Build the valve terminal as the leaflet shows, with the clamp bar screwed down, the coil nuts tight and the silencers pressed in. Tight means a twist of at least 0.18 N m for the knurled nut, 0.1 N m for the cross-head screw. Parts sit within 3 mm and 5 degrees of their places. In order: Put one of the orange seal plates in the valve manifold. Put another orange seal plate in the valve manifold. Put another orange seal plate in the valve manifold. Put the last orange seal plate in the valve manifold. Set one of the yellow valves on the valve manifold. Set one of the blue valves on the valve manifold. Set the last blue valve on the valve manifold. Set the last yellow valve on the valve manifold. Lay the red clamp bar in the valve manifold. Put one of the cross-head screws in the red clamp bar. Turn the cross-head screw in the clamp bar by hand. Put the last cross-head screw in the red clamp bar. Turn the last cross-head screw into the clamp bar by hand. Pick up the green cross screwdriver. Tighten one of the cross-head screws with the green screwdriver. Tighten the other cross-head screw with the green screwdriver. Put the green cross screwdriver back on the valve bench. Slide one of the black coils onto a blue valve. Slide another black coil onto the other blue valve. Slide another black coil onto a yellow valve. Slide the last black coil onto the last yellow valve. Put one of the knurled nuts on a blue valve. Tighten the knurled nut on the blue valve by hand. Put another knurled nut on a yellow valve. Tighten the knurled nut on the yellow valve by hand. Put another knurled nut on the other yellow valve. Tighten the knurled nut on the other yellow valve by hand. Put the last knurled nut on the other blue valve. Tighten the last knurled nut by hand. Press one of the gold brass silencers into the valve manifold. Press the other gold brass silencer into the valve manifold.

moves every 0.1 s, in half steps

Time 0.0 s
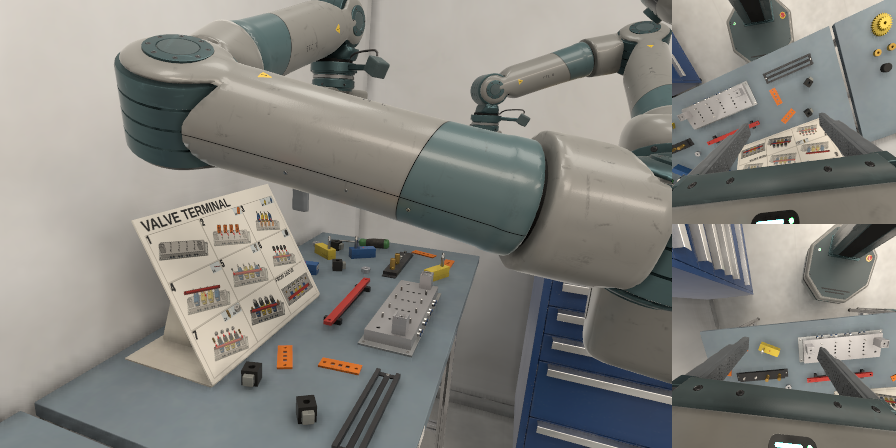C515 R585558524500600500442500419128e667464520 L496540425500600500442500419128e464502353

R501498497 L501498497
hold
R502496499
R506496504501502502500
R508494510501504502500
R512494517501508504500
R516492524503510503500
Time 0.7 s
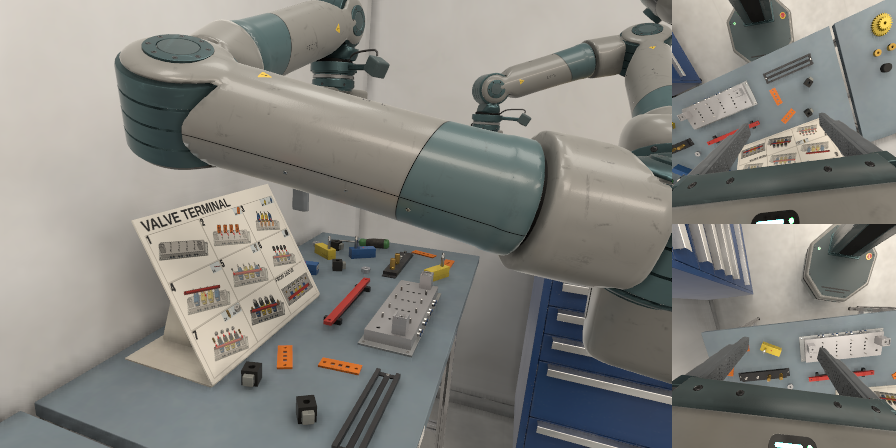C515 R586557525499600500440499420128e669465520 L496540425500600500442500419128e464502353

R520490529503512503500e523506494
R524490534502514506500e525508494
R528490539502514506500
R531490545502516506500
R537492549502518506500
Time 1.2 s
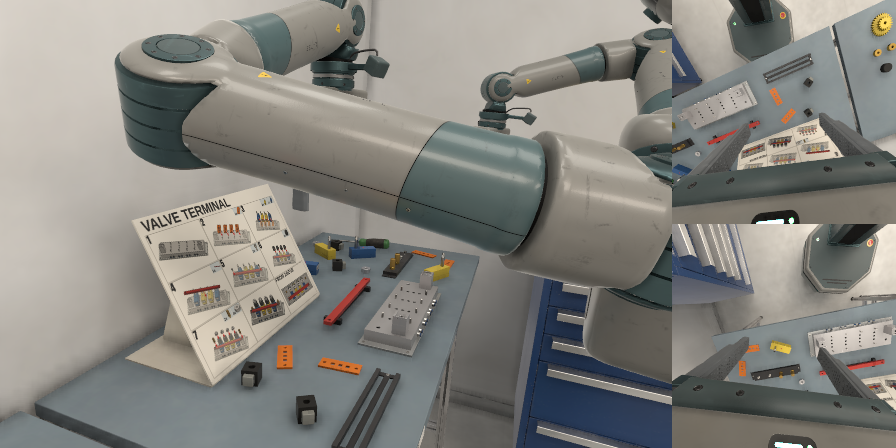C515 R590556532496600501434498425128e676468519 L496540425500600500442500419128e464502353

R542494552502520508500e547528495
R545496553501522508500e549530495
R547500554501522508500e551536494
R550504555499524509500e549542497
R551510555499524509500e549548497
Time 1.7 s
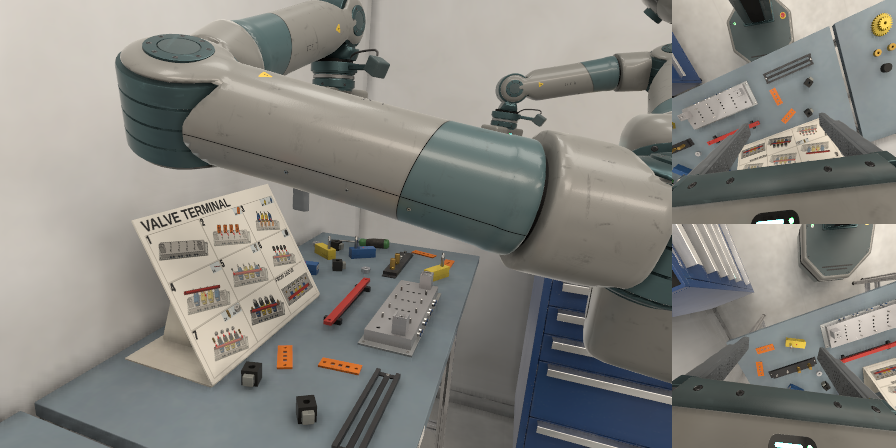C515 R599556544490599502423493436128e687476518 L496540425500600500442500419128e464502353

R551514555497524509500e548554499
R551520553496524508500e545562502
R548526552494524508500e541566503
R547534548494522508500e535568505
R542540545494520508500e530576509
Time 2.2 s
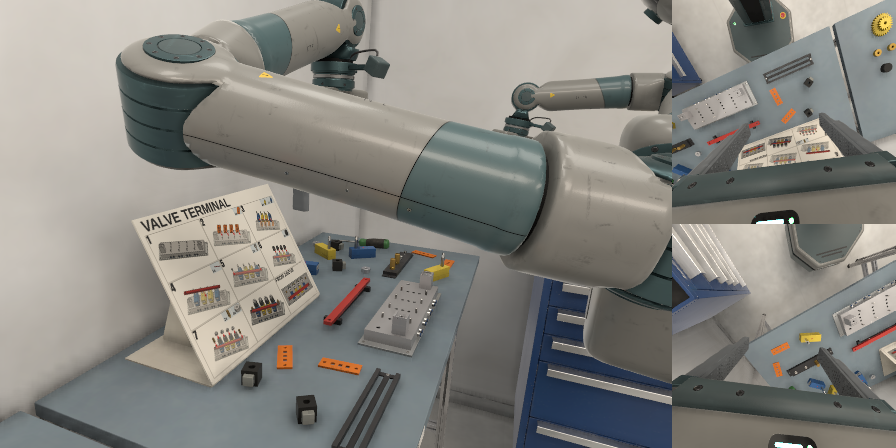C515 R609560555483599501415486450128e697488517 L496540425500600500442500419128e464502353

R536546541492520507500e526578510
R529552537490518508500e518584515
R522556535489516506500e512586517
R514560531489514506500e501592523
R505562528489512504500e493594525
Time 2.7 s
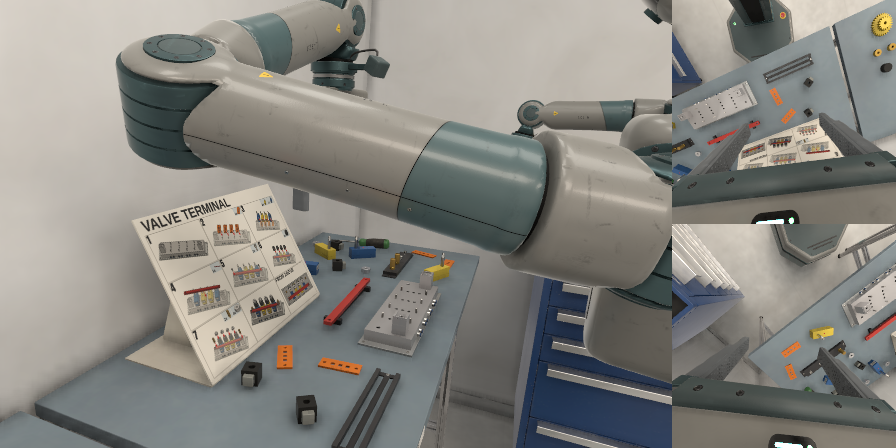C515 R614570563478597496410478462128e701503519 L496540425500600500442500419128e464502353

R495564523490510503500e482590529
R485564519490508501500e474588531
R476562518490506501500e466580532
R468558517492504501500
R461554515491502499500
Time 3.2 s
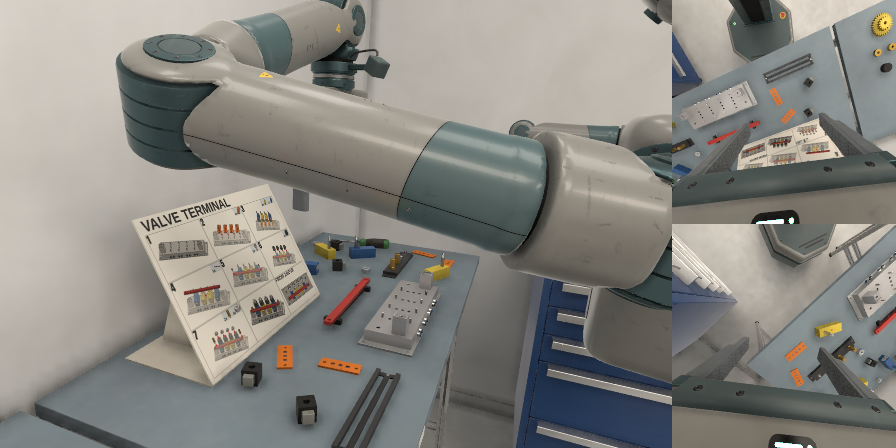C515 R612583568476596490409474469128e697519525 L496540425500600500442500419128e464502352

R454550513e445564537
R449544512494500496500e438554535 Le501498502
R445538512496498495500e434542536
R441530513498496494500e428536536 L501500496
R435522515499496492500e418528539
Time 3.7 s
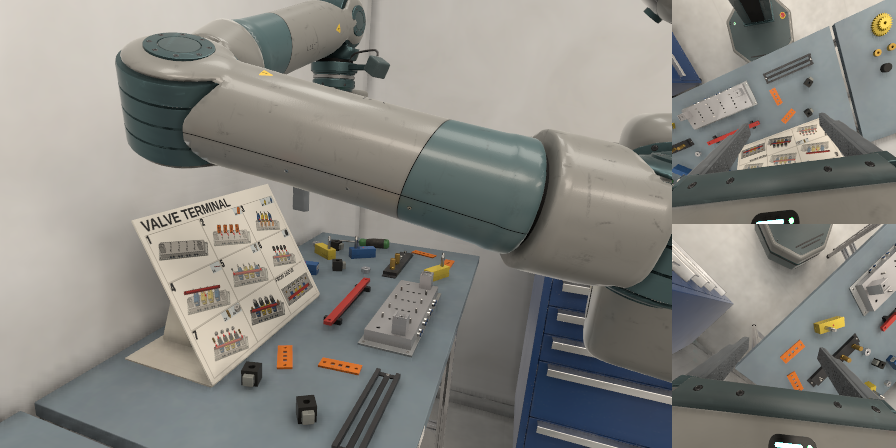C515 R602592571478596486408474470128e687529531 L496540425500600500442500419128e464502352

R437516514501494491500e423518534
R439508513503494491500e424508531
R444502514503494491500e423502529
R444494516505494490500e423494527
R449490517507494489500e426492524
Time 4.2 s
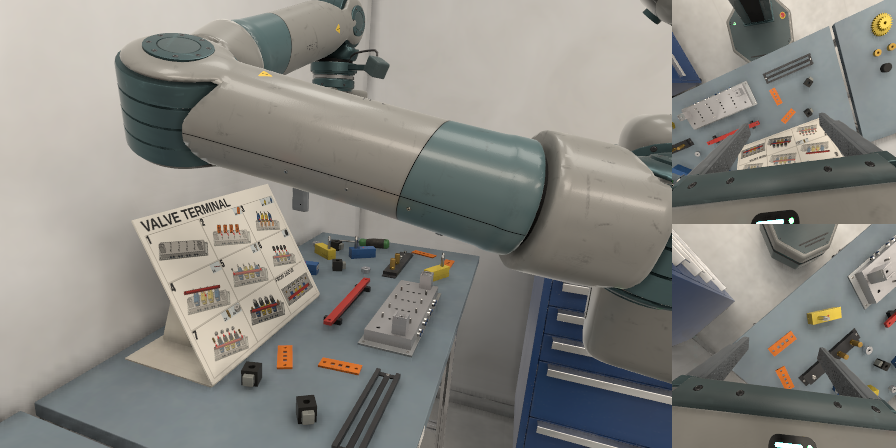C515 R590595574484598485408480466128e672531537 L496540425500600500442500419128e464502352

R451484516510494491500e428486523
R455480517510496491500e433480520
R459476517510496491500e440478515
R464472518510496491500e440474515
R466470517510496491500e441474513
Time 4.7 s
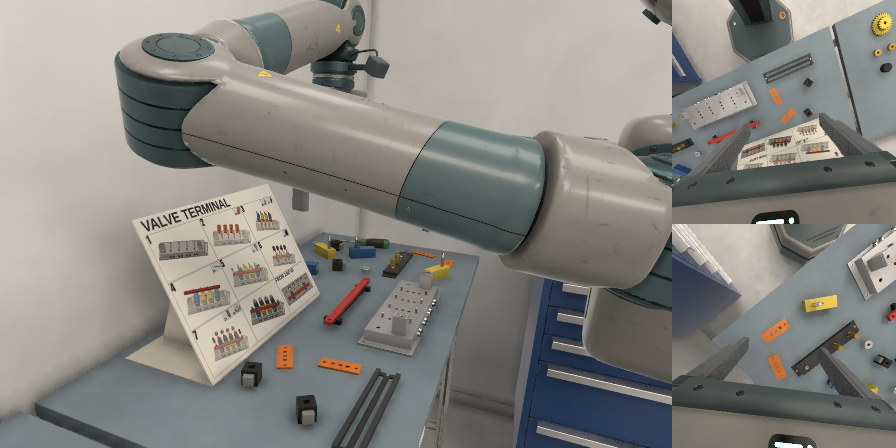C515 R581592578492599490408488462128e660527540 L496540425500600500442500419128e464502352

R470470518510498491500e449474510
R474468517510498492500e450476508
R480470515510498492500e459476505
R482472514508498493500e463478504
R485474511509500495500e468480504
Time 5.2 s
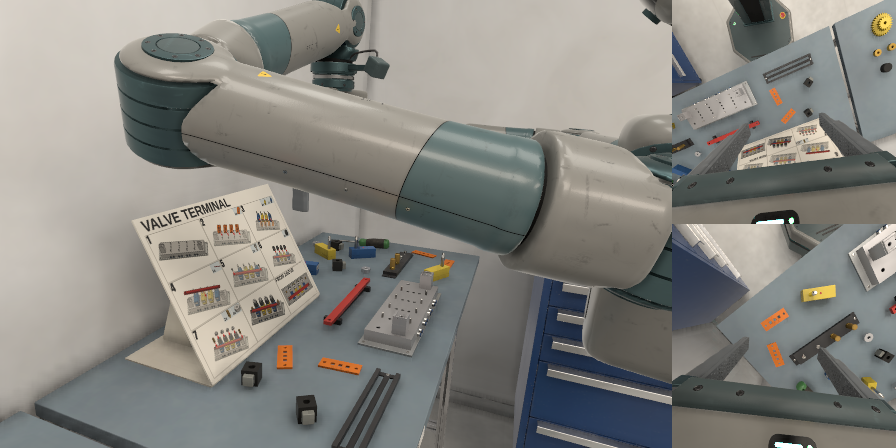C515 R576587582497600496409495460128e652522542 L496540425500600500442500419128e464502352

R486476509507500496500e470484504
R492480507505500496500e479484500
R495486504
R496490501
R497492499502500499500
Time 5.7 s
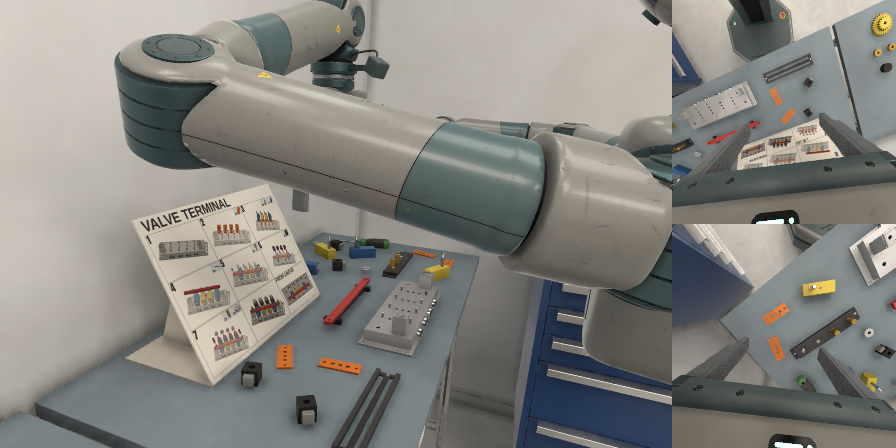C515 R574583584500600499409499460128e649519542 L496540425500600500442500419128e464502352

R499496498
hold
hold
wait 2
R501494496
R502494493
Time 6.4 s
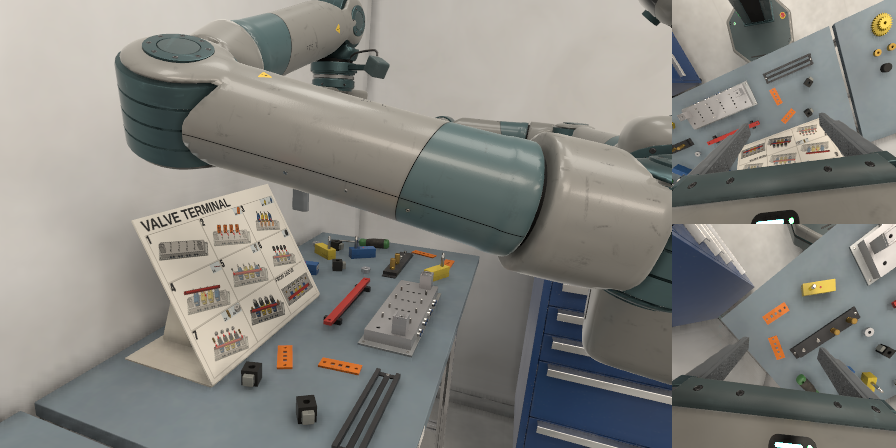C515 R574583584500600500409500460128e649519542 L496540425500600500442500419128e464502352

hold
hold
hold
hold
R500498500500512500460 L498506488e498496488
R499502503500530500460 L494518477e498488467
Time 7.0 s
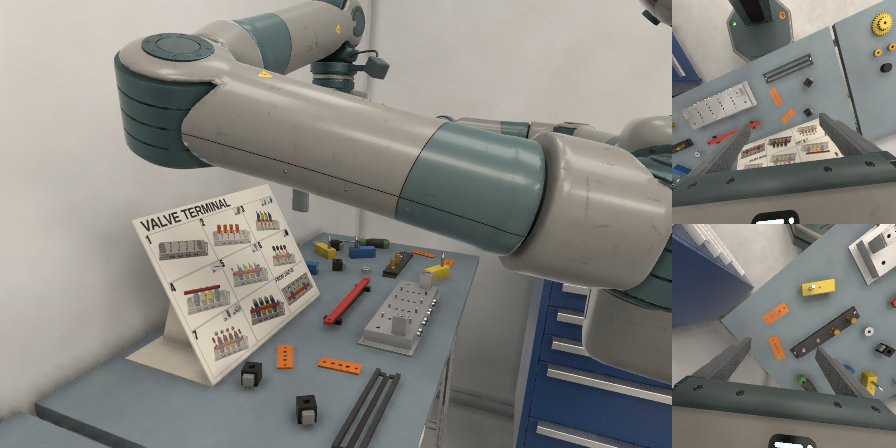C515 R574583584500600500407500462104e649519542 L496541425500600500442500419128e464502352

R498508507500558500460 L485538454e495486434
R497512511500584500460 L475560435e494498410
R497514516502604499460 L469580418
R497516518502614499500 L468590407
R496516520500620500500 L467596404
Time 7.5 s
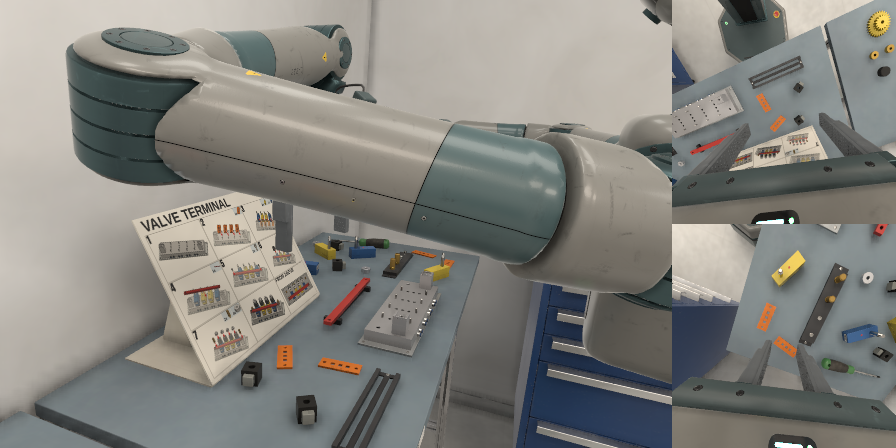C515 R573586587500600500402500522046e647520542 L491554412500600500442500419128e463503336

R496516520500620500500 L467596404
R496516520500622500500 L464596402
R499516521502622499500 L461594399
R499516521502622499500 L460596397e520558382
R499516523502622499500 L460594397
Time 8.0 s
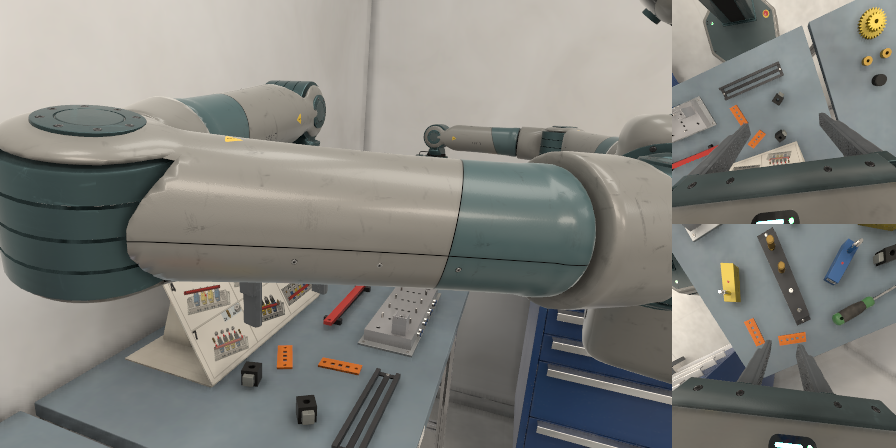C515 R573590592501600500451501587046e643522543 L483573393500600500442500419128e464517313

R497516522503620501500 L464590402
R497520522501620502500 L467582410
R497520522500622500500 L475566428
R498520520500620500500 L482546451
R498520520502610499500 L491526471
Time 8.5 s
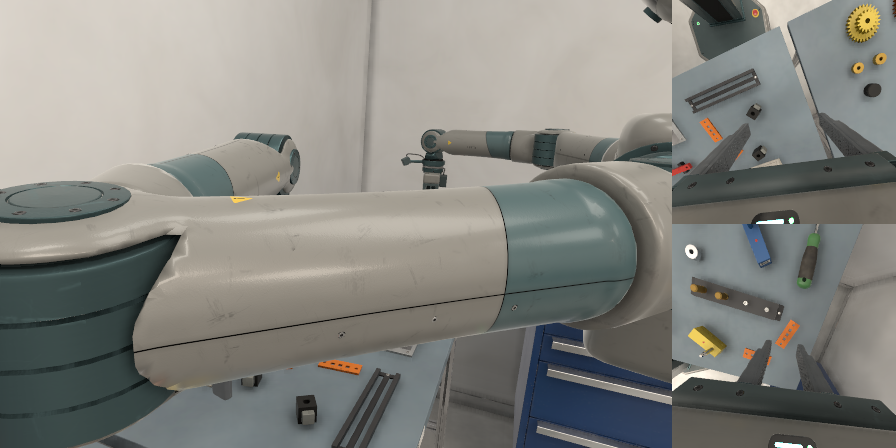C515 R572594596500600499530501595046e639523543 L478587378500600500442500419128e470524294

R499522517502594499500e479504500
R501520510502564499500
R501516504
hold
R499504498
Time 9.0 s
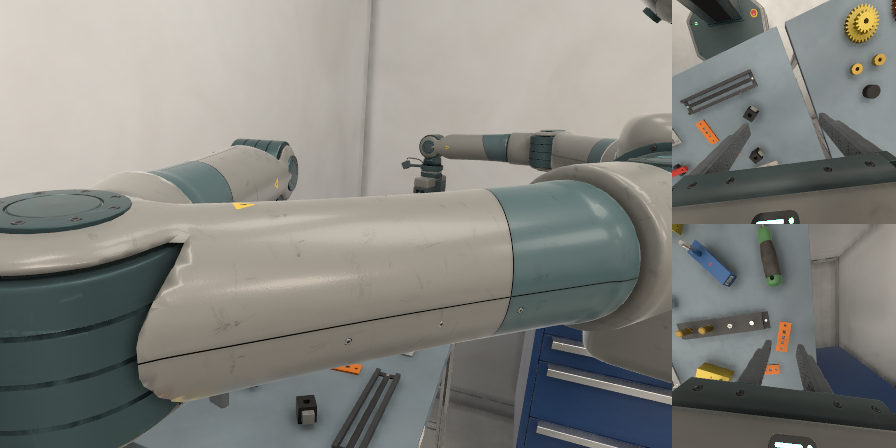C515 R572597598501600500561500579046e636524543 L477589377500600500442500419128e471525292

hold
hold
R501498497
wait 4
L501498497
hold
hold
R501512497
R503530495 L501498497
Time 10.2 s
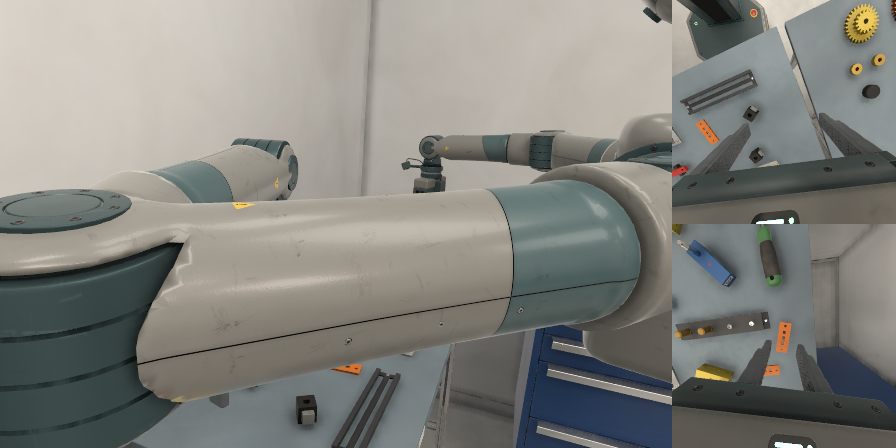C515 R572598598501600500561500579046e636524543 L477588377500600500442500419128e471525292

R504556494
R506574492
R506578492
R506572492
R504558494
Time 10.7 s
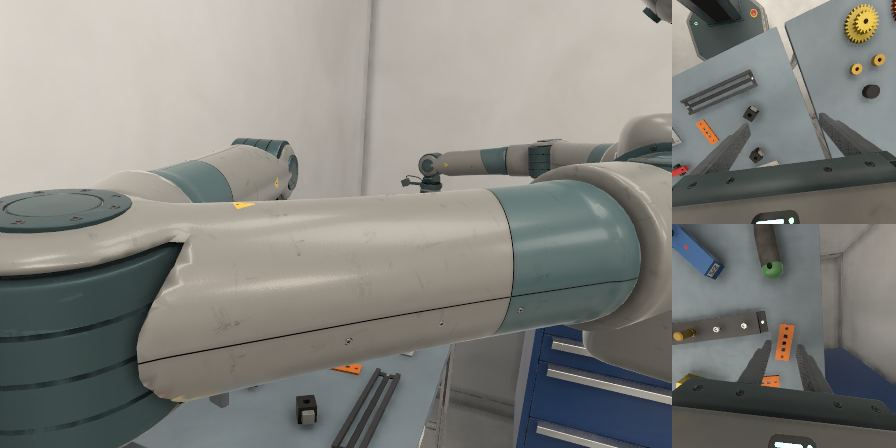C515 R572611597501600500561500579046e637530542 L477588377500600500442500419128e471525292

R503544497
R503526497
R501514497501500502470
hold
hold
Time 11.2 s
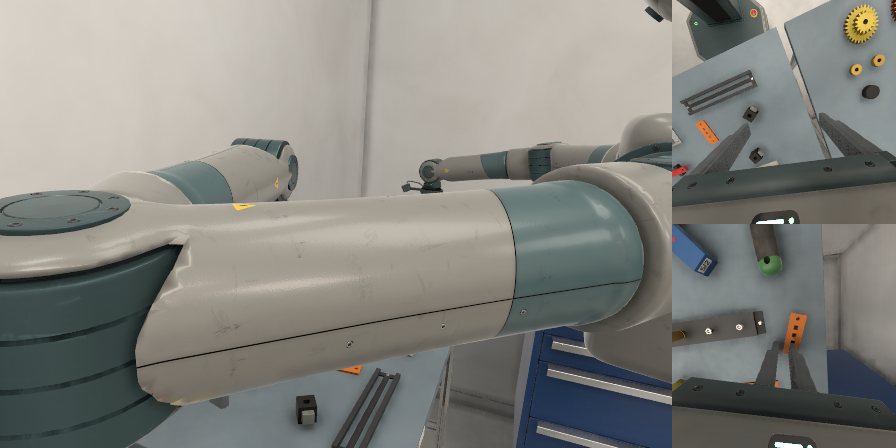C515 R573616597500600501561500579017e637532542 L478588377500600500442500419128e471525292

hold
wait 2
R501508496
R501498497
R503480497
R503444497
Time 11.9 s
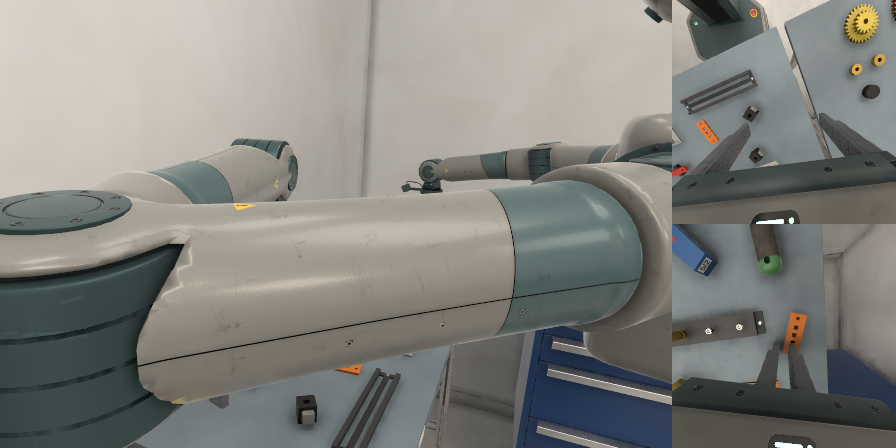C515 R573616597501600500561499579016e637532542 L477588377500600500442500419128e471525292

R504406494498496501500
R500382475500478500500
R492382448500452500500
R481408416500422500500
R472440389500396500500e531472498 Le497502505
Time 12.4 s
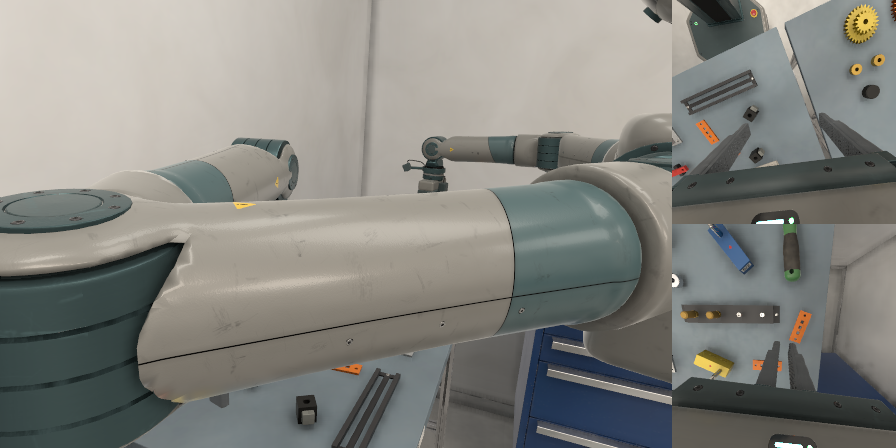C515 R572598593500600500549500587016e642525543 L477588377500600500442500419128e471525292

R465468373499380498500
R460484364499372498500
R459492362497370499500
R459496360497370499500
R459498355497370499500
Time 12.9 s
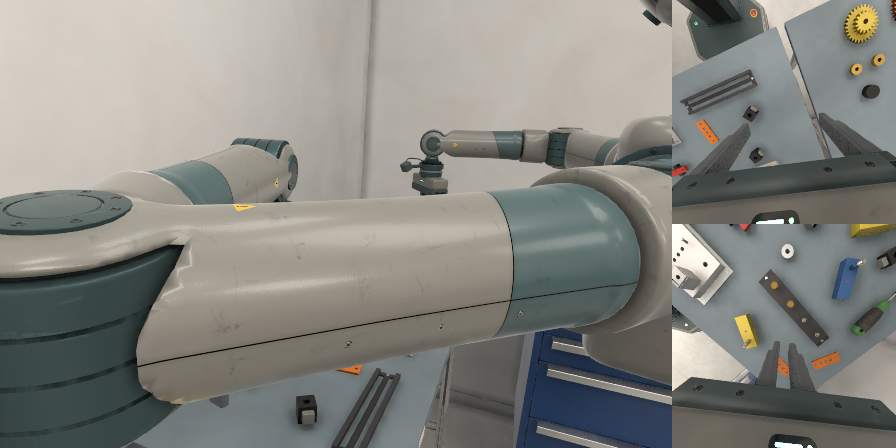C515 R564592566500600501463499593016e646522542 L477588377500600500442500419128e471525292

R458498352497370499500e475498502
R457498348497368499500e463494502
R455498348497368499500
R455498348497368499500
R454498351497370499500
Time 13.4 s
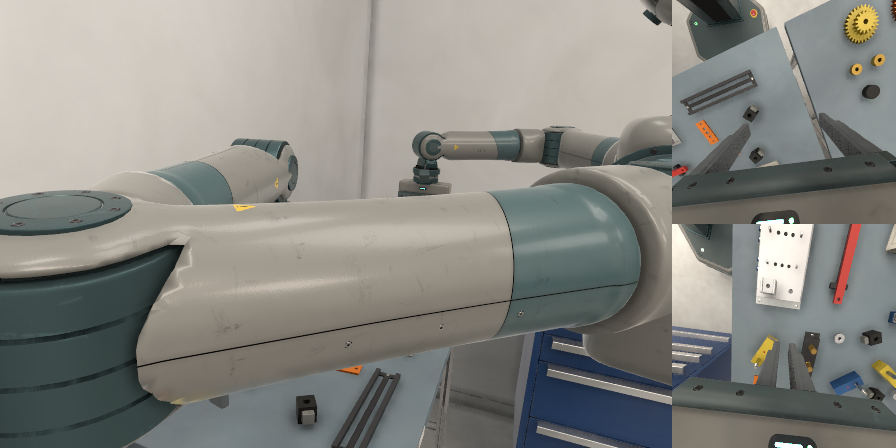C515 R555592537500600501404500529016e640522543 L477588377500600500442500419128e471525292

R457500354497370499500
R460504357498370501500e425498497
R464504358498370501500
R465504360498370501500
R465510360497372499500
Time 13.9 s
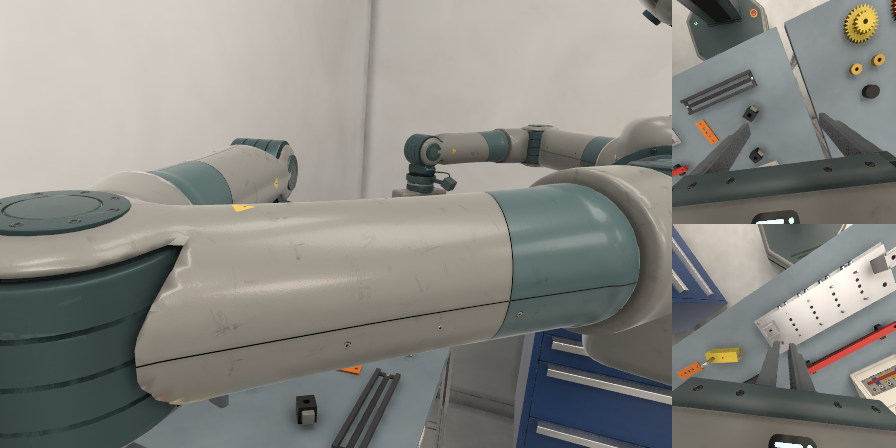C515 R547593509500600501417500444016e626522542 L477588377500600500442500419128e471525292

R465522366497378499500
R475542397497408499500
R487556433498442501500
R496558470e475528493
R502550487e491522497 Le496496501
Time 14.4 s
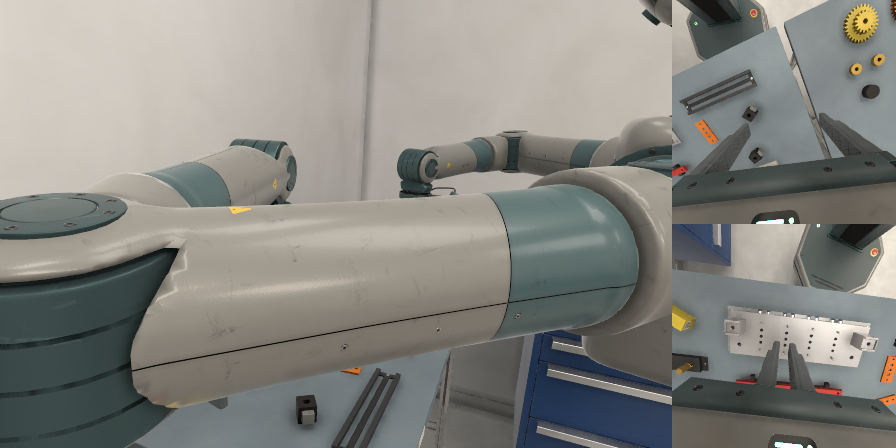C515 R542599491500600500461500408016e611526539 L477589377500600500442500419128e471525292

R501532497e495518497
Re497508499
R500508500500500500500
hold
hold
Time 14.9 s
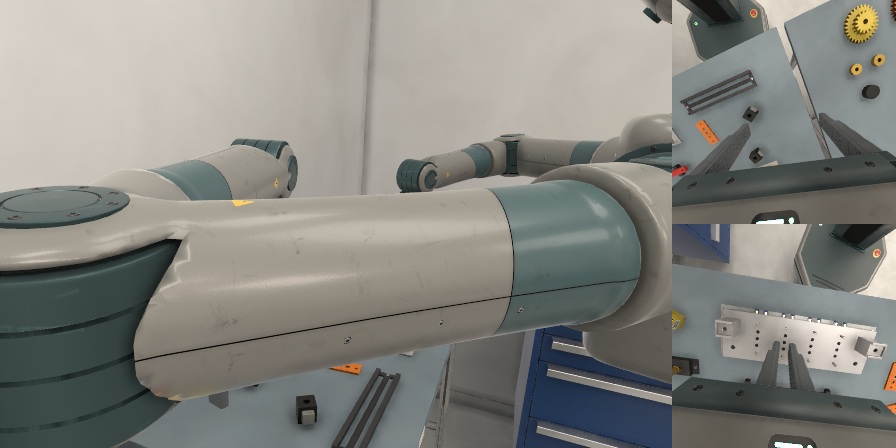C515 R542605490500600500463500407016e611528539 L477588377500600500442500419128e471524292

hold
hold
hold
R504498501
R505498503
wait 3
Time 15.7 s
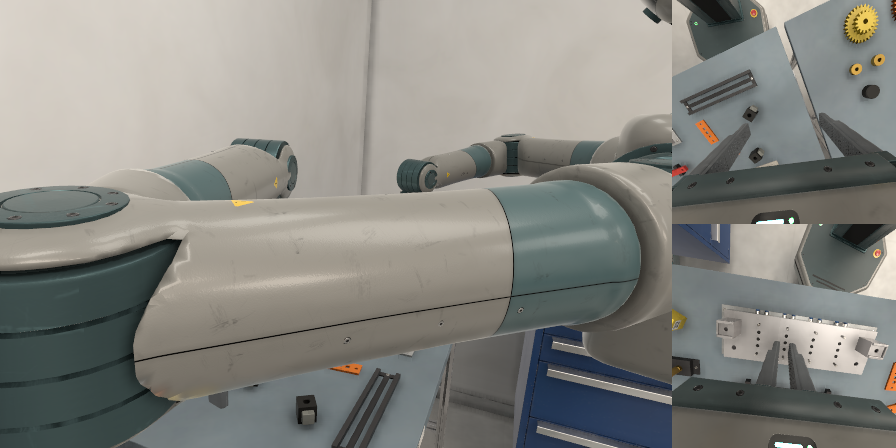C515 R542605491500600500463500407016e611528539 L477588377500600500442500419128e471524292

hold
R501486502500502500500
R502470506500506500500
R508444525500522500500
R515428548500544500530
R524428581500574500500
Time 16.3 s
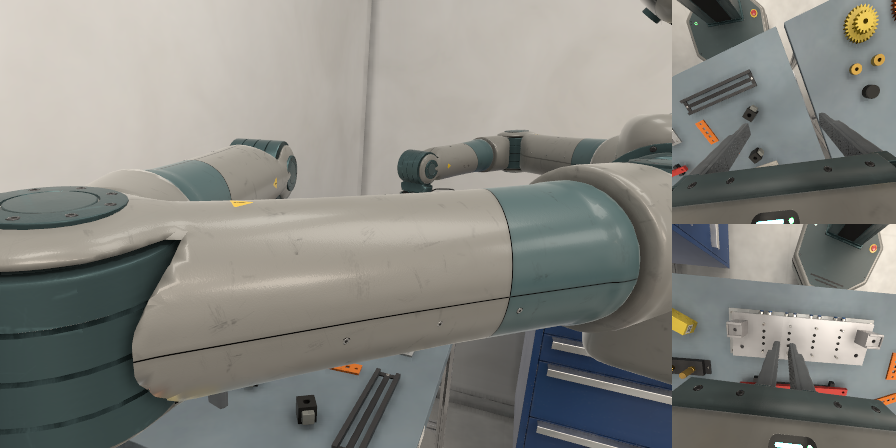C515 R543600493500600500458500409016e614525540 L477588377500600500442500419128e471524292

R531440608500600500500
R538466629500616500500
R539484639500624500500e583494509
R541498645500626500500e578500506
R541502645502628499500e571502504
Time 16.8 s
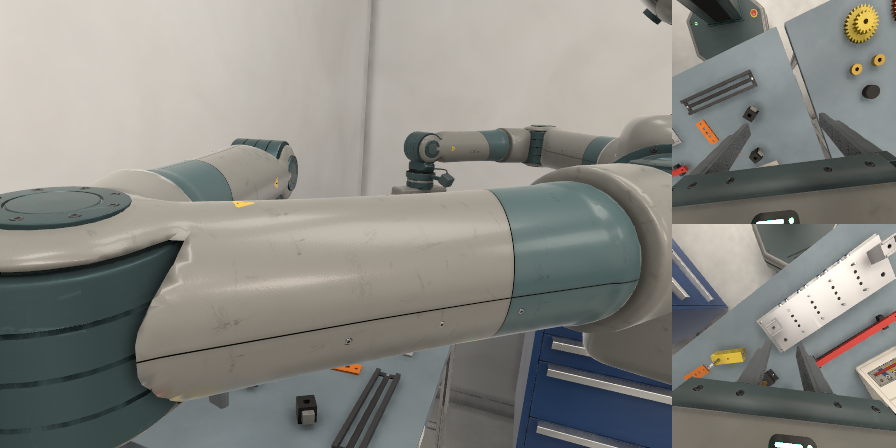C515 R549592518500600499406500466046e631522542 L477588377500600500442500419128e471525292

R541502646502628499500e566500502
R544502648502628499500
R546504647502630499500
R545504645502630499500
R541504645502628499500
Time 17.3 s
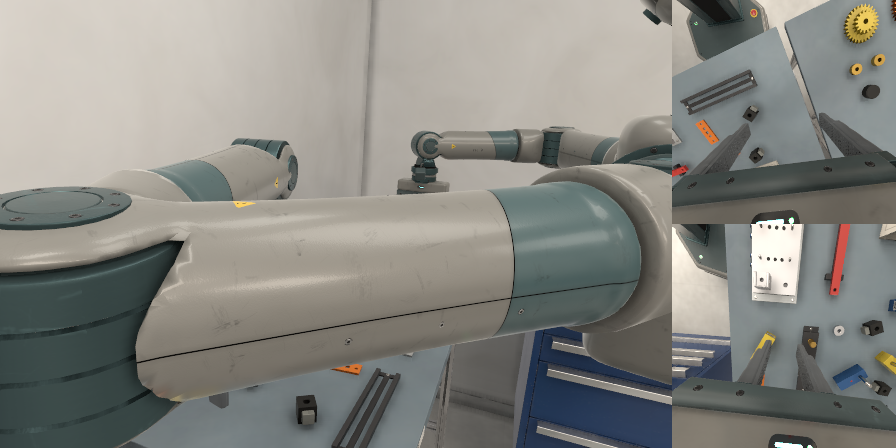C515 R557592547501600499414501551046e642522543 L477588377500600500442500419128e471525292

R537500646503628501500
R533498647503628501500e494496500
R536496648502628499500
R537494648502628499500
R540492649504628499500
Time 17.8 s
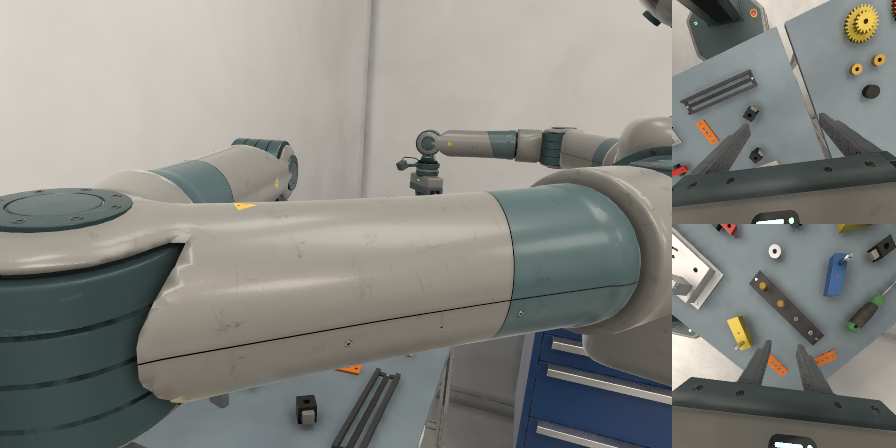C515 R564593576500600498485502599046e642522543 L477588377500600500442500419128e471525292

R539494647504628499500
R539502641504624499500
R530514612504602499500
R520526580504574499500
R509530546504542499500
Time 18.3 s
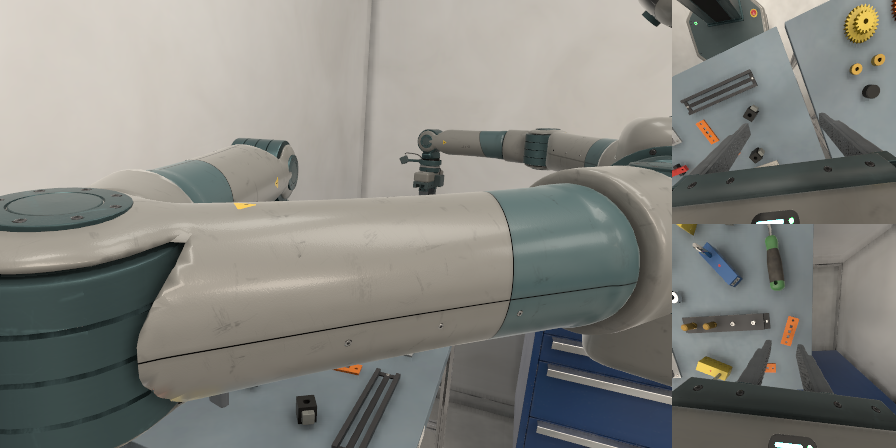C515 R570594600500600498555501584046e632524543 L477588377500600500442500419128e471525292

R502524520
R500514506
hold
hold
hold
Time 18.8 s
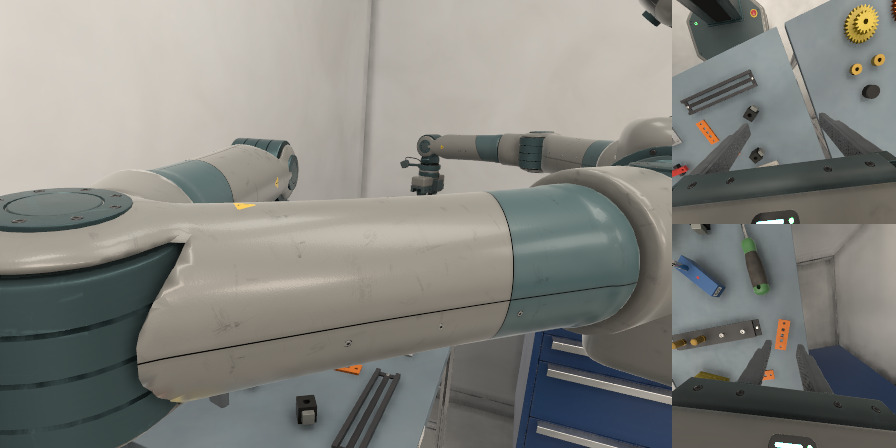C515 R571598604500600500565500576046e629525542 L477588377500600500442500419128e471525292

hold
hold
hold
R498496494
hold
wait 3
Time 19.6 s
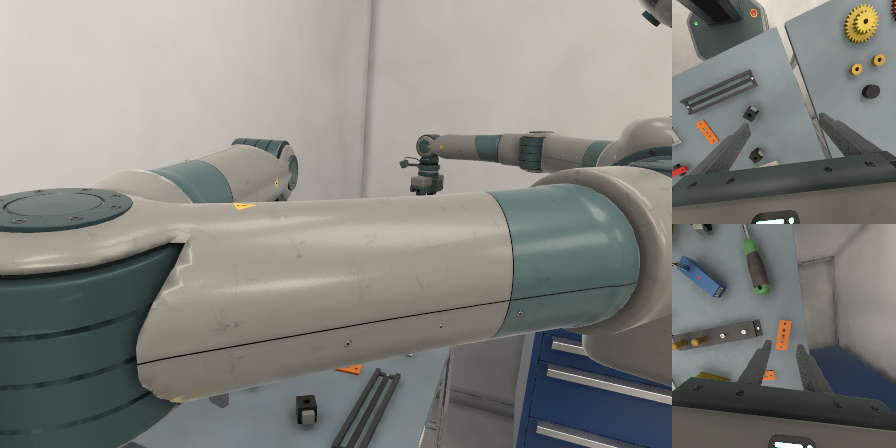C515 R570598604501600500565500576046e630525542 L477588377500600500442500419128e471525292

R501510496
R501528496
R500554494
R499572492500502500500
R499578492
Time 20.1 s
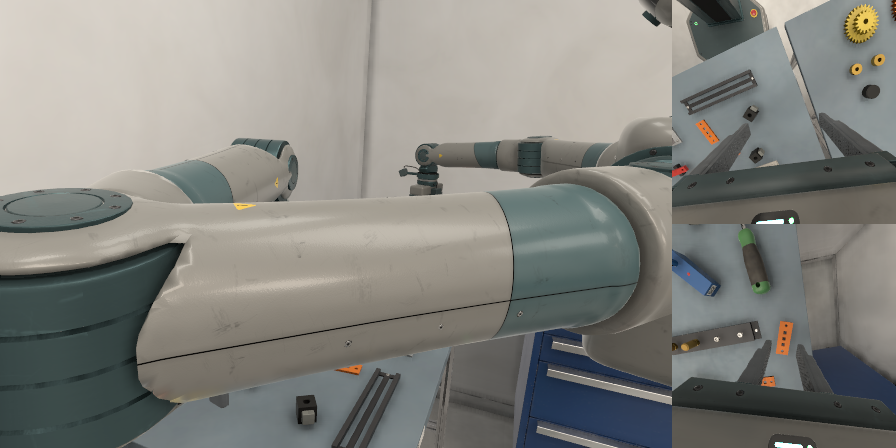C515 R570606603501600500565500576046e629528542 L477588377500600500442500419128e471525292

R499574492
R500560494
R500546494
R501528496
R501514497501500502470
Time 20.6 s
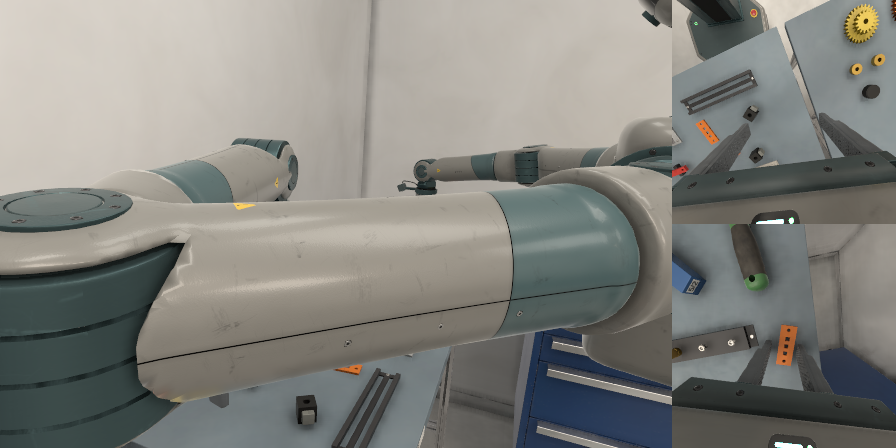C515 R570617603501600500566500575046e628534542 L477588377500600500442500419128e471525292

hold
hold
R501504497
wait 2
R501502497
R501490497
R501472497
R500434500
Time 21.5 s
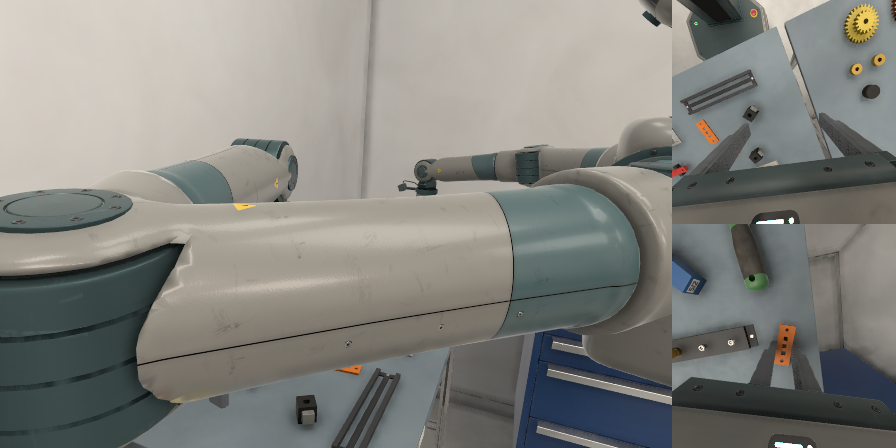C515 R570617603500600500566500576027e629534542 L477588377500600500442500419128e471525292

R499398496500496500500
R491380473500476500500e516440503
R484384444500450500500
R479412408499420498500
R476444380499396498500
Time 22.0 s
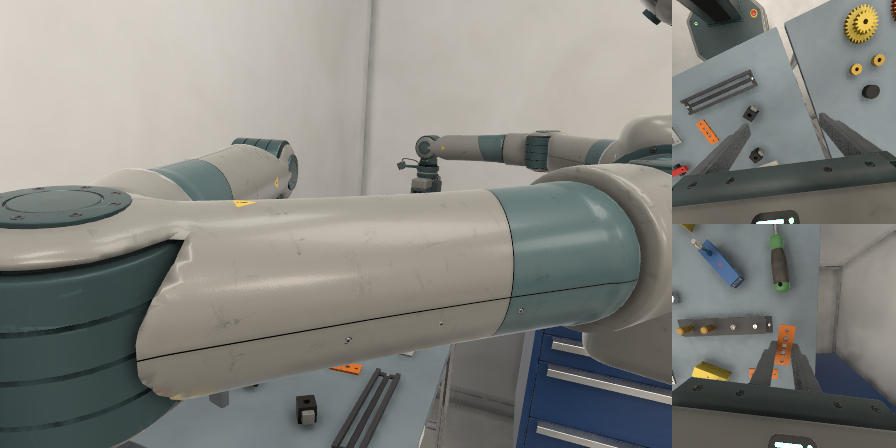C515 R568596597500600501548500588027e635524543 L477588377500600500442500419128e471525292

R473472357497380499500
R467486347498372501500
R466496343497368499500
R466498345497368499500
R464500345497366499500e494498500
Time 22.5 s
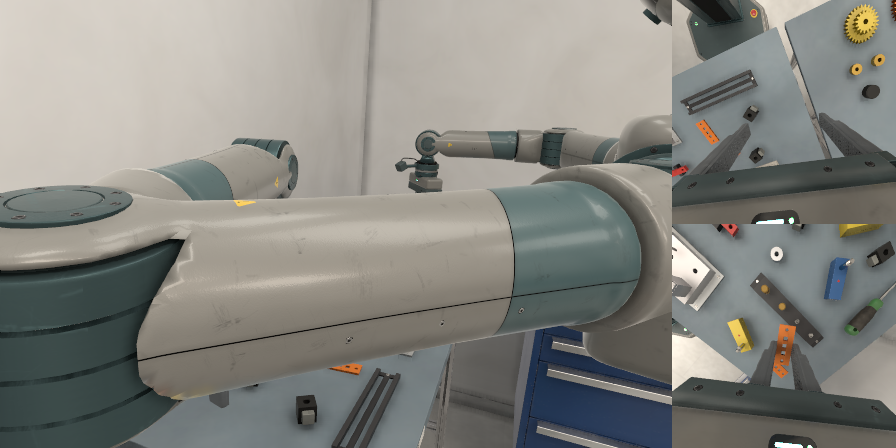C515 R562593572500600502475499597027e643523543 L477588377500600500442500419128e471525292

R464500345496366499500e485496501
R465498347496366499500
R468498349497366499500
R466500351497368499500
R464502350497368499500
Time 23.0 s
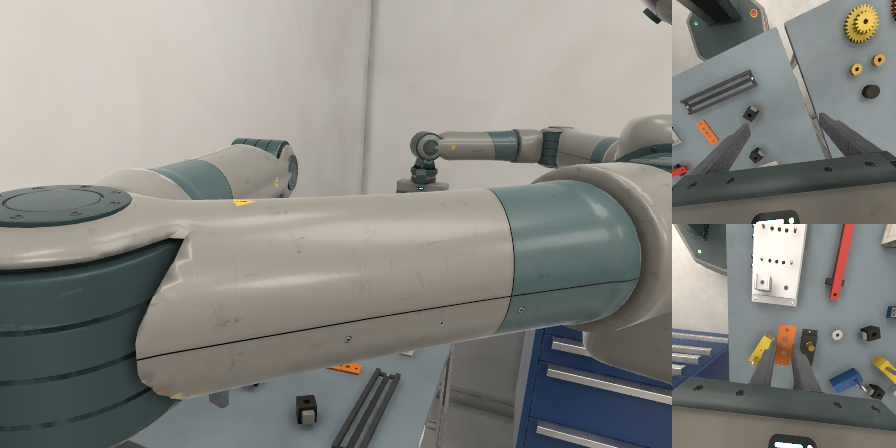C515 R554593539500600501405500532027e640522543 L477588377500600500442500419128e471525292

R461500347497368499500e432500499
R460498345497366499500e421494496
R460498345498368501500
R459500347498368501500
R461506353498370501500
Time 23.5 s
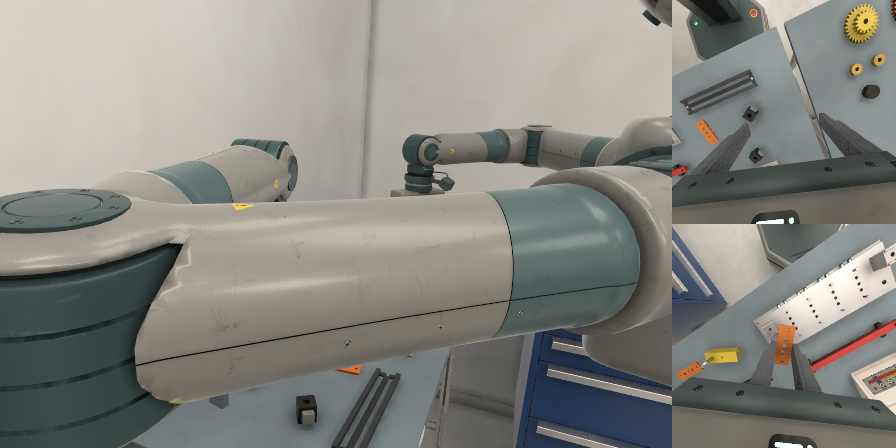C515 R546593510500600501416500445027e625522542 L477588377500600500442500419128e471525292

R464516364499376498500
R477536398500406500500
R487554435498442501500e450526489
R498558469e477528493
R502548487498490501500
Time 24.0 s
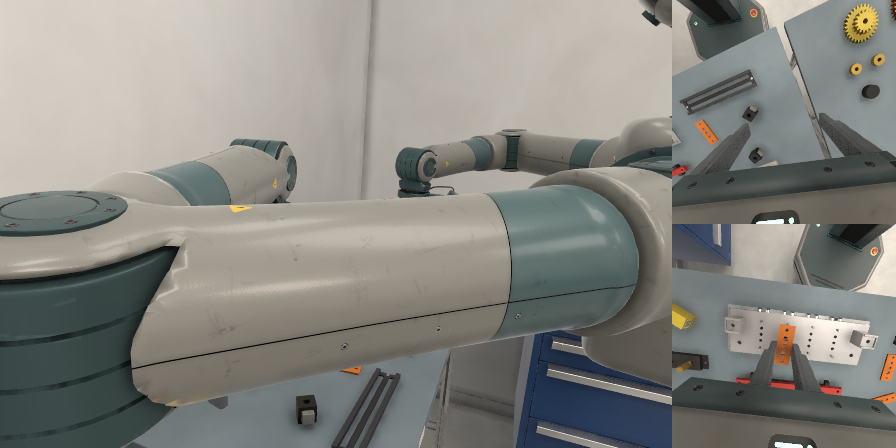C515 R541600491500600500462500408027e611525539 L477588377500600500442500419128e471525292

R503532495
R501518497
hold
hold
hold
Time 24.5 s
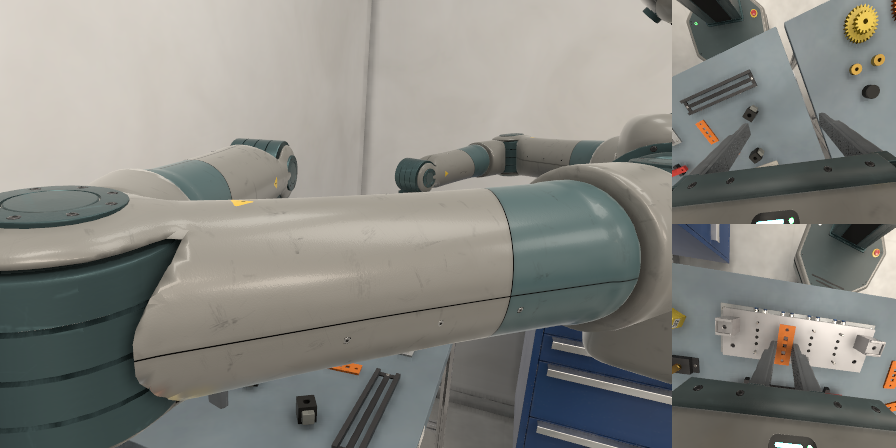C515 R541604490500600500463500407027e610528539 L477588377500600500442500419128e471524292

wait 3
R503498501
hold
hold
R507508502500498500500
R509514501
R509520503
R507520502500498500500
R505522503
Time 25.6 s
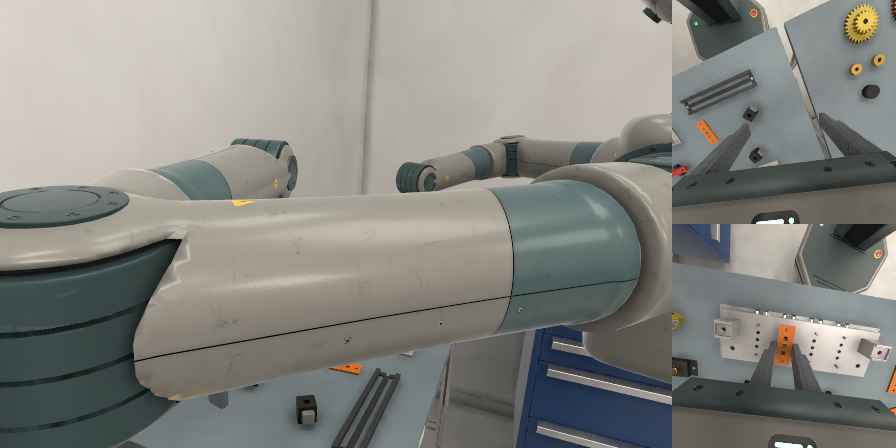C515 R542607491500600500464500407027e611529539 L477588377500600500442500419128e471524292

R505526503
R505526503
hold
R506508504
hold
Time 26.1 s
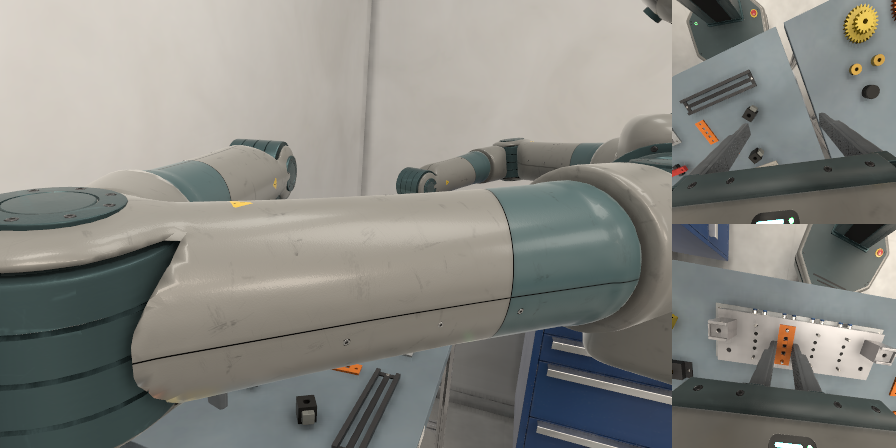C515 R542610490499600500464499407027e611531539 L477588377500600500442500419128e471524292

hold
hold
R506506504502500499514
R506506504502500499509
R506506504
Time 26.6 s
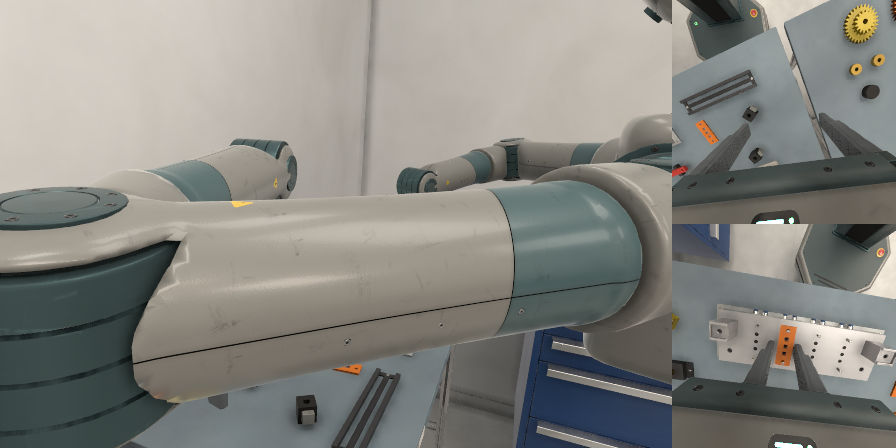C515 R542610491500600500464500407036e611531539 L477588377500600500442500419128e471524292

hold
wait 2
R503500501
R503488501500500500500
R501466497
R499432492
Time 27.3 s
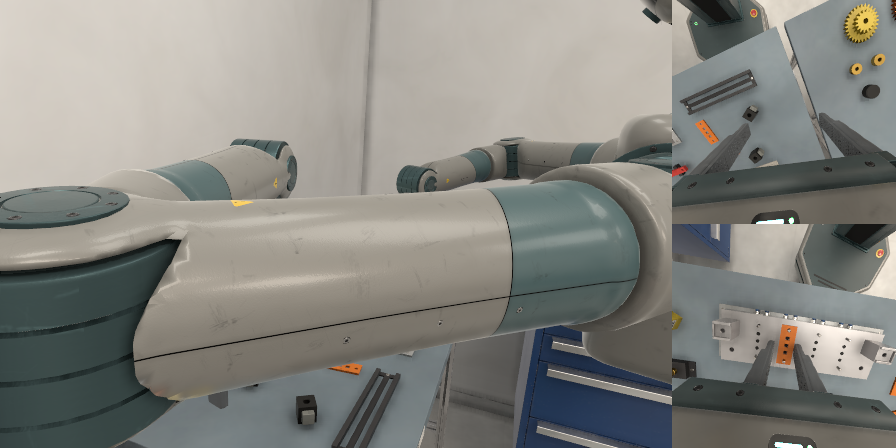C515 R542607491500600500464500407036e612530539 L477588377500600500442500419128e471524292

R488420468500498500500
R467428437
R447452408500496500510e397474468
R435474391e375482452
R433488383500496500500
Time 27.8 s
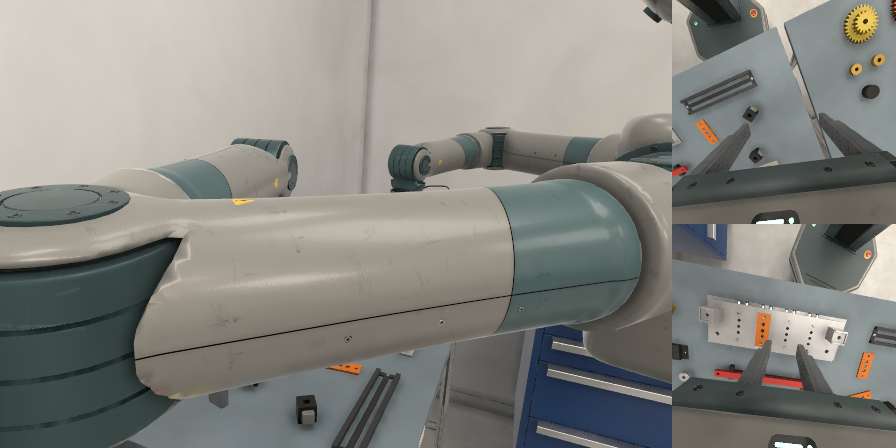C515 R535597479500600500465500406046e599524535 L477588377500600500442500419128e471524292

R434496381500496500500
R432496381500496500500
R431494386498496501500
R429494384498494501500
R428496381
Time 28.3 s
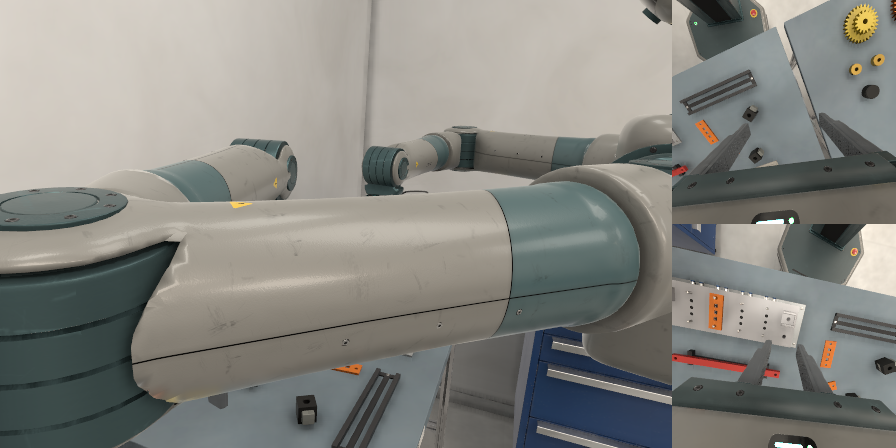C515 R520596454501600500468500405046e574524522 L477588377500600500442500419128e471525292

R429496378
R433492379501496502500
R441494391501496502500
R449498407e430500422
R464506434499498503500e452502442
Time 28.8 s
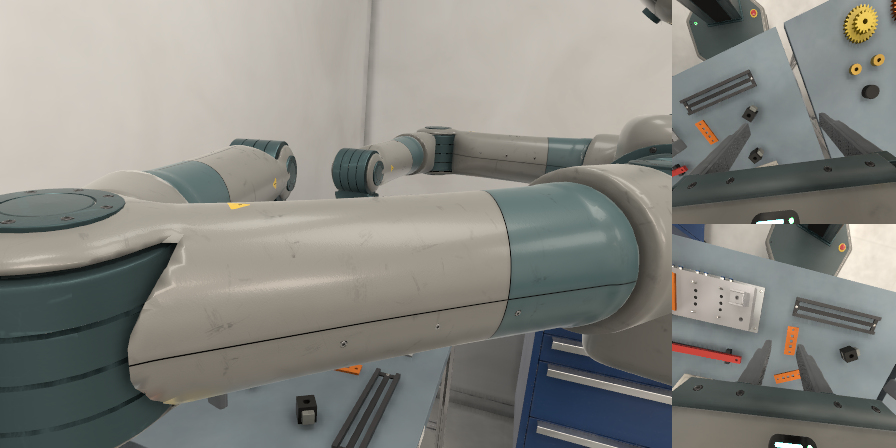C515 R507595432501600501471501404046e555524504 L477588376500600500442500419128e471524292

R479512463
R493512483
R498508494
hold
R501502497
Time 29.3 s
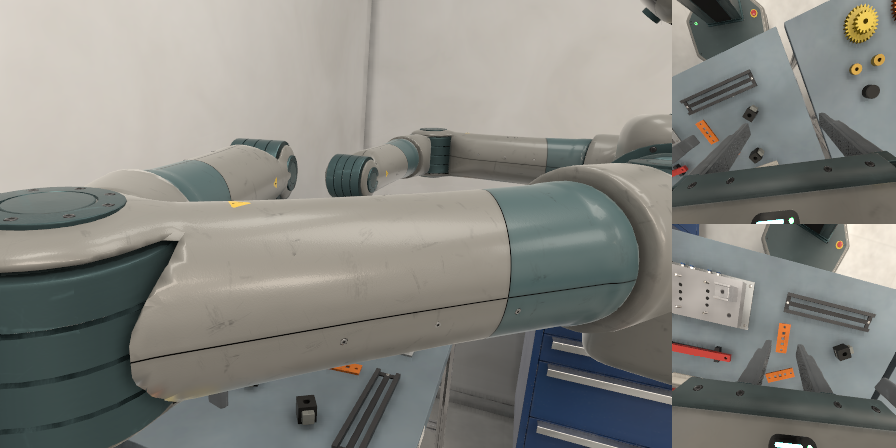C515 R505597429500600500471500404046e552525500 L477588377500600500442500419128e471524293

hold
hold
hold
R503510501
R503526503
R503556503500498500500
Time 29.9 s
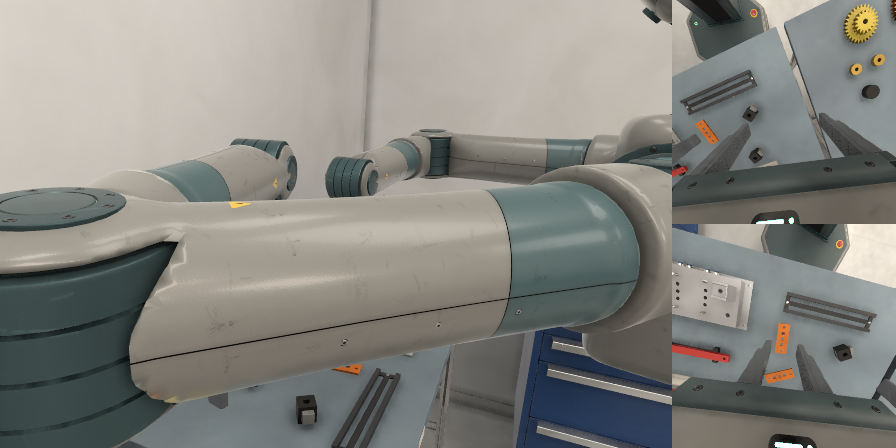C515 R505598429500600500471500404046e552526499 L477588377500600500442500419128e471524292

R504578505
R502584506
R501576504
R499560504
R499546503
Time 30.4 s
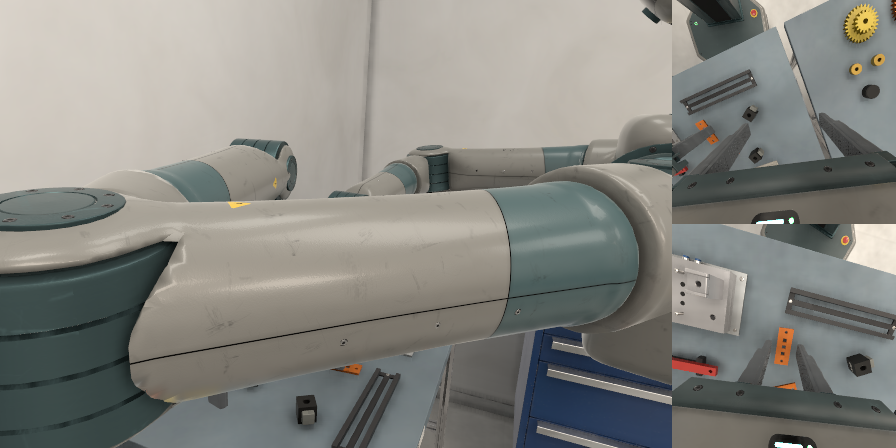C515 R505614430500600500472500404046e552535499 L477588377500600500442500419128e471524293

R501528502
hold
R503506501
hold
R503506501500500500470
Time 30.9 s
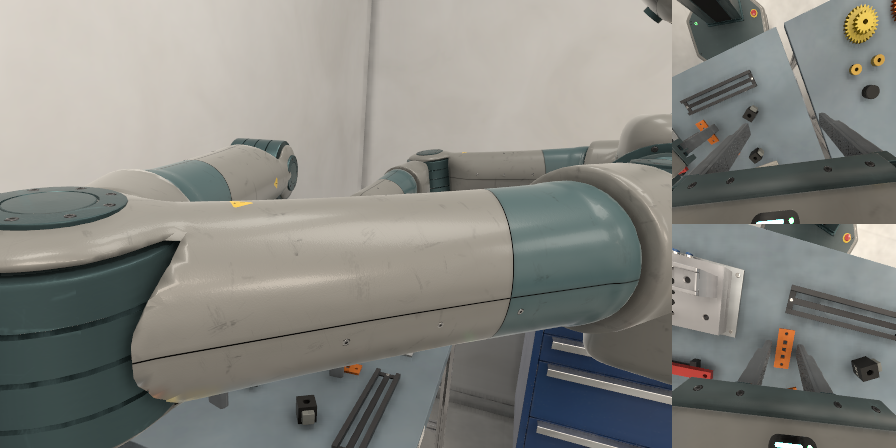C515 R505617430500600500472500404046e552537499 L477588377500600500442500419128e471524293

hold
hold
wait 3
R504504501
R504494501
R504478501
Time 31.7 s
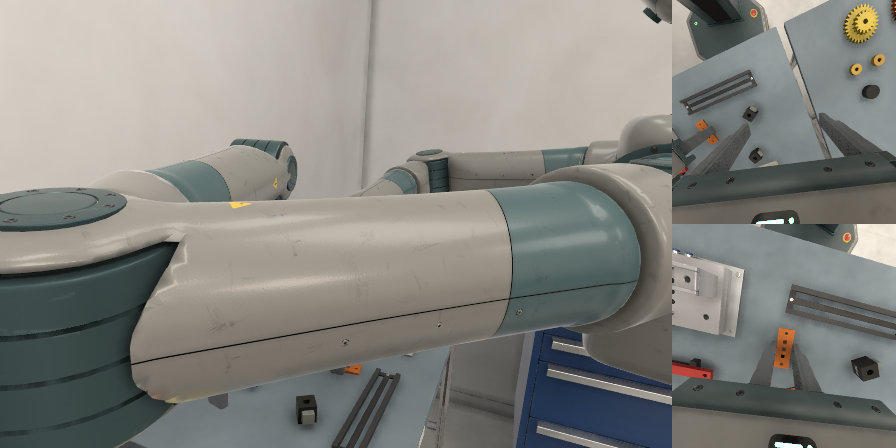C515 R504617430500600500472500404027e552537499 L477588377500600500442500419128e471525293

R504446501
R503412501
R502386499
R503372501
R512364511
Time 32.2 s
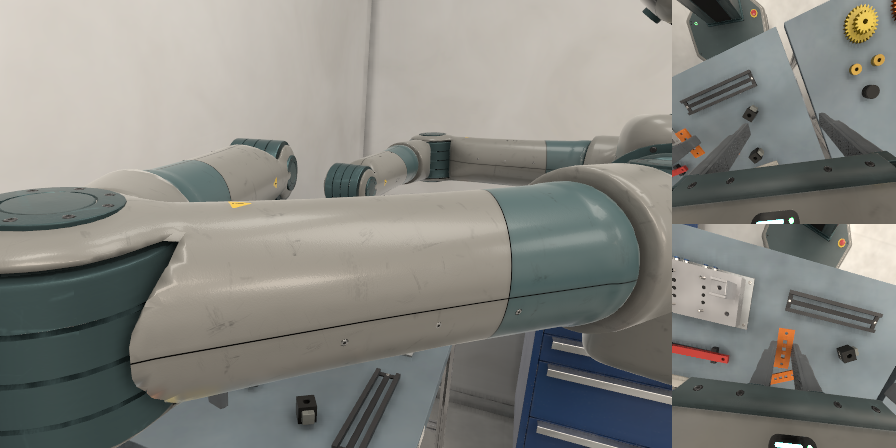C515 R504601430499600500472500404027e552527500 L477588377500600500442500419128e471524292

R526366527500502500500
R544384551500504500500
R561408573499506498500
R576438591499508498500
R585462601499508498500
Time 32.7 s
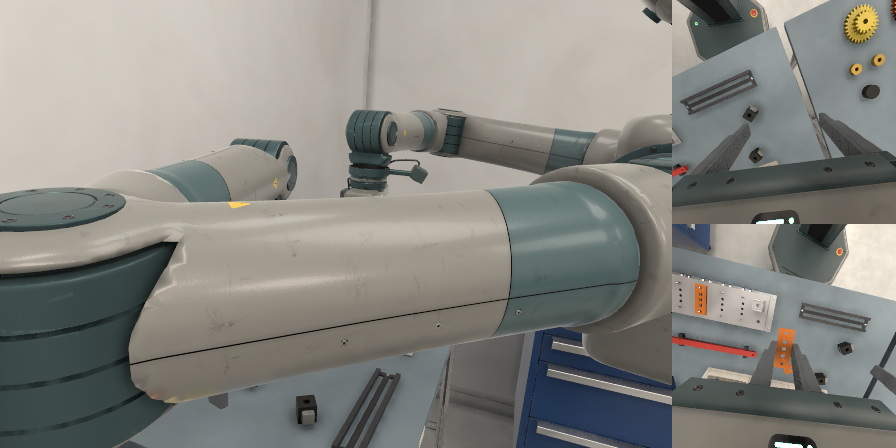C515 R512580440499600500469500405027e561514510 L477588377500600500442500419128e471524293

R592488607499508498500e602490587
R593508606501508497500e608506587
R592534601501508497500e608524581
R584556590e603542572
R563588566500506500500e574560547
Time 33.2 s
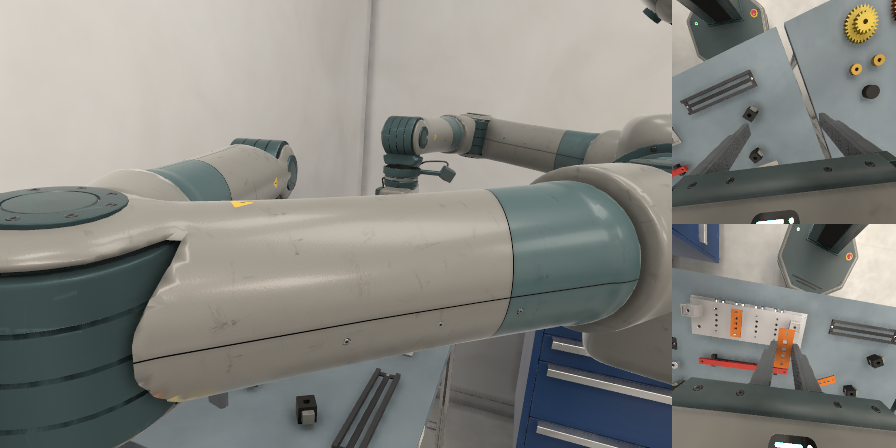C515 R529582460500600500464500407027e582516527 L477588377500600500442500419128e471524292

R542610539
R522612516
R512598505
R504570501
R503548501
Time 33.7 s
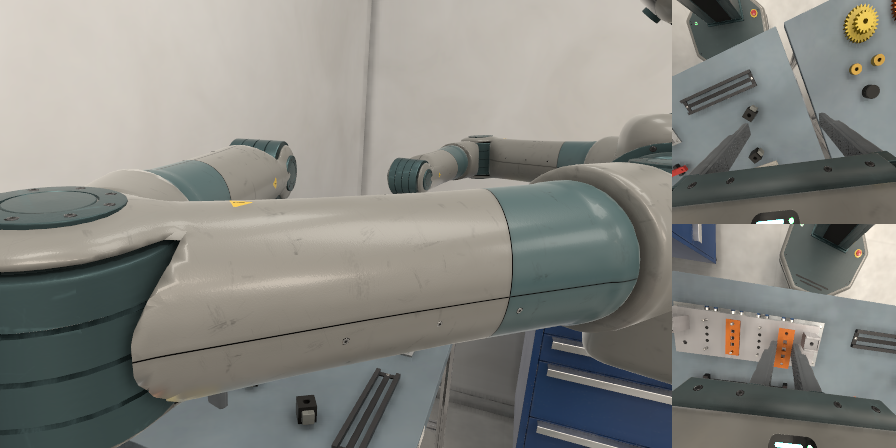C515 R534603465500600500463500407027e588529530 L477588377500600500442500419128e471524292

R501526502
R503514501
hold
hold
hold
R498502501500498500500
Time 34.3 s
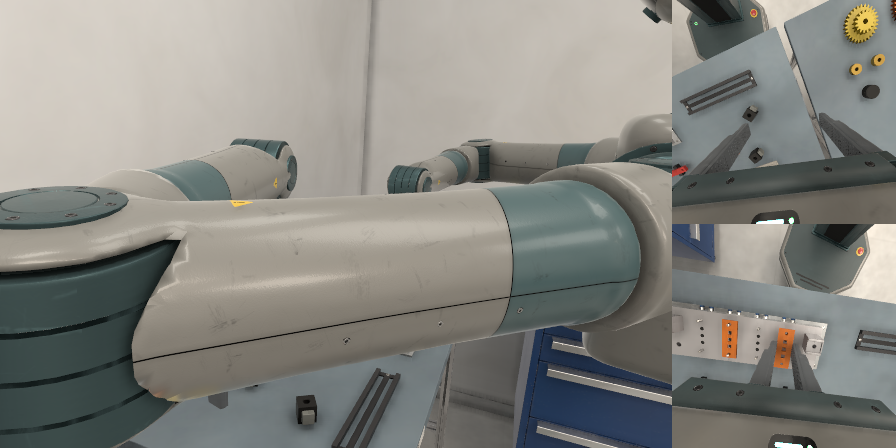C515 R534605465500600500463500407027e588531530 L477588377500600500442500419128e471524292

R494506500
R494512500
R498514501
R500518500
R503520501
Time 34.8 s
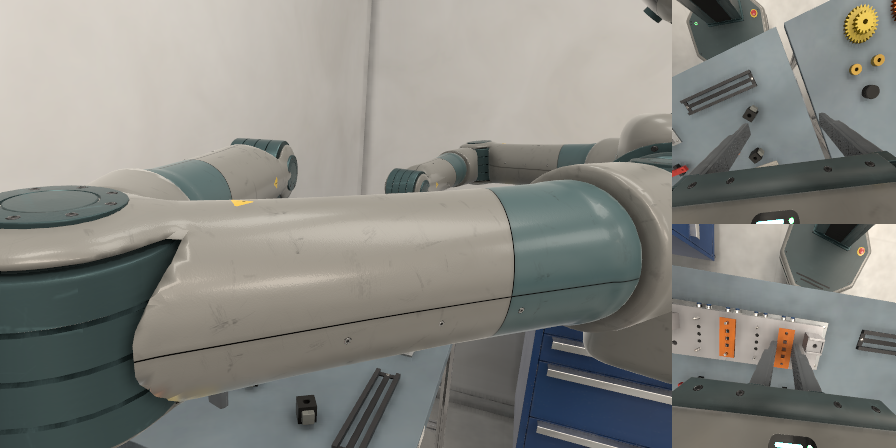C515 R533607465500600500464500407027e588532530 L477588377500600500442500419128e471524292

R501520502
hold
hold
hold
hold
R499498503501500502514
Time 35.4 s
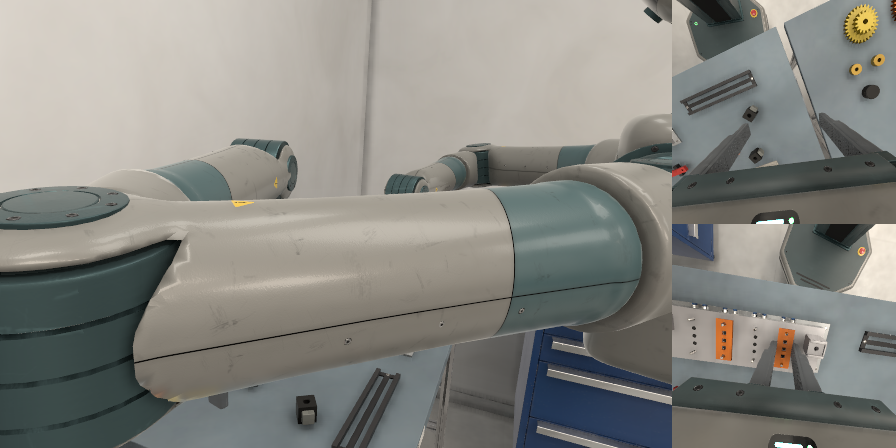C515 R533610465500600499464500407027e588534530 L477588377500600500442500419128e471524292

R499498503501500502509
hold
hold
hold
hold
R504494499
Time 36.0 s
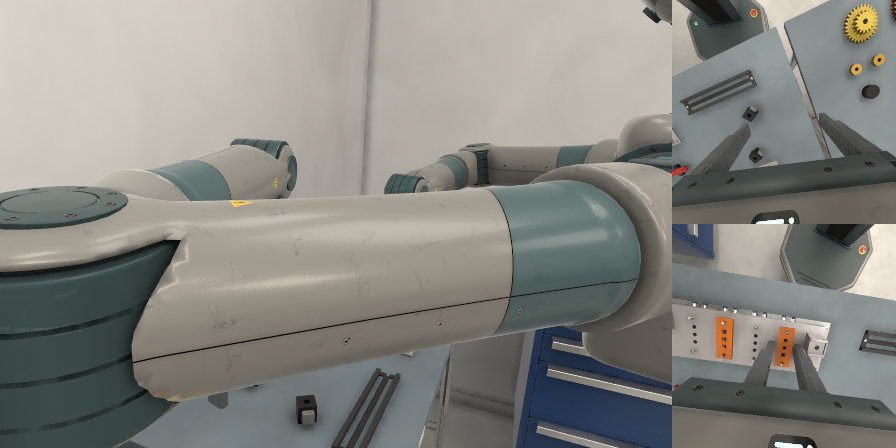C515 R533610465500600500464500407036e588534530 L477588377500600500442500419128e471524292

R504482501
R504458501
R504426501
R511402513500504500500
R519390534502512499500e531426517 Le498502501
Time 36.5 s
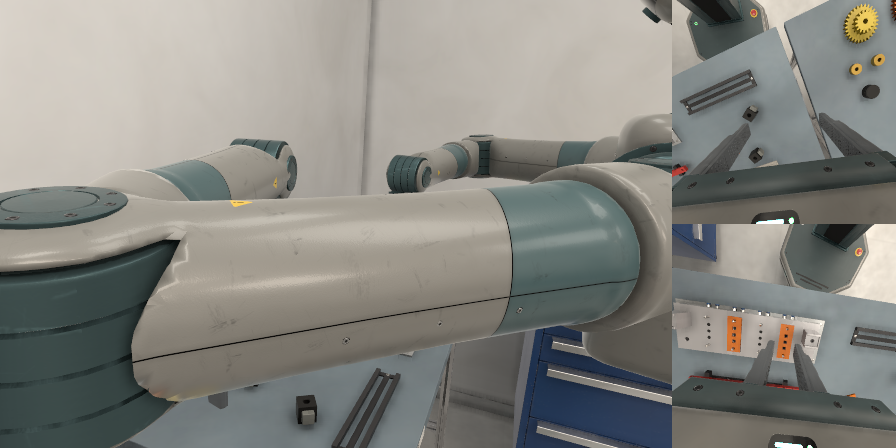C515 R533598466499600500463500407036e588529530 L477588377500600500442500419128e471524292

R536404564500526500500e567436531
R551436593499540498500e600458543
R565466616499550498510e625484548
R569488629499554498500e634496543
R571494635500556500500e640498536
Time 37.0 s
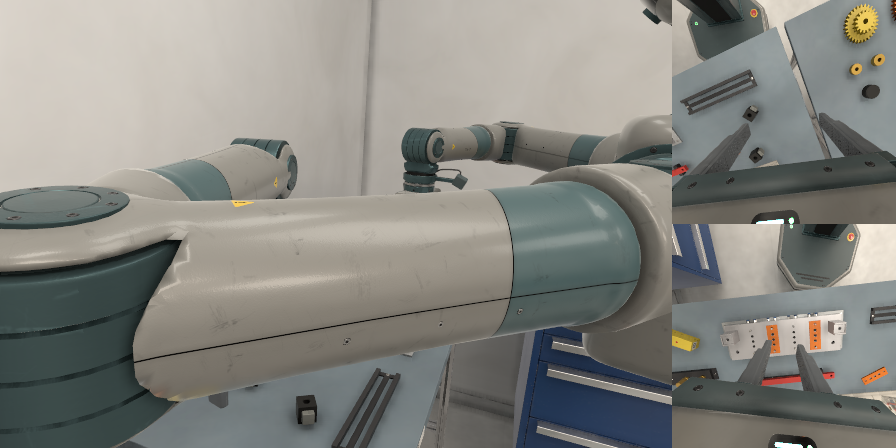C515 R544588485500600500438500421046e607520538 L477588377500600500442500419128e471524292

R569496635500556500500
R567494634502556499500
R568494631502556499500
R567494630502556499500
R566494632502556499500
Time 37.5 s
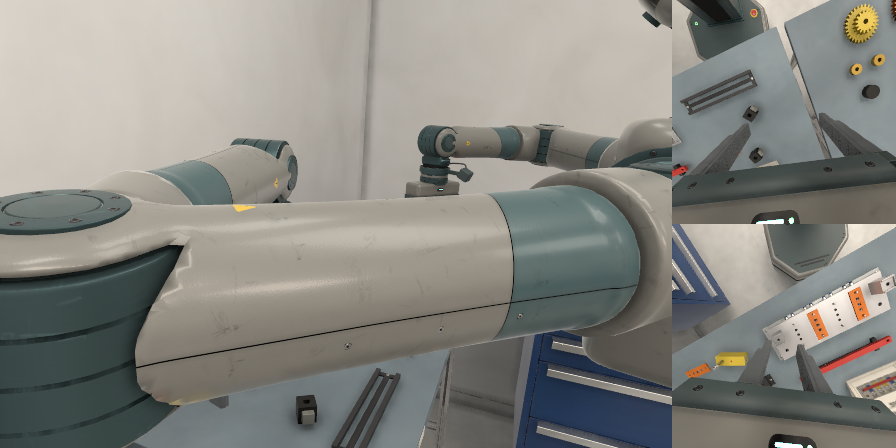C515 R556587512500600500413500450046e634521543 L477588377500600500442500419128e471525292

R564496633500556500500e598498498
R563500635502558499500
R562504633502558499500
R564504631502556499500
R563504629502556499500
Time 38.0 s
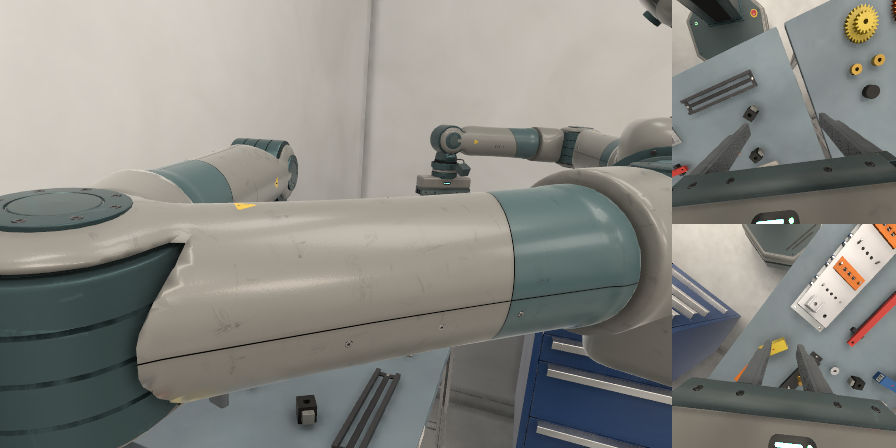C515 R567588535500600500401500484046e652522542 L477588377500600500442500419128e471525292

R563502629502556499500
R565500628502556499500
R567498628502556499500e539496491
R568500625502556499500
R565504624502554499500
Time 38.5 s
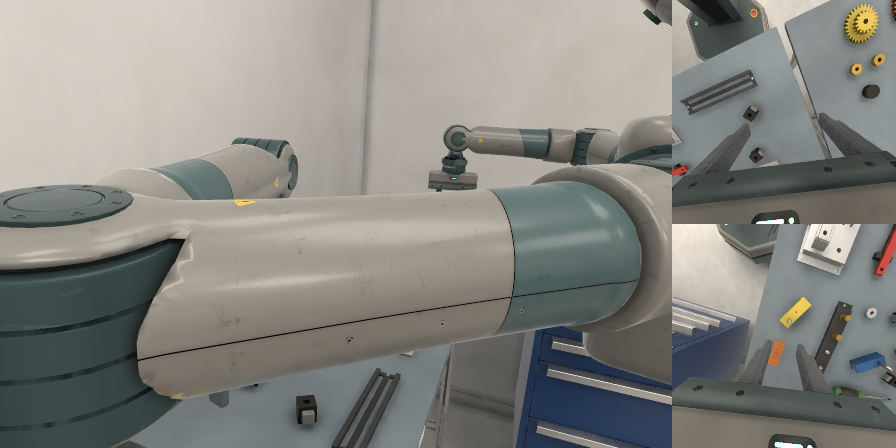C515 R581588564500600499403500525046e662522540 L477588377500600500442500419128e471525292

R554520602502546499500
R537544568502530499500
R518554536
R506548513
R501530504503502501500
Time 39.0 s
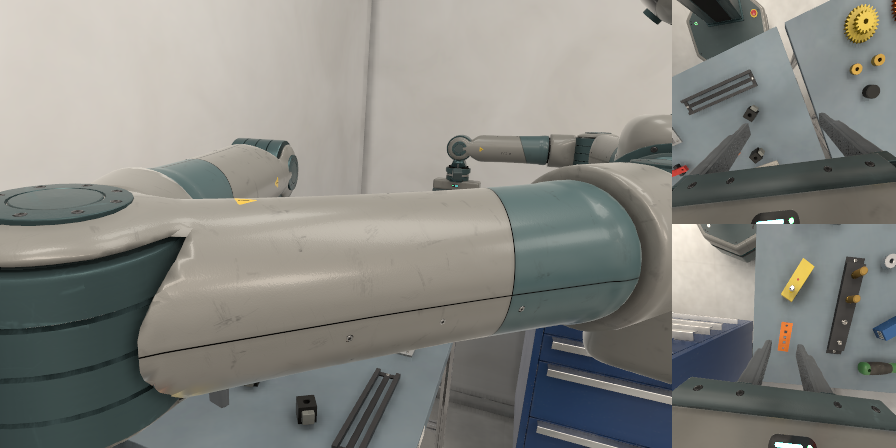C515 R586596575501600500409501541046e663524540 L477588377500600500442500419128e471524292

R499514498
hold
R499500498
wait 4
R499496496
hold
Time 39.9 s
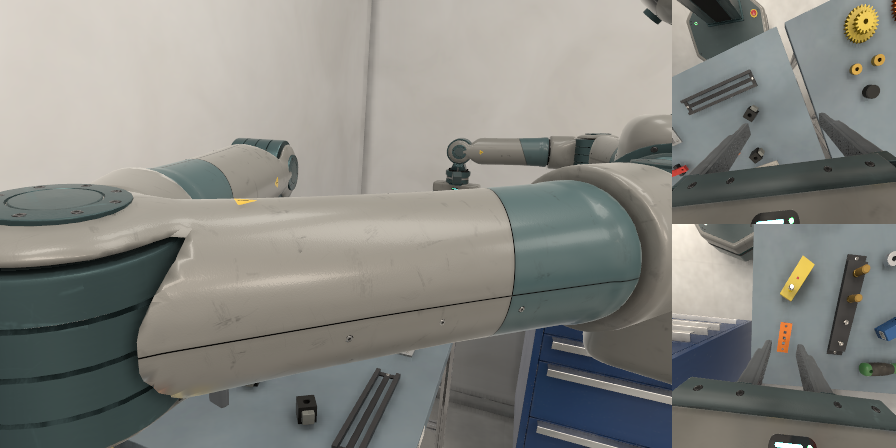C515 R586598575500600500409500542046e664525540 L477588377500600500442500419128e471524292

hold
hold
R501510496
R498524494
R499550496
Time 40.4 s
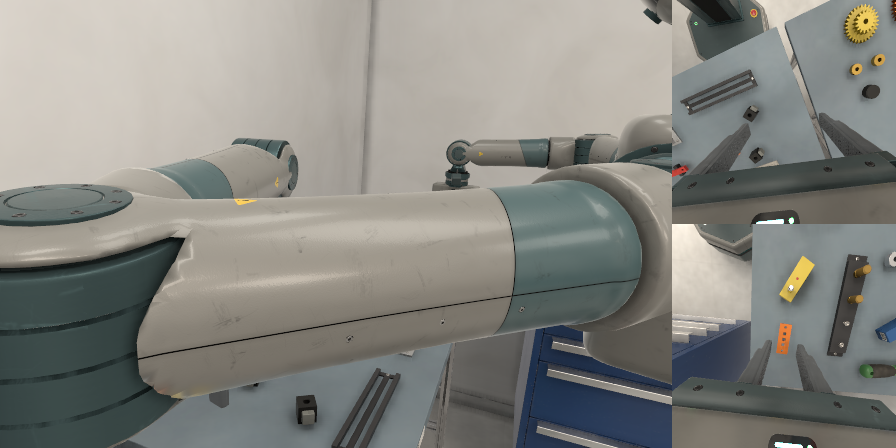C515 R586599575500600500409500542046e663525540 L477588377500600500442500419128e471524292

R499570498
R500578500
R502572499
R502558499
R501546497
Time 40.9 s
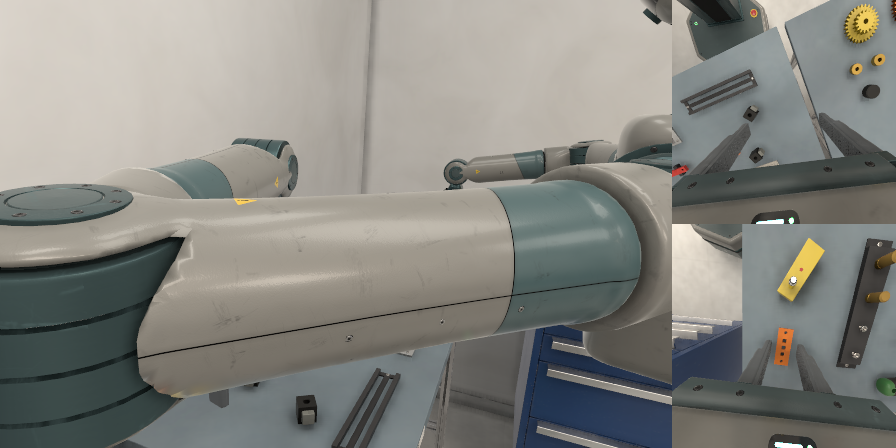C515 R585614575500600500409500542046e662530540 L477588377500600500442500419128e471524292

R499528498
R499516498500500500470
hold
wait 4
R502498499
R501486497
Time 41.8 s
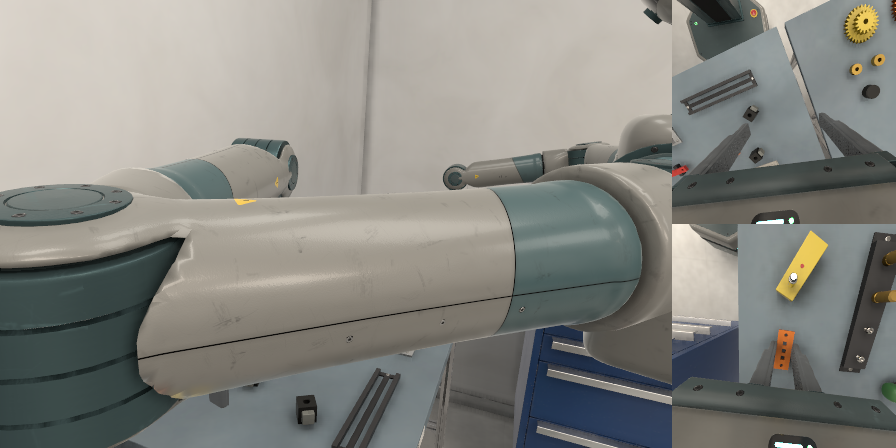C515 R585617575500600500409500542027e661531540 L477588377500600500442500419128e471524292

R499468498
R498436501e499474503
R498406501
R496380499
R494366494500498500500
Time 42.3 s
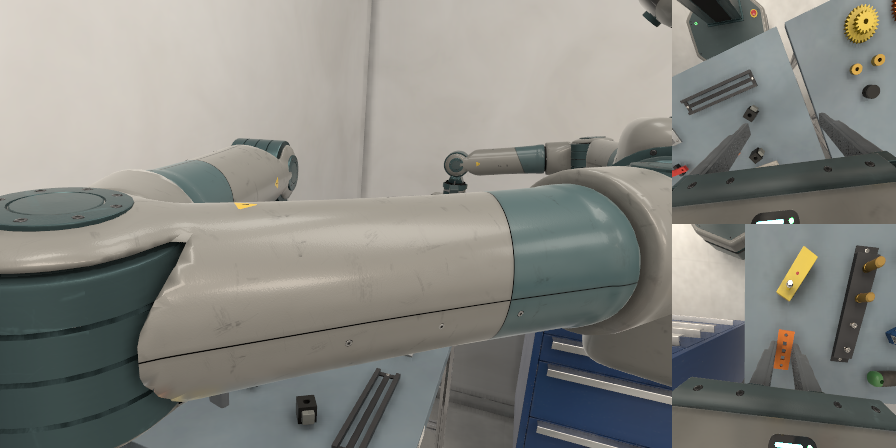C515 R585607575500600500409500542027e662527540 L477588377500600500442500419128e471525292

R490360482500490500500
R483362466499480498500
R470380440499462498500
R456402416499446498500
R445432394499432498500
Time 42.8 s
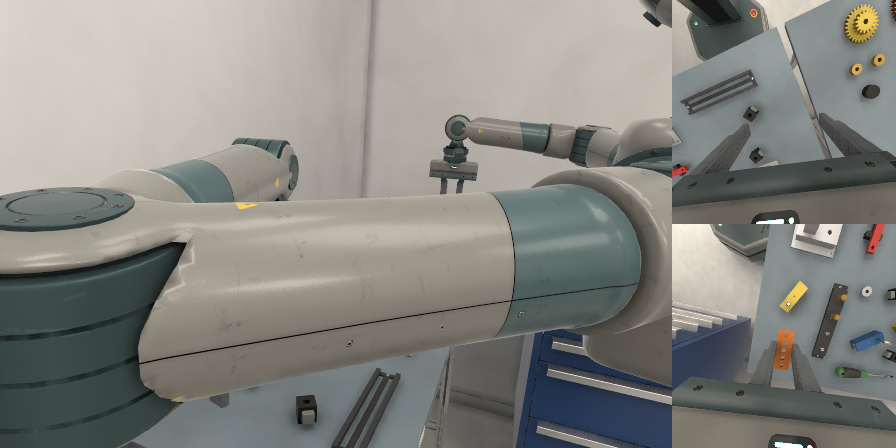C515 R581582570500600500405500530027e661520540 L478588377500600500442500419128e471525292

R440456379500424500500e458478507
R438476369500418500500
R440486362498416501500
R438492360498414501500
R437496363497414499500
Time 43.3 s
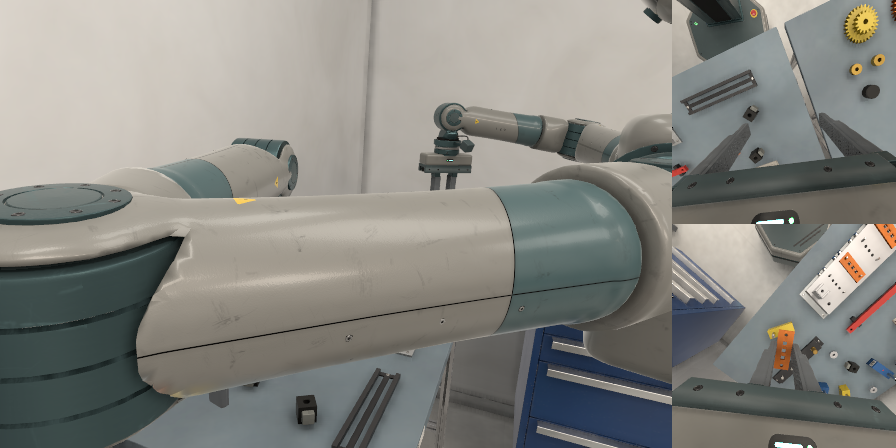C515 R568574543500600501404500472027e653517541 L477588377500600500442500419128e471524292

R434500368497414499500
R435504370497416499500e411496506
R438508369498416501500e406494501
R440518368498418501500e408498501
R445540377498422501500
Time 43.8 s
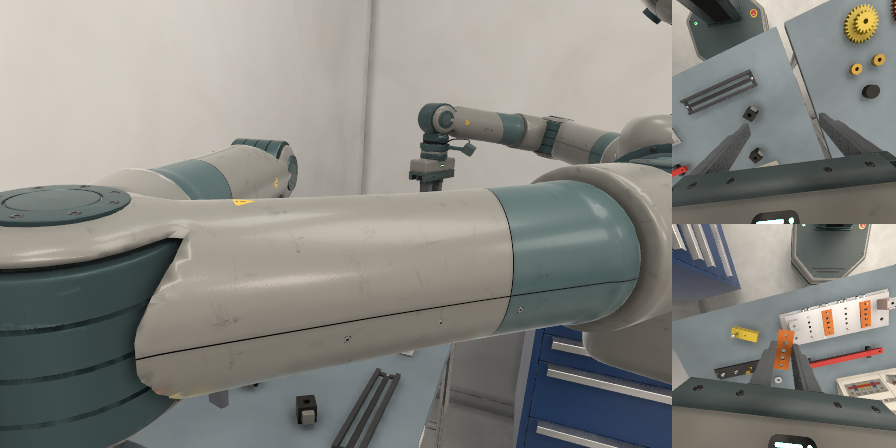C515 R556575520500600501431501427027e636516542 L477588377500600500442500419128e471524292

R451568394498432501500
R465598423498452501500
R478616452
R494614477499488503500
R503598491
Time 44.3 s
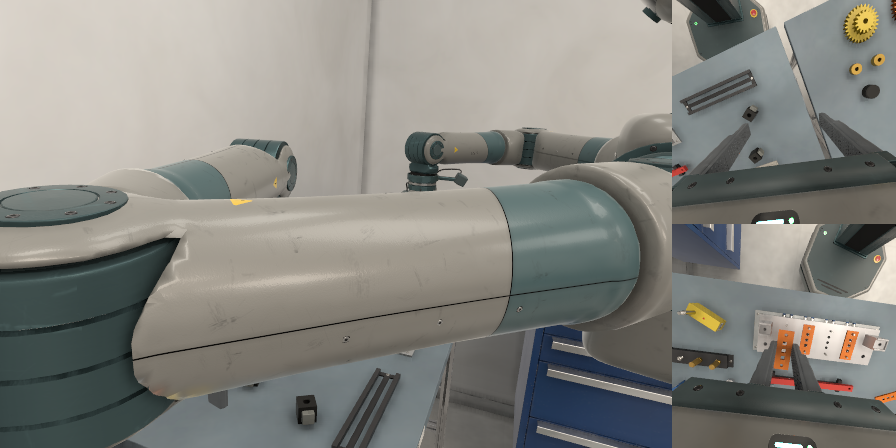C515 R548591503501600500462500408027e623525542 L477588377500600500442500419128e471524292

R505574496
R504554499e495522497
R502532499
R502516499
hold
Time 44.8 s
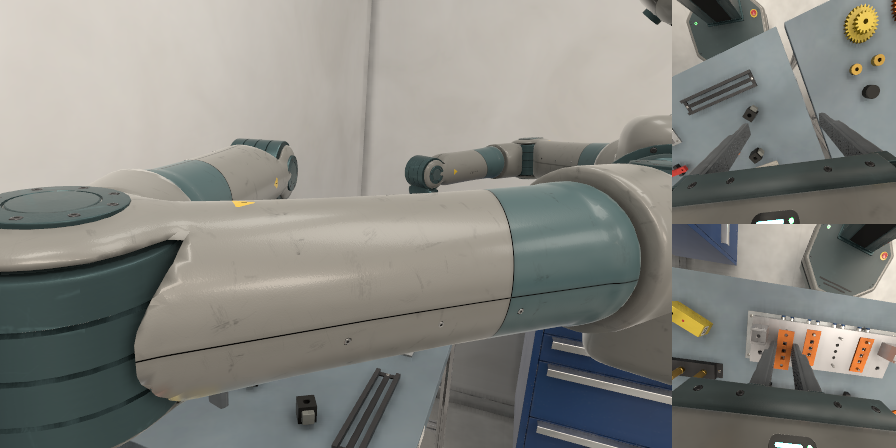C515 R548604502500600500463500407027e624530542 L477588377500600500442500419128e471525292

hold
hold
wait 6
R506506498
R508514498
R508522498
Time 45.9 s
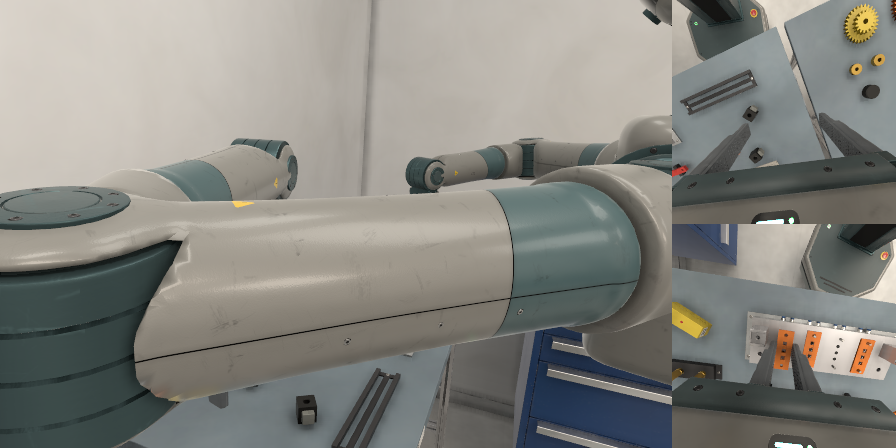C515 R549605502500600500463500407027e624530542 L477588377500600500442500419128e471525292

R506524498
R504524499
R504526499
hold
R504510499
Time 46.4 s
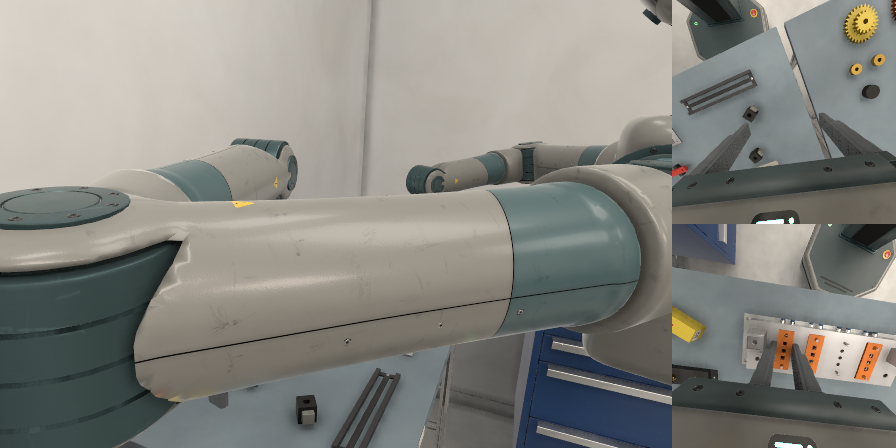C515 R549610502500600500463500407027e624532542 L477588377500600500442500419128e471525292

hold
hold
R504508499500500500515 L493498485
R504508499500500500509 L484496471
L475498462
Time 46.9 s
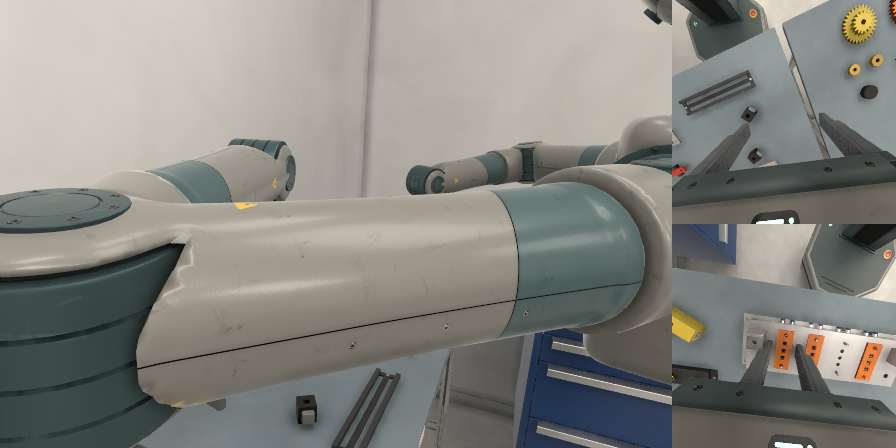C515 R549610502500600500463500407039e624532541 L476588375500600500442500419128e472525291

R504506501 L472498461
R504494501 L478498471
R503478501 L488498483
R499448498500502500500
R491420490500506500500
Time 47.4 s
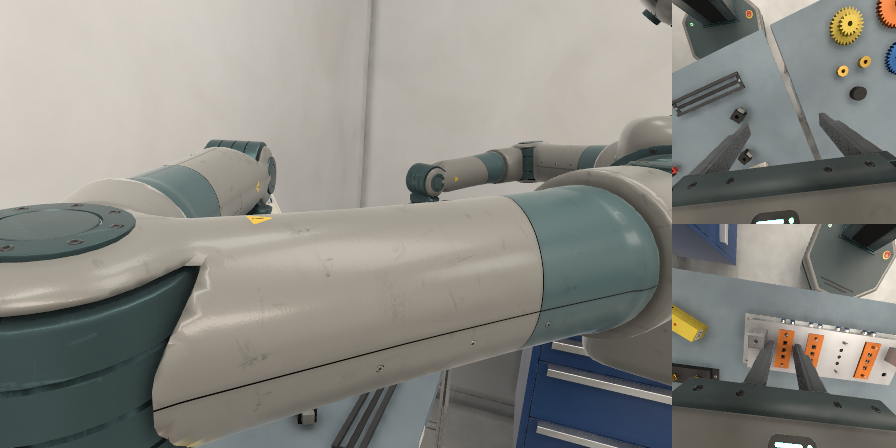C515 R549607502500600500463500407036e624531542 L472588370500600500442500419128e475525285

R465424465500516500500
R437442441500528500500
R414468416500538500500e376484473
R402482406500544500510
R399490396500546500500
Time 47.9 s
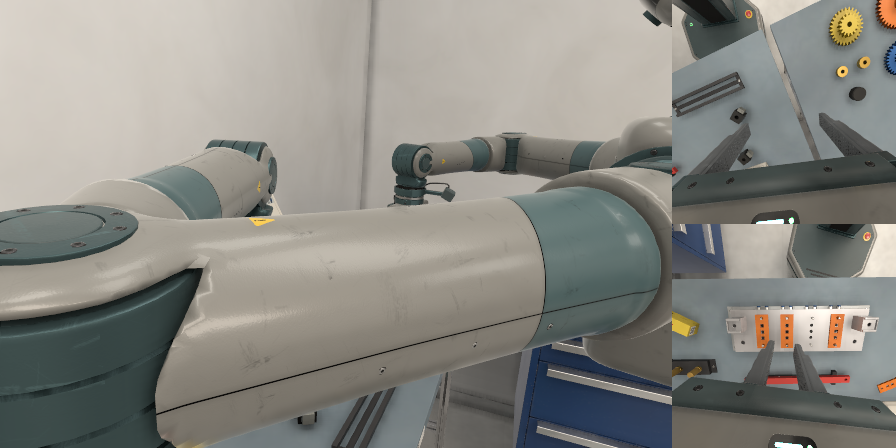C515 R539597493500600500449500414036e608527538 L472588370500600500442500419128e475525285

R396490393500546500500
R396492393500546500500
R395494395501546502500
R393498396499546503500
R393498396499546503500
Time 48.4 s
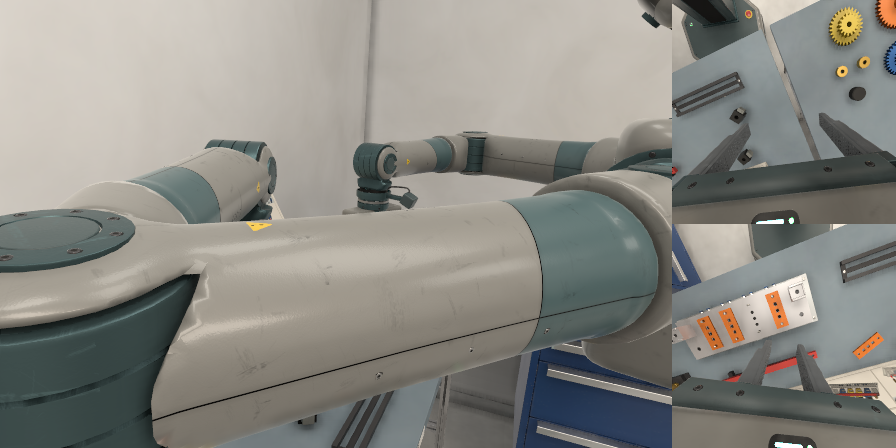C515 R516596471501600501423501437046e580527526 L472588370500600500442500419128e475525285

R395498397499546503500
R400498400501546502500
R401498404501546502500
R401498404501546502500
R401496402501546502500
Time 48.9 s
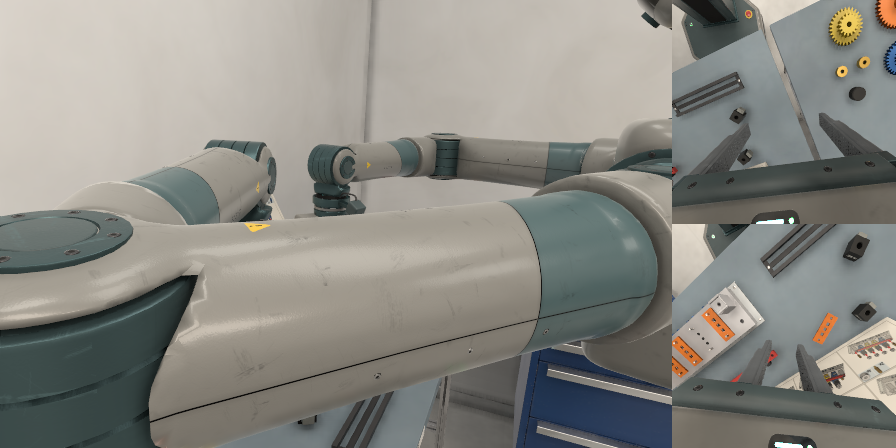C515 R497596453501600500408501461046e558527507 L472588370500600500442500419128e475525285

R403496401499544503500
R417500411499538503500
R433504431499530504500
R459510457
R479512482501510504500
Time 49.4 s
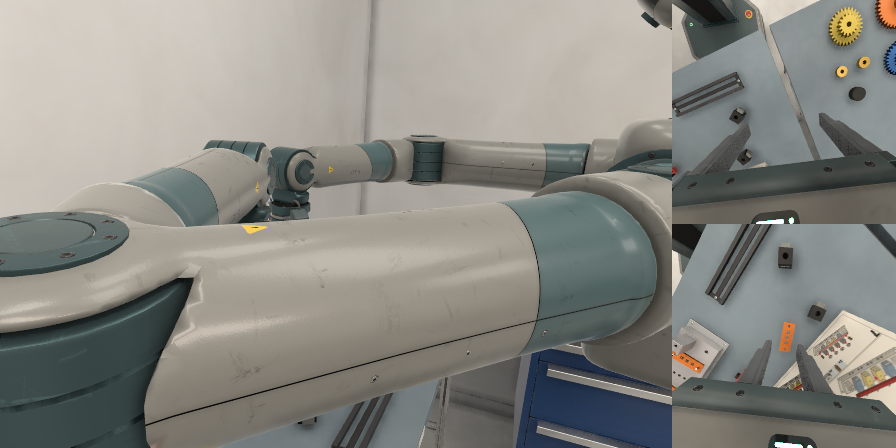C515 R479596435501600500401501488046e545528489 L472588369500600500442500419128e475525285

R492510496501504502500
hold
hold
hold
hold
hold
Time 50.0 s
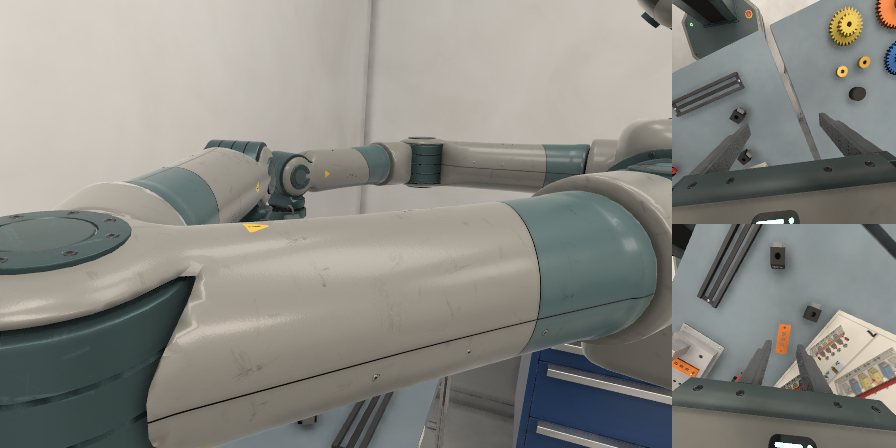C515 R478598434500600500401500490046e544529488 L472588370500600500442500419128e475525285

hold
R505498503 L505498503
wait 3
L503496501
hold
R503498501
R503500501
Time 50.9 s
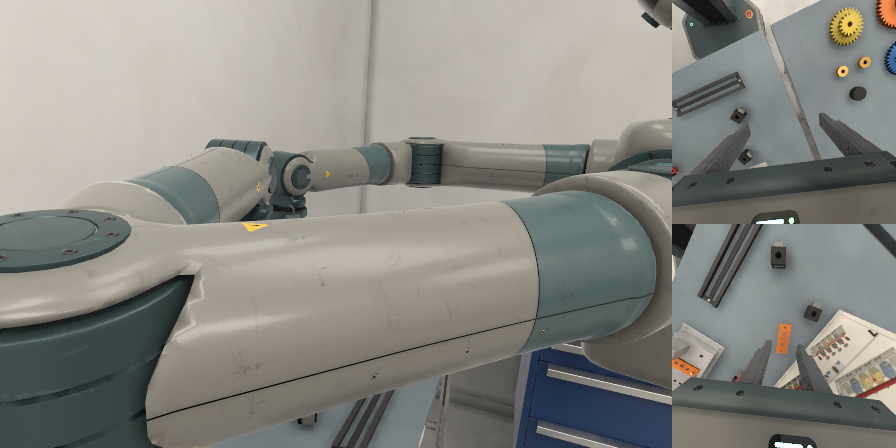C515 R478598434500600500401500490046e544529488 L472588370500600500442500419128e474525286

R503510501
R501524504
R502550506
R501572508
R502580508
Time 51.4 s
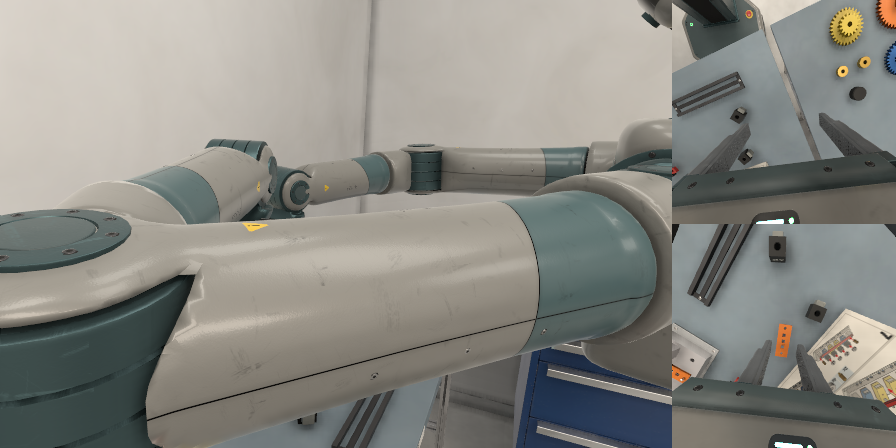C515 R478606435500600500401500490046e545532488 L472588370500600500442500419128e474525286

R504574505
R503560503
R504546501 L504498501
R502528499
R502516499500500500470
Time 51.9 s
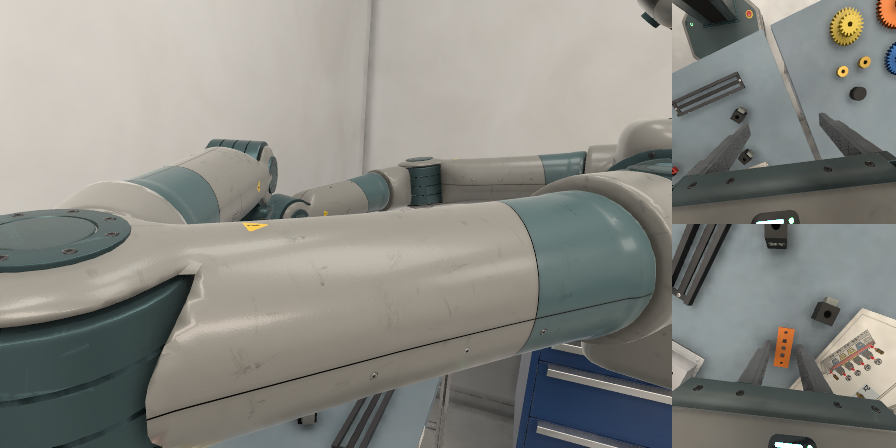C515 R478617436500600500401500490043e545540487 L473588370500600500442500419128e474525286

hold
R503504501500500500500
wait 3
R503502501
R503490501
R503470501
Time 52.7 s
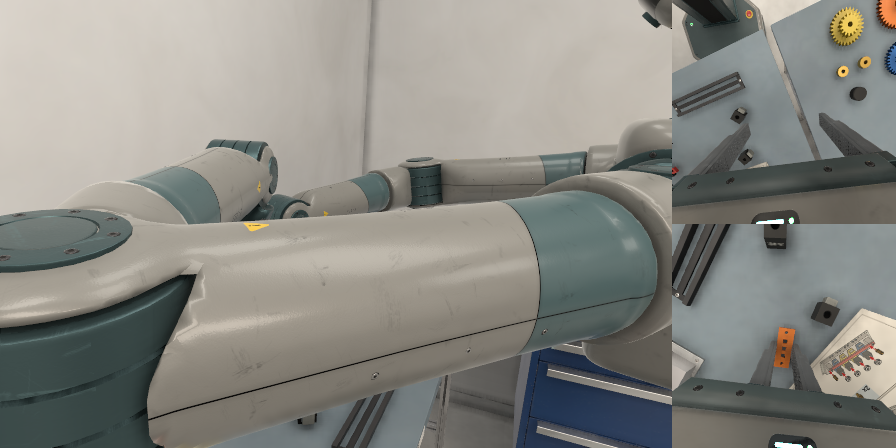C515 R478616436500600500401500490027e545540487 L473588370500600500442500419128e474525286

R503434503
R509400508500496500500
R537390524500484500500
R567400544500468500500
R597432565500452500500
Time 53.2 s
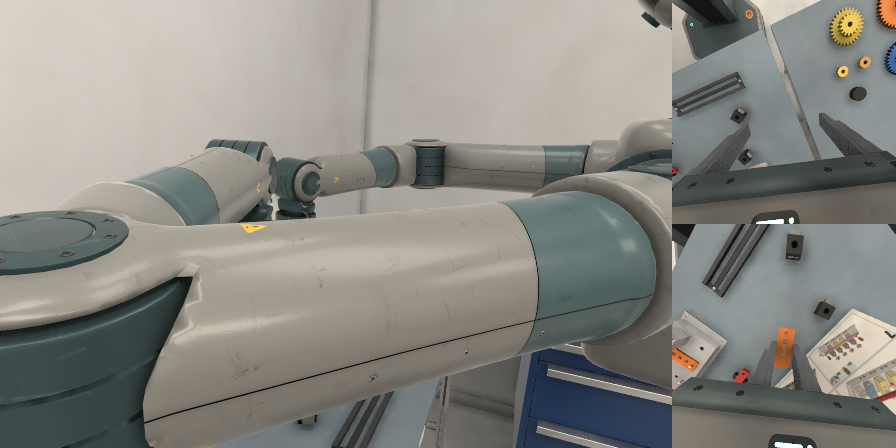C515 R483599439499600501402499480027e547530493 L473588370500600500442500419128e474525286

R614462579499442498500
R626486583499438498500
R630500582499436496500
R630504584499436498500
R630504588499434498500
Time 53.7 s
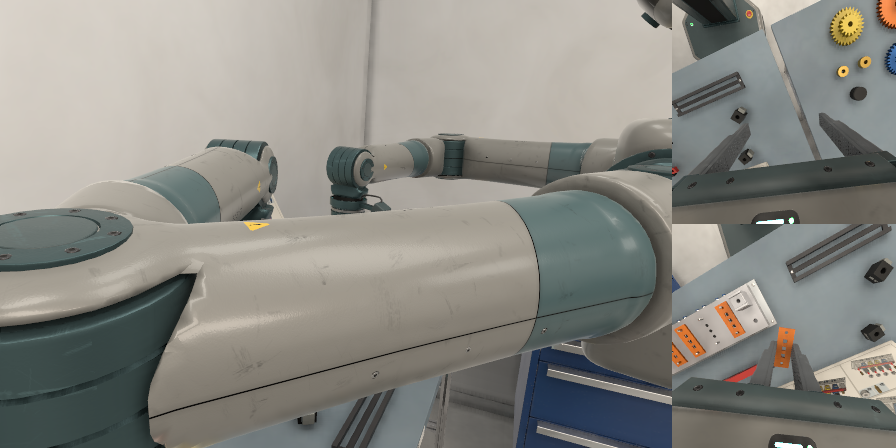C515 R504597454499600500416499445027e565528514 L473588370500600500442500419128e474525286

R631502592501434497500
R633500593501434497500
R635502593501434497500
R632506588499438498500
R606522568499448498500
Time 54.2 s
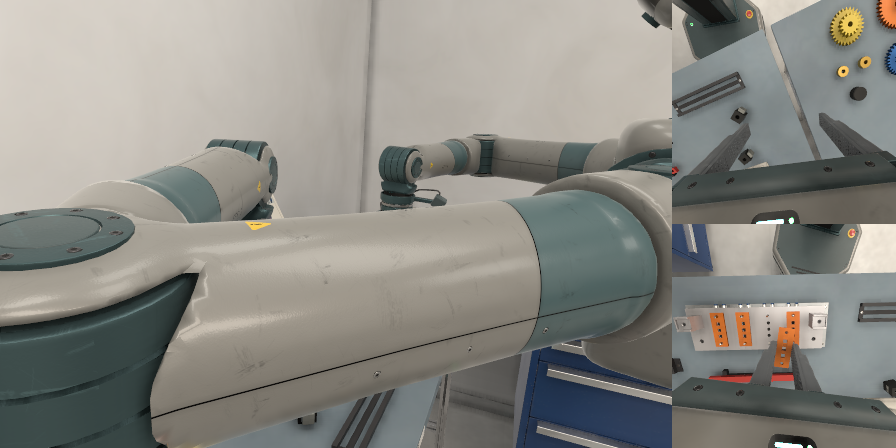C515 R532597473499600500451499413027e591528532 L473588370500600500442500419128e474525285

R576538547499464498500
R544546526501478497500
R521542512
R509528503
R504514501
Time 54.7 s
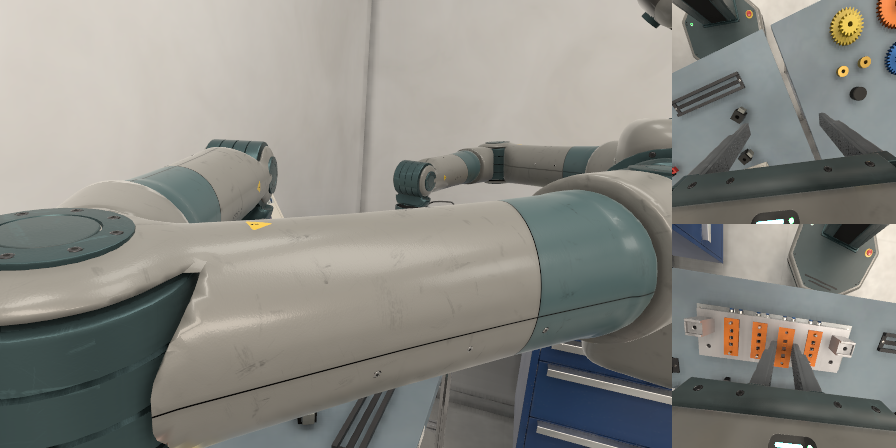C515 R539605478500600500463500407027e601533536 L473588370500600500442500419128e474525285

hold
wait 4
R502500499
R500500500
hold
hold
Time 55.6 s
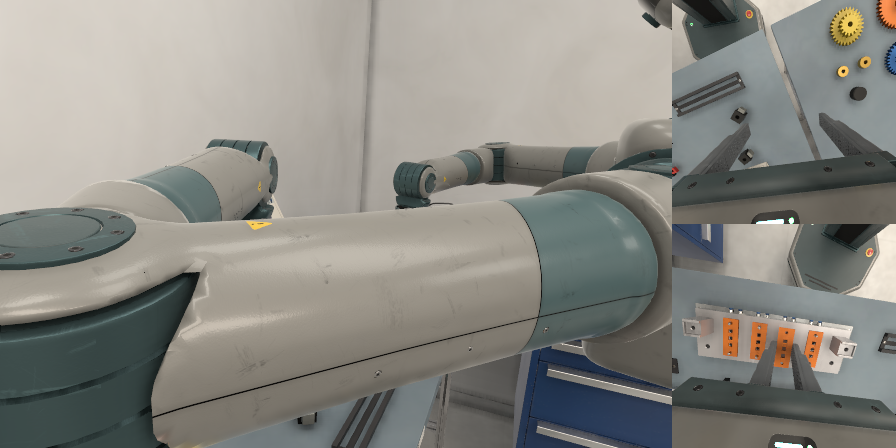C515 R539605478500600500463500407027e601533536 L473588370500600500442500419128e474525285

hold
hold
R501504497
R498508494
R499514496
R501516497
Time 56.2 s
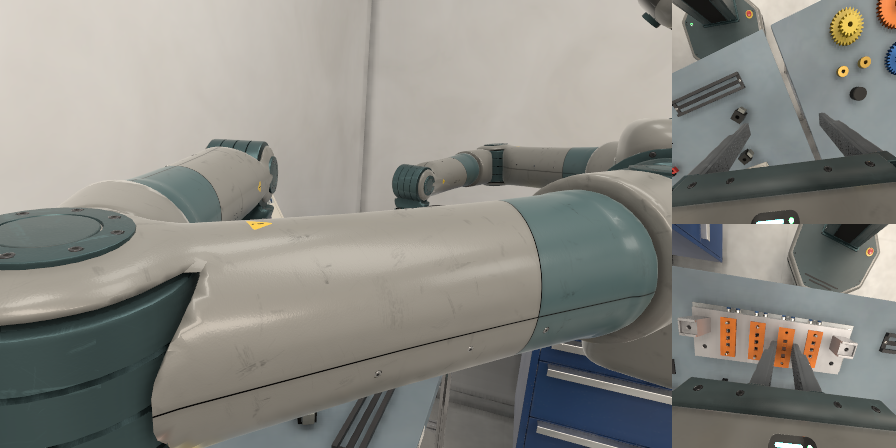C515 R538607477500600500463500407027e600534535 L473588370500600500442500419128e474525285

R504520499
R504520499e500506500
R504516499
hold
hold
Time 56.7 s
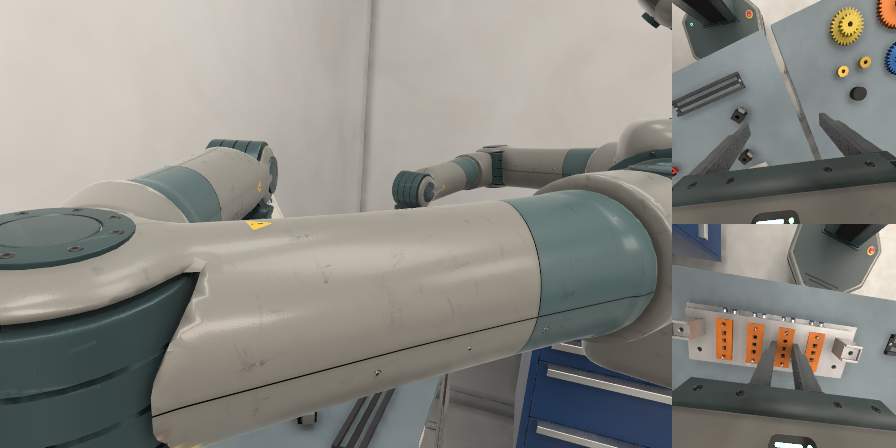C515 R538610477500600500463500407027e600535535 L473588370500600500442500419128e474525285

hold
R502502499500500500514
R502502499500500500509
hold
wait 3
R502500499
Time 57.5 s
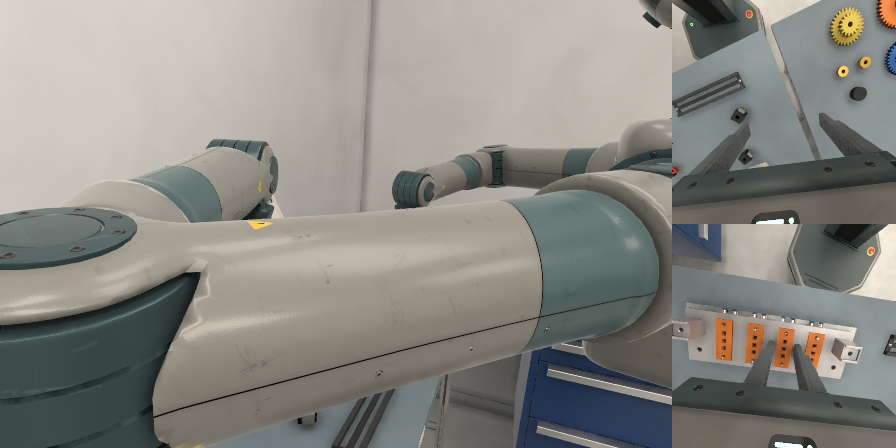C515 R538610477500600500463500407036e600535535 L473588370500600500442500419128e474525286

R502488499
R502472499500502500500
R505444509500508500500
R514424525500522500500
R532428559500548500500
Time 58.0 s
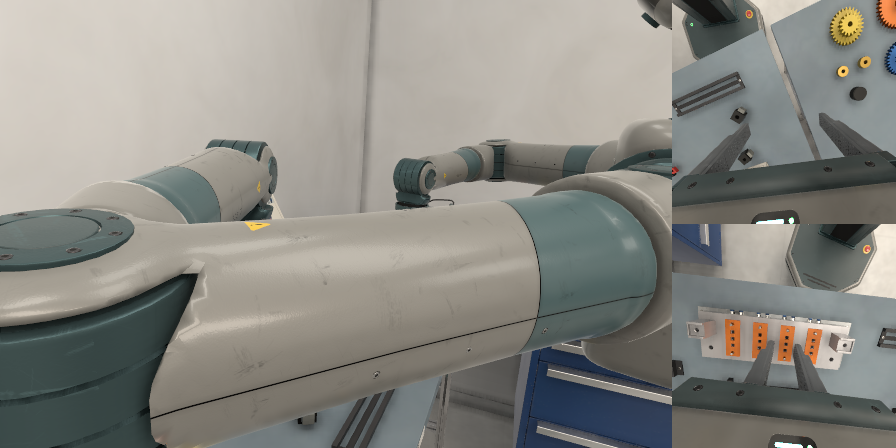C515 R539602479500600500457500410036e601531536 L473588370500600500442500419128e474525285

R552448595500576500510
R564472618500596500500
R567488628500606500500
R566494632500610500500e624490521
R563496635500610500500
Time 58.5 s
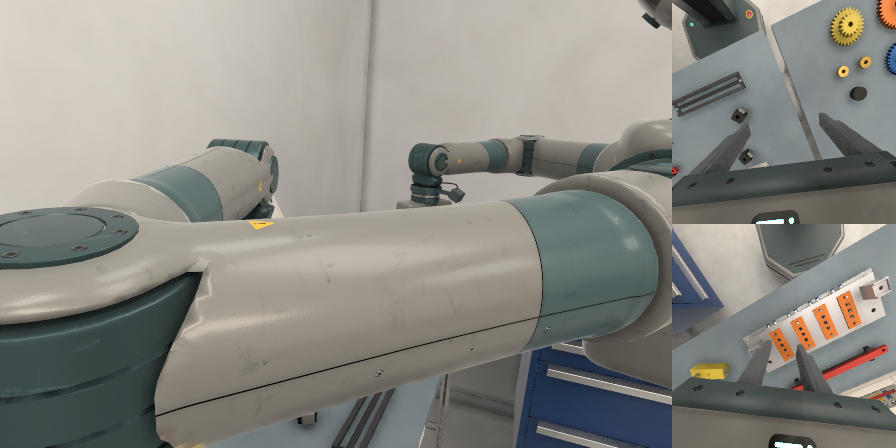C515 R550597502500600500411500455046e623528542 L473588370500600500442500419128e474526285

R563492635500612500500
R563492635500612500500
R567494634502612499500
R568496631502610499500
R570496631502610499500
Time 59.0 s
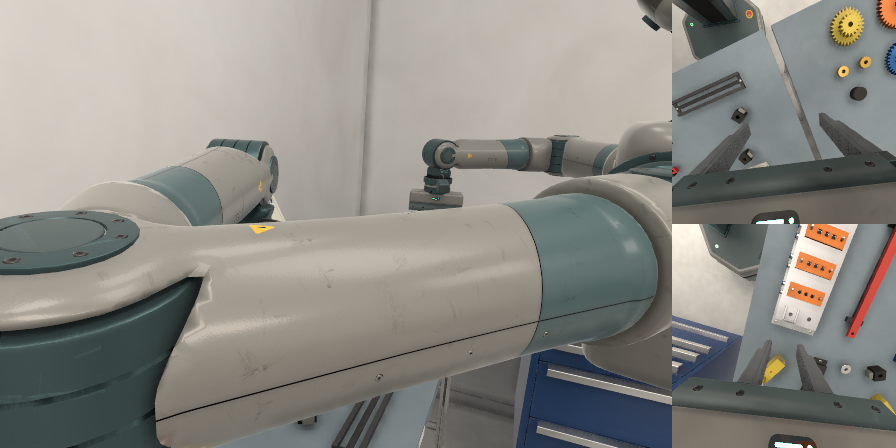C515 R561596526500600500402500522046e645527542 L473588370500600500442500419128e474526285

R567496628502606499500e575494492
R559500611502594499500
R547504588502574499500
R529508556502548499500
R516510529
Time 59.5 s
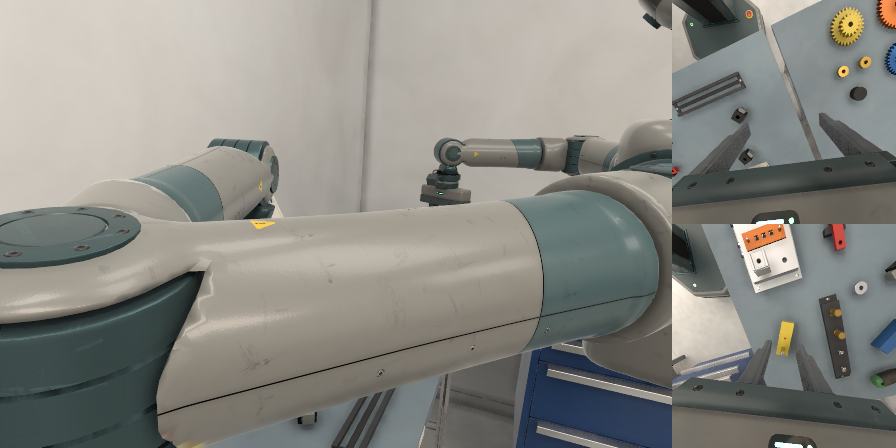C515 R572596547500600500432501573046e657527541 L473588370500600500442500419128e474526286

R506508511
R503506501
hold
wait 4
R501496497
hold
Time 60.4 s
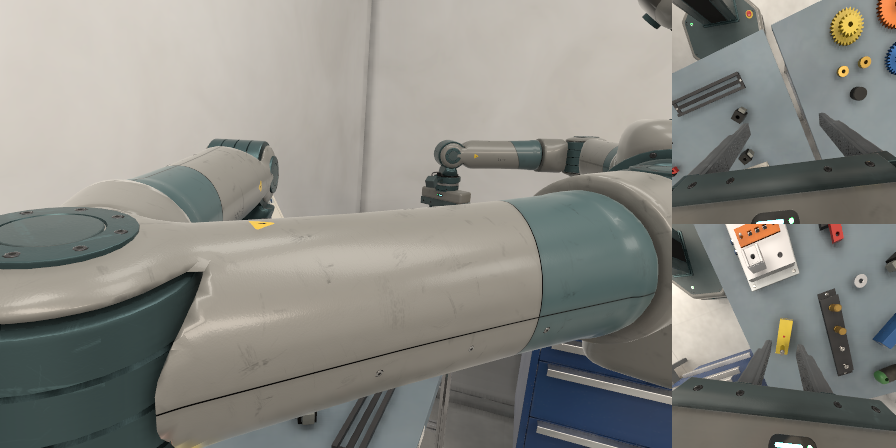C515 R572598548501600500435500576046e657527541 L473588370500600500442500419128e474526286

hold
R501510497
R503524497
R504544499
R502560499
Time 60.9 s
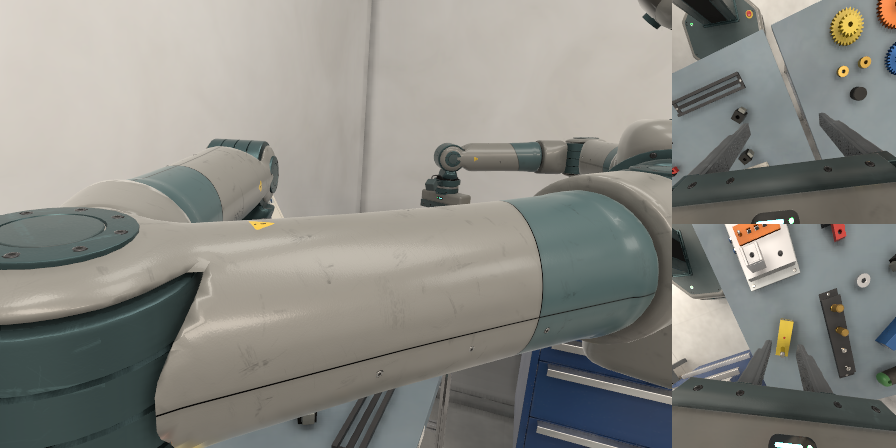C515 R572600548501600500435500576046e657528541 L473588370500600500442500419128e474526286

R502564499
R504560499
R505548496
R503538497
R501524497
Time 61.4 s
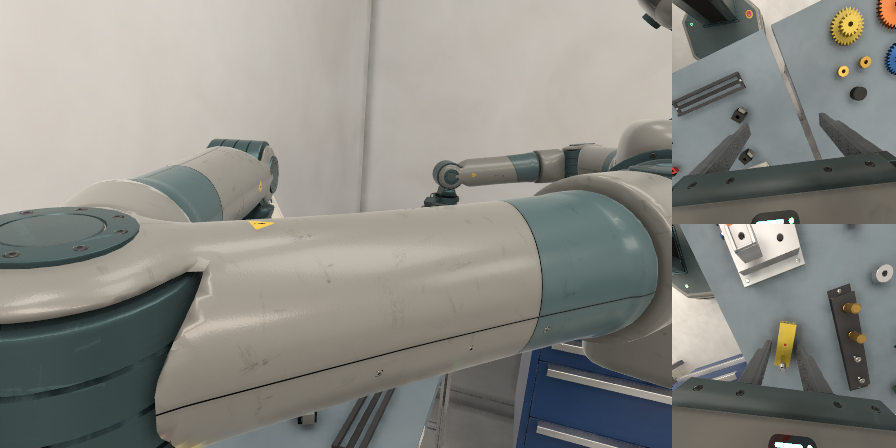C515 R573611548501600500435500576046e657532541 L473588370500600500442500419128e474526286

R501512497501500502470
R501504497
hold
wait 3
R502498499
R500486500
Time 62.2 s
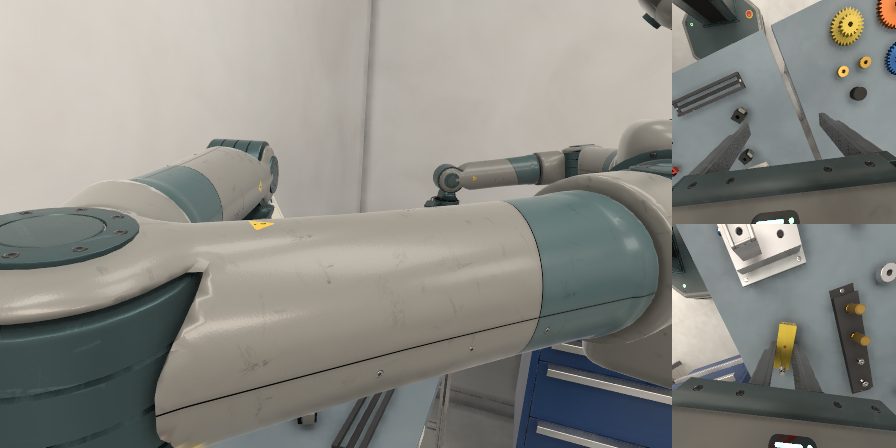C515 R573614548500600501435500576027e657533541 L473588370500600500442500419128e474526286

R500468500
R499432504
R500402500500496500500e501464502
R489384478500476500500
R477386449499450498500
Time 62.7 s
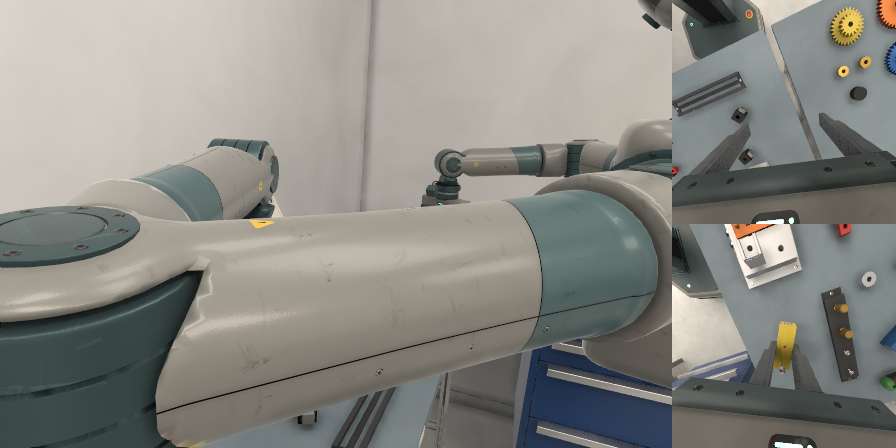C515 R572601548500600500433499574027e658528541 L473588370500600500442500419128e474525286

R460412416499418498500
R448444393499394498500
R438472379500378500500
R431488371500370500500e406496509
R428492368498368501500e394496505
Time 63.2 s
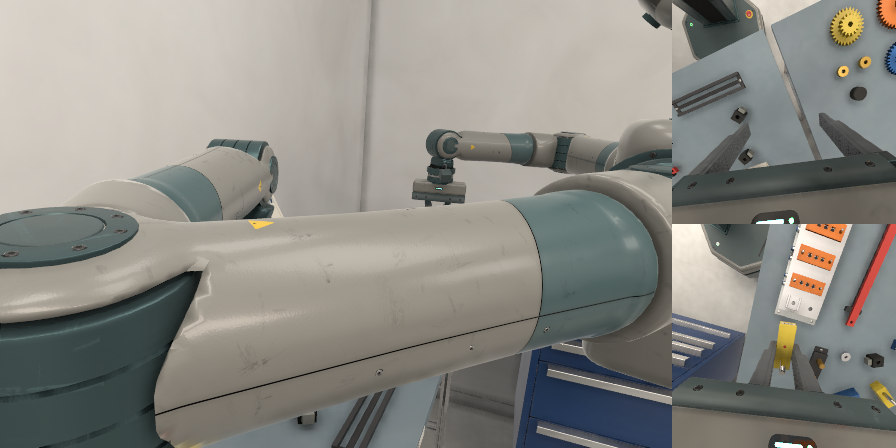C515 R562590529500600501401500514027e646525542 L473588370500600500442500419128e474525286

R427494366498368501500e385496502
R429498365498368501500e381500497
R431502367500368500500e377498490
R432508369500370500500
R436518376500376500500
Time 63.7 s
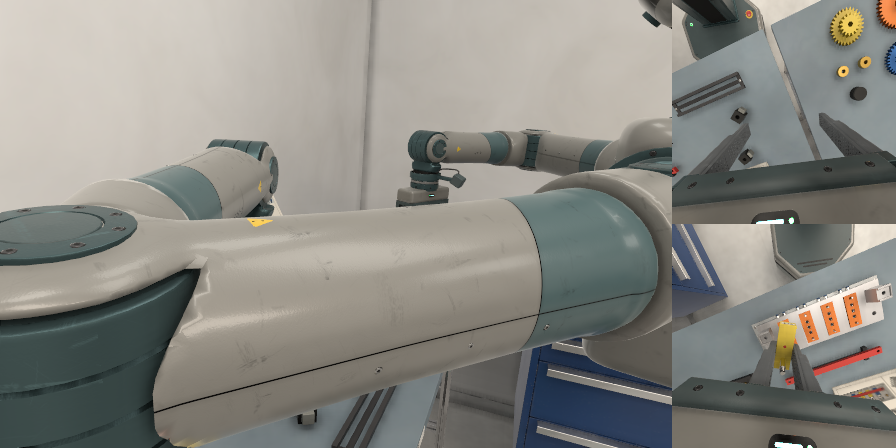C515 R548590502500600501427500431027e623524542 L473588370500600500442500419128e474525286

R453538406500406500500
R471558442498442501500
R489560472498472501500
R499548490
R503528497
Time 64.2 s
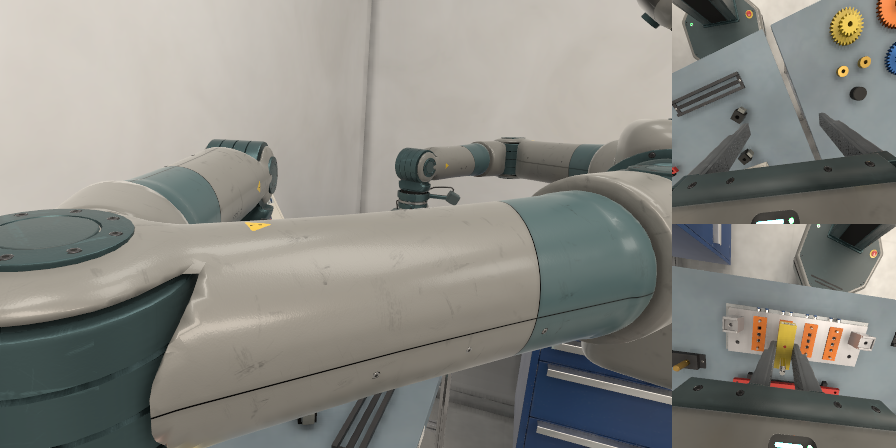C515 R541600490500600500463500407027e611530539 L473588370500600500442500419128e474525285

R504514499
hold
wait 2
R503498501
hold
hold
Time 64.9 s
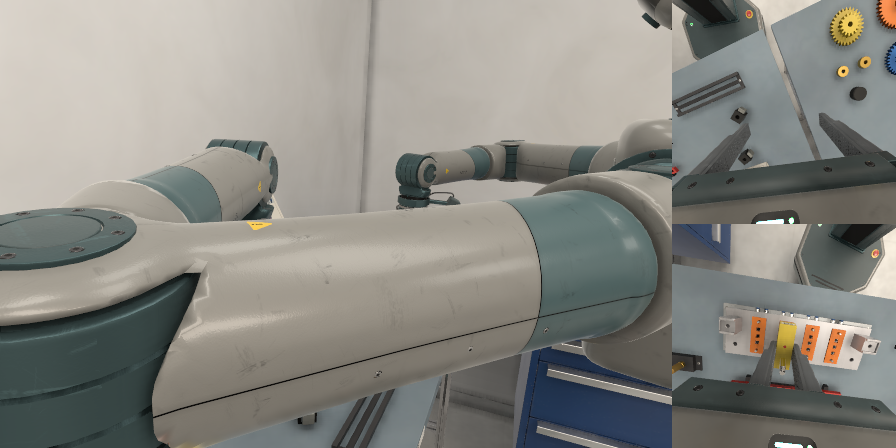C515 R541602490500600500463500407027e611531539 L473588370500600500442500419128e474525285

hold
hold
R503498501
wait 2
R503502501
R503508501
R503514501
R503518501
R503518501
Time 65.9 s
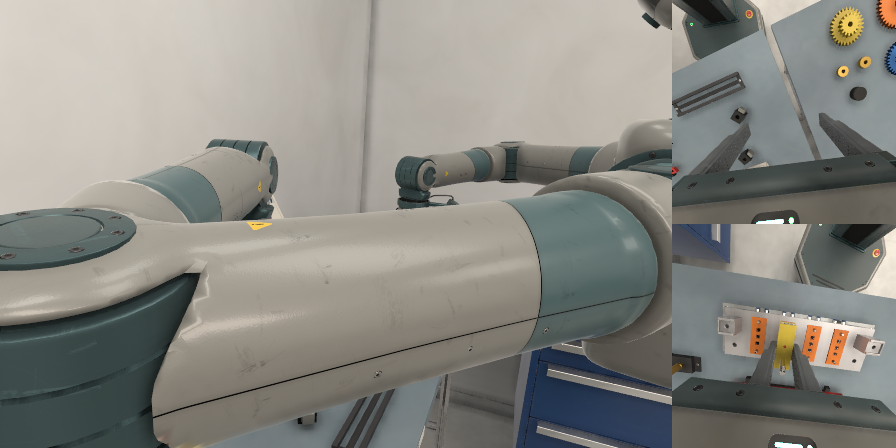C515 R541604491500600500463500407027e611533539 L473588370500600500442500419128e474525285

R503516501
hold
R501510502
hold
hold
R501504502500500500515
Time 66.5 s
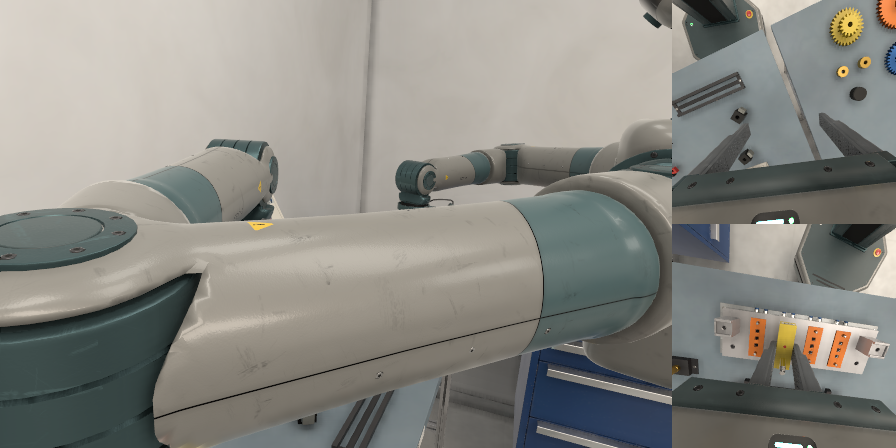C515 R541606491500600500463500407027e611534539 L473588370500600500442500419128e474525286

R501504502500500500509
hold
hold
hold
hold
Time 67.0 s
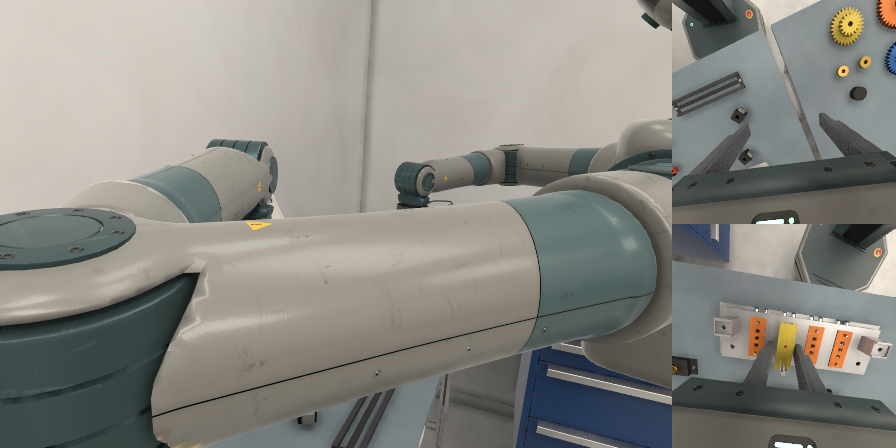C515 R541607491500600500463500407036e611534539 L473588370500600500442500419128e474525286

R502492499
R502482499
R504462499
R504436499
R504416499e499448503
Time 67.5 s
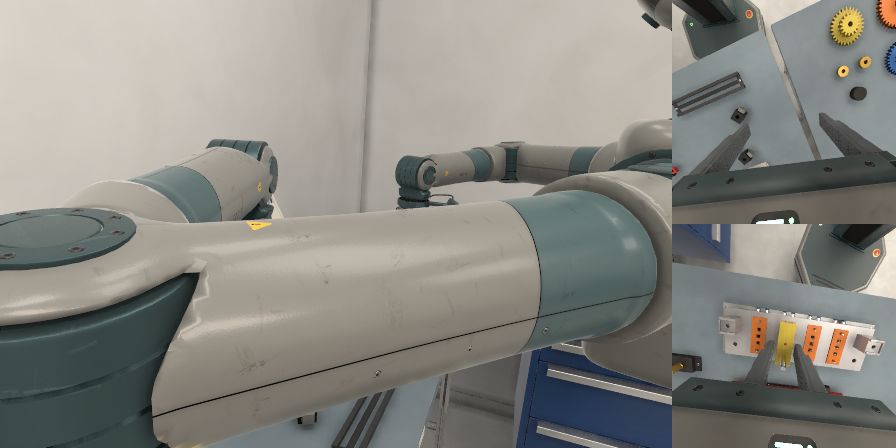C515 R541602491500600500463500407036e611532539 L473588370500600500442500419128e474525285

R500404500
R498410501
R497428499
R499452498
R502474499
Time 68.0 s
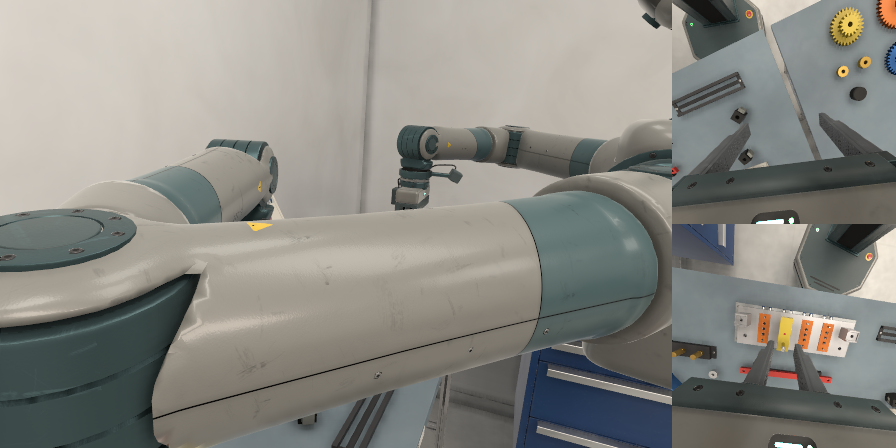C515 R541586491500600500463500407036e611522539 L473588370500600500442500419128e474526285

hold
hold
hold
hold
B500498501
B501490506
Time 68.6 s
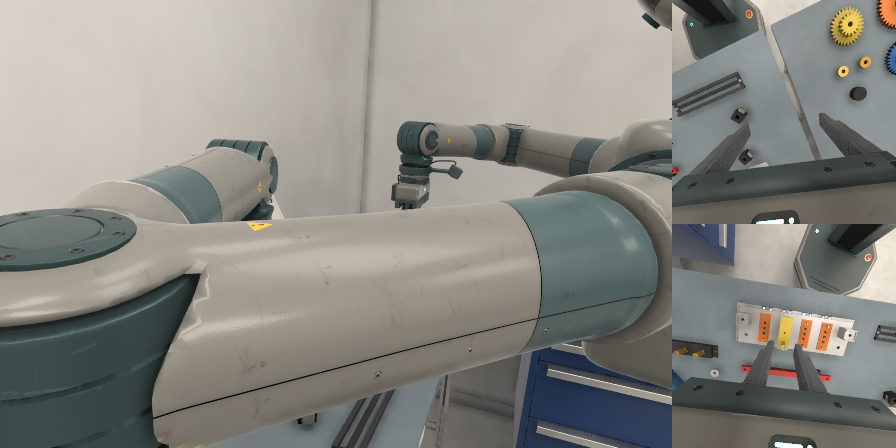C515 R541585491500600500463500407036e611522539 L473588370500600500442500419128e475526286

B503480512
B505469518
B506459523
B508450529
B509443534
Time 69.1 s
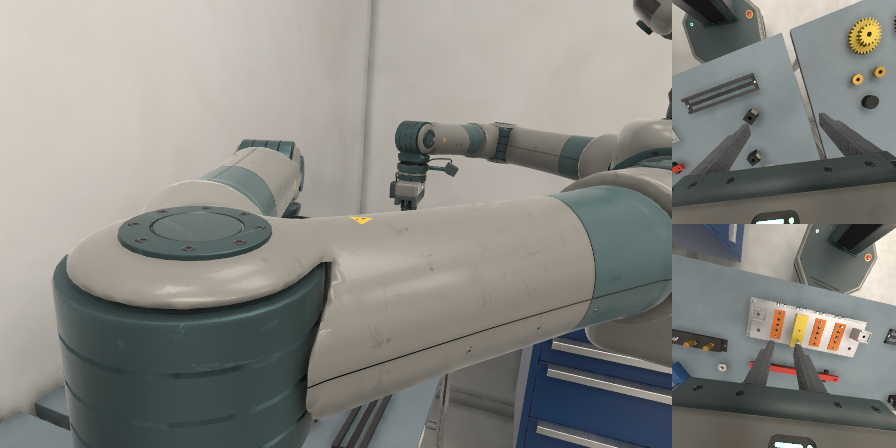C515 R541585501500600500470500405036e607522554 L481588376500600500448500415128e489525292

B510438537
B511434539
B512432540
B511432540
B511434539
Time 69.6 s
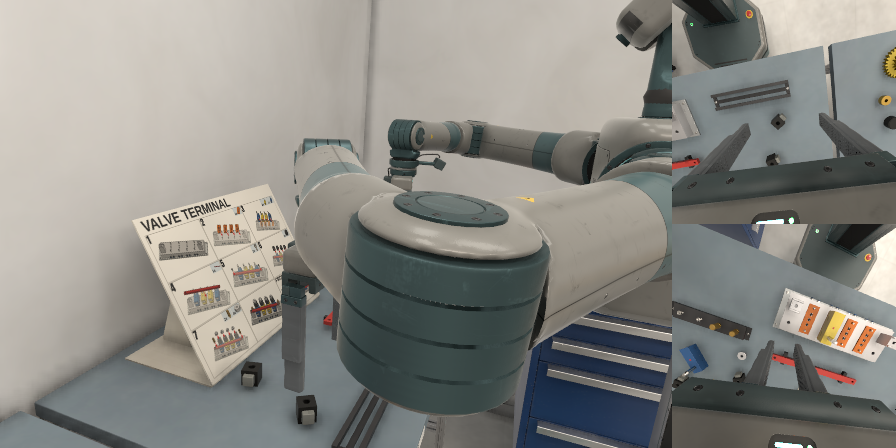C515 R538585521500600500484500401036e596522583 L497588389500600500460500408128e517526306

B510437537
B510442534
B508449530
B507457526
B505466520
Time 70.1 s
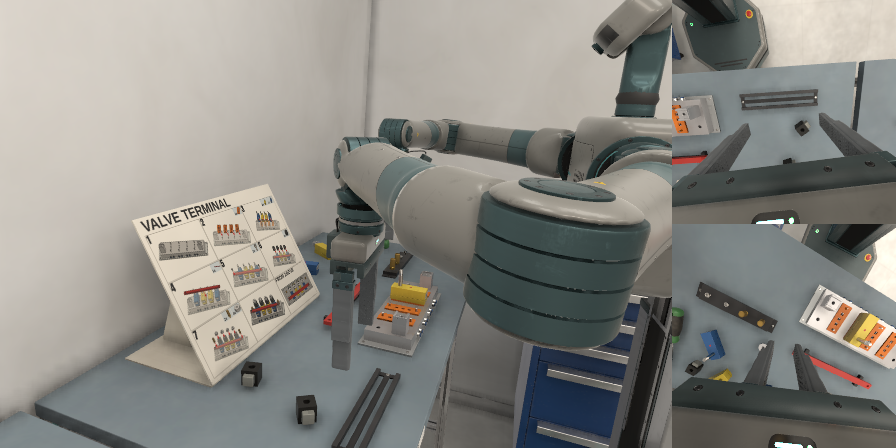C515 R534585538500600500496500400036e584522606 L509588401500600500472500404128e539526321

B503476514
B501487507
hold
hold
hold
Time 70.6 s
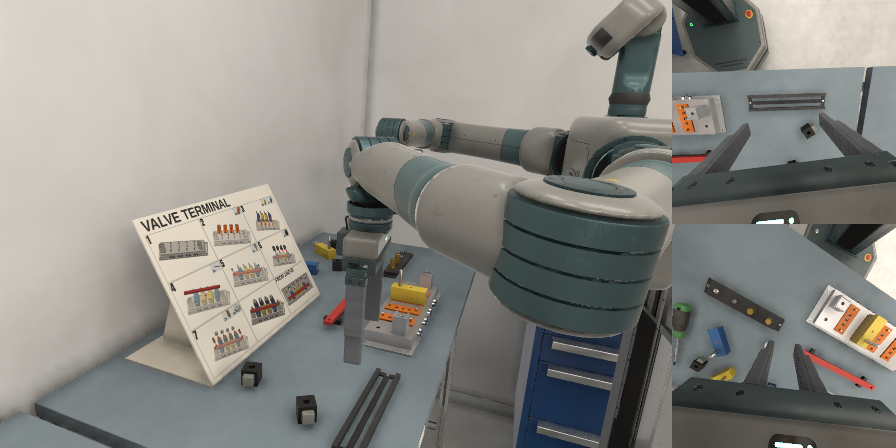C515 R533585541500600500498500400036e581522611 L512588404500600500474500403128e543526325

hold
hold
hold
hold
hold
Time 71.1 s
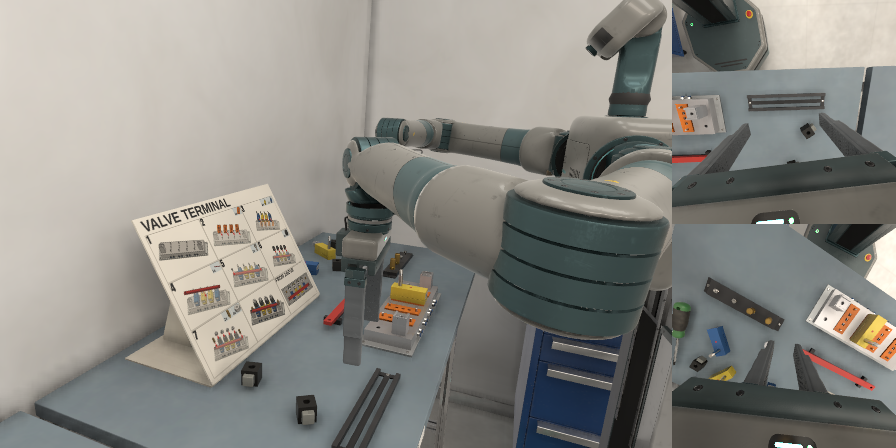C515 R533585541500600500498500400036e581522611 L512588404500600500474500403128e543526325

R490502501500502500510
R472506503
R438512510500506500500
R406516514500510500500
R376520513500512500500
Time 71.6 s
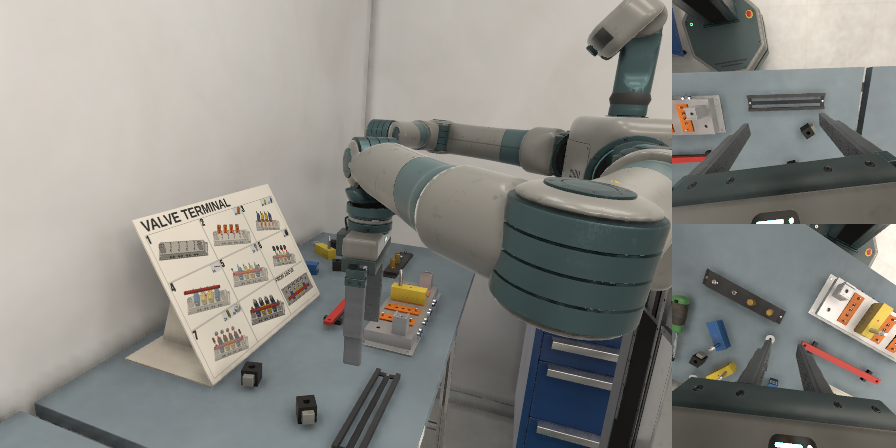C515 R525587542500600500496500400046e578523608 L512588404500600500474500403128e543526325

R359522512501514502500
R351522513501514502500
R347522516501514502500
R346522517501514504500e420506417
R347522516501514504500
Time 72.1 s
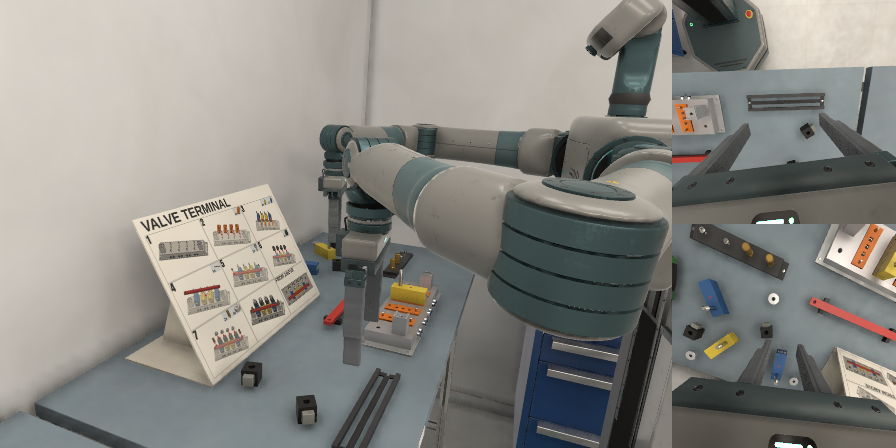C515 R499591544502600499487500401046e564526595 L512588404500600500474500403128e543526325

R368522514501514504500
R396524511
R435522508501506504500
R468518504
R489512504501502504500
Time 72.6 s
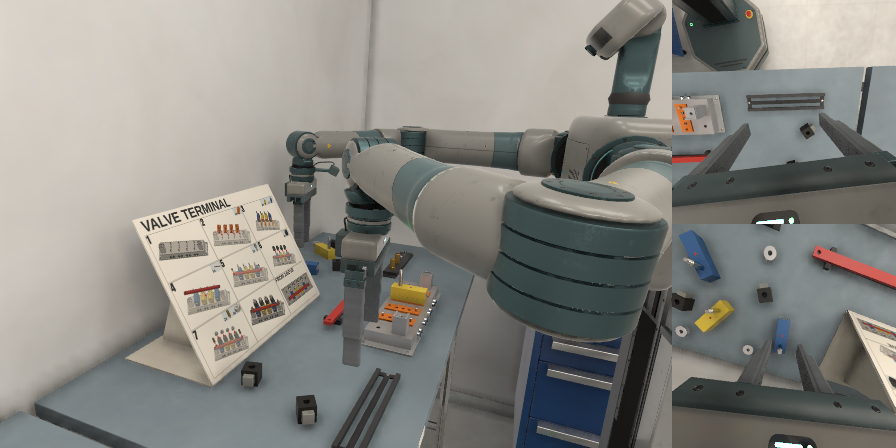C515 R477596546501600499480500402046e553527582 L511588404500600500474500403128e543525325

hold
hold
R501500502
hold
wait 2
R506510504
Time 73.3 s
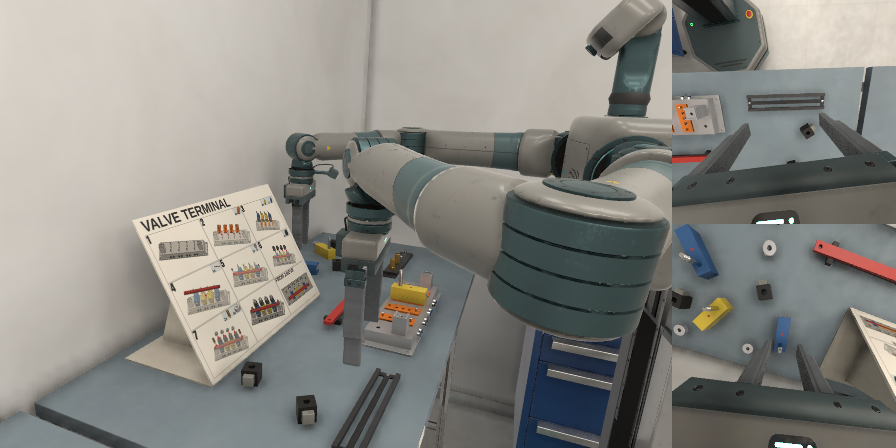C515 R476597546500600500480500402046e553528582 L512588404500600500474500403128e543525325

R506526506
R508548510
R508562512
R508564510500502500500
R506560506
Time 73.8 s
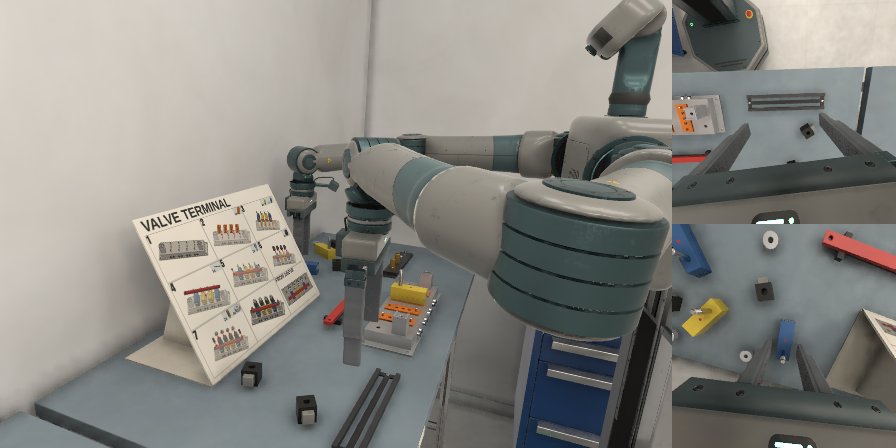C515 R476607548500600500479500402046e554533583 L512588404500600500474500403128e543525325

R505550503
R504540501
R504528501
R504516501
hold
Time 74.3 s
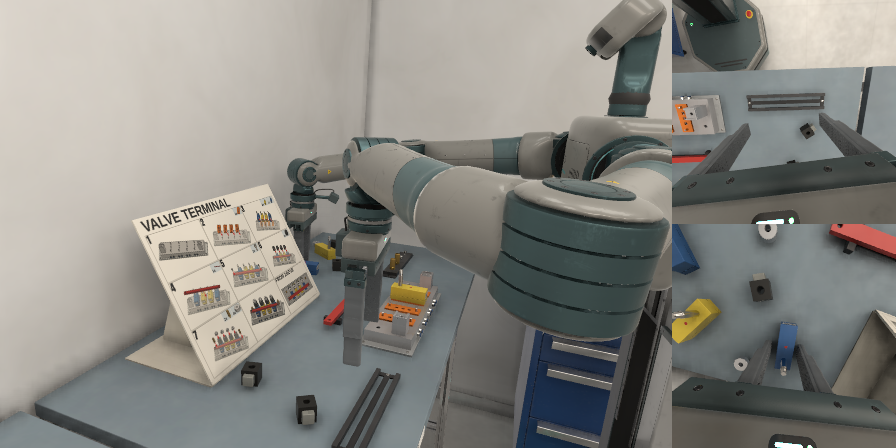C515 R477614548500600500479500402046e554537583 L512588404500600500474500403128e543525325

hold
hold
R503498501500500500470
hold
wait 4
R503496501
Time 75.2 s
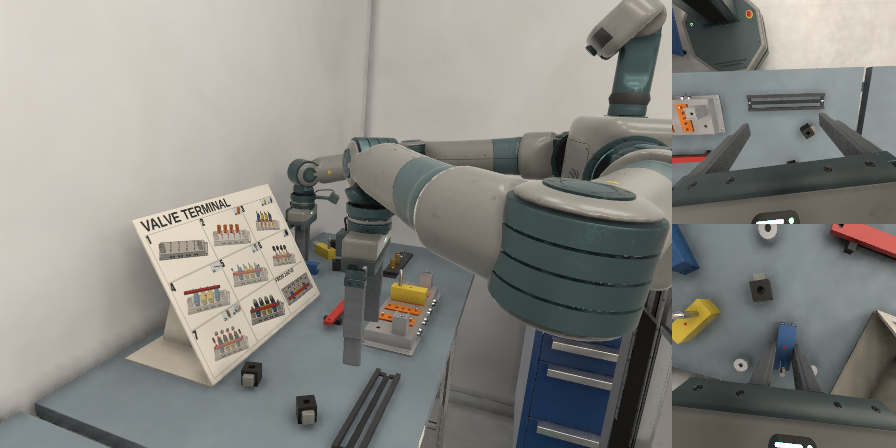C515 R477614548500600500479500402028e554537583 L512588404500600500474500403128e543525325

R503484501
R501464502
R500430500
R506400492
R524394463500502500500
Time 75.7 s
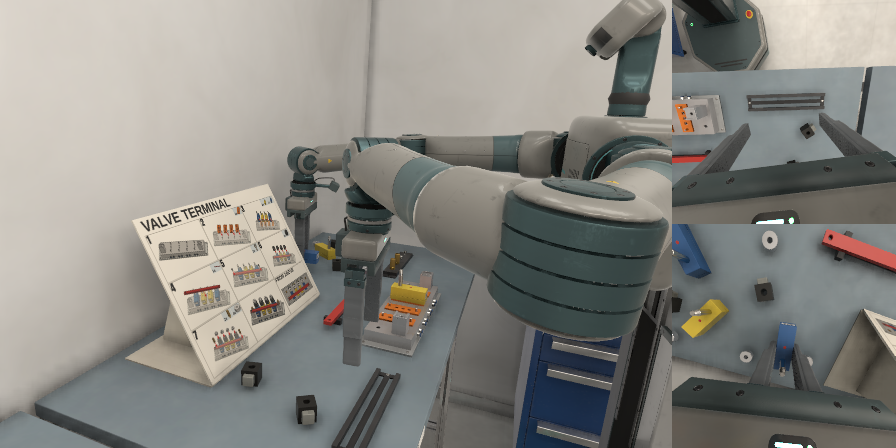C515 R477606548500600500479500402028e554533583 L512588404500600500474500403128e543525325

R547406430500504500500
R567438401500504500500
R576466385500506500500
R583484379499506498500
R584492376497508499500
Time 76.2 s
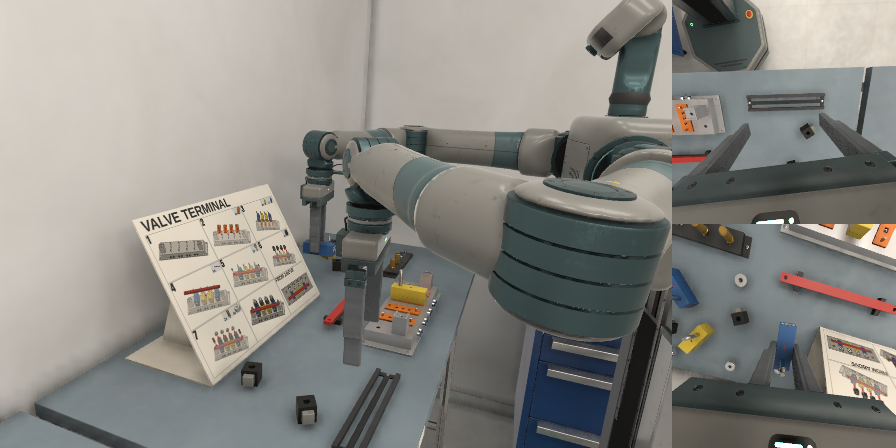C515 R489594528499600501475501403028e554527584 L512588404500600500474500403128e543525325

R588496375497508499500
R591498374497508499500
R594498375499508498500
R592496375499506498500
R594498375499506498500
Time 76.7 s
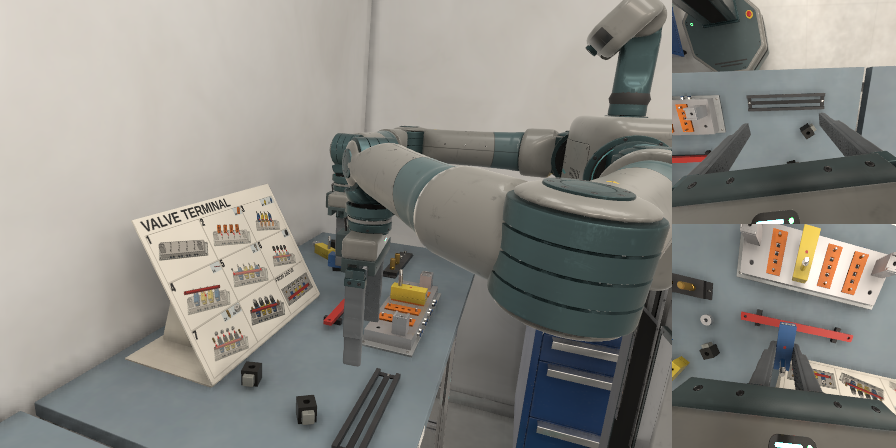C515 R505594505499600501470500404028e550527577 L512588404500600500474500403128e543525325

R593500373497506499500e464498434
R593500371497508499500
R590500370498508501500
R588502368500508500500
R583512374499506498500
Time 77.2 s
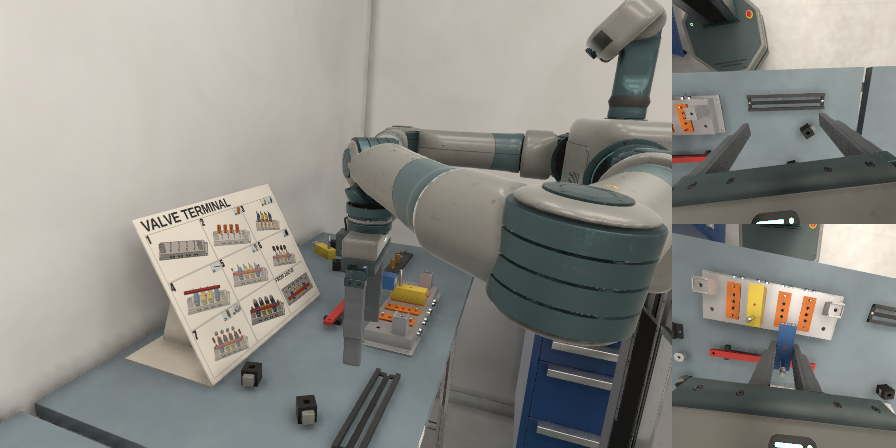C515 R522594480499600500466500406028e543526562 L512588404500600500474500403128e543526325

R568524400499506498500
R551536429
R530538463
R516534484
R507524496
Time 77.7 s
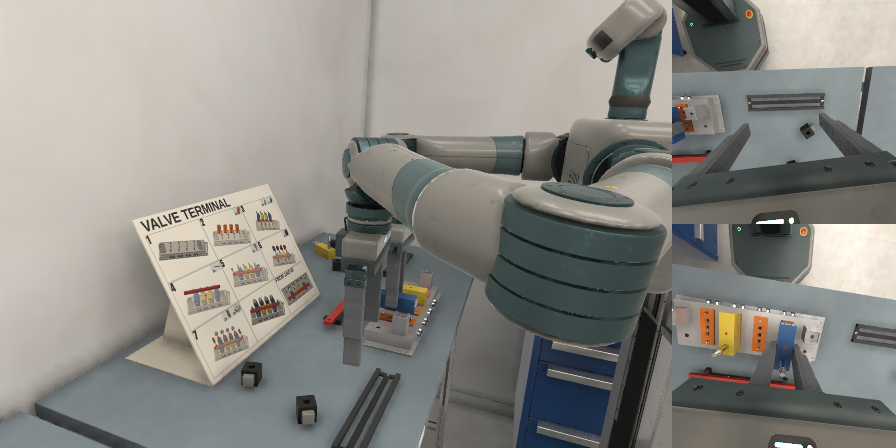C515 R531600466500600500463500407028e539531550 L512588404500600500474500403128e543526326

hold
hold
hold
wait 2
R503504501
R504510501
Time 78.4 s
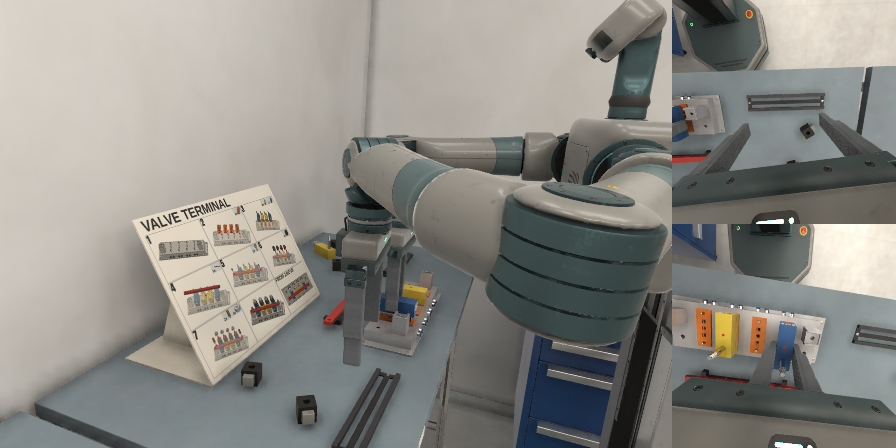C515 R531603465500600500463500407028e539532550 L512588404500600500474500403128e543526326

R504516501
R504520501
R503520501
R503518501
R503512501
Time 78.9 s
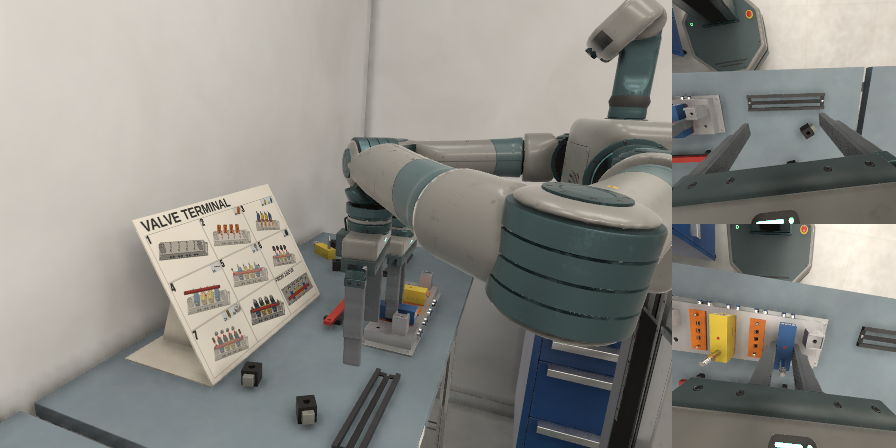C515 R532606465500600500463500407028e539535550 L512588404500600500474500403128e543526326

R503506501
hold
hold
R503506501500500500515
R503506501500500500508
hold
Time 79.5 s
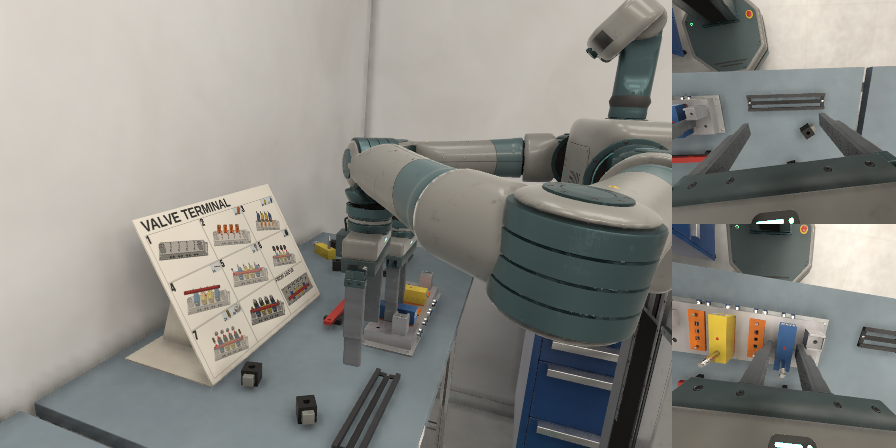C515 R532607465500600500463500407041e539535550 L512588404500600500474500403128e543526326

hold
hold
R503498501
R503490501
R501478502
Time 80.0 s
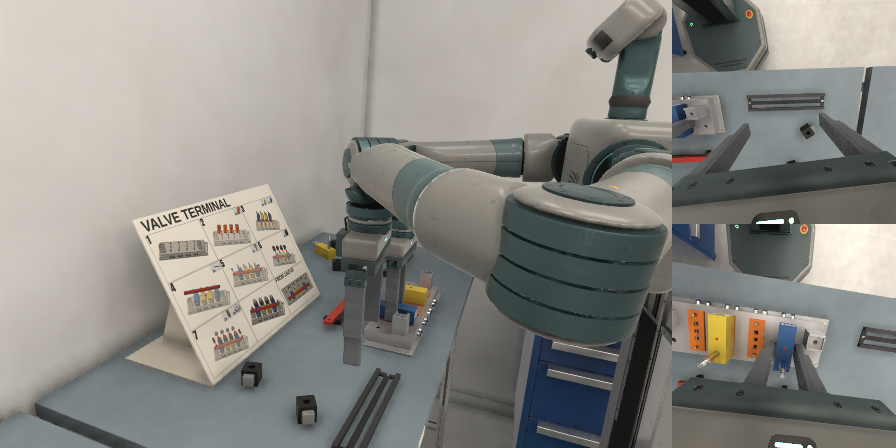C515 R532607465500600500463500407036e539535550 L512588404500600500474500403128e543526326

R500452500
R499422496
R498394501500504500500
R497374511500510500500
R497380541500524500500
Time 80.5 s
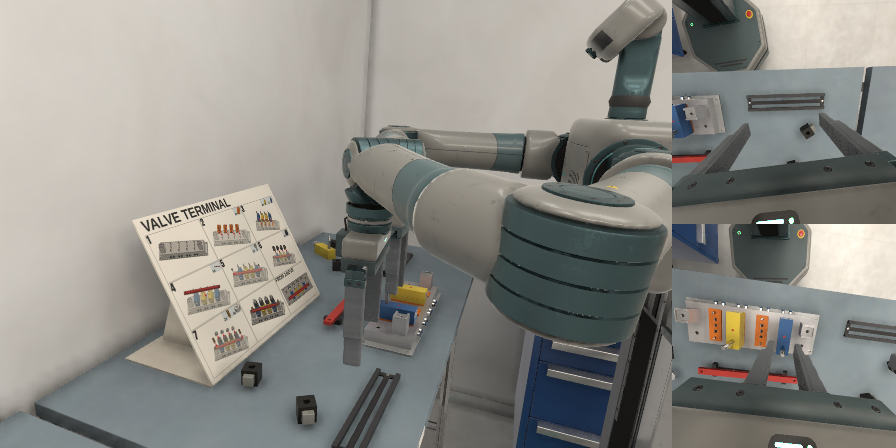C515 R531593465500600500462500408036e539526550 L512588404500600500474500403128e543526326

R494402580500544500500
R493436616500562500510
R494468637500576500500
R491486646500582500500
R489496647500584500500
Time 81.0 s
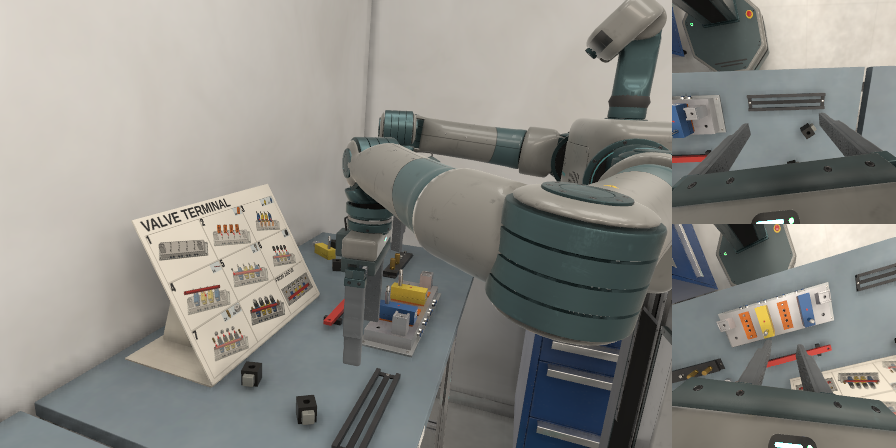C515 R529580486500600500429500430046e546518569 L512588404500600500474500403128e543526326

R487498647500584500500
R486500645502584499500e573498613
R489502647502586499500e577498607
R493500647502586499500e581496602
R496500649500586500500
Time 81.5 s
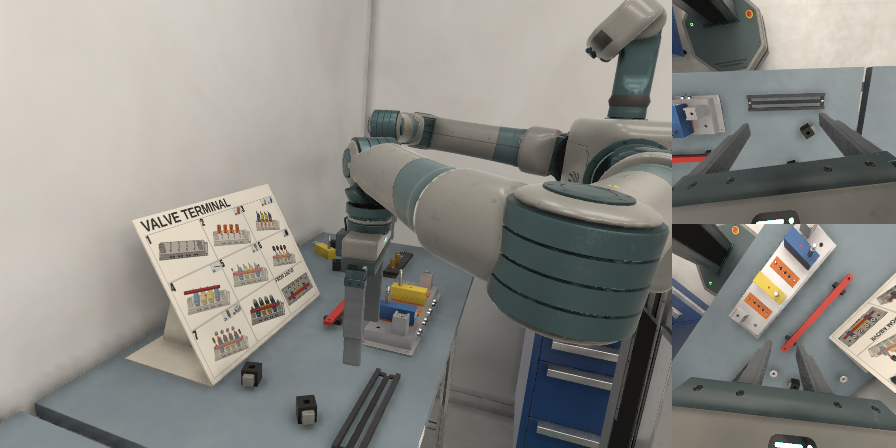C515 R526580517500600500401500487046e561518592 L512588404500600500474500403128e543526325

R496500649500584500500
R491502648500584500500
R489502647502584499500
R488502645502584499500
R490496644502584499500
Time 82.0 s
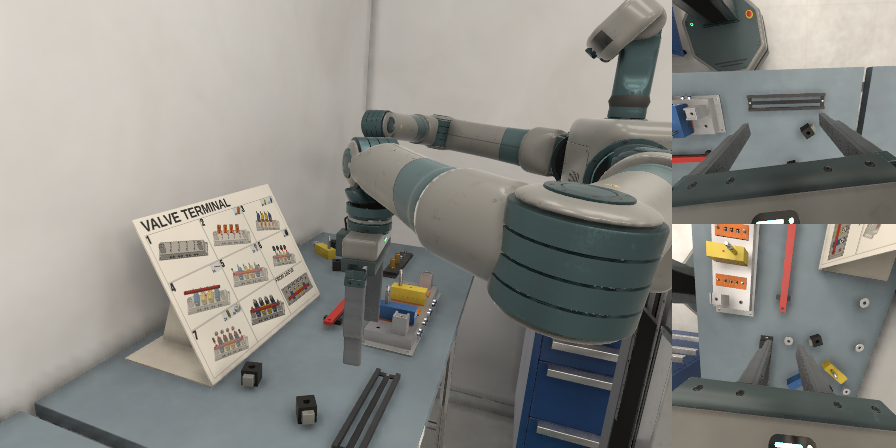C515 R523581546500600500410501543046e578519608 L512588404500600500474500403128e543526325

R490494644500584500500e576498551
R488494645501586502500
R488498645501586502500
R488502643502586499500
R488522630502576499500
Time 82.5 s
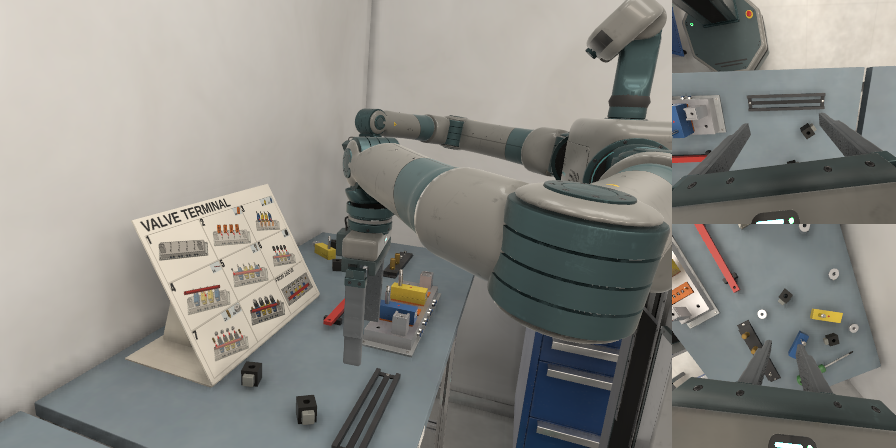C515 R520580574500600499449501586046e592519618 L512588404500600500474500403128e543526325

R491554608502562499500
R495580575503542501500
R499588542
R502576518
R503554503
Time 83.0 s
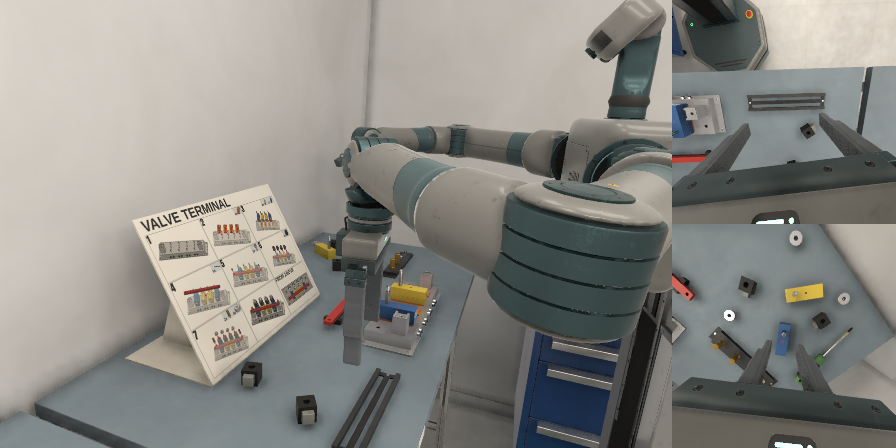C515 R519595586500600500470500595046e597526620 L512588404500600500474500403128e543526325

R502530499
R502514499500500500500
R502504499
hold
hold
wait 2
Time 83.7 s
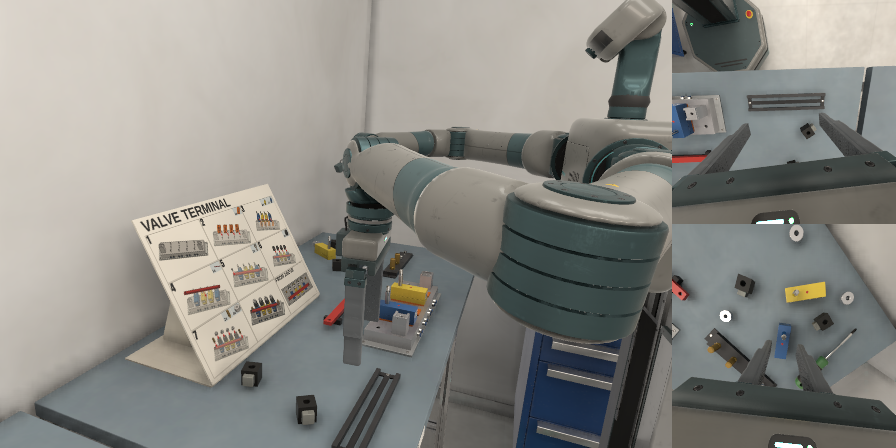C515 R519598586500600500470500596046e597528620 L512588404500600500474500403128e543526325

R502510499e496496499
R503526497e495504497
R503546497
R503562497500502500500
R502564499
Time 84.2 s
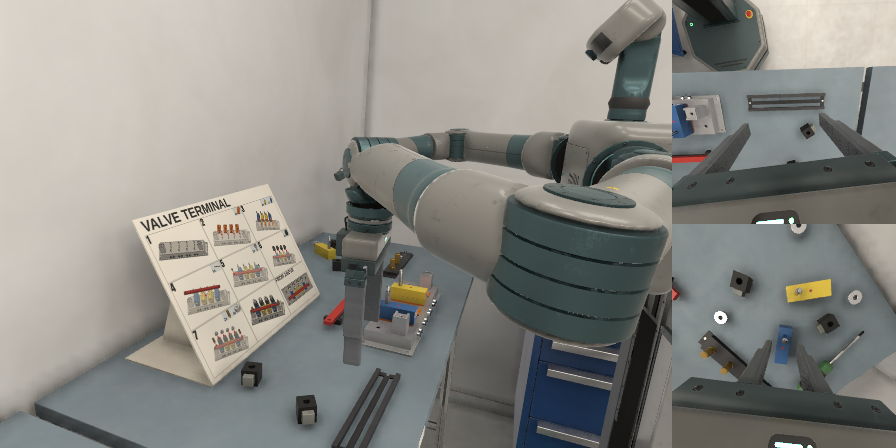C515 R519605586501600500471500596046e597529620 L512588404500600500474500403128e543527325

R502560499
R502548499
R502538499
R502526499
hold
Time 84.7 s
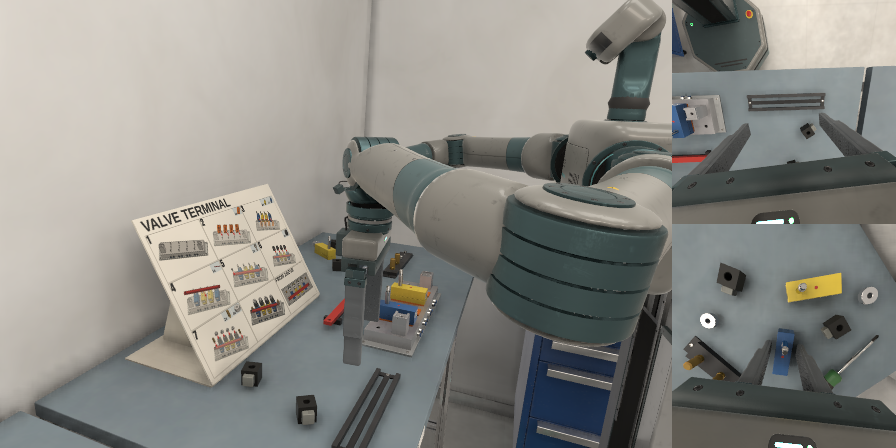C515 R519614586501600500471500596046e597534620 L512588404500600500474500403128e543527325

hold
hold
R502500499500500500470
hold
hold
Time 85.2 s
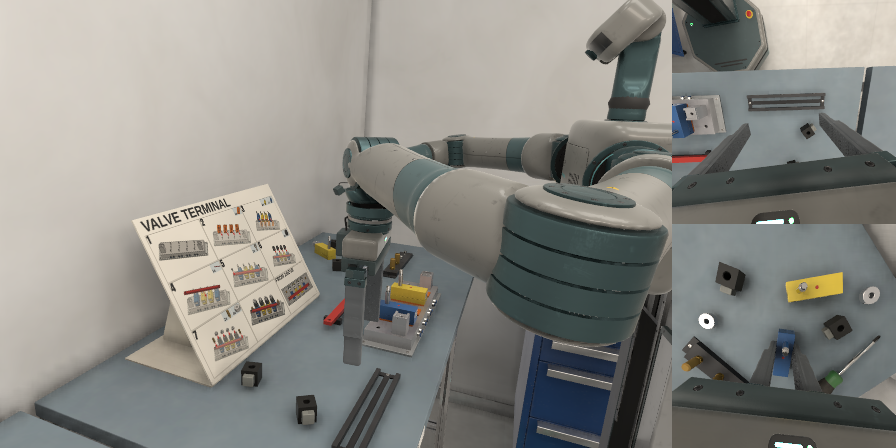C515 R519614586501600500471500596028e597534620 L512588404500600500474500403128e543527325

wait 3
R503496501
R502486499
R502470499
R502442499
R503414501
R506388492
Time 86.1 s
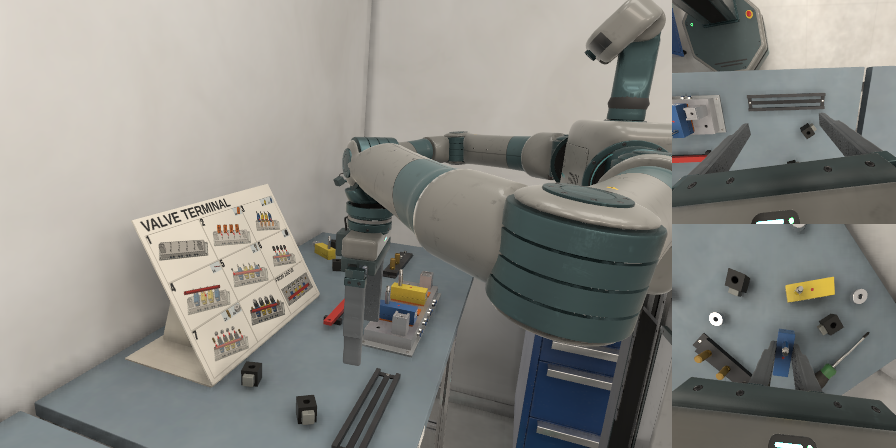C515 R519608586500600500471500596028e597531620 L512588404500600500474500403128e543527325

R512376477500504500500
R522390445500512500500e492448496
R533414414500520500500
R544448389500526500500
R548472375499528498500
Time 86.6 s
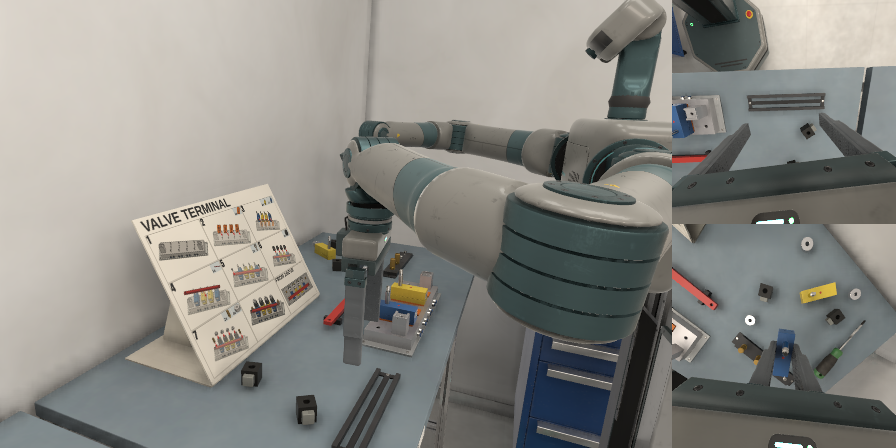C515 R523588575500600500480500598028e596523620 L512588404500600500474500403128e543526325

R548488369499530498500
R546494363499532498500
R545498361499532498500
R543498362498532501500
R546498363498532501500e428492452
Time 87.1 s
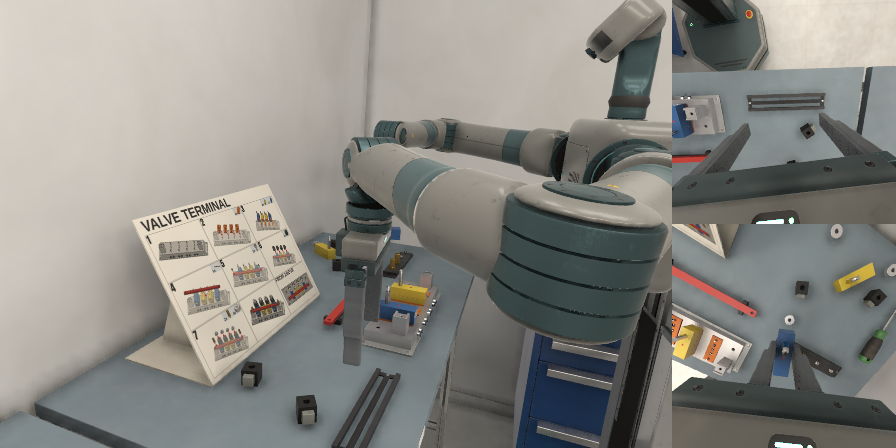C515 R532587548500600501501499600028e586522614 L512588404500600500474500403128e543526325

R548498364498532501500e423488443
R549496366499532498500e419484438
R550494368499532498500
R548494369499532498500
R548500371498530501500
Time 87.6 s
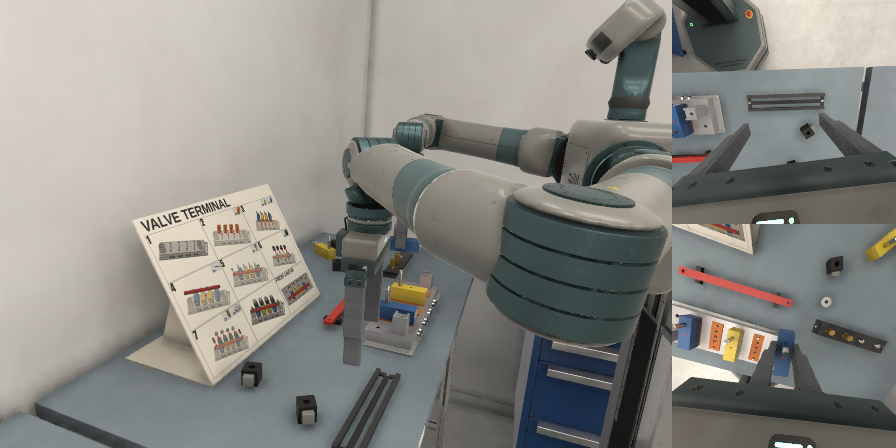C515 R542587519500600501525499597028e570519601 L512588404500600500474500403128e543527325

R544522383498528501500
R537546402498524501500
R525566435
R514572466
R507564489
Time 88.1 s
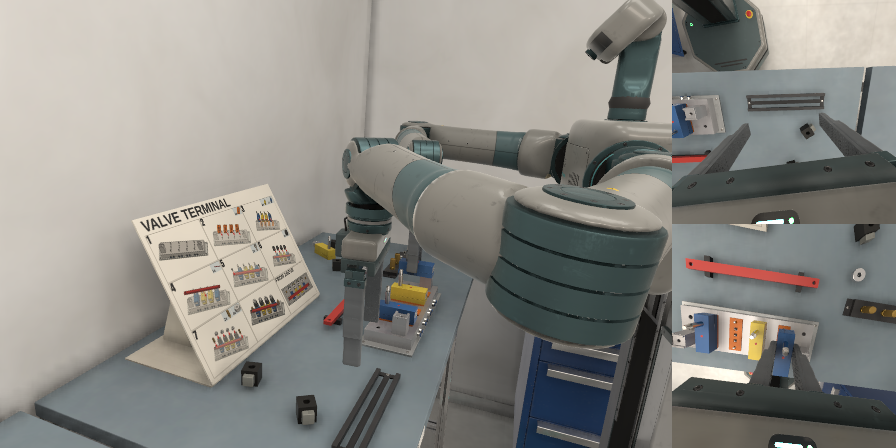C515 R547595504500600500536500593028e557524588 L512588404500600500474500403128e543527325

R504550499
R502530499
R499516498
hold
hold
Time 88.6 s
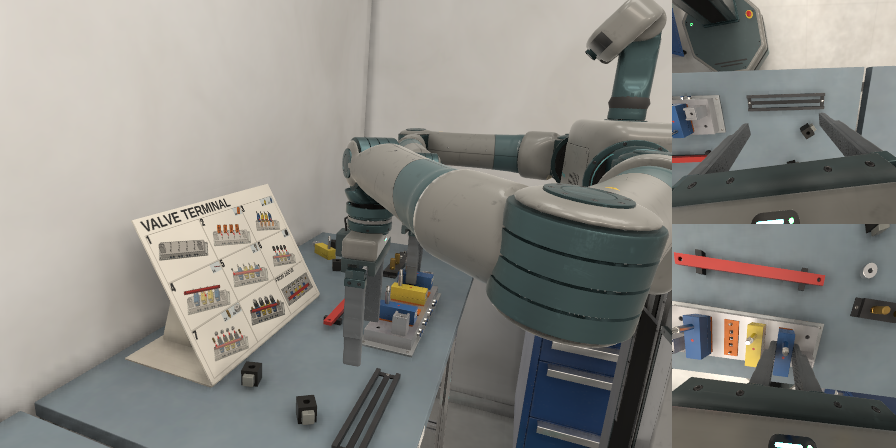C515 R547602503500600500537500593028e557529587 L512588404500600500474500403128e543527325

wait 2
R500504500500502500500
R497510499
R497516499
R500518500e499508498
R502520499
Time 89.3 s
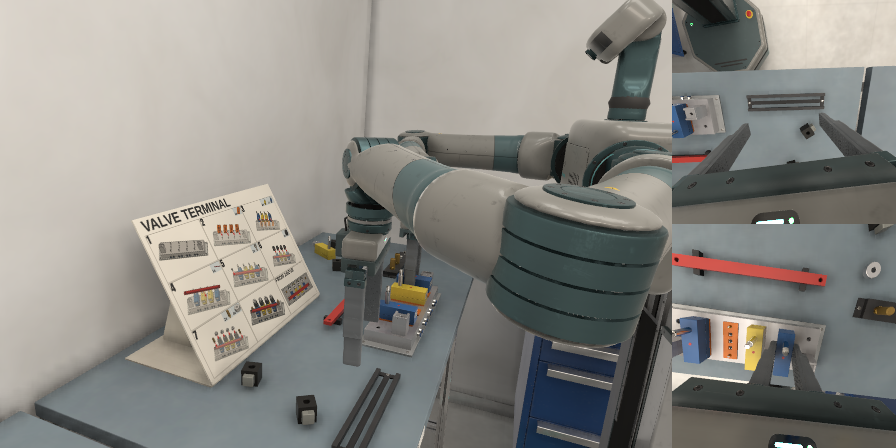C515 R546605503500600500537500593028e557531587 L512588404500600500474500403128e543527325

R502518499
R499518498
hold
hold
hold
R499508498498500501514
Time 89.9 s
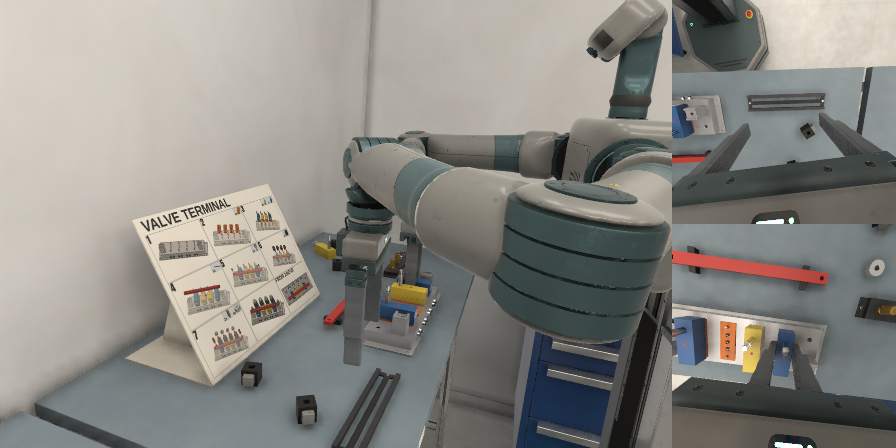C515 R546606503500600500537500593028e556531586 L512588404500600500474500403128e543526325

R499508498498500501508
hold
hold
hold
hold
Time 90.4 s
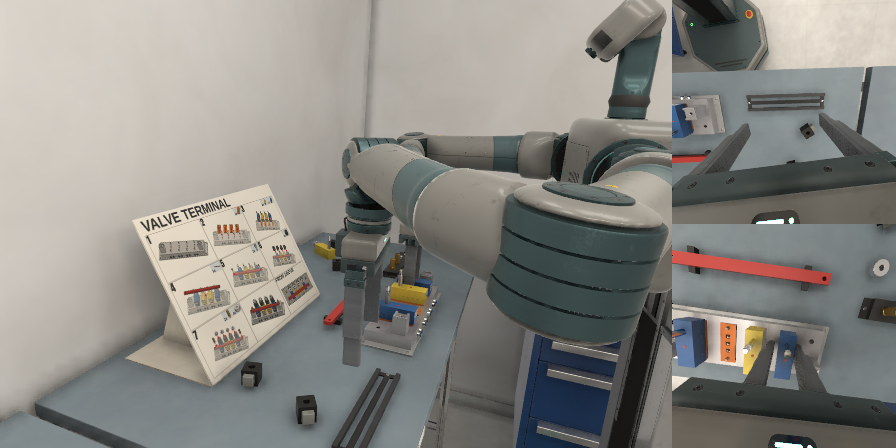C515 R546608502500600500537500593036e556532586 L512588404500600500474500403128e543526325

R503490501
R501478502
R501454502
R503424501
R497398509500504500500
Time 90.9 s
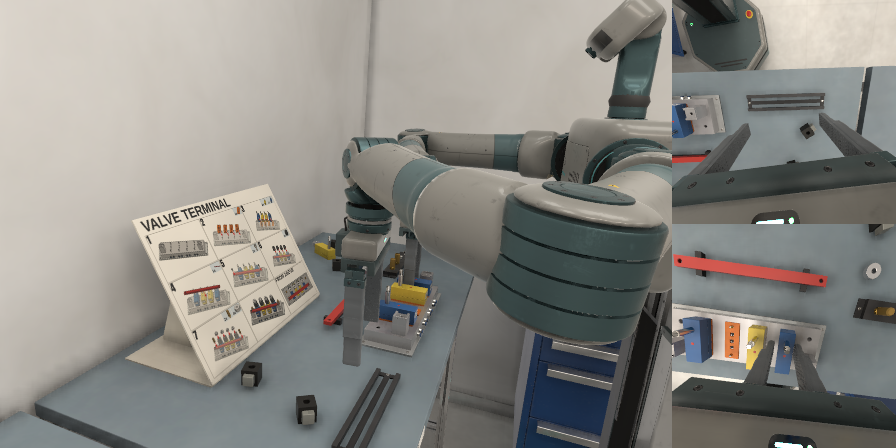C515 R546604503500600499537500593036e557529587 L512588404500600500474500403128e543526325

R485382526500506500500
R465396555500512500500
R444428587500518500500e552456557
R431462611500522500510e561478566
R424484621500524500500
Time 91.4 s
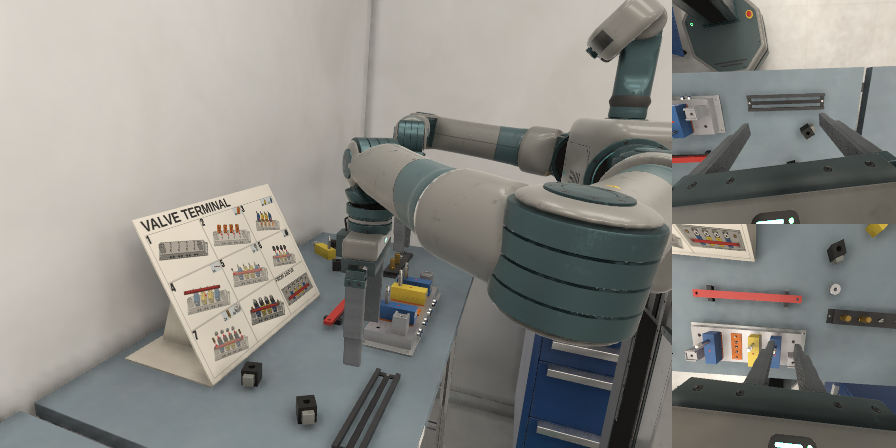C515 R538585513500600499545501589037e564517595 L512588404500600500474500403128e543526325

R423494626500526500500
R420498629502526499500
R420498629502526499500
R422498628503526501500
R424498630501526502500
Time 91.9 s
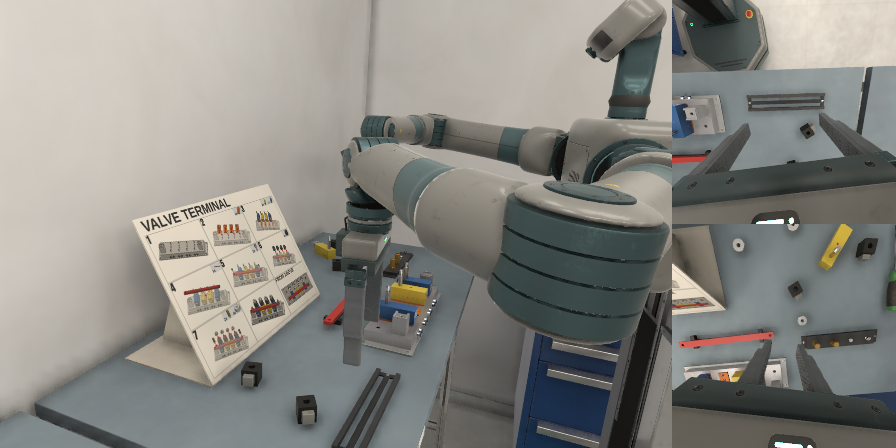C515 R522584538501600499560500580046e574519605 L512588404500600500474500403128e543526325

R425498632501526502500
R424498630501526502500
R422498628503526501500
R421498627503524501500e503498501
R423500626503524501500
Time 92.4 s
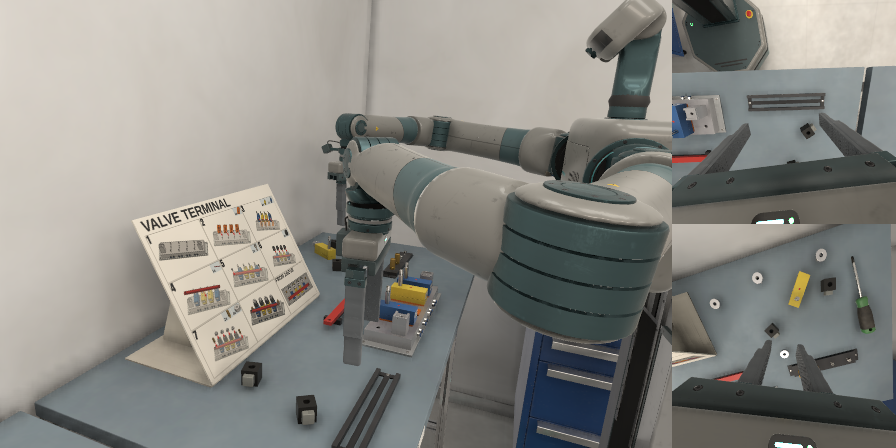C515 R507584563501600499573500568046e578520609 L512588404500600500474500403128e543526325

R428512620503524503500
R435530610503522503500
R449552584501518504500
R468572550
R484572522
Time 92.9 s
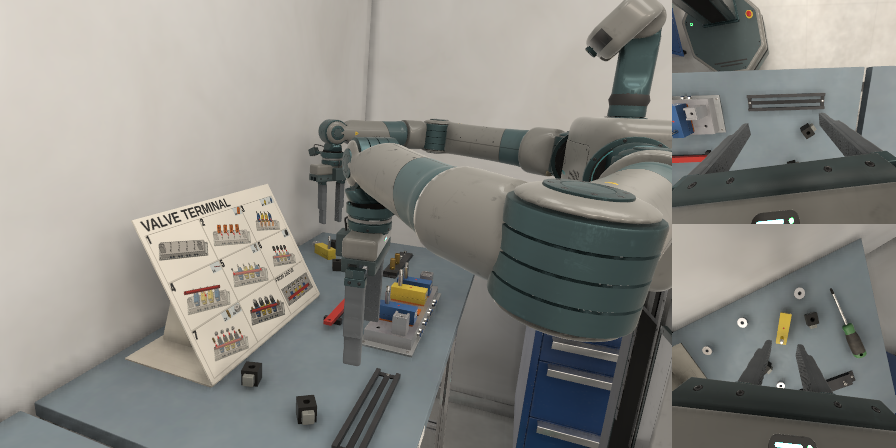C515 R495590583501600499582500558046e576523607 L512588404500600500474500403128e543526325

R493554504503502501500
R498530501
hold
R501506502
hold
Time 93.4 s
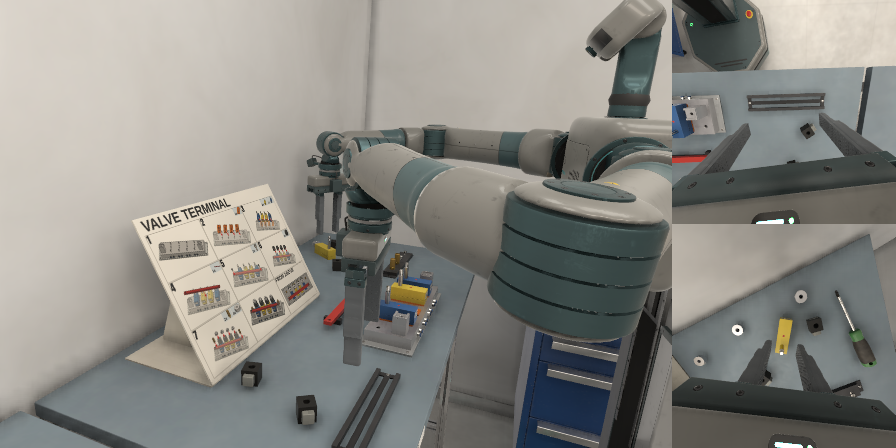C515 R493598584500600500582500557046e576526607 L512588404500600500474500403128e543526325

hold
R502498499
hold
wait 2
R502510499
R500524500
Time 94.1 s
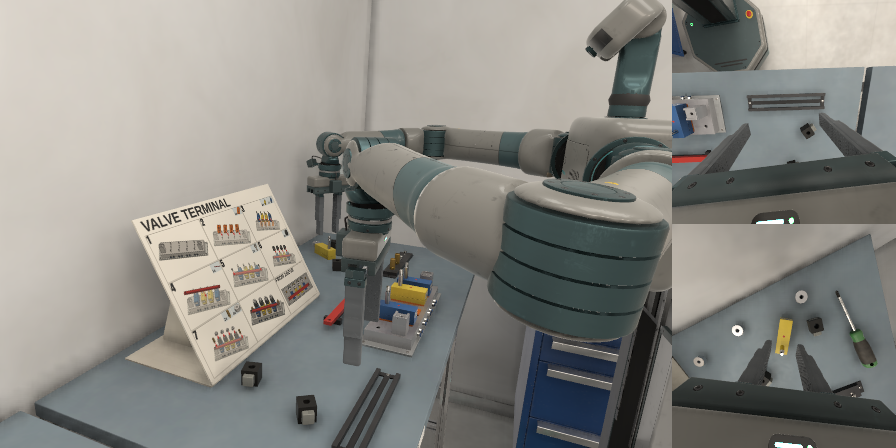C515 R493598584500600500582500557046e575527607 L512588404500600500474500403128e543526325

R499546498
R499558496
R499562496
R501556497
R499546498
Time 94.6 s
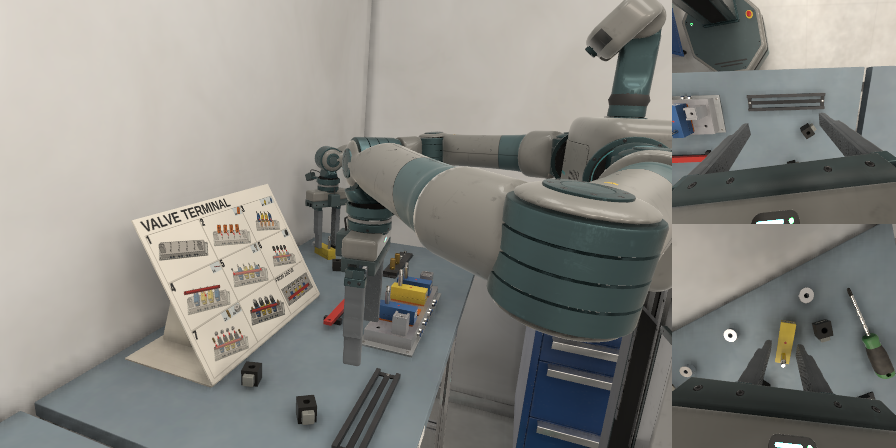C515 R493609583501600500582500557046e575532606 L512588404500600500474500403128e543526325

R500540500
R500526500
R501516502500500500470
hold
hold
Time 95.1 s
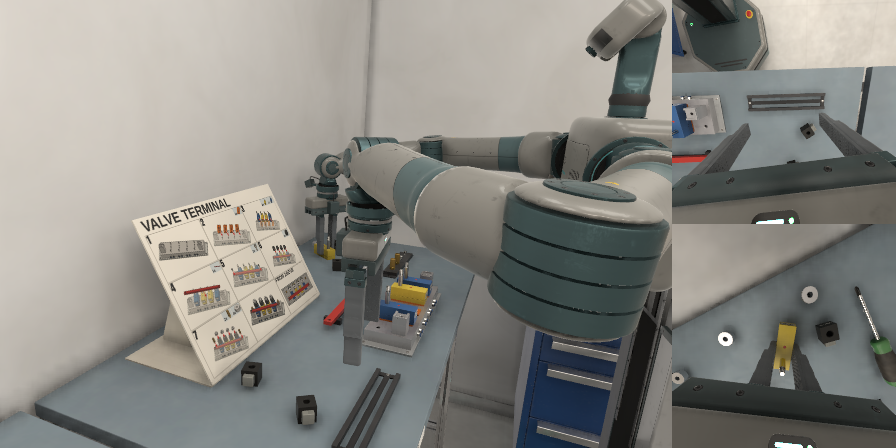C515 R492614583500600500582500557028e574535605 L512588404500600500474500403128e543526325

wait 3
R503498501
R503488501
R503472501
R502436499
R501402496
R503374491501494502500
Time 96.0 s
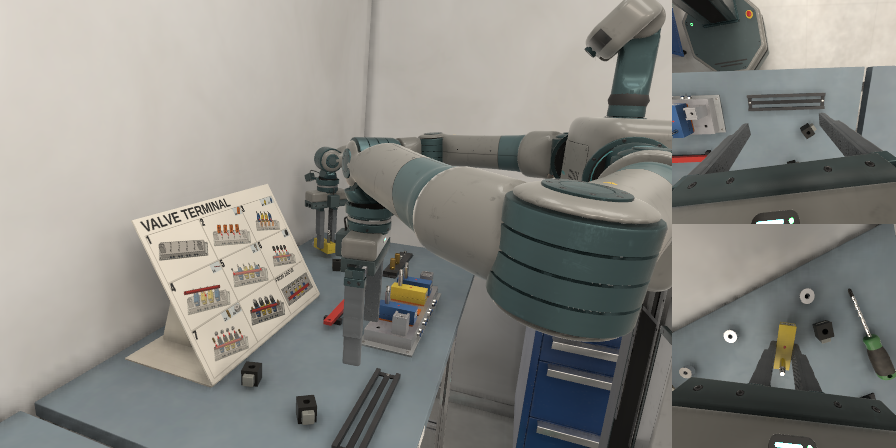C515 R492607583500600500582500557028e574531606 L512588404500600500474500403128e543526325

R509364482500484500500e502430499
R520378458500456500500
R533402428499426498500
R545436399499398498500
R551466385500382500500
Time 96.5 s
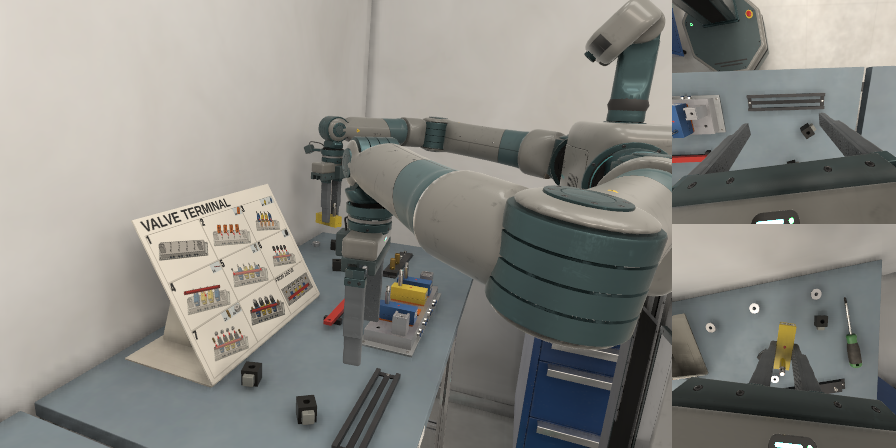C515 R496585574500600500559500581028e575520606 L512588404500600500474500403128e543527325

R555488379499374498500
R557498376497372499500
R555500373497370499500
R557500370497370499500e471500476
R555498373497370499500
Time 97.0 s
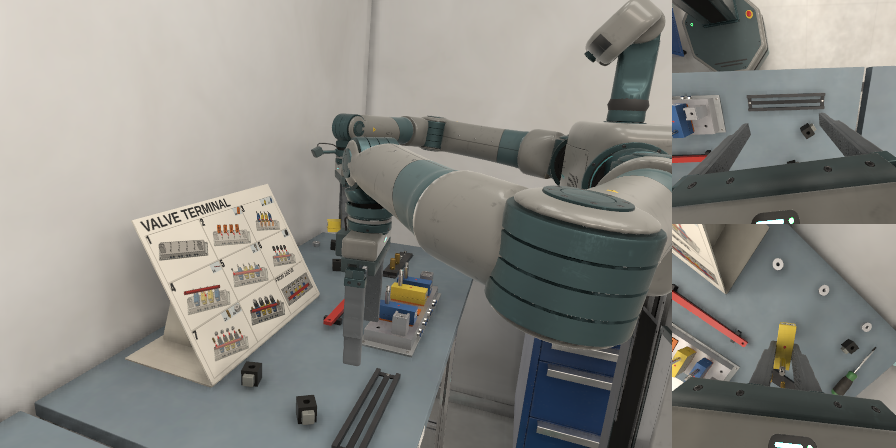C515 R505584552500600500485499599028e572520603 L512588404500600500474500403128e543527325

R553496373499370498500
R553496373500370500500
R553496371498370501500
R553496371498370501500
R553498371499370498500
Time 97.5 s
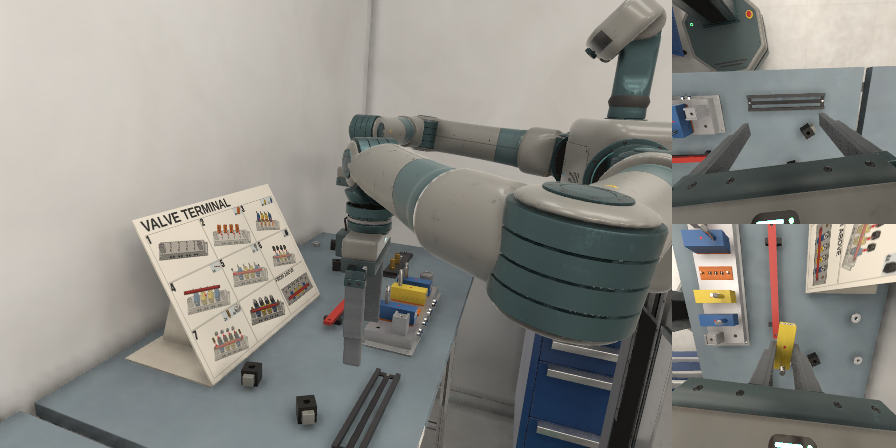C515 R516583524499600500410499543028e563520595 L512588404500600500474500403128e543526325

R555498371499370498500e440500425
R556496368499370498500e441496422
R555496371498372501500
R555498373498372501500
R556500375500370500500
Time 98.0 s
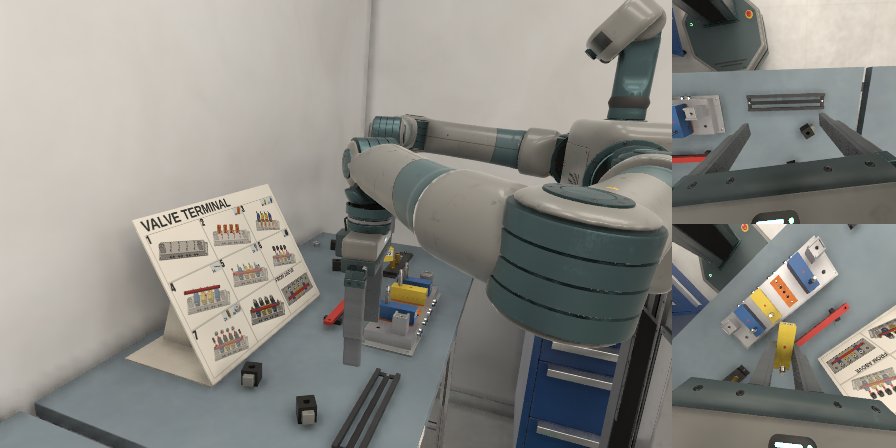C515 R526583498499600500410500457028e552519579 L512588404500600500474500403128e543527325

R557510378499374498500
R548538396499390498500
R537570419500414500500
R524586450498446501500
R517588475498472501500
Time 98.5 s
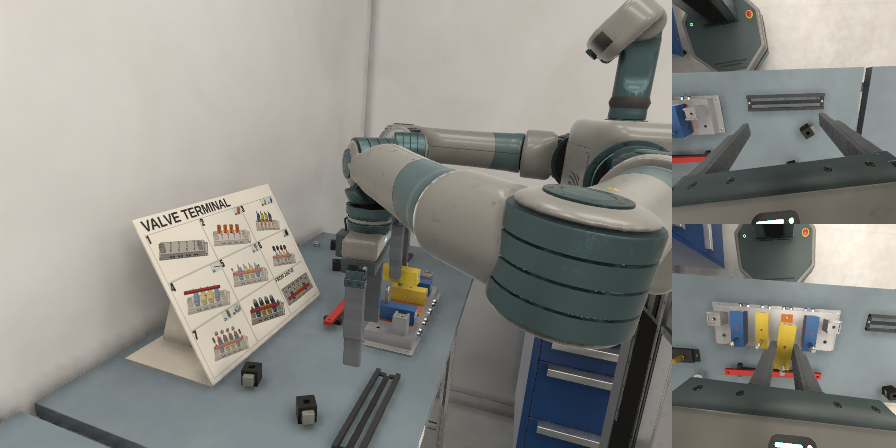C515 R535592479500600501459501409028e543526563 L512588404500600500474500403128e543527326

R510568492
R508550499
R506528498
hold
hold
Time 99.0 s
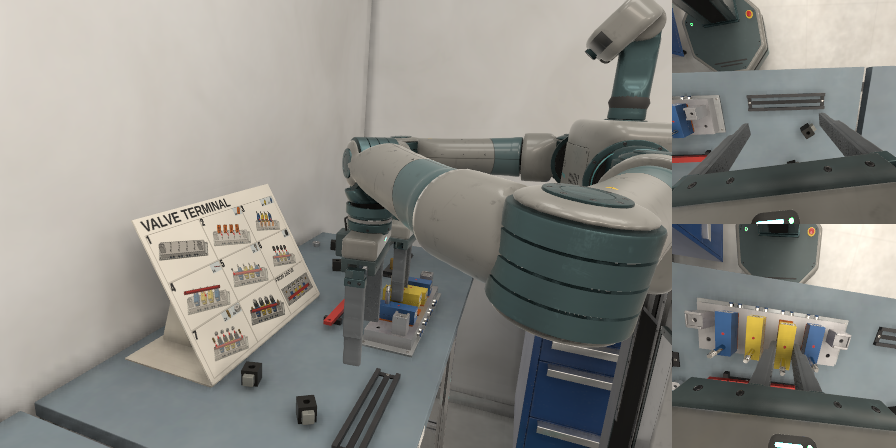C515 R536602478500600500463500407027e543533562 L512588404500600500474500403128e543527325

hold
hold
R507504502
R509508503
R509514503
R507516502
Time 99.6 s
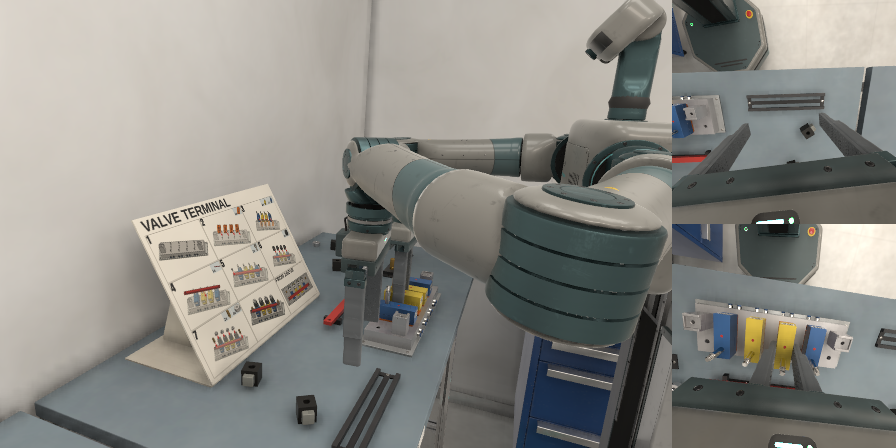C515 R536603478500600500463500407027e543534562 L512588404500600500474500403128e543527325

R505518503
R504518501
R504512501
R504508501
hold
hold
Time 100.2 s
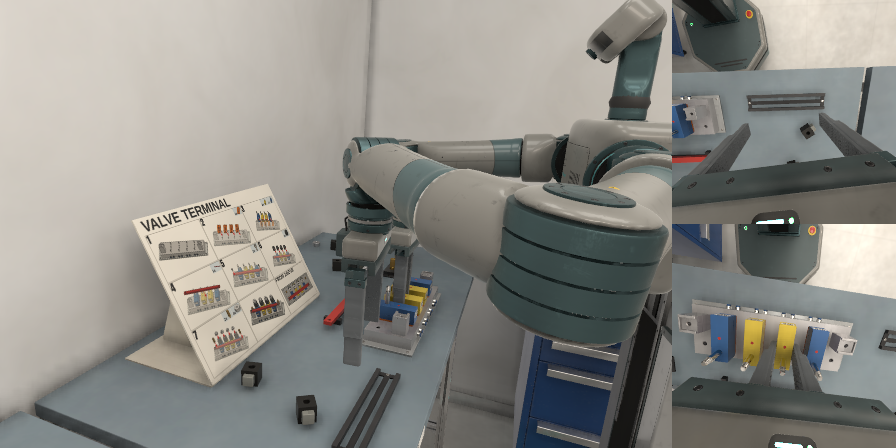C515 R537606478500600500463500407027e544536562 L512588404500600500474500403128e543527326

R504508501500500500514
R504508501500500500509
hold
hold
hold
R503498501
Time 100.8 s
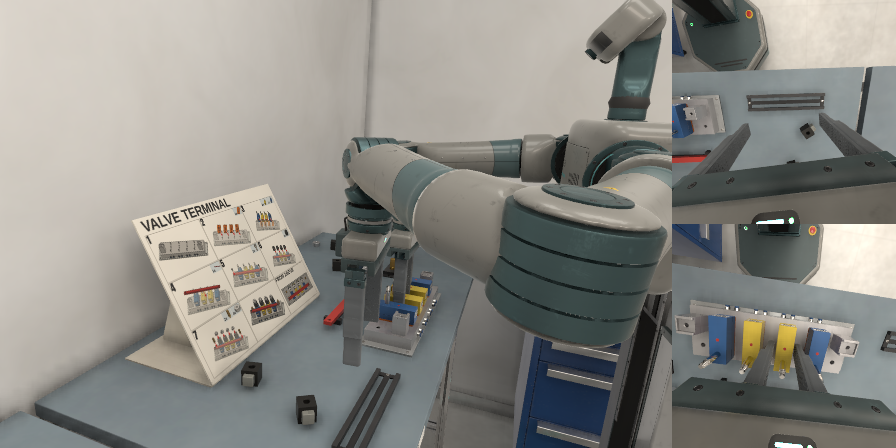C515 R537607478500600500463500407036e544537562 L512588404500600500474500403128e543527325

R502492499
R502478499
R501452497 L502494506500498500500
R501420497 L501484515500494500500
R502392506 L500478540500484500460
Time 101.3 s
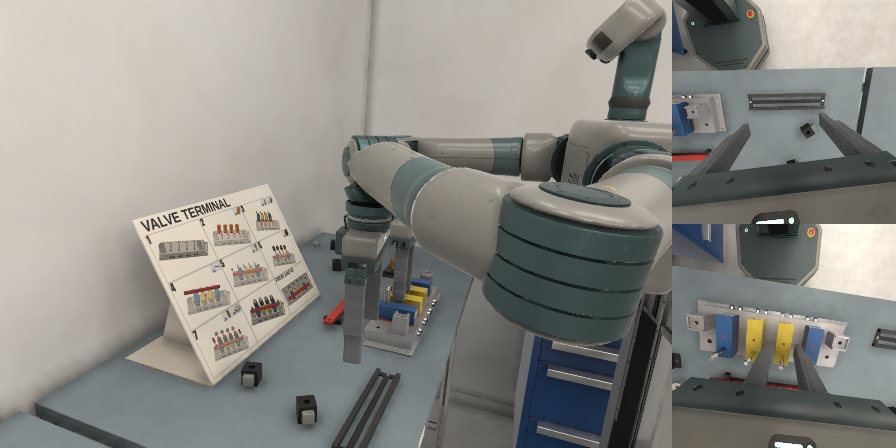C515 R537599477500600500463500407036e543533562 L511587405500600500476500403128e543526326

R507374523500498500500e507416523 L503478573500468500460
R514380554500494500500e523416551 L502482604500454500460
R520402592500488500500 L500486630500442500460
R525434622500484500493 L500492643500436500460
R529458642499482498500 L501494651500434500482
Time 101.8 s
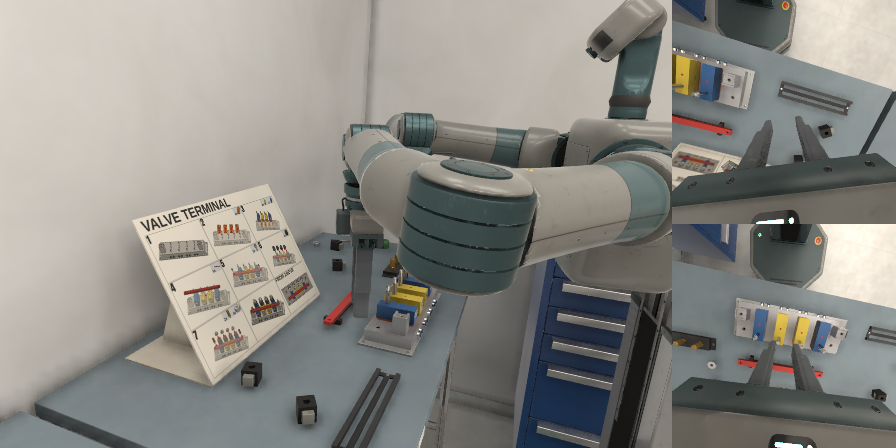C515 R539580491499600500469499405029e548519573 L511585426501600500510500400036e528525341

R532480650499480498500 L503498651500432500500e414492635
R530494650502480499500 L501498647501432502500e423492639
R529500648502478499500 L502498642501432502500e434486639
R527502649502478499500 L500494643501432502500
R525500649502480499500 L501494645503432501500
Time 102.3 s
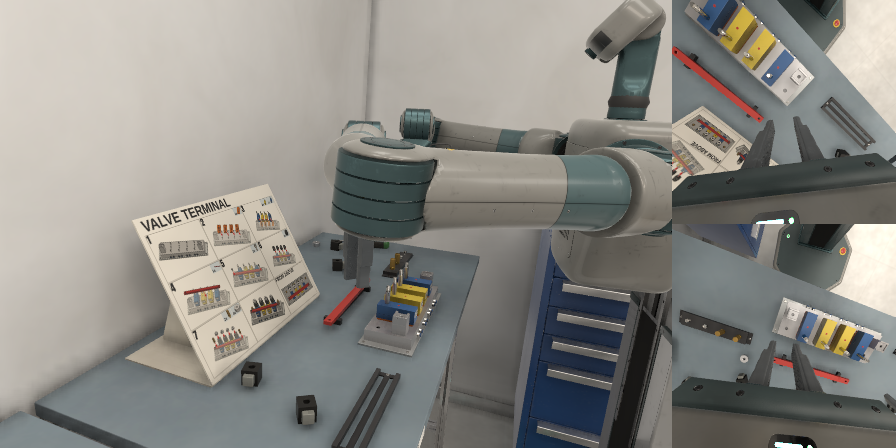C515 R544579521500600499483499401029e567520599 L511584455500600499553499415036e512522368

R524496652502480499500e627512606 L500496647503430501500
R524496650502480499500e630508595 L498498650501430502500
R527496649502480499500e636508588 L499500652500432500500
R529498648502480499500e637514578 L498512650500434500500
R529496648500480500500e640512568 L499530639503438501500
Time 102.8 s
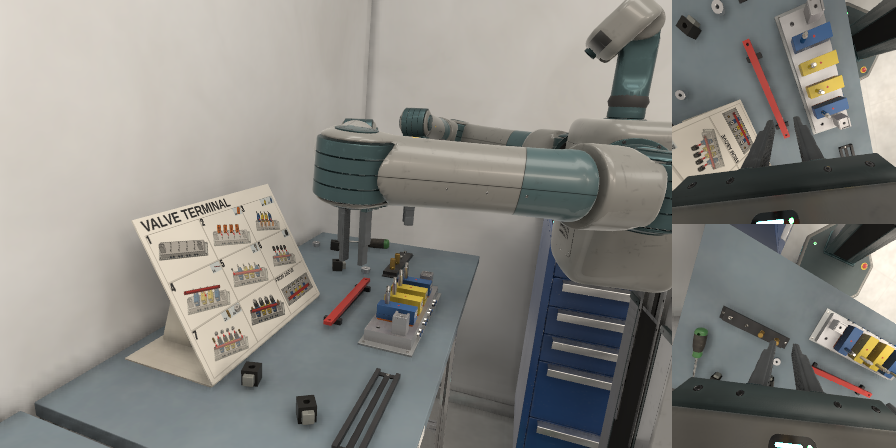C515 R548578547500600499495499400029e594523618 L510585482501600499583499445036e505521398

R527500649500478500500e636512557 L500552609503450501500
R523504648502478499500 L499568568503468501500
R521516642503480501500 L499568530
R519534635503480501500 L498552507
R519564610503484501500 L499532498
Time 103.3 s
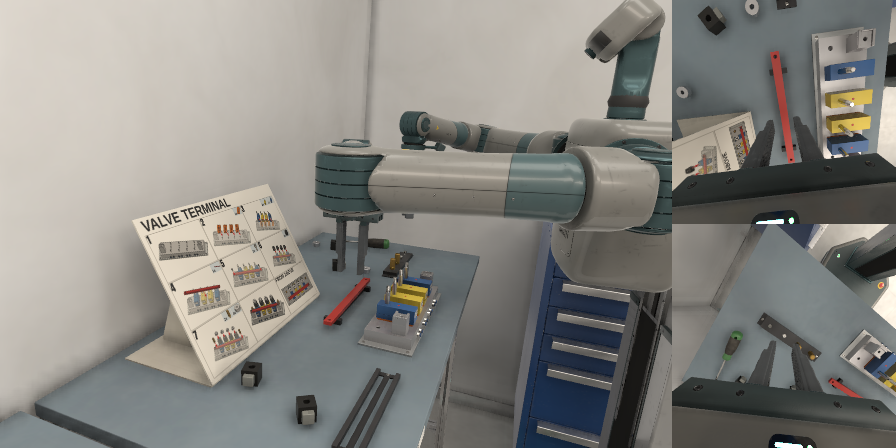C515 R553582579500600499511499401029e619526628 L509597497501600500594499465036e505527412

R516598577
R512616542502494499500
R506610517 L501502497
R499588504e499526498
R499564498e497518499
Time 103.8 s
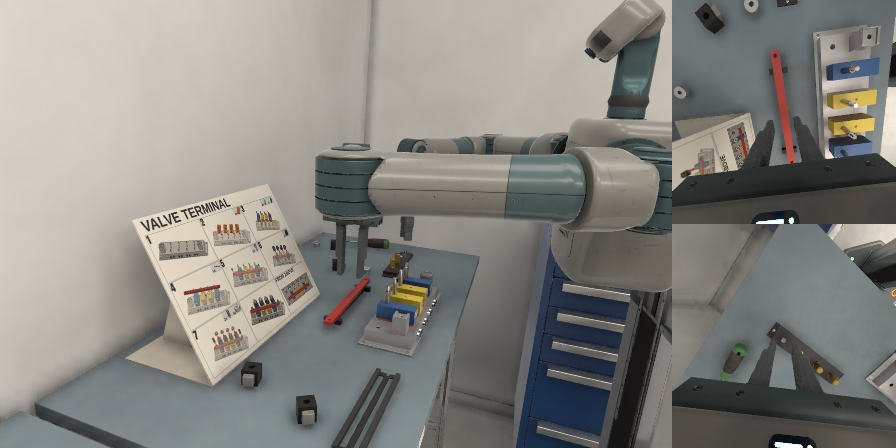C515 R554602587501600499515499401029e628533629 L509598497500600500594500465036e505529411

R499540496e496508499
R503522495
hold
hold
hold
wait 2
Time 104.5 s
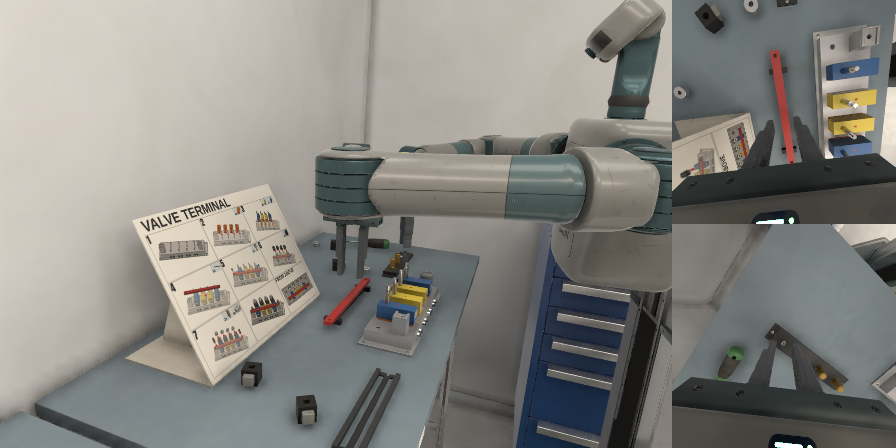C515 R554606586500600499515499401029e627533629 L509598497500600500594500465036e505529411

hold
R501496496 L500498494
hold
hold
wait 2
L503506497
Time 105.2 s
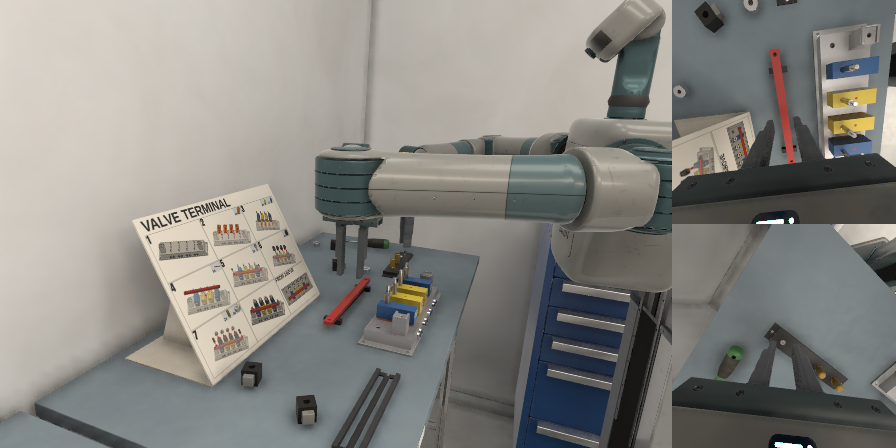C515 R554606586500600499515499401029e627533629 L509598496500600500594500465036e505529411

L503518495
L504540494
L504558494
L504562494
L503558495
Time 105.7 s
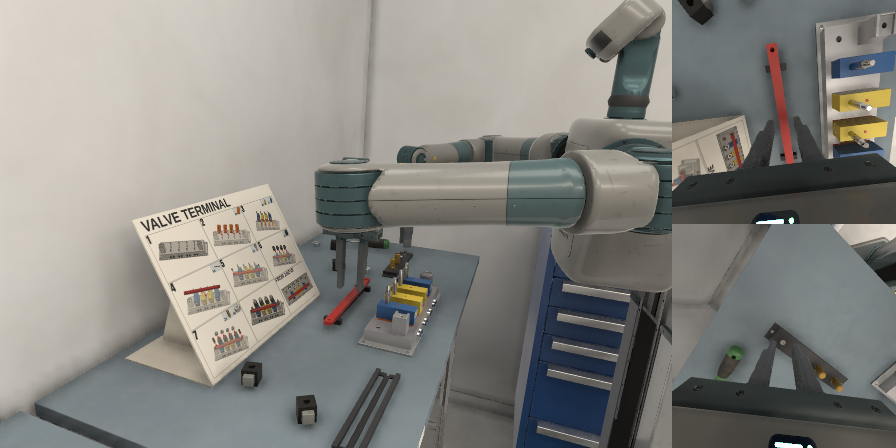C515 R554606586500600499515499401029e627533629 L510607495501600500594499465036e505533411

L503548497
L502538499501500502500
L502526499
L502514499
L502506499
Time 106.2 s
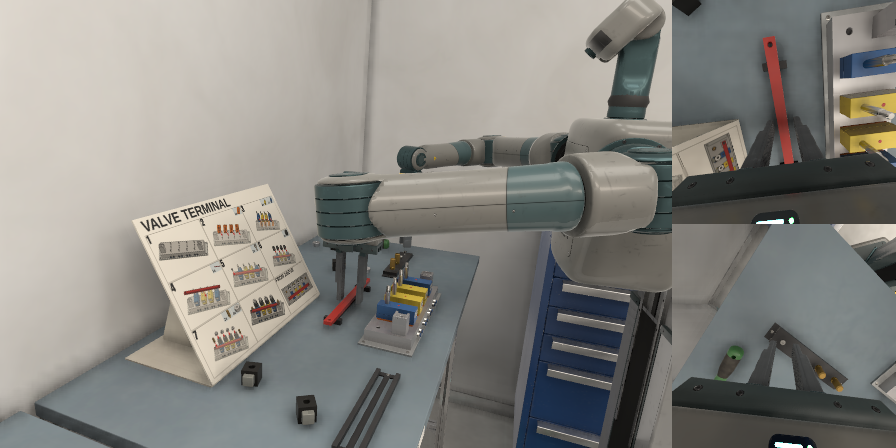C515 R554606586500600499515499401029e627533629 L510614496500600500594500465036e505538411

hold
hold
L501498497500500500472
hold
hold
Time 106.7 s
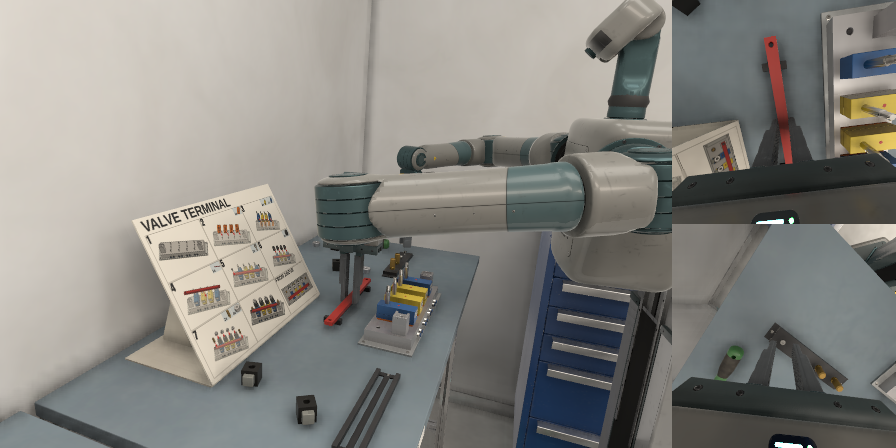C515 R554606586500600499515499401029e627533629 L510614496500600500594500465018e506538411

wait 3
L501496497
L501486497
L501470497
L501438497
L501406497
L503376495
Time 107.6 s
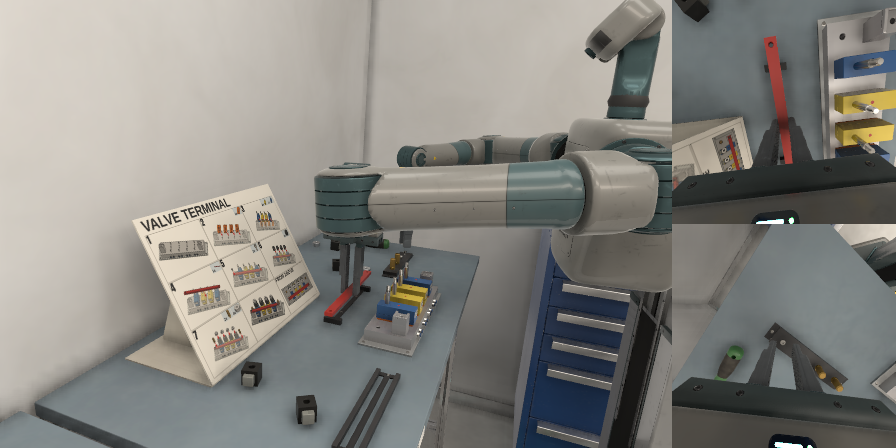C515 R554606586500600499515499401029e627533629 L510607496500600500594500465018e505534411

L508362493
L534368483
L565388473
L596420458
L616452448499502498500e502464474
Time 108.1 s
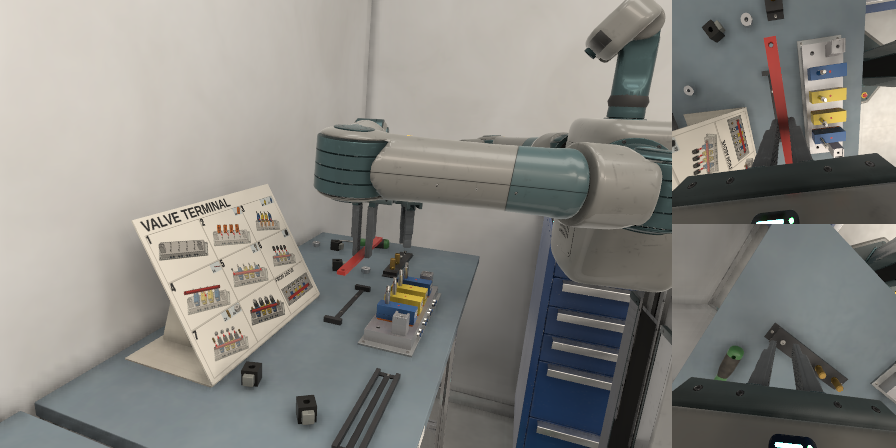C515 R554606586500600499515499401029e627533629 L517583493499600500594501465018e505520408

L628478442499502498500
L632498440499502498500
R501498497 L622530448499502498500
L600560459
L569580471
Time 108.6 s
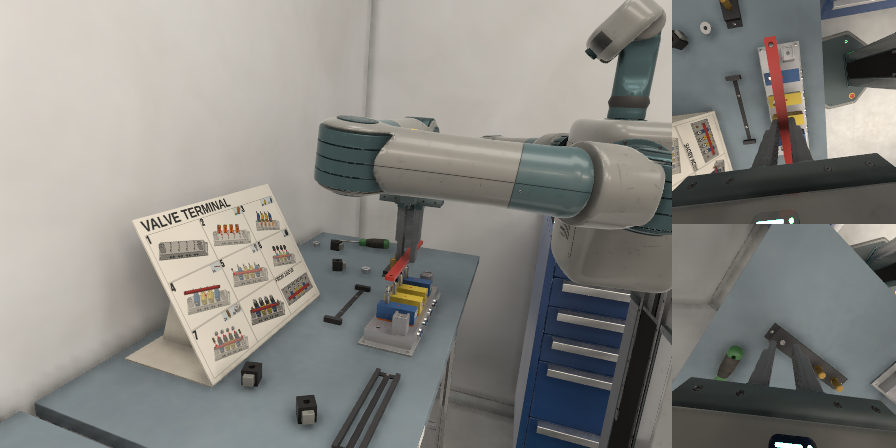C515 R554606586500600499515499401029e627534629 L541584483499600500593501463018e505519406

L539582485
L520568496
L510550499
L504530501
L504516501
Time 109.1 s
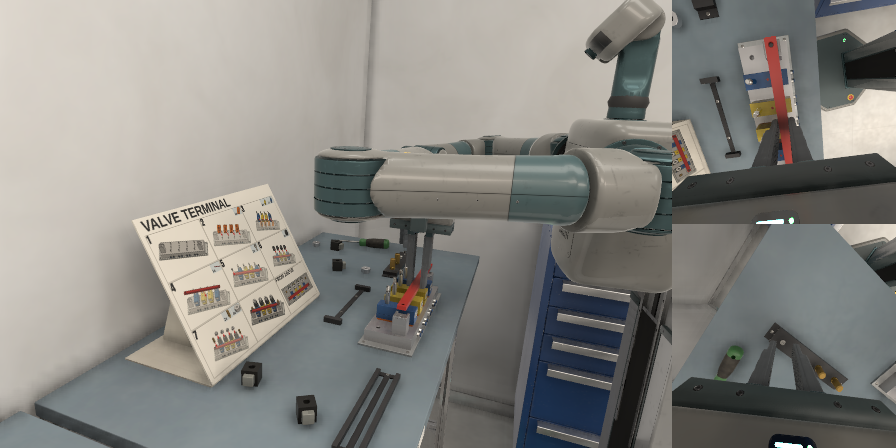C515 R554606586500600499515499401029e627534629 L545597481500600500593500463018e505529407

L502506499
hold
hold
hold
L497502497
L494508496
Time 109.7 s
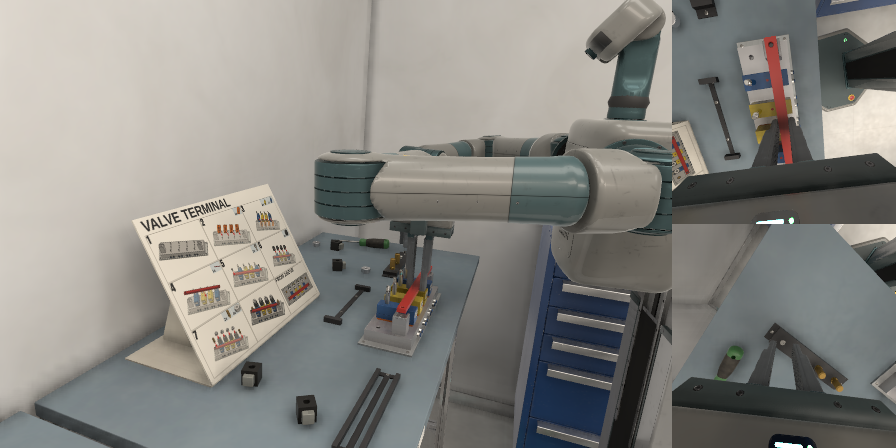C515 R554606586500600499515499401029e627534629 L545598482500600500593500463018e505529407

L494512496
L497514497
L499510498
hold
hold
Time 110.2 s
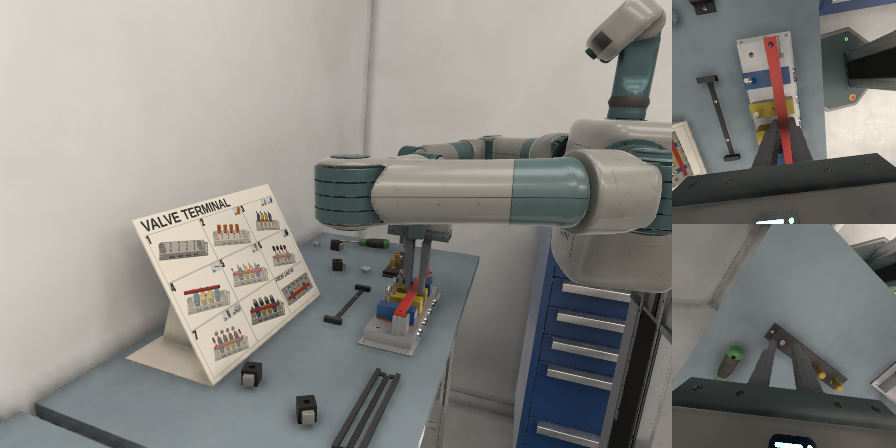C515 R554606586500600499515499401029e627534629 L544600481500600500593500463018e505531406

hold
L503500497
L505500496
hold
L507500496
L507500496
L509502495
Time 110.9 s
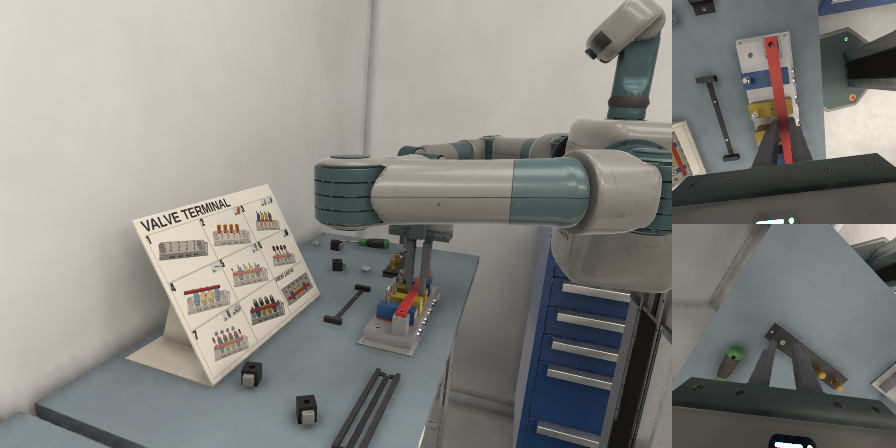C515 R554606586500600499515499401029e627534629 L545600481500600500593500463018e505531406

hold
hold
L509500501
L510500505
L509500508
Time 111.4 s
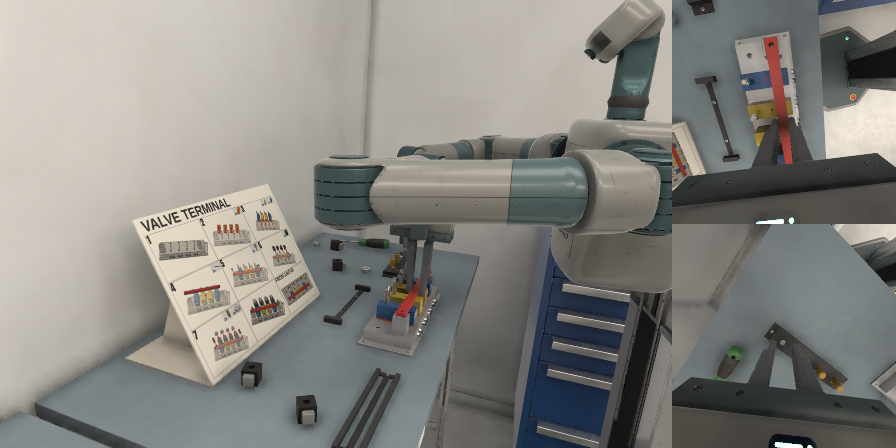C515 R554606586500600499515499401029e627534629 L545601481499600500593501463018e505531407

L509500508
L506498506
L504498507
L502500506
hold
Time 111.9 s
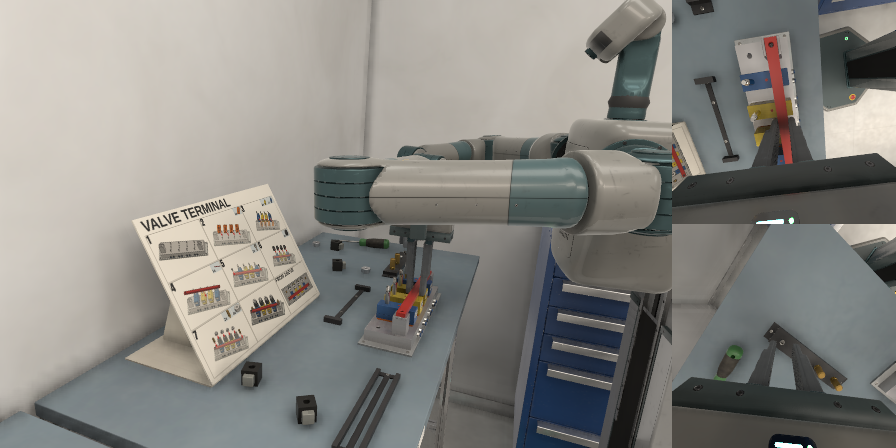C515 R554606586500600500515500401029e627534629 L545601481500600499593500463018e505531408

L500498506
L498498507
hold
L496498508
L497500505
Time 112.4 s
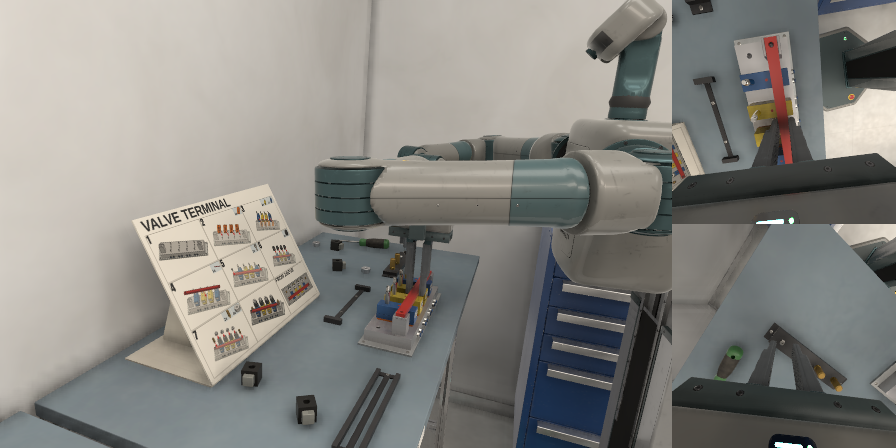C515 R554606586500600500515500401029e627534629 L545601482501600499593499463018e505532408

hold
L499500503
L502500499
hold
hold
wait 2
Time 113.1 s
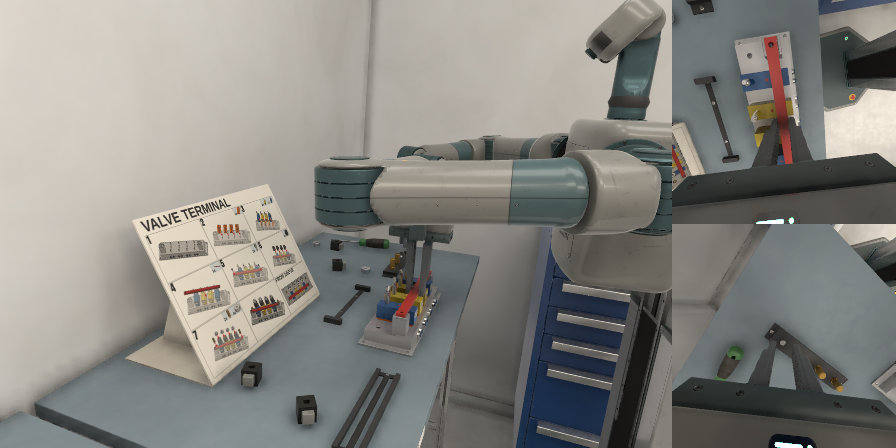C515 R554606586500600499515499401029e627534629 L545601482500600499593500463018e505532408

R504510501 L502502499502500499515
R507522502 L502500499502500499509
R508534504 L502490499
R506534500 L501470496
R504524501 L503440495
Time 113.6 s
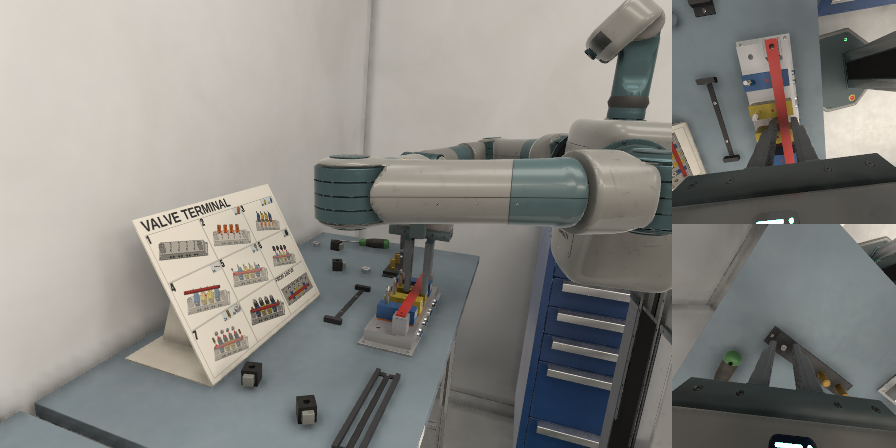C515 R555611587500600499515499401029e628535629 L545599482500600500593500463027e505531407

R504512499501500502471 L499414492e499438492
L477402480e503426470
L447406465
L419430444
R501498497 L399454428
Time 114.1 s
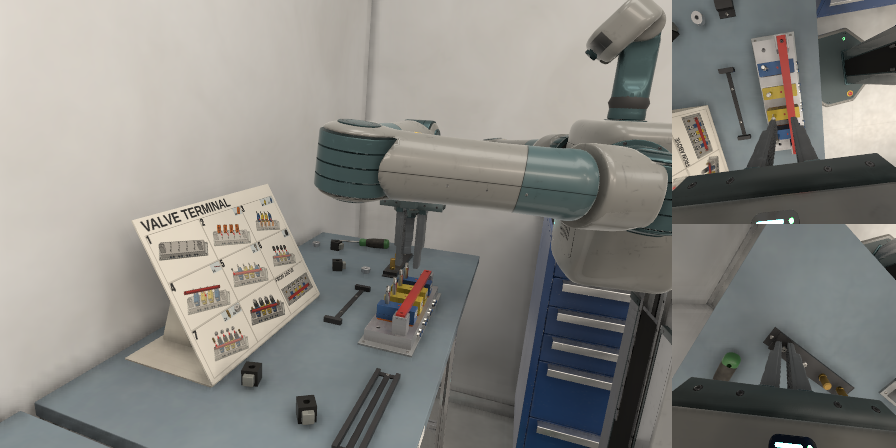C515 R555612587499600499515500401010e629536629 L537583476500600500593500463027e505519399

R502486499 L390476414
R502470499 L384490409
R502436499 L386496409
R501406497 L389500410
R499380485502496499500e483460499 L389500412e527506415
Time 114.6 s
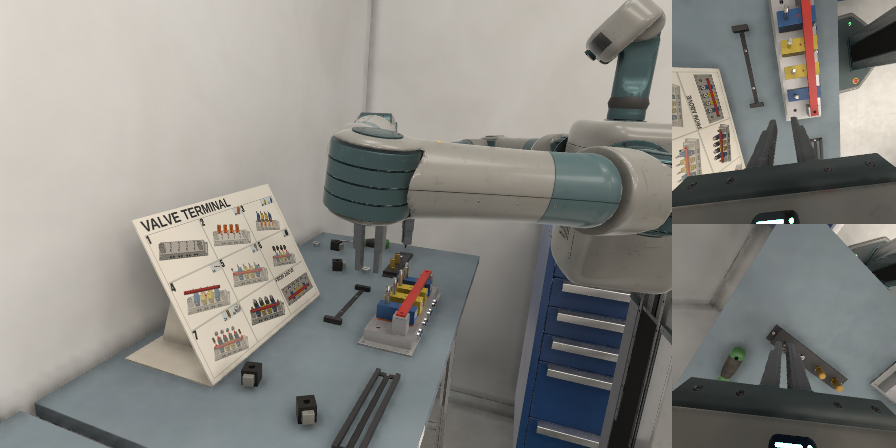C515 R555602587499600500514500401010e629534630 L514581459501600500593499463027e510521376

R497370465501492497500e463454497 L388498414
R492388429501484497500 L387496413
R487414397499476498500 L387496411
R483444371499470498500 L387500411
R481464359500466500500 L387506413
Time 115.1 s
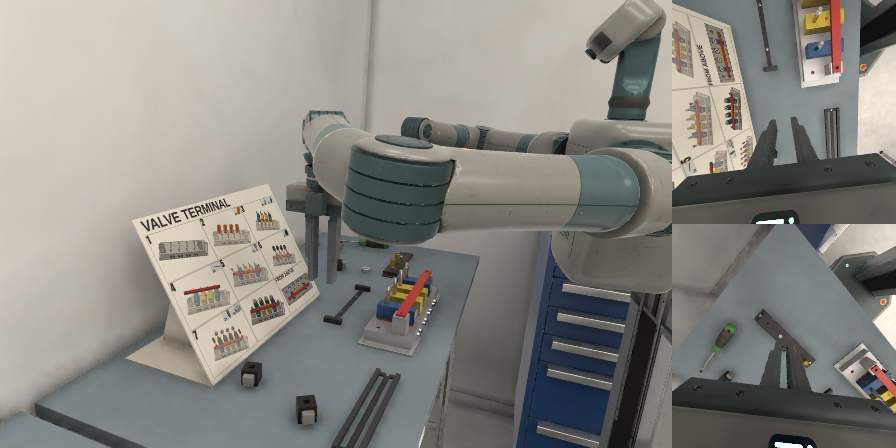C515 R553584571500600500528500404010e618527628 L492581443501600500593499463027e515522362

R480480353500464500500 L396518418
R479488351500464500500e361494446 L408530429
R478494349498464501500e359494436 L435538450
R478498347498466501500e358492424 L464538472
R478502349498466501500 L486526488
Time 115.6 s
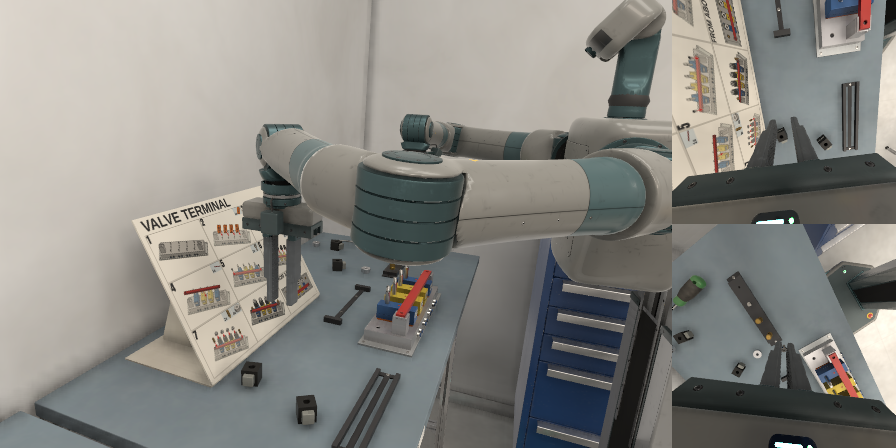C515 R548582542500600500550501413010e591525617 L477587431501600500593499463027e518525357

R478502354498466501500
R480502353497464499500
R481502351498464501500
R480500347500464500500e379496380
R480498347500464500500
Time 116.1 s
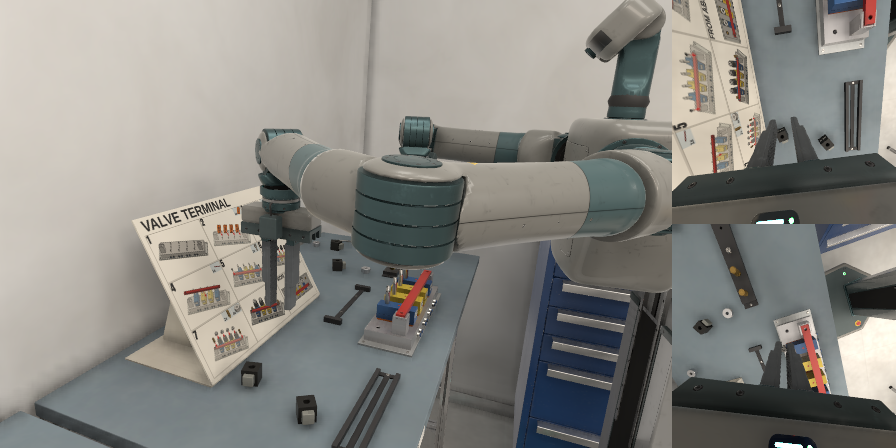C515 R544583515500600500567500426010e565525596 L477588431500600500593500463027e518526357

R478496347500464500500 L503498501
R480496349498464501500
R480496349498464501500
R480496349498466501500
R480500347498466501500
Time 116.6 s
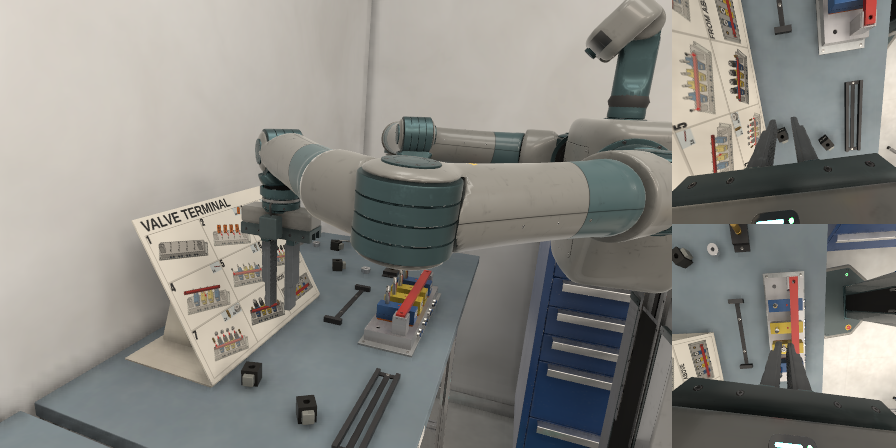C515 R539582485501600501583500445010e546524568 L477588431500600500593500463027e518526357

R478502347499466503500
R478508349499464503500
R481514357499466503500
R486532387499474503500
R490546423497482503500
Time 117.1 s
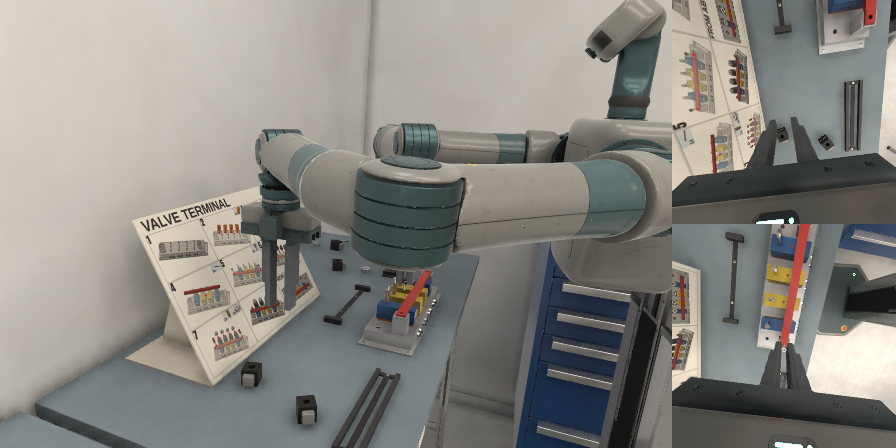C515 R534586455501600501594500466010e537525540 L477588431500600500593500463027e518526357

R494550462
R496544487
R499528498
R501516502
R501506502500500500500
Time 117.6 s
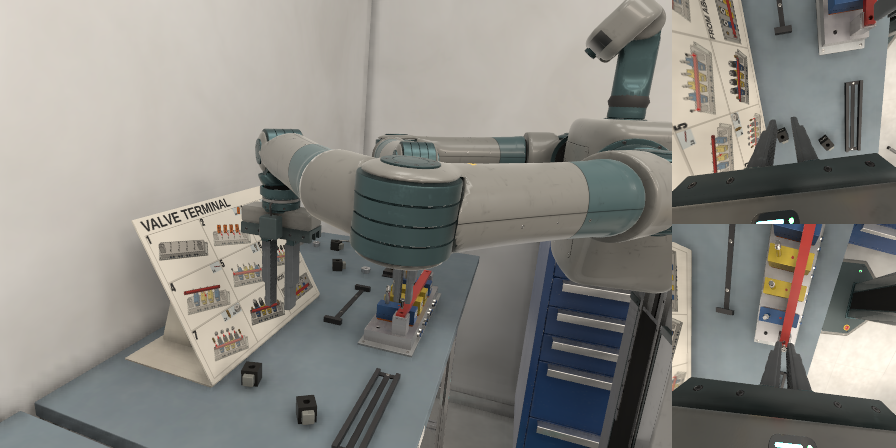C515 R533593451500600500595500469010e537530536 L477588431500600500593500463027e518526357

hold
hold
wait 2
R503498503
R504498505 L504498505
hold
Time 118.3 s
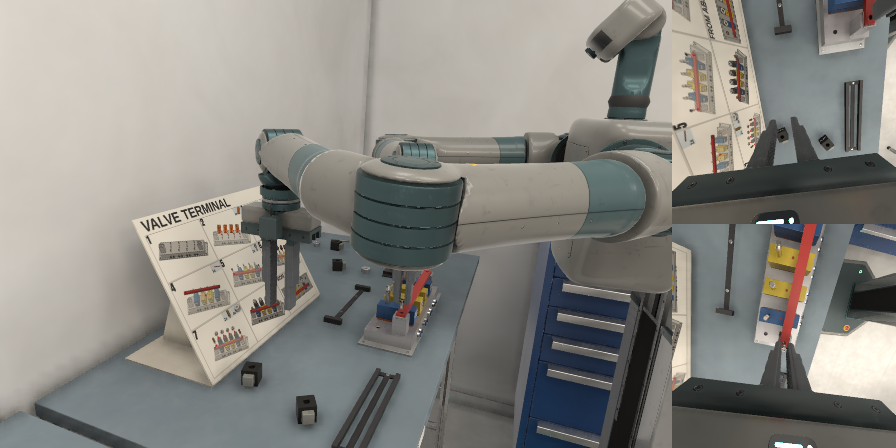C515 R533593452500600500595500469010e537530536 L477588431500600500593500463027e518526357

R504498505
L503496503
hold
hold
R503504501
R503508503
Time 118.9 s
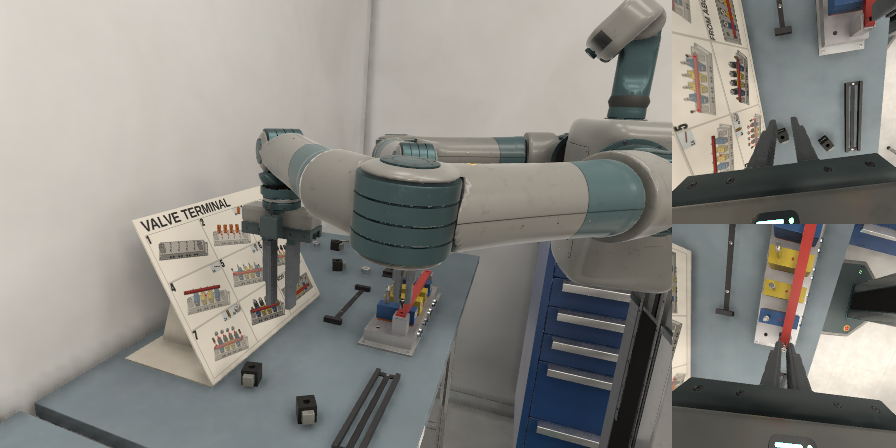C515 R534593452500600500595500469010e537531537 L477588432500600500593500463027e517526357

R503510503 L503498501
R503508503
hold
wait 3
R503500501
hold
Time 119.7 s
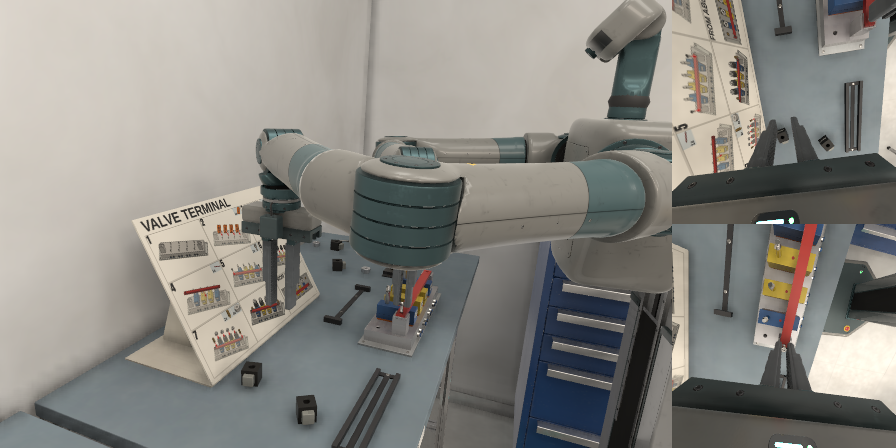C515 R534595452500600500595500469010e537532537 L477588432500600500593500463027e517526357

R504504501
R504508501
R504510501
R503510503
hold
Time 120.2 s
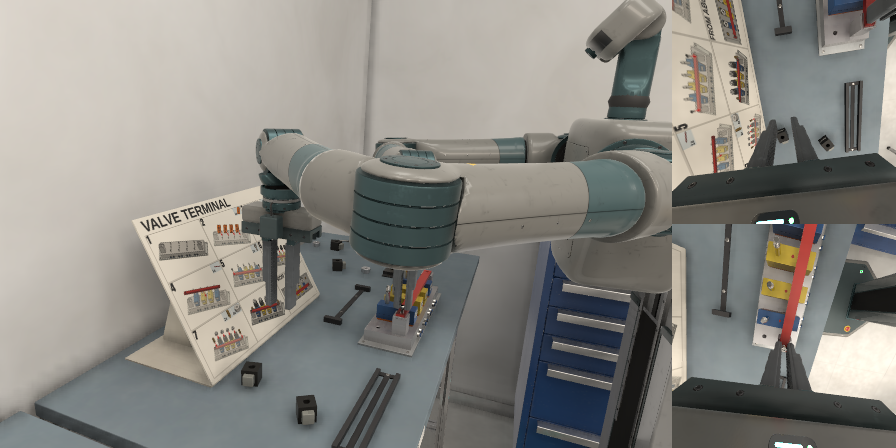C515 R534597452500600500595500469010e537533537 L477588432500600500593500463027e517526357

hold
R503500501
hold
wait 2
R503504501
R503508501
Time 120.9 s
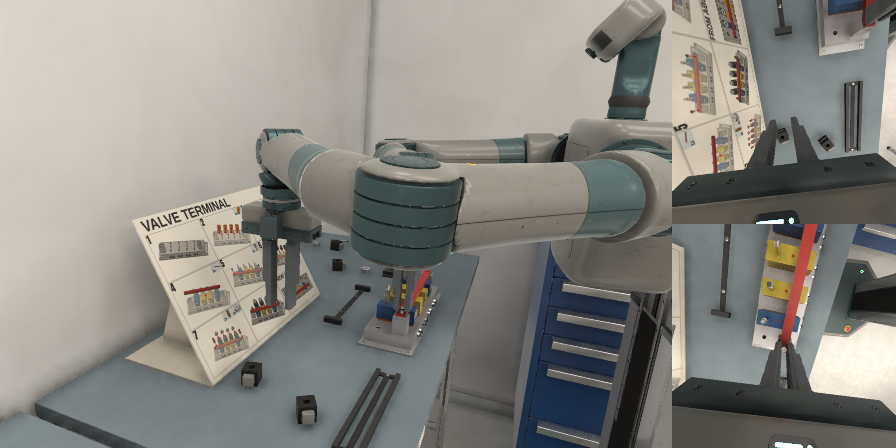C515 R534597452500600500595500469010e537533537 L477588432500600500593500463027e517526357

R503512501
R504512501500508500500
R504510501500548500500
R504510501500592500500
R504510501499628498500
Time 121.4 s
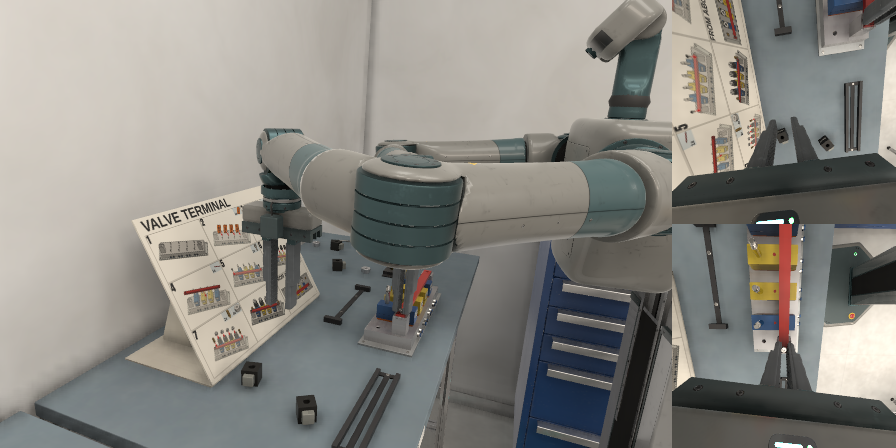C515 R534598452499600500587501451010e537534537 L477588432500600500593500463027e517526357

R504508501499646498500
R504508499499654498500
R504508499500656500500
R504508499500658500500
R504508499500658500500
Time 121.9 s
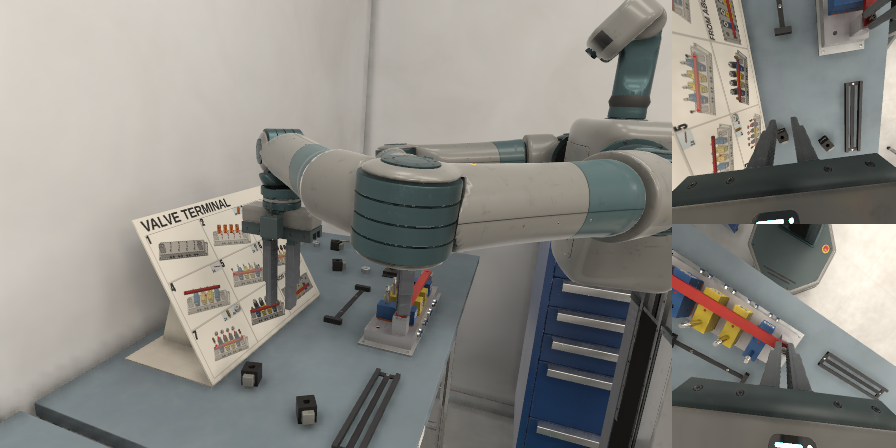C515 R534599452499600500494500400010e537536536 L477588432500600500593500463027e517526357

R502506499500658500500
R503506501500658500500
R503506501498656501500
R503506503498656501500
R503506503498656501500
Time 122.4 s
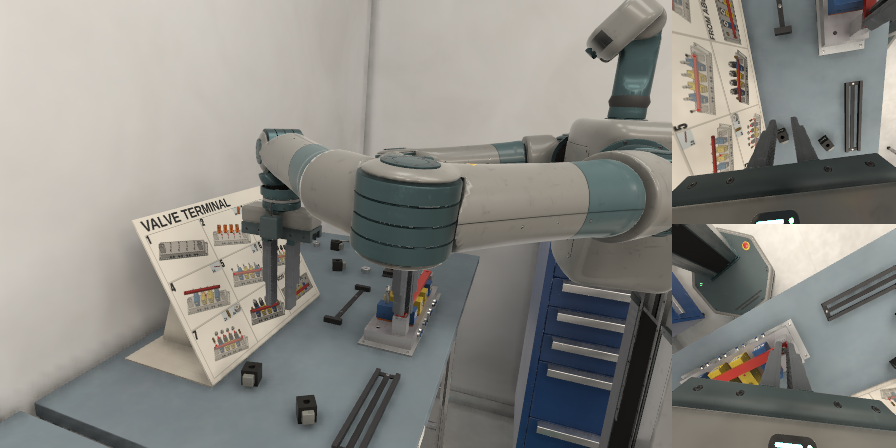C515 R534599451499600500410499456010e537539536 L477588431500600500593500463027e517526357

R504506505499658498500
R504506505499658498500
R504506505499658498500e504530501
R504506505500658500500
R506506506502658499500
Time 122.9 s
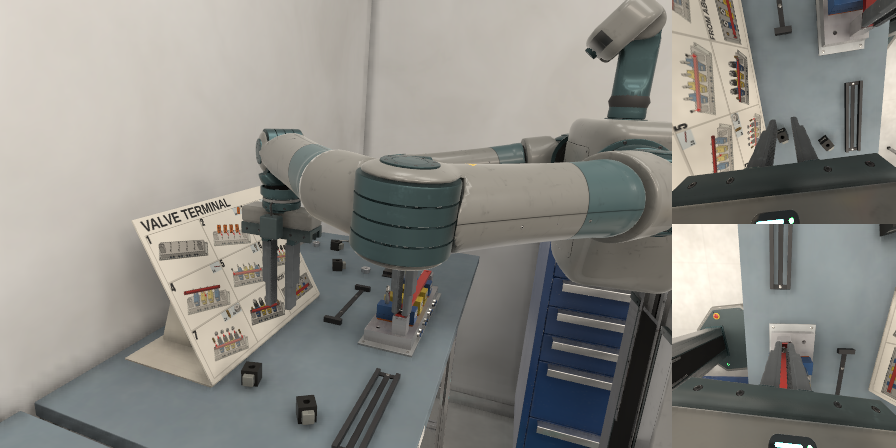C515 R533599452499600499418500557010e538543536 L477588432500600500593500463027e517526357

R506506506501656497500
R506506506501656497500e506538494
R506506506499656498500e507538496
R508506506499658498500e507536496
R508504504501658497500e507536496
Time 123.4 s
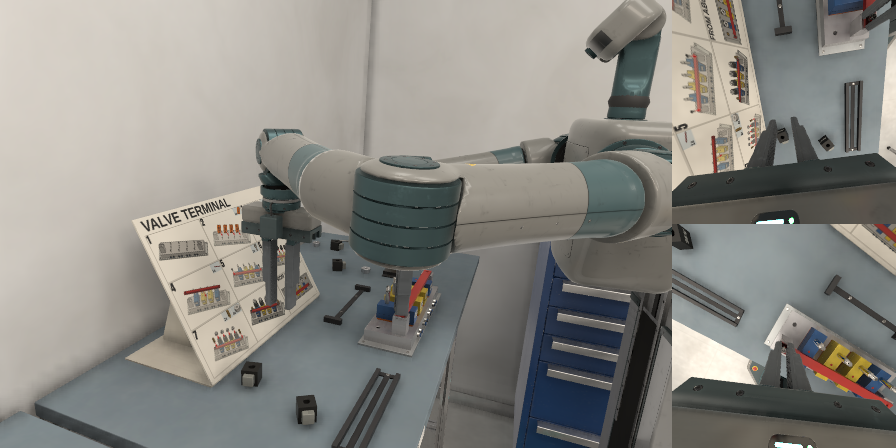C515 R533599452499600499510501599010e539549535 L477588432500600500593500463027e517526357

R508504504501658497500
R508504504501656497500
R507506502501642497500e501506497
R507506502499624498500e494470508
R507506502499588498500e492454513
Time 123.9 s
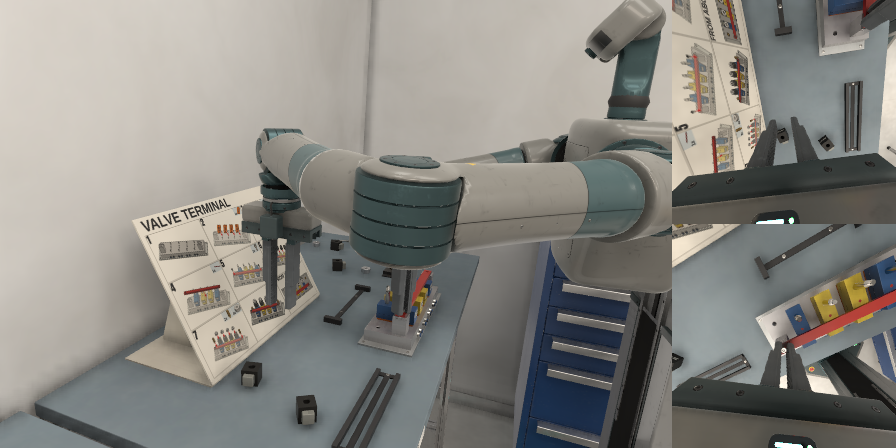C515 R533599452500600499587501549010e539551535 L477588432500600500593500463027e517526357

hold
hold
hold
hold
hold
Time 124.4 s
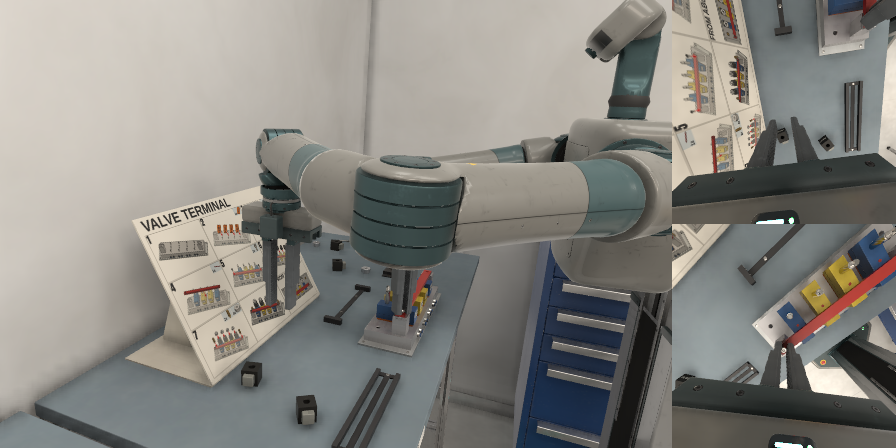C515 R533599452500600499594501535010e538546536 L477588432500600500593500463027e517526357

R505506503502500499514
R504506501502500499510
R504504501
R507504502
R507504502499498498500
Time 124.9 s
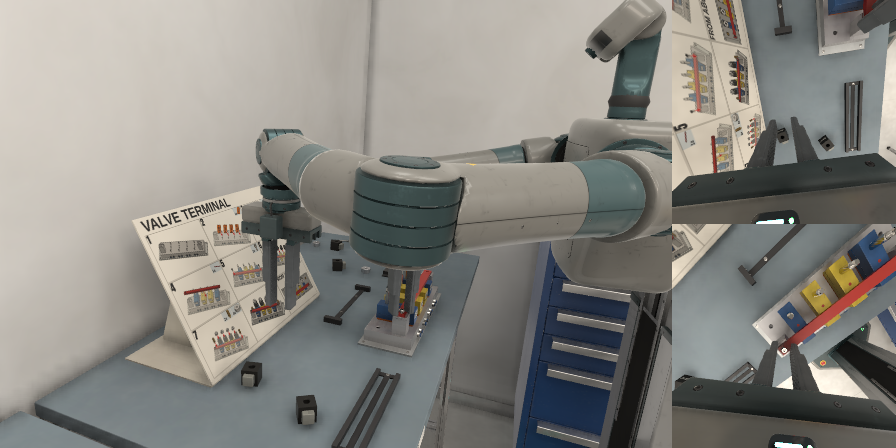C515 R533599452500600500594500535023e538546535 L477588432500600500593500463027e517526357

R507504502499462498500e496472508
R504504501500418500500
R503504501500378500500
R503502501500358500500
R501502502500348500500
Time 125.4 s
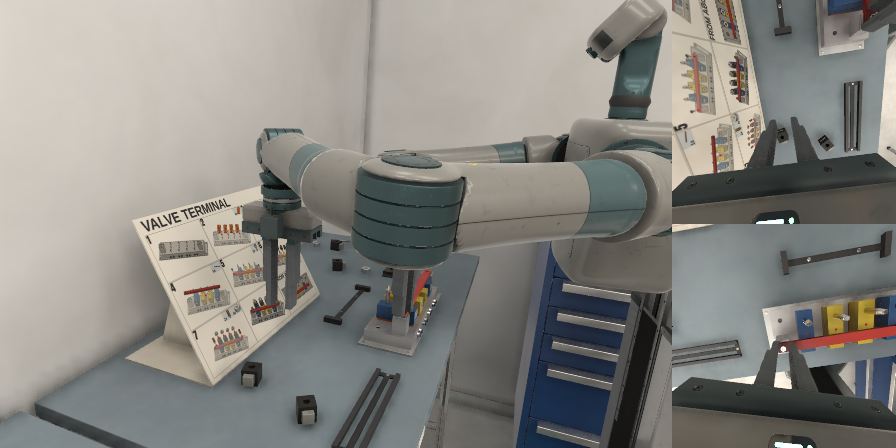C515 R534599452500600500563500577020e537540536 L477588432500600500593500463027e517526357

R501502502500346500500
R504502501500346500500
R504502501500346500500
R504502501500346500500
R503502501500346500500
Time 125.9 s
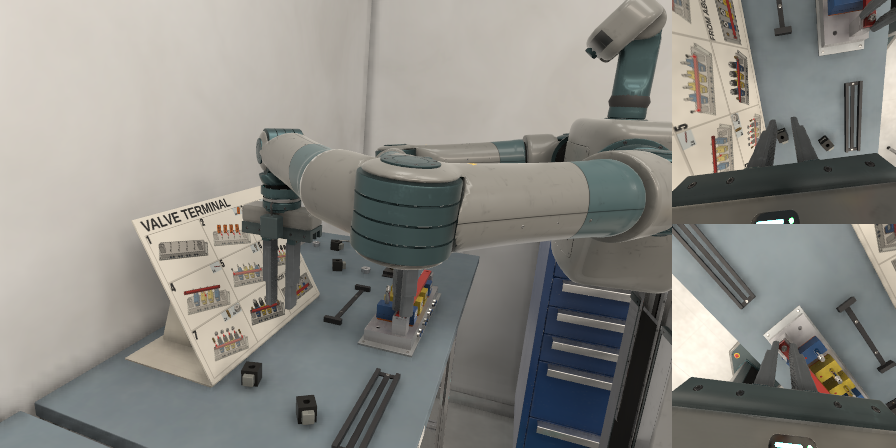C515 R534599452500600500455500589020e537537536 L477588432500600500593500463027e517526357

R502500499500346500500
R502500499500346500500
R504500499500344500500
R504500501500344500500
R503500501500346500500
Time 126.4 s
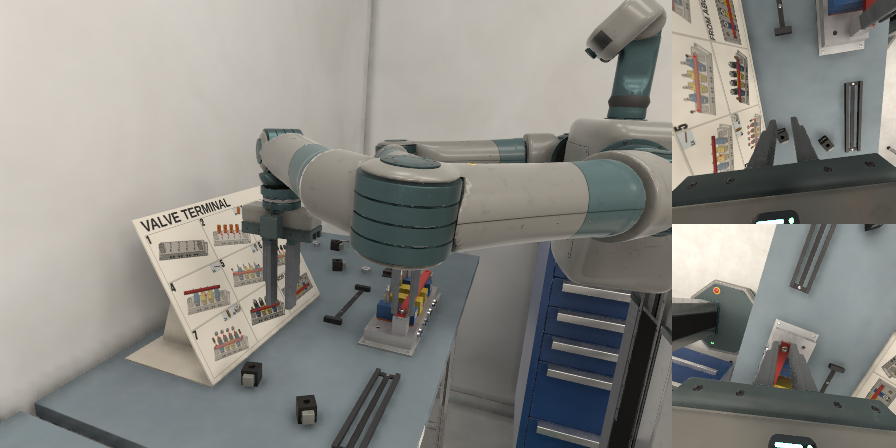C515 R534599452500600501401500516020e537534536 L477588432500600500593500463027e517526357

R503500501500346500500
R501500504500346500500
R501498504500346500500
R501498504500346500500
R503498503500346500500
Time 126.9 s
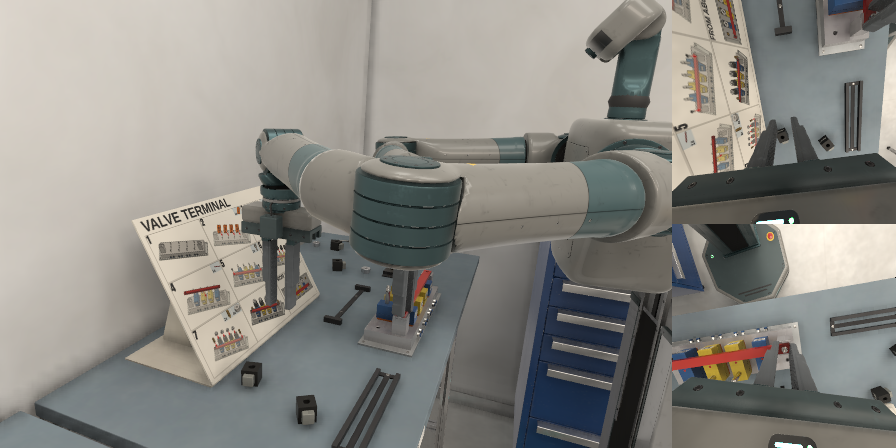C515 R534599452500600500437500423020e537532537 L477588432500600500593500463027e517526357

R503498503500346500500
R503498501500346500500
R501498502500346500500
R501498502500346500500
R501498502500346500500
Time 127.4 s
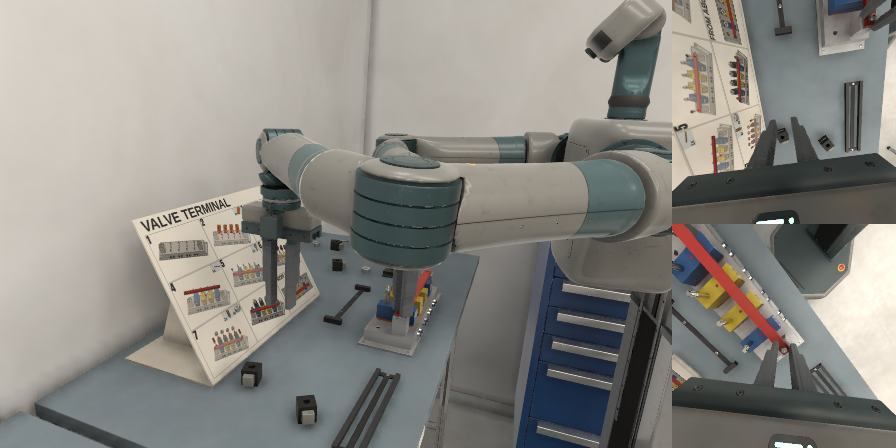C515 R534599452500600500535500406020e537530537 L477588432500600500593500463027e517526357

R503496501500348500500
R503498501500362500500
R503498501500380500480
R503500501500418500500
R503498501500452500500
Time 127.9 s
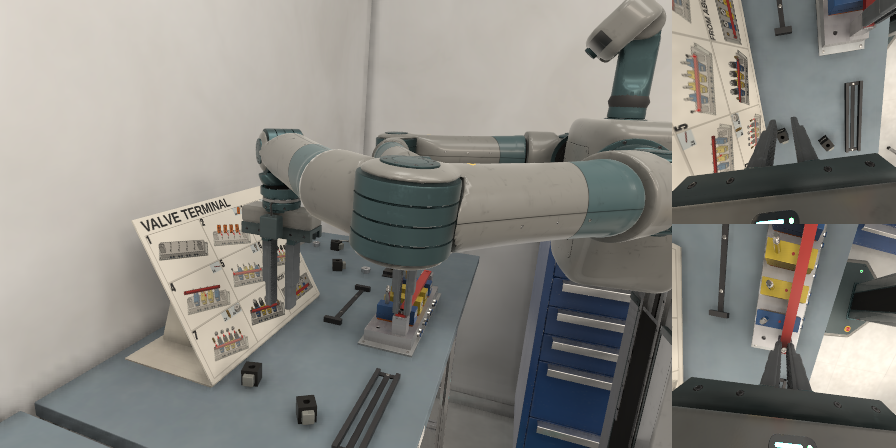C515 R534599452500600500596500472010e537529537 L477588432500600500593500463027e517526357

hold
hold
hold
hold
R504498501498548501500
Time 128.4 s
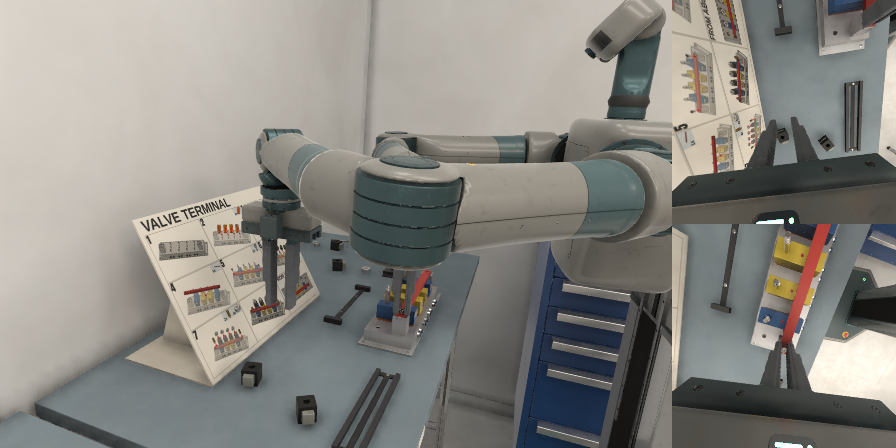C515 R534599452500600500597500477010e537529537 L477588432500600500593500463027e517526357

R504498501498594501500
R504498501500632500500
R504500501500646500500
R504500501500652500500
R504500501500654500500
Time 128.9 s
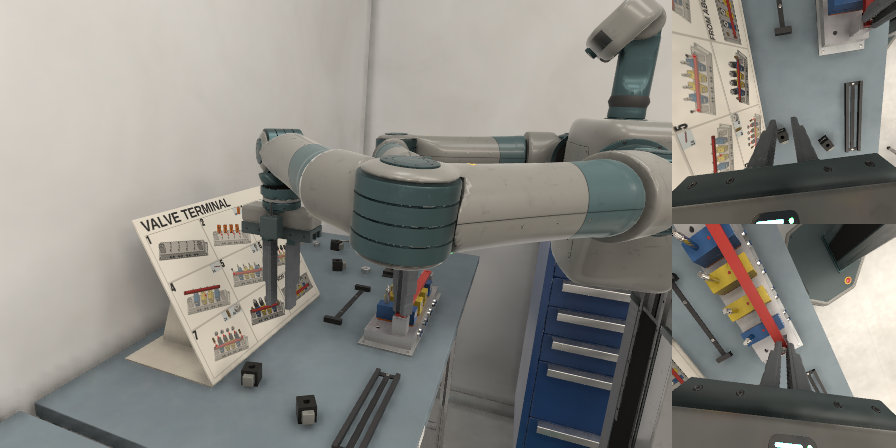C515 R534599452500600500553500415010e537530537 L477588432500600500593500463027e517526357

R503500501500654500500
R503500501500654500500
R501500502500654500500
R501500504500656500500
R501498504500656500500
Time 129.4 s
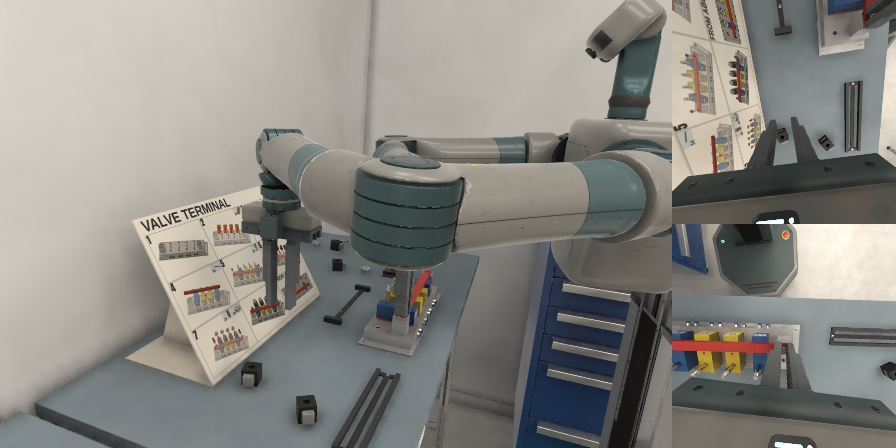C515 R534599452500600500444500417010e537531537 L477588431500600500593500463027e517526357

R503498503500656500500
R503498503500654500500
R503498503500654500500
R501498504500654500500
R503498503500654500500
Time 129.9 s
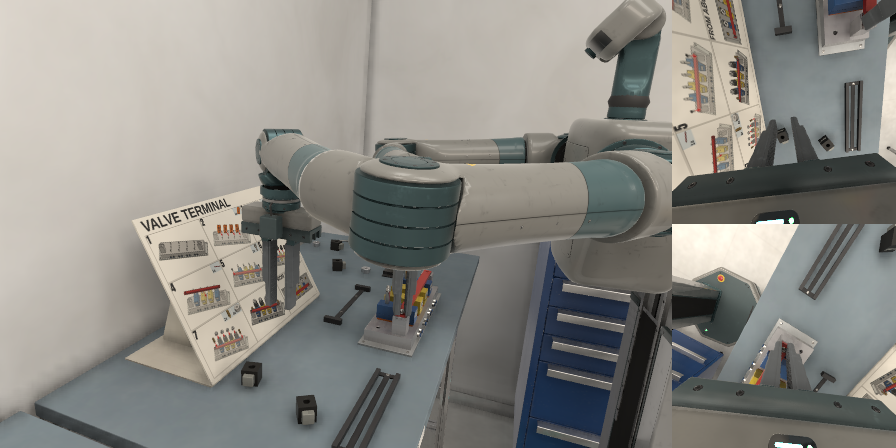C515 R533599452500600500400500498010e537533537 L477588432500600500593500463027e517526357

R504498505500654500500
R504498505500656500500
R504498505500656500500
R504498505500656500500
R504498505499654498500
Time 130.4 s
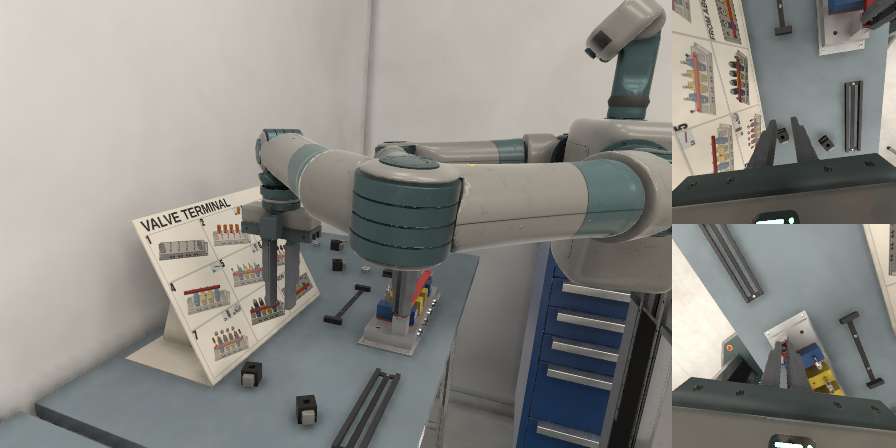C515 R533599452499600500458500591010e537535537 L477588432500600500593500463027e517526357

R506498504499654498500e502522499
R506498504499654498500
R506500504501654497500
R506500504499654498500
R505500503500652500500
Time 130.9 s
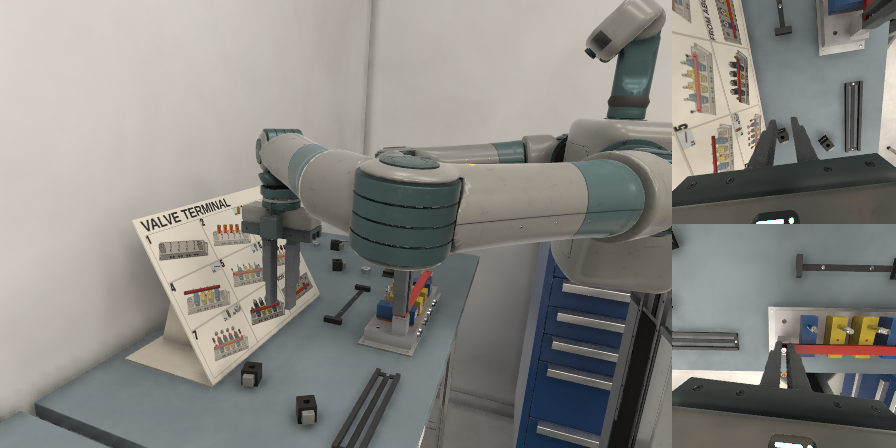C515 R533599452500600499557501582010e537538537 L477588432500600500593500463027e517526357

R507500502500636500500
R507500502500614500500
R507500502499576498500
hold
hold
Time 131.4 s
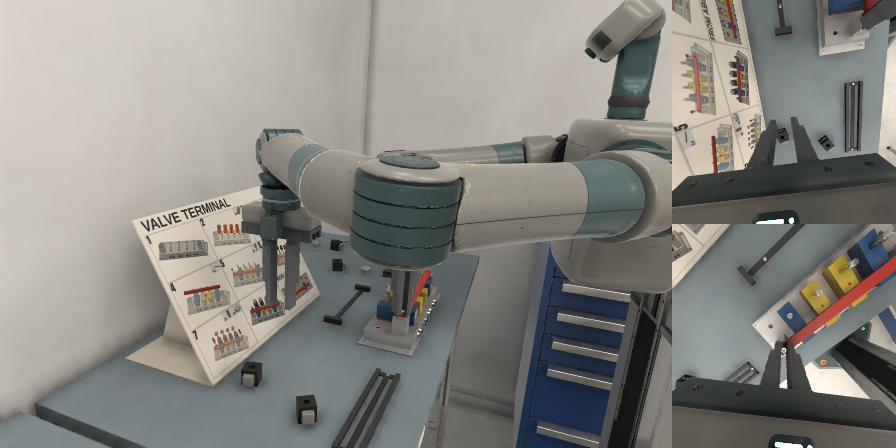C515 R533599452500600499594501533010e537540537 L477588432500600500593500463027e517526357

hold
hold
hold
R504500501500500500515
R504500501500500500510
hold
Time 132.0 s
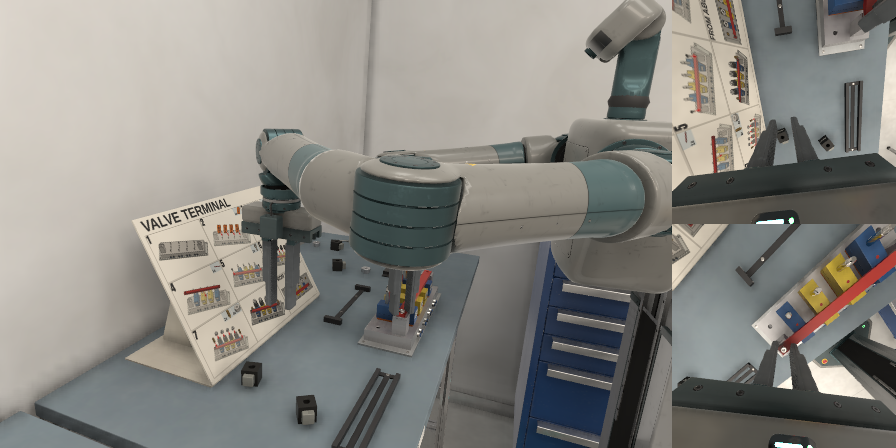C515 R533599452500600499595501532022e538541537 L477588432500600500593500463027e517526357

hold
R503500501500490500500
R501500502500452500500
R501498502500406500500
R499498503500370500500
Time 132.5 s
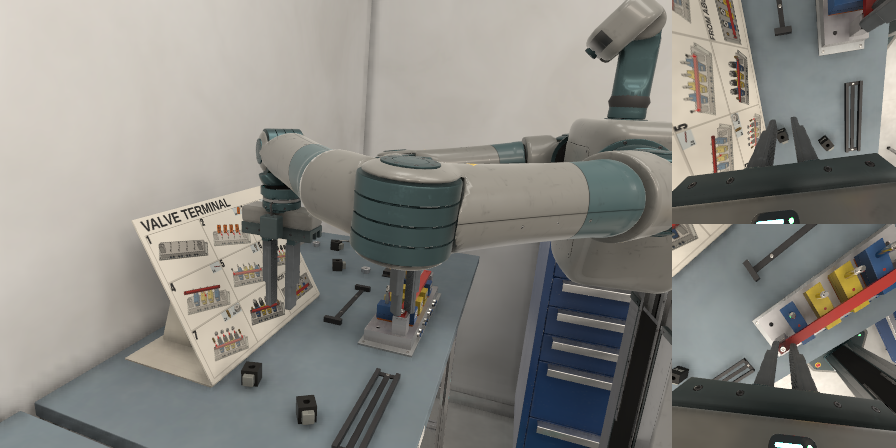C515 R534599452500600500587500550020e537540536 L477588432500600500593500463027e517526357

R500500500500354500500
R502498499500348500500
R504498499500346500500
R504498499500344500500
R504498499500344500500
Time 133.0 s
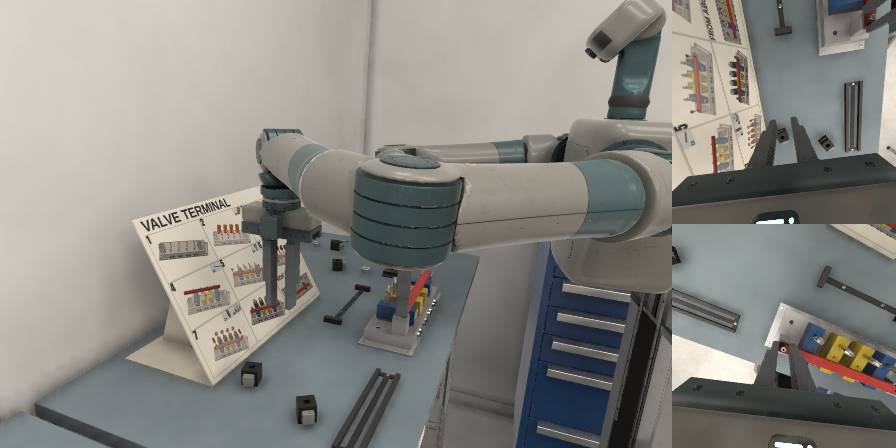C515 R533599452500600500514500599020e537537536 L477588432500600500593500463027e517526357

R502498499498346501500
R502498499498346501500
R503498501498346501500
R503498503500344500500
R505498503500344500500
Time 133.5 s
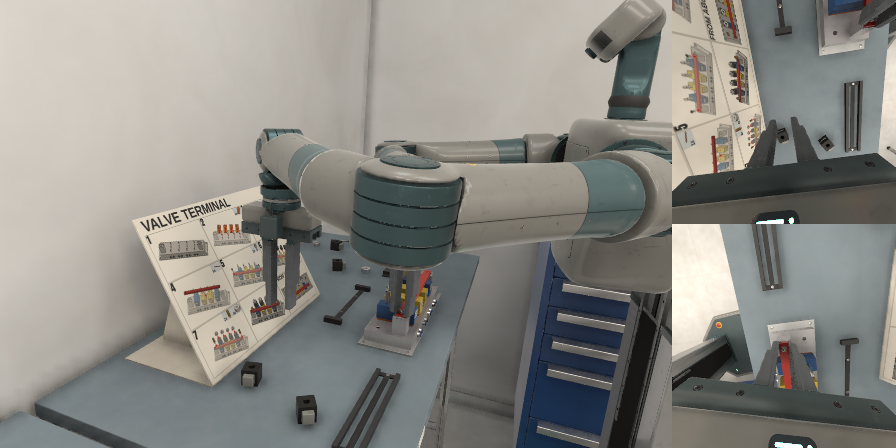C515 R533599452500600500415500552020e537534537 L477588432500600500593500463027e517526357

R505498503500344500500
R504498501500346500500
R504498501500346500500
R504498501500346500500
R504498501500344500500
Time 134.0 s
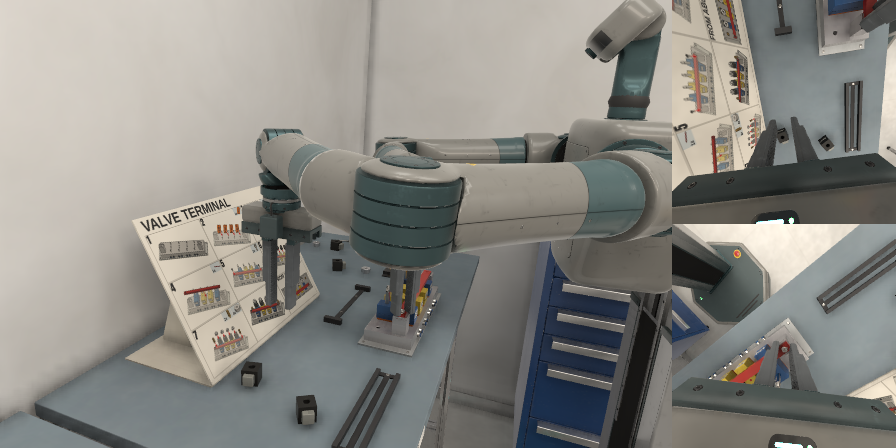C515 R534599452500600500408500461020e537532537 L477588432500600500593500463027e517526357

R505500503500344500500
R503500503500344500500
R503498503500346500500
R501498504500346500500
R501498504500346500500
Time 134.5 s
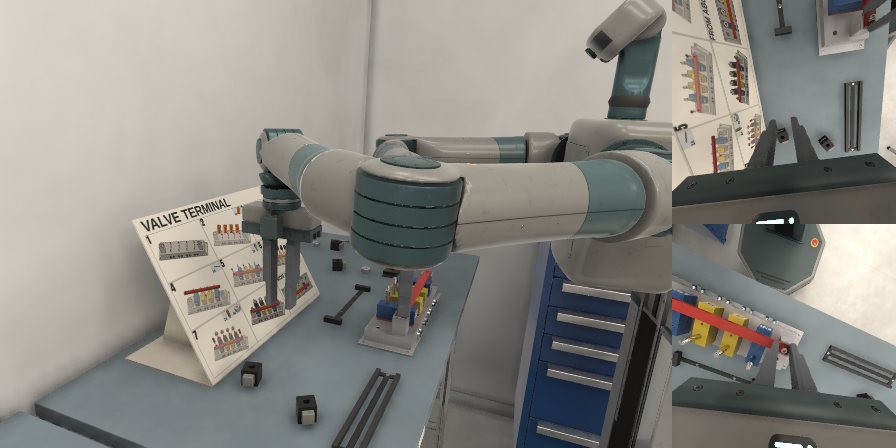C515 R534599452500600500499500400020e537531537 L477588432500600500593500463027e517526357

R501498502500344500500
R503498501500344500500
R503498501500348500500
R503498501500364500500
R501498502500386500480
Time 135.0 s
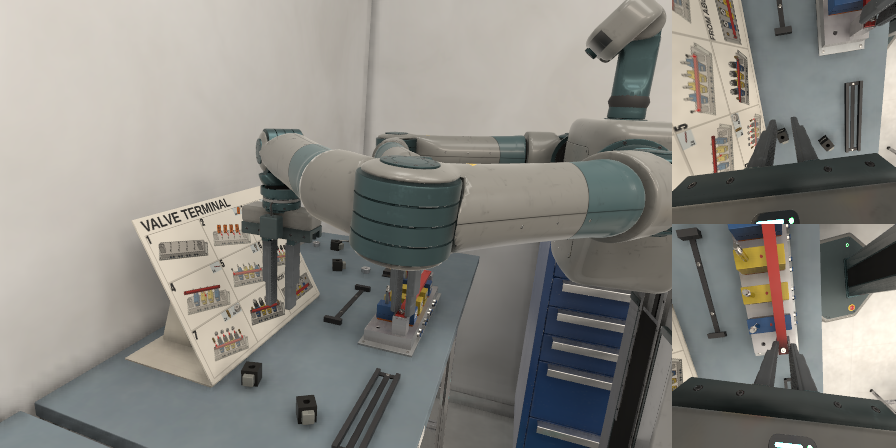C515 R534599452500600500585500448020e537529537 L477588432500600500593500463027e517526357

R501498502500424500500
hold
hold
hold
hold
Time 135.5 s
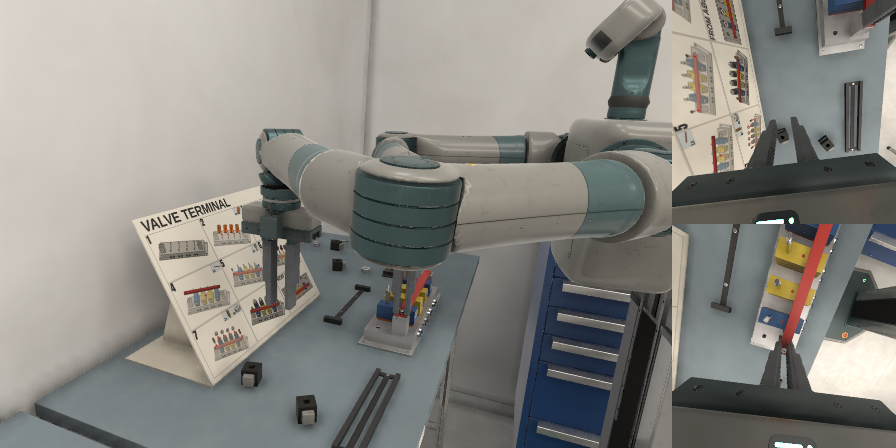C515 R534599453500600500598500479010e537529537 L477588432500600500593500463027e517526357

hold
R504498501498546501500
R504498501498594501500
R504498499500632500500
R504498499500646500500
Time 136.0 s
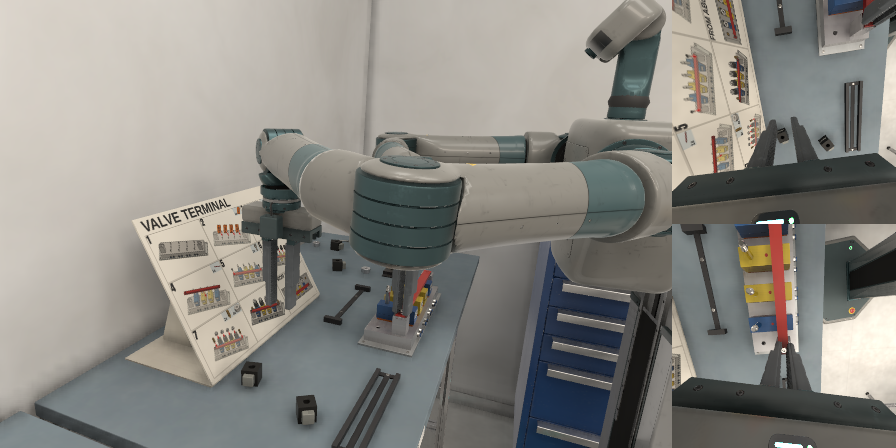C515 R534599452500600500577500436010e537529537 L477588432500600500593500463027e517526357

R504498499500652500500
R502498499500654500500
R502496499500654500500
R502496499500654500500
R501496502500654500500
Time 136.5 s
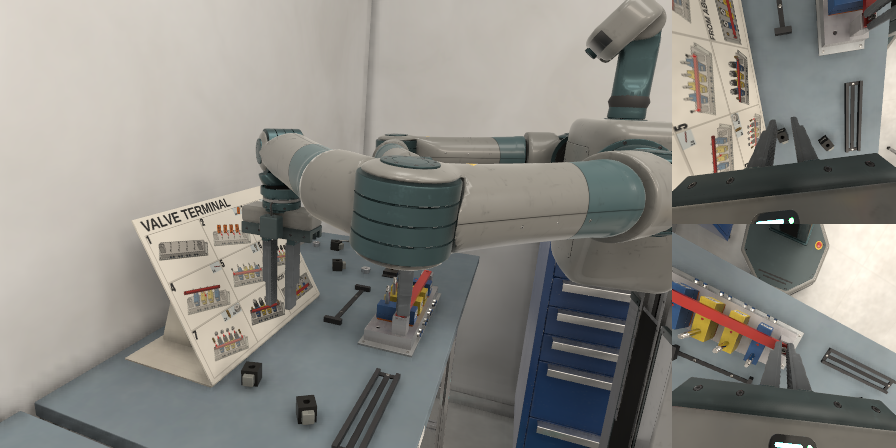C515 R534599452500600500484500401010e537530537 L477588432500600500593500463027e518526357

R501498502500656500500
R501498502501656502500
R501498502501656502500
R501498504501654502500
R503498503500654500500
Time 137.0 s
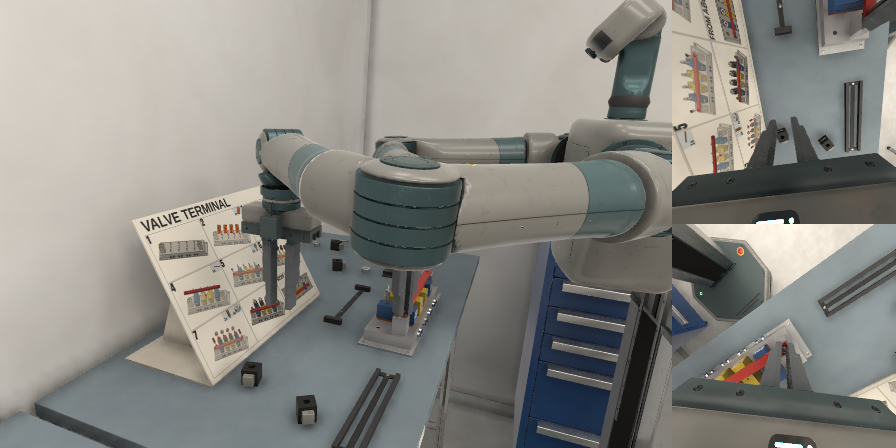C515 R534599451500600500406500465010e537532536 L477588431500600500593500463027e517526357

R504498505500654500500
R504498505500654500500e501516504
R504498505500654500500
R504498505500654500500
R506498506500654500500
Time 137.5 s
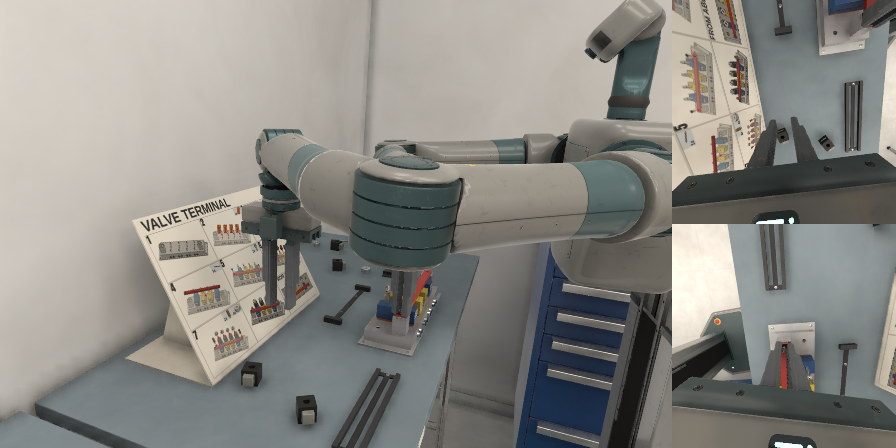C515 R533599451500600500417500555010e537534537 L477588432500600500593500463027e517526357

R506498506500656500500
R506498506499656498500
R508498504501654497500
R508498504501654497500
R508498504501654497500
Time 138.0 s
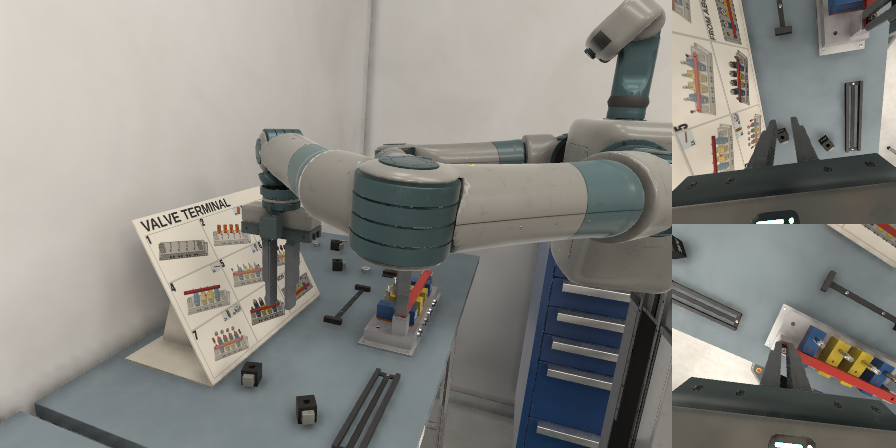C515 R533599452499600500518500598010e537536537 L477588432500600500593500463027e517526357

R509498503499654498500
R509498503499652498500
R509498501499636498500
R509498501499612498500
R507498502499574498500
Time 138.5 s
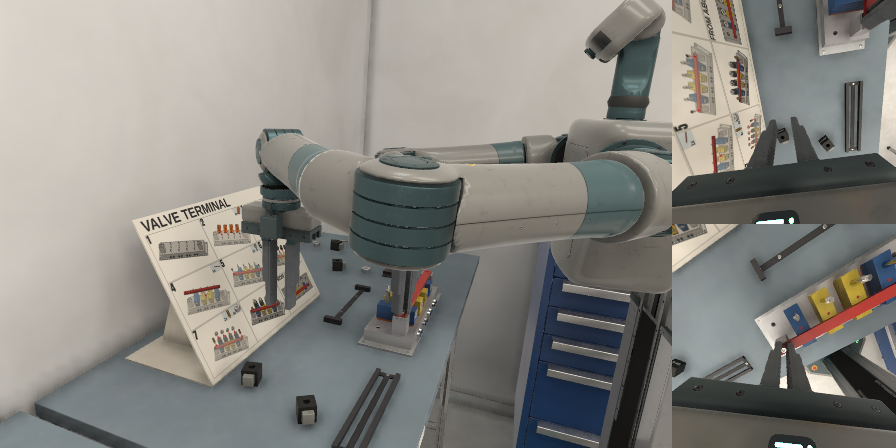C515 R533599452500600500589501545010e537539537 L477588432500600500593500463027e517526357

R506498500
hold
R506498500
R506498500500502500500
hold
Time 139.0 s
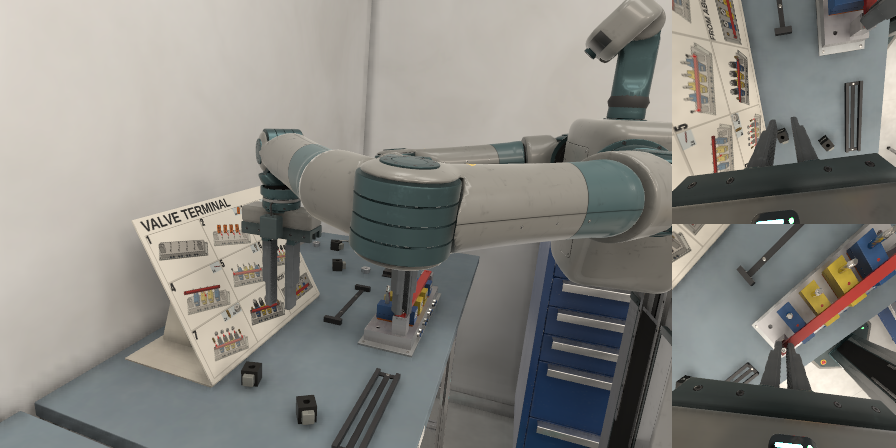C515 R533599452500600500594500534010e537539537 L477588432500600500593500463027e518526357

hold
hold
R506498500500498500515
R506498500499498498510
hold
hold
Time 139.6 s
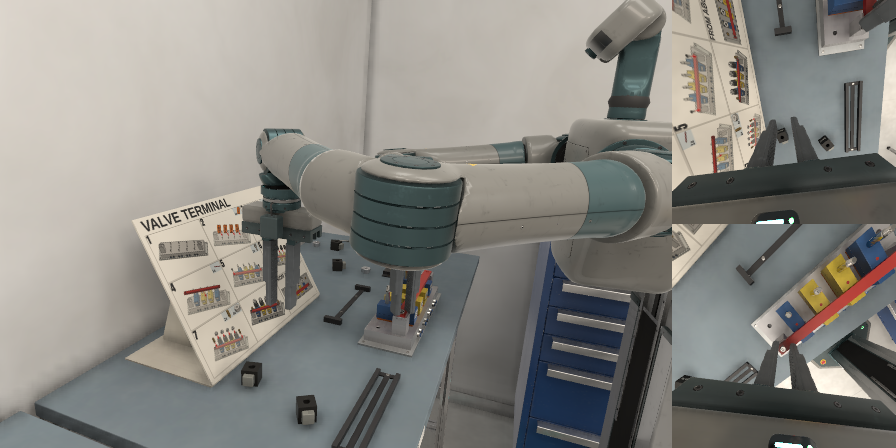C515 R534599452500600500594500534020e537539536 L477588432500600500593500463027e518526357

R503500501500492500500
R503500501500452500500e497470505
R503498501500406500500
R503498501500370500500
R503498501500354500500
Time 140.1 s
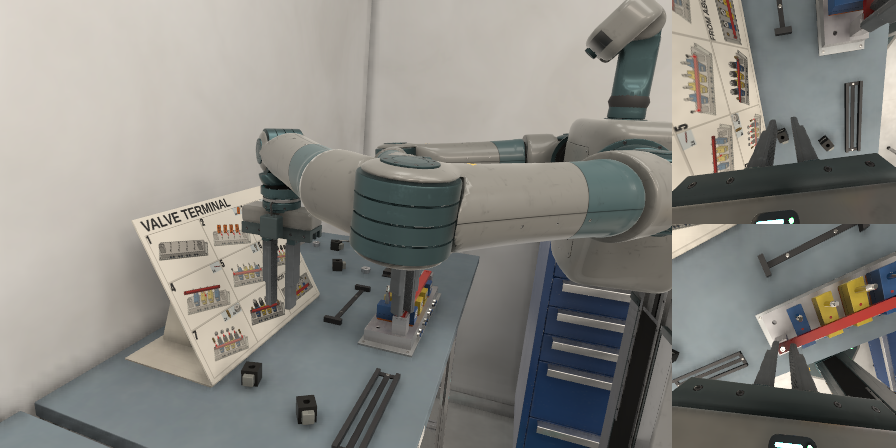C515 R534599452500600500574500567020e537535537 L477588432500600500593500463027e517526357

R503498501500348500500
R502498499500344500500
R502498499498344501500
R501498497498344501500
R502498499498344501500
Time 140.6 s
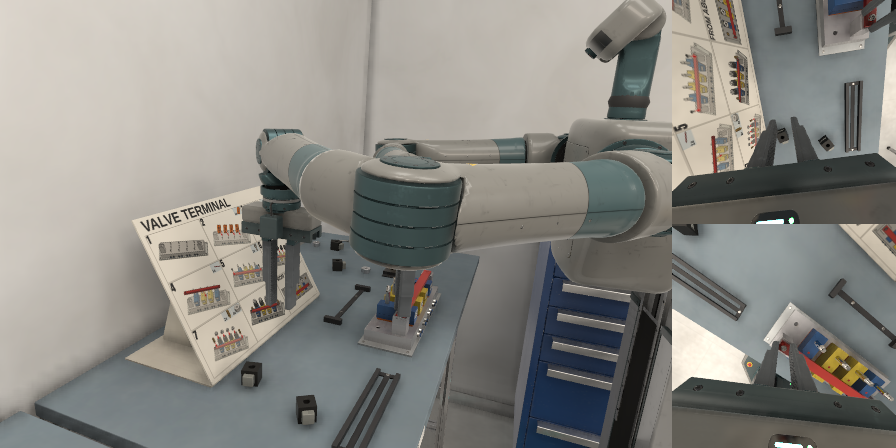C515 R534599452501600500480500598020e537533537 L477588432500600500593500463027e517526357

R503498501500344500500
R503498501500344500500
R504498501500344500500
R504498501500344500500
R504498501498344501500
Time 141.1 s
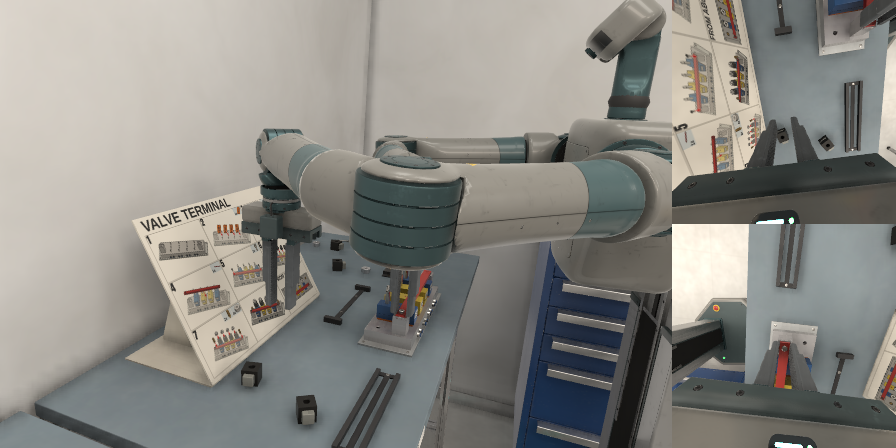C515 R534599452500600501405500530020e537531536 L477588432500600500593500463027e517526357

R503498501498344501500
R503498501500344500500
R503498501500344500500
R503498501500344500500
R502498499500344500500
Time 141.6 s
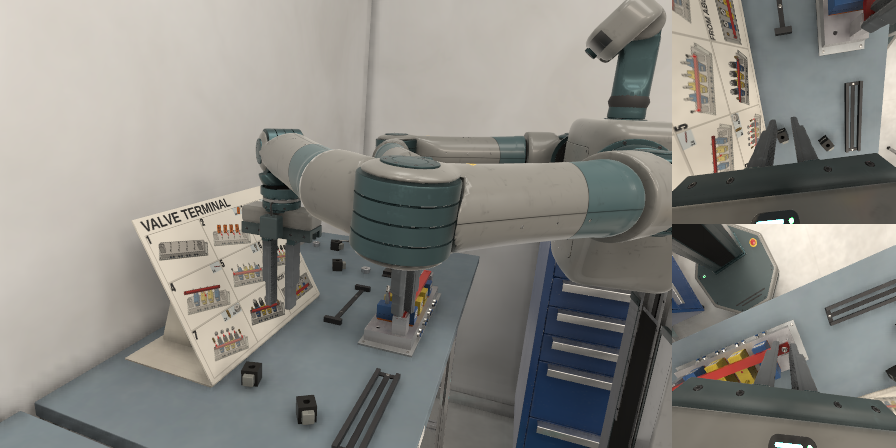C515 R534599452500600500427500431020e537530536 L477588432500600500593500463027e517526357

R503498501500344500500
R503498501500344500500
R503498501500344500500
R501498504500344500500
R501498504500344500500
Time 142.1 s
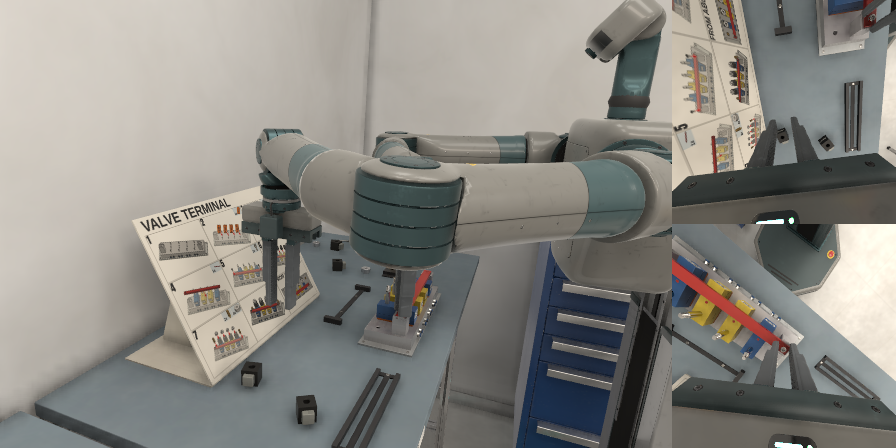C515 R534599452500600500525500403020e537529536 L477588432500600500593500463027e517526357

R503498503500344500500
R503498503500352500500
R503498503500366500480
R503498503500402500500
R503498501500442500500
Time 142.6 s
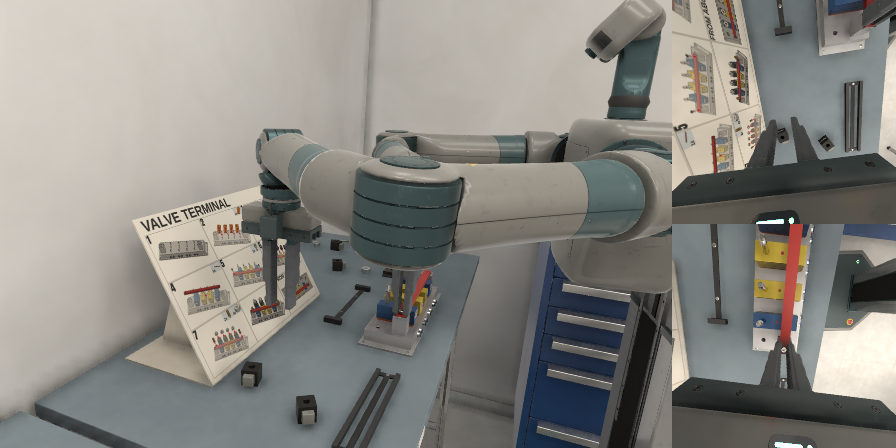C515 R534599452500600500591500458010e537528537 L477588432500600500593500463027e517526357

hold
hold
hold
hold
hold
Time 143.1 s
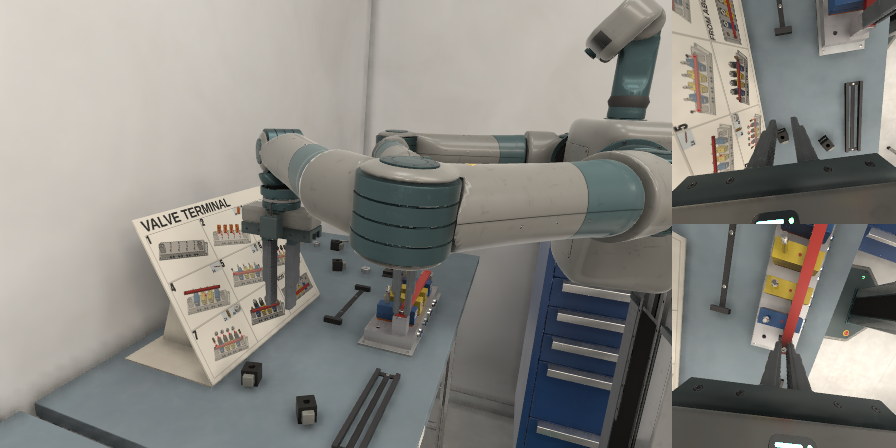C515 R534599452500600500597500475010e537528537 L477588432500600500593500463027e517526357

R504498501498548501500
R504498501498596501500
R507498502500634500500
R507498502500648500500
R505498503500654500500
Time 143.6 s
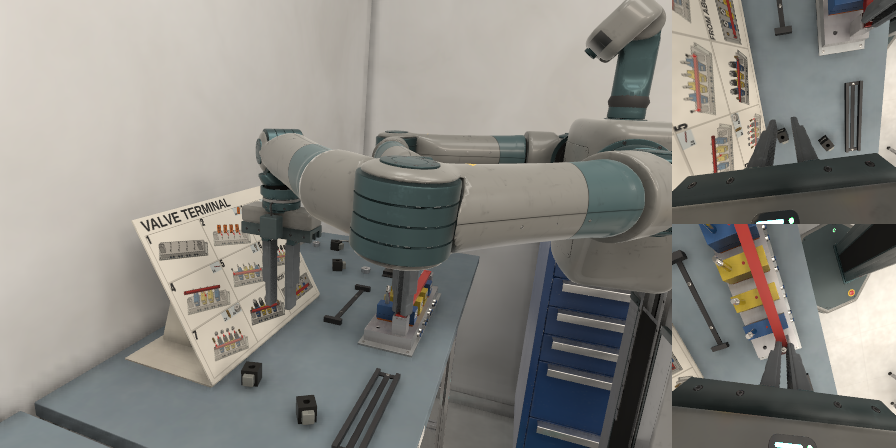C515 R534599452500600500559500419010e537529537 L477588432500600500593500463027e518526357

R505498503500656500500
R504498501500656500500
R503498501500656500500
R503498503499656498500
R503498503499656498500
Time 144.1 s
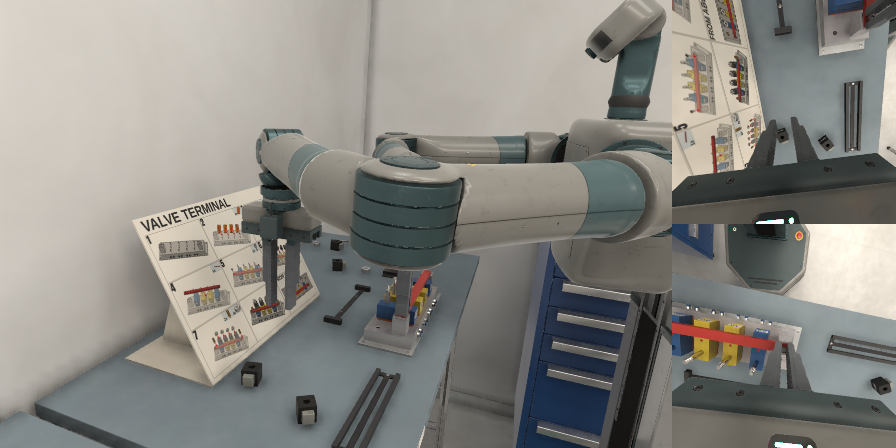C515 R534599452500600500458500409010e537530537 L477588432500600500593500463027e517526357

R501498504500656500500
R501498504500656500500
R501498504500656500500
R501498504500656500500
R501498504500656500500
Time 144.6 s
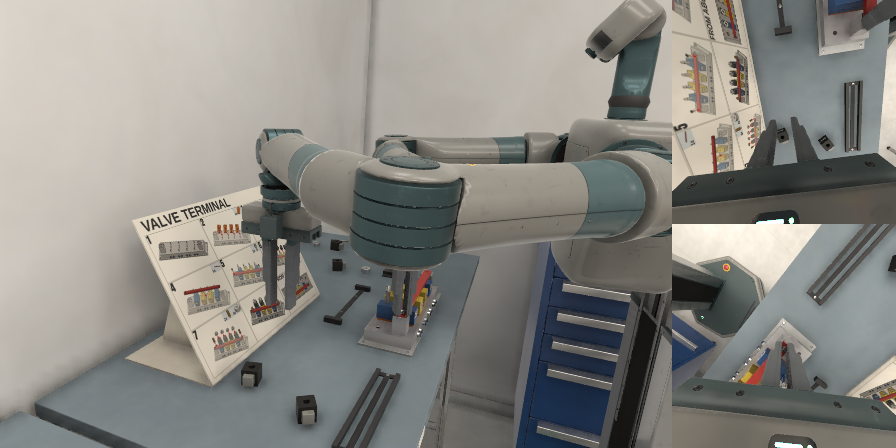C515 R533599452500600500400500492010e537531537 L477588432500600500593500463027e517526357

R504496505500656500500
R504496505502658499500
R504496505502658499500
R504496505502656499500e500502500
R506496504500656500500
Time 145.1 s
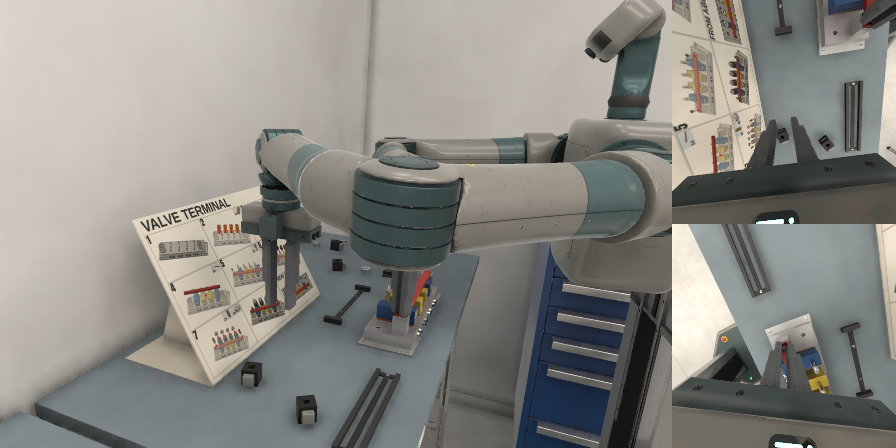C515 R533599452500600500436500577010e537532537 L477588432500600500593500463027e517526357

R506496504500656500500
R505496503500656500500
R507498502499656498500
R507498502499656498500
R507498502499656498500
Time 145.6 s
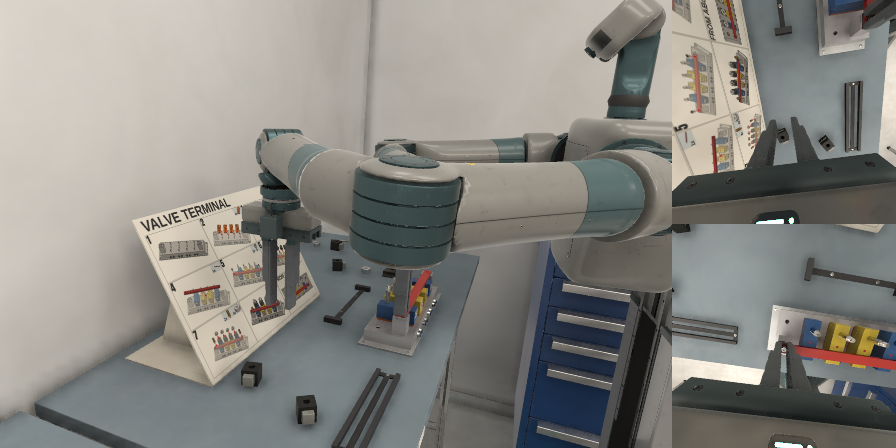C515 R533599452500600500546500589010e537534537 L477588432500600500593500463027e517525357

R507498502499646498500
R507498502499632498500
R507498502499596498500
R507498502500558500500
hold
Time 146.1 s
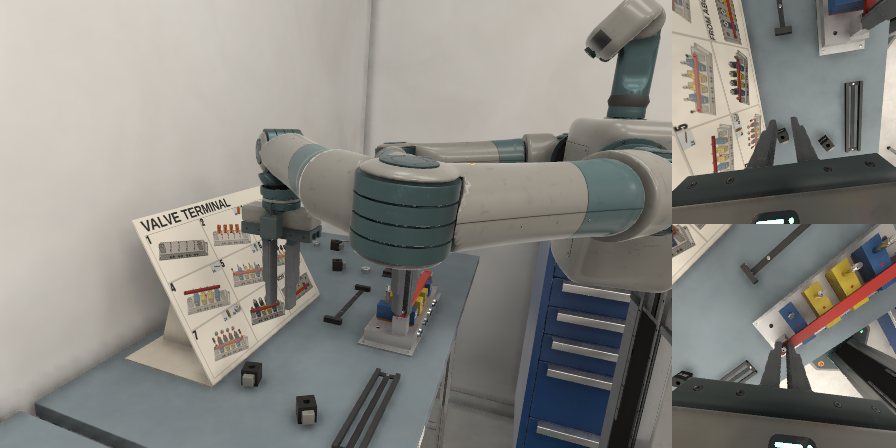C515 R533599452500600500593501537010e537535537 L477588432500600500593500463027e517525357

hold
hold
hold
R504498501499498498515
R504498501499498498509
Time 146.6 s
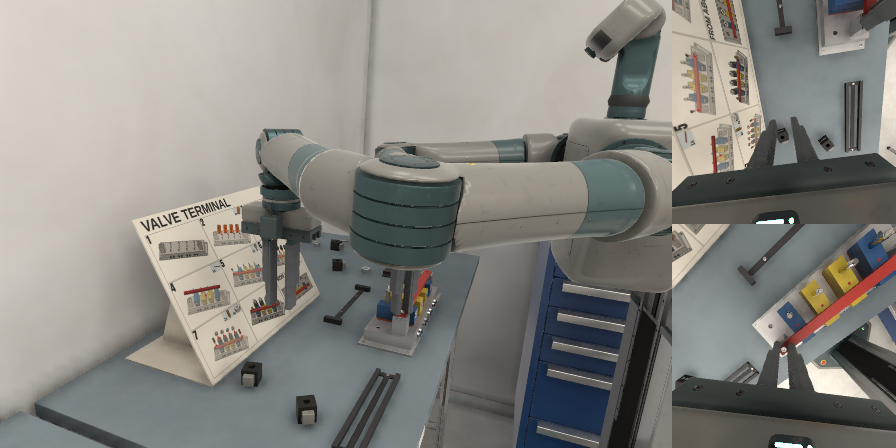C515 R534599452500600500594500535025e537535537 L477588432500600500593500463027e518526357

hold
R503498501
hold
R503488501
R503474503
R502448512500494500500
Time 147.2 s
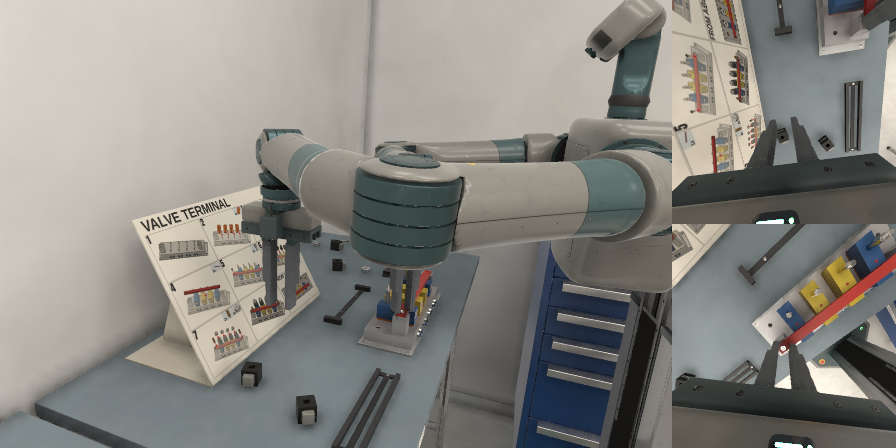C515 R534597452500600500594500535019e537535537 L477588432500600500593500463027e517526357

R502426525500484500500
R506424557500460500500
R513440591500432500510
R519460622500410500500
R525478641500398500500
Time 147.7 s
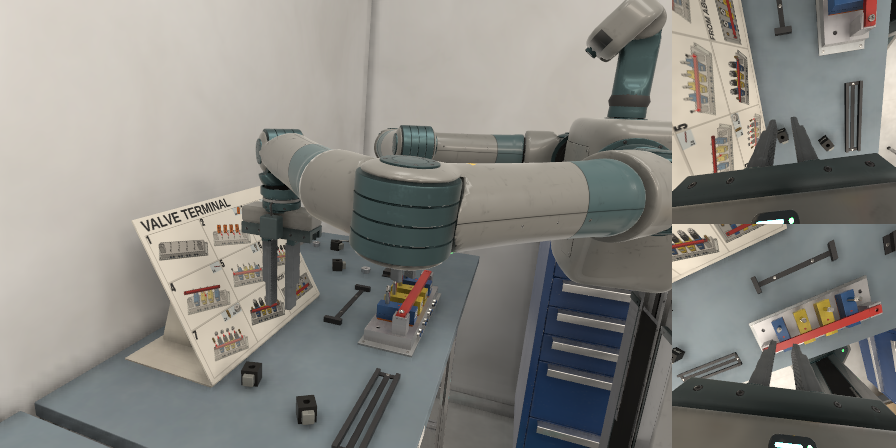C515 R535586467500600499574500567029e539528548 L477588432500600500593500463027e517526357

R528490651500392500500
R530498652502390499500
R530502650502390499500
R529502646502390499500
R527504647502392499500
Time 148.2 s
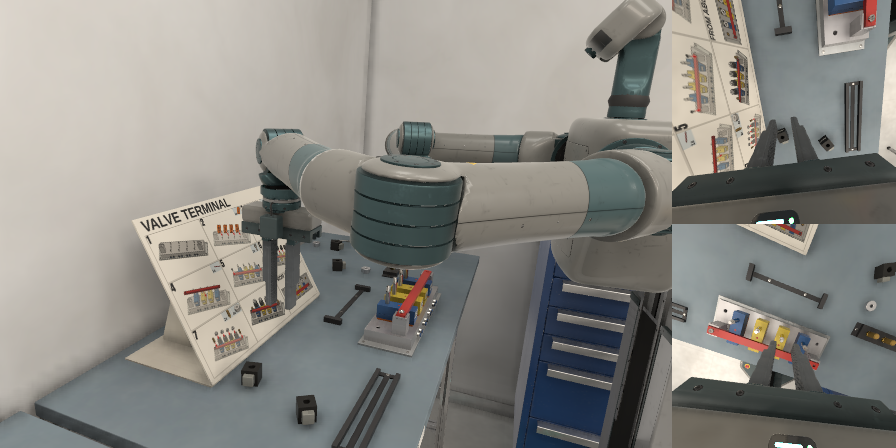C515 R540585496500600500509500600029e550529577 L477588432500600500593500463027e518526357

R525502648502392499500
R523500648500390500500
R521498649500390500500
R521496649502390499500e614502612
R520494647502390499500e620500604 Le500498506
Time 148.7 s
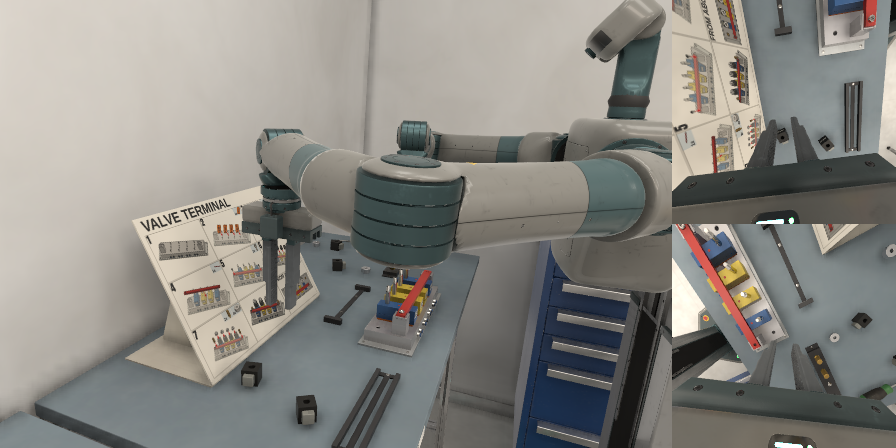C515 R544586525500600500440500580029e570531602 L477588432500600500593500463027e518526357

R522492646502390499500e623500595
R522494644502390499500e628502589
R524500644502392499500e628500578
R522504644500394500500
R521506642500394500500
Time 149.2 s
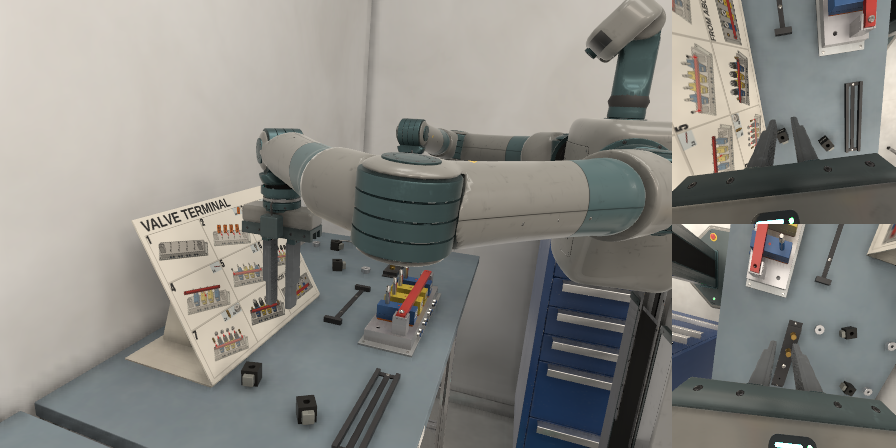C515 R547585553500600499402500519029e595531619 L477588432500600500593500463027e518525357

R521512642500394500500
R520534626503404501500
R517562604503420501500
R512582570503444501500
R508588537
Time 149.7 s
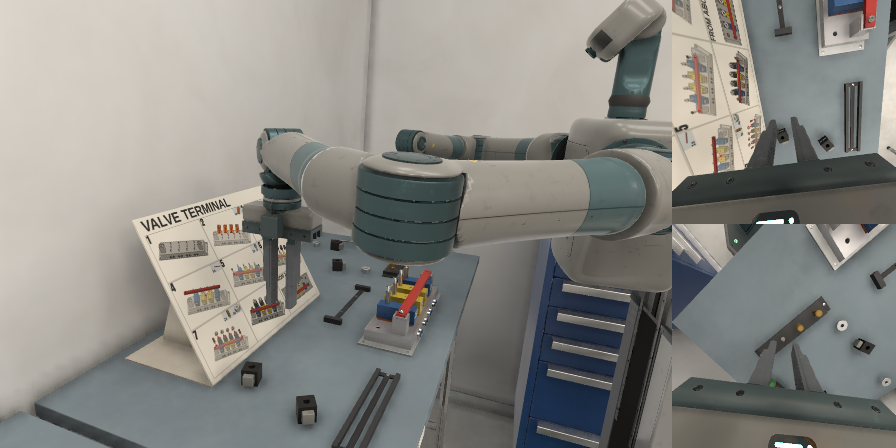C515 R550595575500600499407500464029e617534627 L477588432500600500593500463027e518525357

R505576515
R505558503
R502536499
R502520499
R500508500
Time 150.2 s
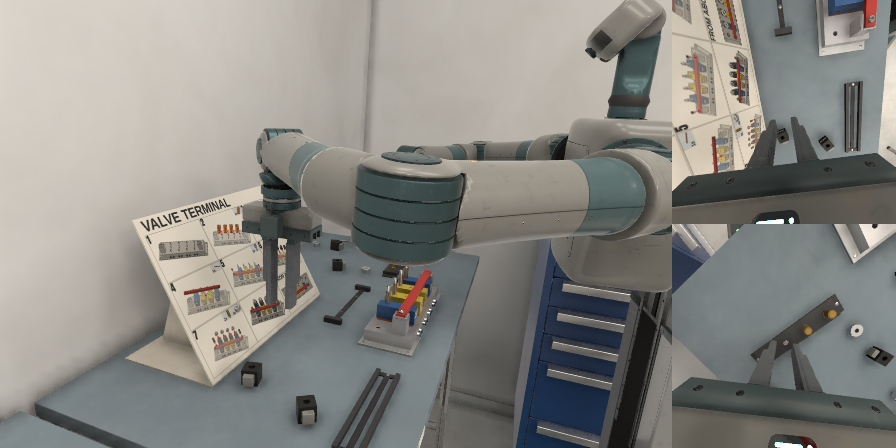C515 R551605576500600500408500460029e619539627 L477588432500600500593500463027e518525357

hold
hold
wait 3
R501498496
hold
hold
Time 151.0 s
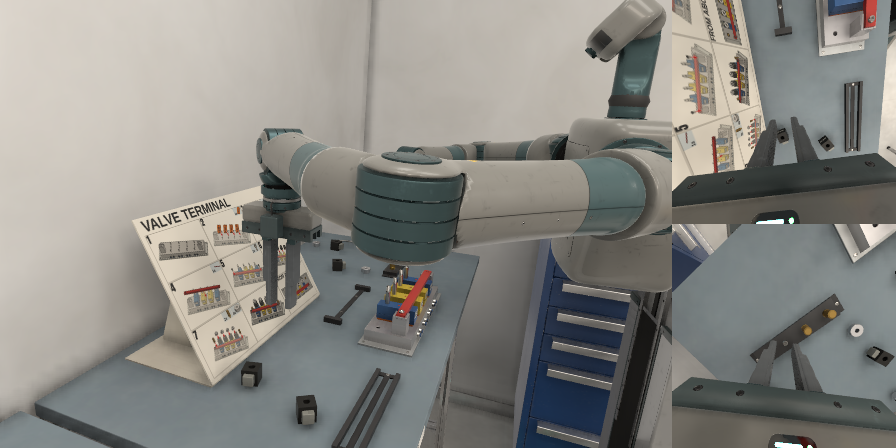C515 R550605576500600500408500460029e619539627 L477588432500600500593500463027e518525357

hold
hold
R500514494
R499530492
R499538492
R498536494
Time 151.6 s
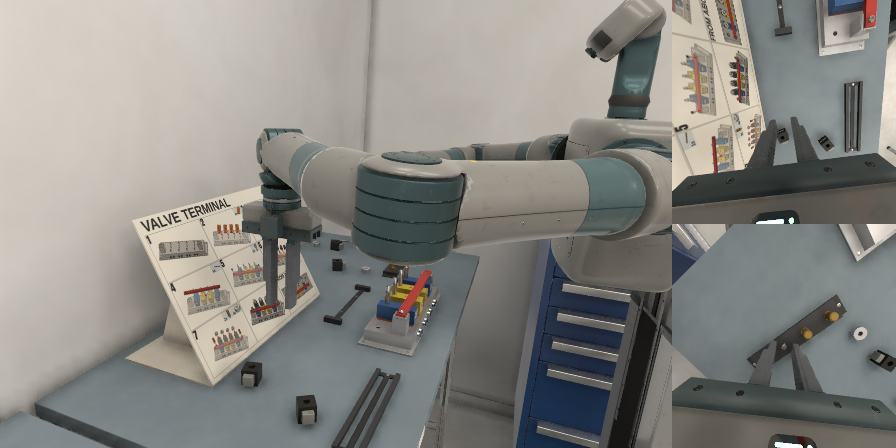C515 R550610575500600500408500460029e618541627 L477588432500600500593500463027e518525357

R499524496
R499514496500500500471
R499506498
hold
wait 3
R502498499
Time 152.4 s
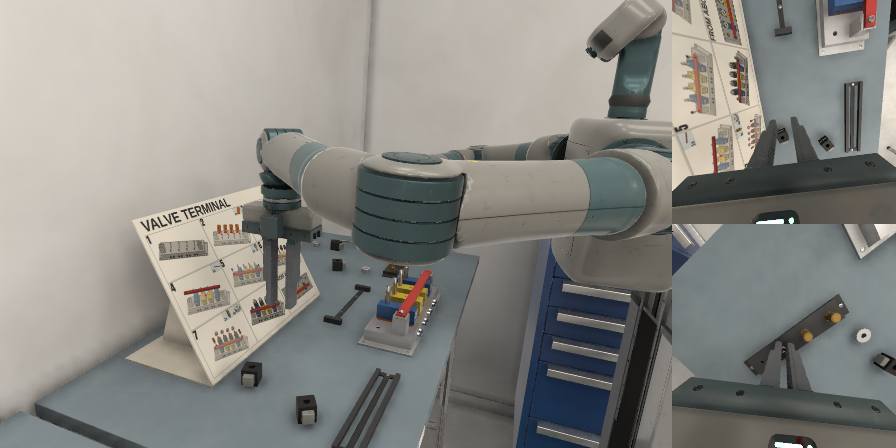C515 R550612575500600500408500460010e617542626 L477588432500600500593500463027e517525357

R501486497e496490501
R501470497e494480502
R503434495500498500500e492470502
R505404488500490500500
R510396459500460500500
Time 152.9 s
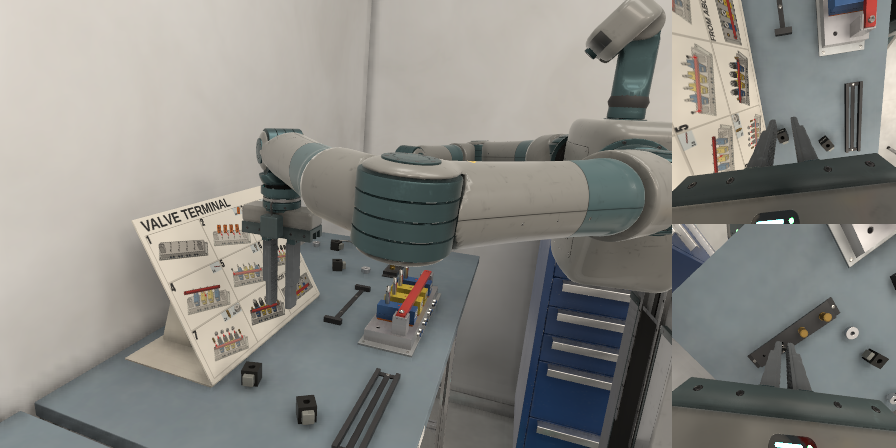C515 R550602574500600500409500458010e617538627 L477588432500600500593500463027e518525357

R513408424500424500500
R515434396500394500500
R516458381502378499500
R517474377499370498500e402496464
R517480377500366500500e398496457
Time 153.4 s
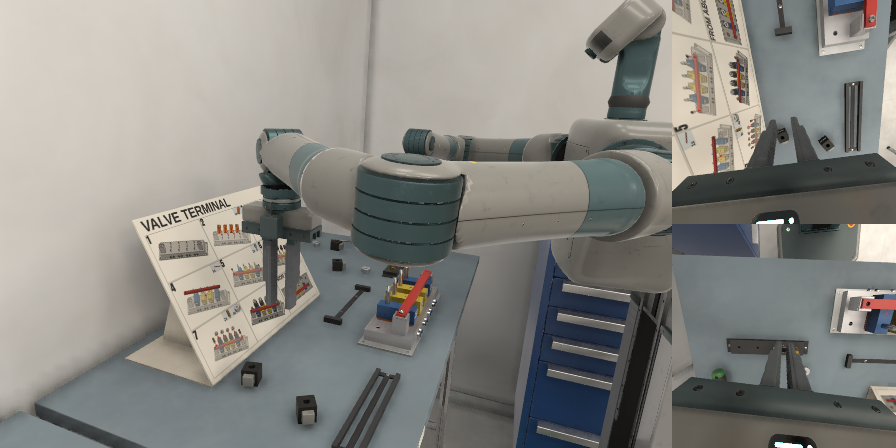C515 R552592556499600500453500412010e603535623 L477588432500600500593500463027e517525357

R515482379499366498500e393496449
R515482379500366500500e390498441
R517484377500366500500e384500428
R518488374500366500500e384502422
R520492374500366500500e382504410
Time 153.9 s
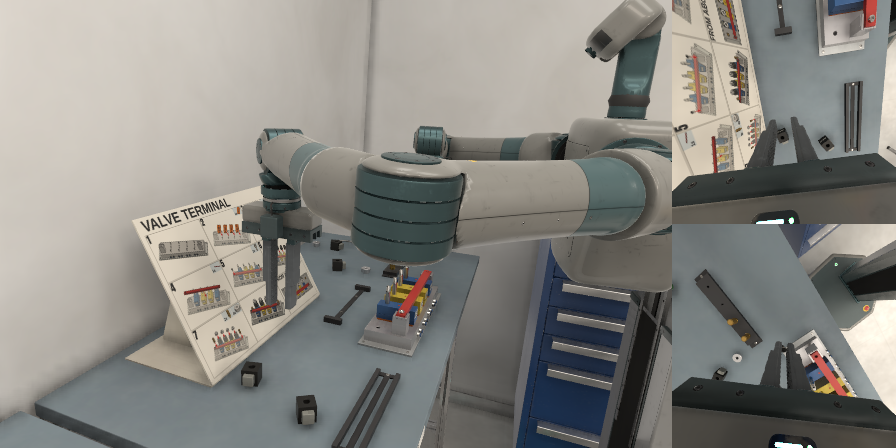C515 R555589529499600500550501413010e582534611 L477588432500600500593500463027e518525357

R519496378499370498500e390506407
R518508395499386498500e408514416
R513518418498410501500
R511528450498444501500
R507528475498470501500
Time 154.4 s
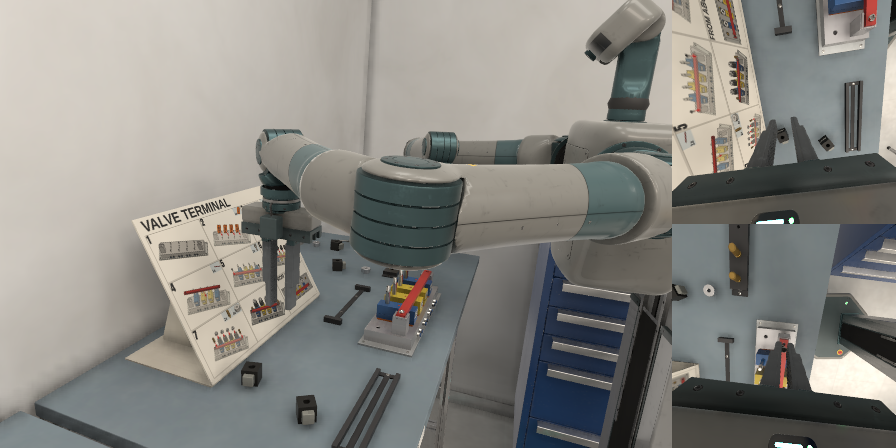C515 R558591512500600500592500461010e564537595 L477588432500600500593500463027e518526357

R505522490
R503514497
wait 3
R503500501
hold
hold
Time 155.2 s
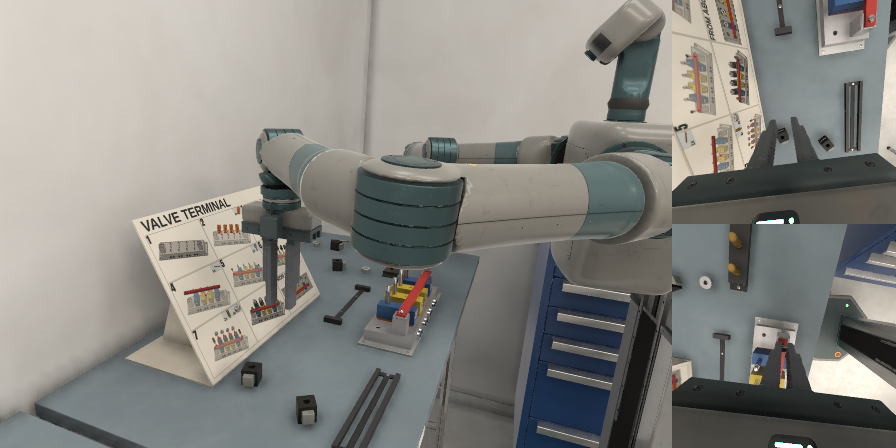C515 R558594511500600500593500465010e563539594 L477588432500600500593500463027e518526357

hold
hold
R503498501
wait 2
R499502504495500491500
R497504505492500482500
R497506505
R497504505494502489500
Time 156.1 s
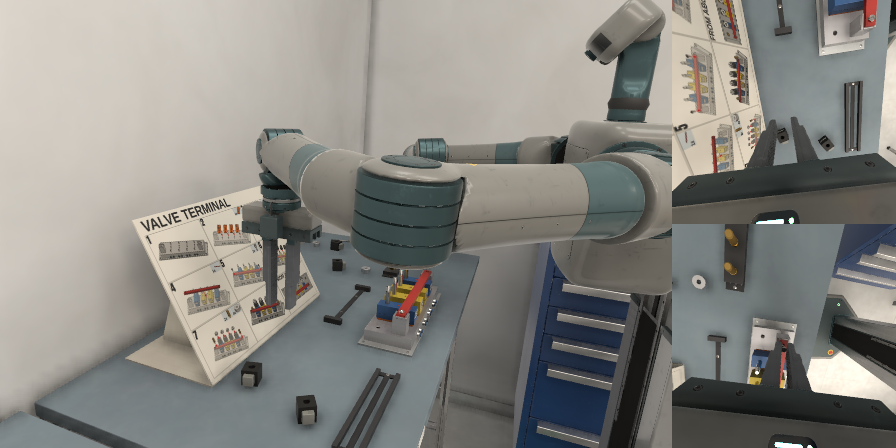C515 R557595512508600497593492465010e565541596 L477588432500600500593500463027e518526357

hold
hold
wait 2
R502500499
R501500497
R501502497
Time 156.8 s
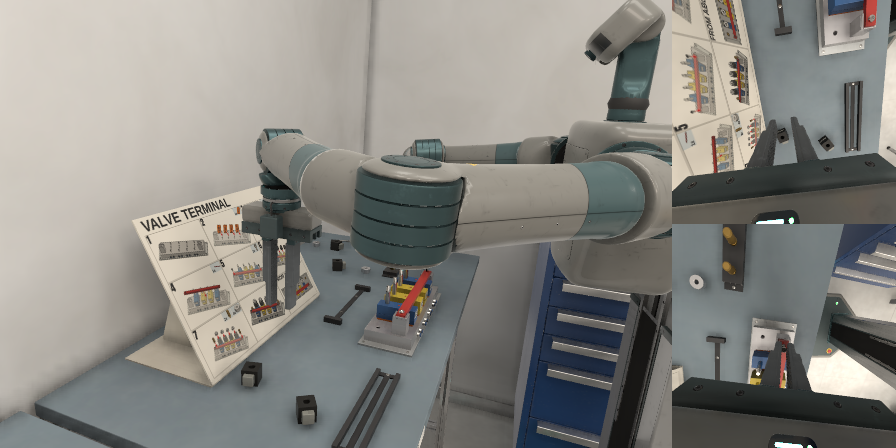C515 R557595512509600496593490464010e566541597 L477588432500600500593500463027e518526357

R502506499
R503508501
R503508501
R503508501
hold
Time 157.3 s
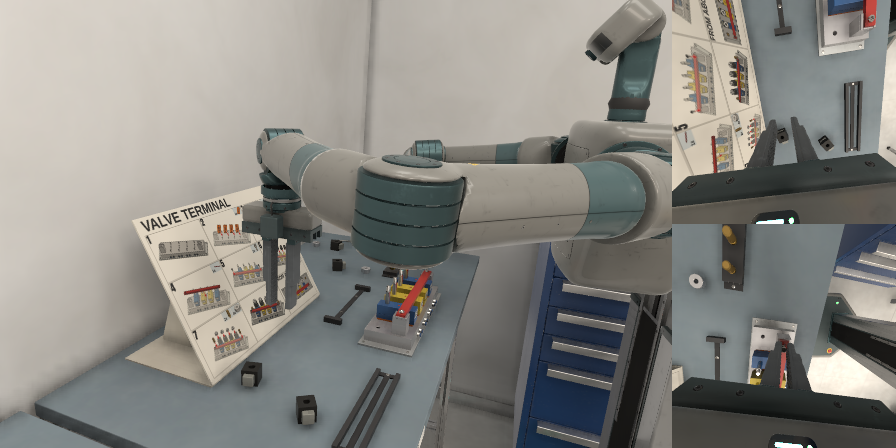C515 R557596512508600496593491464010e566542597 L477588432500600500593500463027e518526357

hold
R503502501
R504494499
R504488499
R504482499
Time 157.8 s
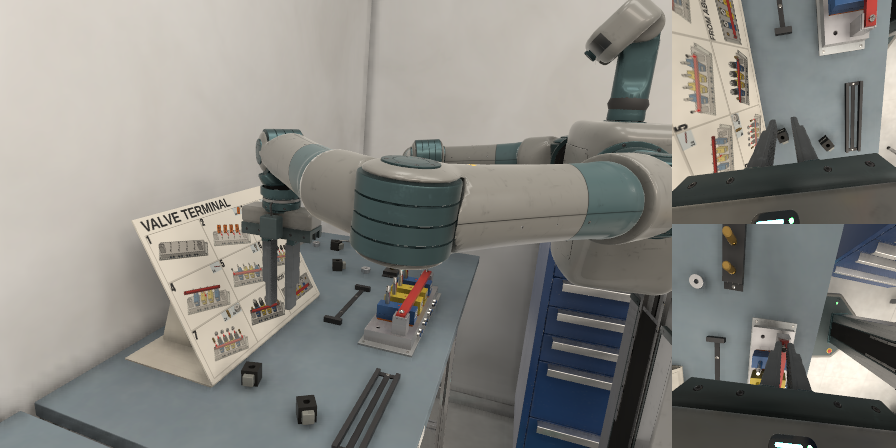C515 R557595512509600496593490464010e566542597 L477588432500600500593500463027e518526357

hold
hold
R503496501
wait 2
R503502501
R505506503
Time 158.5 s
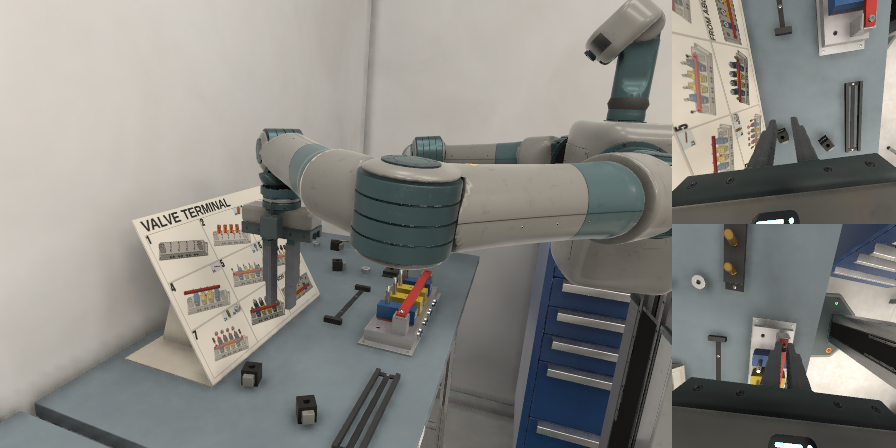C515 R557594512509600496593490464010e566541597 L477588432500600500593500463027e518526357

R505510503
hold
hold
hold
hold
R504504499
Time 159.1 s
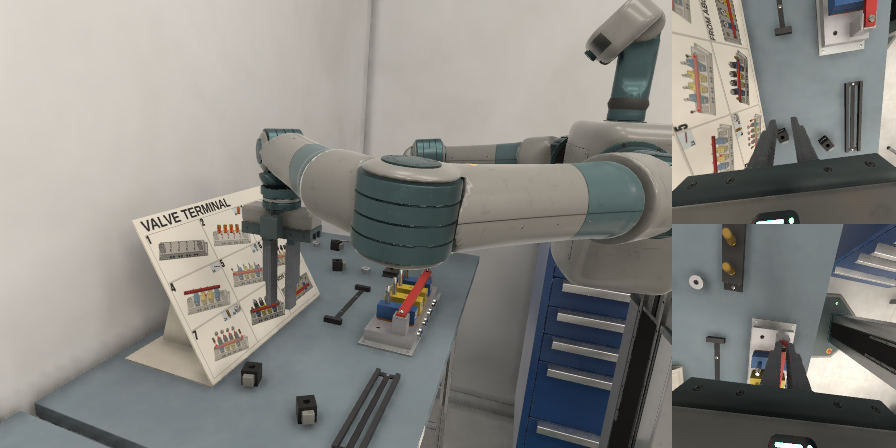C515 R557595512509600496593490464010e566542597 L477588432500600500593500463027e518526357

R504508499
R504514499
R504514499
hold
hold
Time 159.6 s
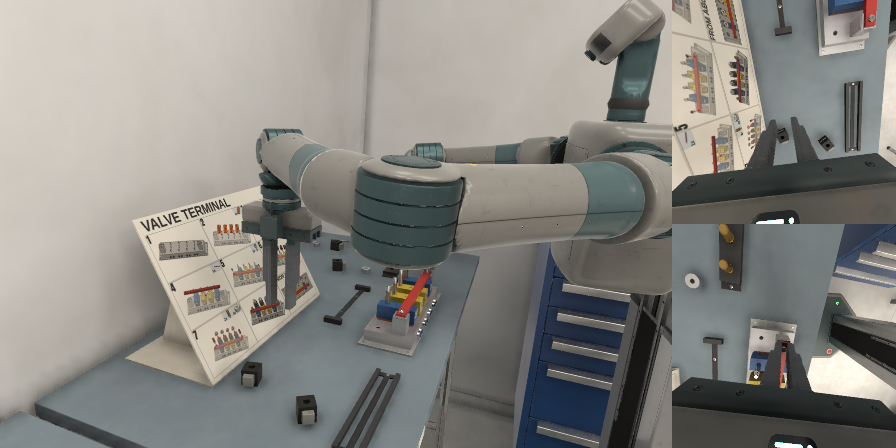C515 R558597512509600496593490464010e566543597 L477588432500600500593500463027e518526357

hold
R503500501
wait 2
R503504501
R503506501
R503506501
R503504501500498500515
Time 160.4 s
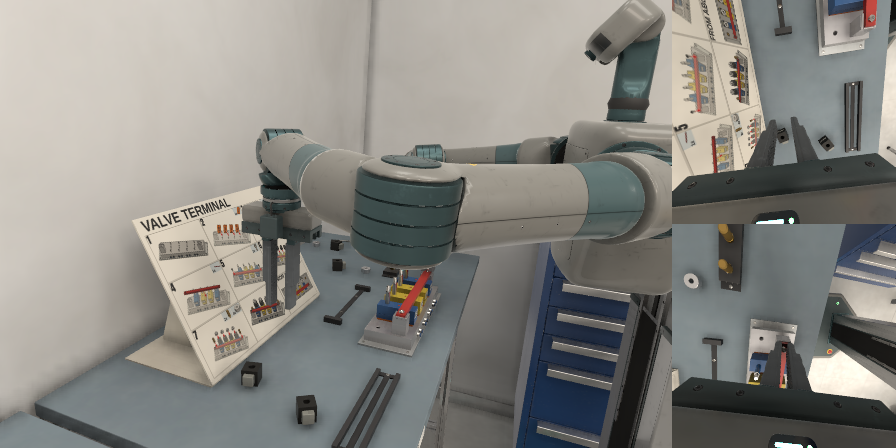C515 R557598512509600496593490464010e567544597 L477588432500600500593500463027e518526357

R504500499500498500510
R502498499
R502498499500500500500
R500498500501500502500
R499498498505500509500
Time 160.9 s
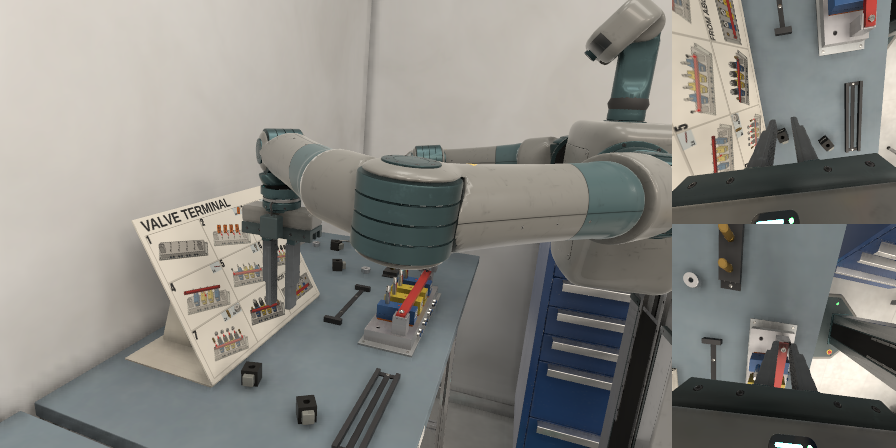C515 R557599512508600496593491465020e567544597 L477588432500600500593500463027e518526357

R501498496508500518500
R501496496508500518500
hold
hold
R501498502501500502480
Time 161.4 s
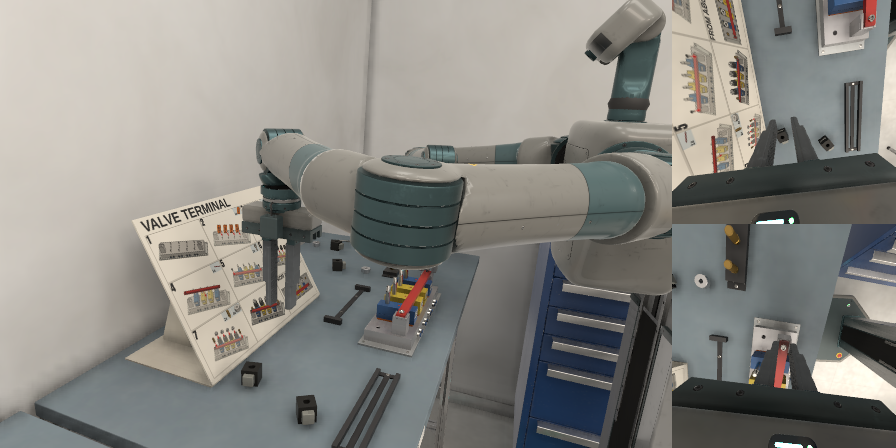C515 R557598511500600500593500464015e564543594 L477588432500600500593500463027e518526357

hold
hold
hold
R504500501500508500500
R503502501500548500500
R503504501500592500500
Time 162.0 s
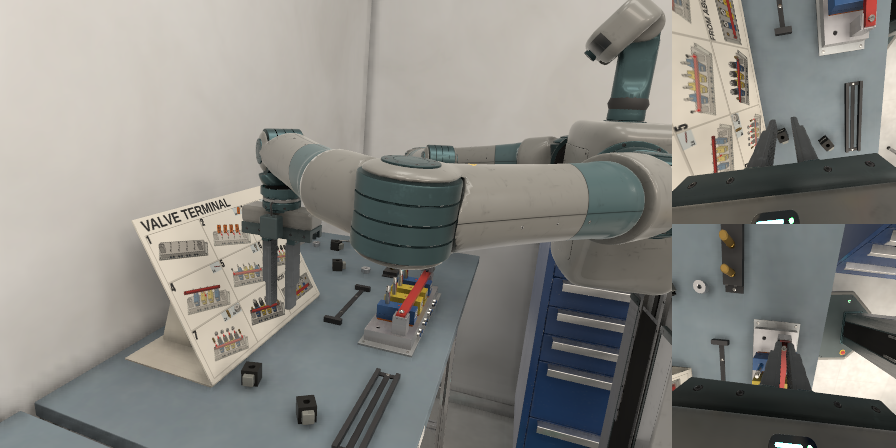C515 R557598511499600500591500459010e564543594 L477588432500600500593500463027e518526357

R503504501499628498500e503506503
R503506501499646498500
R503506501500654500500
R503506501500656500500
R504506501500656500500
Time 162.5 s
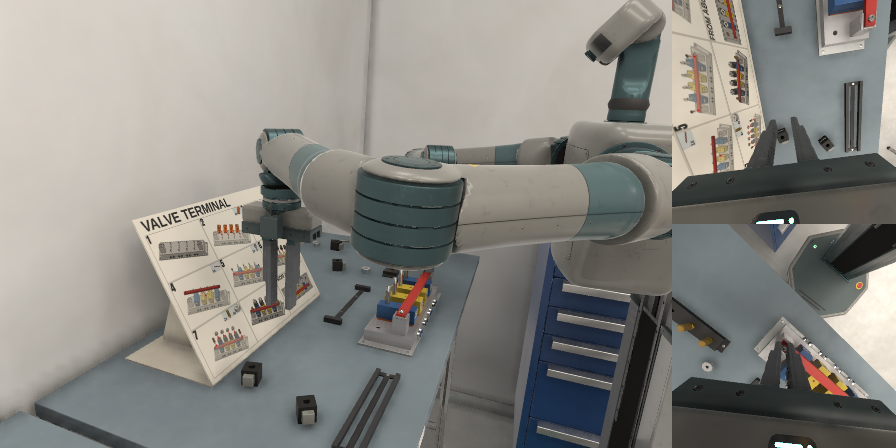C515 R557598511499600500511501401010e564544594 L477588432500600500593500463027e518526357

R504504501498656501500
R504504501498656501500
R506504500498656501500
R506504500497656499500e507514502
R506504500497656499500
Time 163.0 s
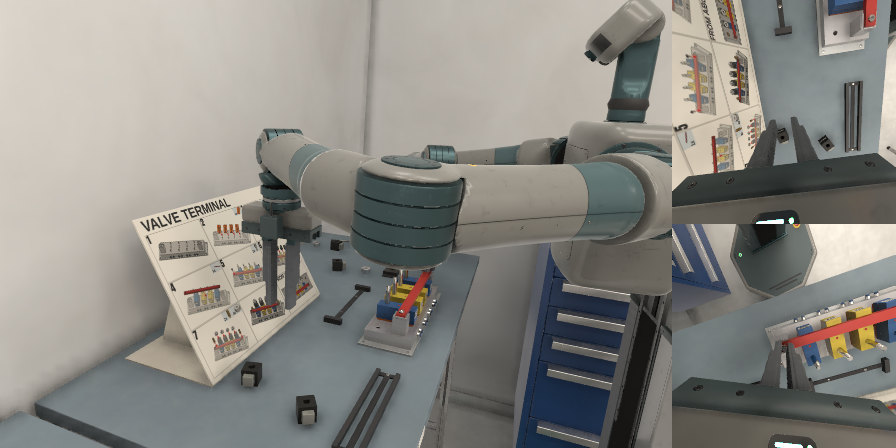C515 R557598512499600500419500442010e565547594 L477588432500600500593500463027e518526357

R506504500499656498500
R506504500499658498500
R506504500500658500500
R506504500500656500500e503510501
R506504500500656500500
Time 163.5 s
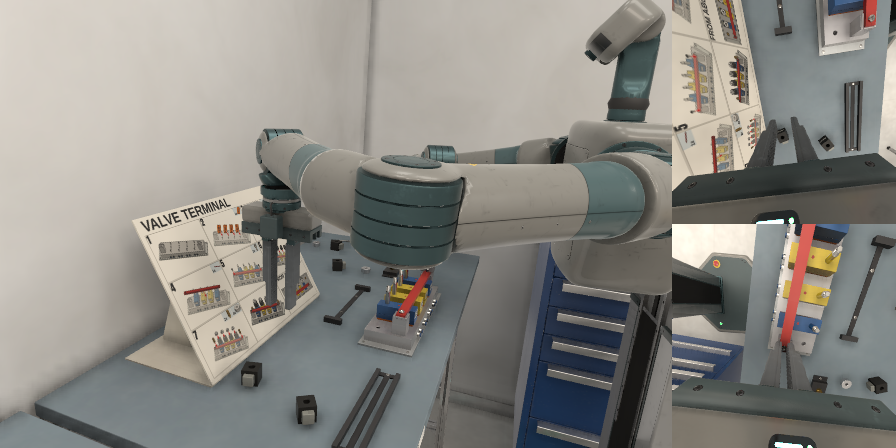C515 R557598512500600500409500542010e565549594 L477588432500600500593500463027e518526357

R506504498500656500500
R506504498500656500500
R506506498498656501500
R504506499498656501500
R504506499498654501500e502486506
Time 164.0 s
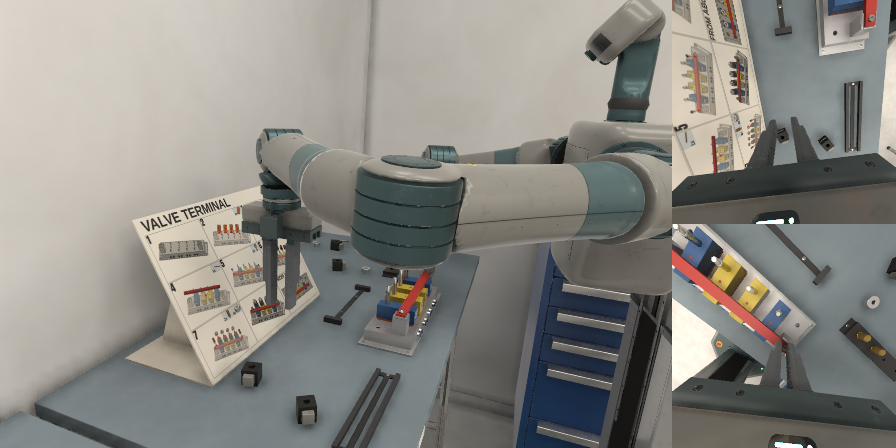C515 R557599512499600500482500598010e565551593 L477588432500600500593500463027e518526357

R504504499499652498500
R502504499499652498500e499482504
R502504499499654498500
R502504499500642500500e499482504
R502504499500626500500e500476506
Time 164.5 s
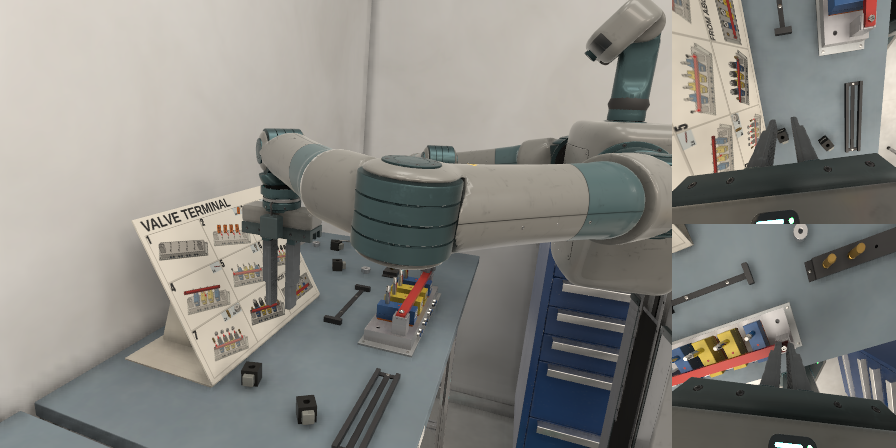C515 R557599511500600500580500560010e565548594 L477588432500600500593500463027e518526357

R504504501500590500500
R504504501500554500500
hold
hold
hold
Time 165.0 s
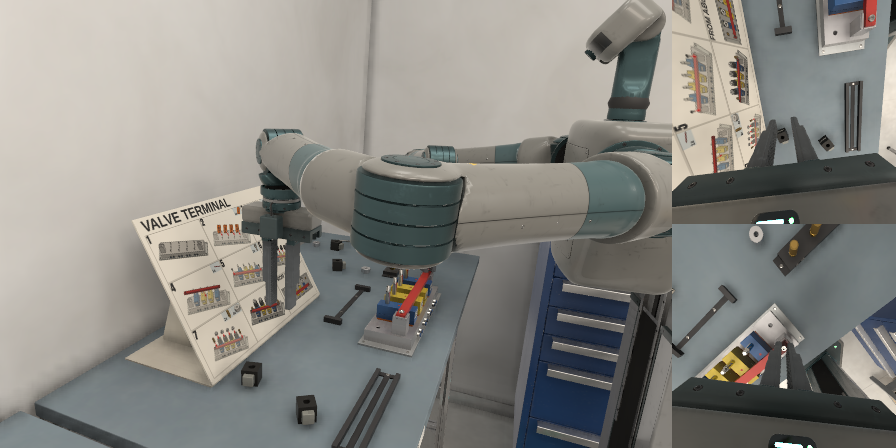C515 R557599511500600500595500532010e564544594 L477588432500600500593500463027e518526357

hold
R504504501499500498515
R504504501499500498510
hold
hold
R502500499500498500500
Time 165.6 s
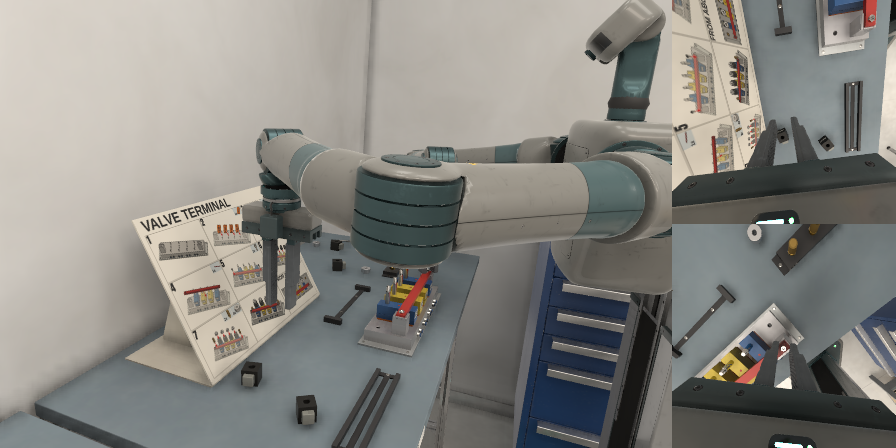C515 R557599511500600500595500532020e565545594 L477588432500600500593500463027e518526357

R502498499500466500500
R502498499500422500500e499490503
R502498499500382500500
R502498499500358500500
R503498501500350500500
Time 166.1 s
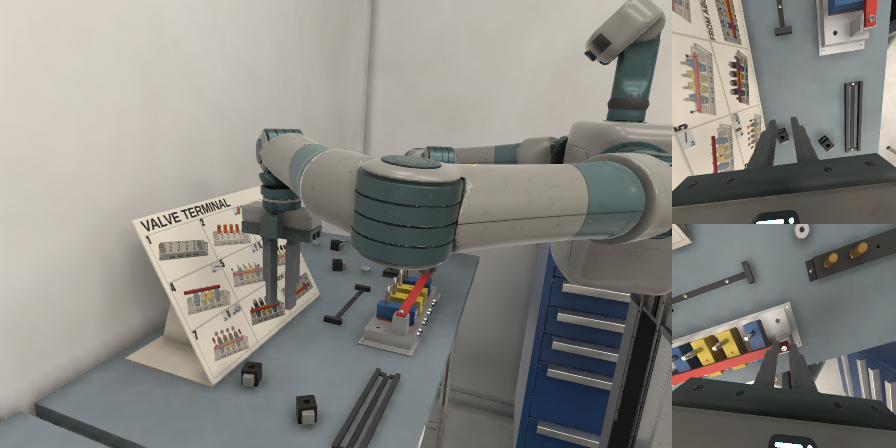C515 R557599511500600500574500567020e564543594 L477588432500600500593500463027e518526357

R503498501500346500500
R503498501498346501500e504490505
R503498501498346501500
R503498501498346501500
R503498501500346500500
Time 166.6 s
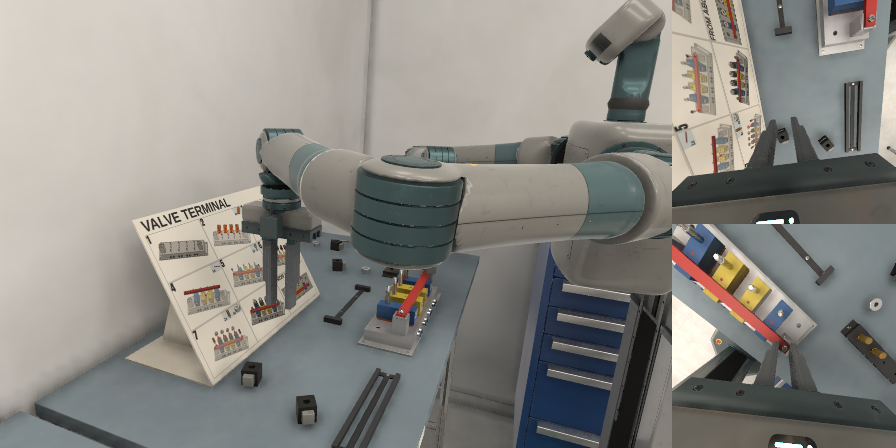C515 R557599511501600500469500595020e564542595 L477588432500600500593500463027e518526357

R503500501500346500500e501492502
R503500501500346500500
R501498502500346500500
R501498502500346500500
R501498502500346500500e502490506
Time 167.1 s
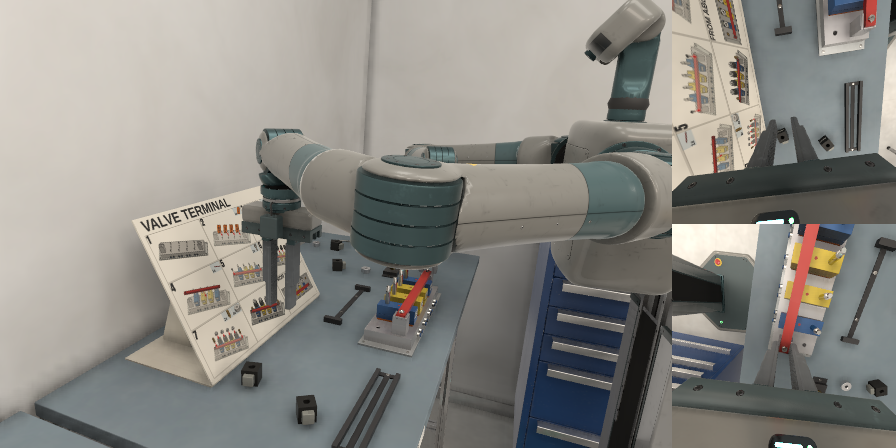C515 R557599511500600501402500521020e564540595 L477588432500600500593500463027e518526357

R503498501500346500500
R502498499500346500500
R502498499500346500500
R502498499500346500500
R502498499500346500500e501490504
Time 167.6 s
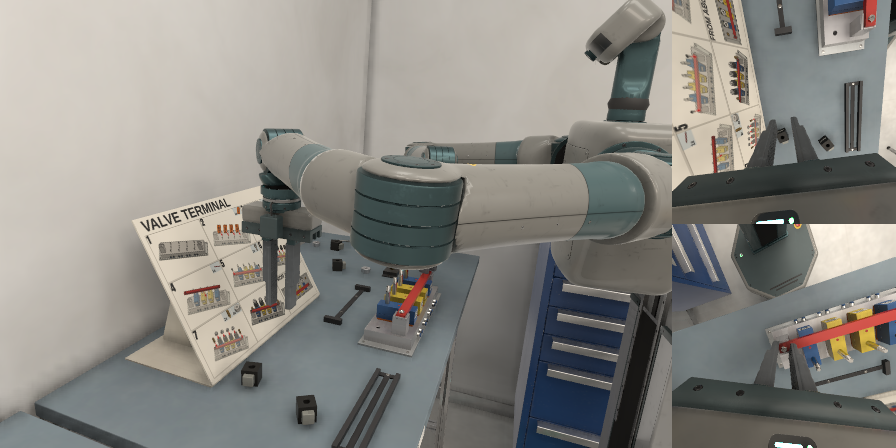C515 R557599511500600500433500426020e564539595 L477588432500600500593500463027e518526357

R502498499500346500500
R502498499500346500500
R502498499500346500500
R502498499500346500500
R503498501500346500500e501488504
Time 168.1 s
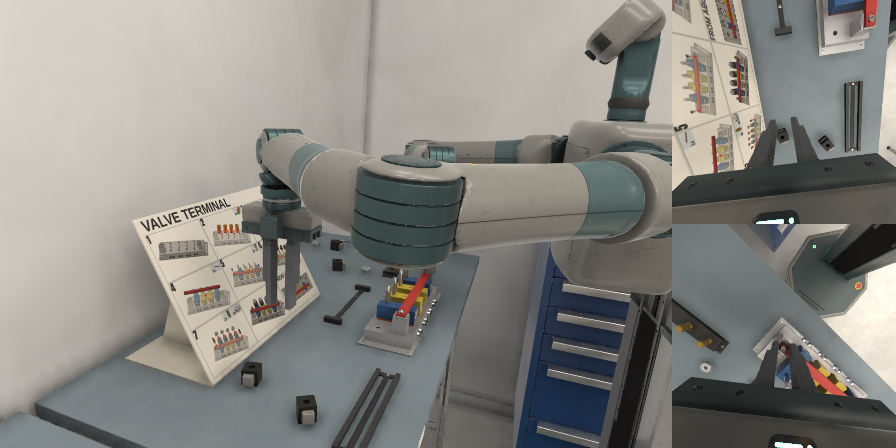C515 R557599511500600500531500405020e564537595 L477588432500600500593500463027e518526357

R504498501500348500500
R503496501500360500500
R504496499500378500480
R502496499500414500500
R504498499500450500500
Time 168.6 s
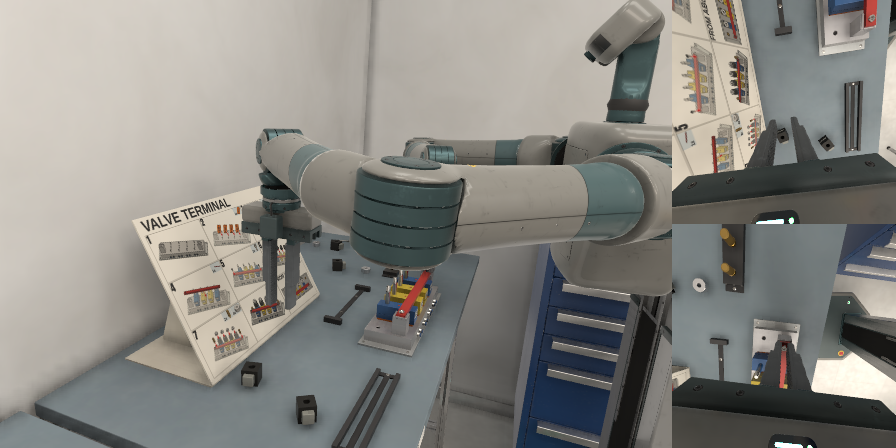C515 R557599511500600500594500465010e564536595 L477588432500600500593500463027e518526357

hold
hold
hold
hold
R504498499500546500500
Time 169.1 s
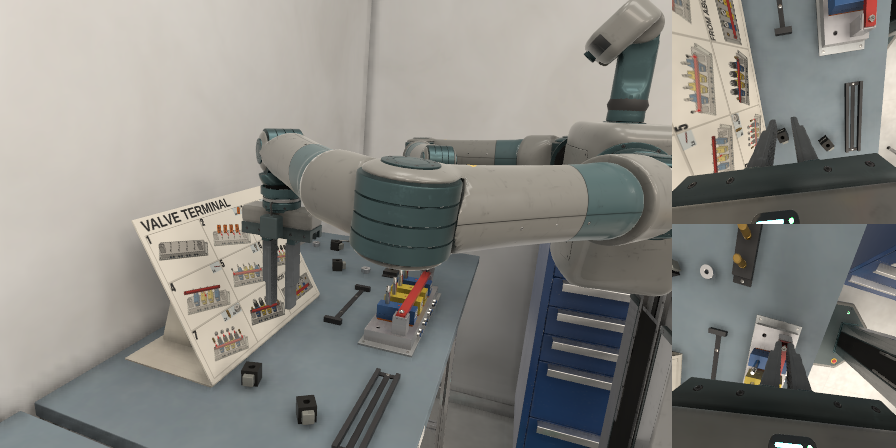C515 R557599511500600500597500475010e564536595 L477588432500600500593500463027e518526357

R502498499500594500500
R502498499500632500500
R502498499500648500500e502506499
R502498499500652500500
R502498499498654501500
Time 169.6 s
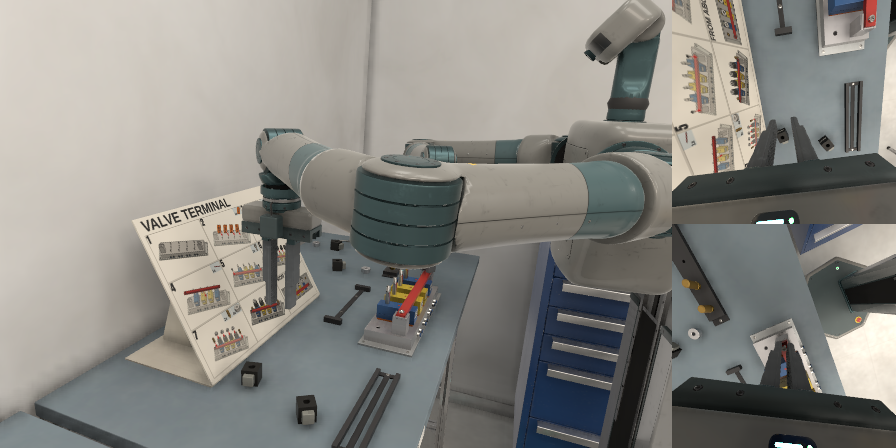C515 R557599511500600500559500420010e564537595 L477588432500600500593500463027e518525357

R503498501498654501500e505504503
R503498501498656501500
R503498501500656500500
R504498501500654500500
R504498501500654500500
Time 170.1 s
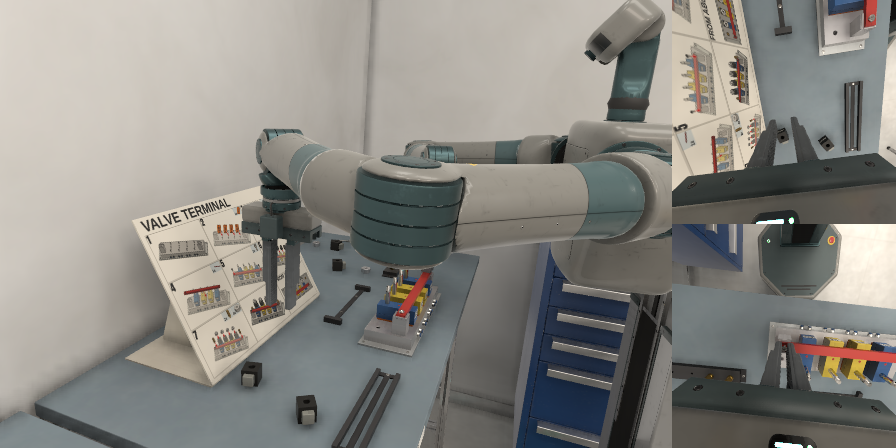C515 R557599511500600500460500409010e564538595 L477588432500600500593500463027e518526357

R504498501500654500500e503508501
R504498501500654500500
R504498501500654500500
R504498499500654500500e501506502
R504500499500656500500
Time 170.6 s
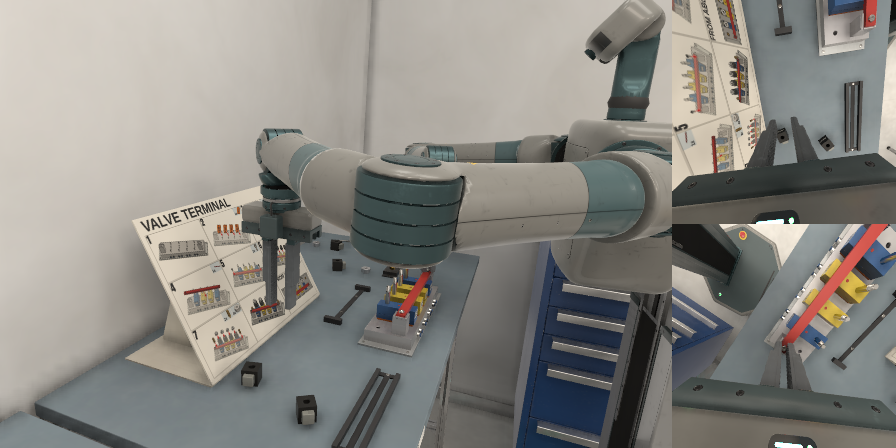C515 R557599512500600500400500500010e564540595 L477588432500600500593500463027e518526357

R504500499500656500500
R504500499500654500500
R504500499498654501500e504508501
R506500498500654500500
R506500498500654500500
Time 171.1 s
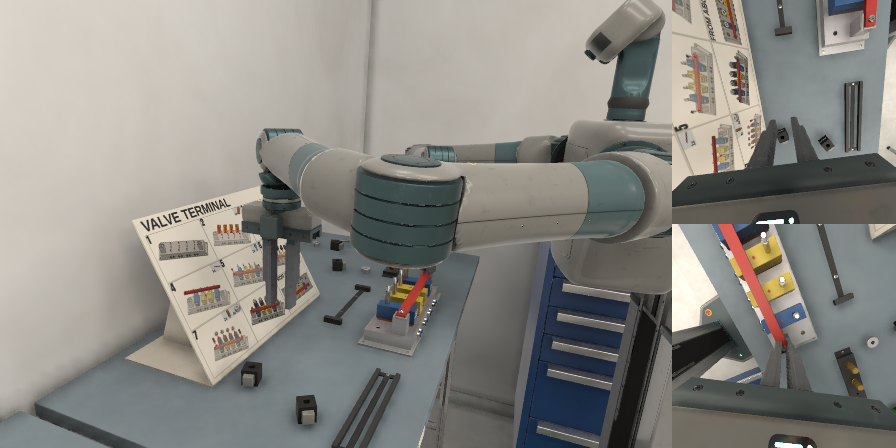C515 R557599512500600500450500587010e564541595 L477588432500600500593500463027e518525357

R506498498500654500500
R504498499500654500500e500506500
R504498499500654500500
R502498499500656500500
R501498497500652500500
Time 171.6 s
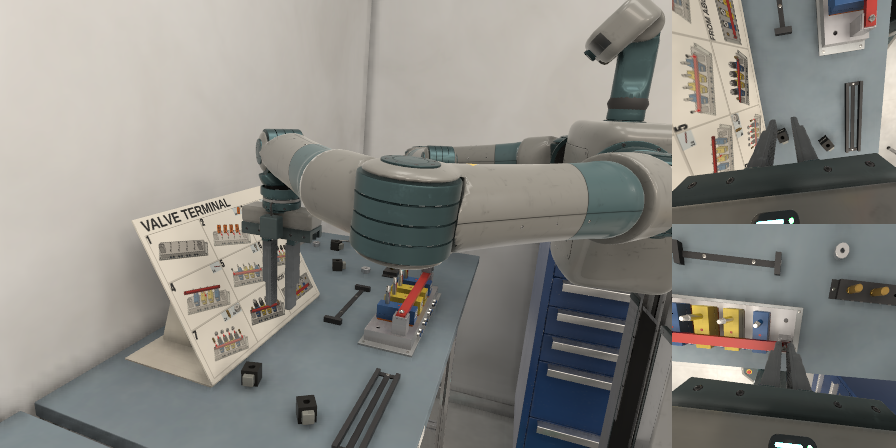C515 R557599511500600500551500586010e564542595 L477588432500600500593500463027e518526357

R501498497500636500500
R502498499500612500500e501502502
R502498499498576501500
hold
hold
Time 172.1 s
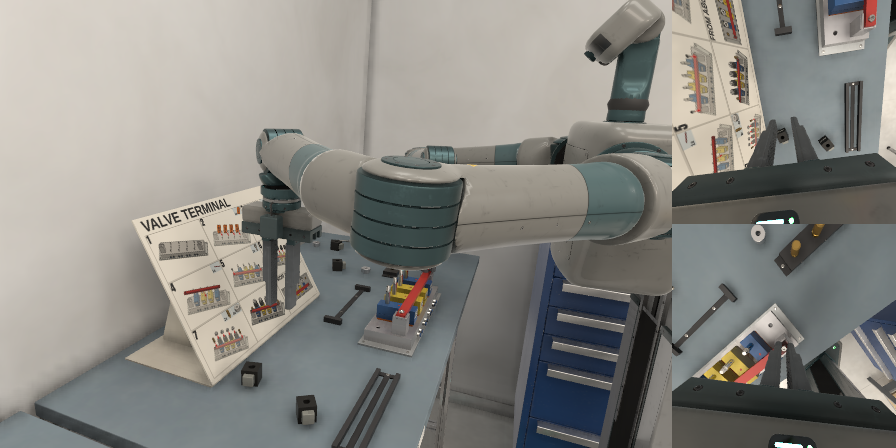C515 R557599511500600500594500534010e564543595 L477588432500600500593500463027e518526357

hold
hold
hold
R502498499500500500514
R502498499500500500510
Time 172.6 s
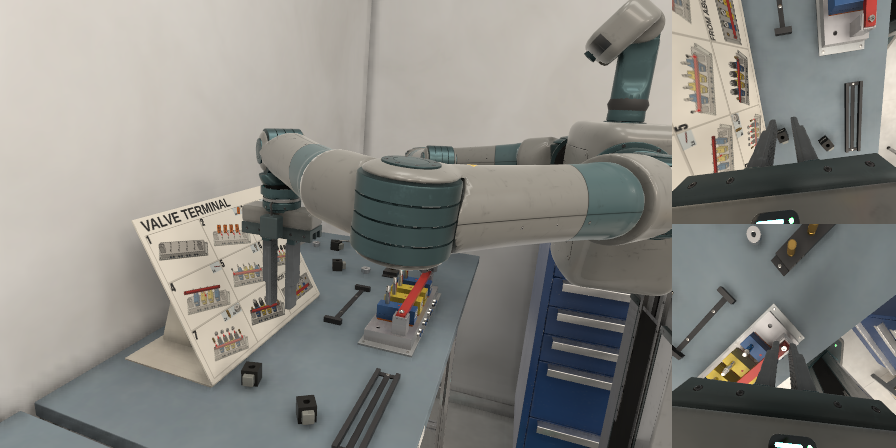C515 R557599511500600500595500530018e564543595 L477588432500600500593500463027e518526357

hold
hold
R503498501500492500500
R503498501500454500500
R503498501500408500500
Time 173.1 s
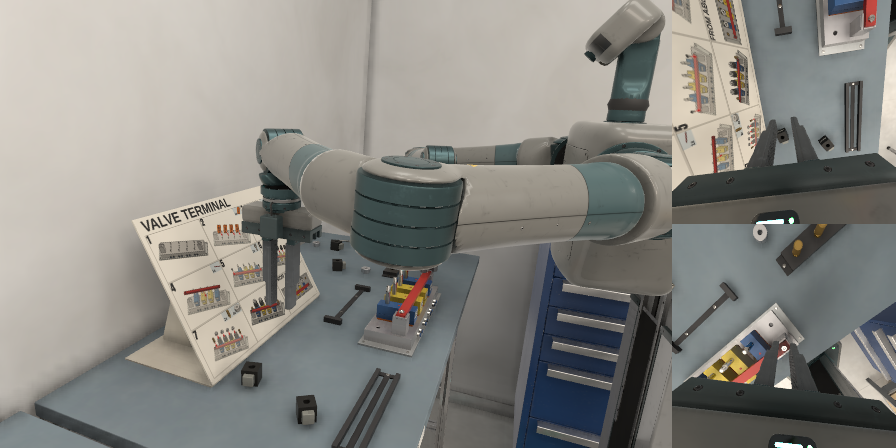C515 R557599511500600500591500541020e564543595 L477588432500600500593500463027e518526357

R503498501500372500500
R503498501501354502500
R504498501501348502500e501492504
R504500501500346500500
R504500501500346500500
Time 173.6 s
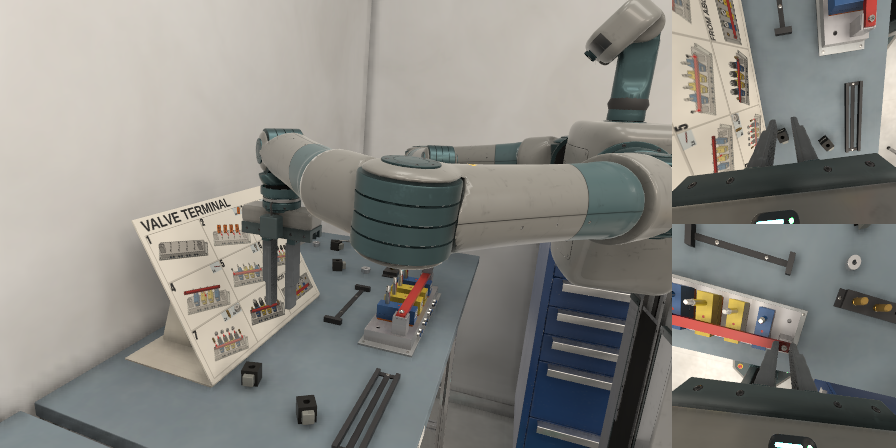C515 R557599511500600500516500599020e564542595 L477588432500600500593500463027e518526357

R504500501500346500500
R504498501500346500500e502490506
R503498501500346500500
R503498501500346500500
R503498501500346500500
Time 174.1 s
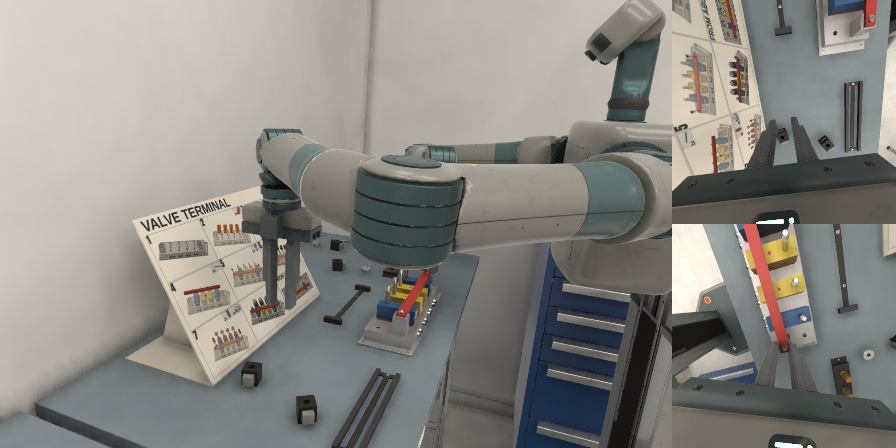C515 R557599511500600501429500571020e564540595 L477588432500600500593500463027e518526357

R501498502500346500500
R501498502500346500500e504492505
R501498502500346500500
R500498500500346500500
R502498499500346500500
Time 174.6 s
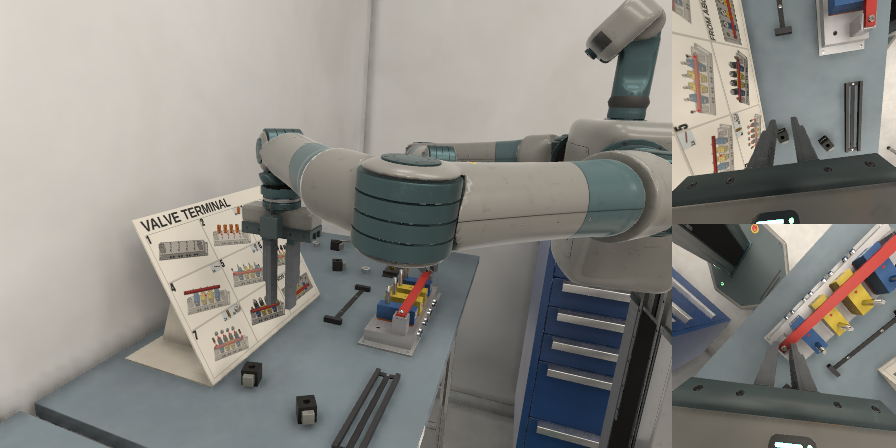C515 R557599512500600500407500464020e564539595 L477588432500600500593500463027e518525357

R500498500500346500500
R502500499500346500500e501492502
R502500499500346500500
R502500499500346500500
R504498499500344500500
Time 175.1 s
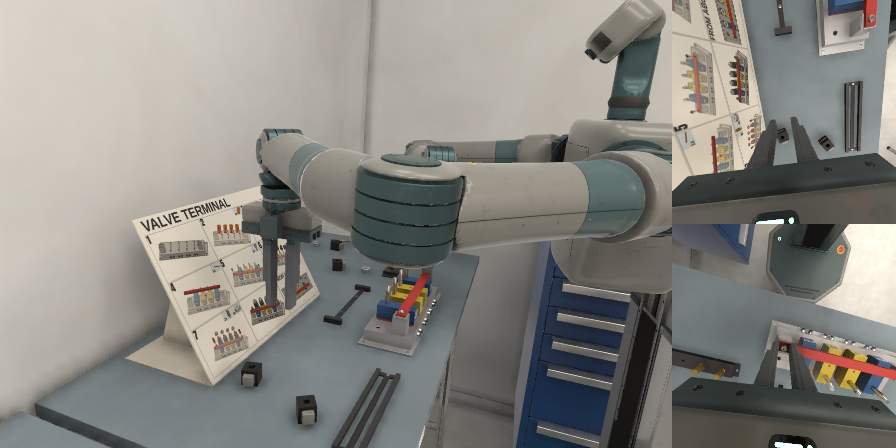C515 R557599511500600500474500403020e564538596 L477588432500600500593500463027e518525357

R502498499500344500500
R502498499500346500500e498490501
R502498499500346500500
R502498499501350502500
R502498499501364502500
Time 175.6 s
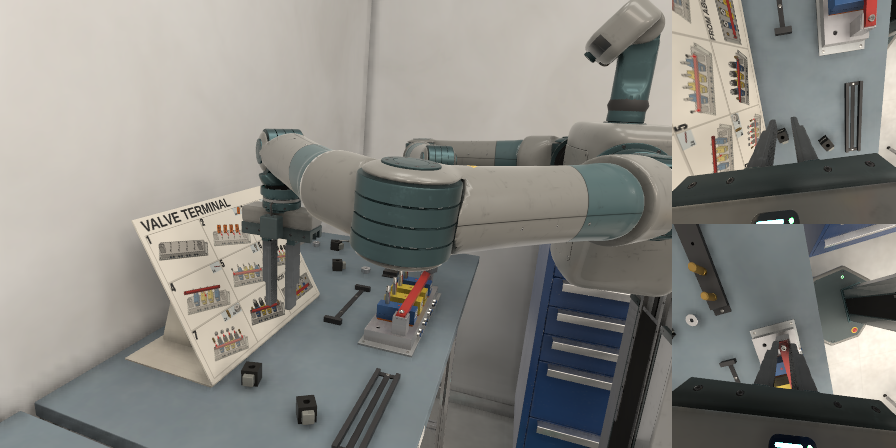C515 R557599511500600499571500429020e564536595 L477588432500600500593500463027e518526357

R504498501501386502480
R504498501500424500500
hold
hold
hold
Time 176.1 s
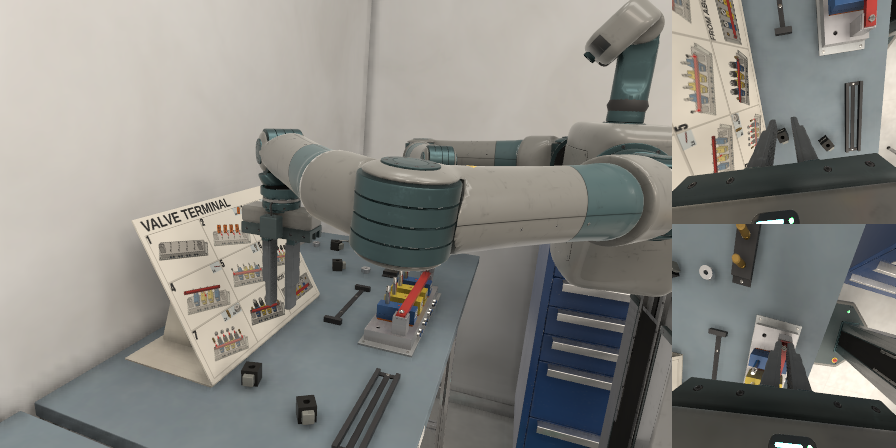C515 R557599511500600500596500474010e564536595 L477588432500600500593500463027e518526357

hold
R504498499500500500500
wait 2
R504498499500546500500e500494500
R504500499500594500500
R504500499500632500500
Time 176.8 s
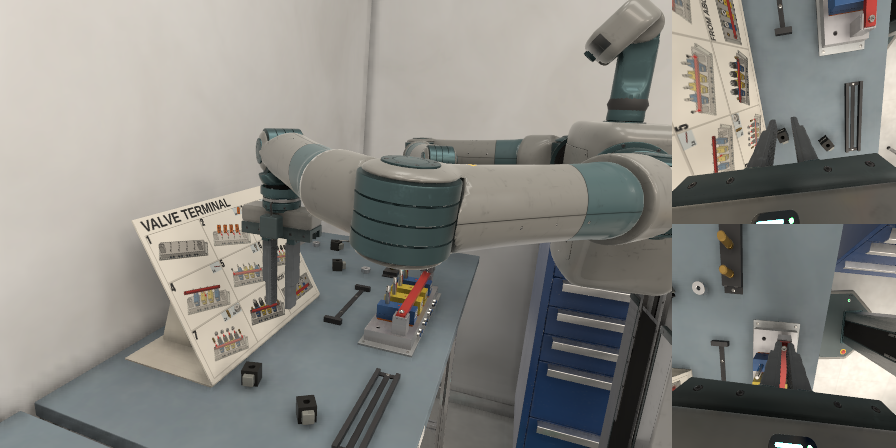C515 R557599511500600500591500458010e564536595 L477588432500600500593500463027e518526357

R504498501500648500500
R504498501499654498500
R504500501497656499500e506506504
R504500501498656501500
R504500501498656501500
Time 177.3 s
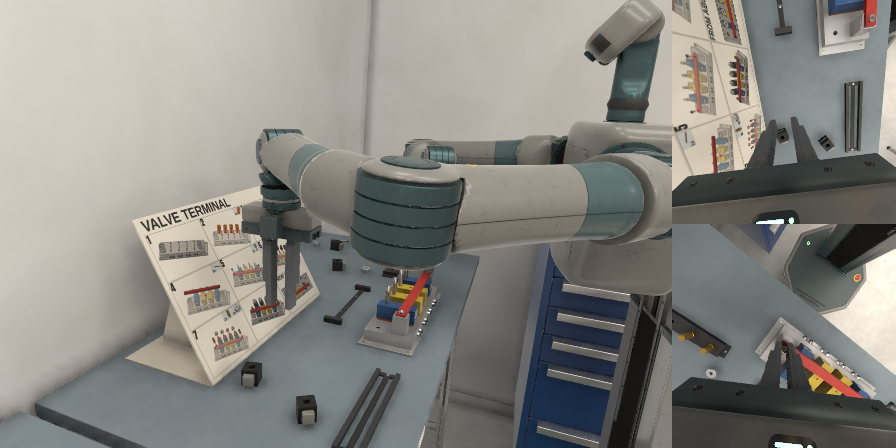C515 R557599511499600500501500400010e564537595 L477588432500600500593500463027e518526357

R504498501500658500500
R504498501499658498500
R504498501497658499500
R504498501498656501500e506508504
R504498501498656501500
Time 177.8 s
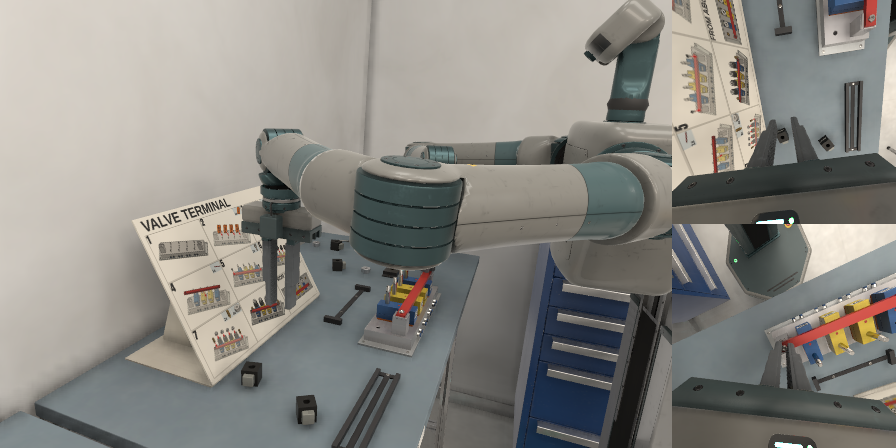C515 R557599512500600500414500450010e564539595 L477588432500600500593500463027e518526357

R504498501500656500500
R504498501500656500500e501504502
R504498501500656500500
R504498501500656500500
R506500498500654500500
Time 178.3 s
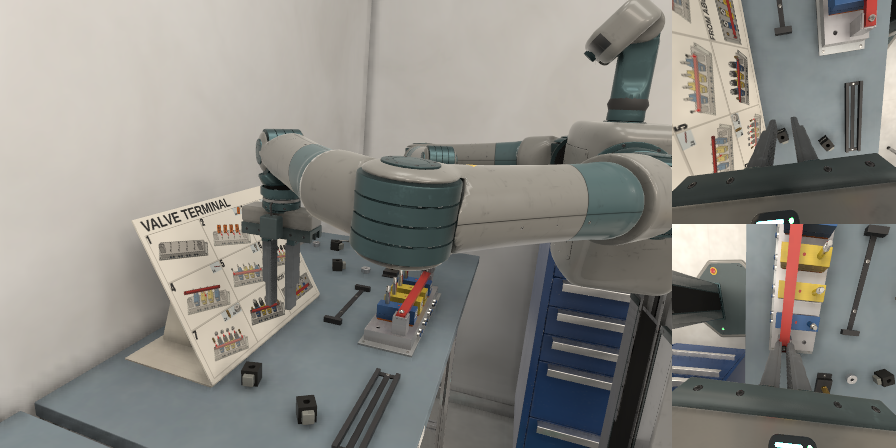C515 R557599512500600500414500551010e564540595 L477588432500600500593500463027e518526357

R504500501500654500500
R504500501500654500500e503508501
R504500501500654500500
R504500501500654500500
R504500501500654500500
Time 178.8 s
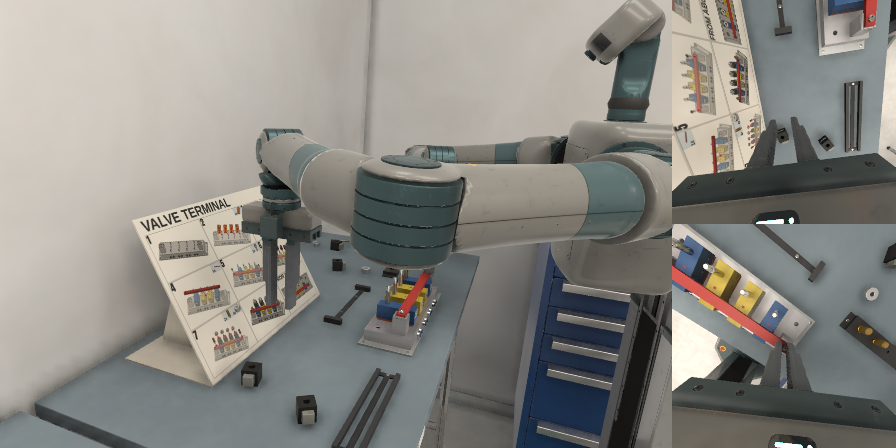C515 R557599511500600500501500600010e564541595 L477588432500600500593500463027e518526357

R504500501500656500500
R504500501500656500500e503510501
R504500501500652500500
R504500501500636500500
R504500501500612500500
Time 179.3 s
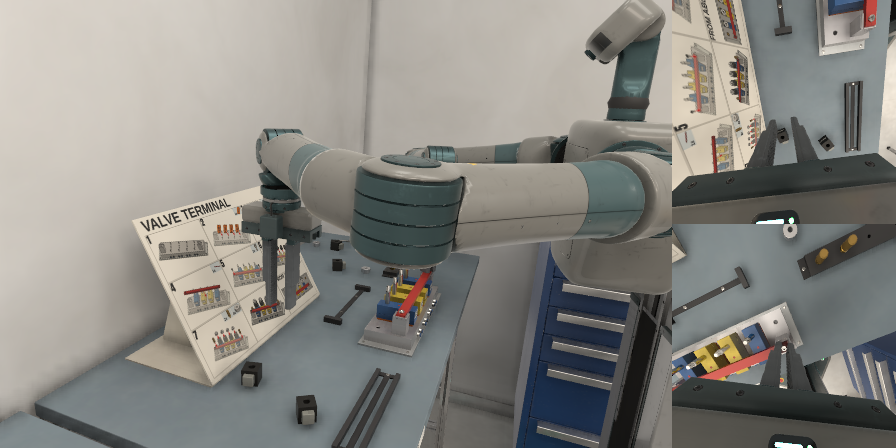C515 R557599511500600500585500552010e565543595 L477588432500600500593500463027e518526357

R504500501500574500500
R504500501500540500500
hold
hold
hold
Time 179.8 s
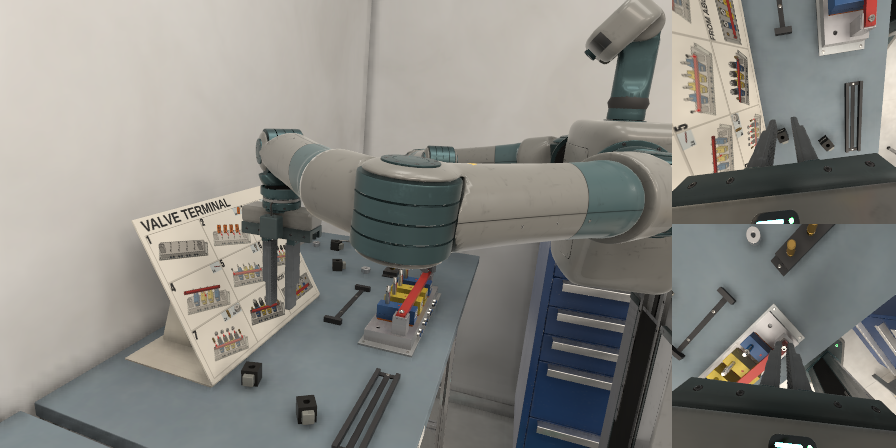C515 R557599511499600500595501530010e565544594 L477588432500600500593500463027e518526357

hold
R504500501499500498515
R504500501499500498510
hold
hold
R503498501500492500500e499480503
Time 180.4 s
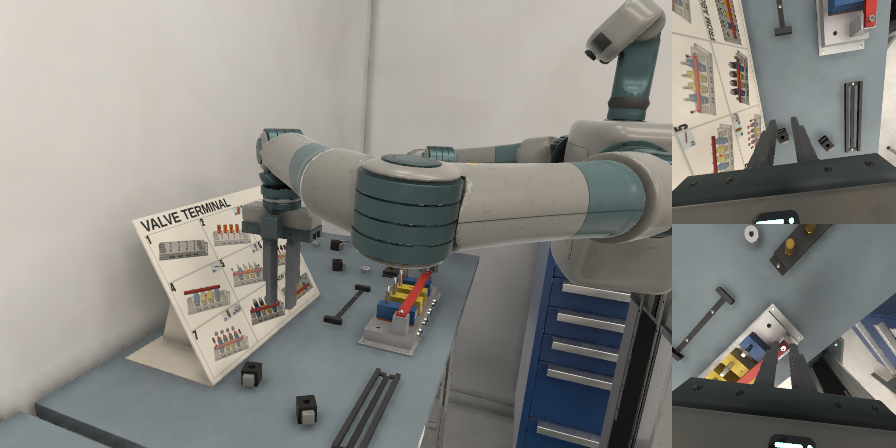C515 R557599511500600500596500529020e565545595 L477588432500600500593500463027e518526357

R503498501500452500500e498456507
R503496501501406502500
R503496501501370502500
R503498501500354500500e501484502
R503498501500348500500
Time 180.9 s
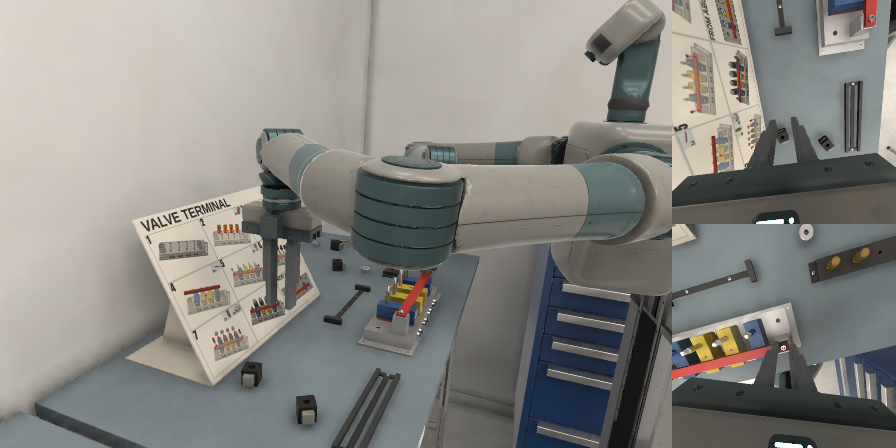C515 R558599511500600500563500577020e564539595 L477588432500600500593500463027e518526357

R503498501500344500500
R503498501500344500500e502490506
R503498501500344500500
R503498501500344500500
R503498501500344500500
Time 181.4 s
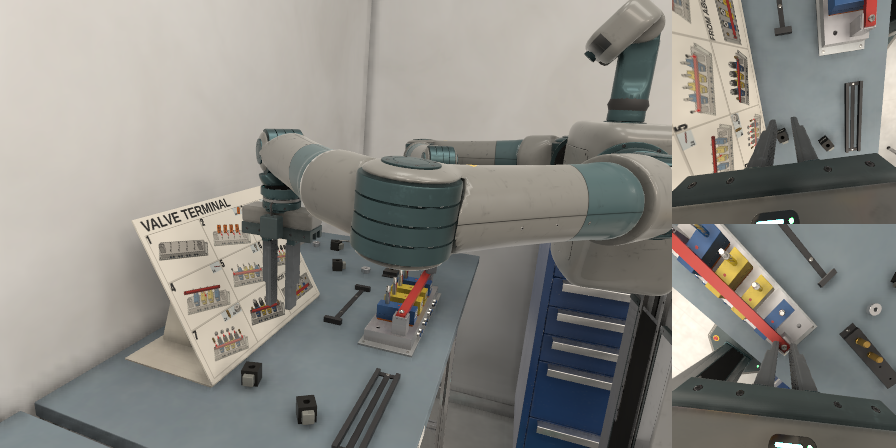C515 R557599512500600500464500593020e564537595 L477588432500600500593500463027e518526357

R503498501500344500500e503496501
R500500500500344500500
R500500500500344500500
R502500499500344500500e501490504
R503498501500344500500
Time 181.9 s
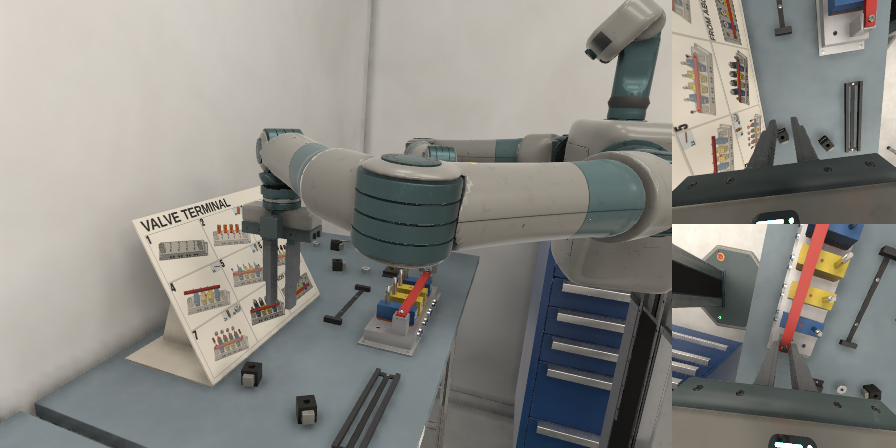C515 R557599512500600500401500514020e564536595 L477588432500600500593500463027e518525357

R503496501500344500500
R502496499500344500500
R500496500500344500500
R499498498500344500500e500496500
R499498498500344500500
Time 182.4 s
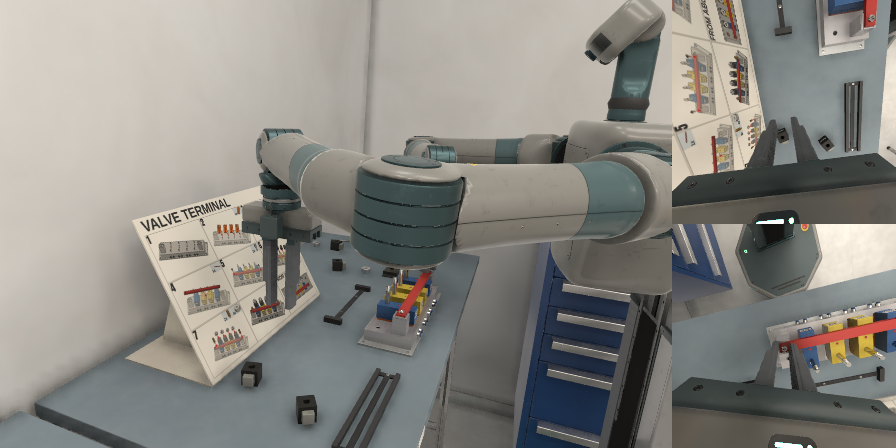C515 R557598511500600500440500420020e564534596 L477588432500600500593500463027e518526357

R501498497500344500500
R502498499500344500500e499494498
R502498499500344500500
R503500501500344500500
R503500501500344500500e501490502
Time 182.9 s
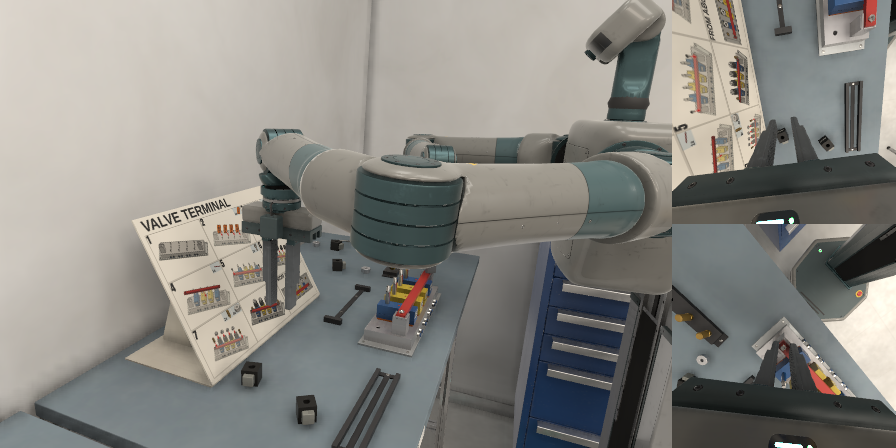C515 R557598511500600500540500409020e564533596 L477588432500600500593500463027e518526357

R504500501501352502500
R504500501501366502480
R504500499501402502500
hold
hold
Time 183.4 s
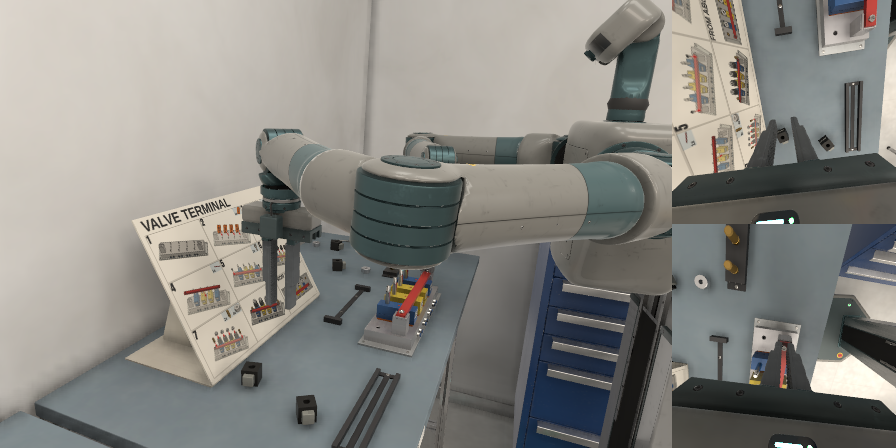C515 R557599511500600500593500464010e564532595 L477588432500600500593500463027e518526357

R504500499500492500500
hold
hold
hold
R504498499499548498500
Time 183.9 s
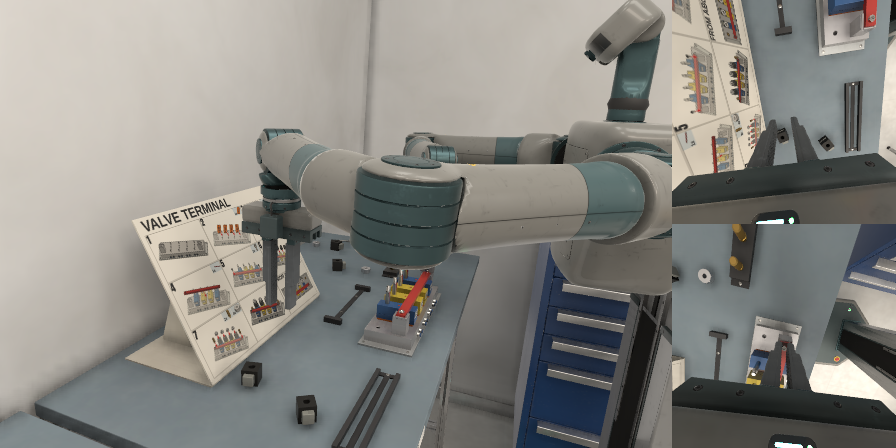C515 R557599511499600500596501470009e564532595 L477588432500600500593500463027e518526357

R504498499499596498500
R502498499500634500500e501508504
R503498501500650500500
R503500501498654501500e506506504
R503500501498656501500
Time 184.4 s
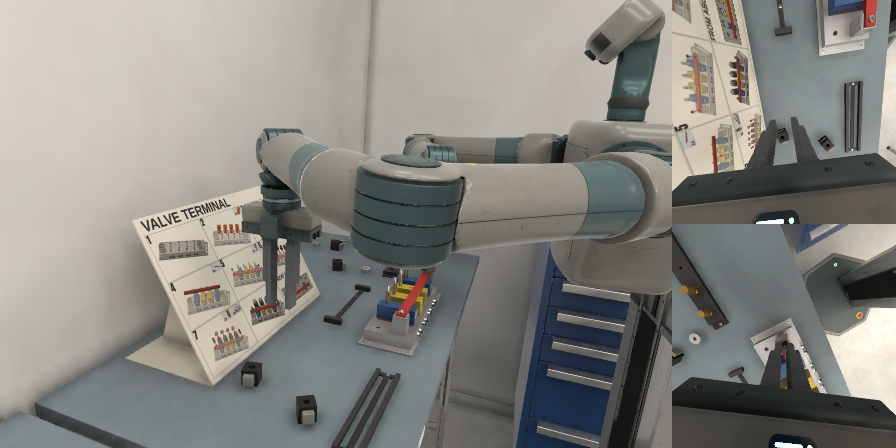C515 R557599511500600500555500416009e564533595 L477588432500600500593500463027e518526357

R503500501498656501500
R503500501500656500500e501506504
R503500501500656500500
R503500503500656500500
R505500503500656500500
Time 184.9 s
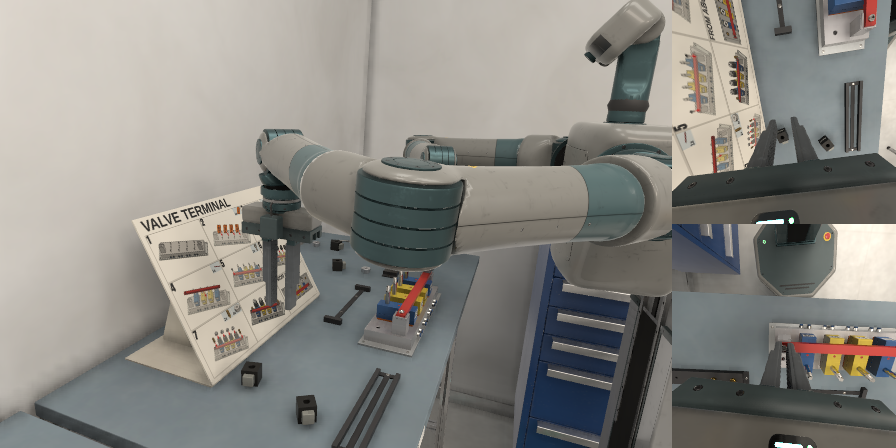C515 R557599511500600500445500417009e564534596 L477588432500600500593500463027e518526357

R504498501498656501500
R504498501498656501500e505508503
R504498501500656500500
R504498501500656500500
R504498501500656500500e501502502
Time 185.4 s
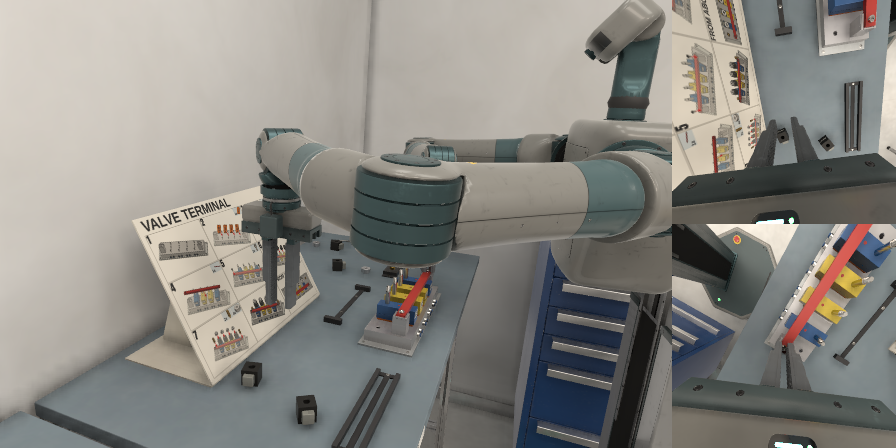C515 R557599512500600500400500508009e564536596 L477588432500600500593500463027e518525357

R504498501500656500500
R506498498500656500500
R506496498500656500500
R506496498500656500500
R506496498500656500500e501504502
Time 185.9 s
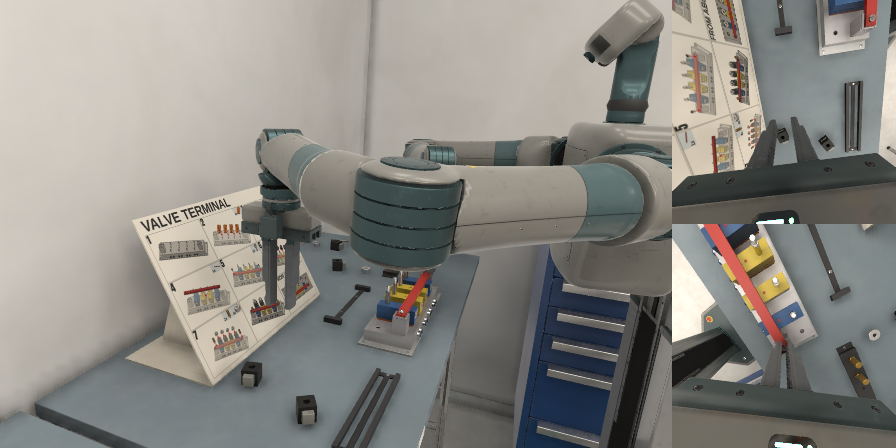C515 R557599512500600500458500591009e564537595 L477588432500600500593500463027e518526357

R505496496500656500500
R503496497500656500500
R503496497500656500500
R503496497498656501500
R503496497498646501500e503504501
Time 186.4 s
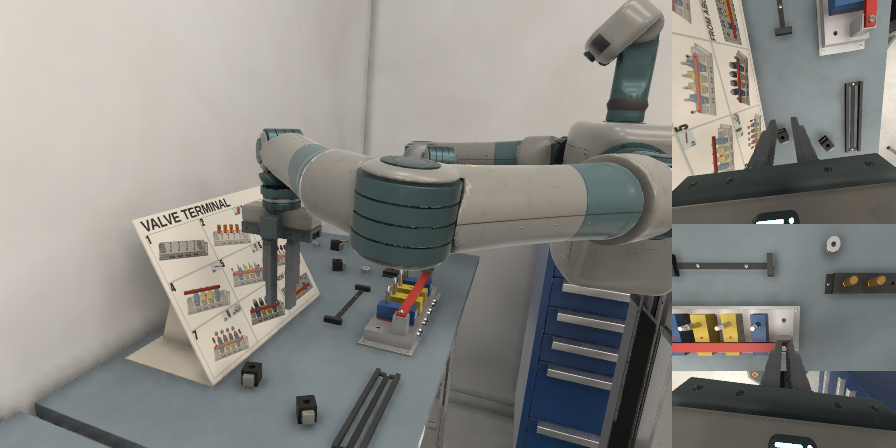C515 R557599511500600500559500581009e564538595 L477588432500600500593500463027e518526357

R503494497498632501500
R503494497500596500500
R506494498499556498500
hold
hold
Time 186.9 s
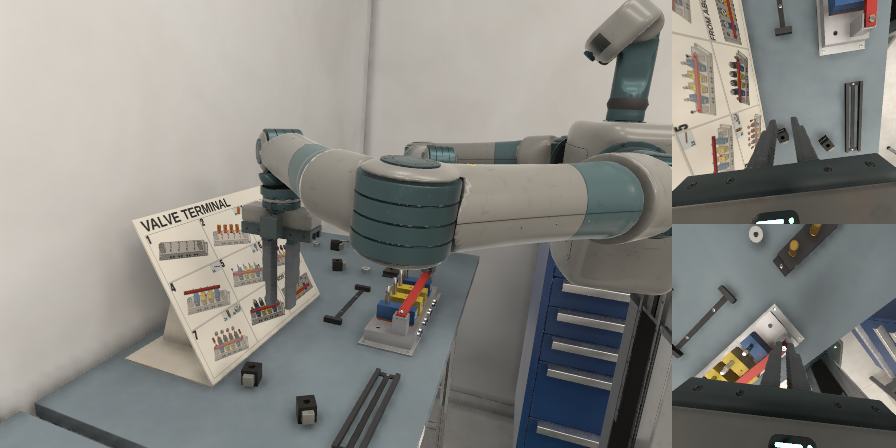C515 R557599511500600500595500532009e564539595 L477588432500600500593500463027e518526357

hold
hold
R505494496500500500514 L511490507504492499528
R505492496500500500510 L521480518508480498500
R504482499 L541460535517460494500
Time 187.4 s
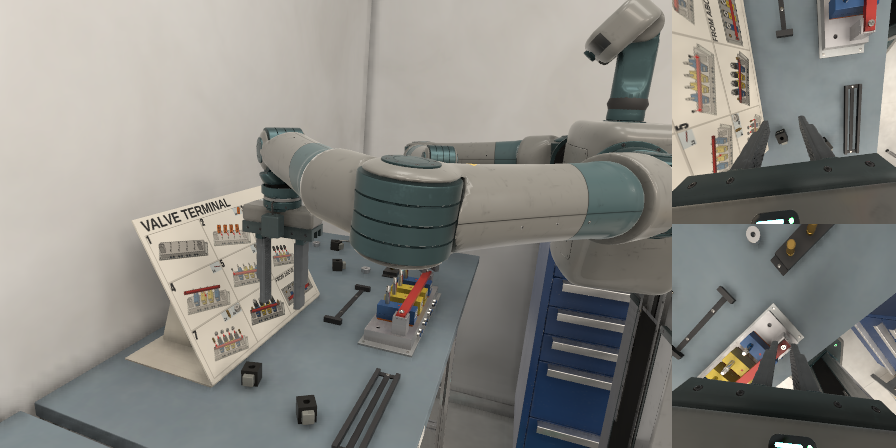C515 R558598511500600500595500530020e564538595 L478587433501600502594500467055e518526357

R500472506500494500500 L560442550526440489500
R493466530500468500500 L577424561532424481500
R484466556499436498500 L587412568536414474500
R479478578499410498500 L592408571536412467500
R475490592497396499521 L592410571534412464500e520480470
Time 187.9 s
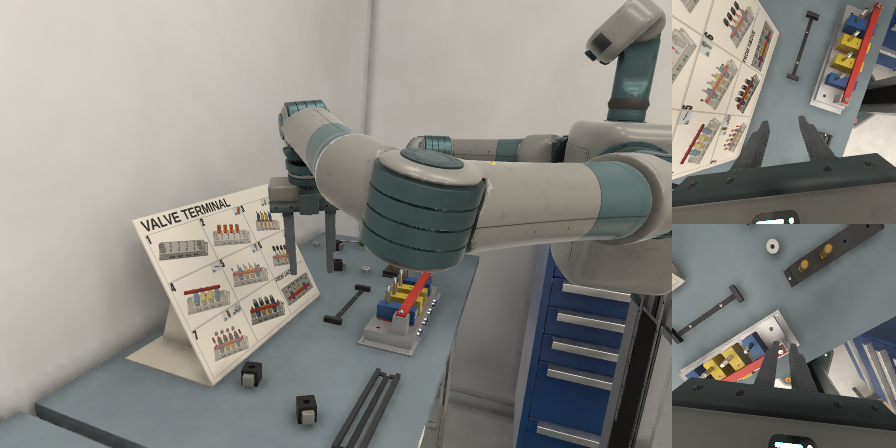C515 R555593517501600500584499554019e569535600 L491574444506597523599490514055e521524352

R473500597497390499500e582498570 L591414572531418460500e515480476
R469504598498388501500 L585416569530420457500
R467502599500388500500 L581416568529424455500
R466504597498390501500 L579416567528426451500
R464502598498390501500 L576416566527430447500
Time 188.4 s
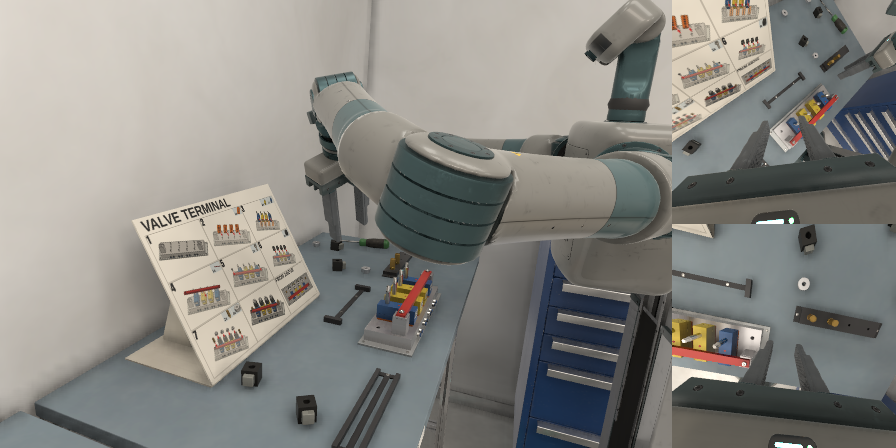C515 R550593535502600499532500595040e584535613 L506559456512588545575462554055e524520347

R468504601498388501500 L577418561524436446500
R470502602498386501500e564498536 L576422559524440446500
R473504604498386501500e558494530 L569434549520450451500
R472502602498386501500 L554448537515464462500
R470504602498384501500 L537462524510476474500
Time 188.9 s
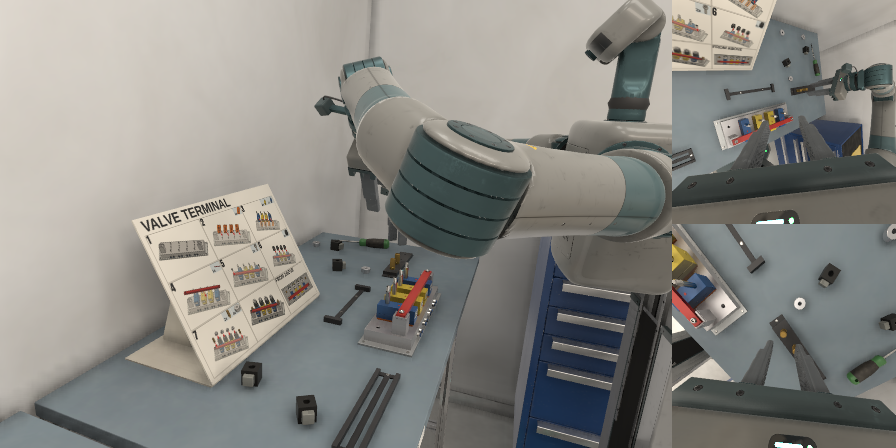C515 R543594554503600499458502591040e597534620 L520545468517575564530434569055e526517344

R468504603498384501500 L521476514
R466504603496384501500
R468504603496384501500
R470502602496382501500 L504498499
R472502602496382501500e520492508
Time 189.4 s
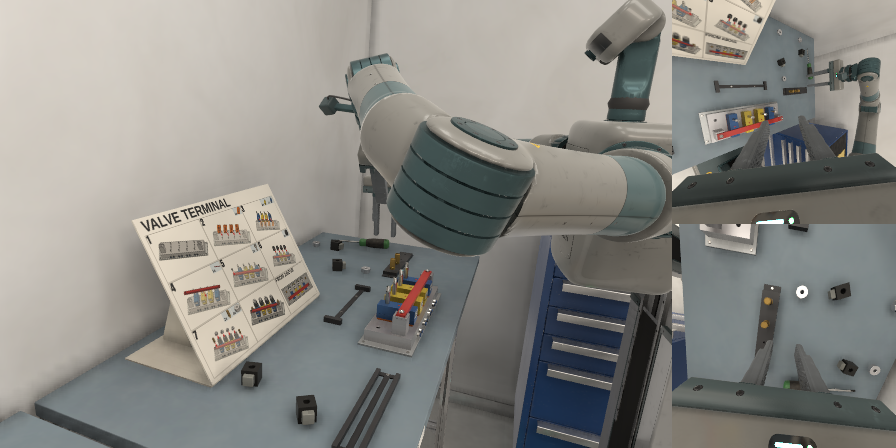C515 R536595577504600498404504527040e605535623 L523541470518571568519429568055e526517344

R472500602496382501500 Le499500503
R470500602496384501500
R468500601497384503500
R467502599497384503500
R467504599496382501500
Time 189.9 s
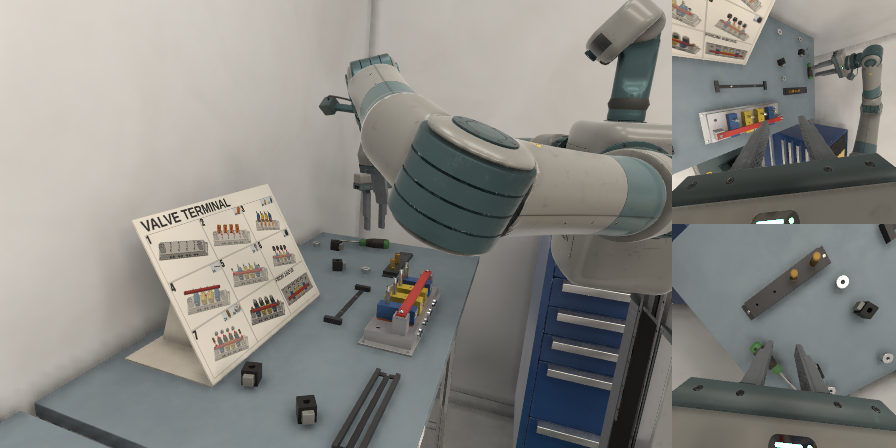C515 R529596597504600498413503450040e608533624 L523541470518571568519429568055e527517344

R468504597496382501500
R470508590496392501500
R475512580496406501500
R484514556499436503500
R493516532
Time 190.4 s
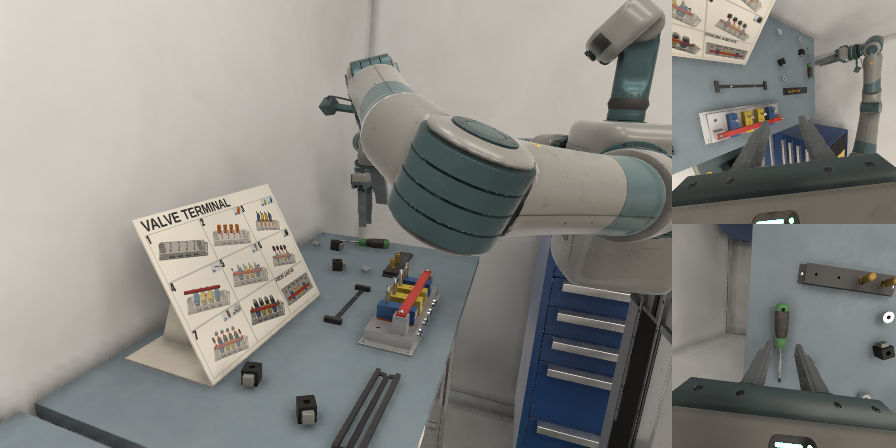C515 R524598613505600497461500408040e605534623 L523541470518571568519429568055e527517344

hold
R501506504
hold
hold
hold
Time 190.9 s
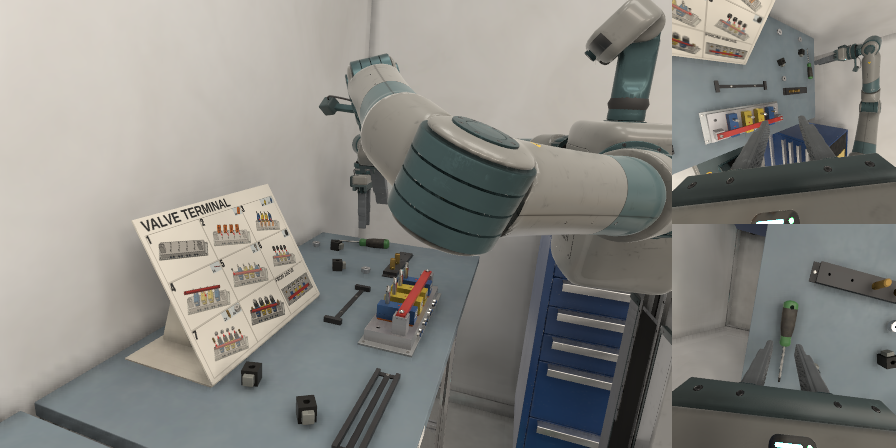C515 R523600615505600498471500404040e605534623 L523541470518571568519429568055e527517344

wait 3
R501496497 L501500496
hold
hold
L503498497
R501498497
hold
hold
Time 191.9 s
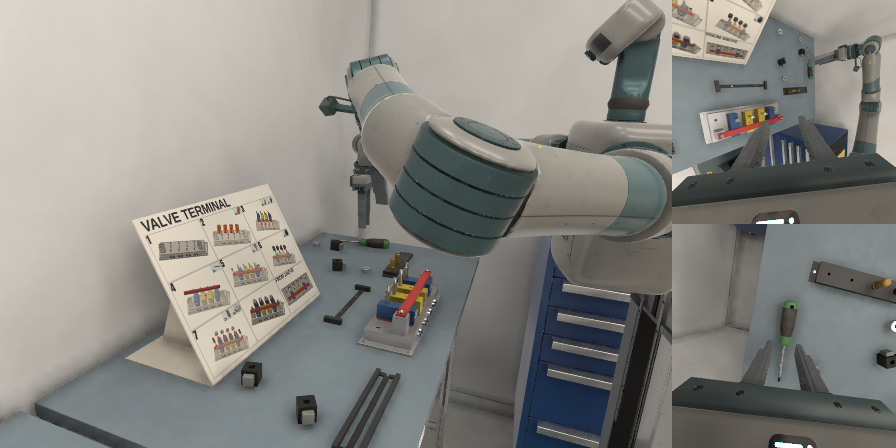C515 R523600615505600498471500404040e605534623 L523541470518571568519429568055e527517343

R503510497
R504526494
R506546492
R506558492500498500500
R506560492
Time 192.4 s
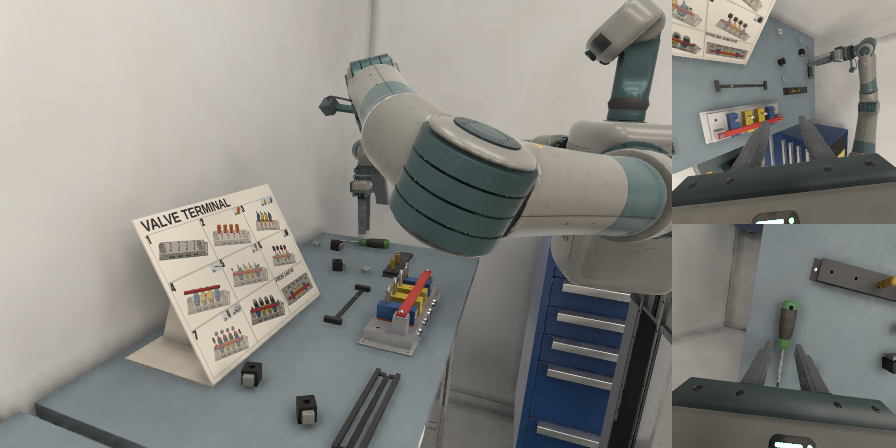C515 R523604615505600498471500404040e605537623 L523541470518571568519429568055e527517343

R504558494
R505548496
R503538497
R502524499
R502514499500500500470
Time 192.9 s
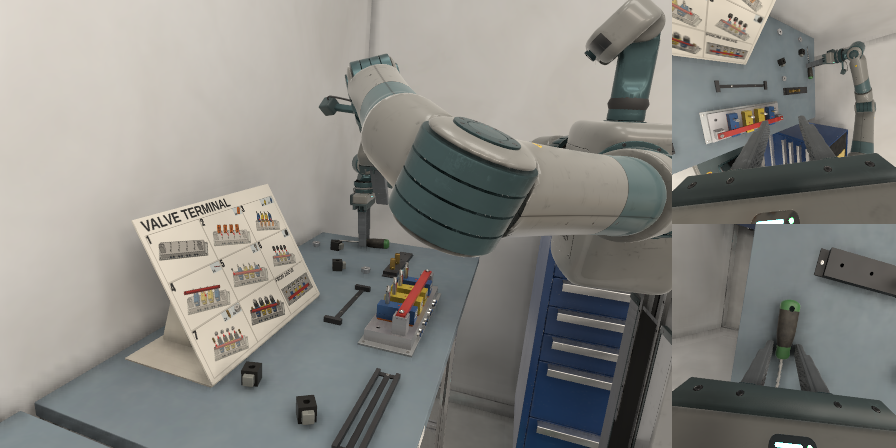C515 R524615614505600498472500404040e605541623 L523541470518571568519429568055e527517343

hold
R501500497
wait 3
R501496497
R502486499
R502468499
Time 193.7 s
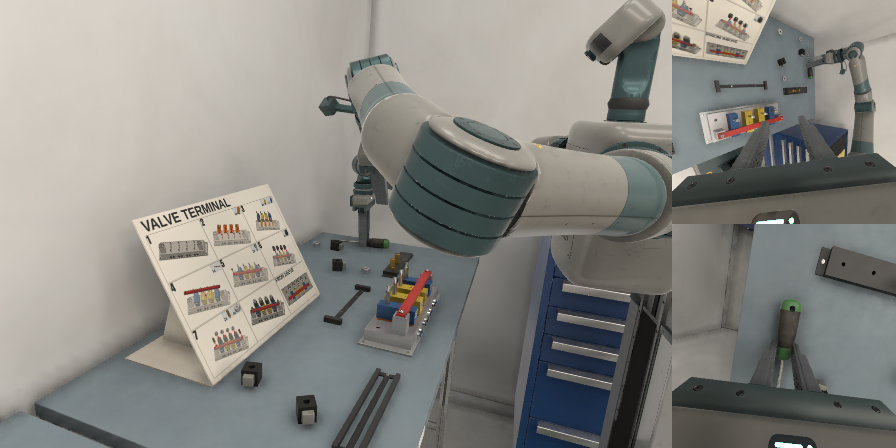C515 R524616614505600498472500404027e605541623 L523541470518571568519429568055e527517343

R502436499
R503408491501504502500
R505394463494514502500
R506396427489526504500
R505414391482538504500e494474500
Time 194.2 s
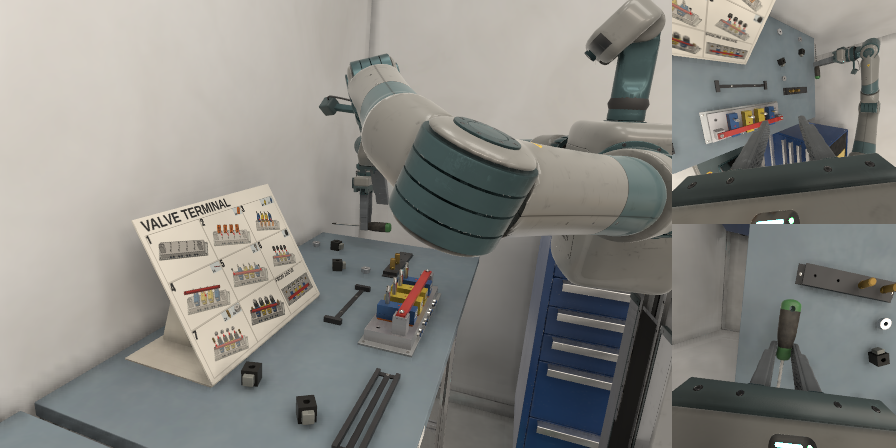C515 R524599608503600495464496407027e606536624 L523541470518571568519429568055e527517343

R503432367480546502500e496482499
R501446355475550502500e486488496
R501454348473552500500
R502456346472554497500
R504458345470554497500
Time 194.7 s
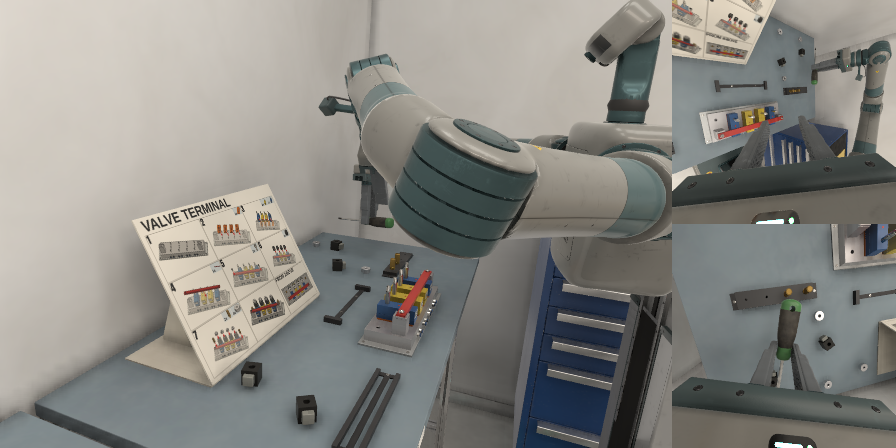C515 R524589580498598479435483426027e605533624 L523541470518571568519429568055e527517344

R509460346469554495500
R511462345468552493500
R510458343468552492500
R509456339467550490500e468500487
R506458338467550488500e463500485
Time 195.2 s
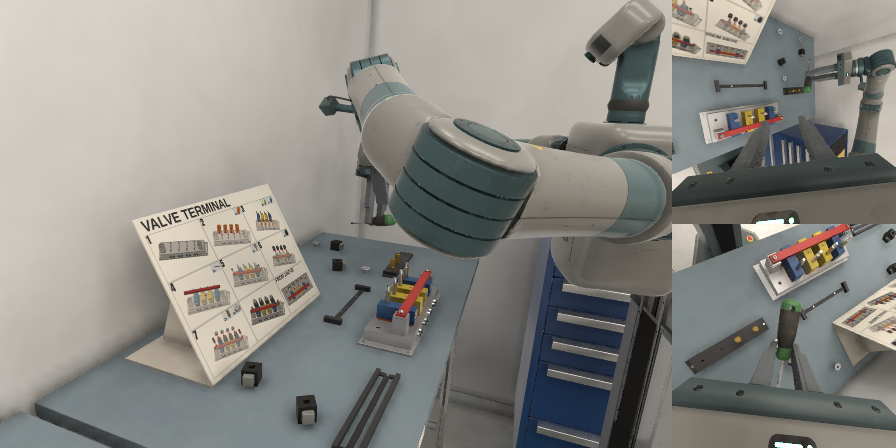C515 R526581550492592462413475458027e602534622 L523541470518571568519429568055e527517344

R507460340468550485500
R508462342465548484500
R509460346465548482500
R507456346464546480500
R505454347463546478500e441502467
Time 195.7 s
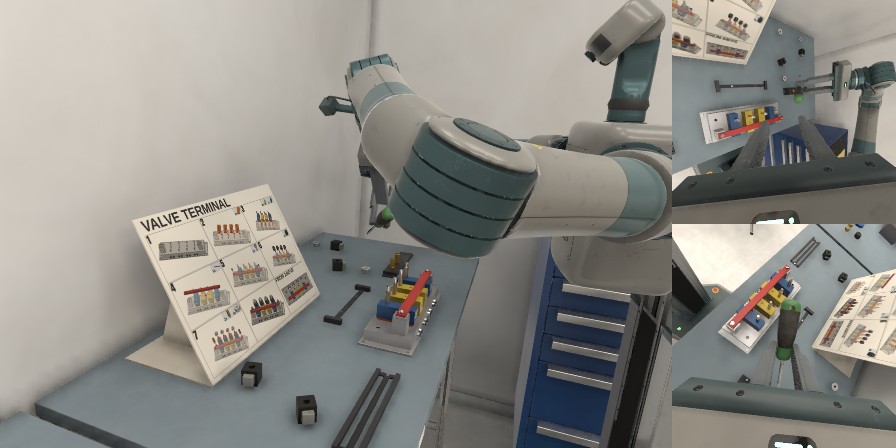C515 R527573520487583446402481494027e593534618 L523541470518571568519429568055e527517343

R505454347463544478500
R506458351465542478500 L502498499
R509462365468536479500
R510468387473530481500
R506478422479520488500
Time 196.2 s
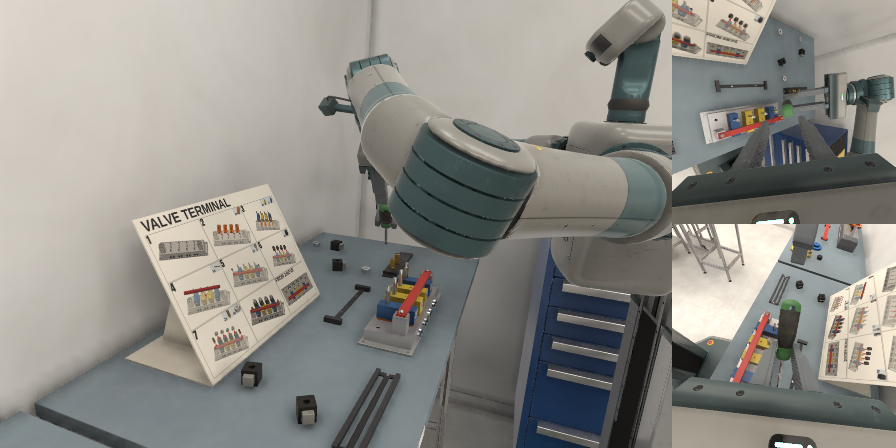C515 R528566493483573434402497522027e581534611 L523541469518571568519429568055e527517344

R506484454487512492500
R503492478492506496500
R503494491
hold
hold
hold
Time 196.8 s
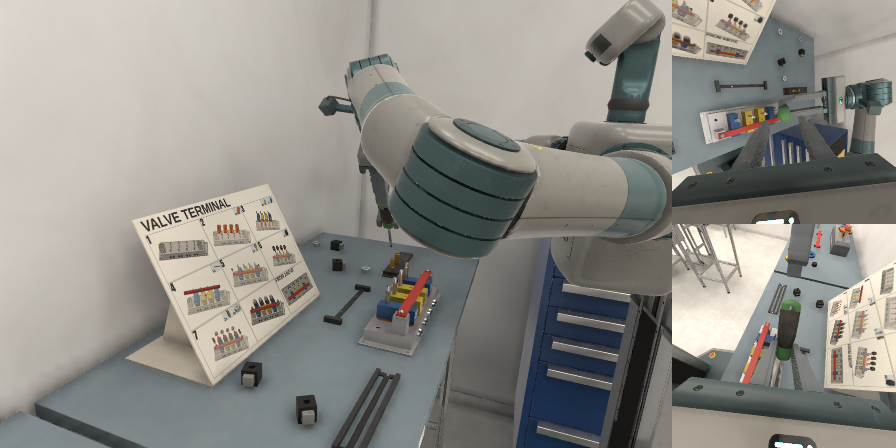C515 R528565489482571432403500526027e579535609 L523541470518571568519429568055e527517344

hold
R504498501
hold
R505498503
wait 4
L505508509
L508520518
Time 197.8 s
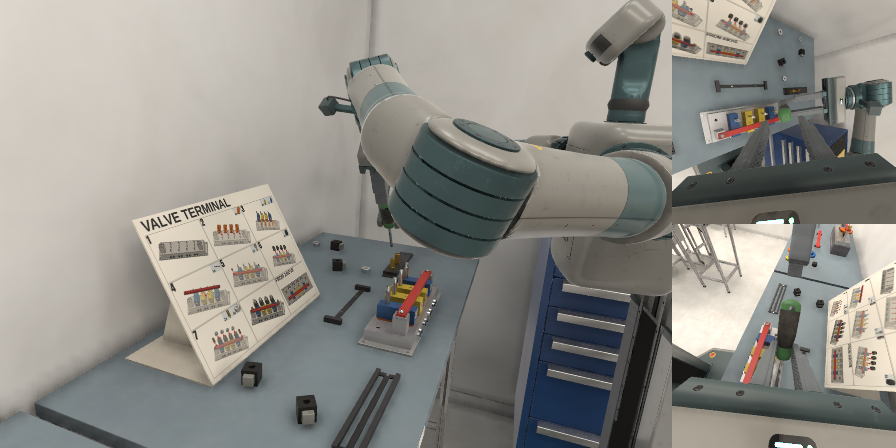C515 R528565489482571432403500526027e579535609 L523541470518571568519429568055e527517344

L512536536
L512546549
L514552554500498500500
L516552556
L517548551
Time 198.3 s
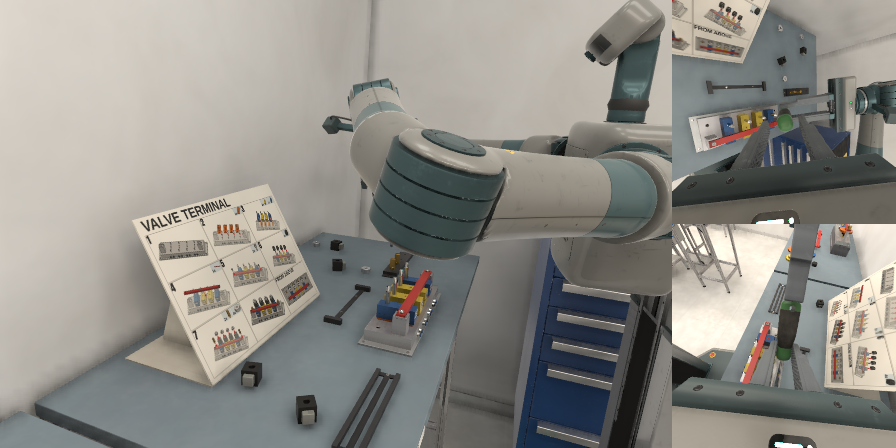C515 R528565490482571432403500526027e579535609 L525550478518571568518430569055e522520350

R502498499 L517544547
L514538542
L511532534e483506531
L509522522
hold
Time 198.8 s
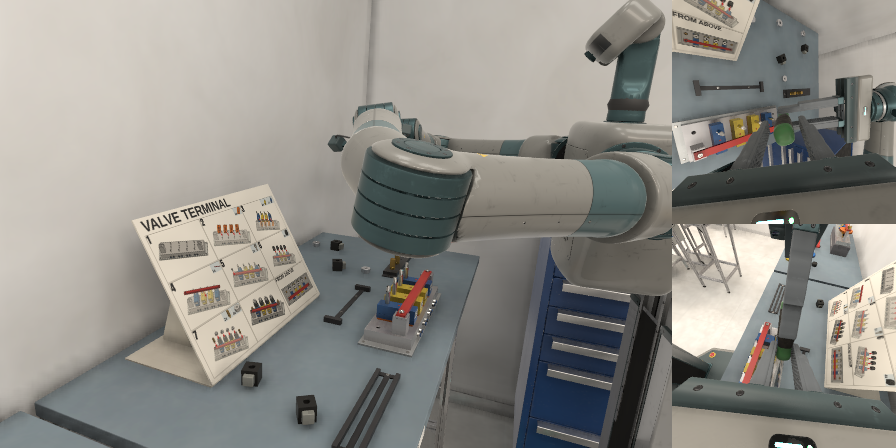C515 R528565490482571432403500526027e579535609 L527558486518571568518429569055e518522356

hold
L503500501500500500464
hold
hold
hold
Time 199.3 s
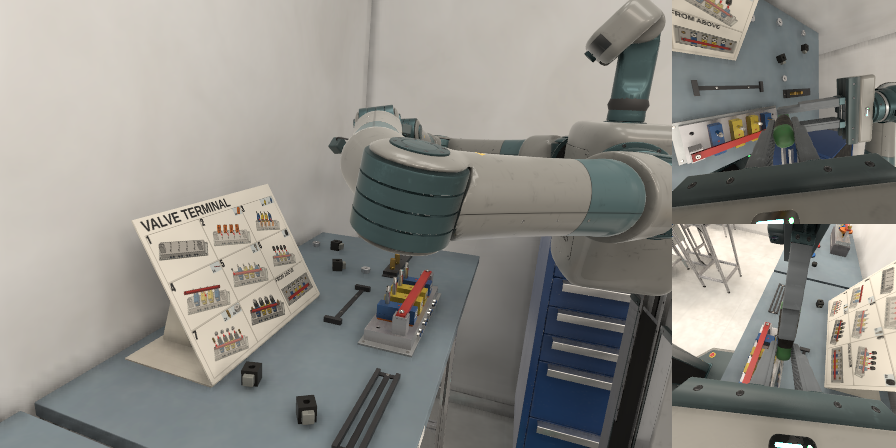C515 R528565490482571432403500526027e579535609 L527558487518571568518429569029e518522357

hold
hold
R504498499500500500516
hold
L502498499
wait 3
R504494505
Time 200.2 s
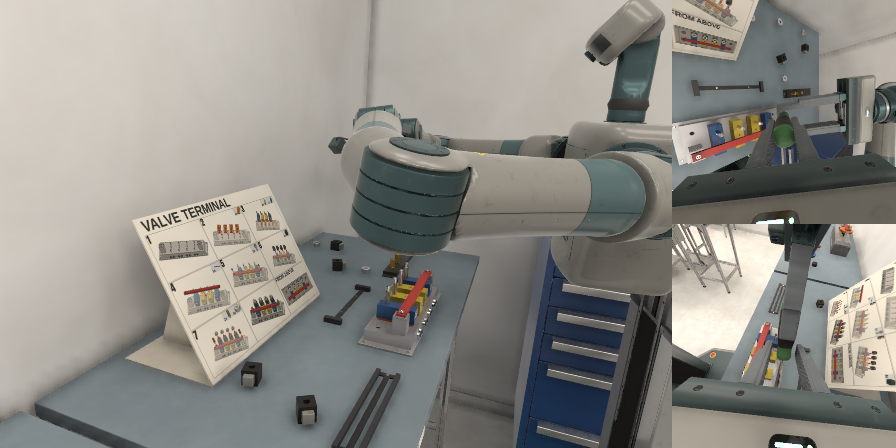C515 R528565489482571432403500526043e579535609 L527558487518571568518430569029e518522357

R504486513
R511470534
R517454560
R528452587
R540466615e604488561
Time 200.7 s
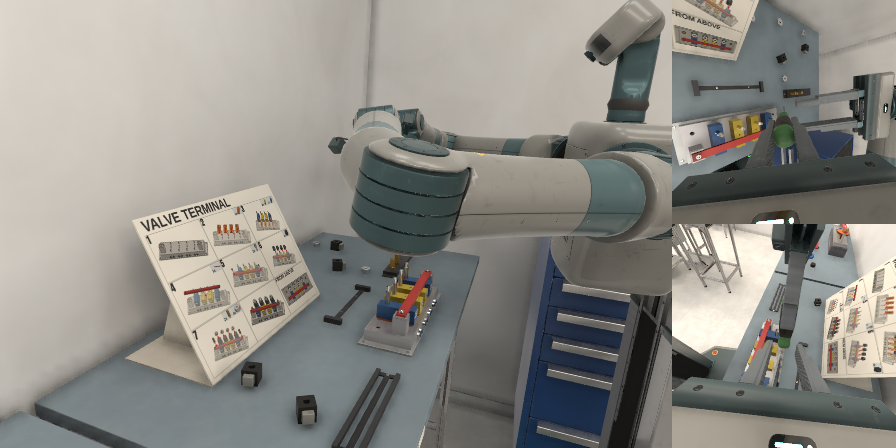C515 R531559499482571432403500526043e585533614 L527558487518571568518429569029e518522357

R547482632e624496565 L504494494495496497500
R549492638e631500560 L507490483487488492500
R550496635e633504553 L511480463470472485500
R549496631e631502546 L515470436450452476500
R551494633e627496536 L518462414434434471500
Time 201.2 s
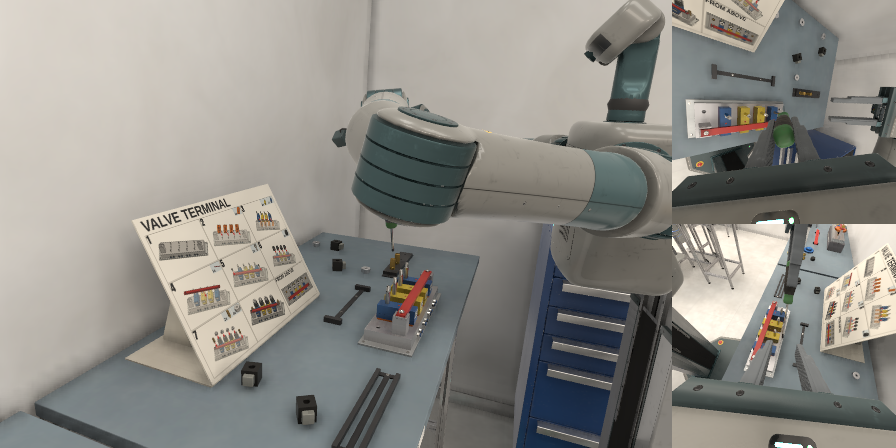C515 R540557526481570432403500526043e611532626 L529556481515580558499442581029e518515357

R550494635 L520460399426420472500
R548494640 L520464393423412477500
R544498643 L519472389423404483500
R541502640 L517482389428406492500
R540502630 L517490396435410500500
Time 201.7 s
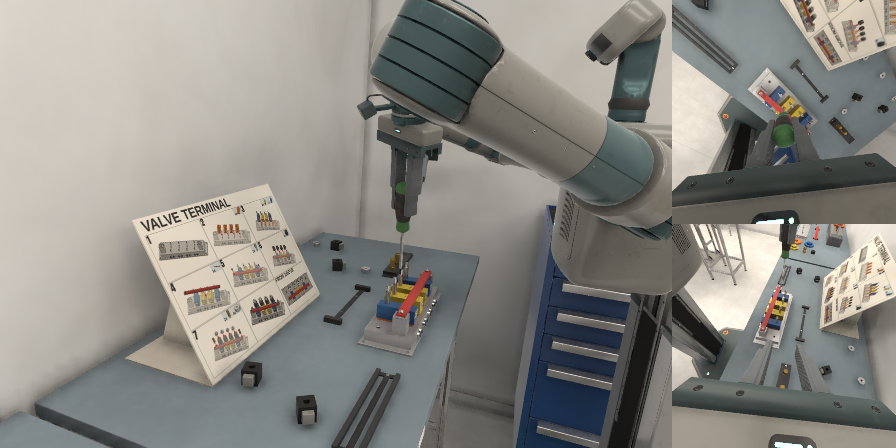C515 R548557554482570431403500526043e635531630 L532550460504598518442488581029e522490363

R535502607 L515502415449430504500
R527500577 L509514444468456504500
R520498548 L503520470
L499516485
L500508494
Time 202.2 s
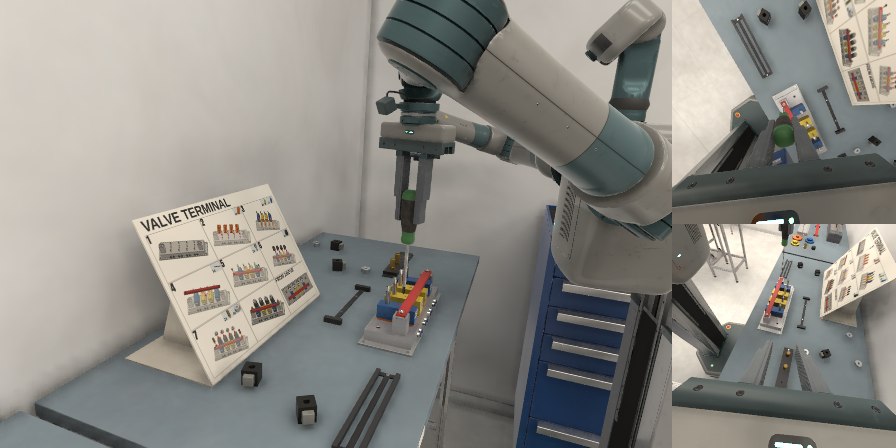C515 R553557567482571431403500526043e646530631 L533553452500600500424500565029e524482367

hold
L504500499
hold
hold
hold
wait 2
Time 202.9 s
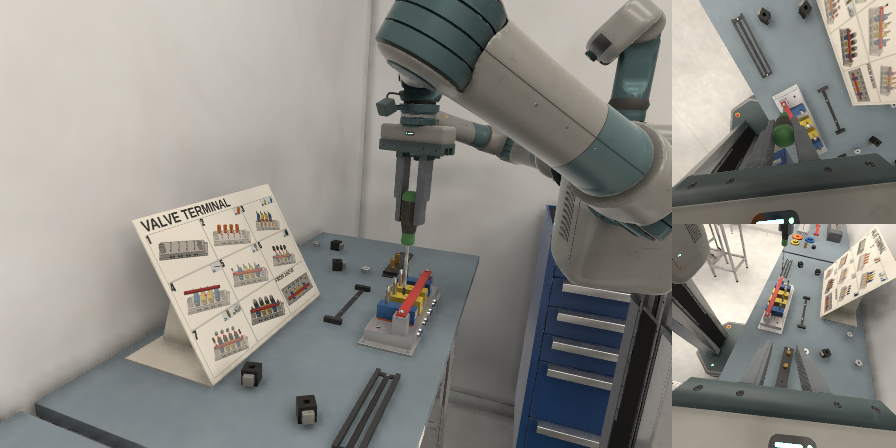C515 R553557567482571432403500526043e646530631 L533553452500600500424500565029e524482367

R501498496
hold
R500496494
R501496496
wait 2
L501508497
L501518497
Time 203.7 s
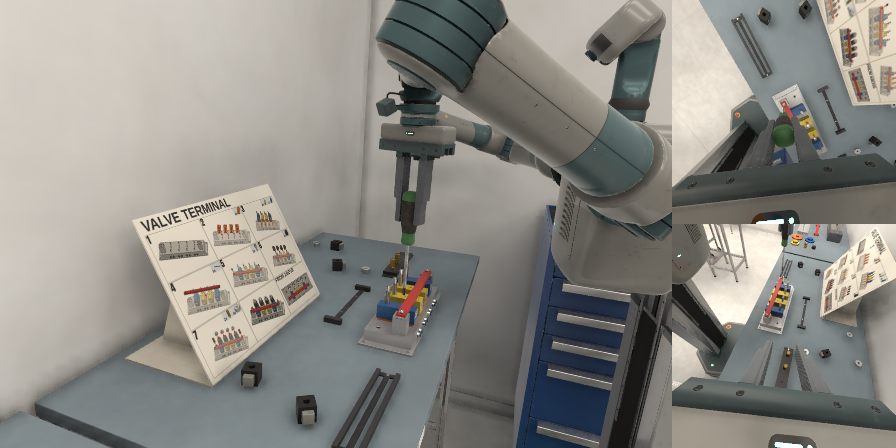C515 R553557567482571432403500526043e645530631 L533553452500600500424500565029e524482367

L501532497
L501538497e490514508
L501536497
L502530499
L501524497
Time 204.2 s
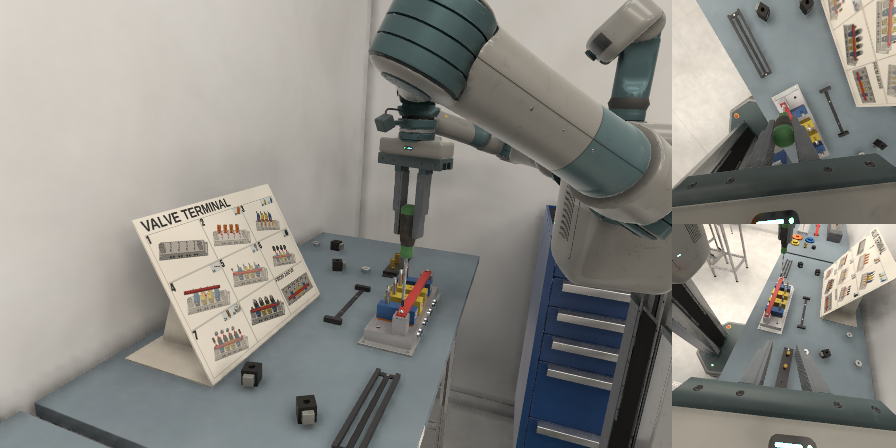C515 R553557567482571432403500526043e646530631 L533560452500600500424500565029e522485368

L503522497500508500500
L501514497500544500500
L502508499500588500500
L503504501500624500500
L500504500500640500500e483540506
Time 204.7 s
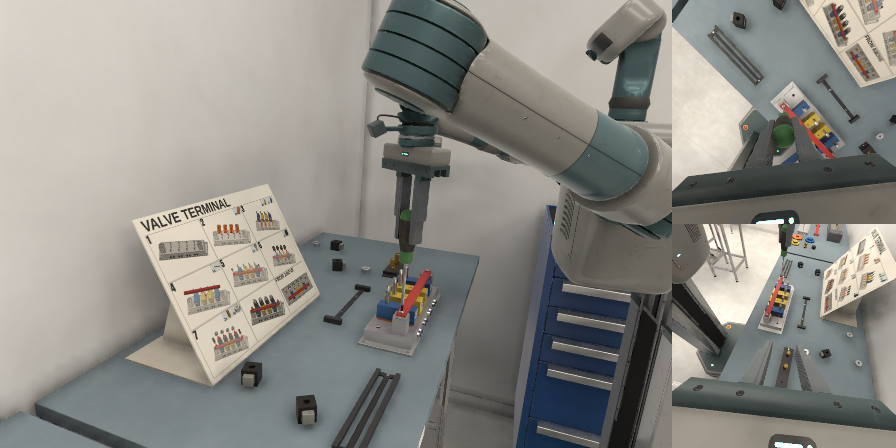C515 R553557567482571432403500526043e646530631 L533562452500600500452500587029e520489369

L500504500500648500500
L500504500502648499500
L502504499502650499500e485542501
L502504499502650499500
L502504499502650499500
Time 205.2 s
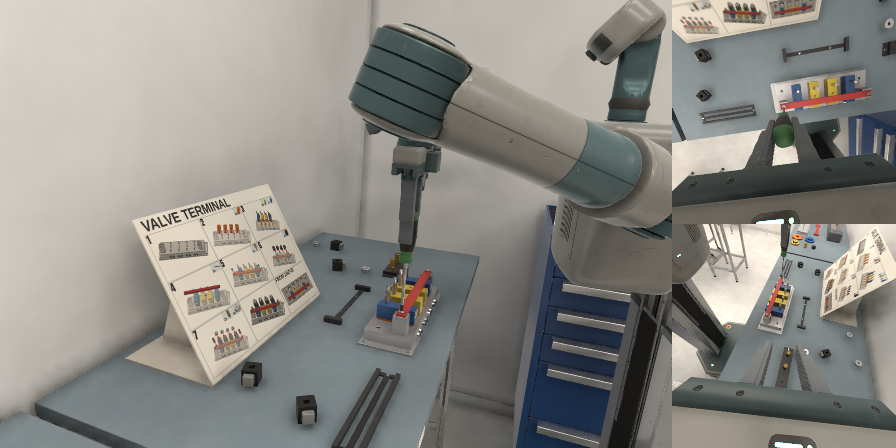C515 R553557567482571432403500526043e645530631 L533562453500600499538501592029e517496370

R501498497 L502504499502650499500e487540504
L501504497502650499500
L501504497502650499500
L501504497504650499500e489544499
L501504497502650499500
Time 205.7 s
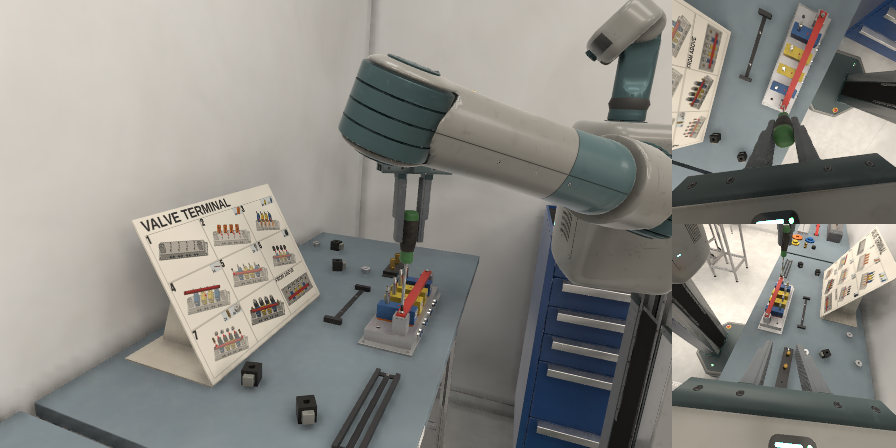C515 R553557567482571432403500526043e645530631 L534562453500600499600500506029e514503371

L503504497502650499500
L503504497502648499500e491538505
L501504497502632499500
L501502497502610499500
L501502497502574499500
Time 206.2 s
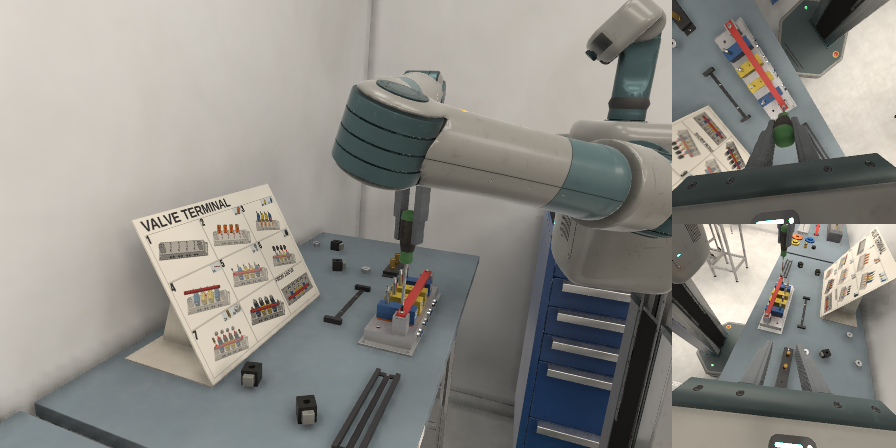C515 R553557567482571432403500526043e646530631 L534563452500600499569500428029e513509372

hold
hold
hold
hold
hold
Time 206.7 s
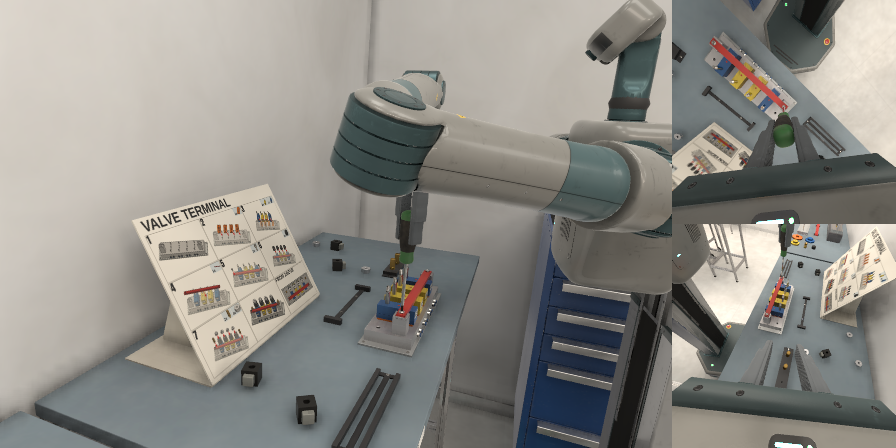C515 R553557567482571432403500526043e646530631 L534563452500600499550500413029e512511372

L501502497502518499500
L501502497502536499500
L501502497502558499500
L501504497502574499500e497520505
L501504497502576499500
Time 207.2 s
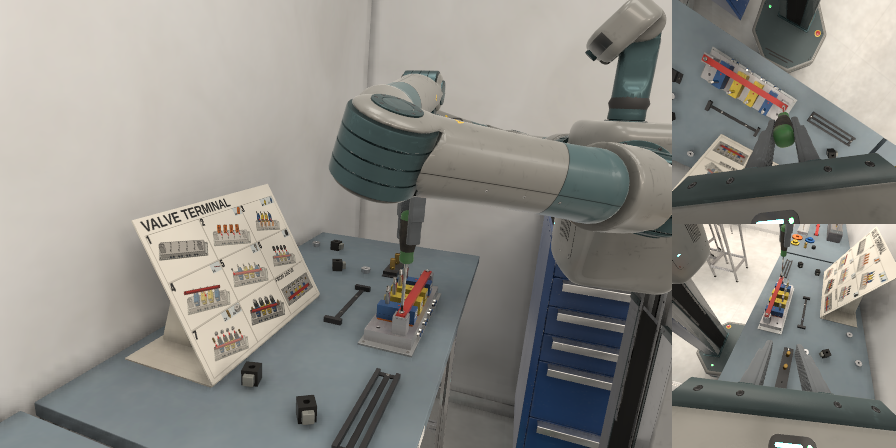C515 R553557567482571432403500526043e646530631 L534563452500600500533500405029e512513372

L501504497500568500500e499504498
L501504497500546500500
hold
hold
hold
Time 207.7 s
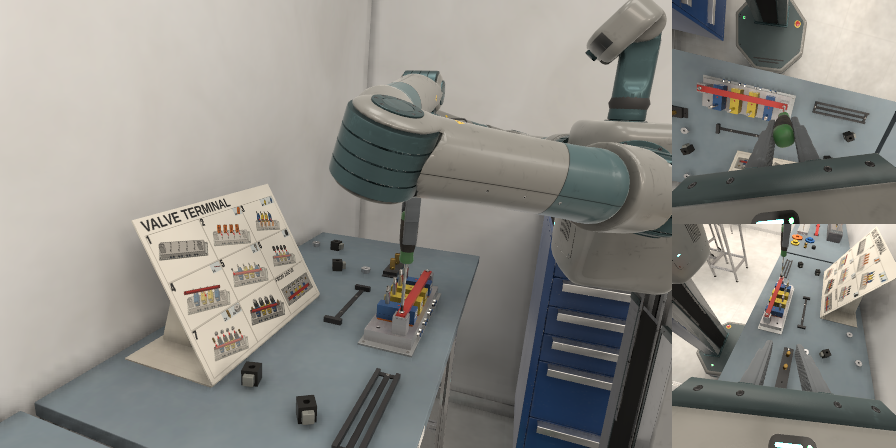C515 R553557567482571432403500526043e646530631 L534563452500600500499500400029e512513372

hold
hold
L503502497500498500500
L503498497500494500500
L503486497
L504474499500490500500
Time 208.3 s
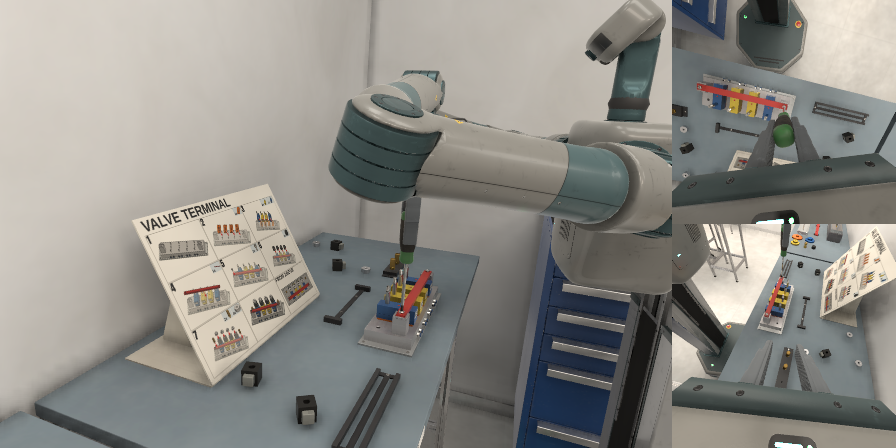C515 R552557567482571432403500526043e646530631 L534562452500600500501500400029e512512372

L508458512500470500500
L516452529500442500500e500444534
L522460548500414500500
L524472560500392500500
L528484567502380499500
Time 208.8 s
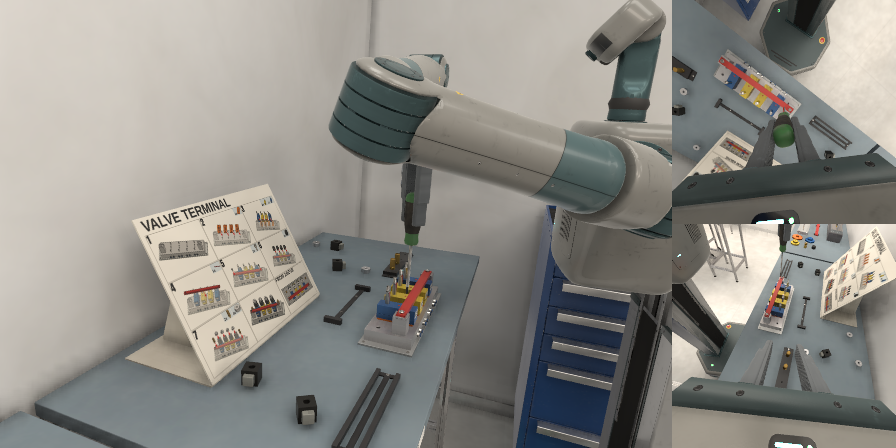C515 R553557567482571432403500526043e646530631 L537555460500600499547499412029e512503379

L529490569503374501500e501440567
L530494568503372501500e505438568
L530494568503372501500e508438571
L531492570502372499500e511440574
L531492570502372499500e516438575
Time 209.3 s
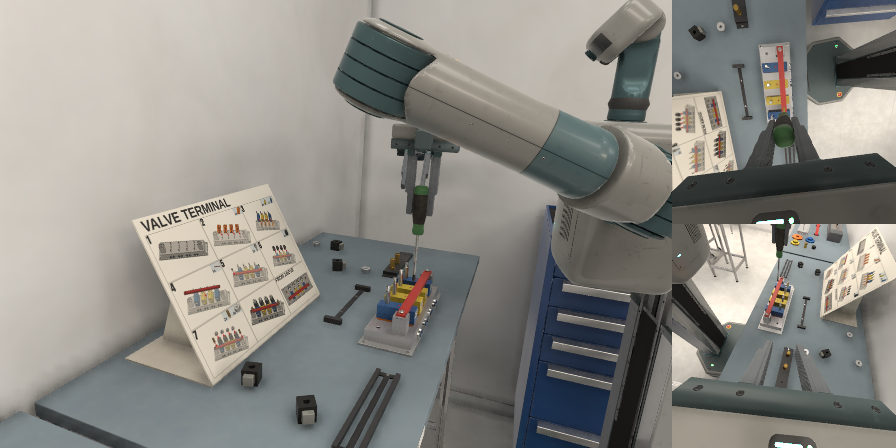C515 R553557567482571432403500526043e645530631 L542554474500600500598500479029e513490393

L529494570502372499500
L531496570500372500500
L531496570500372500500
L529494570501372502500
L527494571501370502500e537434576
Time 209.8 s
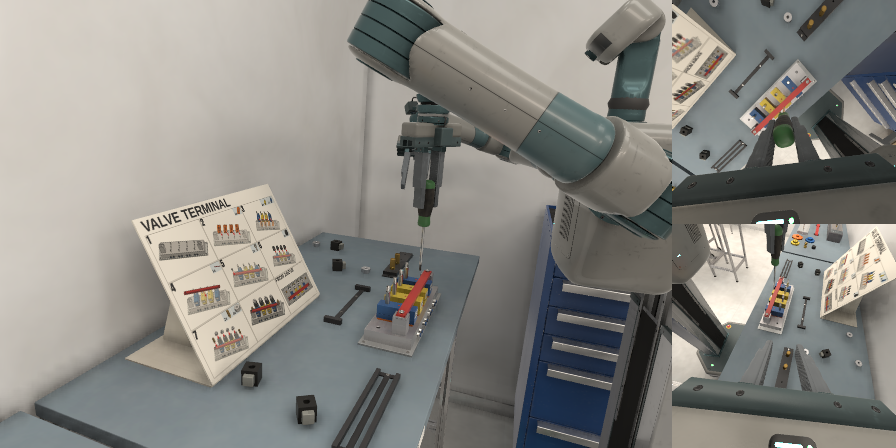C515 R553557567482571432403500526043e645530631 L548553488500600499579500561029e517478408

L529494570501370502500e544432576
L527492571503370501500e549434574
L529490570503372501500e554436575
L529490570503372501500e558438576
L531492570500374500500e561440577
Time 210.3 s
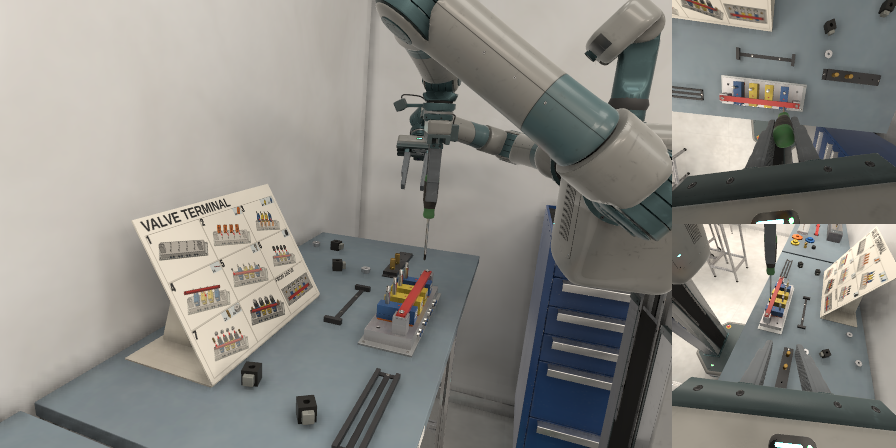C515 R553557567482571432403500526043e645530631 L552552501500600500512500599029e527465423

L529498562500384500500
L525504551500400500500
L515510533503432501500
L507512517
L505510503502486499500
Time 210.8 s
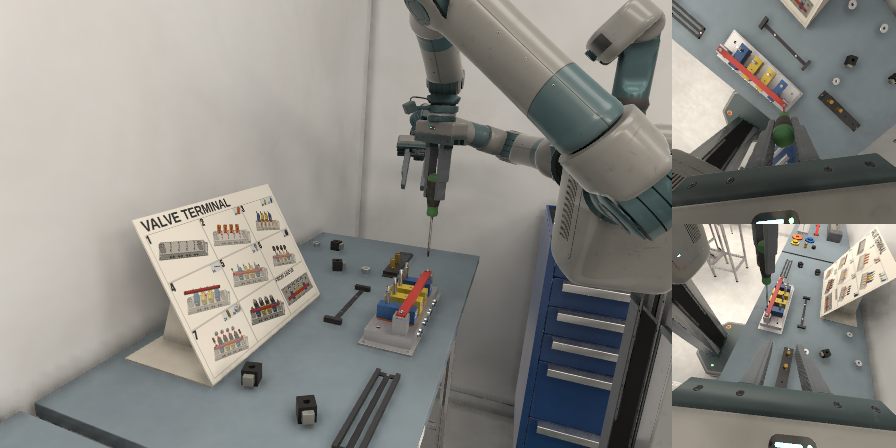C515 R553557567482571432403500526043e645530631 L556554511500600500452500588029e536457433

hold
hold
hold
L502498499
hold
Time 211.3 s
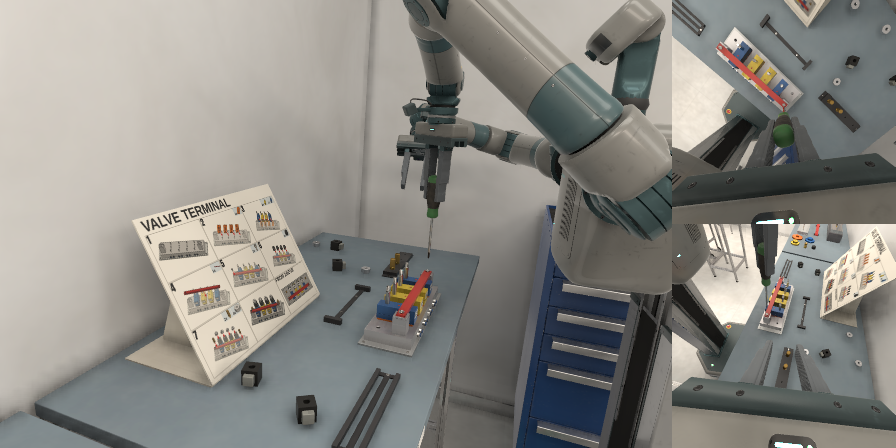C515 R553557567482571432403500526043e645530631 L557554511500600500451500587029e536457434

hold
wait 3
L503508497
L503518495
L503530495
L503534495
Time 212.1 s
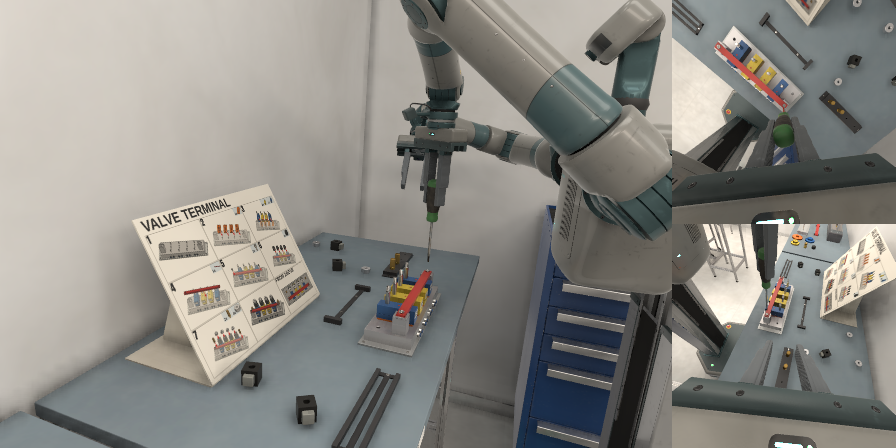C515 R553557567482571432403500526043e645530631 L557557511500600500451500587029e535458435

L503532497
L503528497
L503522497
L501518497500506500500
L499510498500544500500
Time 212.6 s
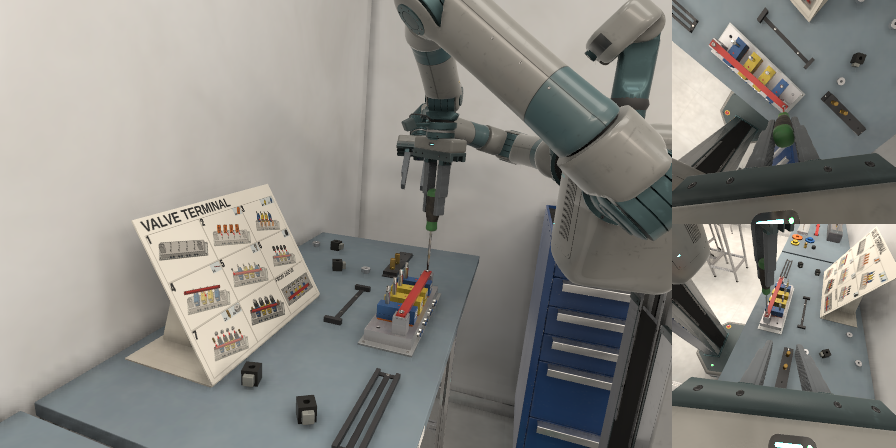C515 R553557567482571432403500526043e645530631 L557562511500600500451500587029e534460436

L502506499500588500500
L500506500500624500500
L500504500500642500500
L500504500500648500500
L502504499502650499500
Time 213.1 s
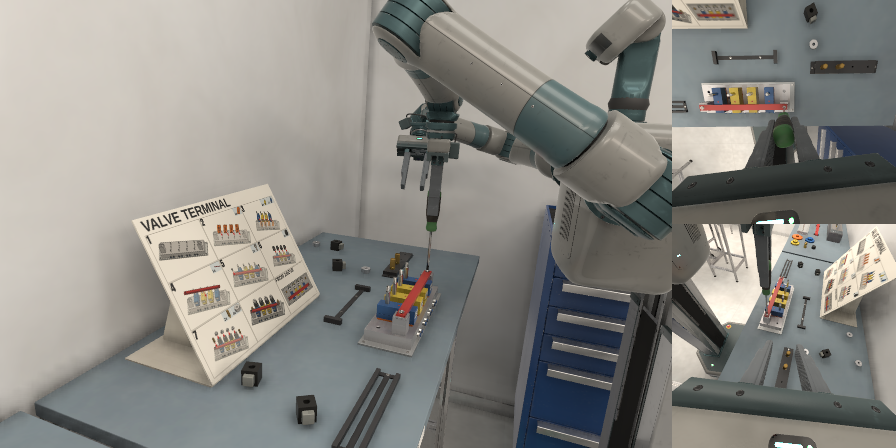C515 R553557567482571432403500526043e645530631 L557562512500600499534501594029e527470437

L502504499502650499500
L502504499501650497500
L502504499501650497500e466566505
L504504499501650497500
L506504498501652497500
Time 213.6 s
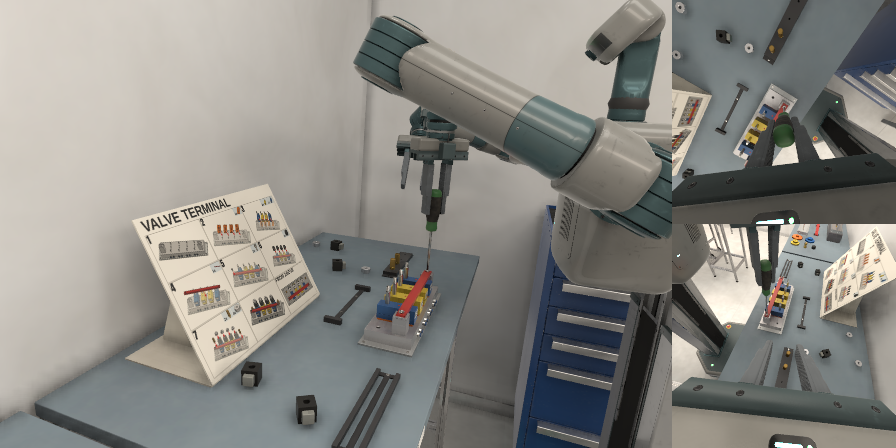C515 R553557567482571432403500526043e645530631 L557563512499600499598501521029e520482437

L506504498501652497500
L505504496501652497500
L503504497501650497500e478560505
L503504497501650497500
L503504497501648497500
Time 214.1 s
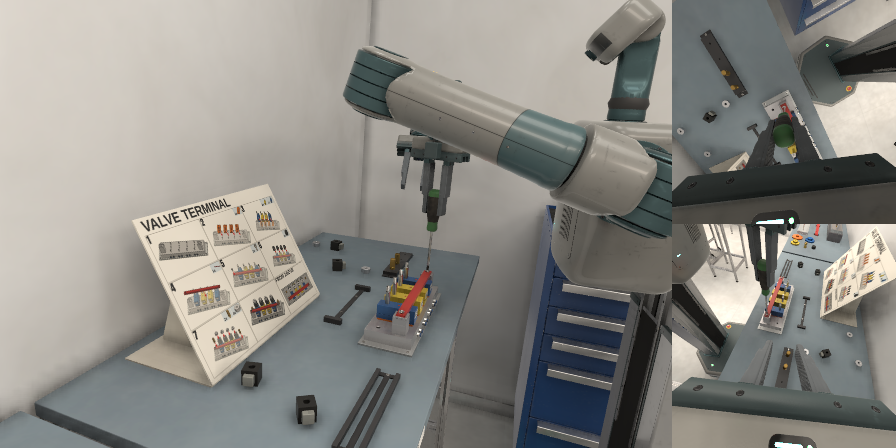C515 R553557567482571432403500526043e645530631 L558563512499600500569500428029e516492438

L503502497499634498500
L505502496499612498500
L503502497499574498500
hold
L503502497501518497500
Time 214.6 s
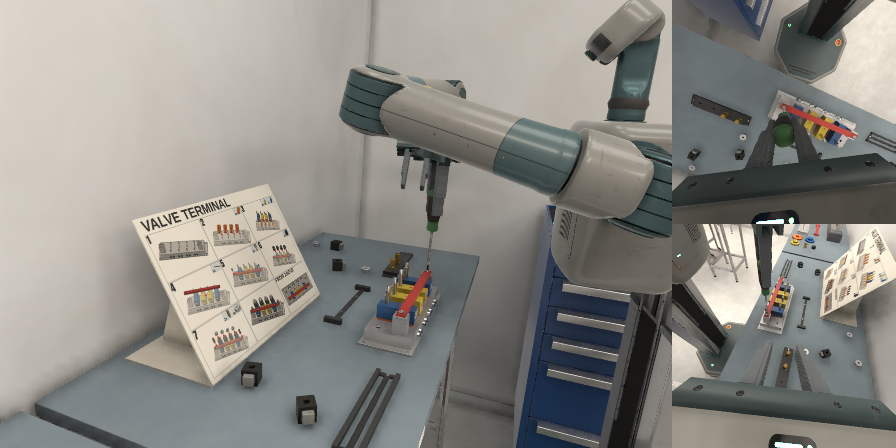C515 R553557567482571432403500526043e645530631 L558563512499600500517500401029e514499440

hold
hold
hold
L503502497501516497500
L503502497501536497500
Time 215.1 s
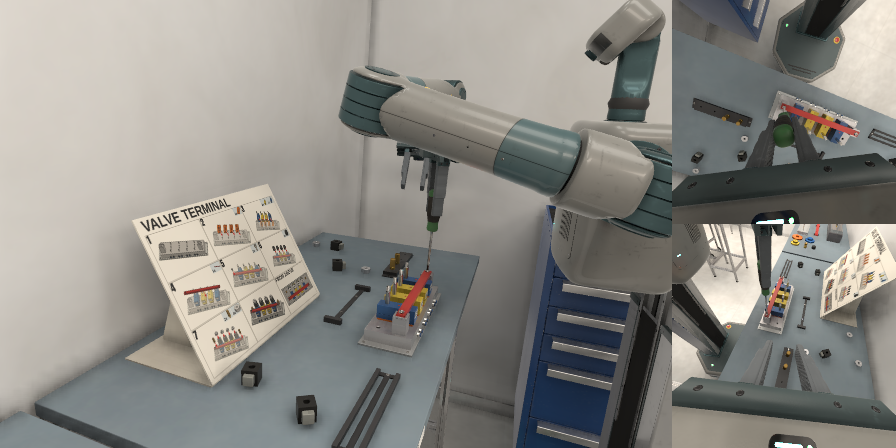C515 R553557567482571432403500526043e645530631 L558563512499600500512500401029e514500440

L503504497499558498500
L503504497499574498500
L503504495499574498500e495524504
L501504496499566498500
L501504496501546497500
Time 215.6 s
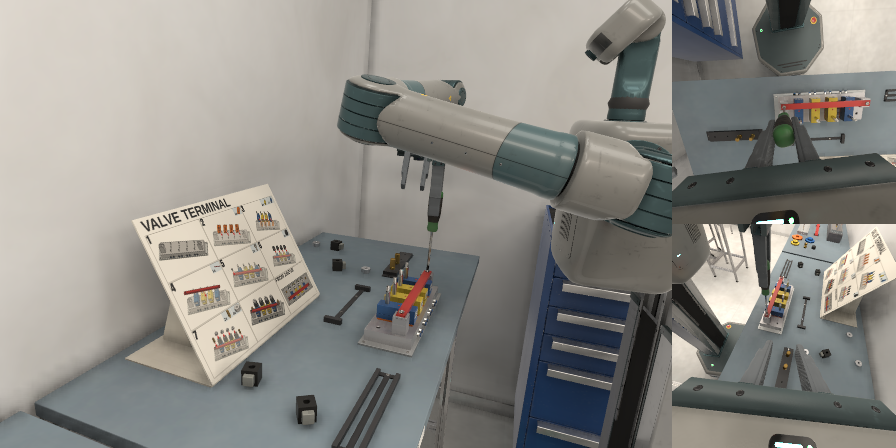C515 R553557567482571432403500526043e645530631 L558563511500600500473500404029e513503440

hold
L501504496500514500500
hold
hold
hold
L501502497500498500500
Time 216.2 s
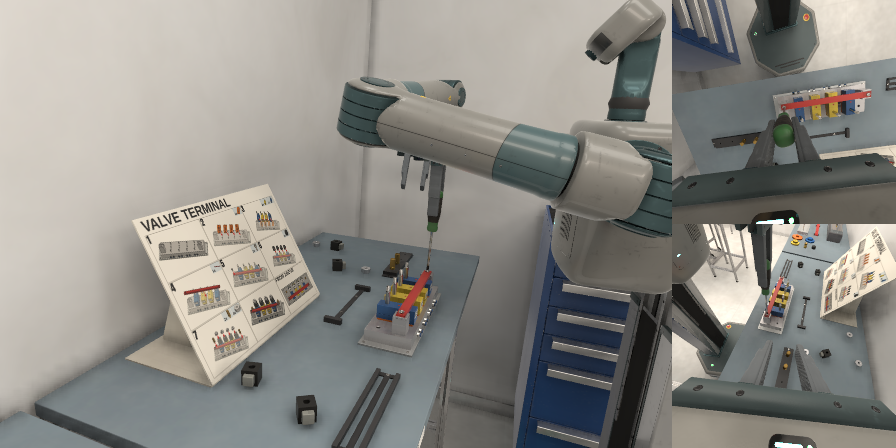C515 R553557567482571432403500526043e645530631 L558563511500600500462500407029e513504440

L501498497500492500500
L501488497
L500476494502490499500
L492460490506472498500
L484452484511446494500
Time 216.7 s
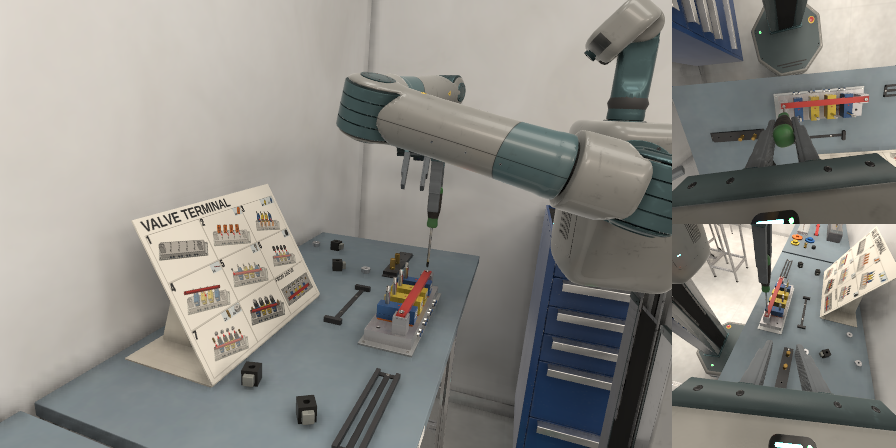C515 R553557567482571432403500526043e645530631 L557559511500600501472501404029e513502439

L477458476518418490500
L471470469522398484500
L465480463523386480500e480496387
L462486462524382476500e482502380
L462488462522380470500e486508378
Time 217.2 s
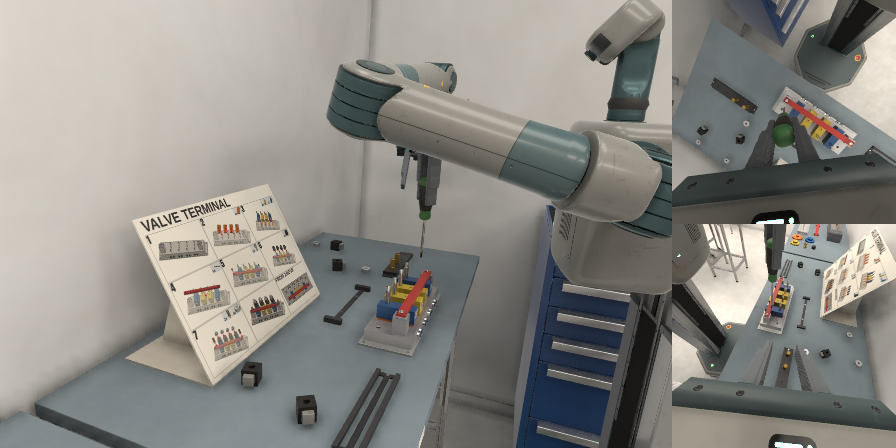C515 R552557567482571432403500526043e645530631 L551554505505598518542515410029e509499420

R501498496 L463490464520380464500e490514379
R498498486 L464492466519382460500e493522382
R493496471 L464496466517382456500e496530385
R482492445 L464500466516384451500e501534386
R472490419 L462502468516386446500
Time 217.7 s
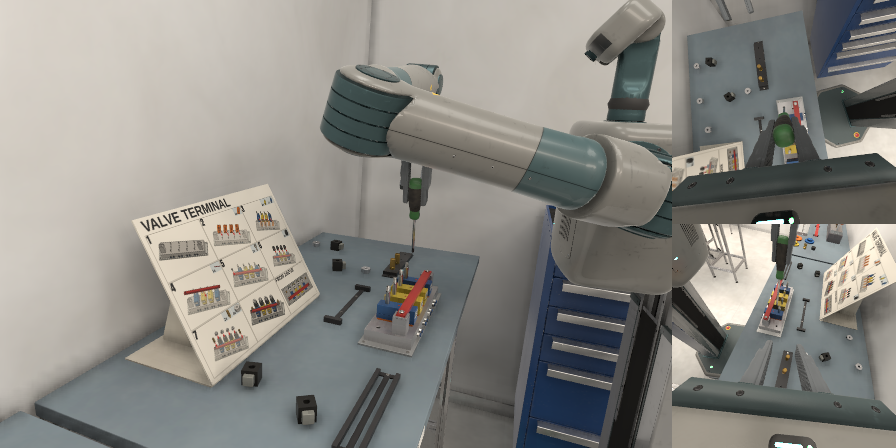C515 R551556562482571432403500526043e643530631 L543553499510592537596501471029e508503397

R463490394e423504498 L462506468515388443500
R458490377 L460508467514390439500
R459490368 L461510464512394433500
R460490364 L460512462511396429500
R462490363 L460510462509398425500
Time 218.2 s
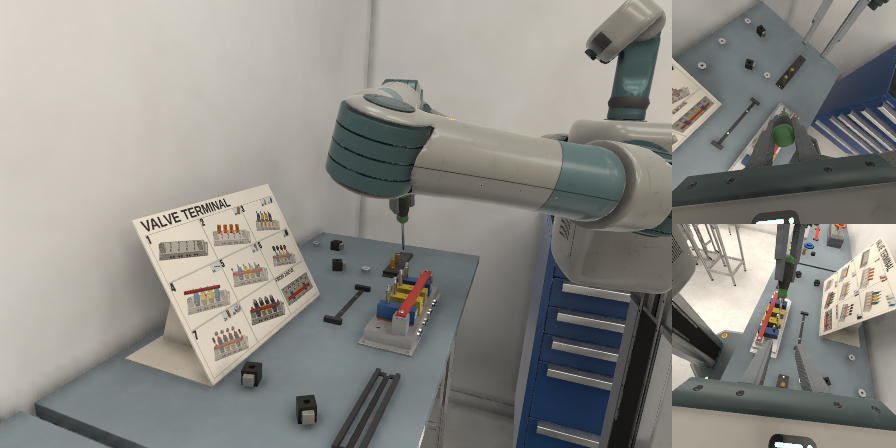C515 R543555541482571432403501526043e625531629 L536555494515584553587464534029e511512375

R462488363e379498472 L460510462509402424500
R462490363e375492465 L464510466508410426500e534542409
R462490365 L469508468507422430500
R466488368 L477506476504444448500
R469488380 L486506483503464465500
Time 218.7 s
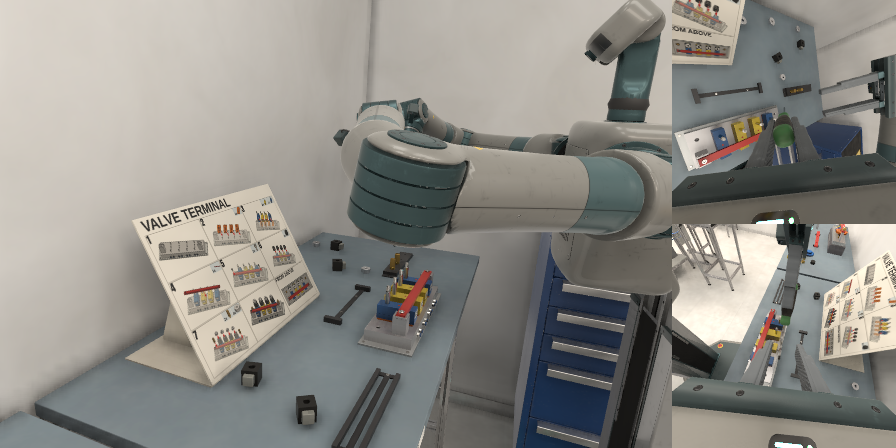C515 R535553512482571432403501526043e601530622 L528558487518572567526431568029e517520358

R477488404
R485492433
R495496464
R499498484
hold
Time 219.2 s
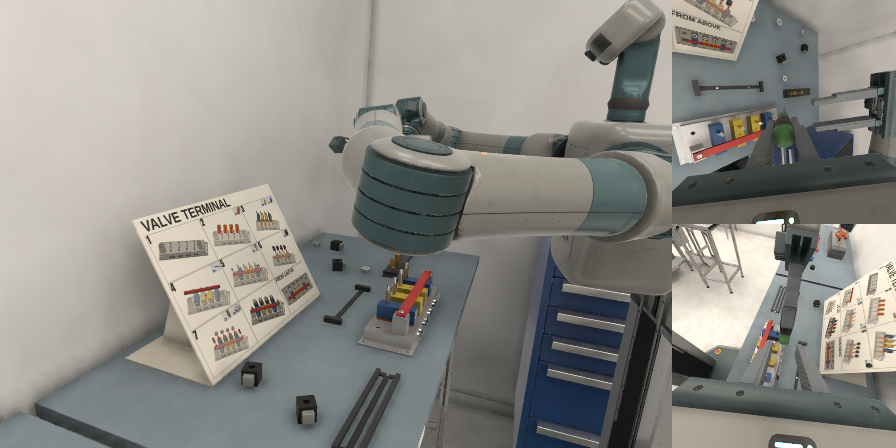C515 R532552501482571432403500526043e589529616 L527558486518571568519429568029e518522356

hold
hold
hold
hold
R503498501
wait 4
R499508490
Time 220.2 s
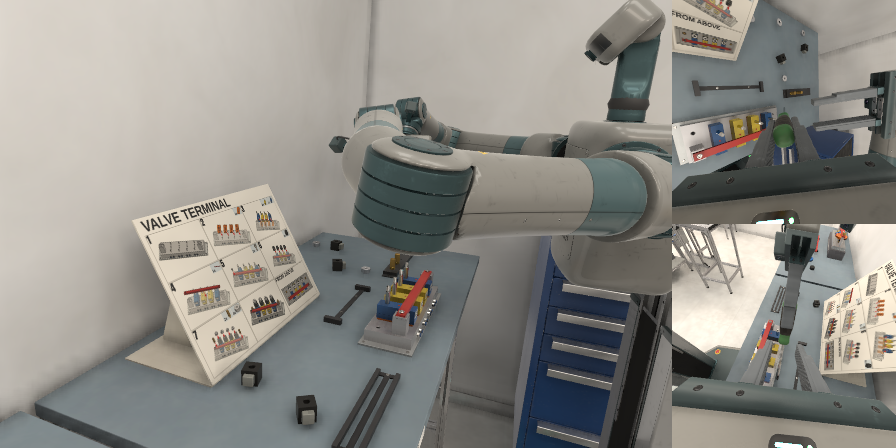C515 R532552502482571432403500526043e589529616 L527558486518571568519429568029e518522356

R495518478
R490532463
R487542454
R488548449
R488546451e462520473
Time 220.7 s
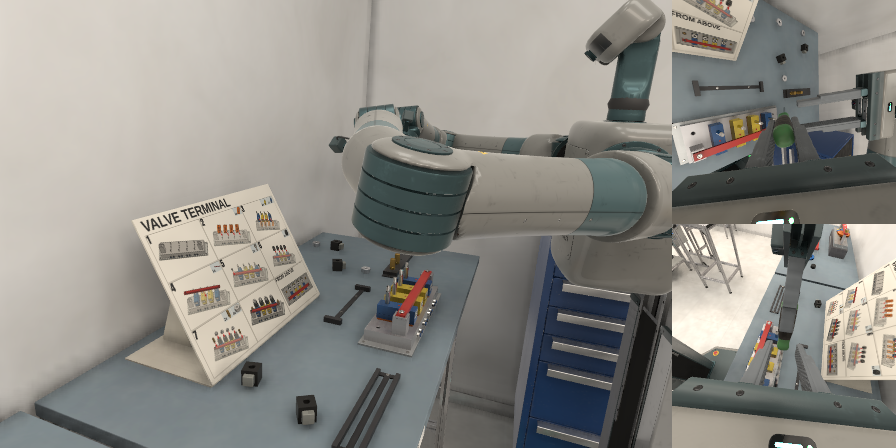C515 R530559495482571432403500526043e583532612 L527558486518571568519429568029e518522356

R491540459
R495532470
R498522482
R499510490
hold
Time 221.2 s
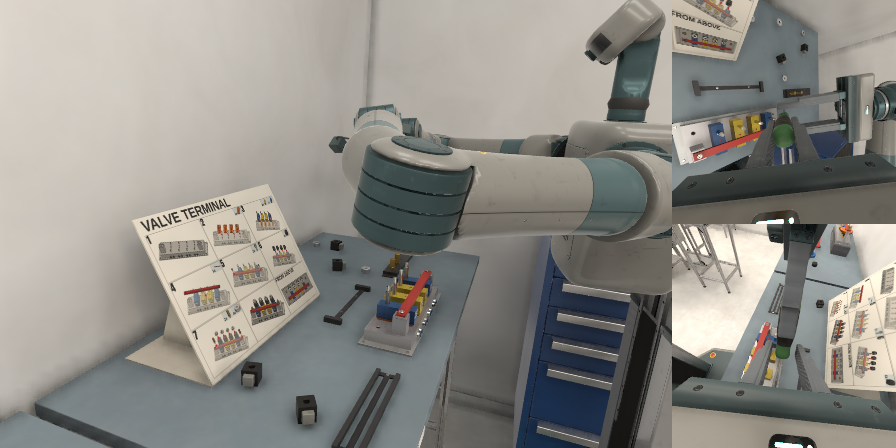C515 R528565489482571432403500526043e579535609 L527558486518571568519429568029e518521356

R502500499500500500468
hold
hold
L504498501499500498500
hold
hold
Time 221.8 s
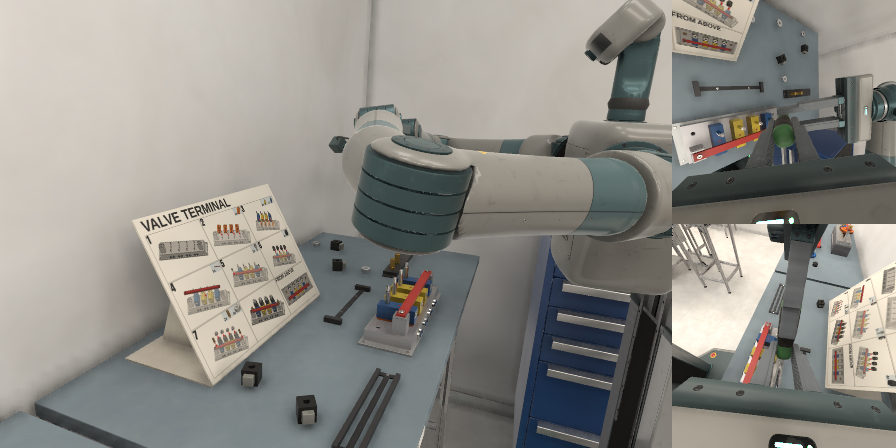C515 R528565489483571431403501525027e579535609 L527558486518571568519429568029e518521356

hold
R500498500501502502500 L504498499500500500525
hold
hold
hold
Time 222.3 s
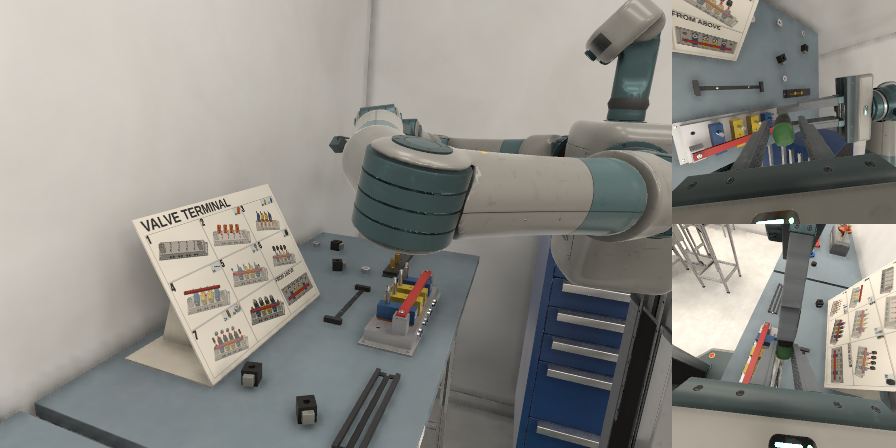C515 R528565489482571432403500526027e579535609 L527558486518571568518429568054e518521356

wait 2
L503494497
L501488489
L498474475
L495458458
L492444444
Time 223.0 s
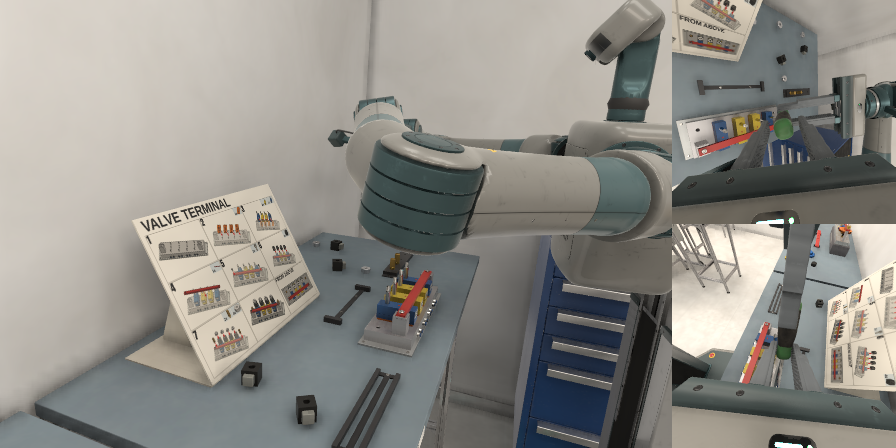C515 R528565489482571432403500526027e579535609 L527554482518571568518429568054e520520353

L490436436
R502500508503498501500 L490438442
R502502520506494504500 L491450454
R502510546511488509500 L491472465498502501492
R502520577517480513500 L490494470496506506500
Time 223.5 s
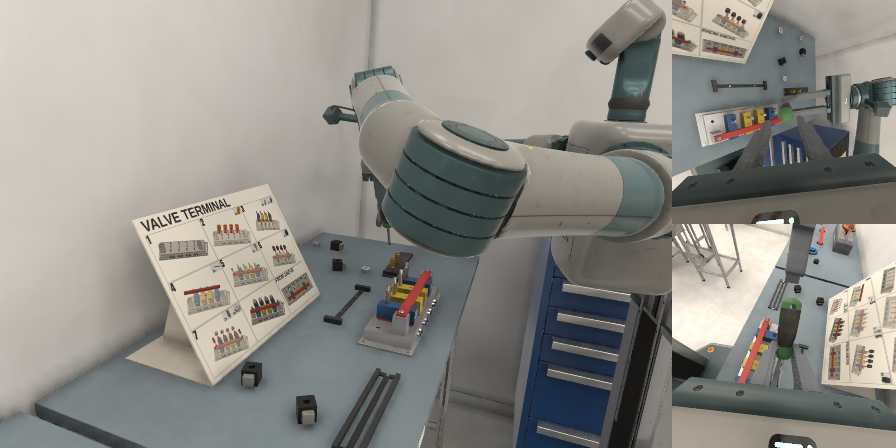C515 R528566493482573434403496522027e580535610 L524545472518571568519430569046e525518345

R503530606525470517500 L482518457492512513500
R501538632530464520500 L474544433486522521500
R500540643532458521500e560494537 L464564409480530530500
R498540648535456522500 L456578390476536535500
R498540650534454520500 L450584379473540538500e530512463
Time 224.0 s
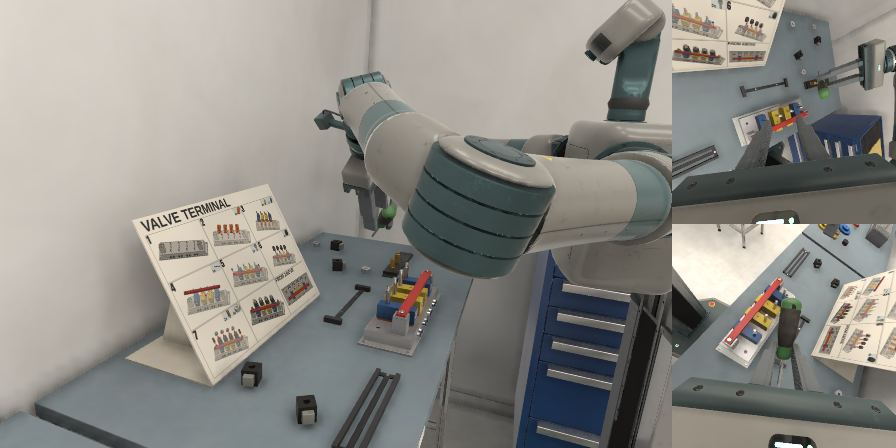C515 R527573516486581443402482498027e592534617 L519553459516579559538440570046e529520340

R497540652535454518500 L448586372470542537500
R496540655535452516500 L445586371469544535500
R494536657535452516500 L448588372469546533500
R495534659532450515500 L450588373468548529500
R495534659532450513500e530490514 L452588371467550528500
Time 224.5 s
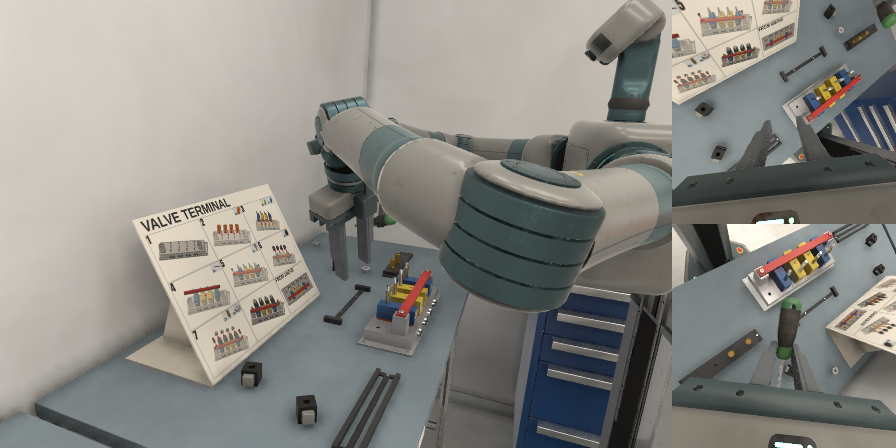C515 R526581546491591459411475462027e601534622 L508571435510592538570466563046e536524332

R498536654531448511500 L451586369466550526500e524516476
R499538652532448508500 L450584365466550524500
R498538648532448507500 L446582366465550522500
R496536649531446505500 L442584365464552520500
R494536651528446503500 L445580377467548515500
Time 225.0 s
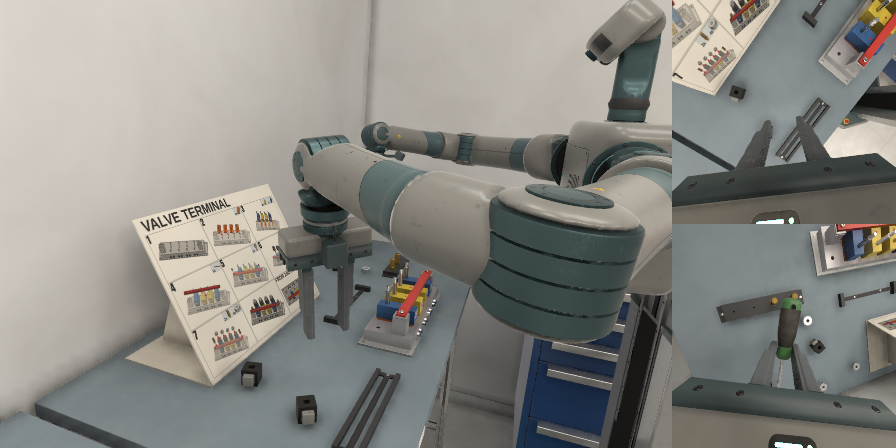C515 R525589579498597477435482426027e605533624 L496589406503599512593493536046e541527327

R496536655528446501500 L453570395472540511500
R498540654527446500500 L470552426480528509500
R498546654527448500500 L484534457487516506500
R498562635525454498500 L496518480
R496584604518464498500
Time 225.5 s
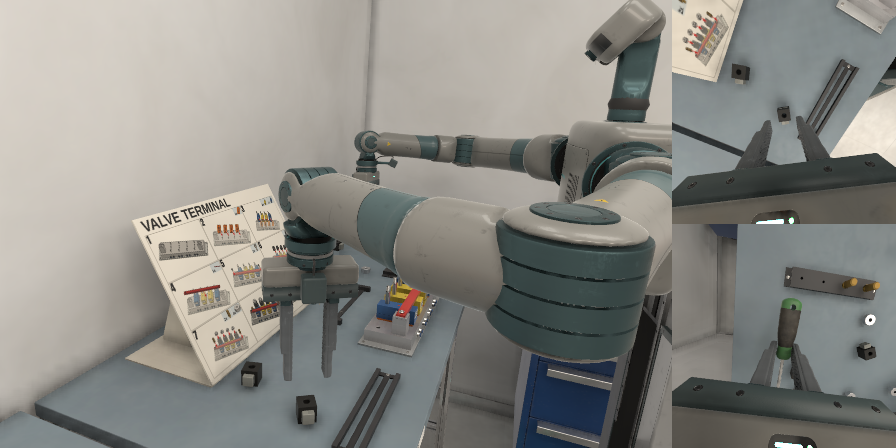C515 R524599608504600493464495407027e606534624 L491598394500600501598500521046e543530326

R497594568514476498500 L502502499
R499588536
R503572516 L503498501
R504554505
R503536501
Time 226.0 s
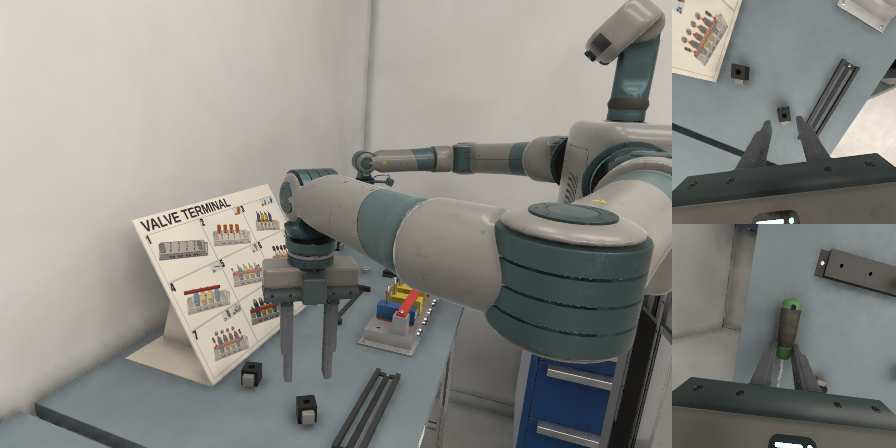C515 R524613615505600498472500404027e605540623 L491599394500600500598500521046e543530326

R502520499
R501510497
hold
hold
hold
R502498499500500500514 L502510499
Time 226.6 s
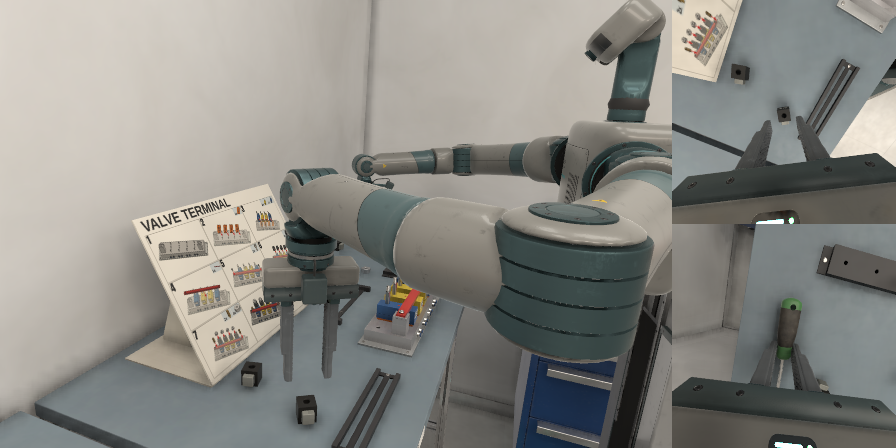C515 R524616615505600499472500404027e605541623 L491598394500600500598500521046e543530326

R502496499 L502524499
R502488499 L500544500
R502474499 L500556500e494514506
R504458499 L500562500
R504442499 L501556497
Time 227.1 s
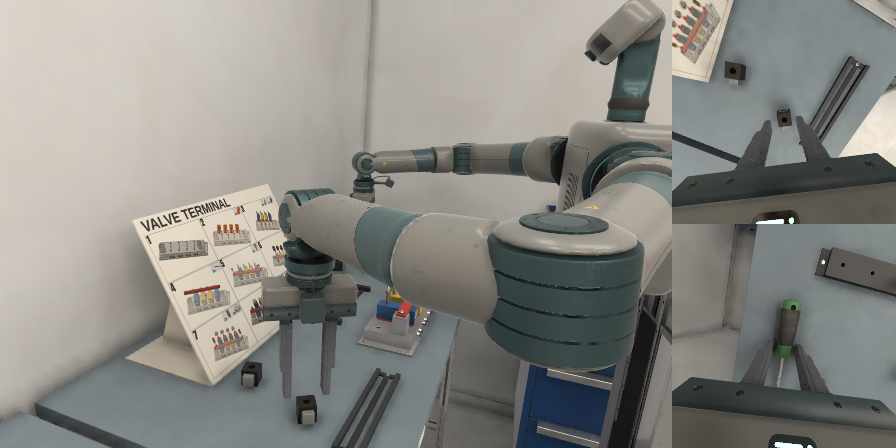C515 R524613615505600499472500404041e605540623 L491607394500600500598500521046e542533326

R503422497 L502548499
R494406494501504502506 L502538499
R467414477501512502500e465464488 L504526501
R436434460501520504500 L503512501500500500470
R407460446502526506500 L502504499
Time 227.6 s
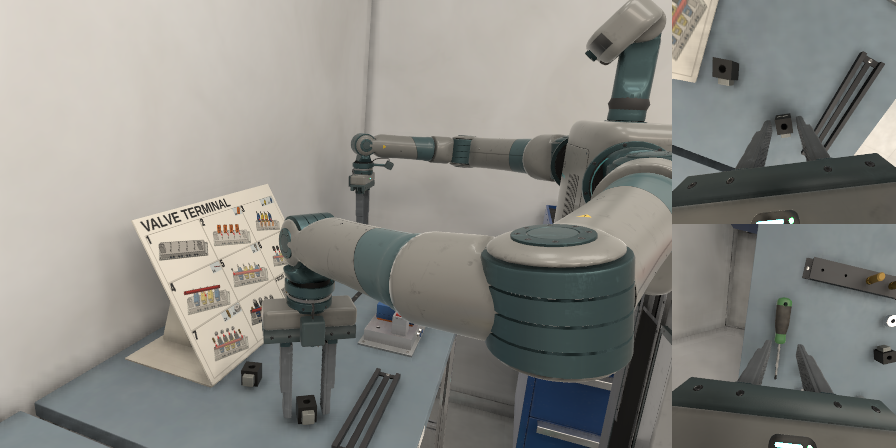C515 R520598612504600499467500406047e602534622 L491614394500600500598500521041e542535327

R395480442502530506500
R403492447502528506500
R423502456502522506500 L502498499
R450508470501514504500 L502488499
R474510485501508504500 L503470501
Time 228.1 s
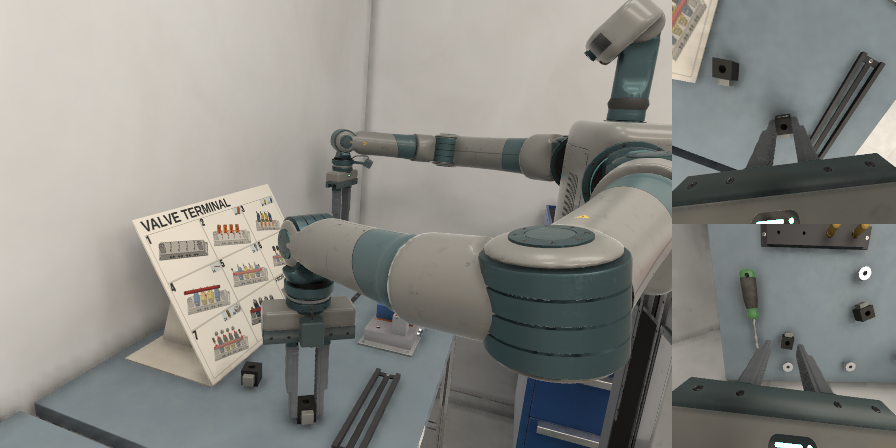C515 R502597602501600499452500412047e587534614 L491614395500600500598500521027e542535327

R492508494 L503436503
L505404509500506500500
R504502499 L519390532500524500500
L532394559500548500500
L544416591500574500500e451470543
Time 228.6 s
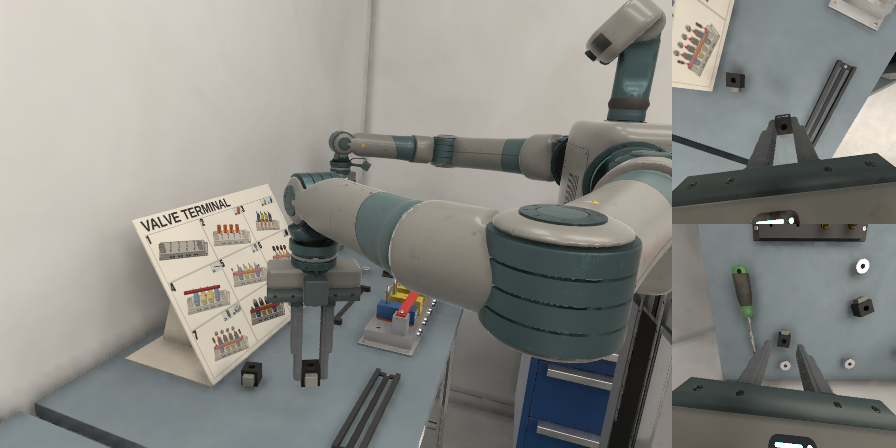C515 R501598601500600500450500413047e586534614 L492600397500600500599500515027e541530327

L553440611500594500500e440474562
L560458619499606498500
L567468621499610498500
L568472625500610500500
L571474626500610500500
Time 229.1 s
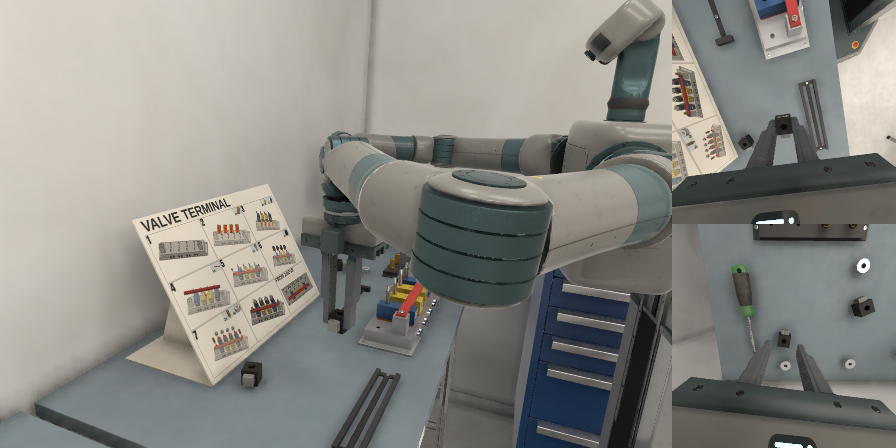C515 R501598602500600500450500413047e586534614 L503589419500600500588500452027e529526340

L571472628500612500500e427484606
L569470629500612500500
L570470631501612497500
L572474630501610497500
L572476630501610497500
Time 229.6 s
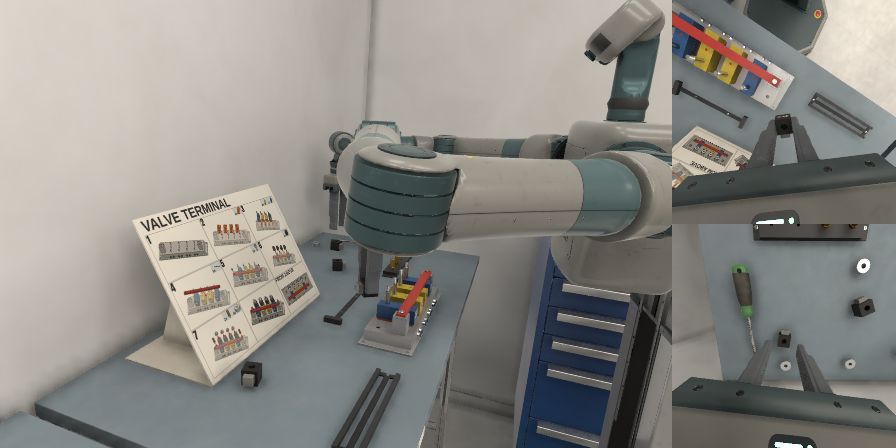C515 R501598602500600500450500413047e586534614 L517584447500600500523500403027e515523362

L572478624500606500500e450488643
L559492603502590499500e464496621
L544508578502568499500e476504588
L527524546502542499500
R501496497 L515530520
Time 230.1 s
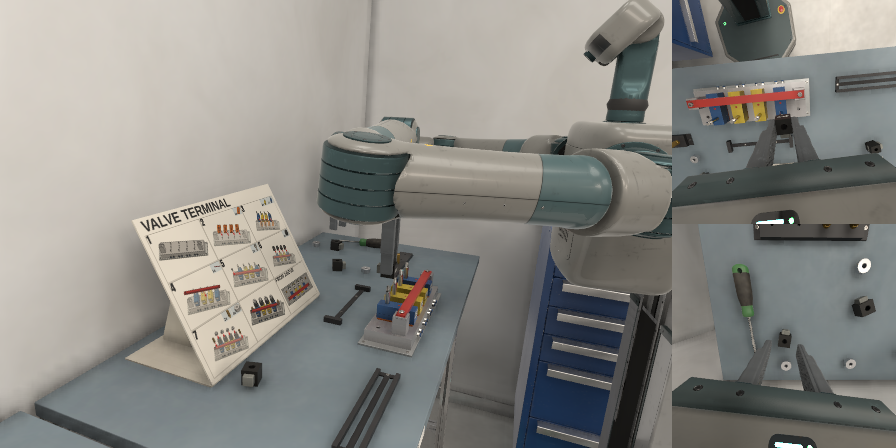C515 R501598602499600500450499413047e586535614 L527583465500600499468500405027e508523384

L508524504
L504516499
L503508497
hold
hold
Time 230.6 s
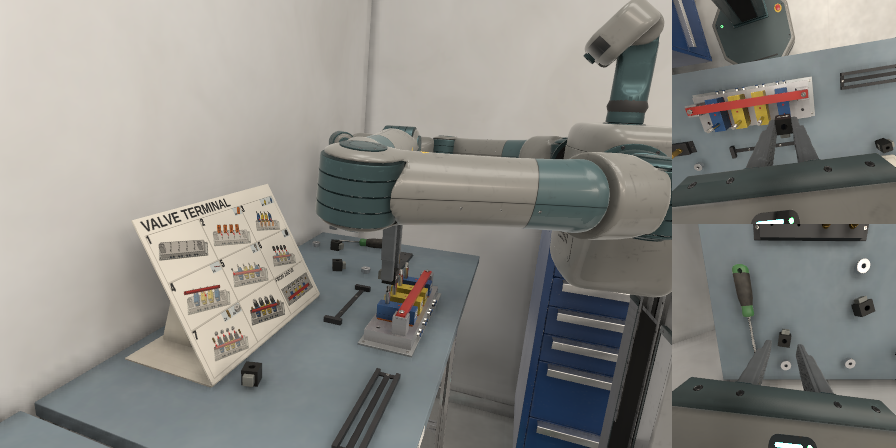C515 R501598602499600500450499413047e586535614 L528587467500600500463500407027e507525385

hold
hold
hold
hold
R503496495
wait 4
L497506499500498500500
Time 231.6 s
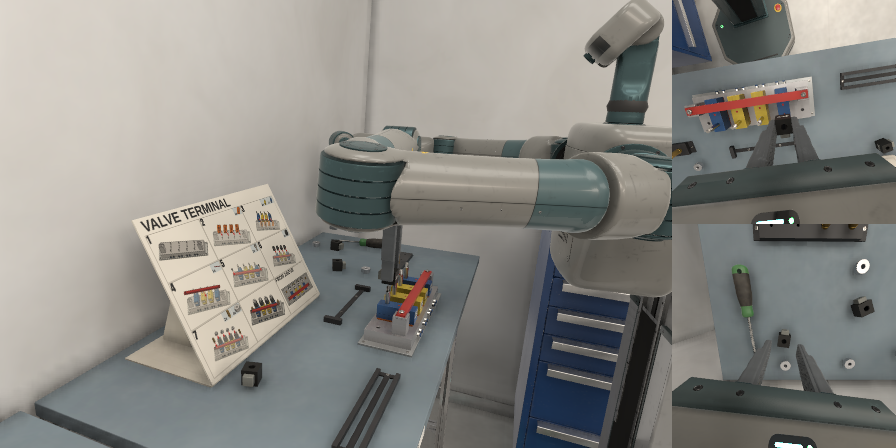C515 R501598602500600500450499413047e586535614 L528587467500600500463500407027e507525385

L493512498500496500500
L493520498
L495522497
L499526498
L499532498
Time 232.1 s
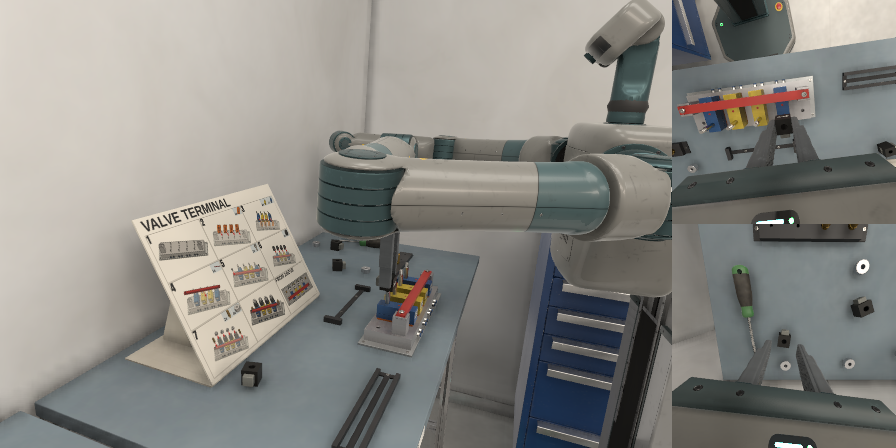C515 R501598602499600500450499413047e586535614 L527591467501600500464500407027e507528385

L499538498
L499540498
L497542499
L497536499
L497524499
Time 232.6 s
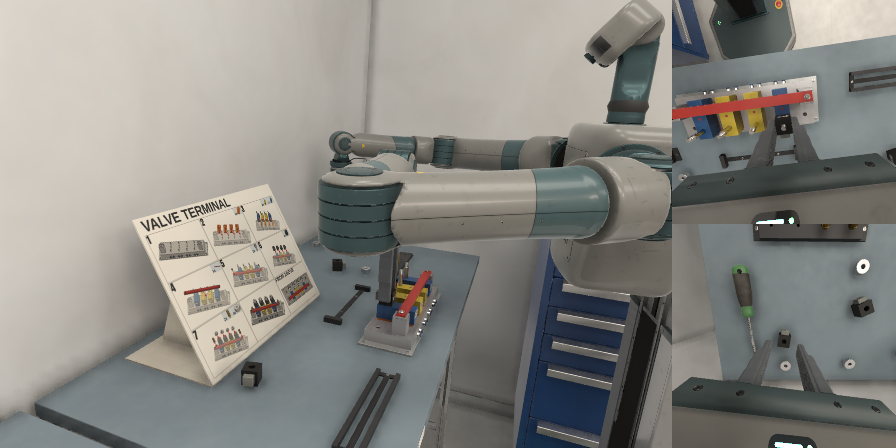C515 R501598602499600500450499413047e586535614 L528598467501600500464500407027e507533385

hold
hold
hold
R497510499 L497510499500500500515
R496524499 L497508499501500502509
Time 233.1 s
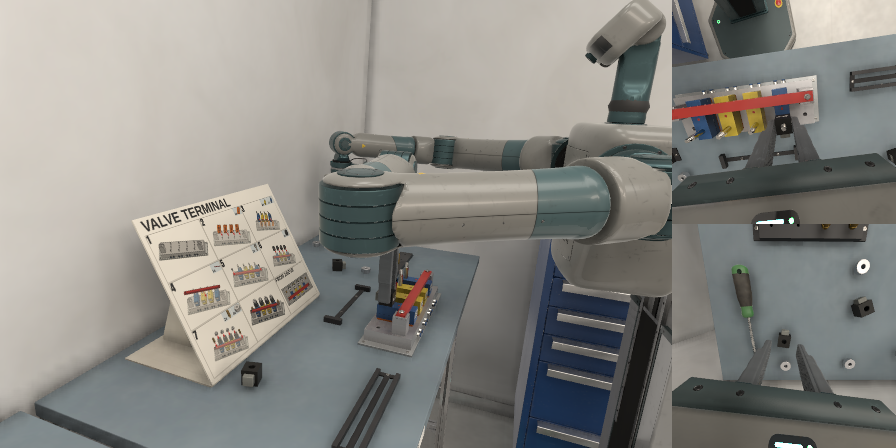C515 R501599602499600500450499413047e586535614 L527599467500600500464500407042e507533385

R493544498 L496496499
R495558497 L498470501
R497560497 L499434498500498500500
R499558498 L495410491500492500500
R499548496 L467404469500470500500
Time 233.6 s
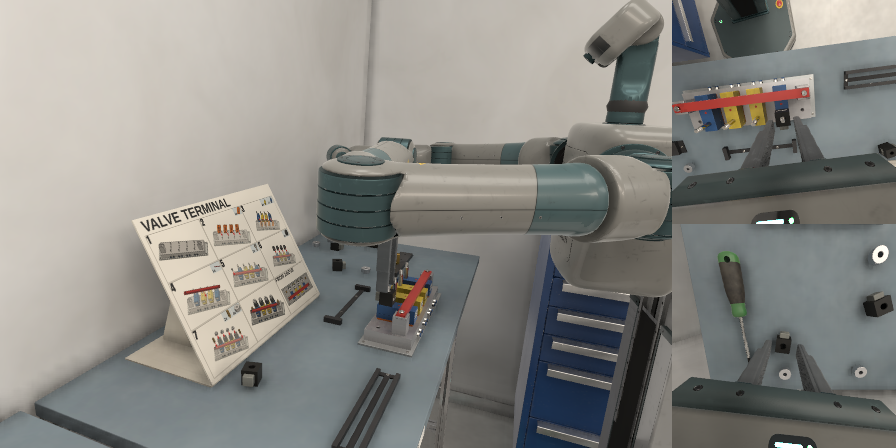C515 R500610602500600500450499413047e585540613 L526590467500600500467500406036e507529385

R499540496 L435420443500444500500e519446435
R499526496 L407446421500422500500
R499512496502498499470 L393470409500408500510
L389488404500402500500
L388496402500400500500
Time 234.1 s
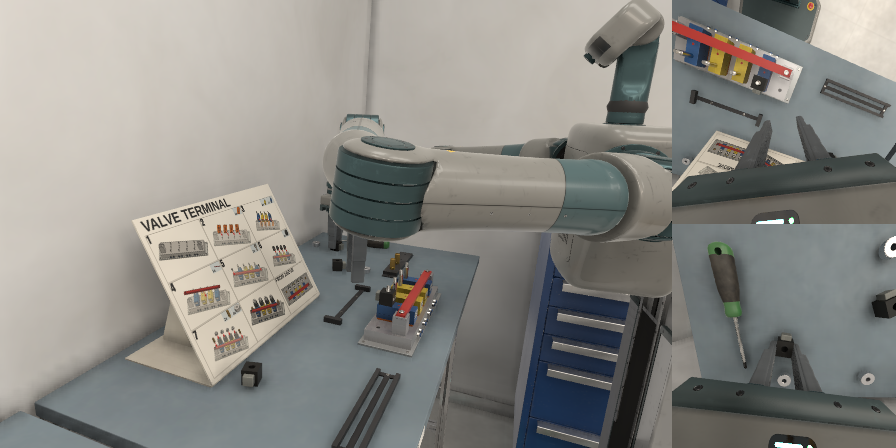C515 R499614601500600500451500413027e584542612 L508582452501600500521500402046e512523369

R503498497500500500500 L388498402500400500500
L388496402501400502500
R502486499 L388496400499400503500e528496445
R502470499 L388498395499400503500
R504436501 L388502394499402503500
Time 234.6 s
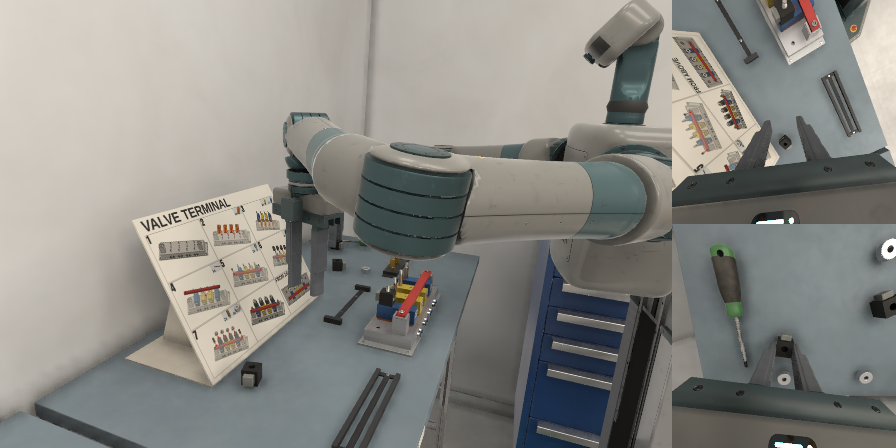C515 R500613601500600500451500413027e584542612 L487582434501600500574500432046e519523355

R511408494500506500500 L390510395499402503500
R522394470500528500500 L396534408499410503500
R533402441500554500500 L410558424499422503500
R544424410500580500500 L437574449499448503500
R549446392500596500500 L465576471499472503500
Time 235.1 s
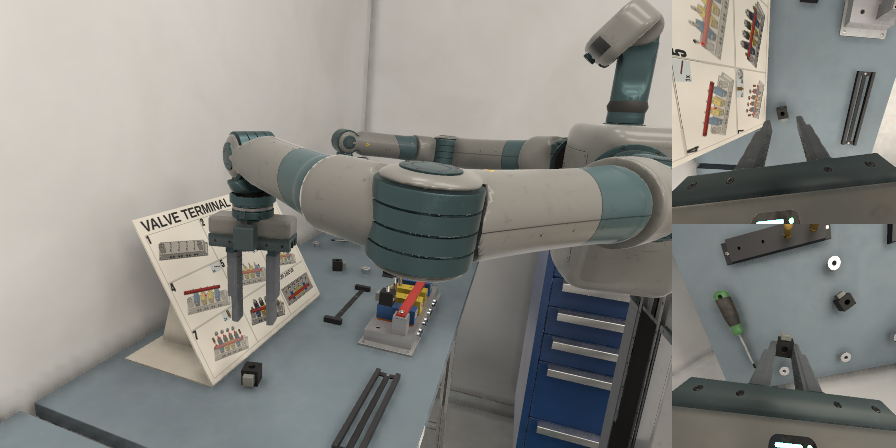C515 R504595592499600501428500431027e587535614 L467590417501600500599499486046e521526351

R553462380497604499500 L488562489
R558472374497608499500 L499542498501496502500
R558476374497610499500e484496490 L503522501
R557478376497610499500e482492489 L503510501
R553478380497610499500
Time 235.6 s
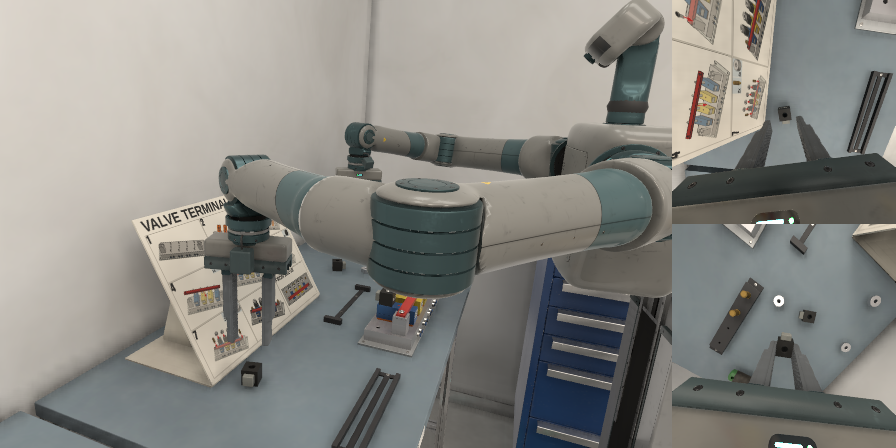C515 R514590571499600501401500490027e586533614 L466597416500600500599500489046e521530350

R553480380497610499500
R555482379497610499500
R555482379498608501500
R555482377498608501500e453482467
R555482377497608499500e448464462
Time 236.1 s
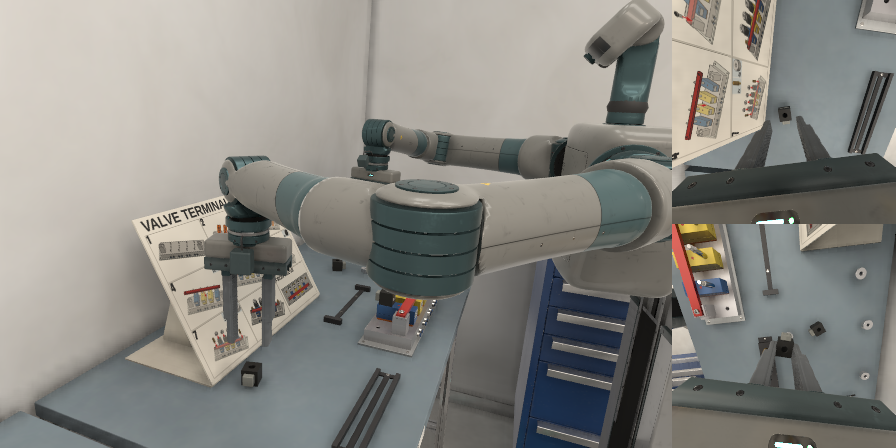C515 R524586547499600501420499560027e580532610 L466598416500600500599500489046e521531350

R554482375497608499500e443458453
R557482376499608498500e442442451
R560484375499610498500e440440444
R561482377499610498500
R559484378498610501500e434450427
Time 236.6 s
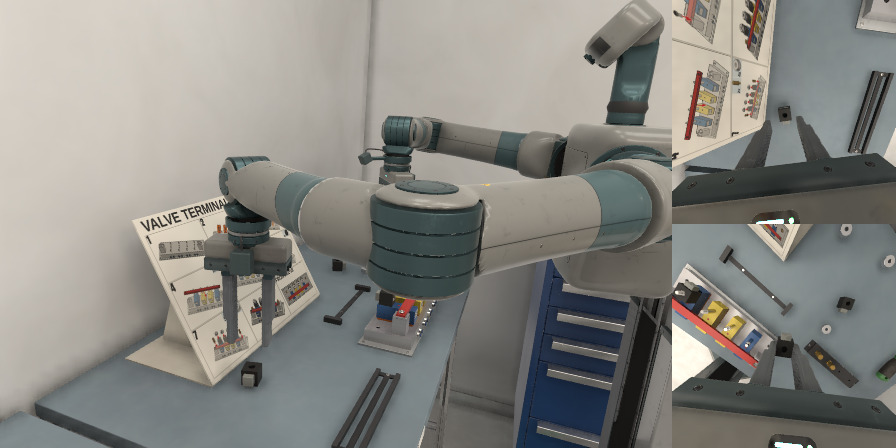C515 R536583520500600500488500599027e568521600 L466598416500600500599500489046e521531350

R551490387498602501500e438456426
R541504407498586501500e447472433
R530518431497562499500e461492450
R517528463497538499500
R510528484
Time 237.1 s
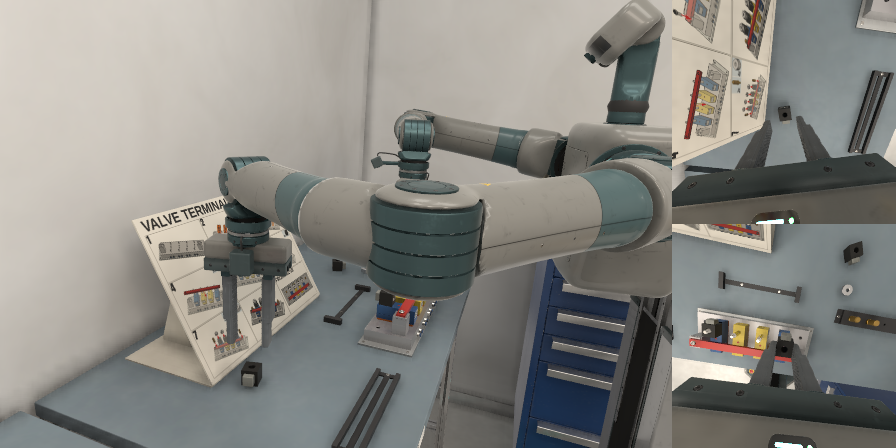C515 R542584505500600500534500594027e559516588 L466598416500600500599500489046e521531350

R506520498
hold
hold
R503500501
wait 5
R504498505 L503496503
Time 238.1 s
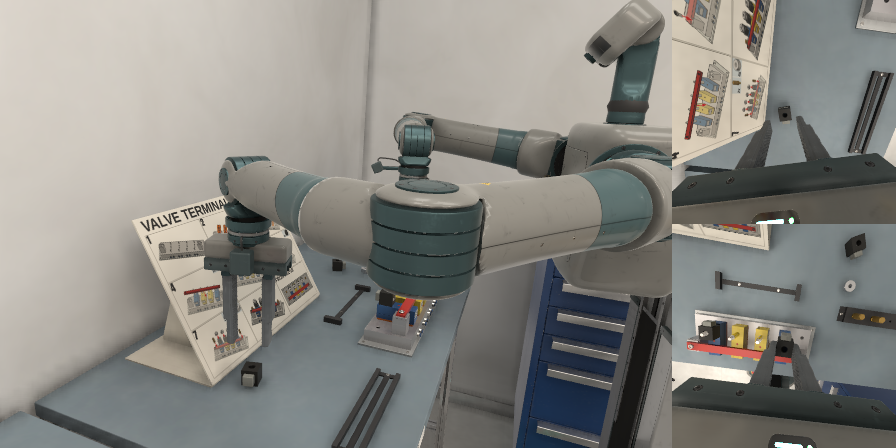C515 R542587505500600499537500593027e558518588 L466598416500600500599500489046e521531350

hold
hold
hold
hold
R508504498
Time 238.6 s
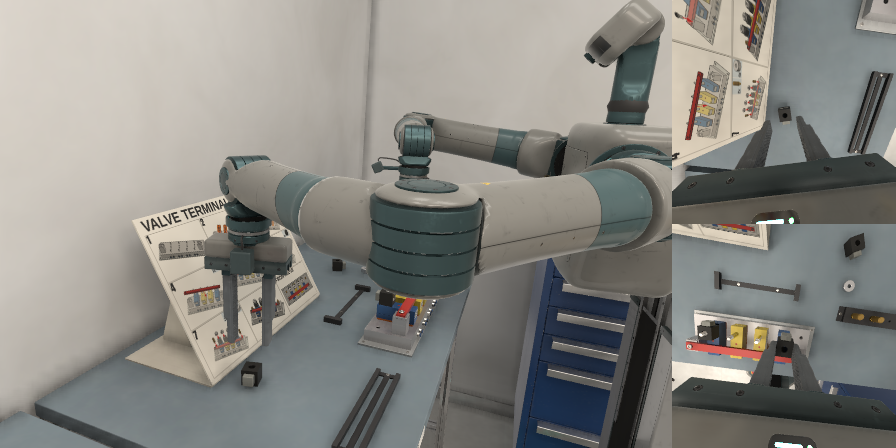C515 R542587505500600499537500593027e559518589 L466598416500600500599500489046e521530351

R513508496
R515512493
R513514494
R509516495
R506520498
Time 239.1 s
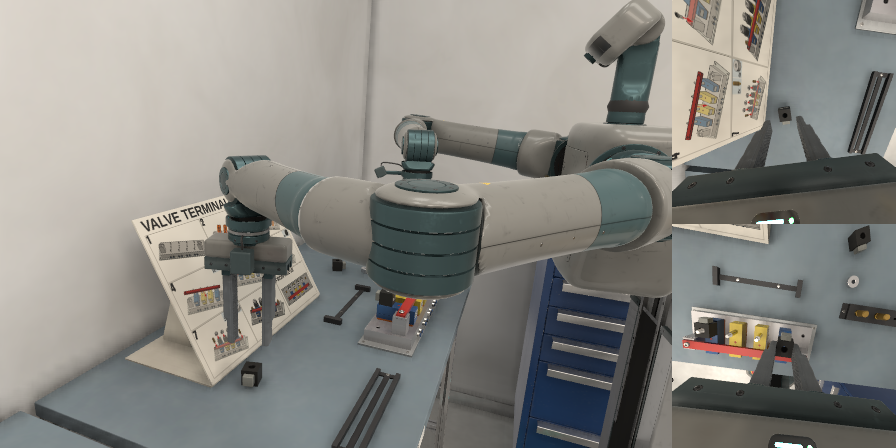C515 R544590504500600500537500593027e558519588 L466598416500600500599500489046e521530351

R503526501
R503530501
R501534502
R503538501
R503536501
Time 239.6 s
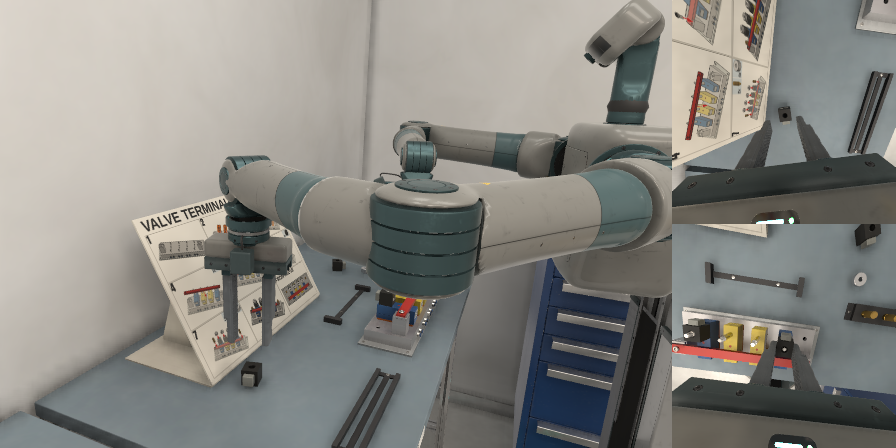C515 R544596504500600500537500593027e557524588 L466598416500600500599500489046e521530351

R503530503
R503518503
hold
hold
hold
R503508503500500500515 L503510503
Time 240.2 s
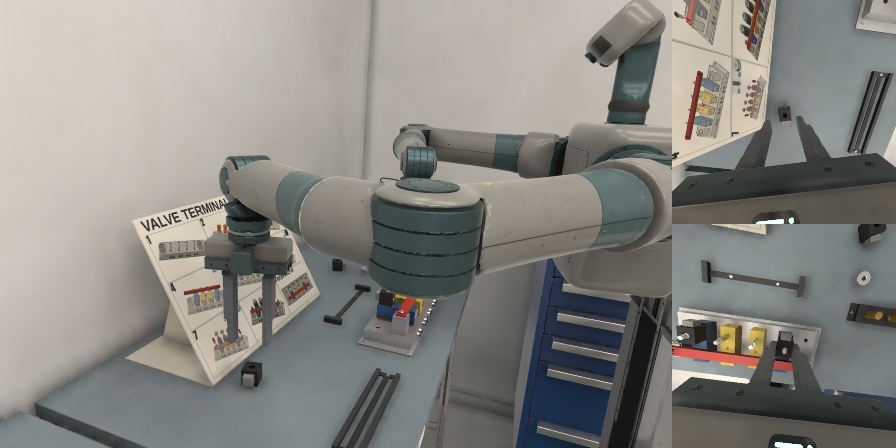C515 R544599504500600500537500593027e557526588 L466598416500600500599500489046e521530351

R505506503500500500509 L505524503
R505496503 L504546501
R503474501 L506562500
R501444504500498500500 L504564501
R493422511500496500500 L504560501
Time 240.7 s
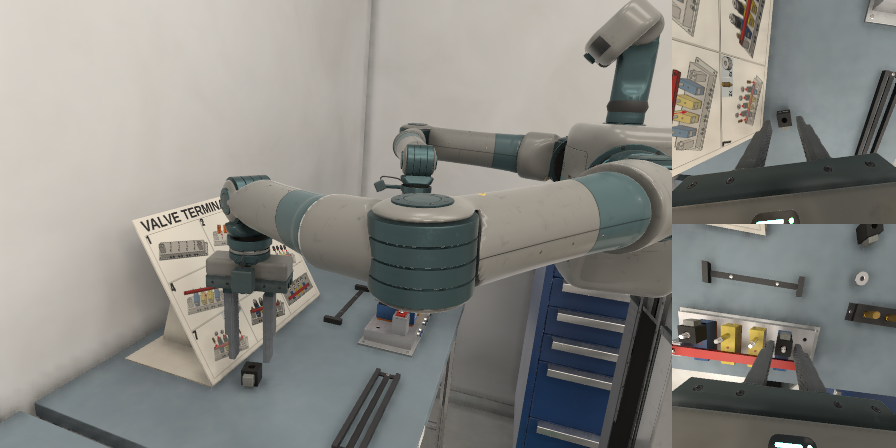C515 R544598504500600500537500593036e558525588 L466605416500600500599500489046e521535351

R467422536500490500500 L503548501
R439438564500482500500e536464539 L503538501e495514510
R422462590500476500500 L503524501
R414480606500474500510 L503512503500500500470
R417488613500474500500
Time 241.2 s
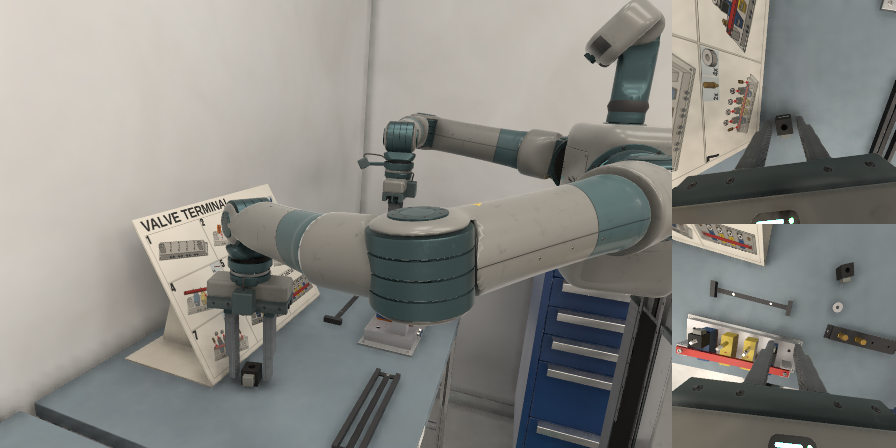C515 R533586516500600500526500597041e564518595 L467614416500600500599500489041e521537351

R416492616501474502500 L503500501
R413496614501472502500
R410500611501472502500 L503496501
R410502611503472501500 L503486501
R411506609503472501500 L504468501
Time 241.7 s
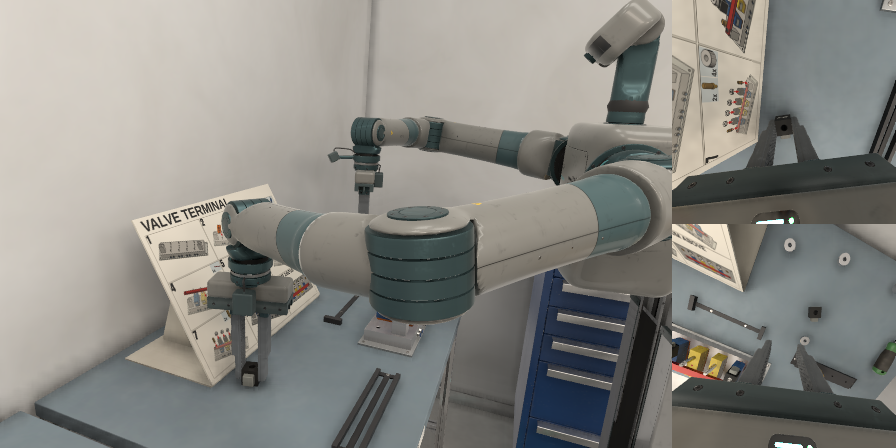C515 R515585538501600499508501600046e571521602 L467614416500600500599500489027e521537351

R416520605503474501500 L503436497
R424536596501476502500e501520502 L508408499500504500500
R447554570501482502500 L527392519500518500500
R469564542 L550396543500536500500
R487554517 L572416567498556501500
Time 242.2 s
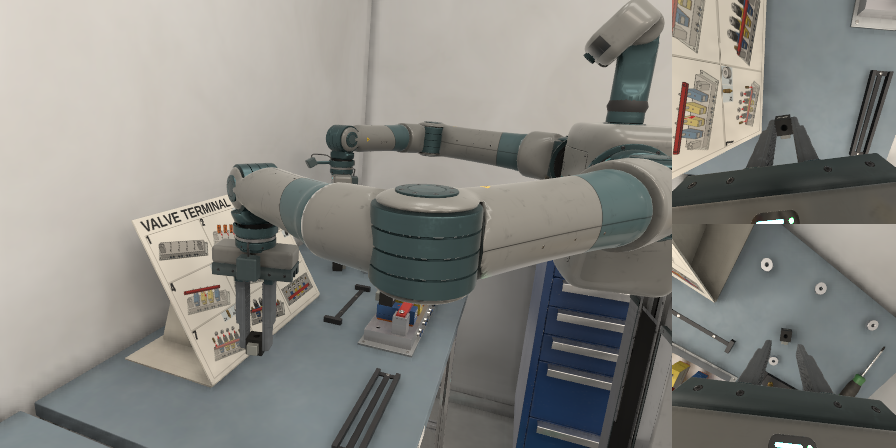C515 R502593555501600499493501600046e572525603 L470599418500600501598500482027e522531350

R494536506 L588440583498568501500
R498518501 L599460592499578498500
L603472597499582498500e476484542
R502502499 L606476600501584497500
L605478603499582498500
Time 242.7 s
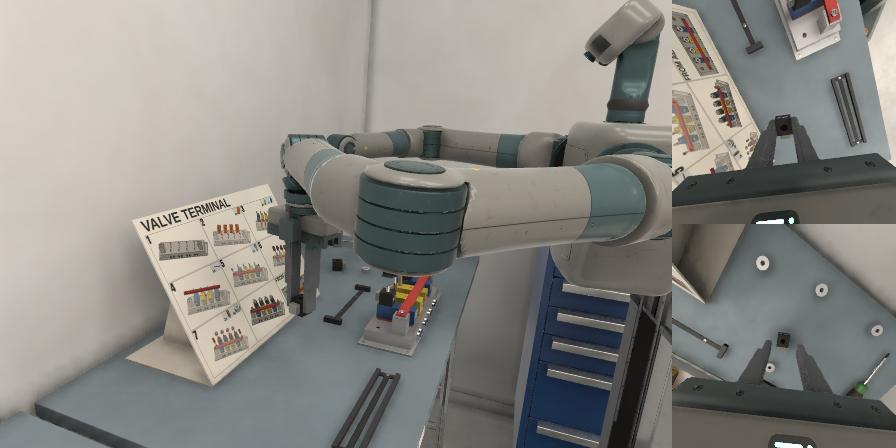C515 R501597555501600500492500600046e571527603 L486590434499600500580500440027e518526356

L605478605499582498500
L605476605499584498500
L606476600501584497500
L607476598502584499500e468486590
L610476599502582499500e469486598
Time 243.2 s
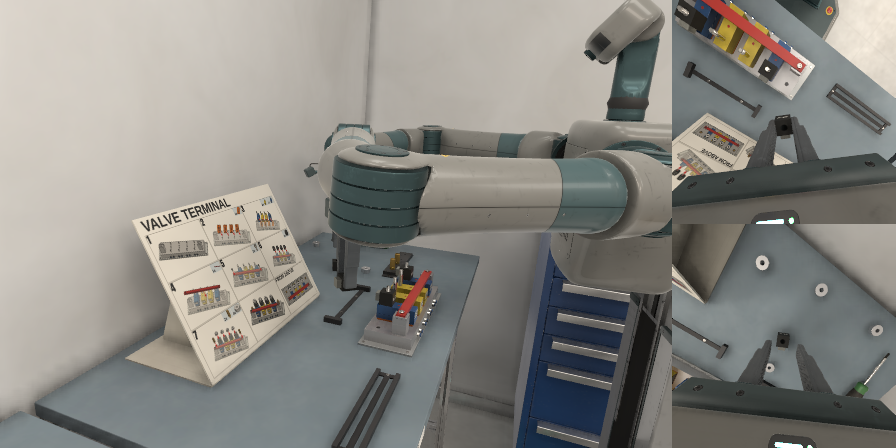C515 R501598555500600500492500600046e571527603 L508586456500600500530500405027e511524372

L612476600500582500500e470482615
L611480603499582498500e472486621
L604484601499580498500
L584498584501568497500
L562512562502550499500
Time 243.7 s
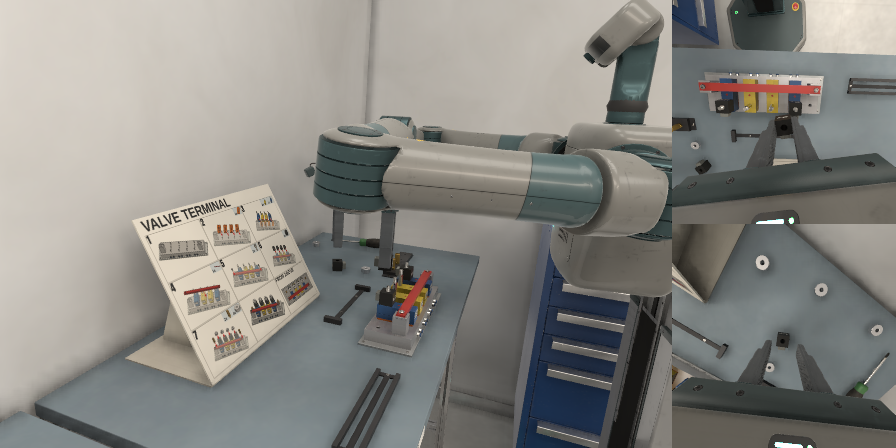C515 R501598555500600500492500600046e571527603 L527582474500600499480499402027e506521395

L538524534502530499500
L521528514
L509522503
R501498497
hold
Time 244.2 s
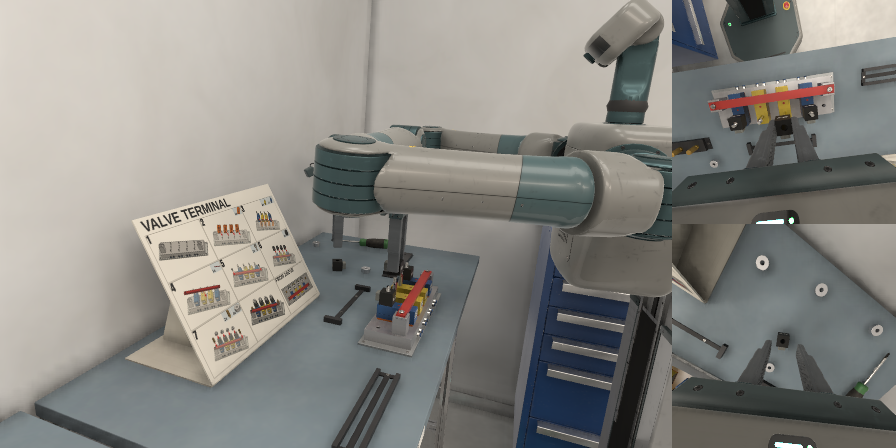C515 R501598555500600500492500600046e571527603 L533587480500600500463500407027e505524401

hold
hold
L501498497
hold
R501498497 L501498496
R501498496 L500498494
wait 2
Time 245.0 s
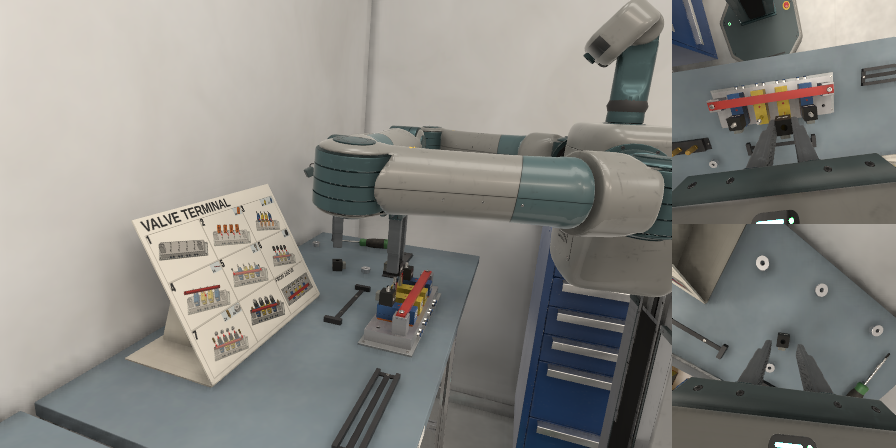C515 R501598555500600500492500600046e571527603 L533587480500600500463500407027e505525400

hold
hold
L503504495
L504510492
L503516491
L504520492
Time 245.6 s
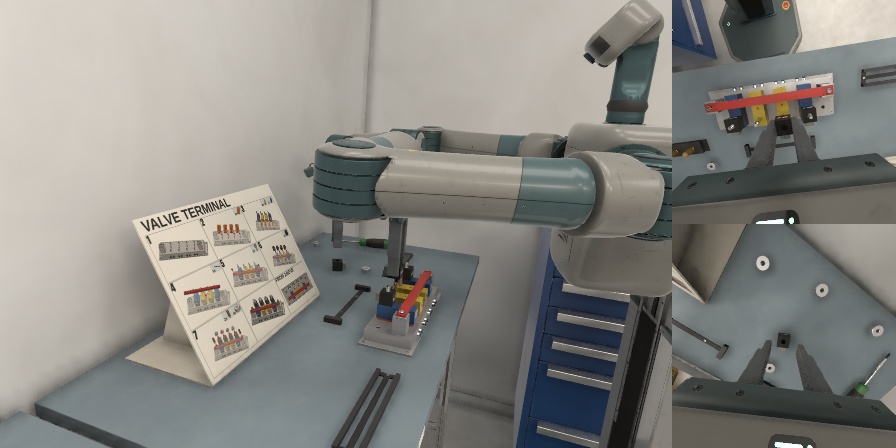C515 R501598555500600500492500600046e571527603 L533589479500600500463500407027e505526399

L503526495
L502532499
L501538497
L503540497
L501540496
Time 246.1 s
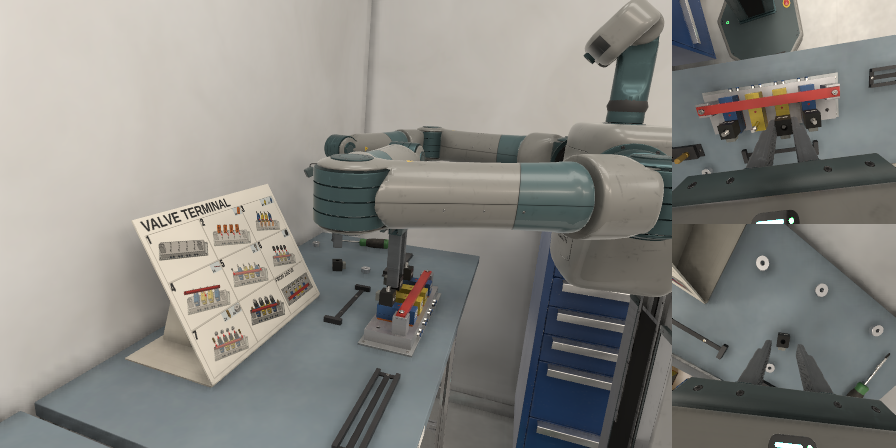C515 R501598555500600500492500600046e571527603 L533595479500600500463501407027e505530399

L501536496
hold
R503496497 L501512497
hold
hold
L501506496
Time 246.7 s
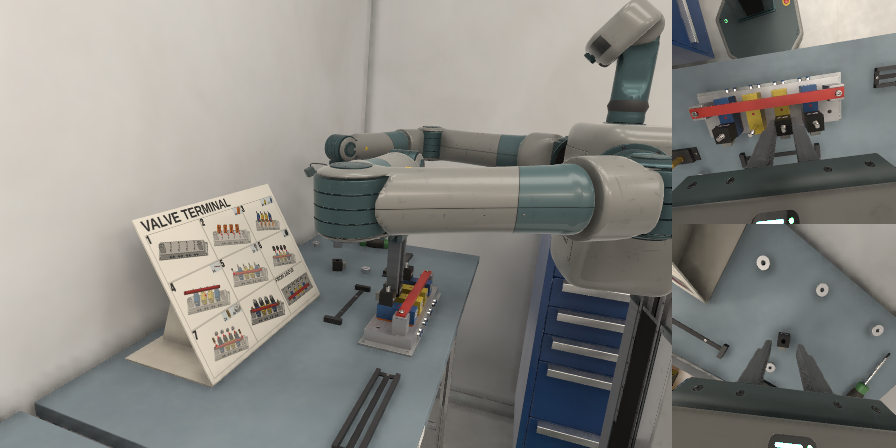C515 R501598555500600500492500600046e571527603 L533599479500600500463500407027e505533399

hold
R499500498 L501506496500500500514
R501510497 L501506496500500500509
R501524497 L501504497
R506544498 L502486499
R510560497 L503470501
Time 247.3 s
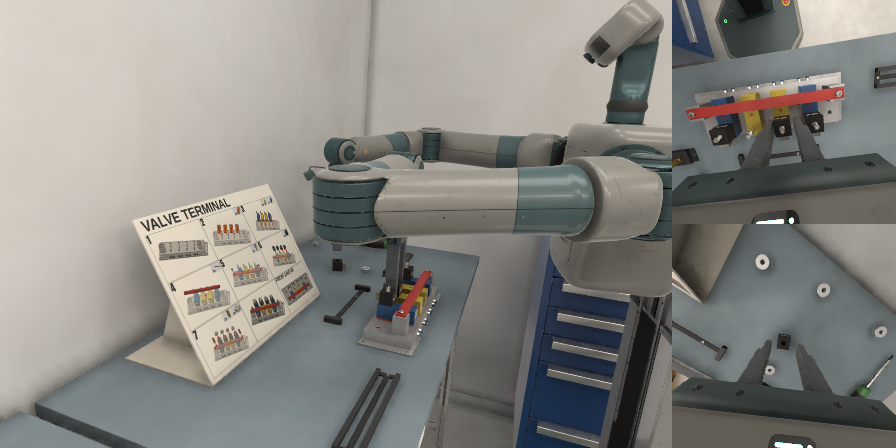C515 R500600555500600500492500600046e571529603 L533600479500600500463500407036e505534399

R510564497500502500500 L504440499
R507558496 L498414494500498500500e501440496
R505548496 L475404475500480500500
R503540497 L447408454500460500500
R501526497 L423432430500438500500
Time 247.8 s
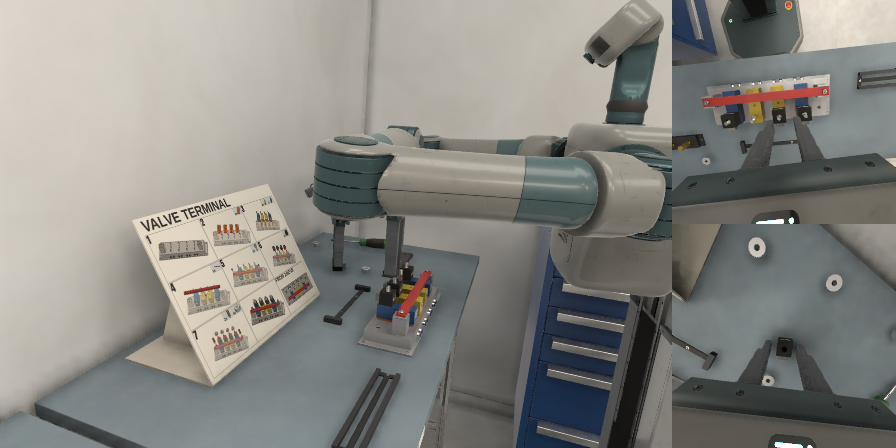C515 R502612555500600500493500600046e571535603 L530585476500600500471500404036e506523395

R501516497501500502470 L407456415500424500500
L401478408500416500500
L396490408500414500500
R502500499500500500500 L394498408498412501500e527502407
R502498499 L392502407498412501500e528498417
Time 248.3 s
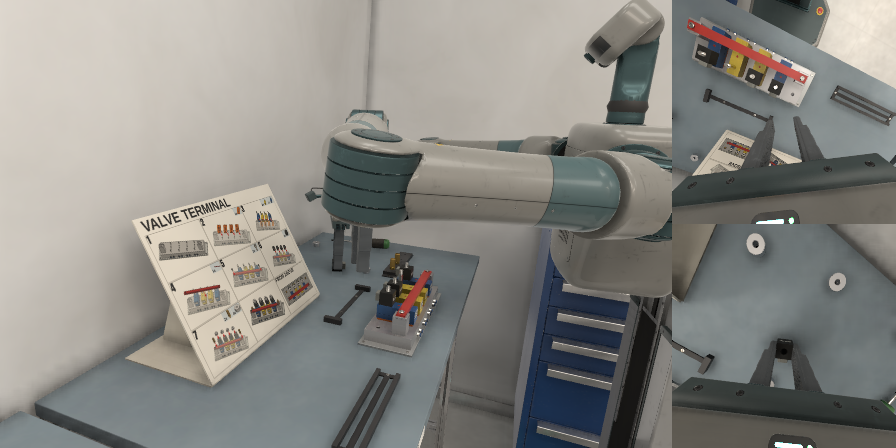C515 R502614555500600500493500600027e572536603 L512580461500600501519501402036e510521375

R502486499 L389502406498412501500
R502468499 L387500406499412503500
R502430499500498500500 L389500406499412503500
R505398496500492500500 L394504408499414503500
R516386472500462500500 L405518415501420502500
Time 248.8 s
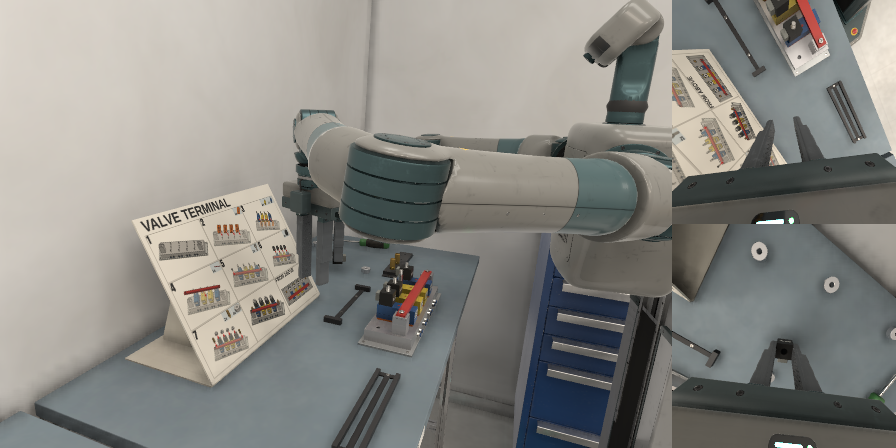C515 R502609555500600500493500600027e572532603 L490581443501600500572500430036e516521361

R532394443500430500500e488444489 L418530428501430502500
R547420417500398500500e482458483 L442538450501452502500
R556444402499380498500e479470480 L465538471499472503500
R563462395499372498500e472484473 L486526490
R567472394499368498500e469486468
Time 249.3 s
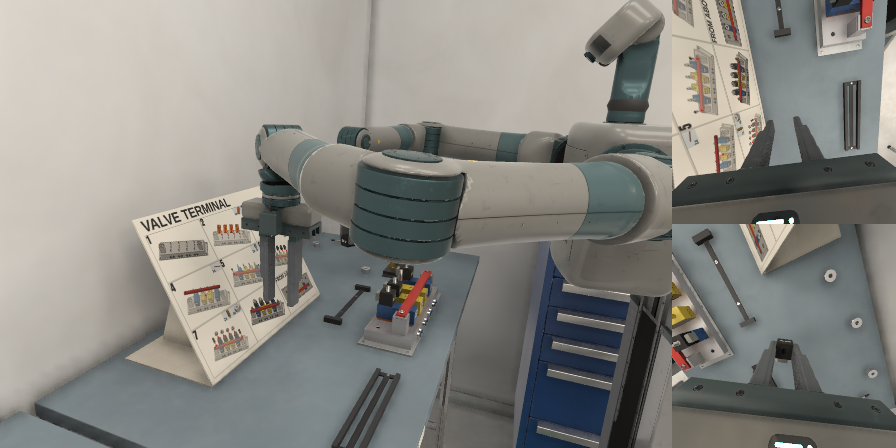C515 R510591540500600500434500575027e569524601 L477587432500600500593500463036e518525357

R566474392500368500500
R564472393500368500500 L503500501
R566470392499368498500
R567470394499366498500
R566474392499366498500
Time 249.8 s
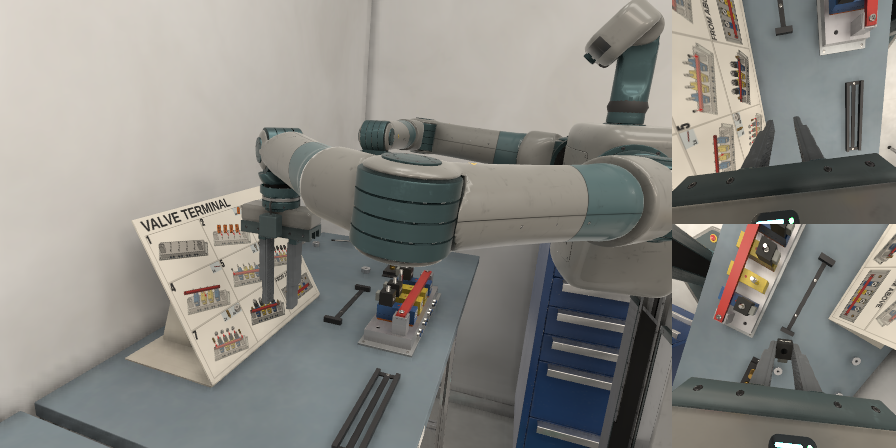C515 R522586518500600500400500495027e562521593 L476588432500600500593500463036e518525357

R563478391500366500500e449492434
R563480391500368500500e447492429
R561484398500370500500e451490428
R555496411499388498500e457500434
R544508429499410498500e466514446
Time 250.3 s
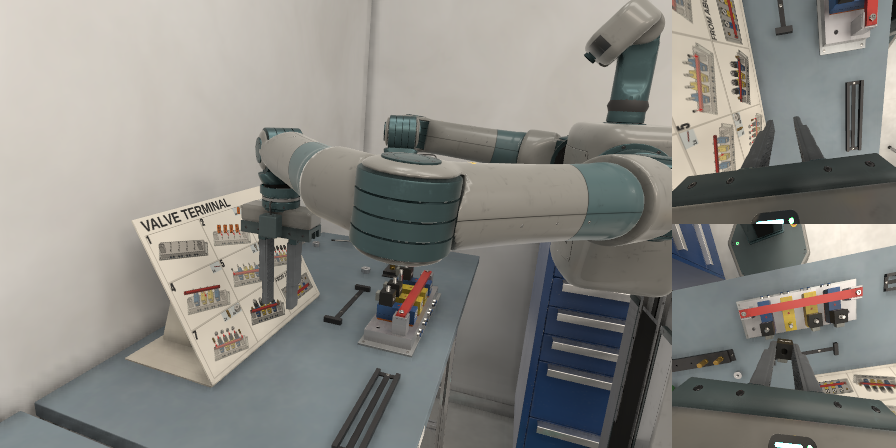C515 R534583498499600501441500419027e553519580 L476588432500600500593500463036e517525357

R529520453499444498500e476522464
R515526476500470500500
R508522491498488501500
R504514499
hold
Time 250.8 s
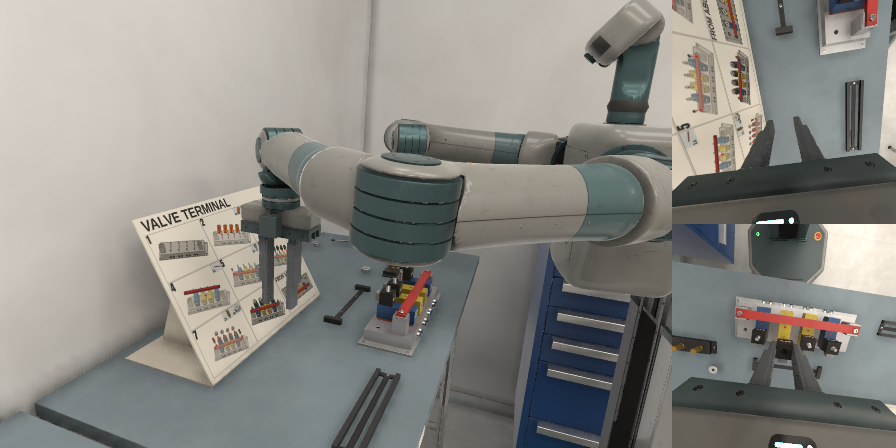C515 R537587492500600500463500407027e550523575 L476588432500600500593500463036e517525357

hold
hold
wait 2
R503498503 L503496503
R504498505 L504496505
hold
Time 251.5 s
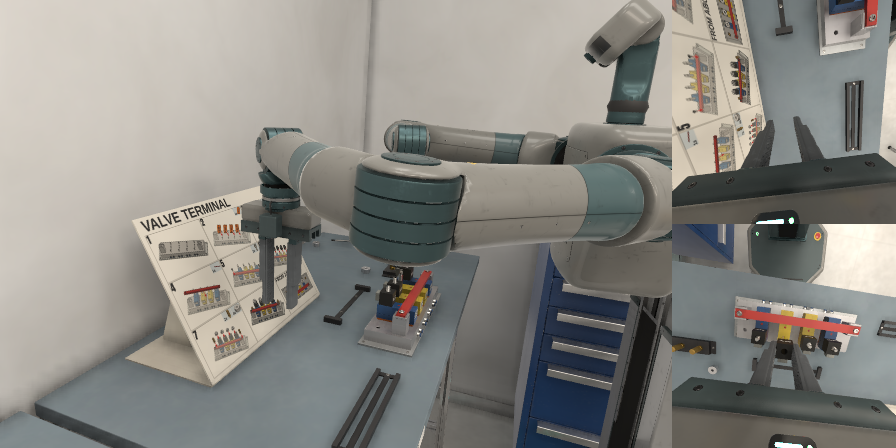C515 R537587492500600500463500407027e550523576 L476588432500600500593500463036e517525357

hold
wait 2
R503506503500502500500
R505514503
R506520504
R505522503
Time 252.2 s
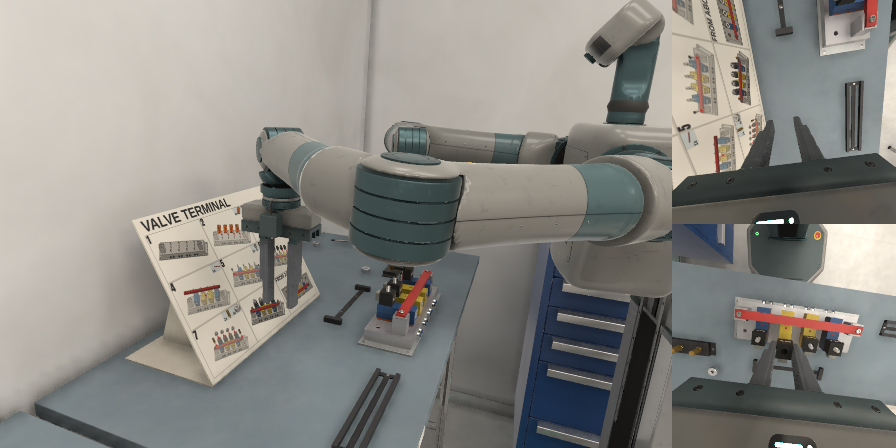C515 R537589492500600500462500407027e550524576 L476588432500600500593500463036e517525357

R505526503
R503532503
R503536503
R503538503
R504540505
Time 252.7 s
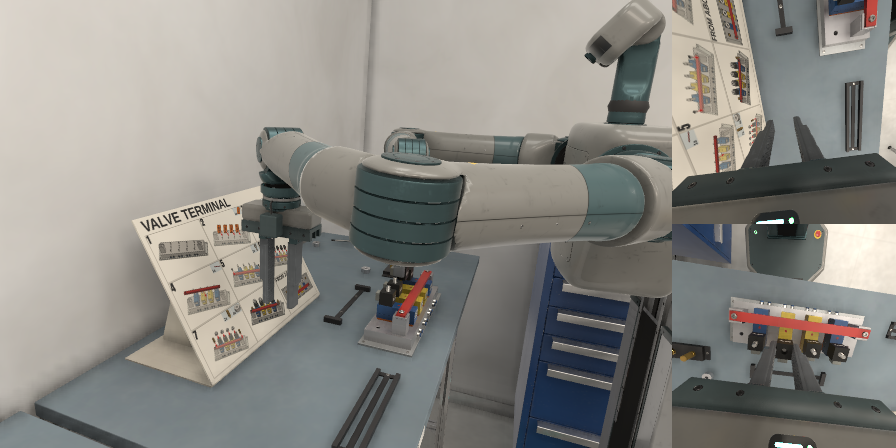C515 R538595492500600499462499407027e550529577 L476588432500600500593500463036e517525357

R504536505
R504524505
hold
hold
hold
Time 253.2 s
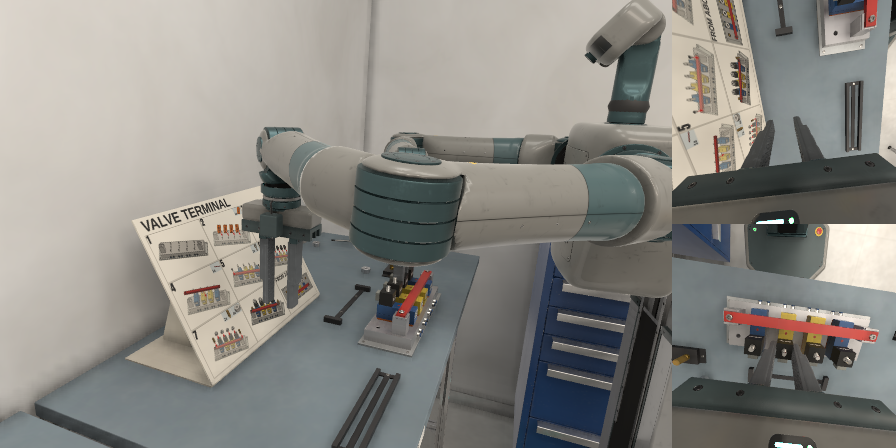C515 R538599492500600499462499407027e550531577 L477588432500600500593500463036e517525358

R504508505502500499515
R504508505502500499509
R503504503
hold
R504494501
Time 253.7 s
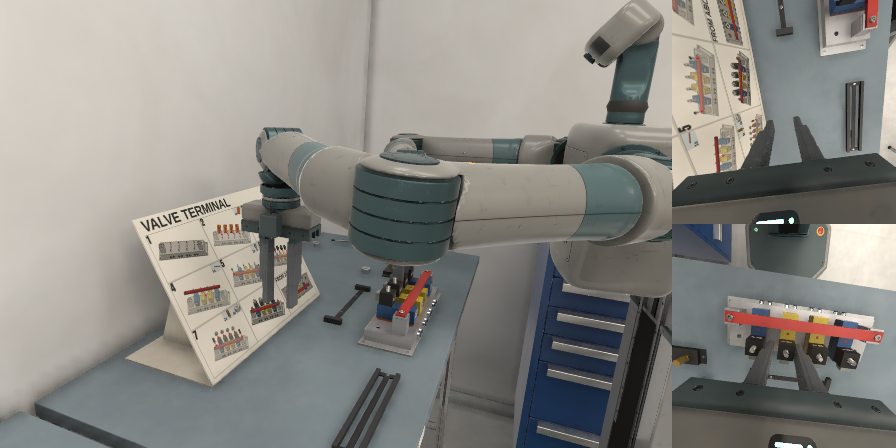C515 R538600493500600500462500407036e550532576 L476588432500600500593500463036e517525358

R504484501
R503470501500502500500
R497446505500512500500
R490426508500526500500
R475428521500558500500
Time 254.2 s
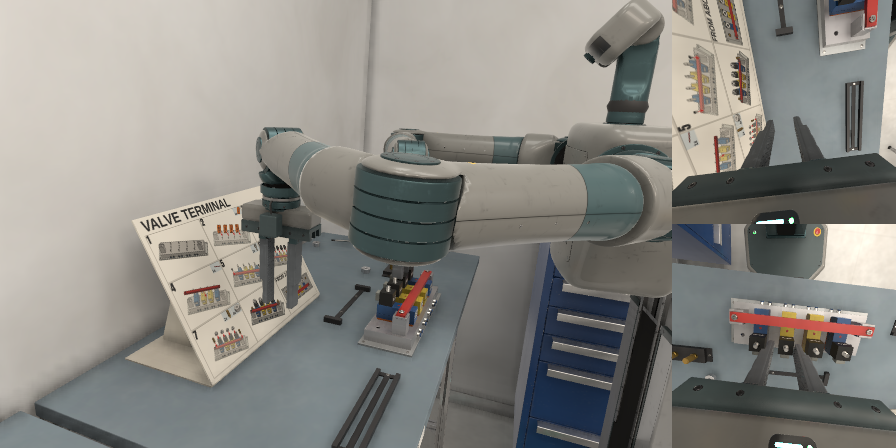C515 R537593493500600500458500409036e550528577 L476588432500600500593500463036e517525357

R461446534500590500500e516458522
R448466546498612501500
R443478552500624500508
R443484552501628502500
R445490550501628502500
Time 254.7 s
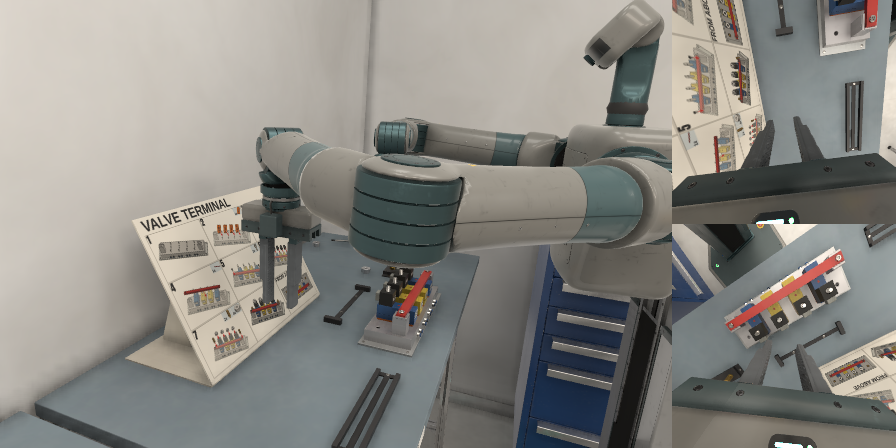C515 R529586500500600500413500451044e553521582 L476588432500600500593500463036e517525357

R445494550501628502500
R443496552501628502500
R441496553500630500500
R440496553500630500500
R439498551501630502500e508492510
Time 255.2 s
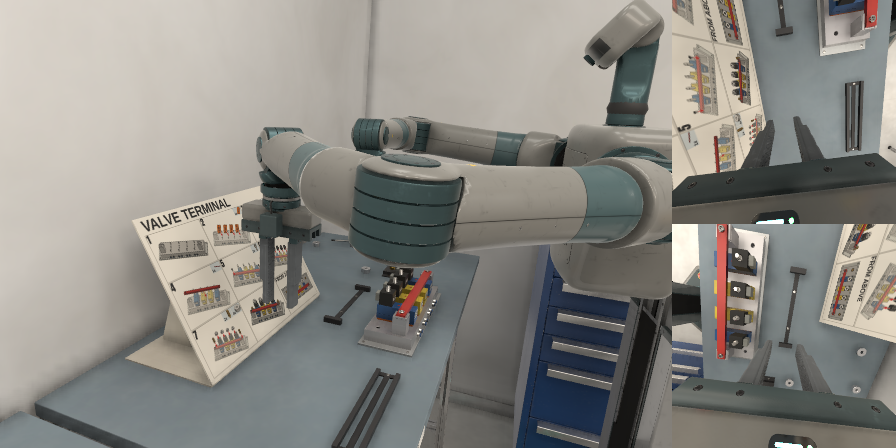C515 R516585511501600500410501544044e556521585 L476588432500600500593500463036e517525357

R440500549501628502500e504492505
R443500546501628502500e504494505
R446500547501628502500e500496500
R447500549501628502500
R445500551501630502500
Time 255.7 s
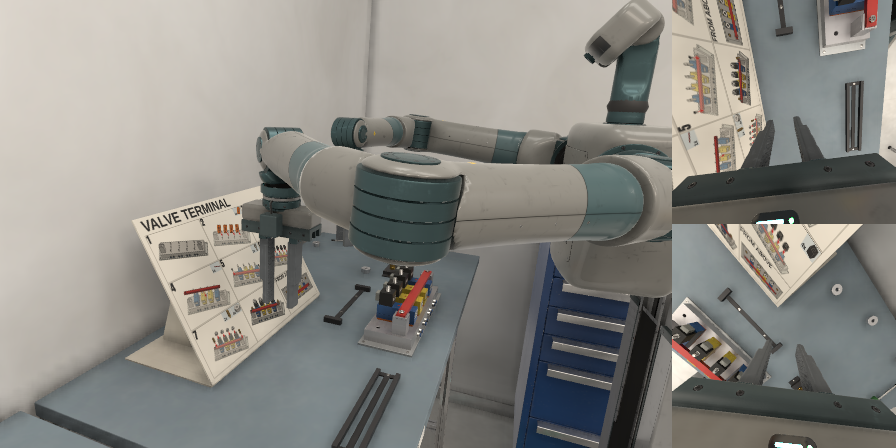C515 R504585520501600500477500597044e557519587 L476588432500600500593500463036e517525357

R445498551501630502500
R443498552501630502500
R443498552501628502500
R443498552500628500500
R443500550500628500500
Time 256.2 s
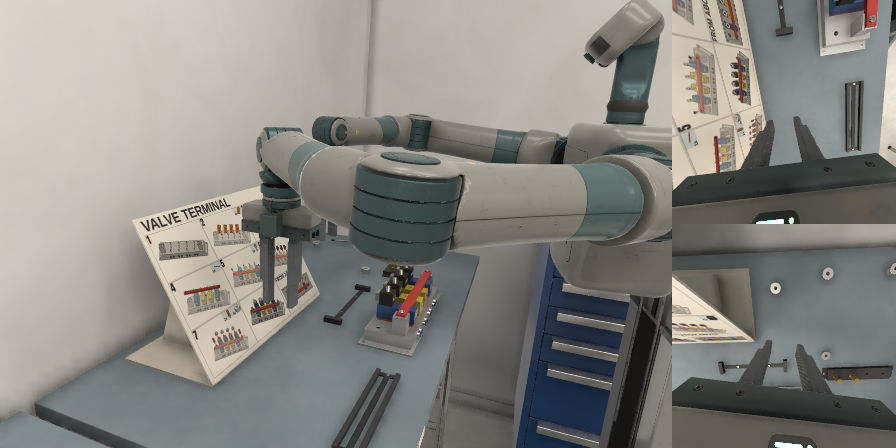C515 R492585530500600500561500580044e557519586 L476588432500600500593500463036e517525357

R443500550500628500500
R441502551501630502500
R440500549503630501500e480496471
R431500539503628501500e471496455
R420500526501620502500
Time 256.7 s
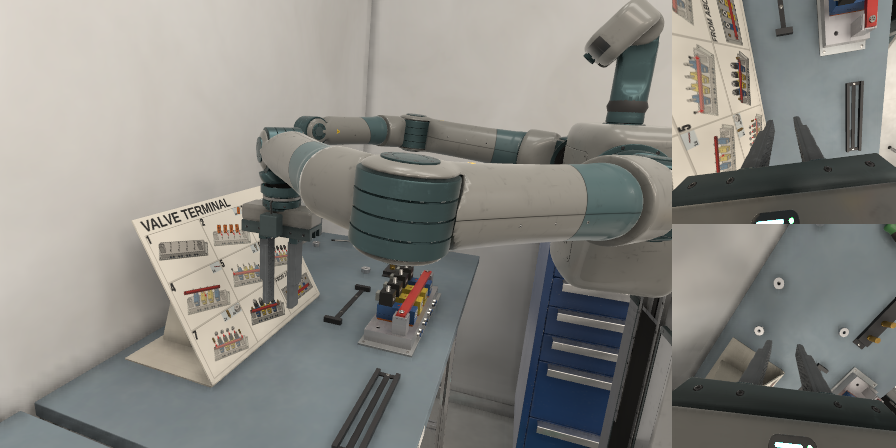C515 R482586539501600499599499512044e554518582 L476588432500600500593500463036e517525357

R410510496501590502500
R410526470501556502500
R434550465
R462566474
R485558492
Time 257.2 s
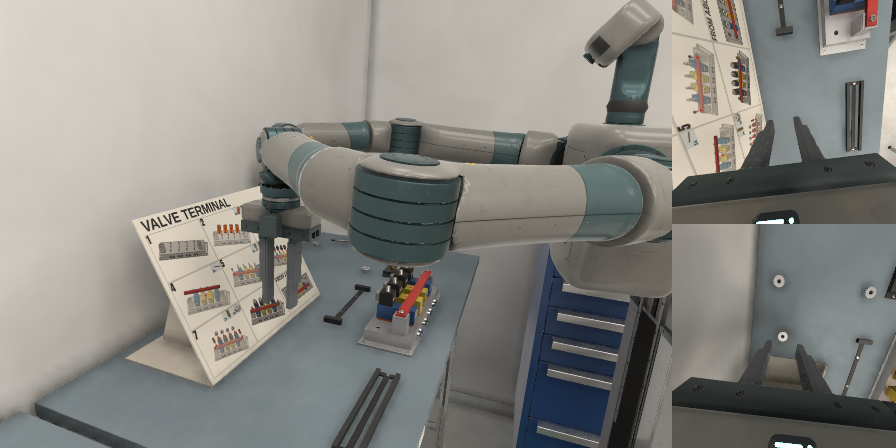C515 R465591537501600499593499463044e545522567 L476588432500600500593500463036e517525357

R496540501
hold
hold
hold
hold
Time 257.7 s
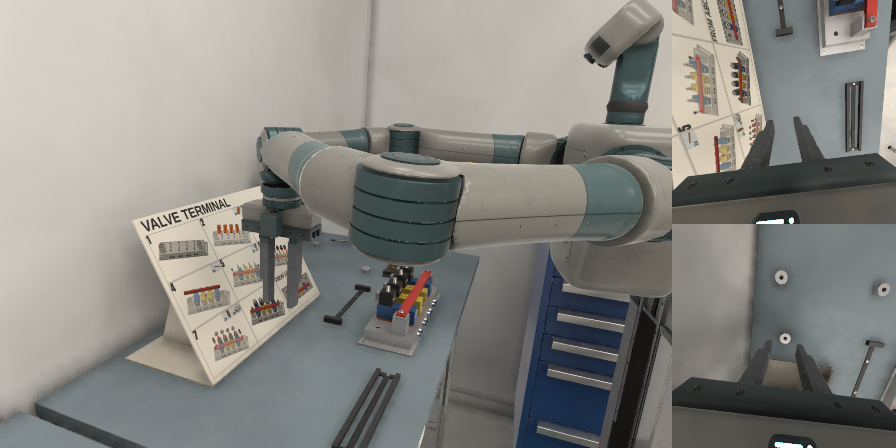C515 R464597536500600500593500463044e545525566 L476588432500600500593500463036e517525357

hold
hold
R504510501
R504526499
R505554496
R505576496
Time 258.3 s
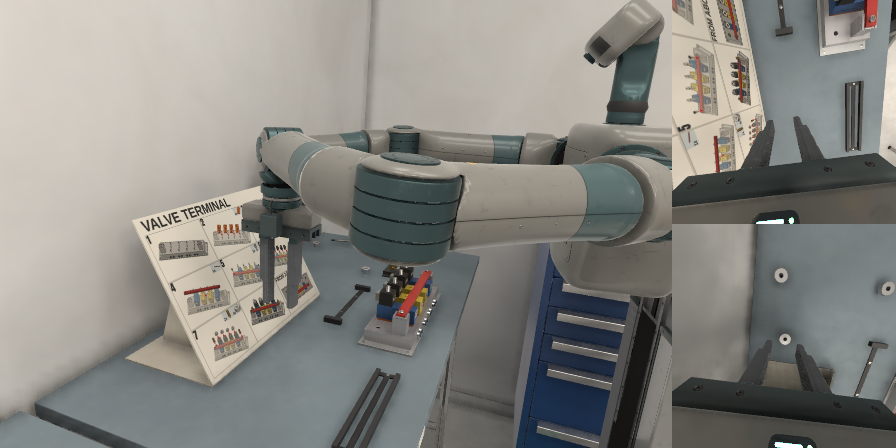C515 R464600536500600500593500463044e545527566 L476588432500600500593500463036e517525357

R505580496
R506570498
R506552498
R504540501
R504524501
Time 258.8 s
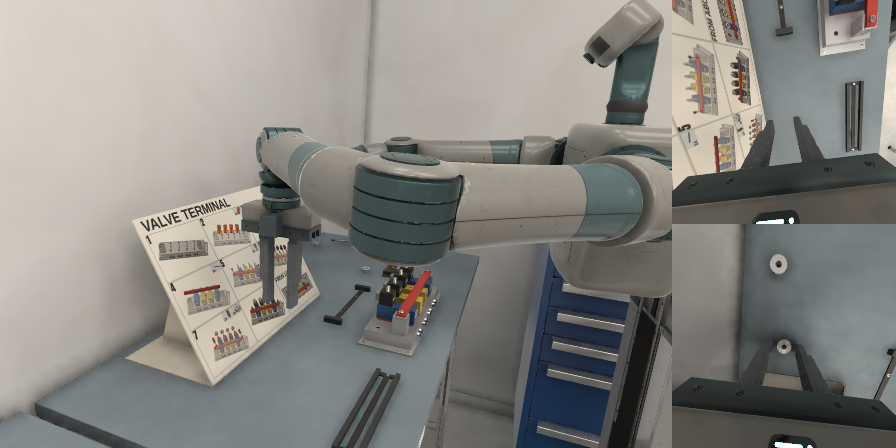C515 R465614535500600500593500463044e544535565 L476588432500600500593500463036e517525357

R505512503
hold
hold
hold
R503498501500502500470
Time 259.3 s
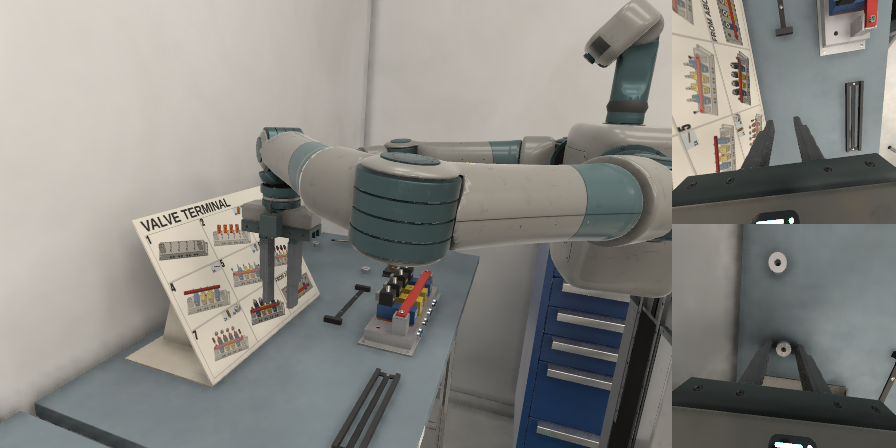C515 R465616535500600500593500463044e545536565 L476588432500600500593500463036e517525357

hold
hold
R504498501500500500500
hold
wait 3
R502484499
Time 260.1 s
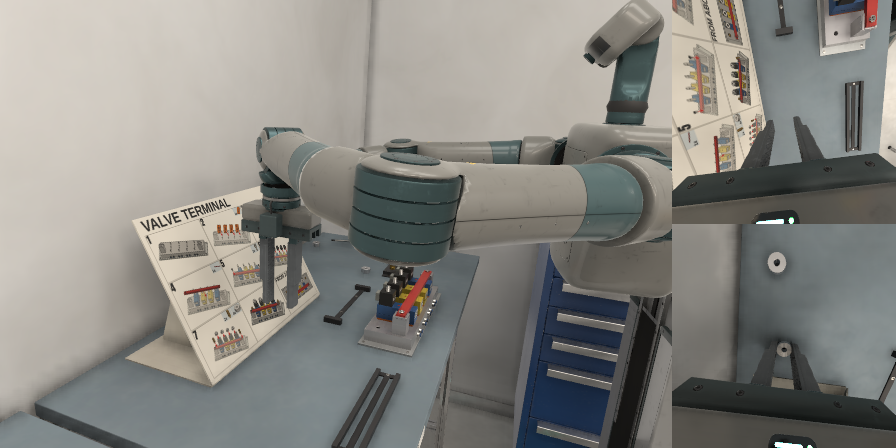C515 R465616535500600500593500463025e544536565 L476588432500600500593500463036e517525357

R501468497
R502434499
R506408504
R529400524500498500500
R553410540500490500500
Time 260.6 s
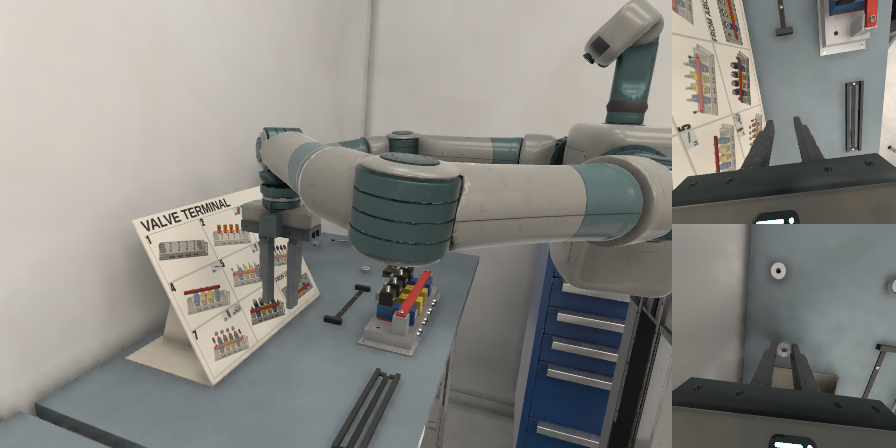C515 R465604536500600500593500463025e545529567 L476588432500600500593500463036e517525357

R573436537500458500500
R578458519499422498500
R572478489499394498500
R561486468499378498500
R552490454499372498500
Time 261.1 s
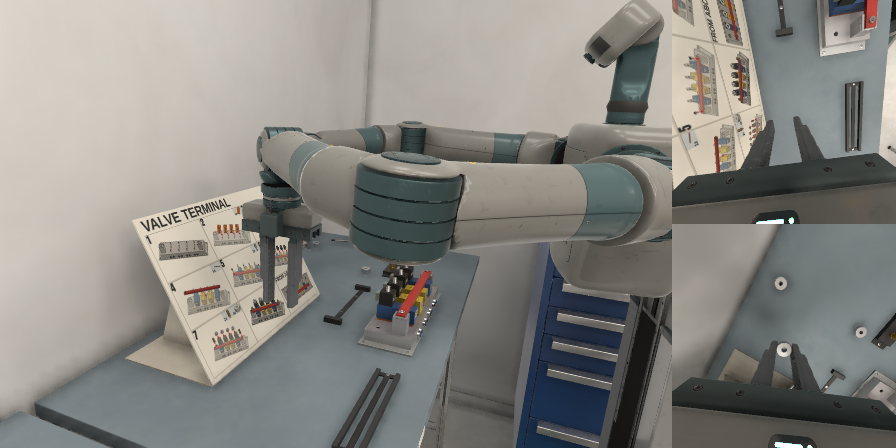C515 R478596538499600500599501511025e553524581 L477588432500600500593500463036e517525357

R546488447499370498500
R543486446500370500500
R541484445500370500500
R541484445500370500500e495492491
R541484445500370500500e495492491
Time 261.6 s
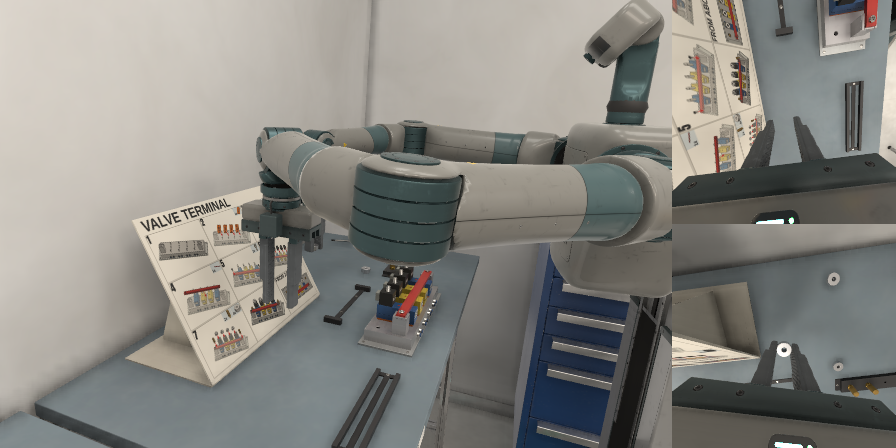C515 R486594528500600500554500584025e553523581 L476588432500600500593500463036e517525357

R542484447499370498500e491492486
R543488446499370498500
R543488444499370498500
R544488442500370500500
R542488442500370500500
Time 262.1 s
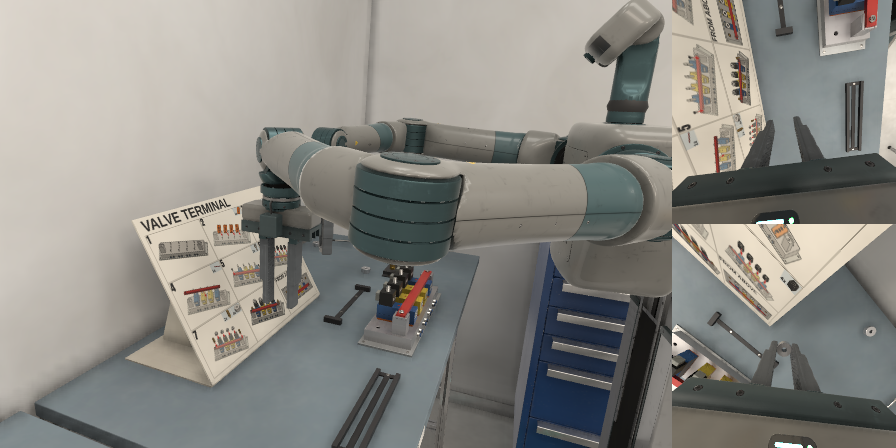C515 R493591518500600500477500597025e552522579 L476588432500600500593500463036e517525357

R540488443500370500500
R539488445499370498500
R539488445499368498500
R539488445499368498500
R541486445500370500500
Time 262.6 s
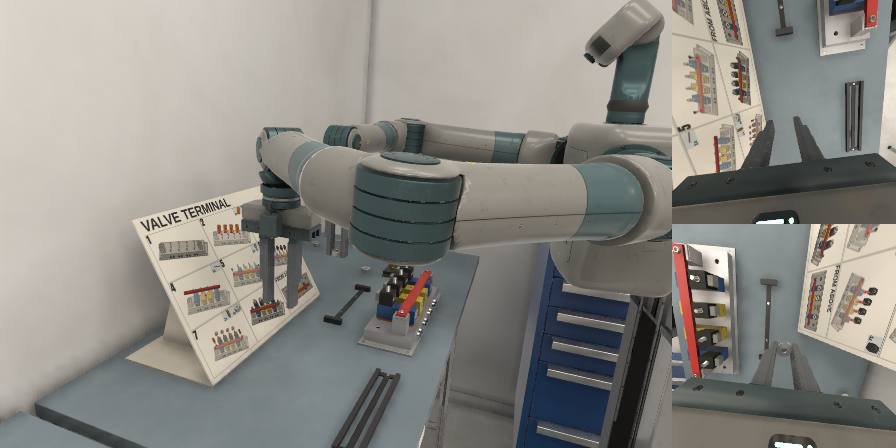C515 R502589505500600501406500535025e550522576 L476588432500600500593500463036e517525357

R541486445500370500500
R542488442500370500500e484498470
R543490444499370498500e487494473
R543490446499370498500e486498471
R544492448499370498500e486502471
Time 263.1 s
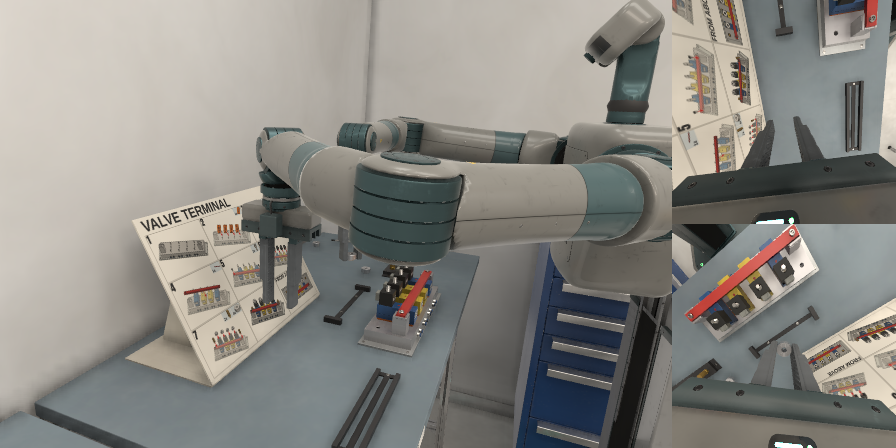C515 R509587494500600501414500449025e547521570 L476588432500600500593500463036e517525357

R542490448500370500500
R542488448500370500500
R540488447500370500500
R540486449500370500500
R538486448499370498500
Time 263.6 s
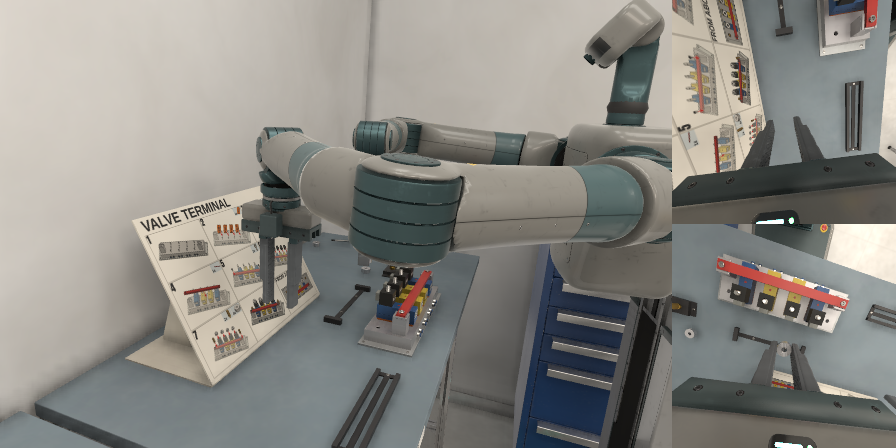C515 R516586485500600500477500403025e544521564 L476588432500600500593500463036e517525357

R538486448499370498500
R539488445500370500500
R541490445500370500500
R541492445500372500500e485500454
R536502450500388500500
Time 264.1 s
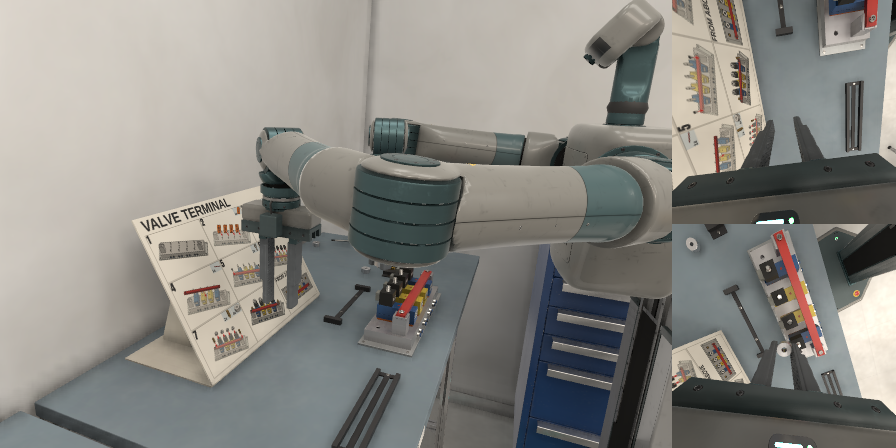C515 R524583473500600500567500426025e541522555 L476588432500600500593500463036e517525358

R529512459498410501500
R519524475498442501500
R511528488
R507524496
R504514501500496500500
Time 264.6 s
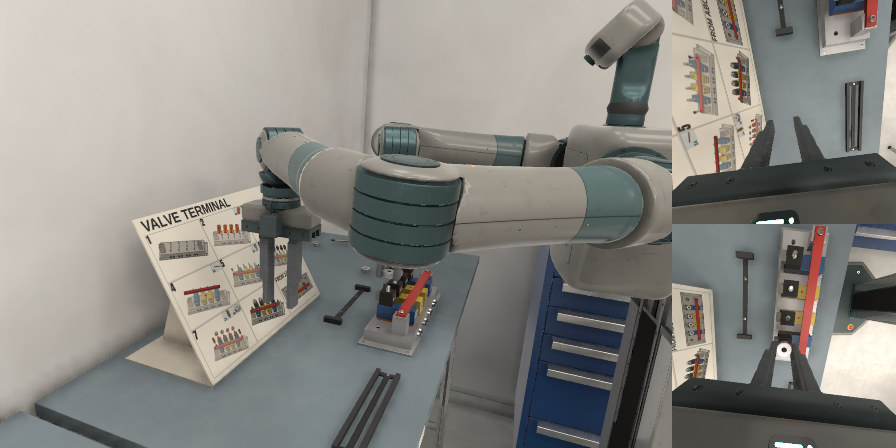C515 R528587467500600500591500459025e540524551 L476588432500600500593500463036e517525358

hold
hold
hold
R501502496
R501508491
R501514491
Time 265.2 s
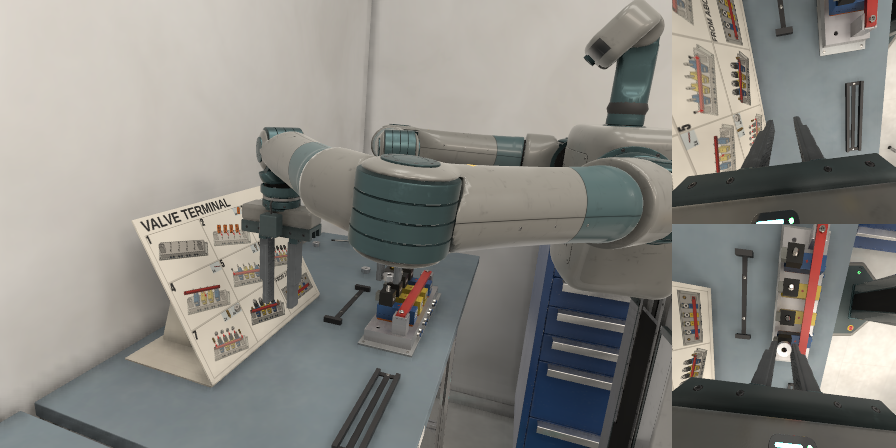C515 R528589467500600500592500460025e539525550 L476588432500600500593500463036e517525358

R503518495 L503498501
R504520499
R504520501500508500500
R503516501500546500500
R502512499498592501500
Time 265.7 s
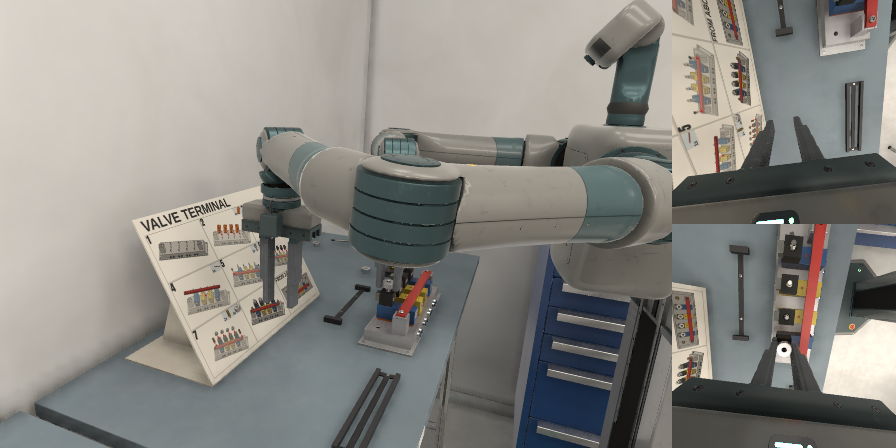C515 R528592466500600500591500458025e539528550 L476588432500600500593500463036e517525358

R500502500498628501500
R502502499498648501500
R502502499498654501500
R502502499498656501500
R502502499498656501500
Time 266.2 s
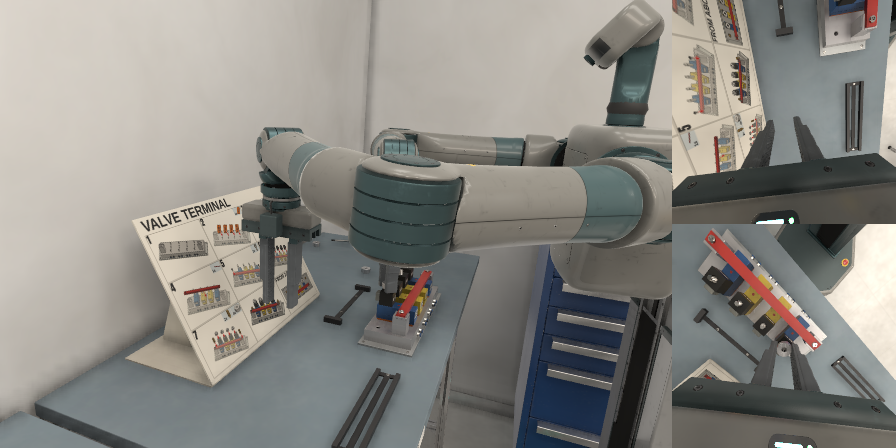C515 R528593467500600500526500403025e539527550 L476588432500600500593500463036e517525358

R502500499498656501500
R504500499498656501500
R504500499498658501500
R503500497498658501500
R505500496498658501500
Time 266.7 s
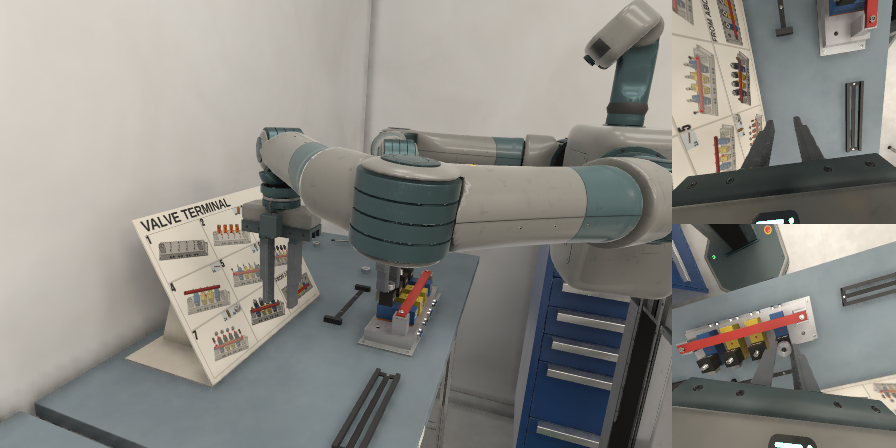C515 R528593467500600501422500438025e539527550 L476588432500600500593500463036e517526358

R505500496498656501500
R504500494498656501500
R504500494498656501500
R503500495498658501500
R503500495498658501500
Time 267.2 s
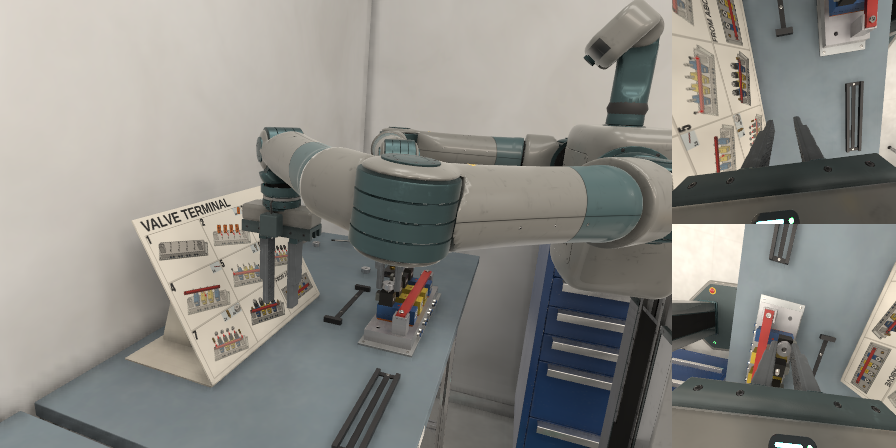C515 R528593467500600501404500528025e539527550 L476588432500600500593500463036e517526358

R502500493498658501500
R500500494498656501500
R500500494498656501500
R500500494499656503500
R500500494499658503500
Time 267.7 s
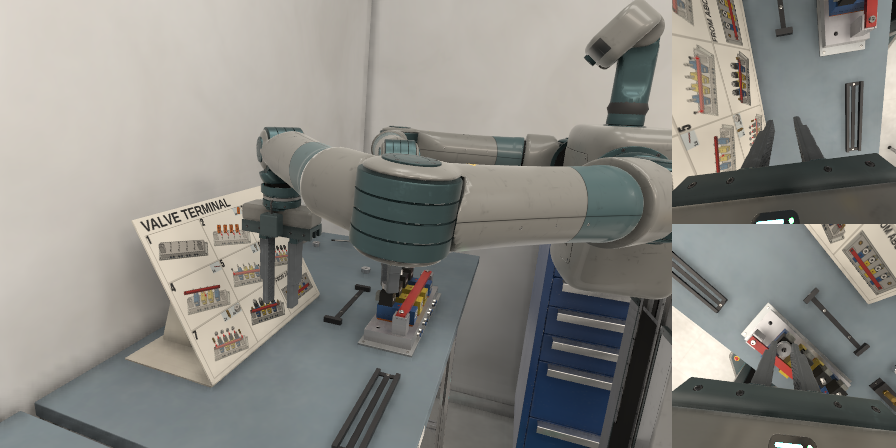C515 R528593467501600501488500599025e539526550 L477588432500600500593500463036e517526358

R498500494499658503500
R498500494498658501500
R498500494498656501500
R497500497498642501500
R497500497498624501500e499492498
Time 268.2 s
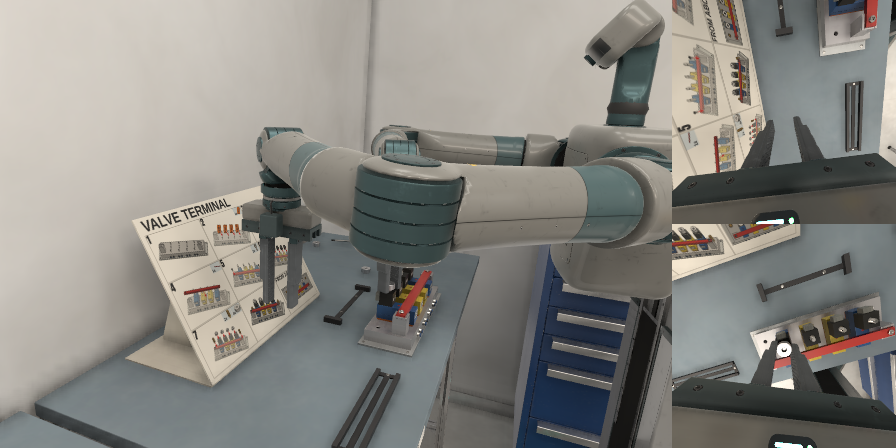C515 R528593466500600500580500560025e539526550 L476588432500600500593500463036e517526358

R497500497498586501500
R499500496498550501500
hold
hold
hold
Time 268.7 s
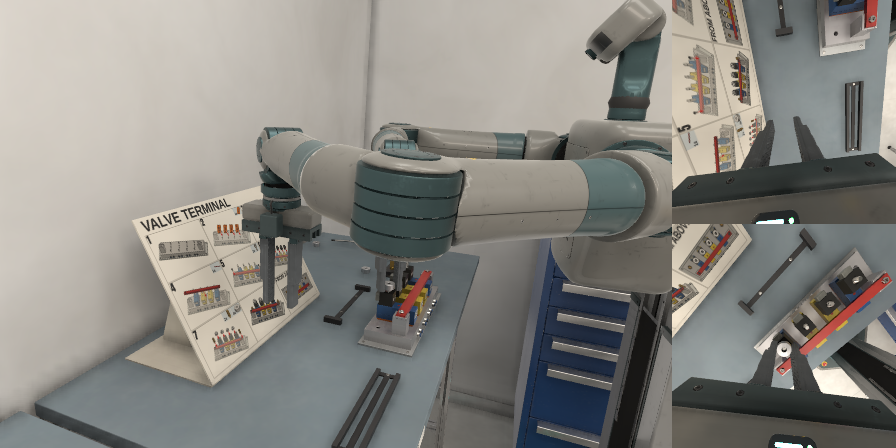C515 R528593466500600500596500526025e539524550 L477588432500600500593500463036e517524358

hold
R499500498500500500515
R499500498500500500510
R500500500500498500500
R503498501499464503500
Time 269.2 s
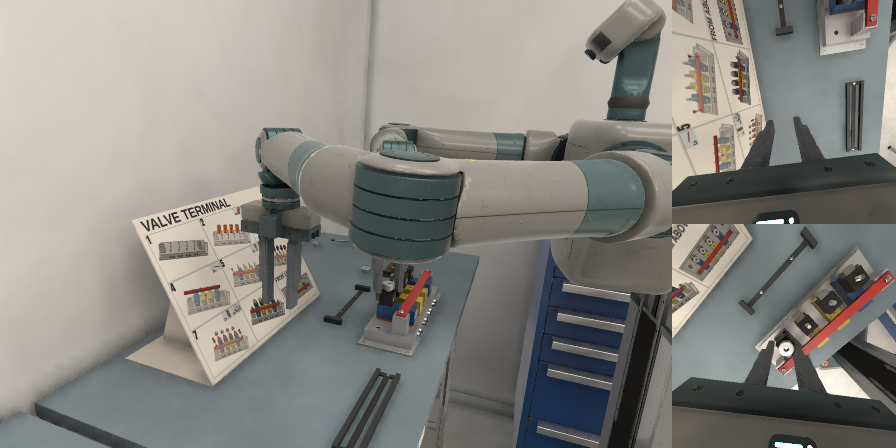C515 R527594465501600500596499526035e539524549 L476588432500600500593500463036e517524357

R505496503499418503500
R505496503500378500500
R505498503500356500500
R503498501500348500500
R503498503500346500500
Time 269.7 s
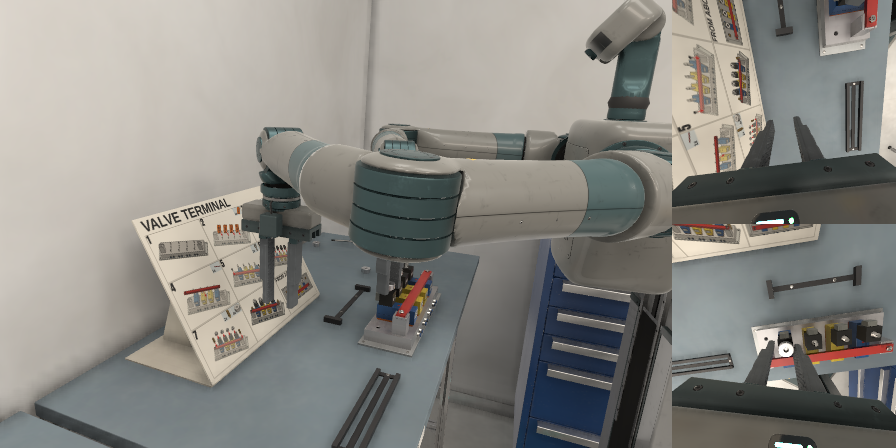C515 R528593466500600500562500578035e539525550 L476588432500600500593500463036e517524358

R503498503500346500500
R503498503500346500500
R503498503500346500500
R501498502498346501500
R501498502498346501500
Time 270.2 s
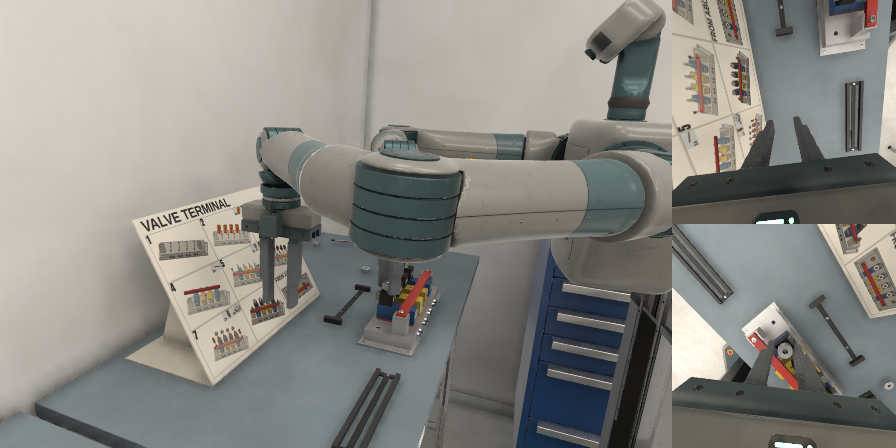C515 R528593466500600500454500589035e539526550 L476588432500600500593500463036e517524358

R501498502498346501500
R503496501500346500500
R503496501500346500500
R503498501500346500500
R503500501500346500500
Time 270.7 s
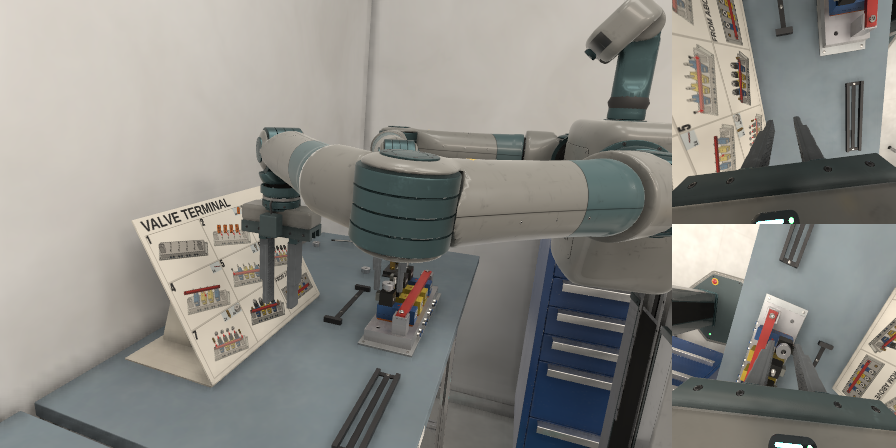C515 R528593466500600500400500504035e539526550 L476588432500600500593500463036e517524358

R503500501500346500500
R503498501500346500500
R502498499500346500500
R500496500500346500500
R500496500500346500500
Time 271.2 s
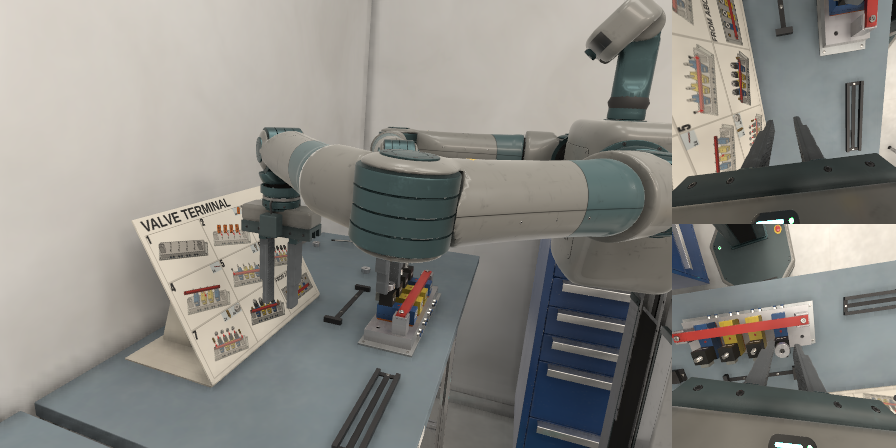C515 R528593466500600500447500415035e539527550 L476588432500600500593500463036e517524358

R501496502500346500500
R503498501500346500500e500498500
R503498501500346500500
R504498501500346500500
R504498501500346500500
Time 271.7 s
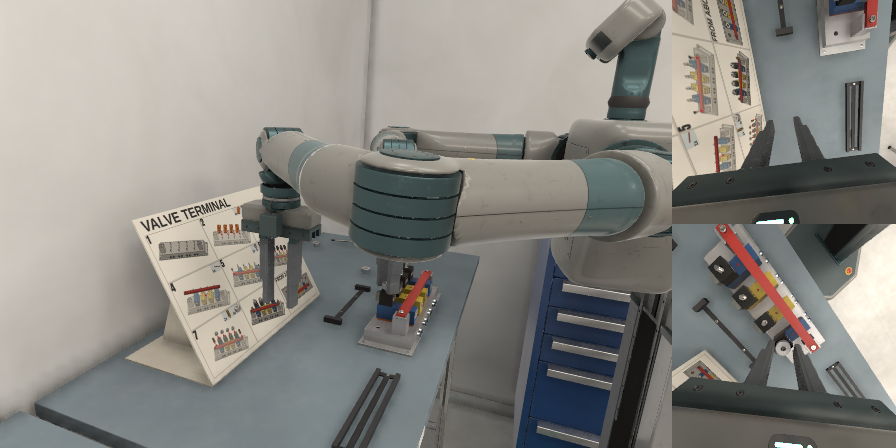C515 R528593466500600500547500412035e539526550 L476588432500600500593500463036e517524358

R504498501500360500500
R503500501500380500479
R503500501501418502500
R503500501500454500500
hold
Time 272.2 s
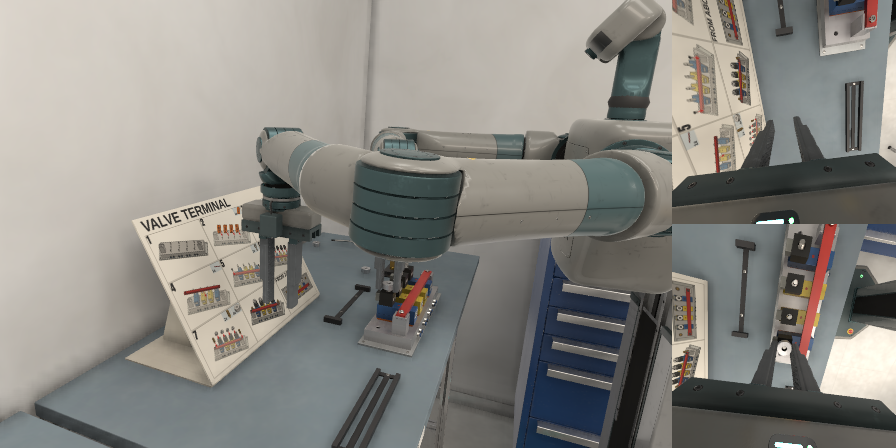C515 R528593466500600500594500467024e539527550 L476588432500600500593500463036e517524358

hold
hold
hold
R503498501499546503500
R501498502501592502500
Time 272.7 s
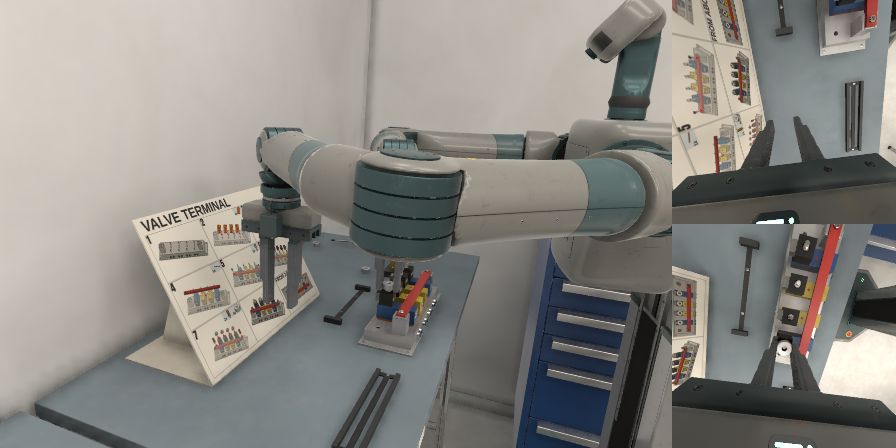C515 R528593466500600500594500465024e539527550 L476588432500600500593500463036e517524358

R501498502500632500500
R503498501500646500500
R503500501500652500500
R504500501500654500500
R504500501500654500500
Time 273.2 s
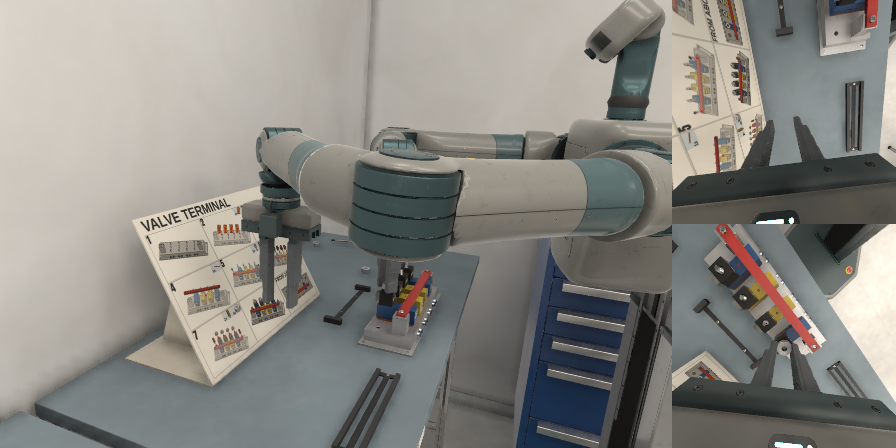C515 R527593466500600500536500407024e539527550 L476588432500600500593500463036e517524358

R504500501500654500500e501494504
R506498500500654500500
R506498498498654501500
R506498498498654501500
R505498496498654501500
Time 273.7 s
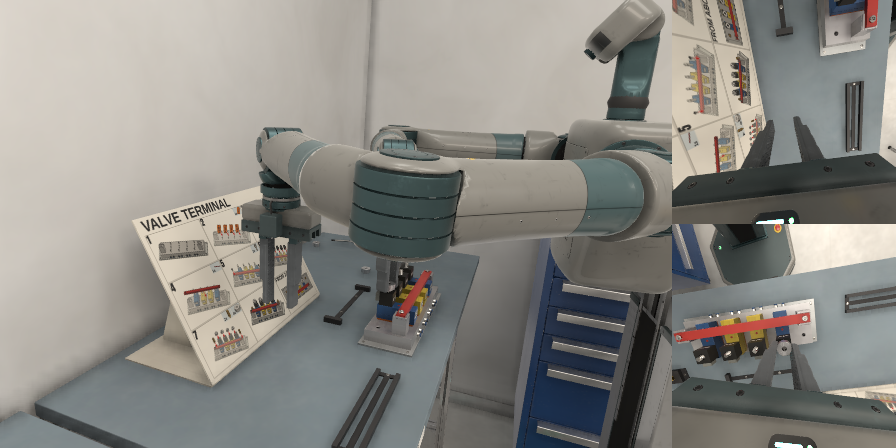C515 R527593467500600501429500429024e539525551 L476588432500600500593500463036e517524357

R507498496498656501500
R506498494498656501500
R504498494498654501500
R504498492498654501500
R504498492498654501500
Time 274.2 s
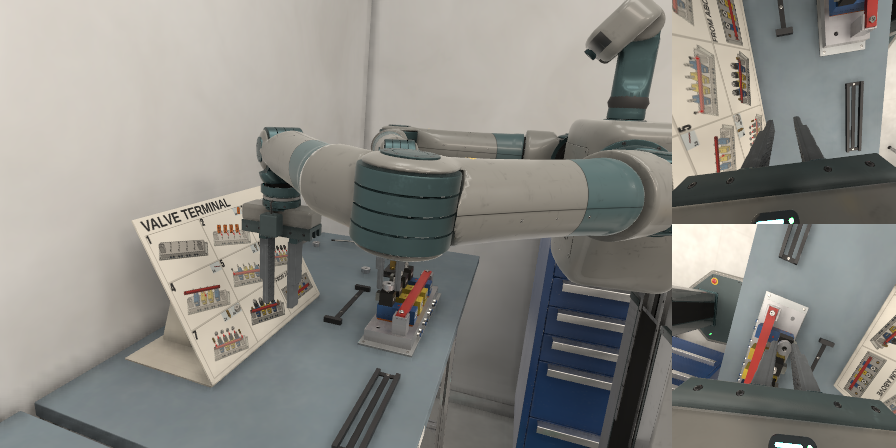C515 R528593467500600501403500526024e539525551 L476588432500600500593500463036e517524357

R501498491498654501500
R501498491499654503500
R499500492499654503500
R498500494499656503500
R496500495499656503500
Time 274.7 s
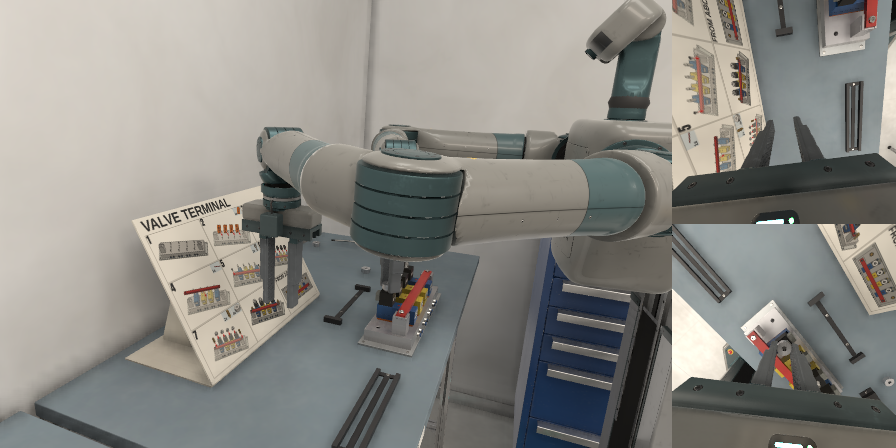C515 R529593467501600501475499597024e539525550 L477588432500600500593500463036e517524357

R494498496499656503500
R494498496499654503500
R495498497499654503500e500496500
R495498497501652502500
R495498497501636502500
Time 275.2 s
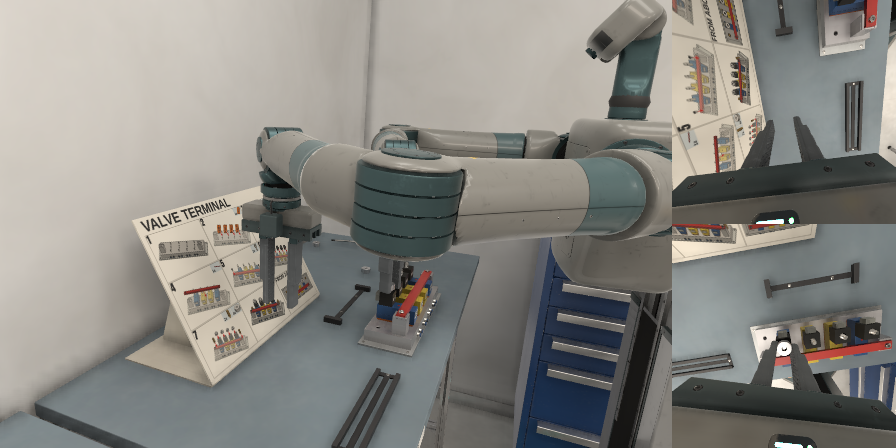C515 R529593466501600500571500570024e539525550 L476588432500600500593500463036e517524357

R495498497501614502500
R497498499501576502500
hold
hold
hold
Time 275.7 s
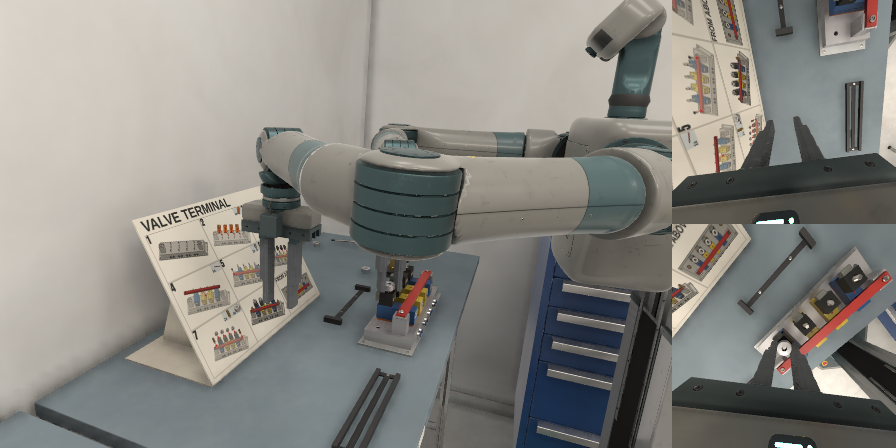C515 R528593466501600500597500525024e539525550 L476588432500600500593500463036e517524357

hold
hold
R498498501501500502515
R498498501501500502511
hold
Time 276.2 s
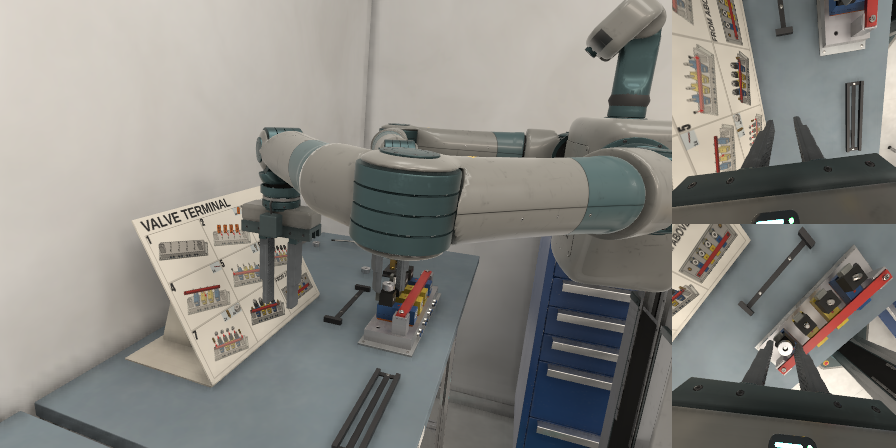C515 R528593466500600500597500524035e539525550 L476588432500600500593500463036e517524357

R503498501500498500500
R503498501500490500500
R505498503500452500500
R503498503500408500500
R503498503500372500500
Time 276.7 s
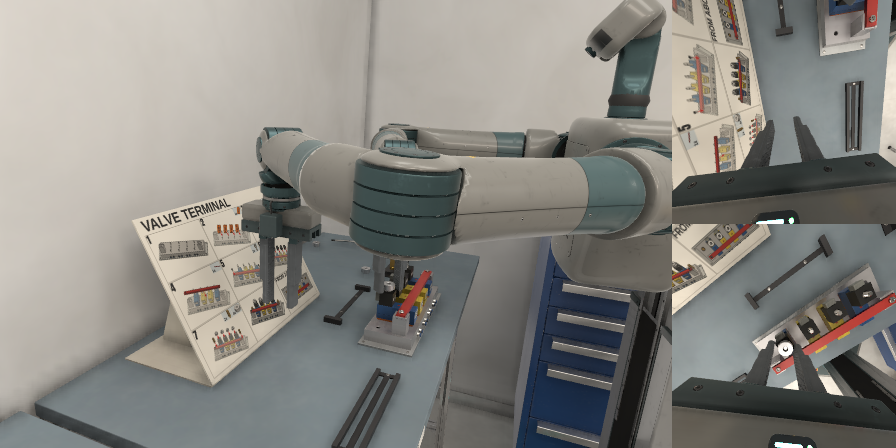C515 R528593466500600500586500551035e539525550 L476588432500600500593500463036e517524357

R503498501500354500500
R503498501500348500500
R503498501498346501500
R501498504498346501500
R501498504500346500500
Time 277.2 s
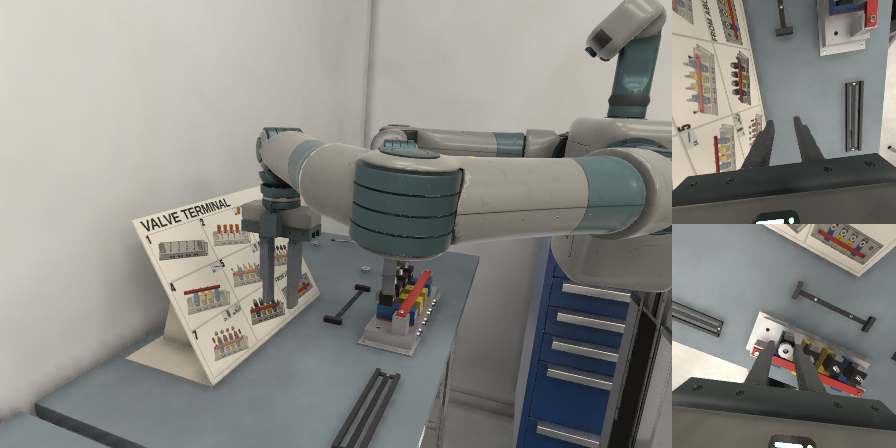C515 R528593466500600500501500600035e539525550 L476588432500600500593500463036e517524357

R503498503500346500500
R503498501500346500500
R503498501500346500500
R503498503500344500500
R503498503500344500500
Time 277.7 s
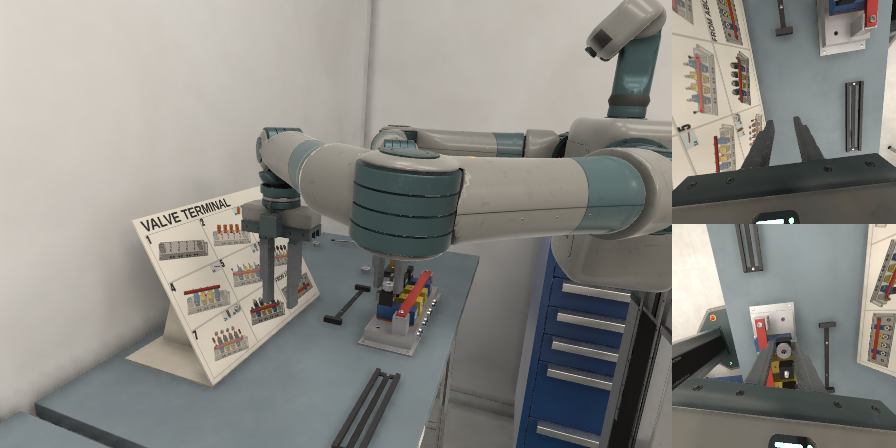C515 R528593466500600501413500550035e539526550 L476588432500600500593500463036e517524357

R503498501500344500500
R503498501500346500500
R501498502500346500500
R501498502500346500500
R500498500500346500500
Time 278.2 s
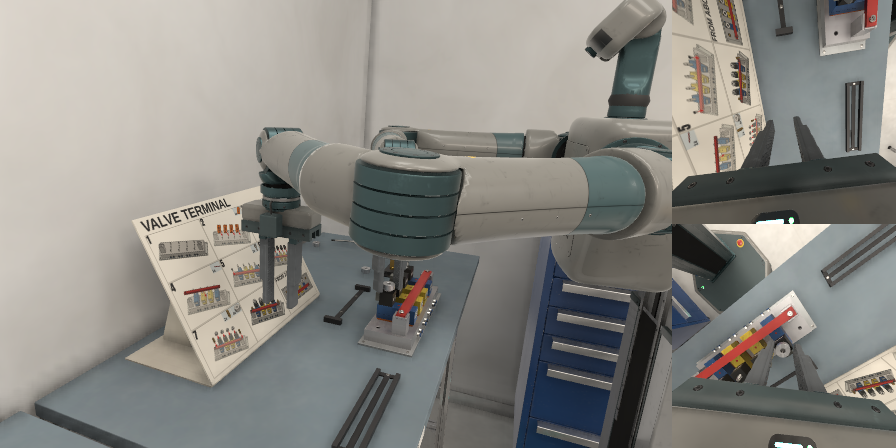C515 R528593466500600500414500449035e539526550 L476588432500600500593500463036e517524357

R502498499500346500500
R502498499500346500500
R502498499500344500500
R502498499500344500500
R504498499500344500500
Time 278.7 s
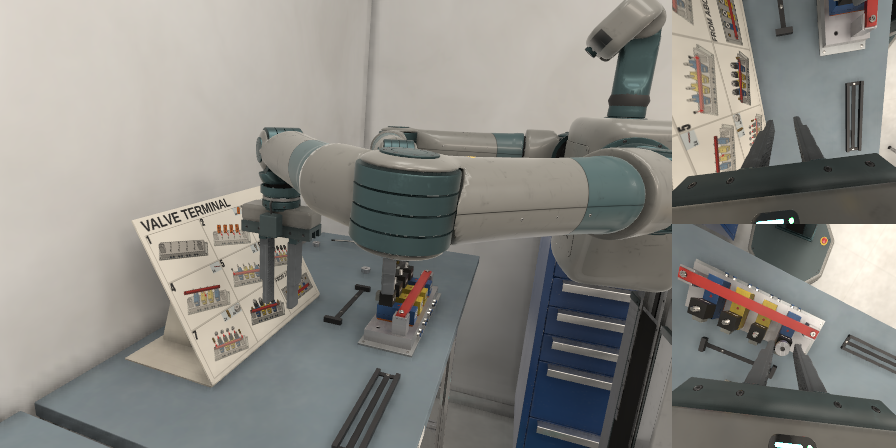C515 R527593466500600500501500400035e539526550 L476588432500600500593500463036e517524357

R504498499500346500500
R504498499500346500500
R504500501500348500500
R504500501501364502500
R503500503501386502479
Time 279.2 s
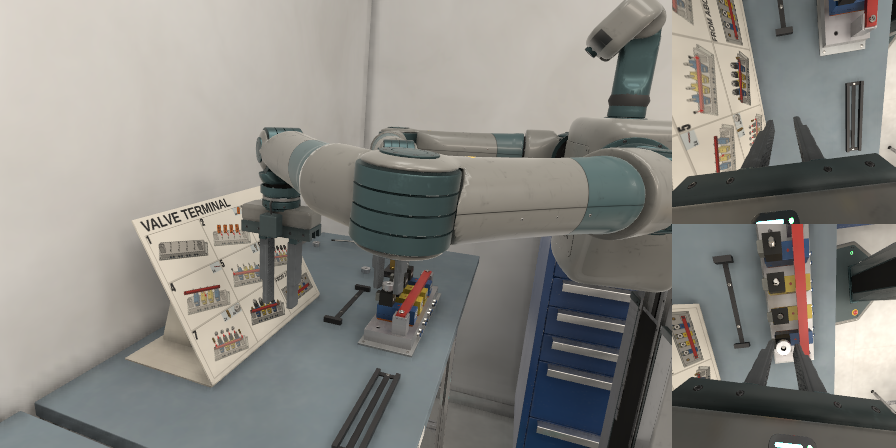C515 R528593466500600500585500448033e539527550 L476588432500600500593500463036e517524357

R503498503501426502500
R504498501500460500500
R503498501500484500500
hold
hold
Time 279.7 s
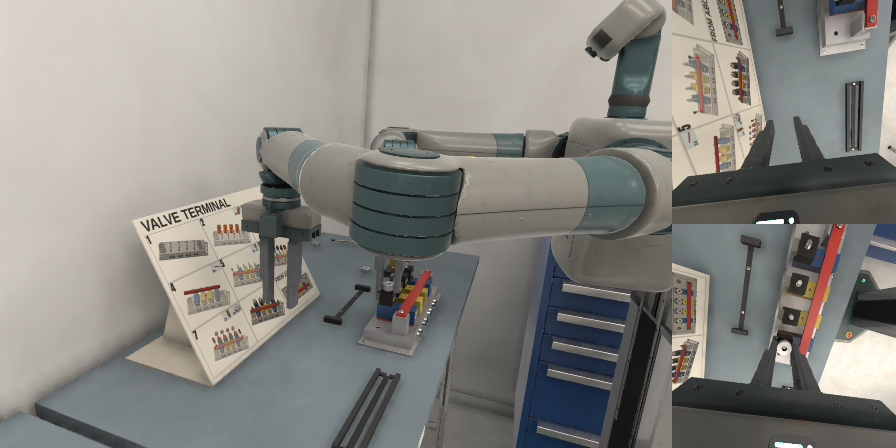C515 R528593466500600500596500470025e539527550 L476588432500600500593500463036e517524357

hold
hold
R503498501500546500500e498496501
R503498501500594500500
R503498501500632500500
R503498501500648500500
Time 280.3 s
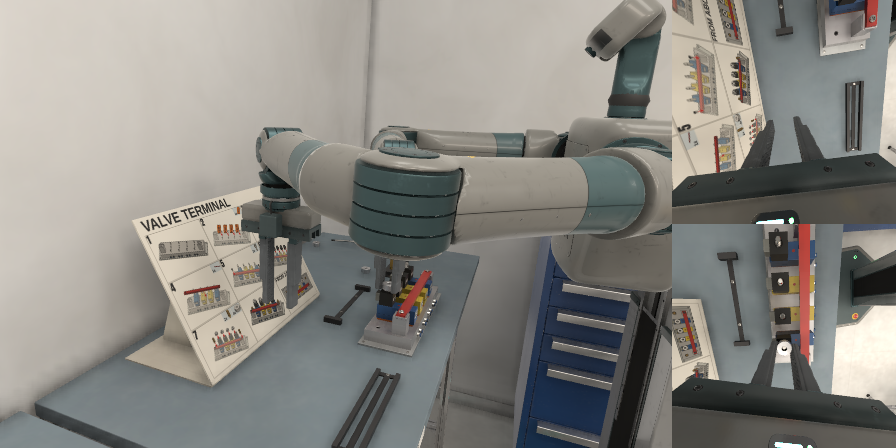C515 R527593466500600500578500437025e539526550 L476588432500600500593500463036e517524357

R504498501500652500500
R506498500500654500500
R506498500500654500500
R508498499498654501500
R508498498498654501500
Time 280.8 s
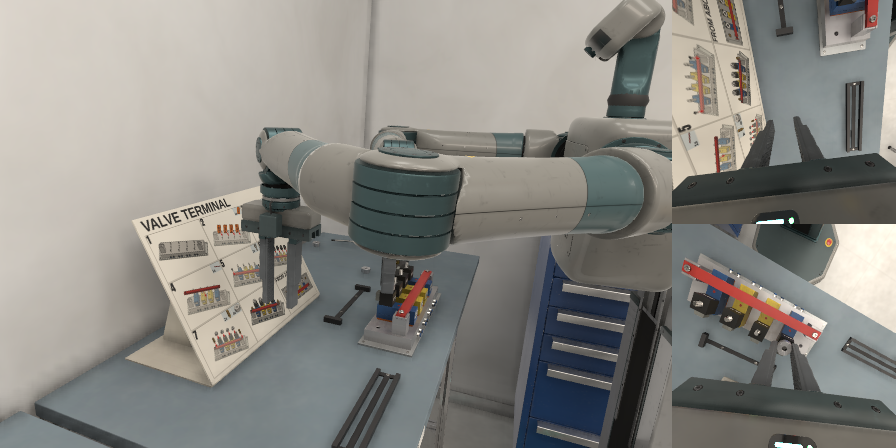C515 R527593467499600501485501401025e539526550 L476588432500600500593500463036e517524357

R508498498497654499500
R507498496497654499500e498502501
R507498496497654499500e501498504
R506498494498654501500
R506498492498654501500
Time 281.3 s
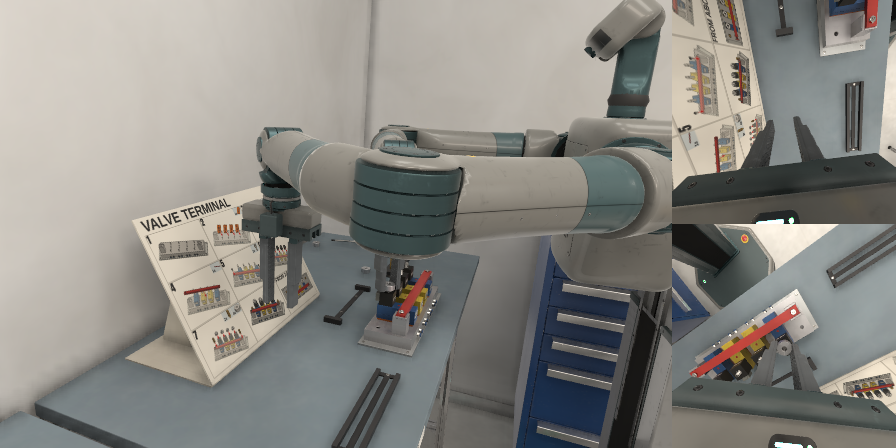C515 R528593467500600501407500464025e539525550 L476588432500600500593500463036e517524357

R504498492496654501500
R503498491496654501500
R501498491496654501500
R499498490497654503500
R499498490497656503500
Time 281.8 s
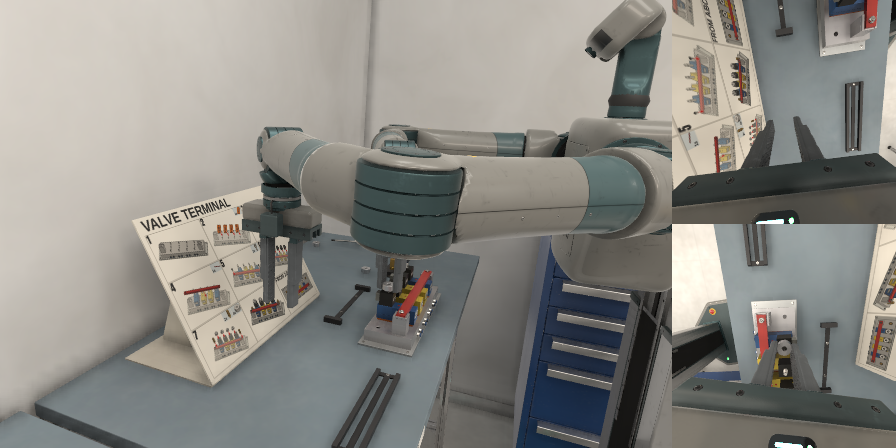C515 R529593467501600501416500554025e539525550 L477588432500600500593500463036e517524357

R497498490499656503500
R498498492499656503500
R501498496499654503500
R503498495499654503500
R501498496499654503500
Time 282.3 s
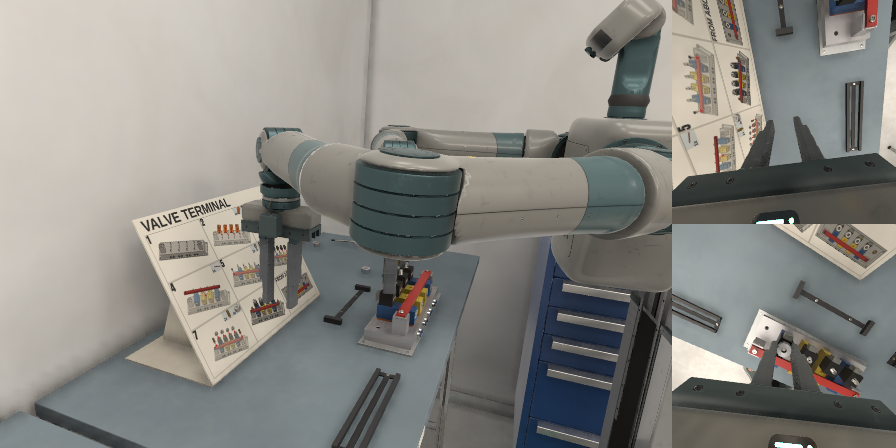C515 R528593467501600501505499600025e539525550 L476588432500600500593500463036e517524357

R500498494499654503500
R500498494499652503500
R501498496499636503500
R501498496498614501500
R501498496498574501500
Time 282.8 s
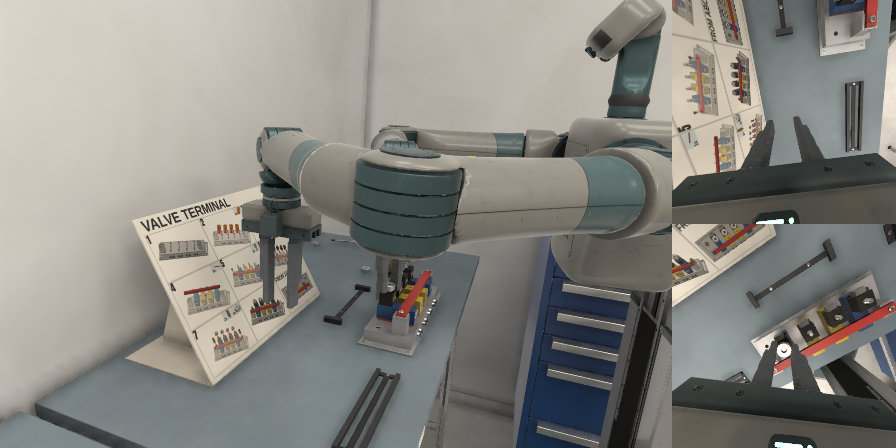C515 R528593467500600501590500543025e539526550 L476588432500600500593500463036e517524357

R501498496498540501500
hold
hold
hold
hold
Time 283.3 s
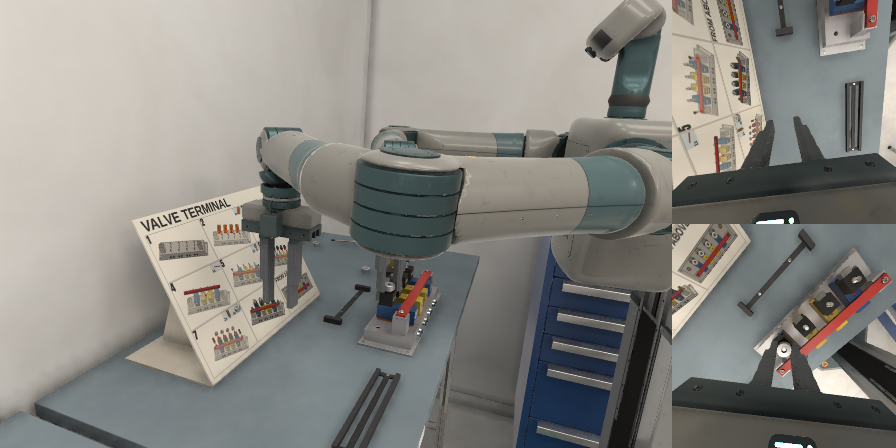C515 R528594467500600500597500526025e539526550 L476588432500600500593500463036e517524357

R501498496498500501515
R501498496498500501511
hold
hold
hold
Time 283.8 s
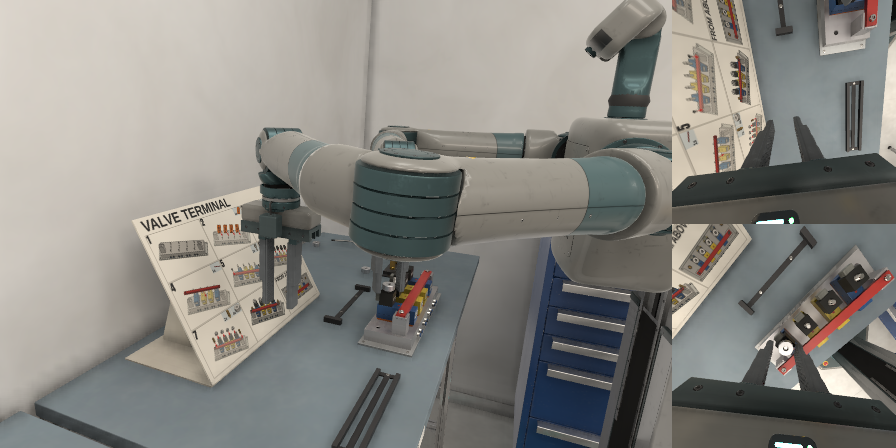C515 R528594466500600500597500526040e539526550 L476588432500600500593500463036e517524357

hold
R503498503500492500500
R503498501500454500500
R503498501500410500500
R503498501500374500500
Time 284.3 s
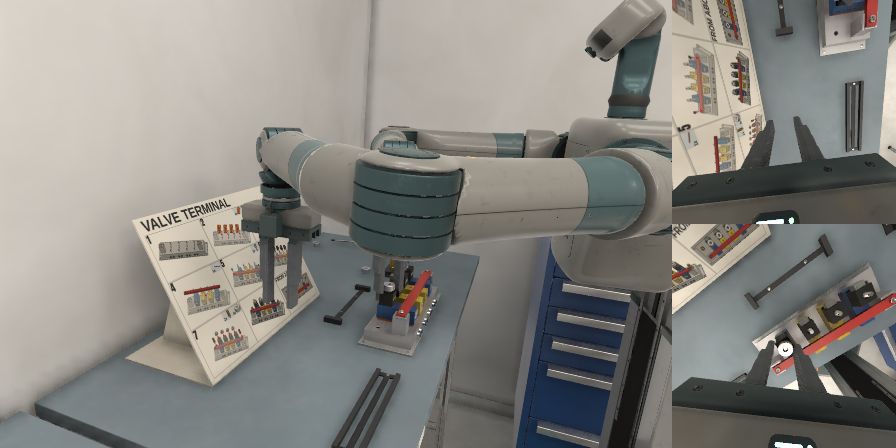C515 R528593466500600500586500551036e539526550 L476588432500600500593500463036e517524357

R505498503500356500500e501498502
R503498503500350500500
R503498501500350500500
R503498501498350501500
R503498501498348501500
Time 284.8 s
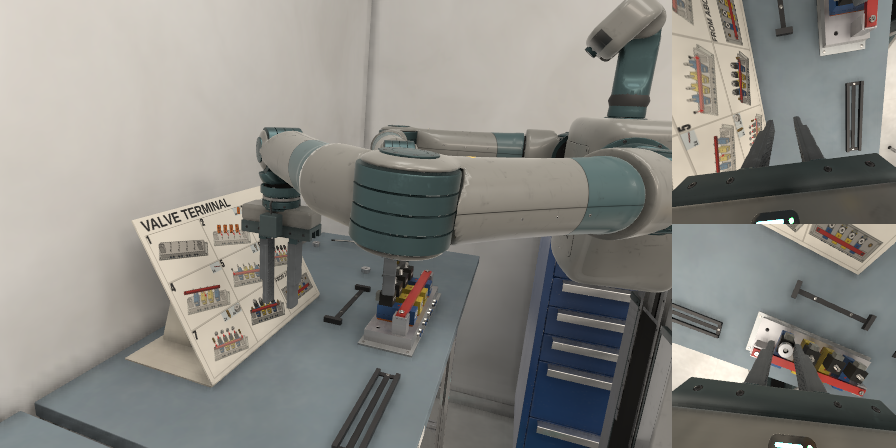C515 R528593466501600500503500600036e539526550 L476588432500600500593500463036e517524357

R503500503498348501500
R503500503500348500500
R503500501501348502500
R503498501500348500500
R503498501500348500500
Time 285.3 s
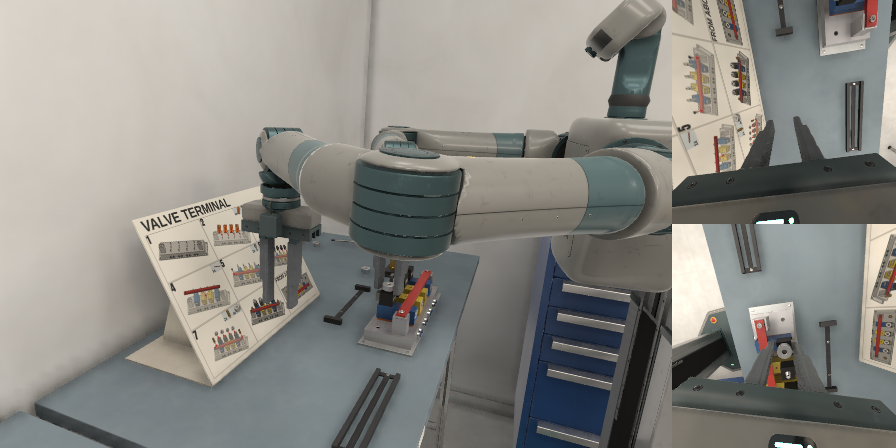C515 R528594466500600500415500553036e539526550 L476588432500600500593500463036e517524357

R501498502500348500500
R501498502500350500500
R501498502500350500500
R501498502500350500500
R503498501500352500500
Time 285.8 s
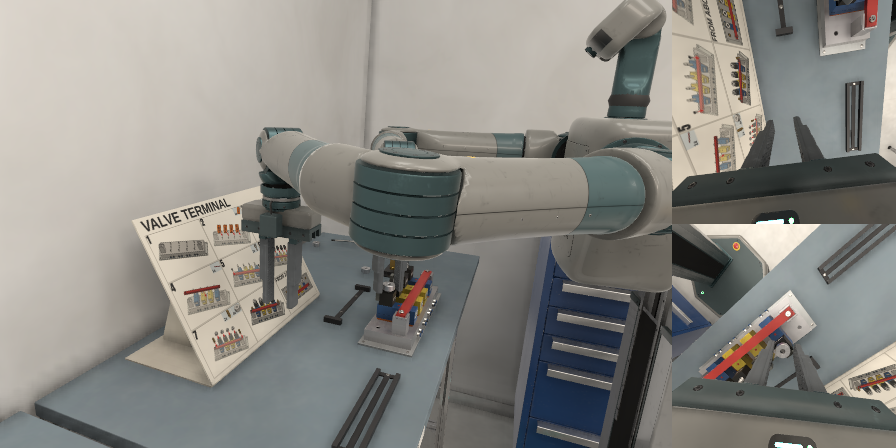C515 R528594466500600500411500455036e539526550 L476588432500600500593500463036e517524357

R503498501500366500500
R503496501500388500479
R503496501500426500500
R503498501500460500500
hold
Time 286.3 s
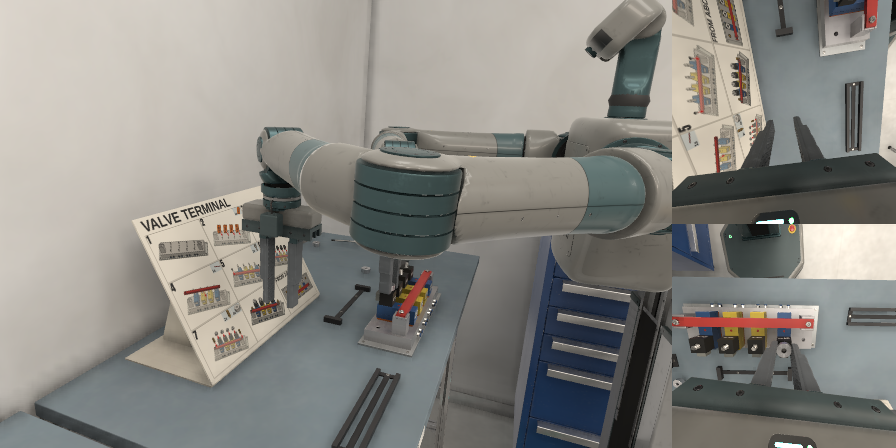C515 R528594467500600500451500413025e539526550 L477588432500600500593500463036e517524358

R499498498498502501500
R499498498498544501500e498496501
R499498498498588501500
R501496497498624501500
R501496497500642500500
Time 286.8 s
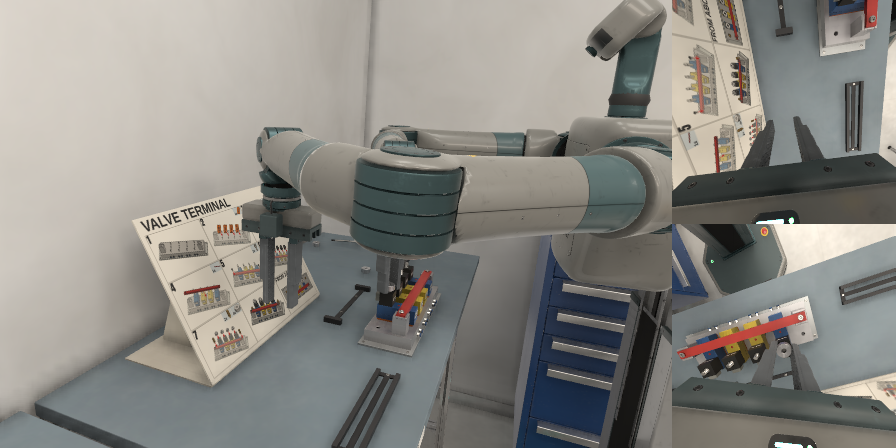C515 R528594467500600500420500440025e539526550 L476588432500600500593500463036e517523357

R501496497500648500500
R501496497501650502500
R503496497499650503500
R503496497499650503500
R503496497499650503500
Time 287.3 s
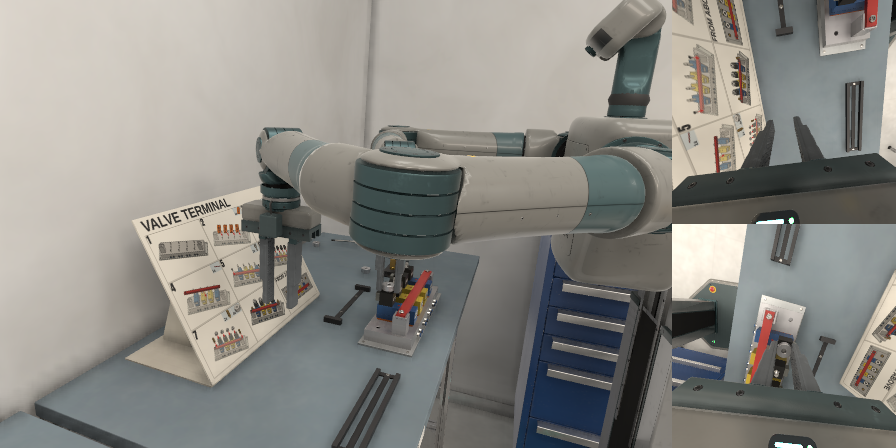C515 R528594466500600501403500526025e539526550 L476588432500600500593500463036e517523357

R503496497498652501500
R506496498498650501500
R506496498498650501500e498498501
R506496498498650501500
R506496498500648500500
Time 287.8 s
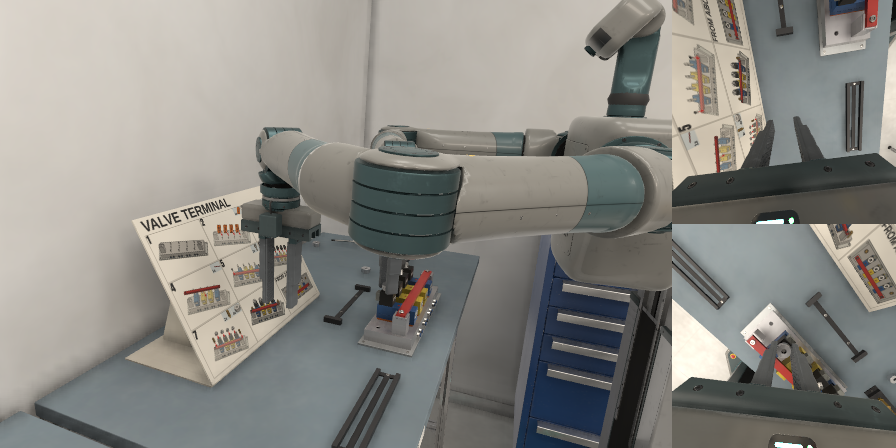C515 R528594467500600500470500595025e539526550 L476588432500600500593500463036e517523357

R506496498500632500500
R506496498500610500500
R506496498498574501500
R505496496498542501500
hold
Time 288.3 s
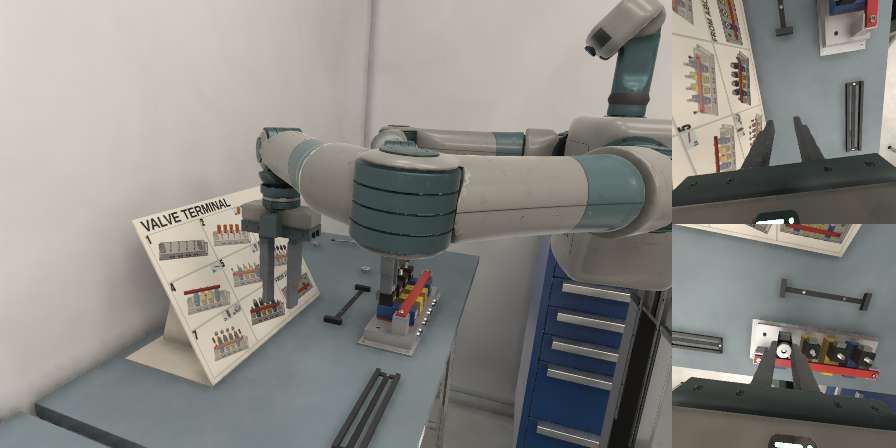C515 R528594467500600500536500593025e539525550 L476588432500600500593500463036e517523357

R505496496
hold
hold
R505496496498502501515
R505496496498502501510
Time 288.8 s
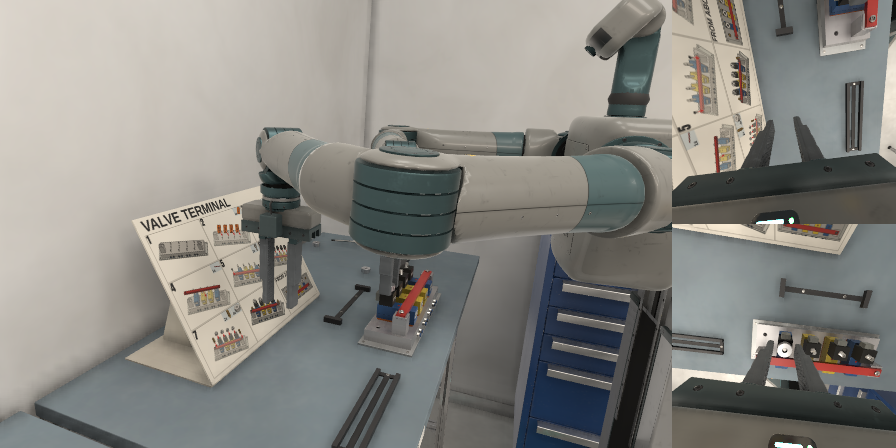C515 R528593466500600500539500592040e539525550 L476588432500600500593500463036e517523357

hold
hold
R501498504
R501484502
R499468504500498500500
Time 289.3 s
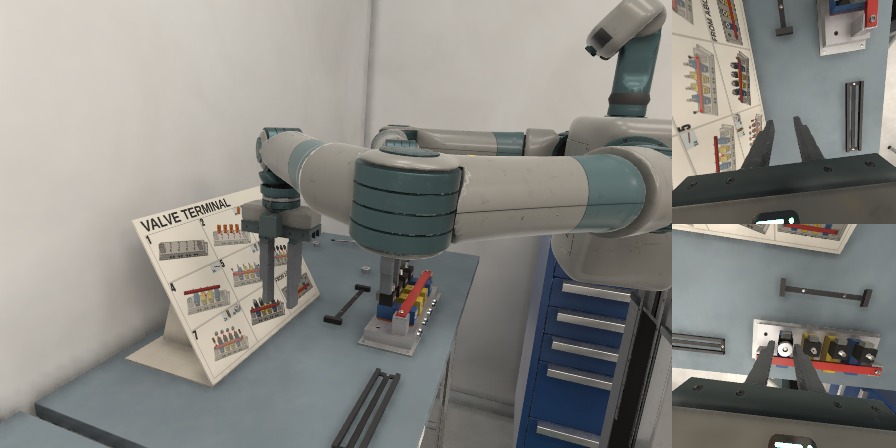C515 R528593466500600500540500592034e539525550 L476588432500600500593500463036e517523357

R494450521500486500500
R486440547500470500500
R475448586501446502500
R467462618503428501510
R463482638503414501500
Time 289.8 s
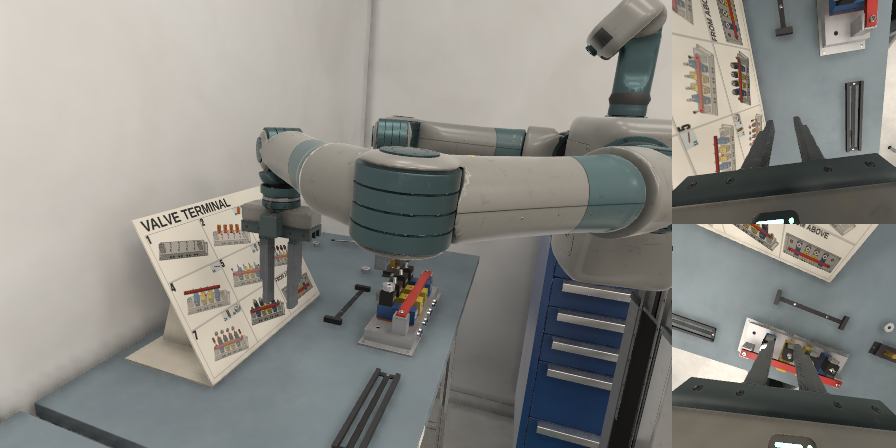C515 R524583479499600500511500599044e542520560 L476588432500600500593500463036e517523357

R462494647503410501500 L503498503500500500508
R462498647503406503500 L509498514500496500500
R461498645503406503500 L516498529500490500500
R459498646505406503500 L526500561500482500500
R458498648505406503500 L535502588500472500500
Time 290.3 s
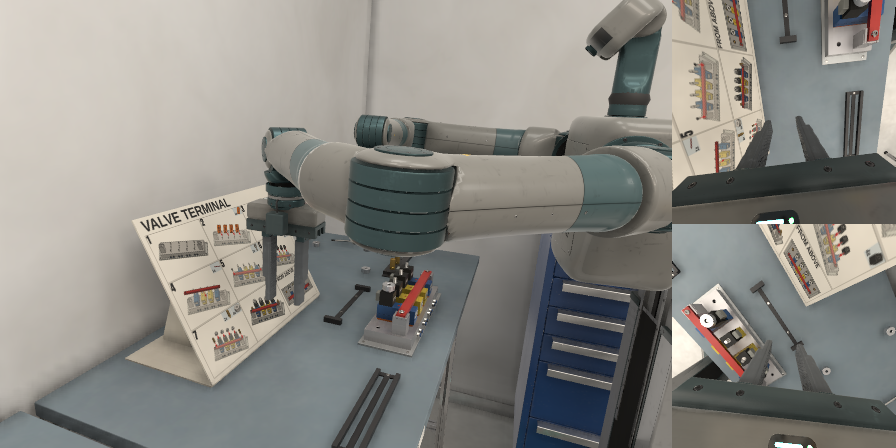C515 R515583507497600501450498587044e553521582 L479588438500600500595500469044e516523360

R456498649505406503500 L543502614500464500500
R452498650505406503500 L550504629500460500500
R451498648505406503500 L556504640500458500500
R453500646507404502500 L559508643500456500500
R455500647507404502500 L560510645500454500500e469504626
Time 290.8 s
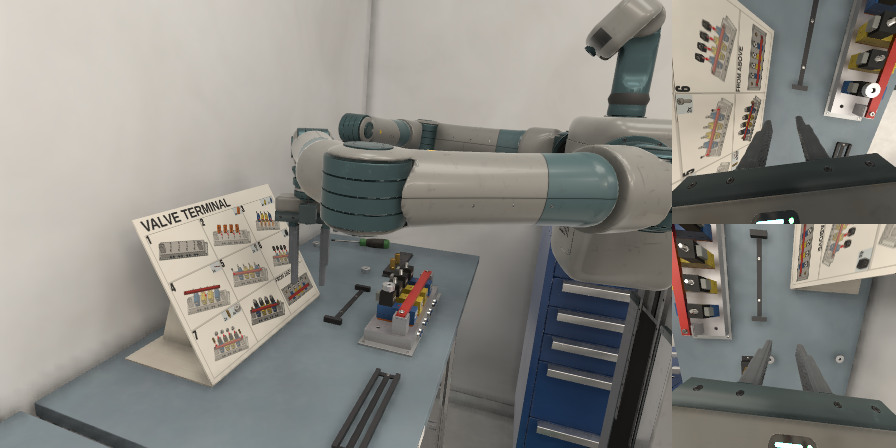C515 R506583534496600501411496546044e565523597 L487589460500600500600500493044e509524378

R458500648507404502500e549498547 L561514642502454499500e474506626
R460498650507406502500 L561512642502456499500
R460496648509406501500 L560508640502456499500
R459496646509406501500 L560508640501456502500
R456496643509406501500 L558506639501456502500
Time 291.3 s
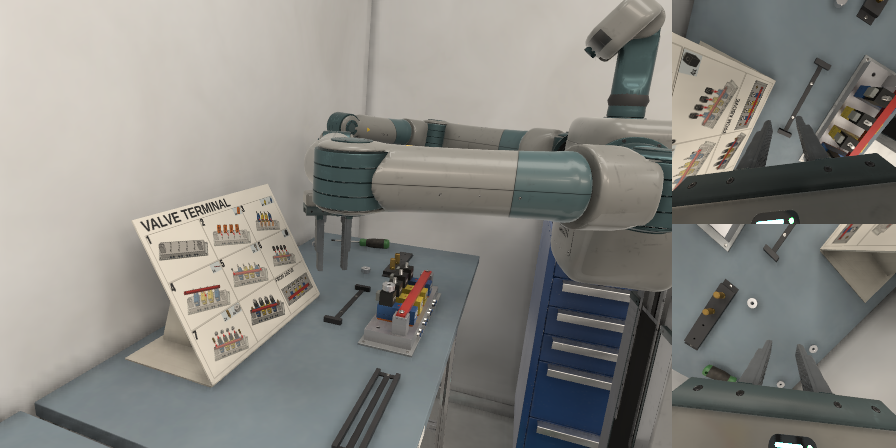C515 R497583566494600502403494476044e574522606 L499592492500600499596500526044e505525404

R455496641509406501500 L559504636501454502500
R457496638509406501500 L561504636502454499500
R457500640511406501500 L563504637502456499500
R458508642511406501500 L563506637502456499500
R460526635511410501500 L562508640503456501500
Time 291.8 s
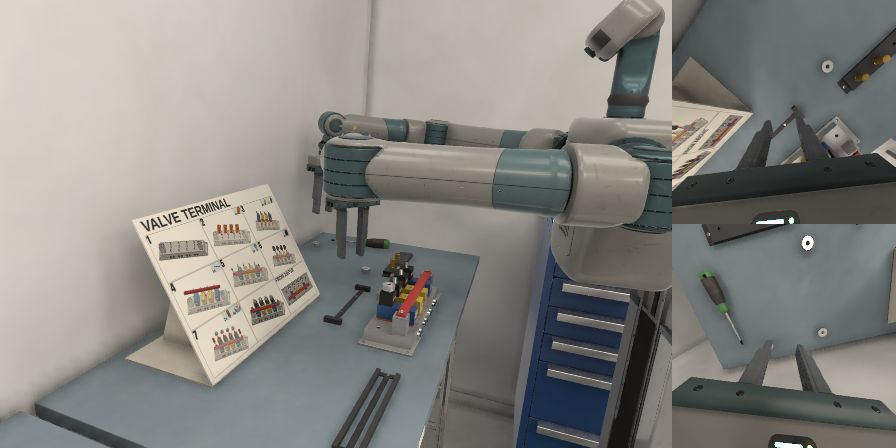C515 R488584594492600502436497423044e577523608 L511593519501600499584500555044e508526431

R466544621511420501500 L560510638501456502500
R476564581509442501500 L556510641501456502500
R489574544 L553508636503456501500
R496562514 L545508620503462501500
R500542500 L537508595503470501500
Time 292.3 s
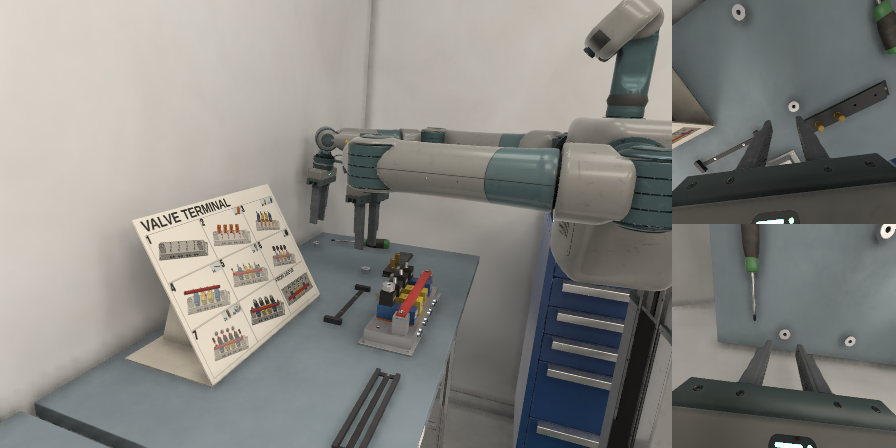C515 R484596608491600503463500407044e575528607 L521596546501600499565500576044e518527459

L523510558503480501500
L511512528
L502508506
hold
hold
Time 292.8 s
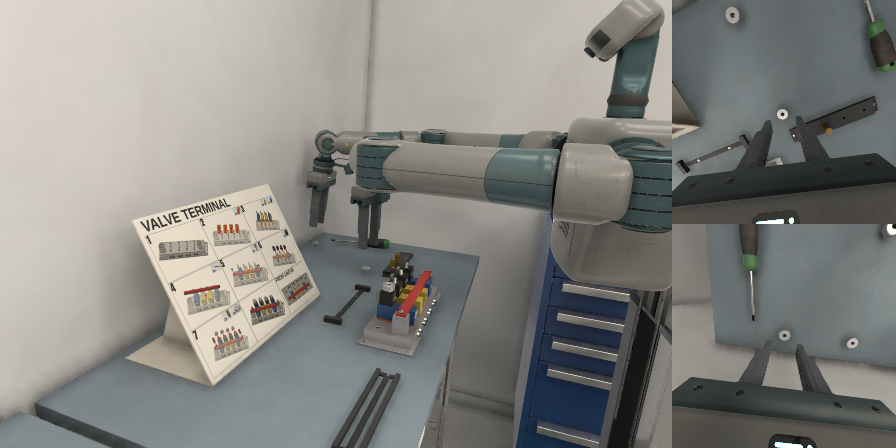C515 R484598607491599504463500407044e575529607 L522597551500600500559500580044e522528466

L501500497
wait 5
R501496496 L501498496
R502494493 L502498493
hold
hold
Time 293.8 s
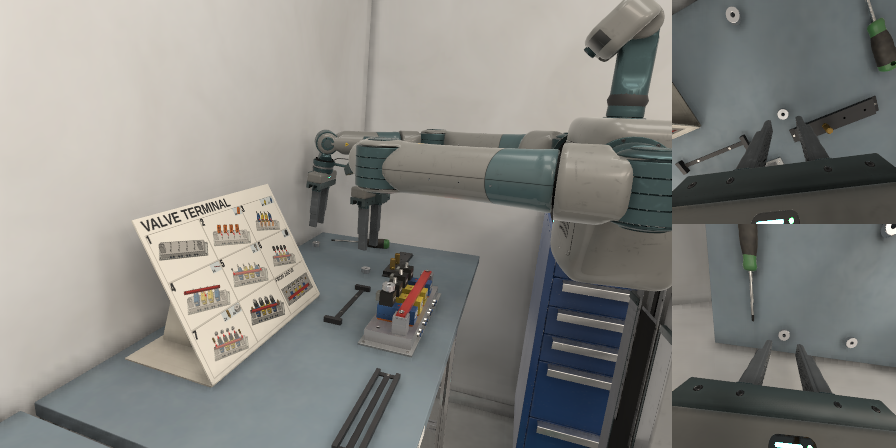C515 R484598607491599504463500407044e575529606 L522598551500600500560500580044e522529465

hold
R501498497
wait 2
L503508495
L503522495
L503546495
L503566495
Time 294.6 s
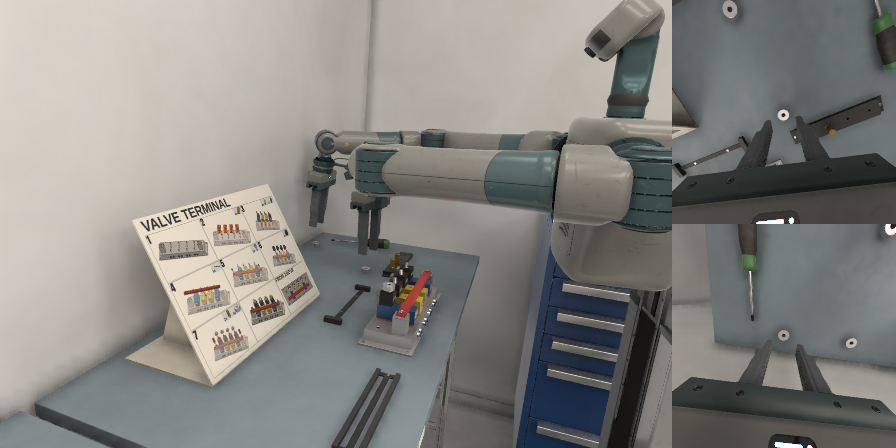C515 R483598607491599504463500407044e575529606 L523602551500600500560500580044e521530465

L503570495
L501566496
L501552496
L501540496
L499526496
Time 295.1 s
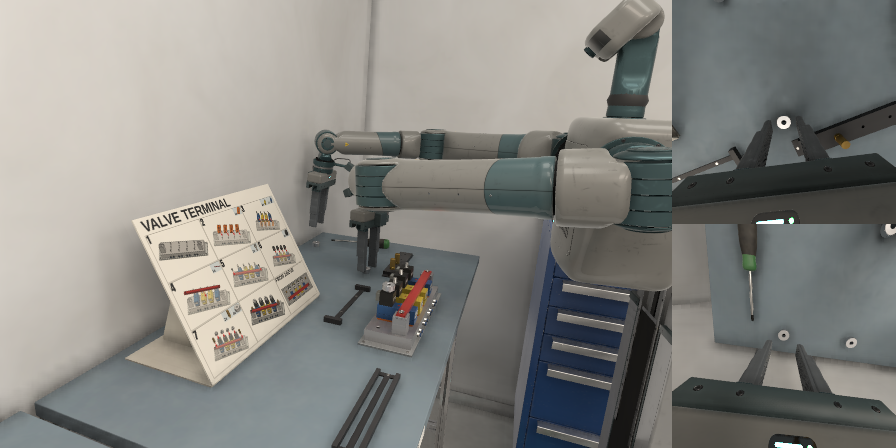C515 R483598607491599504463500407044e575529606 L523614550500600500560500580044e522538465

L499514496500500500470
hold
hold
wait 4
L503486497
L503468497
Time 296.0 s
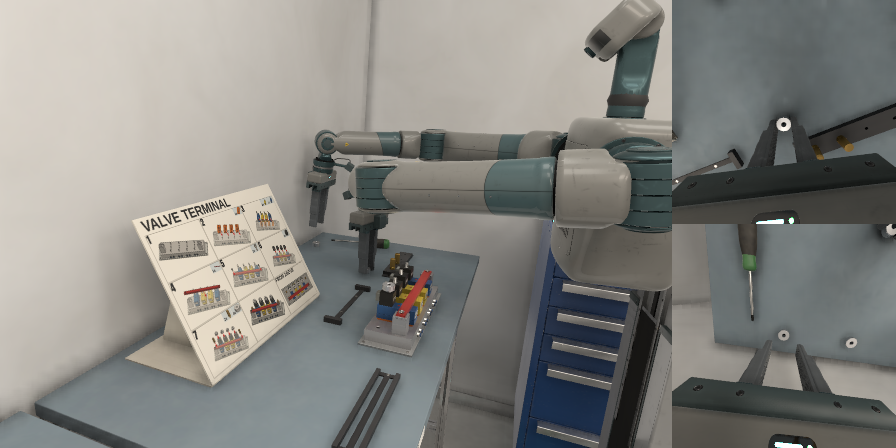C515 R483598607491599504463500407044e575529606 L522615550500600500560500580025e522539465

L501436497
L501408491501496502500
L509396463501478502500
L519398431500456500500
L527416395499434498500
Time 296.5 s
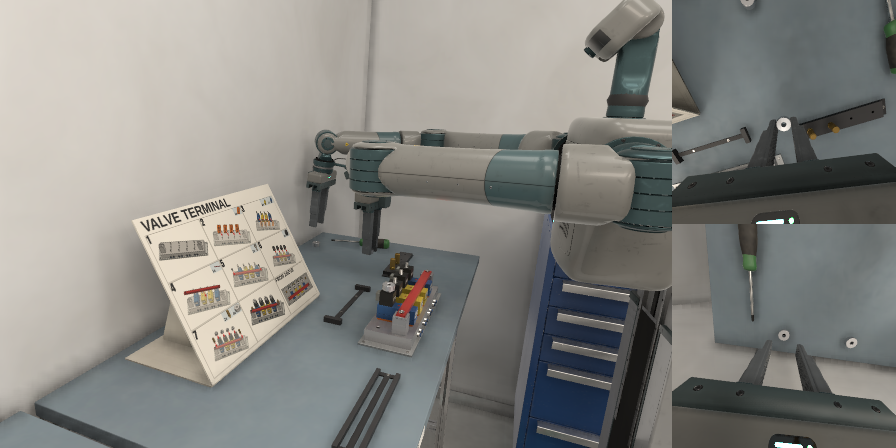C515 R484598607491599504463500407044e575529606 L524598544499600501548500588025e519529460

L532434372499420498500
L536450358499412498500
L537456354497408499500
L538458353497406497500
L538460351497406497500
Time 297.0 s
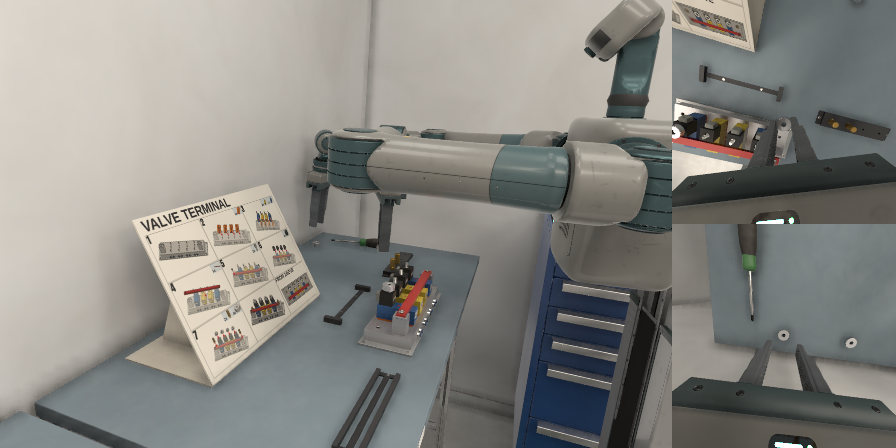C515 R483598607491599504463500407044e575529606 L530588518499600501491499600025e509523437

L540460350497406497500
L541464354497408499500
L536480379497422499500
L529500409497440499500
L518518444497464499500
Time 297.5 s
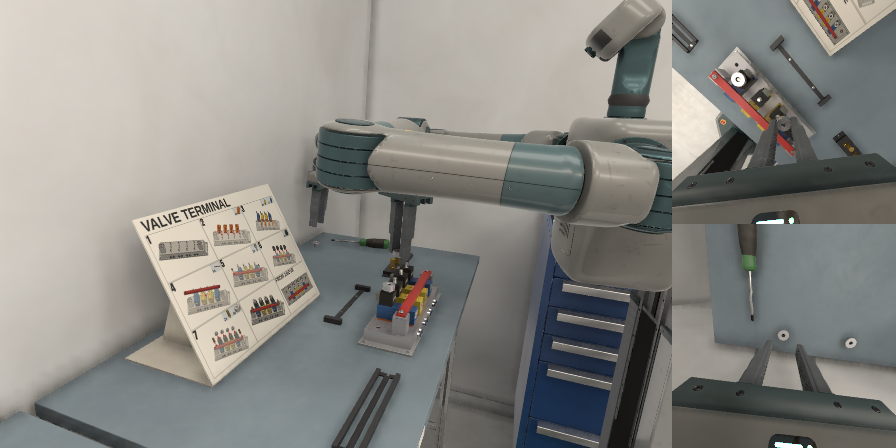C515 R483598607491599504463500407044e575529606 L537584494499600500441499581025e505519416

L510528472
L502524487499492498500
L502516493
hold
hold
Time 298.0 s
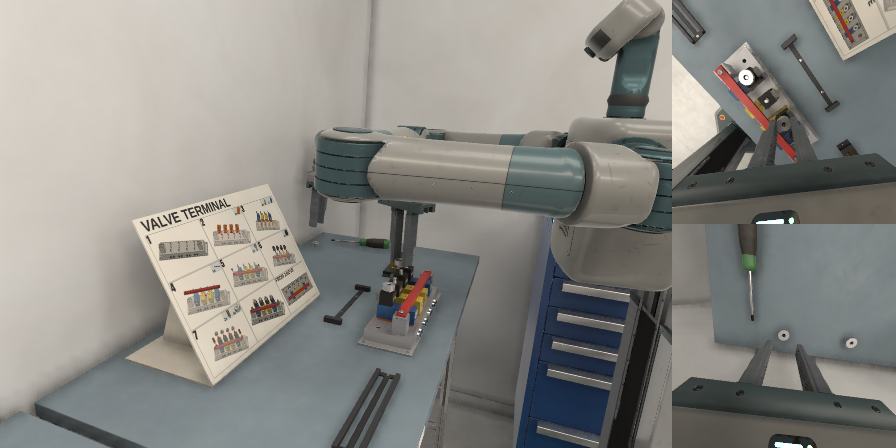C515 R483598607491599504463500407044e575529606 L537588492500600500437501577025e505522413

hold
hold
L507506502
L510512505
L513518506
L509520503
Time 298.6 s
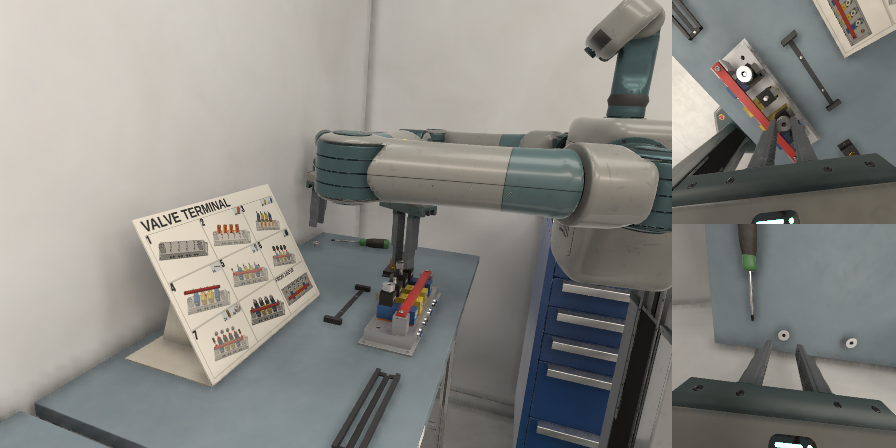C515 R483598607491599504463500407044e575529606 L538590492500600500437500577025e505523415

L506522500
L503522497500508500500
L503520495502548499500e499512496
L504512494502594499500e499508496
L504512494500630500500e498508494
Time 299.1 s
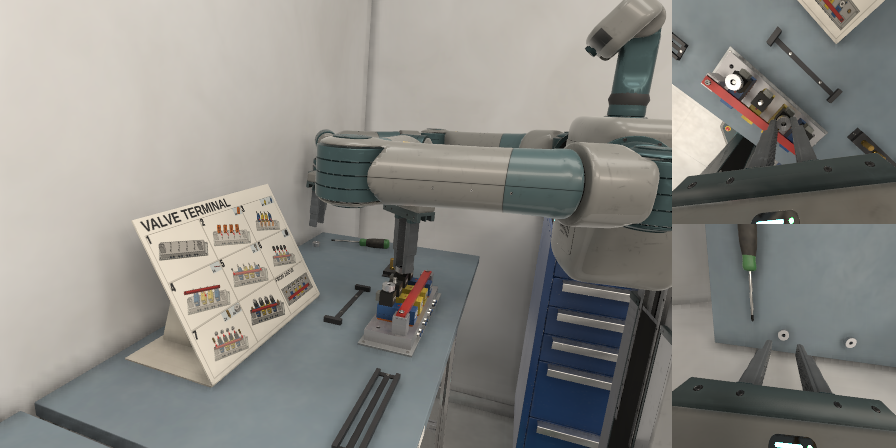C515 R484597607491599504463500407044e575529606 L539592492500600500461500592025e505525415

L502512493500648500500e500510494
L500510494499654498500e498510494
L500508494499656498500e499508492
L498508494500656500500
L498508494500658500500
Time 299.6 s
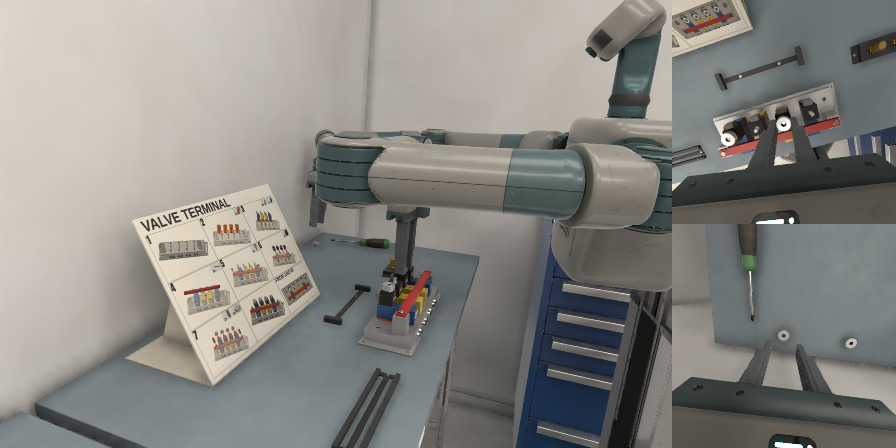C515 R484598607491599504463500407044e575529606 L539592492500600500559500581025e505525414

L497508497500658500500
L497508497500658500500
L497508499500658500500
L496508499500658500500
L496508501500658500500e499506498
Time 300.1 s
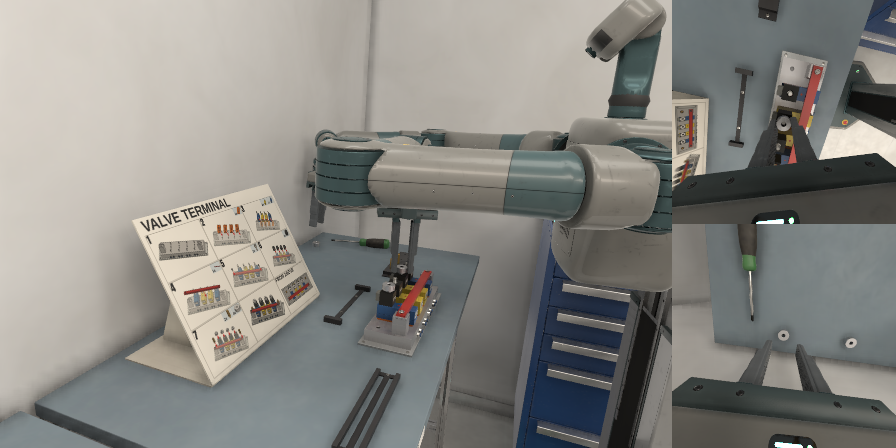C515 R484598607491599504463500407044e575529606 L538592491499600500600501498025e505525413

L497510503500658500500e500504500
L499510503500656500500
L499510504500656500500
L499508504500658500500
L501508504500658500500
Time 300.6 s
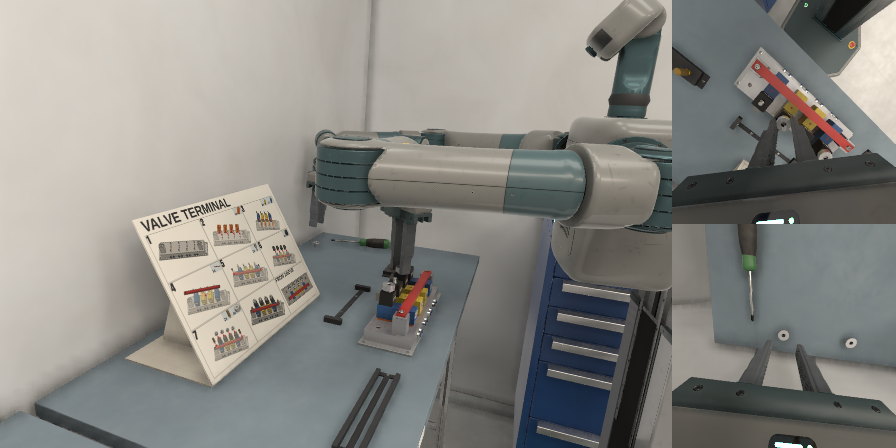C515 R483598607491599504463500407044e575529606 L537592492500600500537500407025e505525413

L501508504500658500500
L503510503500658500500
L505510503500658500500
L505510503500658500500
L504510501500658500500e499504504
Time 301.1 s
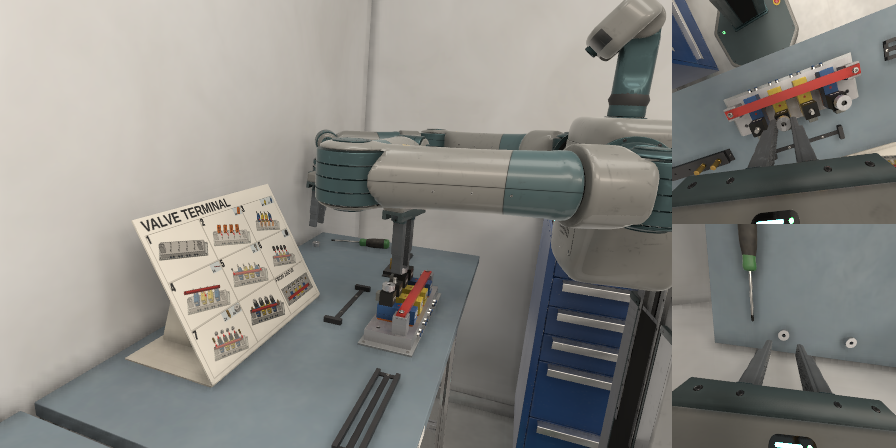C515 R484598607491599504463500407044e575529606 L537592492500600500446500416025e505526414

L506508500500658500500
L506508500500656500500
L506508500500644500500
L504508499500628500500
L504506499500590500500
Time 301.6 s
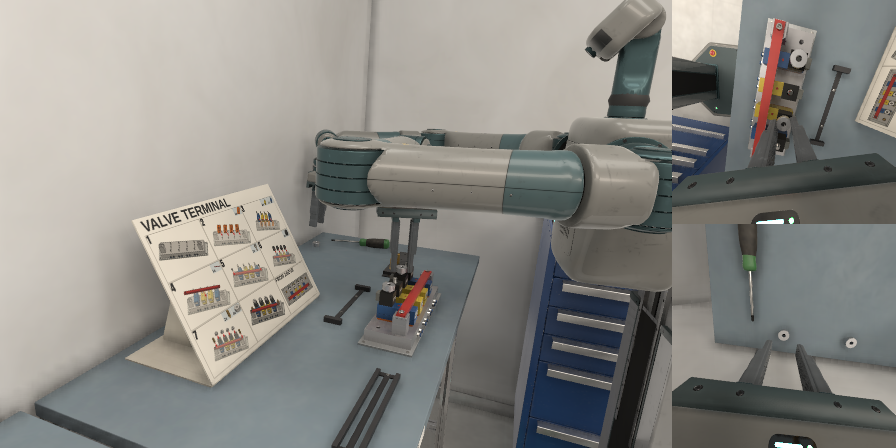C515 R484598607491599504463500407044e575529606 L538592493500600500400500508025e505525415

L502506499500554500500
hold
hold
hold
hold
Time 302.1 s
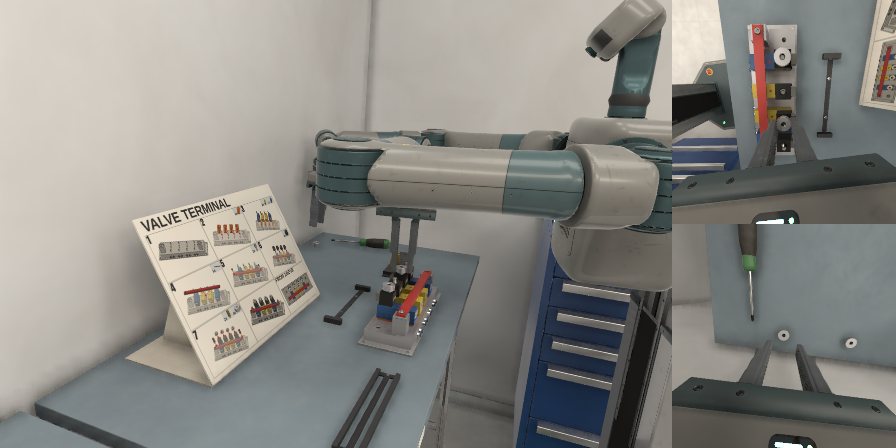C515 R484598607491599504463500407044e575529606 L538592493500600500403500524025e505526415

L502506499500500500514
L501506497500500500511
hold
L501498497
L501498497502496499500
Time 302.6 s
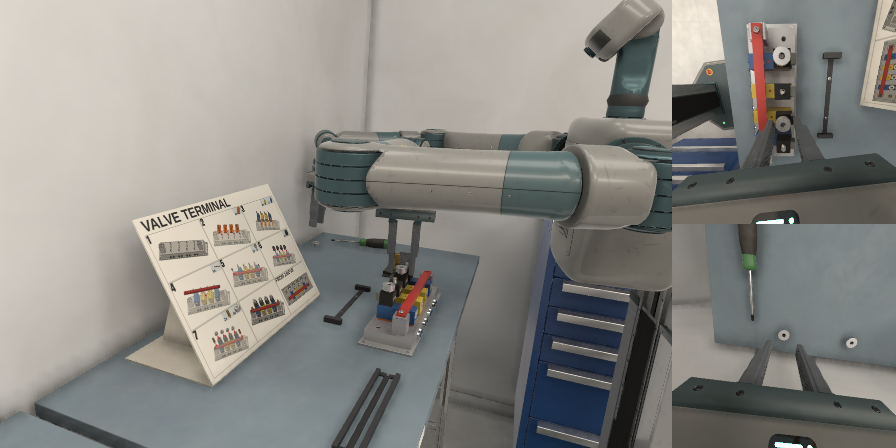C515 R483598607491599504463500407044e575529606 L538594493500600500403500524036e505526415

L501498497502462499500
L499500496500416500500
L499498496500378500500e499498498
L499498496500356500500
L499498496500350500500
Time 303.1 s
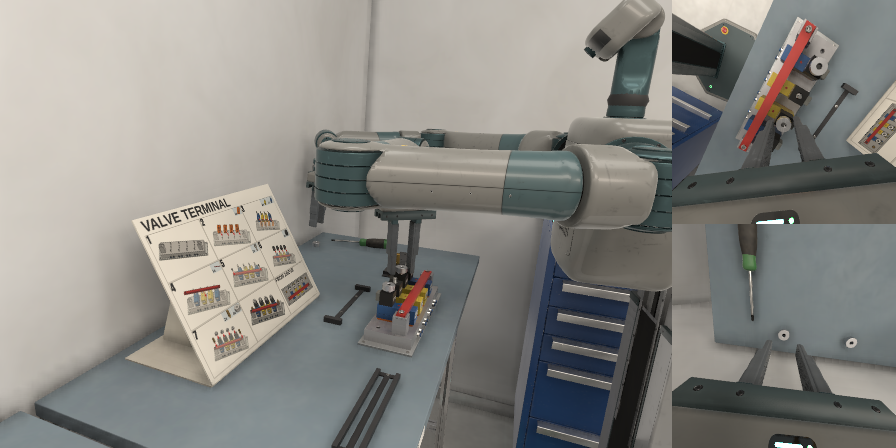C515 R483598607491599504463500407044e575529606 L538593493500600500408500461036e505526415

L498498494500346500500
L498498494500346500500
L501498496500344500500e499500496
L503498495500346500500
L503498495500346500500
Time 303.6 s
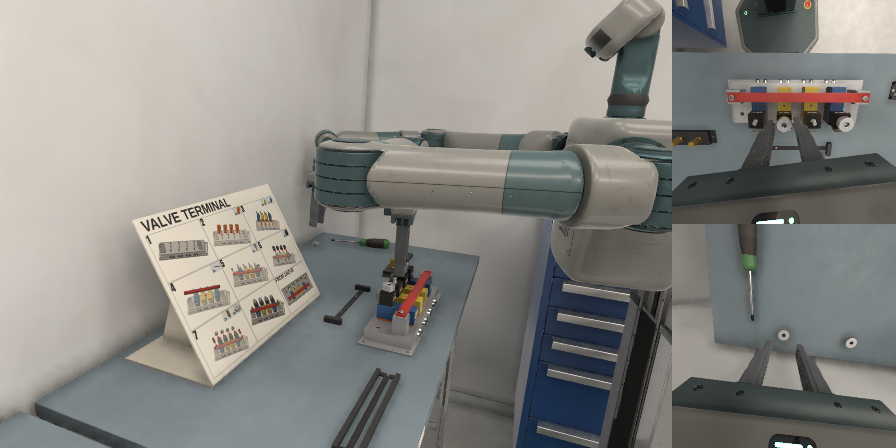C515 R483598607491599504463500407044e575529606 L537593492500600500478500403036e505526414

L502498493500346500500
L502498493500344500500
L504498492500344500500e499500496
L504498494500344500500
L507498496500346500500
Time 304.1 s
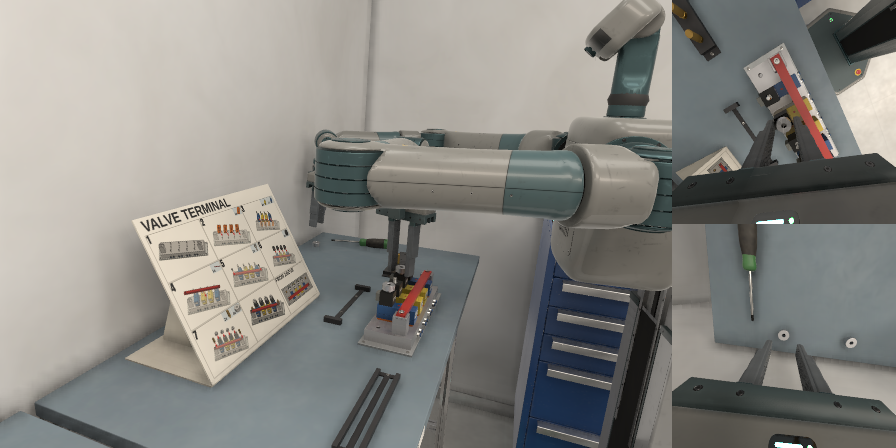C515 R483598607491599504463500407044e575529606 L538593492500600500581500441036e505526413

L507500496500346500500
L508500498501346502500e500498500
L506498498501346502500e498498501
L506498498501346502500
L506498498500346500500
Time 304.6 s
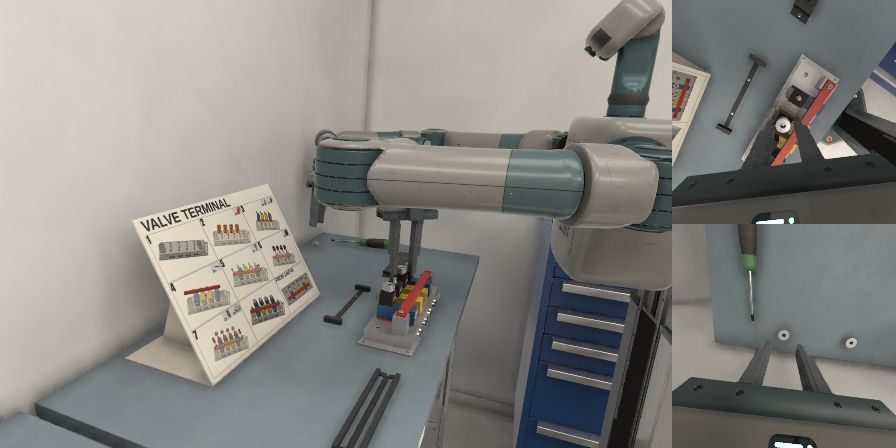C515 R483598607491599504463500407044e575529606 L539593492500600500592500540036e505525414

L504500499500344500500e498502501
L504498501500344500500
L503498501500344500500
L503498501500346500500
L503498501500346500500
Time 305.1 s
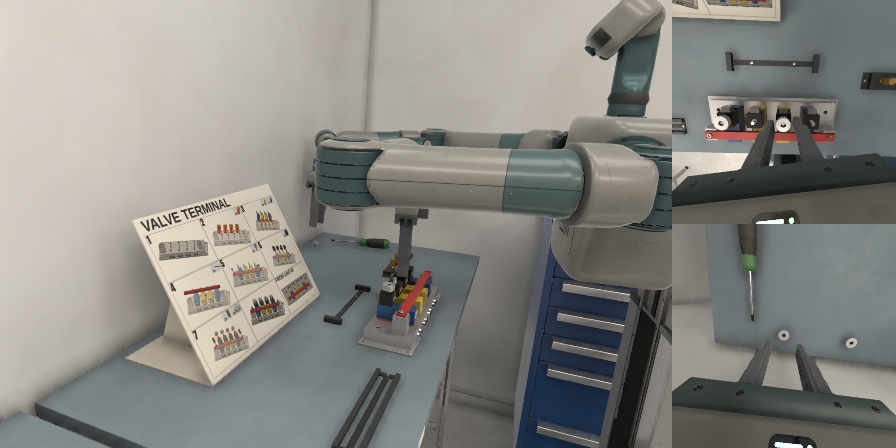C515 R483598607491599504463500407044e575529606 L539593492500600500520500598036e505526414

L503498503500346500500
L501498502500360500500
L501498502500380500479
Re492500494 L500498500500418500500e501490502
L500498500500454500500
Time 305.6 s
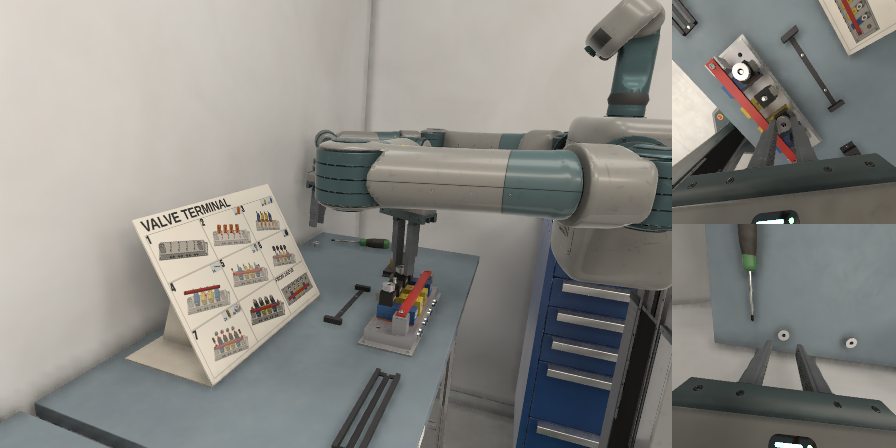C515 R483598607491599504463500407044e575529606 L539593493500600500436500577025e505526415

hold
hold
L501498497501498502500
hold
hold
hold
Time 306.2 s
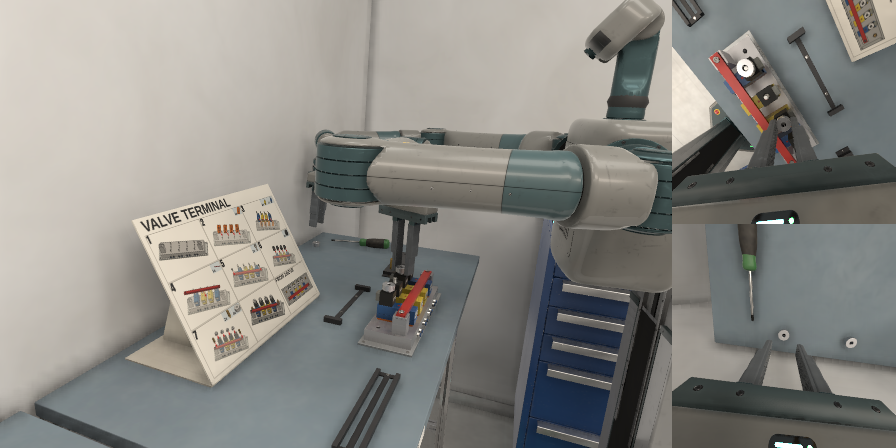C515 R483598607491599504463500407044e575529606 L539593493500600500430500571025e505524415

L503498497500546500500
L503498495500594500500
L503498495500632500500
L502498493500646500500
L502498493500652500500
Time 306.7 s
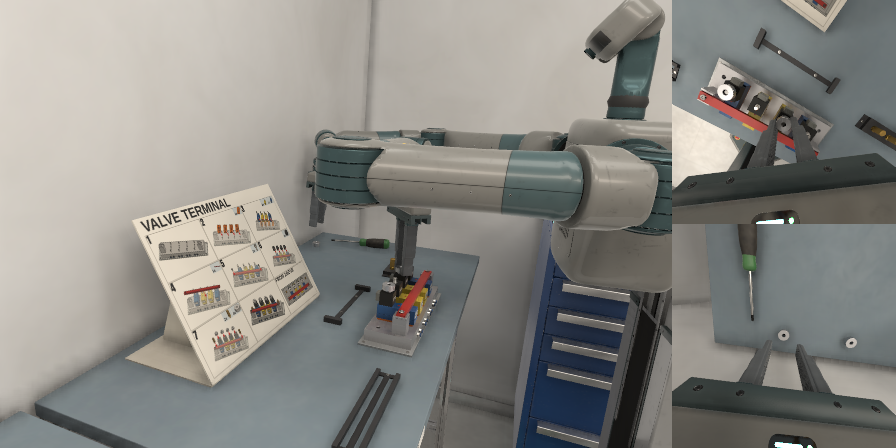C515 R483598607491599504463500407044e575529606 L539593492500600500480500598025e505525415

L499498492500654500500e498502492
L498498492502654499500e499500492
L498496494502654499500e499500492
L496496495500654500500
L497496497500654500500
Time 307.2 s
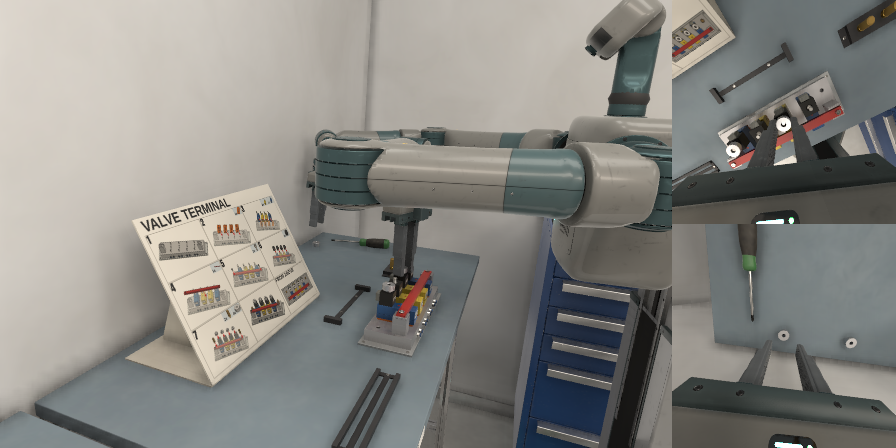C515 R484598607491599504463500407044e575528606 L539593491500600500567500574025e505525414

L497496497502654499500
L496496499502654499500
L498496501502656499500
L498496501502656499500e497500499
L499496503502656499500
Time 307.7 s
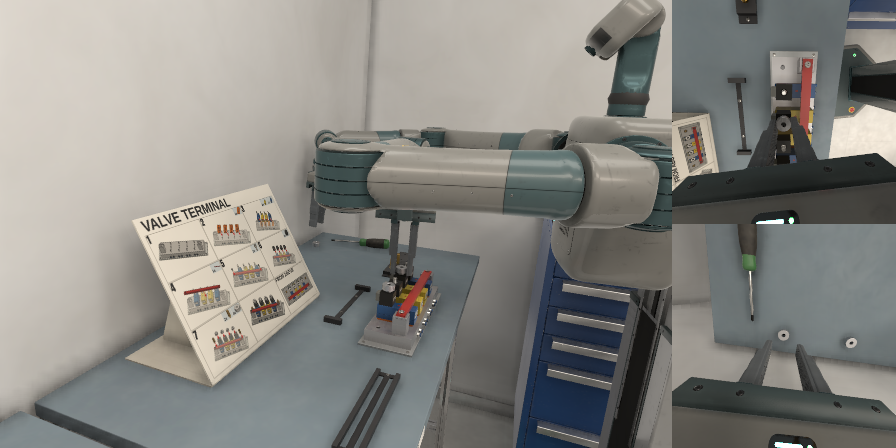C515 R483598607491599504463500407044e575528606 L538593491500600500598500478025e505526413

L499496503502654499500
L501496504500654500500
L503496503500654500500
L503498503500656500500
L505498503500656500500e499500503
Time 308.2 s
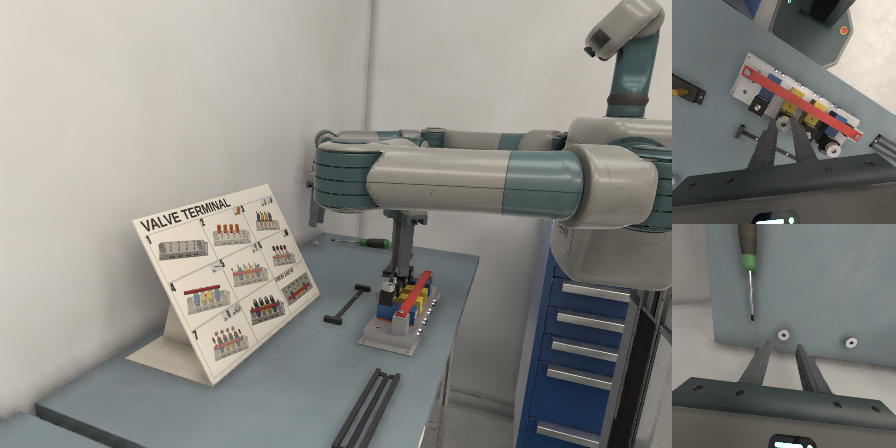C515 R483598607491599504463500407044e575528607 L537593492500600500519500402025e505526414

L505498503500656500500
L507498502499654498500
R503496497 L507498502499654498500
L509498501499654498500
L508498499500654500500
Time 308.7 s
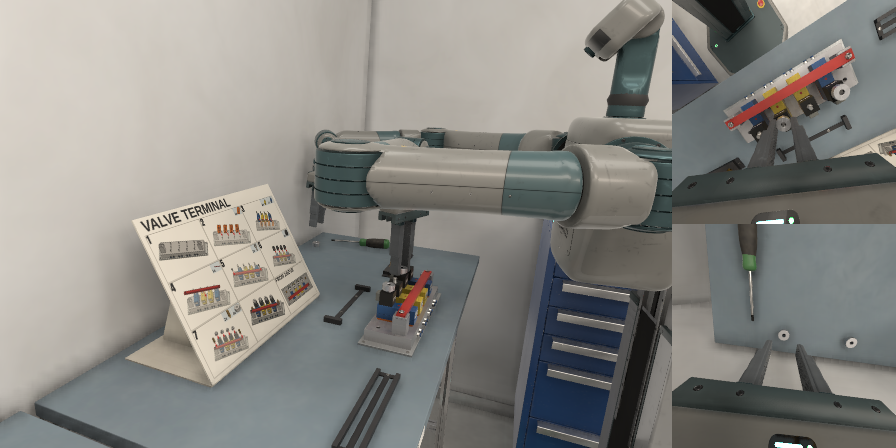C515 R483598607491599504463500407044e575528607 L537593493500600500424500435025e505526415

L508498499500652500500e499500504
L508498498500636500500e501498502
L508498498500614500500
L505498496500576500500
hold
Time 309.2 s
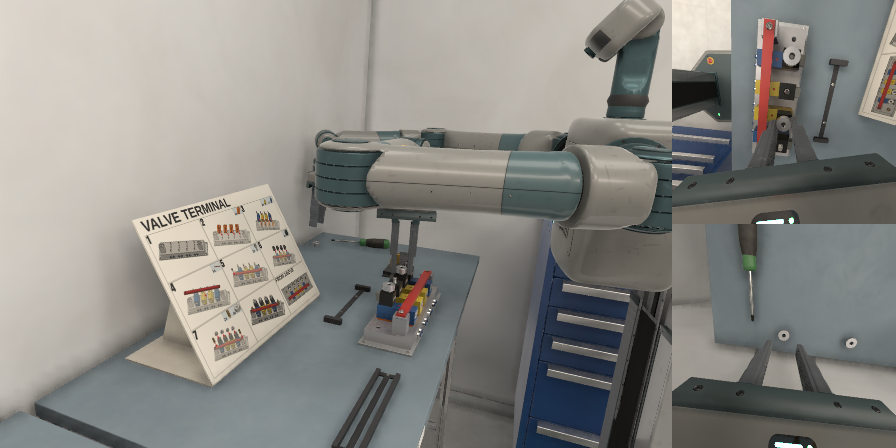C515 R484598607491599504463500407044e575528607 L538594493500600500401500516025e505526415

hold
hold
hold
hold
L503498497500500500514
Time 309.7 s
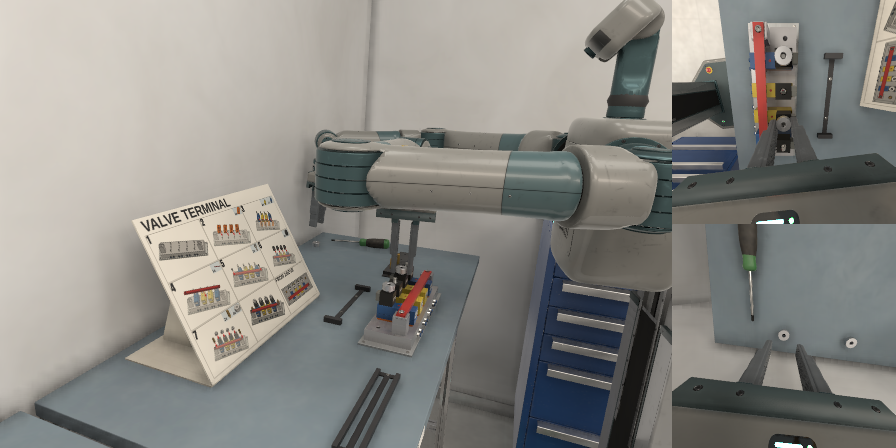C515 R484598607491599504463500407044e575528607 L538594493500600500403500523025e505526415

L503498497500500500510
hold
hold
L499498498500492500500
L499498498500454500500
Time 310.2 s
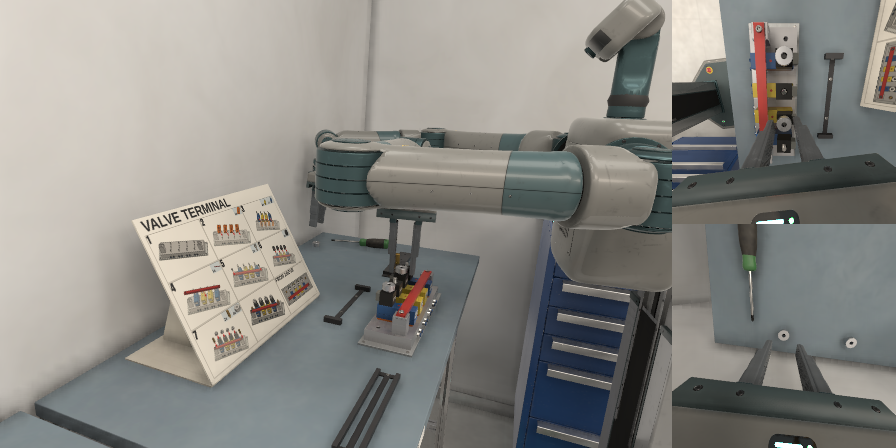C515 R484598607491599504463500407044e575528607 L538594493500600500402500522035e505526415

L499498496500408500500
L499498496500372500500
L498498494500356500500
L498498494500350500500e499498496
L498498494500346500500
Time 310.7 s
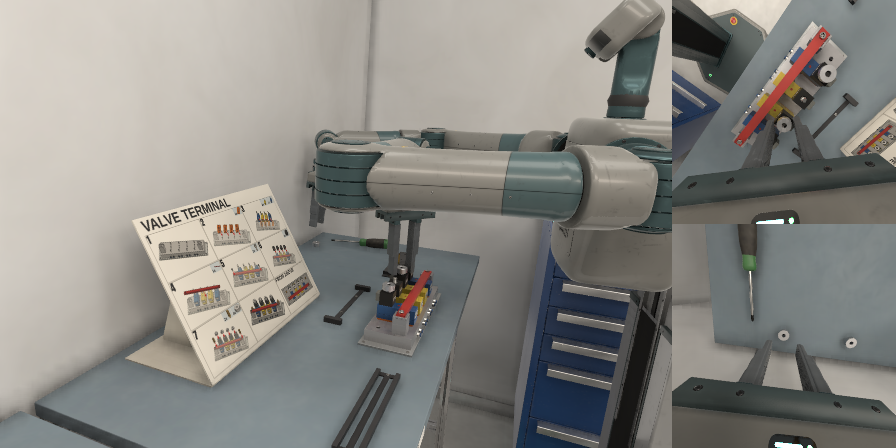C515 R484598607491599504463500407044e575528607 L538593492500600500410500457035e505526415

L498498494500346500500
L500498494500346500500
L500498494500346500500
L502498493500346500500
L502498493500346500500e498500494
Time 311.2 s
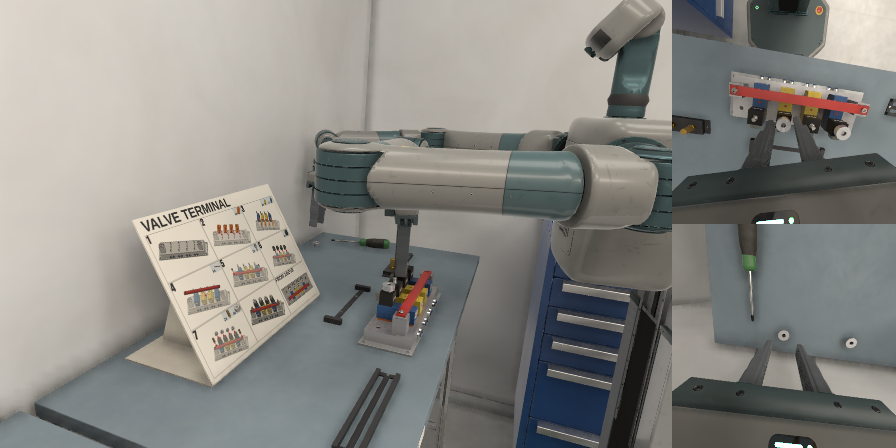C515 R484598607491599504463500407044e575528607 L537593492500600500503500400035e505526414

L504498494500346500500
L504498494501346502500
L505498496501346502500
L505500496500346500500
L506500498502346499500e499502498
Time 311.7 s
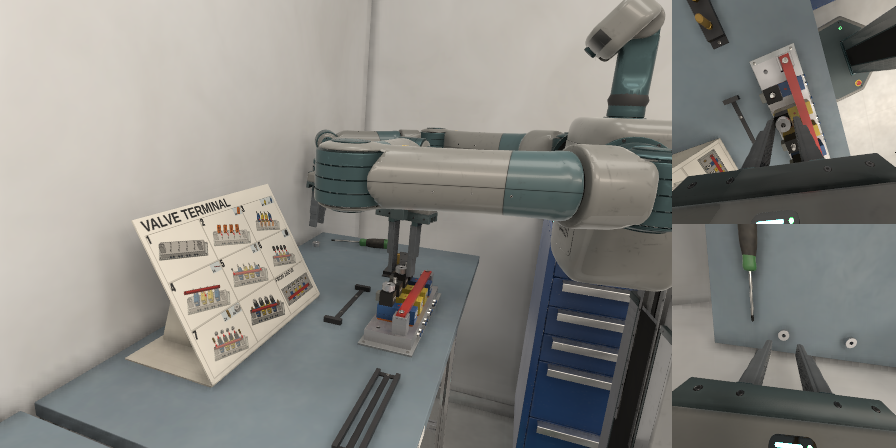C515 R484598607491599504463500407044e575528607 L538593491500600500588500453035e505526413

L506498498500344500500
L506498498500344500500
L506498498500346500500
L504498501500346500500
L504498501501346502500e499498503
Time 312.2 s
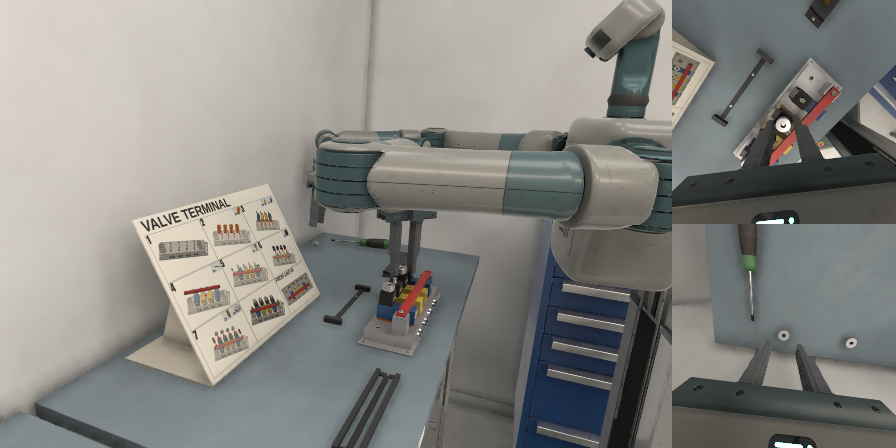C515 R484598607491599504463500407044e575528607 L539593492500600500585500553035e505526414

L503498501501346502500
L503498501500346500500
L503498501500346500500
L501498502500346500500e499500503
L500498500500348500500
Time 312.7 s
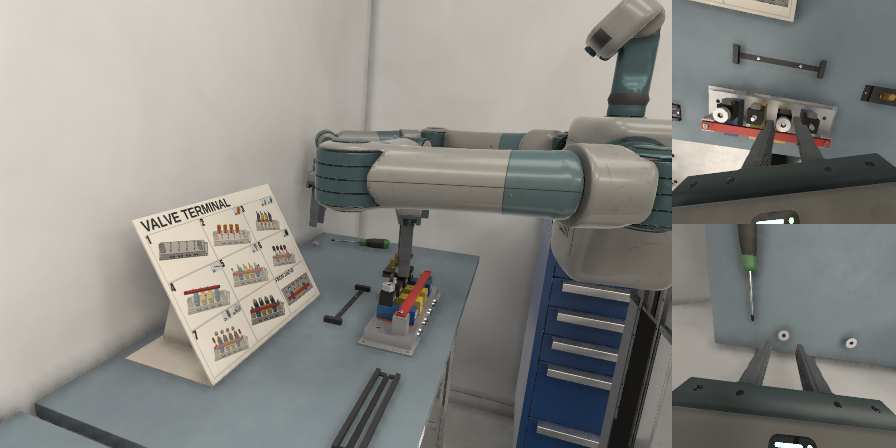C515 R484598607491599504463500407044e575528607 L539593492500600500496500600035e505526414

L500498500500364500500
L500500500500386500479
L500500500500424500500
hold
hold
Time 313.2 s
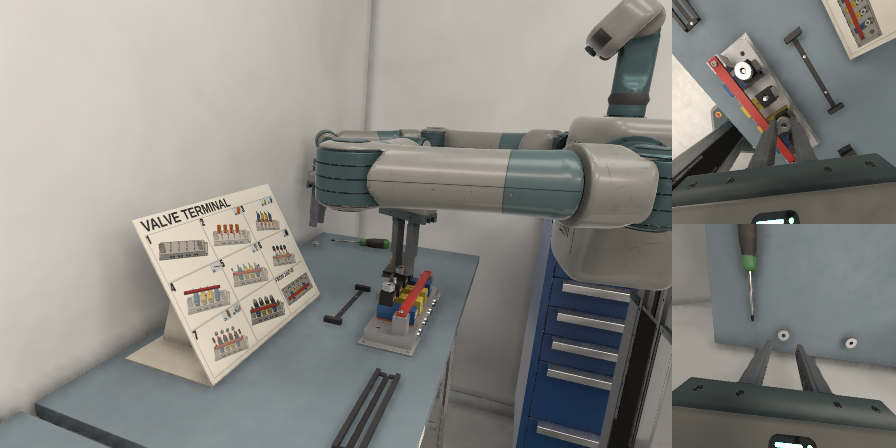C515 R484598607491599504463500407044e575528607 L538593492500600500432500573025e505526415

hold
hold
hold
L501500497500546500500
L503500497500594500500e498498501
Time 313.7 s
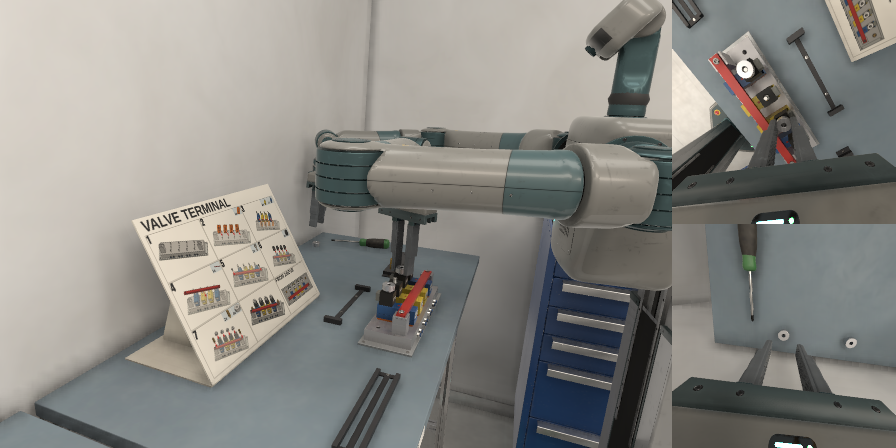C515 R484598607491599504463500407044e575528606 L538593492500600500433500574025e505526415

L503500495500632500500
L503500495500648500500
L500500494500654500500
L500500494500656500500
L500500494500656500500
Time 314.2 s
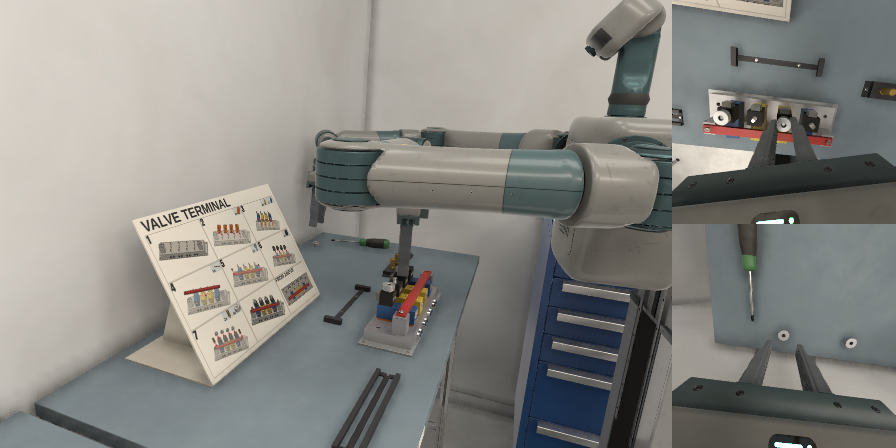C515 R484598607491599504463500407044e575528606 L539593492500600500511500599025e505526414

L498500494500656500500e498502494
L498500494500656500500
L496500495500654500500
L497500497500654500500
L497500497500654500500
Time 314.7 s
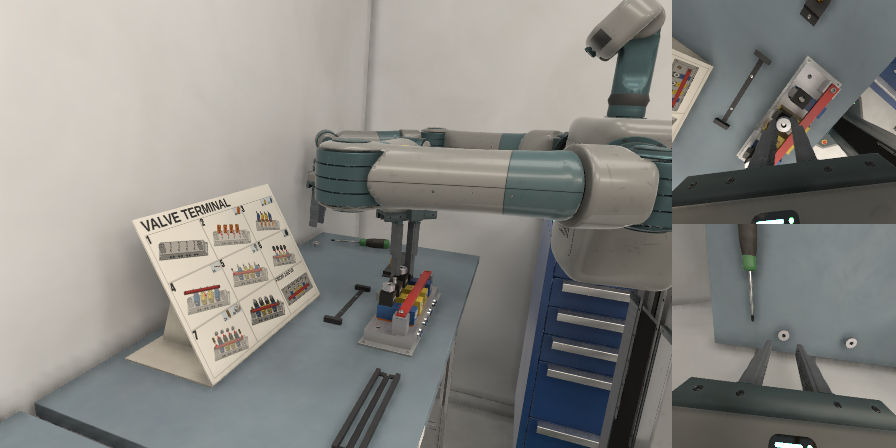C515 R484598607491599504463500407044e575528606 L538593491500600500596500529025e505526413

L497500499500654500500e497502497
L497500499500654500500
L497500499500654500500
L498500501500656500500
L500500500500656500500e498502501
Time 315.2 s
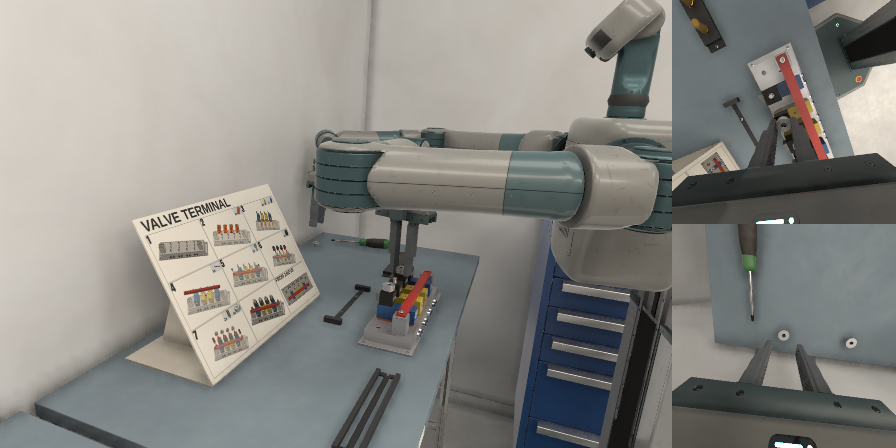C515 R484598607491599504463500407044e575528607 L538593491500600500573500432025e505526413

L501500502500656500500
L501500502500654500500
L501500502500654500500
L503498501500654500500
L503498503500654500500e499500504
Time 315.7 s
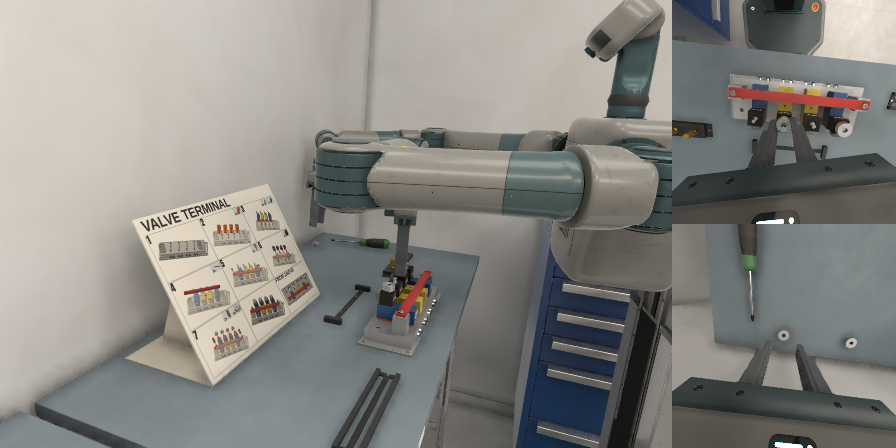C515 R484598607491599504463500407044e575528607 L537594492500600500477500403025e505526414

L505498503500654500500
L505500503500654500500
L504498501500656500500
L506498500500652500500
L506500500500636500500
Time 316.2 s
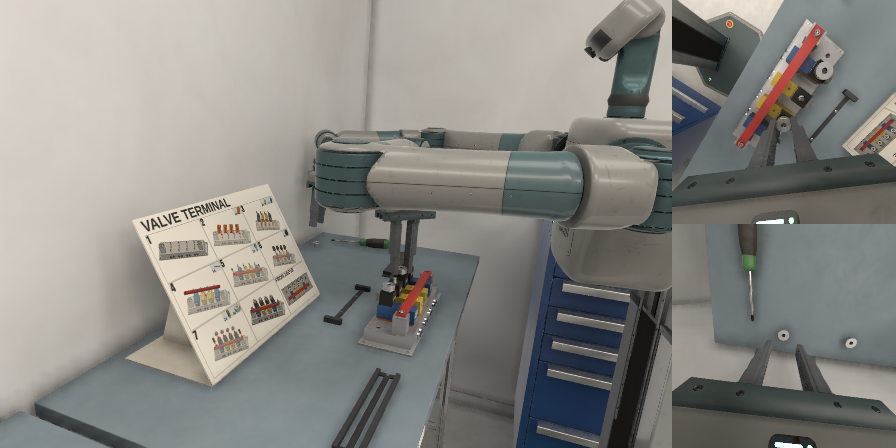C515 R483598607491599504463500407044e575528607 L538594493500600500404500472025e505526415

L506500498500614500500
L504500499500576500500
Le498496501
hold
hold
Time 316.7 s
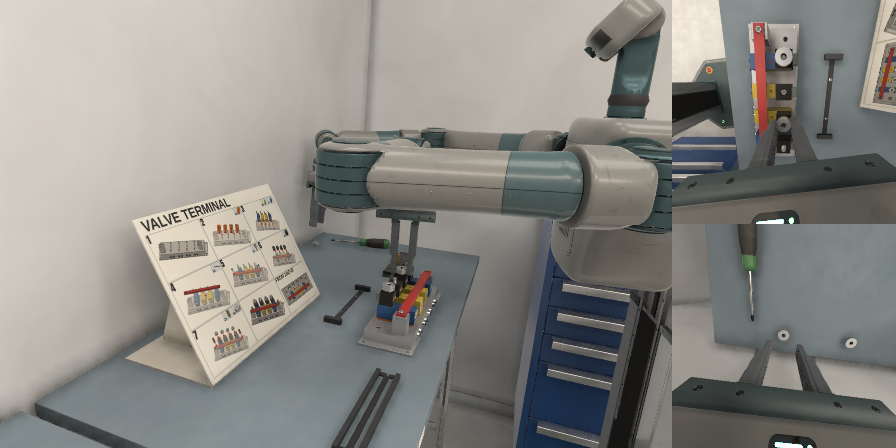C515 R484598607491599504463500407044e575528607 L538594493500600500403500523025e505526415

hold
hold
L502500499500500500514
L502500499500500500511
hold
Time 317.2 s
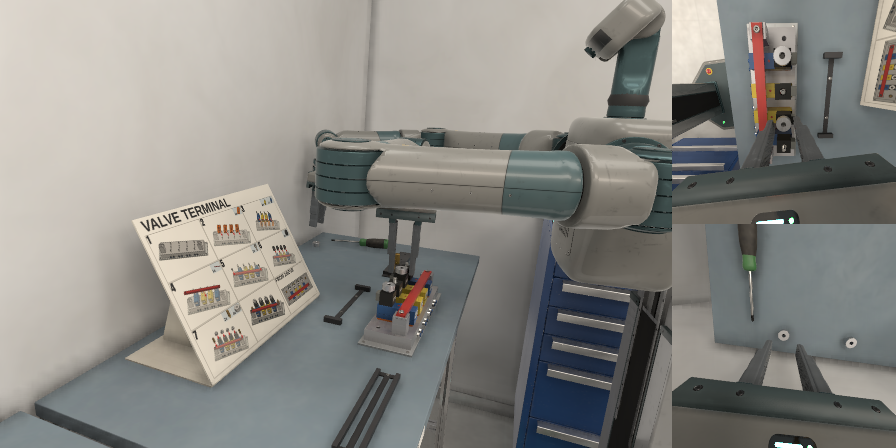C515 R484598607491599504463500407044e575528607 L538594493500600500403500524036e505526415

hold
L503498495500492500500
L501498496500454500500
L499498496500410500500
L497498497500374500500
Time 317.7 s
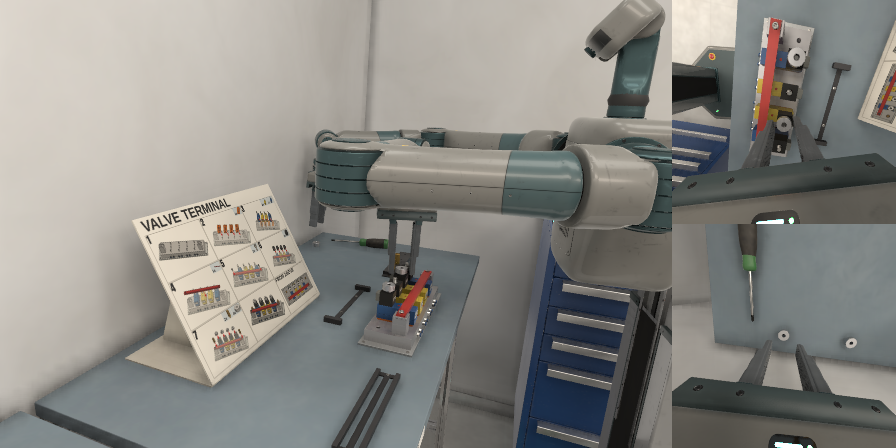C515 R484598607491599504463500407044e575528607 L538594493500600500400500497036e505526415

L497498499500358500500
L497496497500352500500
L499496496500350500500
L501496496500348500500e499498496
L501498496500348500500
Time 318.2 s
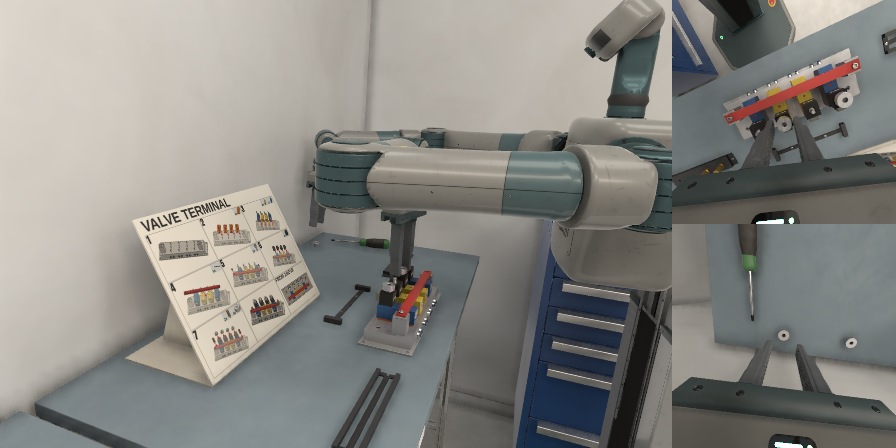C515 R483598607491599504463500407044e575528607 L537593492500600500441500419036e505526414

L501498496500350500500
L500500494500350500500
L502500493500350500500
L504500492501350502500e498500494
L504498492501350502500
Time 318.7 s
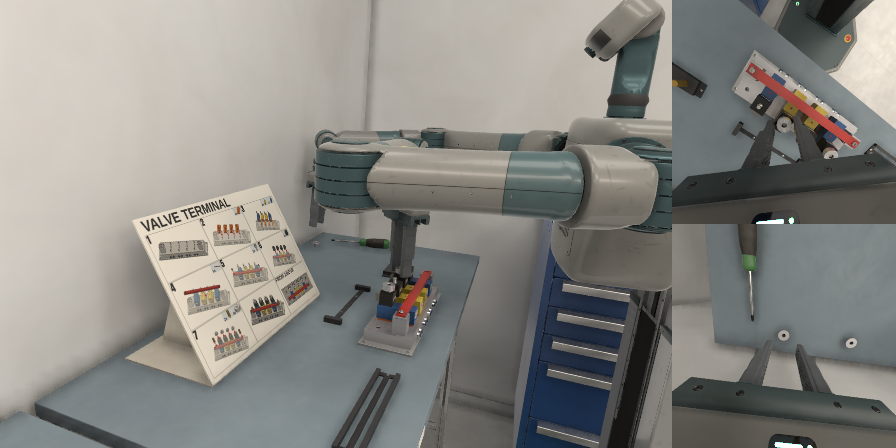C515 R483598607491599504463500407044e575528607 L538594492500600500548500412036e505526414

L504498494500348500500
L504498494500348500500
L504500494500348500500
L505498496500350500500e497500499
L506498498500352500500
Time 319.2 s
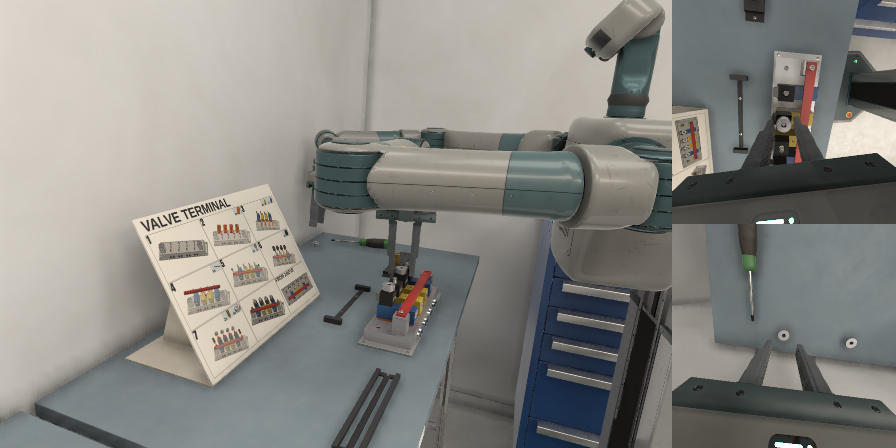C515 R483598607491599504463500407044e575528607 L538594491500600500600500495036e505526413

L504498499501368502500
L504498499501390502479
L503498497501426502500
hold
hold
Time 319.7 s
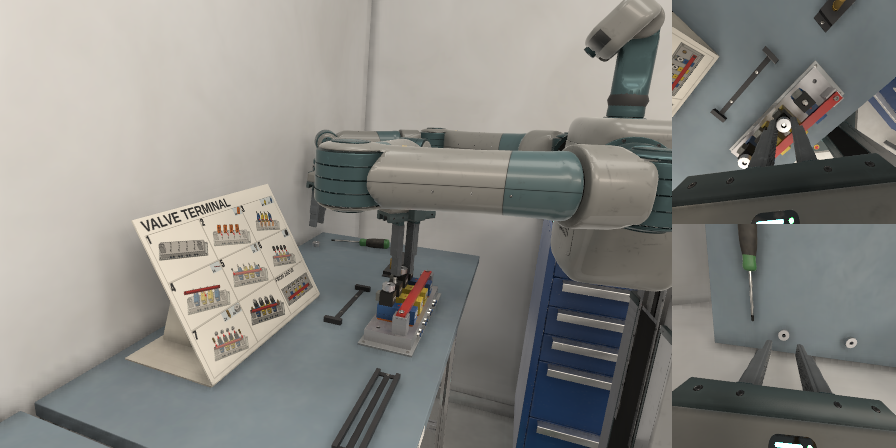C515 R483598607491599504463500407044e575528607 L538594492500600500585500553025e505526414

L501498497500502500500
L501498496500544500500
L499498496500588500500
L499498496500622500500e499500496
L497498497500638500500
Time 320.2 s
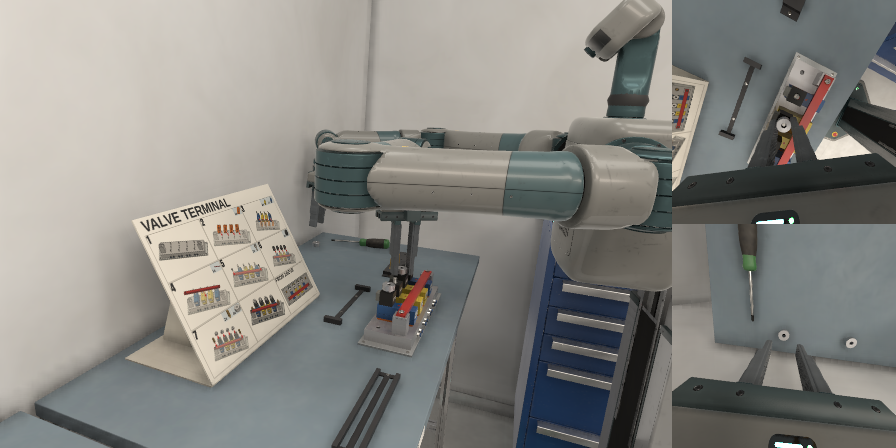C515 R484598607491599504463500407044e575528607 L538594492500600500598500520025e505526413

L497498497500644500500
L497498499500646500500
L497498499500646500500
L498498501500646500500e498500501
L500498500500646500500
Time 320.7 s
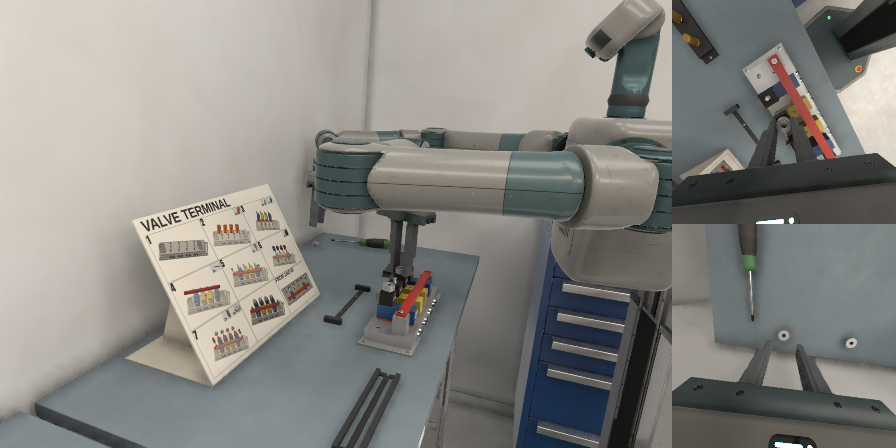C515 R484598607491599504463500407044e575528607 L538594492500600500564500423025e505526413

L500498500500646500500
L501498502500646500500
L503498501500648500500
L503498501500648500500e499498504
L503498503500644500500
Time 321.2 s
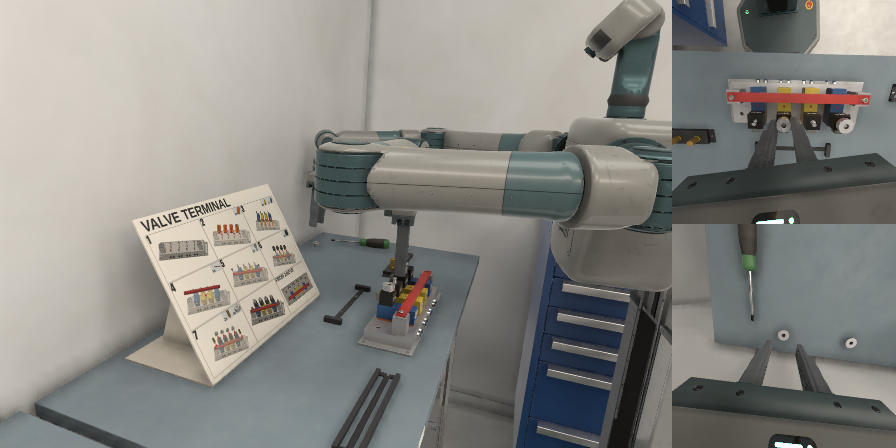C515 R483598607491599504463500407044e575528606 L538594492500600500470500405025e505526414

L503498503500630500500
L504498501500608500500
L504496501500574500500
hold
hold
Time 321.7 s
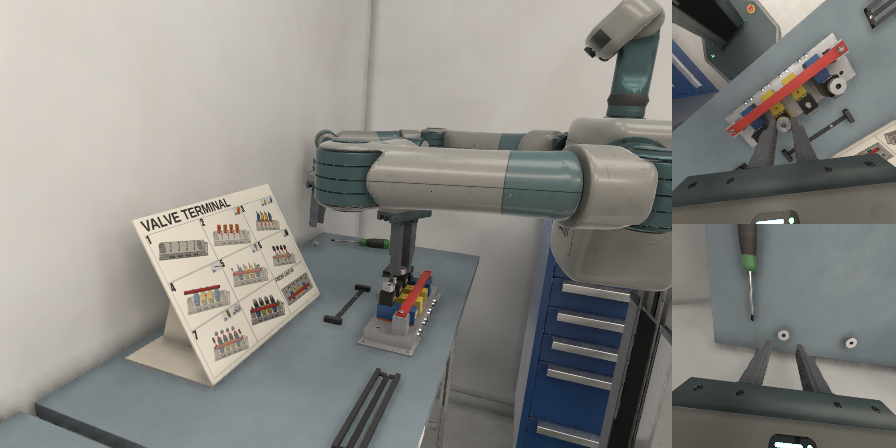C515 R483598607491599504463500407044e575528607 L538594492500600499423500437025e505526415

hold
hold
hold
L502498499502512499500
L504498499502524499500
L504498501502534499500
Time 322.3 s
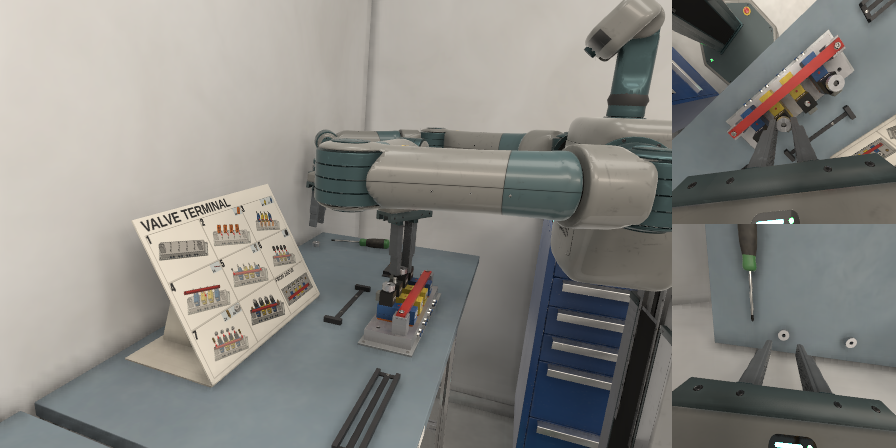C515 R483598607491599504463500407044e575528607 L538594492500600500419500442025e505526415

L504498501500536500500
L504498501500528500500
hold
hold
L504498499
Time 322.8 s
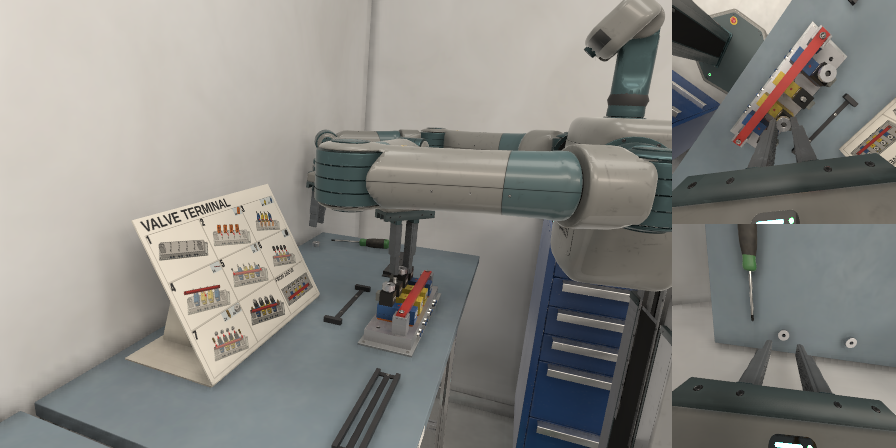C515 R483598607491599504463500407044e575528607 L538594493500600499410500456025e505526415

hold
hold
L504498499502512499500
L502498499502524499500
L503498497502534499500
L503500497500538500500
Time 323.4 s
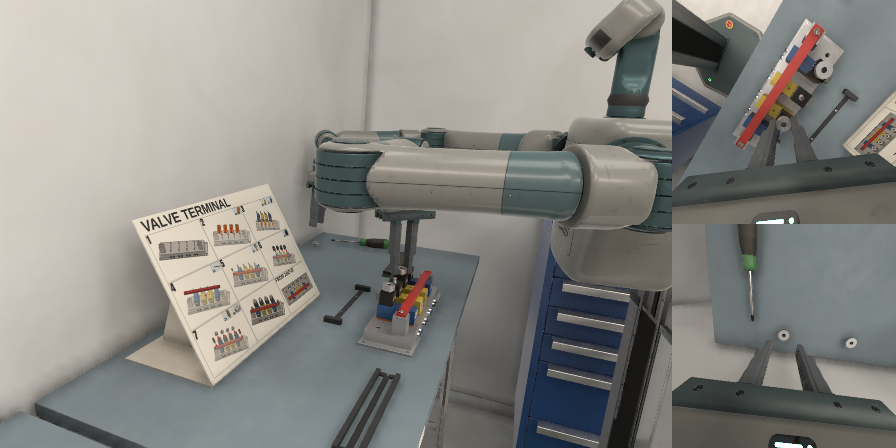C515 R484598607491599504463500407044e575528607 L538594493500600500406500465025e505526415

L503500497500530500500
hold
hold
hold
hold
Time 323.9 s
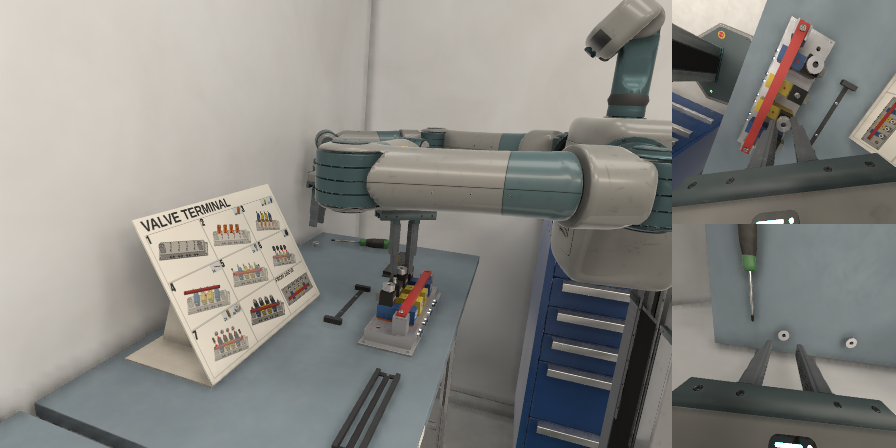C515 R484598607491599504463500407044e575528607 L538594493500600500403500477025e505526415

L501500497500514500500
L503500497500526500500
L504500499500536500500
L504500499500538500500
L502500499500528500500
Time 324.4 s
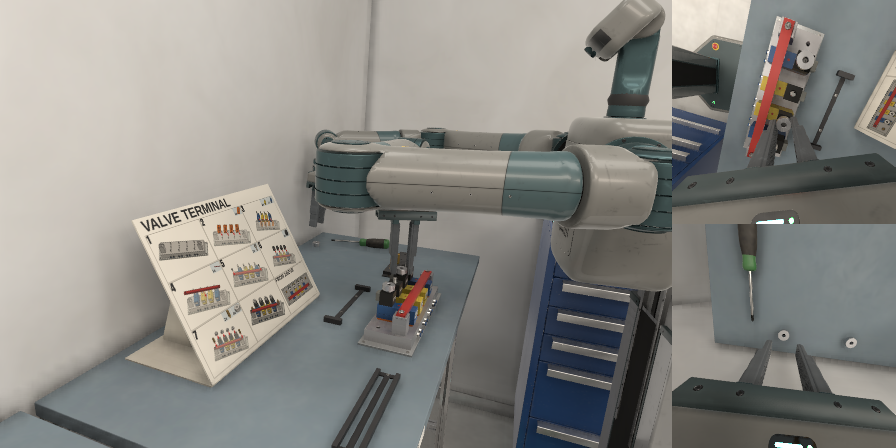C515 R483598607491599504463500407044e575528607 L538594493500600500400500494025e505527415

hold
L501498497
hold
hold
L501498497500512500500
L503498497500526500500
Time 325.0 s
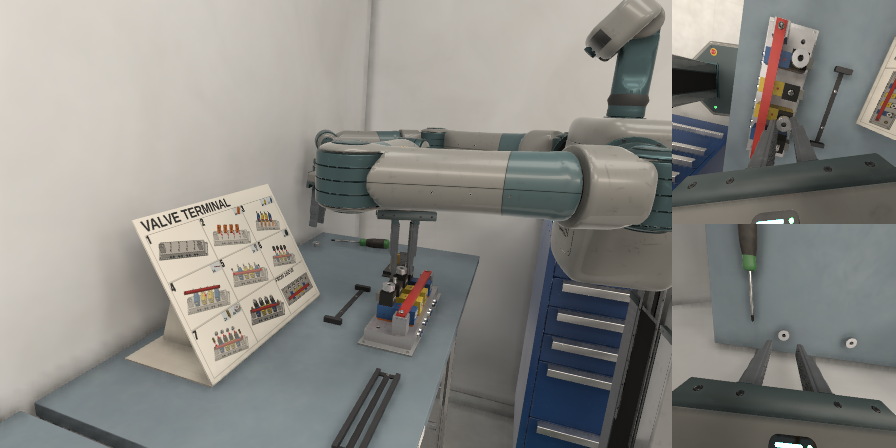C515 R484598607491599504463500407044e575528607 L538594493500600500400500500025e505527415

L503498497500536500500
L503498497502538499500
L504498499502528499500
hold
hold
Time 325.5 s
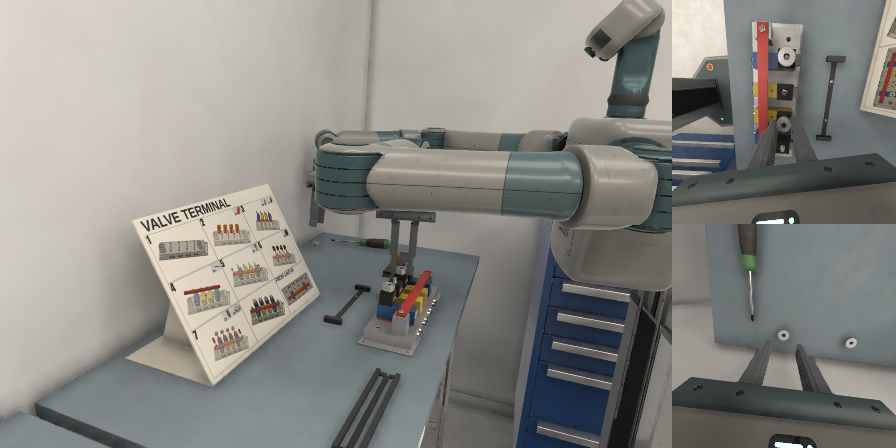C515 R483598607491599504463500407044e575528607 L538594493500600500402500518025e505527415

hold
hold
R502508499 L501498497500502500514
R503522501 L501496497500502500509
R503546501 L501484497
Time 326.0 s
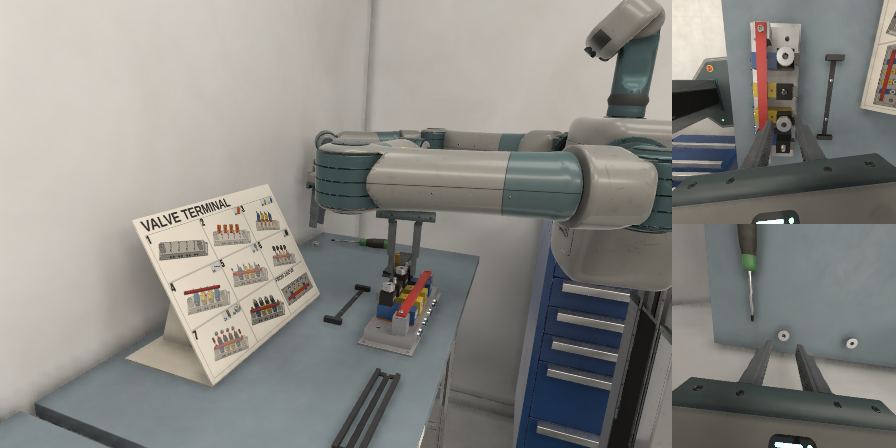C515 R484599607491599504463500407044e575529606 L538594493500600500402500520037e505527415

R503564501 L497468497500500500500e501474496
R503568501 L479448488500490500500
R502564499 L456436474500478500500
R502550499 L426446453500460500500
R501540497 L400468432500446500500
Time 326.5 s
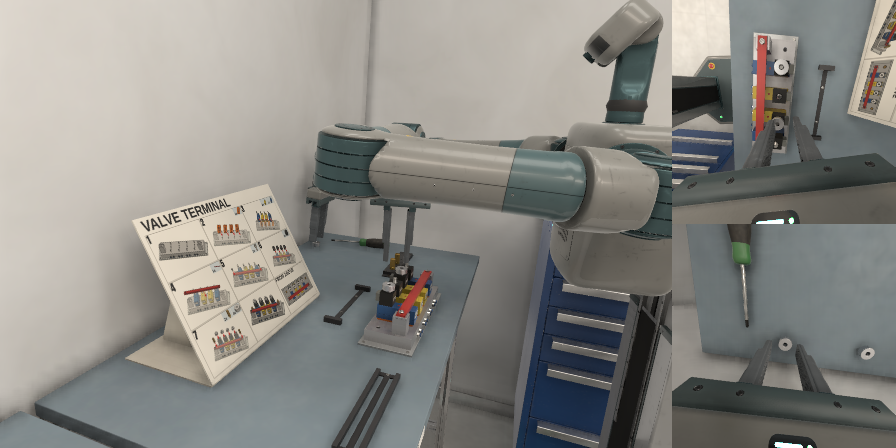C515 R484611608491600504463500407044e575536606 L532585490500600500401500511034e505520410

R503526497 L384486420500436500500
R503514495500500500470 L378494416500430500500
L377496414500428500500
L377498412501428502500e513500410
L375500412499428503500e514498420
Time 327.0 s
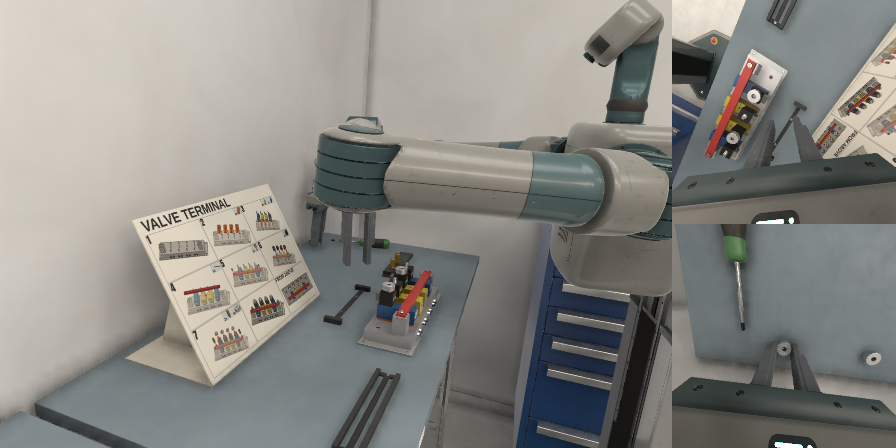C515 R484615607491600504463500407025e575538606 L509583474501600500406501466034e507521389

R502496499 L373500413499428503500
R501486497 L375502419499432503500
R501468497 L384502426501438502500
R504434494 L416512448501456502500
R508404487500496500500 L454524469500474500500
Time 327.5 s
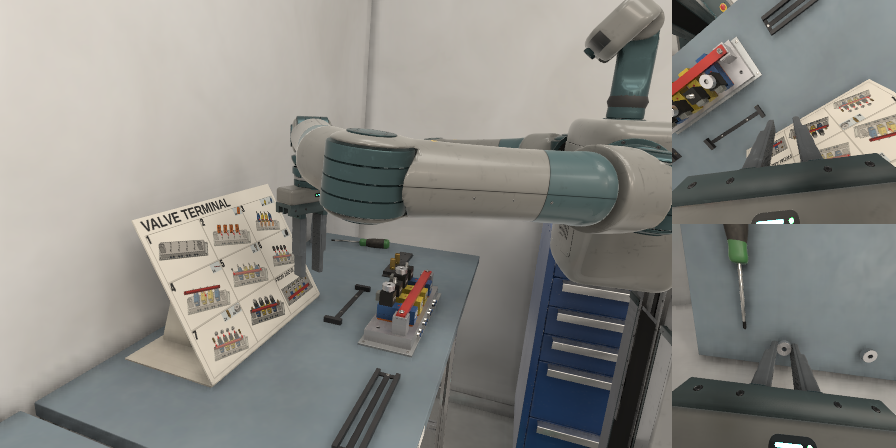C515 R484612607491600504463500407024e575535606 L485584459501600500430501429034e509521378

R517394456500484500500 L483524487
R529406421499472498500 L496514495499496503500
R543432387499462498500
R553454365499456496500
R559472357499454496500
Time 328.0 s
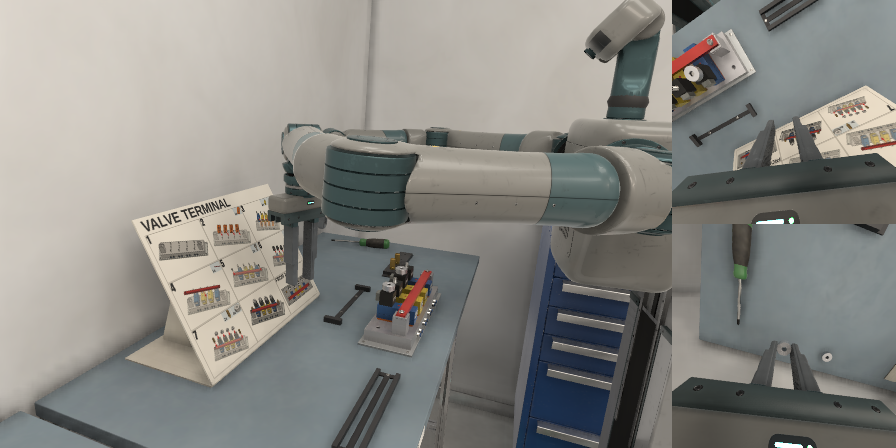C515 R489595592490599503480501402024e579528609 L483587458500600500434500425034e509522377

R561478352499452496500
R561480352499450496500
R562480349499450496500
R561480350499450496500
R561482352499450496500
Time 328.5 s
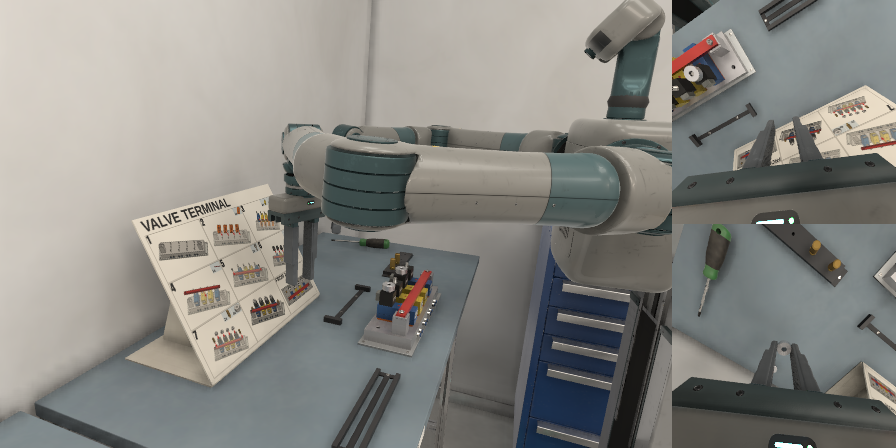C515 R499591567491600500509501400024e579526609 L483587458500600500434500425034e509522377

R557480353497450499500e463488470
R555478354497450499500
R554476354497450499500
R552476357497450499500
R552478357497450499500
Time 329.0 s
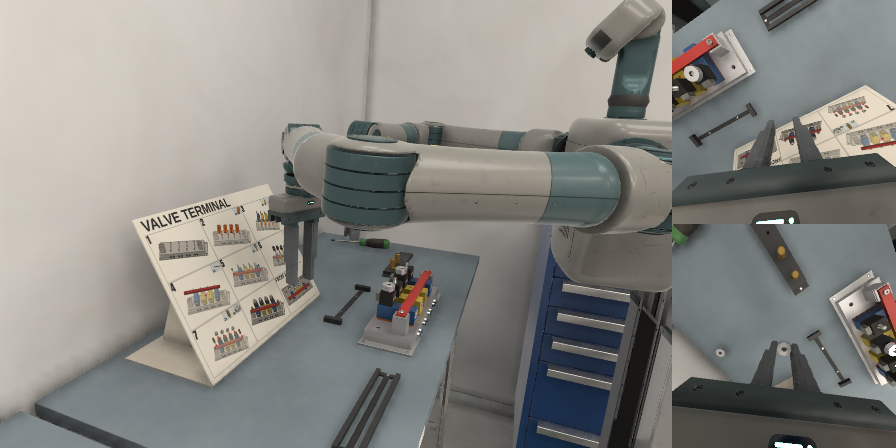C515 R510588538493600497542500409024e571524603 L483587458500600500433500425034e509522377

R554480354497450499500
R560486354497450499500
R562490356498450501500
R563492358498450501500
R561490358498452501500e437490415
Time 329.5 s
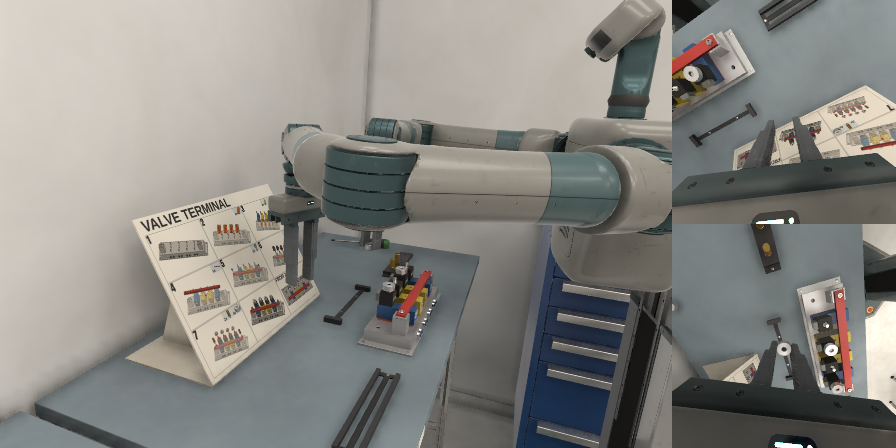C515 R521585510494600494570500429024e559523589 L483587458500600500433500425034e509522377

R561488358498452501500e436490407
R559490363496454501500
R550500383496460501500
R536512410496470501500
R522522445498480501500
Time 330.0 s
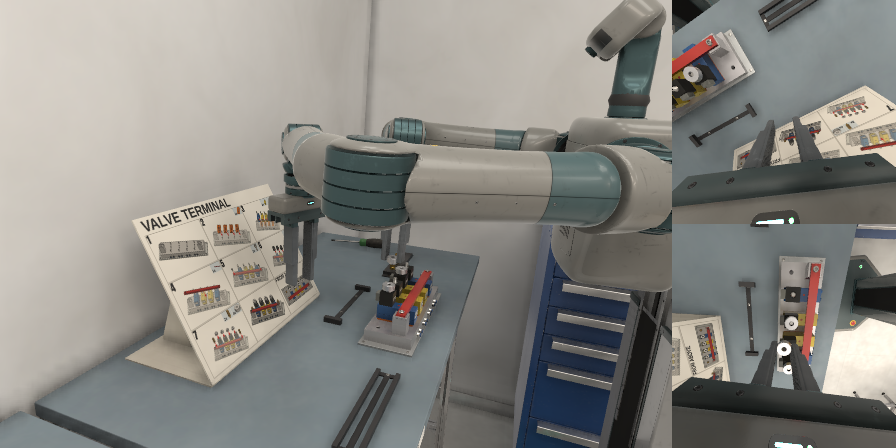C515 R532584482496600491589500455024e547522572 L483587457500600500433500425034e509522377

R512526473
R505520490
R501512497
L503498501
hold
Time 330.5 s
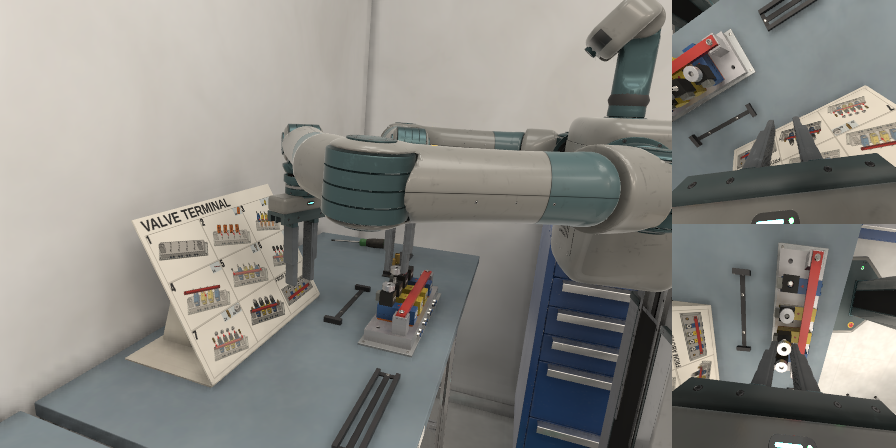C515 R533588479496599491591500459024e546524569 L483587458500600500433500425034e509522377

hold
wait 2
R503498503
R504500505 L504498505
hold
hold
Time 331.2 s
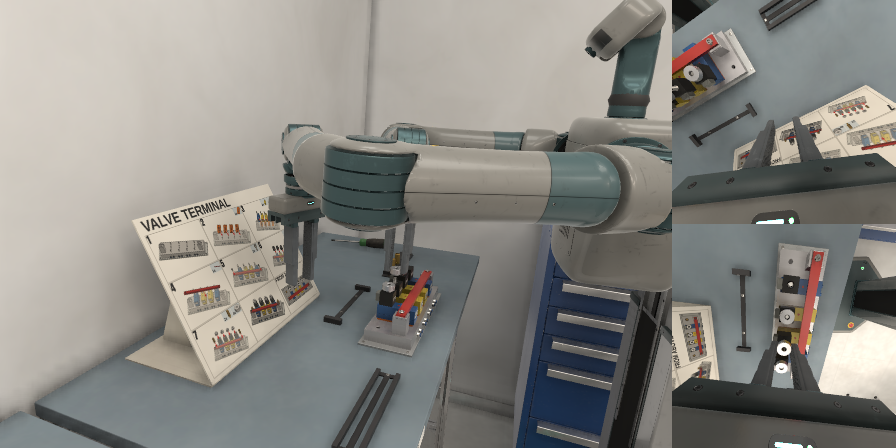C515 R533588479496599491591500459024e546525569 L483587458500600500433500425034e509522377

hold
hold
R502504499
R500510500
R500514500
R500518500
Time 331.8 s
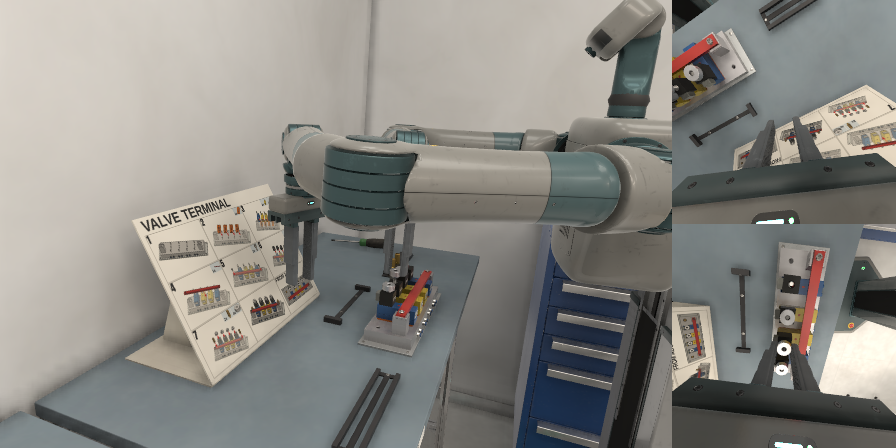C515 R533589479496599491591500459024e546526569 L483587458500600500433500425034e509522377

R502518499
R502518499
hold
R500508500501500502515
R500508500500500500511
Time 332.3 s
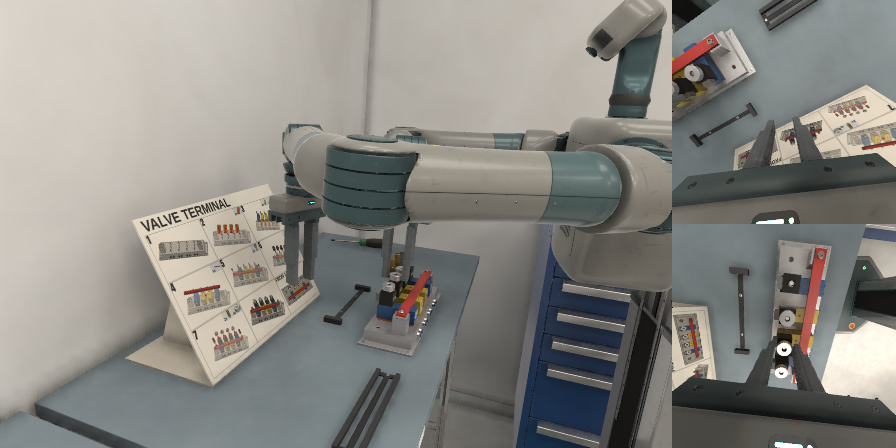C515 R533592479496600491591500459040e546527569 L483587458500600500433500425034e509522377

hold
hold
hold
R505494503510500497500
R504494505519500494500
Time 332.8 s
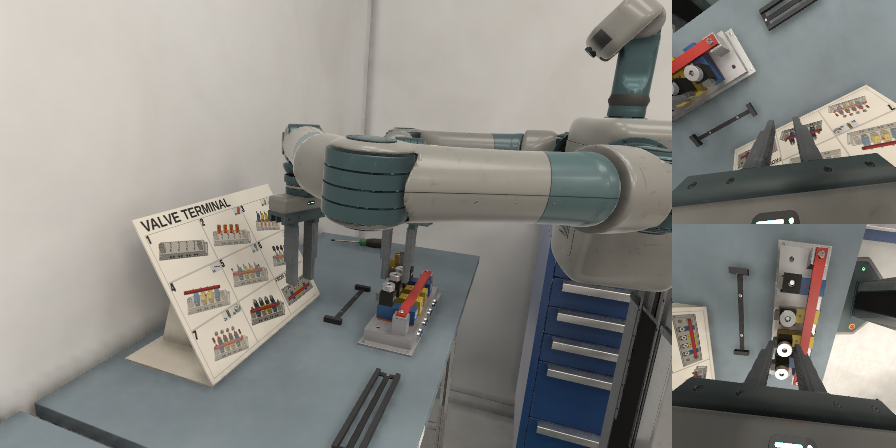C515 R533593479497600493591500459035e546528568 L483587458500600500433500425034e509522377

R503494503518500492500
hold
hold
R503498503502500499479
hold
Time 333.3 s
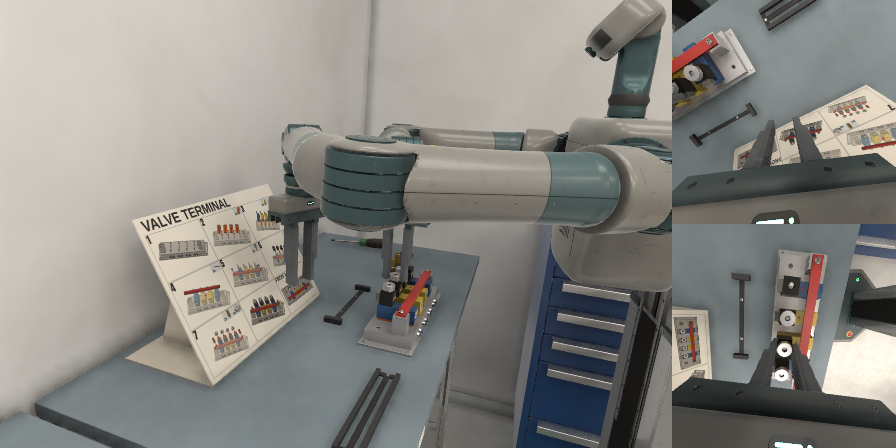C515 R533592479500600500591500459025e543525563 L483587458500600500433500425034e509522377

hold
hold
R501500502501508502500
R501502502501548502500
R501504502501594502500
R501504502500630500500
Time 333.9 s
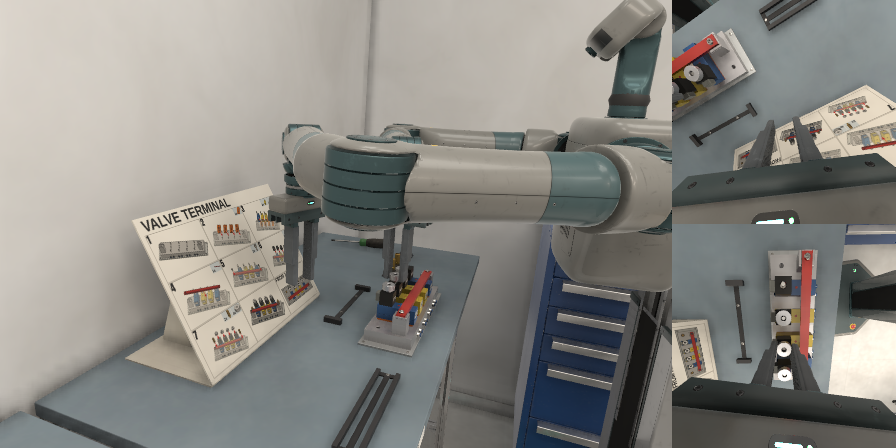C515 R533592479500600500582500442024e543525563 L483587458500600500433500425034e509522377

R501504502500646500500e501502504
R501506502500652500500
R503506503500656500500
R503506503500656500500
R503506503500656500500
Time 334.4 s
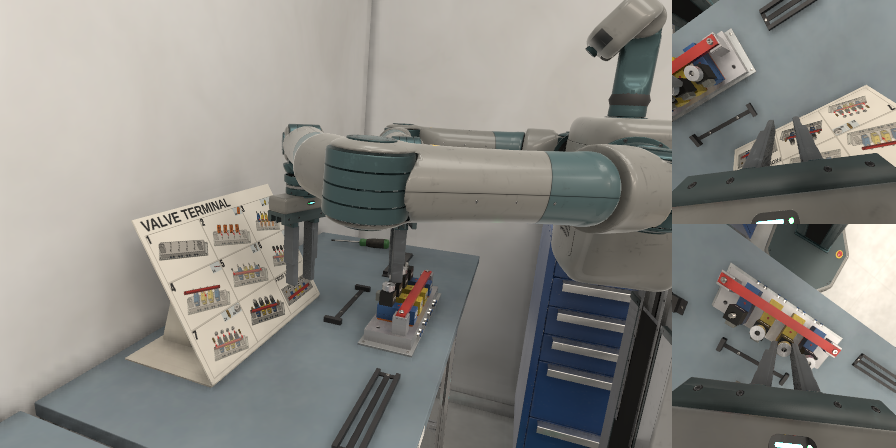C515 R533592479500600500494500400024e544525563 L483587458500600500433500425034e509522377

R503506503500656500500
R503506503500658500500e501502504
R505506503500658500500
R503504503500656500500
R503504503500656500500
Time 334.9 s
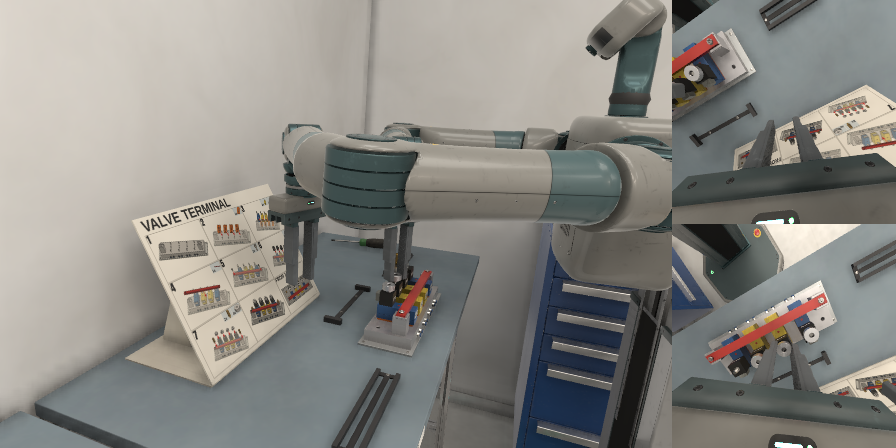C515 R533592479500600500415500447024e544524564 L483587458500600500433500425034e509522377

R503504503500656500500
R503504503500658500500e501500502 Le499500504
R503504501500658500500
R504504501500656500500
R504504501500656500500
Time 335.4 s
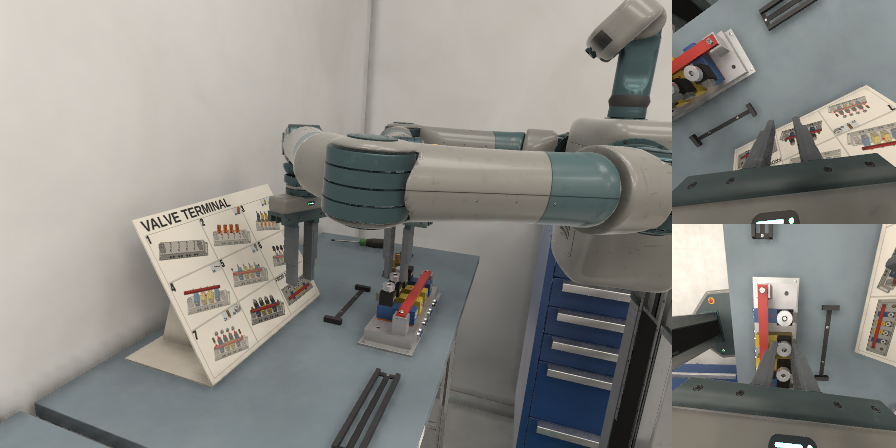C515 R533592479500600500418500557024e544524564 L483587458500600500433500425034e509522377

R504504501500656500500
R504504501500656500500
R503504501500656500500
R503504501500656500500
R502504499500658500500e499496498
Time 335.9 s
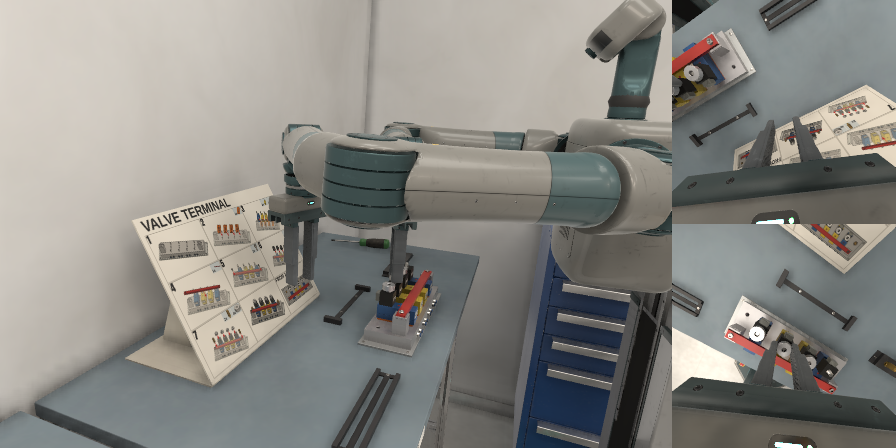C515 R533592479500600500498500600024e544524563 L483587458500600500433500425034e509522377

R502504499500658500500
R503504501500656500500
R503504501500642500500
R503504501500624500500
R503504501500586500500
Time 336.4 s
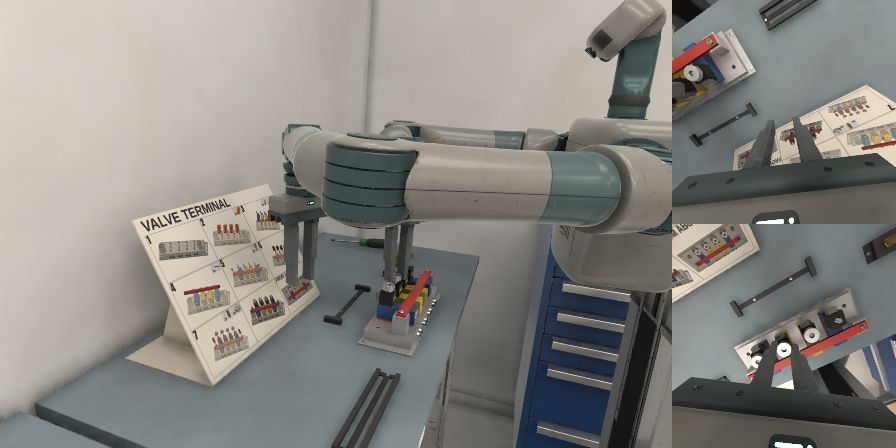C515 R533592479500600500584500553024e543523563 L483587458500600500433500425034e509522377

R503504501500550500500
hold
hold
hold
hold
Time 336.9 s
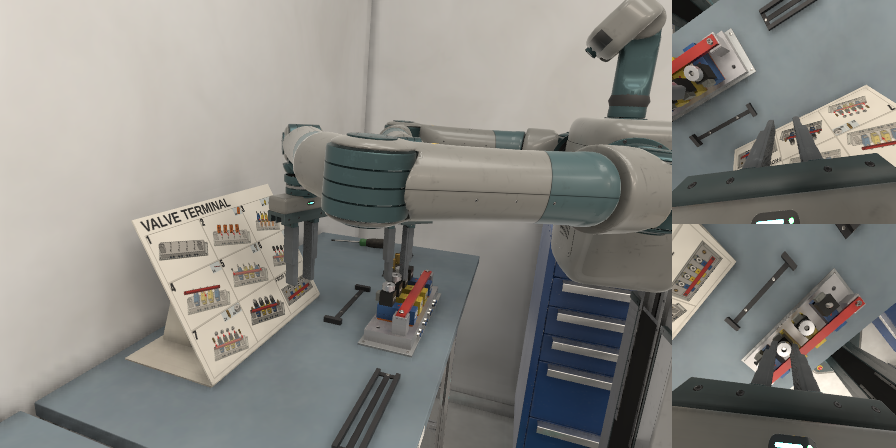C515 R533592479500600500596500526024e543523563 L483587458500600500433500425034e509522377

R503504501500500500515
R503504501500500500511
hold
hold
R504498501500498500500
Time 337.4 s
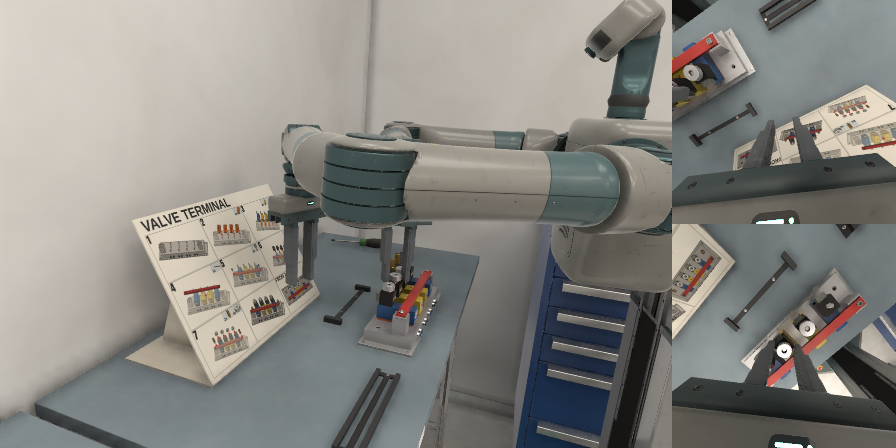C515 R533593479500600500596500526035e543523563 L483588458500600500433500425034e509522377

R503498501500462500500
R503498503500416500500
R503498503500378500500
R503498503498358501500
R503498503498350501500
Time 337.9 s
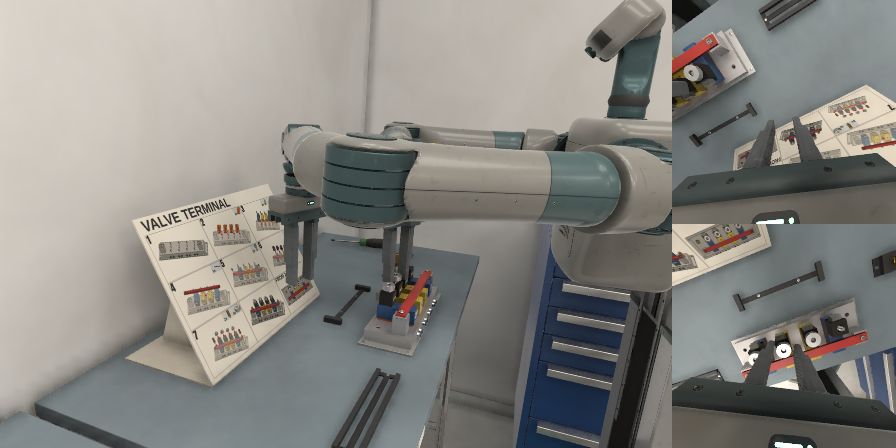C515 R533593479501600500576499564035e543524563 L483587458500600500433500425034e509522377

R503498503498346501500e502502506
R503498503501346502500 Le499510503
R503496501501346502500
R503498501500346500500
R501496502500346500500
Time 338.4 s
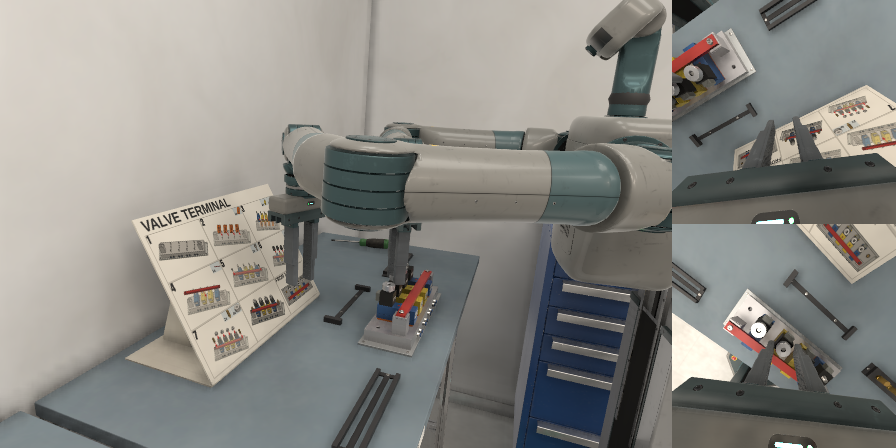C515 R533593480500600500473500596035e544524563 L483587458500600500433500425034e509522377

R501498502500346500500
R503498501500344500500
R503498501500344500500
R502498499500344500500
R500500500500346500500e501500502
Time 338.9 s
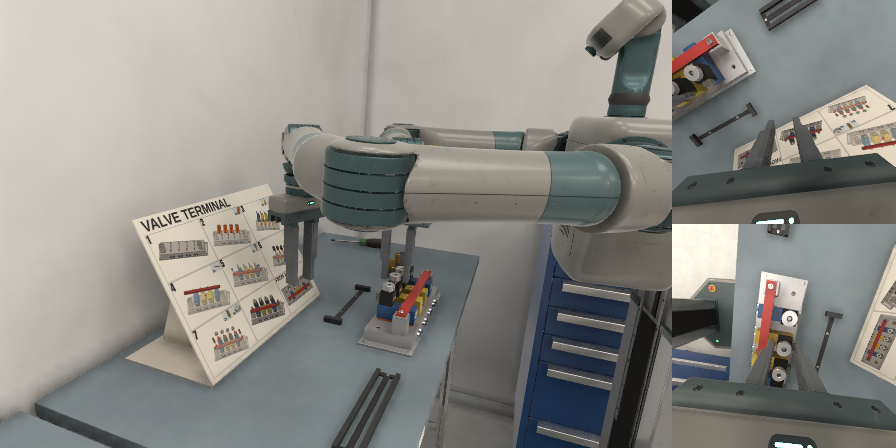C515 R533593480500600500403500524035e544525563 L483587458500600500433500425034e509522377

R500500500500346500500
R501498502500346500500
R503498501500346500500
R503498501500346500500
R504498501500346500500
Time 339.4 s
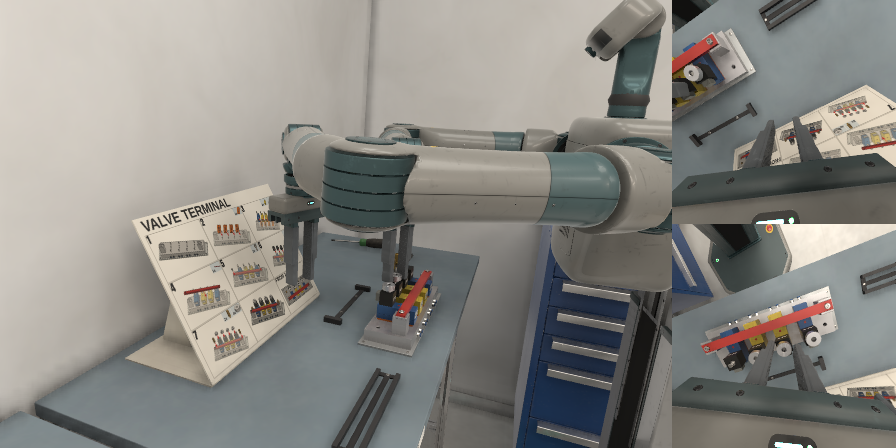C515 R533593480500600500431500428035e544525563 L483587458500600500433500425034e509523377

R502498499500346500500
R502498499500346500500
R502498499500346500500
R504498499500344500500e500498500
R504498499500344500500
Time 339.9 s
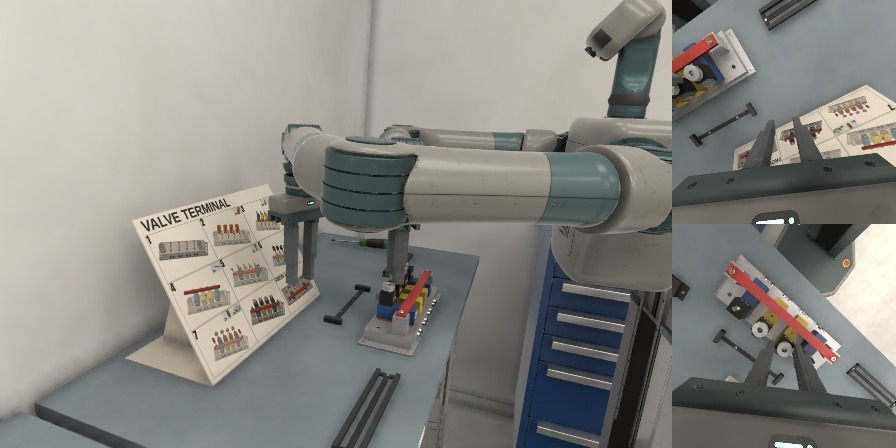C515 R533593479500600500529500404035e544526563 L483587458500600500433500425034e509523377

R504496501500346500500
R503496501500362500500
R503496501501382502479
R503498501501418502500
R503498501501452502500
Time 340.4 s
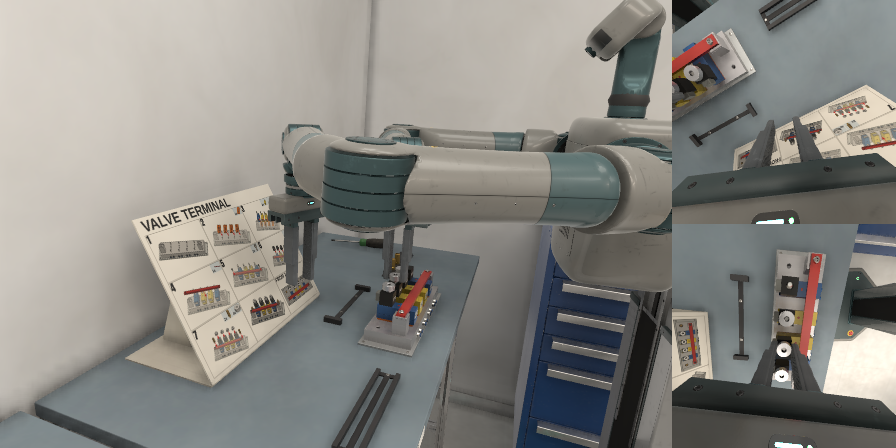C515 R533593479500600500593500462025e543525563 L483587458500600500433500425034e509523377

hold
hold
hold
R503498501500500500500
hold
hold
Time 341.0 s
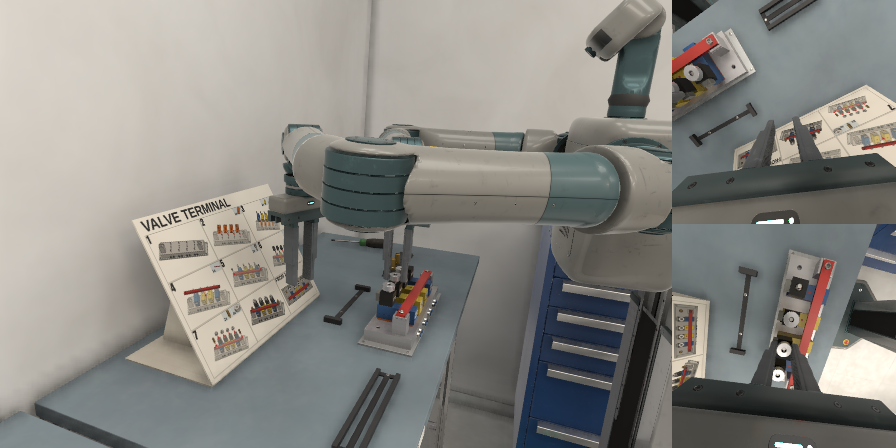C515 R533593479500600500596500471025e543525563 L483587458500600500433500425034e509523377

R503498501500546500500
R503498501500594500500
R503498501500632500500
R501498502500648500500e501496504
R501498502500652500500
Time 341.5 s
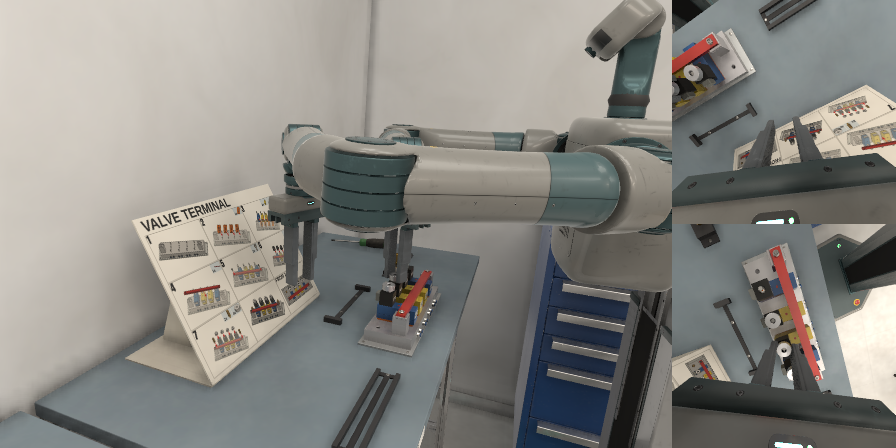C515 R533593479500600500564500423025e543525563 L483587458500600500433500425034e509523377

R501498502500654500500
R501498504500654500500
R501498504500654500500
R503498503500654500500
R504498505500654500500
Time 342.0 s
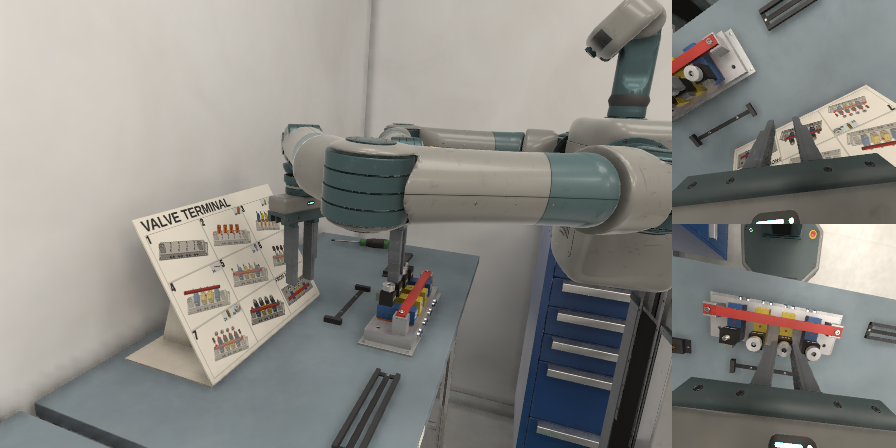C515 R533593479500600500456500410025e544525563 L483587458500600500433500425034e509523377

R504498505500656500500
R504500505500656500500e501498504
R504498505500656500500
R504498505500654500500
R505498503500654500500
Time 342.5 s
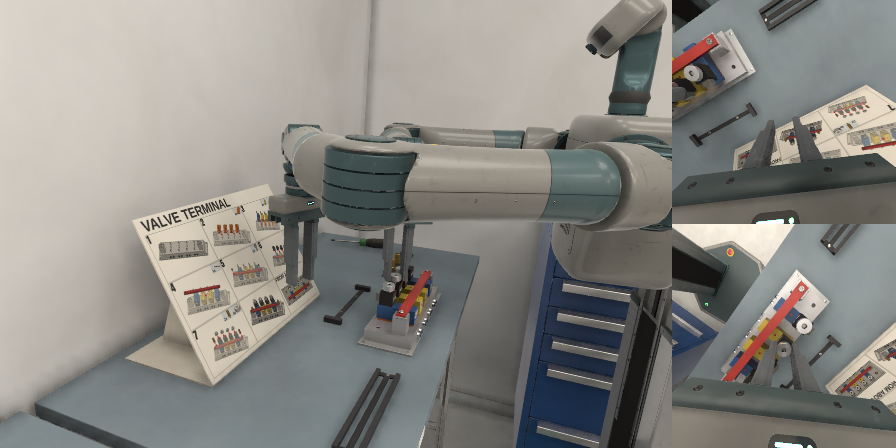C515 R533593479500600500400500494025e544524564 L483588458500600500433500425034e509522377

R505498503500654500500e502496499
R503498503500654500500 Le498502507
R503498503500654500500
R503498503500654500500
R503498503500656500500
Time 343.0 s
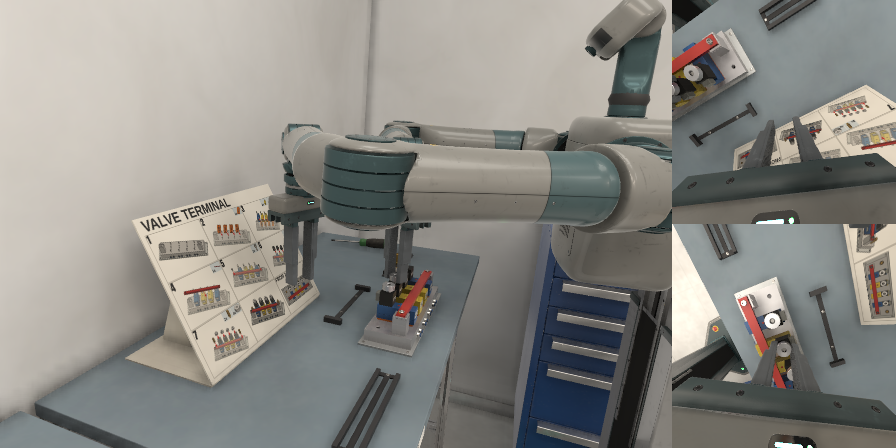C515 R533593479500600500436500577025e544523564 L483587458500600500433500425034e509522377

R505498503500656500500
R504498501500656500500
R504498501500654500500
R504498501500654500500
R504498501500654500500
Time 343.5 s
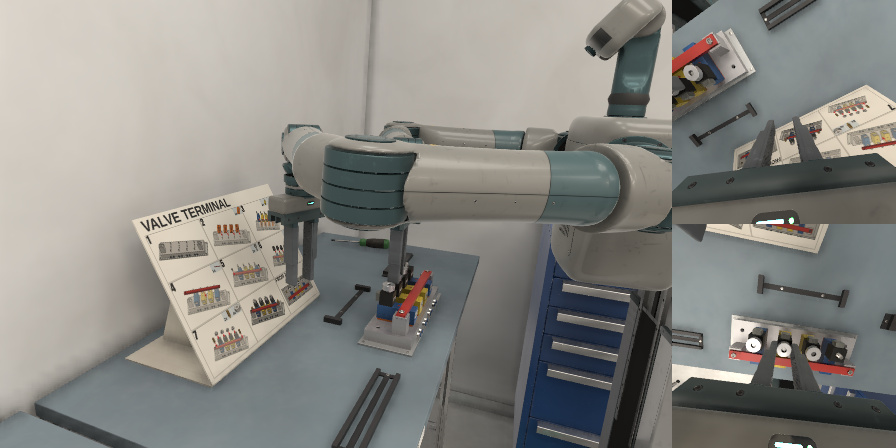C515 R533593479500600500545500589025e544523563 L483588458500600500433500425034e509522377

R504498501500652500500e500496500
R504498501500636500500
R503498501500614500500
R503498501500576500500
hold
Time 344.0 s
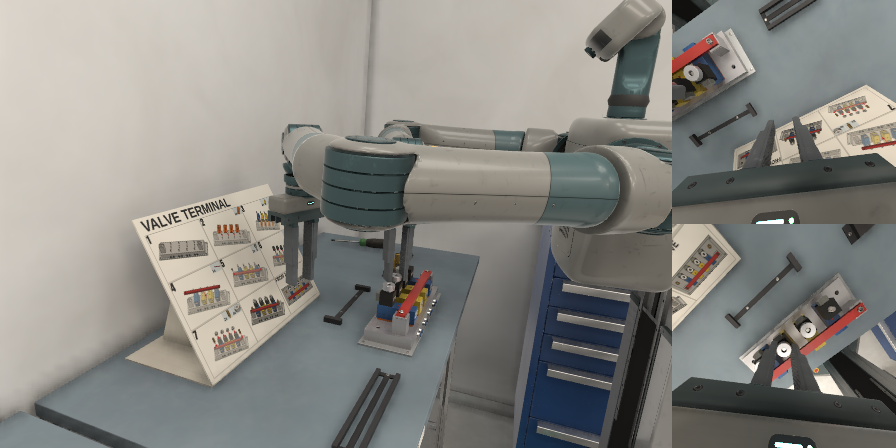C515 R533593479500600500594500533025e544523563 L483587458500600500433500425034e509522377

hold
hold
hold
hold
R504498501500500500514
R504498501500500500510
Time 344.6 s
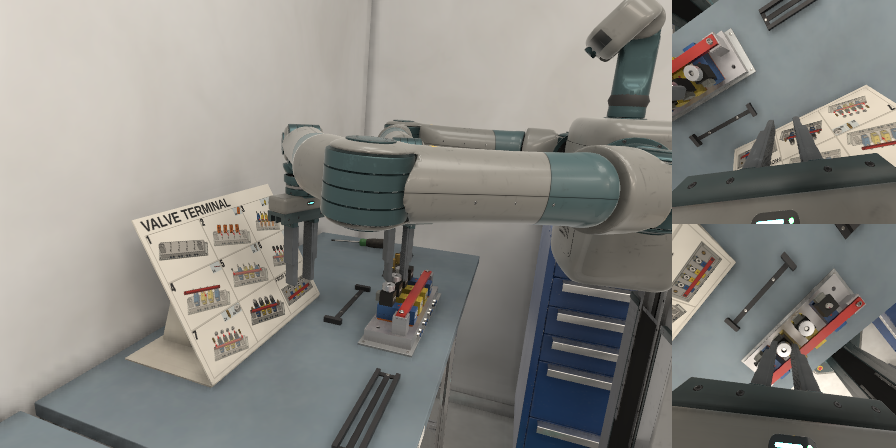C515 R533593479500600500597500526025e543523563 L483587458500600500433500425034e509522377

hold
hold
R503498501500492500500
R503498501500454500500
R503498501500408500500
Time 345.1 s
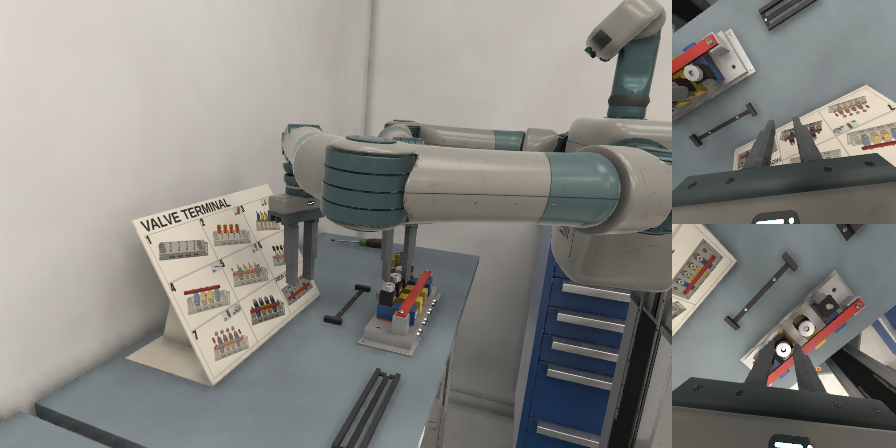C515 R533593479500600500596500528035e543523563 L483587458500600500433500425034e509522377

R503498501500372500500
R503498501500354500500
R503500503500348500500
R503500503500346500500e502500506
R501500504500346500500
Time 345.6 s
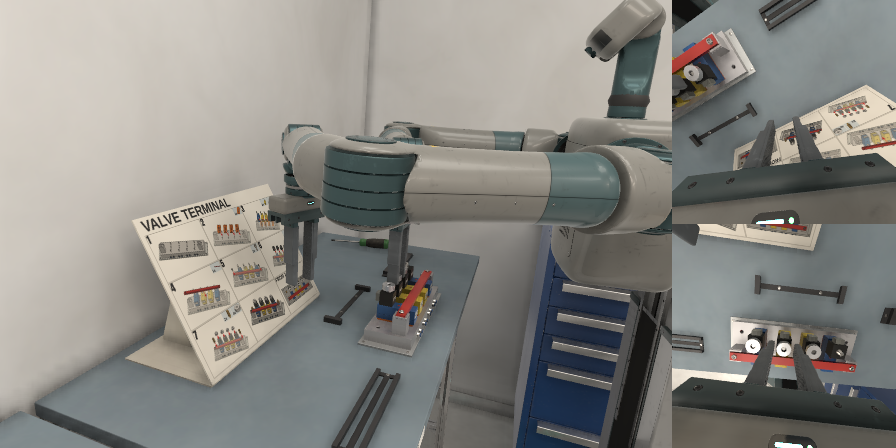C515 R533593479500600500530500595035e544524563 L483587458500600500433500425034e509522377

R501498504500346500500
R503498501500346500500
R503498501500346500500
R503498501500346500500
R503498501500344500500
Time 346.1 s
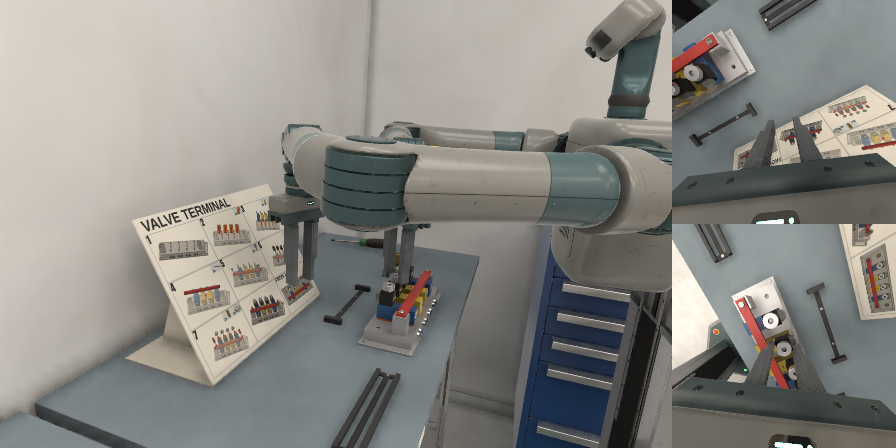C515 R533593480500600501433500574035e544524563 L483587458500600500433500425034e509522377

R501498502500344500500
R501498502500344500500
R500498500500346500500e501500502
R500498500500346500500
R500498500500346500500
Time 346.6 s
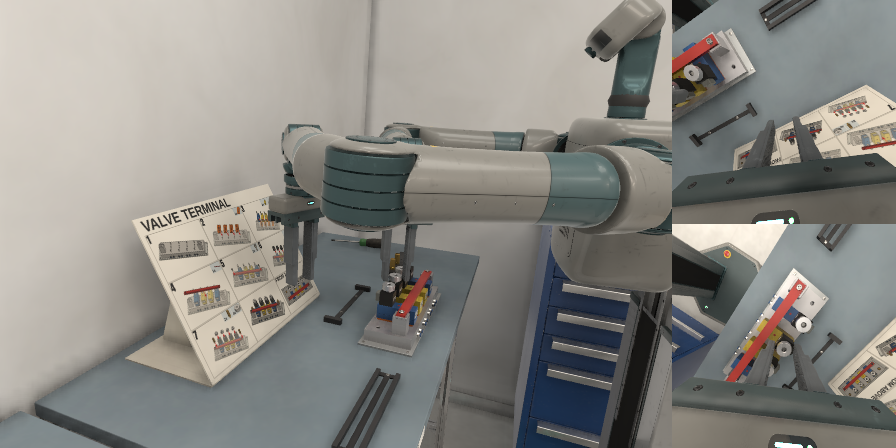C515 R533593480500600500403500478035e544524564 L483587458500600500433500425034e509522377

R502500499500346500500
R502500499500346500500
R502498499500346500500
R503498501500346500500
R504496501500344500500
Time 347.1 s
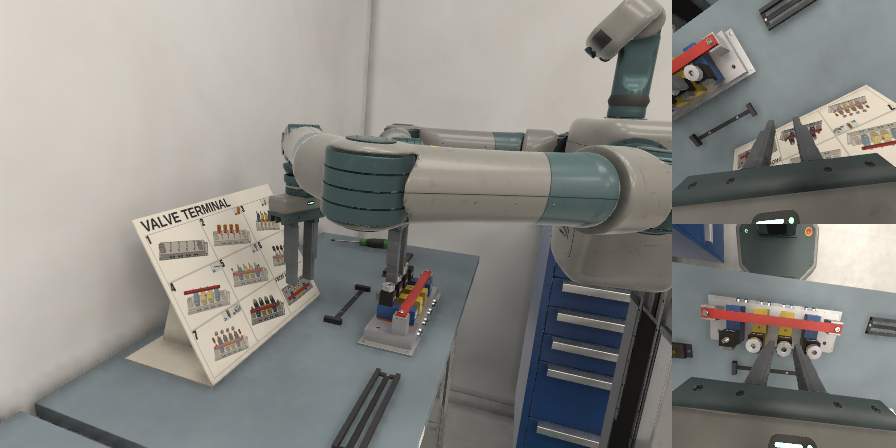C515 R533593479500600500471500404035e544525563 L483587458500600500433500425034e509522377

R504496501500344500500
R504496501500344500500e500498500
R504498501500346500500
R504498501501350502500
R504498501501364502500
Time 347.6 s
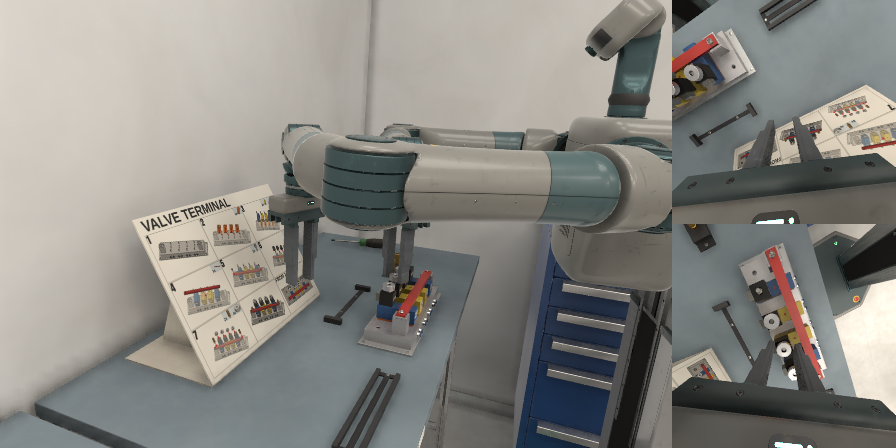C515 R533593479500600500569500427035e544525564 L483587458500600500433500425034e509522377

R503498501501386502479
R503498501500424500500
hold
hold
hold
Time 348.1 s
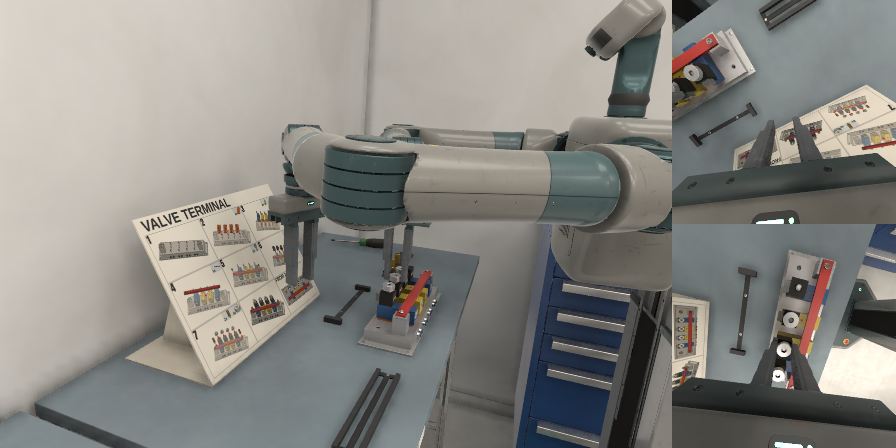C515 R533593479500600500596500471025e544525563 L483587458500600500433500425034e509522377

hold
hold
R502498499500546500500
R502498499500594500500
R502500499500632500500
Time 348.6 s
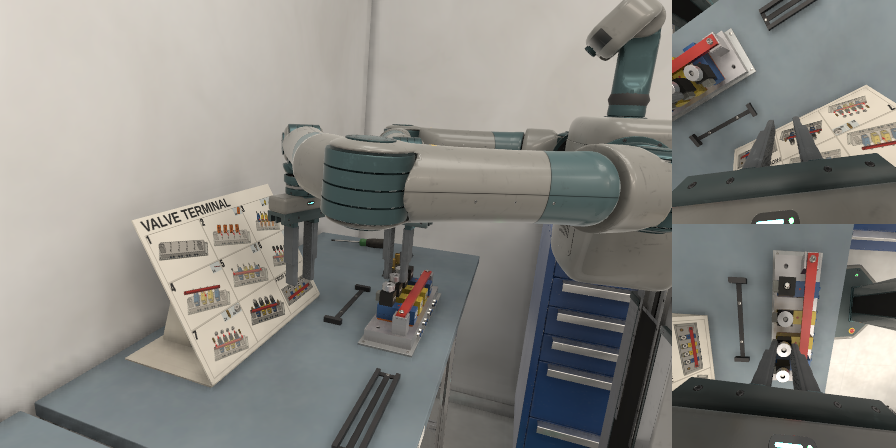C515 R533593479500600500584500446025e544525563 L483587458500600500433500425034e509522377

R500500500500646500500e501500504
R501500502500652500500
R501500502500654500500
R501500502500654500500
R501500502500654500500
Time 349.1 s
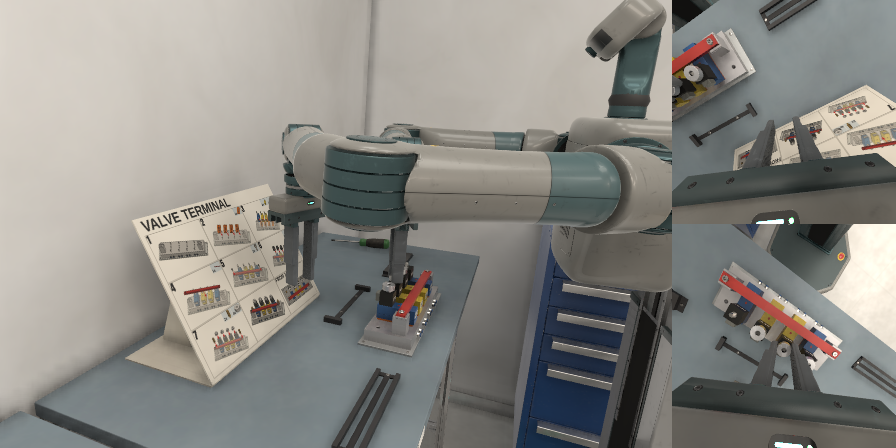C515 R533593479500600500497500400025e544525563 L483587458500600500433500425034e509522377

R501500502500654500500e501498504
R501500504501656502500
R501500504501656502500
R499500504501656502500
R501500504500654500500
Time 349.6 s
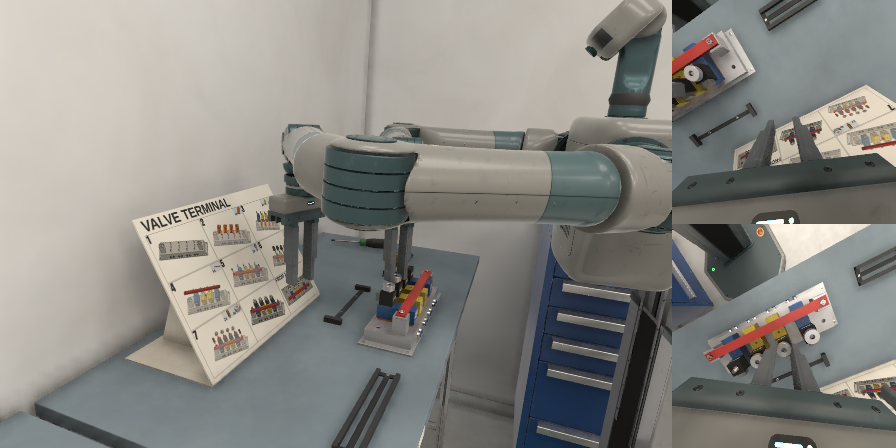C515 R533593479500600500412500453025e544524563 L483587458500600500433500425034e509522377

R502500506500654500500
R501500504500654500500e502500506
R501500504500654500500
R503500503500654500500
R503500503502656499500
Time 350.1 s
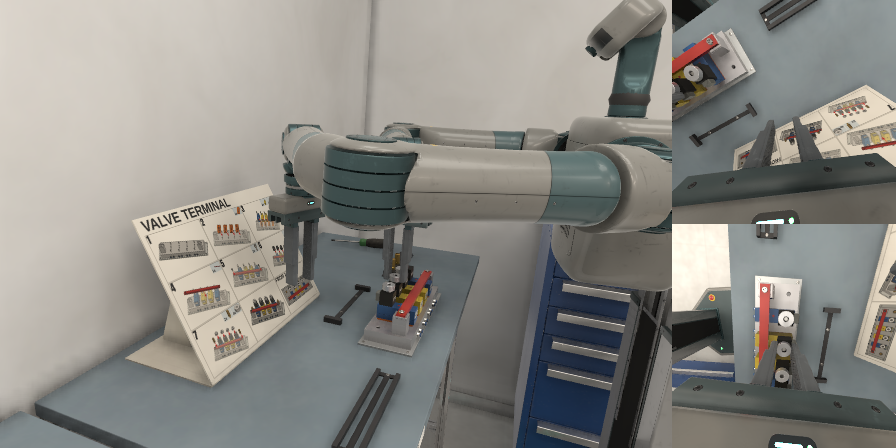C515 R533593479500600500415500553025e544524564 L483587458500600500433500425034e509522377

R503500503502656499500
R503498503502656499500e500492500
R503498503500654500500
R505498503500654500500
R505498503500654500500
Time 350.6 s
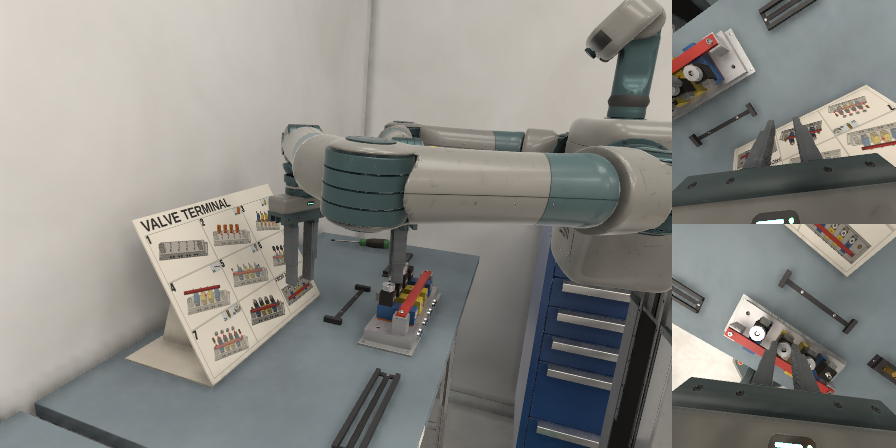C515 R533593479500600499504501600025e544523564 L483587458500600500433500425034e509522377

R504500501500654500500
R504500501502654499500
R504500501502652499500
R504500501500636500500
R504500501500614500500
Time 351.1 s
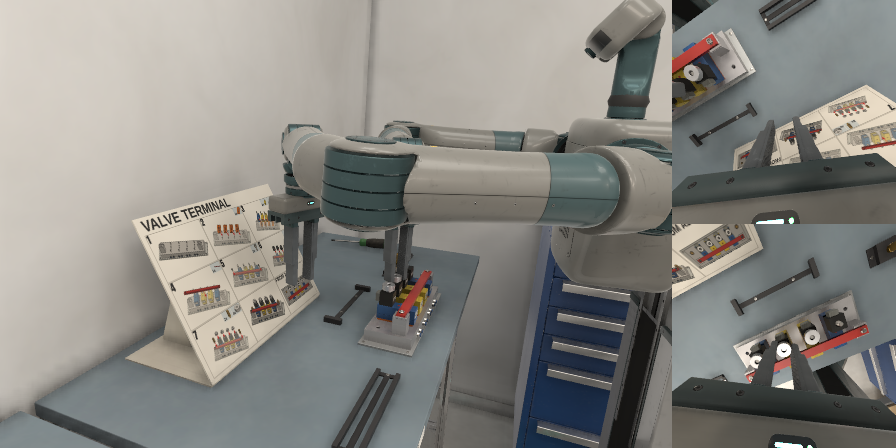C515 R533593479500600500582500557025e544523563 L483587458500600500433500425034e509522377

R504500501500576500500
hold
hold
hold
hold
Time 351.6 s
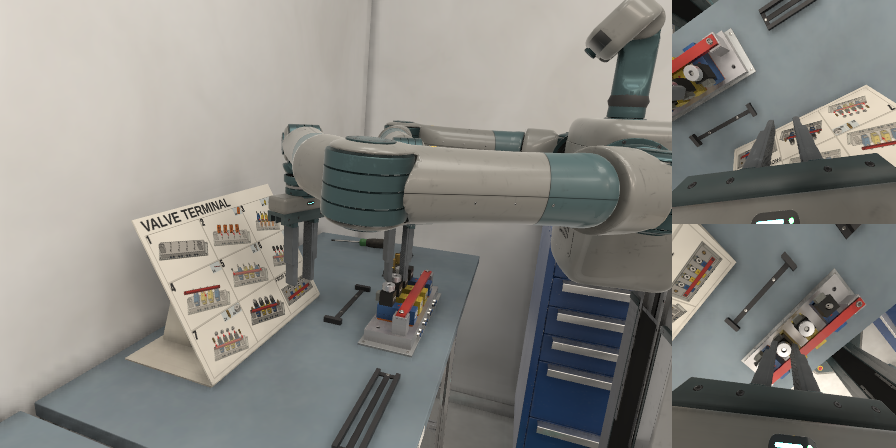C515 R533593479500600500596500526025e544523563 L483587458500600500433500425034e509522377

hold
R504500501500498500515
R504500501500498500511
hold
R503498501500500500500
R503498501500492500500
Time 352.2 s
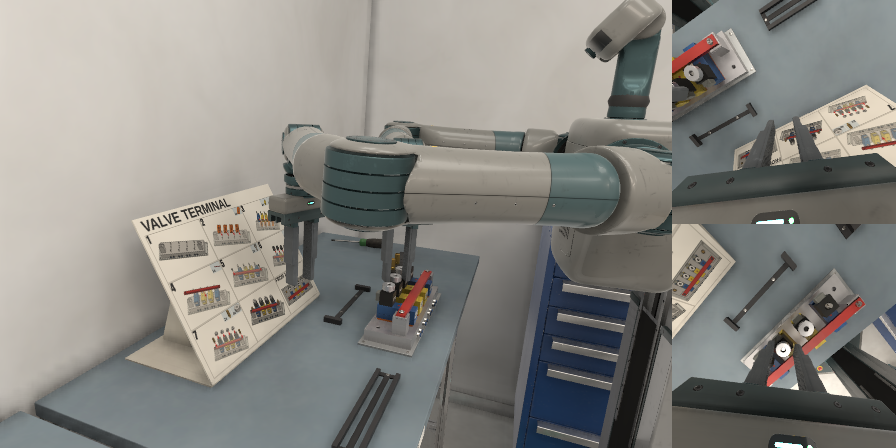C515 R533593479500600500596500527036e544523563 L483587458500600500433500425034e509522377

R503498501500454500500
R503498501500410500500
R503498501500374500500e501500502
R502498499500356500500
R502498499500350500500
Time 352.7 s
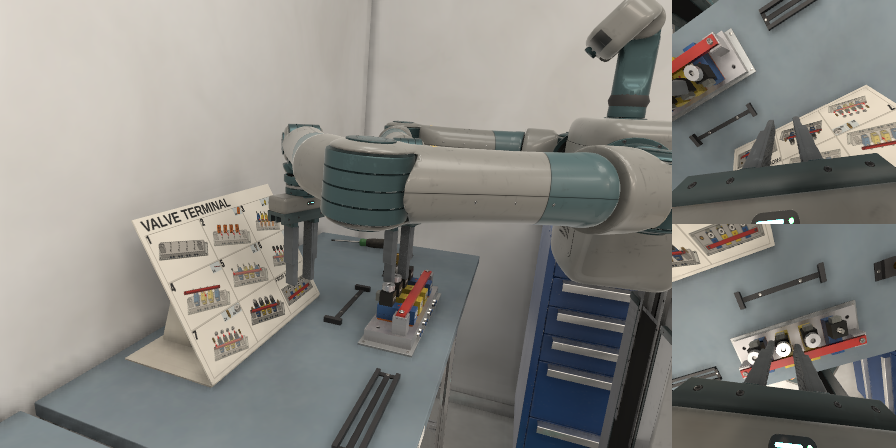C515 R533593480500600500567500575036e544523563 L483587458500600500433500425034e509522377

R502500499500348500500
R501500502500348500500
R501500504500348500500
R501498504500348500500
R501498504500348500500
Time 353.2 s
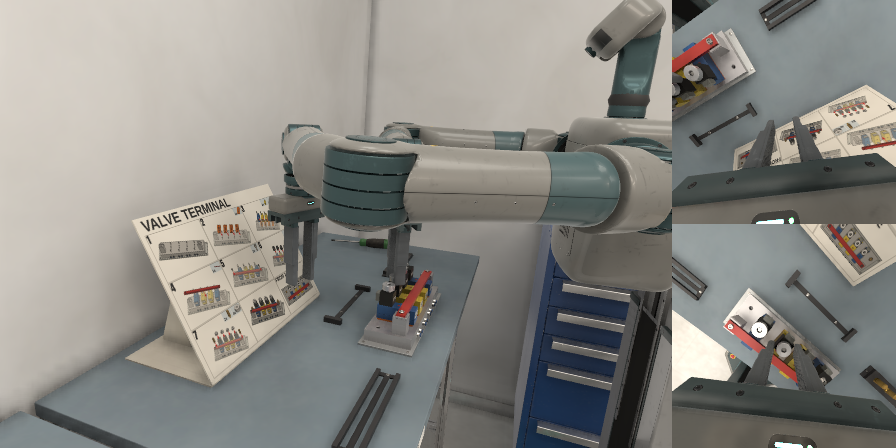C515 R533593479500600500470500595036e544524563 L483587458500600500433500425034e509522377

R503498501500348500500e501500502
R503498501500348500500
R503498501500348500500
R503498501500348500500
R503498501500348500500
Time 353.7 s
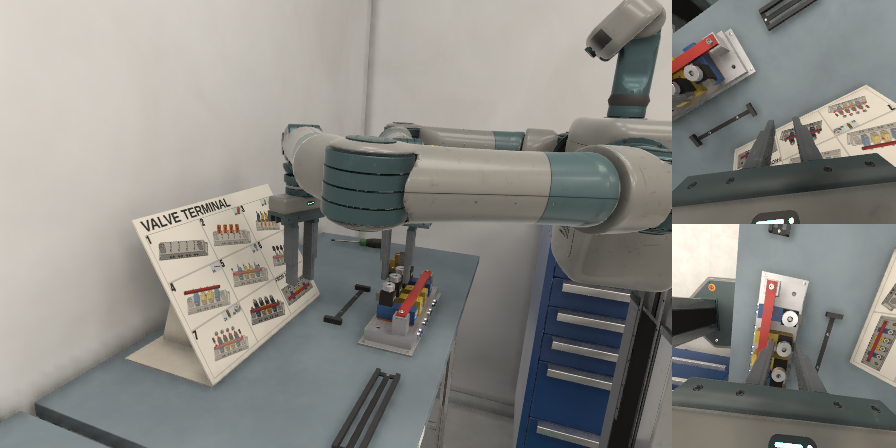C515 R533593480500600501406500533036e544524563 L483587458500600500433500425034e509522377

R503498501500348500500
R503498501500348500500
R503498501500350500500
R503498501500366500500e501500504
R503498501500388500479
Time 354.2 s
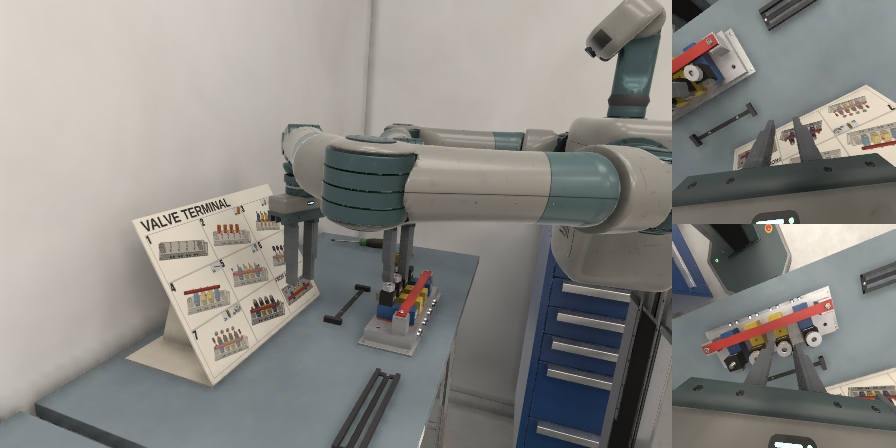C515 R533593480499600500429500429036e544525564 L483587458500600500433500425034e509522377

R503498501500426500500
R503498501
hold
R503498501500502500500
R503498503500544500500
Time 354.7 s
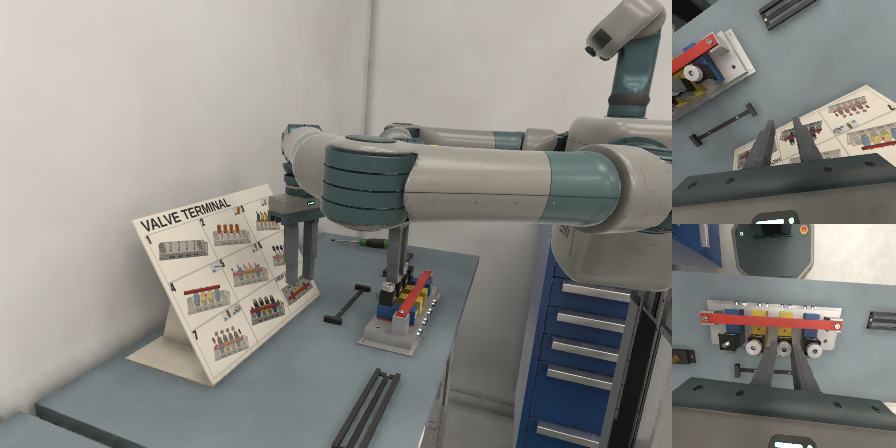C515 R533593479499600500455500411025e544524563 L483587458500600500433500425034e509522377

R503498503500588500500
R503498503500624500500
R503498503500640500500
R503498503500646500500e501498504
R503498503500648500500
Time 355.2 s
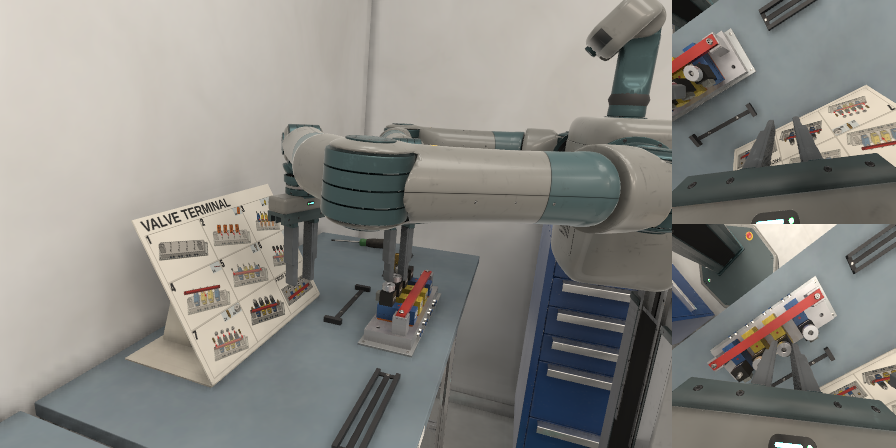C515 R533593479500600500406500465025e544525563 L483587458500600500433500425034e509522377

R503498503500648500500
R503498503500648500500
R503498503500648500500
R503498503500648500500
R503500503500650500500e501498504
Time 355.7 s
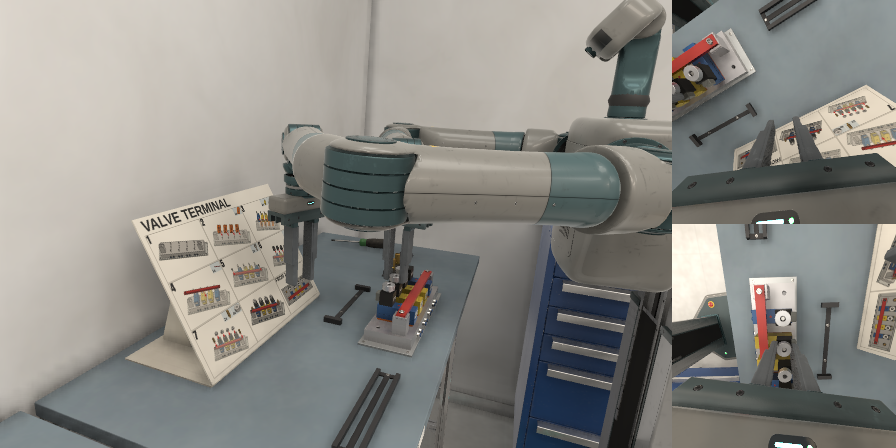C515 R533593479500600500421500561025e544524564 L483587458500600500433500425034e509522377

R503500501500650500500
R503498501500650500500
R503498501500646500500
R503498501500630500500
R503498501501608502500
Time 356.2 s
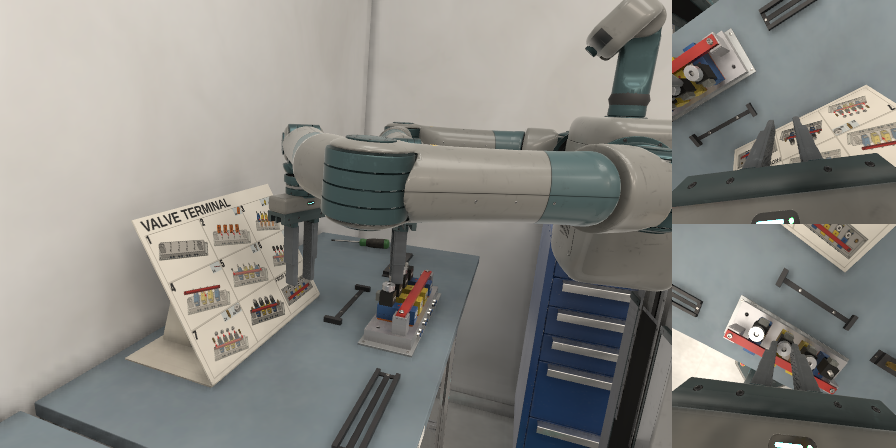C515 R533593479501600500507500600025e544524564 L483587458500600500433500425034e509522377

R503498503501574502500
R503498503
hold
hold
hold
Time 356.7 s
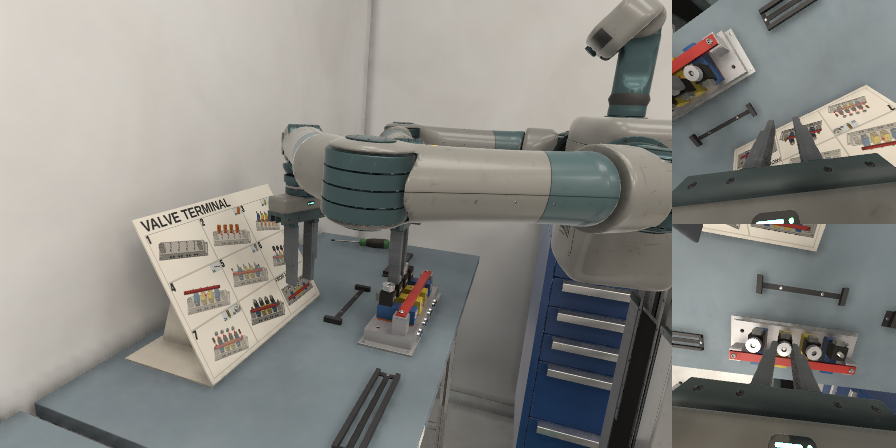C515 R533593479500600500538500593025e544524564 L483587458500600500433500425034e509522377

hold
R501498504500514500500
R501498504500526500500
R501498504500536500500
R503498503500538500500e501496502
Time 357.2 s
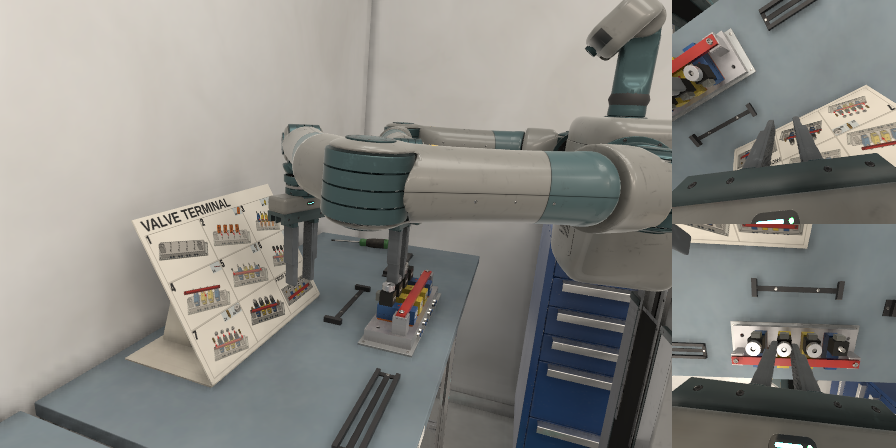C515 R533593479500600499550501587025e544524564 L483587458500600500433500425034e509522377

R503498503502528499500
hold
hold
R503498503500502500500
hold
hold
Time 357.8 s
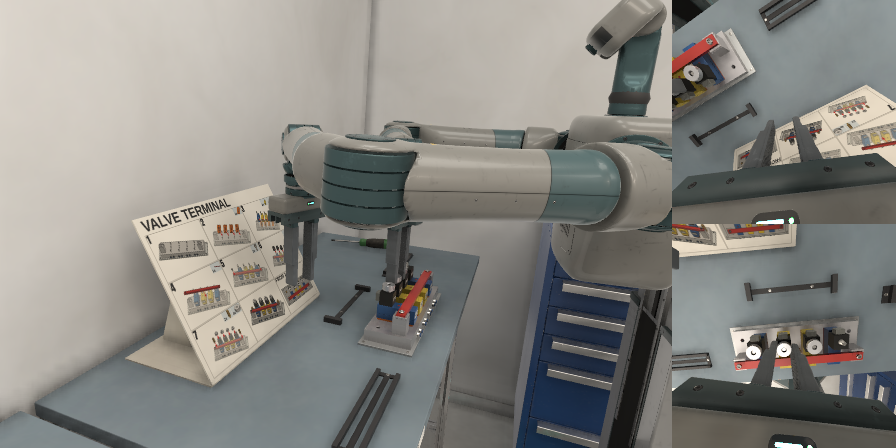C515 R533593479500600500558500582025e544523564 L483587458500600500433500425034e509522377

R503498503500512500500
R503498501500524500500
R503498501500534500500
R503498501500536500500
R504498501500526500500
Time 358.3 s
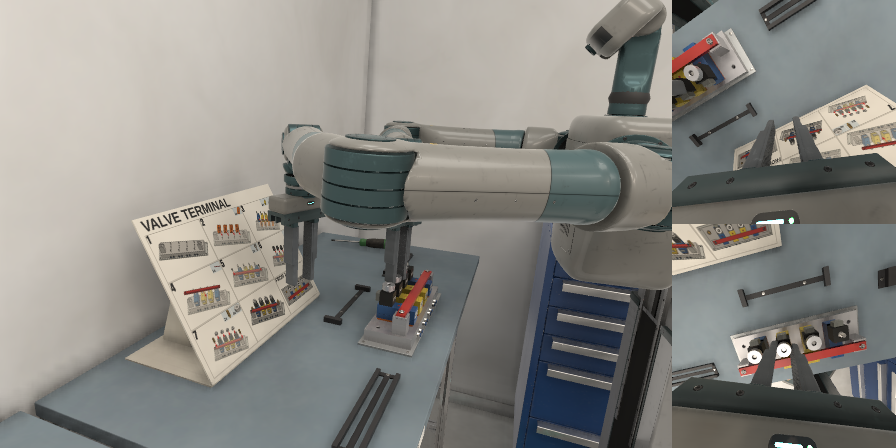C515 R533593479500600500569500572025e544523563 L483587458500600500433500425034e509522377

R504498501500516500500
hold
R503498501
hold
hold
R503498501500514500500
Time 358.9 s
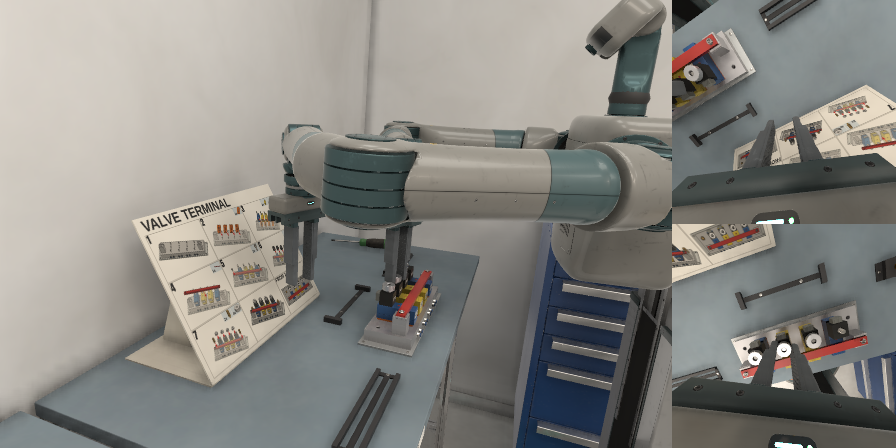C515 R533593479500600500574500568025e544523563 L483587458500600500433500425034e509522377

R503498501500526500500
R503498501500536500500
R503498501500538500500
R503498501500530500500
hold
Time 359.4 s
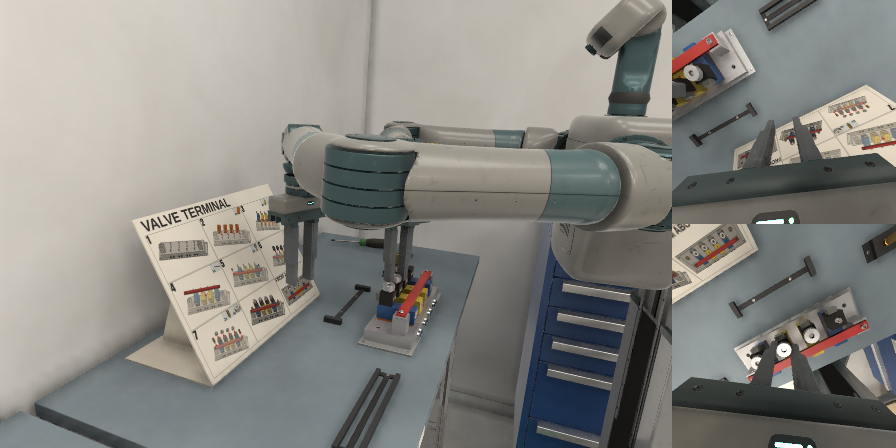C515 R533593479500600500586500551025e544523563 L483587458500600500433500425034e509522377

hold
hold
hold
R503498501500502500515
R503498501500502500509
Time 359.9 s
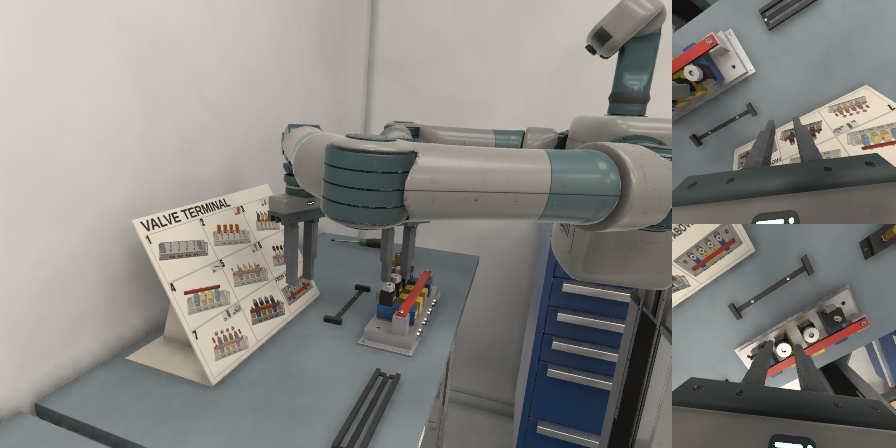C515 R533593479500600500587500550040e543523563 L483587458500600500433500425034e509522377

hold
hold
R503496501
R502484499
R500470500500496500500
R488448516500476500500
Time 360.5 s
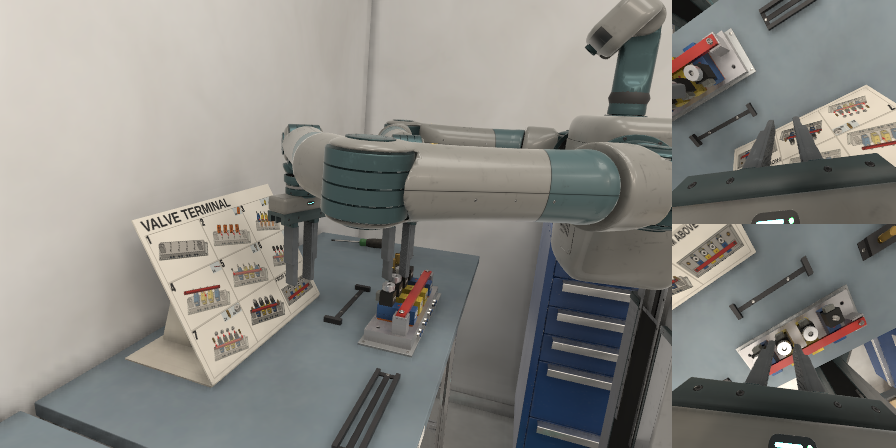C515 R533591479500600500587500550034e543522563 L483587458500600500433500425034e509522377

R476436537501452502500
R460446565501424502500
R448464584501402502510
R441482597503388501500
R439490602503380503500
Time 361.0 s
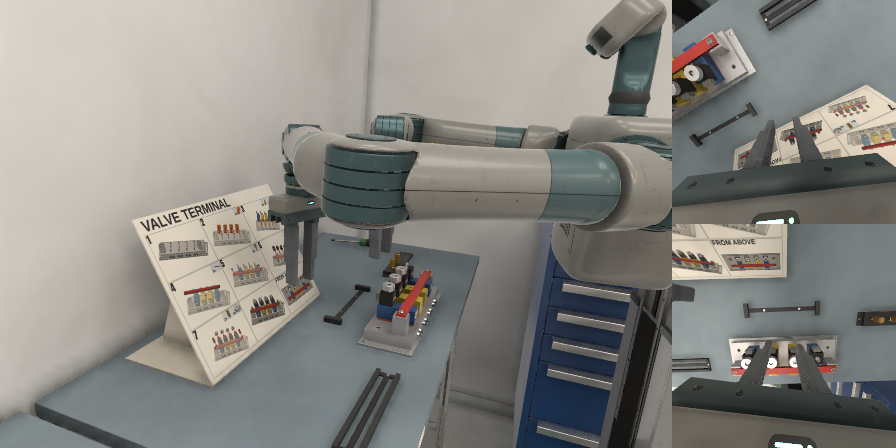C515 R525583491499600500553500585044e548518572 L483587458500600500433500425034e509522377

R436494601503380503500
R435498597503380503500
R434500595505382503500e530502547
R434500595505382503500
R437498596505384503500
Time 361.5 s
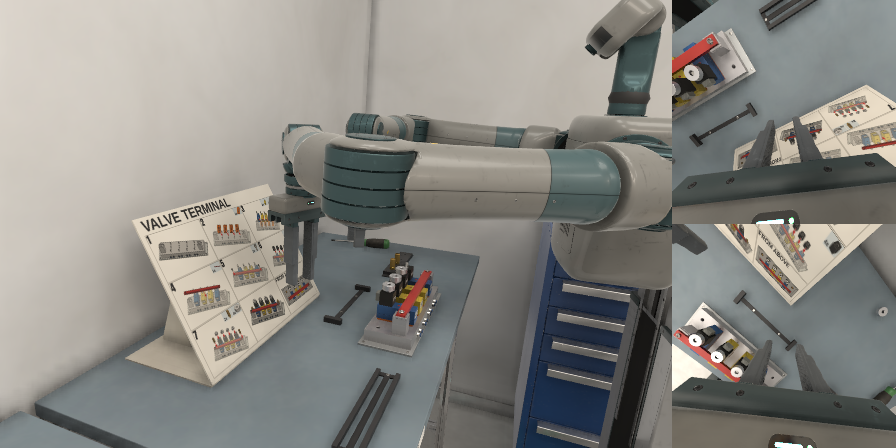C515 R510582512497600501468498595044e554519583 L483587458500600500433500425034e509522377

R439498596505384503500
R439498596507384502500
R439498596507382502500
R437500598507382502500
R437502598507382502500
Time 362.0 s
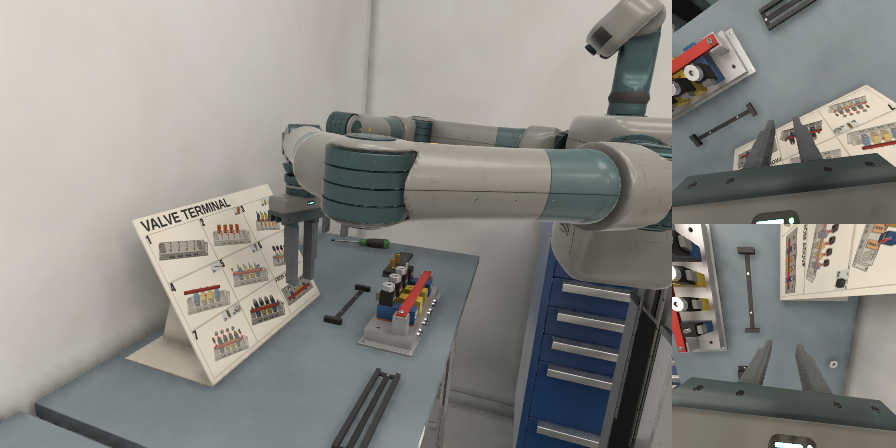C515 R498582530496600502410495543044e559520590 L483587458500600500433500425034e509522377

R437502598509384501500
R437500596509384503500
R437498596509384503500
R437496598509384501500
R437498598511384501500
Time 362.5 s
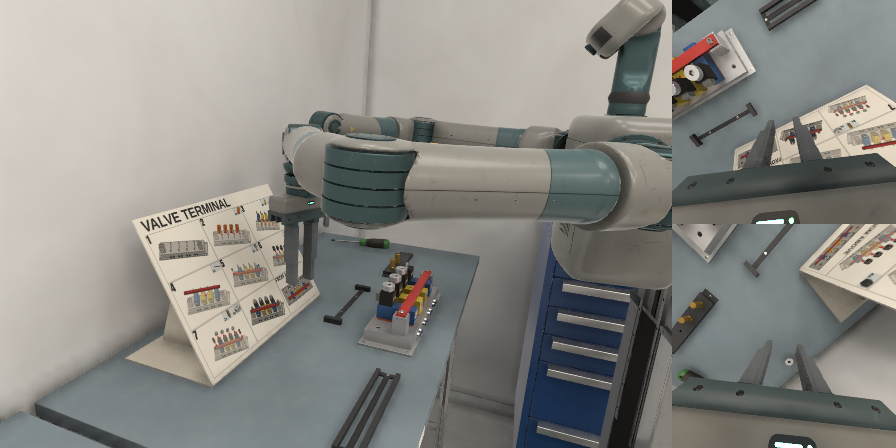C515 R486583548493600502404494474044e562521593 L483587458500600500433500425034e509522377

R435498597511382501500
R435510592513384500500
R437530590513384500500
R447552576511402501500
R464572550507434502500
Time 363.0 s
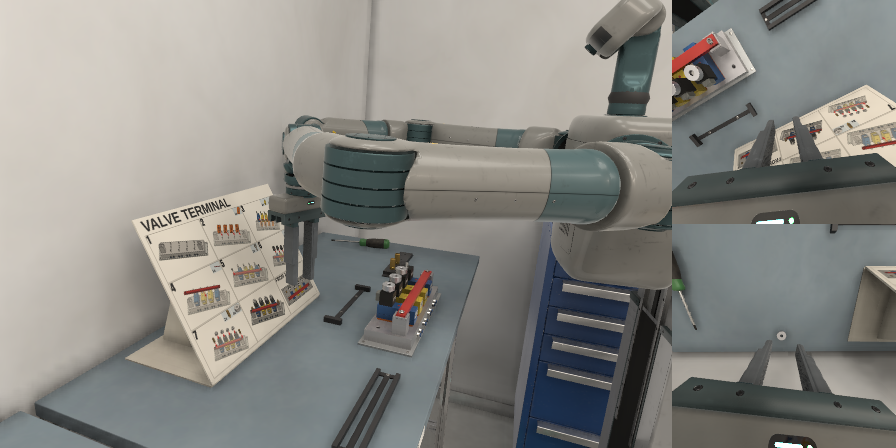C515 R473586566492600503450498414044e560522591 L483587458500600500433500425034e509522377

R483572525505466503500
R496556508
R501534502
hold
R500506500
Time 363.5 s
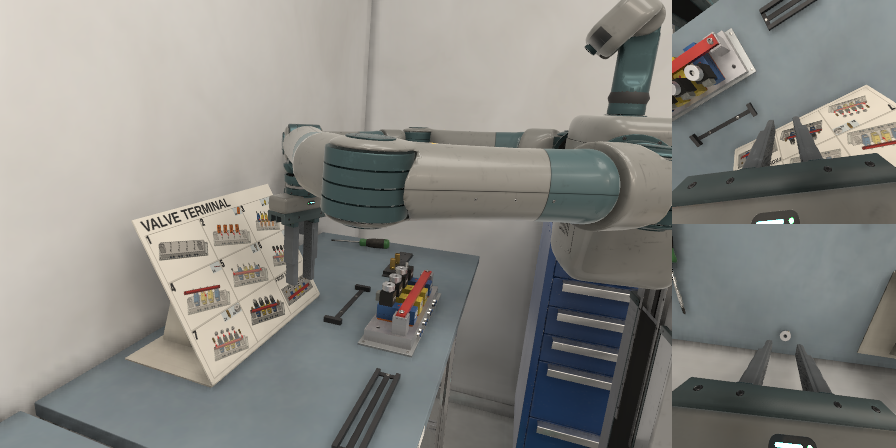C515 R471597569490599504463500407044e559528590 L483587458500600500433500425034e509522377

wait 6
R503498497
hold
hold
hold
R501508497
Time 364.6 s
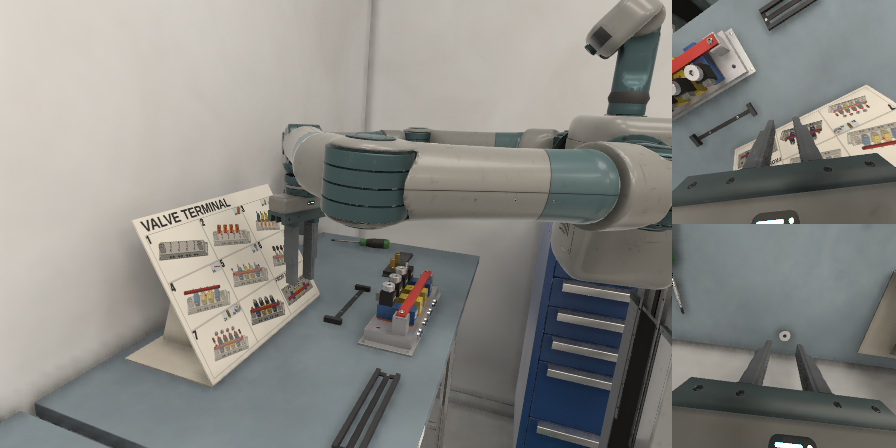C515 R470597569490599504463500407044e559528590 L483587458500600500433500425034e509522377

R501522497
R501546497
R501564497
R499570498
R499566498
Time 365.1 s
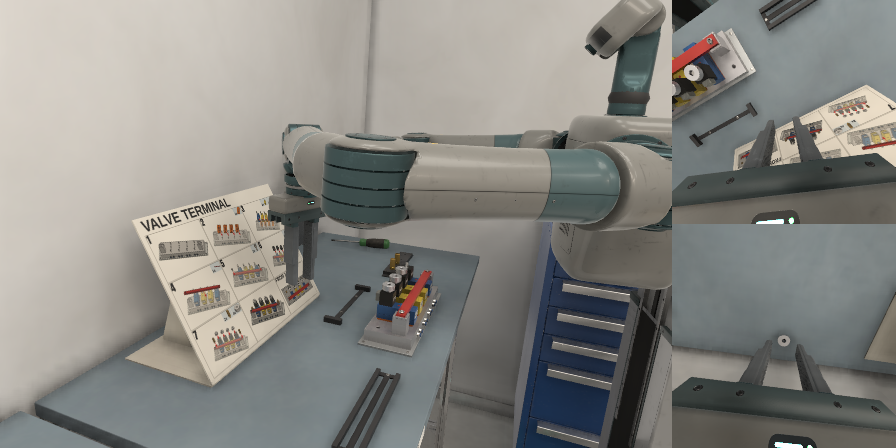C515 R470606569491599504463500407044e559533589 L483587458500600500433500425034e509522377

R499554498
R501542497
R501528497
R502514499500498500470
hold
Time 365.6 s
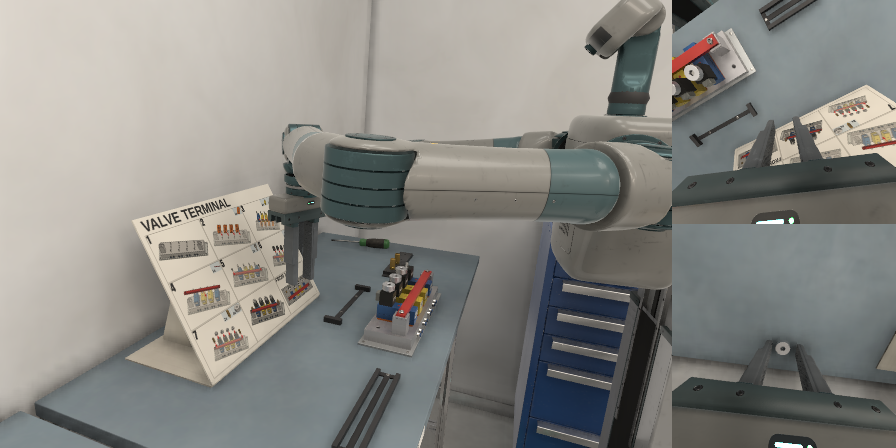C515 R470614568491599504463500407044e558537588 L483587458500600500433500425034e509522377

hold
hold
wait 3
R504486499
R504468499
R504434501
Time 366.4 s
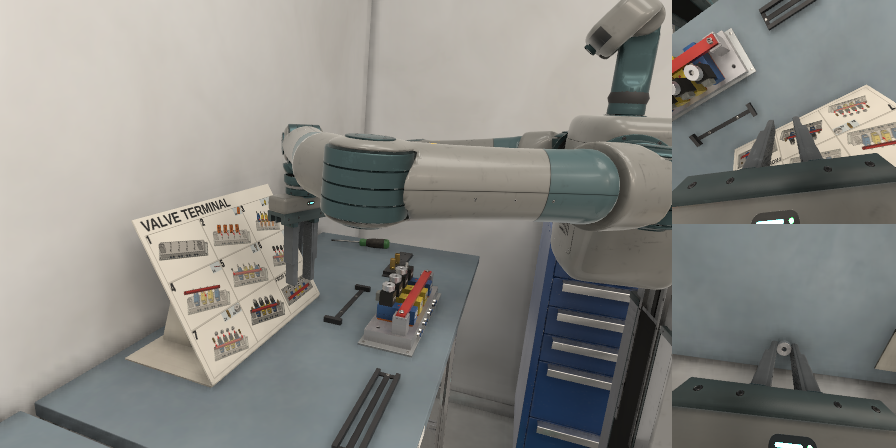C515 R470614568491599504464500407025e558537588 L483587458500600500433500425034e509522377

R509406495500498500500
R531394473500484500500
R559398447499468498500
R585420426501452496500e531454538
R604440414501444496500
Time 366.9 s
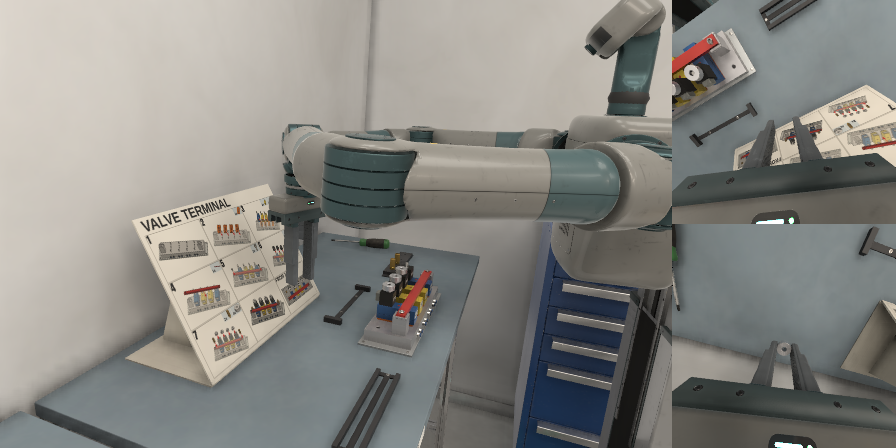C515 R478595561490599503480501402025e562527594 L483587458500600500433500425034e509522377

R615462408501438496500
R616474405499436496500
R616482403498434494500
R615482400498434494500
R615478400499434496500
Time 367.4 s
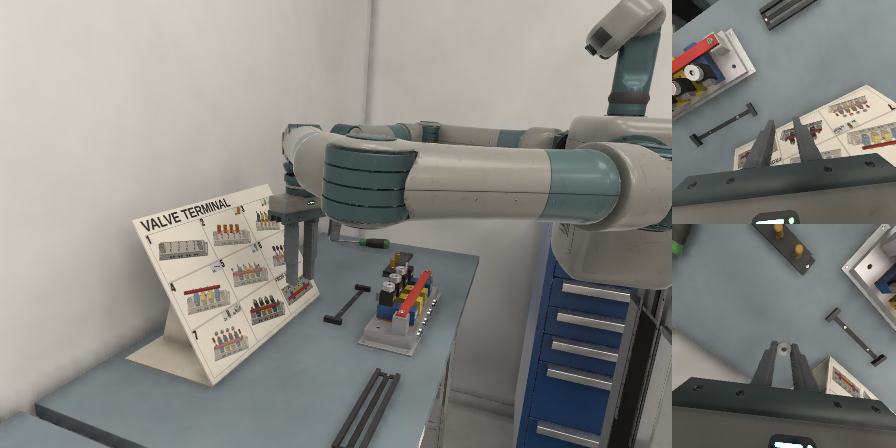C515 R500590542492600499523501403025e568524600 L483587458500600500433500425034e509522377

R615474400497434497500
R617472399497434499500
R618474397497434499500
R619478394497434499500e484488484
R619480394497434499500
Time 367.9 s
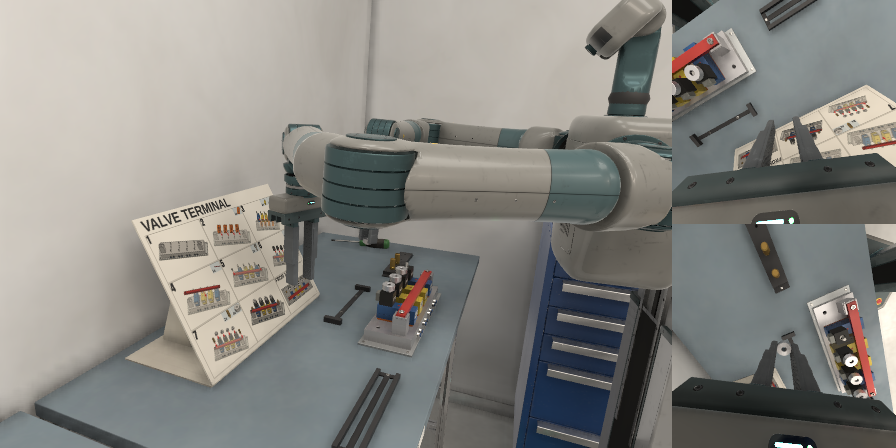C515 R522585522493600495563500422025e569522600 L483587458500600500433500425034e509522377

R617482395497434499500
R613484400498436501500
R595496417498446501500
R573510439498460501500
R545524462497476499500
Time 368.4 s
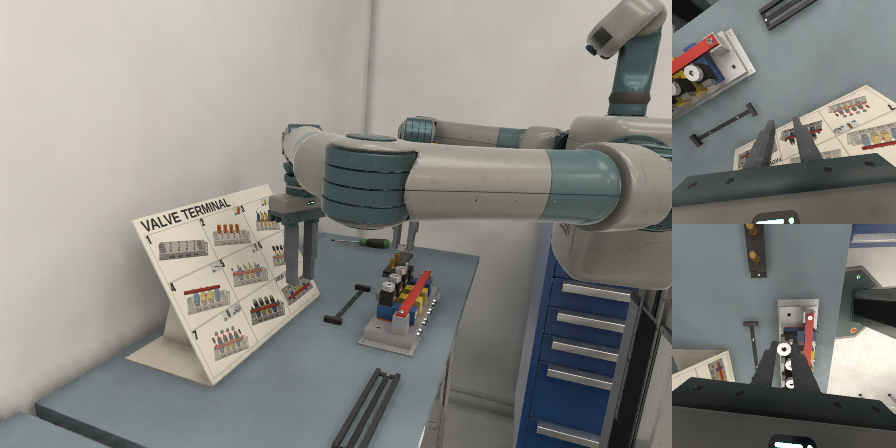C515 R540584507494600492585501448025e563521594 L483587458500600500433500425034e509522377

R525528481
R512524492
R505514496500498500500
hold
hold
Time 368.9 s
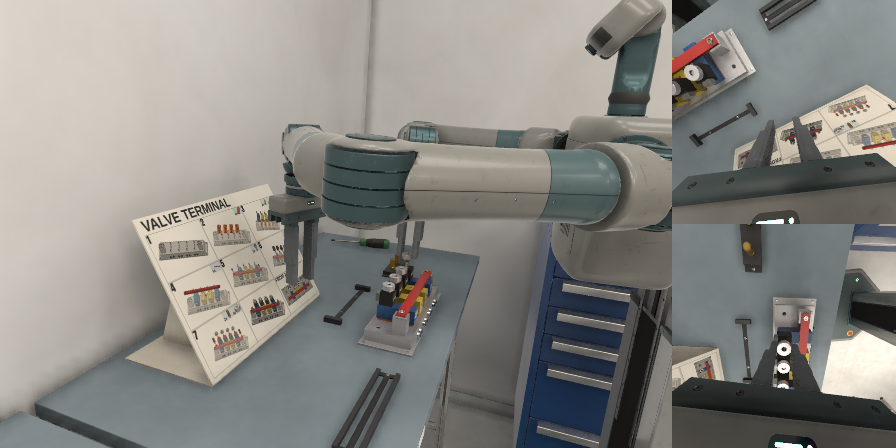C515 R543588504495599491588500453025e562524593 L483587458500600500433500425034e509522377

hold
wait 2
R504504499
R503510497
R503516497
R503518497
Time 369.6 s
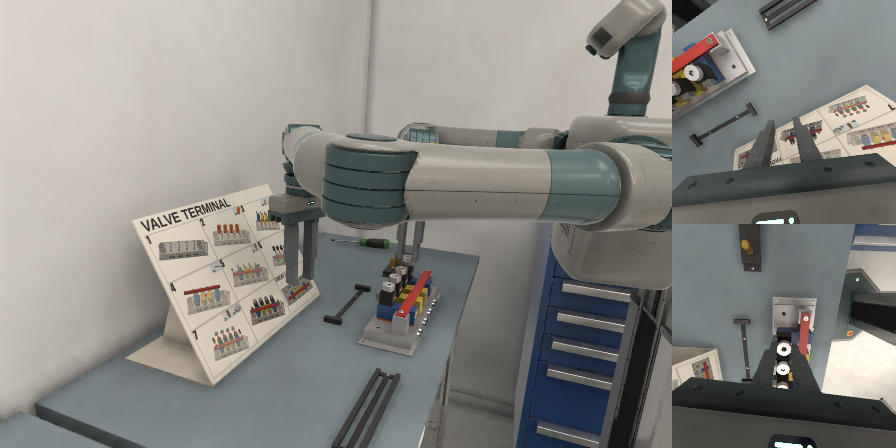C515 R543590504496600491588500453025e561525593 L483587458500600500433500425034e509522377

R502518499
R503516501
R504512501
R504508501500500500514
R504508501500500500510
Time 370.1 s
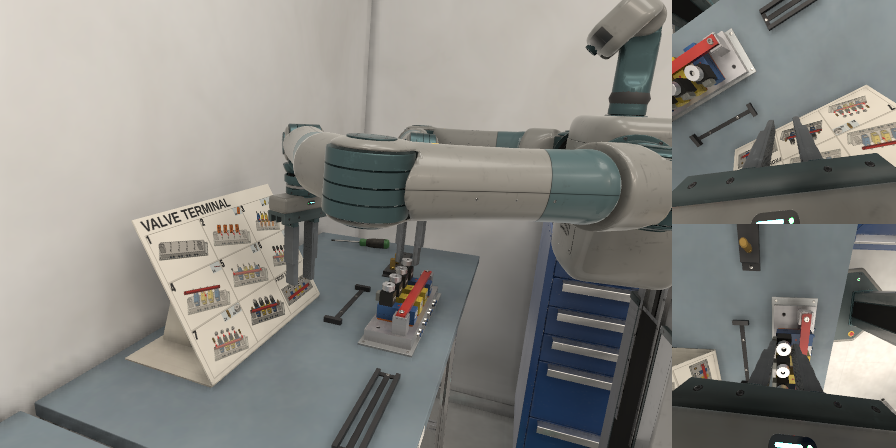C515 R543592504495599491588500453039e561527593 L483587458500600500433500425034e509522377

hold
hold
R502496499502500499500
R502496499509500495500e481482479
R503494501518500492500
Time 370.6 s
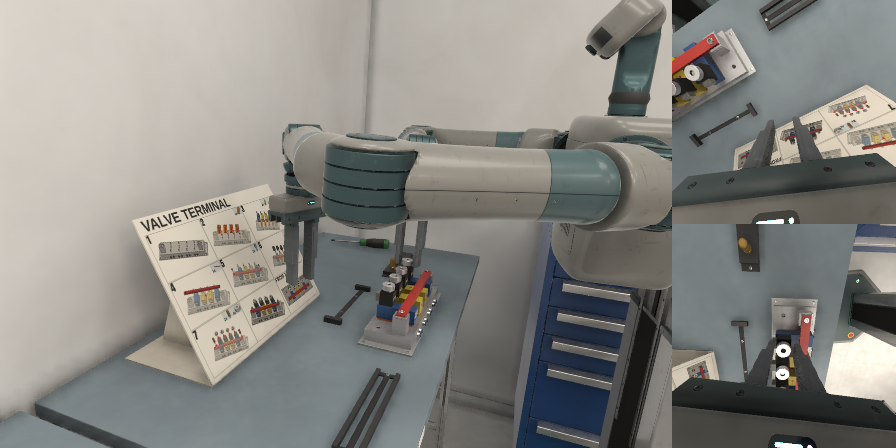C515 R543593504496600492588500453035e561527592 L483587458500600500433500425034e509522377

R503494501518500492500
hold
hold
R504498501502500499479
hold
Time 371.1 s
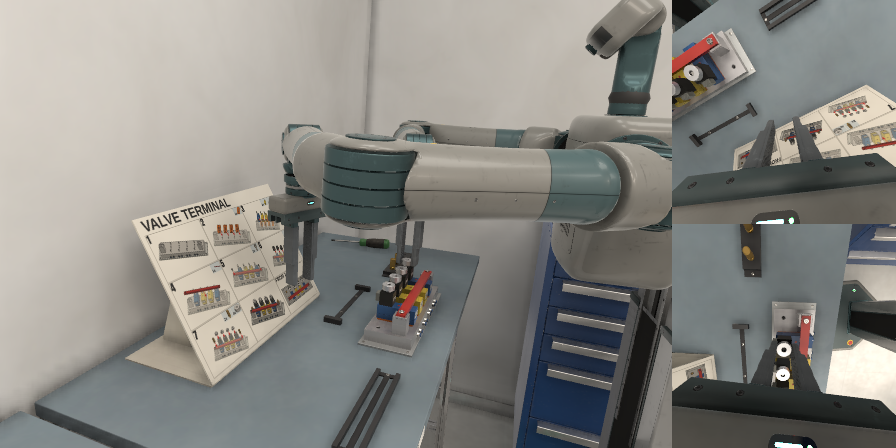C515 R543592504499600500588501453025e557523587 L483587458500600500433500425034e509522377

hold
hold
R504500499500506500500
R504502499500546500500
R502504499498592501500
R502506499498628501500
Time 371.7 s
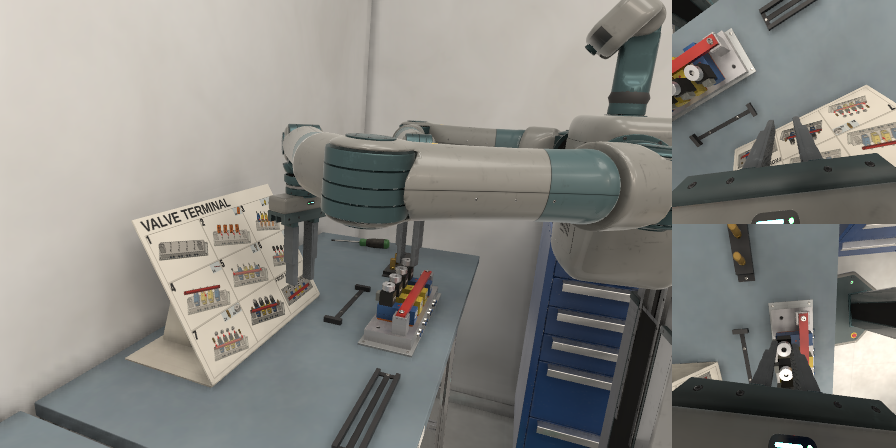C515 R543592504499600500578501437025e557523587 L483587458500600500433500425034e509522377

R503506501498646501500e503508503
R503506501497652499500
R504506501499656498500
R504506499499656498500
R504506499500656500500e498506501
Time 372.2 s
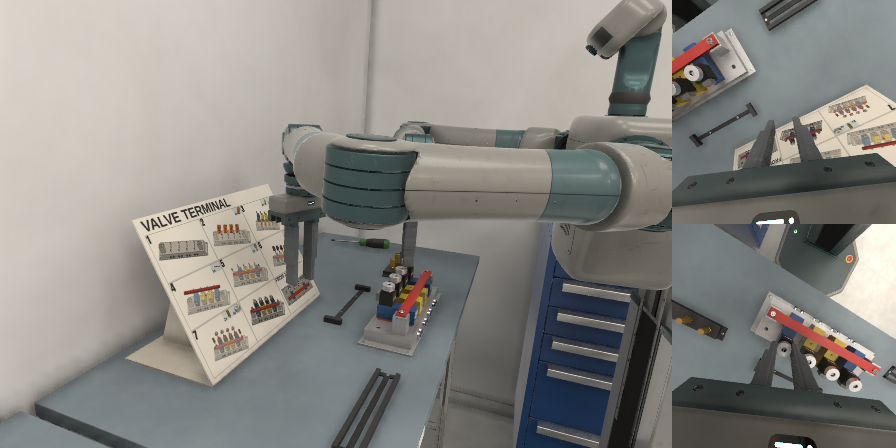C515 R543592504500600500488500401025e557524587 L483587458500600500433500425034e509522377

R504504499500656500500
R504504501498656501500
R504504501498656501500
R504504501498656501500e503502503 Le499500504
R504504501500656500500
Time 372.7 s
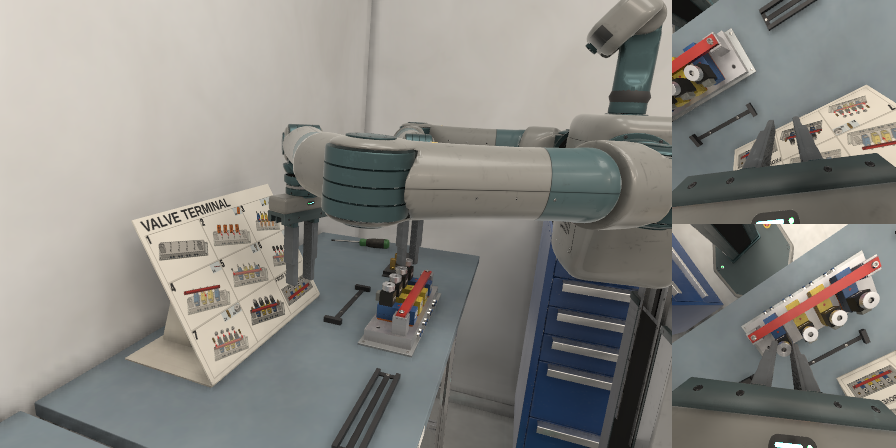C515 R543592504500600500408500461025e557524588 L483587458500600500433500425034e509522377

R504504499500656500500
R504504499500656500500
R506504498498656501500
R506502498498656501500e501504502
R505502496498656501500 Le499506503
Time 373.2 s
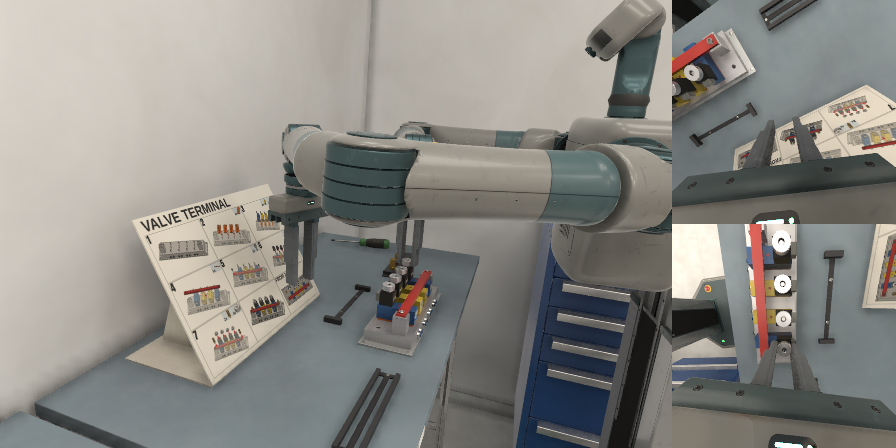C515 R543592504500600500421500561025e557524588 L483587458500600500433500425034e509521377

R503502497500656500500
R503502497500656500500e498502501
R504502499500656500500
R503502497500656500500
R501502497500654500500
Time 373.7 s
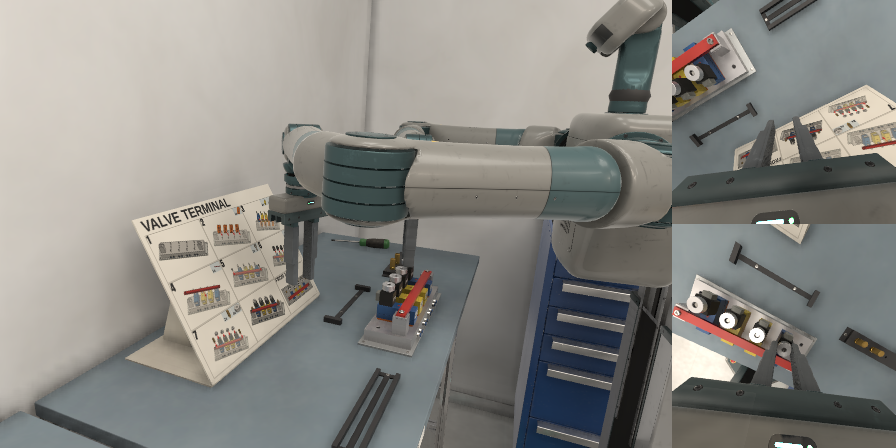C515 R543592504500600500503500600025e557524587 L483587458500600500433500425034e509521377

R501504497498654501500e500502500 Le499500504
R501504497498654501500
R501504497498642501500
R501504497500624500500
R501504497500586500500
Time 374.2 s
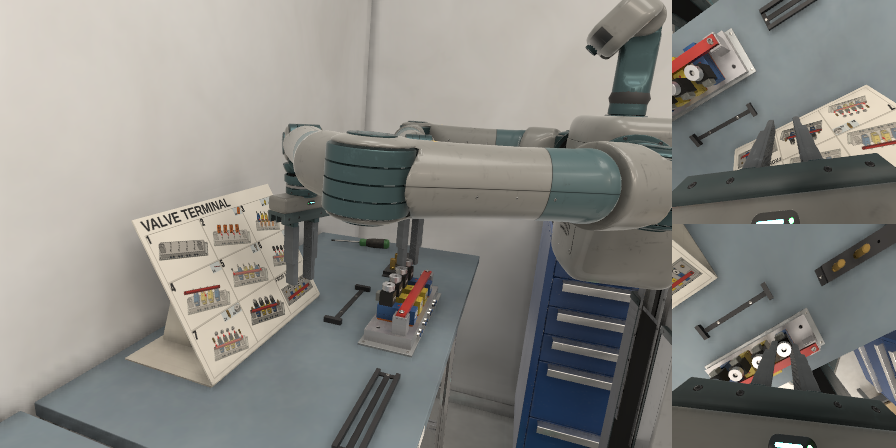C515 R543592504500600500590500543025e557524587 L483587458500600500433500425034e509521377

R503502497500550500500
hold
hold
hold
hold
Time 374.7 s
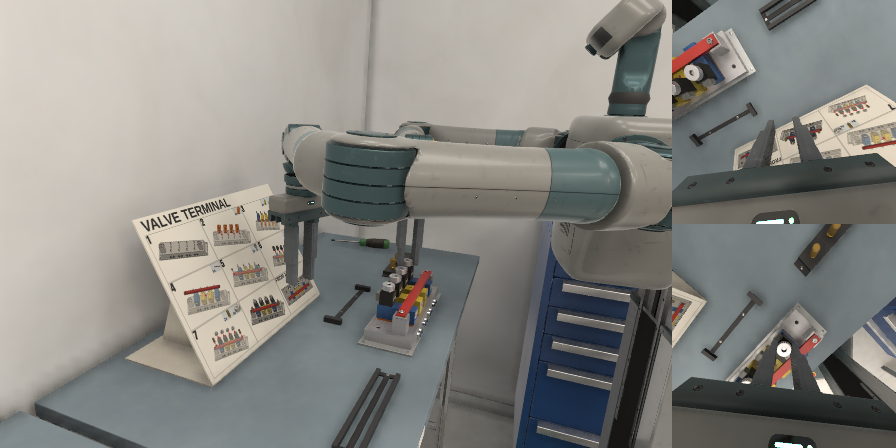C515 R543592504500600500598500522025e557524587 L483587458500600500433500425034e509521377

R504502499498500501515
R504502499498500501511
hold
R502500499
R502500499500496500500
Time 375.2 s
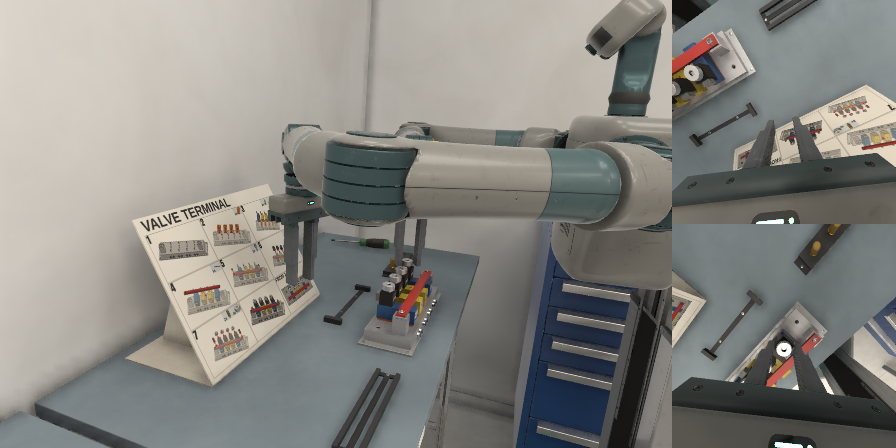C515 R543593504500600500598500522036e557524587 L483587458500600500433500425034e509521377

R502498499500462500500
R503498501500416500500e500498500
R503498501500376500500 Le499512503
R503498501500356500500
R504500499500350500500
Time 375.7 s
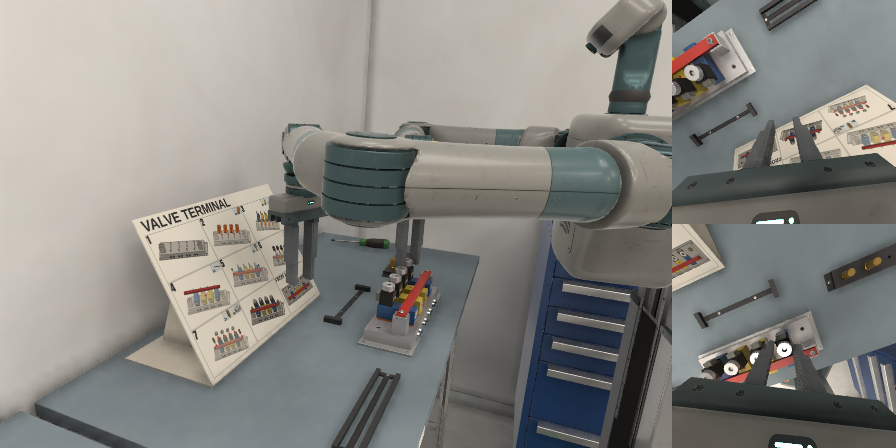C515 R543593504500600500572500569036e557524587 L483587458500600500433500425034e509522377

R502498499500346500500e500498500
R503498501500346500500
R503498503501346502500
R503498503501346502500
R501496502500346500500
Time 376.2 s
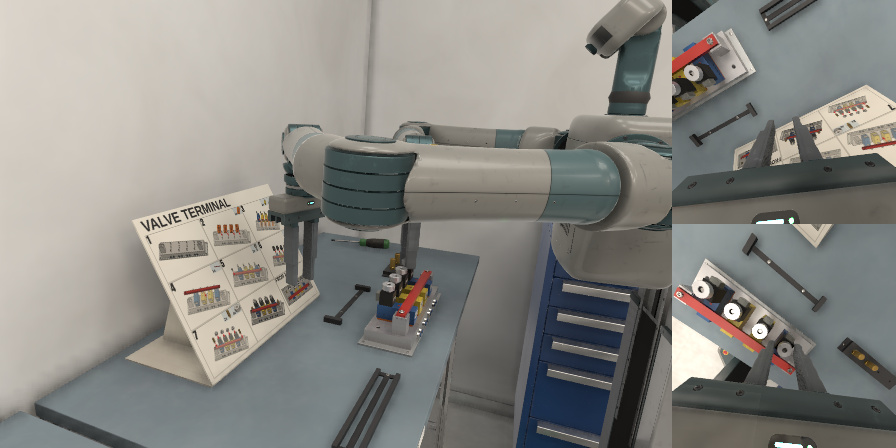C515 R543593504500600500487500599036e557524587 L483587458500600500433500425034e509522377

R501498502500344500500e501502502
R500498500500344500500
R503498501500346500500
R503498501500346500500
R503498501500346500500
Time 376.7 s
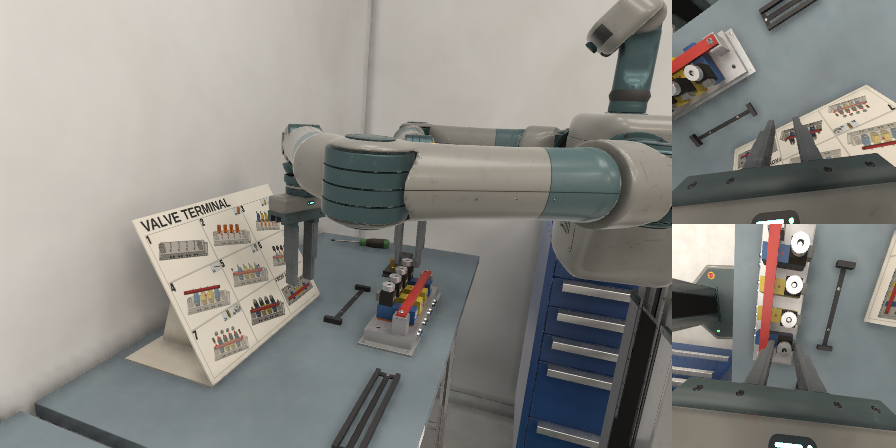C515 R543593504500600500404500528036e557524588 L483587458500600500433500425034e509522377

R500498500500346500500e501498502 Le499500504
R500498500500346500500
R500496500500346500500
R502496499500344500500
R502496499500344500500e500500500
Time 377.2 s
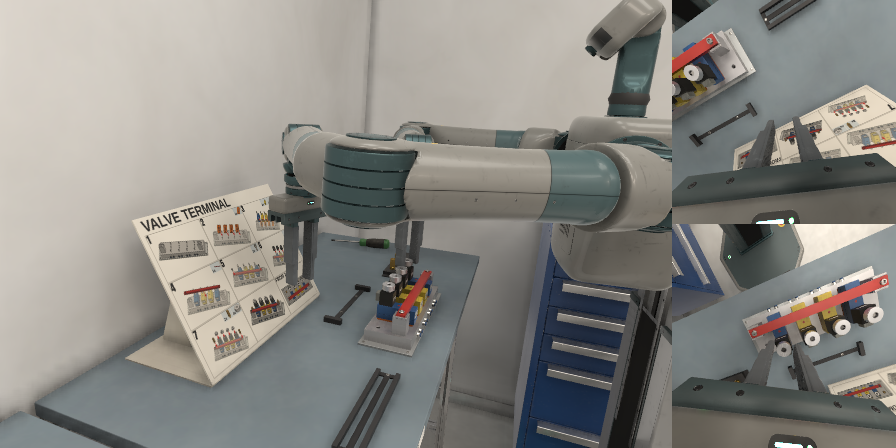C515 R543592504500600500428500430036e557524588 L483587458500600500433500425034e509522377

R502498499500344500500
R502498499500346500500
R502500499500346500500
R502498499500346500500e499500498
R504498499501346502500
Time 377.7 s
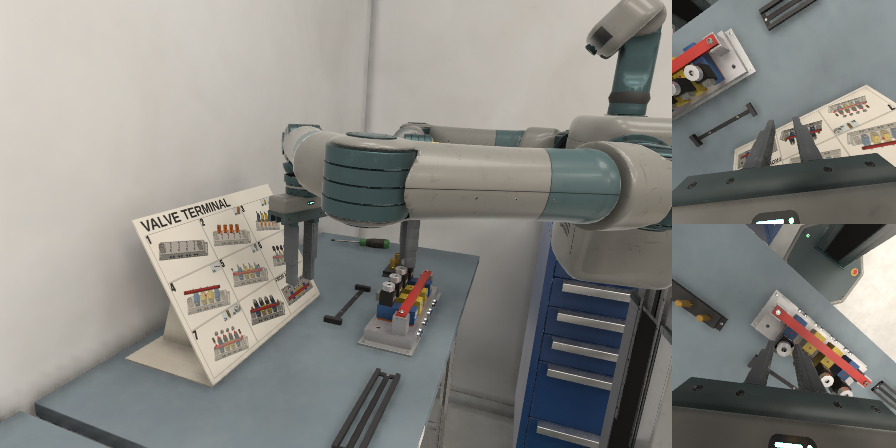C515 R543592504500600500515500401036e557524588 L483587458500600500433500425034e509521377

R503498497501346502500
R504500499501360502500
R504500499500380500479
R504500499500418500500
R504498499500454500500
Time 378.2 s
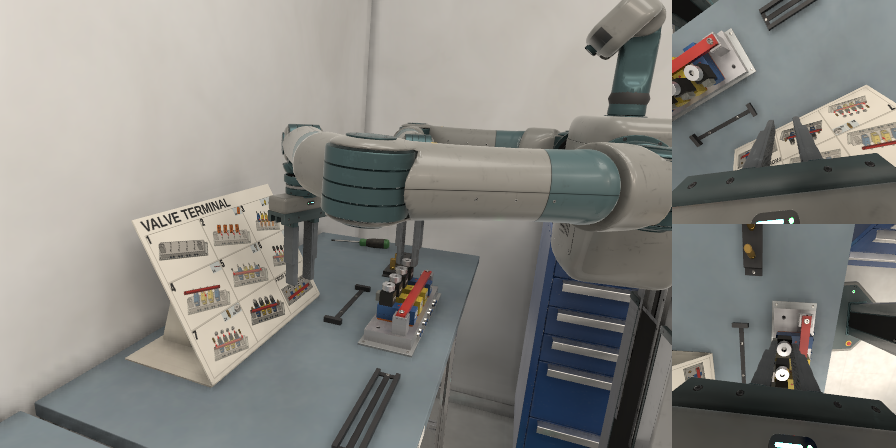C515 R543592504500600500589500455025e557525588 L483587458500600500433500425034e509522377

hold
hold
R504498499500498500500
hold
hold
R504498499500546500500e500496500
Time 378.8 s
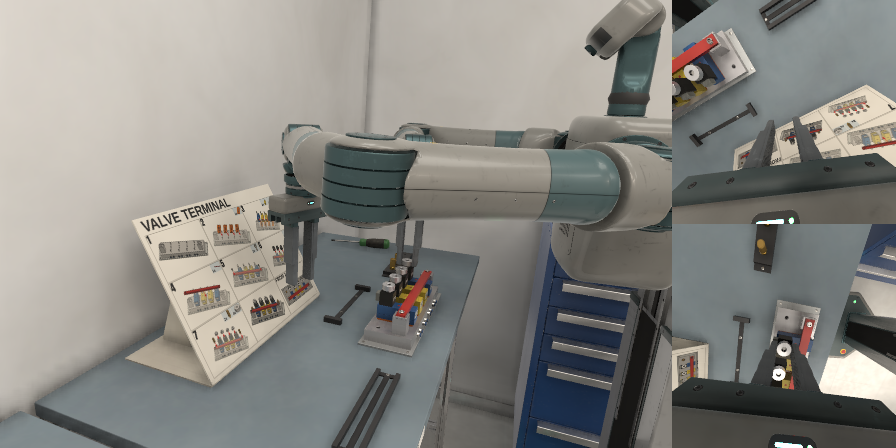C515 R543592504500600500595500467025e557525587 L483587458500600500433500425034e509522377

R502498499500594500500
R502498499500632500500
R502498499500648500500e499498498
R504498501500652500500
R504498501500654500500
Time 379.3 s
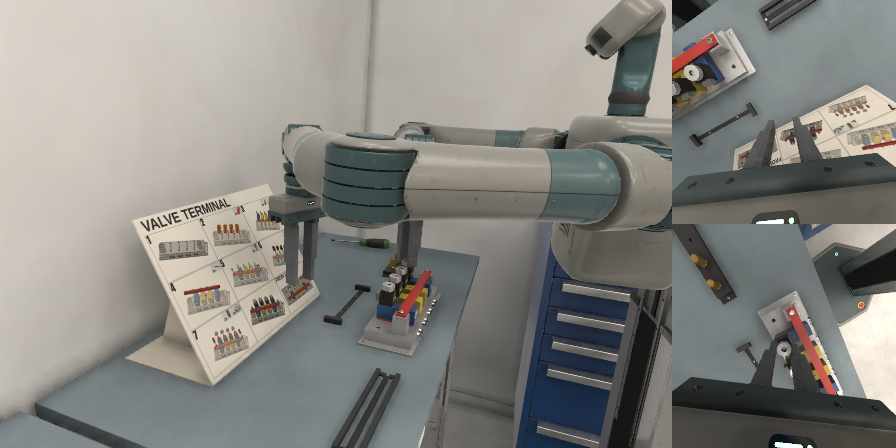C515 R543592504500600500553500415025e557524587 L483588458500600500433500425034e509522377

R504498501500656500500
R504498501500656500500e501502504
R504498501500656500500
R504498501498656501500e503494503
R504498499498656501500
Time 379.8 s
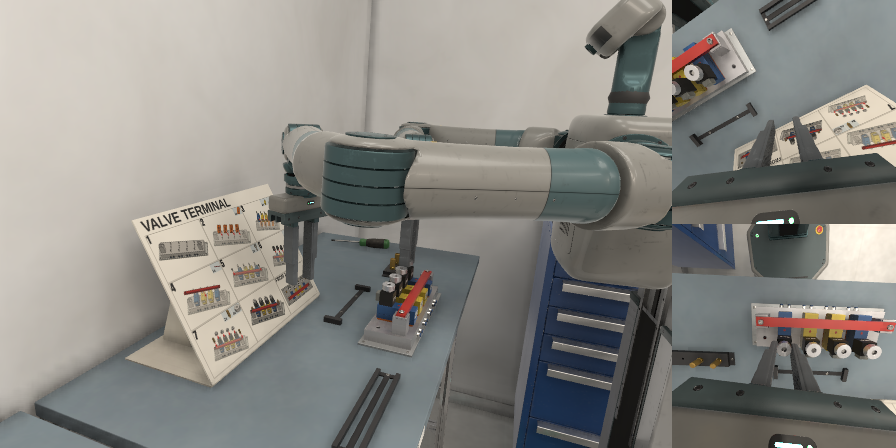C515 R543592504499600501453500411025e557524587 L483587458500600500433500425034e509521377

R504498499498656501500
R504498499498656501500
R504498499498656501500
R504498499498656501500e501504502
R503500497498656501500
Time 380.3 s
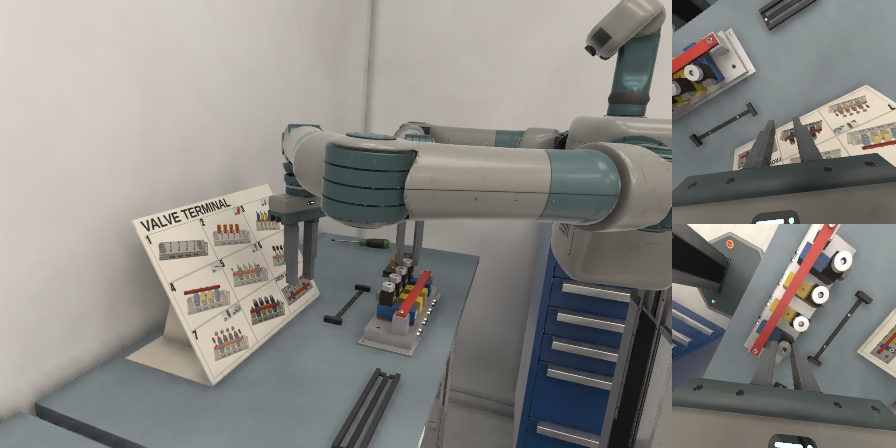C515 R543592505500600501400500497025e557524588 L483587458500600500433500425034e509521377

R503500497498656501500e500498500 Le499496504
R503500497500656500500 Le498508507
R503500497500656500500
R503498495500654500500
R503498495498654501500
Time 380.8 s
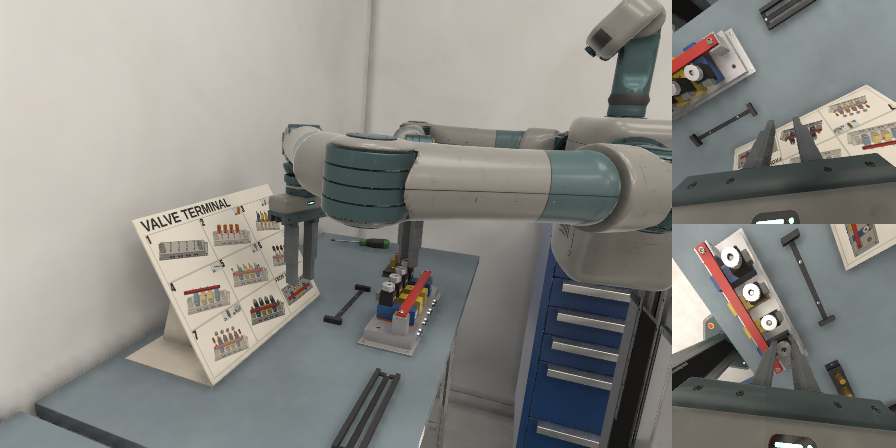C515 R543593504500600500457500590025e557524587 L483587458500600500433500425034e509522377

R501498496498654501500
R501498496498656501500e500500500
R501498496500656500500
R501498496500656500500
R501498496500652500500e499498498
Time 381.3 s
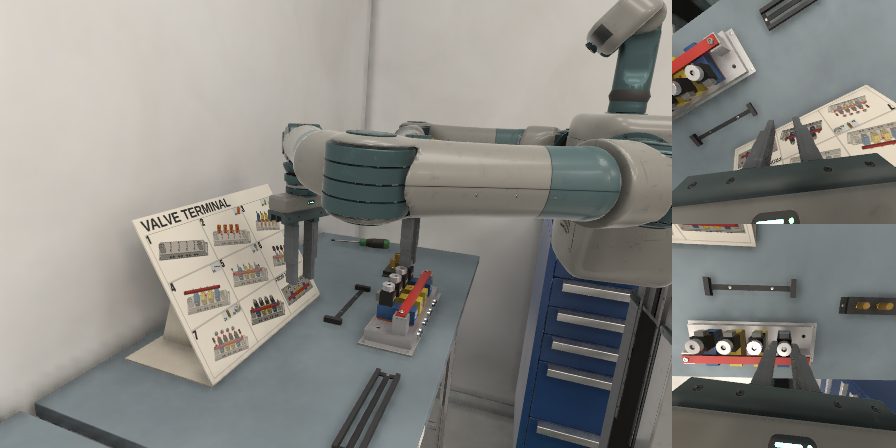C515 R543593504500600500548500588025e557524587 L483587458500600500433500425034e509521377

R501498497500636500500
R501498497500614500500
R502498499500576500500
hold
hold
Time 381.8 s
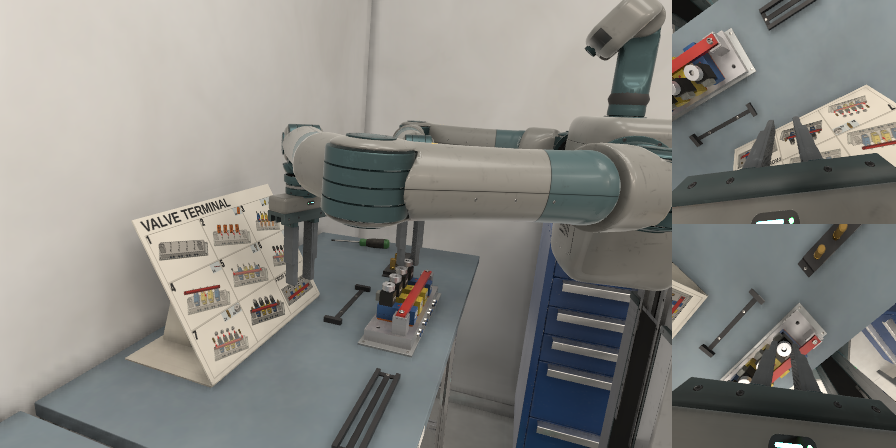C515 R543593504500600500597500526025e557523587 L483587458500600500433500425034e509522377

R502498499500506500500
hold
hold
R502498499500500500514
R502498499500500500510
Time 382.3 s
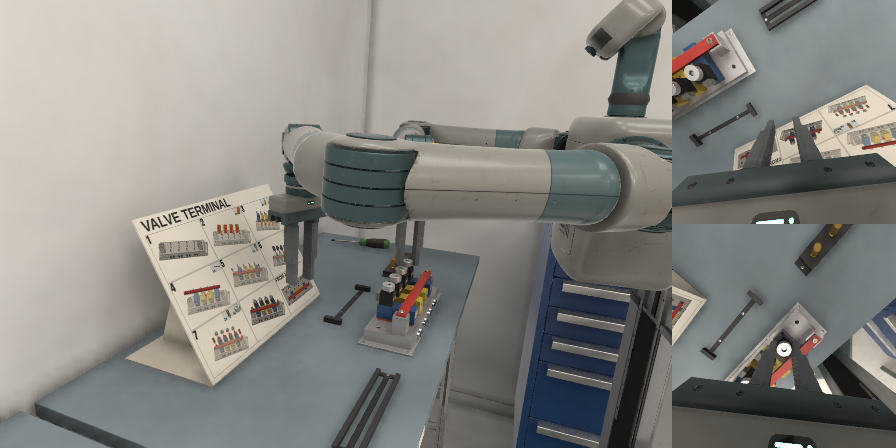C515 R543593504500600500597500523027e557523587 L483587458500600500433500425034e509522377

hold
hold
R502500499500492500500
R502500499500454500500
R504500499500408500500
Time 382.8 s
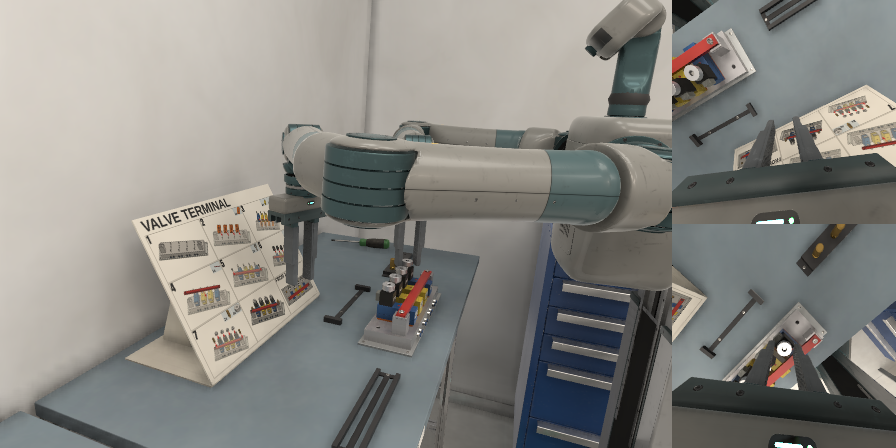C515 R543593504500600500597500525035e557524587 L483587458500600500433500425034e509522377

R504500499500372500500e499504503
R504500499500356500500
R503498501500350500500
R504498501498346501500
R503498503498346501500e504498505 Le499504504
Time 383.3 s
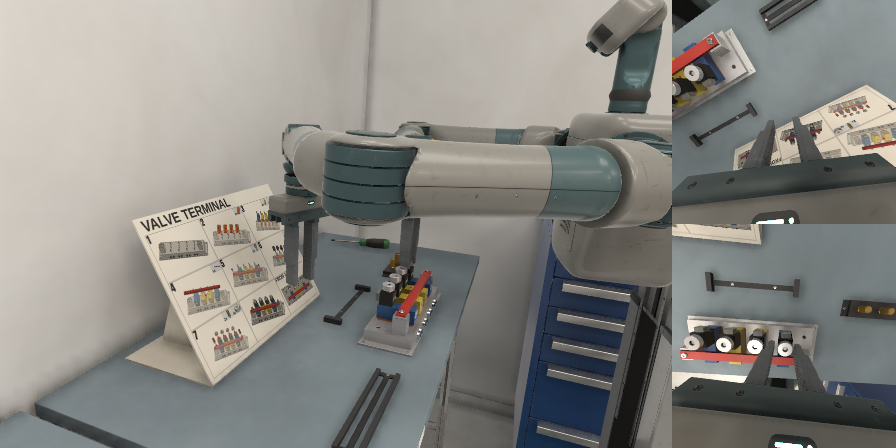C515 R543593504501600500544499590035e557524587 L483587458500600500433500425034e509521377

R503498503498346501500
R503498503500346500500
R503496501500346500500
R503496501501346502500
R501498502500346500500e501502504
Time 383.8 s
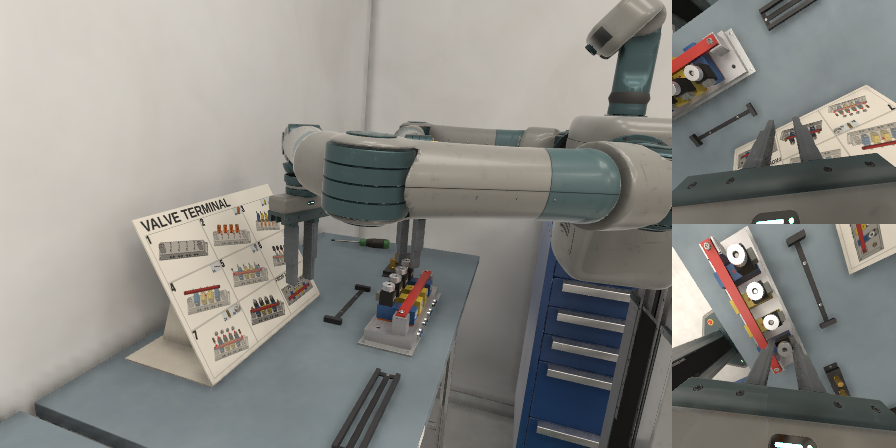C515 R543593504500600500435500576035e557524587 L483587458500600500433500425034e509521377

R501498502500346500500 Le499510503
R501498502500346500500
R500500500500346500500
R500500500500346500500
R500500500500346500500e501502502 Le499500504
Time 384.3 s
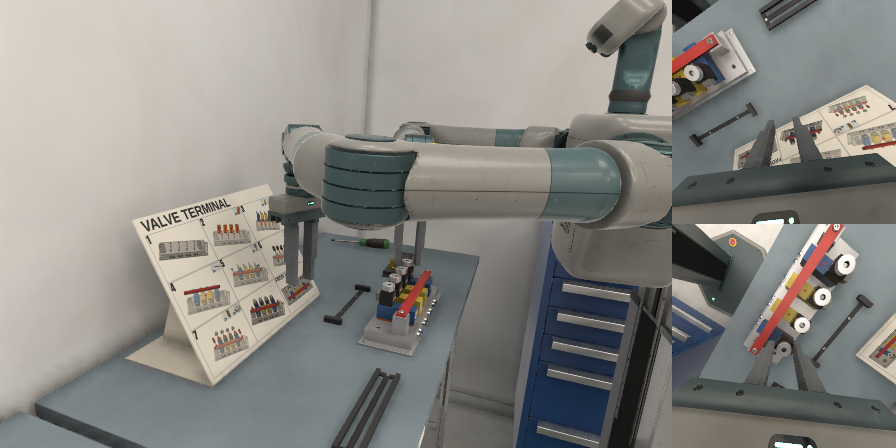C515 R543593504500600500400500492035e557524588 L483588458500600500433500425034e509522377

R502500499500346500500
R500498500500344500500
R500496500500344500500e500500500
R500496500500346500500
R501498497500346500500
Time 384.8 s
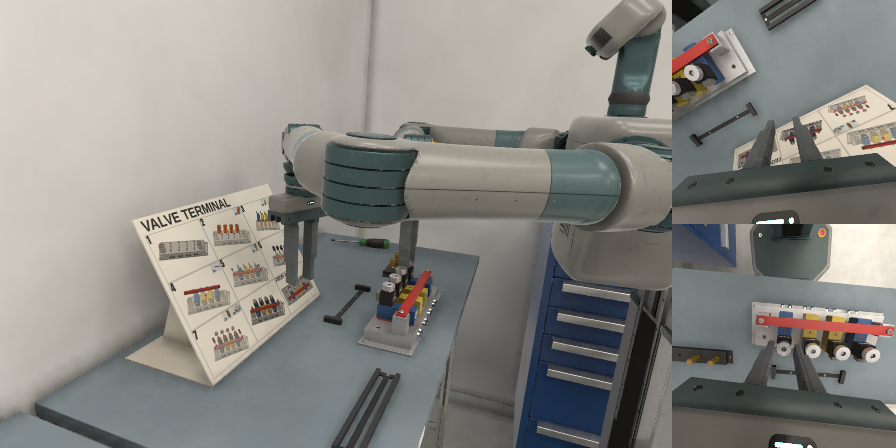C515 R543592504500600500467500406035e557524588 L483587458500600500433500425034e509521377

R503500497500346500500
R503500497500346500500e497502499
R504498499500346500500
R504498499501348502500
R504498499501364502500
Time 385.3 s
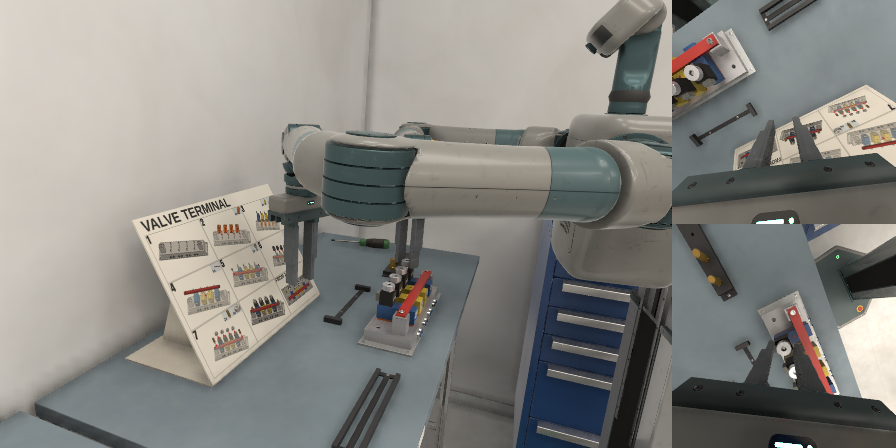C515 R543593504500600500557500418035e557524587 L483587458500600500433500425034e509521377

R502498499500388500479
R503498501500426500500
R503498501500460500500
hold
hold
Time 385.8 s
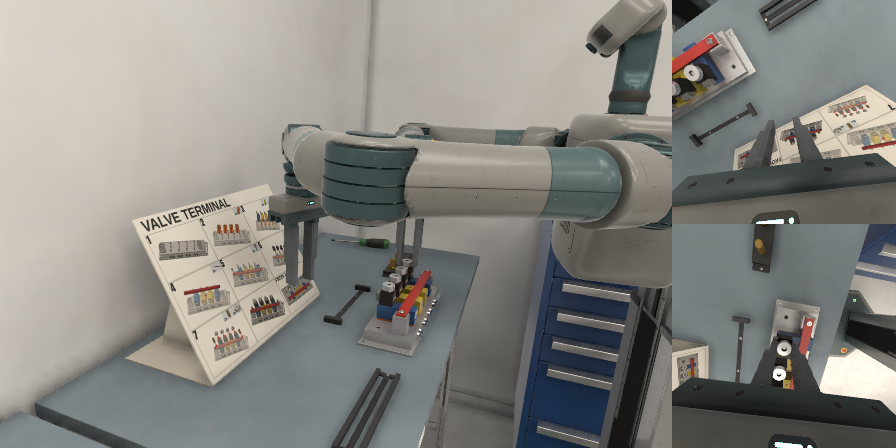C515 R543593504500600500594500466025e557525587 L483587458500600500433500425034e509521377

hold
hold
R502498499500546500500
R502498499500592500500
R503498501500632500500e500494500 Le499500504
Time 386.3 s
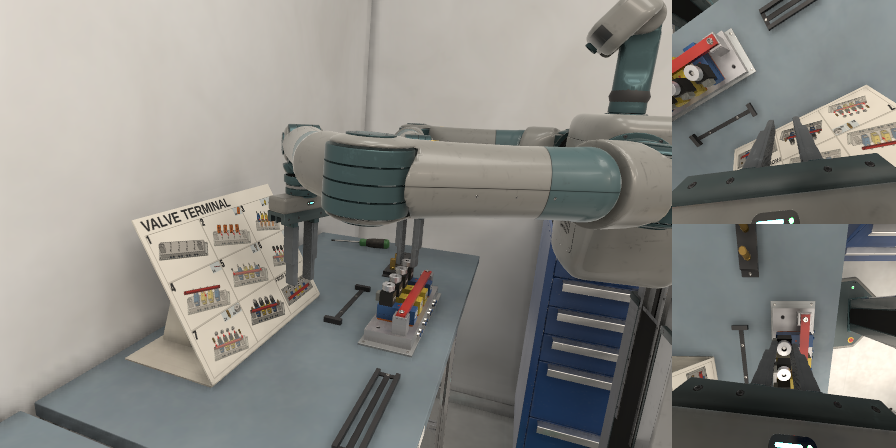C515 R543593504500600500582500442025e557525587 L483587458500600500433500425034e509521377

R503498501500646500500 Le498510507
R503498501500652500500
R503500501500654500500
R504500501500654500500
R504500499500654500500e499502503
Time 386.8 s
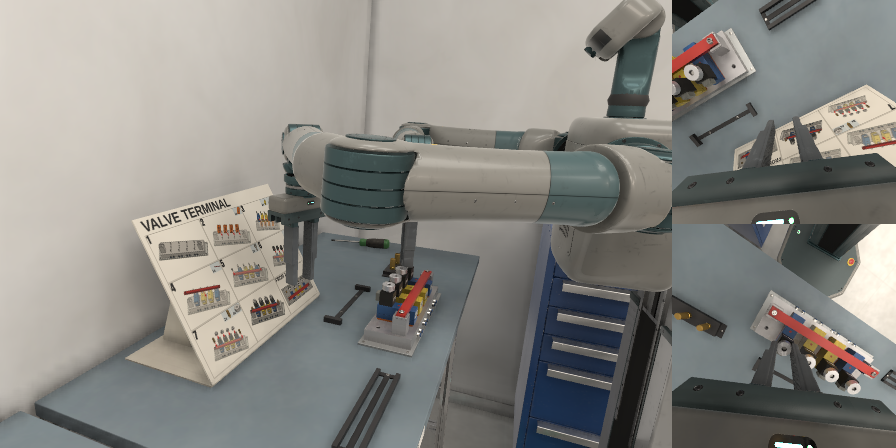C515 R542593504500600500492500400025e557524587 L483587458500600500433500425034e509522377

R504498499500654500500
R504498499500654500500
R504498499500654500500
R506498498498654501500
R506498498498656501500
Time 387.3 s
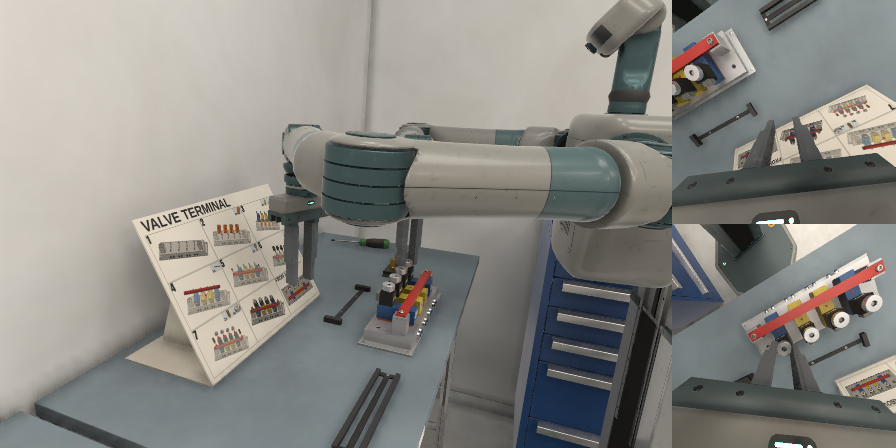C515 R543593505500600501410500457025e557525588 L483587458500600500433500425034e509521377

R504498499498656501500
R503498497498654501500e501492502 Le499500504
R503498497498654501500
R503498497498654501500
R501498497500654500500
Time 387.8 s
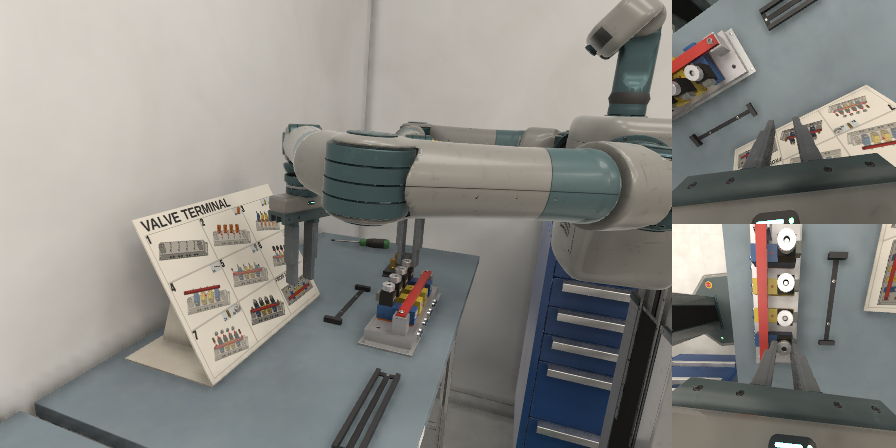C515 R543593505500600500418500557025e557524588 L483587458500600500433500425034e509521377

R501498496500654500500e497500499
R501498496500656500500 Le499512503
R501500496501656502500
R499500496501656502500e498500501
R499500496501654502500
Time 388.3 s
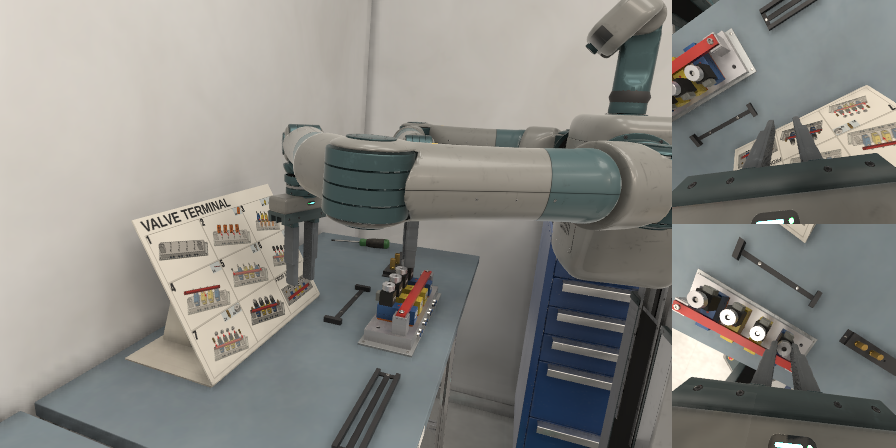C515 R543593504501600500509500600025e557524587 L483587458500600500433500425034e509522377

R499498496501654502500
R499500498501654502500
R499500498501652502500
R500500500501636502500e500496500 Le499500504
R500500500500614500500
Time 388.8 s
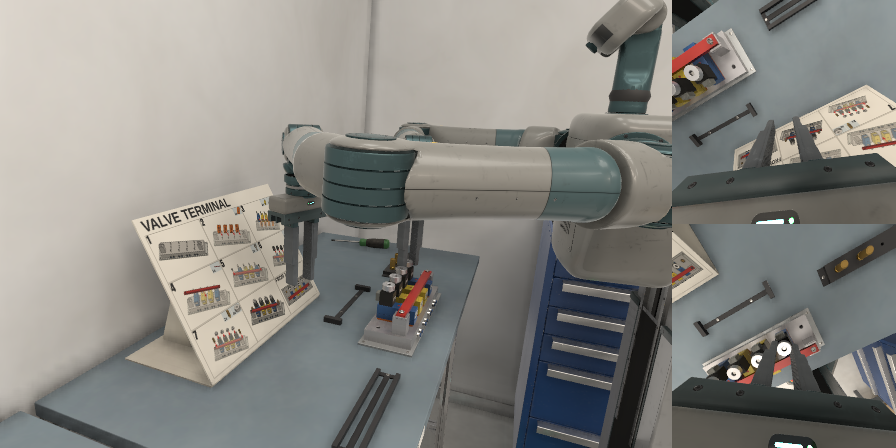C515 R543593504500600500589500546025e557525587 L483588458500600500433500425034e509522377

R502500499500576500500
hold
hold
hold
hold
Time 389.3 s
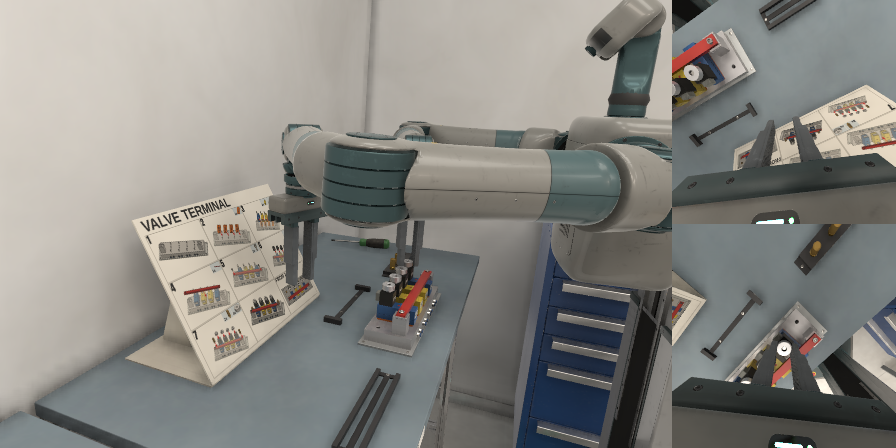C515 R543593504500600500597500522025e557524587 L483587458500600500433500425034e509521377

hold
R503500501500500500514
R503500501500500500511
hold
hold
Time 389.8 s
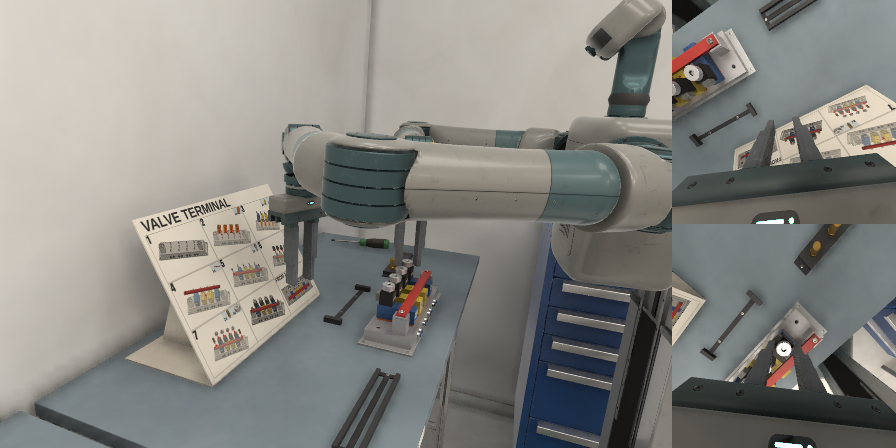C515 R543593504500600500597500522036e557524587 L483587458500600500433500425034e509522377

R502498499500492500500
R502498499500454500500
R502498499500410500500
R502498499500374500500e499502503
R503498501500356500500 Le499508503
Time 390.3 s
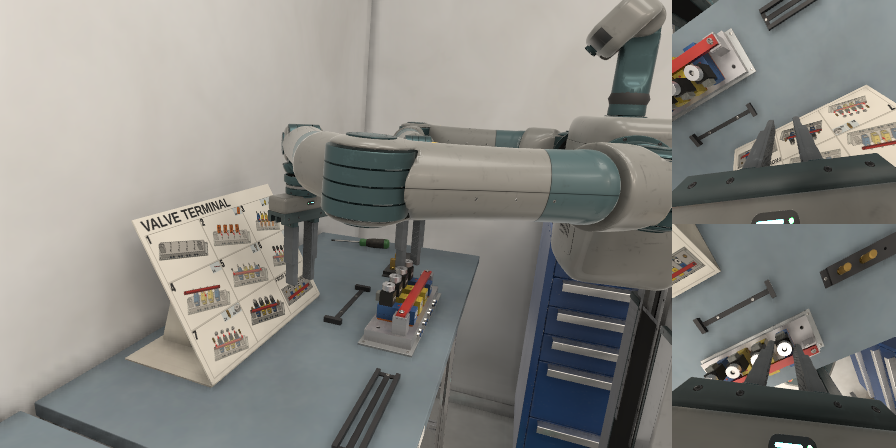C515 R543593504501600500577500564036e557524587 L483587458500600500433500425034e509521377

R503498501501350502500
R503500501500346500500
R503500501500346500500e501502502
R503498501500346500500
R503498501498346501500
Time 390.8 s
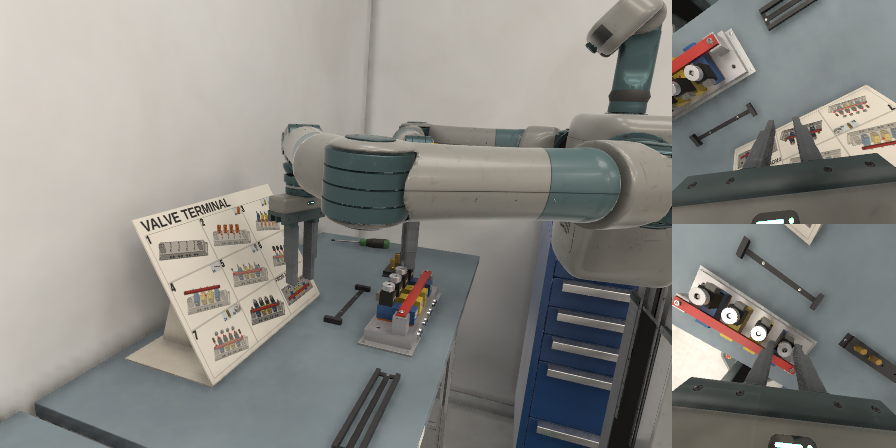C515 R543593504500600500484500599036e557524587 L483587458500600500433500425034e509522377

R503498501498346501500
R503498501500348500500
R501498502500348500500e501498502 Le499500504
R501498502500348500500
R501498502500346500500
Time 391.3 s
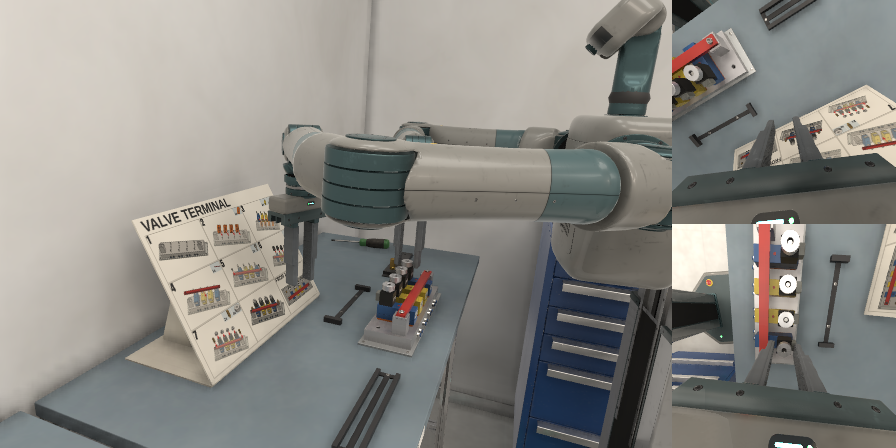C515 R543593504500600500411500545036e557524588 L483588458500600500433500425034e509522377

R503498501500346500500e501502502
R500498500500346500500
R500500500500346500500
R500500500500350500500e500500500 Le499500504
R502498499500366500500
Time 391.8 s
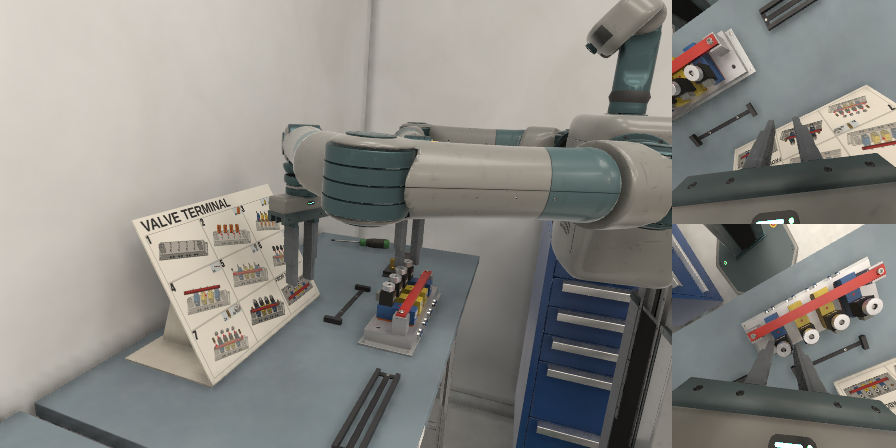C515 R543593504500600500416500446036e557524588 L483587458500600500433500425034e509521377

R503498501500388500479
R503496501500426500500
R503498501500460500500
hold
R502498499500502500500
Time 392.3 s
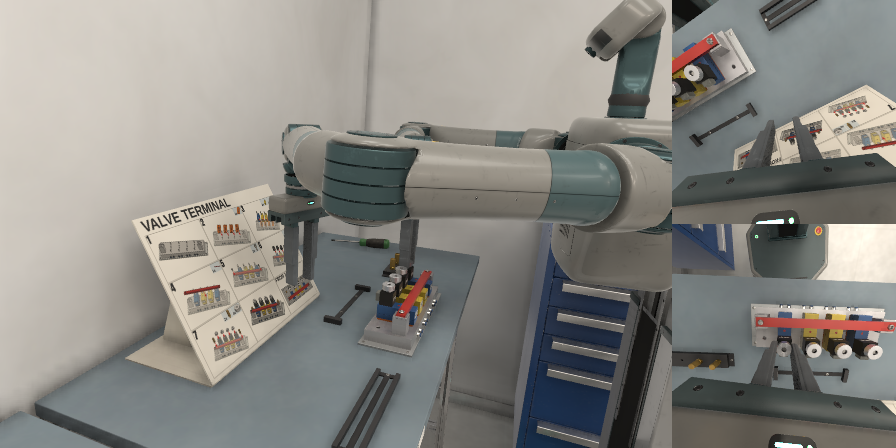C515 R543593504500600500453500412025e557524588 L483587458500600500433500425034e509521377

R502498499500544500500
R503498501500588500500
R503498501500624500500e501498502
R503498501500642500500 Le499508503
R504498501500648500500
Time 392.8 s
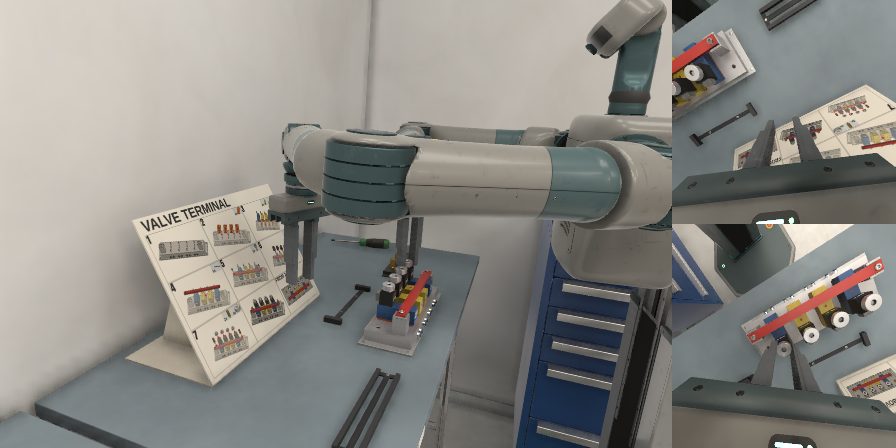C515 R543593504500600500409500458025e557524588 L483587458500600500433500425034e509520377

R504498501500650500500e500500500
R504498501500650500500
R504498501500650500500
R504496499500650500500
R504496499500650500500
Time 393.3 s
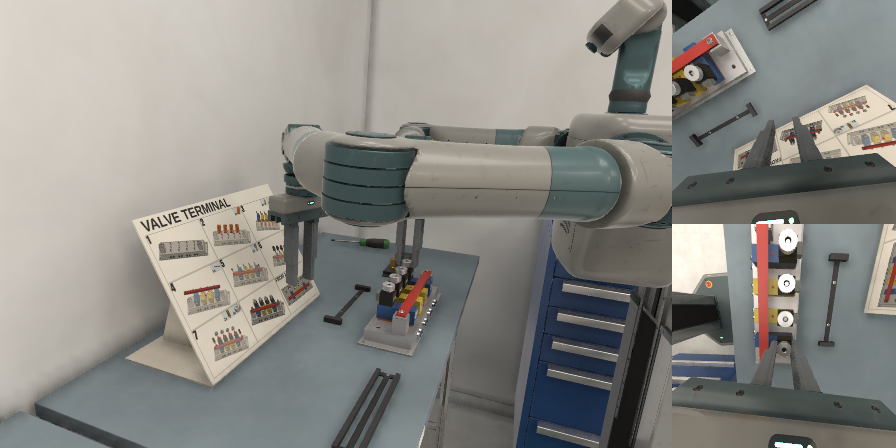C515 R543593504500600500417500556025e557524588 L483587458500600500433500425034e509521377

R504496499500650500500
R504496499500650500500e499492498 Le499500504
R504496499500650500500
R501496497500646500500
R501498497500632500500
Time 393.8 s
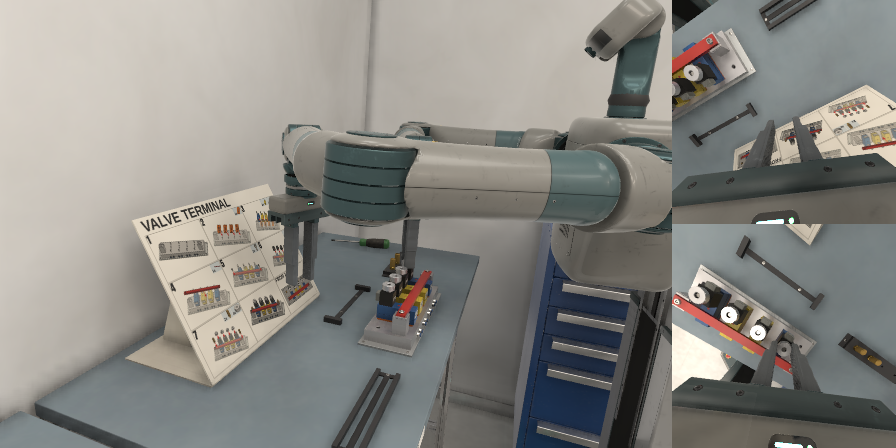C515 R543593504500600500493500600025e557524588 L483588458500600500433500425034e509521377

R501498497500610500500
R502498499500574500500
hold
hold
hold
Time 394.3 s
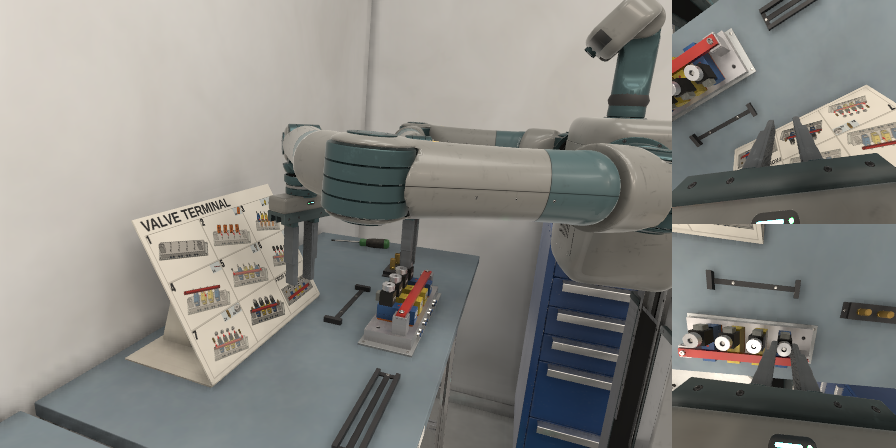C515 R543593504500600500541500591025e557524587 L483587458500600500433500425034e509521377

hold
hold
R501498497500512500500
R501498497500522500500
R501498497500530500500
R501498497500532500500e498498501
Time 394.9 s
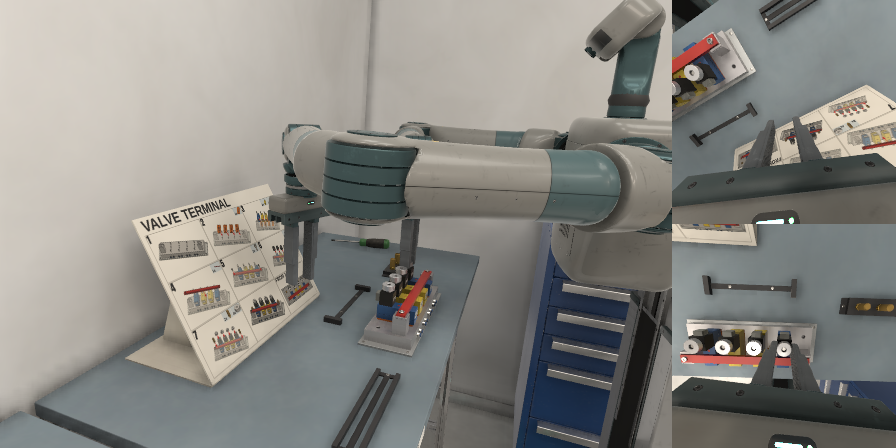C515 R543593504501600500549500587025e557524587 L483587458500600500433500425034e509521377

R501498497498530501500 Le499508503
R502498499498526501500
R504498499498522501500
R504498499500518500500
R504498499500516500500
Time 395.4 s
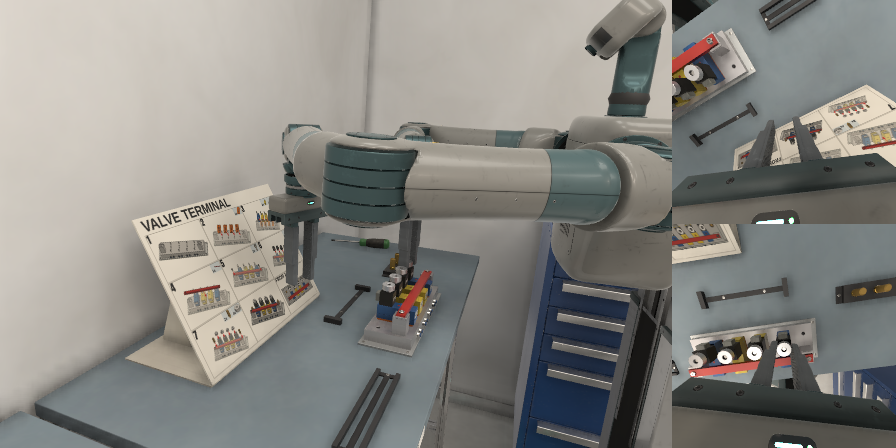C515 R543593504500600500563500578025e557524588 L483587458500600500433500425034e509522377

R502500499501512502500
R502500499501508502500
R502500499500506500500
hold
hold
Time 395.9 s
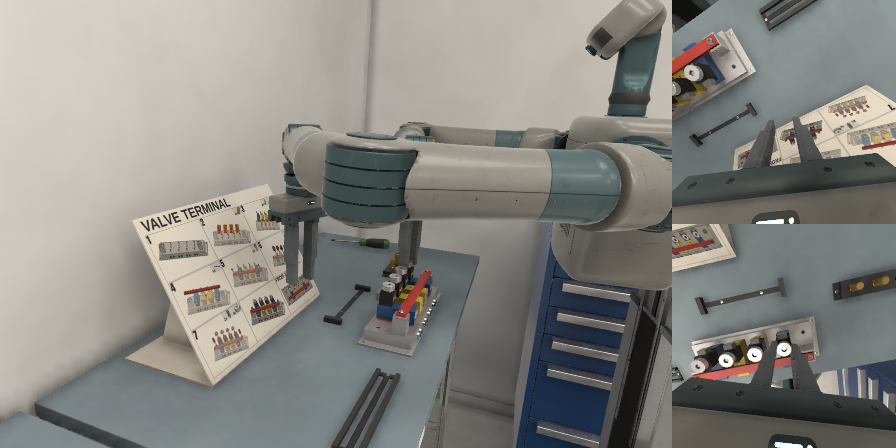C515 R543593504500600500567500574025e557524587 L483587458500600500433500425034e509522377

hold
R500500500500544500500e500498500
R500500500500580500500
R500500500500580500500
hold
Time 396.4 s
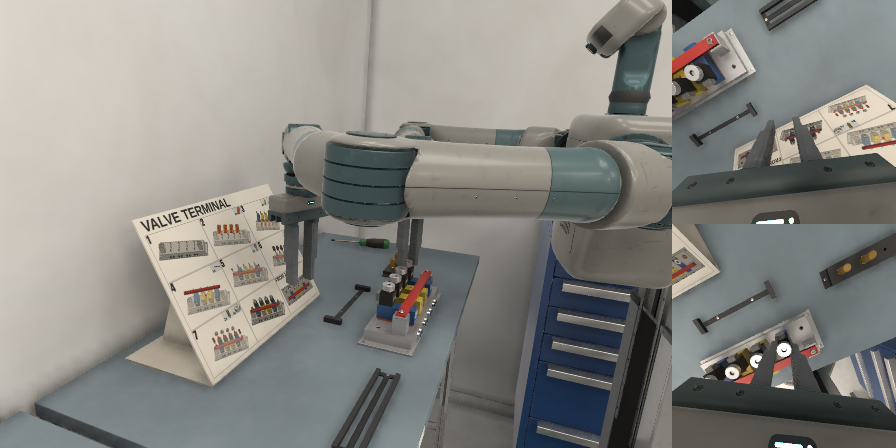C515 R543593504500600500586500552025e557524588 L483587458500600500433500425034e509521377

hold
hold
hold
hold
R502498499501502502515 L507496502500484500504
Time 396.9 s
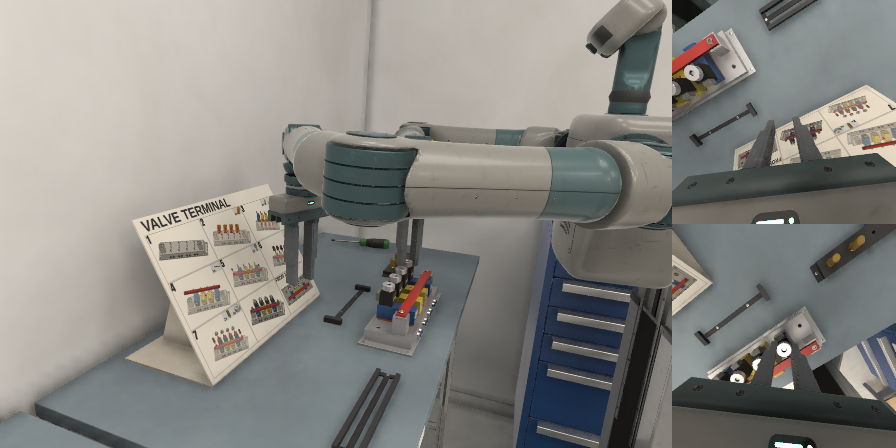C515 R543593504501600500590500543025e557524588 L483587458500600500433500425034e509521377

R502496499501502502509 L515496501500464500500
R502488499 L525494505500432500500
R503474501500498500500 L533494506500406500500
R502454514500484500500 L540494506500384500500
R504440532500466500500 L544494507500374500500
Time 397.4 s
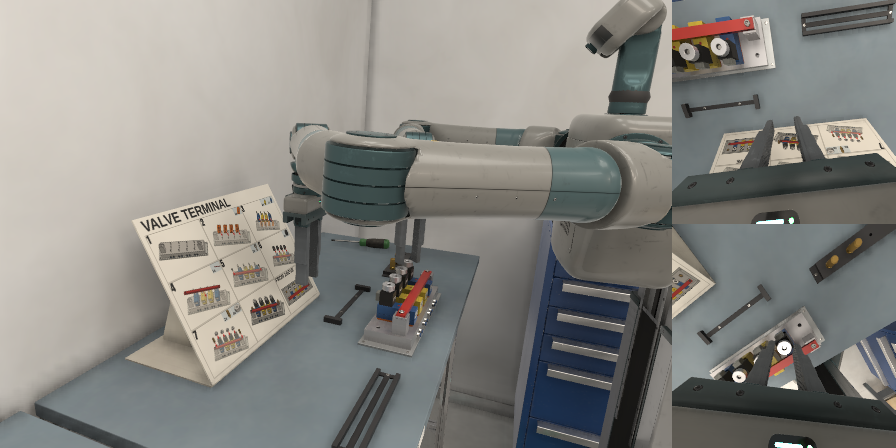C515 R543590504500600500590500544034e557522588 L487587459500600500473500404038e509521377

R504446558500436500500 L547494508500370500500
R505464580500410500500 L547494510500368500500
R507482599500392500500e574500579 L547492510502368499500
R508490609500382500500e584506584 L545492510502368499500e501490502
R507496611500378500500e590508582 L545494509502368499500
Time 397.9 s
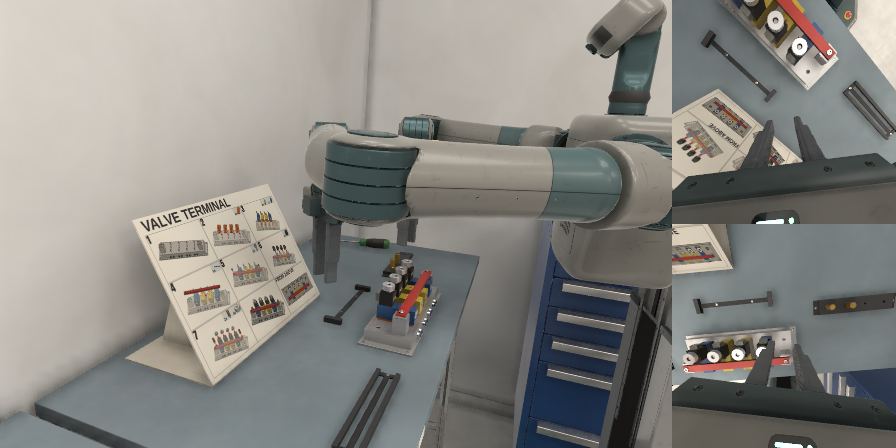C515 R543583520500600500551500586034e569519600 L496586461500600500558500418038e509521377

R507498611500378500500 L544494507500368500500
R508500609500378500500 L545494509500366500500
R508500609502378499500 L547492508499366498500
R509498606503378501500 L547494508499366498500
R509498604503378501500e586512552 L547494508500368500500
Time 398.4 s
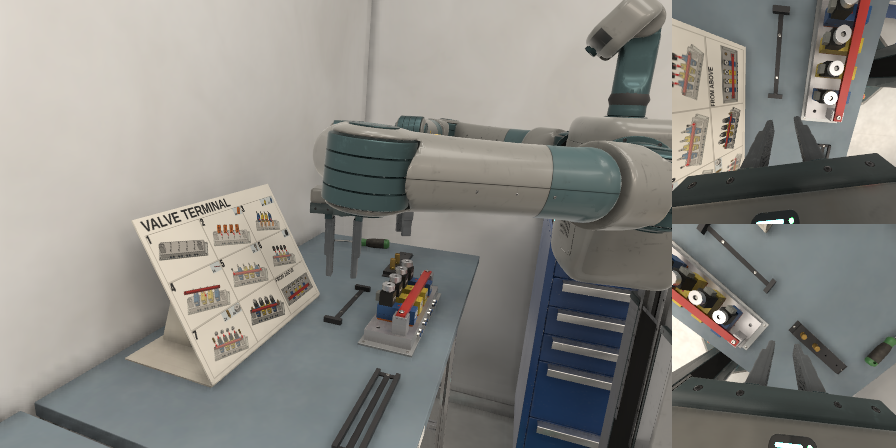C515 R544583541500600500471500596034e587522615 L504585463500600500600500495038e509519378

R508502603500376500500e587508547 L544496507500368500500
R508512603500380500500 L544496507500368500500
R506538590500394500500 L544496507502368499500e499484511
R501564575503414501500 L545494509500368500500e497484511
R501580548503442501500 L545492509500368500500e497484511
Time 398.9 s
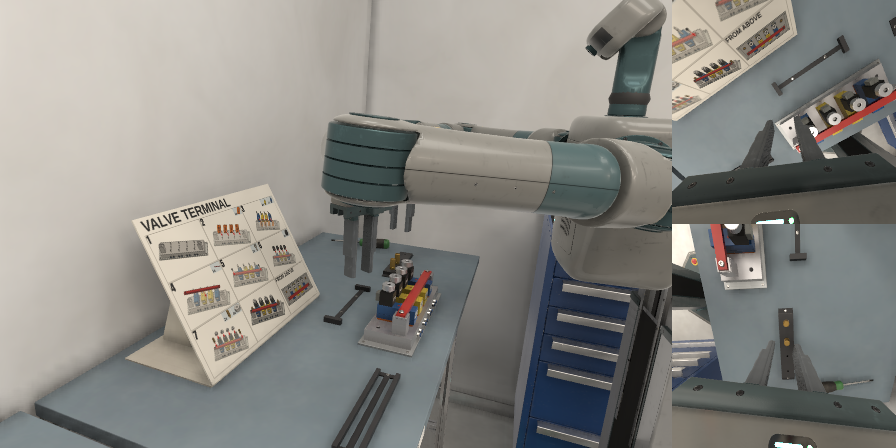C515 R545586559500600499416500554034e603525623 L512584464500600500572500569038e509516379

R500580525 L547494510500366500500e496488520
R501566508 L547496508500366500500e497488516
R503548501 L549496507500366500500e497486516
R502528499 L548496505500368500500e497486518
R503514497500500500500 L546496506500370500500e497486518
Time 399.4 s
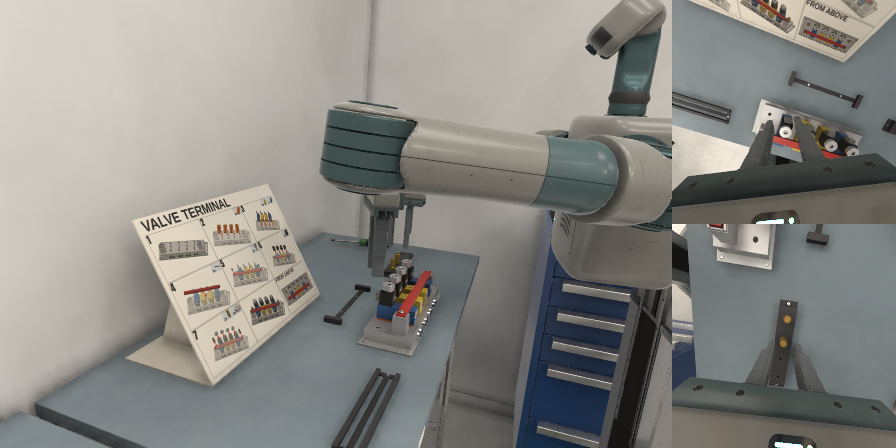C515 R545601564500600500407500537034e606531624 L521584466500600500481500598038e509513383

L542502507500382500500e497488516
L533508506500398500500
L522514503500432500500
L511516501500462500500
L506514498
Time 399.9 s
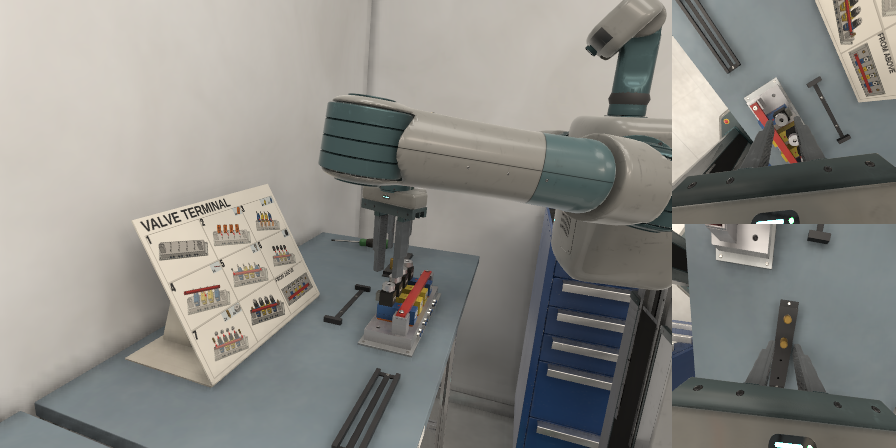C515 R545602564500600500407500537034e605532624 L527585468500600500428500569038e508511386

L504510499
hold
hold
hold
L501498497
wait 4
L501498496
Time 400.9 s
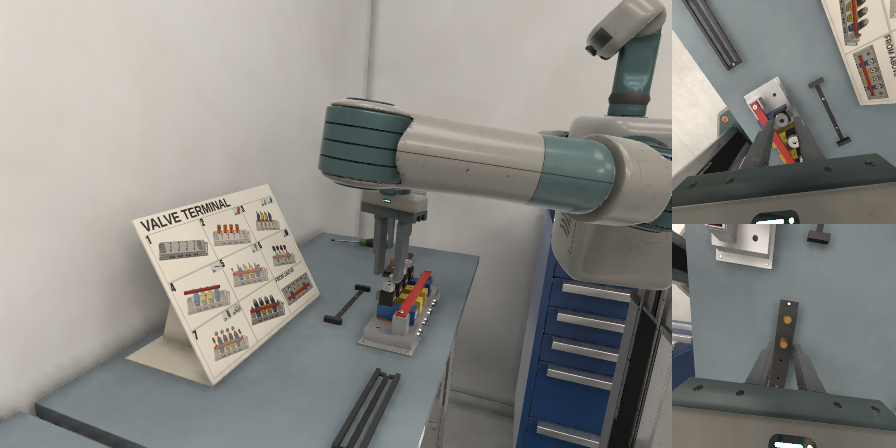C515 R545602564500600500407500537034e605532624 L527587468500600500426500567038e508512386

hold
hold
L501500496
hold
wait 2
L503512497
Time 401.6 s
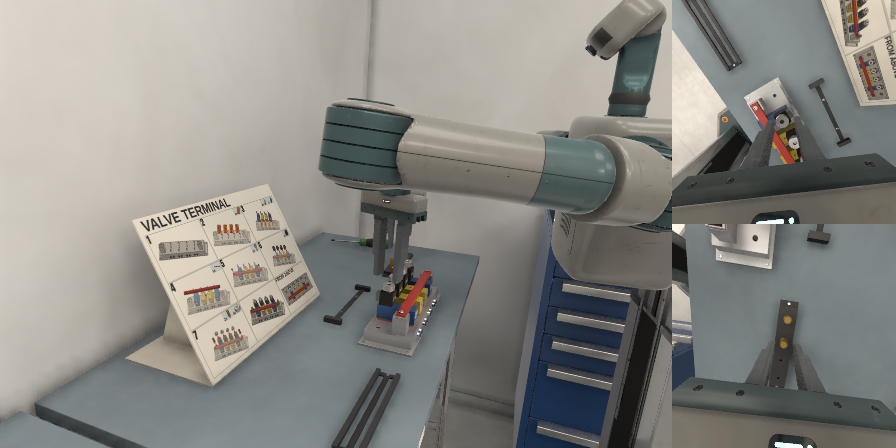C515 R545602564500600500407500537034e605532624 L527587467500600500426500567038e508513385

L504526494
L504536494
L506534494
L504524494
hold
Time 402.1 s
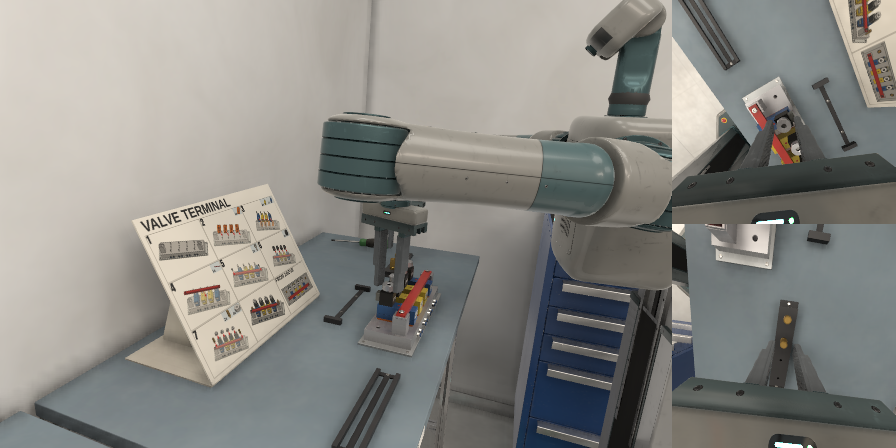C515 R545602564500600500407500537034e605532624 L528593466500600500426500567038e508516385

hold
L502502499502500499462
L502500499
hold
hold
L503500497500502500500
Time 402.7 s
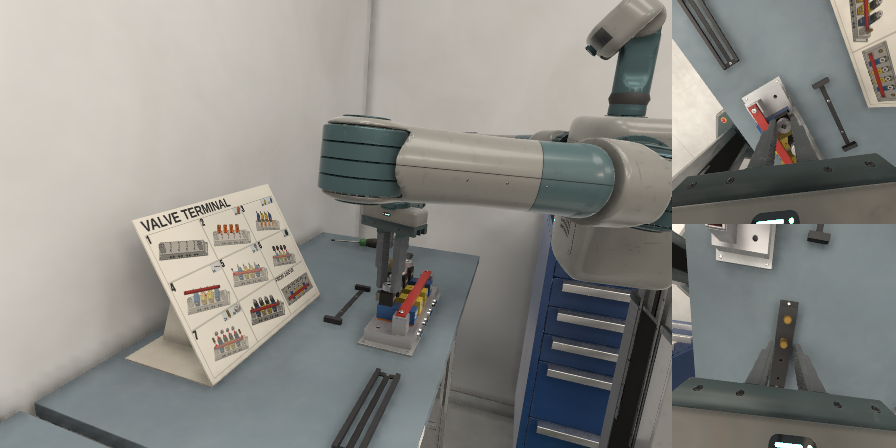C515 R545602564500600500407500537034e605532624 L528593466500600500426500568025e508517385

L503500497500512500500
L503500497500526500500
L503500497500544500500
L503498497500554500500
L503498497500558500500
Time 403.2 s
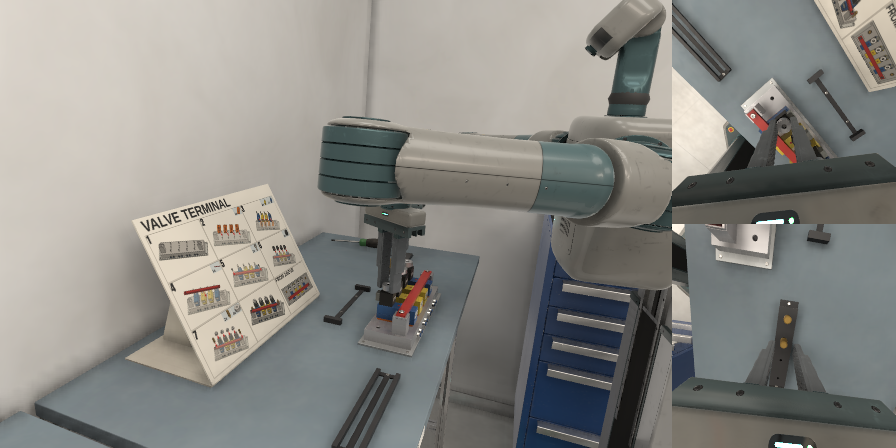C515 R545602564500600500407500537034e605532624 L528593467500600500440500580025e508517385

L503498497500558500500
L503498497500556500500e500498500
L503498497500552500500
L503498495500548500500
L503498495500542500500
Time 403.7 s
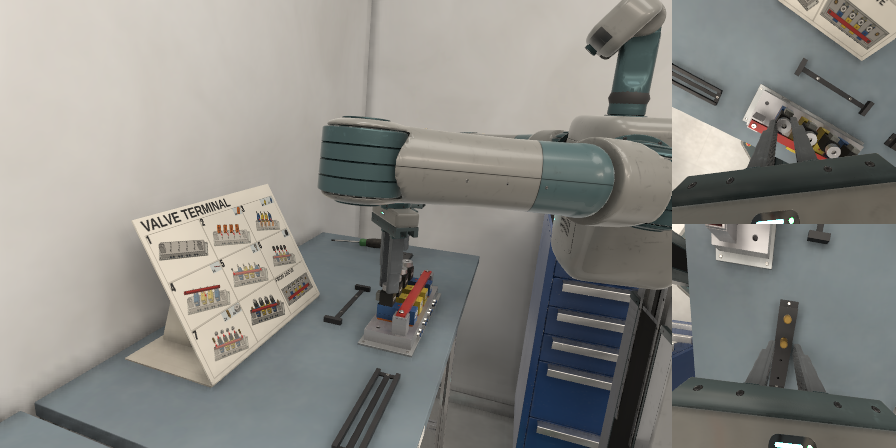C515 R545602564500600500407500537034e605531624 L528593467500600500471500596025e508517384

L503500495500538500500
L503498495498536501500
L503498495498534501500
L503498495498532501500
L503498495500522500500
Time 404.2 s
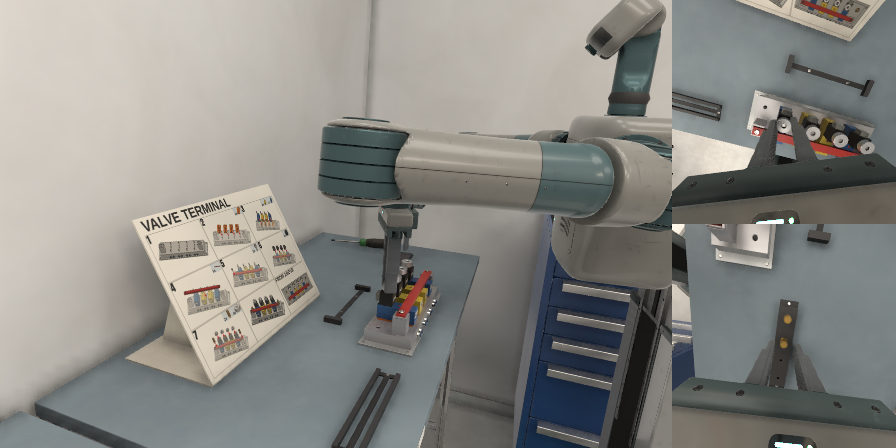C515 R545602564500600500407500537034e606532624 L528593467500600500497500600025e508518385

hold
L501498496500506500500
hold
hold
hold
L501498496500508500500
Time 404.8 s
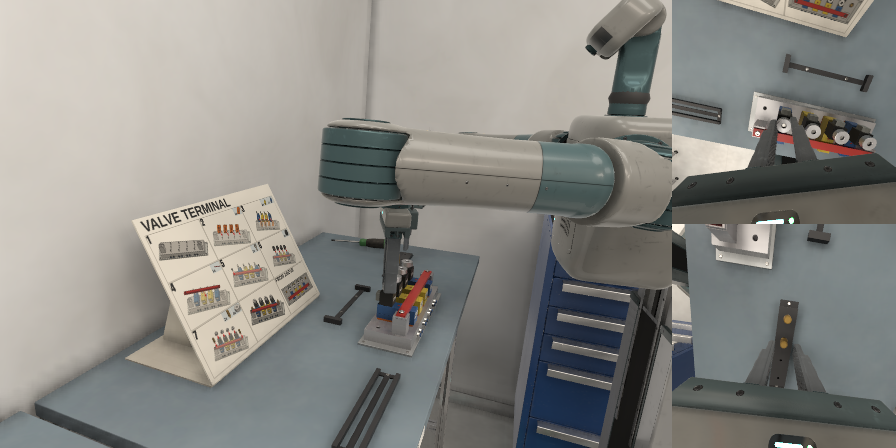C515 R545602564500600500407500537034e605532624 L528593467500600500500500600025e508518384

L501498496500514500500
L501498496500520500500
L503498495498522501500
L503498495498518501500
hold
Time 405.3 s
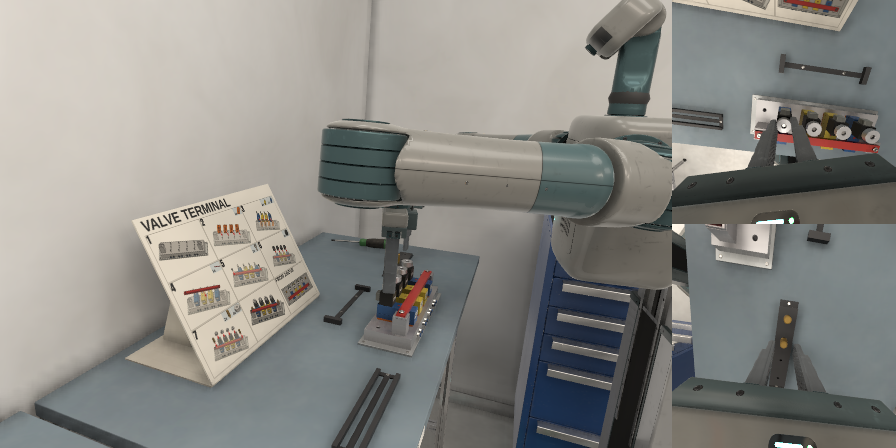C515 R545602564500600500407500537034e605532624 L528593467500600500510500599025e508518385

hold
L503498495500504500500
hold
hold
R503506497 L503498495500502500515
R503516497 L503494495500502500510
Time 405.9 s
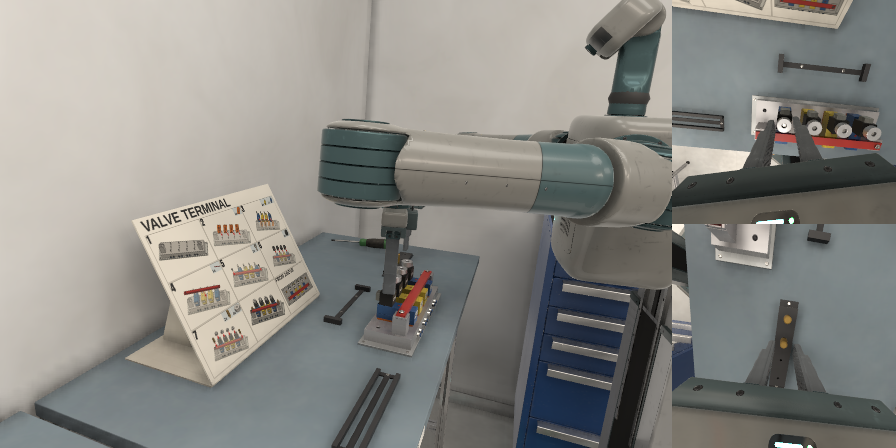C515 R545602564500600500407500537034e605532624 L528593467500600500513500599039e508518385

R504528499 L501484496
R504536501 L501468497500504500500
R504540501 L496450489500520500500e506466487
R504536499 L493440477500540500500e510462474
R503524497 L486448458500572500500e516470451
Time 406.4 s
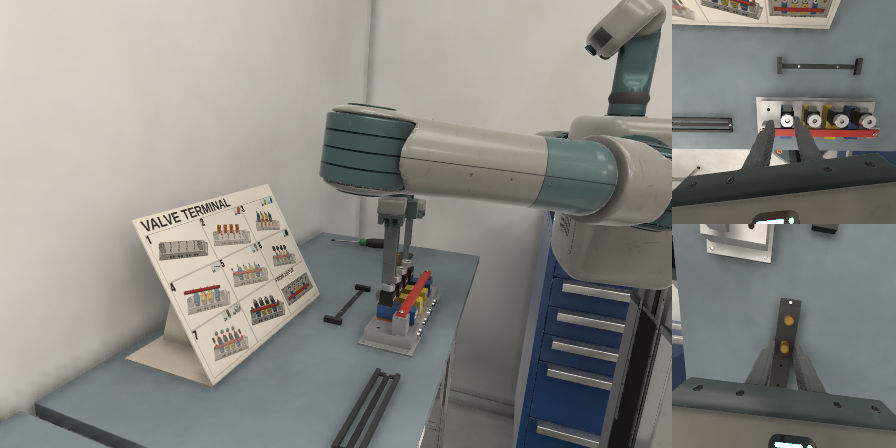C515 R546609564500600500407500537034e606535624 L527586465500600500525500597035e508514383

R503512495500500500473 L483466442500596500500
L480486433500614500500
R501500497 L476496432500622500500
L478506433500624500500
R503498497 L481514435500618500500e525522433
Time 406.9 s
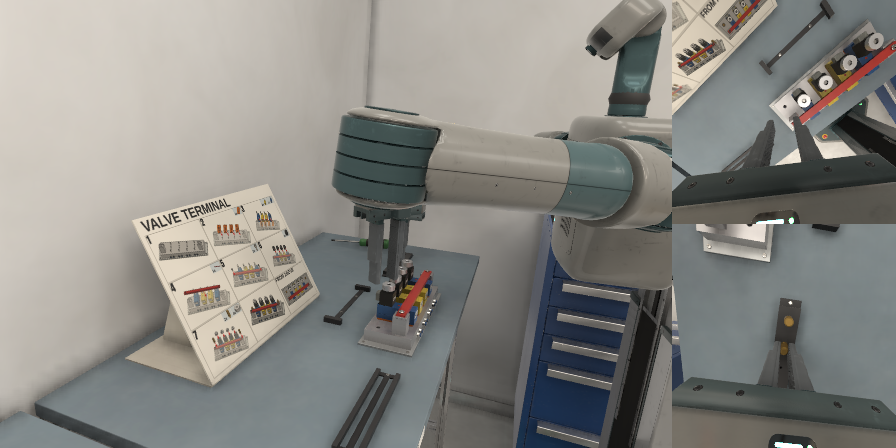C515 R546610564500600500407500537014e606536623 L523584453500600500586500552035e513514369

R503488497 L487524447500592500500
R503472497 L493528465500562500500
R505442496 L498522482
R508416493500496500500
R508404472500474500500
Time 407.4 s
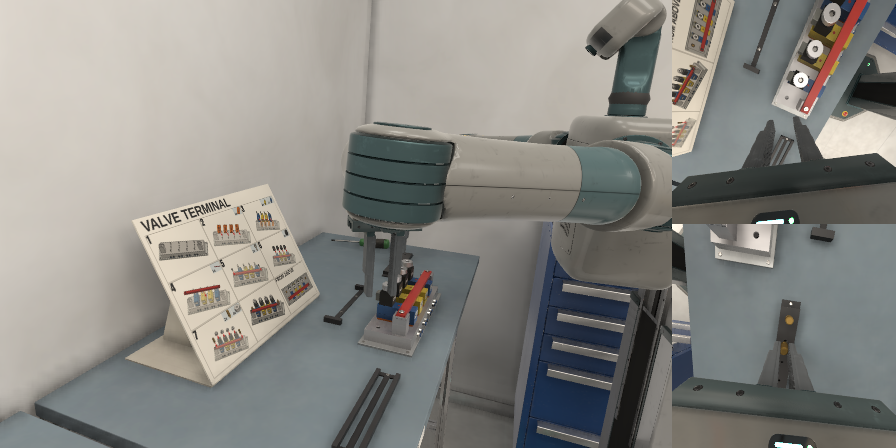C515 R546602563500600500407500536014e606533624 L522588447500600500598500519035e515518362

R505406444500448500500
R503432411500420500500e424470468
R501460388500400500500e406478457
R502482375500386500500
R502492371500380500500
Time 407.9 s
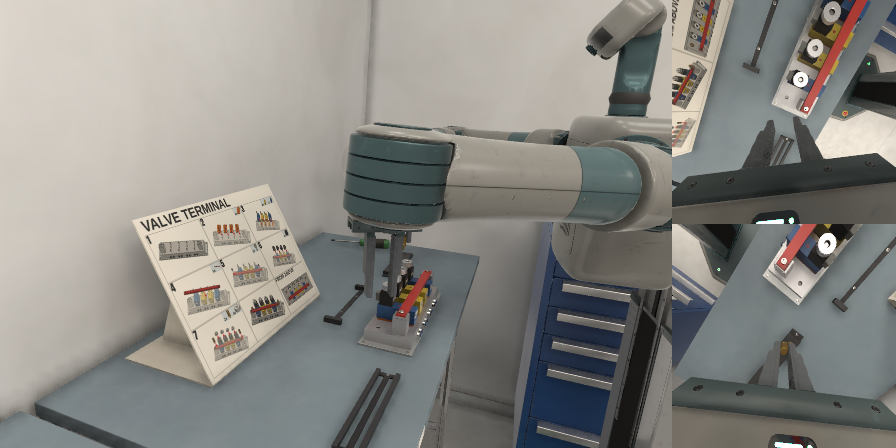C515 R546591547500600500401500486014e593527618 L522588447500600500598500519035e515518362

R502496369500378500500
R501500367500380500500
R501508367500380500500e387508413
R500518376500386500500e398510411
R500536410500414500500e427522431
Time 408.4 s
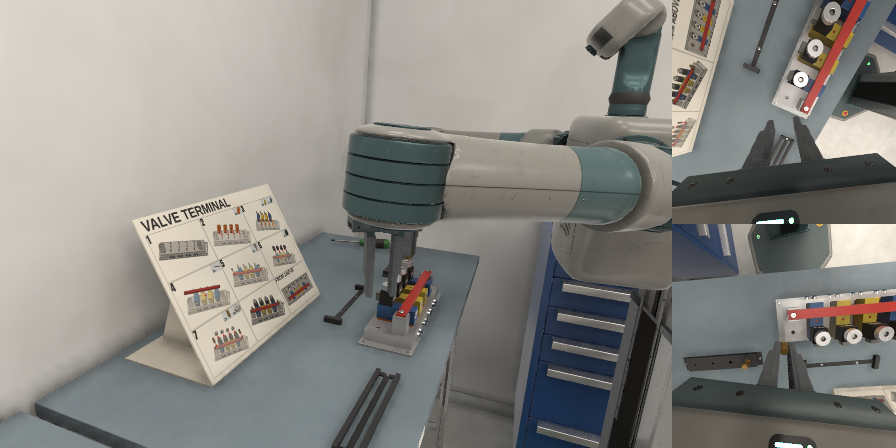C515 R546592522500600501443500418014e571528603 L522588447500600500598500519035e515518362

R502552447500448500500
R503554478
R506544492498492501500
R506528498 L503498501
hold
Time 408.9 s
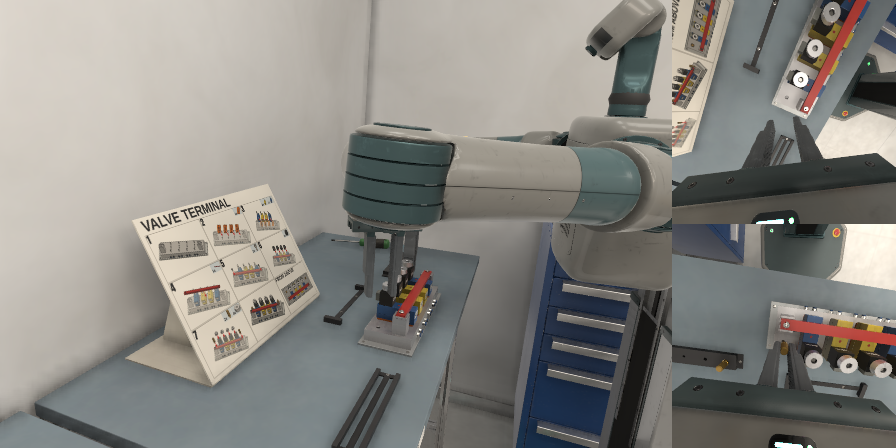C515 R546602515500600500463500407014e566534597 L522588447500600500598500519035e515518362

hold
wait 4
L503498501
R503498501 L503498503
hold
hold
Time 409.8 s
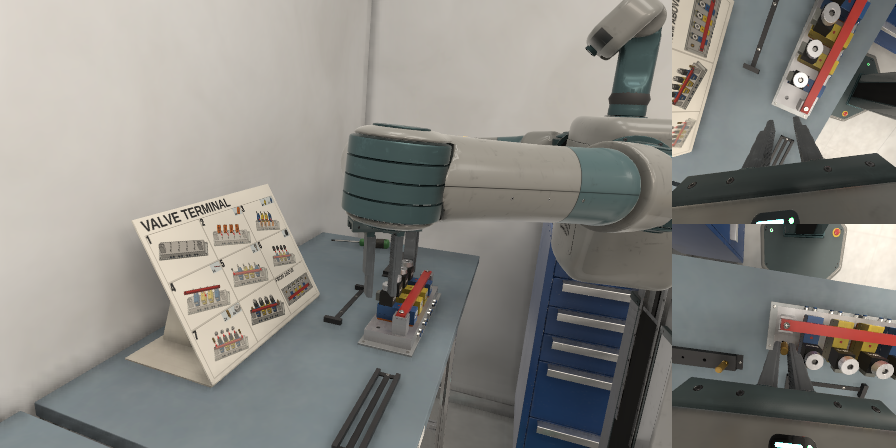C515 R546602515500600500463500407014e566535597 L522588447500600500598500519035e515518362

hold
hold
R501504504
R500510506
R500516506
R499518504
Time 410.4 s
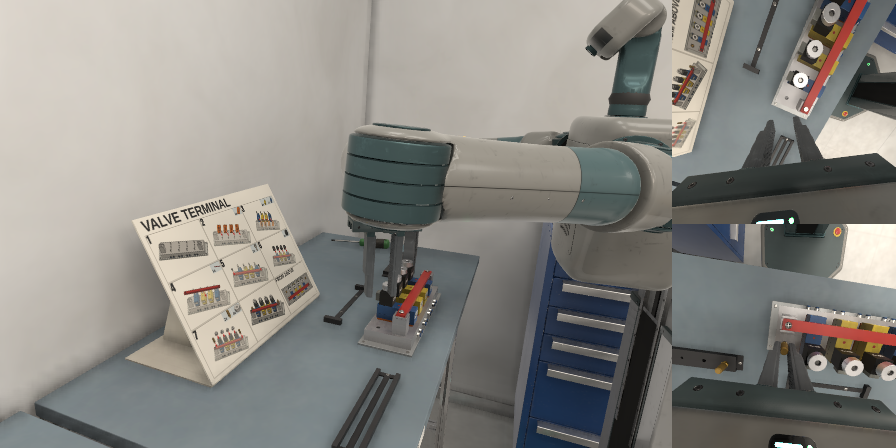C515 R546604516500600500463500407014e567536598 L522588447500600500598500519035e515518362

R501520502
R502520499
R501524502
R501522502
R501520502
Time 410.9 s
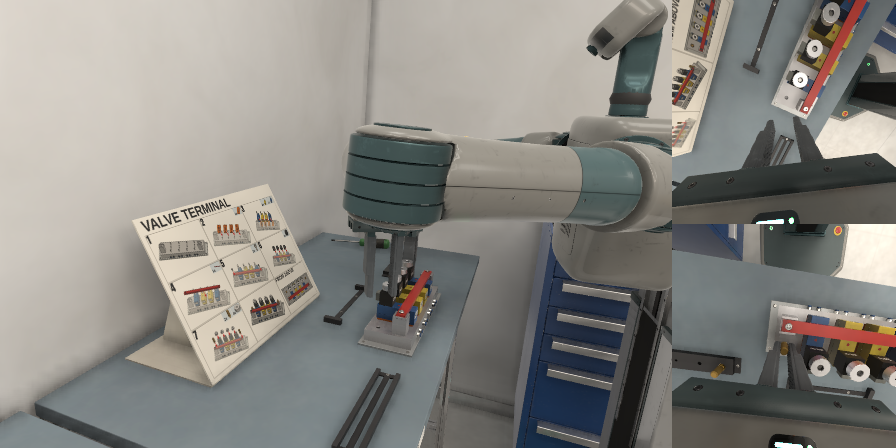C515 R546607516500600500463500407014e567538598 L522588447500600500598500519035e515518362

hold
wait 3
R501514502
R501518502
hold
hold
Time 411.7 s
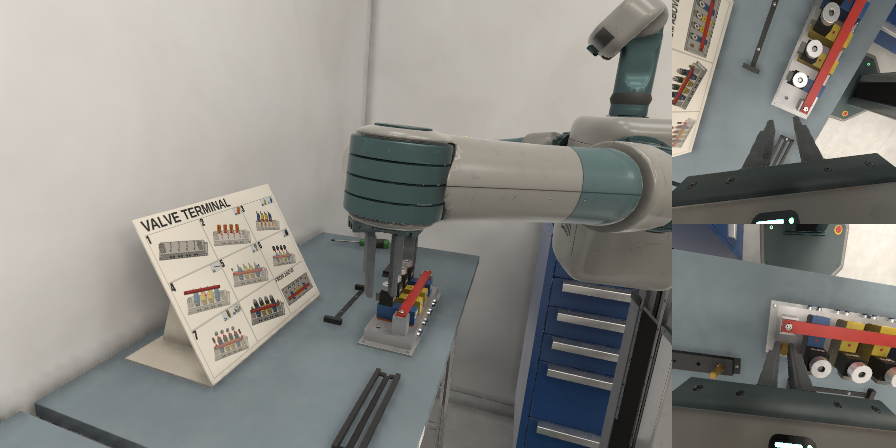C515 R546607516499600500463500407014e567539598 L522588447500600500598500519035e515518362

R503514501
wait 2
R503508501
R503502501
R503496501
R501494502
R501492502
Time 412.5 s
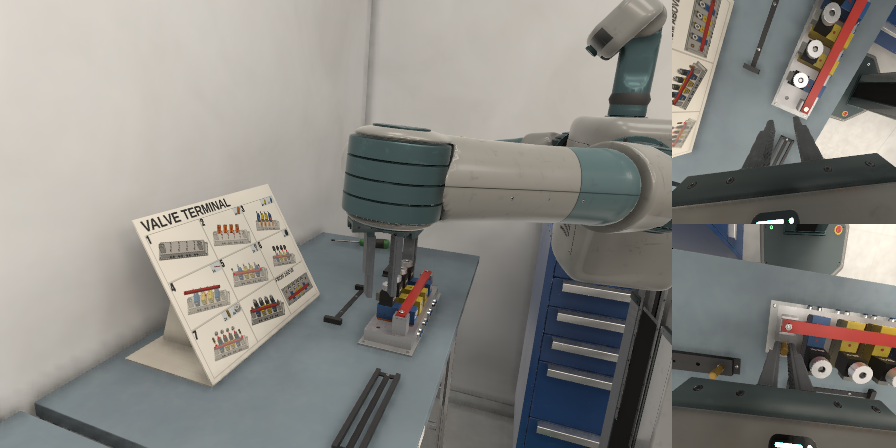C515 R546608516500600500463500407014e567539598 L522588447500600500598500519035e515518362

hold
hold
hold
R501492502500500500514
R501492502500500500509
hold
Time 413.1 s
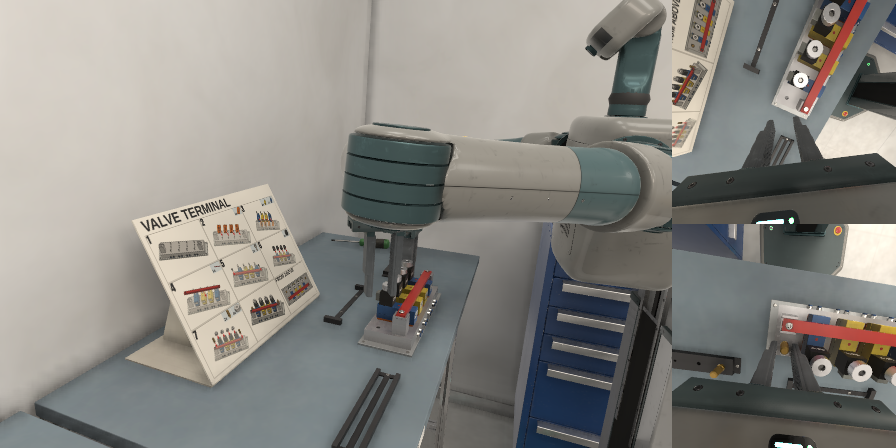C515 R546607516500600500463500407023e567538598 L522588447500600500598500519035e515518362

hold
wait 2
R502492499
R502478499
R502452499
R504418499
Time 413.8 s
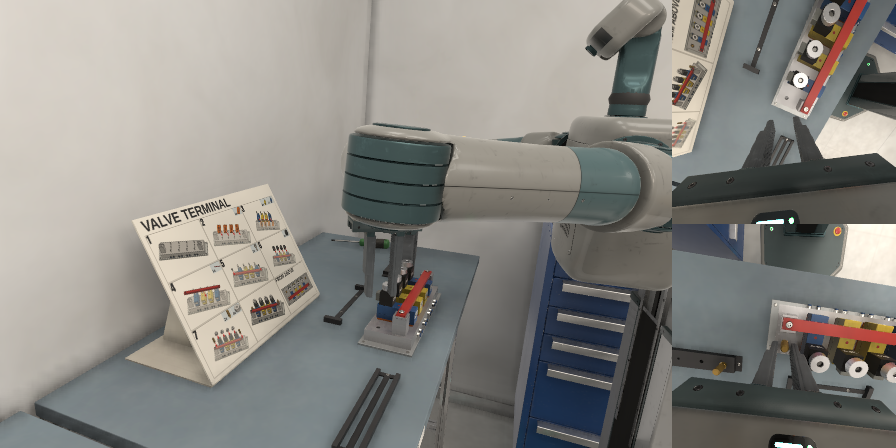C515 R546605516500600500463500407023e567537598 L522588447500600500598500519035e515518362

R501396516 L504494505500502500500
R497388549 L504484513500506500500
R492404587e566434561 L511478541500512500503
R490432617 L519478578500522500500
R488462637 L526484613498532501496
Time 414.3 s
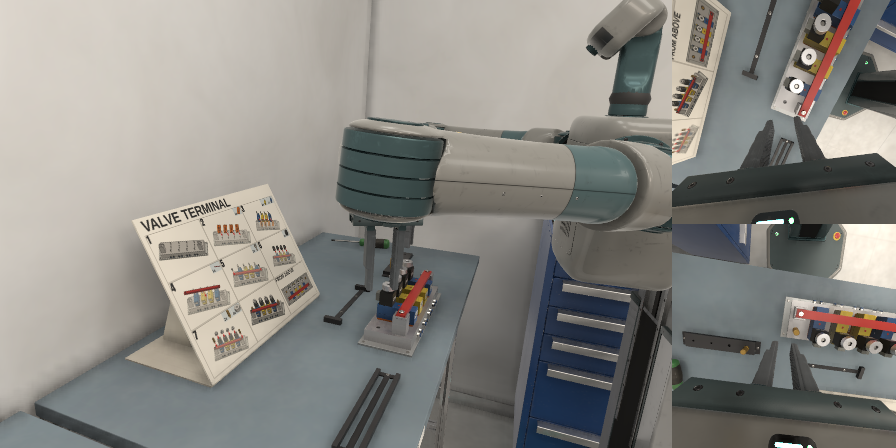C515 R545587524500600500463500407023e575524606 L522586450500600500599499515038e513516368

R485482648 L531490633499540503500
R481492654 L532494645501544502500
R477494650 L535494646502544499500e474494658
R479496648503500501500e596500551 L534496651502544499500
R482496647 L532498651502544499500
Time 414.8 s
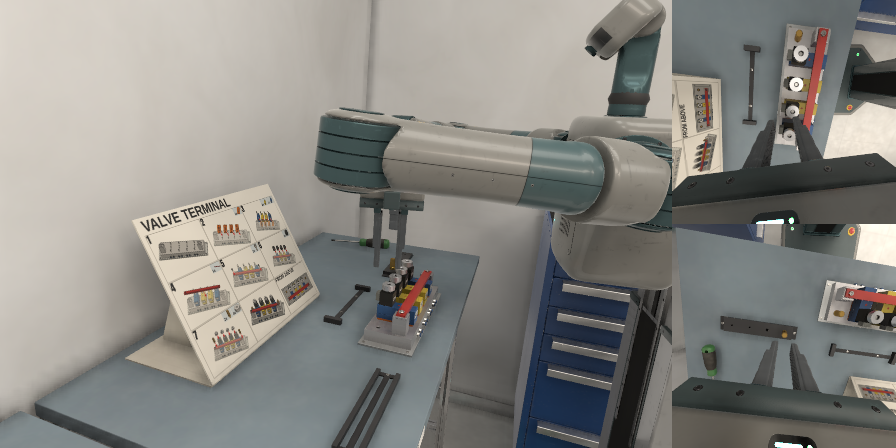C515 R541583553500600499463499407023e596524620 L528584477500600499599500488034e506515398

R486496650 L531498654503546501500
R488496651 L529498653503546501500
R487496654 L528494651503546501500
R485494654 L529494648502546499500
R484496652 L529492646502546499500
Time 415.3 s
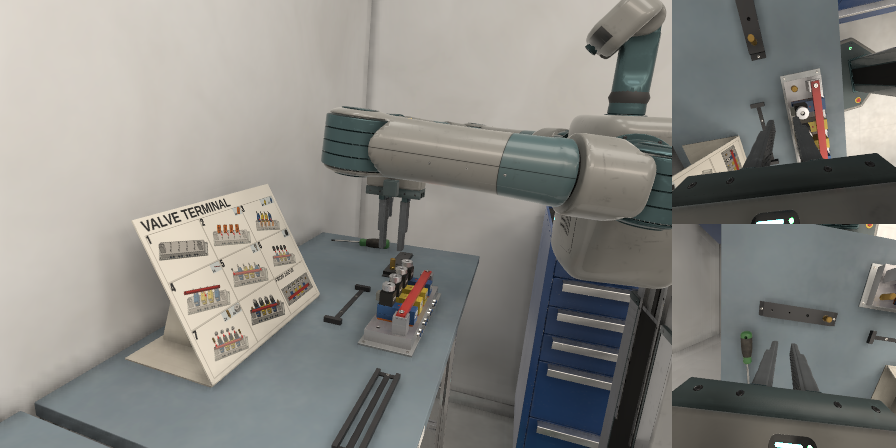C515 R537583586500600499463499407023e611525626 L534584510500600499590499456034e508515429

R484502646 L527492647503546501500
R487510622 L525496648503544501500
R490520585 L525502648503544501500
R495522548e503504501 L525520641503542501500
Re498500501 L522546627503540501500
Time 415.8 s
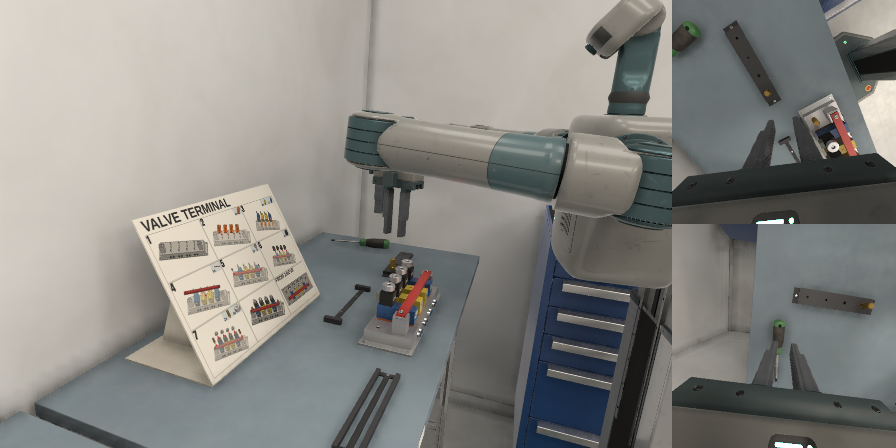C515 R534586608500600499463499407023e617526627 L539584540501600499572499431034e517516457

L517568598503530501500
L510582558
L504576524
L502562506
L501542497503502501500
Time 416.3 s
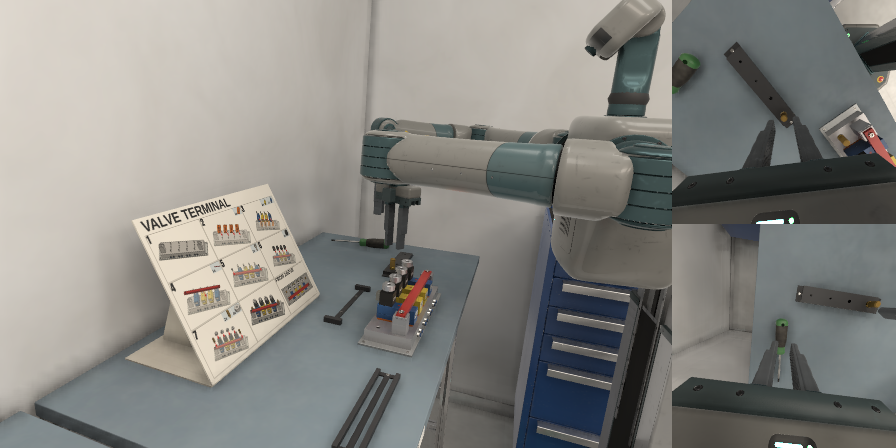C515 R534587609500600500463500407023e617525627 L541598552501600499562499422034e524525469

L503524497
R502498499 L503512497
L501504496
hold
hold
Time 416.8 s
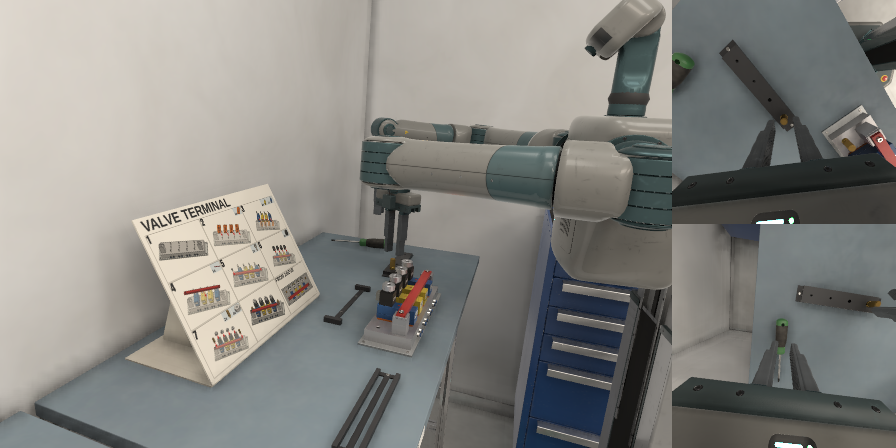C515 R534587610500600500463500407023e617525627 L541601552500600500562500421034e524527469

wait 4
R501496496
R500496494 L501498496
hold
hold
hold
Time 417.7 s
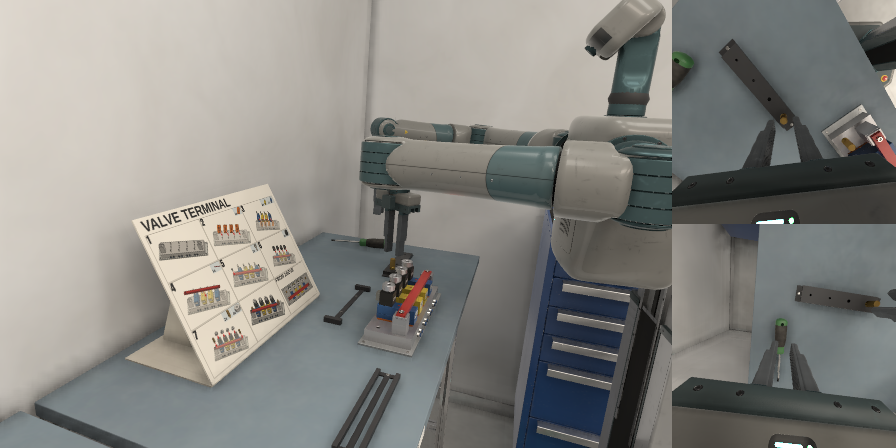C515 R534587609500600500463500407023e617525627 L541602552500600500562500421034e524528468

hold
L503506495
L502516493
L500530494
L498538494
L499542496
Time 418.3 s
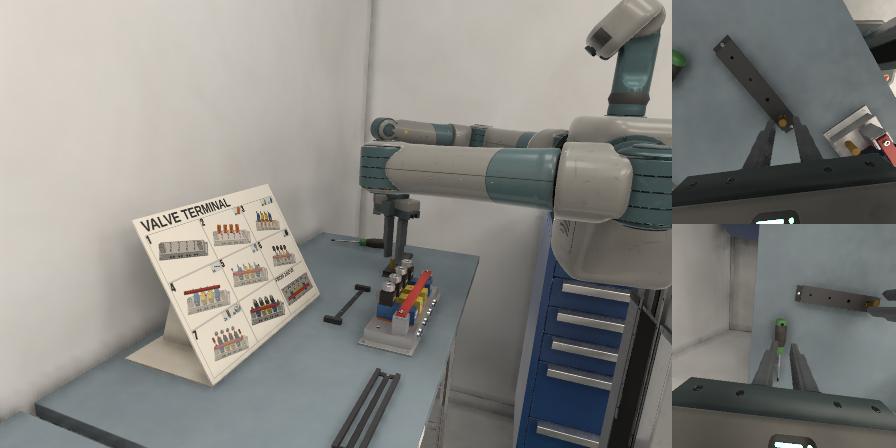C515 R534587609500600500463500407023e617525627 L541605551500600500562500421034e524530468

L499540496
hold
L503514497
hold
hold
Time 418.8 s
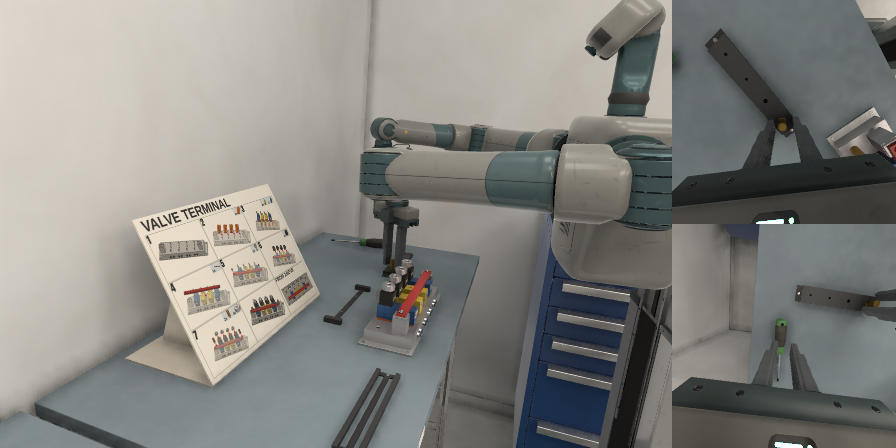C515 R534587609500600500463500407023e617525627 L541611551500600500562500421034e524533468

L501498497
L501498497500498500473
hold
hold
hold
hold
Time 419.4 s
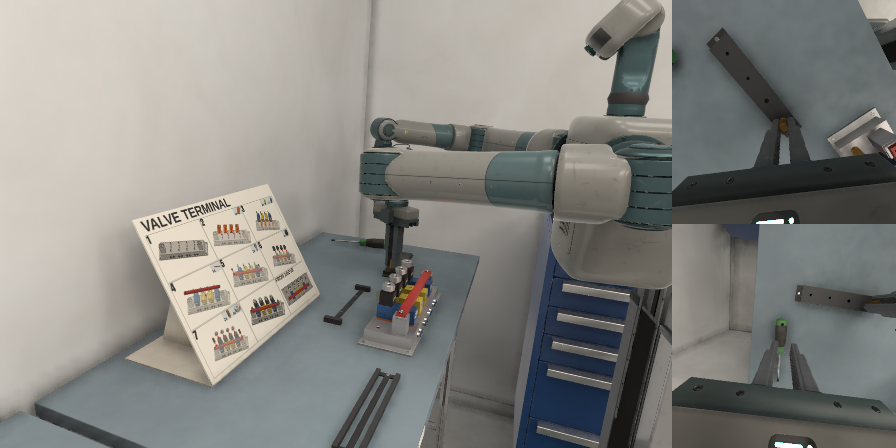C515 R534587609500600500463500407023e617525627 L541611552500600500563500422014e524533468

hold
L503490495
L505478496
L505454496
L503422497
L504394499
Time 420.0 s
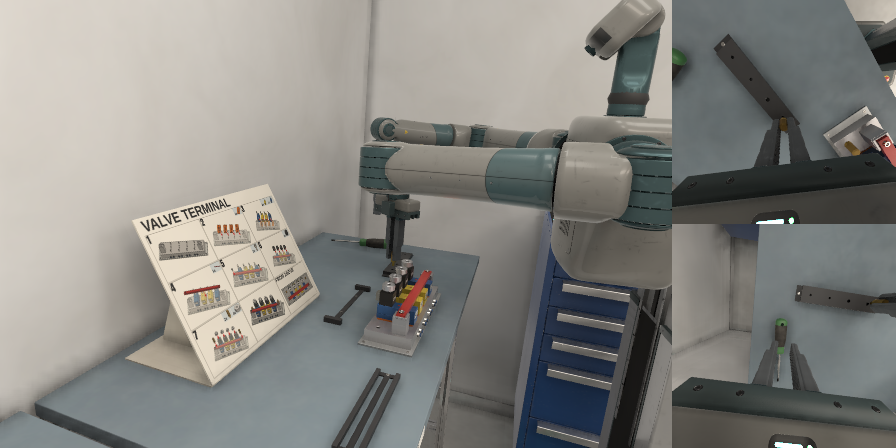C515 R534587609500600500463500407023e617525627 L541606551500600500562500422014e523530468

L501372497
L500362494500502500500
L498358482500506500500
L490368457500514500500
L482386426500522500500
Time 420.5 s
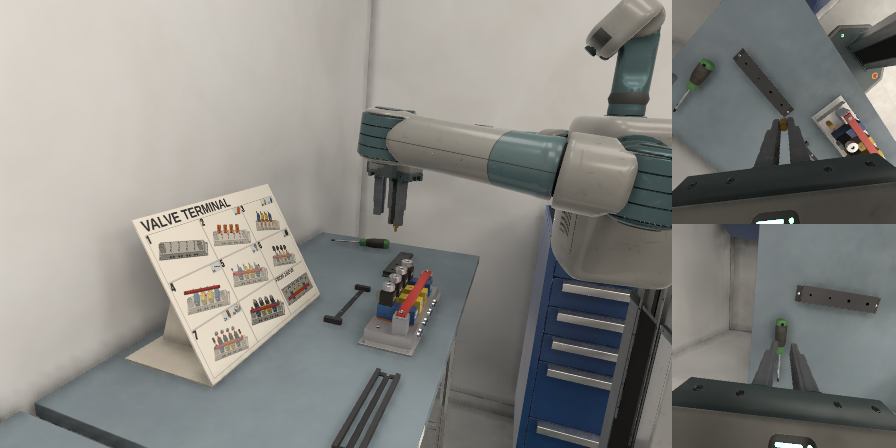C515 R534587609500600500463500407023e617525627 L540580550500600500560500420014e522515466

L477414398500530500500
L477444377498538501500
L479470364497542499500
L481486359497544499500
L483496356497546499500
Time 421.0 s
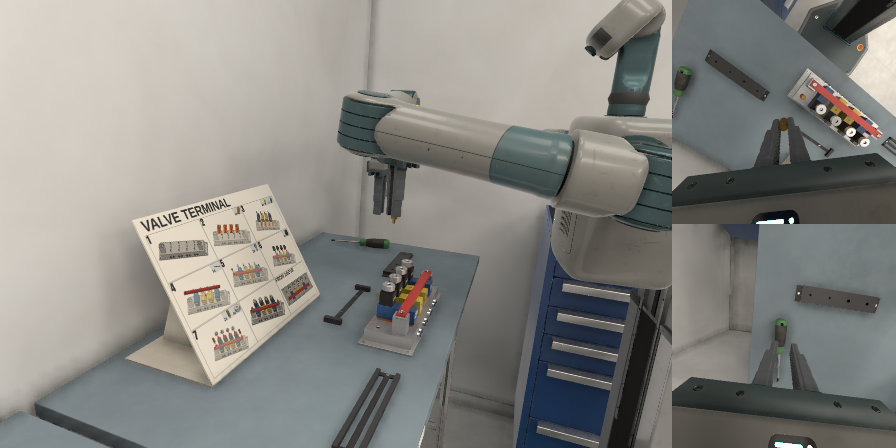C515 R534587609500600500463500407023e617525627 L535568524500600501536501407014e513509445

L483500356497546499500
L482500352497546499500
L480498349497546499500
L477498346497546499500
L478500349498546501500
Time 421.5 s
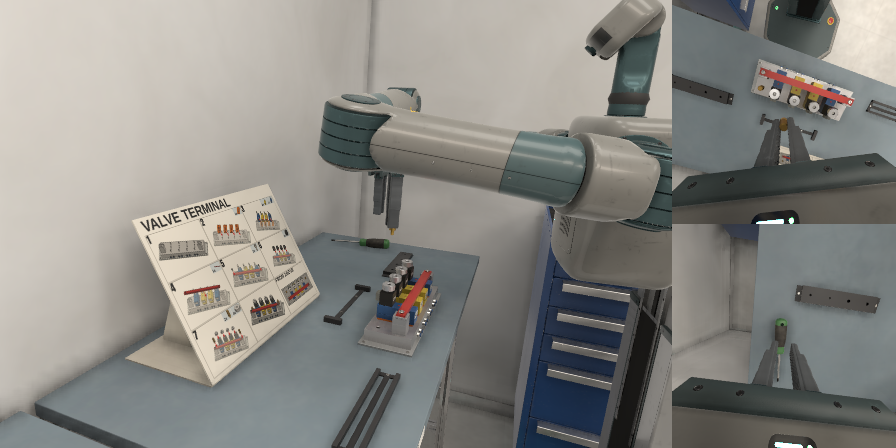C515 R534587609500600500463500407023e617525627 L531568496500600501506501400014e506511418

L477502352498546501500e495516354
L476502354498546501500e503516354
L472504356497546499500e511520351
L473512357497544499500e518530355
L475538371497540499500e522544367
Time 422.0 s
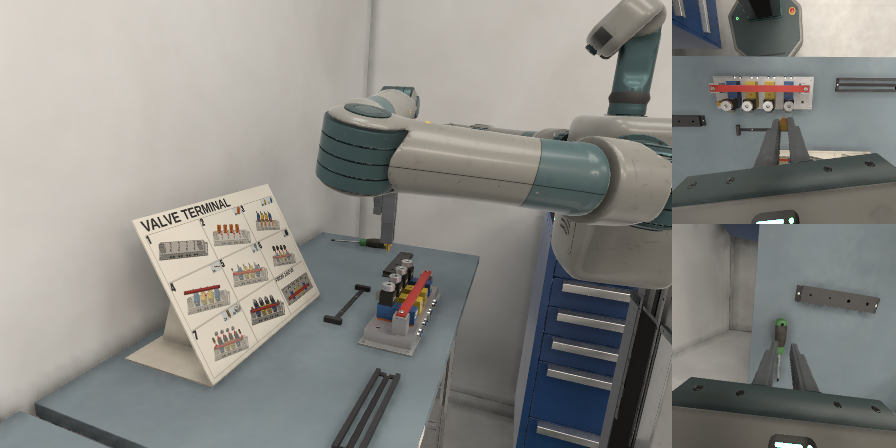C515 R534587609500600500463500407023e617525627 L526569468500600501475501403014e507515389

L478572394498532501500e523558389
L484604425498522501500
L491626459
L498628482500506500500
L499614492
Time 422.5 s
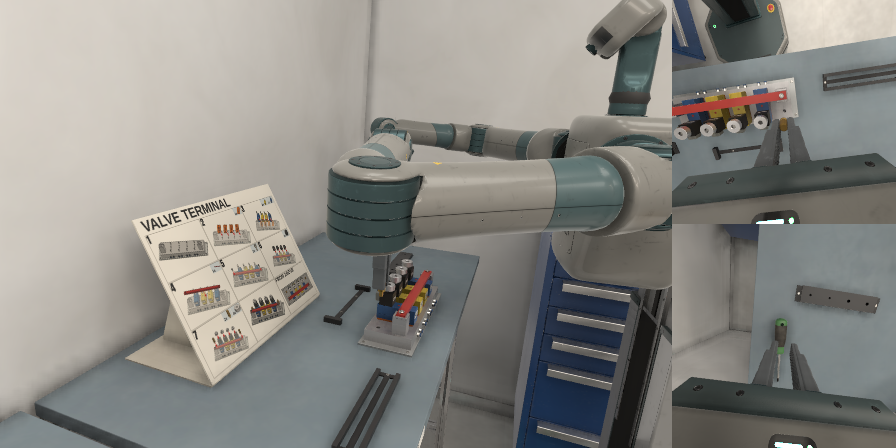C515 R534587609500600500463500407023e617525627 L523590457500600500463500407014e510528373

L501590496
L501564496
L501542497
L501524497
L501512497
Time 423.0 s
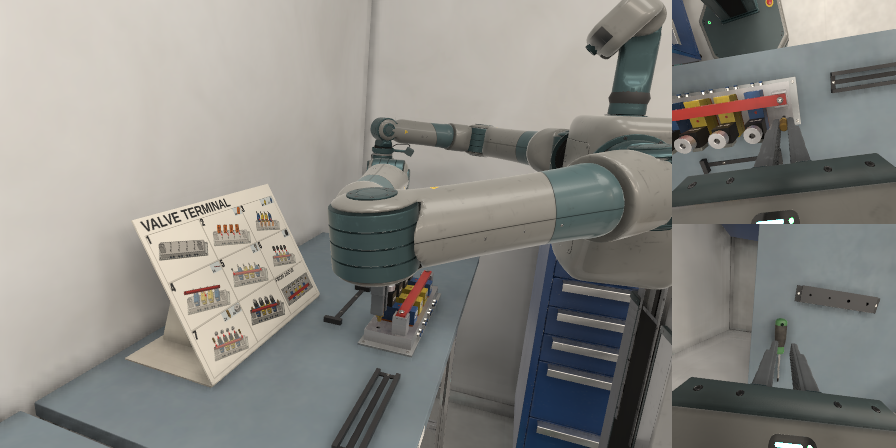C515 R534587609500600500463500407023e617525627 L523601456500600500463500407014e512537372

hold
hold
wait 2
L504504499
L504510499
L504516499
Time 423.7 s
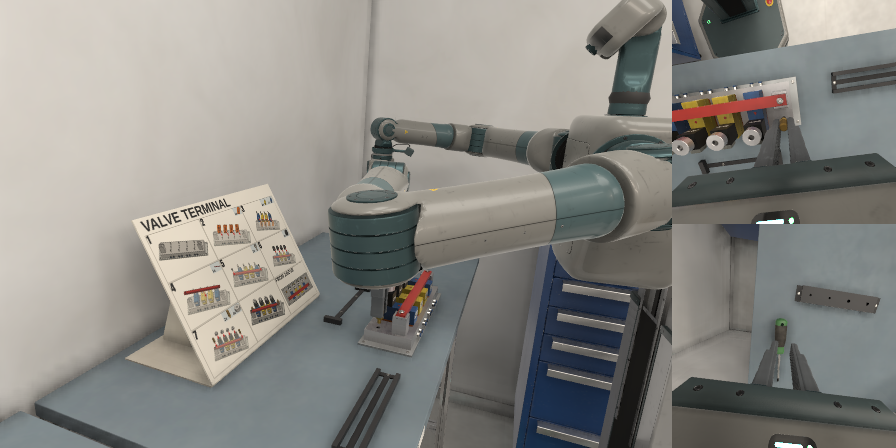C515 R534587609500600500463500407023e617525627 L523603456500600500463500407014e512538372

L502520499
L501522497
L499522498
L502524499
L504524499
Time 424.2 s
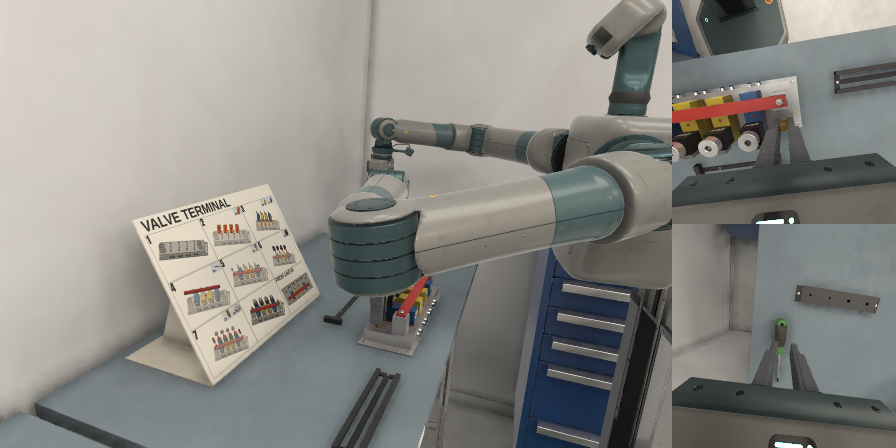C515 R534587609500600500463500407023e617525627 L523607456500600500463500407014e512540372

hold
hold
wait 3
L504512499
L506516498
hold
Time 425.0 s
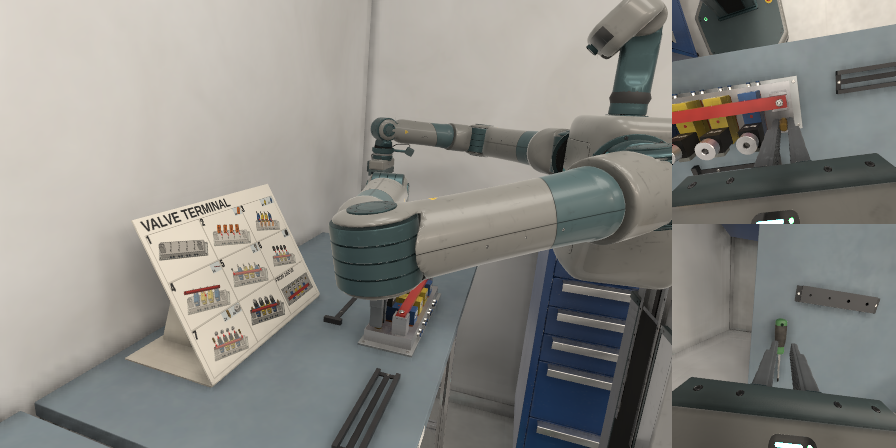C515 R534587609500600500463500407023e617525627 L523608456500600500463500407014e512541372

hold
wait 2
L506504498
L506496498
hold
L506494498
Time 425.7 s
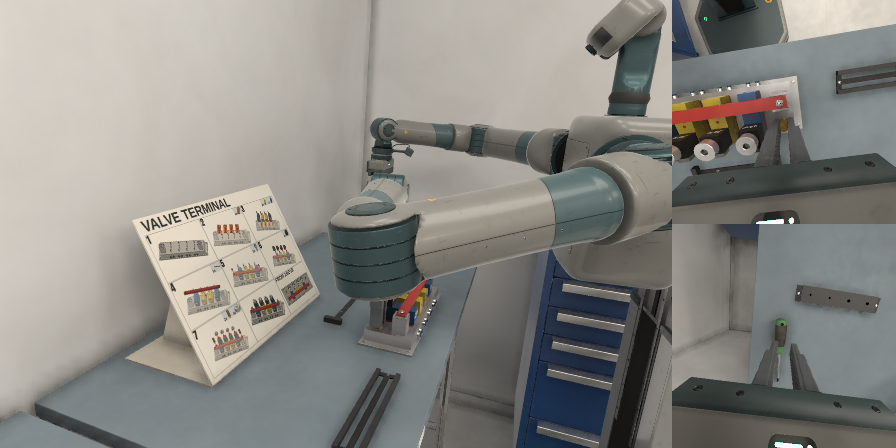C515 R534587609500600500463500407023e617525627 L523608456500600500463500407014e512542372

hold
hold
L506494498499500498515
L506494498499500498509
hold
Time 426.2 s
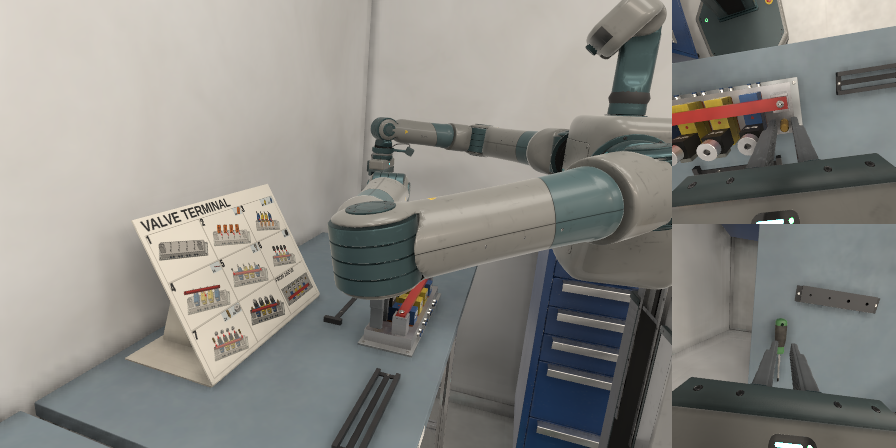C515 R534586609500600500463500407023e617525627 L523607456500600500463500407023e512541372

hold
hold
hold
L501498497
L501484497
L499466498e496474499
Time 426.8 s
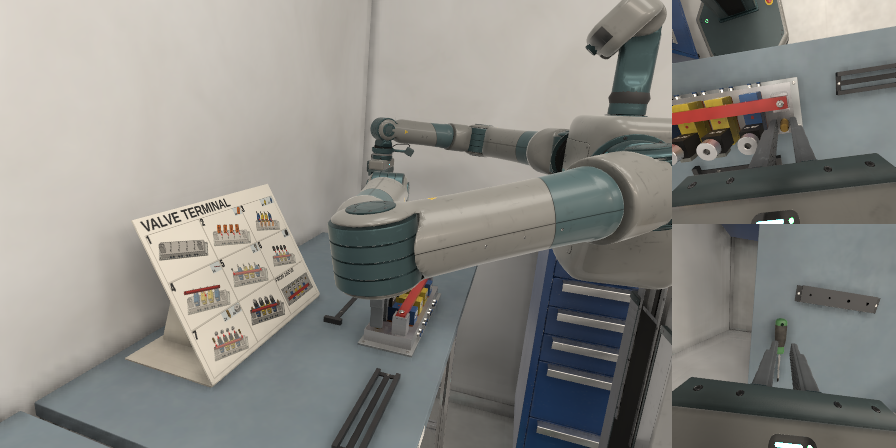C515 R534587609500600500463500407023e617525627 L523607456500600500463500407023e512541372

L500434500
L499408498
L496392482
L493390458
L489400428
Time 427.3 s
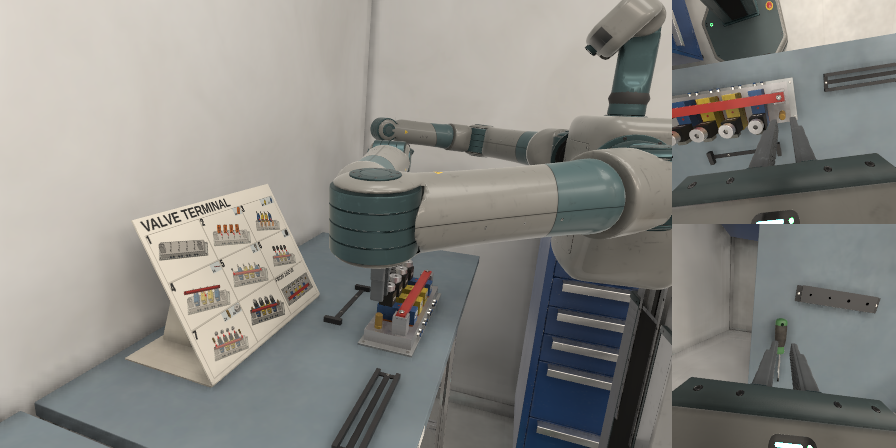C515 R534587609500600500463500407023e617525627 L522591454500600500463500407023e512530371

L489412407500500500540
L492434410500500500540
L495454428500500500530
L498474456
hold
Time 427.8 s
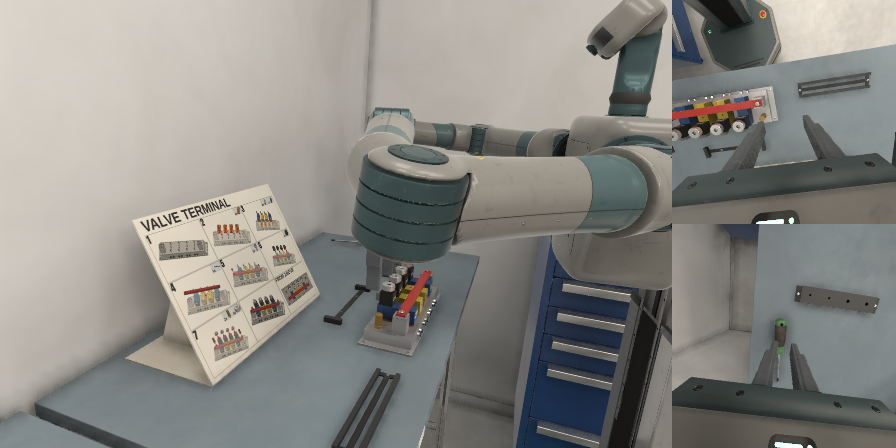C515 R534586609500600500463500407023e617525627 L520578440500600500463500407070e518524356

hold
hold
hold
hold
hold
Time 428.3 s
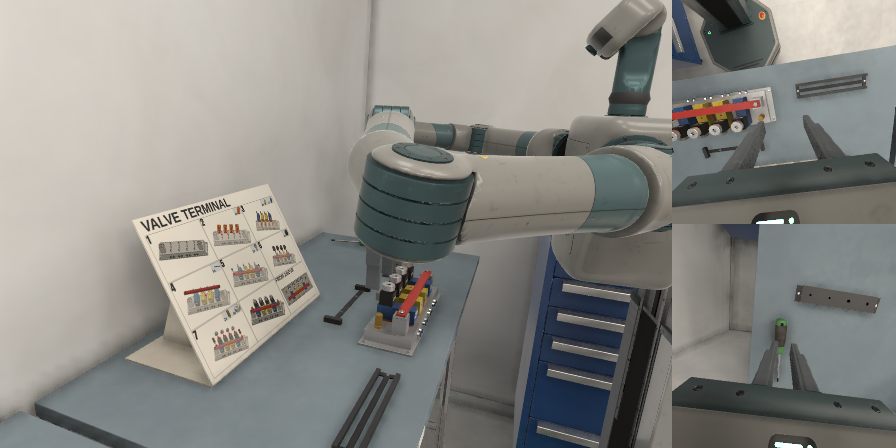C515 R534587609500600500463500407023e617525627 L520578439500600500463500407070e519523355

hold
hold
hold
hold
hold
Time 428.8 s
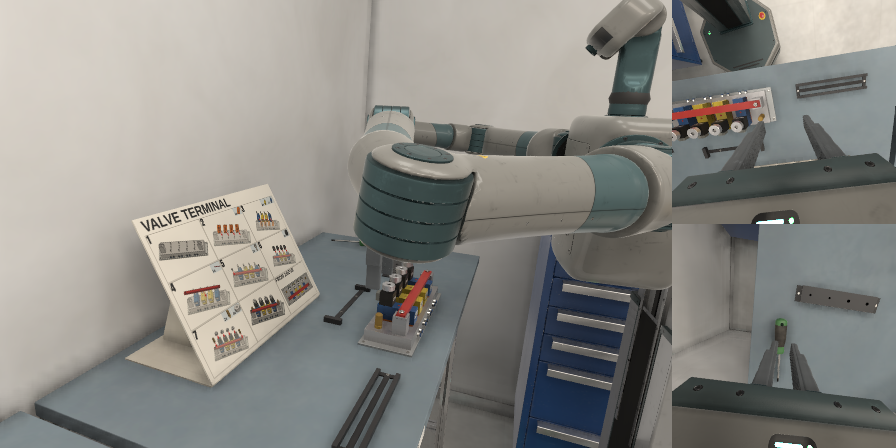C515 R534587609500600500463500407023e617525627 L520578439500600500463500407070e519523355

done
